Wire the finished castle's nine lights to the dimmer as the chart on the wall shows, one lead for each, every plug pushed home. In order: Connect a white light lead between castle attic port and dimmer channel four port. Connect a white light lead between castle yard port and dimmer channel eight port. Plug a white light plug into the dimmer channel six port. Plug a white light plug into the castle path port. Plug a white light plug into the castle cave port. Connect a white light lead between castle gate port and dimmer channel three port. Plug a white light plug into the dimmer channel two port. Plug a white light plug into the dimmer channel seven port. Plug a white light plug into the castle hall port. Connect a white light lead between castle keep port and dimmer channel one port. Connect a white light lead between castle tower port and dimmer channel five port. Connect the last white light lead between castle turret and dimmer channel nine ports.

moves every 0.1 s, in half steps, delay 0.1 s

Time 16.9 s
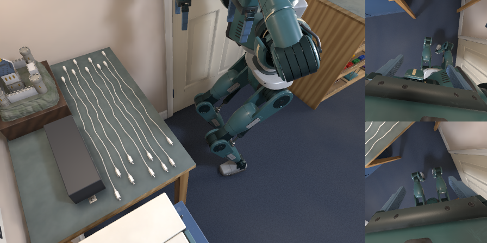C552 R503626474501600500479500598110e492596544 L545607428497600499478500598110e567584362

hold
B502502501
B507506504
B515513508
B523519512
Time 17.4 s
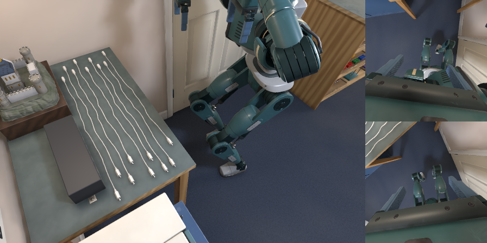C552 R502626472500600500478500598110e491596542 L545607426497600499478501598110e567584361

B529525515
B533530518
B537534521
B540536522
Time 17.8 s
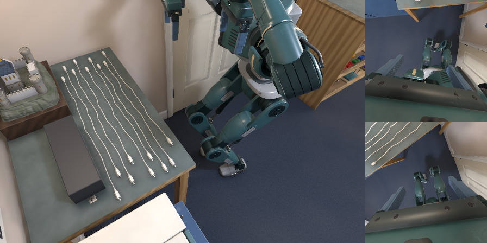C552 R492626454501600500473500596110e480596526 L538607410497600498473501596110e563584348

B542537523
B542537523
B540536522
B536532520
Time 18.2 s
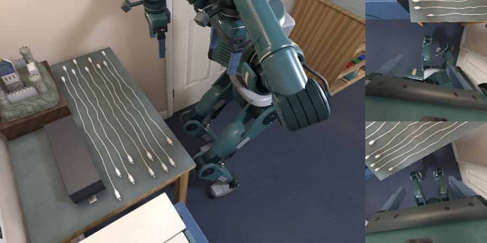C552 R481626428501600500467500594110e464596499 L529607387497600498467500594110e559584327

B532529518
B527524515
B521518511
B515512508
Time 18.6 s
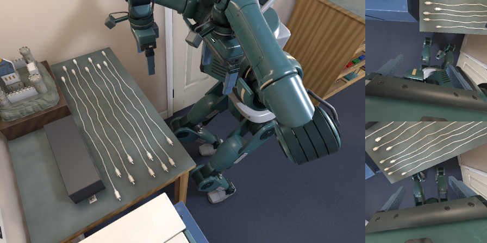C552 R474626408501600500462500593110e453596477 L524607370497600499462500593110e557584310

hold
hold
hold
hold
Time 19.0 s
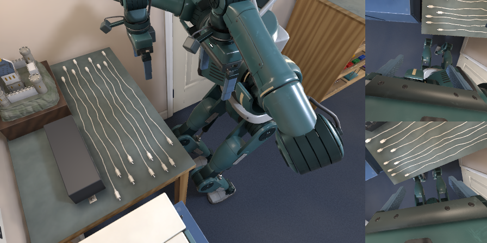C552 R473626405501600500462500592110e450596471 L523607367497600498461500592110e556584306

hold
hold
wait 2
R502500499
R506502498498500496500
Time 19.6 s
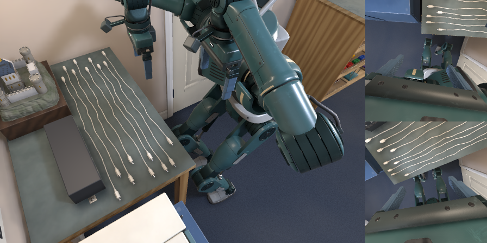C552 R473626405501600500462500592110e450596472 L523607367497600498461501592110e556584306

R513502495497502493500
R518502490495504487500e500502504
R527502487490506482500
R534502483489508479500e498504510
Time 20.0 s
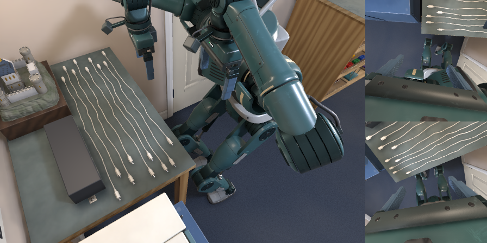C552 R475627404506600498463504593110e450597472 L523607367497600498461501592110e556584306

R542500482488508472500
R547494478486512467500e496506510
R555488475486514462500e496508512
R558482473487516458500e496508512
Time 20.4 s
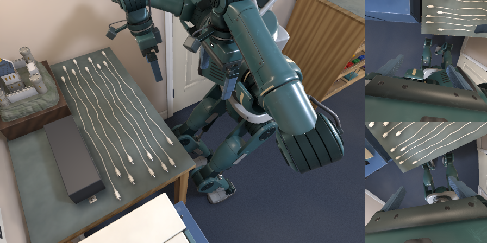C552 R484627400524596488471519594110e449598473 L523607367497600498461501592110e556584306

R562474472486520452500e495514513
R562462467486524445500e496514517
R560450466488528440500e496516517
R554438464490530435500e496518517
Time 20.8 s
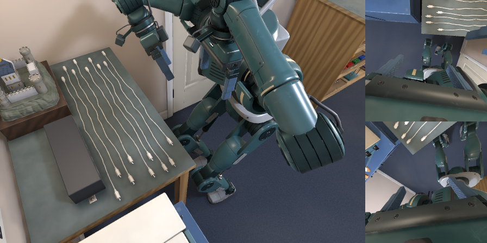C552 R496622394552581474494534594110e449600476 L523607367497600498461500592110e556584306

R545426462492534430500e495518519
R531418461495536426500e495520519
R515408457500540422500e495520519
R495404457502542417500e496522521
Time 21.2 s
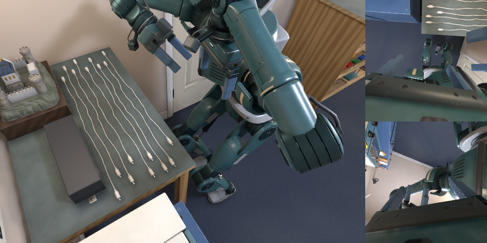C552 R506607386575547454534532589110e448603480 L523607367497600498461501592110e556584306

R471404456505542413500e497522523
R447408455510544409500
R423418456514546405500e498524522
R401434459516546404500
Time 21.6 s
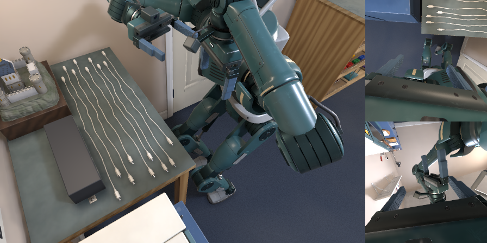C552 R502587377573503431569496573110e447608484 L523607367497600498461500592110e556584306

R381458463520546403500
R364480470524548401500
R354508479526548400500
R348536490527550398500e503518527
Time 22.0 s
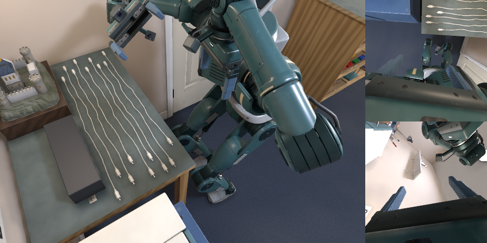C552 R478577369536475410564437543110e447612489 L523607367497600498461500592110e556585306

R344564500528550395500
R345586517528550395500
R351600538525554394500
R360614559522558391500
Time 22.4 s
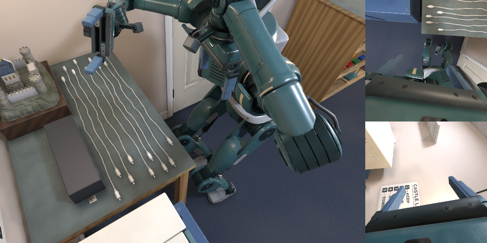C552 R446588369485486402510401513110e448615495 L523607367497600498461500592110e556585306

R369620576515562392500
R382620595507566393500
R398618610502572397500
R417610617497576406500e511512530
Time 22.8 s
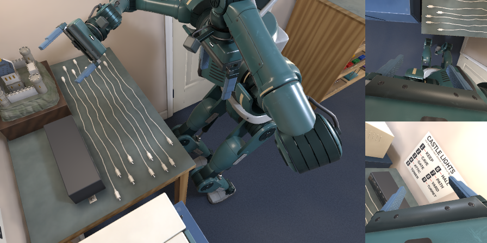C552 R419612384448524418441421514110e449620501 L523607367497600498461500592110e556585306

R435600620495576415500
R454586617493574427500
R467580613495572435500
R479566611495572441500
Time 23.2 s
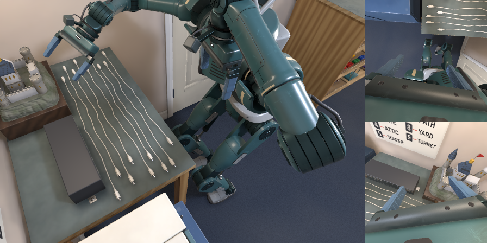C552 R404633409438559448423468555110e452623508 L523607367497600498461501592110e556583306

R491556603496568450500
R500548598497566456500
R505542589499562461500
R510536580501556465500
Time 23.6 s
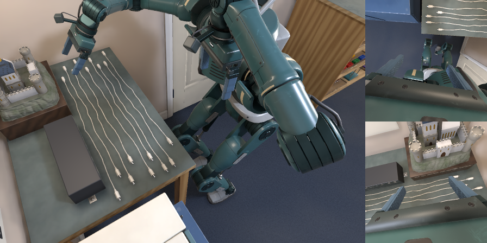C552 R402646431446581475453496588110e454625513 L523607367497600498461500592110e556583306

R513530573501550471500
R514524566501546476500
R514518555502540480500
R514514544504532483500
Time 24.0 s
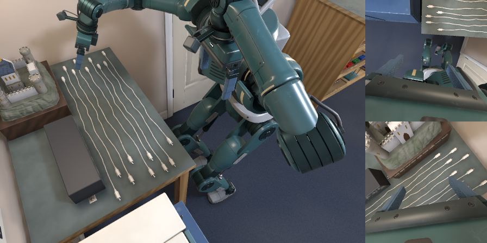C552 R405653447459591493489503599110e456626516 L523607367497600498461500592110e556583306

R514512538504526488500
R510508528502520490500
R508506518501514493500
R504502509
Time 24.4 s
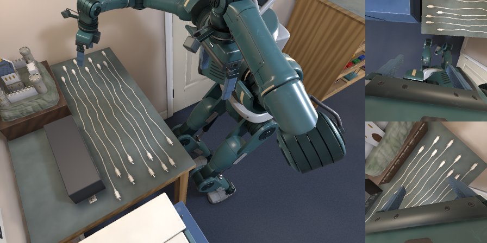C552 R407655455468595502510501600110e457626518 L523607367497600498461501592110e556583306

R502500504502502499500
hold
hold
R496500502500502500497 L492504497500496500497
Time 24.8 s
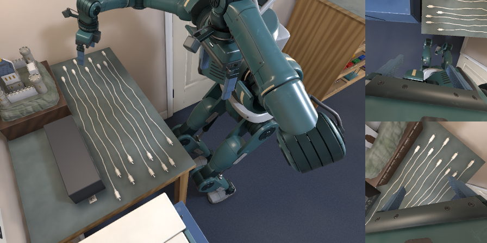C552 R408656457470595504513500599110e457626518 L523607367497600498461501592110e556583306

R494500502500506500492 L485508495499490503492
R491500504499508498500 L473512492499484503500
R487502505499510498492 L466514491499478503492
R483502507499512498500 L454522489497472503500
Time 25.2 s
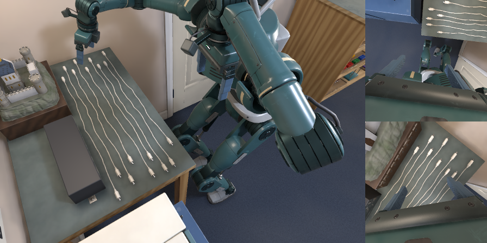C552 R407656457470595505516500599102e456626517 L520608366496600498455501590102e556584306

R482504508500514500492 L449528487498468505492
R479504511500514500500 L446530484498466505500
R479506513499516498492 L447532483495466504492e487502501
R479508511499516498500 L449534482495466504500
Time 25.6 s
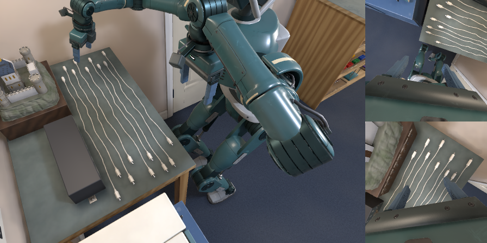C552 R403656459472596507526500597086e456626516 L510614363494600495437500577086e552586305

R479510511500516500493 L449536482495466504493
R479510511500516500500 L447540481495466504500
R477510512499516498493 L446542484495466504493
R477510512499516498500 L446542486495466504500
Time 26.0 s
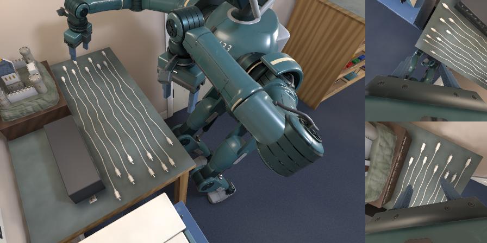C552 R399658461474596510537500593071e455627514 L499621359494599490420501559071e548587306

R477512512500516500494 L448540485497466503494e476504506
R475514513500516500500 L449542482497466503500
R473514513499518498494 L449546482494466502494
R473514513499518498500 L450550484494466502500
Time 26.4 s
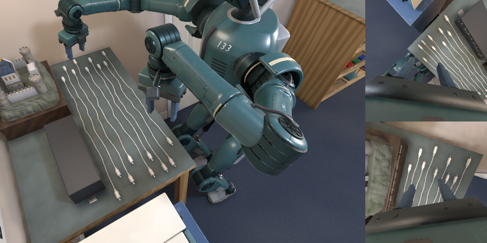C552 R394660464476596513548500588058e454627512 L488630355495599486407501537058e543588307

R473516513500516500495 L450550484494466502495
R473518513500516500500 L451552481494466502500
R473518513500518500495 L454554483496466502495
R471518514498518501500 L454556483496466502500
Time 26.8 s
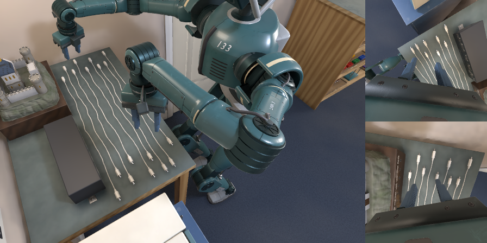C552 R388664467479596515558500581047e452628509 L478641351499598481401501513047e535591309

R469520515498518501496 L453558485496464500496e462514518
R469522513499518498500 L453560485496466500500
R470522512499518498496 L452562483496466500496
R469526513500518500500 L453566481496466500500
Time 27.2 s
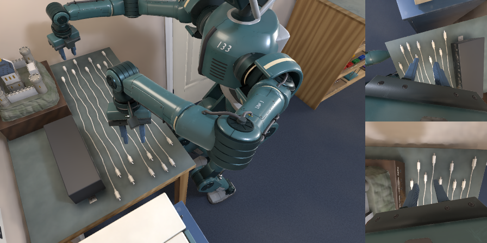C552 R382668470482597517569500573038e451629504 L469653348504598479401501488038e527595313

R466534517500518500497 L454572483496466500497
R466540517498518501500 L456576482496468500500
R466540517498518501500 L458580483496468500500
R469536515500516500500 L465570484496472502500
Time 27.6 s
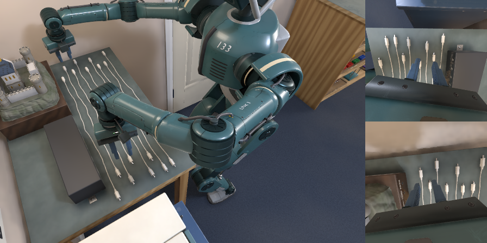C552 R375675473485597519578500563031e449630498 L459668344511597477407502463031e518602317

R472530512500512500497 L473558487498478501500
R480522508500510500500 L481542491498484501500
R486516508 L485530495498490501503
R493508505 L491514499
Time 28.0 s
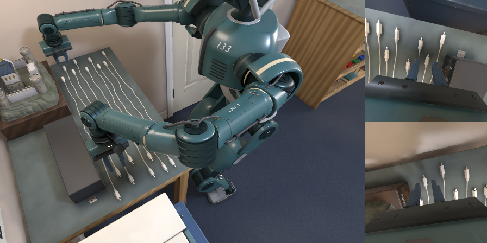C552 R370682476487597520584500555028e447630489 L454680341515596478415501448031e512610321

R499504503500502500500 L497504499500498500494
hold
hold
hold
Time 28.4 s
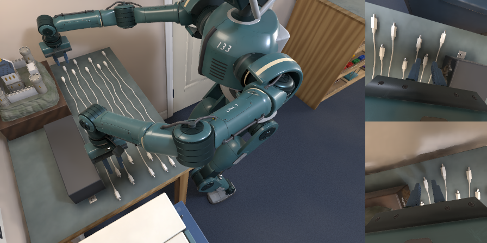C552 R369683476488597520585500553028e447630487 L453682341515596478416501446028e511611322

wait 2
R499506498 L501506502
R500516496 L501514502
R500526494 L501524502
R500530494 L500530500
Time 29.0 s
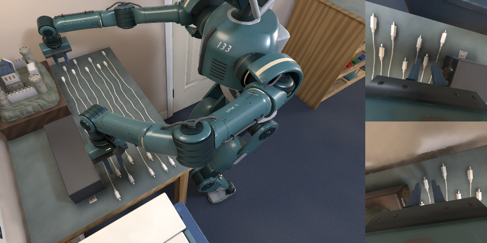C552 R369684476488597520585500553028e447631486 L453684341515596478416501446028e511611322

R500524494 L500528500
R500518494 L500520500
R499510498 L500510500
R500504500 L500504500
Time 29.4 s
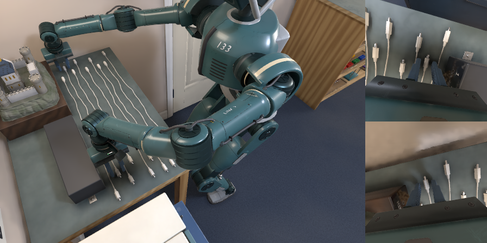C552 R369689474488597520585500553028e447633484 L453689341515596478416501446028e510614323

hold
R500500500500500500472 L500500500500498500472
hold
L500500500500500500500
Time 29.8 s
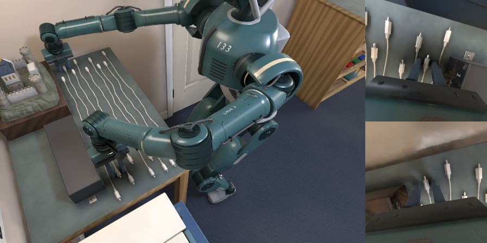C552 R369690475488597520585500553024e447633484 L453690341515596478416501446024e510615323

hold
hold
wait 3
R502488499 L499488503500502500500
R504474498500496500500 L499474503500504500500e501478502
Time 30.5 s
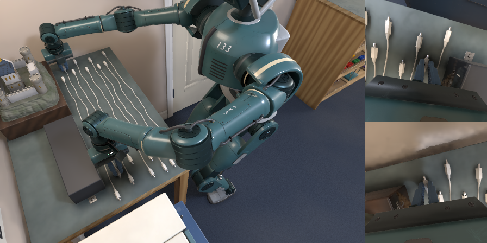C552 R369690474488597520585500553010e447633484 L453690341515596478416501446010e510615323

R507458497500492500500e501484534 L499458507500508500500
R512448493498486501500 L500450511500514500500
R521440489500478500500 L502440516500522500500
R530436483500472500500 L502434521500528500500
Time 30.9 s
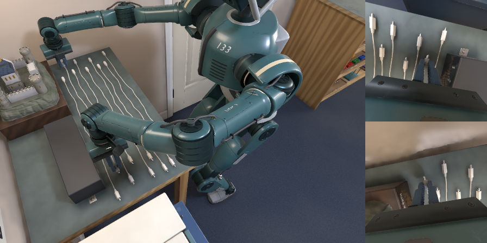C552 R370682474486597519581500558010e447631490 L452682342514596477413501451010e511610323

R535442479500470500500 L503440523500532500500
R535450479499468498500 L503450523500534500500
R535458479499466498500 L505458522500532500500
R534462477500466500500 L505462522500532500500
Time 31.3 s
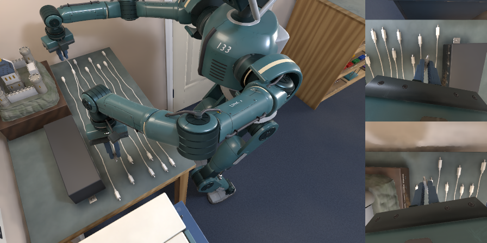C552 R377670470482597516567500574010e449628500 L453670347508596474404500471010e512603322

R533468480500468500500 L505466522499532498500
R531472481499468498500 L506470524499532498500
R531478481499468498500 L504474524500532500500
R530480479500468500500 L503476523500532500500
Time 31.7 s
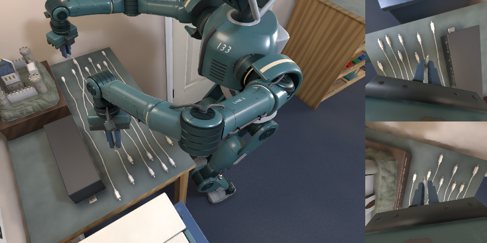C552 R383663465479597511547501588011e451627506 L453662352502596473400501494010e514600323

R533480480500468500500 L505480522502532499500e504482498
R533482480500468500500 L506484524502532499500
R533486480499468498500 L506486524500532500500
R533490480501468497500 L506488524500532500500
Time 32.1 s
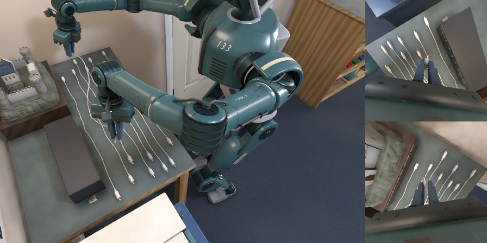C552 R390658461476597506525501597011e453625510 L454658357496596473402501518010e514596323

R532490478500468500500 L505488522500534500500
R530490479500468500500 L507490521500532500500
R527494482500472500500 L506494519500528500500
R524496484500476500500 L504496516500524500500
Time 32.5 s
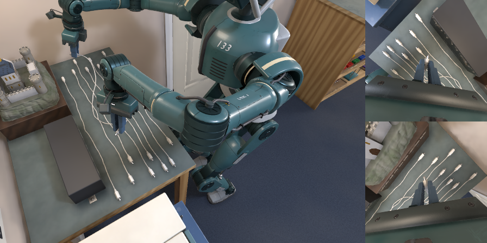C552 R397657457476597500502500600011e454626513 L455655362490596475409501541010e515595322

R519498488500482500500 L503498512500518500500
R514500492499488498500 L501500508500512500500
R507500497499494498500 L500500504
hold
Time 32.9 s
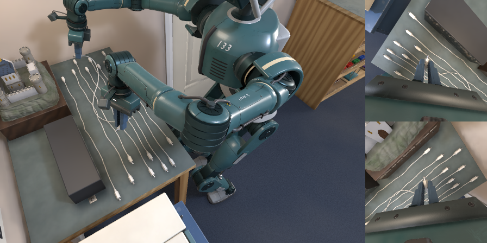C552 R401656454476597497488500599011e455626514 L456655365486596476415501553010e515595322

hold
hold
R498506494500496500500 L496506500500506500500
R495514487500490500500 L489514500500510500500
R493524479500484500500 L480524500500516500500
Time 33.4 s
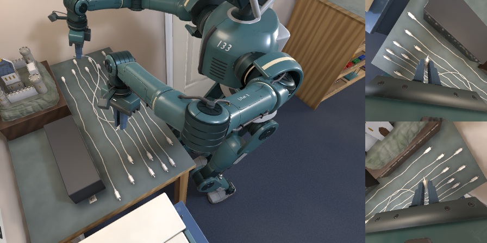C552 R401656454477597496486501599011e455626514 L455655365486596477416501555010e515595322

R490530472500480500500 L473530498500520500500
R487538464501474502500 L468540496500526500500
R485544459501470502500 L463548494501530502500
R482550458500470500500 L459552489501530502500
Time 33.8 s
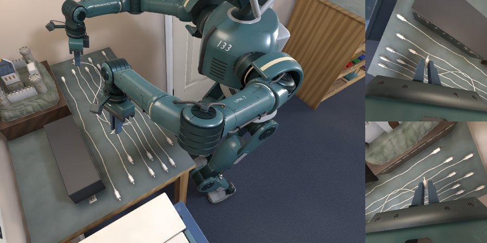C552 R398662448477597493472500596011e453628511 L450661365483596479425501566010e513599323

R477552460500474500500 L457550485500526500500
R470552465500478500500 L457548481500522500500
R465548469498482501500 L459548480500518500500
R468542475498486501500 L466544480501514502500
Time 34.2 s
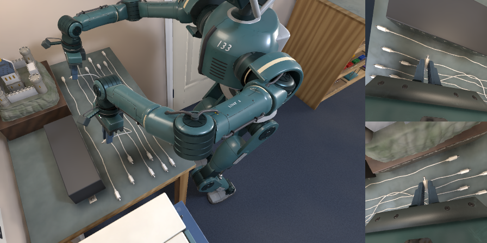C552 R394673439479597489454500589011e451633503 L441672362479596483439501579010e510606324

R474534480500490500500 L471534482499510503500
R479524487501494502500 L479524485499506503500
R484516492 L485516491500504500500
R491508495 L492508497
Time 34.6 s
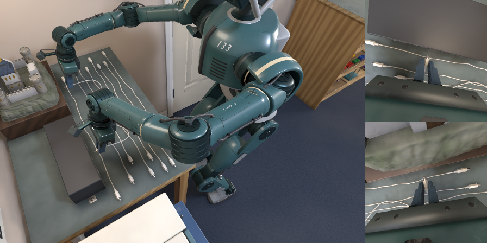C552 R388680435480597487447500585011e450635497 L435680359477596484445501584010e509612325

hold
hold
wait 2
L499500498
R497498499 L497502497
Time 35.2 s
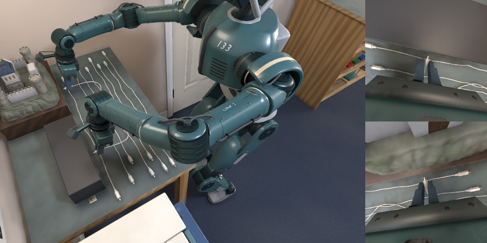C552 R387682434480597487447500585011e450635496 L434681358477596485446500584010e508612325

R494498496 L494502496
R493498494 L494502496
R493500494500498500500 L494500496
R494502496 L494500496
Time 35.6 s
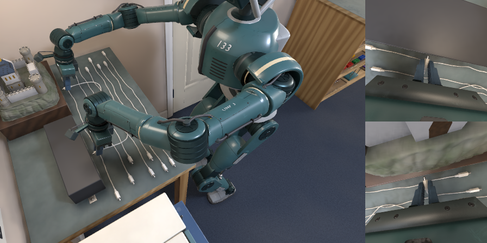C552 R386681434480597487447500585011e449635495 L433681357477596485446501584010e508613325

R495502498 L494500496
R495500498 L494502496
R493498494 L492502497
R491498495 L492502497
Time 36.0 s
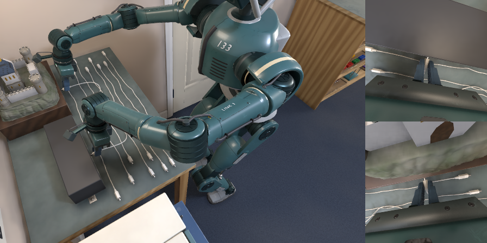C552 R385682433480597488446500584011e449635493 L432681357477596485446501584010e508613326

R491498493 L491502495
R491498493 L491502495
L490502496
R493498494
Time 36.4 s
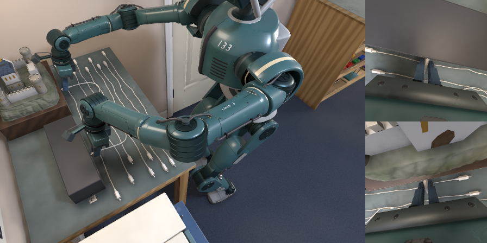C552 R384682433481597488446500584011e449635491 L431681356478596485446501584010e507613326

hold
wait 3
R491498495 L491502495
R491498493 L489502494
R488498492
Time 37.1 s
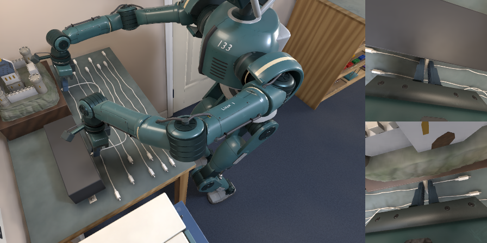C552 R384682433481597488446500584011e449635491 L431681356478596485446501584010e507613326

L489502494
R491498495
hold
hold
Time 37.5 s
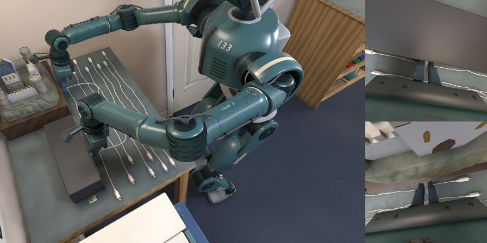C552 R383682432481597488446500584011e448635490 L430681356478596485446501584010e507614327

hold
hold
hold
hold
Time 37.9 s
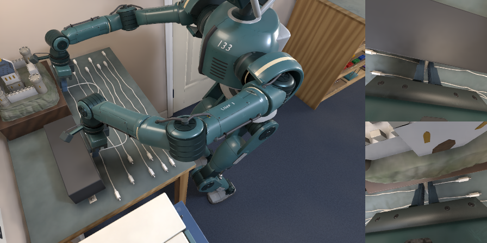C552 R383682432481597488446500584011e448635490 L430681356478596485446501584010e507614327

R497498497 L495500498
R497498499498500501514 L497500499499500503514
R499498498498500501512 L497500499499500503513
hold
hold
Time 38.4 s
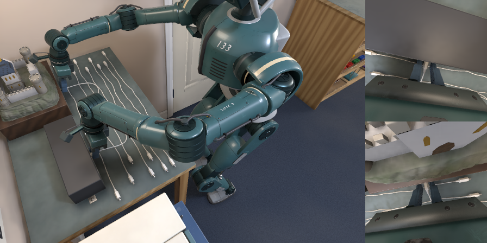C552 R383681432481597487446500584023e448635490 L430681355477596485446501584023e507613326

hold
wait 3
R503490503 L503488503
R507476506500502500500e499484513 L509476505
R509466511500506500500 L516466506500496500500
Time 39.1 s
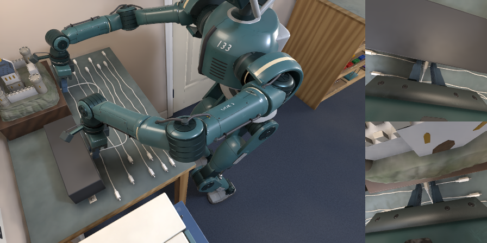C552 R383681432481597487446500584023e448635491 L430680356477596485446501584023e507613326

R511466515500510500504 L521466504502490499500
R508476518500520500500 L521474498500478500500
R501484523500530500500 L520486492500470500504e506482498
R498492522500534500500 L519494488499466498500
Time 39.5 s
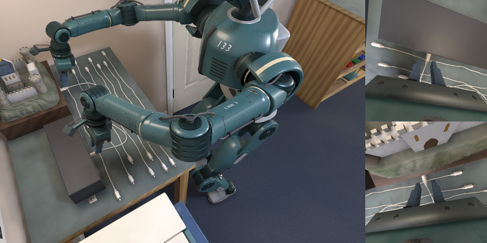C552 R385674435479597489453500588027e449631495 L434674356478596483440500580023e509609324

R496494521500536500500 L518496486502464499497
R496496521500536500500 L518496486500464500500
R497498523500536500503 L517498484500464500500
R495500524500534500500 L518498486500466500500
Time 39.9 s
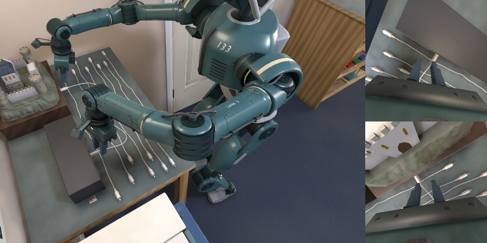C552 R384673440477597494477500597027e449631496 L438673353483596478421500562024e510607324

R494498522500534500500 L519498483499466498500
R494498522500534500496e500492500 L517498484499466498500
R494498522500534500500 L517498484500464500505
R492500523500534500500 L518500486500466500500
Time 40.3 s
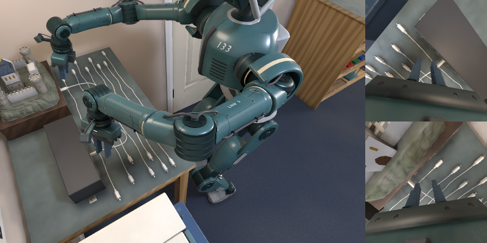C552 R384672445476597500502500600028e449631497 L442672349490596475408501540024e511606323

R492502523500536500500 L519502488500466500500
R495498524500536500500 L520500485500466500497
R496498526500534500500 L522500484500464500500
R497502529502534499500 L524502485500464500500
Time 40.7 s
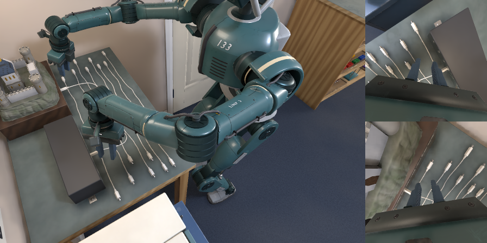C552 R382673450477597506528501596026e449631497 L446672346496596473401500516027e512605322

R497506529500534500500 L525506487500466500500
R497510529500536500500 L526508485500466500500
R496512532500536500500 L530512483502466499500
R496518532500534500500 L530518483502464499500
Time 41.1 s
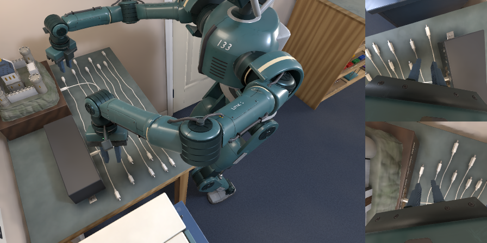C552 R382673456479597512551501586026e449631497 L452673343503596473400500490026e514605319

R496522532500534500500 L529522481499464498500
R497524534500534500500 L527524482499466498500
R497524534500534500500e500502506 L527524482500466500500
R498522531500530500500 L525522483500470500500
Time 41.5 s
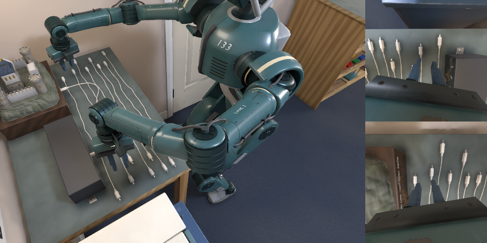C552 R381678462483597516571501570026e450633498 L458677339510596475406501465026e517608316

R498520527500526500500 L524520485500476500500
R498516522500518500500 L518514490500482500500
R496512517500514500500 L512512493500486500500
L507506497
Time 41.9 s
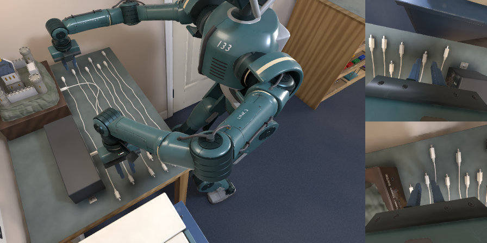C552 R381682468487597519583500556026e450634499 L463681336515596477414501448026e520610314

hold
R502500499 L500500500500500500500
hold
hold
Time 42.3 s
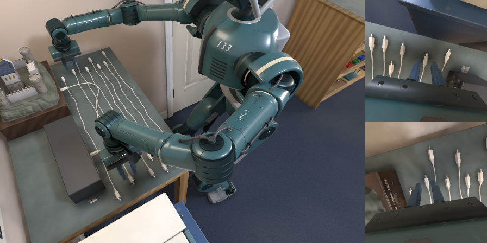C552 R381683469487597519585501553026e450634499 L464682335515596478416501446026e521610313

R500506500502500499496 L500506500
R500516500 L500514500
R499526498500500500500 L501524497
R499530498 L501530497
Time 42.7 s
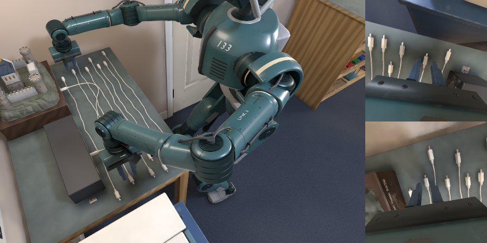C552 R381684469488597520585500553022e450634498 L464684335515596478416501446026e520611313

R497526499 L503528497
R497520499 L502520499
R500510500 L502510499
L500504500
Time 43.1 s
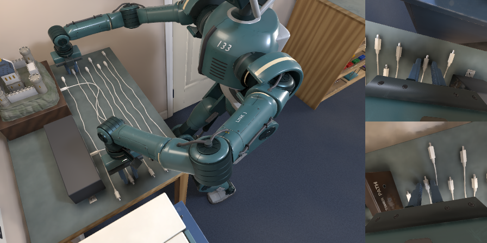C552 R381689469488597520585500553022e450637498 L465689335515596478416501446026e520614313

R500500500
hold
R500500500500500500478 L500500500500500500474
hold
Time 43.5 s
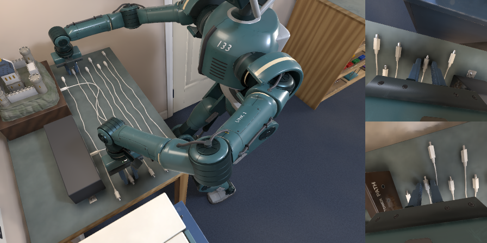C552 R381690469487597520585500553022e450637498 L465689335515596478416501446026e520614313

hold
hold
hold
hold
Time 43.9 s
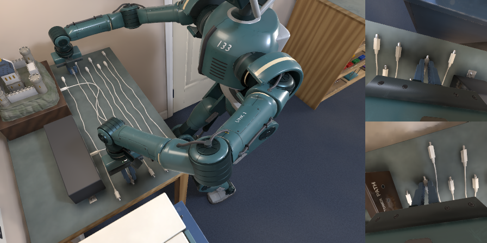C552 R381690469487597520585500553010e450637498 L465689335515596478416501446010e520614313

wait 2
R501488497 L500488500500502500500e501486502
R501474497500498500500 L501474502
R504458500500496500500e498480512 L502456506500504500500
R510448504500492500500 L508446508500508500500
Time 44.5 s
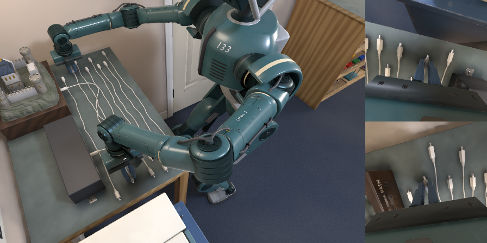C552 R381686469487597520584500554010e450637498 L465686335515596477415501447010e520612313

R528442516500484500500 L526444520500516500500
R548446527500476500500 L544448533500524500500
R564454534500470500500 L555454542500530500500
R570464532499468498500 L556460546499532498500
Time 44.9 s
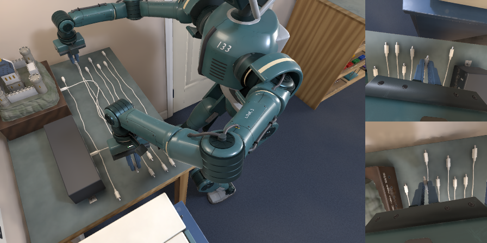C552 R388675473484597518576501565010e453632508 L471675340511596476409500458010e524606311

R563468526501468497500 L548466547499532498500
R553468519501468497500 L538468549501532497500
R549470514501466497500 L525470555502532499500
R547472509499466498500 L514470559500532500500
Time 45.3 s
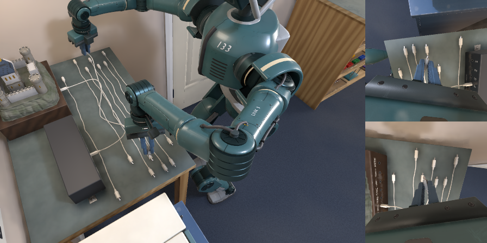C552 R400668477480597514559500581010e460630522 L480667350506596473402501481010e528601310

R543474504500468500500 L501472569500532500500
R537476500500468500500 L492476573500532500500
R529482497499472498500 L486484564500528500500
R524486494499476498500e513486516 L485488552500524500500e466486534
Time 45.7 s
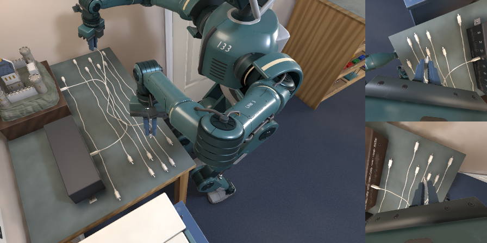C552 R409662478478597509538500592010e465628529 L479662365499596473400500504010e522597316

R517492495500482500500 L487492540502518499500
R512494497500488500500 L489494531502512499500
L494498518
R502500499 L498500505500502500500
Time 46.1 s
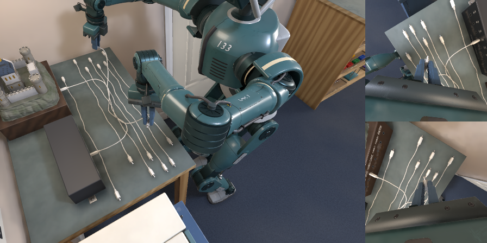C552 R412661477477597506527500596010e467626532 L477660373497596473401501516010e516595322

hold
hold
R499488498500496500500 L496488502500502500500
R498474496500494500500 L496474506500506500500
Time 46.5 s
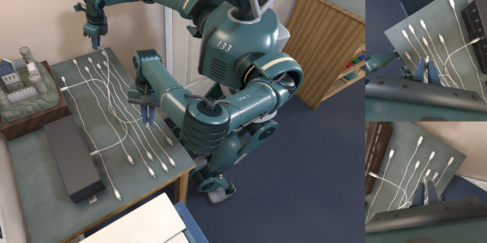C552 R412661477477597506527500596010e467626532 L477660373496596473401501516010e515596322

R500458494500490500500 L493458509500510500500
R499448492500486500500 L490450513500514500500
R499440487500480500500 L481440521500520500500
R499442483500474500500 L470442528500526500500
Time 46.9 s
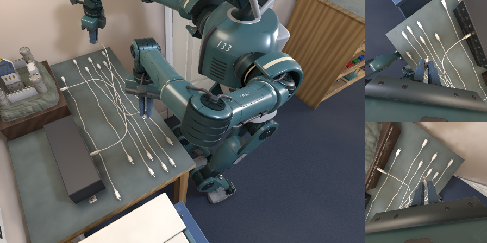C552 R412651476477597504519500598010e466624531 L475651375494596474403501525010e515592323

R494462476500470500500 L457462531500530500500
R489490468500468500500 L446488531498532501500
R481512460500468500500 L433512530500532500500
R474520454500470500500 L424520530501530502500
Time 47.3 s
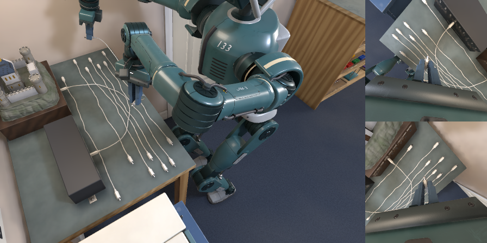C552 R410645470477597499497500600010e463623527 L465645382489596475411501545010e511590330

R469524452500472500500 L420526527501530502500e465518541
R467528451501472502500 L419530525501528502500
R465534454501474502500 L422534520501528502500
R462538455500474500500 L424538515501526502500
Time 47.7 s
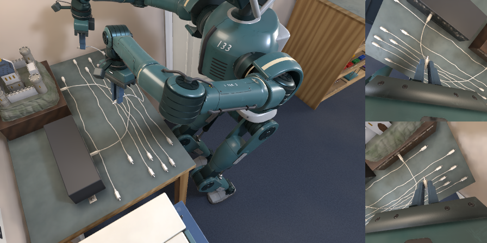C552 R403651460477597494476500597010e458625520 L448650388484596478422501562010e504594338

R460546456500474500500 L427546507501526502500
R460554461498476501500 L428554500500524500500
R463564463498480501500 L434562493499520503500
R464570465501482502500e489518470 L442570492499518503500
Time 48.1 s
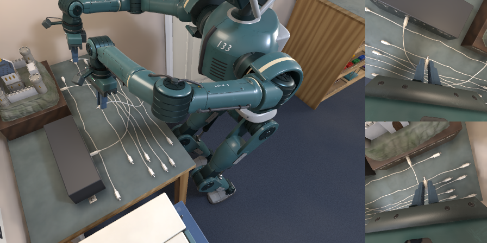C552 R395661451479597490459501591010e454628512 L433660389481596482435501576010e498602345

R465570467501484502500 L450572489501516502500
R463562468498486501500 L452568483500514500500
R465554473500490500500 L457558481500510500500
R465544478501494502500 L463548479501508502500
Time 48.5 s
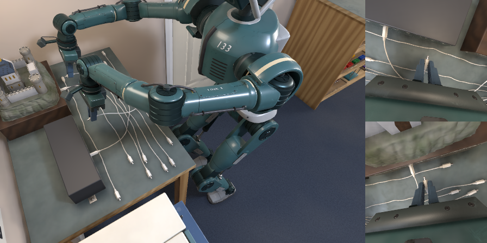C552 R387675444480597488449501586010e451633505 L422674387479596484443501582010e495611350

R472532484501496502500 L473534481501506502500
R479522487 L480524484
R489510494500498500500
L497504499
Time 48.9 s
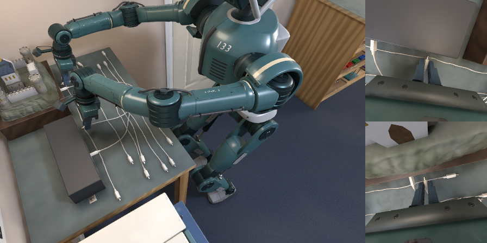C552 R382681441480597488447500585010e450635497 L417681384478596485446500584010e494617352

L500500500
hold
hold
hold
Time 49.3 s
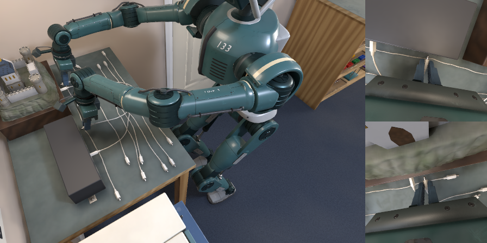C552 R382681441480597488446500584010e450635497 L417681384477596485446500584010e494617353

hold
hold
hold
hold
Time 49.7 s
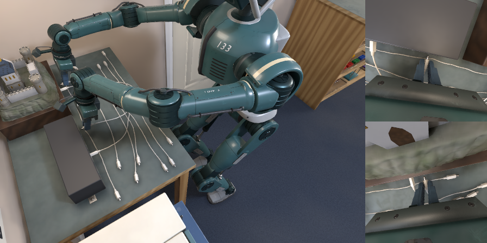C552 R382681441480597488446500584010e450635497 L417681383477596485446500584010e494617353

hold
hold
hold
hold
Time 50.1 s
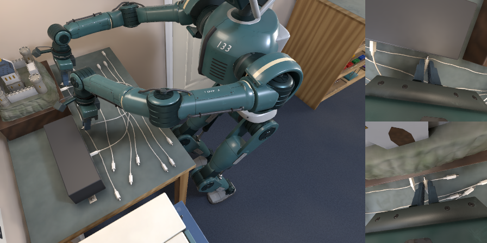C552 R382681441480597488446500584010e450635497 L417681383477596485446500584010e494617353

hold
hold
hold
hold
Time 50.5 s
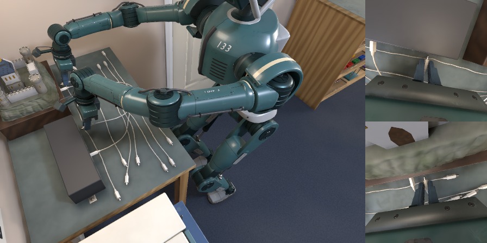C552 R382681441480597488446500584010e450635497 L417681383477596485446500584010e494617353

hold
hold
hold
hold
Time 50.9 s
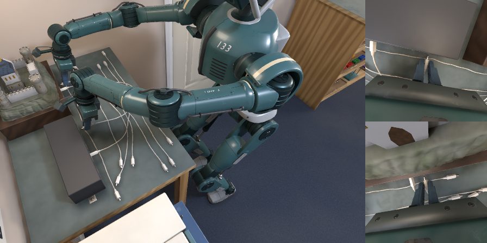C552 R382681441480597488446500584010e450635497 L417681383477596485446500584010e494617353

hold
hold
hold
hold
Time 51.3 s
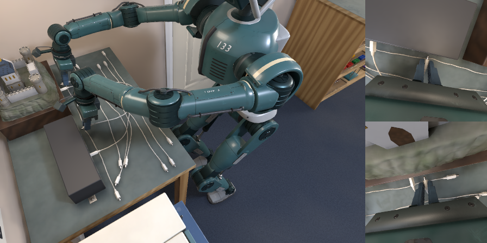C552 R382681441480597488446500584010e450635497 L417681383477596485446500584010e494617353

hold
hold
hold
hold
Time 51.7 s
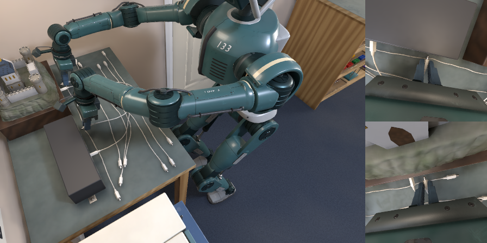C552 R382681441480597488446500584010e450635497 L417681383477596485446500584010e494617353

hold
hold
hold
hold
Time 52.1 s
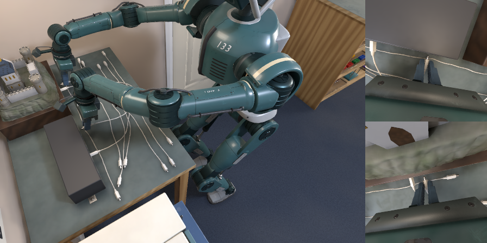C552 R382681441480597488446500584010e450635497 L417681383477596485446500584010e494617353

hold
hold
hold
hold
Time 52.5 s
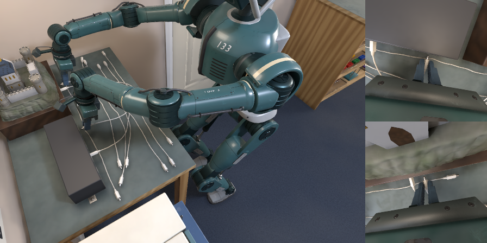C552 R382681441480597488446500584010e450635497 L417681383477596485446500584010e494617353

hold
hold
hold
hold
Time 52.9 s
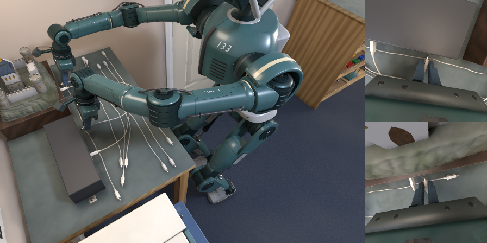C552 R382681441480597488446500584010e450635497 L417681383477596485446500584010e494617353

hold
hold
hold
hold
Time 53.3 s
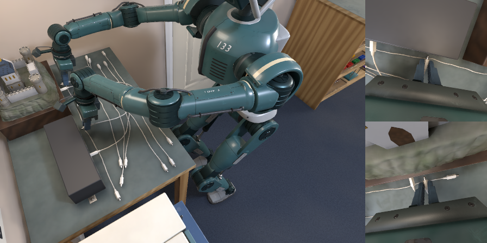C552 R382681441480597488446500584010e450635497 L417681383477596485446500584010e494617353

hold
hold
hold
hold
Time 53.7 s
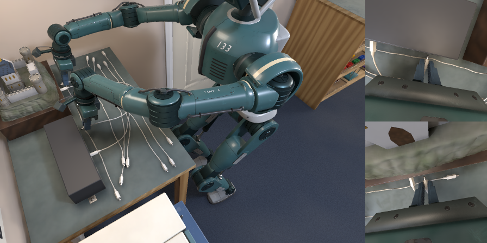C552 R382681441480597488446500584010e450635497 L417681383477596485446500584010e494617353

hold
hold
hold
hold
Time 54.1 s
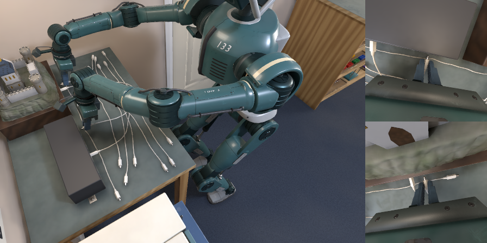C552 R382681441480597488446500584010e450635497 L417681383477596485446500584010e494617353

hold
hold
hold
hold
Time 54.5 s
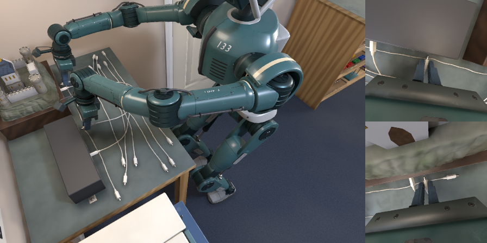C552 R382681441480597488446500584010e450635497 L417681383477596485446500584010e494617353

hold
hold
hold
hold
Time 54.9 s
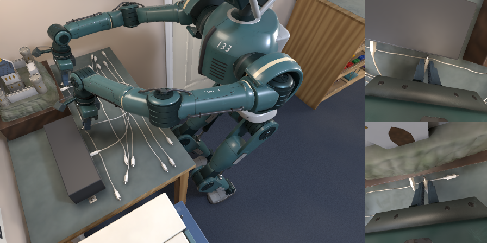C552 R382681441480597488446500584010e450635497 L417681383477596485446500584010e494617353

hold
hold
hold
hold
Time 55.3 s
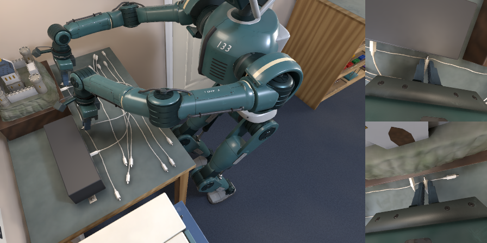C552 R382681441480597488446500584010e450635497 L417681383477596485446500584010e494617353

hold
hold
hold
hold
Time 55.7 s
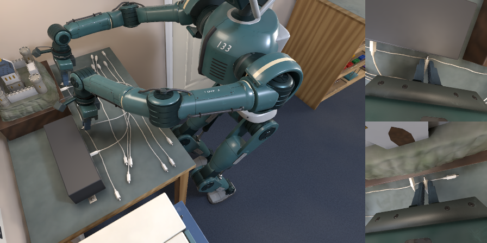C552 R382681441480597488446500584010e450635497 L417681383477596485446500584010e494617353

hold
hold
hold
hold
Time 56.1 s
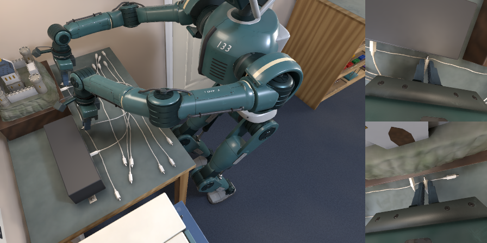C552 R382681441480597488446500584010e450635497 L417681383477596485446500584010e494617353

hold
hold
hold
hold
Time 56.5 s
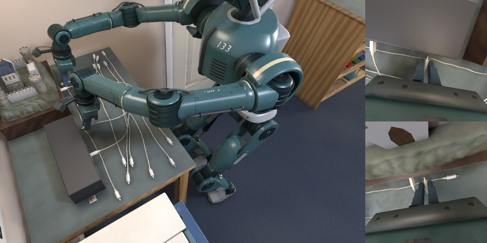C552 R382681441480597488446500584010e450635497 L417681383477596485446500584010e494617353

hold
hold
hold
hold
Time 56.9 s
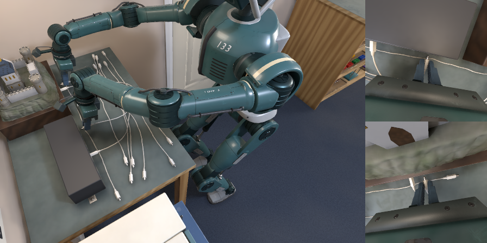C552 R382681441480597488446500584010e450635497 L417681383477596485446500584010e494617353

hold
hold
hold
hold
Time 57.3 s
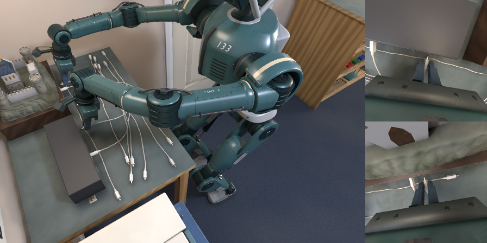C552 R382681441480597488446500584010e450635497 L417681383477596485446500584010e494617353

hold
hold
hold
hold
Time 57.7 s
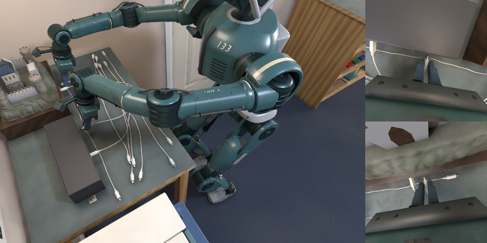C552 R382681441480597488446500584010e450635497 L417681383477596485446500584010e494617353

hold
hold
hold
hold
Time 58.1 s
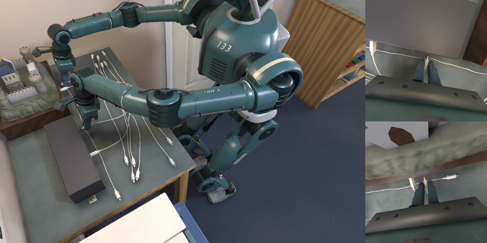C552 R382681441480597488446500584010e450635497 L417681383477596485446500584010e494617353

hold
hold
hold
hold
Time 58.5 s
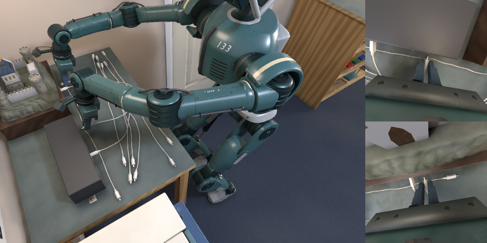C552 R382681441480597488446500584010e450635497 L417681383477596485446500584010e494617353

hold
hold
hold
hold
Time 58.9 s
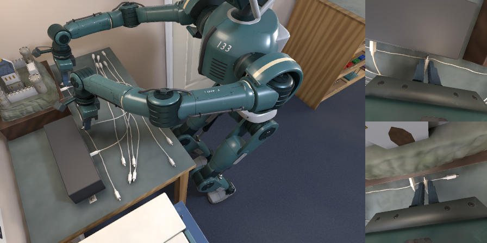C552 R382681441480597488446500584010e450635497 L417681383477596485446500584010e494617353

hold
hold
hold
hold
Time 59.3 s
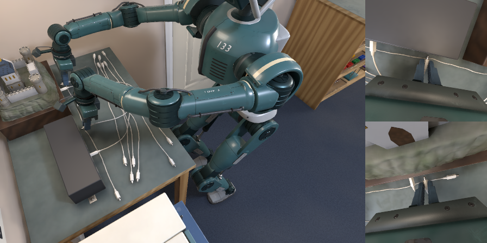C552 R382681441480597488446500584010e450635497 L417681383477596485446500584010e494617353

hold
hold
hold
hold
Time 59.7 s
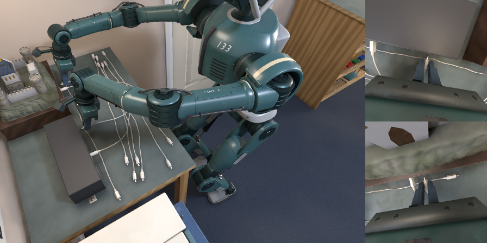C552 R382681441480597488446500584010e450635497 L417681383477596485446500584010e494617353

hold
hold
hold
hold
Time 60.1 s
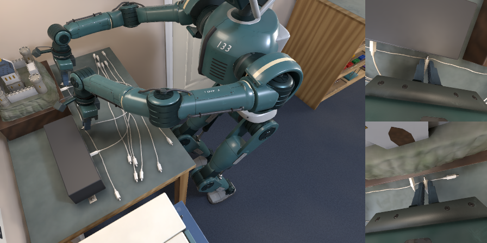C552 R382681441480597488446500584010e450635497 L417681383477596485446500584010e494617353

hold
hold
hold
hold
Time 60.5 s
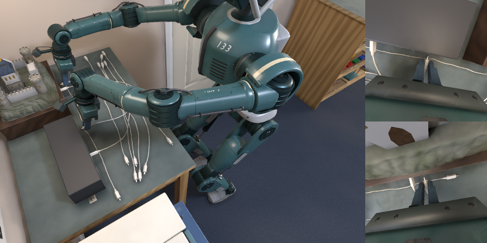C552 R382681441480597488446500584010e450635497 L417681383477596485446500584010e494617353

hold
hold
hold
hold
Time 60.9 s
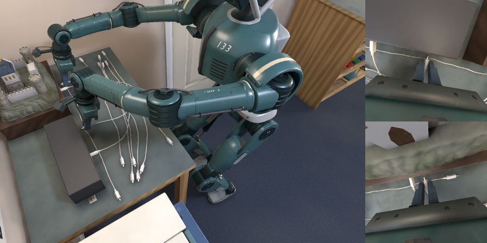C552 R382681441480597488446500584010e450635497 L417681383477596485446500584010e494617353

hold
hold
hold
hold
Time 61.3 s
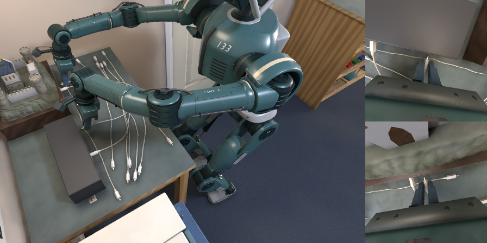C552 R382681441480597488446500584010e450635497 L417681383477596485446500584010e494617353

hold
hold
hold
hold
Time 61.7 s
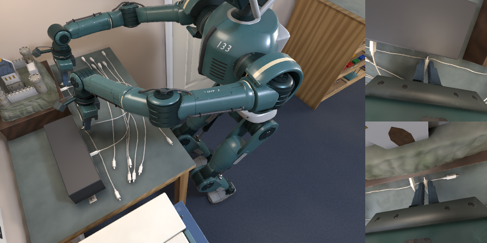C552 R382681441480597488446500584010e450635497 L417681383477596485446500584010e494617353

hold
hold
hold
hold
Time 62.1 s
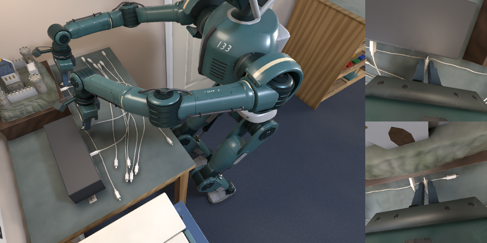C552 R382681441480597488446500584010e450635497 L417681383477596485446500584010e494617353

hold
hold
hold
hold
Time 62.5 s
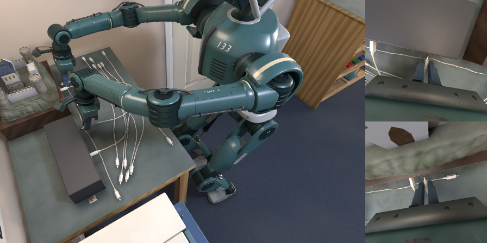C552 R382681441480597488446500584010e450635497 L417681383477596485446500584010e494617353

hold
hold
hold
hold
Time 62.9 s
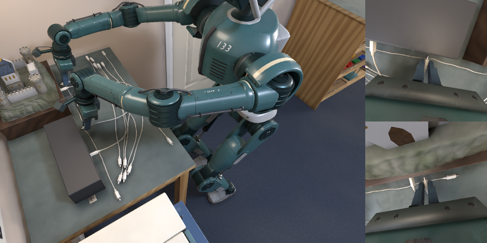C552 R382681441480597488446500584010e450635497 L417681383477596485446500584010e494617353

hold
hold
hold
hold
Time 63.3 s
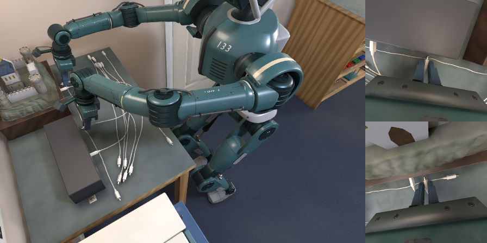C552 R382681441480597488446500584010e450635497 L417681383477596485446500584010e494617353

hold
hold
hold
hold
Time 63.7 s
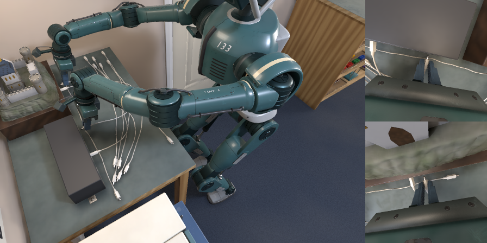C552 R382681441480597488446500584010e450635497 L417681383477596485446500584010e494617353

hold
hold
hold
hold
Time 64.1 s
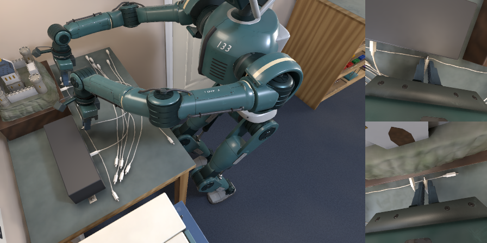C552 R382681441480597488446500584010e450635497 L417681383477596485446500584010e494617353

hold
hold
hold
hold
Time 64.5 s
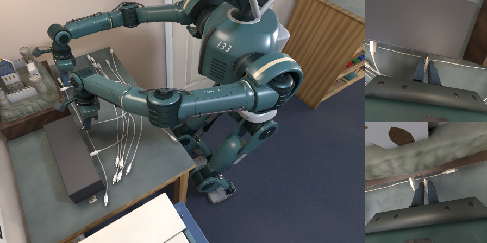C552 R382681441480597488446500584010e450635497 L417681383477596485446500584010e494617353

hold
hold
hold
hold
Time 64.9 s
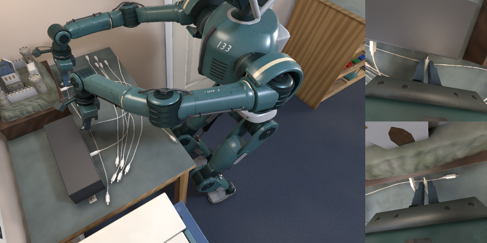C552 R382681441480597488446500584010e450635497 L417681383477596485446500584010e494617353

hold
hold
hold
hold
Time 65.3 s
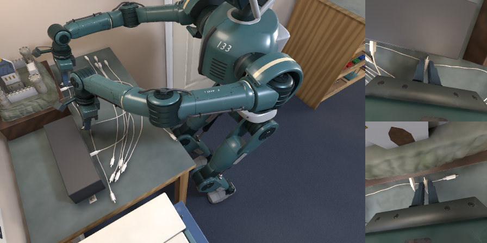C552 R382681441480597488446500584010e450635497 L417681383477596485446500584010e494617353

hold
hold
hold
R499500498 L498500501
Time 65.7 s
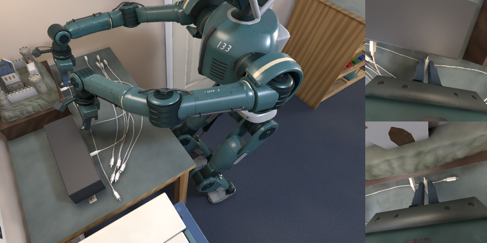C552 R382681441480597488446500584010e450635497 L417681383477596485446500584010e494617353

R498500496 L496498502
R498500494 L494498500
R496500495 L493500499
R494500496 L494500496
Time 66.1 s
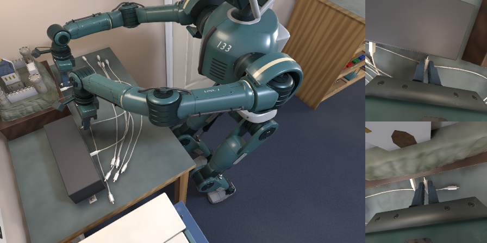C552 R381681440480597488446500584010e449635496 L416681384477596485446500584010e493617354

R494502496 L494500496
R494502496 L491498495
R493502494 L490500496
R491500493 L490500496
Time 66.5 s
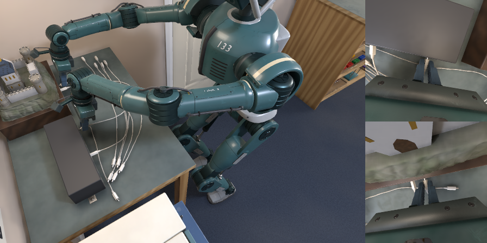C552 R380681440480597488447500585010e449635494 L415681383478596485446501584010e493618355

R491500493 L488500496
R488500492 L487500495
R488500492 L485500495
R488500492 L485500495
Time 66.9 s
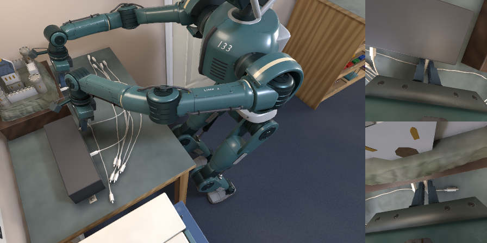C552 R379681439481598488447500585010e449634492 L414681382479597485446501584010e493619356

L488500496
hold
hold
hold
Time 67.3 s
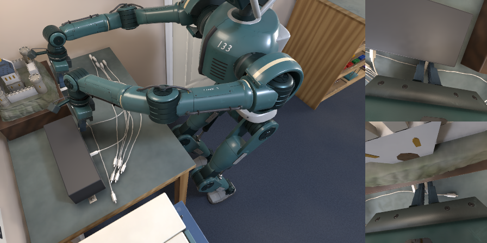C552 R379681439481598488447500585010e448634491 L413681382479597485446501584010e493619357

hold
hold
hold
hold
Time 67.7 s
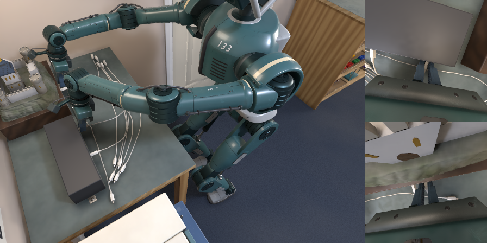C552 R379681439481598488447500584010e448634491 L413681382479597485446501584010e493619357

hold
hold
hold
hold
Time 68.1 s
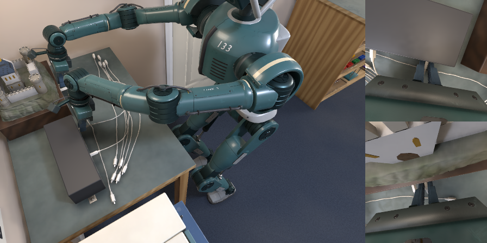C552 R379681439481598488447500584010e448634491 L413681382479597485446501584010e493619357

hold
hold
hold
hold
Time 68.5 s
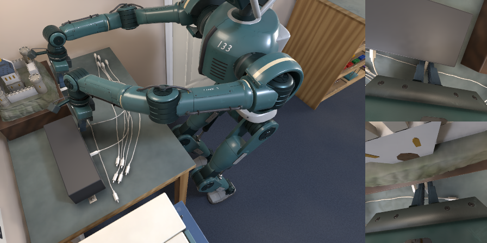C552 R379681439481598488447500584010e448634491 L413681382479597485446501584010e493619357

hold
hold
hold
hold
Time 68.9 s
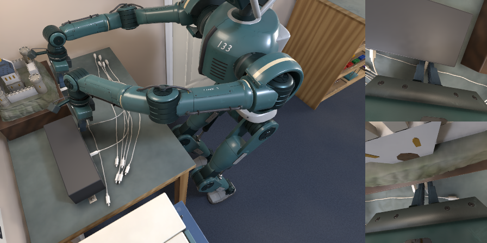C552 R379681439481598488447500584010e448634491 L413681382479597485446501584010e493619357

hold
hold
hold
hold
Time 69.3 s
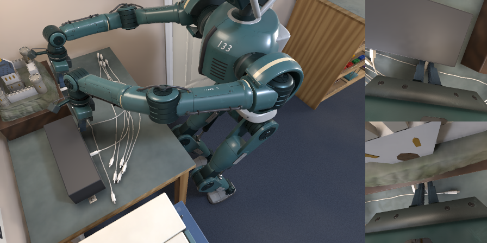C552 R379681439481598488447500584010e448634491 L413681382479597485446501584010e493619357

R497500497 L494500500
R499500498497500503515 L496500502499502503514
R499500498498500501513 L496500502499502503513
R501502502500500500500
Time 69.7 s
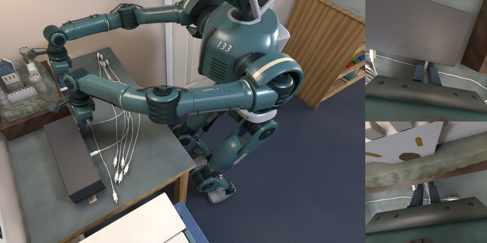C552 R379681438480597487446500584020e449634492 L413681382478596485446501584016e493619356

hold
hold
hold
hold
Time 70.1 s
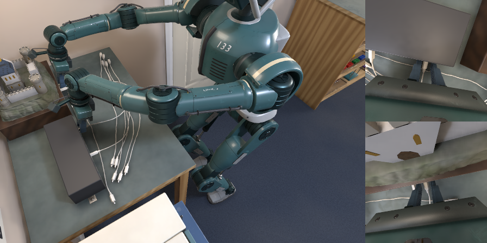C552 R379681438480597487446500584023e449635492 L413681382477596485446501584023e493619356

hold
R503488501 L503486503
R506474504 L506474504
R514458512 L516462506500498500500
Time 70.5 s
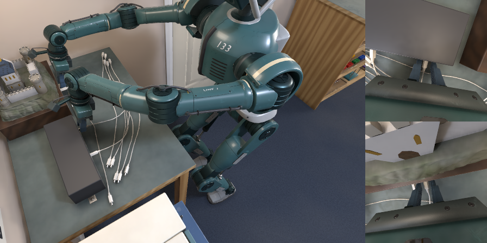C552 R379680439480597488446500584023e449634493 L413679382477596485446501584023e493618356

R523452519500504500517 L527458508500494500517
R533452532500516500500 L545456505500484500500
R540458539500526500500 L559462495500474500500
R539468540500532500500e515488552 L561474485502468499500
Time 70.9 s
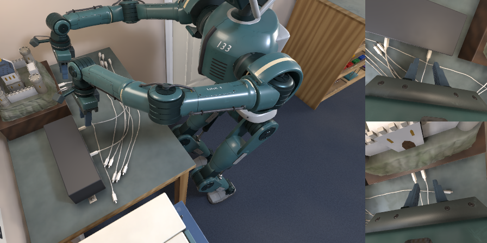C552 R384670444479597489453500588038e450632499 L420671383478596483440501580040e494612351

R533480536499534498500 L554482479502466499500
R527488534499536498500 L551490477500464500500
R525490533499536498500 L551494477499464498500
R523490534500534500500 L549496477499466498500
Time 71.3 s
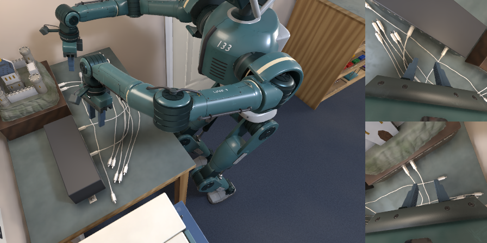C552 R391666451477597494476500597040e453630508 L432667378483596478422500563040e499607342

R521492535500534500500 L547494478502466499500
R520494533500534500500 L545496477502466499500
R520496533502534499500 L546496474499464498500
R521496530500534500500 L545498473499464498500
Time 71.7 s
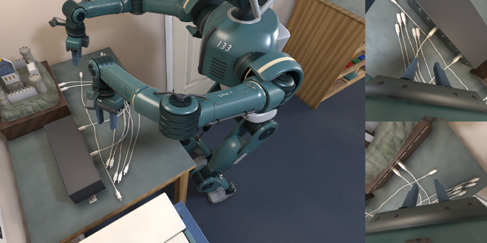C552 R396664459476597500501500600040e455630514 L442666373489596475409500541040e503604335

R522498532499536498500 L543498473500466500500
R522498532499534498500 L542498476500466500500
R520498533502534499500 L542498476499466498500e521488478
R519498531500534500500e510492518 L544498475499466498500
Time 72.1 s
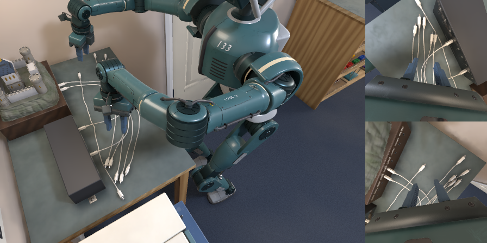C552 R401664465477597506526500597040e458630518 L451666367495596473401500517040e507603329

R519498529500534500500 L546498474500466500500
R519496531500534500500 L546498474500464500500
R522500532500536500500 L546500474501464497500
R519500531500536500500 L542500476501466497500
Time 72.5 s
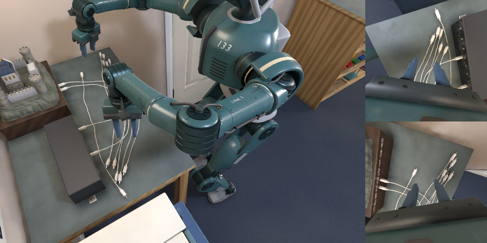C552 R405663472479597512549500587040e460629522 L461665362503596473400500491040e512601324

R519500529499534498500 L542500476500468500500
R516500524499528498500 L539500479500470500500
R515498520500524500500 L532500482500474500500
R511500515502518499500 L522500486500482500500
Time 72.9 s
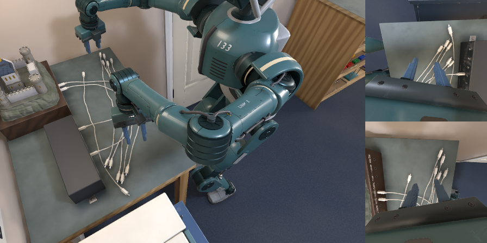C552 R409663477482597515568501573040e462629526 L470665357509596475405501469040e517601318

R506500510502514499500 L515500489500488500500
L508500494
R502500504500502500500 L504500498499498498500
hold
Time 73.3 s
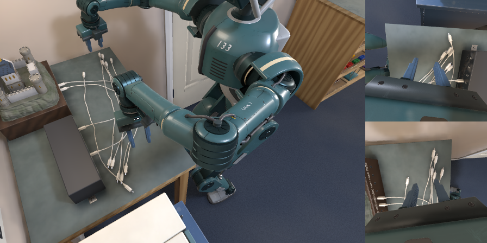C552 R410663479484597518574500567040e463629526 L473665355511596475408500462040e520601316

R500500500
hold
hold
hold
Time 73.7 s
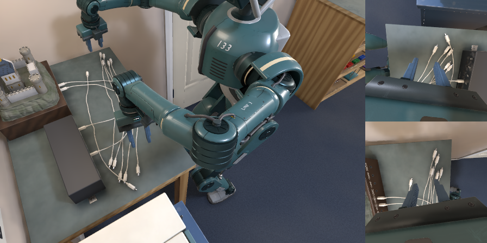C552 R411663479484597518574500567040e463629527 L473665355511596475408501462040e520601316

hold
hold
hold
hold
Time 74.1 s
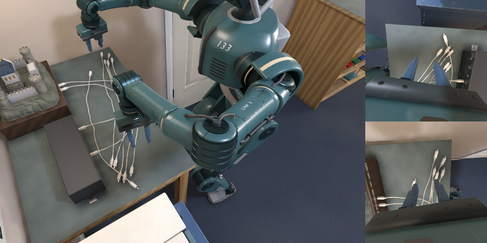C552 R411663479484597518574500567040e463629527 L473665355511596475408501462040e520601316

hold
hold
hold
hold
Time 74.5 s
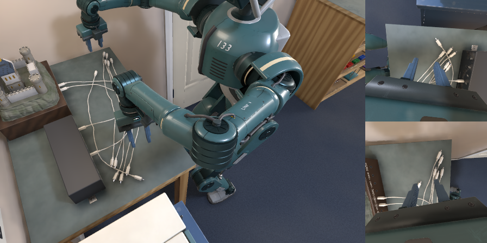C552 R411663479484597518574500567040e463629527 L473665355511596475408501462040e520601316

hold
hold
hold
hold
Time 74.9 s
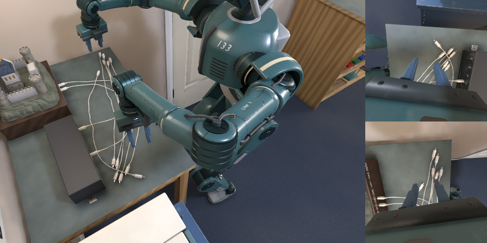C552 R411663479484597518574500567040e463629527 L473665355511596475408501462040e520601316

hold
hold
hold
hold
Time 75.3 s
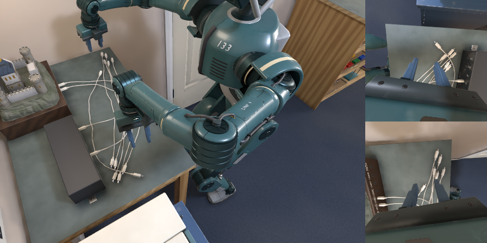C552 R411663479484597518574500567040e463629527 L473665355511596475408501462040e520601316

hold
hold
hold
hold
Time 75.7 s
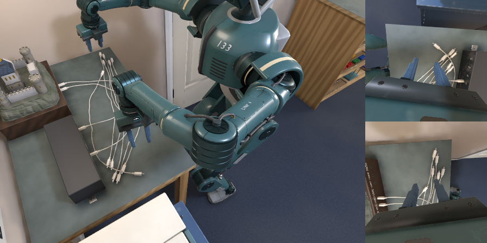C552 R411663479484597518574500567040e463629527 L473665355511596475408501462040e520601316

hold
hold
hold
hold
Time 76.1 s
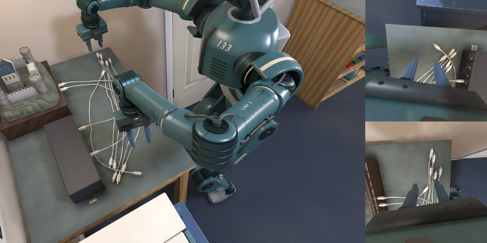C552 R411663479484597518574500567040e463629527 L473665355511596475408501462040e520601316

hold
hold
hold
hold
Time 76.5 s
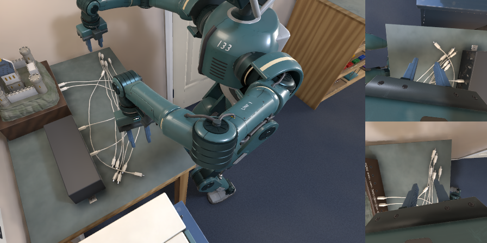C552 R411663479484597518574500567040e463629527 L473665355511596475408501462040e520601316

hold
hold
hold
hold
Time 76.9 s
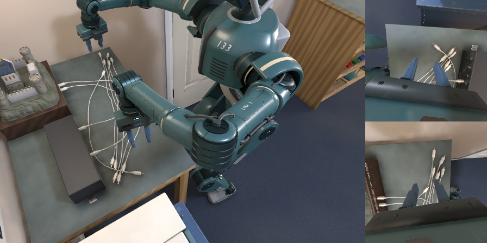C552 R411663479484597518574500567040e463629527 L473665355511596475408501462040e520601316

hold
hold
hold
hold
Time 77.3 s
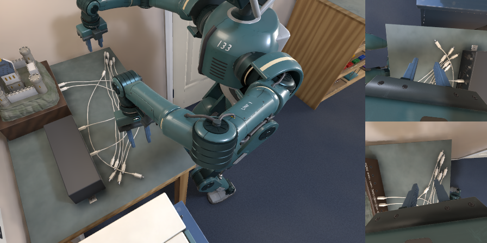C552 R411663479484597518574500567040e463629527 L473665355511596475408501462040e520601316

hold
hold
hold
hold
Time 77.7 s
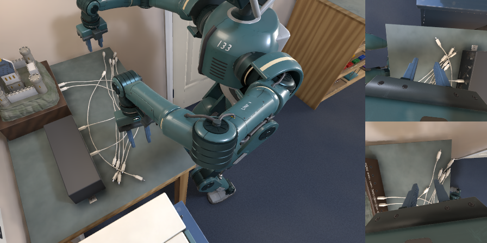C552 R411663479484597518574500567040e463629527 L473665355511596475408501462040e520601316

hold
hold
hold
hold
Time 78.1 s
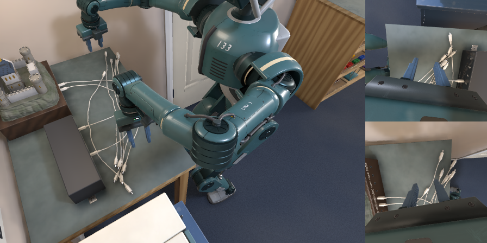C552 R411663479484597518574500567040e463629527 L473665355511596475408501462040e520601316

hold
hold
hold
hold
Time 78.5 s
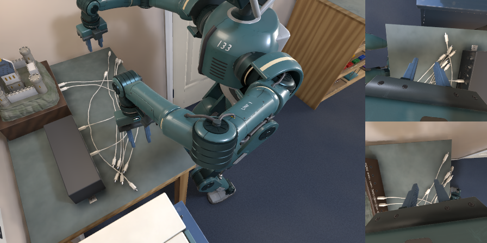C552 R411663479484597518574500567040e463629527 L473665355511596475408501462040e520601316

hold
hold
hold
R515512500500506500540
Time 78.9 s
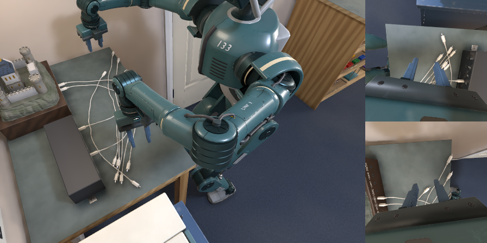C552 R411663479484597518574500567040e463629527 L473665355511596475408501462040e520601316

R535528501500512500540
R553552502500518500540
R561568501500520500540
R552586500500518500540
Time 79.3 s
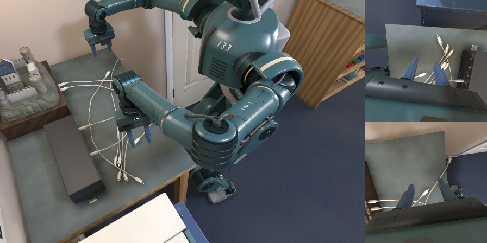C552 R419671479486597519580500560064e466630529 L473665355511596475408501462040e520601316

R536590498500512500540
R519578499499506498532
R506556498499502498513e503508501
R494530496
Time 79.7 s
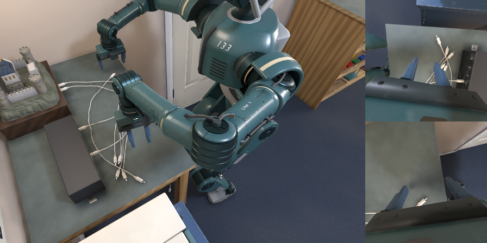C552 R425688479487597520584500554100e469635532 L473665355511596475408501462040e520601316

R485508491498500501485
R481500486
R475500482500500500479
R470500480
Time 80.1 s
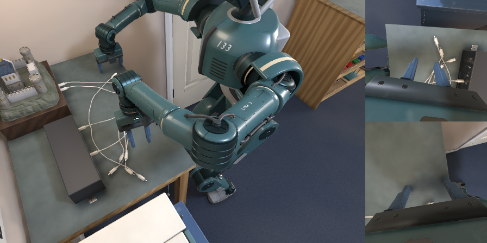C552 R422690477487597519584500554081e468636530 L473665355511596475408501462040e520601316

R467500479500500500479
R467498477
R464498476501500502481
R461500475
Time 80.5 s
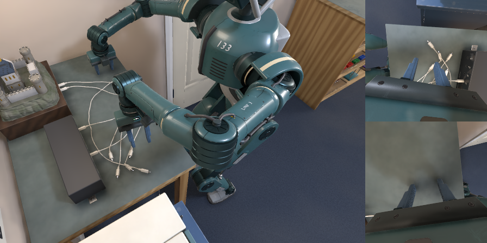C552 R415690472488597520585500553051e463638524 L473665355511596475408501462040e520601316

R459500476
R459502476
R461502475
R465500478
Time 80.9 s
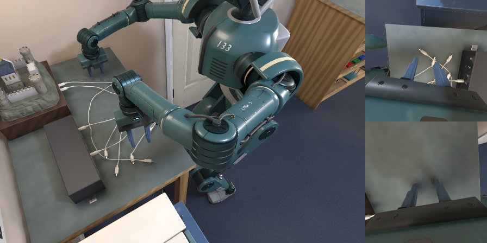C552 R407690467487597520585500553042e459640517 L473665355511596475408501462040e520601316

R473498481
R483498490
hold
hold
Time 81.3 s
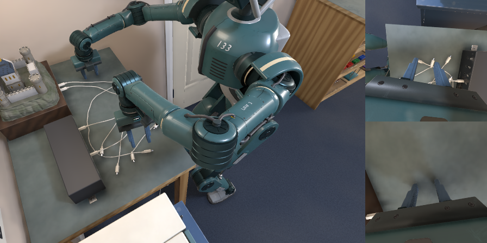C552 R402690464487597520585500553042e456640511 L473665355511596475408501462040e520601316

hold
hold
hold
hold
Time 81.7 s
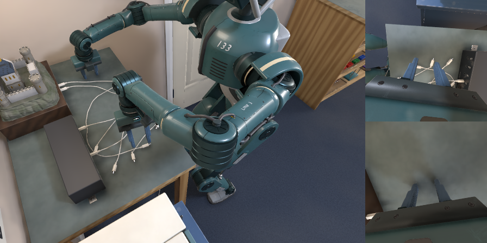C552 R402690464487597520584500554042e456640511 L473665355511596475408501462040e520601316

hold
hold
hold
hold
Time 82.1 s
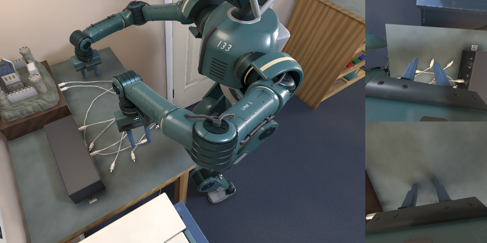C552 R402690464487597520584500554042e456640511 L473665355511596475408501462040e520601316

hold
hold
hold
hold
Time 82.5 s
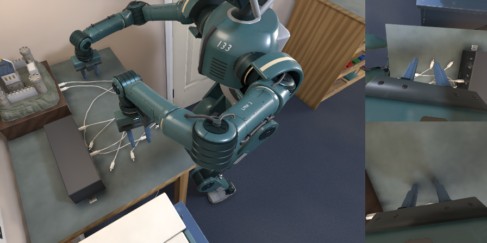C552 R402690464487597520584500554042e456640511 L473665355511596475408501462040e520601316

hold
hold
hold
hold
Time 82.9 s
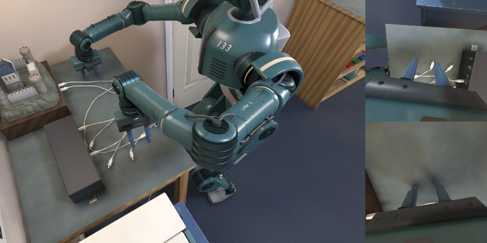C552 R402690464487597520584500554042e456640511 L473665355511596475408501462040e520601316

hold
hold
hold
hold
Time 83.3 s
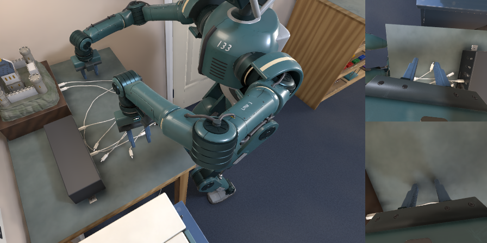C552 R402690464487597520584500554042e456640511 L473665355511596475408501462040e520601316

hold
hold
hold
hold
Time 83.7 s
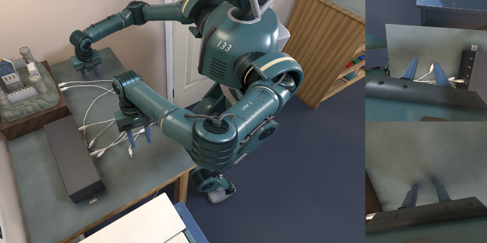C552 R402690464487597520584500554042e456640511 L473665355511596475408501462040e520601316

hold
hold
hold
hold
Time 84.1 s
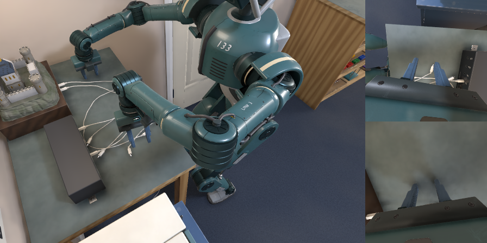C552 R402690464487597520584500554042e456640511 L473665355511596475408501462040e520601316

hold
hold
hold
hold
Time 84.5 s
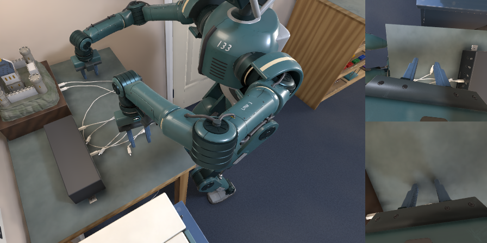C552 R402690464487597520584500554042e456640511 L473665355511596475408501462040e520601316

hold
R505472502500494500540 L508508520500520500540
R518444506500484500540 L520518544500544500540
R539436505500466500540e510468539 L535528572500570500540
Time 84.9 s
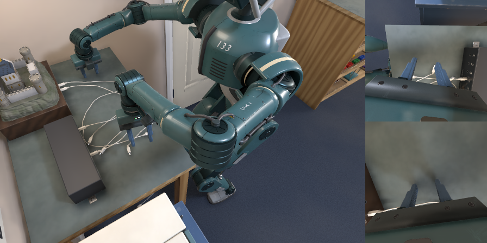C552 R403686464486597520583500556049e456639511 L474666358509596474404501471051e519601316

R562448498500448500540 L544534590500590500540
R596472475499426498540 L549538597500596500540
R629492450499408498538 L548536595500592500537e462506538
R653510430502400499500 L542530584502580499500
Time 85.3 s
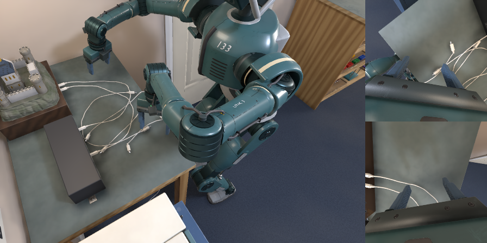C552 R418677461479597512551501586085e460634521 L482674377492596474406501533087e514603321

R666516420502398499500 L534526570502568499500
R671518411501396497500 L529524559502560499500
R667518413499400498500e478524453 L526520552500552500500
R640516426499418498500 L520516542500540500500
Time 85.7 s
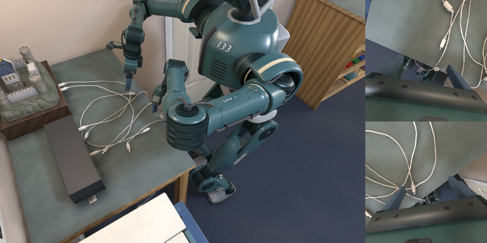C552 R451680445476597496481499598110e461637522 L489679392480596481433501574110e507605329

R605512445499440498500 L512512530500526500500
R559508469499466498500 L506506515502514499500
R521504487499488498500
L500500500
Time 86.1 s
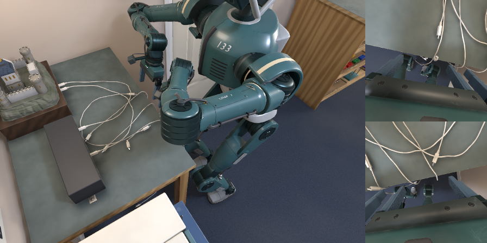C552 R470682435479597487446500584110e457642512 L491681398477596485446501584110e503606333

hold
hold
hold
R482500525 L484500524
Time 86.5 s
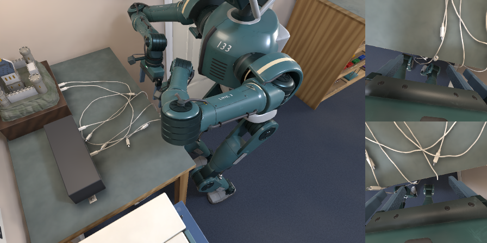C552 R470682435480597487447500585110e457642511 L491681398477596485446500584110e504606333

R469504545 L470506547
R475528539 L476526541
R491552515 L490550517
R499562498 L499562503
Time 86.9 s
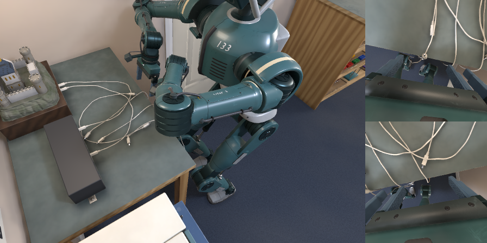C552 R465686441480597487447500585110e461640521 L487685404478596485446501584110e499608339

R501558497 L501558502
R500536500 L501536502
R498516501
hold
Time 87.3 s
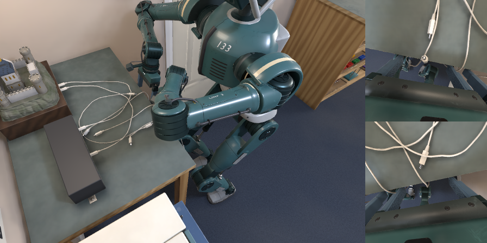C552 R465696441480597487447500585110e464644522 L487694405477596485446501584110e498615341

R500500500500500500460 L502500499500500500460
R500498500500500500460 L500500500500500500460
R500498500500500500460 L500500500500500500460
R502500499500500500460 L500500500500500500460
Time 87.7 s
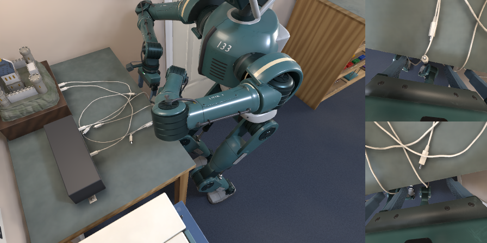C552 R465696441480597487447500585095e464644522 L487694405477596485446501584091e498615341

R500500500500500500460 L500500500500500500460
R500500500500500500460 L500500500500500500460
R500500500500500500460 L500500500500500500460
R500500500500500500460 L500500500500500500460
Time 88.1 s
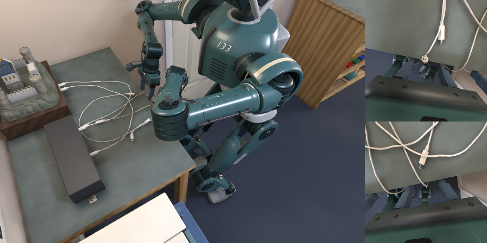C552 R465696441480597487447500585059e464644522 L487694405477596485446500584055e498615341

R500500500500500500460 L500500500500500500460
R500500500500500500460 L500500500500500500460
R500500500500500500464 L500500500500500500467
hold
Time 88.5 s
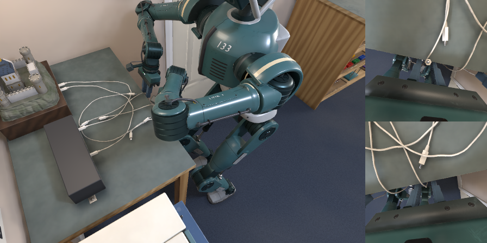C552 R465696441480597487447500585023e464644522 L487694405477596485446500584019e498615341

hold
hold
hold
hold
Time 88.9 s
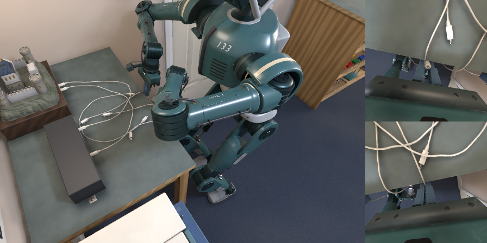C552 R465696441480597487447500585001e464644522 L487694405477596485446500584011e498615341

hold
hold
hold
hold
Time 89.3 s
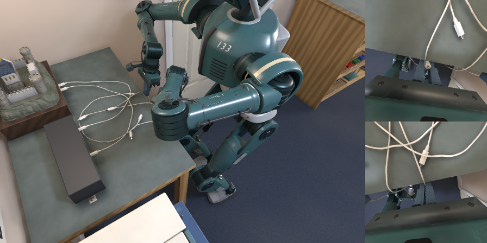C552 R465696441480597487447500585001e464644522 L487694405477596485446501584011e498615341

hold
hold
hold
hold
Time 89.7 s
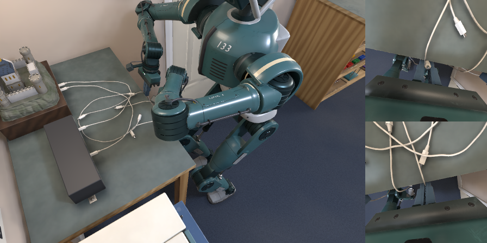C552 R465696441480597487447500585001e464644522 L487694405477596485446501584011e498615341

hold
hold
hold
hold
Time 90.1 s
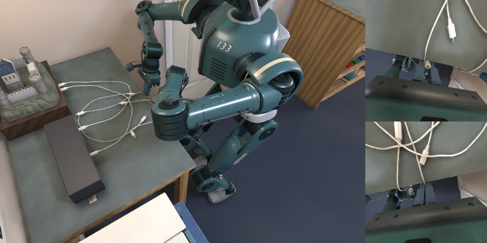C552 R465696441480597487447500585001e464644522 L487694405477596485446501584011e498615341

hold
hold
hold
hold
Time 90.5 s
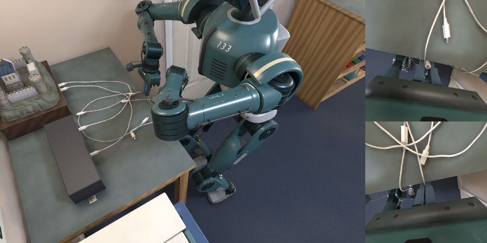C552 R465696441480597487447500585001e464644522 L487694405477596485446501584011e498615341

hold
hold
hold
hold
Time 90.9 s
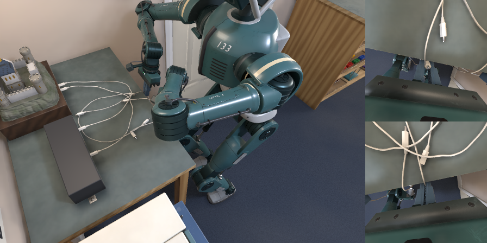C552 R465696441480597487447500585001e464644522 L487694405477596485446501584011e498615341

hold
hold
hold
hold
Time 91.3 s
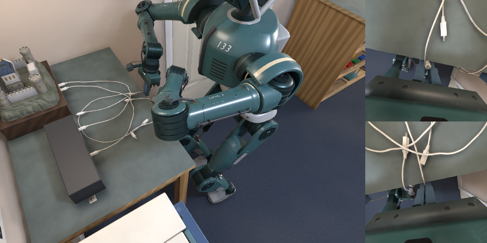C552 R465696441480597487447500585001e464644522 L487694405477596485446501584011e498615341

hold
hold
hold
hold
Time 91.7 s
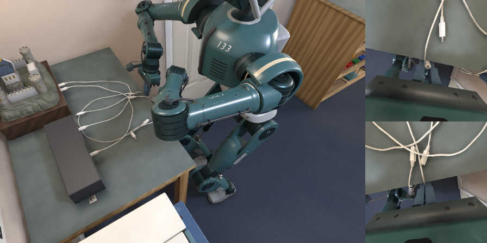C552 R465696441480597487447500585001e464644522 L487694405477596485446501584011e498615341

hold
hold
hold
hold
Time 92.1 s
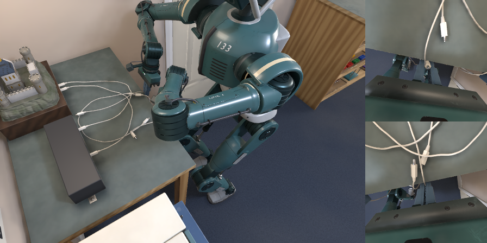C552 R465696441480597487447500585001e464644522 L487694405477596485446500584011e498615341

hold
hold
hold
hold
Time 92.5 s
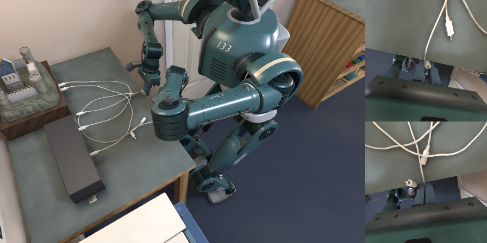C552 R465696441480597487447500585001e464644522 L487694405477596485446501584011e498615341

hold
hold
hold
hold
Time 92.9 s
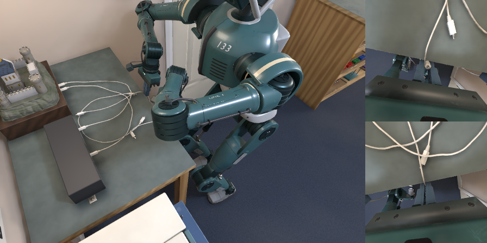C552 R465696441480597487447500585001e464644522 L487694405477596485446500584011e498615341

hold
hold
hold
hold
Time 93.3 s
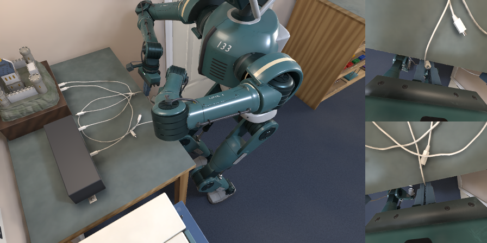C552 R465696441480597487447500585001e464644522 L487694405477596485446501584011e498615341

hold
hold
hold
hold
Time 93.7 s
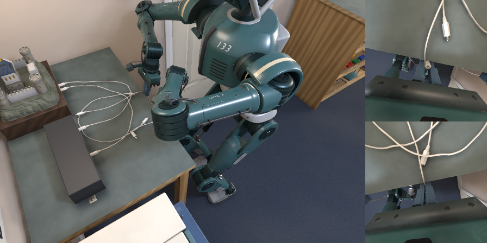C552 R465696441480597487447500585001e464644522 L487694405477596485446500584011e498615341

hold
hold
hold
hold
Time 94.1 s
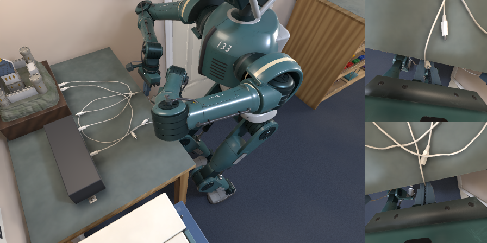C552 R465696441480597487447500585001e464644522 L487694405477596485446501584011e498615341

hold
hold
hold
hold
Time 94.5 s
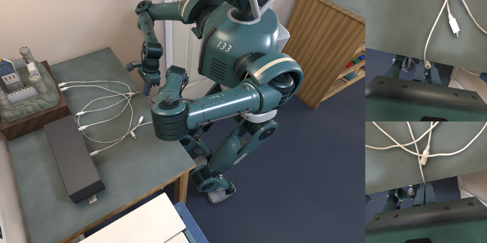C552 R465696441480597487447500585001e464644522 L487694405477596485446500584011e498615341

hold
hold
hold
hold
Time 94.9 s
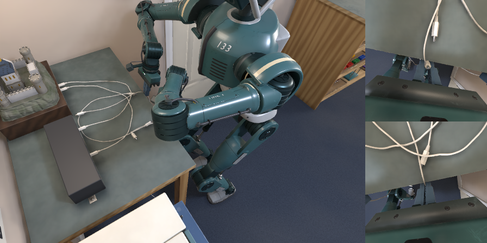C552 R465696441480597487447500585001e464644522 L487694405477596485446500584011e498615341

hold
hold
hold
hold
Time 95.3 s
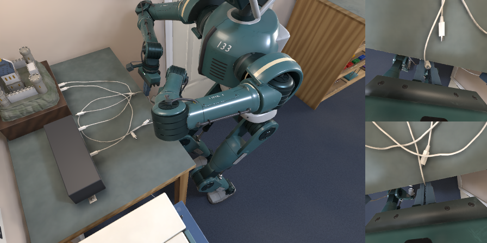C552 R465696441480597487447500585001e464644522 L487694405477596485446500584011e498615341

hold
R500480500
R497458499
R491438493
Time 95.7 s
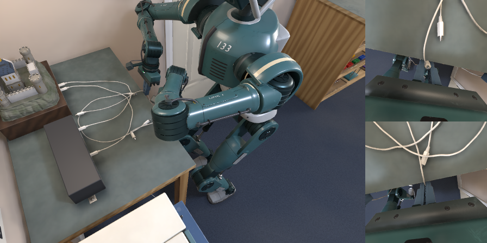C552 R465693441480597487447500585001e464644522 L487694405477596485446501584011e498615341

R479428487e478466483
R457440475
R434462462
R422478454
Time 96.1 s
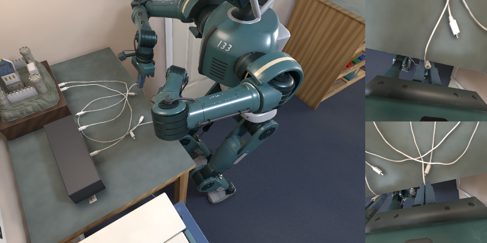C552 R459680437480597487447500585001e460638519 L487694405477596485446501584011e498615341

R419480452500500500540
R418480454500500500540
R418480459500500500540
R417482461499500503540
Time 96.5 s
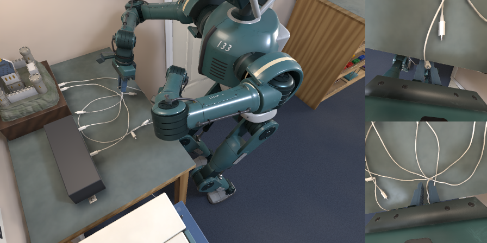C552 R442676428481597488447500585018e454637509 L487694405477596485446501584011e498615341

R416482466499500503537
R430486473
R447488483
R473494492
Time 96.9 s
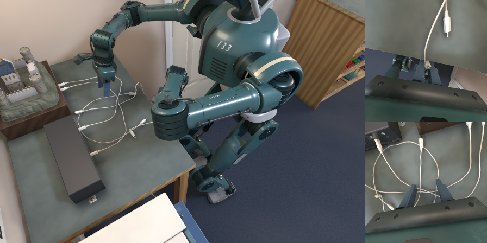C552 R426673421481597487446500584054e451636501 L487694405477596485446501584011e498615341

hold
hold
hold
hold
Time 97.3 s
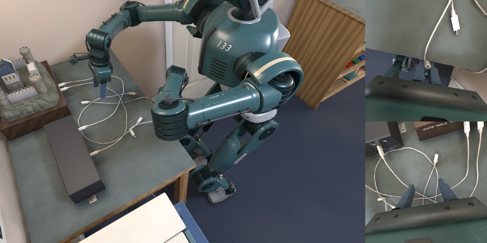C552 R424672421480597487446500584060e450635499 L487694405477596485446501584011e498615341

R498502501
R489506500500506500500e497494499
R479512502500512500500
R466518506500520500500
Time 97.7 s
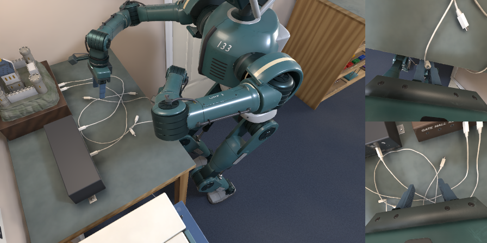C552 R422673421480597488449500586060e450635499 L487694405477596485446500584011e498615341

R457526507500526500500
R451530507500530500500
R451528507500530500500
R451526507500530500500
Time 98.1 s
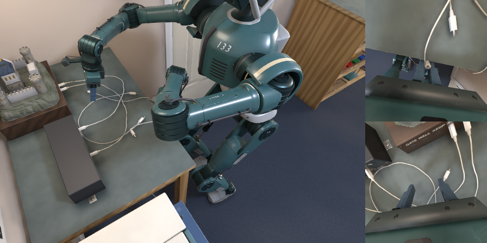C552 R413678423478597492466500594060e450636497 L487694405477596485446500584011e498615341

R454526509500530500500
R462522507500524500500
R474516505501516502500
R486508502501508502500
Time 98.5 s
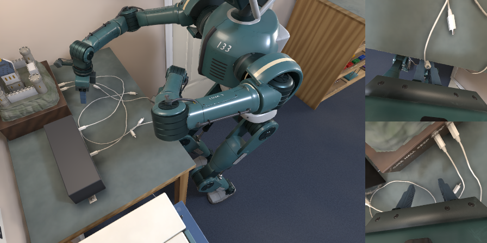C552 R405683424477597496485500599060e450638494 L487694405477596485446501584011e498615341

hold
hold
R500500500
hold
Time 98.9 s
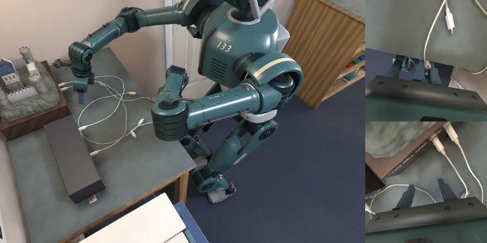C552 R404684424477597497487500599060e449638493 L487694405477596485446501584011e498615341

hold
R501500502500502500512
R503500507499508498500
R506498515500514494500
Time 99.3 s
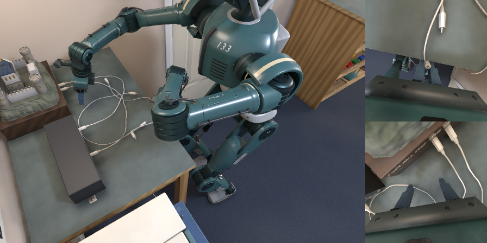C552 R404684425476597497488500599069e450638493 L487694405477596485446500584011e498615341

R512498523501522491500
R516498532500528489500
R517498536500532489500
R518496538500534489500
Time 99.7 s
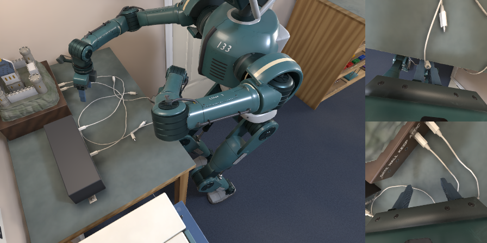C552 R407684430483598500505500600072e450639495 L487694405477596485446500584011e498615341

R520498537498534490500
R520500542499534492500
R521500545499532492500e511496537
R523500545498532494500
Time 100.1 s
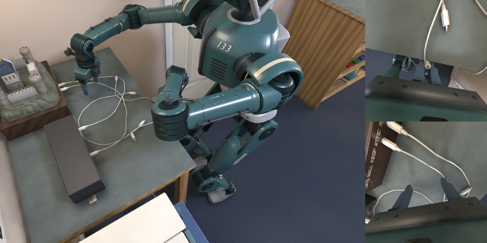C552 R411683438489599503529500596072e452639501 L487694405477596485446500584011e498615341

R523508549498534496500
R523518549499534498500
R517528541499526498500
R512534530501516497500
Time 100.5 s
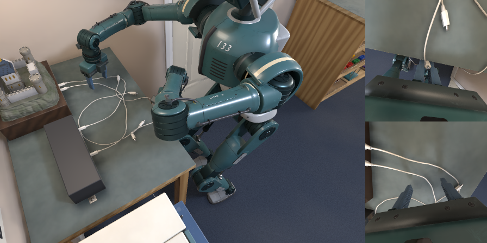C552 R416685448492600504551501586072e455639510 L487694405477596485446501584011e498615341

R507524517502508499500
hold
hold
hold
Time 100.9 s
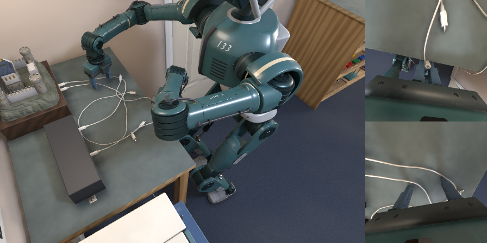C552 R417689451493600505556500583072e457641513 L487694405477596485446501584011e498615341

hold
hold
R507472501500508500520
R518446508500524500500
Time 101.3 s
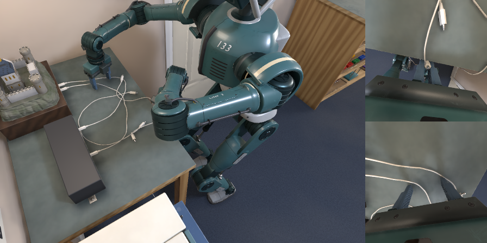C552 R417689451493600505556500583072e457641513 L487694405477596485446501584011e498615341

R545456525498558501500
R569488541500590500500e524494546
R576512546499598498500
R566522539499588498500
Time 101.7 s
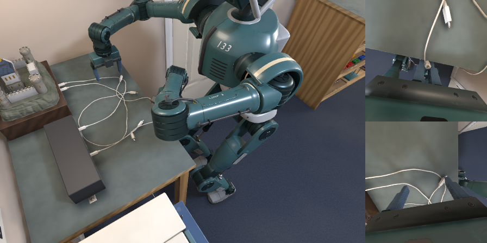C552 R428682457495600507587501549092e460639519 L487694405477596485446500584011e498615341

R542536523500554500500
R519544509502522499500
R505532502
hold
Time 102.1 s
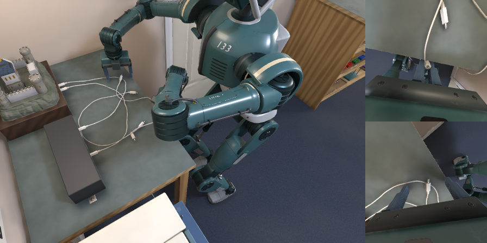C552 R436690461498600508598500517092e465641525 L487694405477596485446500584011e498615341

hold
hold
hold
hold
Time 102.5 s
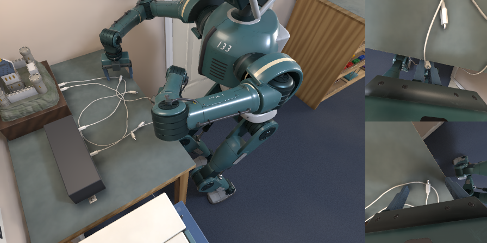C552 R436690461498600508598500518092e465641525 L487694405477596485446500584011e498615341

R501500497504512500500
R503498492512526502500
R504496490515534500500
R505496491513532501500
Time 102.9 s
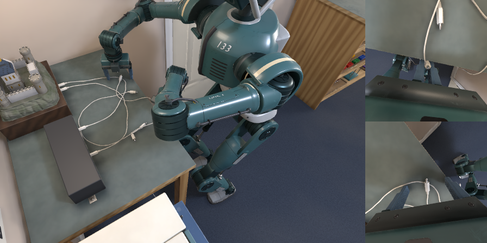C552 R437690460499599513600500506092e463642523 L487694405477596485446501584011e498615341

R502498495509520501500
hold
hold
R500500500500500500460
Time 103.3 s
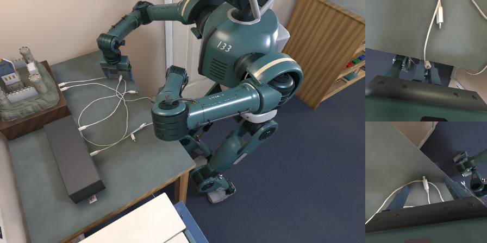C552 R437689459501598519600500493092e461643518 L487694405477596485446500584011e498615341

R500500500500500500460
R500500500500500500460
R500500500500500500460
R500500500500500500460
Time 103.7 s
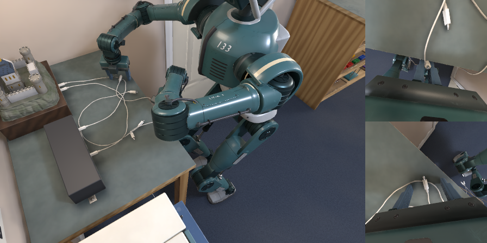C552 R437689459501598519600500493066e461643518 L487694405477596485446500584011e498615341

R500500500500500500460
R500500500500500500460
R500500500500500500460
R500500500500500500466
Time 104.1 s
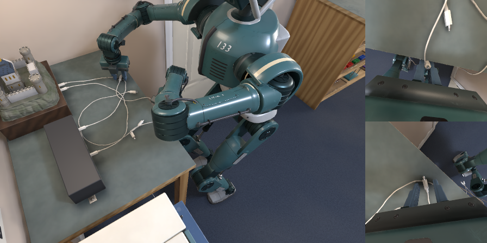C552 R437689459501598519600500493030e461643518 L487694405477596485446500584011e498615341

hold
hold
hold
hold
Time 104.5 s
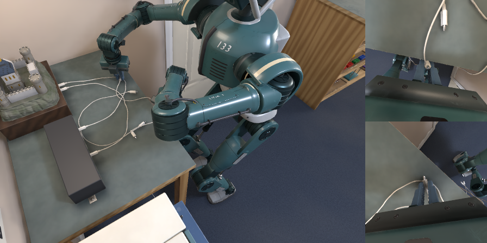C552 R437689459501598519600500493010e461643518 L487694405477596485446500584011e498615341

hold
hold
hold
R497486499500496500500
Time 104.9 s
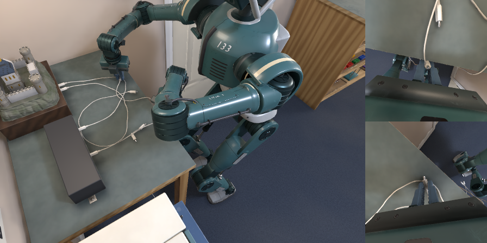C552 R437689459501598519600500493010e461643518 L487694405477596485446500584011e498615341

R497472497500492500500
R493458494500484500500
R490454496500478500500e488470496
R483460496500472500500e489460500
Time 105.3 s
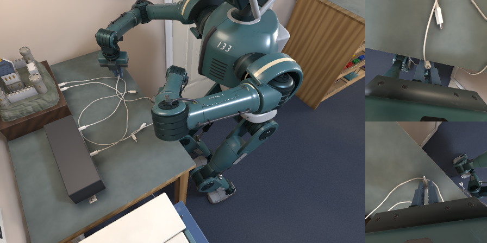C552 R436683458499598519600500502010e460642518 L487694405477596485446501584011e498615341

R477472501500468500500e491460504
R469482504500466500500e493464505
R463486511500464500500
R462486512500464500500
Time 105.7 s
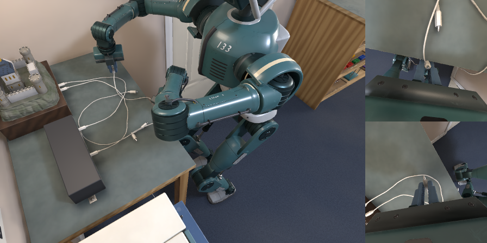C552 R431677459495598518597500524010e458634518 L487694405477596485446501584011e498616341

R459488517500464500500
R455488517501464502500
R453490517501464502500
R453492517500464500500
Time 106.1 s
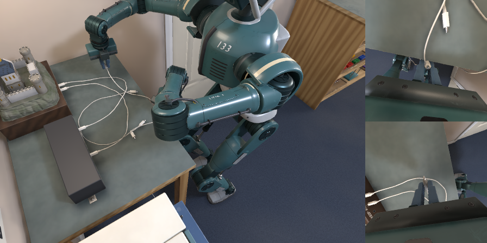C552 R422675462490598516587500549010e458631520 L487694405477596485446501584011e498615341

R451492518500464500500
R451490518501464502500
R453492517501464502500
R455494517501464502500
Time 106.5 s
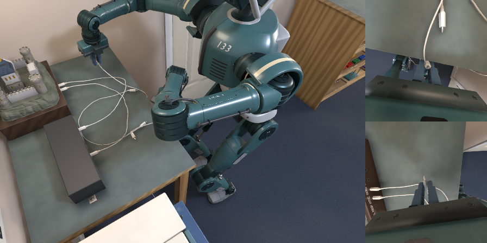C552 R411673466486598514571500570010e459630520 L487694405477596485446501584011e498615341

R453496513500464500500
R455498512500464500500
R456498510501464502500
R458498509501464502500e497490497
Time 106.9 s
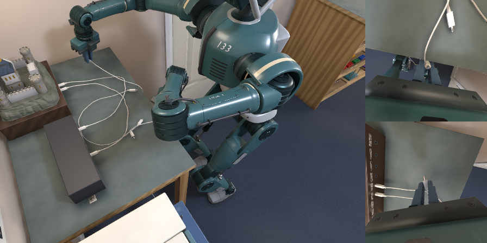C552 R402672469483598510551500586010e459629520 L487694405477596485446500584011e498615341

R461500505500464500500
R465500504500462500500
R467502505500462500500
R468502507501464502500
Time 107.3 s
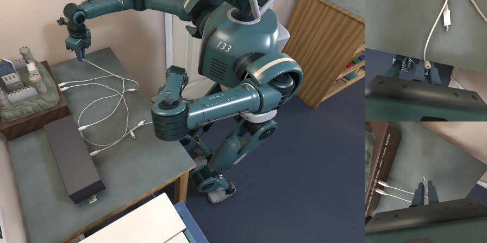C552 R394672471481598505526500597010e458628519 L487694405477596485446501584011e498615341

R467504505501466502500
R467506505500464500500
R467506505500464500500
R467506503500464500500
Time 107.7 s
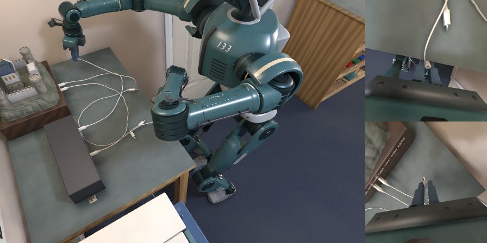C552 R387673472480598500500500600010e457628518 L487694405477596485446500584011e498615341

R466506501500464500500
R466508501500464500500
R462512498501464502500
R459516495501464502500
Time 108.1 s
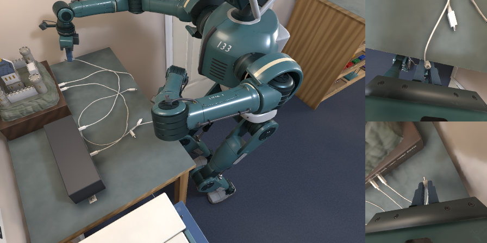C552 R379675472481598495474500597010e455628514 L487694405477596485446501584011e498615341

R457518490500464500500
R454520484500470500500
R456522482501476502500
R462520481501482502500
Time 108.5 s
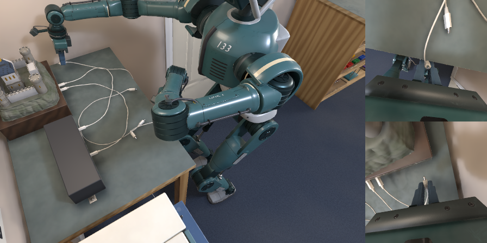C552 R370679469483598490453501588010e451629504 L487694405477596485446501584011e498615341

R472516486501490502500
R484510492501496502500
hold
hold
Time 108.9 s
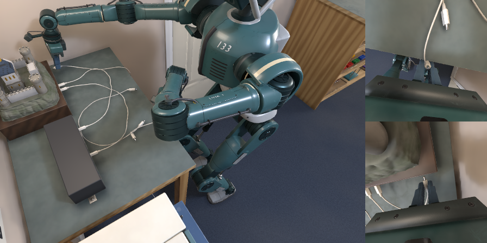C552 R365682467483598489447500585010e448629493 L487694405477596485446500584011e498615341

hold
hold
hold
hold
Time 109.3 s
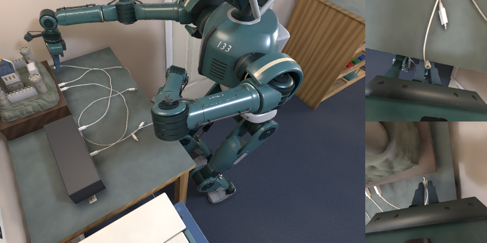C552 R365682467483598489447500585010e448629493 L487694405477596485446501584011e498615341

hold
hold
hold
R499500498501500497500
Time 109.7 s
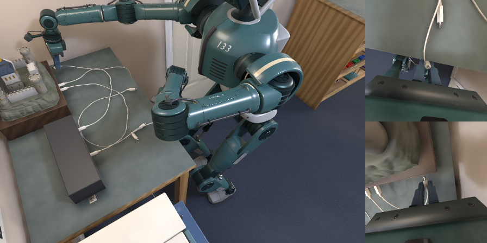C552 R365682467483598489447500585010e448629493 L487694405477596485446501584011e498615341

R498500496502500495500
R498500494
R496500495
R494500496
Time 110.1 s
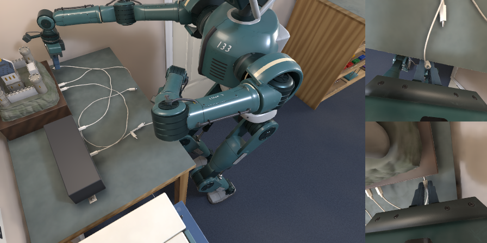C552 R365682466485598490447500585010e447628489 L487694405477596485446500584011e498615341

R493500494
R491500493
R490500491
R492500492
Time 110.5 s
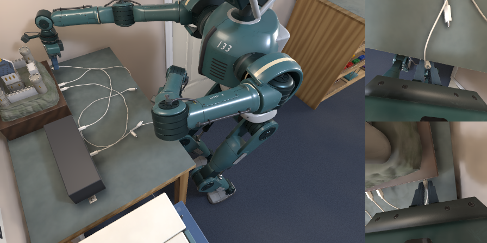C552 R363682466486599490447500585010e446627484 L487694405477596485446501584011e498615341

hold
R495500493
hold
R494500492
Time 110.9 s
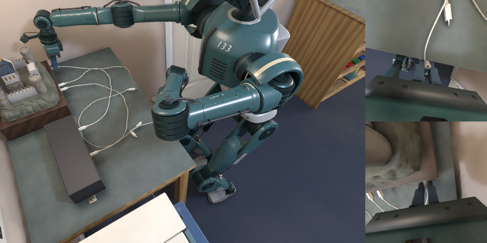C552 R363682465486599491447500585010e446625479 L487694405477596485446501584011e498615341

hold
hold
hold
hold
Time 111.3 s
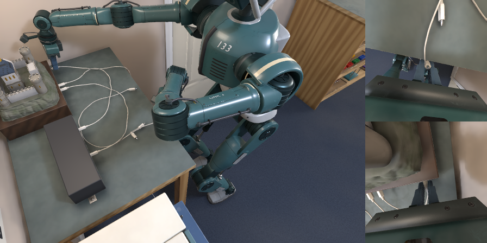C552 R363682465486599491447500585010e446625478 L487694405477596485446500584011e498615341

R498500494 L503502501
R502500495 L505502502 B503500500
R508500499 L510500504 B506500500
R513500499 L513500505 B508500500
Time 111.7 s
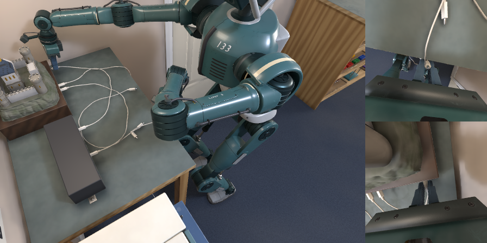C552 R363682465486599491447500585010e446626482 L487694405477596485446500584011e497616341

R513500501 L516500506 B509500500
R515500500 L518500506 B510500500
R513500501 L516502506 B509500500
R510500498 L511502506 B507500500
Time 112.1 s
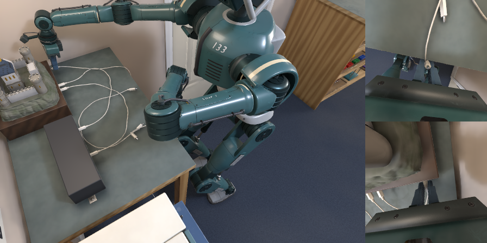C552 R363682465486599491447500585010e444629490 L487694405477596485446500584011e493616341

R506500498 L508500503 B504500500
L503500501
hold
hold
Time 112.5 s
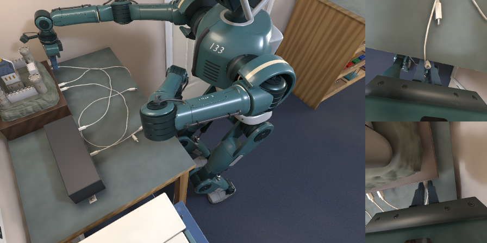C552 R363682465486599491447500585010e443630494 L487694405477596485446501584011e491616342

R500500500500500500500 L500500500
R497500499
R497500497
R493500494
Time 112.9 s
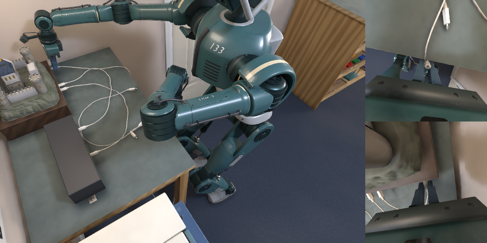C552 R363682465486599491447500585010e443630494 L488694405477596485446500584011e491616342

R491500493
hold
hold
hold
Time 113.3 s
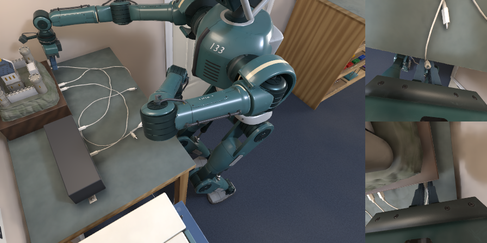C552 R362681465487599491447500585010e442629491 L488694405477596485446500584011e491616342

hold
hold
hold
hold
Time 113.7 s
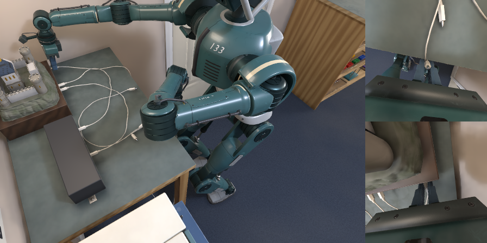C552 R362681465487599491447500585010e442629491 L488694405477596485446500584011e491616342

hold
hold
hold
hold
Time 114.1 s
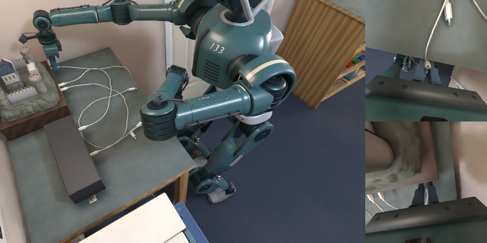C552 R362681465487599491447500585010e442629491 L488694405477596485446500584011e491616342

hold
hold
hold
hold
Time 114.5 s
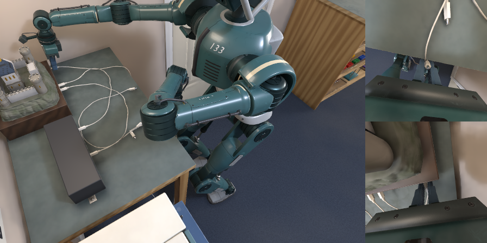C552 R362681465487599491447500585010e442629491 L488694405477596485446500584011e491616342

hold
hold
hold
hold
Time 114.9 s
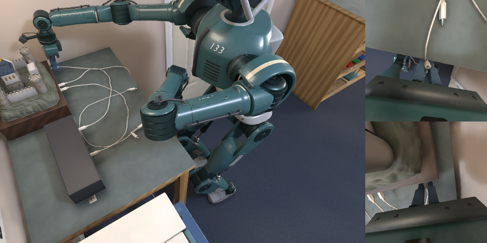C552 R362681465487599491447500585010e442629491 L488694405477596485446500584011e491616342

hold
hold
hold
hold
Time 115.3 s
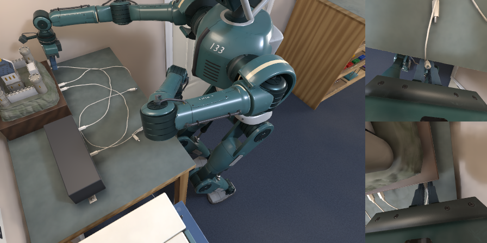C552 R362681465487599491447500585010e442629491 L488694405477596485446500584011e491616342

hold
hold
hold
hold
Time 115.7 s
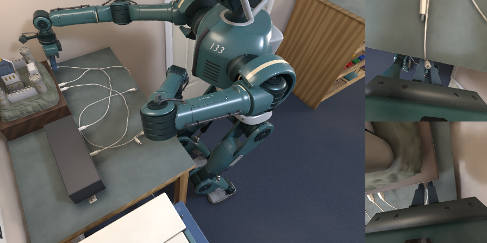C552 R362681465487599491447500585010e442629491 L488694405477596485446500584011e491616342

hold
hold
hold
hold
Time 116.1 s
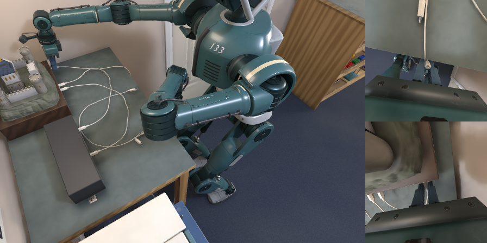C552 R362681465487599491447500585010e442629491 L488694405477596485446500584011e491616342

hold
hold
hold
hold
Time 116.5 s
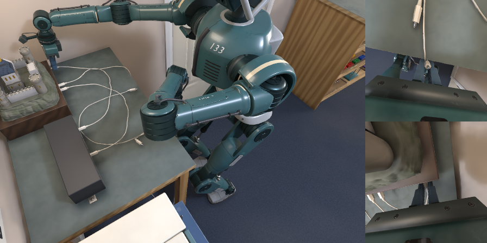C552 R362681465487599491447500585010e442629491 L488694405477596485446500584011e491616342

hold
R494500496
R491500493
hold
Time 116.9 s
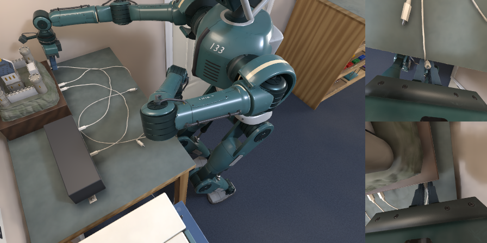C552 R362681465487599491447500585010e442629491 L488694405477596485446500584011e491616342

hold
hold
hold
hold
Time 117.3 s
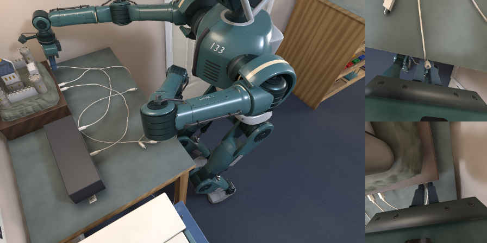C552 R362681465487599492447500585010e442629490 L488694405477596485446500584011e491616342

hold
hold
hold
R494500496
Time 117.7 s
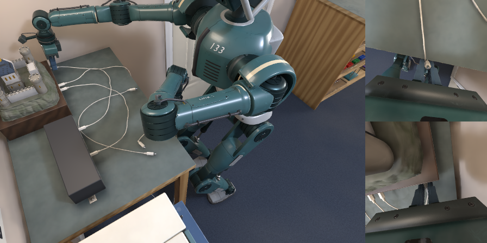C552 R362681465487599492447500585010e442629490 L488694405477596485446500584011e491616342

R497500497499500503514
R498500496499500503513
hold
hold
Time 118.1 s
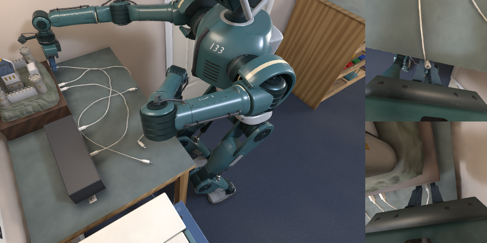C552 R362681464486599491447500585023e442629491 L487694405477596485446500584011e491616342

hold
hold
hold
R502488504
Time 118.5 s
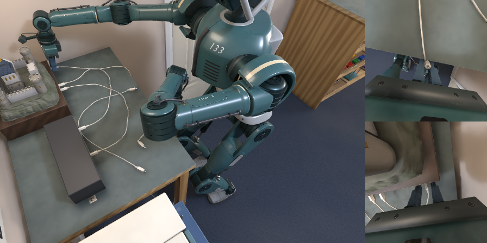C552 R362681464486599491447500585023e442629491 L487694405477596485446500584011e491616342

R506474504
R518458508500498500500
R533454506500492500540
R552462495500482500540
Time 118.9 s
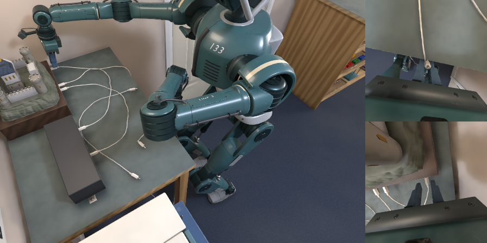C552 R364675465486599491446500584023e443628495 L487694405477596485446500584011e491616342

R572474481500470500540
R579484467499464498537
R575490462499464498500
R568492456499462498500
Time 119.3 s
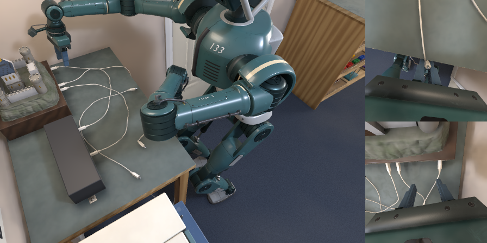C552 R379670461488599488430500571055e447628508 L487694405477596485446501584011e491616342

R564494456499462498500e507498517
R561494455499462498500
R559494456499464498500
R560496457499464498500
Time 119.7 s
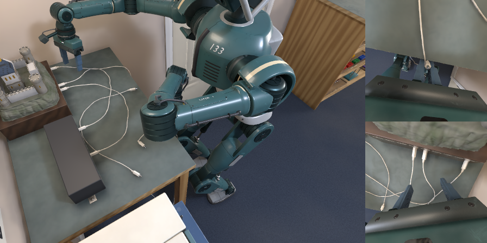C552 R392668451491599486413500550070e449629512 L487694405477596485446500584011e491617342

R560498457500462500500
R561496455500462500500
R561496453499464498500
R559498454499464498500
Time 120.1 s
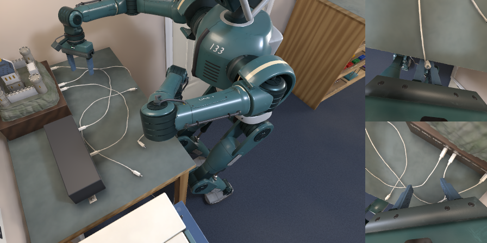C552 R405668442495599484403500525070e450630512 L487694405477596485446501584011e491616342

R557498455500464500500
R559498454500462500500
R559498454499464498500e492498482
R559498456499464498500
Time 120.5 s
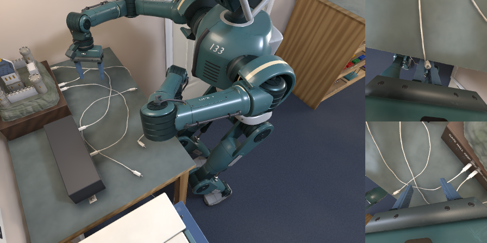C552 R417667432500599483400500498070e448631509 L487694405477596485446500584011e491617342

R559498456500464500500
R558502456500464500500
R555502455500464500500
R548500460500468500500
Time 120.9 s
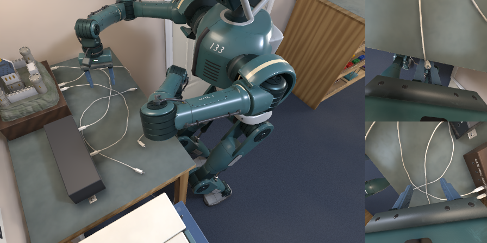C552 R429667422504599484404500473070e446631504 L487694405477596485446501584011e491616342

R543498467499474498500
R531498476499480498500
R521500483500486500500
R511500491500492500500
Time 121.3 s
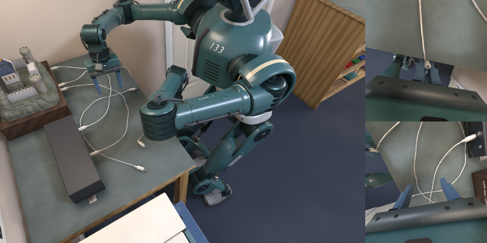C552 R437667416508599485410500456070e444632498 L487694405477596485446501584011e491616342

hold
hold
hold
hold
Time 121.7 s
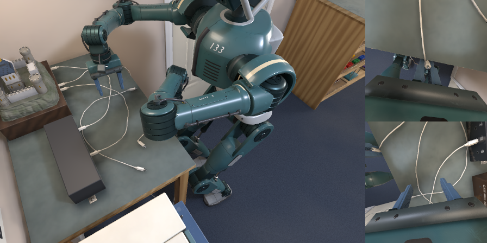C552 R438667415508599485411500454070e444632497 L487694405477596485446501584011e491616342

hold
hold
R508502484500496500480
R518504464497490499500
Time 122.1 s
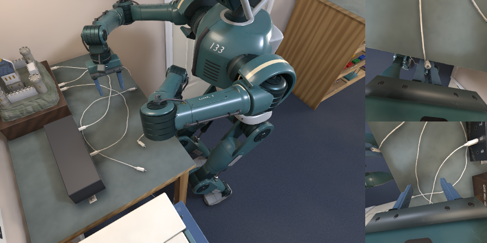C552 R438667415508599485411500454070e444632497 L487694405477596485446501584011e491616342

R531508444497482499500
R541512431497478499500
R546516424497478497500e492506430
R548518423497480497500
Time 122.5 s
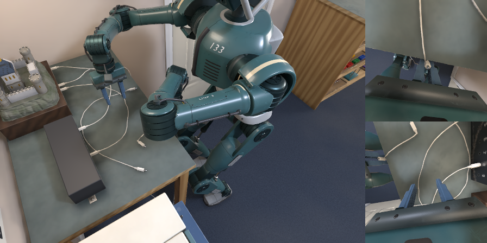C552 R445669403511598485418500443050e443634487 L487694405477596485446501584011e491616342

R549522425497480497500
R549524425497480499500
R548528428497482499500
R549530430497484499500
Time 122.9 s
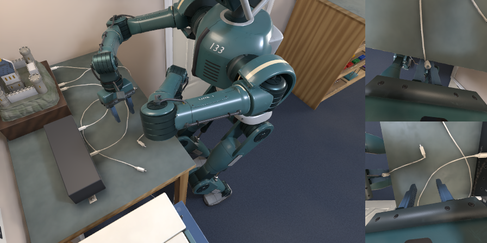C552 R455674387515598485427501431050e442636472 L487694405477596485446501584011e491616342

R550536433497486497500
R553540439497486497500
R544536455497490499500
R533528469498494501500
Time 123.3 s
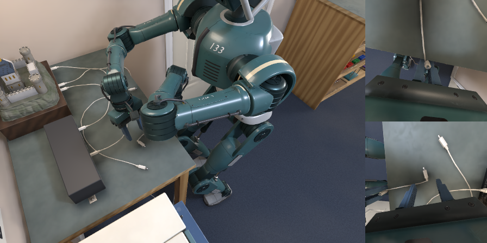C552 R466681374518597485435501424050e446640458 L487694405477596485446501584011e491616342

R515514485
hold
hold
hold
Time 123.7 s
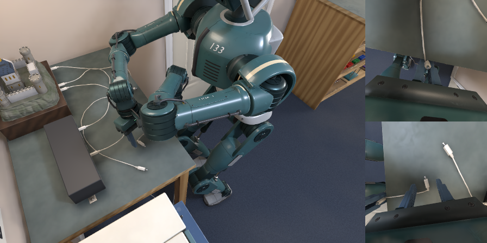C552 R469684371518597485436500423050e448642454 L487694405477596485446500584011e491616342

hold
hold
hold
R500504500500500500485
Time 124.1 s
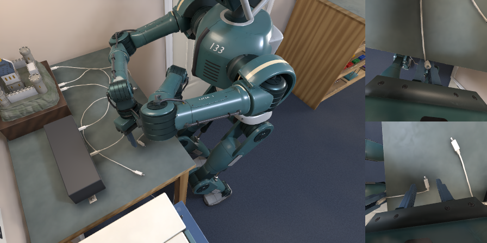C552 R469684371518597485436500423050e448642454 L487694405477596485446500584011e491616342

R500514500500498500500
R498524501
R497528503500498500500
R495526504500498500500
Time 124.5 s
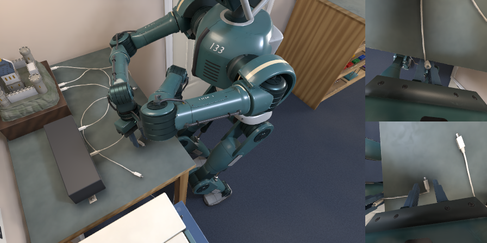C552 R469687371518597485437500422035e448643454 L487694405477596485446500584011e491616342

R496518502
R500508500
hold
R502500499500500500465
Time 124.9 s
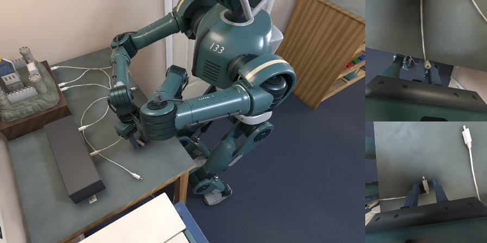C552 R468690371519597485438500422035e448645455 L487694405477596485446500584011e491616342

hold
R500500500
hold
hold
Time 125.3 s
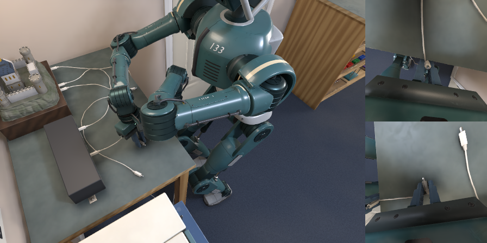C552 R469690371519597485438500422012e448645455 L487694405477596485446500584011e491616342

hold
hold
hold
hold
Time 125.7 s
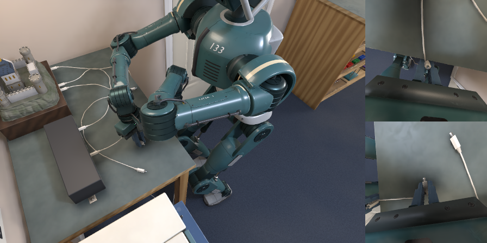C552 R469690371519597485437500422011e448645455 L487694405477596485446500584011e491616342

hold
R498488501500502500500
R497472503500504500500e492480501
R494454507500508500500
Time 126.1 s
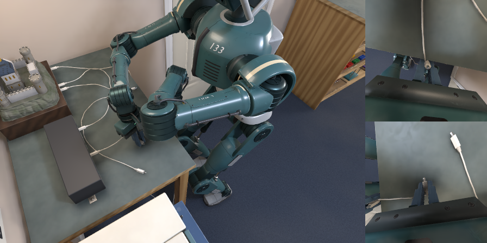C552 R468689372518597485437500423011e448645455 L487694405477596485446500584011e491616342

R488448512500514500500
R478452524500524500500
R466462538503532501500
R458472550503538501500
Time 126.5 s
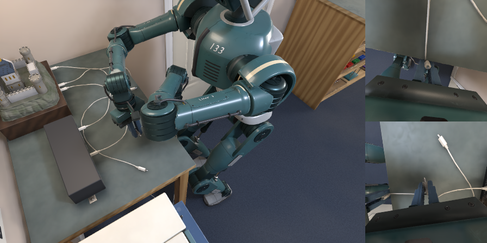C552 R465679376516597483427500432011e446640458 L487694405477596485446500584011e491616342

R452480557503538503500
R446486562503538503500
R437486563503538503500
R433486563503538503500
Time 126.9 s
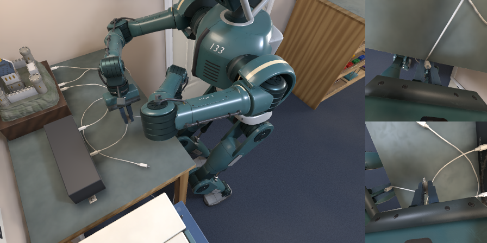C552 R456675388511598482411501454011e443638470 L487694405477596485446500584011e491616342

R433486563504538505500
R431488563506538504500
R431492563505538502500
R429494564503538503500e505484559
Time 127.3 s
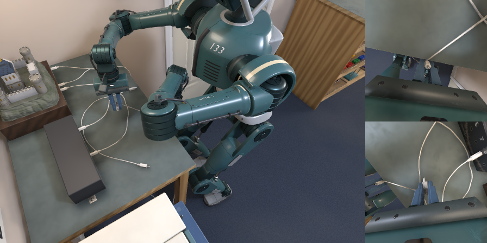C552 R443673401505598483402501479011e443637483 L487694405477596485446500584011e491616342

R434496565503536503500
R438498565503536501500
R441500561502538499500
R440500560502538499500
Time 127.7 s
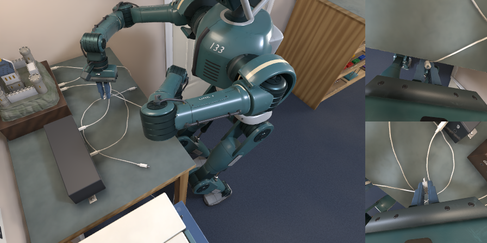C552 R430673414500599484400500506011e444634495 L487694405477596485446500584011e491616342

R441500557503538501500
R439500556501538502500
R437502557501538502500
R434504556500536500500
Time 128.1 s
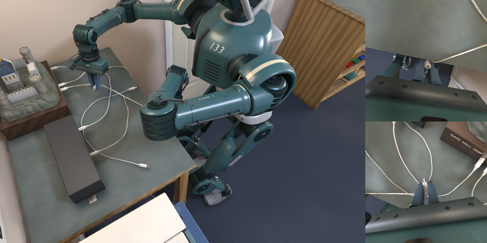C552 R418673426496599485406501533011e447633503 L487694405477596485446500584011e491616342

R432504555501538502500
R431504553501538502500
R431506553501536502500
R428508552501536502500e502492510
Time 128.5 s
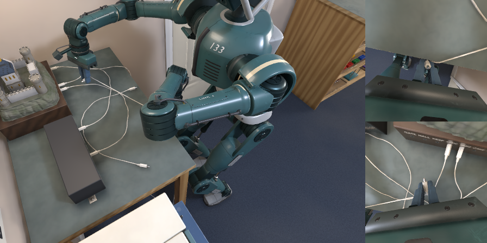C552 R405674438492599487418501557011e448633508 L487694405477596485446500584011e491616342

R425512549501538502500
R423514539501538502500
R421518529501536502500
R428526515501528502500
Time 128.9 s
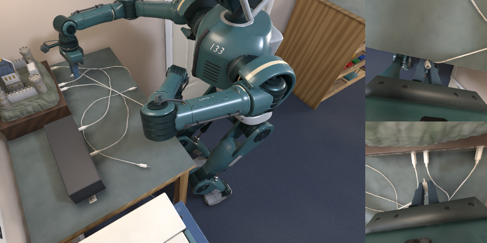C552 R390677447489599490436501577011e448632508 L487694405477596485446500584011e491616342

R440532501501518502500
R455530495502510504500
R473524492501504502500
R485512495
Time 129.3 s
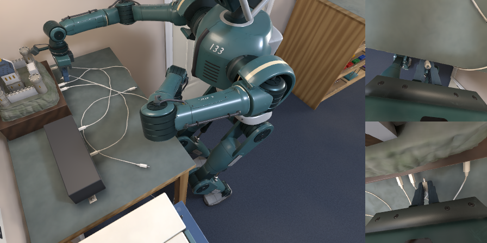C552 R379683448487599492446500584011e445634500 L487694405477596485446501584011e491617342

hold
R499500498
hold
hold
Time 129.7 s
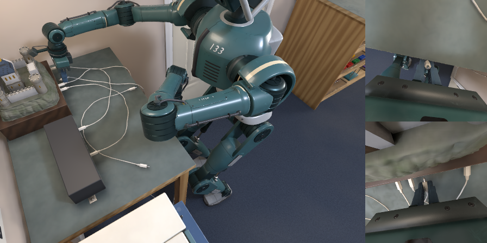C552 R378684447487599491446500584011e445634498 L487694405477596485446501584011e491617342

hold
hold
hold
hold
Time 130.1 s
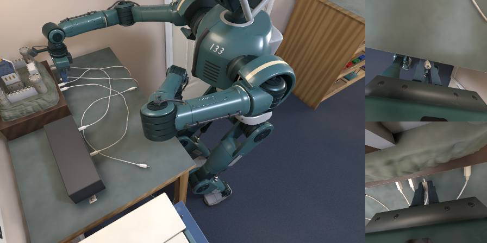C552 R378684447487599491446500584011e445634498 L487694405477596485446500584011e491617342

hold
hold
hold
hold
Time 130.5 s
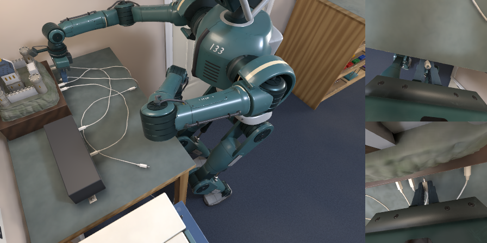C552 R378684447487599491446500584011e445634498 L487694405477596485446500584011e491617342

hold
hold
R497500499
R492500497
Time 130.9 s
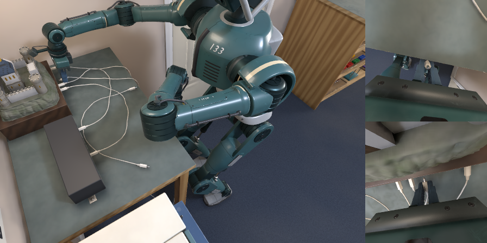C552 R378684447487599491446500584011e445634498 L487694405477596485446500584011e491617342

R490500496
R491500495
R491500495
R491500495
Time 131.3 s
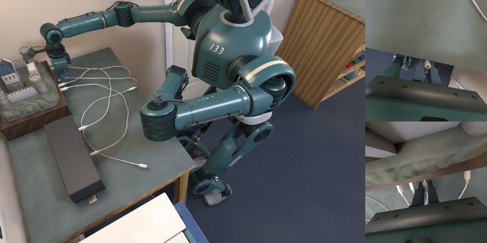C552 R376684446487599491446500584011e444634496 L487694405477596485446500584011e491617342

R492500497
R490500496
R490500496
R490500496
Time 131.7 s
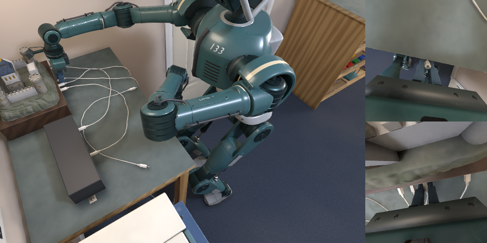C552 R375684446488599492446501584011e444634494 L488694405477596485446500584011e491617342

R489500494
R486498493
R489498494
R491498495
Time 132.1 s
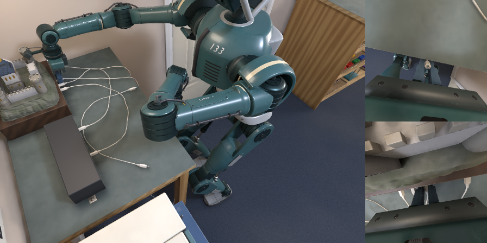C552 R374684445488599492446501584011e443634492 L488694405477596485446500584011e491617342

hold
hold
hold
hold
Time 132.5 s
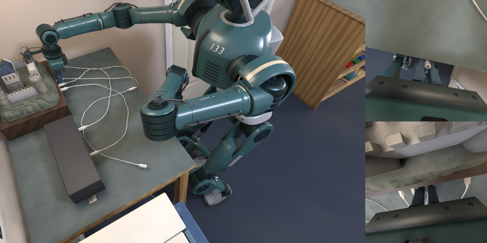C552 R374684445488599492446500584011e443634492 L488694405477596485446500584011e491617342

hold
hold
hold
hold
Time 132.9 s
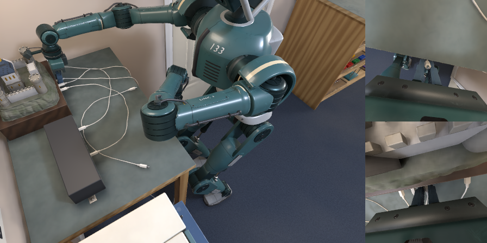C552 R374684445488599492446500584011e443634492 L488694405477596485446500584011e491617342

hold
hold
hold
hold
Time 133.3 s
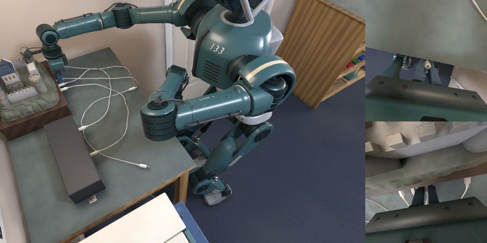C552 R374684445488599492446500584011e443634492 L488694405477596485446500584011e491617342

R492500497
R495500498499500503514
R495500498499500503512
hold
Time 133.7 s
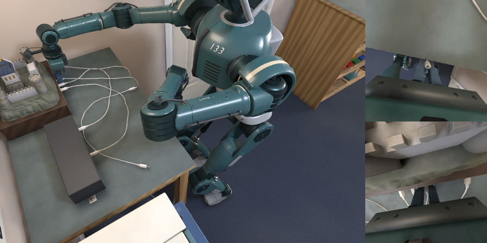C552 R374684445488599492446500584016e443634492 L487694405477596485446500584011e491617342

hold
hold
hold
hold
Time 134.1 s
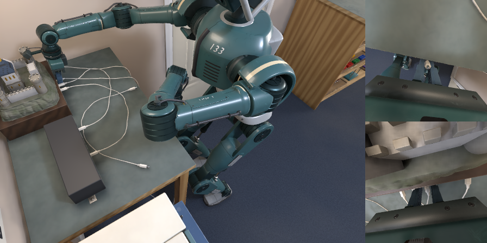C552 R374684444488599492446501584022e443634492 L487694405477596485446500584011e491617342

R497492503 L500488500
R499482503 L500474500
R502470504 L502456499
R510462504498500501540 L501444497
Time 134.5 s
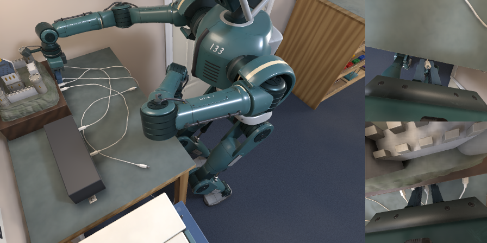C552 R374681445488599492446500584023e443633492 L487691405477596485446500584011e491615341

R532464508499500503540e509486542 L497440488500498500500
R558472510499500503540 L493448477500494500500
R578484504499500503540 L488466462500490500500
R585494495498500501540 L485484448500486500500
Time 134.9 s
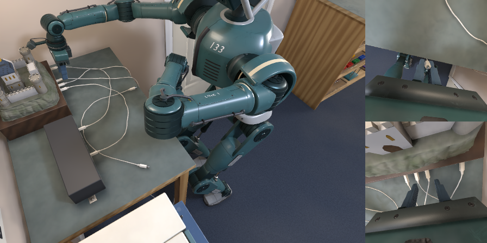C552 R382674447485599491446500584047e445631500 L487679401478596485444500583011e494607337

R590500488496500502540 L482490442500486500500
R593500485496500502540 L485492443498486501500
R595500484497500503500 L488494444498486501500
R596500481 L487498443497484499500
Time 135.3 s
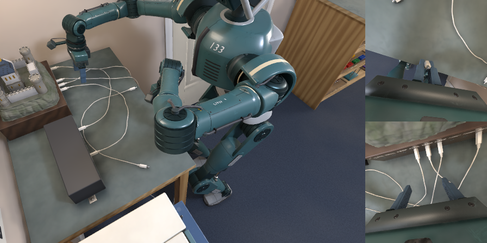C552 R401674444483598489446500584083e450633512 L483677389479596482436500577011e501606327

R595500478498500501500e512498523 L484500442499484498500
R592502477498500501500 L482498440500486500500
R591502475498500501500 L482498442498486501500
R592500472498500501500 L483496444498486501500
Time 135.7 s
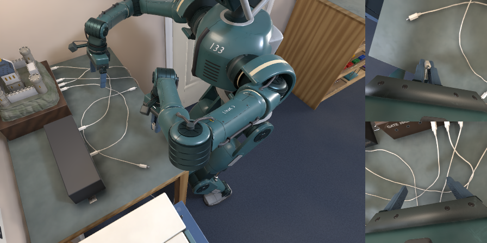C552 R420674440481597488446500584100e453633517 L480677377482596480428501569011e508606318

R591498468 L484498446498488501500
R588498467 L485498448500488500500
R587502466 L484500450500488500500
R589506463 L481500454500488500500
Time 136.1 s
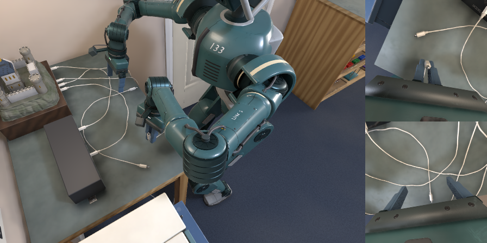C552 R439673433480597487446500584100e452635515 L477676366484596478422501562011e516606311

R588510461 L482502458498490501500
R586512462e478516438 L486504460500490500500
R584514458 L486504460500490500500
R582512453e478506416 L484504461500490500500
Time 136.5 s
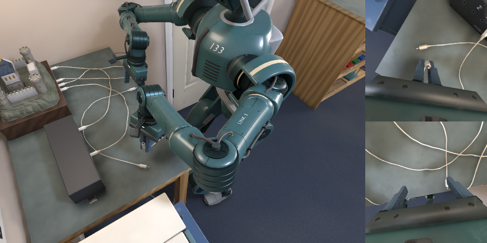C552 R457675425480597487447500584100e448638504 L473677357486596477417501556011e521607307

R579514452e477494410 L485504463498492501500
R578516452e480480404 L487504464500492500500
R579518450e485476396 L487504464501492502500
R577514446e493478390 L486502467501492502500
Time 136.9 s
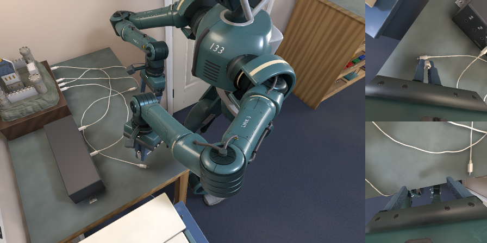C552 R474679415480597487446500584100e443638485 L470678349487596476414501551011e524608305

R567514453e502486402 L488506472500492500500
R553514461e505480420 L489506479
R537510469 L491504484500496500500
R528506478 L493502488
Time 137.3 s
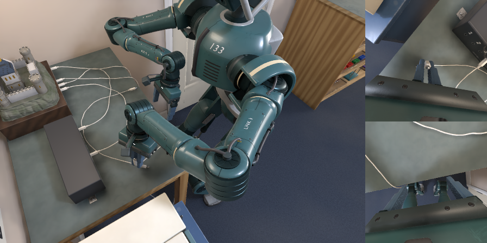C552 R487682406480597487446500584100e443634464 L468679343488596476412501547011e526609304

R515504489
hold
hold
hold
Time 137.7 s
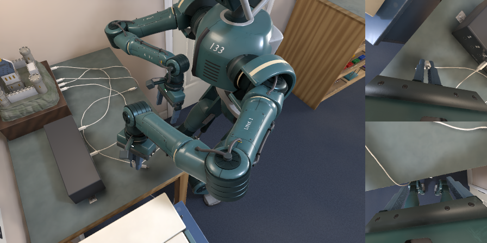C552 R489682403480597487446500584100e444634459 L467679342488596476411501546011e527609303

hold
hold
hold
hold
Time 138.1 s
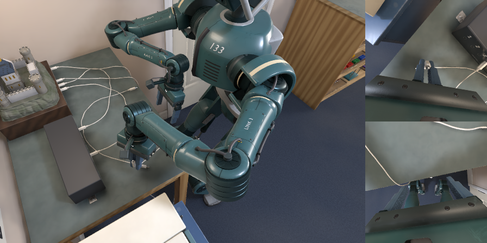C552 R489682403480597487446500584100e444634459 L467679342488596476411501546011e527609303

hold
hold
hold
hold
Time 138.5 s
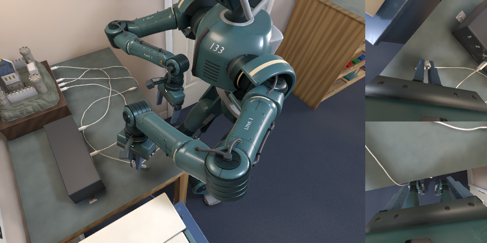C552 R489682403480597487446500584100e444634459 L467679342488596476411501546011e527609303

hold
hold
L484490509500506500500
L467480520500514500500
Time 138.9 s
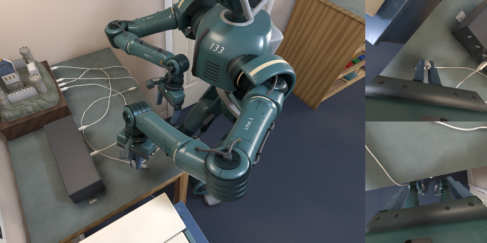C552 R489682403480597487446500584100e444634459 L467679342488596476411501546011e527609303

L447472535500522500500
L436472544500528500500e448482537
L429480553498530501500
L430490560499530503500
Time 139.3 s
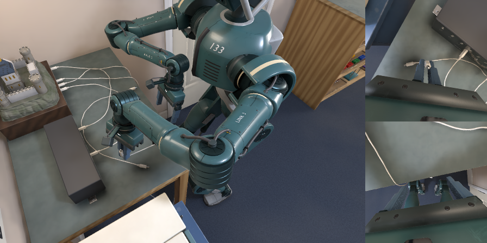C552 R489682403480597487446500584100e444634459 L456673350485596478420501561011e519606309

L432498565501530502500
L435498566501528502500
L438500569500528500500
L442502568500526500500
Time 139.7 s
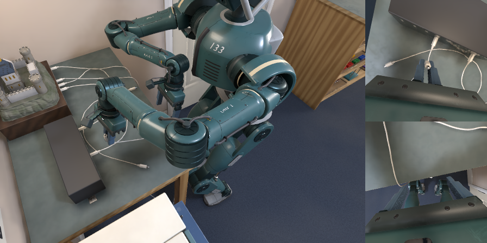C552 R489682403480597487446500584100e444634459 L442673365480596481435501576011e507607319

L454502556501520502500
L468500542501514502500
L482500520
L494500507500502500500
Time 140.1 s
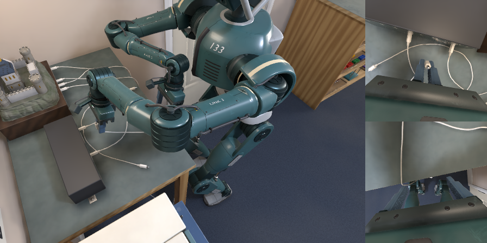C552 R489682403480597487446500584100e444634459 L433673375477596484446501584011e498608330

hold
L500500500
hold
hold
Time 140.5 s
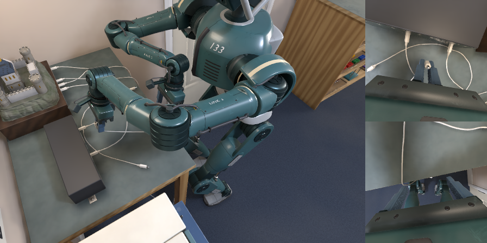C552 R489682403480597487446500584100e444634459 L433673376477596484446501584011e498608330

hold
R495498487500508500500
R490496472500516500500
R483492455500524500500
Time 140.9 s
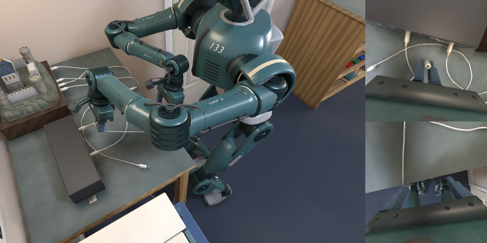C552 R489682402480597488450500586100e444634458 L432673376478596484446501584011e498608330

R478492446500530500500e507474460
R473492442500532500500e508460458
R474496444500532500500
R482516458500524500500
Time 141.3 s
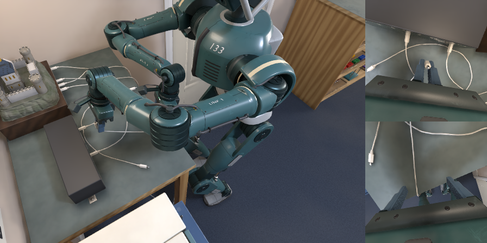C552 R484680391478597493469500595100e446629450 L432673376477596484446501584011e498609331

R489540474498516501500
R494548490
R498540496
R500524500
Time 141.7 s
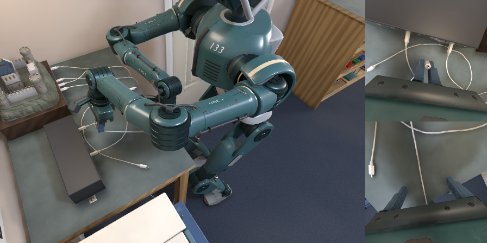C552 R482688386477597495479500598100e448632446 L433673376478596484446501584011e498608330

hold
hold
R500500500500500500460
R500500500500500500460
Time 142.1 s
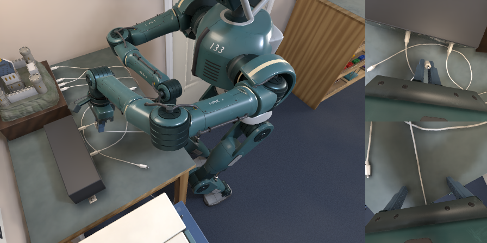C552 R482690386477597494478501598100e448634447 L433673376477596484446501584011e498608330

R500500500500500500460
R500500500500500500460
R500500500500500500460
R500500500500500500460
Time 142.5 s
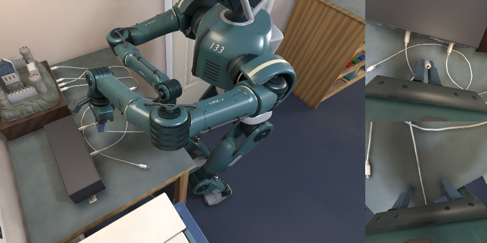C552 R482690386477597494479501598068e448634447 L433673376477596484446501584011e498608330

R500500500500500500460
R500500500500500500460
R500500500500500500460
R500500500500500500463
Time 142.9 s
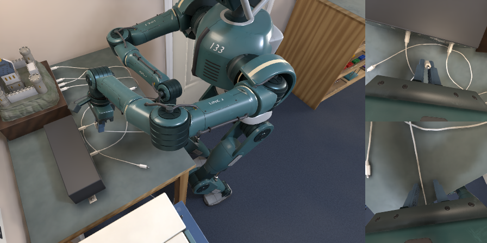C552 R482690386477597494479501598032e448634447 L433673376477596484446501584011e498608330

hold
hold
hold
hold
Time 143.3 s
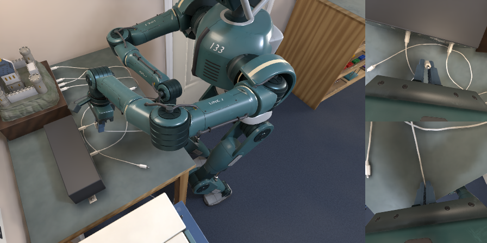C552 R482690386477597494479501598002e448634447 L433673376477596484446501584011e498608330

hold
hold
hold
R499494507500496500500
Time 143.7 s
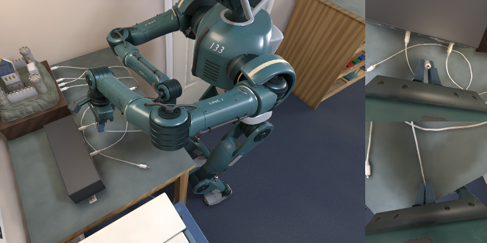C552 R482690386477597494479501598001e448634447 L433673376477596484446501584011e498608330

R496488517500492500500 L501500497
R492480527500488500500 L505500496
R488476538500486500500e481476538 L508502492
R484476550500482500500 L511504491
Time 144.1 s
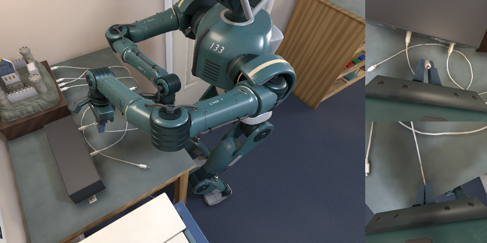C552 R481687390477597493472501596001e447633450 L433673375477596484446501584011e498608330

R481482562502480499500 L516506487e513494484
R477488568502478499500 L526506485
R475496569500480500500 L537508485
R475500569500480500500 L547510483
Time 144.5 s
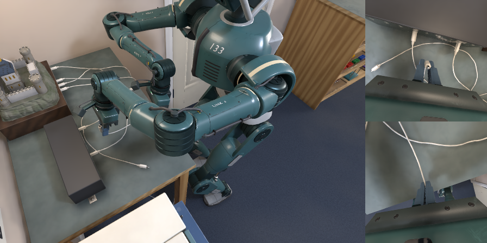C552 R477684403479597490458501591001e442628464 L437674372477596484446501584011e500608327

R477500568500482500500 L556514483
R479500565502486499500 L563518489
R483500559502490499500 L566524498
R488504548e508490562 L563534506
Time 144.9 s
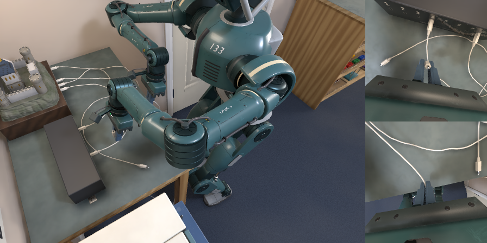C552 R472683417480597487448501585001e441627483 L449677370477596484446501584011e506608320

R494508537501498502500 L557542511
R497512525 L547542513
R500512515 L536538513
R501508508 L524528511
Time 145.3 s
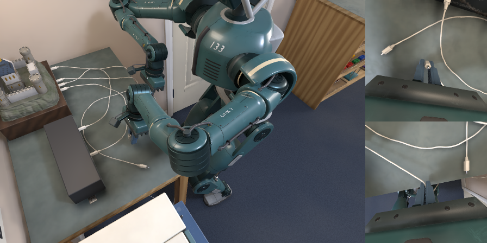C552 R471685424480597487446500584001e443626494 L461686372477596485446501584011e508610317

L516520508500500500514
L509512505500502500506
R500500500 L503504503
hold
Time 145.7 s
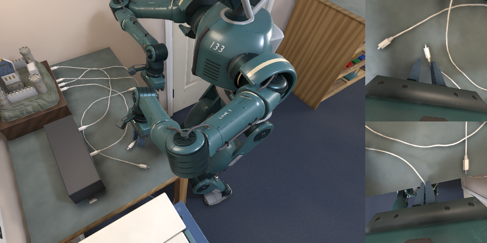C552 R471686424480597487446500584001e443627495 L463689373477596484446501584020e508613317

hold
hold
hold
hold
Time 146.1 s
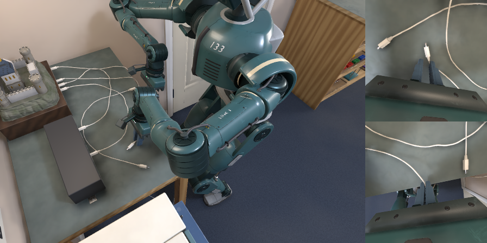C552 R471686424480597487447500585001e443627495 L464689374477596485446501584017e508613317

hold
hold
hold
hold
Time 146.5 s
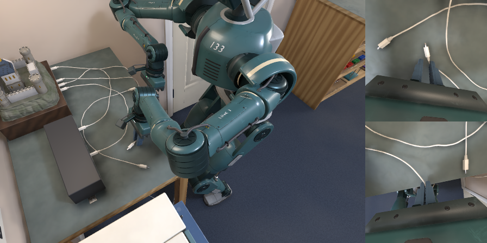C552 R471686424480597487447500585001e443627495 L464689374477596485446501584017e508613317

hold
hold
hold
hold
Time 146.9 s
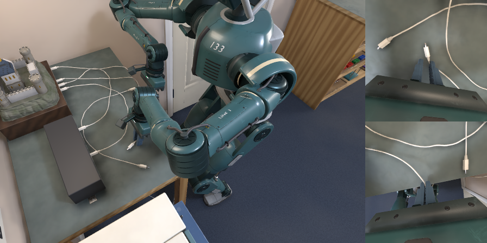C552 R471686424480597487447500585001e443627495 L464689374477596485446501584017e508613317

hold
hold
hold
hold
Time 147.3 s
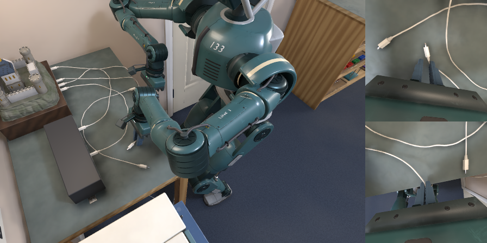C552 R471686424480597487447500585001e443627495 L464689374477596485446501584017e508613317

hold
L497484499500494500523
L496470495500490500500
L489474489500482500500
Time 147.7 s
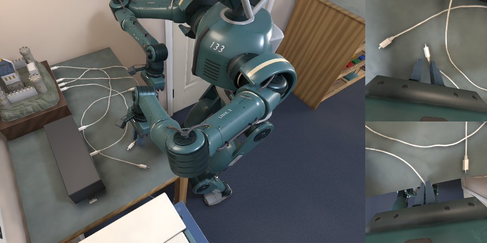C552 R471686424480597487447500585001e443627495 L463687373478596484444501583024e508612317

L486490486500474500500
L483498485500468500500
L485502485500468500500
L485502485500468500500
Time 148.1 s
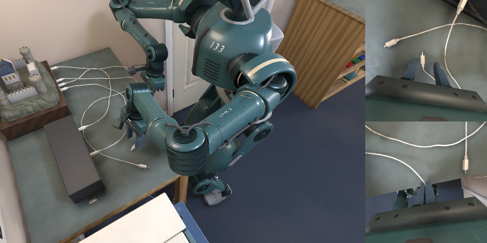C552 R471686424480597487447500585001e443627495 L460685370481596480429501571040e507611317

L486500486500472500500
L490498491500482500500
hold
hold
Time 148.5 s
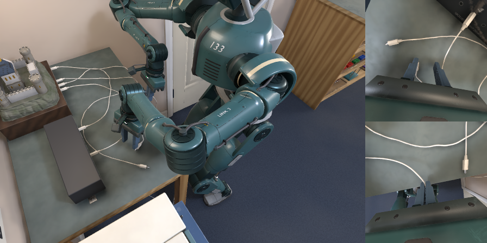C552 R471686424480597487447500585001e443627495 L458685368485596477419501558040e506612318

hold
hold
hold
L526498500500478500540
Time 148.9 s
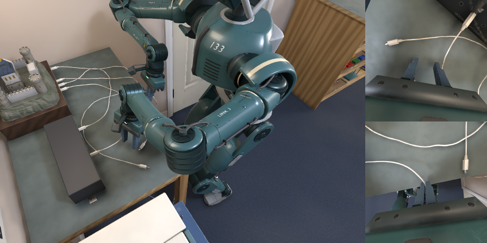C552 R471686424480597487447500585001e443627495 L458685368485596477419501558040e506612318

L552498500500458500540
L565502499500448500540
L560510499500452500540
L539524501500470500500
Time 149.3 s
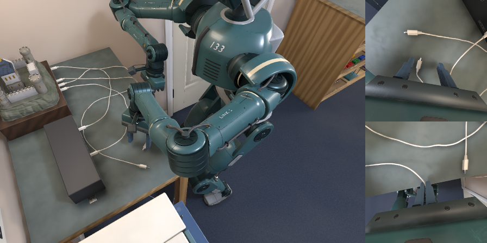C552 R471686424480597487447500584001e443627495 L469685367491596474406500533064e508612317

L515532500499488498500
L502522499
L500508500500500500500
hold
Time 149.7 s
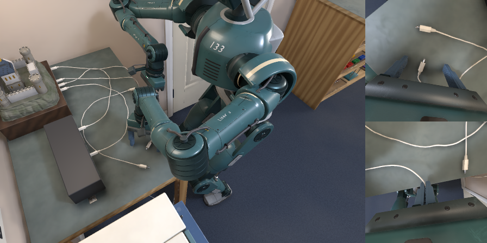C552 R471686424480597487447500585001e443627495 L472690367495596473403501524090e508615317

hold
hold
hold
L503500501500500500460
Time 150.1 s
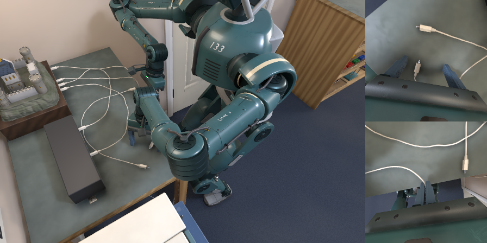C552 R471686424480597487447500585001e443627495 L472690367494596473403501524090e508615317

L515500505500502500460
L529500507500506500460
L539498510500508500464e503492497
Re501500502 L538498512500508500500
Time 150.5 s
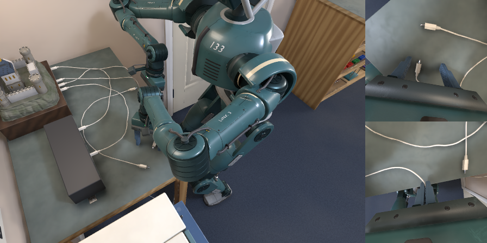C552 R471686424480597487447500585001e443627495 L476690368493596474404501527068e508615316

R500502500 L525500509
hold
L500498500500500500460
L500500500500500500460
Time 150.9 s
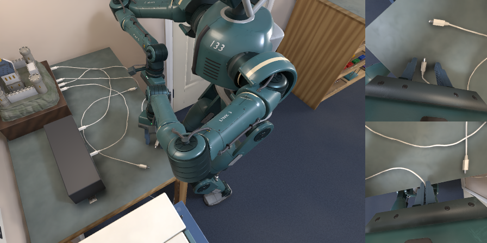C552 R471686424480597487447500584001e443627495 L480689370492596474404501529041e509615316

L500502500500500500463
hold
hold
hold
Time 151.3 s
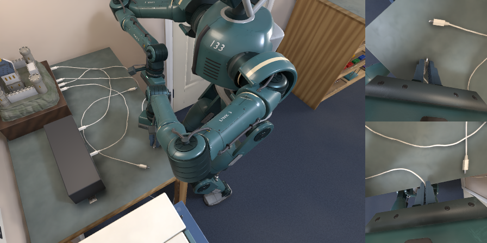C552 R471686424480597487447500585001e443627495 L480690370492596474404501530011e509615316

hold
hold
hold
hold
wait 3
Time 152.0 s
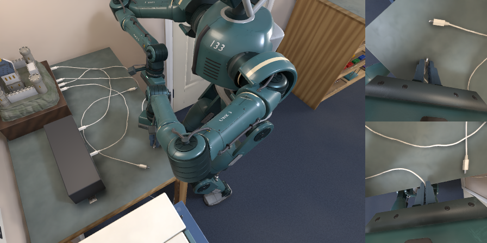C552 R471686424480597487447500585001e443627495 L480690370492596474404501529011e509615316

hold
hold
hold
hold
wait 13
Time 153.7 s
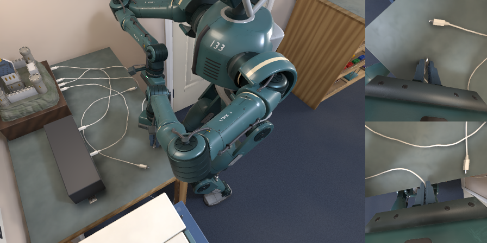C552 R471686424480597487447500585001e443627495 L480690370492596474404501529011e509615316

hold
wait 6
L498498501
L498488501500502500500
L496476500500504500500
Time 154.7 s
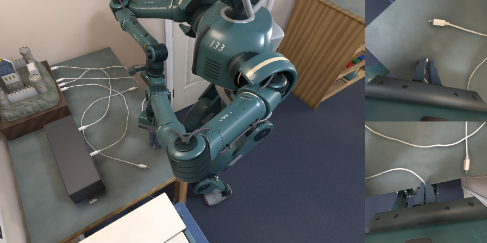C552 R471686424480597487447500585001e443627495 L480690370493596474404501529011e509615316

L492464501502508499500
L486458504504512498500
R501500497 L469454504502520499500
R504500494 L452454505500526500500
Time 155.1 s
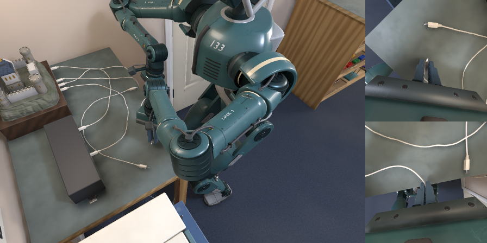C552 R471686424480597487447500585001e443627495 L479683370491597475406501535011e510611315

R509502490 L437464505500528500500
R512504486 L430478503500528500500
R511504485 L423486502500526500500
R508502484 L421488503500526500500
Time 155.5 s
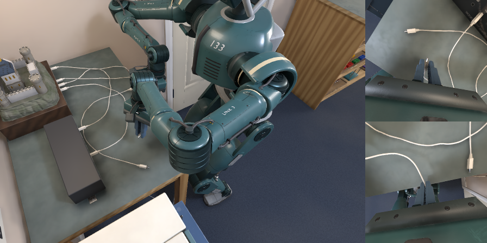C552 R472687422480597487447500585001e443628491 L466676371488597478415501552011e508607317

R505500487 L424492504500526500500
R503496492499500498539 L426498505501526502500
R502488499 L424502506501526502500
R501480502 L422504505501528502500
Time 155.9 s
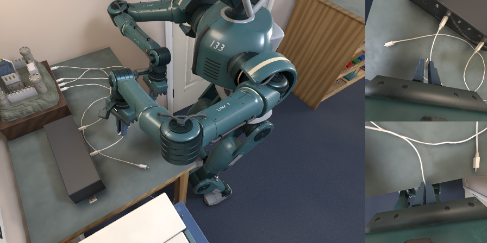C552 R474687420480597487447500585007e442629488 L450674372484597480426501567011e503608322

R500470504 L421508503498526501500
R496462506 L424512499499524503500
R485454517 L434520493501520502500
R477452527 L444524486501514502500
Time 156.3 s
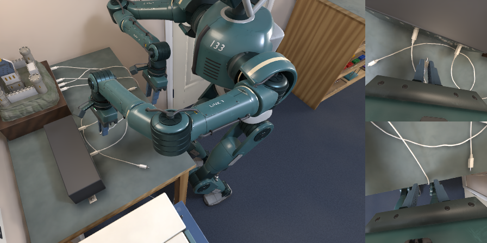C552 R473681421481597487447501584040e442625489 L434675373480597483440501580011e498611329

R471460534 L462522486500508500500
R471472534 L476518490500504500500
R477482527 L489512494
R484488520 L494510496
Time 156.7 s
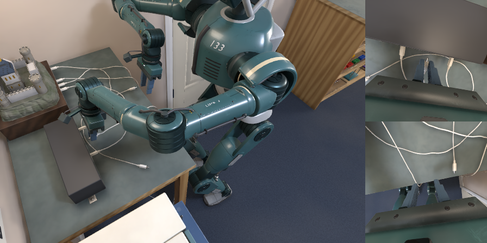C552 R468672427481597487446501584040e444620500 L425680371479597486446501584011e496614332

R491492510 L497506497
hold
hold
R500502500
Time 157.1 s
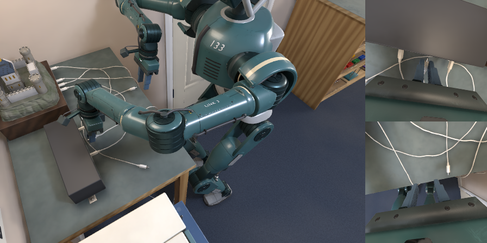C552 R466670430481597487446501584040e446619505 L424681370479597486446501584011e495615333

hold
hold
hold
hold
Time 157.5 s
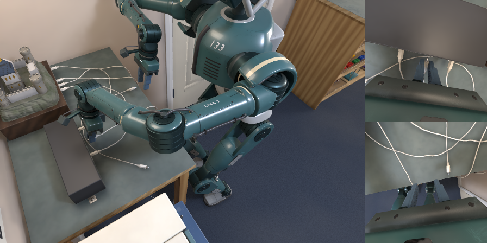C552 R466671430481597487446501584040e446619504 L424681370479597486446501584011e495615333

hold
hold
hold
hold
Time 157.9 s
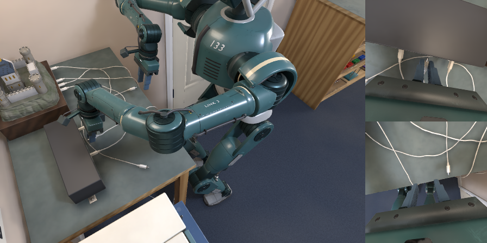C552 R466671430481597487446501584040e446619504 L424681370479597486446501584011e495615333

hold
hold
hold
hold
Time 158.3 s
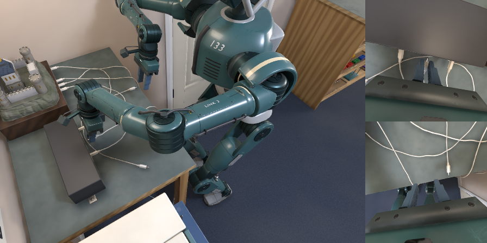C552 R466671430481597487446501584040e446619504 L424681370479597486446501584011e495615333

hold
hold
hold
hold
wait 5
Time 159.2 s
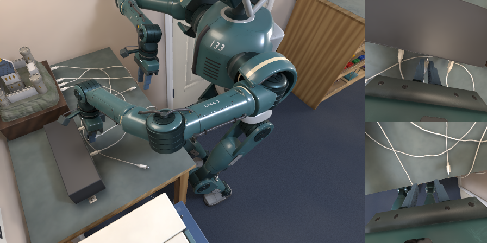C552 R466671430481597487446501584040e446619504 L424681370479597486446501584011e495615333

hold
hold
hold
hold
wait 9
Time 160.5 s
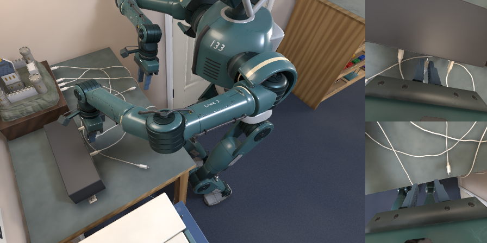C552 R466671430481597487446501584040e446619504 L424681370479597486446501584011e495615333

hold
hold
hold
hold
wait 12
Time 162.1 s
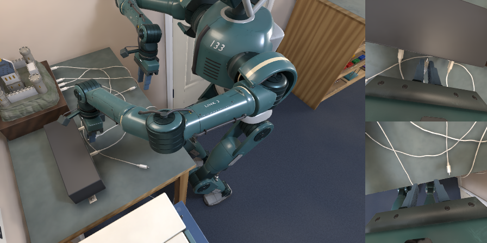C552 R466671430481597487446501584040e446619504 L424681370479597486446501584011e495615333

hold
hold
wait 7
L497500499
L496498495
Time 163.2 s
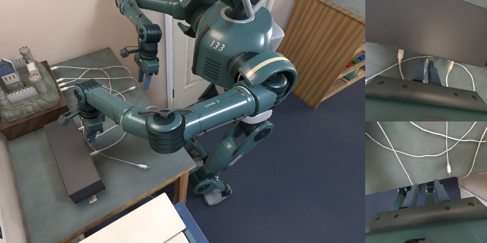C552 R466671430481597487446501584040e446619504 L424681370479597486446501584011e495615333

L493498494
L492498492
L491500495
L492500497
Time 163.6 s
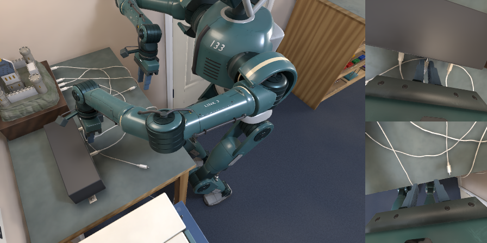C552 R466671430481597487446501584040e446619504 L423681369479597486446501584011e495615333

L494498496
L491498495
L491498493
L491498493
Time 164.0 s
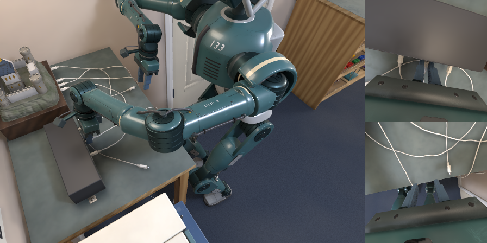C552 R466671430481597487446501584040e446619504 L422681369480597486446501584011e495616334

L491498493
hold
hold
hold
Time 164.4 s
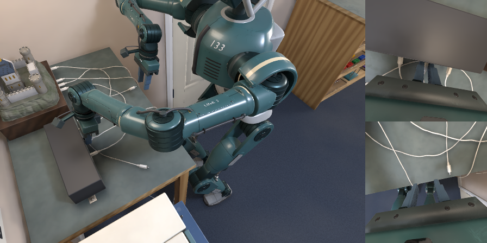C552 R466671430481597487446501584040e446619504 L421681368480597486446501584011e495616334

hold
hold
hold
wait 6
L495498498
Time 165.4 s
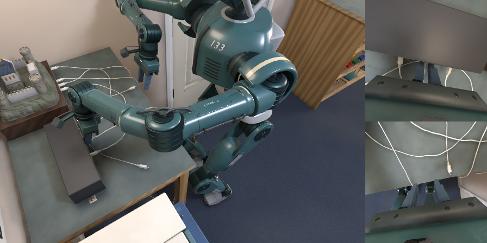C552 R466671430481597487446501584040e446619504 L421681368480597486446501584011e495616334

L497498497497500503515
L497498499499500503507
hold
hold
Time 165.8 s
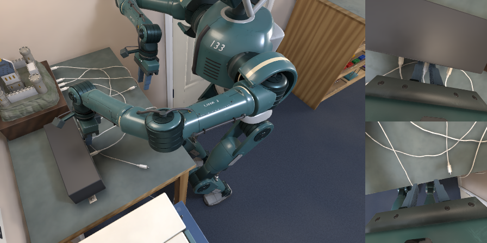C552 R466671430481597487446501584040e445619504 L421681368480597486446501584017e495616334

L498500501
L502500504
L505500507
L507500506
hold
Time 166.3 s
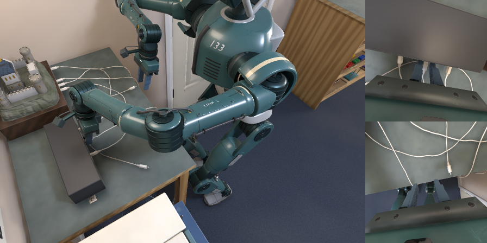C552 R466671430481597487446501584040e446619504 L422681369479597486446501584018e495616334

hold
L500500500500502500482
hold
L500500500500500500500
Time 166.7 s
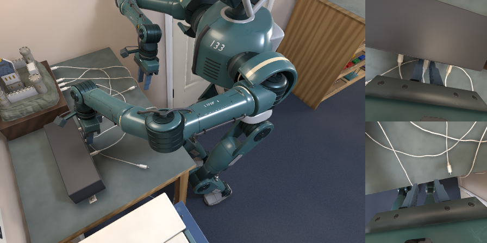C552 R466671430481597487446501584040e446619504 L422681369479597486446501584013e495615333

hold
hold
L497500499
L495500498
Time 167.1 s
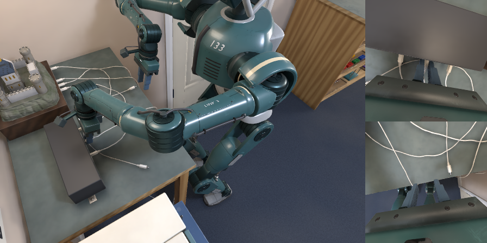C552 R466671430481597487446501584040e446619504 L422681369479597486446501584011e495615333

L492500497
L491500495
L488500492
L485500491
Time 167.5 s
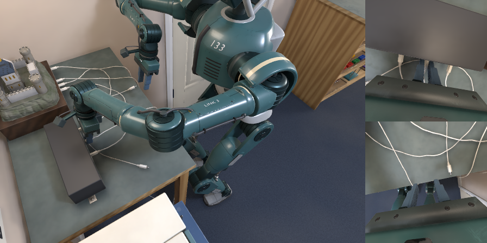C552 R466671430481597487446501584040e446619504 L422681369480597486446501584011e495616334

hold
hold
hold
hold
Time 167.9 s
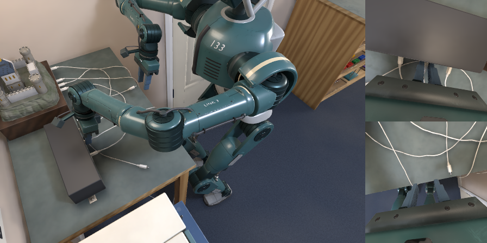C552 R466671430481597487446501584040e446619504 L421681368480597486446501584011e495616334

hold
hold
hold
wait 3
L490500496
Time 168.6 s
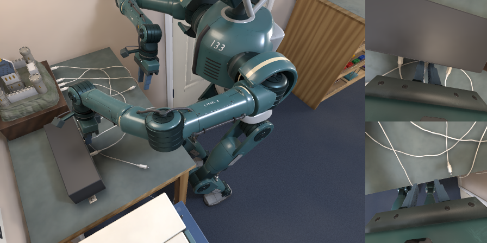C552 R466671430481597487446501584040e446619504 L421681368480597486446501584011e495616334

L489500494
hold
hold
hold
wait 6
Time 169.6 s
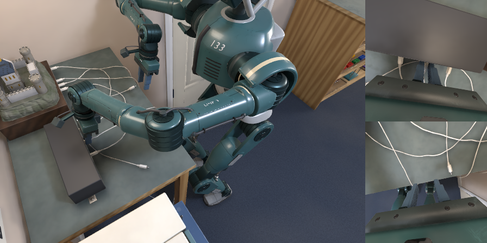C552 R466671430480597487446501584040e446619504 L421681368480597486446501584011e495616334

hold
hold
hold
hold
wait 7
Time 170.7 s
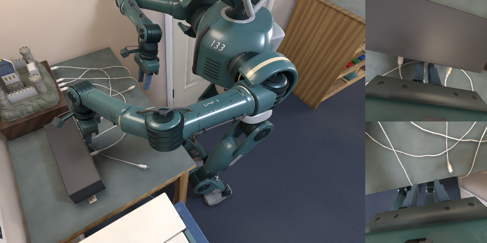C552 R466671430480597487446501584040e446619504 L421681368480597486446501584011e495616334

hold
hold
hold
hold
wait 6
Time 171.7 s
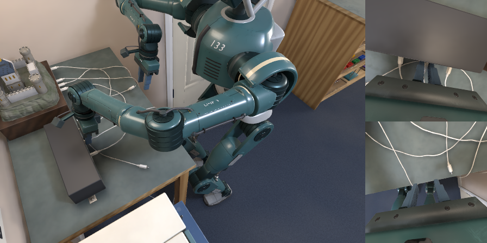C552 R466671430480597487446501584040e446619504 L421681368480597486446501584011e495616334

hold
hold
hold
hold
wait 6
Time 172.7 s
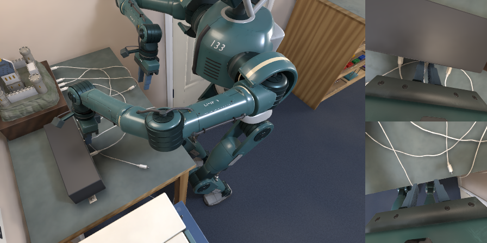C552 R466671430480597487446501584040e446619504 L421681368480597486446501584011e495616334

hold
hold
hold
hold
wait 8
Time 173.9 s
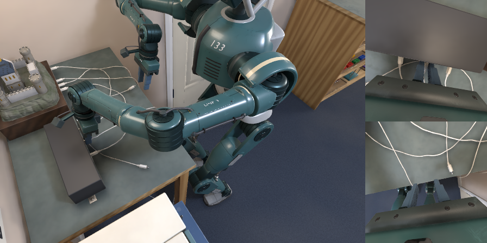C552 R466671430480597487446501584040e446619504 L421681368480597486446501584011e495616334

hold
hold
hold
hold
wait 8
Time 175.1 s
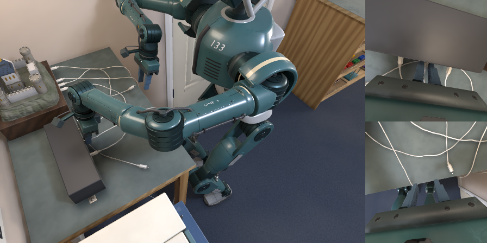C552 R466671430480597487446501584040e446619504 L421681368480597486446501584011e495616334

hold
hold
hold
hold
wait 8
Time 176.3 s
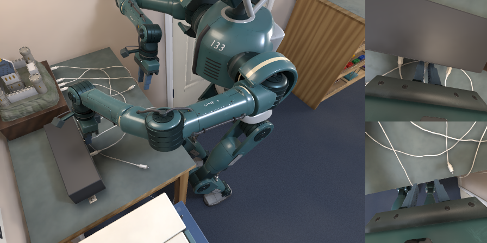C552 R466671430480597487446501584040e446619504 L421681368480597486446501584011e495616334

hold
hold
hold
hold
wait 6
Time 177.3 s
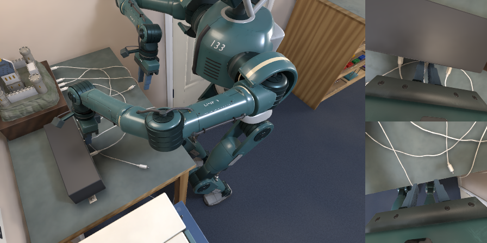C552 R466671430480597487446501584040e446619504 L421681368480597486446501584011e495616334

hold
hold
hold
hold
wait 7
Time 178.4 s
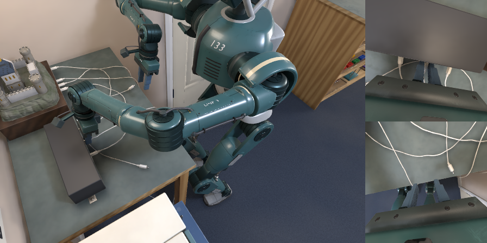C552 R466671430480597487446501584040e446619504 L421681368480597486446501584011e495616334

hold
hold
hold
hold
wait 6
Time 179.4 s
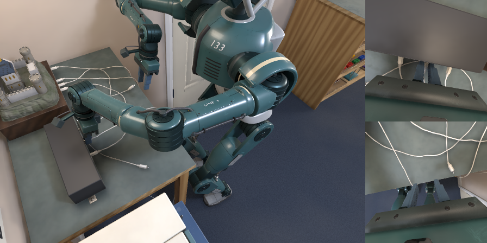C552 R466671430480597487446501584040e446619504 L421681368480597486446501584011e495616334

hold
hold
hold
hold
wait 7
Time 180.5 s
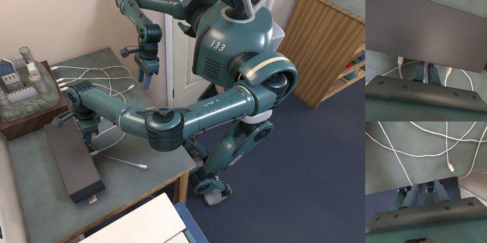C552 R466671430480597487446501584040e446619504 L421681368480597486446501584011e495616334

hold
hold
hold
hold
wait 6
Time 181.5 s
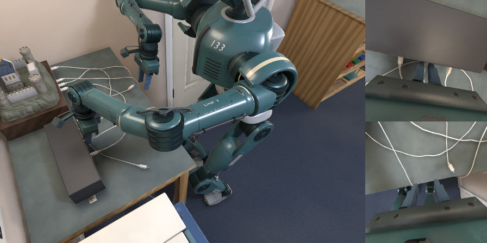C552 R466671430480597487446501584040e446619504 L421681368480597486446501584011e495616334

L492500497
L497500499500500504514
L497500499499500503512
hold
hold
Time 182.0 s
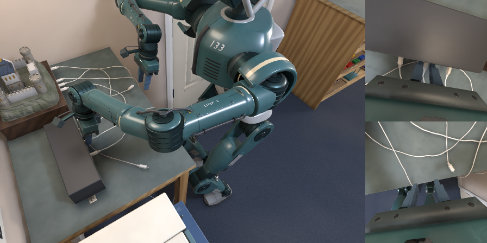C552 R466671430481597487446501584040e445619504 L421681368479597486446501584021e495616334

L498500501
hold
hold
R498500501500494500500 L498498501
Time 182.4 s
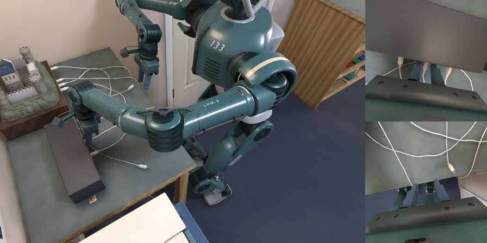C552 R466671430481597487446501584040e446619504 L421681368479597485446501584022e495616334

R497500503502488499500 L498494501
R496500506503484497500e506492515 L501488502
R496500506503478497500 L501486502
R494502507503470497500 L503484501
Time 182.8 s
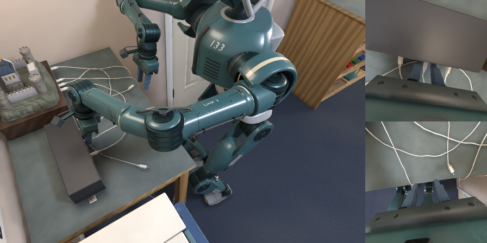C552 R465671430482598487441500580040e446618506 L421680369479597486446501584023e495615334

R492502508505464496500 L505486502
R490500506503464497500 L506482504
R490500506503462497500 L506484504
R492500508502462499500 L505486502
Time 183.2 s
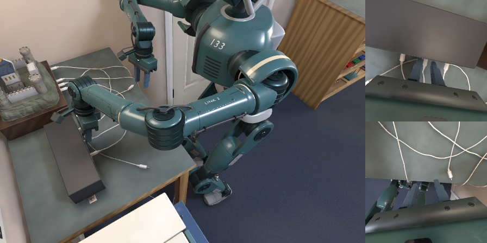C552 R464671431488598486423500564040e448618511 L422676369479597486446501584023e495612333

R492500508502462499505 L505488502500500500522
R492500506500462500500 L507490501500496500500
R491500504500462500500 L511490500500492500500
R492502506500462500500 L512492497500488500500
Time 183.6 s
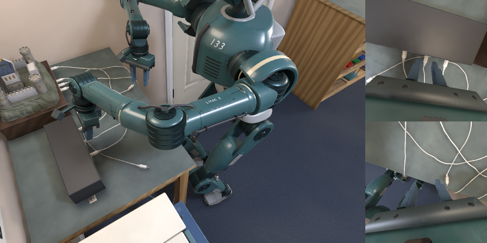C552 R462671433494599484409500540045e451618515 L423674370479597485445501584032e496611333

R492502506498462501500 L516492496500486500500
R493502505498462501500 L517494493498480501500
R493502505498462501500 L520494492498476501500
R493502505498462501500 L521494489500474500500
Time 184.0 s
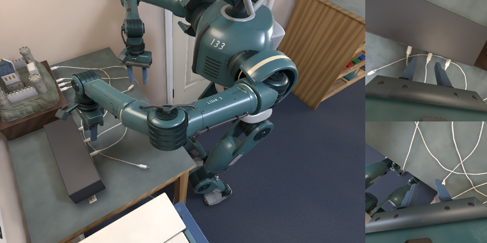C552 R460671433498598482401500514045e452618518 L426672369480597483437501577045e497609331

R493502505497464499500 L523494488500472500500
R493502505497464499500 L523496488500470500500
R494502507496462500500 L526496489500468500500
R494502507496462502500 L528496488500466500500
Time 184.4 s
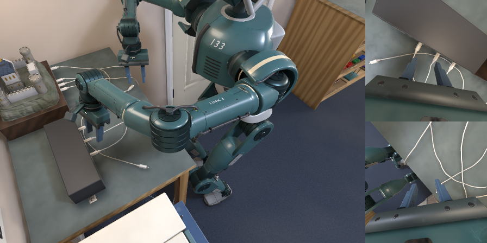C552 R459672434503598480401501487045e454619521 L431671366484596479422501563045e498608329

R494502507498462501500 L526494489500466500500
R495502504497462499500 L528496488500466500500
R493502505497462499500 L527496487500464500500
R493502505499462498500 L529496486497462499500
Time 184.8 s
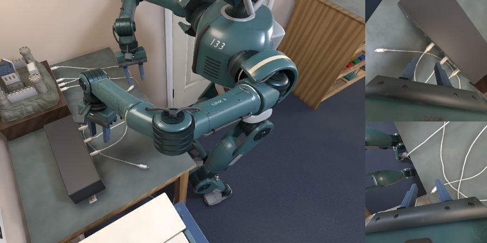C552 R458672435509598480408500460045e455620522 L437670363489596476409500542045e500607327

R494504507499462498500 L525496487497464499500
R494504507497462499500 L525498487500464500500
R494504507498464501500e497494497 L526500489500464500500
R494504507500462500500 L528500488500464500500e510492492
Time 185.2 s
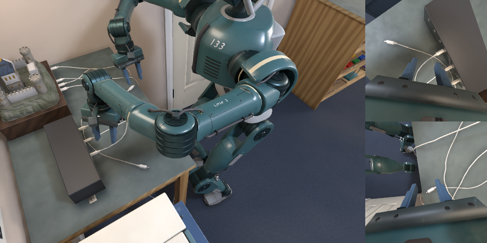C552 R457673436515597482423500436045e455620522 L443669360496596473401501516045e501606325

R494502507500462500500 L526500489500466500500
R494502507500462500500 L524496490500468500500
R496508506500462500500 L527504491501468497500
R493506505500462500500 L524504490500466500500
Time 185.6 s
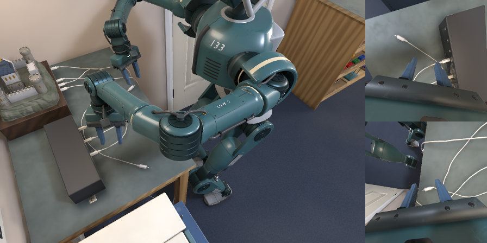C552 R456673438520597487443500418045e454619521 L449669358503596473400500491045e503605323

R496506506500464500500 L522506491500466500500
R496506506500464500500 L522508491500464500500
R494506507500462500500 L524510490500464500500
R494506507500462500500 L526512489500464500500
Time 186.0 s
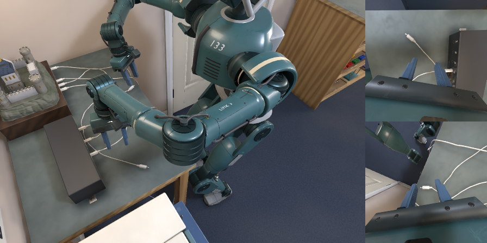C552 R455675439523597492468500405045e453620519 L454670355510596475406501466045e505606320

R494508507500462500500 L524512490500464500500
R494510507500462500500 L524512490500462500500
R494510507501462502500 L523510488499462498500
R494510507501464502500 L523512488499462498500
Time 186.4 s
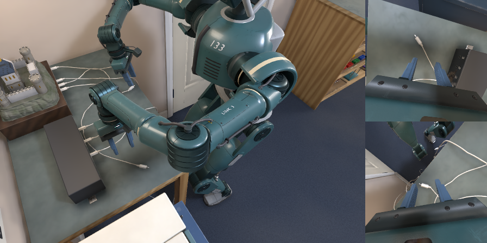C552 R454676441524597499495500400045e451621516 L460672353516596478418500442045e508608317

R494510507500464500500 L522514491500462500500
R493512505500464500500 L522518491502462499500
R495512504500464500500 L522516491502464499500
R493512505500464500500 L523518488500462500500
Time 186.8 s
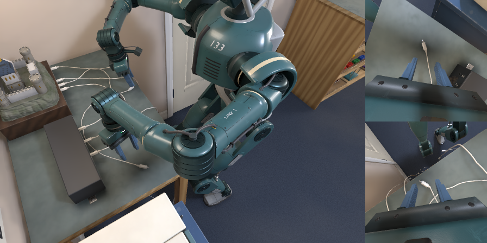C552 R453679442523597505522500402045e450622514 L465675351522596483437501422045e511610314

R494512507500466500500 L521518489498462501500
R496512506500466500500 L522518491500462500500
R495510504500468500500 L520518492500464500500
R494510502500470500500 L518516492500468500500e518502486
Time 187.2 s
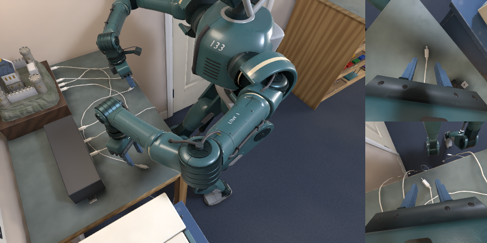C552 R452681443521597511546500411045e449623512 L470679349525596490461501408045e515612311

R496508502500476500500 L515514494500472500500
R496506502500482500500 L511510495500480500500
R496504502500488500500 L509508496500486500500
R498502501
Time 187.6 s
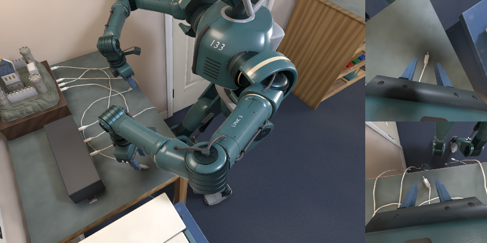C552 R451683444519597515561500421045e448624510 L473682348527596495480501402045e518613308

R500502500501498502500
L500500500500500500500
hold
hold
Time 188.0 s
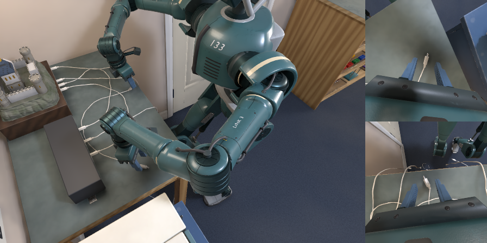C552 R451683444518597515564500423045e448624510 L474683348527596496483501401045e518613308

hold
hold
R500506500500494500500 L500508500
R500514500500488500500 L500516500
R502524499499480498500 L500524500
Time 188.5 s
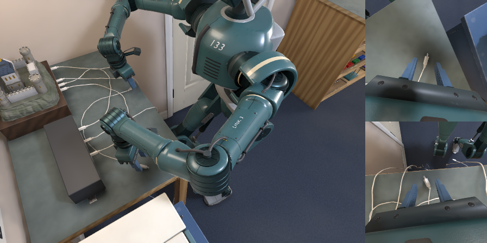C552 R451684444518597516566501425045e448624510 L474684348527596496484501401045e518613308

R502528499499476498500 L502528499500502500500
R500526500500478500500e496504491 L502526499
R499520498498482501500 L499520498
R499510498
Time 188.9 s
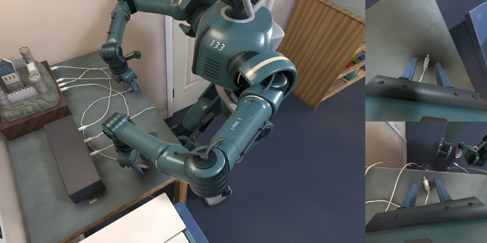C552 R451689444515597518576500435045e448626508 L474689348527596496483501402045e518616308

R502504499500496500500
hold
R500500500
R498500501500502500460 L500500500500500500460
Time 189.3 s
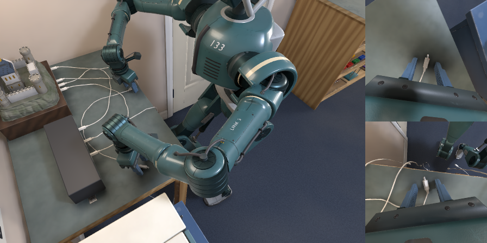C552 R451690444515597518578500438045e447626508 L474690347527596496483501402045e518617308

R500500500500502500460 L500500500500500500460
R500500500500500500460 L500500500500500500460
L500500500500500500466
hold
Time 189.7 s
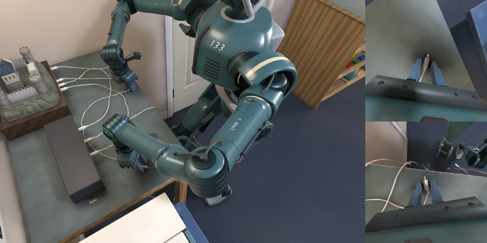C552 R451690444515597518578500438017e447626508 L474690347527596496483501402021e518617308

hold
hold
hold
hold
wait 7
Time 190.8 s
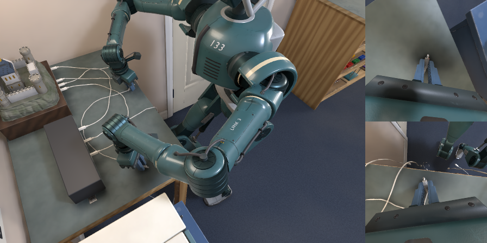C552 R451690444515597518578500438010e447626508 L474690348527596496483501402011e518617308

hold
hold
hold
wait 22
R502498499500512500500
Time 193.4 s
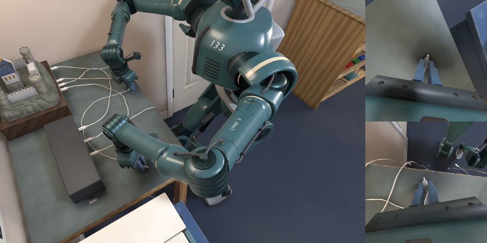C552 R451690444515597518578500438010e447626508 L474690348527596496483501402011e518617308

R503498497500524500500
R503498497500530500500
R501498497500530500500
R501500497500530500500
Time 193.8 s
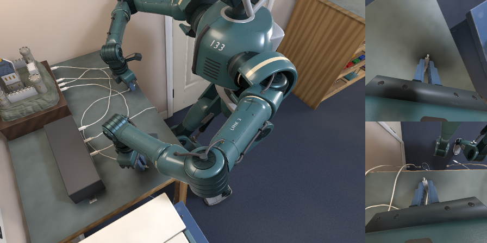C552 R452690443518597516567500426010e448626508 L474690348527596496483501402011e518617308

R503500497500530500500
R503500497500530500500
R503498497500528500515
R502500499500518500511
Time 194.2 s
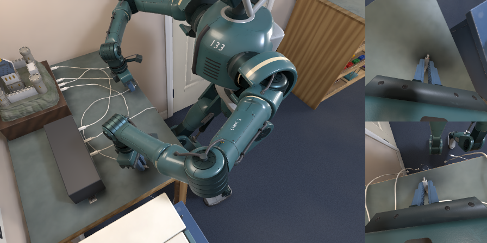C552 R452690442521597512549500413011e449627510 L474690348527596496483501402011e518617308

hold
R500500500
hold
hold
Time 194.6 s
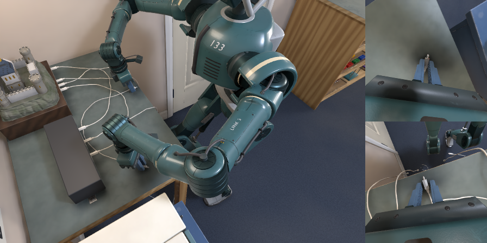C552 R452690442521597511544500410021e449627511 L474690348527596496483501402011e518617308

R500500500500500500478
hold
hold
hold
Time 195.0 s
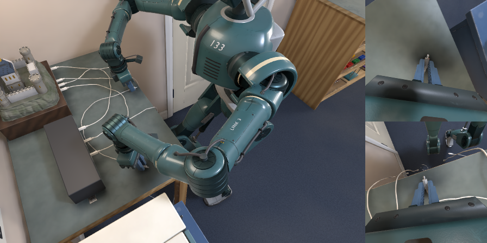C552 R452690442521597510544500410011e449627511 L474690348527596496483501402011e518617308

hold
hold
hold
hold
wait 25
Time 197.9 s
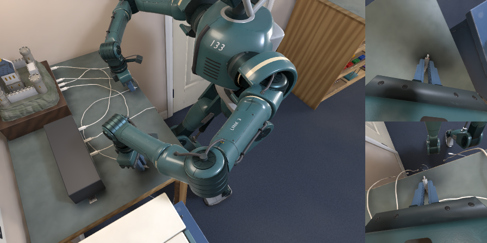C552 R452690442521597511544500410010e449627511 L474690348527596496483501402011e518617308

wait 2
R503494501500504500500 L500494500500504500500
R508488503500510500500 L498488501500510500500
R512480508500518500500 L496482502500514500500
R515474509500524500500 L497478503500518500500
R515468509500530500500 L495474504500524500500
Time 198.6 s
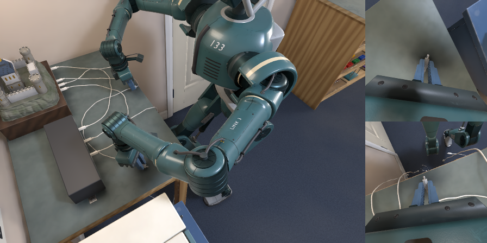C552 R453687443522597509538500408010e450626513 L474687347527596494477501403011e518616308

R516464508500534500500e512480523 L494472502500528500500
R510464504499536498500 L494474502500528500500
R504464500499536498500 L495480504500530500500
R499464498502536499500 L495484504500530500500
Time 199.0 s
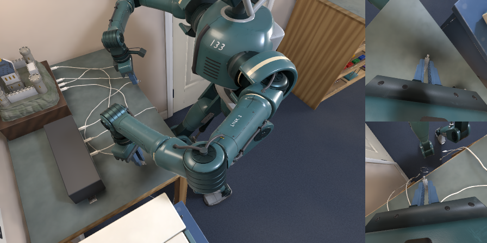C552 R456680444523597503515500401010e452623518 L472682348525596490459501409011e517612309

R497462499502536499500 L494484502500528500500
R495462498500538500500 L494486502500528500500
R493462499500538500500 L493488503500528500500
R492464497500536500500 L493488503500528500500
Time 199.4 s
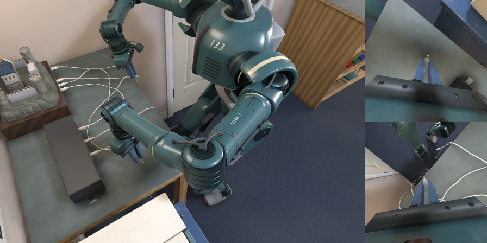C552 R455672444524597497488500401010e454620520 L471679348522596484441501419011e516611310

R492464497500536500500 L493488503500530500500
R490466498500536500500 L493490503500530500500
R490470498500536500500 L494492502500528500500
R490472498500536500500 L494492502500528500500
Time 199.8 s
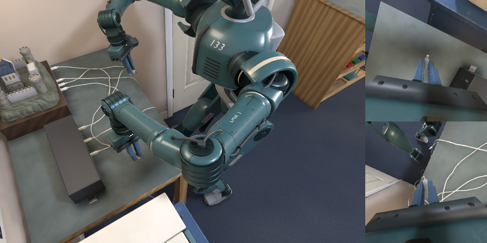C552 R454665443522597491462500407010e455618523 L469676349519596480425501434011e515609311

R490474496500536500500 L493492505500528500500
R490476496500538500500e506486508 L492492506500530500500
R488480496500538500500 L492494506500528500500
R487486495500536500500 L491496504500528500500
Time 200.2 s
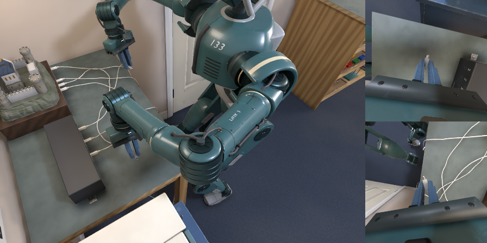C552 R451659443519597486439500421010e457616524 L467674350514596477413501451011e514608312

R486492493500536500500 L493498505500530500500
R484494494500536500500 L491496504500530500500
R484498494500536500500 L491496504500528500500
R481500491500538500500 L491498504500528500500
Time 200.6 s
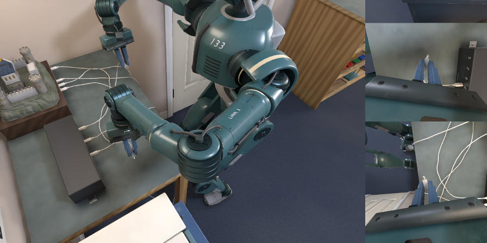C552 R448657442515597481420500440010e457615525 L465674351509596474404501471011e513607312

R478500488500538500500 L491498504500530500500
R474500485500536500500 L489498505500530500500
R472500484500536500500e494492492 L489498505500530500500
R472500484500536500500 L489500505500530500500e499496503
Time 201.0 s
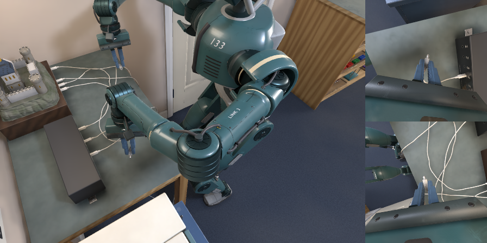C552 R443657439509597478407500463010e457615524 L463673352503596473400501491011e513607313

R469498483498538501500 L488500503500530500500
R464498482500536500500 L486498504500528500500
R464502481500536500500 L486500504500528500500
R463500479501536502500 L486498504500528500500
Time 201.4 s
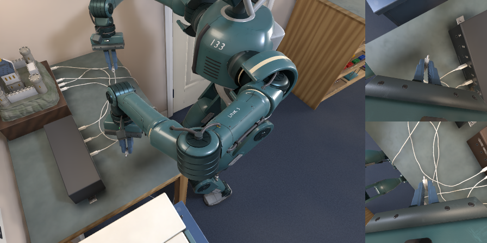C552 R437657436503597476401501489010e455613522 L460673353497596473401501513011e513606313

R463500479500538500500 L488498503500530500500
R461498479500538500500 L486498504500530500500
R461500479500536500500 L486500502500528500500
R460502478501536502500 L484500502500528500500
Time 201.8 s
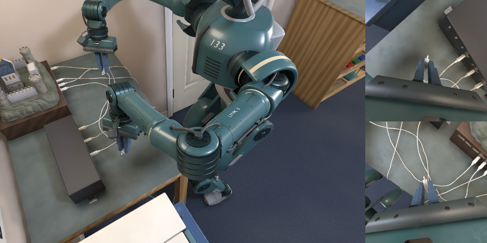C552 R428657432497597477401501517010e452613517 L457673354492596474406501534011e513606313

R460502478501536502500 L484500502500528500500
R462504477500536500500 L484500502501528502500
R465508478500538500500e488492470 L484500502501528502500
R467520477500538500500 L482504503500528500500e499500503
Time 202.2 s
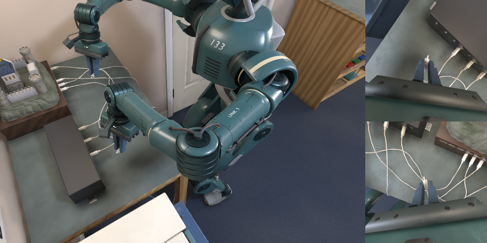C552 R420657427491597479409500542010e448613511 L453673354486596476415501552011e512607313

R465530478502536499500 L479506502500528500500
R462542477502536499500 L477508503500528500500
R460554478504536498500 L477516501500526500500
R457560475502536499500 L472516496500526500500
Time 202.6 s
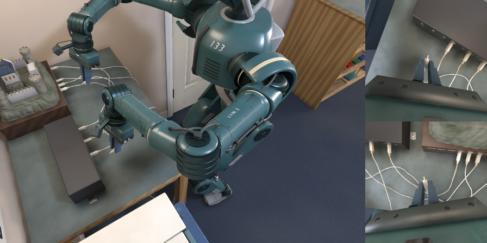C552 R413663423486598483424500565010e445613503 L449674355482596479427501569011e512607313

R454564474501534497500 L468518492500526500500
R457558475502526499500 L467520488500522500500
R464546476500518500500 L470522485500518500500
R472534479498512501500 L473520483500512500500
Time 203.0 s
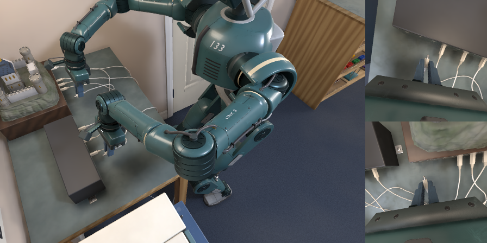C552 R404676418485598488441500581010e442618493 L443678354479596483441501581011e511610314

R479522485498508501500 L477516486501506502500
R488512492 L486510493
R495504498
L500498500498502501500
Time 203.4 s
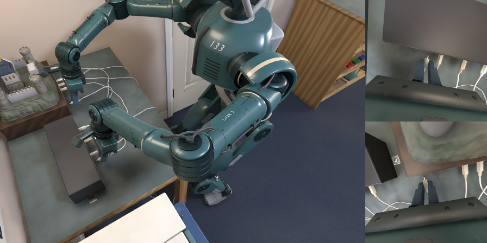C552 R399681415484598489447501585010e441621488 L438681351477596485446500584011e510612315

hold
L500500500500500500500
hold
hold
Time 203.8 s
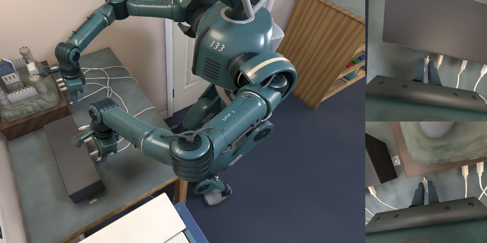C552 R399681415484598489447501585010e441621488 L438681351477596484446501584011e510612315

hold
hold
hold
hold
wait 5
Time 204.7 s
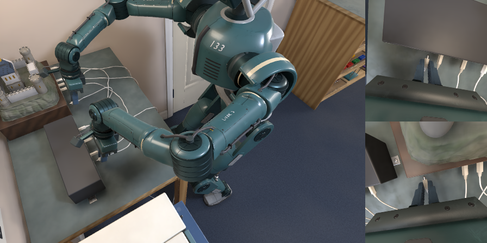C552 R399681415484598489447501584010e441621488 L438681351477596484446501584011e510612315

hold
hold
hold
hold
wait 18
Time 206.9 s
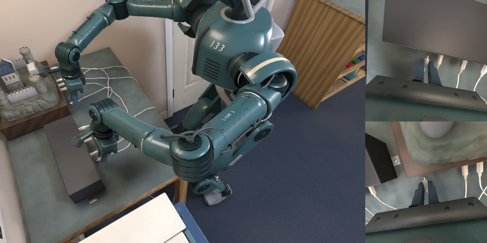C552 R399681415484598489446501584010e441621488 L438681352477596484446501584011e510612315

hold
hold
hold
hold
hold
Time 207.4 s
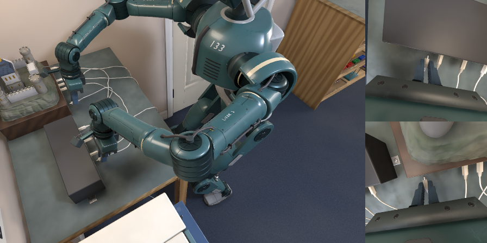C552 R399681415484598489446501584010e441621488 L438681352477596484446501584011e510612315

hold
hold
hold
hold
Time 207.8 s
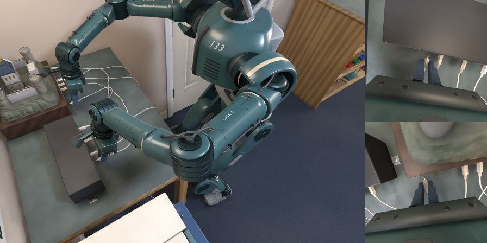C552 R399681415484598489446501584010e441621488 L438681352477596484446501584011e510612315

hold
hold
hold
hold
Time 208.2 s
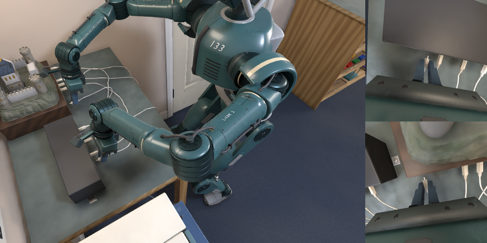C552 R399681415484598489446501584010e441621488 L438681352477596484446501584011e510612315

hold
hold
hold
hold
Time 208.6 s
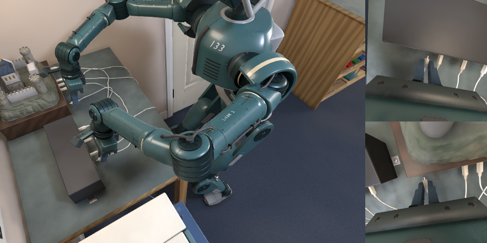C552 R399681415484598489446501584010e441621488 L438681352477596484446501584011e510612315

hold
hold
hold
hold
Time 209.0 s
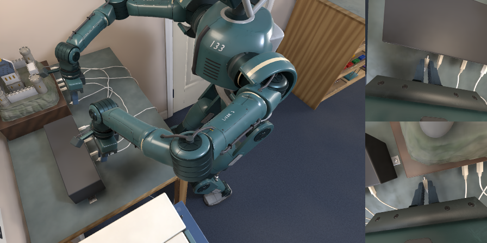C552 R399681415484598489446501584010e441621488 L438681352477596484446501584011e510612315

hold
hold
hold
hold
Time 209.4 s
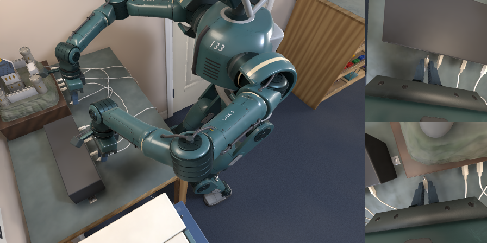C552 R399681415484598489446501584010e441621488 L438681352477596484446501584011e510612315

hold
hold
hold
hold
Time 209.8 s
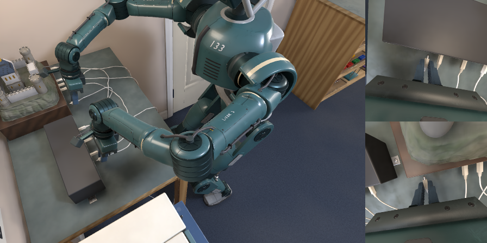C552 R399681415484598489446501584010e441621488 L438681352477596484446501584011e510612315

hold
hold
hold
hold
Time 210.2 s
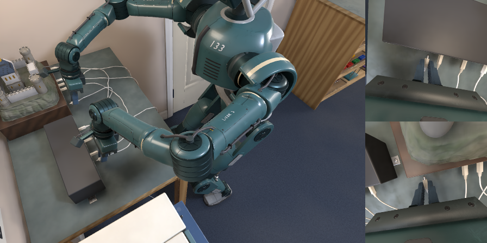C552 R399681415484598489446501584010e441621488 L438681352477596484446501584011e510612315

hold
hold
hold
hold
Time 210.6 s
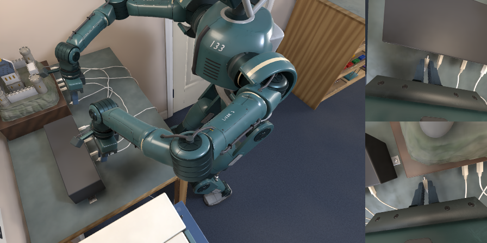C552 R399681415484598489446501584010e441621488 L438681352477596484446501584011e510612315

hold
hold
hold
hold
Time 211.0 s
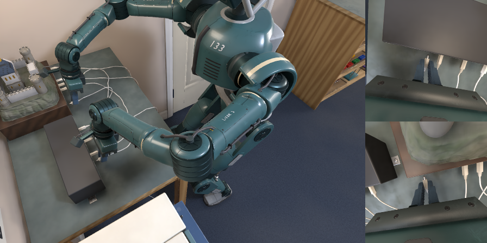C552 R399681415484598489446501584010e441621488 L438681352477596484446501584011e510612315

hold
hold
hold
hold
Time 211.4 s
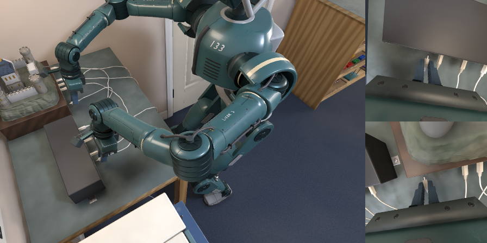C552 R399681415484598489446501584010e441621488 L438681352477596484446501584011e510612315

hold
hold
hold
hold
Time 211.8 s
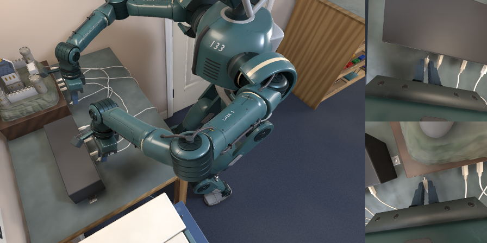C552 R399681415484598489446501584010e441621488 L438681352477596484446501584011e510612315

hold
hold
hold
hold
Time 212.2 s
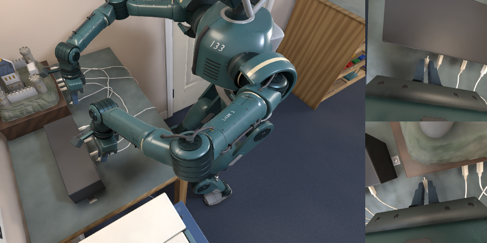C552 R399681415484598489446501584010e441621488 L438681352477596484446501584011e510612315

hold
hold
hold
hold
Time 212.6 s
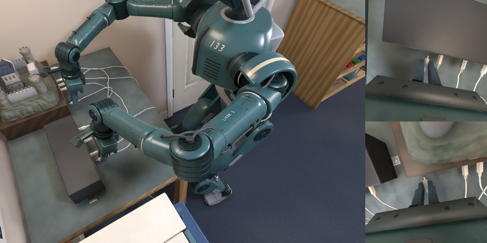C552 R399681415484598489446501584010e441621488 L438681352477596484446501584011e510612315

hold
hold
hold
hold
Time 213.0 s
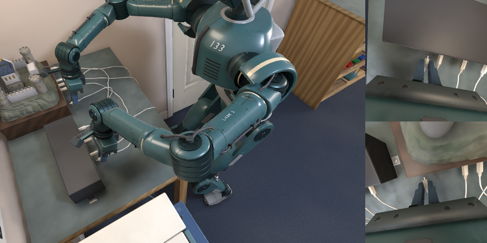C552 R399681415484598489446501584010e441621488 L438681352477596484446501584011e510612315

hold
hold
hold
hold
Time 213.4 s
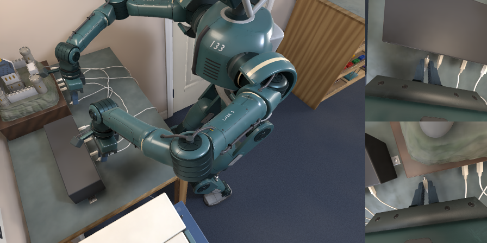C552 R399681415484598489446501584010e441621488 L438681352477596484446501584011e510612315

hold
hold
hold
hold
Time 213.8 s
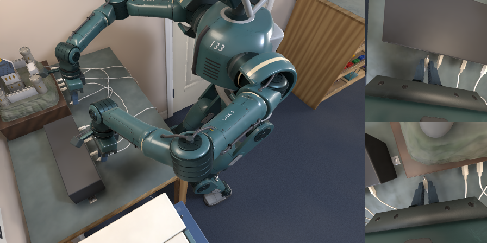C552 R399681415484598489446501584010e441621488 L438681352477596484446501584011e510612315

hold
hold
hold
hold
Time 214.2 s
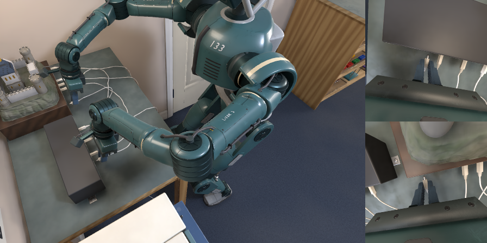C552 R399681415484598489446501584010e441621488 L438681352477596484446501584011e510612315

hold
hold
hold
hold
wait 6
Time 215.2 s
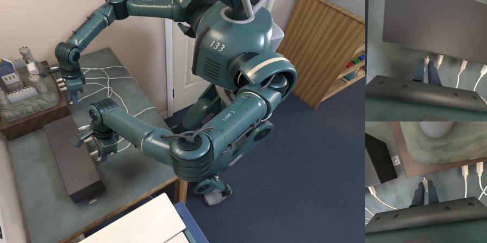C552 R399681415484598489446501584010e441621488 L438681352477596484446501584011e510612315

hold
hold
hold
hold
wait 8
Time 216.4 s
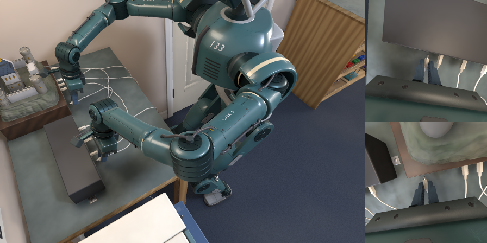C552 R399681415484598489446501584010e441621488 L438681352477596484446501584011e510612315

hold
hold
hold
hold
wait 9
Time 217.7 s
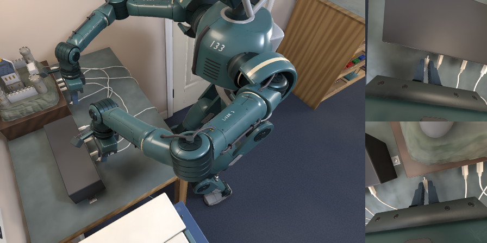C552 R399681415484598489446501584010e441621488 L438681352477596484446501584011e510612315

hold
hold
hold
hold
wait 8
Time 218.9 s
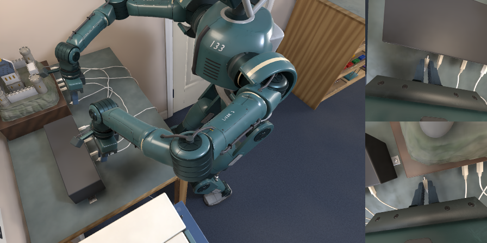C552 R399681415484598489446501584010e441621488 L438681352477596484446501584011e510612315

hold
hold
hold
hold
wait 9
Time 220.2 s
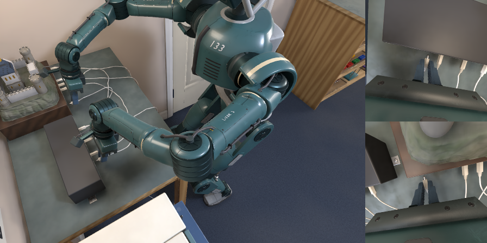C552 R399681415484598489446501584010e441621488 L438681352477596484446501584011e510612315

hold
hold
hold
hold
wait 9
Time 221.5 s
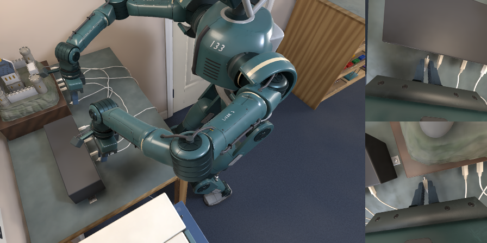C552 R399681415484598489446501584010e441621488 L438681352477596484446501584011e510612315

hold
hold
hold
hold
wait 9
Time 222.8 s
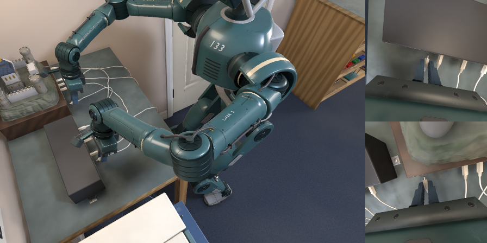C552 R399681415484598489446501584010e441621488 L438681352477596484446501584011e510612315

hold
hold
hold
hold
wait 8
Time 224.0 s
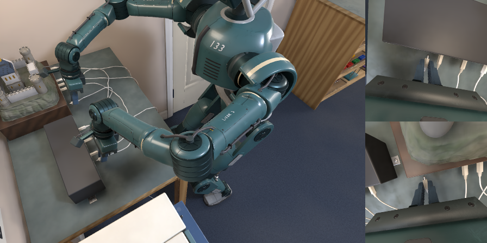C552 R399681415484598489446501584010e441621488 L438681352477596484446501584011e510612315

hold
hold
hold
hold
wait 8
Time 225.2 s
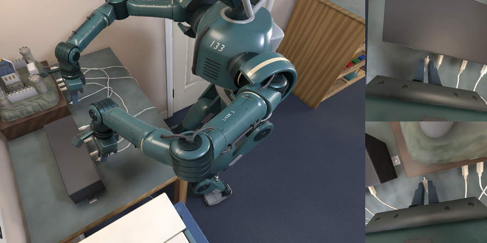C552 R399681415484598489446501584010e441621488 L438681352477596484446501584011e510612315

hold
hold
hold
hold
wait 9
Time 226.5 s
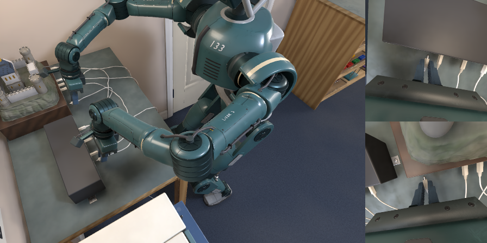C552 R399681415484598489446501584010e441621488 L438681352477596484446501584011e510612315

hold
hold
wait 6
R497500499 L497498497
R495500498 L494498496
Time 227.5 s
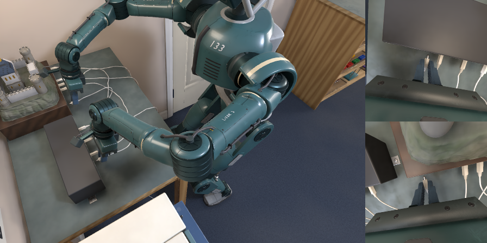C552 R399681415484598489447501584010e441621488 L438681351477596484446501584011e510612315

R494500496 L491498495
R494500496 L491500495
R492500497 L492500497
R492500497 L494500496
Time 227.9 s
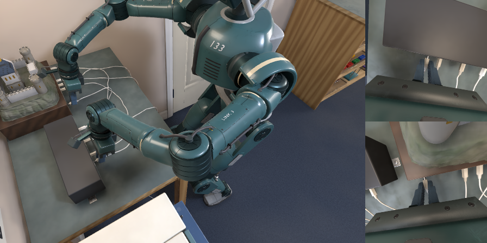C552 R397681414484598489446501584010e441621487 L436681350477596484446501584011e509612315

R492500497 L491500495
R490500496 L489500494
R489500494 L489500494
R487500495 L489500494
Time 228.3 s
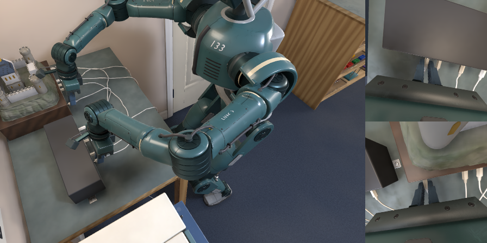C552 R397681413484598489446501584010e441621485 L436681350478596485446501584011e509613316

R486500493 L486500493
R484500492 L485500491
hold
L491500495
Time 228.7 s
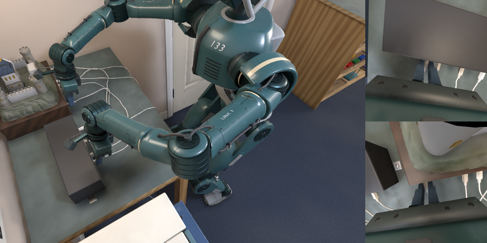C552 R396681413485598489446501584010e441621484 L435681349478596485446501584011e508613316

R490500496499500503500
hold
hold
hold
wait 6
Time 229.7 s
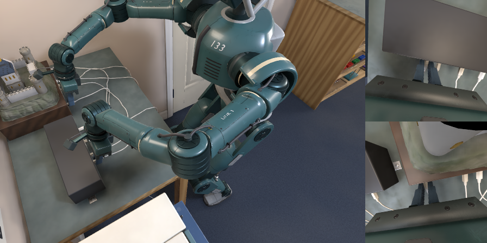C552 R396681413485598490446501584010e441621483 L435681349478596485446501584011e508613316

hold
hold
hold
hold
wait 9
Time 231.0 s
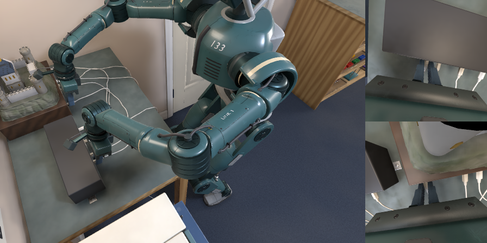C552 R396681413485598490446501584010e441621483 L435681349478596485446501584011e508613316

hold
hold
hold
hold
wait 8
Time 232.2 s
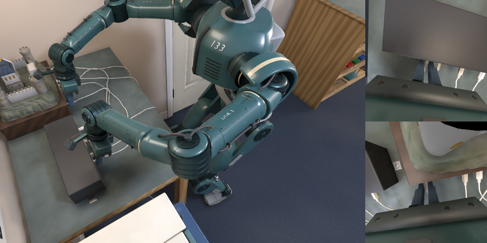C552 R396681413485598490446501584010e441621483 L435681349478596485446501584011e508613316

hold
hold
hold
hold
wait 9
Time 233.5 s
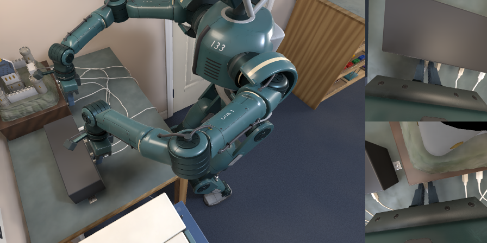C552 R396681413485598490446501584010e441621483 L435681349478596485446501584011e508613316

hold
hold
hold
hold
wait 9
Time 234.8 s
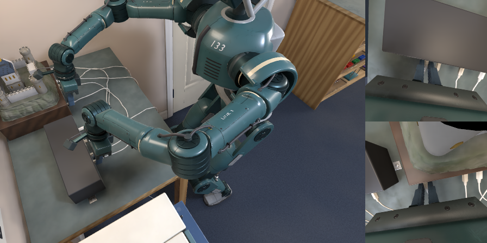C552 R396681413485598490446501584010e441621483 L435681349478596485446501584011e508613316

hold
hold
hold
hold
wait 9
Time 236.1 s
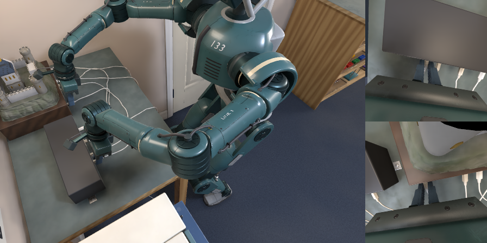C552 R396681413485598490446501584010e441621483 L435681349478596485446501584011e508613316

hold
hold
hold
hold
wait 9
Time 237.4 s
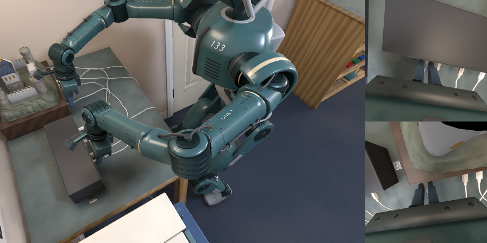C552 R396681413485598490446501584010e441621483 L435681349478596485446501584011e508613316

hold
hold
hold
hold
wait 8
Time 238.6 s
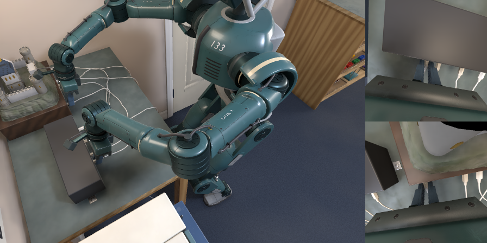C552 R396681413485598490446501584010e441621483 L435681349478596485446501584011e508613316

hold
hold
hold
hold
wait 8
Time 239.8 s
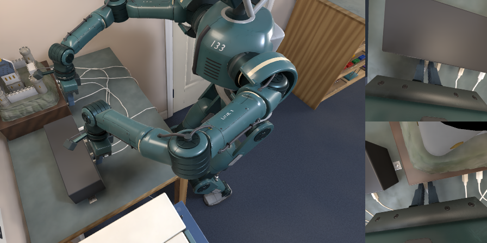C552 R396681413485598490446501584010e441621483 L435681349478596485446501584011e508613316

hold
hold
hold
hold
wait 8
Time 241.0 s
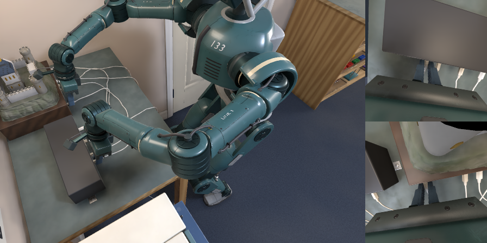C552 R396681413485598490446501584010e441621483 L435681349478596485446501584011e508613316

hold
hold
hold
hold
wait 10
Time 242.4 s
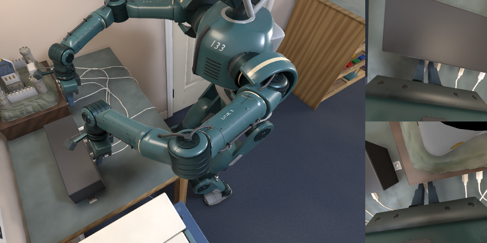C552 R396681413485598490446501584010e441621483 L435681349478596485446501584011e508613316

hold
hold
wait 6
R493500499 L495500498
R496502502499500503514 L497500499499500503514
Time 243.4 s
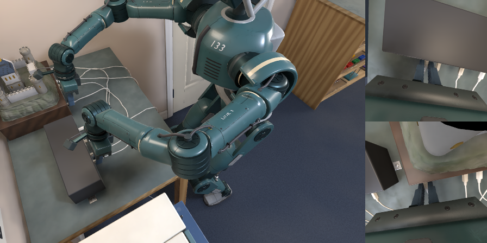C552 R396681413485598490446501584010e441621483 L435681349478596485446501584011e508613316

R498500501499500503510 L498500501499500503510
hold
L502500499500500500500
R500500500
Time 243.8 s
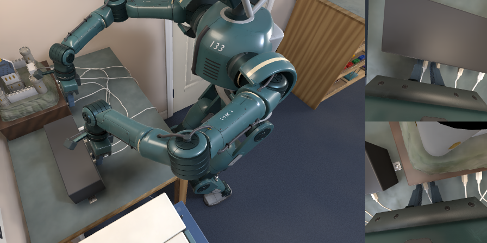C552 R395681413484598489446500584020e441621484 L434681349477596484446501584021e508613316

hold
hold
R503488501 L503490501
R505476502 L506476504
R509462507 L510460509
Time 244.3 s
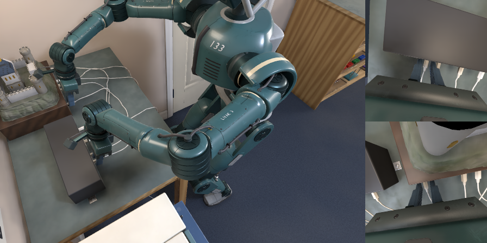C552 R395680413484598489446500584020e441621484 L435680349477596484446501584021e509612316

R514456514500498500529 L520456511500502500500
R524454531500488500500e506472541 L534458509500508500500
R528458547500476500500 L551464507500514500500
R528470556501470497500 L555474503500520500500
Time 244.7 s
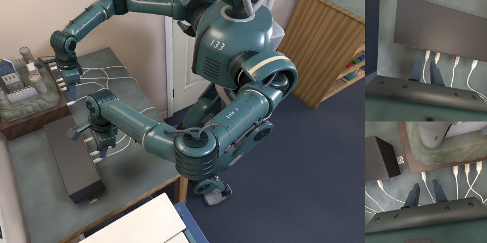C552 R399671417484598488442500581038e441617489 L440671351476596485449501586021e512607314

R524482557501466497500 L556484500499522498500
R518486553501466497500 L551488498499522498500
R516488554502466499500 L551490498499520498500
R518494553502466499500 L553492497502520499500
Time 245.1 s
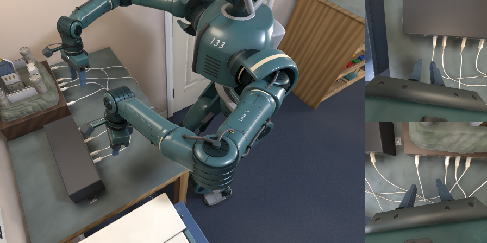C552 R404667429488598485424501565049e445615502 L452667352474596489463501593021e520604307

R516498550502466499500 L550496496502520499500
R514500544501470497500 L546498496500520500500
R511500537502476499500 L535500496499516498500
R508500529502482499500 L527502497499512498500
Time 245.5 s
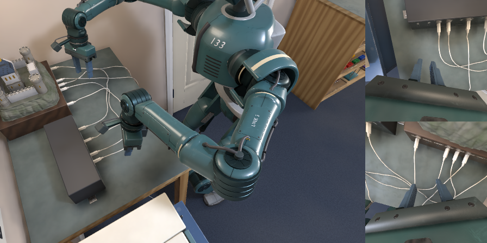C552 R407666439492598484411501546049e449615512 L462666351473596493477501597021e529604302

R506500519502488499500 L519502499499508498500
R504500509500494500500 L510500498500504500500
R501500502500498500500 L504500500
R500500500
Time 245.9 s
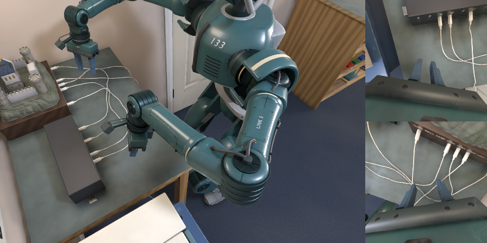C552 R408666442493598484408500538049e451615516 L465666351473596494482501598021e533605300

hold
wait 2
B500501500
B496506500
B490514500
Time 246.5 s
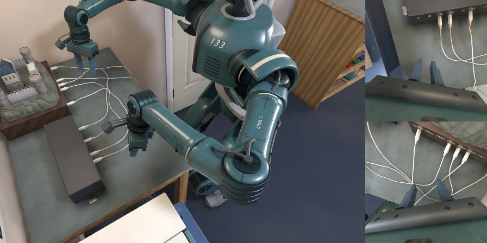C552 R408666442494599484408500539049e451615516 L465666351473596494482501598021e533605300

R502498499 B483523500
B480528500
B479530499
B480527499
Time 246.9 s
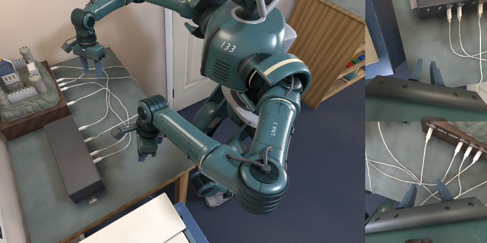C552 R417666437494599484408500539049e460615510 L474666346473596494482501598021e542605295

B484522500
B490514500
hold
hold
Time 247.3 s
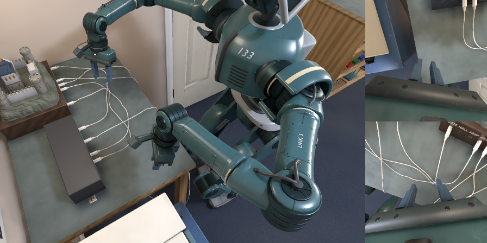C552 R427666430493599484408500539049e470615504 L484666339473596494482501598021e552605289

hold
hold
hold
hold
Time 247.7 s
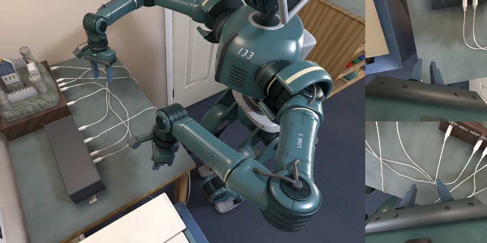C552 R427666431494599484408500539049e470615504 L484666340473596494482501598021e551605289

hold
hold
hold
hold
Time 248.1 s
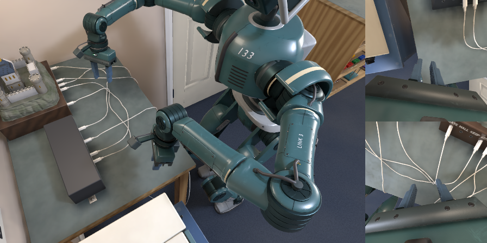C552 R427666431494599484408500539049e470615504 L484666340473596494482501598021e551605289

hold
hold
hold
hold
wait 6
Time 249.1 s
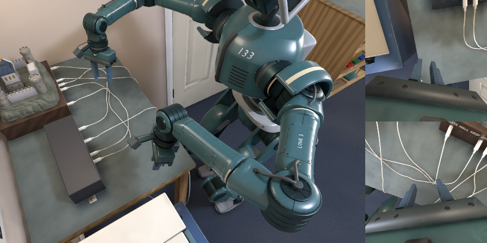C552 R427666431494599484408500539049e470615504 L484666340473596494482501598021e551605289

hold
hold
hold
hold
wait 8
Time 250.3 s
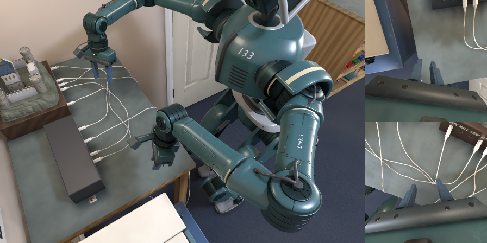C552 R427666431494599484408500539049e470615504 L484666340473596494482501598021e551605289

hold
hold
hold
hold
hold
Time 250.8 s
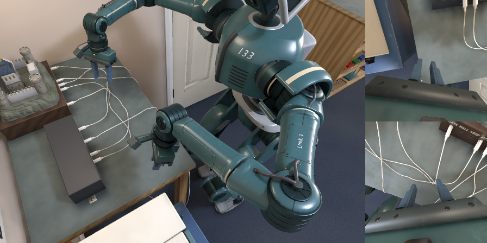C552 R427666431494599484408500539049e470615504 L484666340473596494482501598021e551605289

hold
hold
hold
hold
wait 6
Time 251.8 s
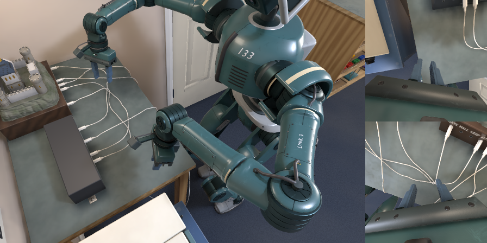C552 R427666431494599484408500539049e470615504 L484666340473596494482501598021e551605289

hold
R502500510500494500500
R505500522502490499500
R508500536504482498500
R512500545504476498500
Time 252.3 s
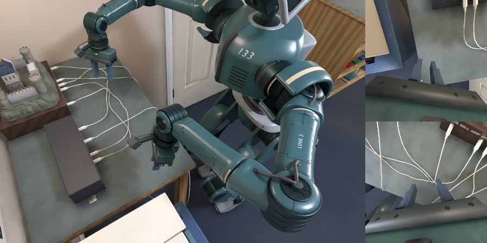C552 R427666433494599484407500536049e471615506 L484666340473596494482501598021e551605289

R516500558506470498500
R520502568508466499500
R520506570510464498500
R520508568510464498500
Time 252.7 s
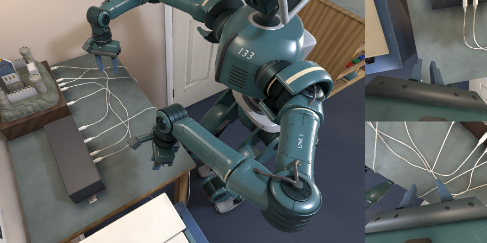C552 R431666444498599488401500515049e475615513 L484666340473596494482501598021e551605289

R521508565511464500500
R523508564513464501500
R524510562513464501500
R524510557513464501500
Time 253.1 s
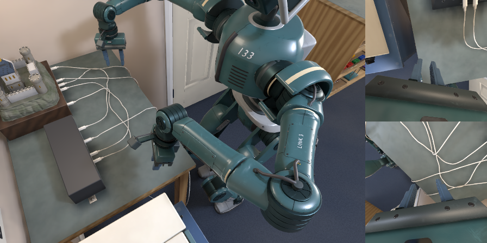C552 R435668458500600495401500489049e482615520 L484666340473596494482501598021e551605289

R524510553514466503500
R527512549515466505500
R527514545516466506500
R526516541514466507500
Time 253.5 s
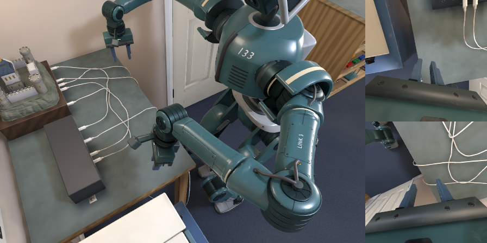C552 R441670469498600505407500464049e488616526 L484666340473596494482501598021e551605289

R527522539515466509500
R531528539515468511500
R536538539518468512500
R536544539519470514500
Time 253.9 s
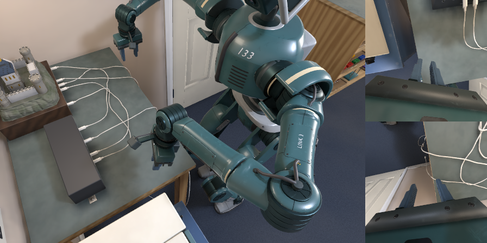C552 R447675477489598515418500442049e496616532 L484666340473596494482501598021e551605289

R535550537517470515500
R534550534516472517500
R531554533517472519500
R527558528515472520500
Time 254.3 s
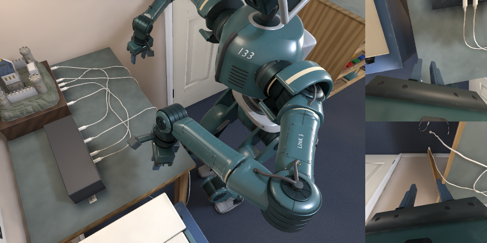C552 R454685485474594523433500426049e505616536 L484666340473596494482501598021e551605289

R520560522513472521500
R515560515513472521500
R509564507514472522500
R504566500512472523500
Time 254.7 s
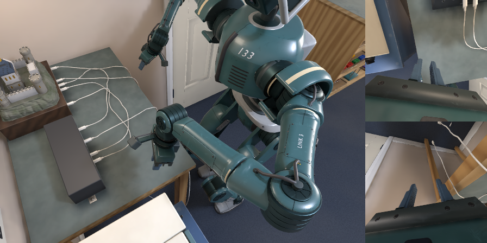C552 R459697490456586526449500414049e509615538 L484666340473596494482501598021e551605289

R502572495510470524500
R504578490507470523500
R508584484507472523500e443554463
R513586479506472526500
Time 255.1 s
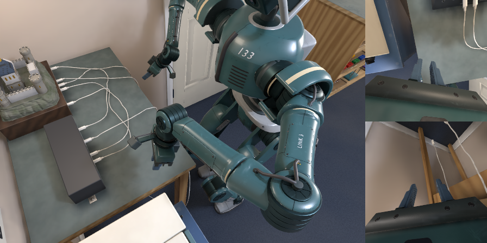C552 R461713489438575521468500405049e502621534 L484666340473596494482501598021e551605289

R515588474505472528500
R519590473505476526500
R517588469503480527500
R514588466501482528500
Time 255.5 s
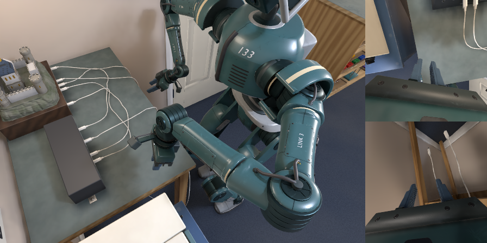C552 R464732484422561510487500401049e491638523 L484666340473596494482501598021e551604289

R516590461501484528500
R516586456501488528500e515612418
R519582453501490528500
R519578451500490526500
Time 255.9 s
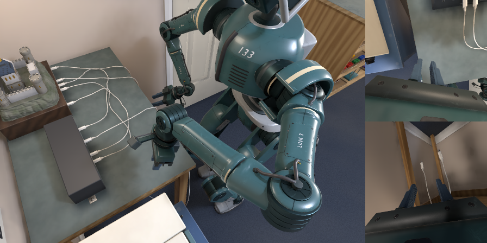C552 R467750476410544501499499400049e492662508 L484666340473596494482501598021e551605289

R518568456500494522500
R513556460501496517500
R509542470501498513500
R506530478499500509500
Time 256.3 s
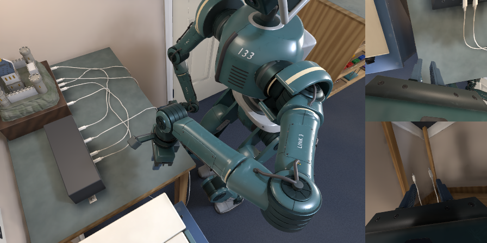C552 R471765466404528496504499400049e503680491 L484666340473596494482501598021e551605289

R504516488500500504500
hold
hold
hold
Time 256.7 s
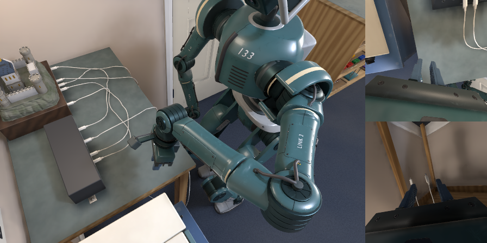C552 R472769463403524495505499400049e508684485 L484666340473596494482501598021e551605289

hold
hold
R498502501
hold
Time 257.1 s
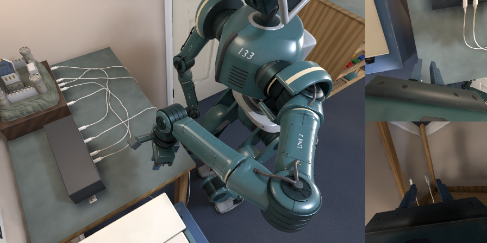C552 R472769463403524495505499400049e508684485 L484666340473596494482501598021e551605289

hold
R500500500
hold
hold
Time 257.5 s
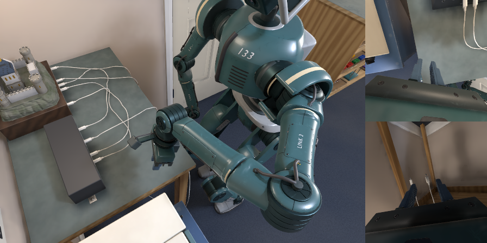C552 R472769464403524495505499400049e508684485 L484666340473596494482501598021e551605289

hold
hold
hold
hold
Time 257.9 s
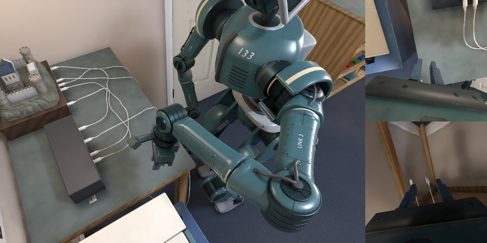C552 R472769464403524495505499400049e508684485 L484666340473596494482501598021e551605289

hold
hold
hold
hold
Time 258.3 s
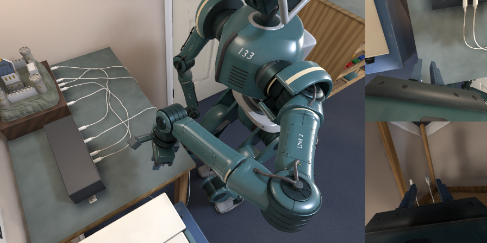C552 R472769464403524495505499400049e508684485 L484666340473596494482501598021e551605289

hold
hold
hold
hold
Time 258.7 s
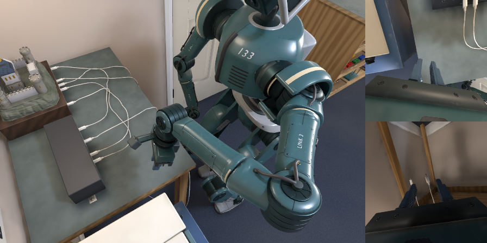C552 R472769464403524495505499400049e508684485 L484666340473596494482501598021e551605289

hold
hold
hold
hold
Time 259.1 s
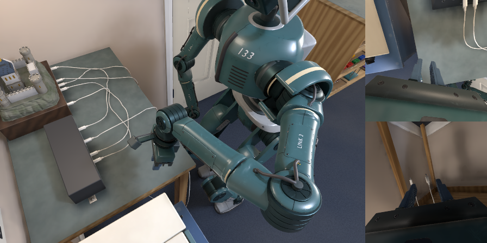C552 R472769464403524495505499400049e508684485 L484666340473596494482501598021e551605289

hold
hold
hold
hold
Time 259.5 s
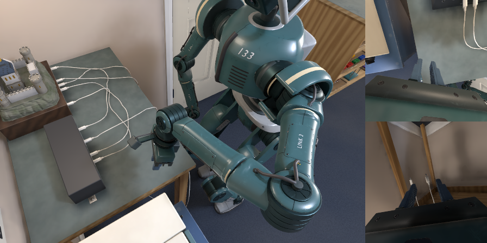C552 R472769464403524495505499400049e508684485 L484666340473596494482501598021e551605289

hold
hold
hold
hold
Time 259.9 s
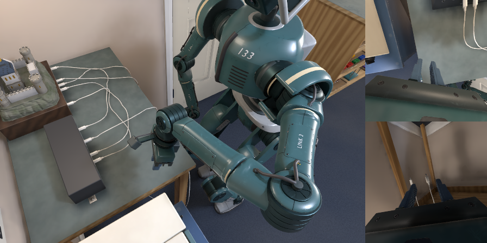C552 R472769464403524495505499400049e508684485 L484666340473596494482501598021e551605289

hold
hold
hold
hold
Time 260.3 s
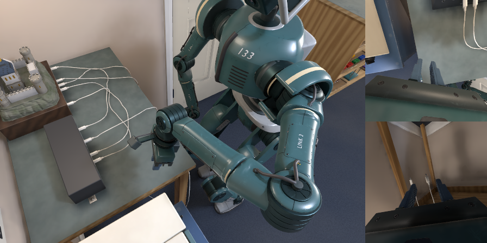C552 R472769464403524495505499400049e508684485 L484666340473596494482501598021e551605289

R494498500
R485498500502500499500
R476498499504500500500
R471500497
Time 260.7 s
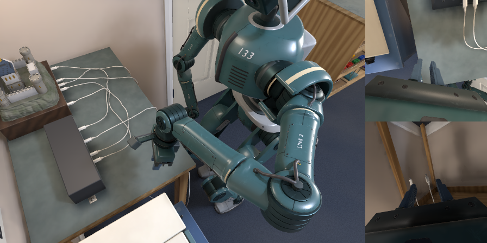C552 R470769464403524495505500400049e507684485 L484666340473596494482501598021e551605289

R464500496504500500500
R456500494504500500500
R453500496507500501500
R454500498507500501500
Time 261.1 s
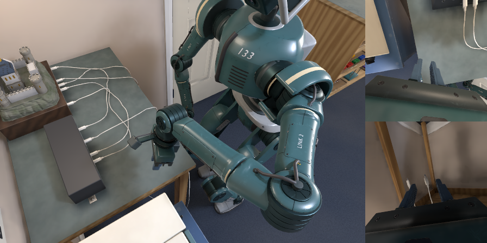C552 R463769463403524496505503400049e505683484 L484666340473596494482501598021e551605289

R460500497504500500500
R468500496504500498500
R477500497
R482498499503500501500
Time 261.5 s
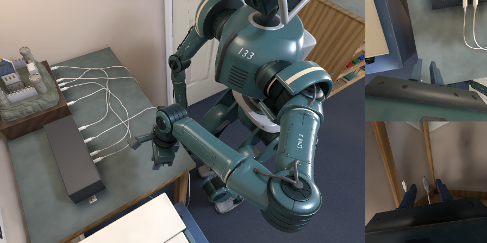C552 R454769462403524497505507400049e502682482 L484666340473596494482501598021e551605289

hold
hold
R500500500
R500500500500500500460
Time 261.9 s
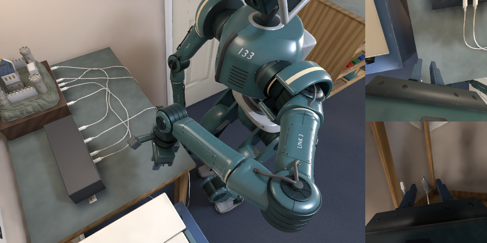C552 R452769462403523497505508400049e502682482 L484666340473596494482501598021e551605289

R500500500500500500460
R500500500500500500460
R500500500500500500464
hold
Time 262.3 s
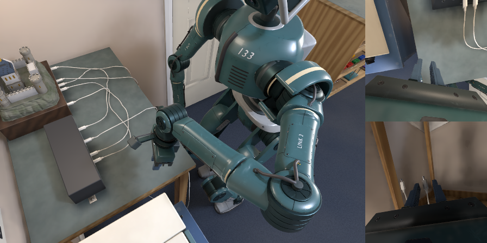C552 R452769462403523497505508400027e502682482 L484666340473596494482501598021e551605289

hold
hold
hold
hold
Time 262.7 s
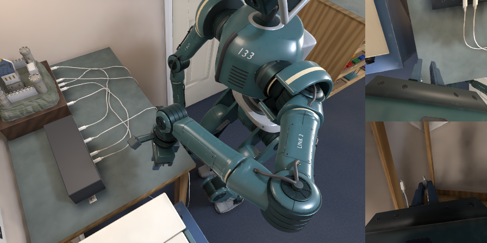C552 R452769462403523497505508400010e502682482 L484666340473596494482501598021e551605289

hold
hold
hold
hold
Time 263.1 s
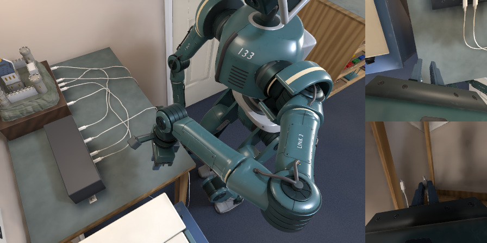C552 R452769462403523497505508400010e502682482 L484666340473596494482501598021e551605289

hold
hold
hold
hold
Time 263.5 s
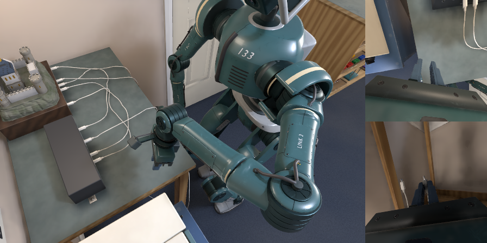C552 R452769462403523497505508400010e502682482 L484666340473596494482501598021e551605289

hold
hold
hold
hold
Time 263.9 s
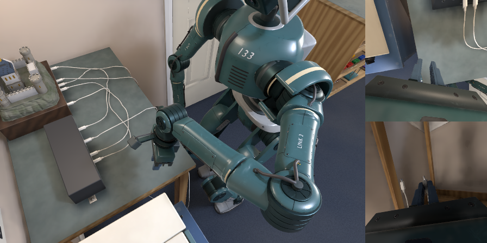C552 R452769462403523497505508400010e502682482 L484666340473596494482501598021e551605289

hold
hold
hold
hold
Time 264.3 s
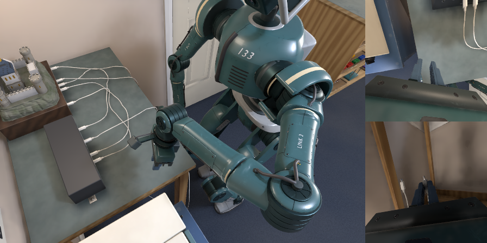C552 R452769462403523497505508400010e502682482 L484666340473596494482501598021e551605289

hold
hold
hold
hold
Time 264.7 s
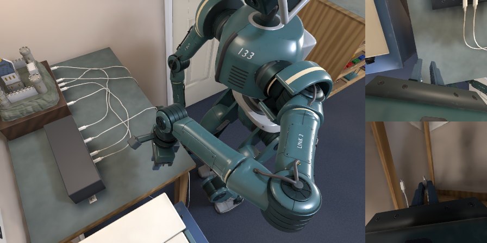C552 R452769462403523497505508400010e502682482 L484666340473596494482501598021e551605289

hold
hold
hold
hold
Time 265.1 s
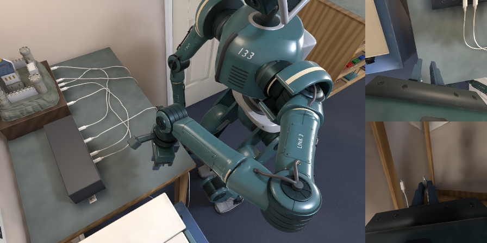C552 R452769462403523497505508400010e502682482 L484666340473596494482501598021e551605289

hold
hold
hold
hold
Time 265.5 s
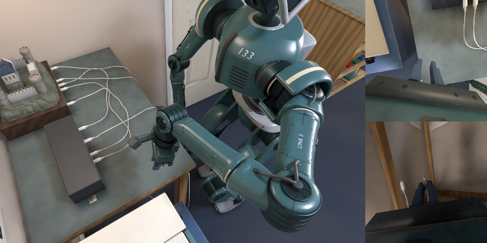C552 R452769462403523497505508400010e502682482 L484666340473596494482501598021e551605289

hold
hold
R509492507499500498500e485488511 L504496500500498500500
R518482516498502494500 L510492498500496500500
R527470528496502491500 L516486498500494500500
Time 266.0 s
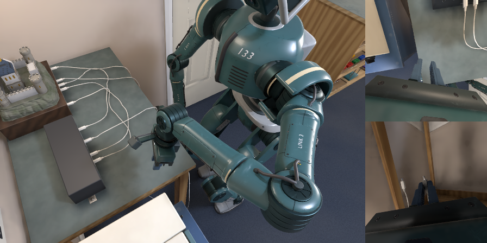C552 R453768463403524497505508400010e501682483 L484666340473596494481501598021e552605289

R534458534495504489500 L523482497500494500500
R535442542495504483500 L529478497500492500500
R530428546493508479500 L533478495500490500500
R521418550494512476500 L534474494500488500500
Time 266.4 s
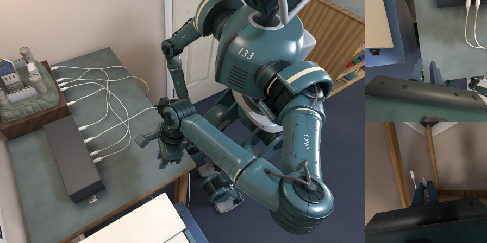C552 R460758470406535500502504400010e494672496 L489662339473596492476501597021e555603288

R511414547495514474500 L536474493500488500500
R504410546495516472500e485392582 L536474493502488499500
R501410545494520470500 L534474494501488497500
R497412540494522470500 L528476495499490498500
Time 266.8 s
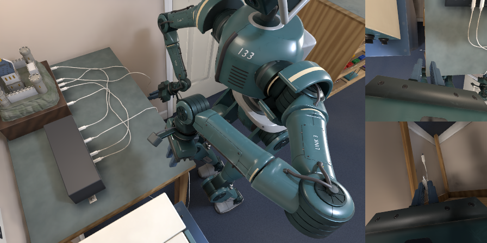C552 R463739480416553508491501400010e489652515 L497657337474596491467500595021e562602286

R494412533495522472500 L524482496500492500500
R492410527495524472500 L518486497500494500500
R491408521493524473500 L514490498500496500500
R489410515491526473500
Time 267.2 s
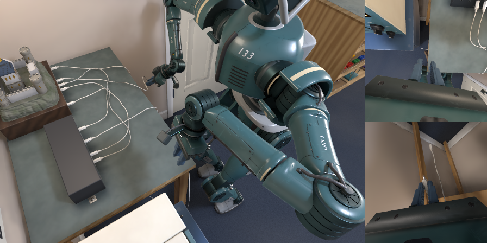C552 R461720487431570518474500403010e495630529 L502653336475596489462501593021e566601285

R490412513492526475500
R492420508490528476500
R494428502488528477500
R496436495489528479500
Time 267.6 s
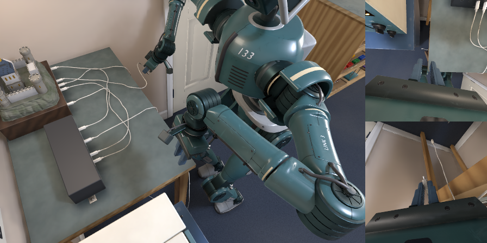C552 R459702489449582524456499410010e506617537 L502652336475596489462501592021e566600285

R497444488489528479500
R495446478487530479500
R492448471487530479500
R489448463485530480500
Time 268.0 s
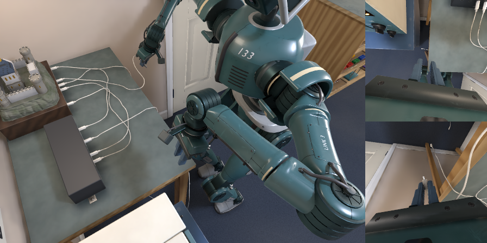C552 R458690486467591525439499421010e508615537 L502652336475596489462501592021e566600285

R487452458483530481500
R487454453482530484500
R485458450483530485500
R484462446484532487500
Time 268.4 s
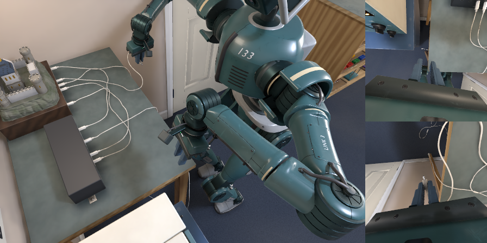C552 R455680477484597519423500436010e500616534 L502652336475596489462501592021e566600285

R485466443484532487500
R483470440485532489500
R485472437484532492500
R487474434484534494500
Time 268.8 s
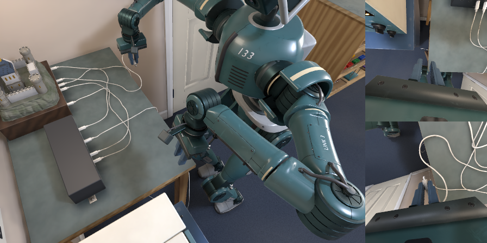C552 R452672465495599510410500456010e491617528 L502652336475596489462501592021e566600285

R493476427485536495500
R498480418488534496500
R503480410486534497500
R509480403486536497500
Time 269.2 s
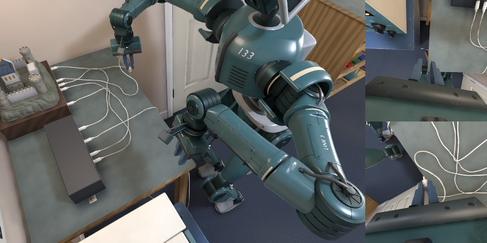C552 R450667449500600501402500479010e481618520 L502652336475596489462501592021e566600285

R512482400487536499500
R512482395489534500500
R512484393489534500500
R510484394489534500500
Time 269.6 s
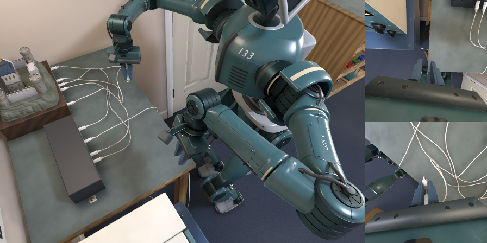C552 R452664428500600492400500505010e472620507 L502652336475596489462501592021e566600285

R508488395490534502500
R506490396492534501500
R508494395492534501500
R505496398493534503500
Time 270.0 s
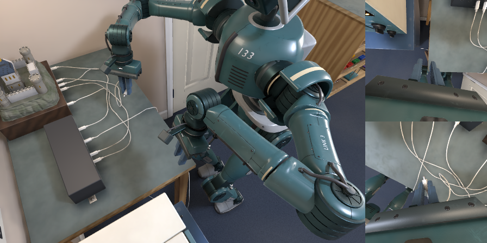C552 R454661406497599486404501529010e463621490 L502652336475596489462501592021e566600285

R503500399493534503500
R501508398493534503500
R501516398495534504500
R500524400495534504500
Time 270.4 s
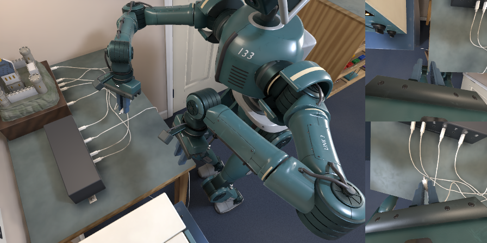C552 R455662384491598483414501552010e460621470 L502652336475596489462501592021e566600285

R498530403495534504500
R493536405495534504500
R487540406497532503500
R479546409497530503500e523466410
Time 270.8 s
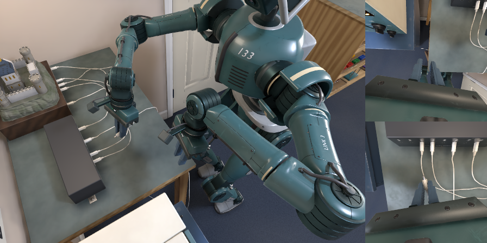C552 R454668364484598484430500571010e461624450 L502652336475596489462501592021e566600285

R471548415497528503500
R460544436497522503500
R464548456498514501500
R468540475498508501500
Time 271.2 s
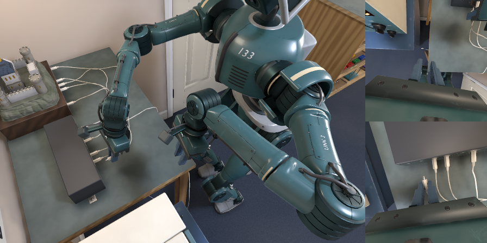C552 R448678348480597487444500583010e467621432 L502653336475596489462501592021e566600285

R476530484500504500500
R486516493500502500500
hold
hold
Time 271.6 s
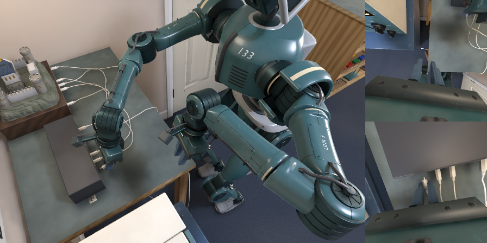C552 R444683345480597487446500584010e471625426 L502653336475596489462501592021e566600285

hold
hold
hold
hold
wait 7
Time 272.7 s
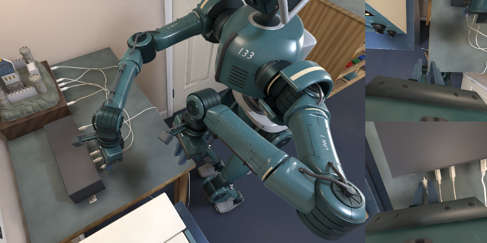C552 R444683346480597487446500584010e471625426 L502652336475596489462501592021e566600285

hold
hold
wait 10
R494498500
R489498500499500503500
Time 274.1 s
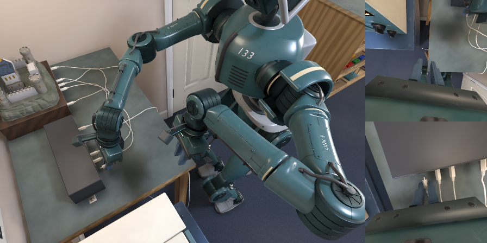C552 R444683345480597487446500584010e471625426 L502652336475596489462501592021e566600285

R491498499
hold
hold
hold
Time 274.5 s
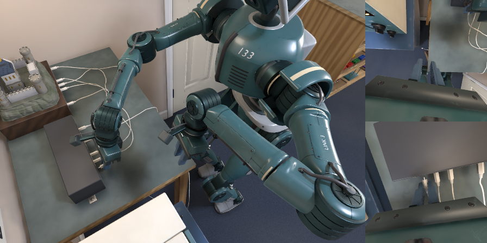C552 R442683346479597486446500584010e471625426 L502652336475596489462501592021e566600285

hold
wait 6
R501500497
R500498496
R498498496
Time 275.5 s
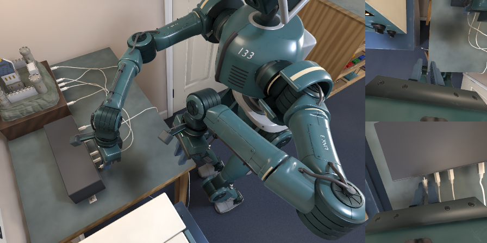C552 R442683345479597486446500584010e471625426 L502652336475596489462501592021e566600285

R495498498
R494498496
R493498494
R491498495
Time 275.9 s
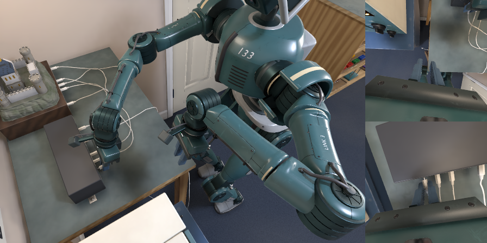C552 R442683345479597487446500584010e471625425 L502652336475596489462501592021e566600285

R491498493
R489498494
R488498492
R485498491
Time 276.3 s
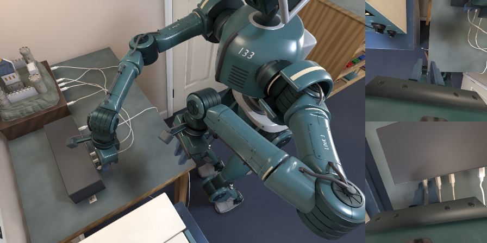C552 R441683344480597487446500584010e473625423 L502652336475596489462501592021e566600285

R488498492
hold
hold
hold
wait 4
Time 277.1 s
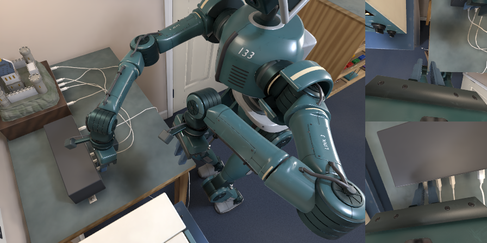C552 R440683343480597487446500584010e473625422 L502652336475596489462501592021e566600285

R497498497
R500496500496500502514
R501496502498500501510
hold
hold
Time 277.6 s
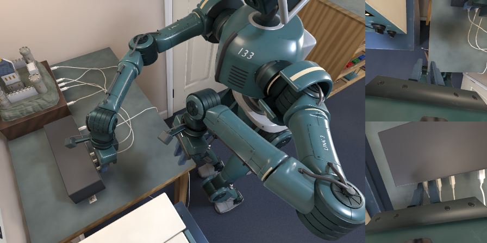C552 R440682344480597486446501584019e473624423 L502653336475596489462501592021e566600285

R500502500
hold
hold
hold
hold
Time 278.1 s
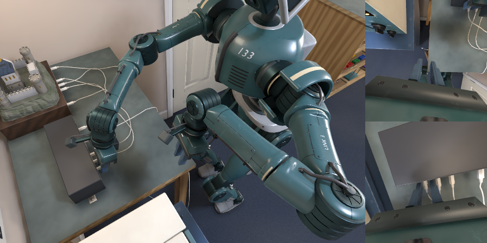C552 R440682344479597486446500584020e473624423 L502653336475596489462501592021e566600285

hold
hold
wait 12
R502486499
R503470503
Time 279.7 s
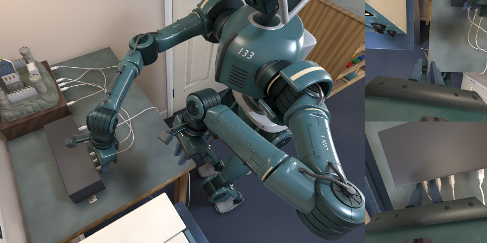C552 R440682344479597486446500584020e473625423 L502652336475596489462501592021e566600285

R511454511
R516448522500496500529
R519448551500488500500
R519458581501478497500
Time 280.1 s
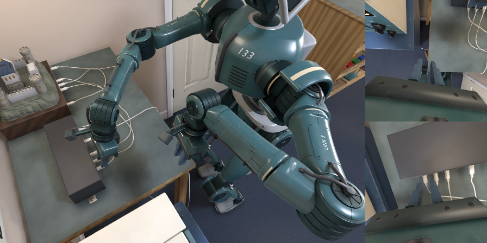C552 R442674346479597486445500584021e470621427 L502653336475596489462501592021e566600285

R513468599503472497500
R508478603503470497500
R503486605505468496500
R502488608505468496500
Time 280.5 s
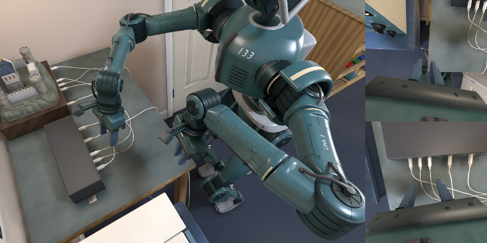C552 R445666364483597483431500573049e461619448 L502652336475596489462501592021e566600285

R504488607505466496500
R507490605505466496500
R506492604507466495500
R505496604507466495500
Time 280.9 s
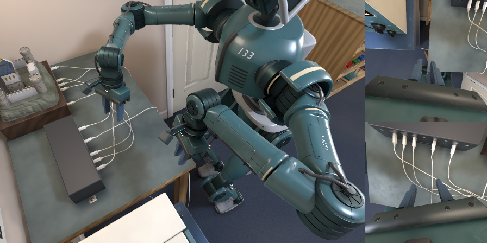C552 R446664386489598483416500554049e459619470 L502653336475596489462501592021e566600285

R503498605507464495500
R502500608507464497500
R498504609507464497500
R494508609510464498500
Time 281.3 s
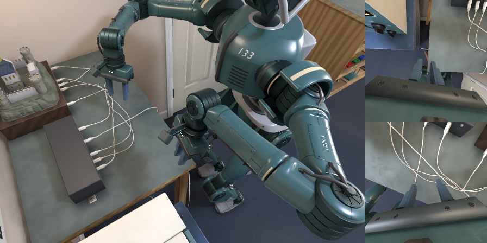C552 R447663408495599485405500531049e463620490 L502652336475596489462501592021e566600285

R493510607510464498500
R494512604510464498500
R493512603513464499500
R492510601513464501500
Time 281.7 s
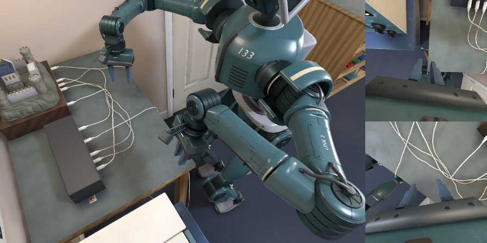C552 R446665430500600490400500506049e471620506 L502652336475596489462501592021e566600285

R493512598512464502500
R497516597513464501500
R501518591514464503500
R502518582515464505500
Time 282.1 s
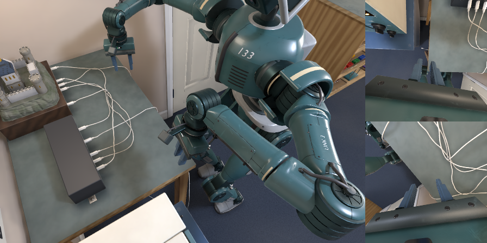C552 R445668451500600499402500480049e480619518 L502652336475596489462501592021e566600285

R508518575515464505500
R511520569516466506500
R518524564516466508500
R523528560515466509500
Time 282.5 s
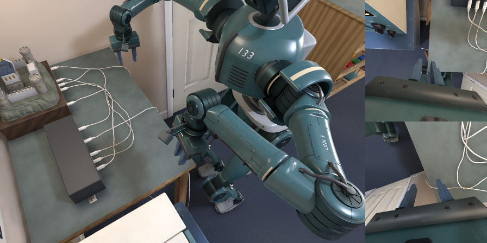C552 R446672467495599509411500455049e489618526 L502652336475596489462501592021e566600285

R528534556515468511500
R529540555519470514500
R530546550520470516500
R528550547518470516500
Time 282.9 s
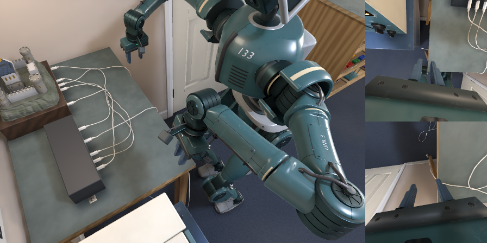C552 R452679478484597519423500436049e499617533 L502652336475596489462501592021e566600285

R526554541517472519500
R522558536516472522500e535498516
R518564532516472522500 Le500496500
R513566525516474522500e505506502
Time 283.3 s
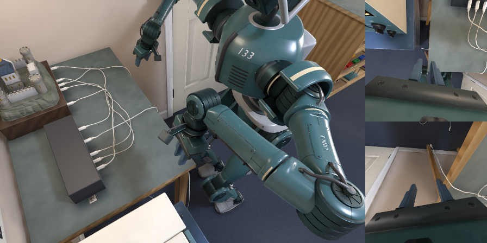C552 R457690487466591526439500421049e508615537 L502653336475596489462501592021e566601285

R507572512515474524500
R503580501513474525500
R500586494513476527500e444542469
R500594489512478528500e432558457
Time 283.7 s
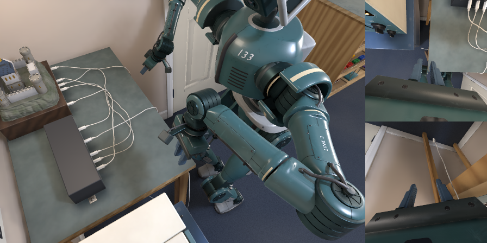C552 R460705490447581527455500411049e505618536 L502652336475596489462501592021e566601285

R503598486510478528500
R505596487510480528500e445588445
R510596487509482527500
R502596484507484527500
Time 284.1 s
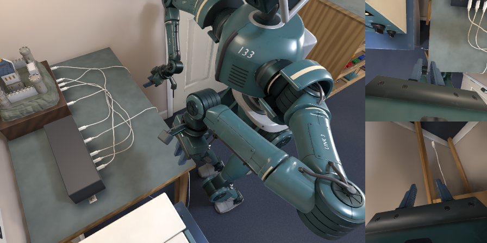C552 R461726488429566523469500405049e492633526 L502653336475596489462501592021e566600285

R502596484507486527500
R500592480506488530500
R496590476507488532500
R493588473506490530500e531606409
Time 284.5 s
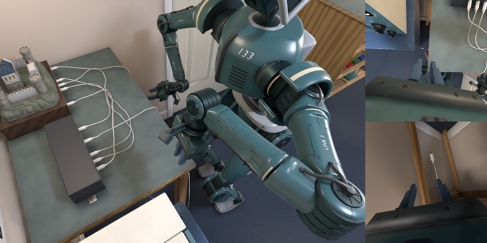C552 R461746485414548517480499402049e489655511 L502652336475596489462501592021e566600285

R494578476505492526500
R496564480503494523500
R496550486503498518500
R496534491503500512500
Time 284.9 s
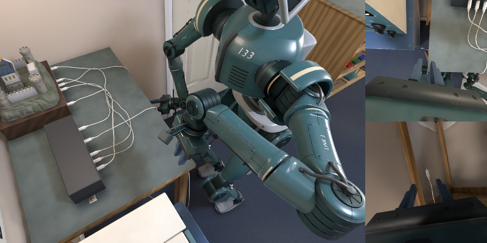C552 R460763479405529513487499401049e497675494 L502653336475596489462501592021e566600285

R498518496
R499506498500500500500
R498502501500500500500
hold
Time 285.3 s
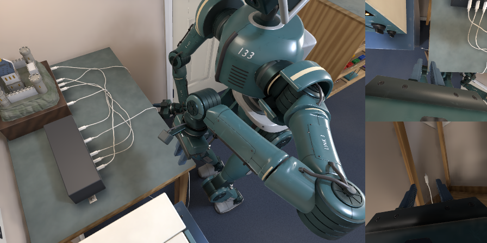C552 R460768478404524513487500401049e503681488 L502652336475596489462501592021e566600285

hold
hold
hold
hold
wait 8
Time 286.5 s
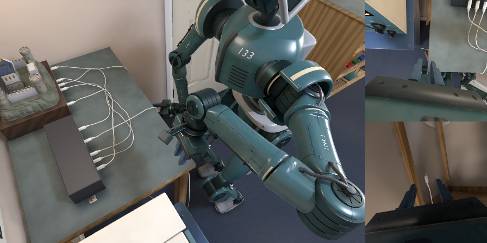C552 R459768478404524513487500401049e503681488 L502652336475596489462501592021e566600285

hold
hold
hold
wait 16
R494500500
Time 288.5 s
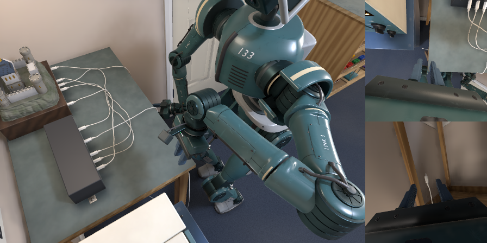C552 R459768478404524513487500401049e503681488 L502652336475596489462501592021e566600285

R486500502
R474498505499500503500
R466500506
R455500506499500503500
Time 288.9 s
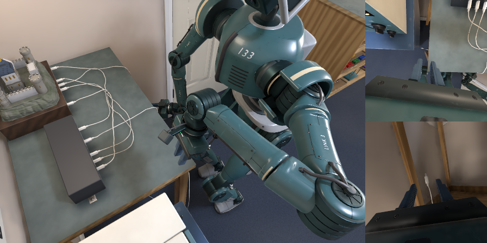C552 R456767479403523512487499401049e502681487 L502652336475596489462501592021e566600285

R448500506
R453500507499500503500
R461500505
R469500504
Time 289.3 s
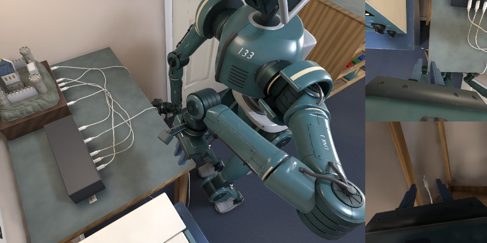C552 R446768480403521512487498401049e501681485 L502652336475596489462501592021e566600285

R477500503
R489500500
hold
hold
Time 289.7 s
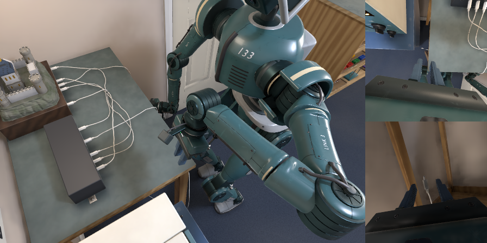C552 R442768481403521512487498401049e501681484 L502652336475596489462501592021e566600285

R501500502500500500460
R501500502500500500460
R500500500500500500460
R500500500500500500462
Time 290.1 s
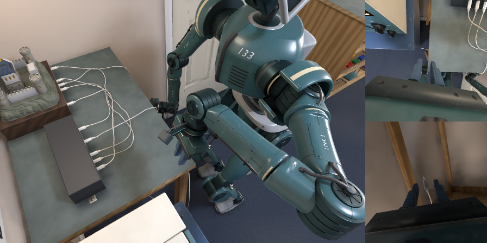C552 R442768481403521512487498401034e501681484 L502652336475596489462501592021e566600285

hold
hold
hold
hold
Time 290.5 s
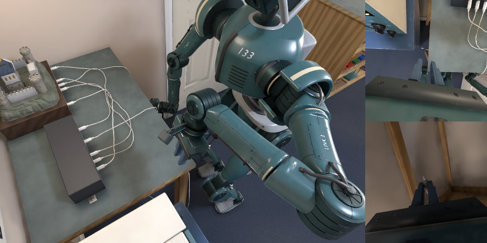C552 R442768481403521512487498401010e501681484 L502652336475596489462501592021e566600285

hold
hold
hold
hold
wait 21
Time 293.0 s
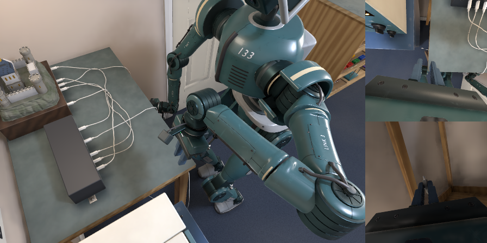C552 R442768481403521512487498401010e501681484 L502652336475596489462501592021e566600285

hold
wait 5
R510492504499500498500
R523482508500500494500
R532468515500500489500e460456556
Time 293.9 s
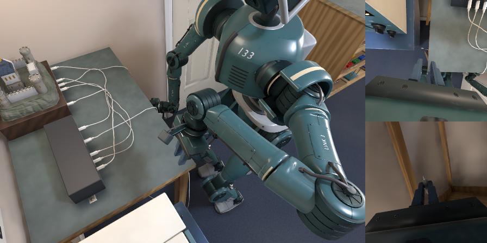C552 R443766481403523512487498401010e500680485 L502653336475596489462501592021e566600285

R537456517500500485500
R542440522500502480500
R542428523499504477500
R537416526495506472500
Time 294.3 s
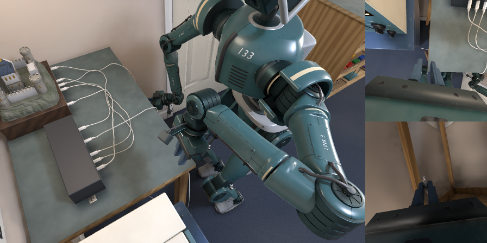C552 R452756485407535513486500401010e492668499 L502652336475596489462501592021e566600285

R532410525495510467500
R526404520495514467500e509392589
R520404511493516468500
R513402505491516469500
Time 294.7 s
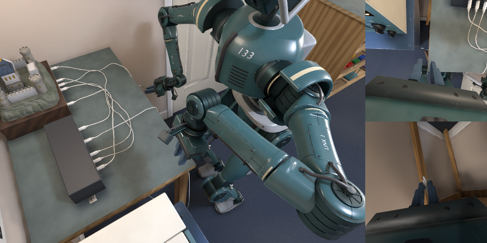C552 R458737489419555519477500403010e490647518 L502652336475596489462501592021e566600285

R509400501489518470500
R504400498489520470500
R501404497490522472500
R498408496488524472500
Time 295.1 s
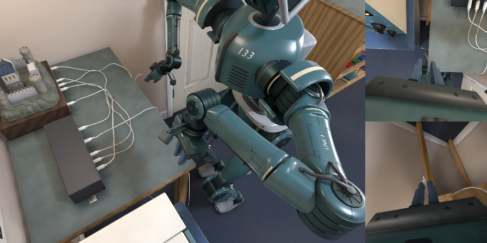C552 R460716489436573524464500407010e497627531 L502653336475596489462501592021e566600285

R498410494487526475500
R499420492487526475500
R498430490487528475500
R495440483486530478500
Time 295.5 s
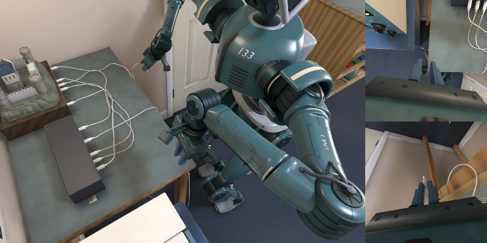C552 R459698488456586527448500415010e506616537 L502652336475596489462501592021e566600285

R492444475484530478500
R491448467483530481500
R490452461483530481500
R488454455484530483500
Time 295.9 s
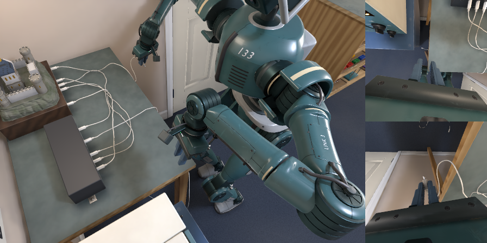C552 R457686482474594524431499428010e504616536 L502652336475596489462501592021e566600285

R484456450482530484500
R482460447481532486500
R482462442482534488500
R483466440485534489500
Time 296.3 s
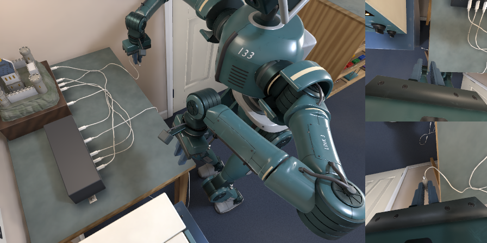C552 R454677472490598515416500446010e496617531 L502652336475596489462501592021e566600285

R483470438485534491500
R483474438484534494500
R483476438485534495500
R485478437486536497500
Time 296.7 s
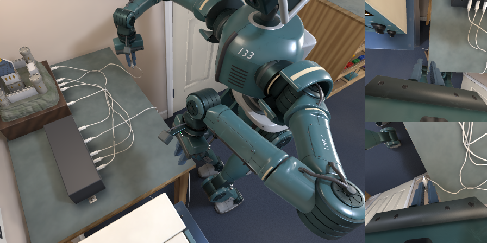C552 R450670459499600506405501468010e487618525 L502652336475596489462501592021e566600285

R487480434488536498500
R488482429488536498500
R487482427488536498500
R486482426489538500500
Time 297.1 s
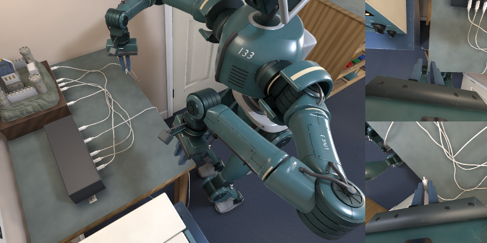C552 R447666445501600497400501494010e479619517 L502652336475596489462501592021e566600285

R486486426490538502500
R483486423490538502500
R482486421490538502500
R484488420490538502500
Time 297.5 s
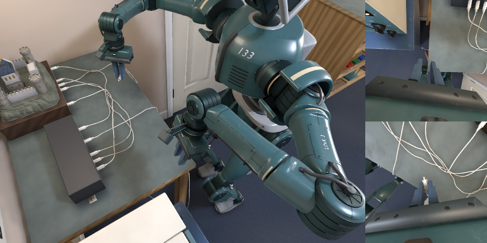C552 R444663429498600491402501521010e471620507 L502652336475596489462501592021e566600285

R483490418491538504500
R481494419493536503500
R477500419493536505500
R476508417492538506500
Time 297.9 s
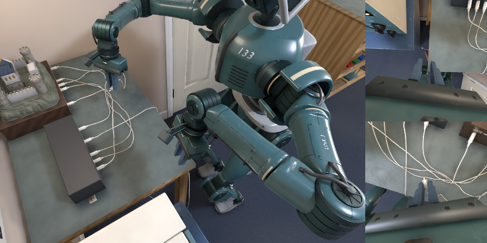C552 R440661413493599486412501547010e465621494 L502652336475596489462501592021e566600285

R476516417492538506500
R475526415492538506500
R473536414492538508500
R468546418494536507500
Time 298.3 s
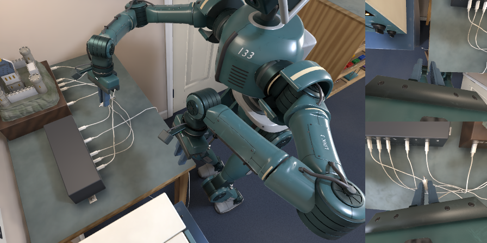C552 R435665395485598484428501569010e461623479 L502652336475596489462501592021e566600285

R464554424496532506500e494482424
R460554441497524503500
R456548462499516503500
R465546478498508501500
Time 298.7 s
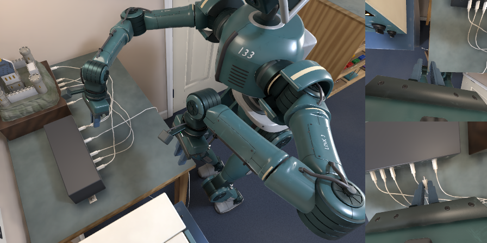C552 R427676381479597485444500583010e460623463 L502652336475596489462501592021e566600285

R474536485498504501500
R488522492
R495510498
hold
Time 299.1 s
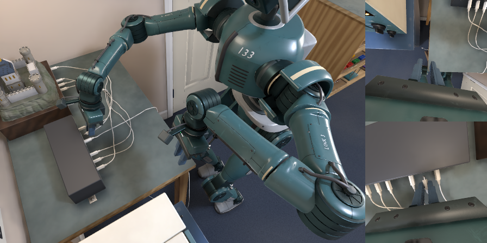C552 R423682378479597485446501584010e461626457 L502653336475596489462501592021e566600285

hold
hold
hold
hold
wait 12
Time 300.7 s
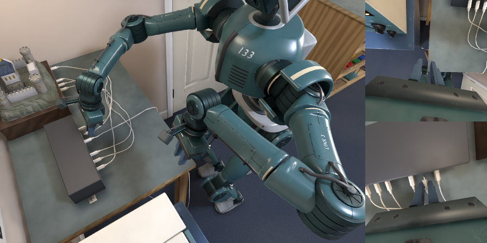C552 R422682378479597485446501584010e461626457 L502652336475596489462501592021e566600285

hold
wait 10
R497500499
R495500498
R494500496
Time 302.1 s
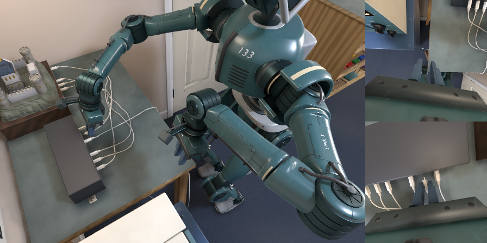C552 R422682378479597485446501584010e461626457 L502652336475596489462501592021e566600285

R493500494
R493500494
R491500495
R491500495
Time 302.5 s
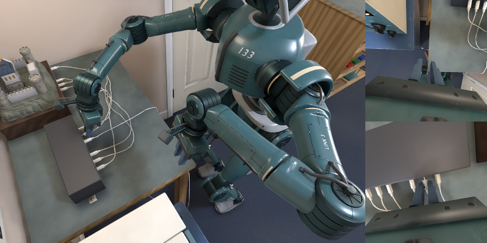C552 R421682377479597485446501584010e461626455 L502652336475596489462501592021e566600285

R491500493
R489500494
R489500494
R486500493
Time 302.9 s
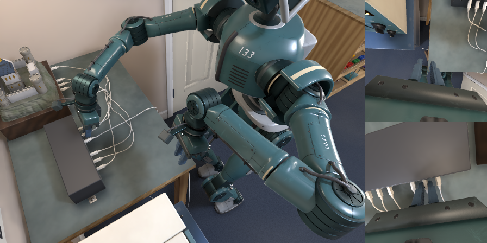C552 R420682377479597486446501584010e461626453 L502652336475596489462501592021e566600285

R486500493
R487500495
hold
hold
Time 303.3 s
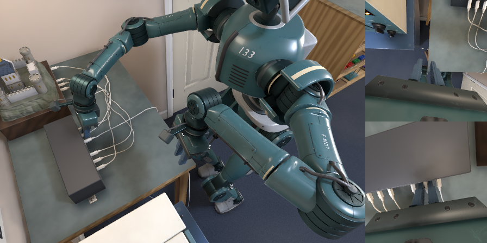C552 R419682376480597486446501584010e461626452 L502652336475596489462501592021e566600285

hold
hold
hold
hold
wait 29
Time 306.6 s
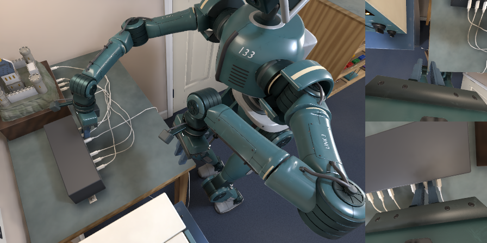C552 R419682376480597486446501584010e461626452 L502652336475596489462501592021e566600285

hold
hold
hold
hold
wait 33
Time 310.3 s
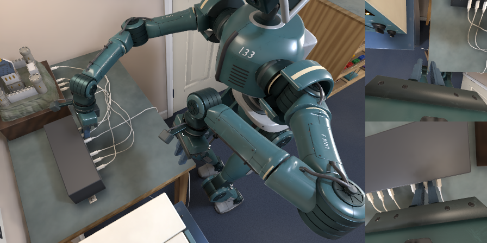C552 R419682376480597486446501584010e461626452 L502652336475596489462501592021e566600285

hold
hold
hold
hold
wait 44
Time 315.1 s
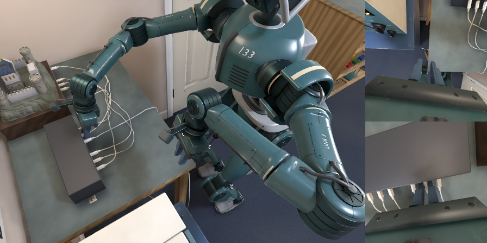C552 R419682376480597486446501584010e461626452 L502652336475596489462501592021e566600285

hold
hold
hold
hold
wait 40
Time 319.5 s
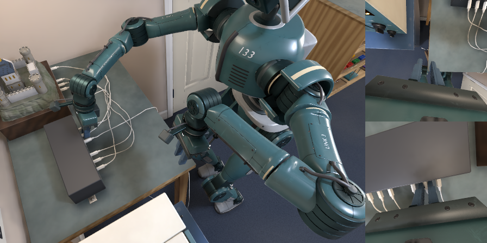C552 R419682376480597486446501584010e461626452 L502652336475596489462501592021e566600285

hold
hold
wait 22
R495500498
R498500501500500504514
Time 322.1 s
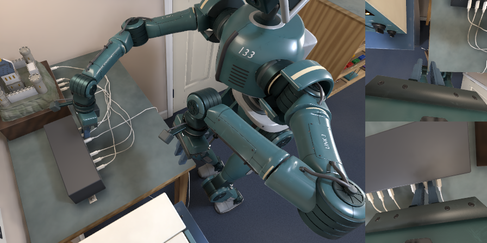C552 R419682376480597486446501584010e461626452 L502652336475596489462501592021e566600285

R500500500499500503511
hold
hold
hold
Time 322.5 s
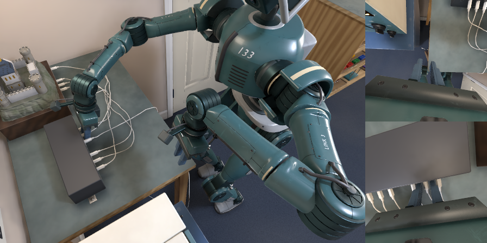C552 R419682376479597486446501584021e461626453 L502652336475596489462501592021e566600285

hold
R502486504
R505470507
R512452512
R520446522502496499524e492470532
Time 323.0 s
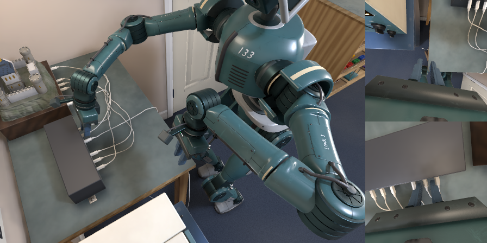C552 R420678377478597486446501584021e461625454 L502652336475596489462501592021e566600285

R528446547502484499500 Le500500500
R533454573503470497500
R531464585502462495500
R530480587504460494500
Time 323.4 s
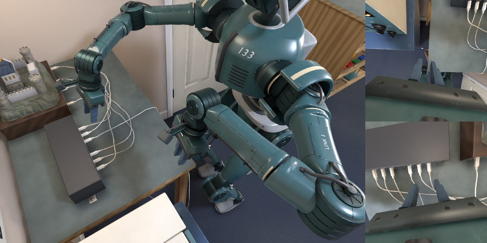C552 R425667388481597484435500576044e459619466 L502652336475596489462501592021e566600285

R527484584505460496500
R525486585507462495500
R523490586507462495500
R520492585507460495500
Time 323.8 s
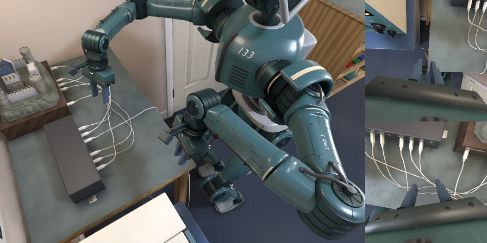C552 R431664405489598483416500555045e461618484 L502652336475596489462501592021e566600285

R521496587507460495500
R522498588509462496500
R519504592510462498500
R514508592510462498500
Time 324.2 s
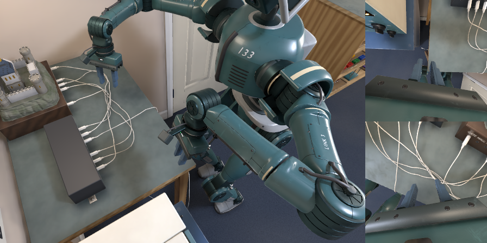C552 R435663423496599486404500529045e467618499 L502652336475596489462501592021e566600285

R511510593510464498500
R510510596512464497500
R511510593513462499500
R513512592513462499500
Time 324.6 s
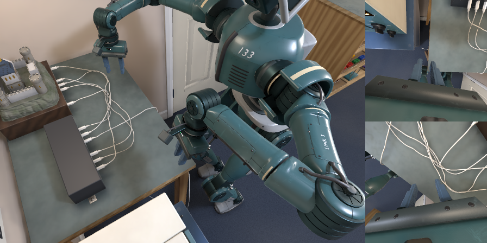C552 R438665443500600493400500502045e474618512 L502652336475596489462501592021e566600285

R512514586513462501500
R511514578513464501500
R514514570514464503500
R518514564515464505500
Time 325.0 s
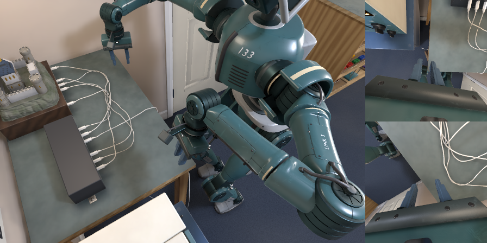C552 R441668460500600502403500475045e483617521 L502652336475596489462501592021e566600285

R522516554513462505500
R525518544513464505500
R528524536514464507500
R531528533515466509500
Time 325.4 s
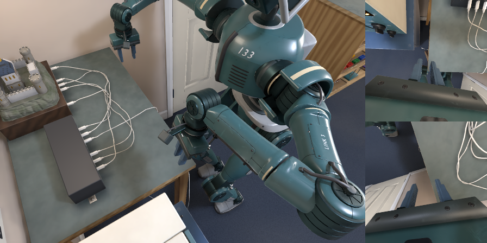C552 R446672471494599511413500451045e490617528 L502652336475596489462501592021e566600285

R534534534515466511500
R533540532514466514500
R532544530514466514500
R529544527514468514500
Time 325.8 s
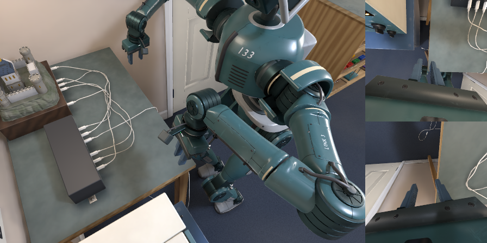C552 R453679477482597518428500430045e498616533 L502652336475596489462501592021e566600285

R526548526512468514500
R523550525511466517500
R519550520510466518500
R512552514509466516500
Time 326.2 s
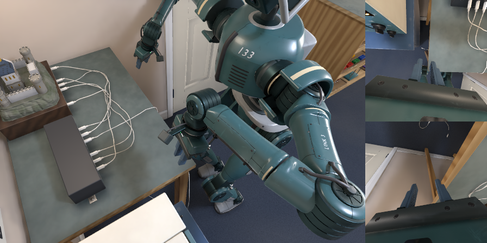C552 R458689482466592521447500415045e505615536 L502652336475596489462501592021e566600285

R508554510506466515500e516504506
R505554507506464515500
R504552498504464516500
R501552493504464514500
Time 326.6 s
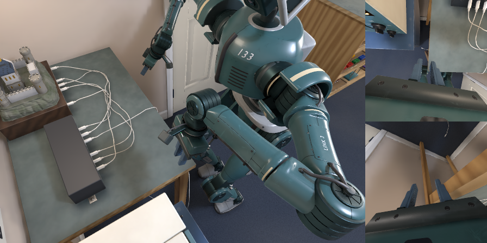C552 R460701484452586515471500404045e509615538 L502652336475596489462501592021e566601285

R503554486501464513500
R506556482501462513500
R510556476501462513500
R510558472499464513500
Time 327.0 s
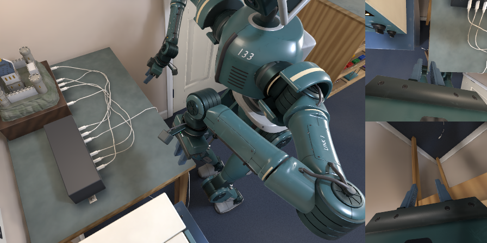C552 R461713481442581502497500400045e506618537 L502652336475596489462501592021e566601285

R509560466498464512500e465534478
R514562462498462512500
R518562460498462512500
R522564458498462510500e467548473
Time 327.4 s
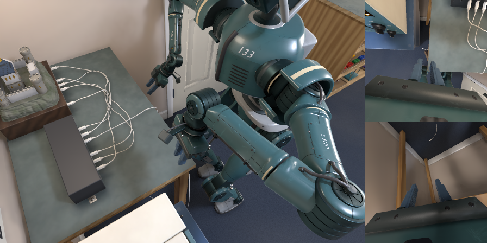C552 R464725474437576485524500403045e500625533 L502653336475596489462501592021e566599285

R518564456495462509500
R516564454495462509500
R522560458496466506500
R519550462497472503500 L500500500
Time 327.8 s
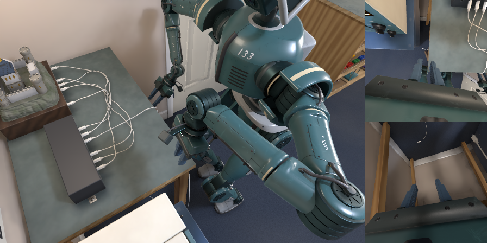C552 R468739465439571465549500413045e493636526 L502652336475596489462501592021e566600285

R512538471499480503500
R507528480499486503500
R505514491
R501504497
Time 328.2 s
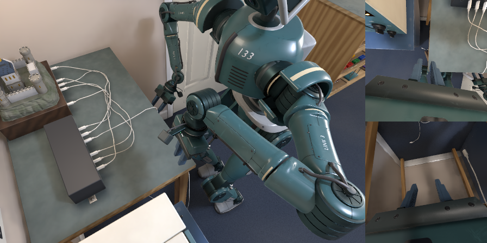C552 R471747460443569456561500420045e491643521 L502652336475596489462501592021e566600285

R500500500500500500500
hold
hold
hold
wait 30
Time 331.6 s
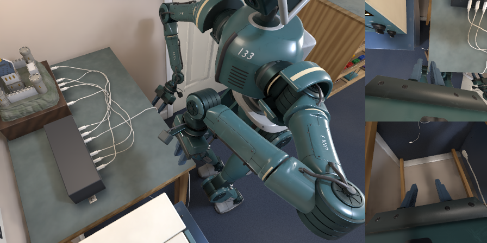C552 R471747460443569456561500421045e491644521 L502652336475596489462501592021e566600285

hold
hold
hold
hold
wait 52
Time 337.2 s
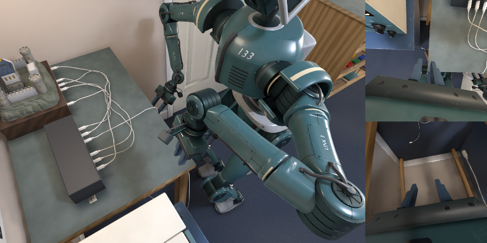C552 R471747460443569456561500421045e491644521 L502652336475596489462501592021e566600285

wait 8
R501506493498494501500
R503512486497490503500
R509520479496484506500
R514526472492478508500
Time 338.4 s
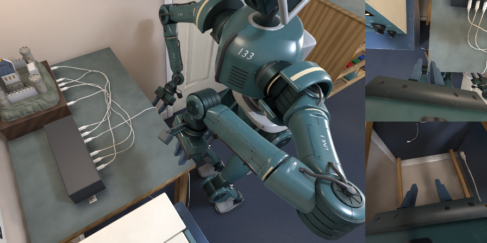C552 R471748458444568452564500424045e490645520 L502652336475596489462501592021e566600285

R517532463490472508500
R517536458489470511500
R520540455489466511500
R523540456489466509500e492544449
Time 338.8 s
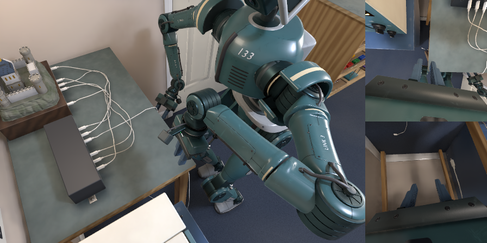C552 R475756450451560437579500438045e490652515 L502652336475596489462501592021e566600285

R522540454486466508500
R519540453486466508500e506548452
R524542453487466505500
R525540457487466505500e515550448
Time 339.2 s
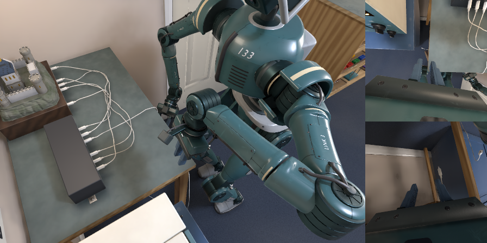C552 R479764441465550421592500460045e489662504 L502653336475596489462501592021e566600285

R522536460487470505500
R518530471491476504500
R512522478493482503500
R508516484494488502500
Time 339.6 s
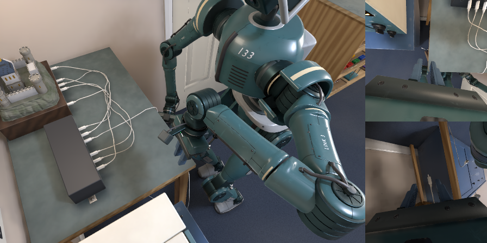C552 R484771433481542411598501479045e493672493 L502652336475596489462501592021e566600285

R505510491498492501500
hold
R500500500500500500500
hold
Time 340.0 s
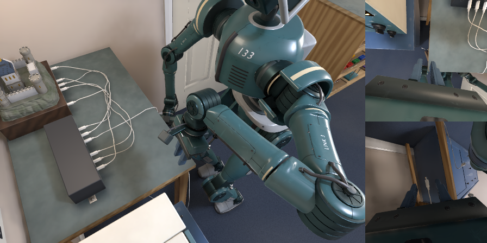C552 R484773432485541410599501484045e494675489 L502652336475596489462501592021e566600285

hold
hold
hold
hold
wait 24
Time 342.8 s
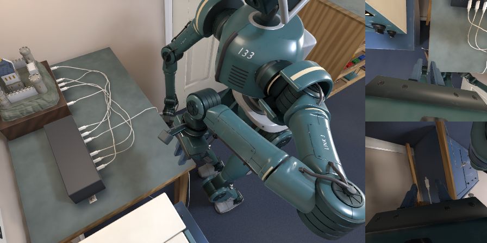C552 R484773432485541410599501484045e494675489 L502652336475596489462501592021e566600285

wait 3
R499500492
R498502484
R495500472
R492500464
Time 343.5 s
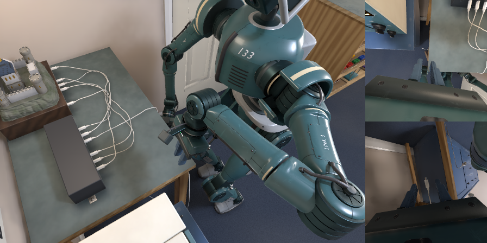C552 R484773429485541410599501484045e494676488 L502652336475596489462501592021e566600285

R490498461
R493498462
R496498469497500499500
R498500479
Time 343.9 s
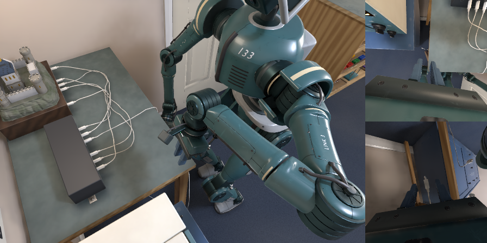C552 R483773422485540410599501484045e493676484 L502652336475596489462501592021e566600285

R500500489
hold
hold
hold
R500500500500500500460
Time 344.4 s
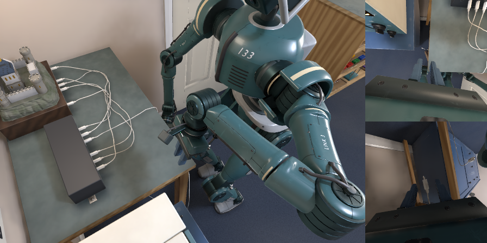C552 R482773419485540409599500484045e493677483 L502652336475596489462501592021e566600285

R500500500500500500460
R500500500500500500460
R500500500500500500467
hold
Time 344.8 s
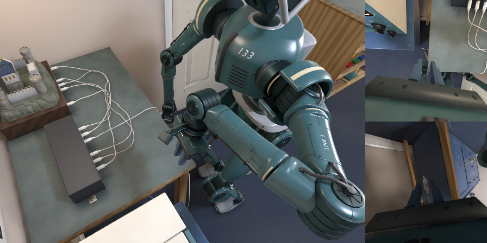C552 R482773419485540409599500484019e493677483 L502652336475596489462501592021e566600285

hold
hold
hold
hold
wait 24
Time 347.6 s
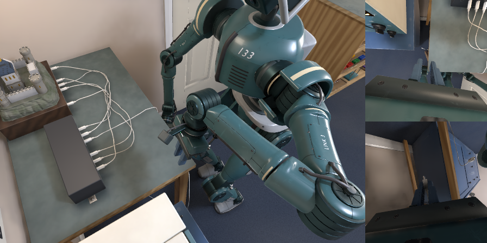C552 R482773419485540409599500484010e493677483 L502652336475596489462501592021e566600285

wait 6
R498496512502506499500
R495492524504510500500
R491484536508516499500
R489478546509522496500
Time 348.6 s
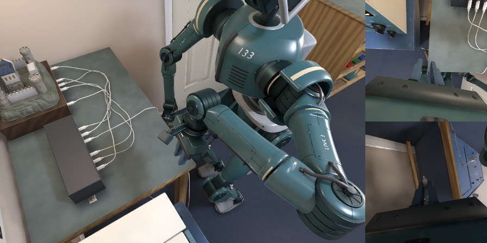C552 R482772423480542411598501479010e493675486 L502652336475596489462501592021e566600285

R487468557509530496500
R485462567511534495500
R484458570510536494500
R481458569510536494500
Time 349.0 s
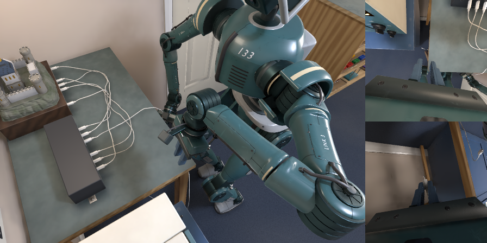C552 R479765435463549421591500458010e492667500 L502652336475596489462501592021e566600285

R481460564510536494500
R481460564510536492500
R481460558510538492500
R482460555510538492500
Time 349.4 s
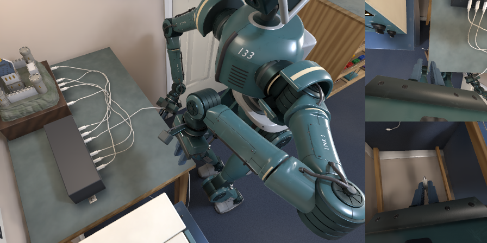C552 R475756448448557437576499436010e495658514 L502652336475596489462501592021e566600285

R483458553510536492500
R484456554507536491500
R481452553507538491500
R482450551507538491500
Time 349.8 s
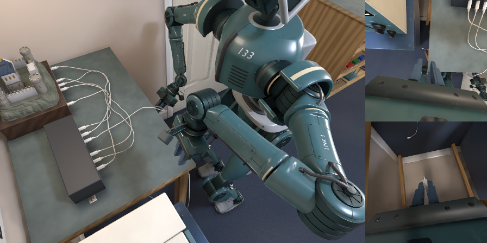C552 R472747459438565456556499417010e497649523 L502652336475596489462501592021e566600285

R483450548505538491500
R485450547504538490500
R484448544504538490500
R484448539504536490500
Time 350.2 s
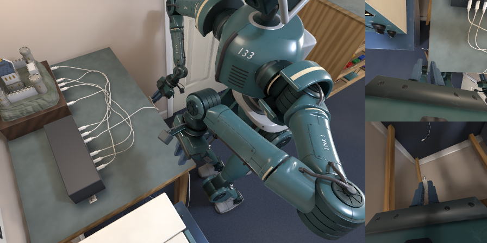C552 R468736469433571477532499405010e498639528 L502652336475596489462501592021e566600285

R485448537502536490500
R484446535502538490500
R482444536501538491500
R482444536500538489500
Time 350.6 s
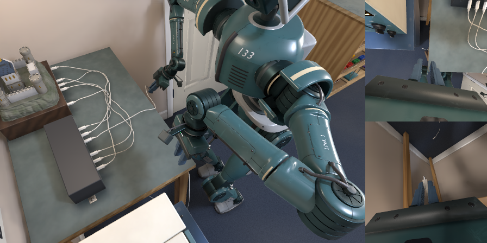C552 R465725477435576496505500400010e500630532 L502652336475596489462501592021e566600285

R484444535500538489500
R486444534499538492500
R488442533499538492500
R489440531499538492500
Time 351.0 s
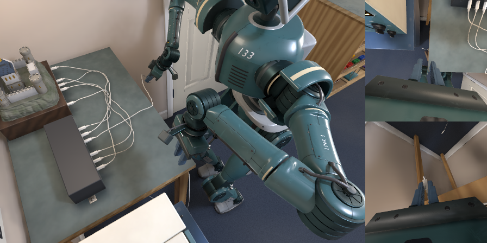C552 R461713484442580513478499403010e503621535 L502652336475596489462501592021e566600285

R491440525498538490500
R493442520495538489500
R498444510494536490500
R498444501493536488500
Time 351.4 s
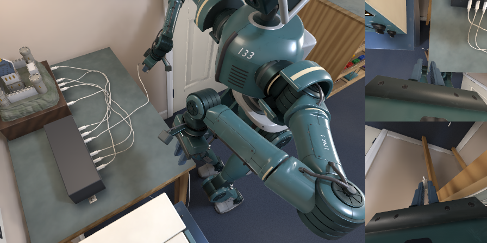C552 R460700489453585525452499412010e506615537 L502652336475596489462501592021e566600285

R497446488491534484500
R492446480489534483500
R488450470486532482500
R484452461482530482500
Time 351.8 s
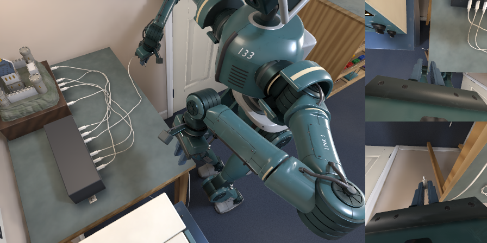C552 R458688486469591528432500427010e506614537 L502652336475596489462501592021e566600285

R481454456480530482500
R478456453480530482500
R475460452480530484500
R473462451481530486500
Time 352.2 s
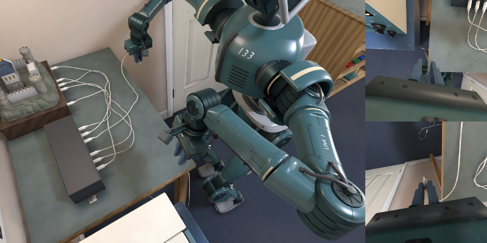C552 R454679477487597519418500443010e499618533 L502652336475596489462501592021e566600285

R471464451480532489500
R468468450482532492500
R469474452484534494500
R470478454487536495500
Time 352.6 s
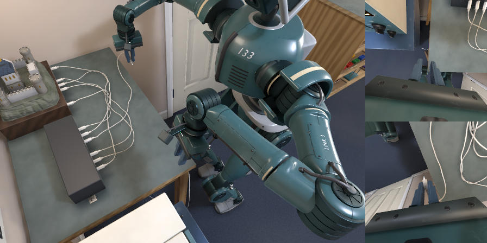C552 R447671467497600508407500464010e491621528 L502652336475596489462501592021e566600285

R469480457488536496500
R468480459488536498500e472494475
R466482460489538500500
R465482458490538502500
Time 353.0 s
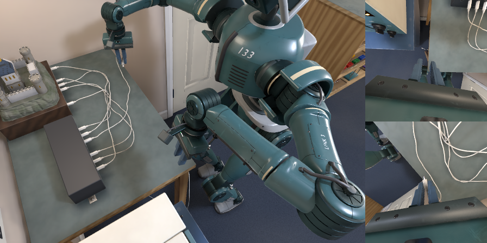C552 R441667458501600499401501490010e484623521 L502652336475596489462501592021e566600285

R465484458492538501500
R463482459492538501500
R461486460490538502500
R461488458490538502500
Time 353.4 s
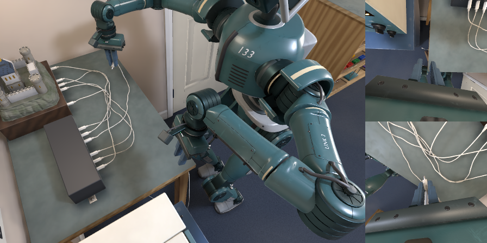C552 R433663450499600493402500517010e478624515 L502653336475596489462501592021e566600285

R459490459491538504500
R455490460491536504500
R453494461489536505500
R453498459488538507500e482500473
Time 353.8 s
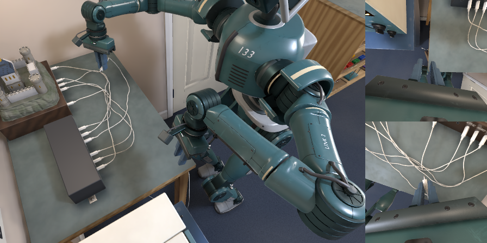C552 R424661441494599487410501543010e473625508 L502652336475596489462501592021e566600285

R451508460487536510500
R450516463487536510500
R447528461487534510500
R444536460488534512500
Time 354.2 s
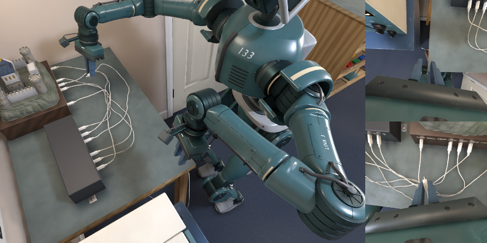C552 R414663433484597481425501566010e469626502 L502652336475596489462501592021e566600285

R437546459488534514500
R435554458490532513500
R443558463495524509500
R457554470500514504500
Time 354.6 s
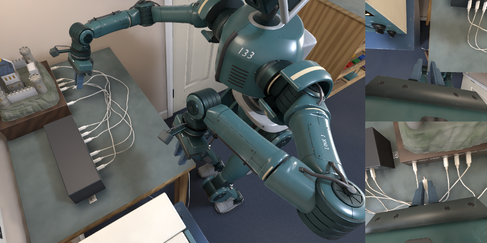C552 R401673425472593479442501581010e467631494 L502652336475596489462501592021e566600285

R469544478501508502500
R479532485
R489518494
hold
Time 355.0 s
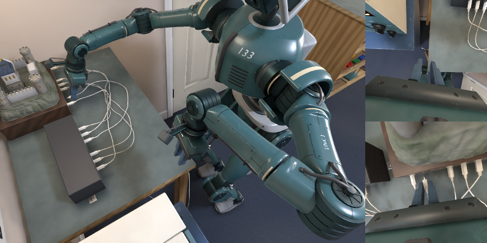C552 R395681421470593480446500584010e465635486 L502652336475596489462501592021e566600285

hold
R502500499
hold
hold
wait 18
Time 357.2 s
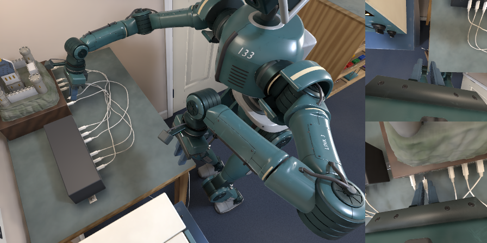C552 R395682421470593480446500584010e465635485 L502652336475596489462501592021e566600285

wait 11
R496502500
R494502500
R496502500
hold
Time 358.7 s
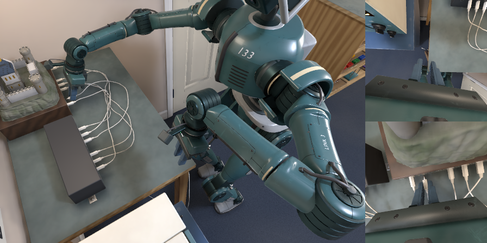C552 R394682421470593480446500584010e464635485 L502652336475596489462501592021e566600285

hold
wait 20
R498500501
hold
hold
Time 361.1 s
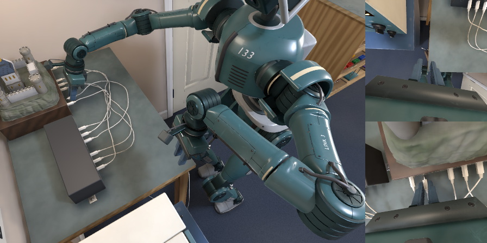C552 R394682421470593480446500584010e464635484 L502652336475596489462501592021e566600285

R497500499
hold
R494500496
R491500495
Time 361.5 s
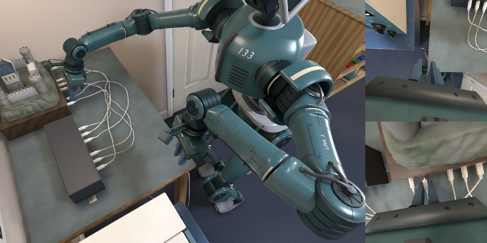C552 R393682421470593480446500584010e464635484 L502652336475596489462501592021e566600285

R491500495
R492500497
R490500498
R488500496
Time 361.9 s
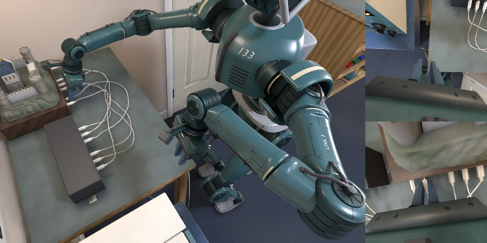C552 R392682420470593480446500584010e464635482 L502652336475596489462501592021e566600285

R485500495
R484500494499502503500
hold
hold
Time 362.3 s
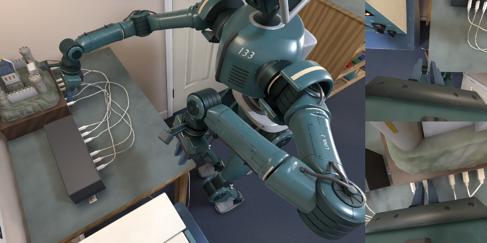C552 R391682419471594481446501584010e463635480 L502652336475596489462501592021e566600285

hold
hold
hold
hold
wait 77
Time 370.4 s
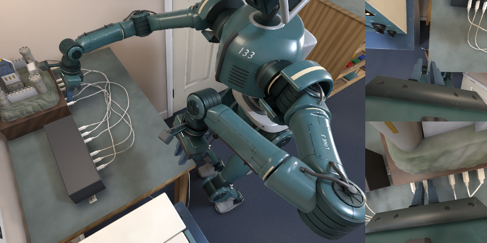C552 R391682419471594481446501584010e463635480 L502652336475596489462501592021e566600285

hold
hold
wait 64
R494500500
R497500503499500503514
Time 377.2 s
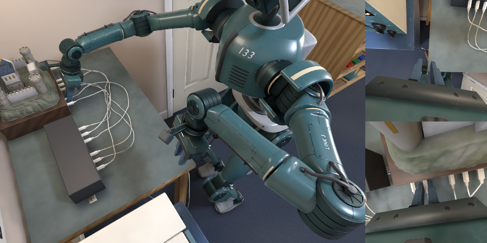C552 R391682419471594481446501584010e463635480 L502652336475596489462501592021e566600285

R497500503499500503511
hold
hold
hold
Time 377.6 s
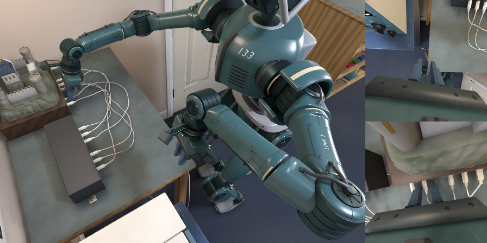C552 R391682420470593480446500584021e464635481 L502652336475596489462501592021e566600285

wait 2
R503486501 L503500501501500497500
R506468504e498482510 L505500502502500495500
R514452512 L510500504503500492500
R524450522502502499529 L513500505504500490500
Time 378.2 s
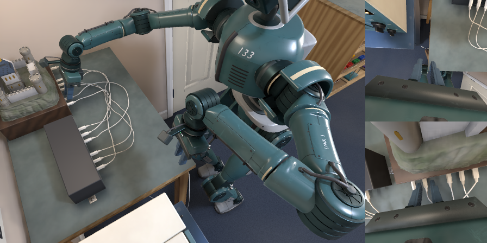C552 R392678420470593480446500584021e463634482 L503652337477597490462501592021e566600285

R543456547502504495500 L516502506505500487500
R557466569503504492500 L516502508506500484500
R563478584505506491500 L519502509508500482500
R565484588505506491500 L519500509508500482500
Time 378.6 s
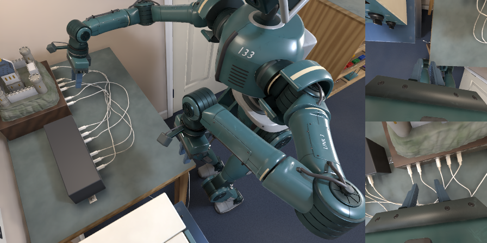C552 R401669431472594483448500586045e466630493 L506653338487599494462501593021e565600285

R565488588505506491500 L518498508508500482500
R563488589504506490500e546476578 L517498510506500482500
R564490590504506490500 L517500510506500482500
R562494591505506491500 L519502509508500484500
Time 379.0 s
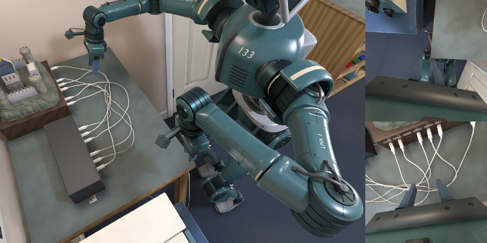C552 R415666449477596487452500588050e475627511 L510653340500600499462501593021e563600286

R565506588503504492500 L518500508508500484500
R565514588503504492500 L518498508508500482500
R562524587503504492500 L519498509508500482500
R561530583502504495500 L518500508508500482500
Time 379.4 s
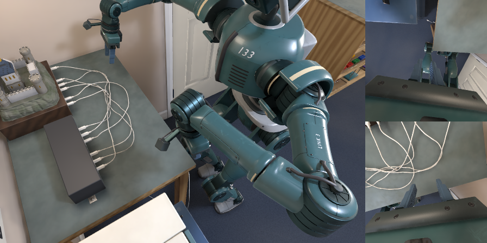C552 R428668468481598490455500589050e489622526 L514653342513599505462501593021e562600286

R560540581502504495500 L518500508506500482500
R559548579502504495500 L518500508506500484500
R558554577e571460531 L518498508508500484500
R560554570501502497500 L518498508508500482500e494498502
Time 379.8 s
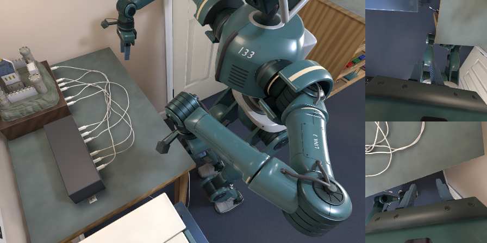C552 R441677485484598492458500591050e505613536 L517653343525596510462500593021e560601286

R562558561 L516498508506500484500
R565564553 L511498506504500488500
R565572542 L510502502502500490500
R562578535 L507502501502500495500
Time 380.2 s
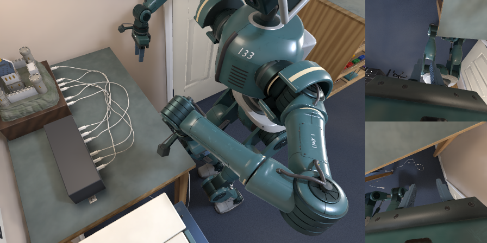C552 R454689497484598493458500591050e518605540 L520653345535593513462501593021e559601287

R559584527 L505500502503500497500
R556588524
R553590519
R552590520
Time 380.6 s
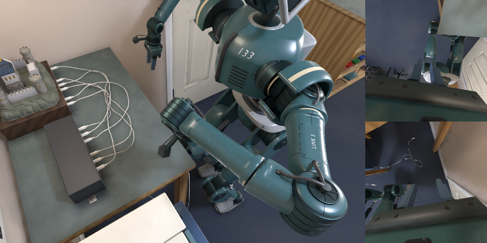C552 R466707503484599492458500591050e519602540 L521653345537592515462500593021e559602287

R550592516
R548594512
R544596507
R544598506
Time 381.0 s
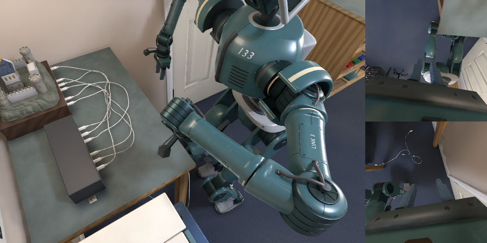C552 R477727506485599492458501591050e513608539 L521653345537592515462500593021e559602287

R544596506
R546596507
R546594507
R546594502
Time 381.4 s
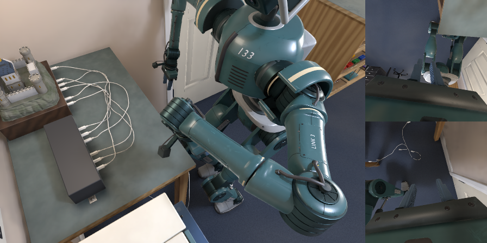C552 R486748507485599492458501591050e504622536 L521653345537592515462500593021e559602287

R548592500499502503500
R549590497e499586472
R547590493500500504500
R543592489498500505500
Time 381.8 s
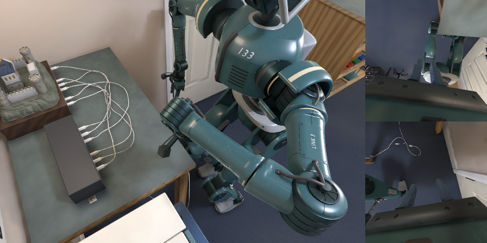C552 R496767507484598492459501591050e501639530 L521653345537592515462500593021e559601287

R547594487
R545592483500500504500e536590461 L500500500
R541582483500500504500
R533566486499500503500
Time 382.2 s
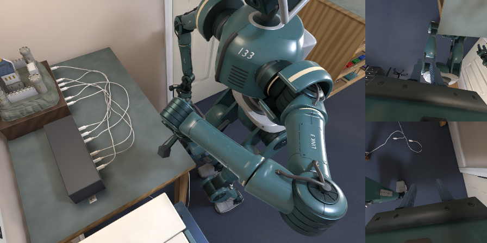C552 R506787503481598491458500591050e508658523 L521653345537592515462500593021e559602287

R524550490499500503500
R516536491
R509518496
R504506498
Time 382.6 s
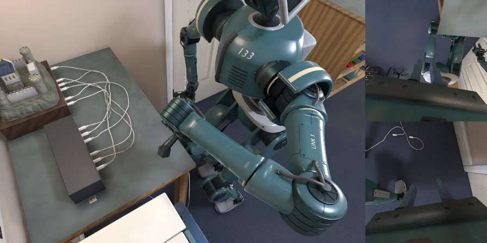C552 R510797501479597490459500591050e515669517 L521653345537592515462500593021e559602287

hold
hold
hold
hold
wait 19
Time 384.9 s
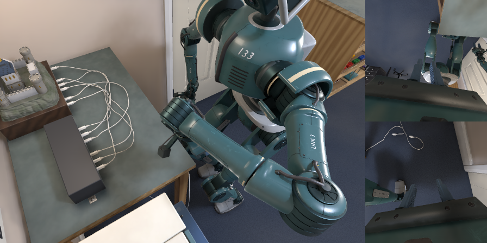C552 R510797501479597490458500591050e516670516 L521653345537592515462500593021e559602287

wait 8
B499499502
B496498509
B492496519
B487493530
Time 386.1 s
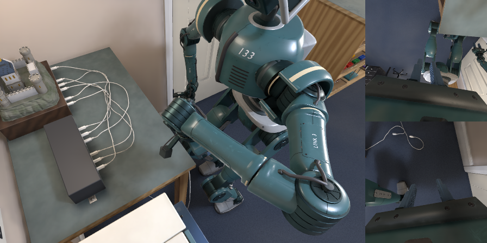C552 R510797501479597490457500590050e515670516 L523653345537592515461500592021e560602287

B482490541
B477487551
B473485560
B471484566
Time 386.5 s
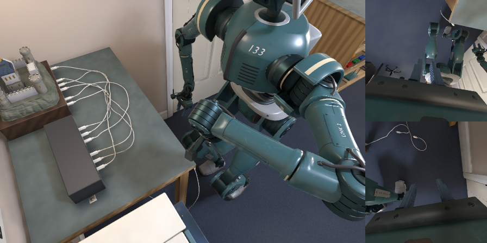C552 R505797500481597487446500584050e509670516 L538653347534592520449500586021e580602293

B469482573
B467480578
B465479581
B464479582
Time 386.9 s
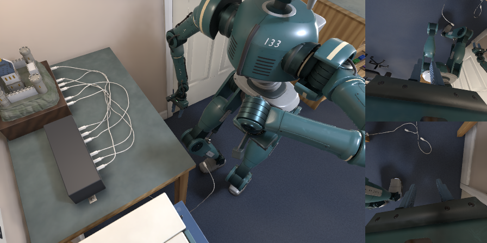C552 R498797497484597483429500571050e499670513 L563653354529592527432500573021e614602310

B464479582
B465480581
B467480578
B469482573
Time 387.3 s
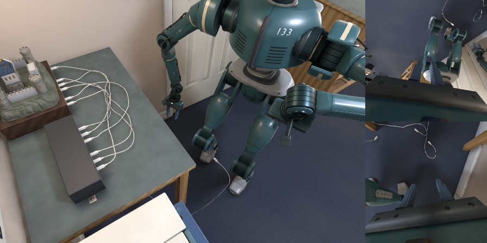C552 R491797492488597480414500552050e488670508 L588653369522592533417500555021e648602338

B471483567
B474485560
B477487552
B482490542
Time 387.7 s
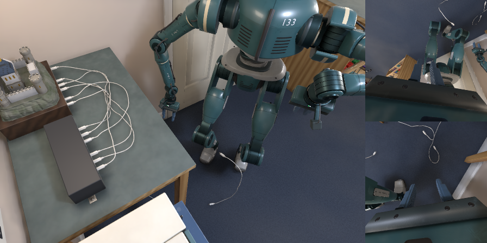C552 R486797486492597478406500535050e480670501 L605653384515592536408500539021e671602367

B486493532
B491496521
B495498510
hold
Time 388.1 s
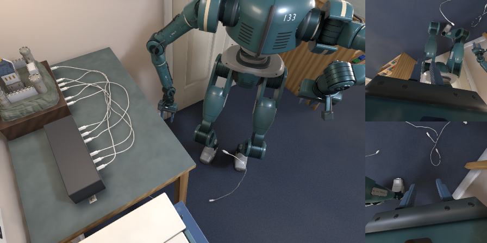C552 R484797483494597477404500527050e476670497 L611653392512592537405500531021e680602383

hold
hold
hold
hold
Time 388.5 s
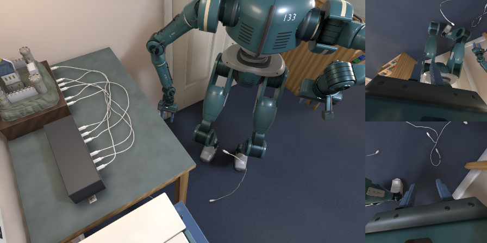C552 R484797484494597478404500527050e476670497 L611653392512592538405500531021e680602383

hold
hold
hold
hold
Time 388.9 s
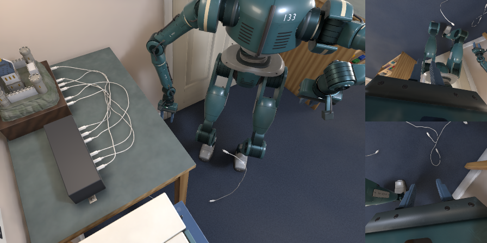C552 R484797484494597478404500527050e476670497 L611653392512592538405500531021e680602383

hold
hold
hold
hold
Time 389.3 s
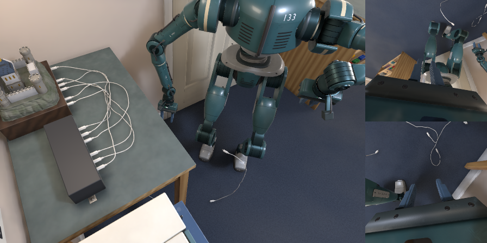C552 R484797484494597478404500527050e476670497 L611653392512592538405500531021e680602383

hold
hold
hold
hold
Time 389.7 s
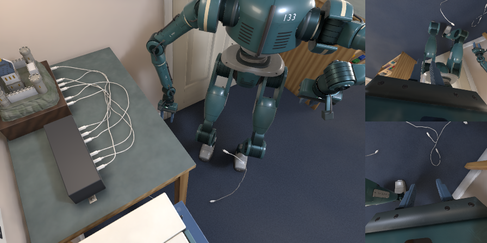C552 R484797484494597478404500527050e476670497 L611653392512592538405500531021e680602383

hold
hold
hold
hold
hold
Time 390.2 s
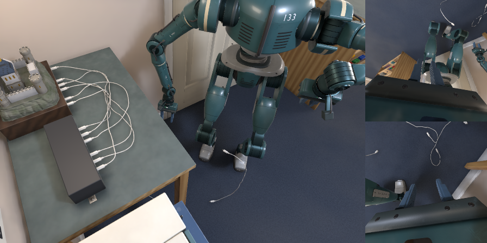C552 R484797484494597478404500527050e476670497 L611653392512592538405500531021e680602383

hold
hold
hold
hold
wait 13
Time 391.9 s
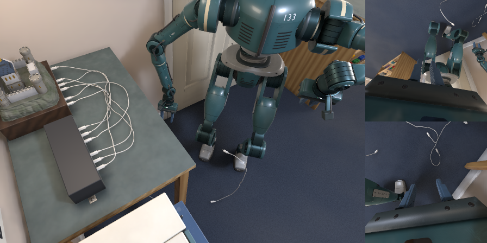C552 R484797484494597478404500527050e476670497 L611653392512592538405500531021e680602383

hold
hold
hold
hold
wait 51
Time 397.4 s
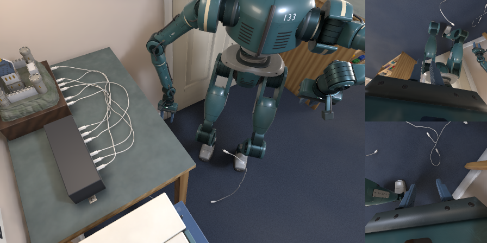C552 R484797484494597478404500527050e476670497 L611653392512592538405500531021e680602383

hold
hold
hold
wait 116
L498512494500498500519
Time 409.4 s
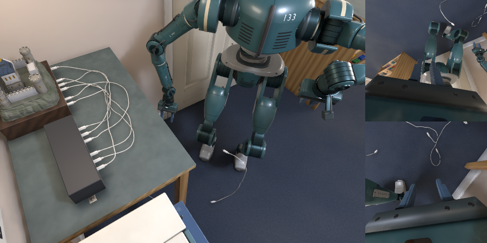C552 R484797484494597478404500527050e476670497 L611653392512592538405500531021e680602383

L494528490
L490546487498496501500
L486558482496494502500
L482576477496492502500
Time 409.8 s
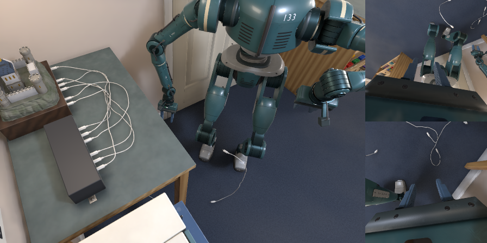C552 R484797484494597478404500527050e476670497 L610660389511592537404500528040e679604382

L478592472496490502500e475532482
L478600472496490502500
L478600474496490500500
L479600476496490500500
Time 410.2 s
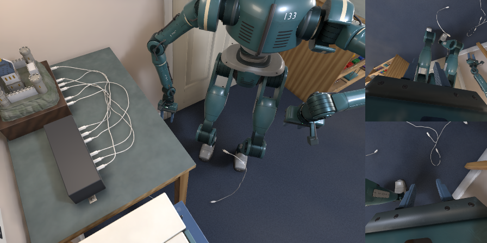C552 R484797484494597478404500526050e477670497 L605679384508593536402500522040e675611379

L478596479496490502500
L482598484496490502500e474540489
L486600488498490501500
L491600493498490501500
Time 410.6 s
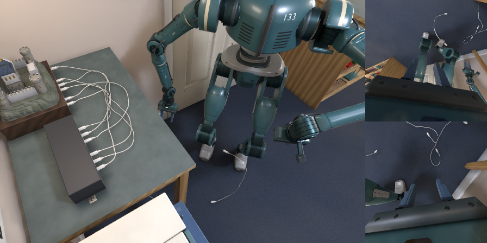C552 R484797484494597478404500527050e477670497 L602700380506594535401501515040e668620376

L494596496498490501500
L496598502498490501500
L498600505498490501500
L496602506498490501500e474550505
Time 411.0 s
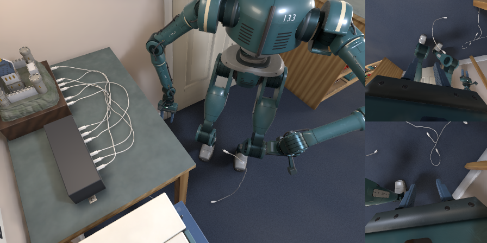C552 R484797484494597478404500526050e476670497 L600721380503594535400501508040e664631376

L495602504498490501500
L496602506500492500500
L496602510500492500500
L493600514498490501500
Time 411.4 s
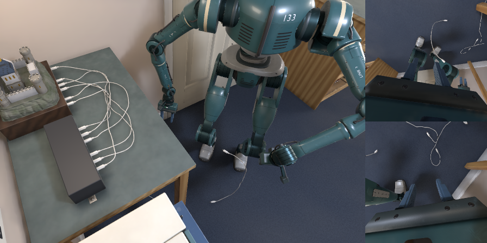C552 R484797484494597478404500527050e476670497 L600742381501594535400501501040e657643377

L490600517498490501500
L488598518498492501500
L488594518498492501500
L490584517500492500500
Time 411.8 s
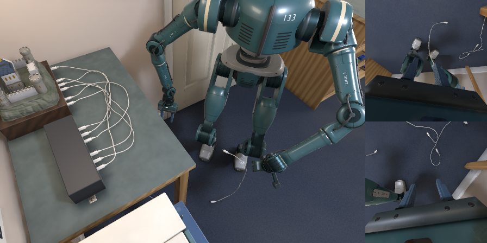C552 R484797484494597478404500527050e476670497 L598763384499594535400501495040e650656382

L492570516500494500500
L492552512498496501500
L495538509
L497522503
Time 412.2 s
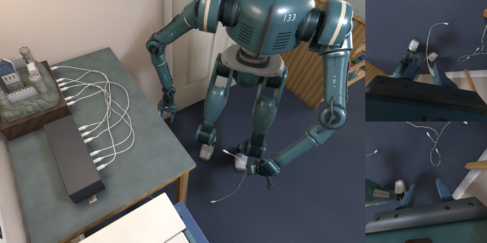C552 R484797484494597478404500527050e476670497 L596777388497594535400501491040e642667389

hold
hold
hold
L502500499500498500500
hold
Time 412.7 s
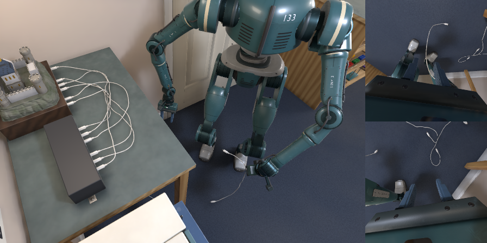C552 R484797484494597478404500527050e476670497 L596779388497594534400500491040e640669391

hold
hold
hold
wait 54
L497506503497500499490
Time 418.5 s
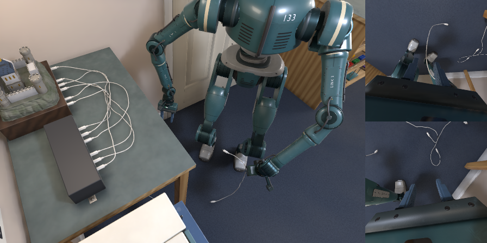C552 R484797484494597478404500527050e476670497 L596779388497594534401500490040e640669391

L497514508496502500500
L495522513493502499500
L495528515491500499500
L495536519489500500500
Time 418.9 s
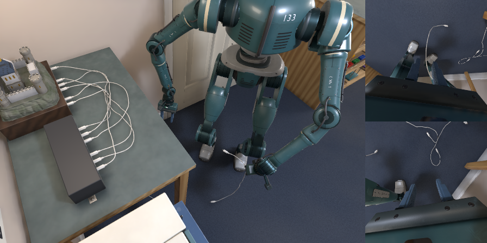C552 R484797484494597478404500527050e476670497 L595782390498595531400501491030e639670392

L498542520491500499500
L498548520493500499500
L498550520
L498546516497500499500
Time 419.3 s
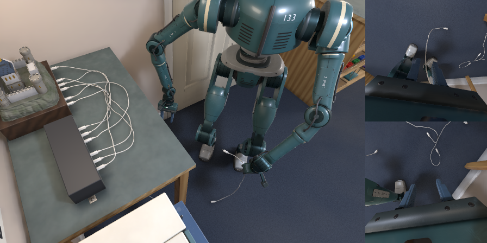C552 R484797484494597478404500527050e476670497 L595791394498597525400501491030e635675397

L496538512
L496528506e453518543
L499520503
L500510500
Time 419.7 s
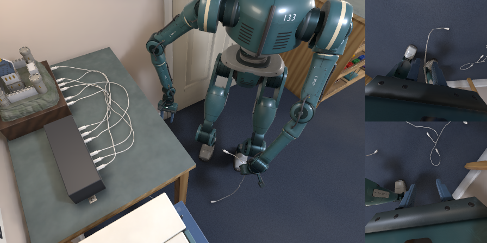C552 R484797484494597478404500527050e476670497 L594798396499597525400501491030e626681407

hold
L500500500
L500500500498500501470
hold
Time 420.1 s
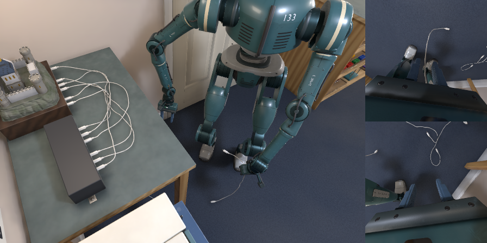C552 R484797484494597478404500527050e476670497 L594799396499597525400501491029e623681410

hold
hold
hold
hold
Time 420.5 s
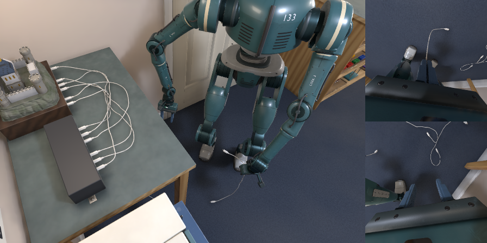C552 R484797484494597478404500527050e476670497 L594799396498597524400501491001e624681409

hold
hold
hold
hold
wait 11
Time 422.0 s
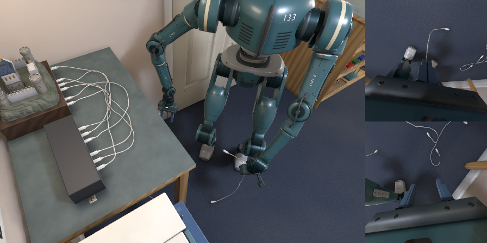C552 R484797484494597478404500527050e476670497 L594799396498597524400501491001e624681409

hold
hold
hold
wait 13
L495498498
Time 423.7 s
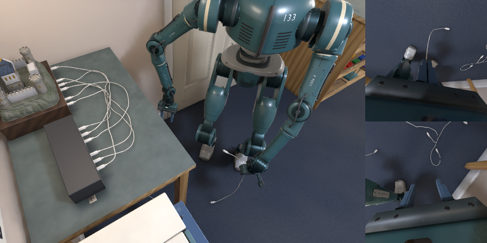C552 R484797484494597478404500527050e476670497 L594799396498597524400501491001e624681409

L491494495500498500500
L485486491500496500500
L482482488500494500500
L478476488500494500500
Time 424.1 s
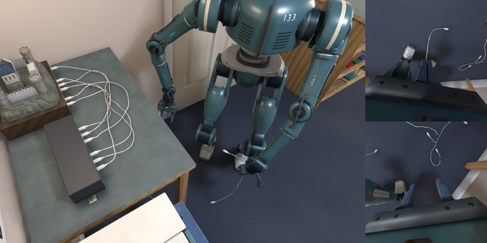C552 R484797484494597478404500527050e476670497 L592797395498597524401501489001e624681408

L474472489502492499500
L472464486500490500500
L467456488500488500500
L468446490500486500500
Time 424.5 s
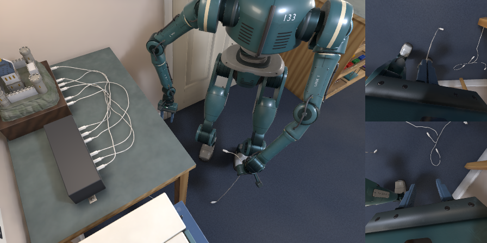C552 R484797484494597478404500527050e476670497 L586791392496597524402501482001e626677402

L467438494500484500500
L473436498500484500500
L476434504500482500500
L476436506500482500500
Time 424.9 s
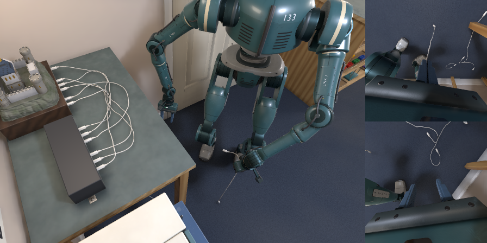C552 R484797484494597478404500527050e476670497 L580778391494597523404501471001e631669391

L476436506500484500500
L477434507499484498500
L479432507499484498500
L481432506499484498500
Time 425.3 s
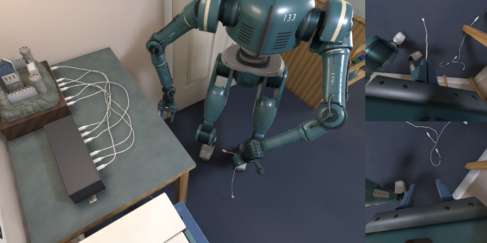C552 R484797484494597478404500527050e476670497 L576764392492597521408501460001e635660384

L484432502497484499500
L485430500498484501500
L488432496500486500500
L489434494499486498500
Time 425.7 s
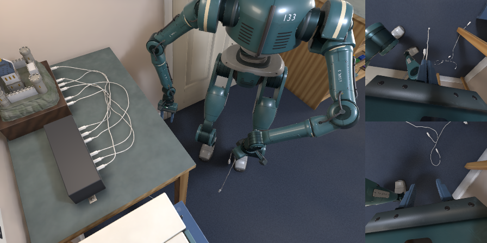C552 R484797484494597477404500527050e476670497 L573749393489598518414500450001e638651378

L488434492499486498500
L490434491499486498500
L491436489499486498500e507458486
L491434489499488498500
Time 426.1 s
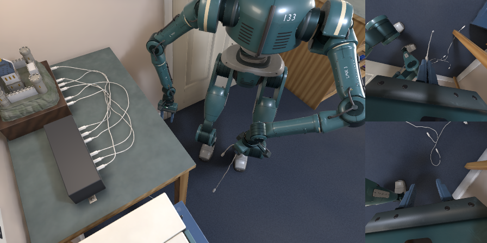C552 R484797484494597477404500527050e476670497 L571735391489598516419501441001e641643375

L492432490500488500500
L492430492500488500500
L494430490499488498500
L492430490499490498500
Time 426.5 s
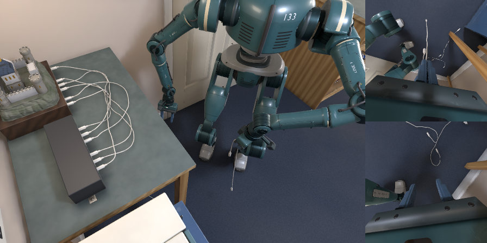C552 R484797484494597478404500527050e477670497 L569721389488598515425501434001e643634372

L492430490499490498500
L495432489499492498500
L496432486499492498500
L495432487499492498500
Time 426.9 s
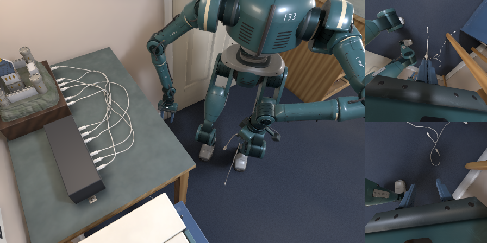C552 R484797484494597478404500527050e477670497 L568706387488598513430501429001e645627371

L495430489499492498500e505456496
L496430491497492499500
L496430491499492498500
L494432492500494500500
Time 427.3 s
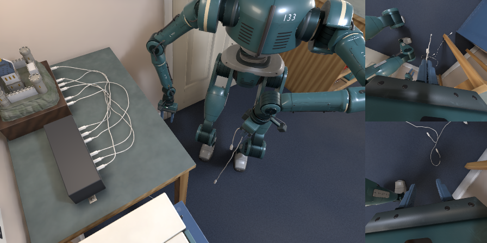C552 R484797484494597477404500527050e476670497 L567691385488599511434501425001e646618370

L494434490500494500500
L494436492499494498500
L497442493
L498450494499496498500
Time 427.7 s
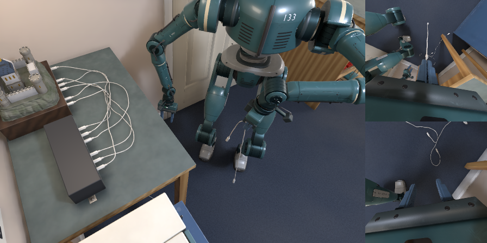C552 R484797484494597477404500527050e476670497 L566677383489599510437501422001e647611370

L498456494
L498464496
L500470496500498500500e501478502
Re500500500 L500478496
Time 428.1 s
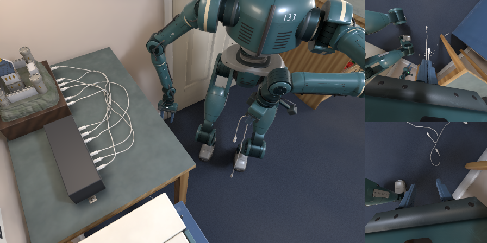C552 R484797484494597477404500527050e476670497 L566669382489599510439501421001e647606371

L498484496
hold
hold
hold
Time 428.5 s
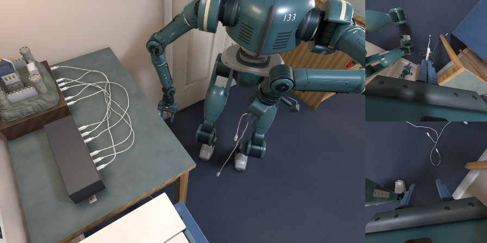C552 R484797484494597478404500527050e476670497 L566666381489599510439501421001e647604371

hold
L500500500
hold
hold
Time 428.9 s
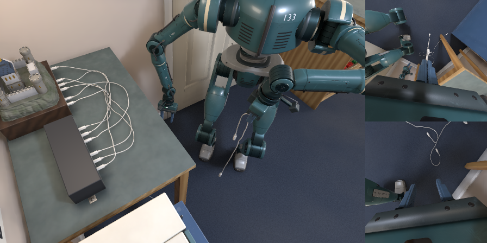C552 R484797484494597478404500527050e476670497 L566666381489599510439501421001e647604371

hold
hold
hold
hold
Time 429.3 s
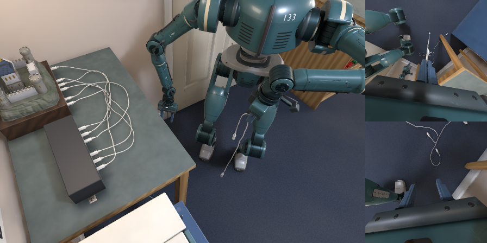C552 R484797484494597478404500527050e476670497 L566666381489599510439501421001e647604371

hold
hold
hold
hold
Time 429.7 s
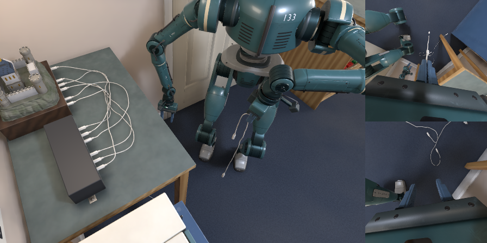C552 R484797484494597478404500527050e476670497 L566666381489599510439501421001e647604371

hold
hold
hold
hold
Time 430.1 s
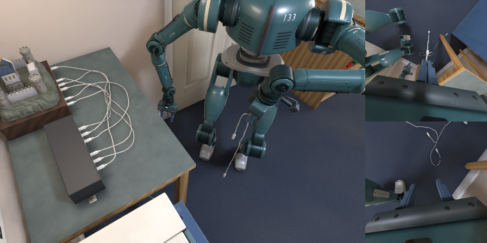C552 R484797484494597478404500527050e476670497 L566666381489599510439501421001e647604371

hold
hold
hold
hold
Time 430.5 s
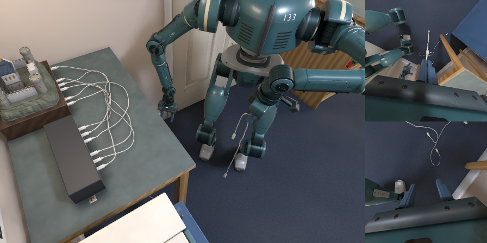C552 R484797484494597478404500527050e476670497 L566666381489599510439501421001e647604371

hold
hold
hold
hold
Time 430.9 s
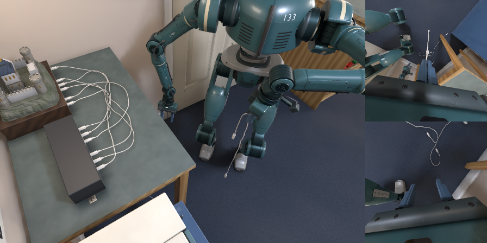C552 R484797484494597478404500527050e476670497 L566666381489599510439501421001e647604371

hold
hold
hold
hold
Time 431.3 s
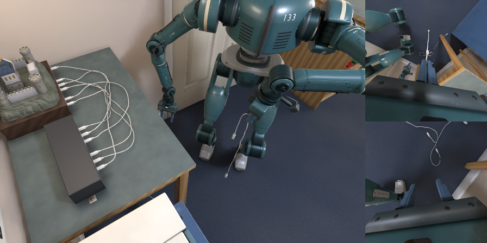C552 R484797484494597478404500527050e476670497 L566666381489599510439501421001e647604371

hold
hold
hold
hold
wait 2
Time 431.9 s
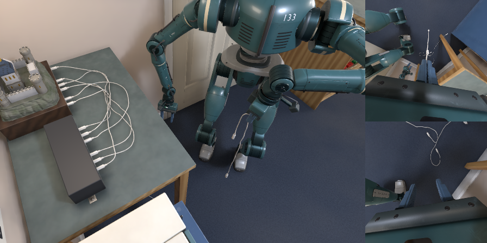C552 R484797484494597478404500527050e476670497 L566666381489599510439501421001e647604371

hold
hold
hold
hold
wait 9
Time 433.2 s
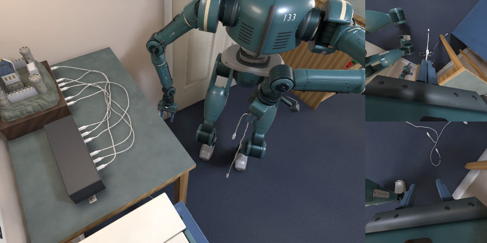C552 R484797484494597478404500527050e476670497 L566666381489599510439501421001e647604371

hold
hold
hold
hold
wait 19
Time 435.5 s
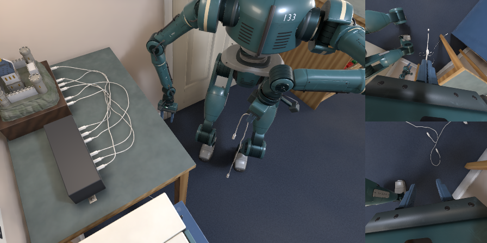C552 R484797484494597478404500527050e476670497 L566666381489599510439501421001e647604371

hold
hold
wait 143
B500501497
B500502490
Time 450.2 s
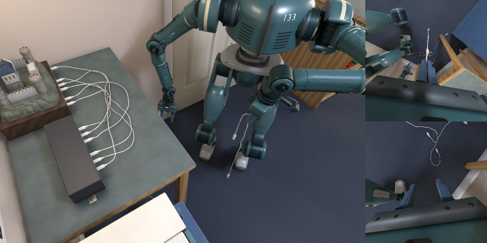C552 R484797484494597478404500527050e476670497 L566666381489599510439501421001e647604371

B500504480
B499506468
B499508457
B499510448
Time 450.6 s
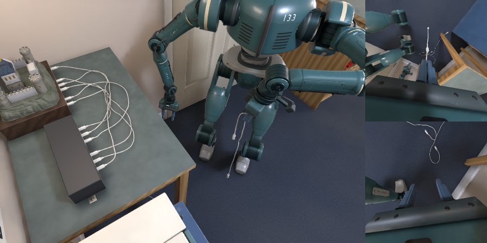C552 R486797489493597478405500532050e479670503 L562666382490599510435501424001e643604368

B499511440
B498513432
B498514426
B498515422
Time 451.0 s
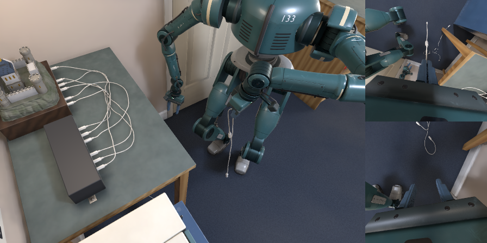C552 R494797505489597479412500547050e490670520 L551666387491599512423501436001e628604359

B499515419
B499516418
B499516418
B499515420
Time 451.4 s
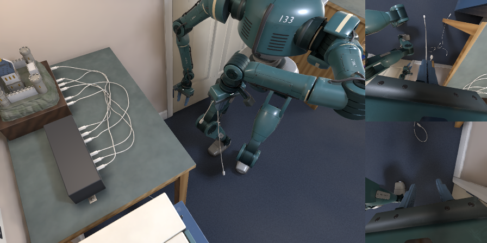C552 R510797524485597482425500566050e509670540 L538666396495599513410501456001e606604351

B499514423
B498513428
B498513434
B499511441
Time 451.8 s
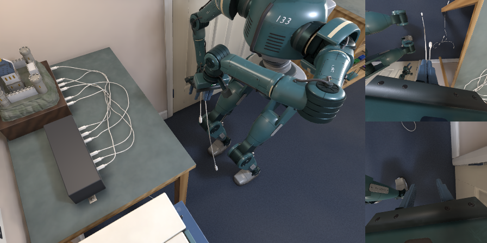C552 R529797539481597486442500582050e531670555 L527666408498599514403501477001e583604348

B499510449
B499508459
B499506471
B500503482
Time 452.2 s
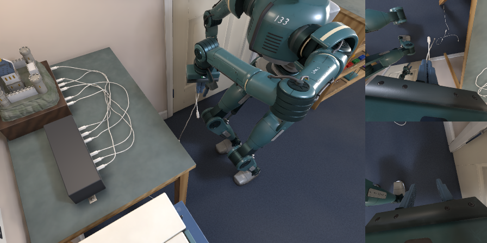C552 R543797546479597489455500589050e548670561 L521666417500599514400501492001e568604349

B500501492
hold
hold
hold
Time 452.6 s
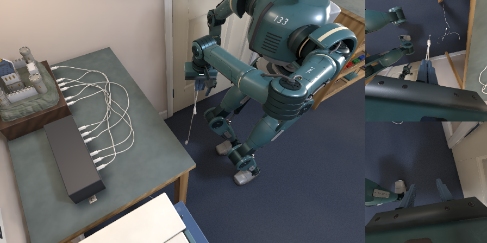C552 R546797547479597490458500591050e551670562 L520666419500599514400501495001e565604350

hold
hold
hold
hold
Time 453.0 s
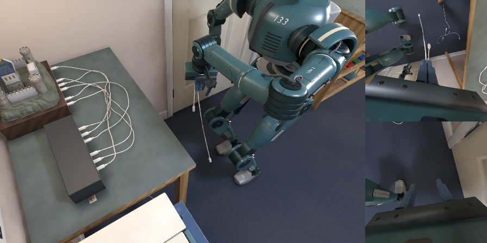C552 R546797547479597490458500591050e551670562 L520666419500599515400501495001e565604350

hold
hold
hold
hold
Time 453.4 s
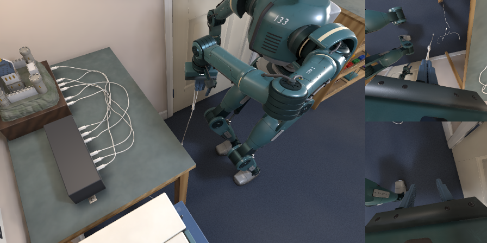C552 R546797547479597490458500591050e551670562 L520666419500599515400501495001e565604350

hold
hold
hold
hold
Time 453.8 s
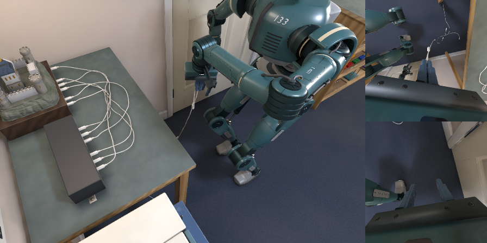C552 R546797547479597490458500591050e551670562 L520666419500599515400501495001e565604350

hold
hold
hold
hold
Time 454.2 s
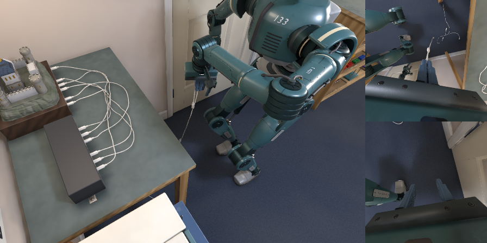C552 R546797547479597490458500591050e551670562 L520666419500599515400501495001e565604350

hold
hold
hold
hold
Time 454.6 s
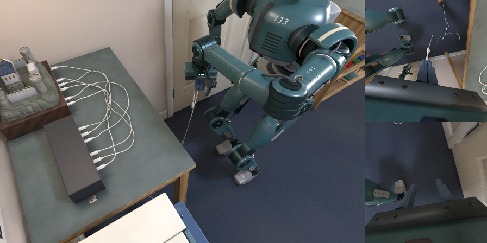C552 R546797547479597490458500591050e551670562 L520666419500599515400501495001e565604350

hold
hold
hold
hold
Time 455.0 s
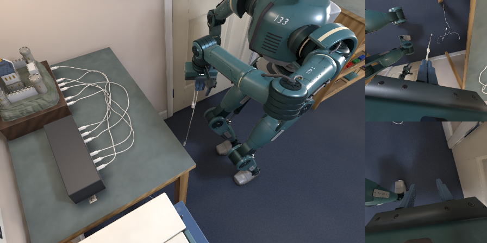C552 R546797547479597490458500591050e551670562 L520666419500599515400501495001e565604350

hold
hold
hold
hold
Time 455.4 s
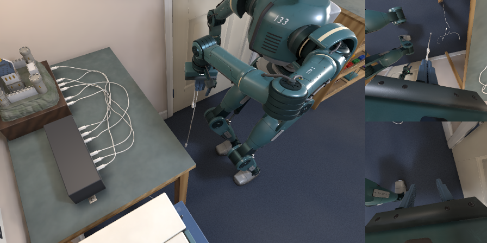C552 R546797547479597490458500591050e551670562 L520666419500599515400501495001e565604350

hold
hold
hold
hold
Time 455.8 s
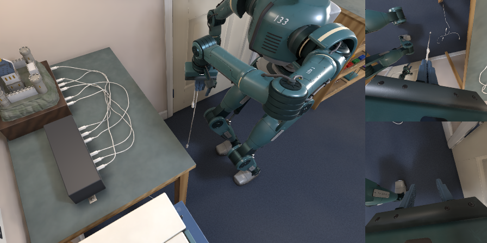C552 R546797547479597490458500591050e551670562 L520666419500599515400501495001e565604350

hold
hold
hold
hold
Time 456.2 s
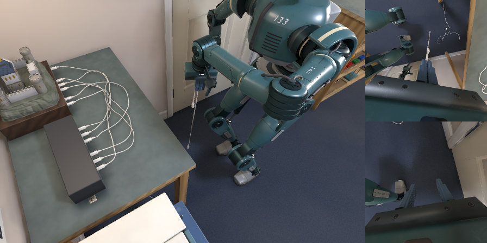C552 R546797547479597490458500591050e551670562 L520666419500599515400501495001e565604350

hold
hold
hold
hold
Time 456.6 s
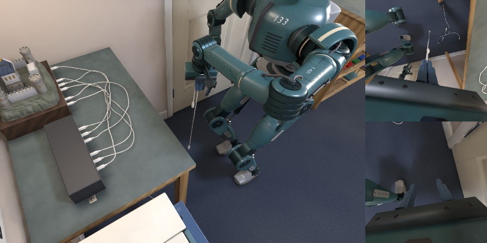C552 R546797547479597490458500591050e551670562 L520666419500599515400501495001e565604350

hold
hold
hold
hold
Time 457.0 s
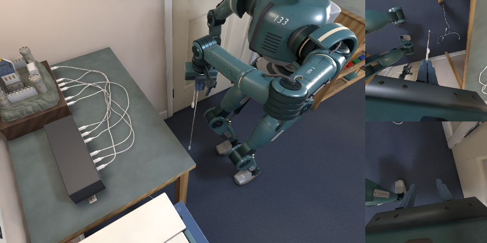C552 R546797547479597490458500591050e551670562 L520666419500599515400501495001e565604350

hold
hold
hold
hold
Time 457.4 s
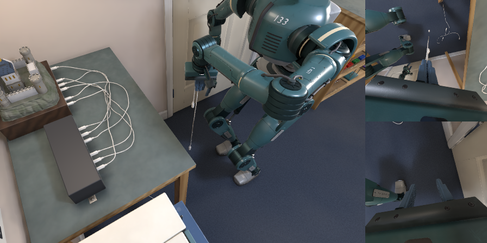C552 R546797547479597490458500591050e551670562 L520666419500599515400501495001e565604350

hold
hold
hold
hold
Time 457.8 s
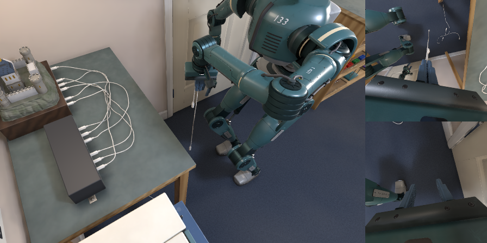C552 R546797547479597490458500591050e551670562 L520666419500599515400501495001e565604350

hold
hold
hold
hold
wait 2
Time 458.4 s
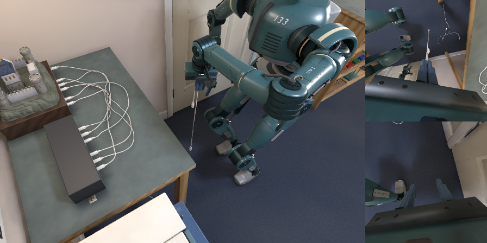C552 R546797547479597490458500591050e551670562 L520666419500599515400501495001e565604350

hold
hold
hold
hold
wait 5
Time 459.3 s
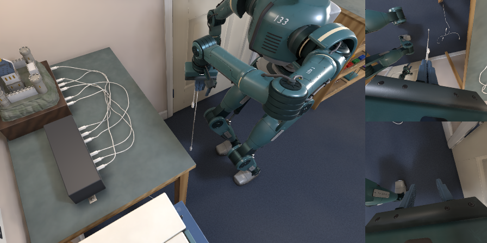C552 R546797547479597490458500591050e551670562 L520666419500599515400501495001e565604350

hold
hold
hold
hold
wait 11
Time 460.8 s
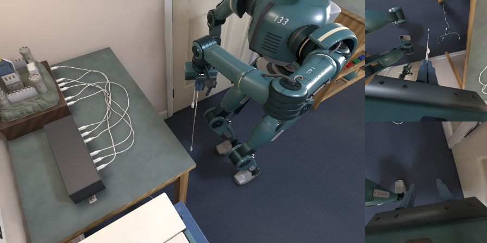C552 R546797547479597490458500591050e551670562 L520666419500599515400501495001e565604350

hold
hold
hold
hold
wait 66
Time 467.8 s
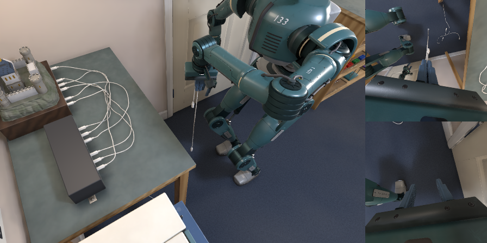C552 R546797547479597490458500591050e551670562 L520666419500599515400501495001e565604350

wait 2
R493496488501504497493
R485492474502508495500
R475488461503512492500
R470484450505516487500
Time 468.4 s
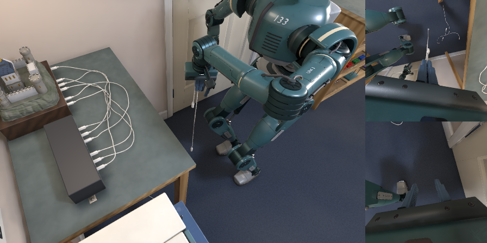C552 R544796544481598492462500592043e549669562 L520666419500599515400501495001e565604350

R461478432506522484500
R455472419507526480500
R454470417506528478500e408478441
R453468418505528476500
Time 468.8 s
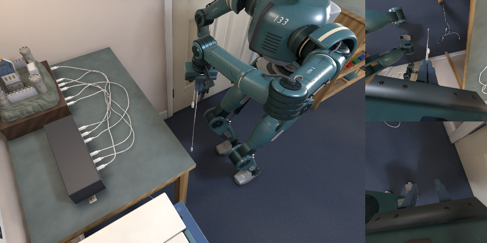C552 R536791529492600498477500597043e534666555 L520666419500599514400501495001e565604350

R454464417503530477500
R457462418503532477500e448476454
R462460419501532476500e464480465
R465460417500532474500
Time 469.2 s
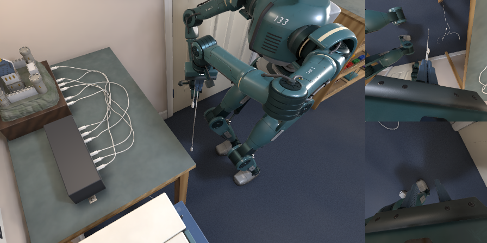C552 R526783512508600500498500600043e519661544 L520666419500599514400501495001e565604350

R470458419498530475500
R475456424495530474500
R479454429494532474500
R480450430494532474500
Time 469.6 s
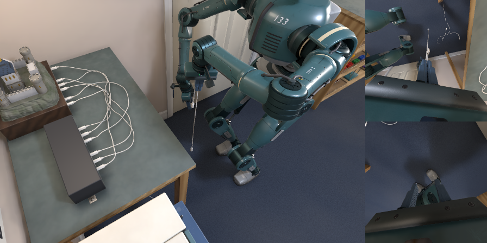C552 R520774496526597494520500598043e513658537 L520666419500599515400501495001e565604350

R486448436494532476500
R492448440493532477492
R497450447491532478500
R498450449488530477500
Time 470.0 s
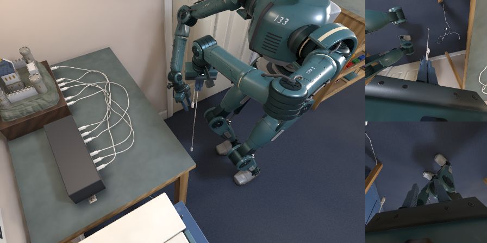C552 R518764483539590482542500591036e511656536 L520666419500599515400501495001e565604350

R501450450486530478500
R501450452485530480500
R502446454485532480500
R501444452485532480500
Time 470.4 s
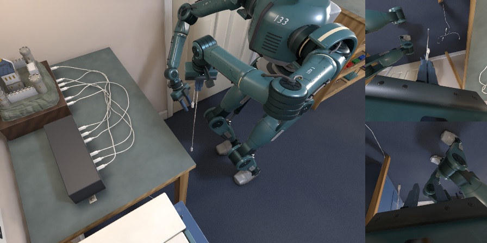C552 R518753473546581464561500579035e512655539 L520666419500599515400501495001e565604350

R500442452484530483500
R500440454482530484500e506490524
R499438457480530484500
R499436457480532484500
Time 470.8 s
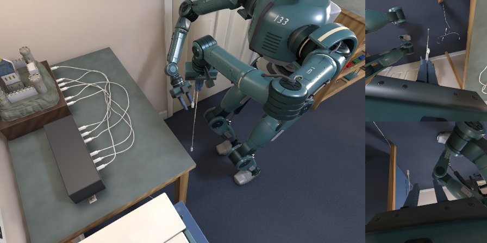C552 R518741463546570445577500564035e513653544 L520666419500599515400501495001e565604350

R500436459479532485500
R501434461478530488500
R500434463478530490500
R498434464478530490500
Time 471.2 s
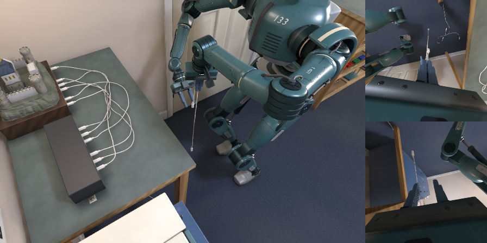C552 R518727454537556426589500545035e517652551 L520666419500599515400501495001e565604350

R499432466476530490500
R501430465475532493500
R501428467475532493500
R504430468476530495500e543522525
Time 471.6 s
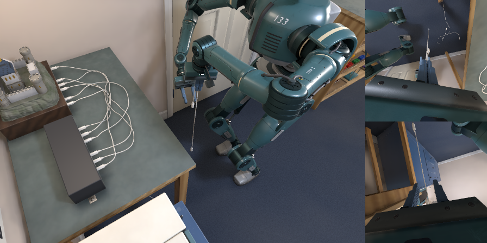C552 R518713447521541411597500523035e522652557 L520666419500599515400501495001e565604350

R503438477479526496500
R503448486481522497500e547526519
R501458491485516500500
R501470493489512500500
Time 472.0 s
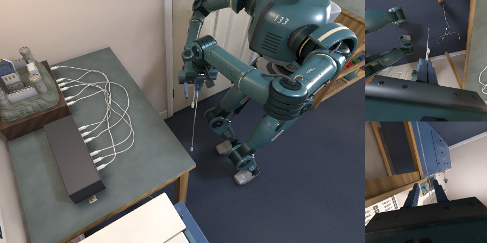C552 R519700442506527404600499506035e531656562 L520666419500599515400501495001e565604350

R500484496
hold
hold
hold
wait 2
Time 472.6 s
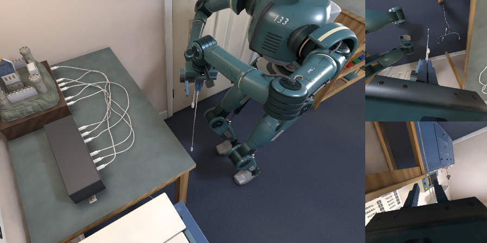C552 R519697441502524403600500502035e534658563 L520666419500599515400501495001e565604350

R502500499
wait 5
R500500494
R500498485
R501498476502500499500
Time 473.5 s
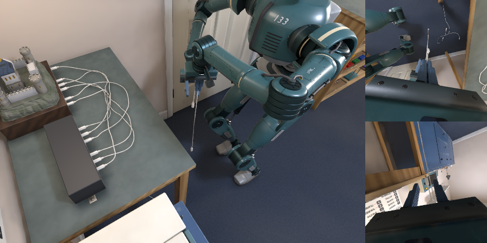C552 R519697441502524403600500502035e534658563 L520666419500599515400501495001e565604350

R500500470504500498500
R500500459506500498500
R500500454506500498500
R500498459506502498500
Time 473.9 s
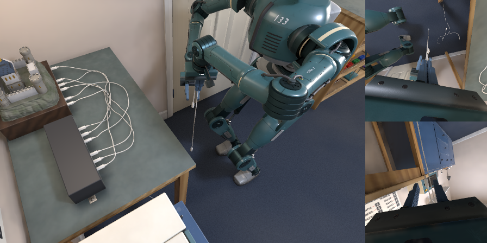C552 R519697434502526403600499502035e527658557 L520666419500599514400501495001e565604350

R501498467
R500496474504500498500
R499498481
hold
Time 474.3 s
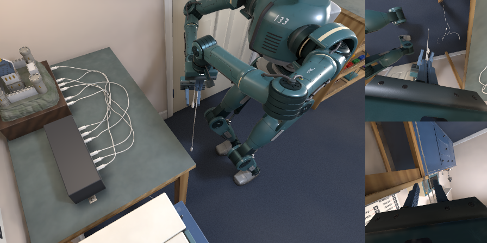C552 R519697427502529404600497501035e518655550 L520666419500599514400501495001e565604350

hold
hold
R500500500501500502465
hold
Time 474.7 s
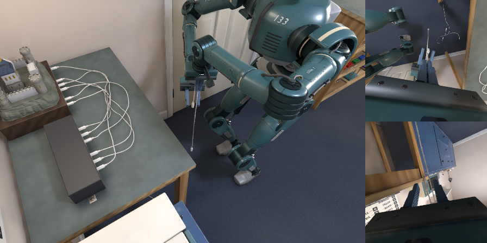C552 R519697426502529404600497502035e517654548 L520666419500599515400501495001e565604350

hold
hold
hold
hold
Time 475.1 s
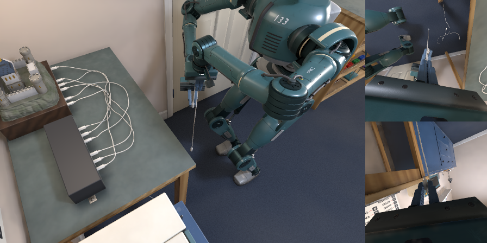C552 R519697426502530405600498501011e517654548 L520666419500599515400501495001e565604350

hold
hold
hold
hold
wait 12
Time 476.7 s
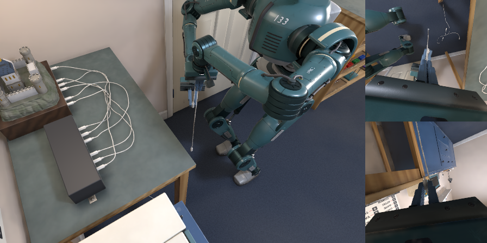C552 R519697426502530405600498502010e517654548 L520666419500599515400501495001e565604350

hold
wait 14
L502508495502498499500
L504516490504496500500
L508528482504494500500
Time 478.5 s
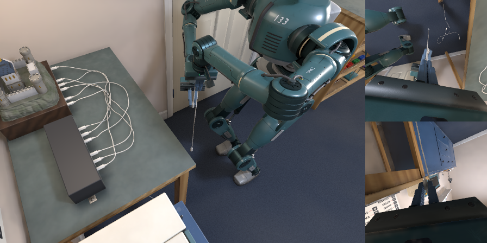C552 R519697426502530405600498501010e517654548 L520666419500599515400501495001e565604350

L511536474507492501500
L512546467510490502500
L512552462512490502500
L511552465511490500500
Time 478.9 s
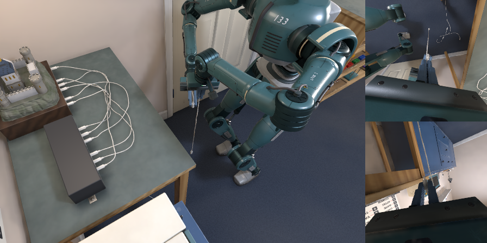C552 R519697426502530405600498502010e517654548 L522674413498598520401500489001e571609344

L511546469509492501500
L508532477505494502500
L504522483505496502539
hold
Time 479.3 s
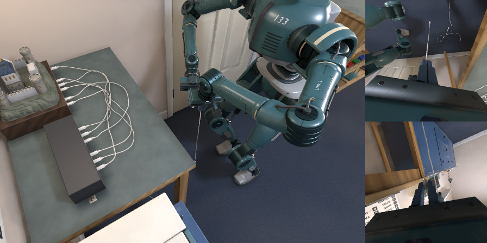C552 R519697426502530405600498502010e517654548 L525683407496596526401501483001e578616339

L500504496500498500500
hold
hold
hold
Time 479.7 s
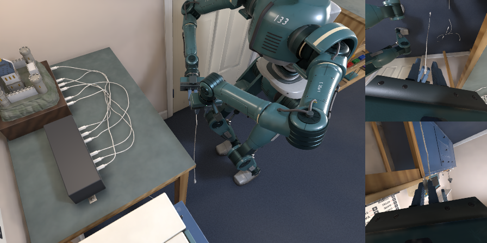C552 R519697426502530405600498501010e517654548 L525685406495596527402500482033e580617338

hold
hold
R500494500502496499500 L504504494503498501500
R499488503504494500500 L508508488507496501500
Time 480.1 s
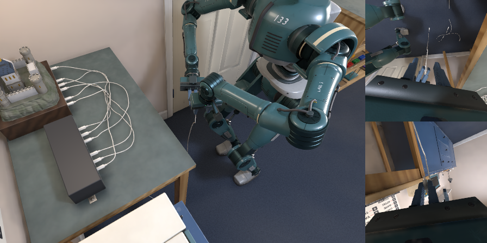C552 R519697426502530405600498501010e517654548 L525685406495596527402500482040e580617338

R498482505507490501500 L516514480512492502500
R497478508510488502500 L520518474514490503500
R494472511512484504500 L525526466517488504500
R495464513517480504500 L528530462519486505500
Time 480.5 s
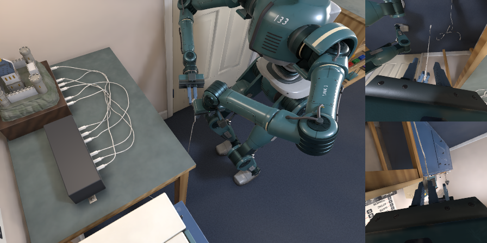C552 R519693427508534406600498508010e511645547 L528687402493594534403500477040e587619335

R495456513519476505500e456390477 L529536460523482508500
R496450512522474506500e465388473 L526540463524482510500e578520485
R498452510525474507500 L519542473523484508500
R496450506525474509500e482406466 L511540485520486507500
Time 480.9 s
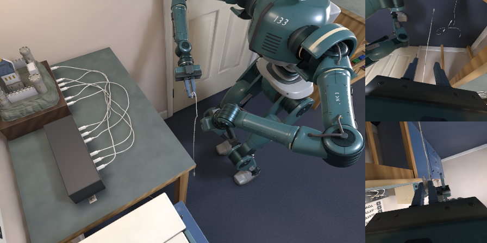C552 R518685430521546414597500524010e502624543 L534695394483587547406500466040e604624330

R494452502525474509500 L507542491518486508500e532524499
R495450498525474509500 L504540494516486508500
R497452497524474511500 L505540496516488508500
R493446494522474512500 L502534495515488509500
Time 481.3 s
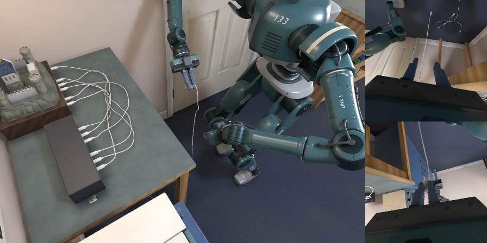C552 R517675431532563429591499541010e500607536 L536704392474579556410501457040e611629330

R493450494523474514500 L505540496514488507500
R492452492523474514500 L501542497512490508500
R492452492521476515500 L498540496512490508500
R492452492520476518500 L498540496512490508500
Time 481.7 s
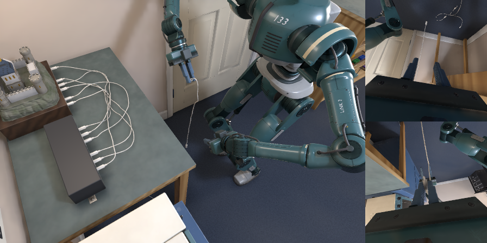C552 R515664430537577447582500557010e499595528 L536712391465571561414500450040e615635331

R491452493520476518500 L500540496512492508500
R490452491520474518500 L501540497509492507500
R490452491519474520500 L501538497509490507500
R490452491517476521500 L501534497510490509500
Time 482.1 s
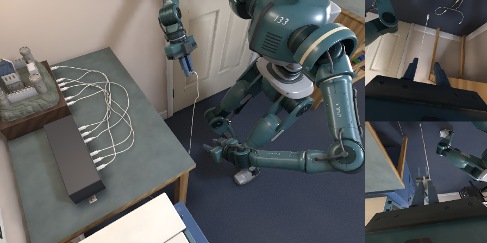C552 R513653428535587466570499571010e501586518 L536721390457564564417500444040e617643334

R488454492516476522500 L501534497510492509500
R488454492516476522500e523460456 L500532500509492507500
R488452492516476522500 L501532502509492507500
R492452490514476522500 L503530501508492508500
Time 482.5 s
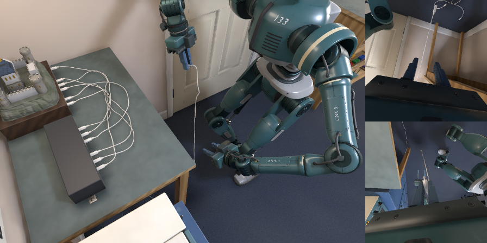C552 R510643426525595483557500582010e505577508 L536728390450556566421500439040e621651338

R491452489513474525500 L502528504508492508500
R489452489513474525500 L497526503509492507500
R488452488510476524500 L495526504509492507500
R488452488508476525500e533466469 L494526507508492508500
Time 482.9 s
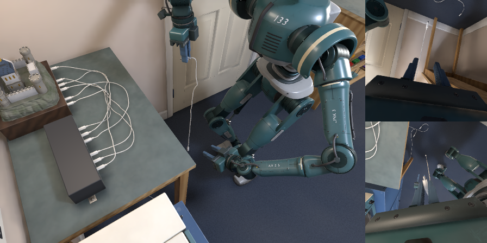C552 R508633424510599496540500591010e510571500 L537734391443549566424500435040e624659343

R488450488509476527500 L495526509508492508500
R488450488507476527500 L495524509508492508500
R489450485506476526500 L493526509508492508500
R490450482505476526500 L492526512508494508500
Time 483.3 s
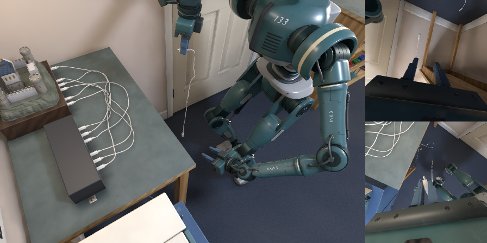C552 R506623422491600502524500597010e517564494 L535740392437542565428500430040e626667349

R492450482505476526500 L491526515505494507500
R492448482503476527500 L491524515505494507500
R493450483501474528500e533474495 L491522515507494506500
R492450482499476529500 L491522515507494506500
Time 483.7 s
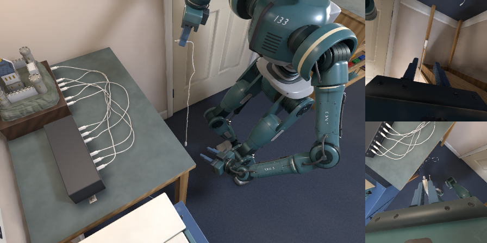C552 R504612418473596502507500600010e522560491 L534745395432535564431500427040e625674356

R495456483499478524500 L491518515505494507500
R495460483498480520500 L493516514504494505500
R494466485499484518500 L494512511503496503500
R495472489498488516500 L493510509502496504500
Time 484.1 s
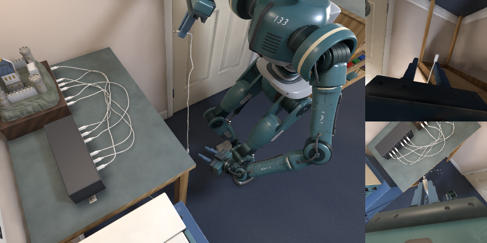C552 R502602414456590495490500599010e528555491 L532749398428530563434500425040e624679362

R498480490498490512500 L494508507
R498486494499492507500 L496506506501498502500
R498492496
hold
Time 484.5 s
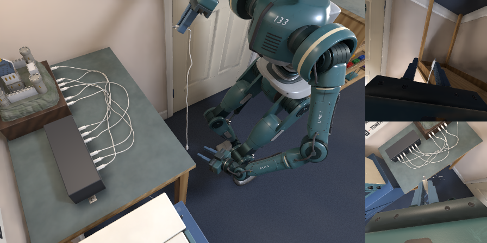C552 R502598412449585491482500598010e529554492 L531751400426528561436499423040e623681365

hold
hold
hold
hold
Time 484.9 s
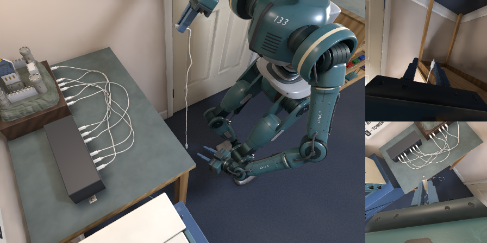C552 R502597412449585491482500598010e529554491 L531751400426527561436499423040e623681366

hold
hold
hold
hold
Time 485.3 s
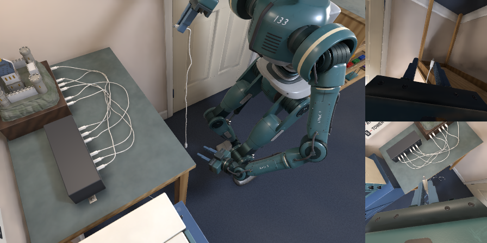C552 R502597412449585491482500598010e529554491 L531751400426527561436499423040e623681366

hold
hold
hold
hold
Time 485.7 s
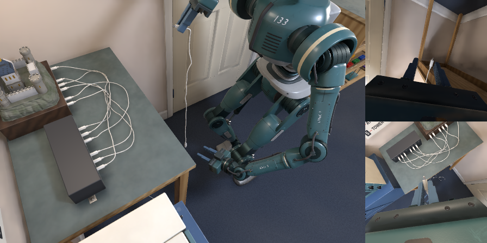C552 R502597412449585491482500598010e529554491 L531751400426527561436499423040e623681366

hold
hold
hold
hold
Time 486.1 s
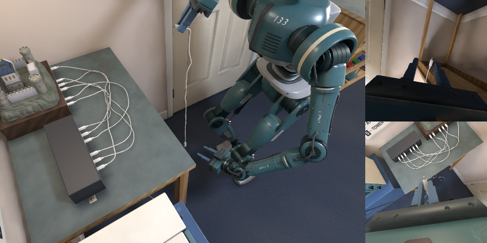C552 R502597412449585491482500598010e529554491 L531751400426527561436499423040e623681366

hold
hold
hold
hold
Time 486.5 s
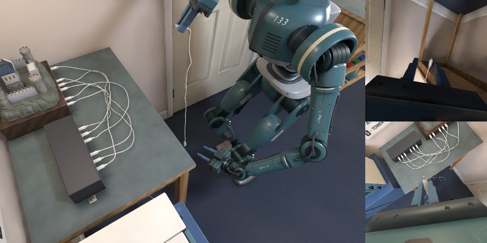C552 R502597412449585491482500598010e529554491 L531751400426527561436499423040e623681366

hold
hold
hold
hold
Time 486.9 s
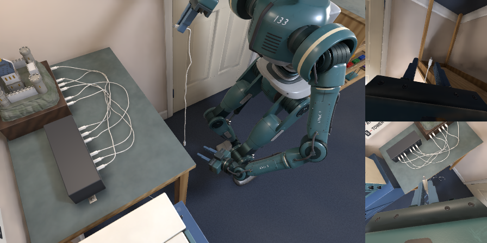C552 R502597412449585491482500598010e529554491 L531751400426527561436499423040e623681366

hold
hold
hold
hold
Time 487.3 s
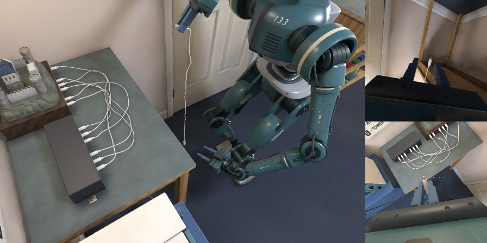C552 R502597412449585491482500598010e529554491 L531751400426527561436499423040e623681366

hold
hold
hold
hold
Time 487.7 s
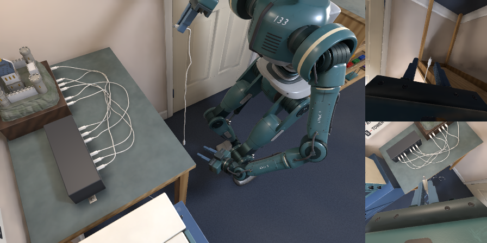C552 R502597412449585491482500598010e529554491 L531751400426527561436499423040e623681366

hold
hold
hold
hold
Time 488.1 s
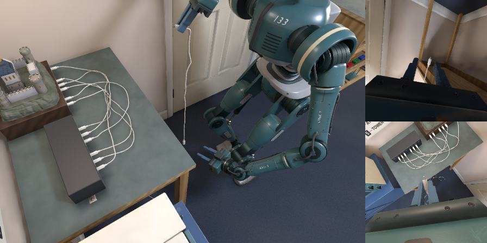C552 R502597412449585491482500598010e529554491 L531751400426527561436499423040e623681366

hold
hold
hold
hold
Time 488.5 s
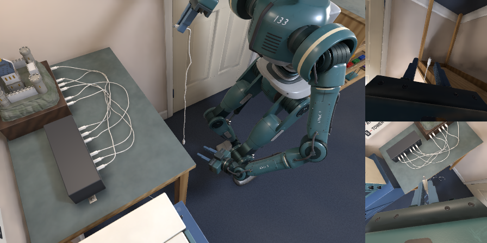C552 R502597412449585491482500598010e529554491 L531751400426527561436499423040e623681366

hold
hold
hold
hold
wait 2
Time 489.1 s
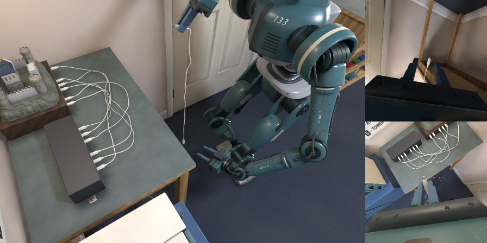C552 R502597412449585491482500598010e529554491 L531751400426527561436499423040e623681366

hold
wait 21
L493498503501500502500
L486498508503500503500
L475496513504500505500
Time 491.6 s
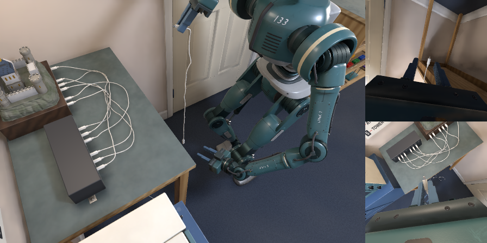C552 R502597412449585491482500598010e529554491 L530751400426527561436499423040e623682366

L466496518504500505500
L457494522505500507500e460508519
L453492526506500508500
L449490528506500508500
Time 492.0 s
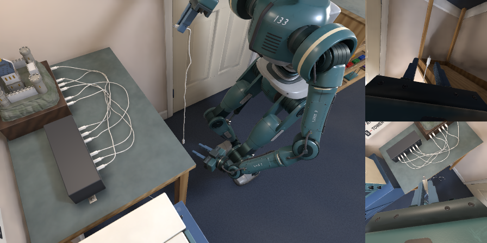C552 R502597412449585491482500598010e529554491 L524750404425522562436500423040e617684369

L449490528506500508500
L454490524506500508500
L462494518505500507500
L473494513504500505500
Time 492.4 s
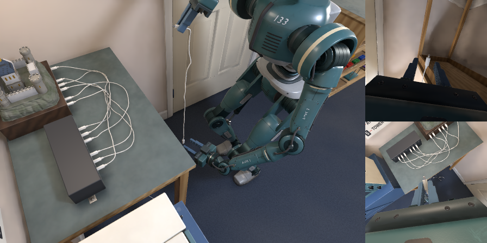C552 R502597412449585491482500598010e529554491 L513748409424514563436499423040e607686376

L480494510
L490498506501500502500
L496500502
hold
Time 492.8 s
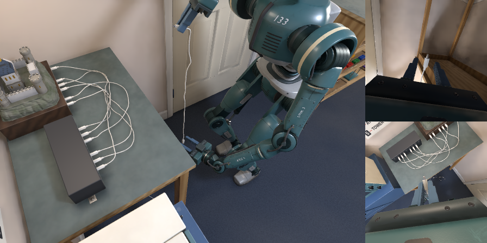C552 R502597412449585491482500598010e529554491 L509747412424511564436499423040e602686379

hold
hold
L500500500500500500460
hold
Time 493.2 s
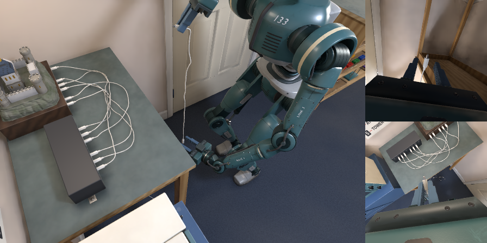C552 R502597412449585491482500598010e529554491 L509747412424511564436498423040e602686379

hold
hold
hold
hold
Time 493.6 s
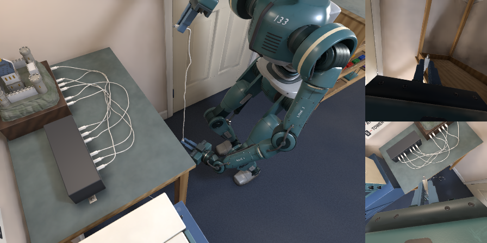C552 R502597412449585491482500598010e529554491 L509747412424511564436498423011e602686379

hold
hold
hold
hold
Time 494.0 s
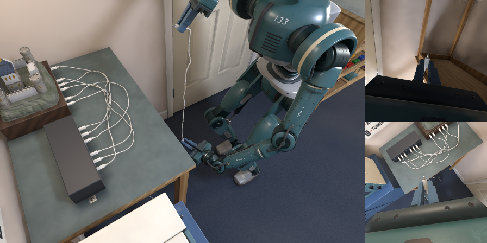C552 R502597412449585491482500598010e529554491 L509747412424511564436498423011e602686379

hold
hold
hold
hold
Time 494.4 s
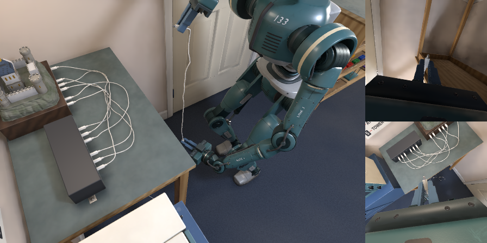C552 R502597412449585491482500598010e529554491 L509747412424511564436498423011e602686379

hold
hold
hold
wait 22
R497502508 L504494498498502494500
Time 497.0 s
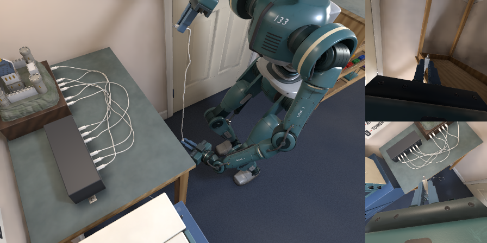C552 R502597412449585491482500598010e529554491 L509747412424511564436498423011e602686379

R494506516499498498500 L507484497494504492500
R487510527 L512472493488506488500
R482514534500498496500e487500536 L516464491485510485500
R475518545502498495500 L519452488483514479500
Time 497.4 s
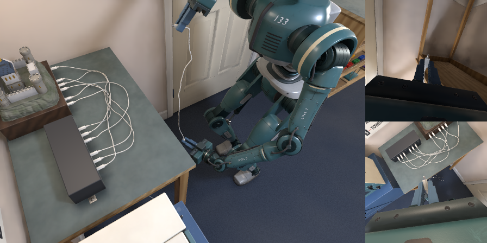C552 R500598415449586490481500598010e528554495 L510744411426518565434499425011e607684372

R472520553502496495500 L522442484479516476500
R471522555502496495500 L524438484477518477500
R473522555501496493500 L524436485476520478500
R475522554501496493500 L524436485476520478500
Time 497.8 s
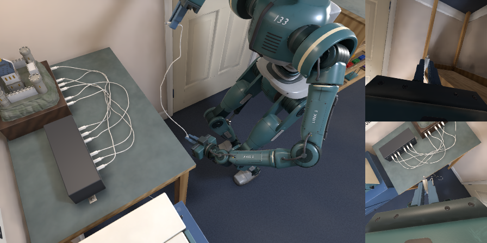C552 R495602425453587489479500598010e523556505 L514733408438539568426499433011e609670352

R475520554502498495500e485514552 L524436485476520478500
R476520551502498495500 L525440487474522480500
R476520547502496495500 L522440486474524480500
R478522546502496495500 L521440487473524483500
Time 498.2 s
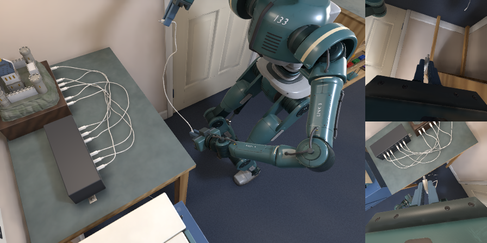C552 R489607436457589489476500597010e519559517 L520719405454559566417499444011e598645337

R480522545502498495500e492516542 L519438488473524483500
R479524543502498495500 L516436487472526486500
R480524541502496495500 L512436486472528486500
R480526541502496495500 L510436487471528488500e485436506
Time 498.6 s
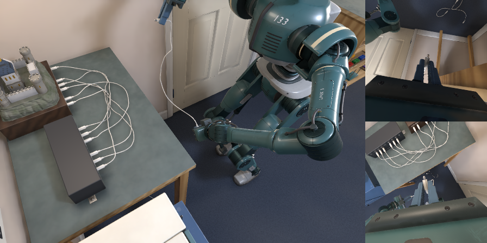C552 R485612446460591489474500597010e517563525 L524706401472575560409500458011e588620334

R484524539502498495500e496518536 L510436487472528490500e497460503
R485522537502498495500 L509436485473530492500
R484520535500498496500 L509434485475530493500
R482526536500498496500 L510436487474530494500
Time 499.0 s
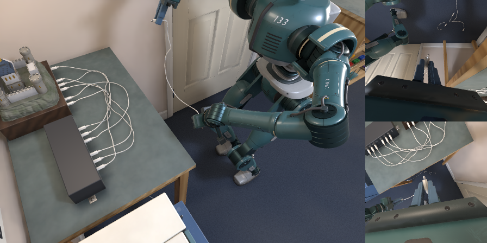C552 R481616454464593490472500596010e516567533 L525692398488587547403500477011e587608335

R482524534500498496500 L508434488474530496500
R485524532502498495500 L506436489475530497500
R485524532502496495500 L507440486478530498500
R486522530e501512523 L507440486478532500500
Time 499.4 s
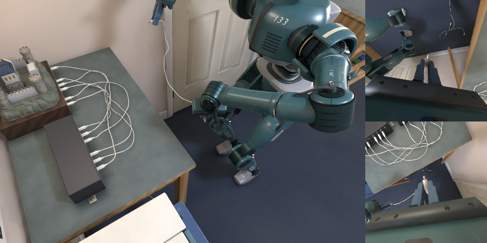C552 R478622461468594489470500595010e514572539 L527678396500595532400500498011e585597338

R486522528501498497500 L505438485477532501500
R487520527503498497500 L503440486477532503500
R487522525502498495500 L501442487480534504500
R486522523 L500442489481534506500e503460518
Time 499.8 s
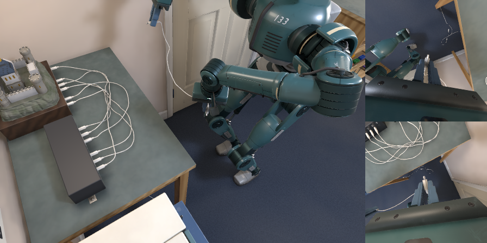C552 R475626467470595490468500595010e514575544 L528665393504599515402501520011e584589341

R486520523501498497500 L500442489481532506500
R489520524503498497500 L498442490483532505500
R490520522502498495500 L495442489483534507500
R491522519 L493446488484534509500
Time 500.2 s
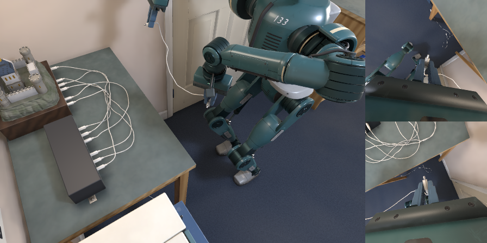C552 R472631472473596491467500594010e514579547 L527653391501600501410501543011e585581344

R490520517501498497500 L494446490487534510500
R494518516501498497500 L494452492488530507500e512476508
R496516510 L495460493490526506500
R497512508 L494472496493518505500
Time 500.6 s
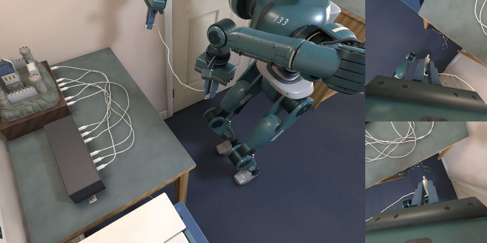C552 R470635476476597491466500594010e514582549 L526641389494599492423501564011e588577346

R496508506 L495480498495512504500
L497490499499506503500
hold
L500500500500502500500
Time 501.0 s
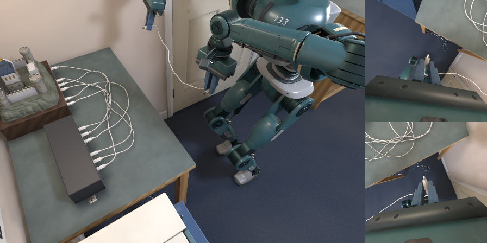C552 R470637477476597491466500594010e514583550 L525637389490599489430501571011e589575346

hold
R500500500499498498500
hold
hold
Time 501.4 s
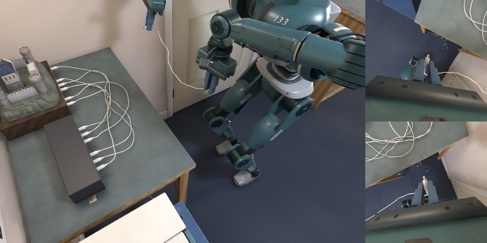C552 R470637477476597491465500594010e514583550 L525637389490599489430501572011e589575346

hold
B504501500
B513502500
B526504500
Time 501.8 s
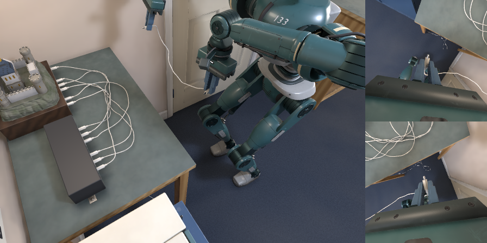C552 R469637477476597491465501594010e513583550 L525637389490599489430501572011e588575346

R497502497502500499500 B539506500
B550508500
B558510500
B563511500
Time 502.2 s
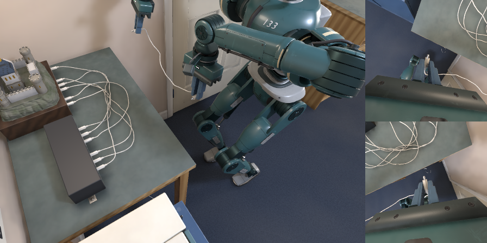C552 R457637469476597491465500594010e501583542 L512637381490599489430501572011e576575338

B564511500
B564510500
B561510500
B555509501
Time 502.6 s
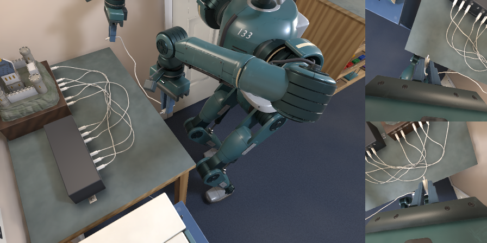C552 R434637454477597491465500594010e478583527 L489637366490599489430501572011e553575324

B545508501
B534506500
L503498503 B522504500
B509501500
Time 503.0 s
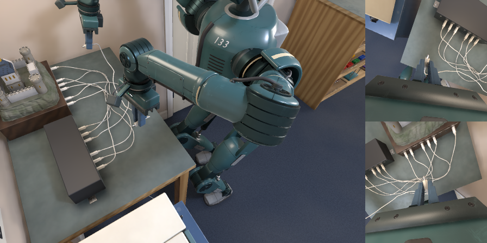C552 R417637443477597491465500594010e461583516 L472637355490599489430501571011e536575313

hold
R503498503
hold
hold
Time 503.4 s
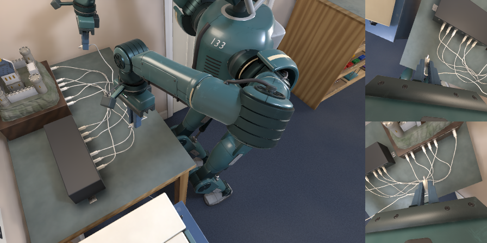C552 R415637442477597491465500594010e459583515 L471637354490599489430501572011e534575312

hold
hold
hold
hold
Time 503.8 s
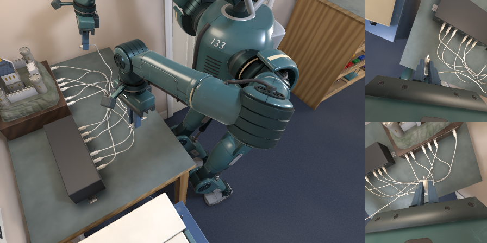C552 R415637442477597491465500594010e459583515 L470637354490599489430501572011e534575312

hold
hold
hold
hold
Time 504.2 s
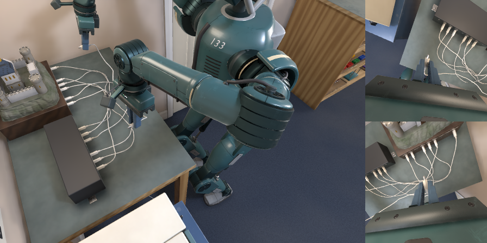C552 R415637442477597491465500594010e459583515 L470637354490599489430501571011e534575312

hold
hold
hold
hold
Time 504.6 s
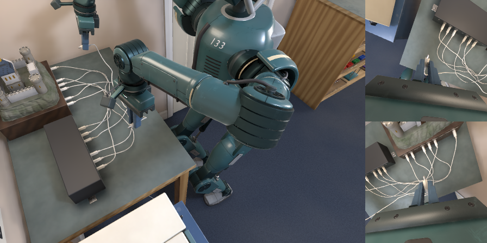C552 R415637442477597491465500594010e459583515 L470637354490599489430501571011e534575312

hold
hold
hold
hold
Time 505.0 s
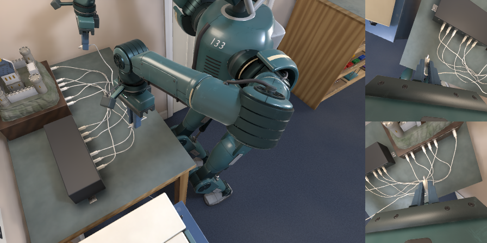C552 R415637442477597491465500594010e459583515 L470637354490599489430501571011e534575312

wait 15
R496510500500498500500 L497510497500502500500
R490524498 L493524494
R485540495500496500500 L490540491500504500500
R480550493500494500500 L486550486500506500500
R474560489500492500500 L478562483500510500500
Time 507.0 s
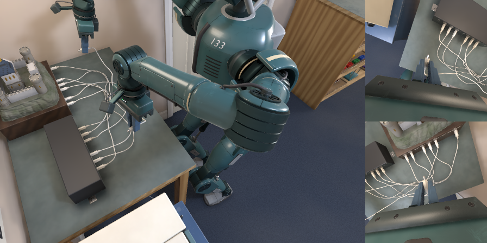C552 R413641442477597491463500593010e457585515 L469641353490599489431501573011e533577311

R470570485500490500500 L471570477500510500500
R466576480498490501500e476522473 L465576478500510500500e473532498
R462576477498490501500 L462574477501510502500
R461572475501488502500 L459570476501512502500
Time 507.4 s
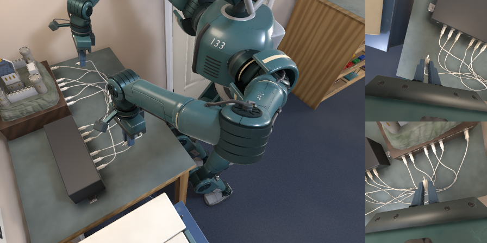C552 R407655439478597489457500590010e453590510 L463655349490599490436501577011e528584310

R459570474501488502500 L455568471500512500500
R456566473498490501500 L453564470500510500500
R458566472498492501500e476532454 L453560470498508501500
R463558474500494500500 L460554471499506503500e473530509
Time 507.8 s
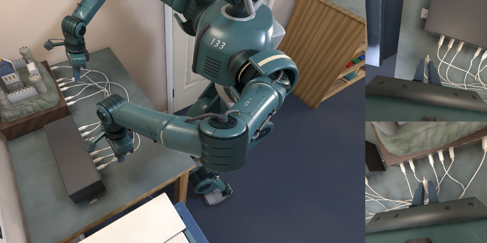C552 R398670433478597487450500587010e447596502 L454670344489599491443501582011e521592310

R470546480501496502500 L468546475501504502500
R477534486 L475534482
R483524490498498501500 L483526490500502500500
R491512493 L491514495
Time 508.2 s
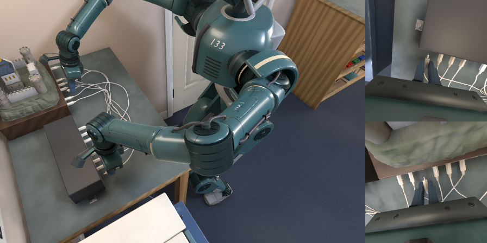C552 R392681429478597487447500585010e444602494 L447680338488599492445501584011e517598311

R497504497
hold
hold
hold
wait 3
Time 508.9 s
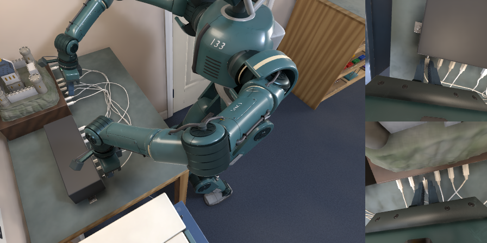C552 R390682428479597486447500585010e443603493 L446682338488599491446501584011e516599312

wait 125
R497500499 L498496501501500497500
R494500496 L498496501502500495500
R494502496 L498498501
R494502496 L496500500
R494502496 L492500497
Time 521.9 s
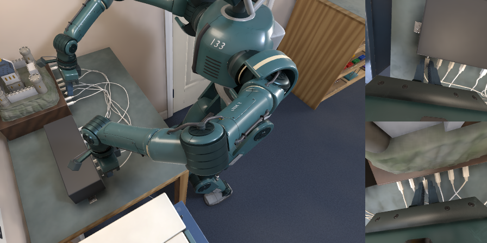C552 R389682427479597486447500585010e443603492 L446681338491599492446501584011e515600312

R494500496 L491500495
R491500495 L491498495
R491500493 L491498495
R491500493 L489498494
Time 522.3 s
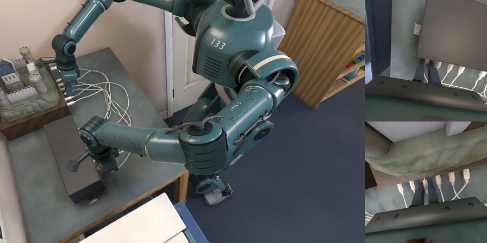C552 R389683427479597486447500585010e442604491 L445681337491599492446502584011e514600313

R488500492 L486498493
R487500490 L485498491
R485500489 L484500492
hold
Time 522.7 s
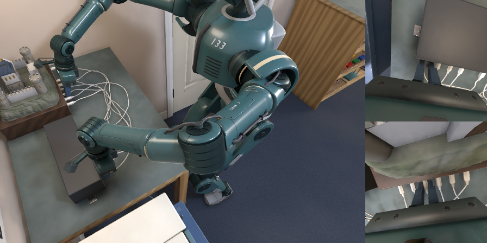C552 R388683426479597487447500585010e442605489 L444681337492599493446502584011e514601313

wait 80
L489500494
hold
L487500495
hold
hold
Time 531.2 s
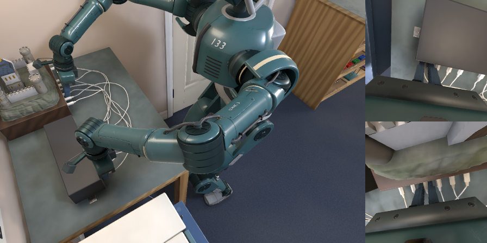C552 R387683426480597487447500585010e442605489 L443681336492599493446502584011e513601313

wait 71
R496500495 L492500497
R499500498499500503514 L496500500500500504514
R500500500499500503510 L496500500500500504510
R501502502500500500500
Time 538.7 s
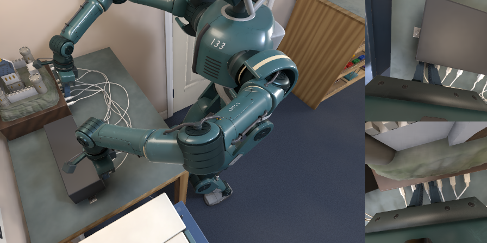C552 R387683425479597487447500585021e442605489 L443681336491599493446501584017e514601313

hold
hold
L502502499
hold
hold
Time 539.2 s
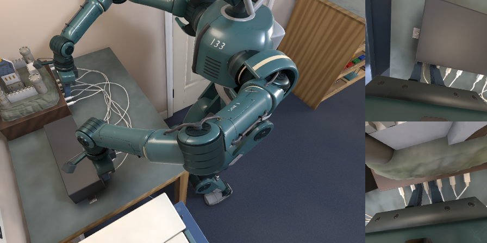C552 R387683426479597487447500585020e442605489 L443681336490599493446501584021e514601313

hold
R502486499 L501488502
R503470501 L503474503
R510454504e508470514 L509458507
R522448510 L518448512
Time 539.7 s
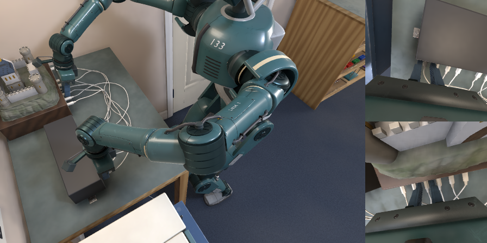C552 R387680426479597486447500585020e442603490 L443679337490599493446501584021e515600313

R539446521500502500500 L536438519501504497500
R560454534500504500500 L554436525502506495500e536458487
R575466540501506497500 L567446531504506494500
R582476540501508497500 L572458533505508491500
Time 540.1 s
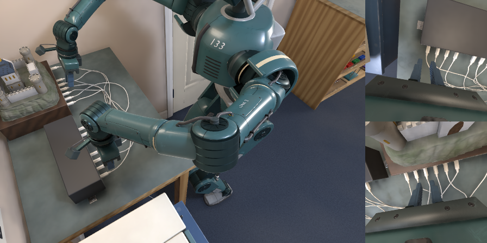C552 R395669430478597487448500585020e446596498 L450667340491599494448501585021e520593311

R577488535501508497500 L569470530505508491500
R566496529501508497500e519506546 L558476524504506494500
R550500522 L544484518502504495500
R534500514502504499500 L530490514502504495500
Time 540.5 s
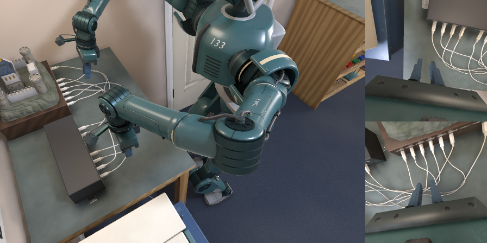C552 R411666437479597488453500588020e451594510 L464659346495600497452501588021e528588307

R516500508 L516496508
R505502502
hold
hold
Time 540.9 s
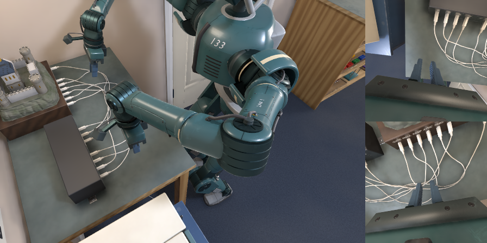C552 R416666439478597489454500589020e453594513 L468658348497600498454501589021e530588306

hold
B495500504
B484499512
R503498501 B471498522
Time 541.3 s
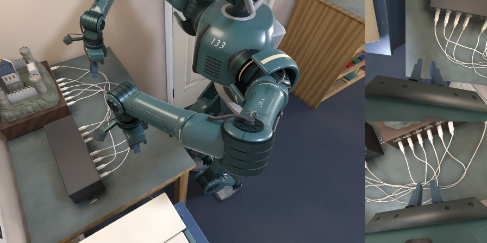C552 R416666438479597489454500589020e453594513 L469658348498600498453501588021e531588307

B458497532
B447496541
B439495547
B437495549
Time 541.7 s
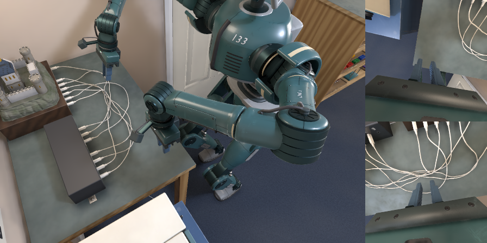C552 R433666434480597487445500584020e460594512 L494658349498600498445501583021e556588313

B436495549
B440495547
B446495542
B455496535
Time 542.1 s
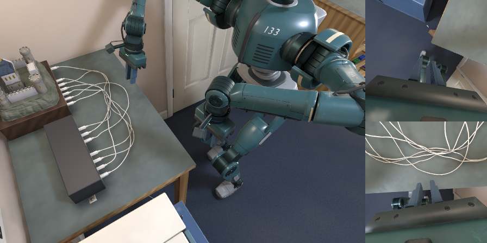C552 R456666430482597485434500575020e472594511 L529658355498600497433501575021e596588327

B467498526
B481499516
hold
hold
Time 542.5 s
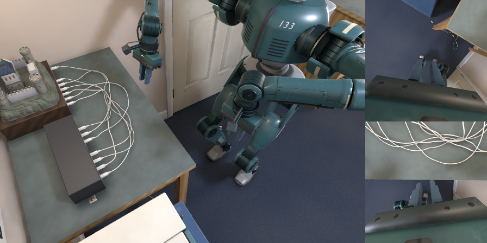C552 R468665429483597483429500570020e479594511 L546658359498600497429501570021e617588338

hold
L500500500
hold
hold
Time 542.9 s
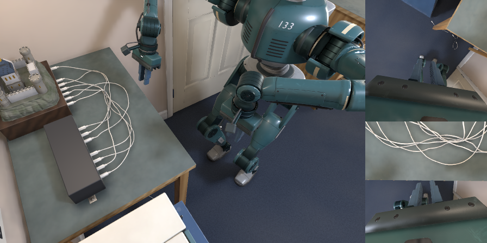C552 R467666429483597483429500571020e479594511 L545658359498600497429501570021e617588338

hold
hold
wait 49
R506506510500500500529 L503502503500498500519
R514514522 L508504508
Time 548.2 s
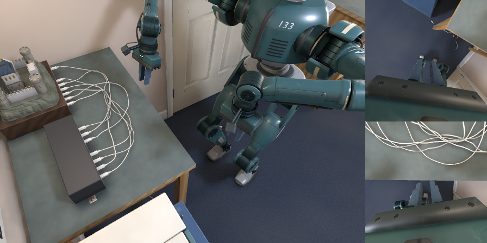C552 R467666429483597483429500571021e479594511 L545658359498600497429501570021e617588338

R522524536500502500500 L514508514500496500500
R528534547501504497500 L520510518500496500500
R535548559501504497500e508542555 L527512523500494500500
R539558568 L529514527500492500500e514498498
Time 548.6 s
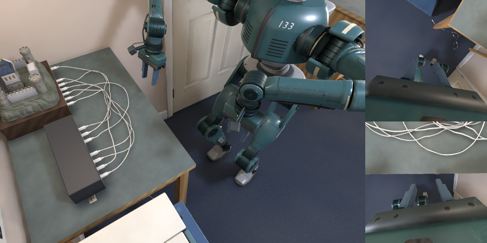C552 R472672437484597484430500572049e480597517 L548660362498600497427501568040e618588338

R535568568502504499500e512556560 L529514527500492500500
R529572559501504497500 L524510520500494500500
R524584553501506497500 L517510515500496500500
R520588544e509544527 L511504511500496500500
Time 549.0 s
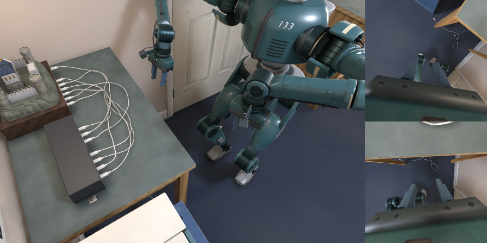C552 R479686451484598485432500574049e482608529 L554663367498600497423501564040e621588338

R516596539502506499500 L508504508
R512598534502506499500e502544504 L503502503
R510598528502504499500 Le498498501
R511600526500504500500e496540486
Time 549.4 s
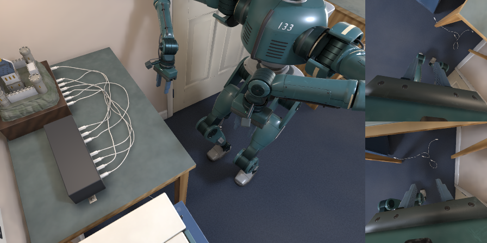C552 R482706459484598486435500576049e483617532 L555663368498600497422501563040e622589338

R511600526499504498500
R513602531499504498500e503554492
R514596533500502500500
R517596541
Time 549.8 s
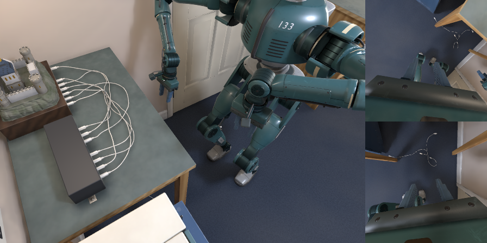C552 R485728464485598487437500578049e483625529 L555663368498600497422501563040e622588338

R517590545
R519586551
R521580556500498500500
R523576560
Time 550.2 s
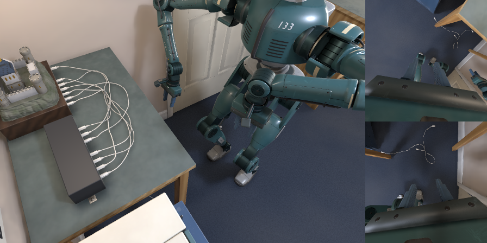C552 R488747474484598487437500578049e484635528 L555663368498600497422501563040e622588338

R524574563500498500500
R526574567500498500500
R524572568500496500500
R524572568
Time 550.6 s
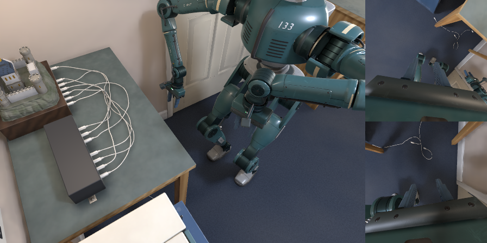C552 R494762488485598487436500577049e488643530 L555663368498600497422501563040e622588338

R530572566500498500500e529546507
R533572564500498500500
R533572564498498501500
R532570567499498503500
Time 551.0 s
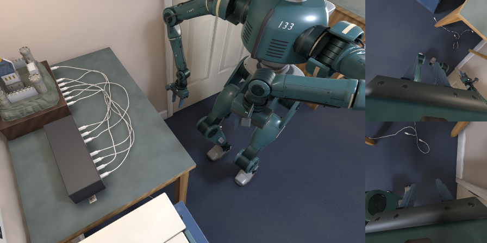C552 R500778501485598487434500575049e494653532 L555663368498600497422501563040e622588338

R537570567499498503500
R539568562497496503500e564554514
R538558555
R535544546
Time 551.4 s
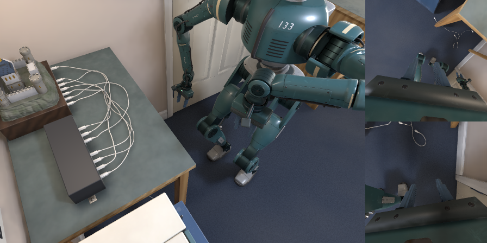C552 R508792515484597485433500574049e507665535 L555663368498600497422501563040e622588338

R526530537
R517520525499498503500
R508510514
R502504504
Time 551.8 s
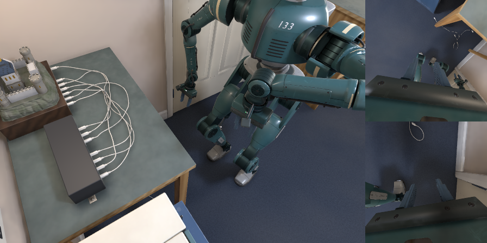C552 R513798522483597484432500573049e517671537 L555663368498600497422501563040e622588338

R497500499500500500500
R499500498
R500500500
hold
L499500498
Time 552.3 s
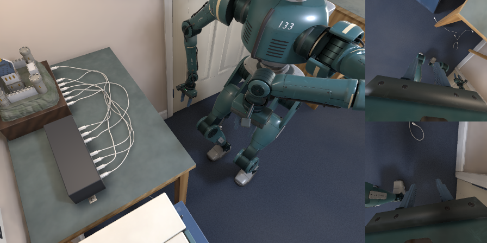C552 R513799522483597484432500573049e518671538 L555663368498600497422501563040e622588338

hold
hold
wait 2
R500504500 L500504500
R500512500e499512498 L500510500e498510501
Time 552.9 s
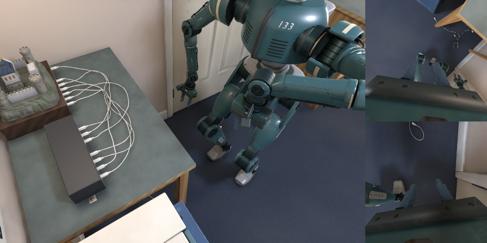C552 R513799522483597484432500573049e518671537 L555663368498600497422501563040e622588338

R500520500e497520499 L500520500e498520501
R500526500e498526501 L498526501e498528501
R500532500e500532500 L498532501e498534501
R500540500e502540499 L500540500e500540500
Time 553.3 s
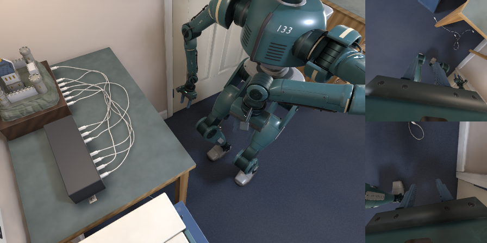C552 R513803522483597484432500573049e518675537 L555668368498600497422501563040e622592338

R500548500e506548498 L500548500e499544498
R500554500e511552495 L500554500e497548499
R500552500e507550497 L500550500e497546499
R500544500e500544500 L500542500e500544500
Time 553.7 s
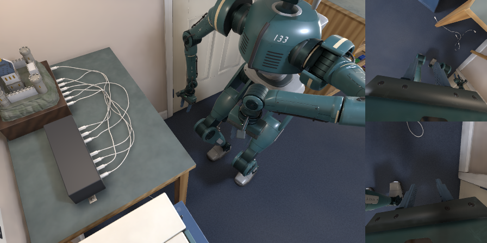C552 R513814522483597484432500573049e519685537 L555678368498600497422501563040e621601337

R501544502e498544501 L500542500e500544500
R500544500e498544501 L500544500e500544500
R498542501e498542501 L500544500e500544500
R498542501e500542500 L500544500e500544500
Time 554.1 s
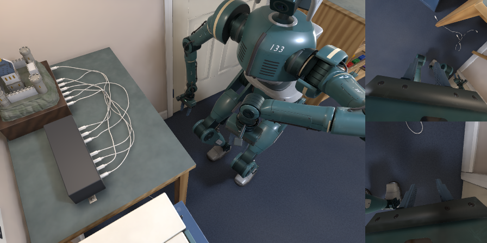C552 R513823522483597484432500573049e519694536 L555687368498600497422501563040e621610337

R500542500e500542500 L500542500e500542500
R500544500e502544499 L500544500e500542500
R500542500e500542500 L500542500e500542500
R501542502e498542501 L500540500e500542500
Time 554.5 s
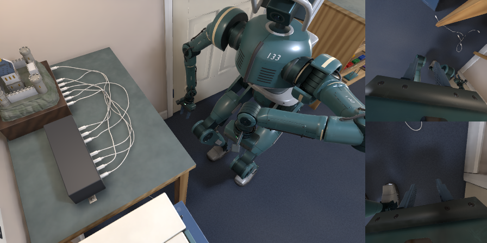C552 R512832522483597484432500573049e519703536 L555697368498600497422501563040e621619337

R500544500e500544500 L500542500e500544500
R500542500e500542500 L500542500e500544500
R500542500e500542500 L500542500e500542500
R500540500e498540501 L500540500e500542500
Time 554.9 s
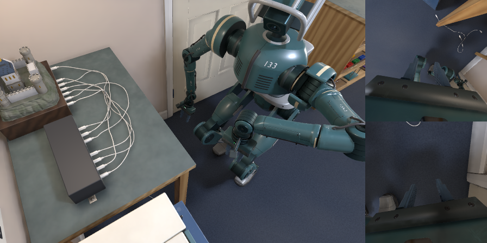C552 R513841522483597484432500573049e519712536 L554705368498600497422501563040e621628337

R500544500e502544499 L500544500e500542500
R500542500e500542500 L500544500e500542500
R500542500e498542501 L500542500e500542500
R500542500e500542500 L500542500e500544500
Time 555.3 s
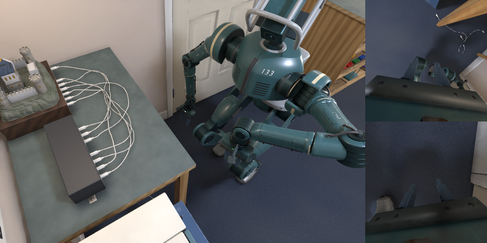C552 R513850522483597484432500573049e519721536 L555714368498600497422501563040e621637337

R500542500e500542500 L500542500e500542500
R500540500e498540501 L500540500e500540500
R500542500e498542501 L500540500e500542500
R500544500e500542500 L500542500e500544500
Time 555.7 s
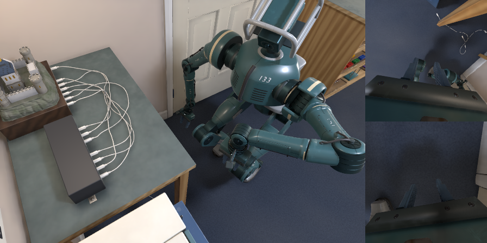C552 R513858522483597484432500573049e519730536 L555723368498600497422501563040e621646337

R500542500e500542500 L500544500e500544500
R500542500e500540500 L500542500e500542500
R500542500e500542500 L500542500e500542500
R500544500e500542500 L500542500e500542500
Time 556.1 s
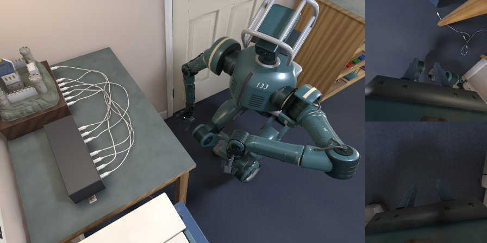C552 R513867522483597484432500573049e519739536 L555732368498600497422501563040e621655337

R500544500e500544500 L500544500e500544500
R500544500e500544500 L500544500e500544500
R500542500e498542501 L500542500e500542500
R500540500e496540502 L500540500e500542500
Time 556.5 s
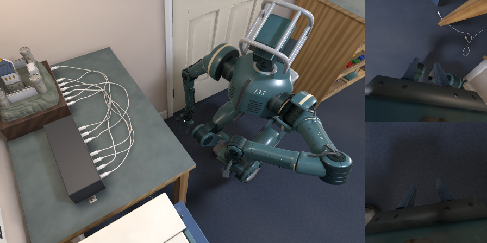C552 R513877522483597484432500573049e519748536 L554741368498600497422501563040e621664337

R498536501e493536505 L500538500e501540502
R500530500e490532506 L500530500e503536501
R500524500e493524503 L500524500e503528501
R500516500 L500514500
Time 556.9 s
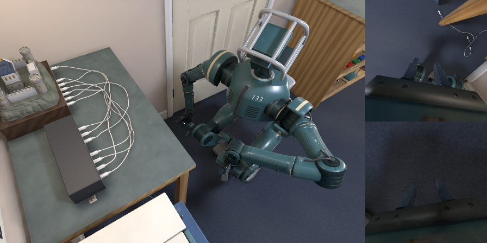C552 R513884522483597484432500573049e518756537 L554748368498600497422501563040e622672338

L500508500
hold
hold
hold
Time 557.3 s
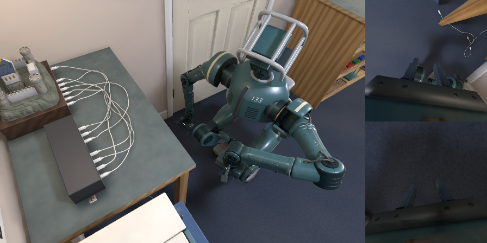C552 R512885522483597484432500573049e518757537 L555749368498600497422501563040e622674338

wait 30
B501499502
B501496508
B501492519
B502488531
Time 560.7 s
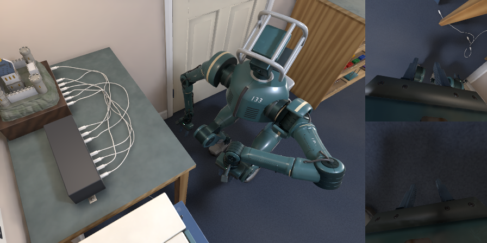C552 R511885522483597484431500573049e517757536 L555750368498600497422501562040e622674338

B503483541
B503479551
B504475559
B505473566
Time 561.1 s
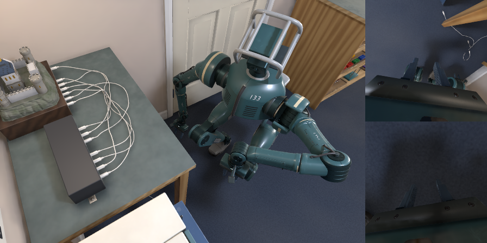C552 R500885516485597482424500565049e504757531 L560750367499600497415501553040e631674346

B505470572
B505468578
B506467581
B507467583
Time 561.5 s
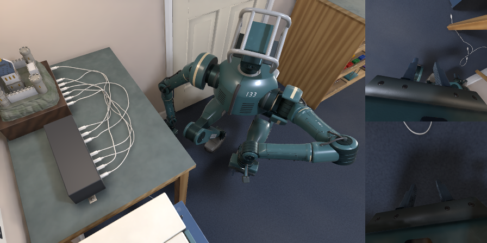C552 R481885502489597479412500548049e482757517 L571750369499600496406501535040e644674362

B507466583
B506467581
B506468578
B506470574
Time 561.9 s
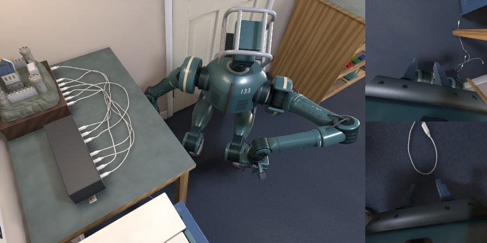C552 R463885480494597477403500525049e460757496 L582750373500600496401501511040e655674384

B505473567
B504476560
B503479552
B502482543
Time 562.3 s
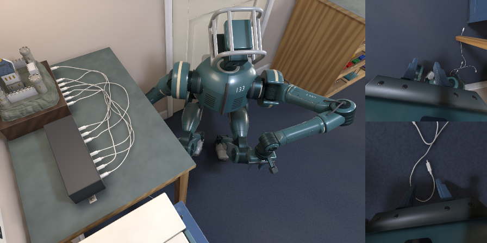C552 R453885460499597477400500505049e446757474 L591750378501600496400501491040e660674403

B502486533
B501491522
B501496511
hold
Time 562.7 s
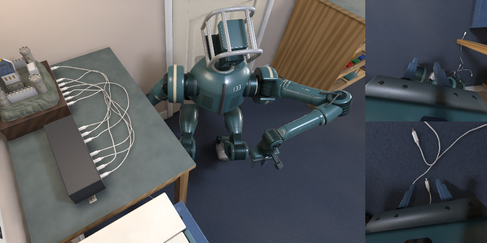C552 R449885449501597477400500495049e441757462 L594750382501600497402501481040e661674414

hold
hold
hold
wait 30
Re500500515
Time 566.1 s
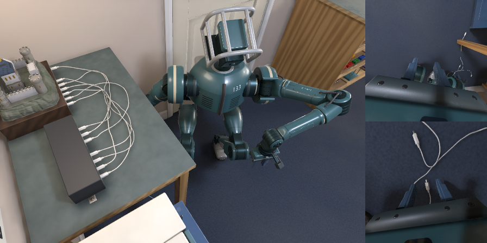C552 R449885448501597477400500495049e441757462 L595750382501600497402501481040e661674414

Re501500528
Re502502532
Re503502529
Re505502528
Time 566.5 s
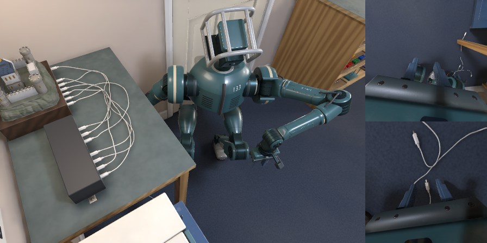C552 R449885448502597477400500495049e441758466 L595750382501600497402501481040e661674414

Re505502528
Re506502526
Re507502521
Re506502519
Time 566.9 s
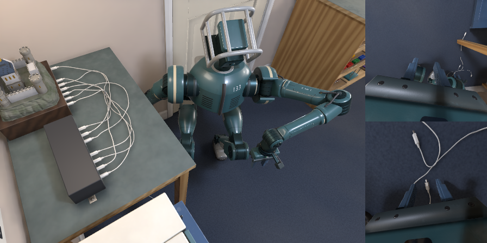C552 R449885448501597477400500495049e442758472 L595750382501600497402501481040e661674414

Re506502519
hold
Re506502515
R500504500500500500478
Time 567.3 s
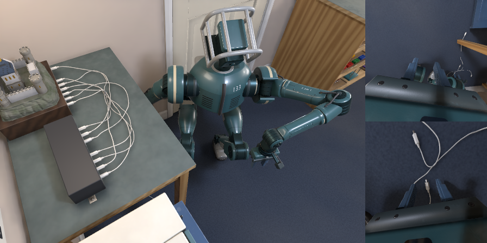C552 R449885448502597477400500495049e443758475 L595750382501600497402501481040e661674414

R500510504
R500518504500502500500
R500524511
R499530513500504500500
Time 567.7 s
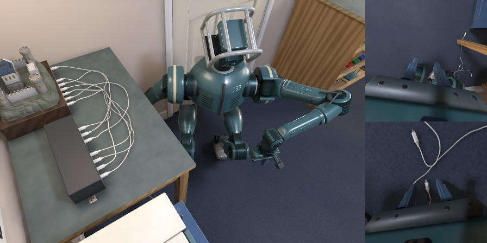C552 R449887449502597477400500495047e447761477 L595750382501600497402501481040e661674414

R500532515
R499528513
R499520509500502500500
R500512506
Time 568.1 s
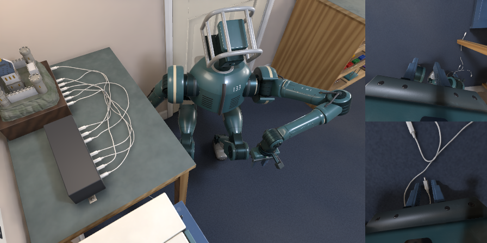C552 R449893451501597477400501497027e457767480 L595750382501600497402501481040e661674414

R502506504
hold
hold
R499500498500500500472
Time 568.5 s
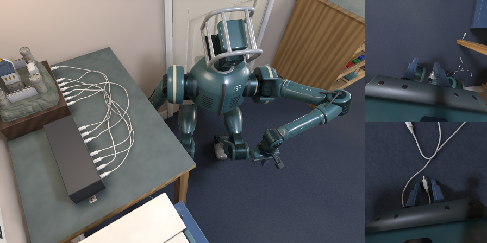C552 R449895452501597477400501498027e460769479 L595750382501600497402501481040e661674414

hold
hold
hold
hold
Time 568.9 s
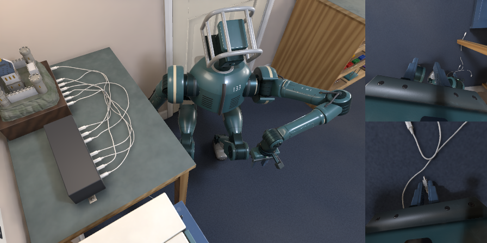C552 R449895452501597477400501497011e460769479 L595750382501600497402501481040e661674414

hold
hold
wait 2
R500494500
R500486500
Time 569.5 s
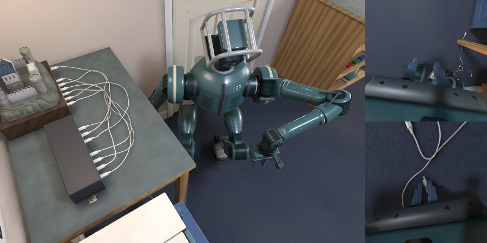C552 R449895452501597477400501498010e460769479 L595750382501600497402501481040e661674414

R500478500
R502472499
R503468501
R502468499
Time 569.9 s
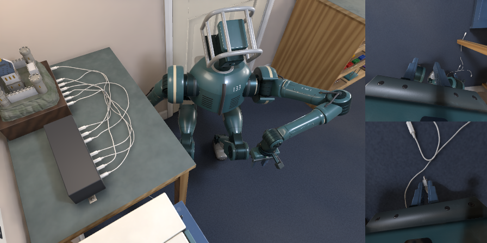C552 R449890452501597477400500498010e453764481 L595750382501600497402501481040e661674414

R501476497
R499484498
R500492500
hold
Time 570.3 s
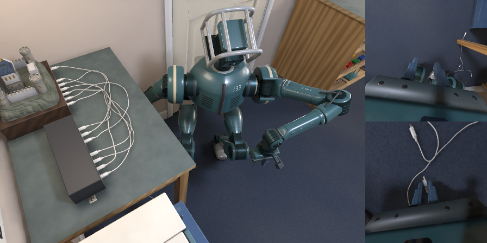C552 R449885452501597477400500498010e446759480 L595750382501600497402501481040e661674414

hold
hold
B500501499
B499502494
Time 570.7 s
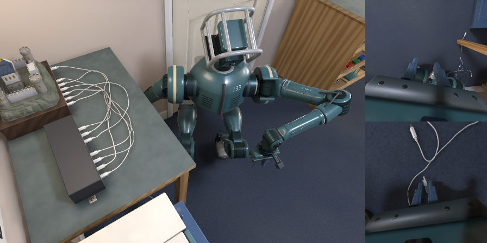C552 R449885452501597477400501498010e445759480 L595750382501600497402501481040e661674414

B498504486
B498507477
B497511469
B496514461
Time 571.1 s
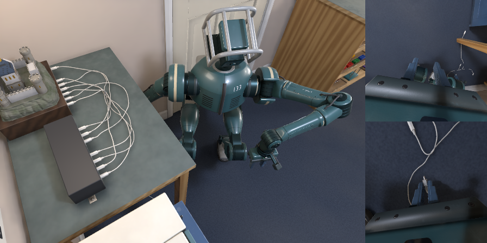C552 R450885458500597477400501502010e447759485 L592750381501600497401501485040e660674411

B495516452
B494518445
B494521438
B493524432
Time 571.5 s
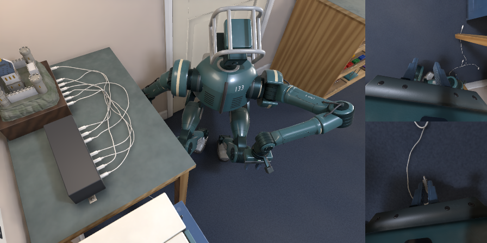C552 R456885475497597477401501517010e456759500 L585750378501600496400501500040e657674399

B493525428
B493526424
B493527420
B493528417
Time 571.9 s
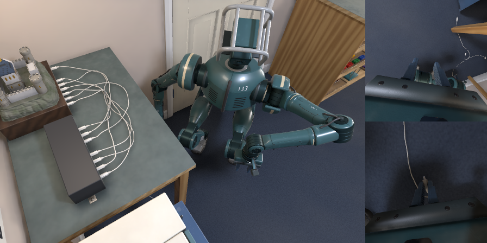C552 R468885498492597478407501537010e473759522 L574750376500600496402501521040e649674382

B492529415
B492529415
B492529414
B493528416
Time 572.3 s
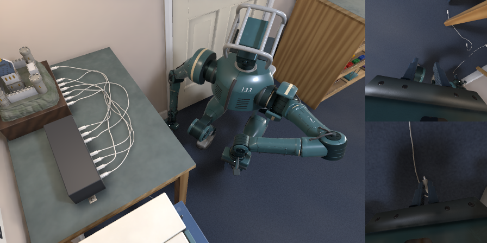C552 R488885521487597481419501559010e499759543 L561750376499600497410501545040e635674364

B493528419
B493527421
B493526425
B493524430
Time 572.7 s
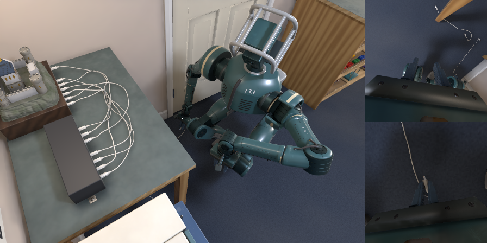C552 R512885537482597484435501576010e528759557 L548750380498600497423501564040e617674350

B493522436
B494519442
B495517448
B496515456
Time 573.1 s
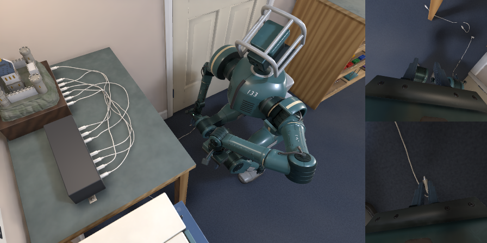C552 R532885546480597488450501587010e553759562 L540750384498600497436501577040e601674342

B496512464
B497509473
B498506482
B499503491
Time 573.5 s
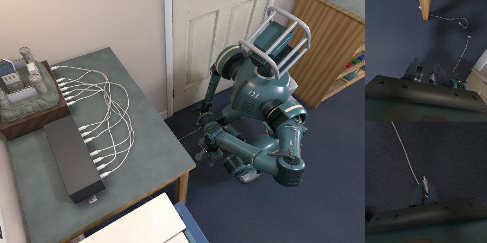C552 R544885549479597490459501591010e568759563 L535750387498600497444501583040e591674339

hold
hold
R500500500
hold
R500494500 L500496500
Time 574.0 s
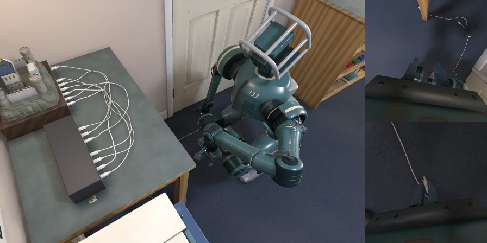C552 R545885549479597490460501592010e570759563 L535750388497600497445501583040e590674339

R500488500e500488500 L500488500e500488500
R500480500e503480497 L500478500e500478500
R500472500e502472495 L500472500e498470501
R500466500e499466498 L500468500e498466501
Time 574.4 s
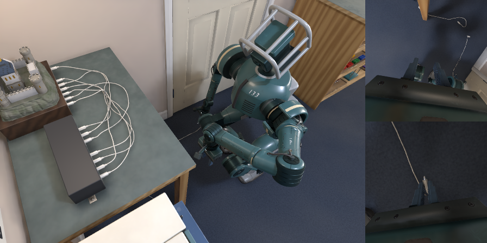C552 R545883549479597490460501592010e570756563 L535747388497600497445501584040e590672339

R500458500e500458500 L500460500e500458500
R500452500e500452504 L500452500e500454500
R500446500e496448510 L500446500e503452501
R500450500e495450509 L500448500e503454501
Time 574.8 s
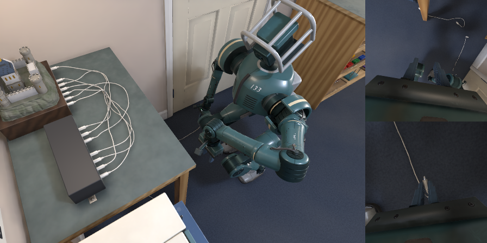C552 R545874549479597490460501592010e570748564 L535739388497600497445501584040e590664339

R501456502e497456503 L500454500e500458500
R499460498e500460500 L500458500e500460500
R499458498e500458500 L500458500e500460500
R500456500e500456500 L500458500e500458500
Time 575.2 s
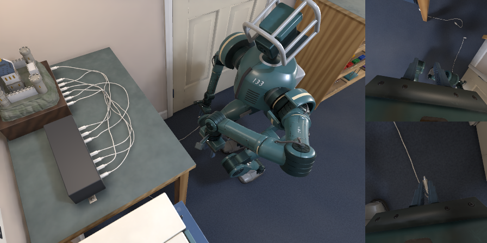C552 R545864549479597490460500592010e569738565 L535729388497600497445501584040e590655339

R500456500e500456500 L500458500e500456500
R500458500e501458497 L500458500e500456500
R500458500e500458500 L500456500e500456500
R500458500e500458500 L500458500e500458500
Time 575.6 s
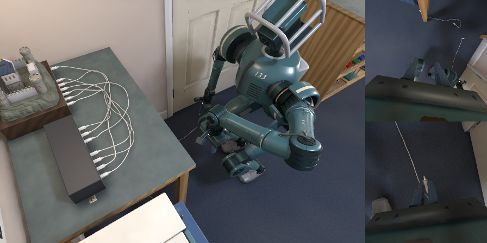C552 R545855549479597490460501592010e569729565 L535719388497600497445501583040e590645339

R502460499e500460500 L500460500e500460500
R500460500e502460499 L500462500e500460500
R500460500e501460497 L500460500e500460500
R500456500e498456501 L500456500e500456500
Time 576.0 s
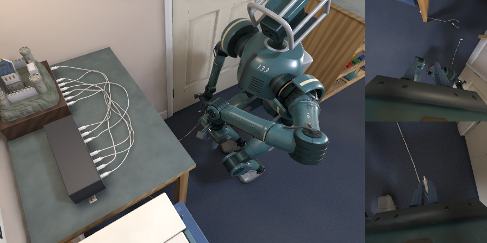C552 R545846549479597490460501592010e569720565 L535711388497600497445501583040e590637339

R500456500e500456500 L500456500e500456500
R500458500e501458497 L500458500e500458500
R500458500e501458497 L500458500e500456500
R499454498e498454501 L500454500e500456500
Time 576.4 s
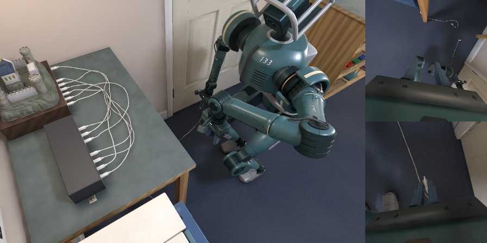C552 R545837549479597490460501592010e569711565 L535702388497600497445501584040e590628339

R500456500e500456500 L500456500e500456500
R500456500e500456500 L500456500e500456500
R500456500e500456500 L500456500e500456500
R500456500e500456500 L500456500e500456500
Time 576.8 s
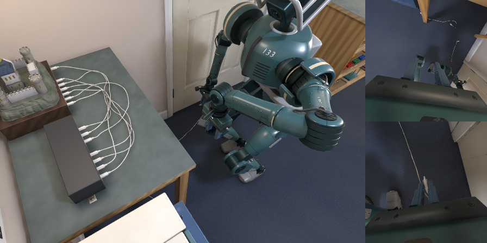C552 R545828549479597490460501592010e569702565 L535693388497600497445501583040e590618339

R500458500e500458500 L500458500e500456500
R500458500e500458500 L500458500e500458500
R500456500e500456500 L500456500e500458500
R500456500e500456500 L500456500e500456500
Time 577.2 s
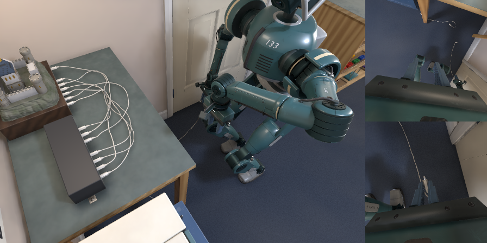C552 R545819549479597490460501592010e569693565 L535683388497600497445501584040e590609339

R500458500e502458499 L500458500e500456500
R500460500e502460499 L500460500e500458500
R500460500e500460500 L500460500e500460500
R500458500e500458500 L500458500e500460500
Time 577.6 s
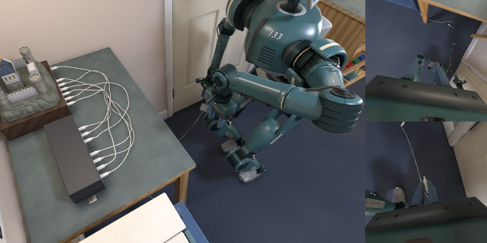C552 R545810549479597490460501592010e569684565 L535674388497600497445501583040e590600339

R500460500e501460497 L500460500e500458500
R500468500e504466490 L500468500e497460499
R500476500e506476489 L500476500e496468500
R500482500 L500484500
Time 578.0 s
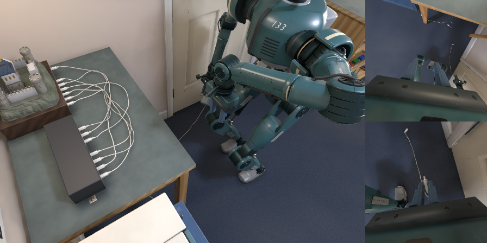C552 R545802549479597490460501592010e569676564 L535666388497600497445501583040e590592339

R500490500e500490500 L500492500e500490500
L500494500
hold
hold
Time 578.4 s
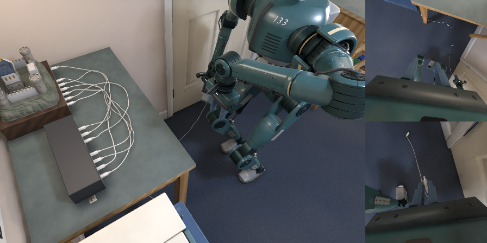C552 R545800549479597490460501592010e570673563 L535664388497600497445501584040e590589339

hold
hold
hold
hold
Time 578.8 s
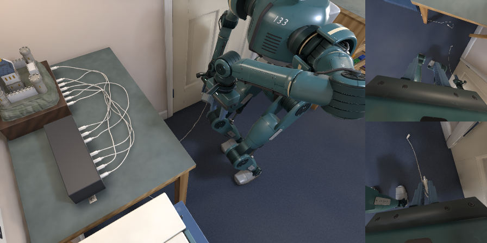C552 R545800549479597490460501592010e570673563 L535664388497600497445501584040e590589339

hold
hold
hold
hold
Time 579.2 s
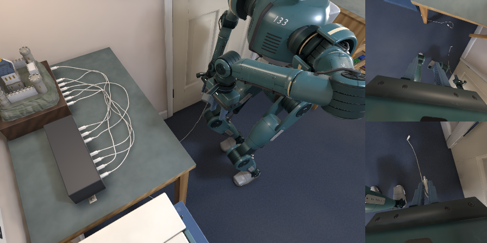C552 R545800549479597490460501592010e570673563 L535664388497600497445501584040e590589339

hold
hold
hold
hold
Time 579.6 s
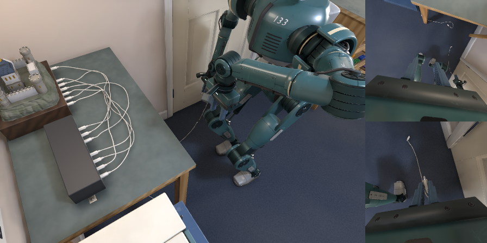C552 R545800549479597490460501592010e570673563 L535664388497600497445501584040e590589339

hold
hold
hold
hold
hold
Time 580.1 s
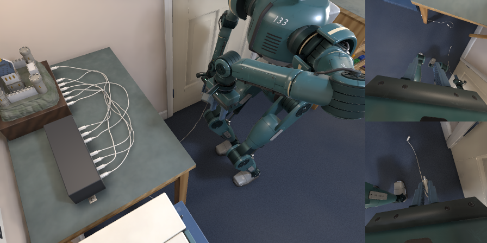C552 R545800549479597490460501592010e570673563 L535664388497600497445501584040e590589339

hold
hold
hold
hold
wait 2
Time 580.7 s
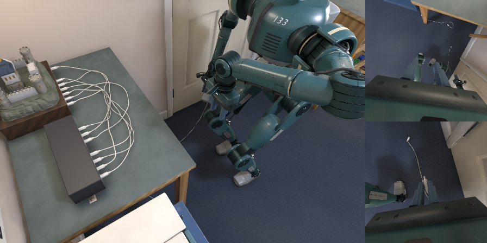C552 R545800549479597490460501592010e570673563 L535664388497600497445501584040e590589339

hold
hold
hold
hold
hold
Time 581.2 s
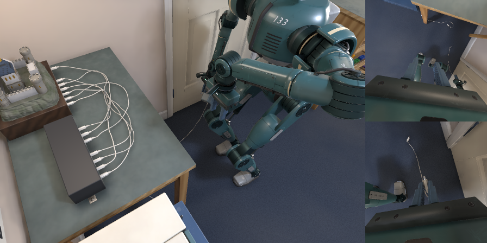C552 R545800549479597490460501592010e570673563 L535664388497600497445501584040e590589339

hold
hold
hold
R493496494 L500502500
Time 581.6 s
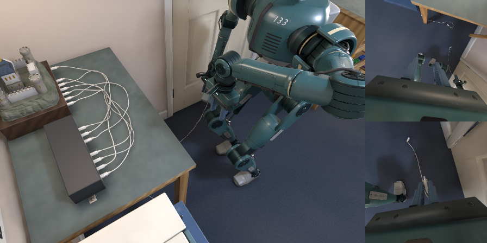C552 R545800549479597490460501592010e570673563 L535664388497600497445501584040e590589339

R484492487 L500506500502498499500
R470486480 L500510500501494497500
R462480477 L502510499501492497500
R455474469 L503512501503492497500
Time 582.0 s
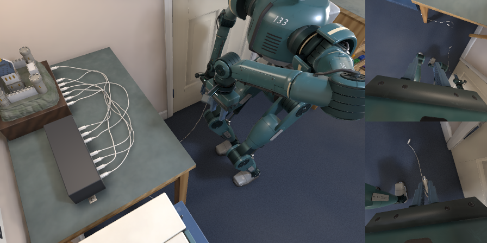C552 R542798547479597490460501592010e565672564 L535665388498600498443501582040e589589339

R450468464500498500500 L503516503504490494500
R444462459 L503520503504488494500
R437456453 L505522502506486493500
R435452447498500501500 L504524500506484493500
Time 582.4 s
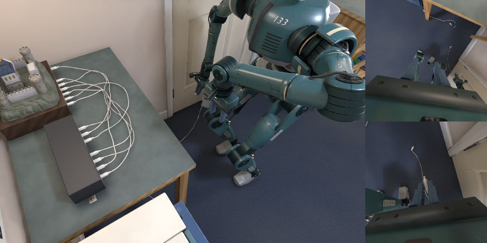C552 R531792539479597490459500591010e552667566 L536669388502600500438501578040e588591339

R436448445 L504526500506484493500
R436446446 L503526503508484492500
R436444446501498502500e448470494 L503526503508484492500
R439444447 L503528503508482492500
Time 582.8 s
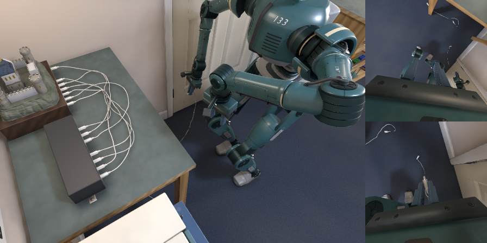C552 R518781528478597489459501591010e540661566 L537674388507600505429501571040e587595338

R443442446499500503500 L503530503508482494500
R445440447 L503530503510480494500
R447438446 L503532503512480493500
R450436447499500503500 L502532504512480493500
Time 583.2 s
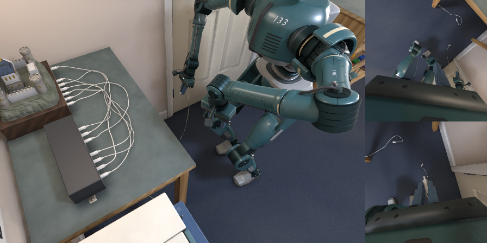C552 R506768517477597489459500591010e532655565 L537680388511599513420501560040e587599337

R455432449 L502534504512480493500e498518496
R458428451 L501534502512480493500
R458426451499500503500 L503534501512478493500
R460426452 L503536501515478494500
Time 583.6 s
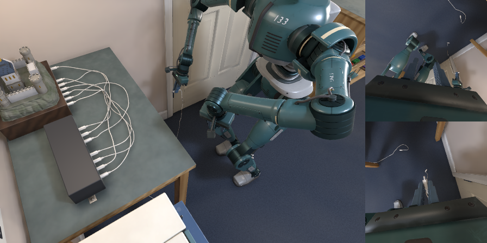C552 R496754507475596489459500591010e527650564 L538687389514596523412501548040e587603336

R462424451499500503500 L501536502515476494500
R468422449e475480491 L501536502515476494500
R474420448499502503500 L499536503516476496500
R476416447 L499538503518476497500
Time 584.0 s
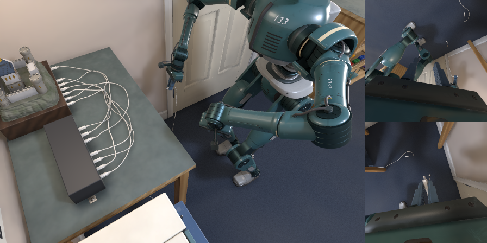C552 R488738496474596488459500591010e523646563 L538695389514592536405501533040e589610334

R478416446497502503500 L499538503518476497500
R478418448497502503500 L499538503518476497500
R482420451499502503500 L499538503518476497500
R485418450499502503500 L498536501519476499500
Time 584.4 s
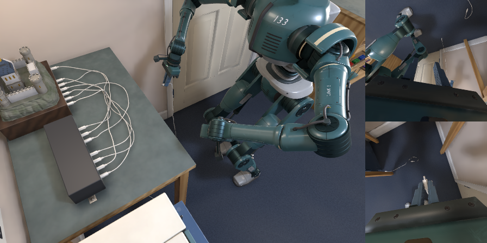C552 R483721485472595487460500592010e518643560 L538703389509587549401501516040e592618333

R489416448499502503500e471488473 L496536502518478501500
R491416452499504503500 L497536503518478501500
R491416454499504503500 L497534503518476501500
R496416454498502505500 L497534503518476501500
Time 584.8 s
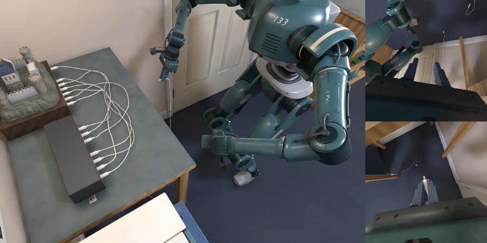C552 R481703475470594487462500593010e513641555 L538711390500579561400500499040e596626332

R501414452498502505500 L494534502519476503500
R503416451499504503500 L494534502519478503500
R503414451499504503500e466478449 L496534502517478504500
R506414452500504504500 L494532502515478505500
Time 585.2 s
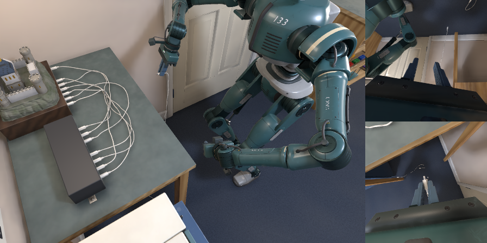C552 R481685465467593487464500593010e507639547 L538719390488570570402501482040e601634333

R509412453498504505500 L494534502515478505500
R510414452 L493532503515478505500
R512414452497504503500 L493530503515478505500
R516418450500504504500e475460435 L491528504513480505500
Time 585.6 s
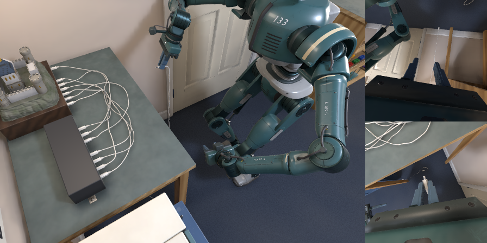C552 R482667455464592487467501594010e500634535 L537726391474562575406501467040e605642334

R516418450500504504500e475434439 L490528506513480505500
R516418450498504505500e479410444 L488528507512480508500e513538516
R513418449498504505500e487398449 L488528507512480508500
R515416448498504505500e496392450 L485524506512480508500
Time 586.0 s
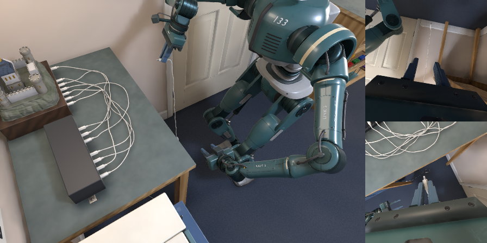C552 R486650445460591487470500595010e495621522 L535732392461553575411501454040e608651338

R520420448497506503500e504400448 L487528510511482506500
R520418450498506505500e513408449 L485526511510482509500
R521418452498504505500e520410450 L482522510510482509500
R523418451498504505500e526418448 L486524508509482507500
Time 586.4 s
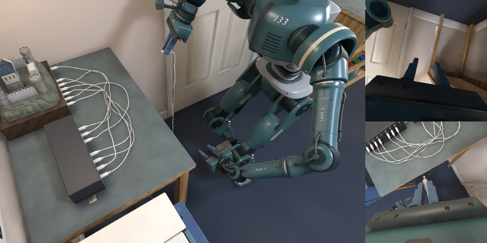C552 R489632434456589488473500596010e496600511 L532738394448544573418500442040e611659343

R524418449498506505500e532416447 L485524511509482507500
R525420451498506505500e539424447 L485524511508482508500
R527420450498506505500e546424450 L482520510508482510500
R525430455498504505500 L484518509508484508500
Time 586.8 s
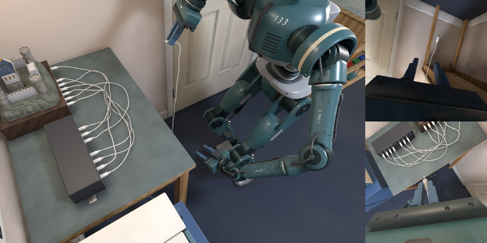C552 R494615424452587489477500597010e502582501 L529743396437536569426500432040e613668349

R522438460498504505500e539454458 L487516510507488506500
R519450468499504503500e538458467 L488516507504490505500
R517456473499504503500e539458473 L490512506504492505500
R513468479499502503500 L493508505502494504500
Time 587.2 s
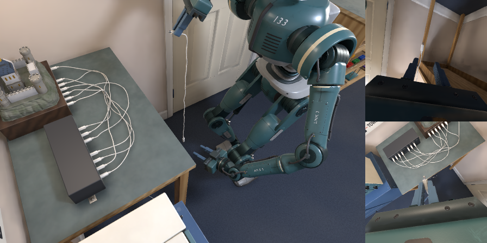C552 R499602415450586490481501598010e511572492 L526746398429530564433500426040e614674355

R510478487 L494506502501494502500
R504488494
hold
hold
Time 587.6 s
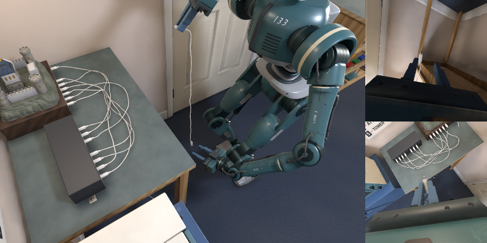C552 R501597412449585490482501598010e515568489 L524748399426528562436500423040e614676358

hold
hold
hold
hold
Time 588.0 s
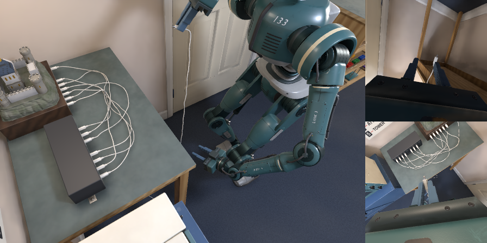C552 R501597412449585490482501598010e515568489 L524748399426528562436500423040e614676358

hold
hold
hold
hold
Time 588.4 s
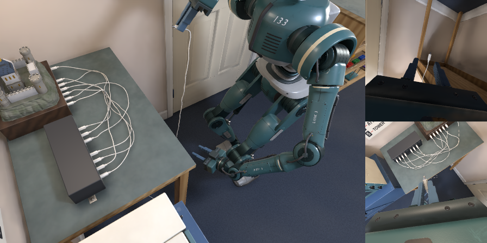C552 R501597412449585490482501598010e515568489 L524748399426528562436500423040e614676358

hold
hold
hold
hold
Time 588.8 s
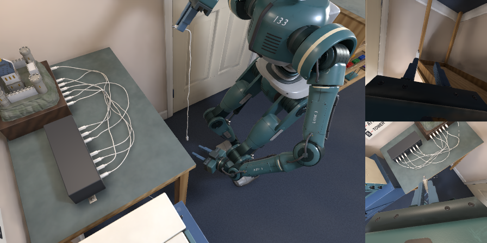C552 R501597412449585490482501598010e515568489 L524748399426528562436500423040e614676358

hold
hold
hold
hold
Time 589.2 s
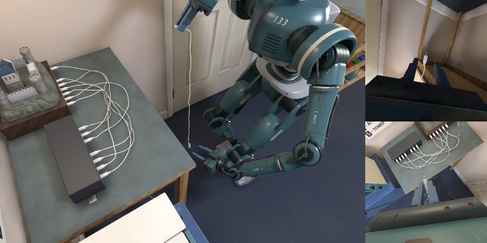C552 R501597412449585490482501598010e515568489 L524748399426528562436500423040e614676358

hold
hold
hold
hold
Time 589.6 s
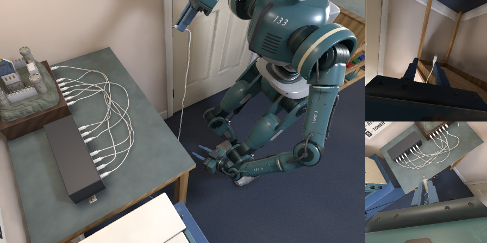C552 R501597412449585490482501598010e515568489 L524748399426528562436500423040e614676358

hold
hold
hold
hold
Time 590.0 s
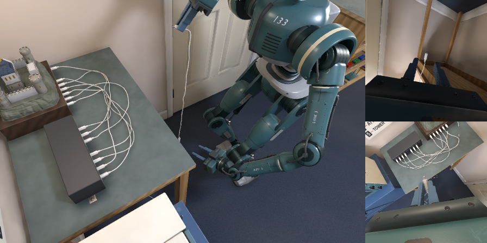C552 R501597412449585490482501598010e515568489 L524748399426528562436500423040e614676358

hold
hold
hold
hold
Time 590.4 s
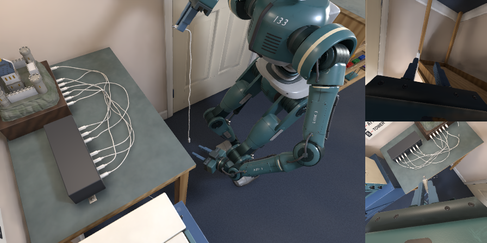C552 R501597412449585490482501598010e515568489 L524748399426528562436500423040e614676358

hold
hold
hold
hold
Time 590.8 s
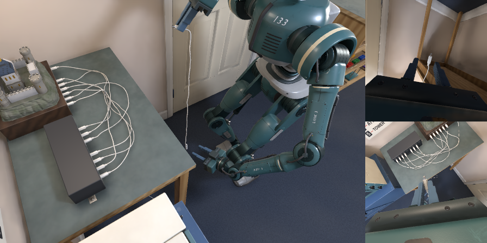C552 R501597412449585490482501598010e515568489 L524748399426528562436500423040e614676358

hold
hold
hold
hold
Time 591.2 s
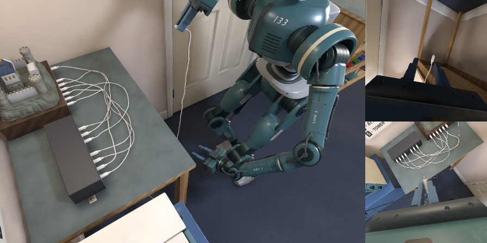C552 R501597412449585490482501598010e515568489 L524748399426528562436500423040e614676358

hold
hold
hold
hold
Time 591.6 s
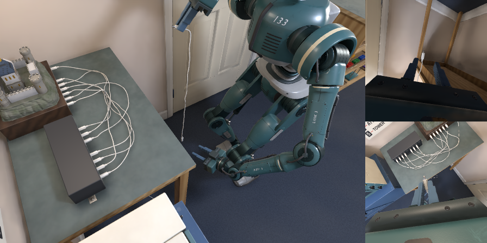C552 R501597412449585490482501598010e515568489 L524748399426528562436500423040e614676358

hold
hold
hold
hold
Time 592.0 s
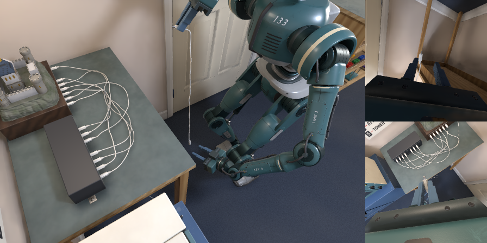C552 R501597412449585490482501598010e515568489 L524748399426528562436500423040e614676358

hold
hold
hold
hold
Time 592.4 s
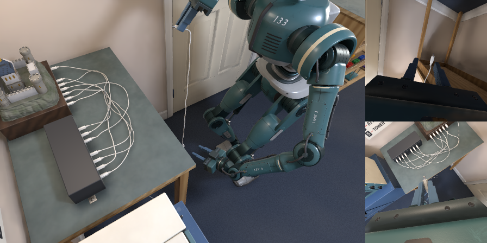C552 R501597412449585490482501598010e515568489 L524748399426528562436500423040e614676358

hold
hold
hold
hold
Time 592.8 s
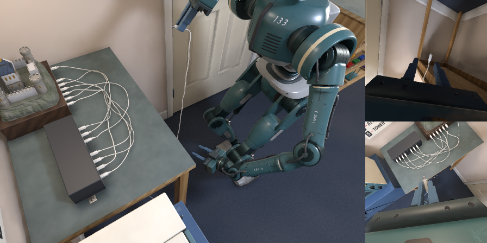C552 R501597412449585490482501598010e515568489 L524748399426528562436500423040e614676358

hold
hold
hold
hold
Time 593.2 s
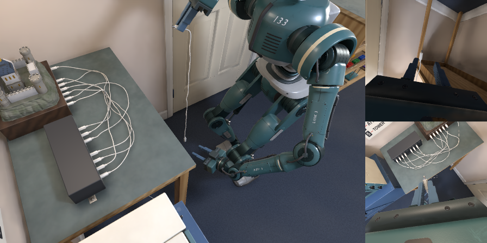C552 R501597412449585490482501598010e515568489 L524748399426528562436500423040e614676358

hold
hold
hold
hold
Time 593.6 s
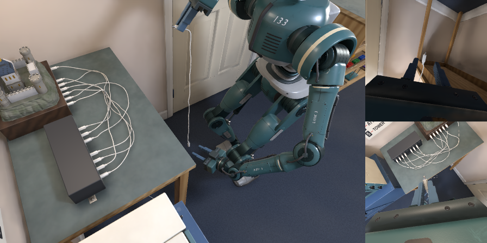C552 R501597412449585490482501598010e515568489 L524748399426528562436500423040e614676358

hold
hold
hold
hold
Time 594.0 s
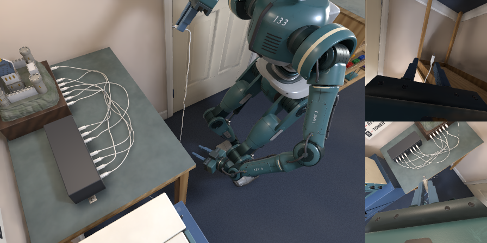C552 R501597412449585490482501598010e515568489 L524748399426528562436500423040e614676358

hold
hold
hold
hold
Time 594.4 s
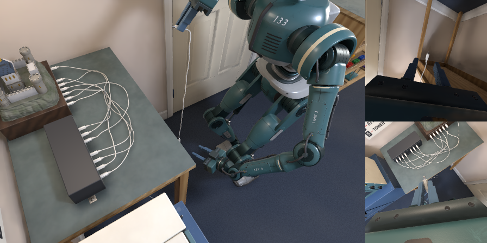C552 R501597412449585490482501598010e515568489 L524748399426528562436500423040e614676358

hold
hold
hold
hold
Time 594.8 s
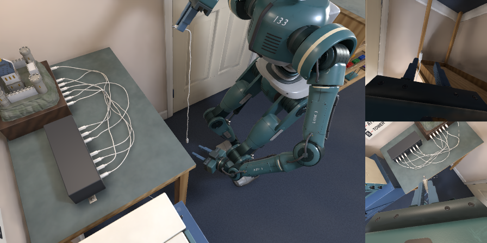C552 R501597412449585490482501598010e515568489 L524748399426528562436500423040e614676358

hold
hold
hold
hold
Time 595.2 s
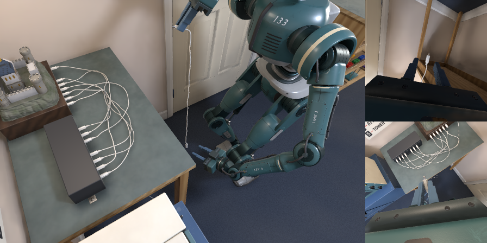C552 R501597412449585490482501598010e515568489 L524748399426528562436500423040e614676358

hold
hold
hold
hold
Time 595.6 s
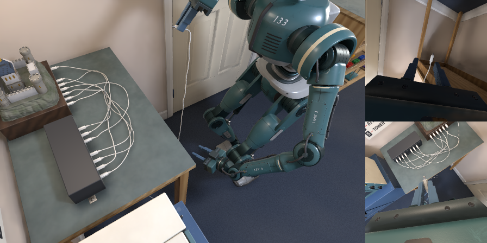C552 R501597412449585490482501598010e515568489 L524748399426528562436500423040e614676358

hold
hold
hold
hold
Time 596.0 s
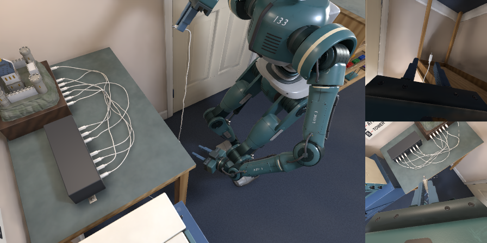C552 R501597412449585490482501598010e515568489 L524748399426528562436500423040e614676358

hold
hold
hold
hold
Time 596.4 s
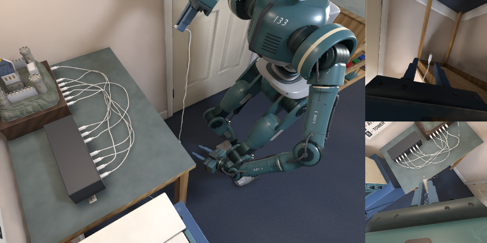C552 R501597412449585490482501598010e515568489 L524748399426528562436500423040e614676358

hold
hold
hold
hold
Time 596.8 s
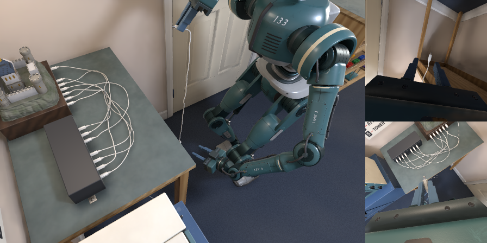C552 R501597412449585490482501598010e515568489 L524748399426528562436500423040e614676358

hold
hold
hold
hold
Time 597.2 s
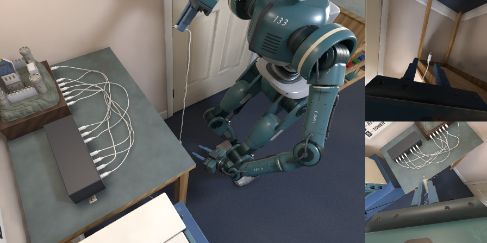C552 R501597412449585490482501598010e515568489 L524748399426528562436500423040e614676358

hold
hold
hold
hold
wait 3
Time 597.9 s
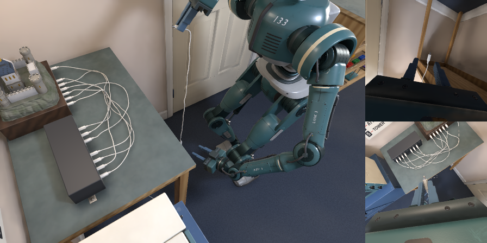C552 R501597412449585490482501598010e515568489 L524748399426528562436500423040e614676358

hold
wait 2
L493502505
L486502508
L478502514
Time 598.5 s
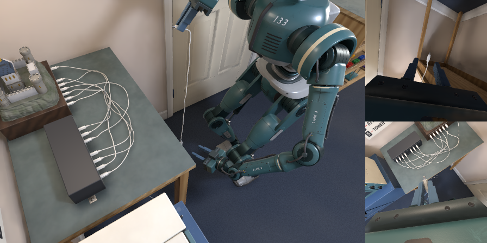C552 R501597412449585490482501598010e515568489 L524748399426528562436500423040e614676358

L468502518
L460502523497500499500
L455504527
L451504529497500497500
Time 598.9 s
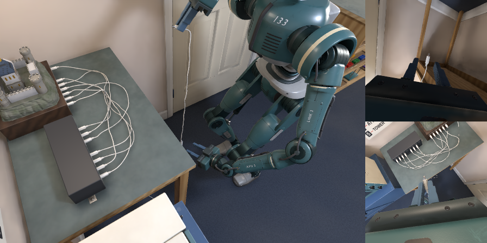C552 R501597412449585490482501598010e515568489 L517748403426528561436499423040e609678361

L453504528
L458502524
L467504520499500498500
L474502515
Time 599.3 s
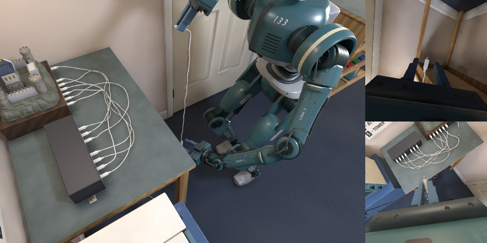C552 R501597412449585490482501598010e515568489 L508749409427530561436499423040e601680366

L482502508
L489502505
hold
L501500502
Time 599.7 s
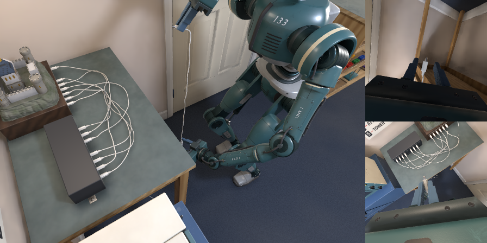C552 R501597412449585490482501598010e515568489 L504750410427531561436499423040e597680368

L501500502500500500460
L500500500
hold
hold
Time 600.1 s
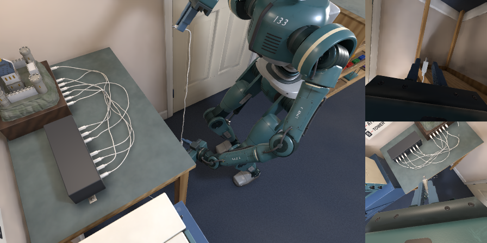C552 R501597412449585490482501598010e515568489 L504750411427531561436499423025e597680368

hold
hold
hold
hold
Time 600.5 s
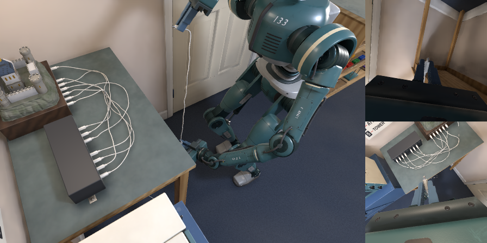C552 R501597412449585490482501598010e515568489 L504750411427531561436499423010e597680368

hold
hold
L503500501
hold
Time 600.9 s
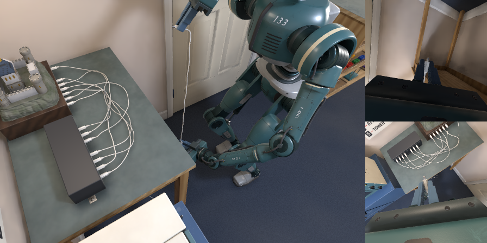C552 R501597412449585490482501598010e515568489 L504750411427531561436499423010e597680368

hold
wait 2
L500500500500500500514
hold
hold
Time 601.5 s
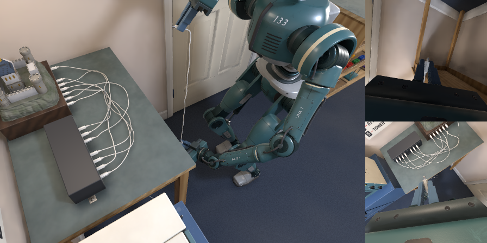C552 R501597412449585490482501598010e515568489 L504750411427531561436499423013e597680368

hold
hold
L503498497501500502500
L506496493502500504500
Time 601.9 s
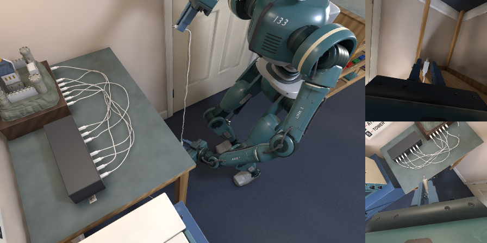C552 R501597412449585490482501598010e515568489 L504750411427531561436499423024e597680368

L510494492504500505500
L510494492505500507500
L508496492
hold
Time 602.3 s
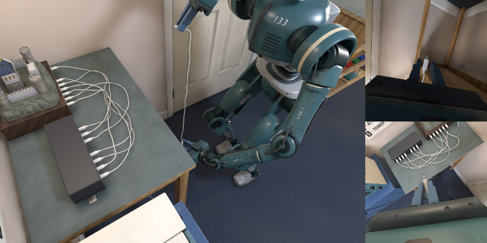C552 R501597412449585490482501598010e515568489 L506749409426527562436499423024e599681368

hold
L500500500500500500476
hold
hold
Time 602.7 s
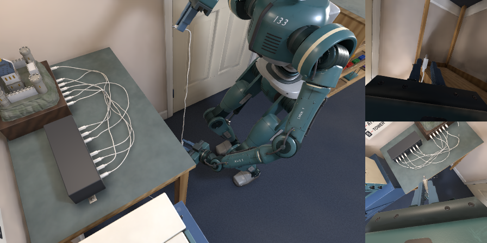C552 R501597412449585490482501598010e515568489 L506748409426526562436499423019e600681368

hold
hold
hold
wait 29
R493504509 L504490500498502496500
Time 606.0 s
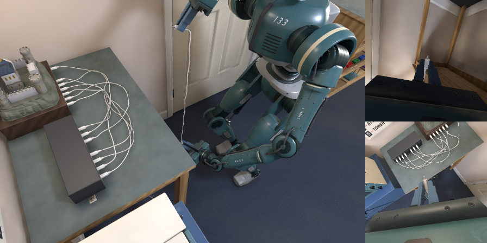C552 R501597412449585490482501598010e515568489 L506748409426526562436499423011e600681368

R485510521502500499500 L510476498494506492500
R477514533501498497500 L517462495491510489500
R472518542502496495500e478510546 L526450495488514486500
R469522554501496493500 L533438495483518481500
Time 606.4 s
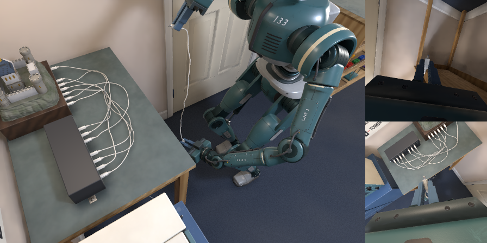C552 R498599417449586490481500598010e512569492 L509743408431533564432499427011e602677361

R466524564501496493500 L537430495481520480500e477392408
R465526567501496493500 L537426495478522479500
R463524563501496493500 L534426494476522480500
R466524560501496493500 L531428491476524480500e444364454
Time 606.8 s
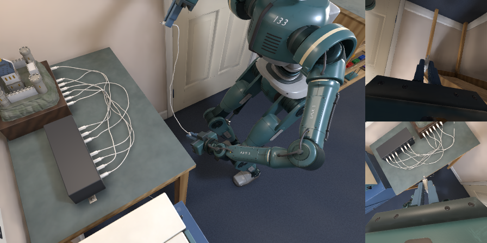C552 R491604430454588489478501597010e507573506 L516728407446552566422499437011e598656343

R466526558502498495500 L531430491477524481500
R469526556504498494500 L525432492475526482500
R470524554504496494500e494520552 L518434492476526484500
R471522551502496495500 L512432493474526485500
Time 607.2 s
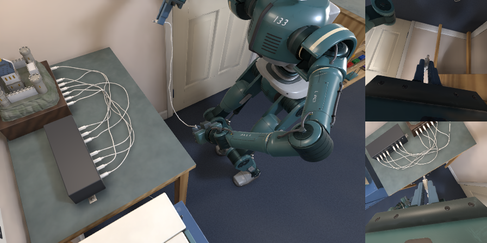C552 R484609442458590489475500597010e504579518 L522713405464569563413500451011e587628336

R474522548502498495500 L508432494473526487500
R477522542502498495500 L505432496473528487500e456380545
R478522540502496495500 L500434496474528489500e472402542
R478522540500496496500 L502434495472528490500e482416540
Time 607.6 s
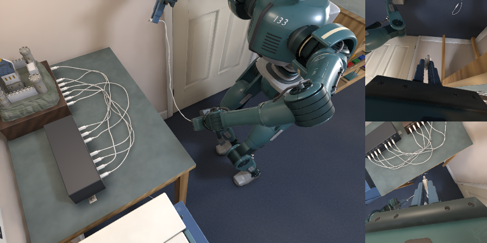C552 R479614452462592490473500596010e503584528 L524698404482582555405500467011e576601343

R478522542500498496500 L504436494473528492500
R478524542502498495500 L505438496474528494500e496436532
R480524541502498495500 L504440494474528496500e503454523
R481524538502498495500 L501442493475528497500e508466514
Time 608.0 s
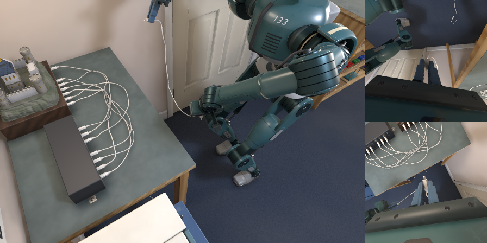C552 R474619460466593489471500596010e503588536 L524684403495592540401501487011e574585350

R482522536502498495500 L500442494476528499500e507474512
R483520533502498495500 L498442494476530499500e505476513
R483520533500498496500 L498444494474530500500e504478514
R483520531501498497500 L498446494475530502500e503482512
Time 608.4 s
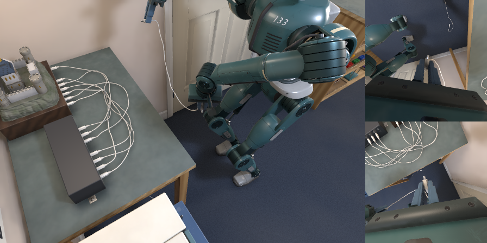C552 R470623468469595490469500595010e504592542 L524672402502597523400501508011e575578353

R485520530501498497500 L498446494477530503500e504482509
R486520530503498497500 L497446493478530505500e505486507
R488520529502498495500 L494446492479530507500e505486507
R488520529 L492446492479530507500
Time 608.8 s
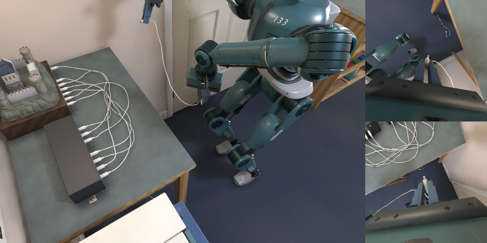C552 R467628474472596491468500595010e506596547 L523660401502600505404501529011e576574355

R489520526501498497500 L491450493479530507500
R489522524501498497500 L489452494480530508500
R490520524500498496500 L487452495480530510500
R492520523500498496500 L485452495483530511500
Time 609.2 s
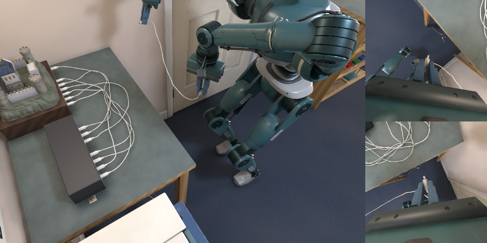C552 R465632479475596491467500594010e507598551 L521649400496599491413501549011e577569358

R493518520501498497500 L485454495483530511500
R494514516 L487460495485528511500
R495512513501500497500 L489466494489524509500
R498510510 L490476496492516508500
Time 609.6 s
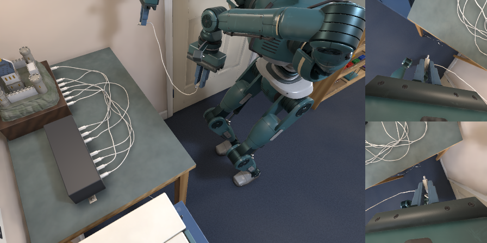C552 R464635483477597491466500594010e508601554 L518640399485597481425501566011e580565361

R499508507502500499500 L492482497493512505500
hold
hold
L500500500
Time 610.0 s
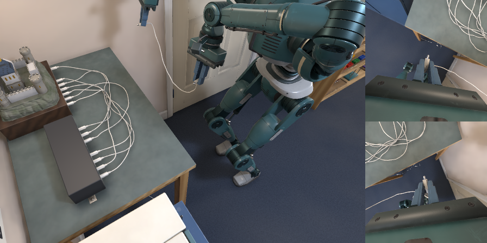C552 R463637485477597492466500594010e509601554 L516637399481596479430502571011e582564361

hold
hold
B504501500
B513502500
B526505499
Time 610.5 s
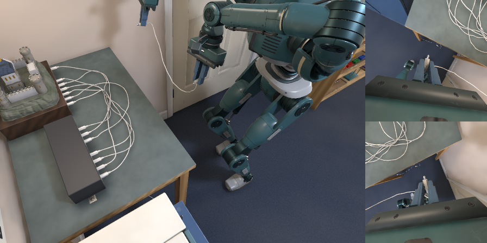C552 R463637484477597492466500594010e508601554 L516636398481596479430501571011e581564361

B539507499
B550509500
B557510500
R497502499 B562511500
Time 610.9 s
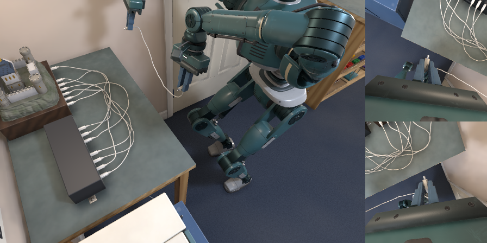C552 R448637475477597492466500594010e496601546 L501636389481596479430501571011e569564352

B564511499
B563511499
B559511500
B553510500
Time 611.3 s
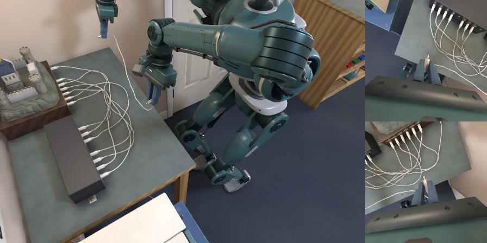C552 R425637460477597492466500594010e474601531 L478637374481596479430502571011e546564338

L503500501501500502500 B544508500
L501500502 B532505500
B519503500
hold
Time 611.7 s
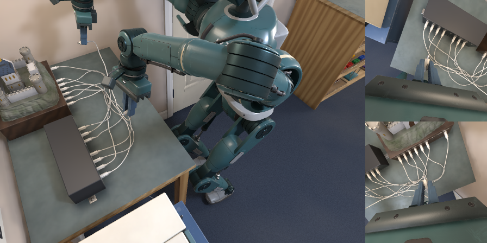C552 R411637450478597492466500594010e457601520 L464637364480596480430501571011e530564327

hold
hold
hold
hold
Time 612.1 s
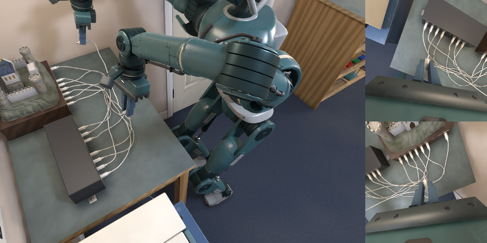C552 R411637450477597492466500594010e456601520 L464636364480596480430501571011e529564326

hold
hold
hold
hold
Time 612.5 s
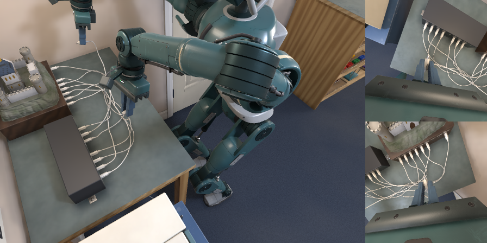C552 R410637450477597492466500594010e456601519 L463637364480596480430501571011e529564326

hold
hold
hold
hold
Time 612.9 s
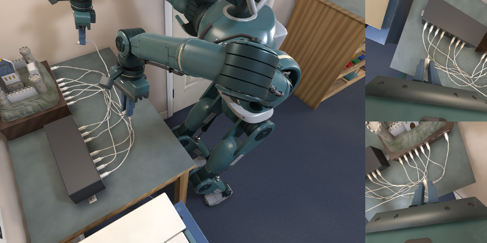C552 R410637450477597492466500594010e456601519 L463637364480596480430501571011e528564326

hold
hold
hold
hold
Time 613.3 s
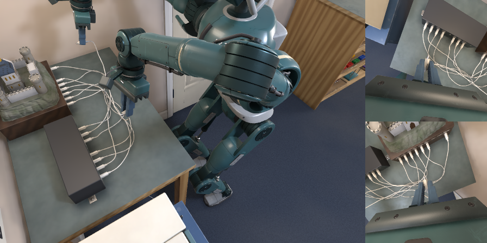C552 R410637450477597492466500594010e456601519 L463637364480596480430501571011e528564326

hold
R494506507 L495506504
R485516515500498500500 L490514506500502500500
R475526523500496500500 L483524511500504500500
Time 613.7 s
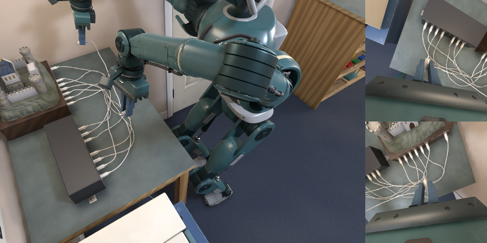C552 R410638451477597492466500594010e456602520 L463637364480596480430501571011e528564326

R467534531500496500500 L478532516500504500500
R457544537500494500500 L470542517500506500500
R448552541500492500500 L464548517500506500500
R443556539500492500500 L459554515500508500500
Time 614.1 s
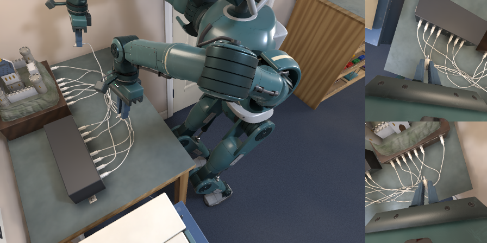C552 R402646458478597491462500592010e457605522 L457645368480596480433501574011e522567328

R443556535500492500500 L457558511500508500500
R442558527500490500500 L456564508501510502500e456534519
R440560518500490500500 L454566504501510502500
R437562511500490500500 L449566497500510500500
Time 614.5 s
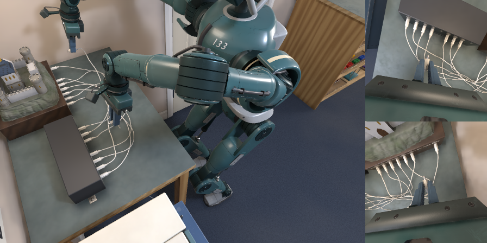C552 R390658464479597489456501590010e457609522 L448658370479596482437501578011e512574332

R436560503501490502500 L443564489500510500500
R439560493501490502500e472516453 L444564485501510502500
R444562485501490502500 L447564483501510502500
R456556482 L456558484
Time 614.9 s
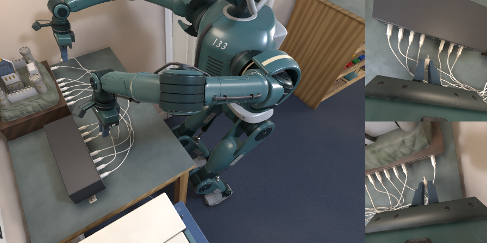C552 R377671464480597488449500586010e451614514 L437671368478596483443501582011e504584334

R466550482498496501500 L467550483498504501500
R477536486 L478538488
R485526489500498500500 L485528491501502502500
R491514495 L493516494
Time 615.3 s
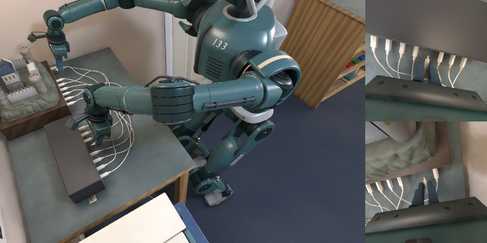C552 R370680461480597487447501585010e447618505 L430681365477596483446501584011e499594336

hold
hold
hold
hold
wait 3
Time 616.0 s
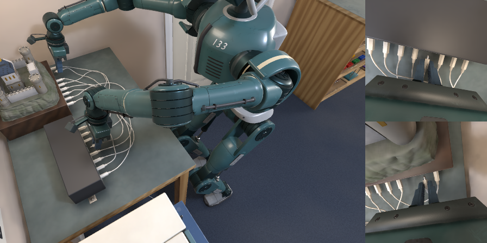C552 R369681461481597487447500584010e446619503 L430682365476596484446501584011e499595335

hold
hold
hold
hold
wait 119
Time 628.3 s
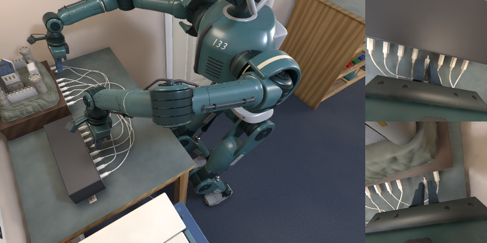C552 R369681461481597487447500584010e446619503 L430682365476596484446501584011e499595335

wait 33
R498500496 L494498496499500498500
R497500493 L489498494501500497500
hold
L497500499
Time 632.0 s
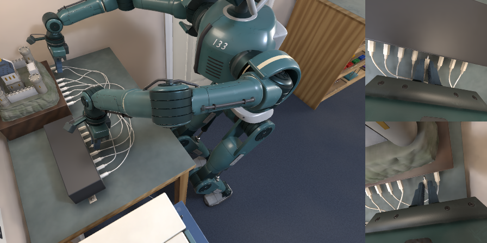C552 R369681460481597487447500585010e446619503 L429682364477596484446501584011e498596336

hold
hold
hold
hold
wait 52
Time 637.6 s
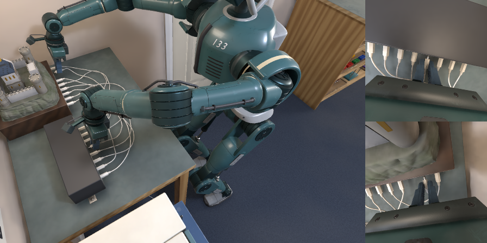C552 R369681460481597487447500584010e446619502 L428682364477596485446501584011e498596336

hold
hold
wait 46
L499498498
L497498499
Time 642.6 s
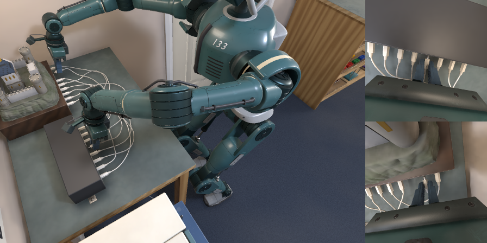C552 R369681460481597487447500584010e446619502 L428682364477596485446501584011e498596336

R497500499
R497500497 L497502499
R496500495 L494502496
R493500494 L491500495
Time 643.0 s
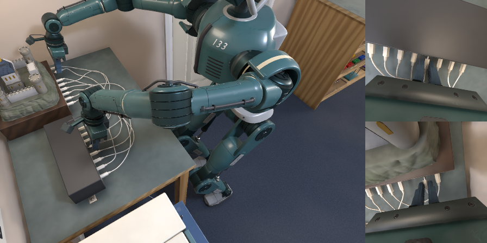C552 R369681460481597487446500584010e446619502 L428682363478596485446501584011e498596336

R491500493 L491500495
R491500493 L489500494
R491500493 L489500494
R488500492 L488502492
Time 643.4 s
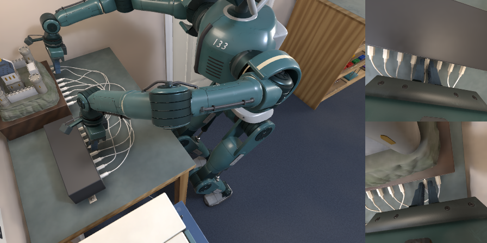C552 R367681459481597488447500585010e445620499 L427682363478596485446501584011e498597336

R485500491 L485502491
R485500489 L483502490
hold
R491500493
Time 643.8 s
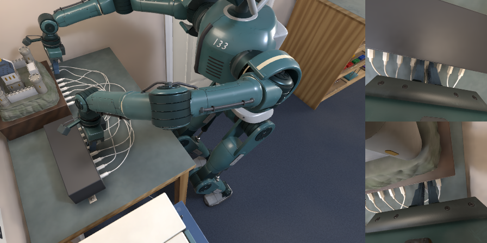C552 R366681458482598488447501585010e444620497 L426682362478596485446501584011e498598336

hold
hold
hold
hold
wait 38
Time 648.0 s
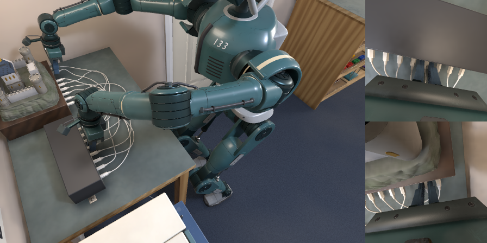C552 R366681458482598488447500585010e444620496 L426682362479596485446501584011e498598336

hold
hold
hold
hold
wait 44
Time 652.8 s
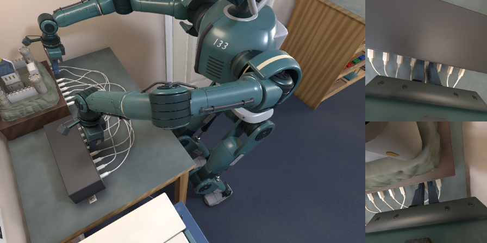C552 R366681458482598488447500585010e444620496 L426682362479596485446501584011e498598336

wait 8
R494500496 L492502497
R499500498497500503515 L496502500499500503514
R500500500499500503510 L497502499499500503510
hold
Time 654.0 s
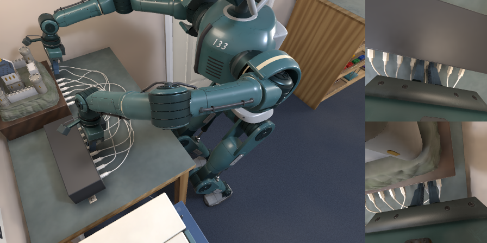C552 R366681458481597487446501584017e445620498 L426682362478596484446501584016e498598336

hold
hold
hold
hold
R501488502 L501488502e502488504
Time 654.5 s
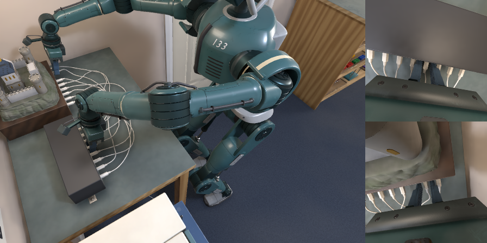C552 R366681458480597487447500585020e445620498 L426682362477596484446501584021e498598336

R503476503 L503474501
R509462505 L509456505
R516456508500500500524e510472528 L518446508501500497519
R537454511 L539442505503500497500
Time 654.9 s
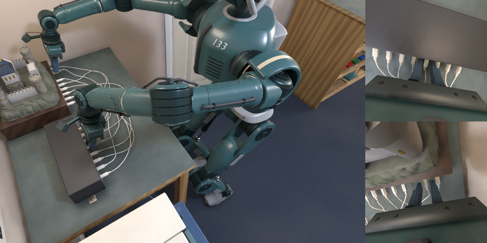C552 R367677459480597487447500585020e445618500 L427677362477596484446501584021e499594336

R560460509500502500500 L561444501504500494500
R577472502 L578458495505500491500
R583480496500502500500 L586466492506500489500
R586488492499502498500 L589476489508500488500
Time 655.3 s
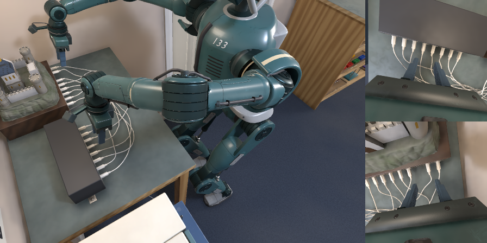C552 R378669460480597488447500585044e450613512 L438666363481597487446501584040e506585330

R586488494499504498500 L592480487509500485500e556478457
R590490493e532492545 L594486487509500485500
R589494491500504500500 L592490487507500486500
R579496493 L582494488508500488500
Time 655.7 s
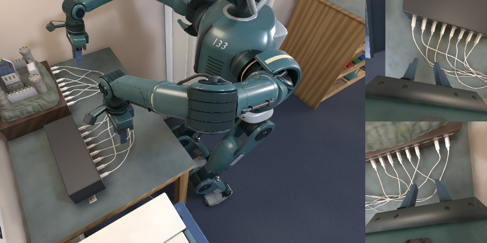C552 R396666459479597488449500586044e457612523 L457662360489599493446500584040e518579320

R564500497499502498500 L569498489506500489500
R545502499 L551500492505500491500
R532502498 L537500495502500495500
R518500497 L521500498
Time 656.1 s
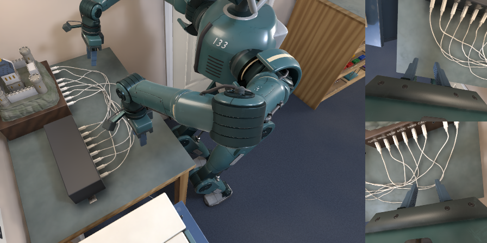C552 R410666458479597488451500587044e462612529 L471661358496600497446500584040e527579313

hold
hold
hold
B498500501
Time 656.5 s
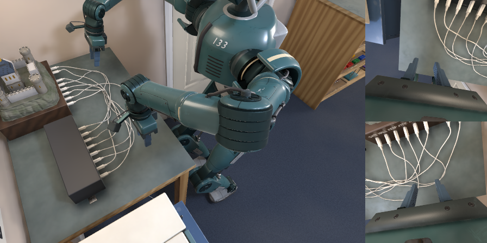C552 R413666458480597488451500587044e462612529 L474661358497600497446501584040e529579312

B490499507
B478499517
L503498501500500500500 B464498527
B452497536
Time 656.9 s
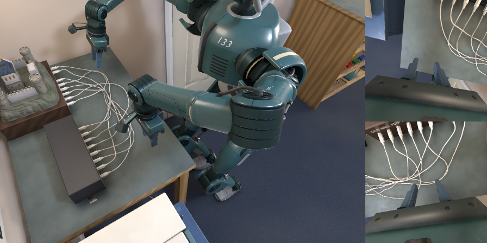C552 R417666456480597487448501585044e464612529 L481661358498600497444501583040e535579314

B443495542
R501500502 B438494547
B436494548
B438495547
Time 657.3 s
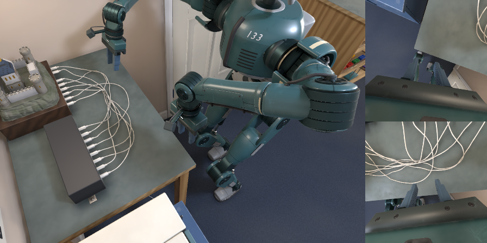C552 R436666451482597485438500578044e472612529 L512661361498600497434501575040e568579323

B443495543
B452496537
B462497529
B475499520
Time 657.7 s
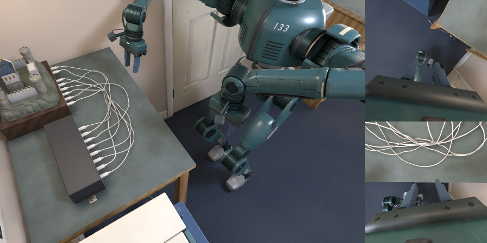C552 R454666448484597483429500570044e481612530 L540661368498600497425501567040e602579338

B489499509
hold
hold
hold
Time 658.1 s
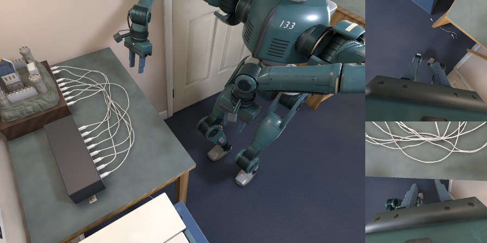C552 R457666447484597482427500568044e484612530 L545661370498600497424501565040e612579343

hold
hold
hold
hold
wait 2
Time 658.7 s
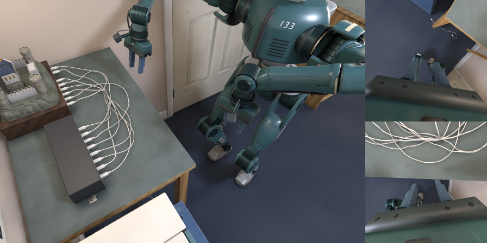C552 R457666447484597482427500568044e483612530 L546661370498600497424501565040e611579342

hold
hold
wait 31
R512508502
R524518505500502500500
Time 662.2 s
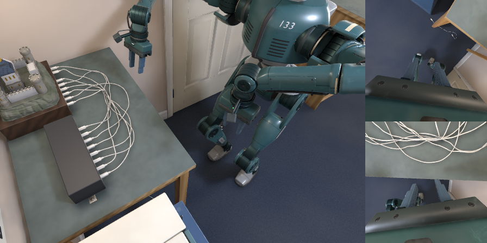C552 R457666447484597482427500568044e484612530 L545661370498600497424501565040e611579342

R539530510
R548540512502502499500
R562558518502504499500
R566572518501504497500
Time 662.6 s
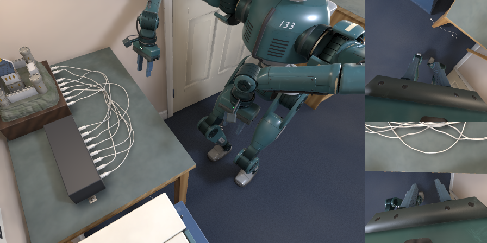C552 R466673449484597483428500570044e485614532 L546661370498600497424501565040e611579342

R563582521501504497500
R557588522
R547592524502502499500
R537596526
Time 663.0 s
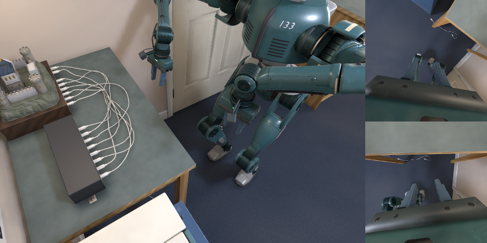C552 R479690453484598484430500571044e486618535 L546661370498600497424501565040e611579342

R531598526e500522496
R526598526499502498500
R522598526
R518602527502502499500
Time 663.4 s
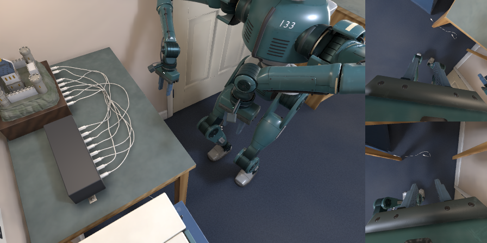C552 R485711459485598485431500572044e486623534 L546661370498600497424501565040e611579342

R518600527
R524600531
R524598537e501536487
R521594541
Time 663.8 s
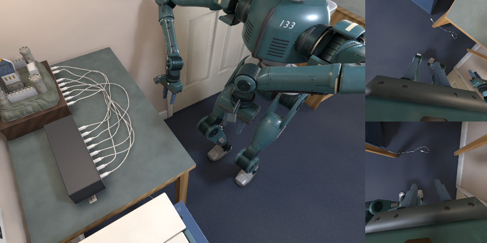C552 R489732465485598486431500573044e486632531 L546661370498600497424501565040e611579342

R517588547500498500500
R517586556
R513584562500498500500
R509582563500496500500
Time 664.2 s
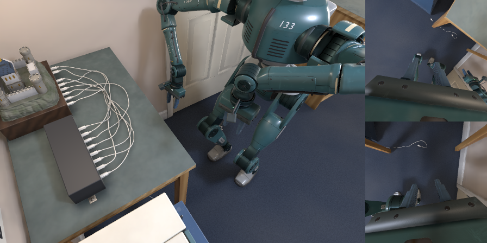C552 R493751475485598486431500572044e488640529 L546661370498600497424501565040e611579343

R507584564
R508584562500498500500
R509586557498498501500e526548494
R508588551
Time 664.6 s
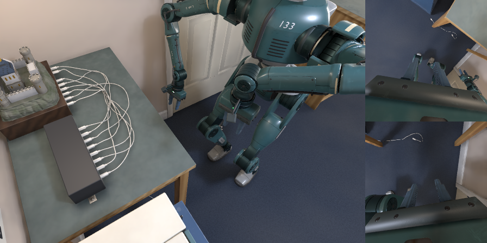C552 R495769489486598486429500571044e492648530 L545661370498600497424501565040e611579342

R507590549498498501500
R507588549499498503500
R507578543497498503500
R506568534
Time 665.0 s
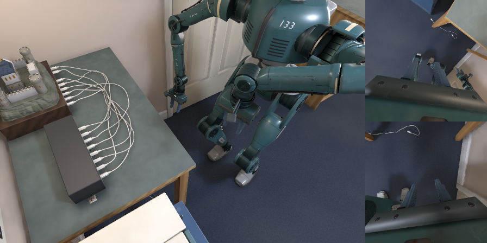C552 R496788499485598484428500569044e501661529 L545661370498600497424501565040e611579342

R502550525
R501534517499500503500
R501518508
R502506504
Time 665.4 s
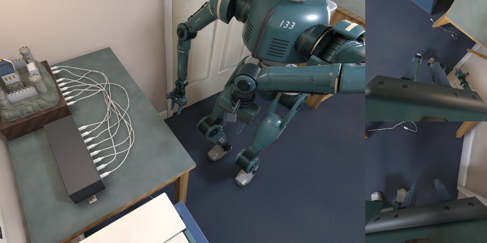C552 R497798504484597483428500569044e511671528 L545661370498600497424501565040e611579342

hold
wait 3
R497498499
hold
hold
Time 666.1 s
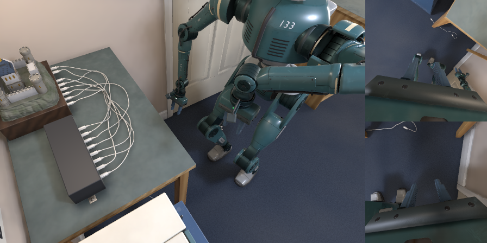C552 R497798504484597483428500569044e512672529 L545661370498600497424501565040e611579342

hold
hold
R500504500e495504498 L500504500e500506500
R500512500e495510498 L500512500e500512500
R500520500e497520499 L500520500e500520500
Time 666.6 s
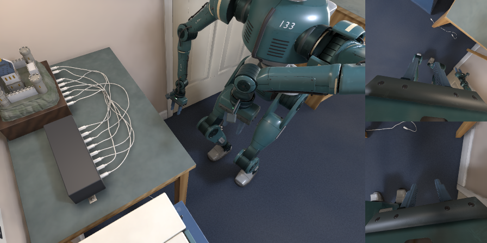C552 R497798503483597482428500569044e512672528 L546662370498600497424501565040e611579342

R500526500e500526500 L500526500e500526500
R502534499e498534501 L500532500e500534500
R502540499e498540501 L500540500e500540500
R500546500e502546499 L500546500e500544500
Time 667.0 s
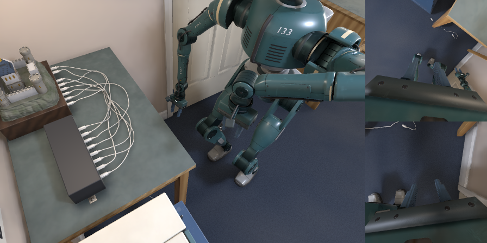C552 R497805503484597483428500569044e512677528 L546668370498600497424501565040e611585342

R498552501e509552496 L500552500e497548499
R501554502e510554494 L500554500e497548497
R502548499e505546496 L500548500e499544498
R498540501e498540501 L500540500e500542500
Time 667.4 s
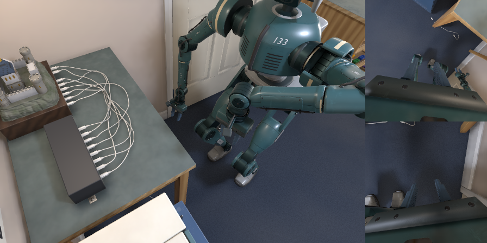C552 R497815504484597483428500569044e513688527 L545679370498600497424501565040e611594342

R499540498e498540501 L500540500e502542499
R498542501e500542500 L500542500e500542500
R500540500e500540500 L500540500e500540500
R500540500e498540501 L500538500e501538502
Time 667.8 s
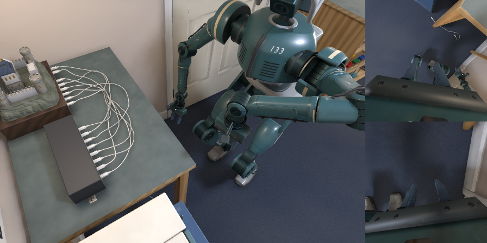C552 R497824503483597483428500569044e513697527 L546688370498600497424501565040e611603342

R500542500e498542501 L500540500e500542500
R500544500e500544500 L500544500e500544500
R500542500e500542500 L500544500e500544500
R500540500e500540500 L500542500e500542500
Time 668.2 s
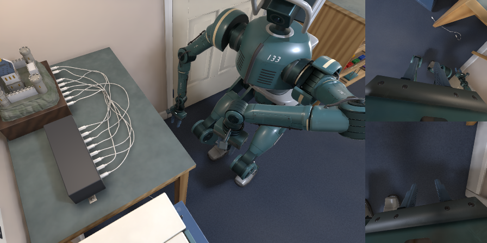C552 R497833503484597483428500569044e513706527 L546696370498600497424501565040e611612342

R500540500e500540500 L500540500e500540500
R500542500e500542500 L500540500e500540500
R500542500e498542501 L500540500e500542500
R500544500e500544500 L500544500e500544500
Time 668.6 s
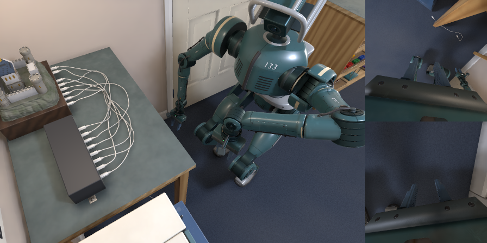C552 R497842503484597483428500569044e513714527 L546705370498600497424501565040e611621342

R500542500e500542500 L500544500e500544500
R500540500e500540500 L500542500e500542500
R500540500e498540501 L500538500e500540500
R500542500e500544500 L500542500e500542500
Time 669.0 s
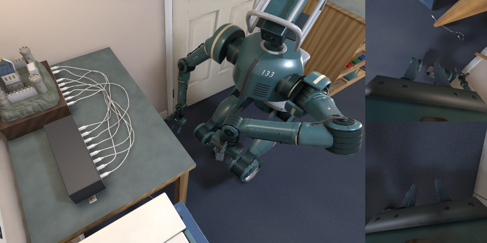C552 R497850503484597483428500569044e513723527 L545714370498600497424501565040e611630342

R500542500e501542502 L500542500e500542500
R500542500e500542500 L500542500e500542500
R500544500e500544500 L500542500e500542500
R500544500e500544500 L500544500e500544500
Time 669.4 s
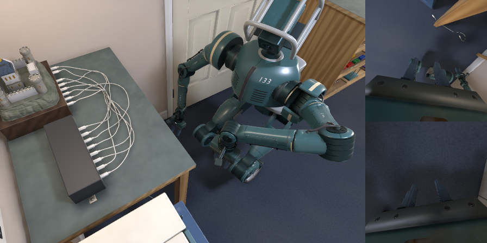C552 R497859503484597483428500569044e513732527 L546723370498600497424501565040e611639342

R500544500e502544499 L500546500e500544500
R500542500e500542500 L500544500e500542500
R500540500e498540501 L500538500e500540500
R500542500e500542500 L500540500e500542500
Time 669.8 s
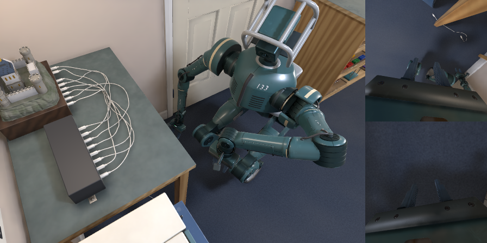C552 R497868503484597483428500569044e513741527 L546732370498600497424501565040e611648342

R500540500e498540501 L500540500e500542500
R500542500e500542500 L500544500e500542500
R500542500e498540501 L500542500e500542500
R500540500e496540502 L500538500e503542501
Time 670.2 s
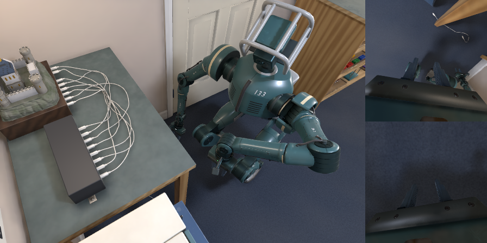C552 R497877503483597483428500569044e513750527 L546741370498600497424501565040e611656342

R500534500e492534506 L500532500e503540501
R498526501e490526506 L500526500e503532501
R500518500e495518504 L500520500e501522502
R500512500 L500512500
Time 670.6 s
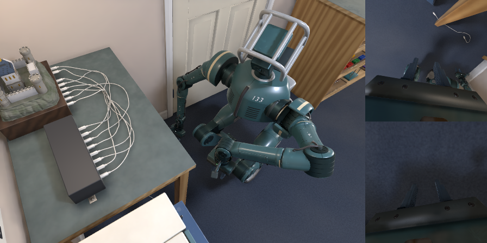C552 R497884503483597483428500569044e512757528 L545747370498600497424501565040e611664342

L500506500
hold
hold
hold
hold
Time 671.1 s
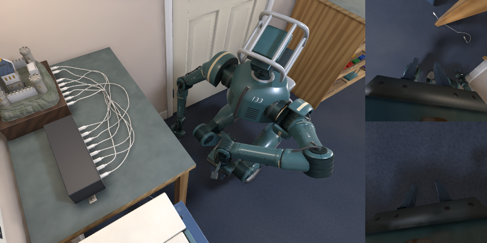C552 R497885503483597483428500569044e512758528 L545748370498600497424501565040e611666342

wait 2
Re502502506
Re509504511
Re517504515
Re518504512
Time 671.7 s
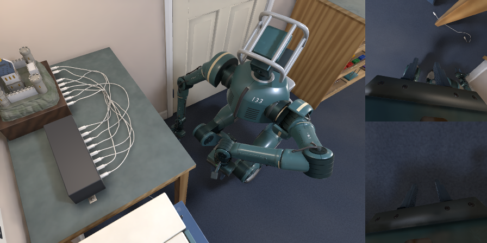C552 R497885503483597483428500569044e513759529 L546748370498600497424501565040e611666343

Re517506510
Re517506510
Re520506511
Re519506509
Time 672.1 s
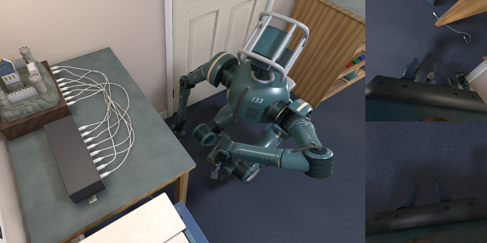C552 R497885503484597483428500569044e516760532 L545748370498600497424501565040e611666343

Re519506509
Re521506509
Re524508510
Re525508509
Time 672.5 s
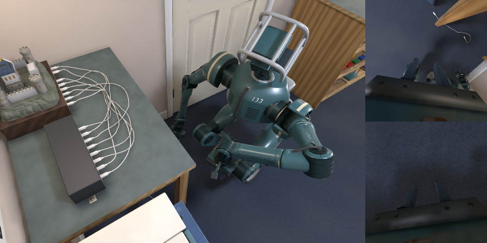C552 R497885503484597483428500569044e520761534 L545748370498600497424501565040e611666342

Re527510508
Re530510505
R500500500500498500500e532512504
Re536514502
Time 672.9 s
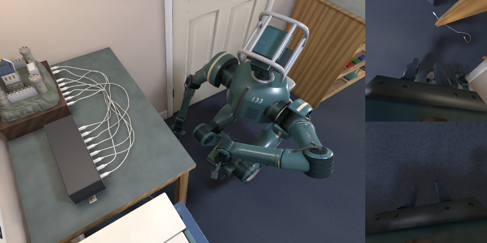C552 R497885503484597482428500569044e526763535 L545748370498600497424501565040e611666343

Re540516503
Re545518499
hold
hold
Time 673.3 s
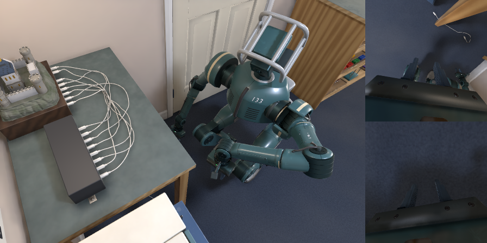C552 R497885503484597482427501569044e534766536 L546748370498600497424501565040e611666343

hold
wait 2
B501499501
B501497507
B501493517
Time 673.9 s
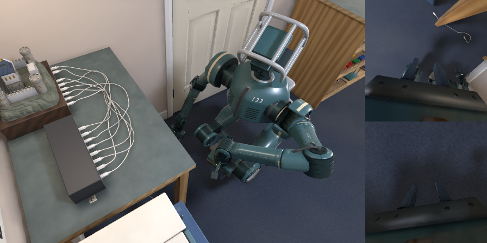C552 R497885503484597482427500569044e535766535 L545748370498600497424501565040e611666343

B502488528
B503483539
B503479548
B504476557
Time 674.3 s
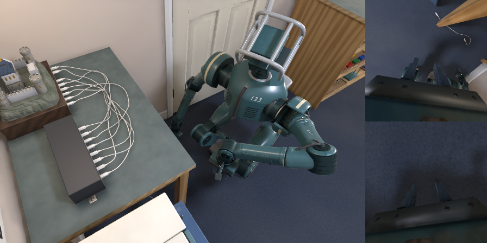C552 R490885498485597481422500563044e526766533 L549748369499600497419501559040e616666346

B505473563
B506471570
B506468575
B507466580
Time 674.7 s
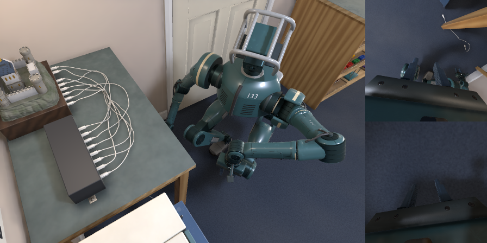C552 R476885485489597479412500548044e505766526 L557748368499600497410501543040e628666358

B507465583
B507465584
B507465584
B507466581
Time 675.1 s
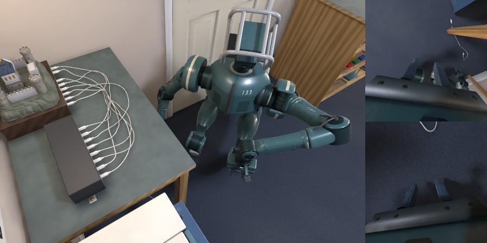C552 R462885463494597477403500526044e481766510 L569748369500600496402501521040e640666376

B507467579
B506469575
B505471569
B505474562
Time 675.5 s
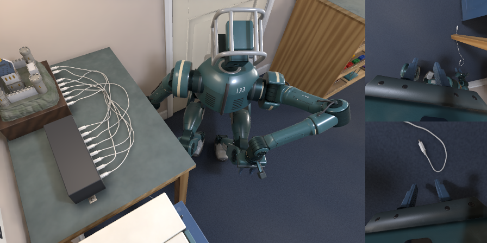C552 R454885440500597476400500503044e461766489 L579748372501600497400501498040e646666396

B504477555
B503480546
B502484536
B502489526
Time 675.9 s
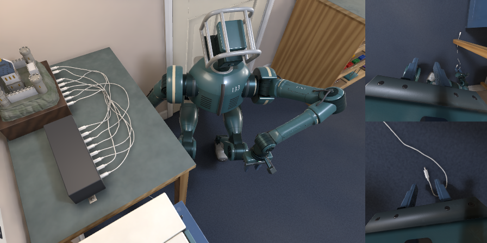C552 R451885423503597476401500487044e450766472 L586748376501600497402501482040e648666410

B501494515
hold
hold
hold
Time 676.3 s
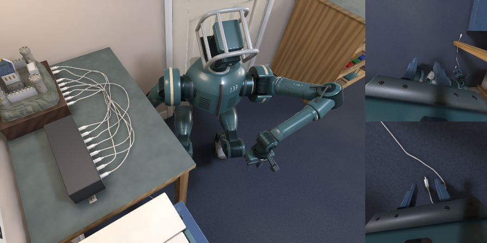C552 R451885417505597477402500482044e448766467 L588748378502600497403501476040e649666415

hold
hold
hold
hold
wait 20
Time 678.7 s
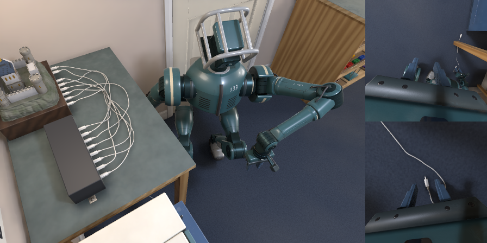C552 R451885417505597477402500482044e448766467 L588748378502600497403501477040e648666415

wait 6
R501508502500500500483
R501516502
R502524504
R502528504
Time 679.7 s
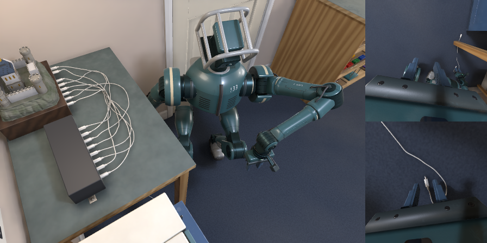C552 R451887417505597476402500482029e449767466 L588748378502600497403501477040e648666415

R502532504
R500532504
R499526503
R496518500
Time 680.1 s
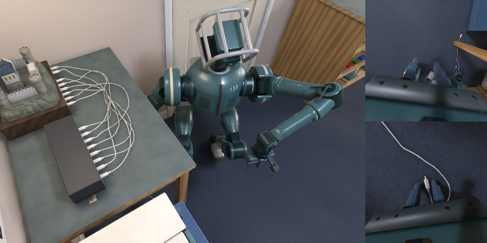C552 R452893419505597477402500481027e452769458 L588748378502600497403501477040e648666415

R498510501
hold
hold
hold
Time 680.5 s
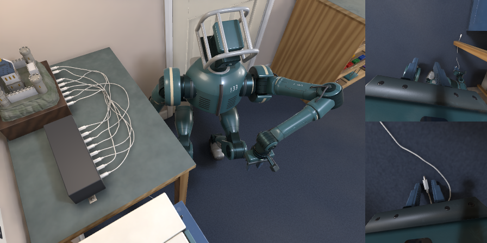C552 R451895419505597477402500482027e456771456 L588748378502600497403501477040e648666415

R500500500500500500472
hold
hold
hold
hold
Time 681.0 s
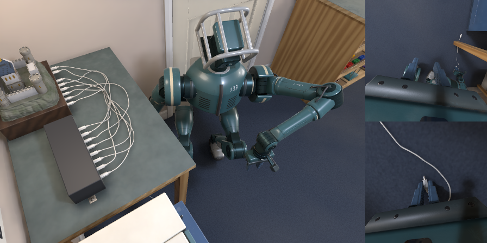C552 R451895419505597477402500482011e456771456 L588748378502600497403501477040e648666415

hold
hold
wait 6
R498496501
R499490503
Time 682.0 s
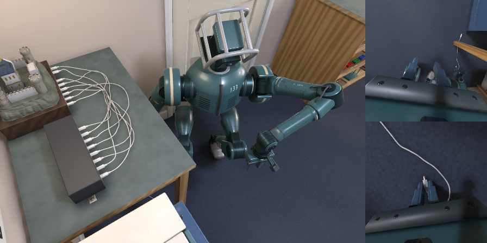C552 R451895419505597477402500482010e456771456 L588748378502600497403501477040e648666415

R501484502e467482503
R503480501e465480510
R503476503
R501476502
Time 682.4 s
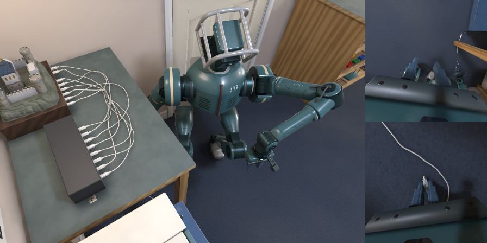C552 R451892419505597476402500481010e451768457 L588748378502600497403501477040e648666415

R499480498
R499484498
hold
hold
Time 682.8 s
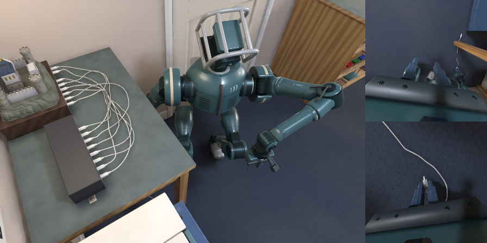C552 R451888419505597477402500482010e448766463 L588748378502600497403501477040e648666415

hold
R500500500
B500501497
B499503491
B498506482
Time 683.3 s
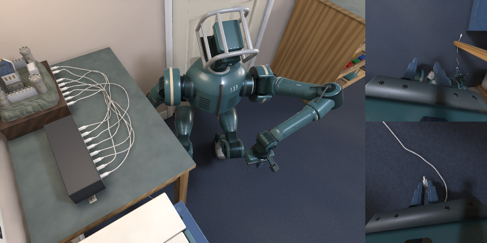C552 R451888419504597477402500482010e447766464 L587748378502600497403501477040e648666415

B497509474
B496512465
B495515457
B494518449
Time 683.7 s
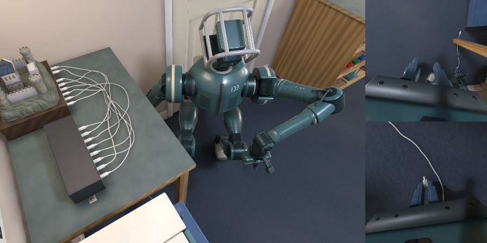C552 R451888429502597476400500491010e450766472 L583748376501600497401501485040e647666409

B493520444
B493522437
B493523431
B493525425
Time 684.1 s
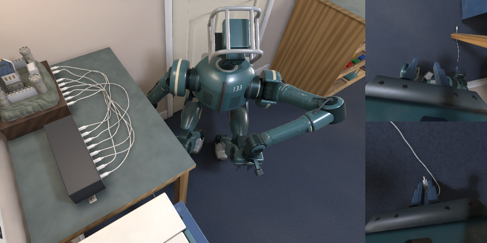C552 R453888449498597476400500508010e459766491 L574748375501600497400501502040e643666397

B492527423
B492529420
B491529416
B491530414
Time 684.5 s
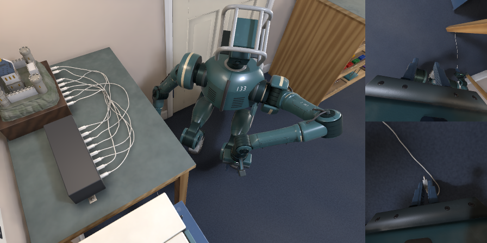C552 R461888475493597477405500530010e475766513 L561748375500600496403501525040e634666381

B491530414
B492530414
B492529415
B492528417
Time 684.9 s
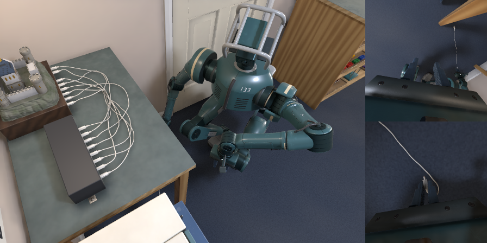C552 R475888501488597480415500553010e499766534 L548748378499600497413501548040e620666366

B492528420
B492526425
B493525429
B493523433
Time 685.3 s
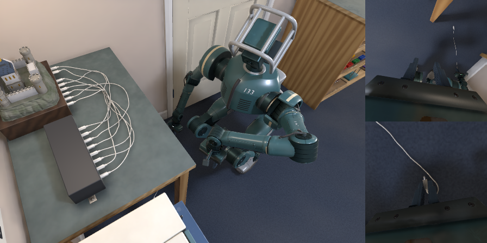C552 R494888520483597483429500571010e525766547 L537748384498600497426501567040e604666356

B494521439
B494518446
B495516454
B495513461
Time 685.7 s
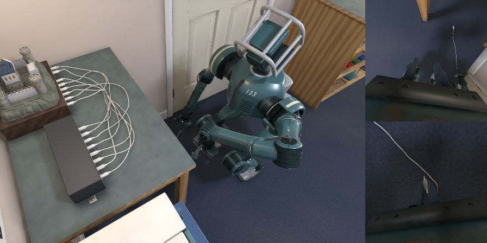C552 R511888531480597486443500582010e547766553 L530748390498600497438501579040e590666350

B496511469
B497508477
B498505486
hold
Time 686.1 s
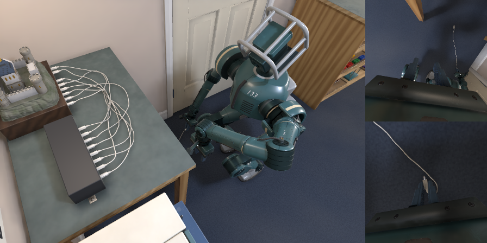C552 R520888535479597488450500586010e559766554 L527748393498600497445501584040e582666349

hold
hold
hold
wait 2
R500494500 L500494500
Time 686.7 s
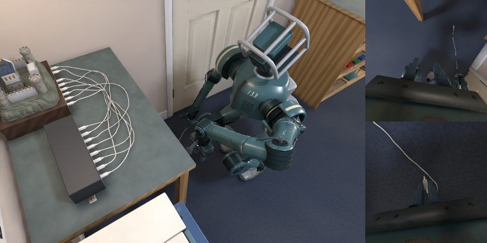C552 R520888536479597488450500587010e561766554 L527748394498600497446501584040e582666349

R500486500e500486500 L500486500e500486500
R500478500e497478497 L500478500e498476501
R499472498e496470495 L500472500e498470501
R502468499e499466498 L500468500e498466501
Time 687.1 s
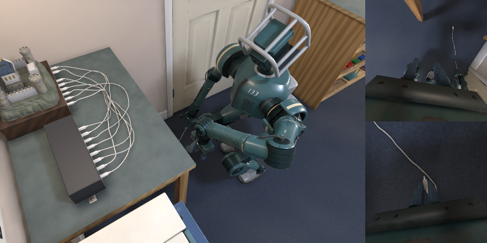C552 R520884536479597488450500587010e561764555 L527744393497600497446501584040e582663348

R501458502e503460501 L500460500e500460500
R501450502e504454505 L500452500e502456499
R500446500e508450510 L500446500e504452500
R499448498e508454508 L500448500e503454501
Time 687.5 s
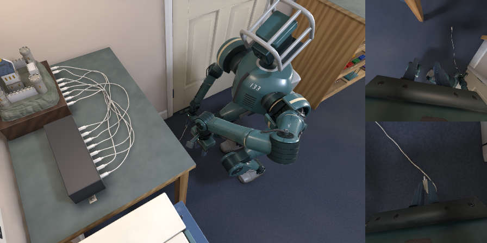C552 R520875536479597488450500587010e561755555 L527735394498600497446501584040e582655348

R500456500e503456501 L500454500e500456500
R500456500e500456500 L500456500e500456500
R499456498e500456500 L500456500e500456500
R500456500e501456502 L500456500e500456500
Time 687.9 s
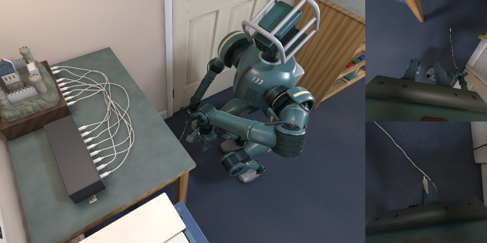C552 R520865536479597488450500587010e562746556 L527725394498600497446501584040e582646348

R500460500e499458498 L500460500e500458500
R500458500e500458500 L500458500e500458500
R500458500e500458500 L500458500e500458500
R500460500e500458500 L500460500e500460500
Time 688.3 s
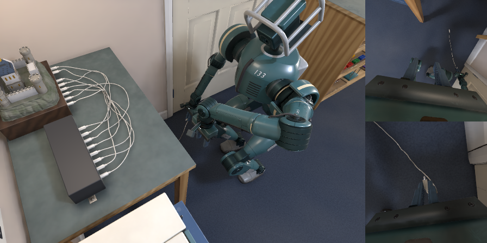C552 R520856536479597488450500587010e562737556 L527716394498600497446501584040e582637348

R500460500e499460498 L500462500e500460500
R500460500e499458498 L500460500e498460501
R500456500e501456502 L500456500e500456500
R500456500e501456502 L500456500e500458500
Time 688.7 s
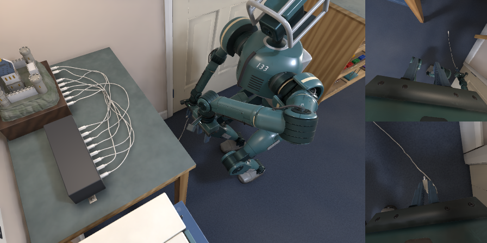C552 R520847536479597488450500587010e562728556 L527708394498600497446501584040e582628348

R500458500e500458500 L500458500e500458500
R500460500e499458498 L500460500e500458500
R500460500e498458496 L500460500e498458501
R500458500e500456500 L500456500e500456500
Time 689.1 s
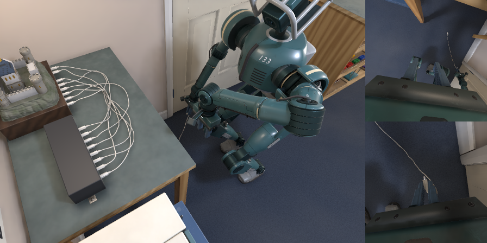C552 R520839536479597488450500587010e562719556 L527699394498600497446501584040e582619348

R500458500e500458500 L500458500e500458500
R500456500e501458502 L500456500e500458500
R500458500e500458500 L500458500e500458500
R500458500e500458500 L500458500e500458500
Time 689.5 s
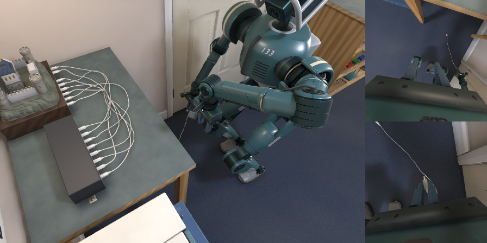C552 R520829536479597488450500587010e562710556 L527690394498600497446501584040e582610348

R500458500e500458500 L500458500e500458500
R500456500e501458502 L500458500e500458500
R500458500e500458500 L500460500e500458500
R500460500e498460496 L500460500e498458501
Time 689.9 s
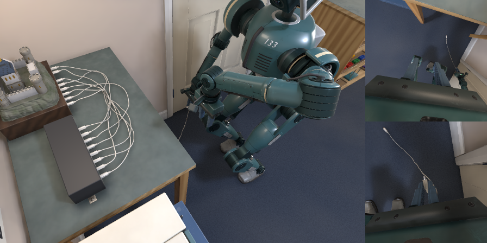C552 R520821536479597488450500587010e562701556 L527681394498600497446501584040e582601348

R500458500e499458498 L500458500e500458500
R500458500e500456500 L500458500e500458500
R500458500e500458500 L500458500e500458500
R500458500e499458498 L500458500e500458500
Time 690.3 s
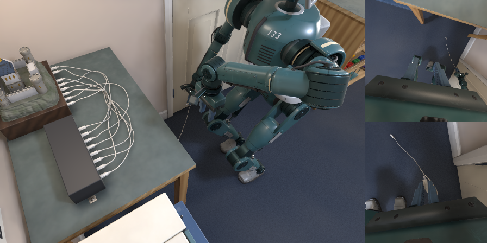C552 R520812536479597488450500587010e562693556 L527672394498600497446501584040e582593348

R500458500e497458497 L500458500e498456501
R500464500e493458494 L500464500e498458501
R499470498e489464489 L500470500e496462500
R500478500e495474493 L500478500e497472499
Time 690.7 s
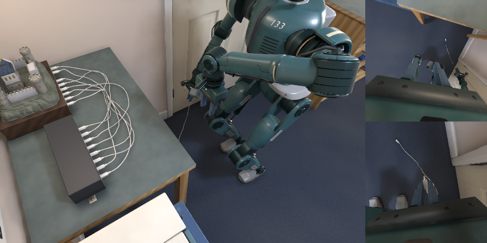C552 R520804536479597488450500587010e561684555 L527664394498600497446501584040e582584349

R500484500 L500484500
Re501494502
hold
hold
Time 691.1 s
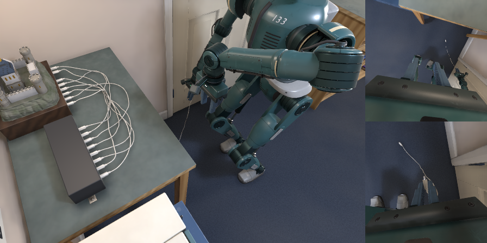C552 R520801536479597488450500587010e561680554 L527662394497600497446501584040e582580349

hold
R500498500
hold
hold
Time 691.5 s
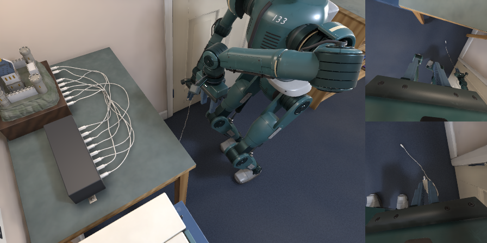C552 R520801536479597488450500587010e561680554 L527662394498600497446501584040e582580349

hold
hold
hold
hold
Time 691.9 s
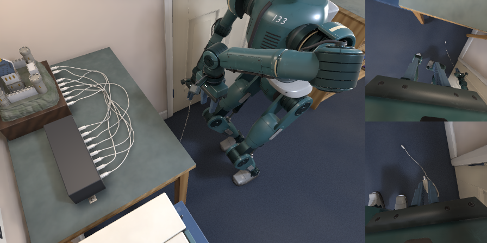C552 R520801536479597488450500587010e561680554 L527662394498600497446501584040e582580349

hold
hold
hold
hold
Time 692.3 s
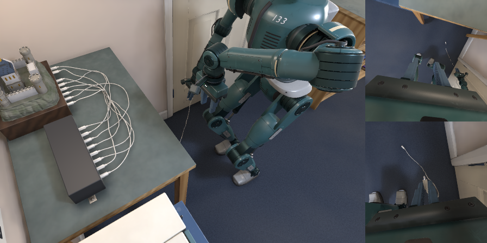C552 R520801536479597488450500587010e561680554 L527662394498600497446501584040e582580349

hold
hold
hold
hold
hold
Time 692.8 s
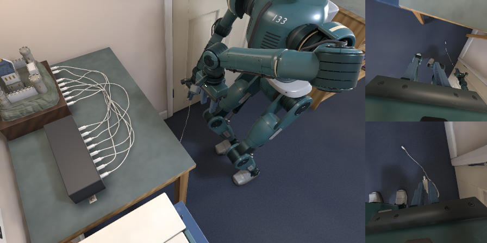C552 R520801536479597488450500587010e561680554 L527662394498600497446501584040e582580349

hold
hold
hold
hold
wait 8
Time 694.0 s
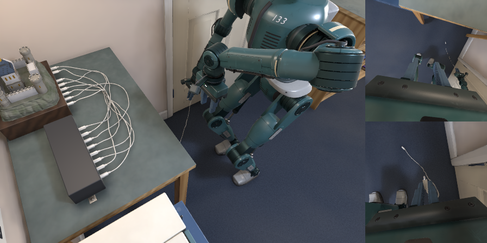C552 R520801536479597488450500587010e561680554 L527662394498600497446501584040e582580349

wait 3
R496494495 L502504499500498500500
R489484489 L506508498501496497500
R484474483500502500500 L511514495503492497500
R479466476500504500500 L514520492504488494500
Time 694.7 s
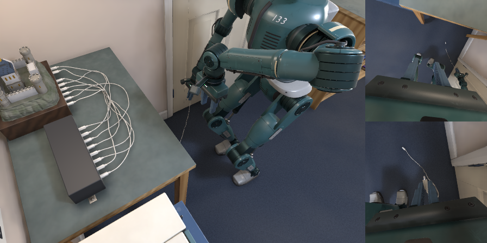C552 R519800535479597488450500587010e562679555 L527662393498600498444501583040e582580348

R472458470 L516526491504486494500
R465450467498504501500 L516528491506484493500
R462438462498504501500 L518534492508480492500e507530480
R458430457499504503500 L521538493509478490500e509542475
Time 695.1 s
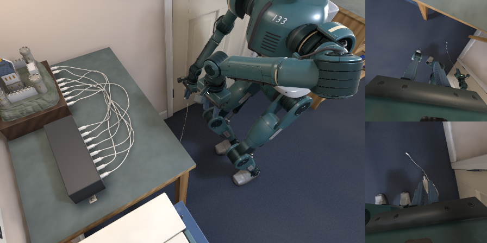C552 R514791529479597488452500588010e564678558 L530667391503600501437501577040e583583346

R458428452501504502500 L520542492509478490500
R459428450500506500500 L518542492511478491500e512546478
R459424450498506501500 L517542493511476491500e515552474
R463424453 L517542495511476491500
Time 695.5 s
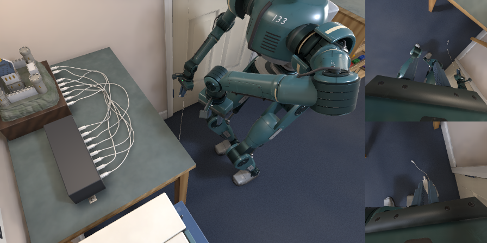C552 R505776519478597489455500589010e564676561 L534676390509599509425501566040e584592341

R464424450499504503500 L512542497511476491500
R468424449 L508542499514476492500
R468420450499504503500 L506540500514476492500
R466418456 L504540500515476494500
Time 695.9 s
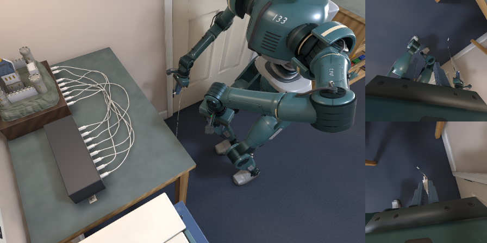C552 R498760509476596489458500591010e561675561 L537685389513597519415501552040e587600338

R468420455498502501500 L503540501515476494500
R471420451498502501500 L501538502515476494500
R475418450499502503500 L499536503515476494500
R477416449499502503500 L498536505517476495500
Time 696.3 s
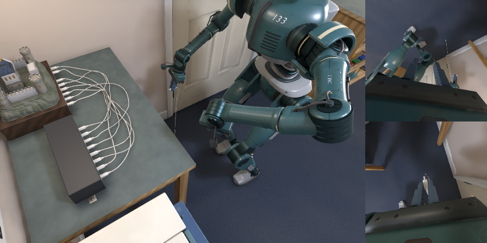C552 R491743500475596488460501592010e556675559 L538694388513594532407501537040e589607336

R479418450499502503500 L497538503518476497500
R478420448499502503500 L499538503518476497500
R478422448499502503500 L498536501518476497500
R479420450499502503500 L496536502518478497500
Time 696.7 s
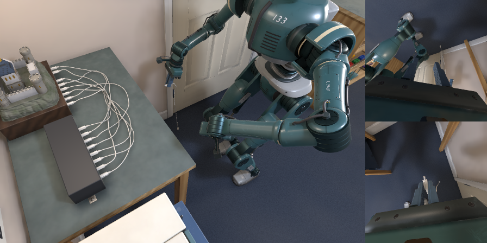C552 R487725489472595488461500592010e549677554 L538702389510588546402500520040e591615335

R481416449499502503500 L497536503519478499500
R481414449499502503500 L497536503518476501500e516532498
R485414448497502503500 L499536503518476501500
R487416449497502503500 L500534504518476501500
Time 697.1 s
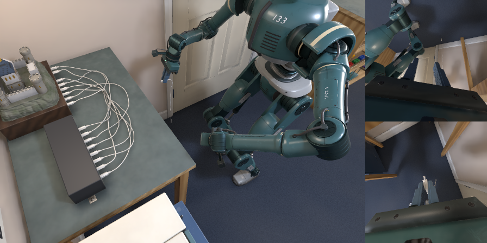C552 R482708478470595488463500593010e539678545 L538709389502581558400500503040e594622334

R490414450500502504500 L497534503518476501500
R493414453500502504500 L494532502518478501500
R498414453499502503500e439478447 L494532500519478503500
R502412454497502503500e427458461 L494532502517478504500
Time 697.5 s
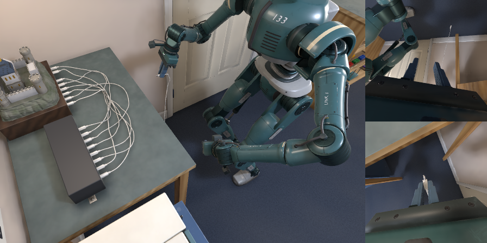C552 R480690468467594487464500593010e529677532 L537717390491573568401500487040e598630334

R507412454497502503500e421442468 L496532502515478505500
R510414452497504503500e417420478 L496530502515478505500
R512416452499504503500e414398482 L494532502516478506500
R513416453499504503500e420388479 L492530506516478506500
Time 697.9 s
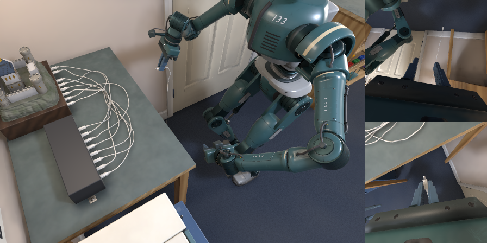C552 R482672458464592487466501594010e513665525 L537724390478564573404500471040e603638335

R513416453497504503500e433390469 L490530506513478505500
R514416451497504503500e447394461 L487528505513480505500
R514414446497504503500e458396452 L486526508514480507500
R514414446497504503500e469398448 L488526507512480508500
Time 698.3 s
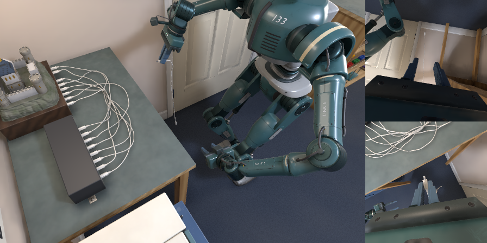C552 R484654448461591487469500595010e498642519 L535730392464555575410500457040e607647338

R519416447498504505500e479400446 L488526507512480508500
R521418448498504505500e488404446 L486526508512482508500
R521420448498504505500e496402450 L485526511509482507500
R520420450498506505500e506394456 L484526509509482507500
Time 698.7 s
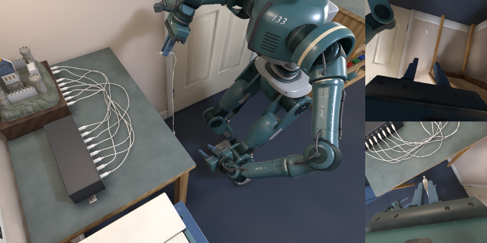C552 R488636437457590488472500596010e493621508 L532736393451546574417500445040e610656342

R523418451498506505500e514384462 L484524509510482509500
R526420452498504505500e524386464 L485528511510482509500
R525416451498504505500e535384464 L482522508508482508500
R526422452498506505500e544390466 L482522510508484508500
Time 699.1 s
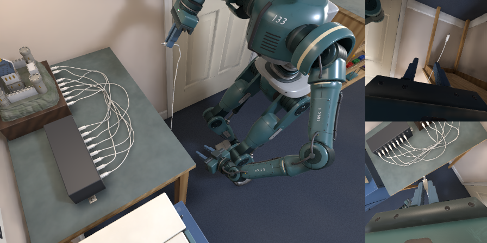C552 R493619427454588488476500597010e496598499 L529741395439538570424500435040e612665348

R525430455498506505500e550404468 L484518509508486508500
R522438460e549420473 L484516509507486506500
R519450468499502503500e545436477 L488514507504488505500
R516460476499504503500e538448482 L492512506502490506500
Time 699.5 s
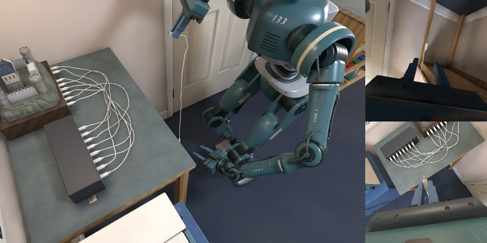C552 R498604417450586490480500598010e506578492 L525745397430531565432500427040e613672355

R511470480 L493510503502494504500
R507478486499502503500e522476491 L494506502503496501500
R503488492
L500502500
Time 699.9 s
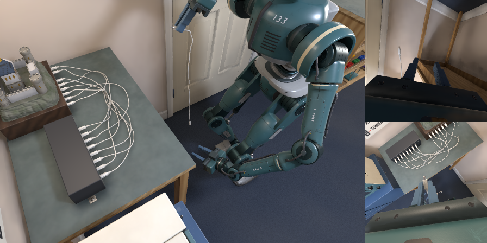C552 R501598413449585490482500598010e512570489 L524747398426527562435500424040e613675359

R500500500
hold
hold
hold
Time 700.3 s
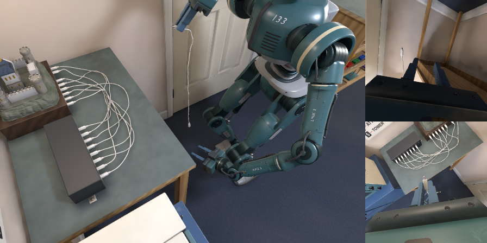C552 R501597413448585490482501598010e513569489 L524748398426527562436500423040e613675359

hold
hold
hold
hold
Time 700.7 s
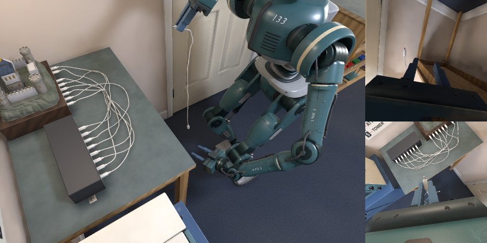C552 R501597413448585490482501598010e513569489 L524748398426527562436500423040e613675359

hold
hold
hold
hold
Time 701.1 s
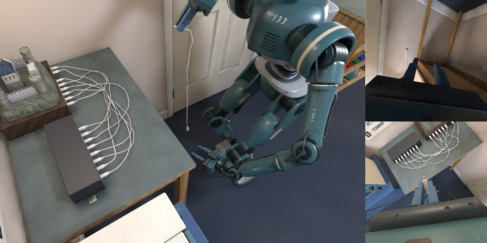C552 R501597413448585490482501598010e513569489 L524748398426527562436500423040e613675359

hold
hold
hold
hold
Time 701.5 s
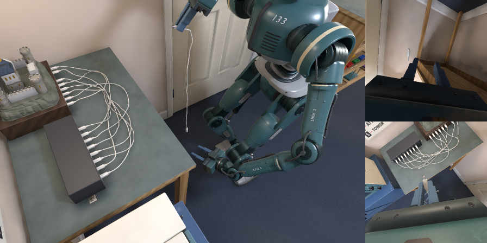C552 R501597413448585490482501598010e513569489 L524748398426527562436500423040e613675359

hold
hold
hold
hold
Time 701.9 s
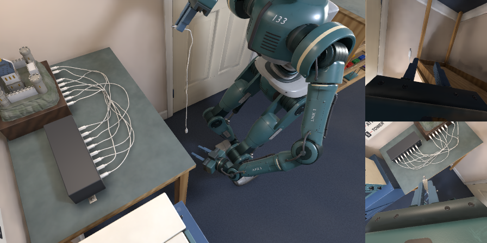C552 R501597413448585490482501598010e513569489 L524748398426527562436500423040e613675359

hold
hold
hold
hold
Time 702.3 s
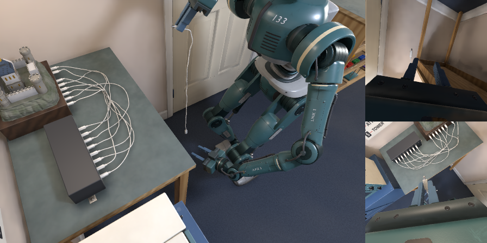C552 R501597413448585490482501598010e513569489 L524748398426527562436500423040e613675359

hold
hold
hold
hold
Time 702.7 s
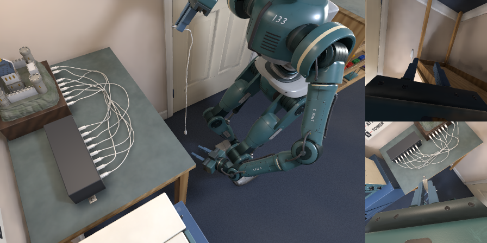C552 R501597413448585490482501598010e513569489 L524748398426527562436500423040e613675359

hold
hold
hold
hold
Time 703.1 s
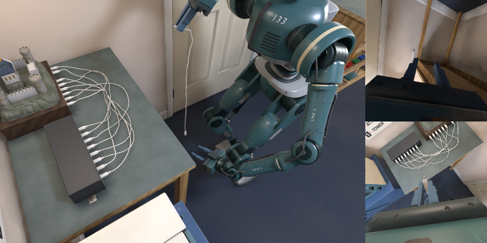C552 R501597413448585490482501598010e513569489 L524748398426527562436500423040e613675359

hold
hold
hold
hold
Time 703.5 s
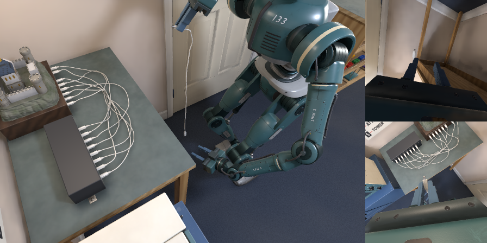C552 R501597413448585490482501598010e513569489 L524748398426527562436500423040e613675359

hold
hold
hold
hold
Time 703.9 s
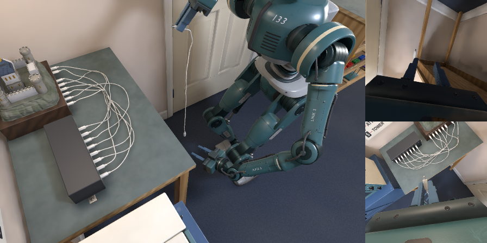C552 R501597413448585490482501598010e513569489 L524748398426527562436500423040e613675359

hold
hold
hold
hold
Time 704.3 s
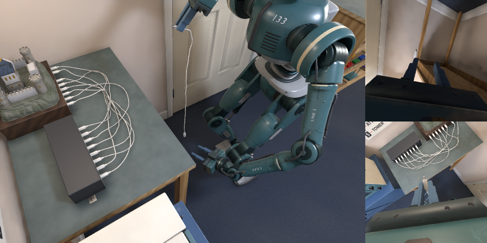C552 R501597413448585490482501598010e513569489 L524748398426527562436500423040e613675359

hold
hold
hold
hold
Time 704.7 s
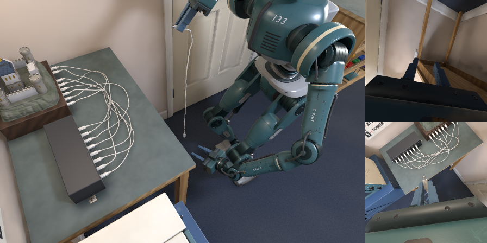C552 R501597413448585490482501598010e513569489 L524748398426527562436500423040e613675359

hold
hold
hold
hold
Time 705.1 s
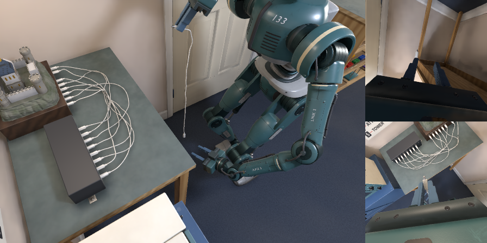C552 R501597413448585490482501598010e513569489 L524748398426527562436500423040e613675359

hold
hold
hold
hold
hold
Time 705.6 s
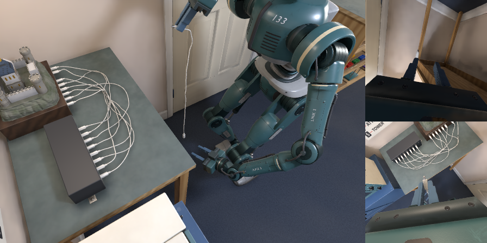C552 R501597413448585490482501598010e513569489 L524748398426527562436500423040e613675359

hold
hold
hold
hold
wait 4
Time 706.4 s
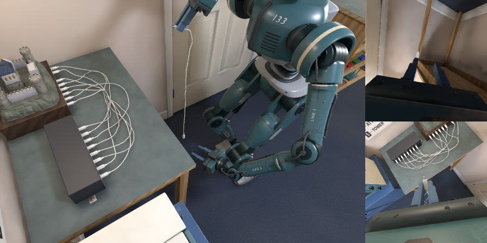C552 R501597413448585490482501598010e513569489 L524748398426527562436500423040e613675359

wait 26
L495500509
L489498515501500502500
L485498526
L482500534
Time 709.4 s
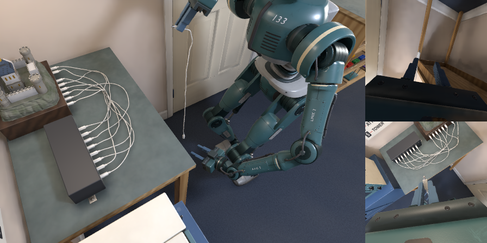C552 R501597413448585490482501598010e513569489 L523748400426527562436500423040e612676360

L473502544503500501500
L469502550
L470502547503500501500
L478500540
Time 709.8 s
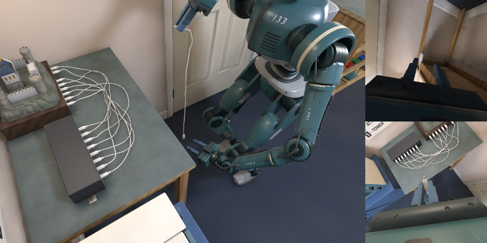C552 R501597413448585490482501598010e513569489 L517748408426525562436500423040e609679364

L484500528502500499500
L489500520
L493502509
hold
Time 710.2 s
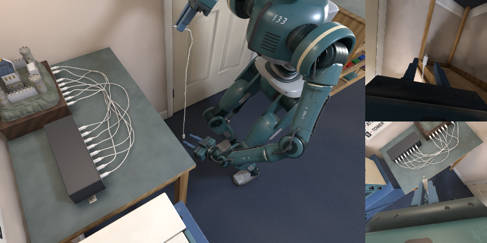C552 R501597413448585490482501598010e513569489 L514748415426525563436501423040e606681368

hold
hold
L497498503501500502500
L493498509
L485500515
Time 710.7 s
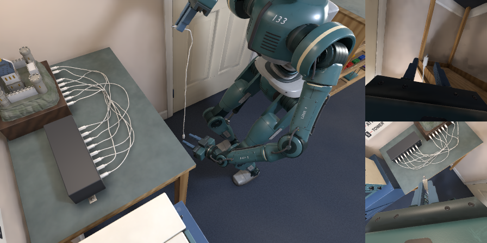C552 R501597413448585490482501598010e513569489 L513748416426524563436501423040e605681369

L481500517e479502511
L482500514
L488500512
hold
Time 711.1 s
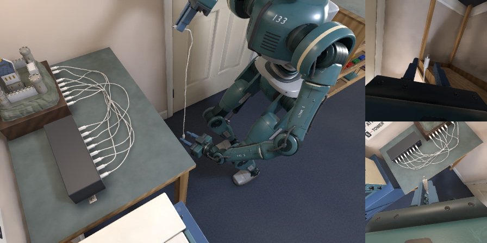C552 R501597413448585490482501598010e513569489 L510748419426524563436501423040e602682371

hold
hold
L500500500503500501460
hold
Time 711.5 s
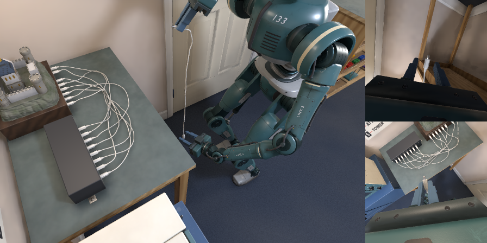C552 R501597413448585490482501598010e513569489 L509748420426524563436501423040e601682372

L500500500500500500500
hold
hold
hold
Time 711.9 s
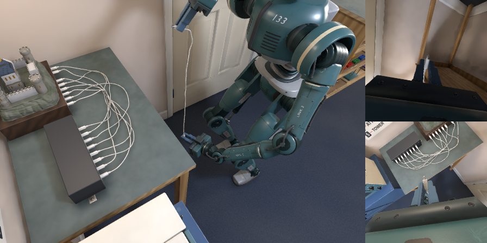C552 R501597413448585490482501598010e513569489 L509748419426523563436501423011e601682372

hold
hold
hold
hold
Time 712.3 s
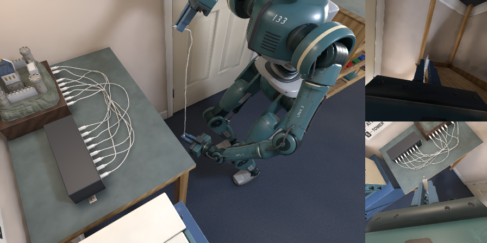C552 R501597413448585490482501598010e513569489 L509748420426523563436501423010e601682372

hold
hold
R495504509 L504490498497502497500
R489508520501498497500 L509478496495506493500
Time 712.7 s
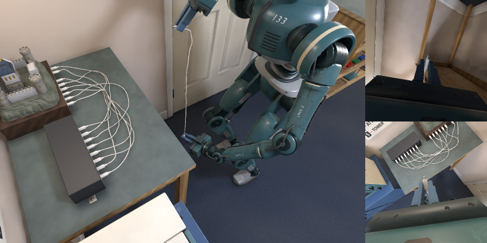C552 R501597413448585490482501598010e513569489 L509748419426523563436501423010e601682372

R480512534500498496500 L514464492489510489500
R475514543500498496500 L515454489486512486500
R470518554502496495500 L518440486482516482500
R466522560503496492500 L524432484478520479500
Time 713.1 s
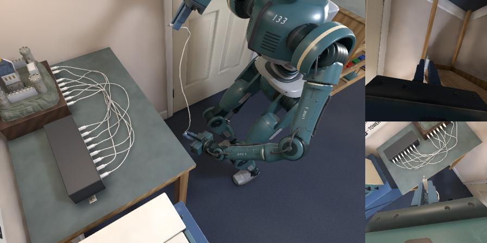C552 R497599419450586489481501598010e509571495 L511741418431533565432501427010e603675361

R463524563501496493500e476520567 L525428483476522480500
R465524562501496493500 L524426485476524480500
R465524560502496495500 L521428489476524480500
R463526557501496493500 L519430488475524482500
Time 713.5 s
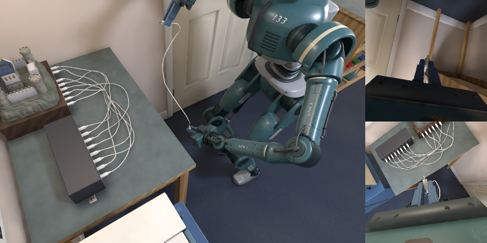C552 R490604432455588489478501597010e504575509 L516726415447553567422500438010e594652343

R467524555501496493500 L517434489475524482500
R472524553502496495500 L512434488474524485500
R474524548502498495500 L510432492474526485500
R475524543502498495500e500518541 L508434494472528486500e440362549
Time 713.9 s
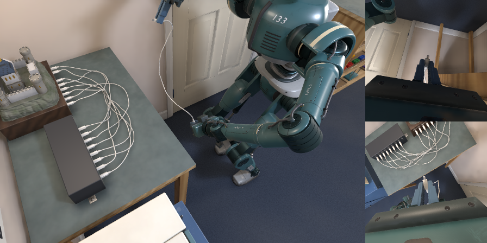C552 R483609443459590488475501597010e501581521 L520711412465569563413500451010e578620341

R476524541502498495500 L505434496473528487500e459382547
R478522540502496495500 L505436496474528489500e477404542
R481522538502496495500 L505436496472528490500e485414543
R481524538502498495500 L505440496473526492500
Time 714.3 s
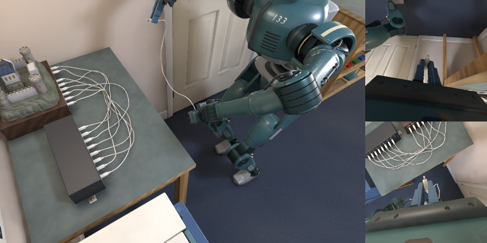C552 R478614452463592489473501596010e501585530 L521697411482582554405500469010e569595350

R481522538502498495500 L500438496474528494500e497432538
R481520536502498495500 L500440496474528496500e501450528
R480522534502498495500 L498440494475528497500e506462519
R482522534502498495500 L496440495475528497500e507470517
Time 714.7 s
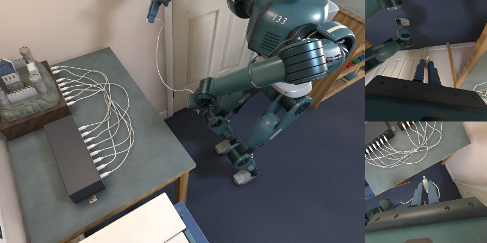C552 R474619460467594489471500596010e501590537 L521684410496592539401500488010e569581357

R482520534 L496440495476530499500e506478510
R483520533501498497500 L496444495477530501500e505486507
R485522532500496496500 L493444494477528501500e503486507
R487522531502496495500 L492446497476528504500e500488511
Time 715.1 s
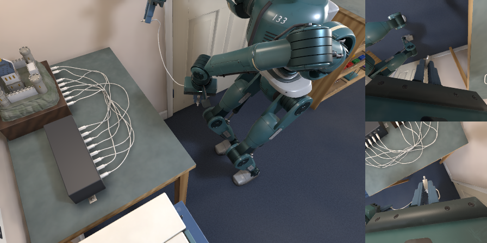C552 R470623467469595490470500595010e502593543 L520671409502598522400500509010e570576360

R486522530 L490446496476530506500
R487522525503498497500 L490448496478530505500e500480520
R489522524502498495500 L485446495479530507500
R489520524 L483448496479532507500
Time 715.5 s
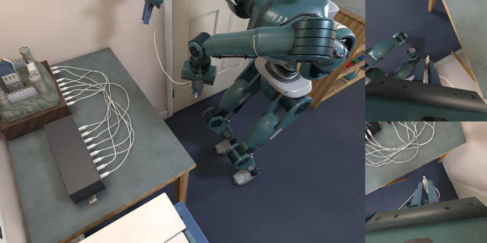C552 R467628473472596490467500595010e504597547 L518659408502600504405500530010e571572363

R490518524501500497500 L481450495480532508500
R490518524501498497500 L480450498482532510500
R492518523500498496500 L480450498483530511500
R493518520500498496500 L478448500483530511500
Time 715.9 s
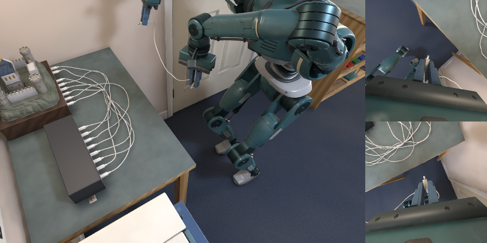C552 R465632478475596491466500594010e505599551 L514648408495599490414501551010e571567367

R494516516 L481456501485528511500
R496514512501500497500 L484464504489524509500e509482516
R498512510 L488474503492516506500
R499508507502500499500 L490482502495512504500
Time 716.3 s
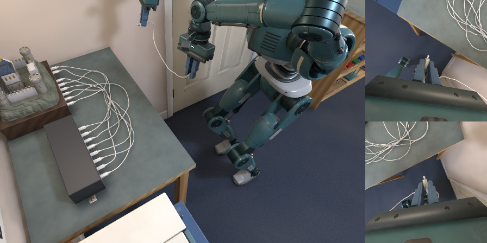C552 R464636482478597491466501594010e506601553 L510639409484597482426501567010e573563371

L494492500
hold
hold
R500500500
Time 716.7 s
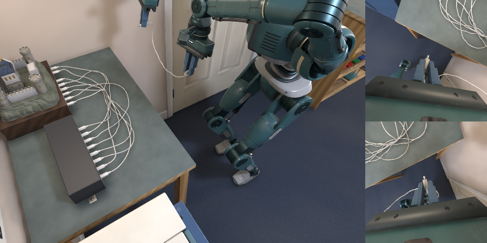C552 R464637483478597492466500594010e506602553 L508636409482596481430501571010e574562371

hold
B504501500
B513502499
B526504499
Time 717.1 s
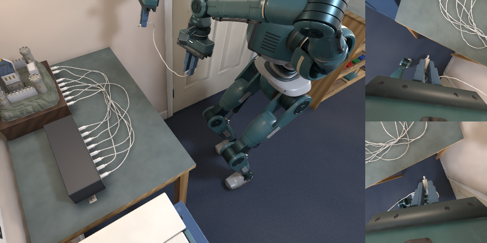C552 R464637483478597492466500594010e506602553 L508636409482596481430501571010e573562371

L497502499500500500500 B539507498
B550509497
B558510497
L497502499 B563511497
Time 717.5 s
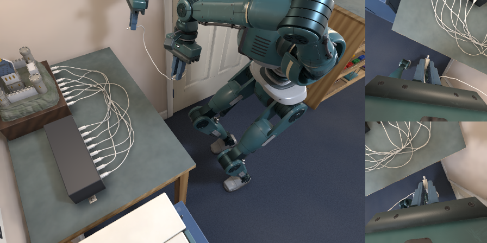C552 R451637475478597492466500594010e494602546 L496636401481596481430501571010e561562363

B565512497
B564511496
B559510497
B552509497
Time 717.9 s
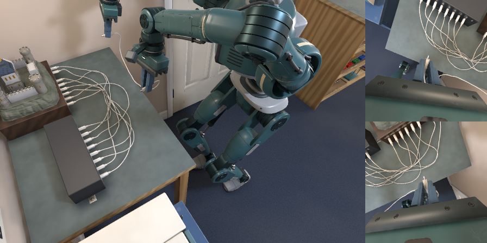C552 R429637461478597492467500594010e472602531 L472636387481596481431501572010e537562348

B542508498
B531506498
B519503499
hold
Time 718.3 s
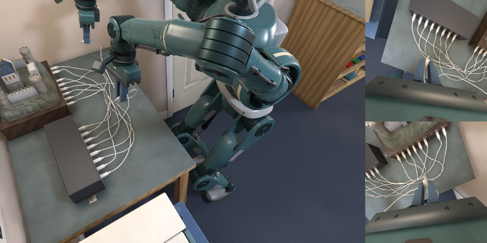C552 R413637452478597492468500595010e457602522 L456636377481596481431501573010e520562338

hold
hold
hold
hold
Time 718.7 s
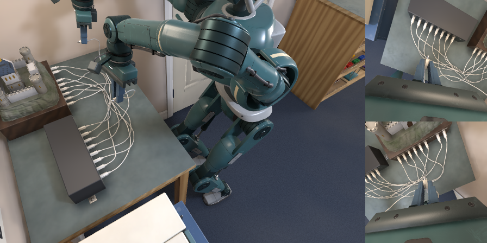C552 R412637451478597492468500595010e455602521 L455636377481596481431501573010e519562337

hold
hold
hold
hold
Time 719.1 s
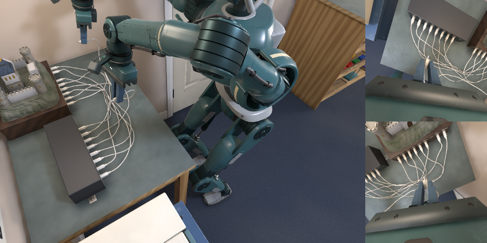C552 R411637451478597492468500595010e455602521 L454636377481596481431501573010e519562337

hold
hold
hold
hold
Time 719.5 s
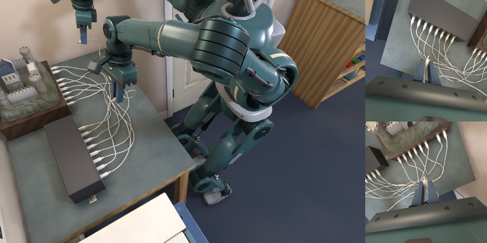C552 R411637451478597492468500595010e455602521 L454636376481596481431501573010e519562337

hold
hold
hold
R495506504 L492506508
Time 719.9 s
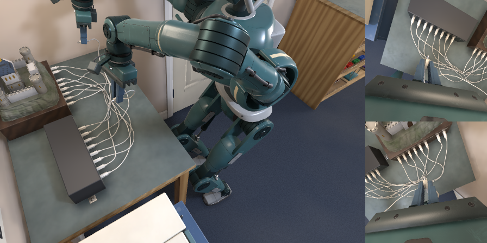C552 R411637451478597492468500595010e455602521 L454636376481596481431501573010e519562337

R487514510500498500500 L484514518500502500500
R478524516500494500500 L473522529
R471530519500492500500 L465530536500504500500
R463540520500492500500 L455540543500504500500
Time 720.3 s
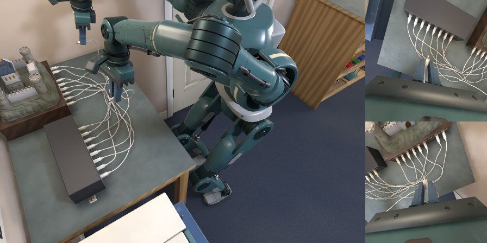C552 R409639453478597492466500594010e456603522 L451639380481596481432501573010e515564340

R455548521500492500500 L448548546500506500500
R452556520500490500500 L442554544501508502500
R449558519500490500500 L440558538501508502500e448544548
R444562512501490502500 L441564531500508500500
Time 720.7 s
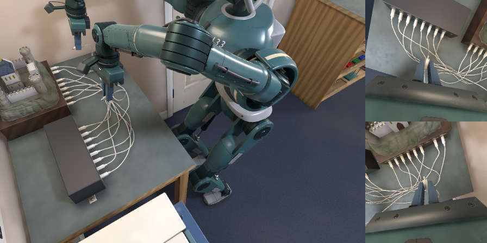C552 R400649457479597490460500592010e455607522 L441648389480596482435501576010e504571349

R440564506501490502500 L438566524500508500500
R440564501500490500500 L436568514501510502500
R440560497500490500500 L435566505501510502500
R444558491499490503500e477516462 L438568498501510502500
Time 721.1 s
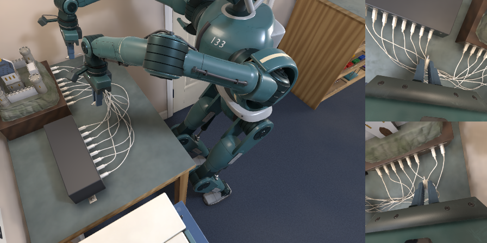C552 R388662459480597489453500588010e452612518 L428662394480596483440501580010e494583357

R446560486499490503500 L442568490501510502500e472580516
R456558484e480520456 L453562485499508503500
R468554481500496500500 L464556482e485564506
R480538482 L477538486
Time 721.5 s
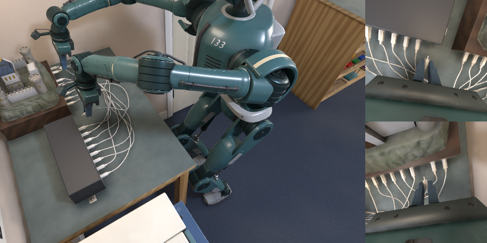C552 R377675457481597488448500585010e448617509 L416676393479596485445501584010e488599361

R487532490 L487534490500502500500e493546494
R491512495 L491514495
R497506499 L498506496
R500502500
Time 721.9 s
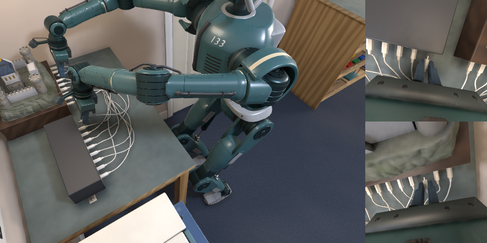C552 R374681454481597487447500585010e446619504 L413682391478596485446501584010e486607361

hold
hold
hold
R497498497 L497498497501500497500
R494498496 L495496493503500497500
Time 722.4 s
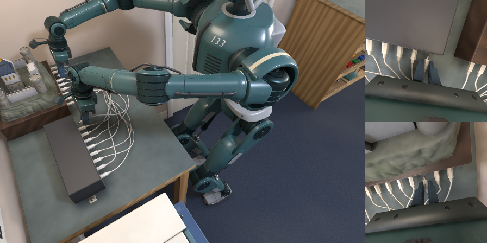C552 R374682454480597487447500585010e446619504 L413682391478596485446501584010e487607361

R496498495500498500500 L496496495503500497500
L498498496
hold
hold
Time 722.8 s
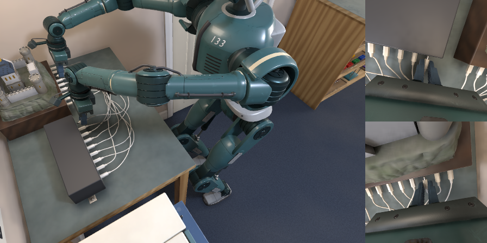C552 R373681453481597487446500584010e445619503 L412682390480597486446501584010e486608361

hold
R499500498 L499498498
R501500497
R498500496 L498498496
R497500497 L496500495
R494500496 L493500494
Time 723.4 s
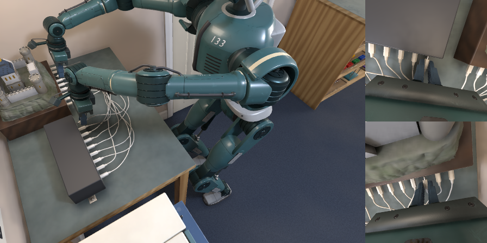C552 R373681453481597487446500584010e445619503 L412682390480597486446501584010e486608361

R491502495 L493500494
R491500495 L492498490
R492500492 L489498489
R490500491 L488498488
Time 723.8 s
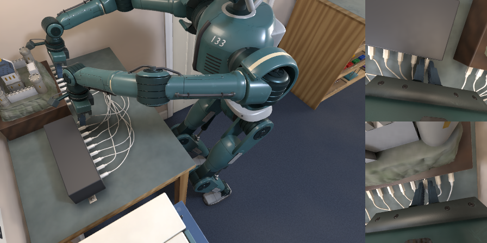C552 R372681453481597488446500584010e445619501 L411682389480597487447501585010e486609362

R489500489 L488500488
R486498488 L486500486
R486498488 L483500485
R489498489 L486500486
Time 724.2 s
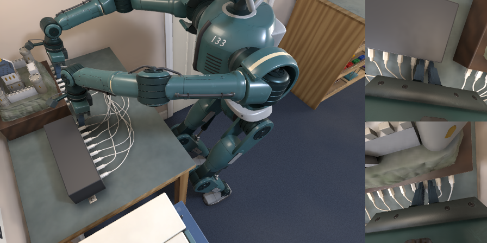C552 R371681452482598488446500584010e444620499 L410682388480597487447501585010e486610363

hold
hold
hold
R489498489
R486498488 L486500486
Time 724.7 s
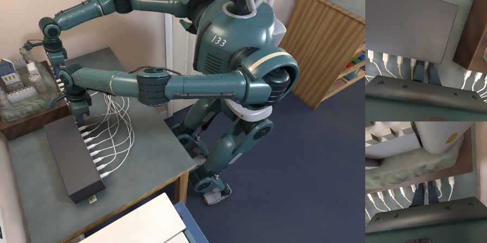C552 R370681452482598488447500585010e444620498 L409682388481597487447501585010e486611363

hold
hold
R492498492 L492500492
R498498494498500505515 L500500496499500503515
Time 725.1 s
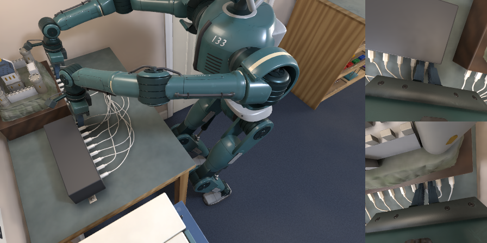C552 R370681452482598489446500584010e444620497 L409682388481597487447501585010e486611364

R500498494497500503510 L500498496499500503511
hold
L501500502
hold
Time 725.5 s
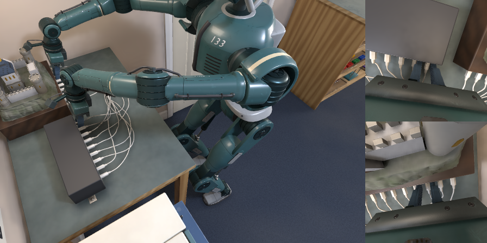C552 R370681451481597487446500584020e444620499 L409682387480597486446501584021e486609362

R501502502
hold
hold
hold
R501488502 L502486499
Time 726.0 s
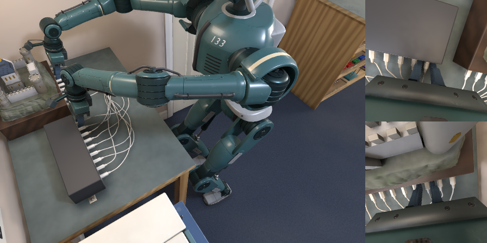C552 R370681451481597487446500584020e444620499 L409682388480597486447501584021e486609362

R503476503 L504472500
R507458506 L510454502
R514448507500500500539 L516444506500500500538
R530442509 L535438505
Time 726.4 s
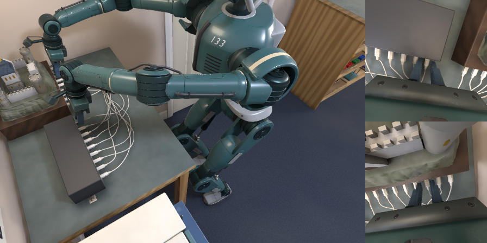C552 R371677452481597487446500584020e445618501 L410676388479597486446501584021e487606361

R547440509502500499500e516468543 L553438502
R560448508503500497500 L569446495501500497500
R565458505 L578458489
R571470505502500495500 L586470483502500495500
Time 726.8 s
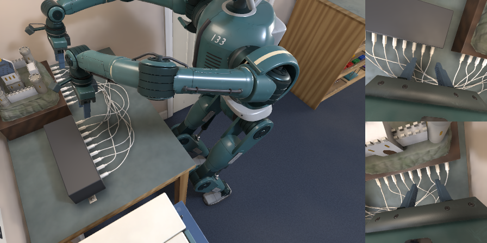C552 R380664453481597488447500584050e448612509 L420664388479597486447501585053e491592352

R573472504 L588472483e549456445
R576476505502500495500e523488538 L591476479
R575480503 L591480479501498497500
R565484501502500495500 L579484482503498497500
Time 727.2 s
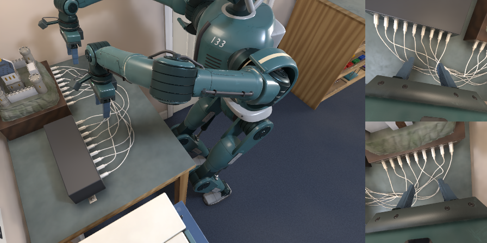C552 R395659455483598490447500585059e452611518 L438658385481597487447501585059e500582340

R555494501 L567494485502500495500
R538496502 L547498489
R527496502501500497500 L533500491
R515498500 L517500495
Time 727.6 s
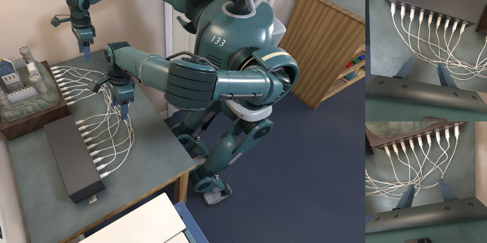C552 R407657455485598491447500585059e456609523 L453656381482598488446500584059e508578332

hold
hold
L500500500
hold
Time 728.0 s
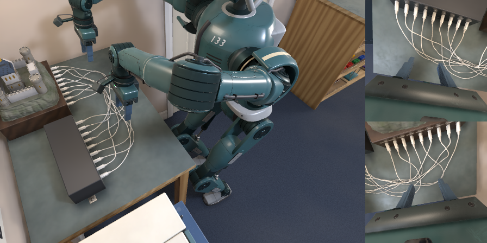C552 R409656455486599491447500585059e456609524 L455656381483598488446501584059e509577331

hold
hold
hold
hold
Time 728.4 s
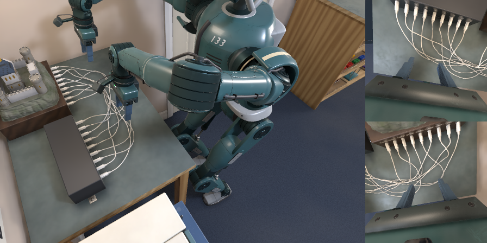C552 R409656455486599491447500585059e456609523 L455656381483598488446501584059e509577331

hold
hold
hold
hold
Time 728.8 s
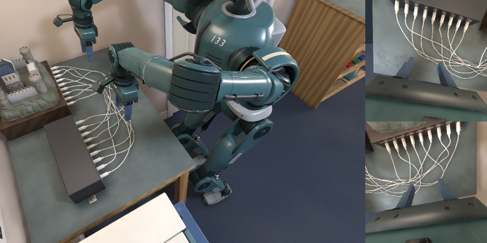C552 R409656455486599491447500585059e456609523 L455656381483598488446501584059e509577331

done
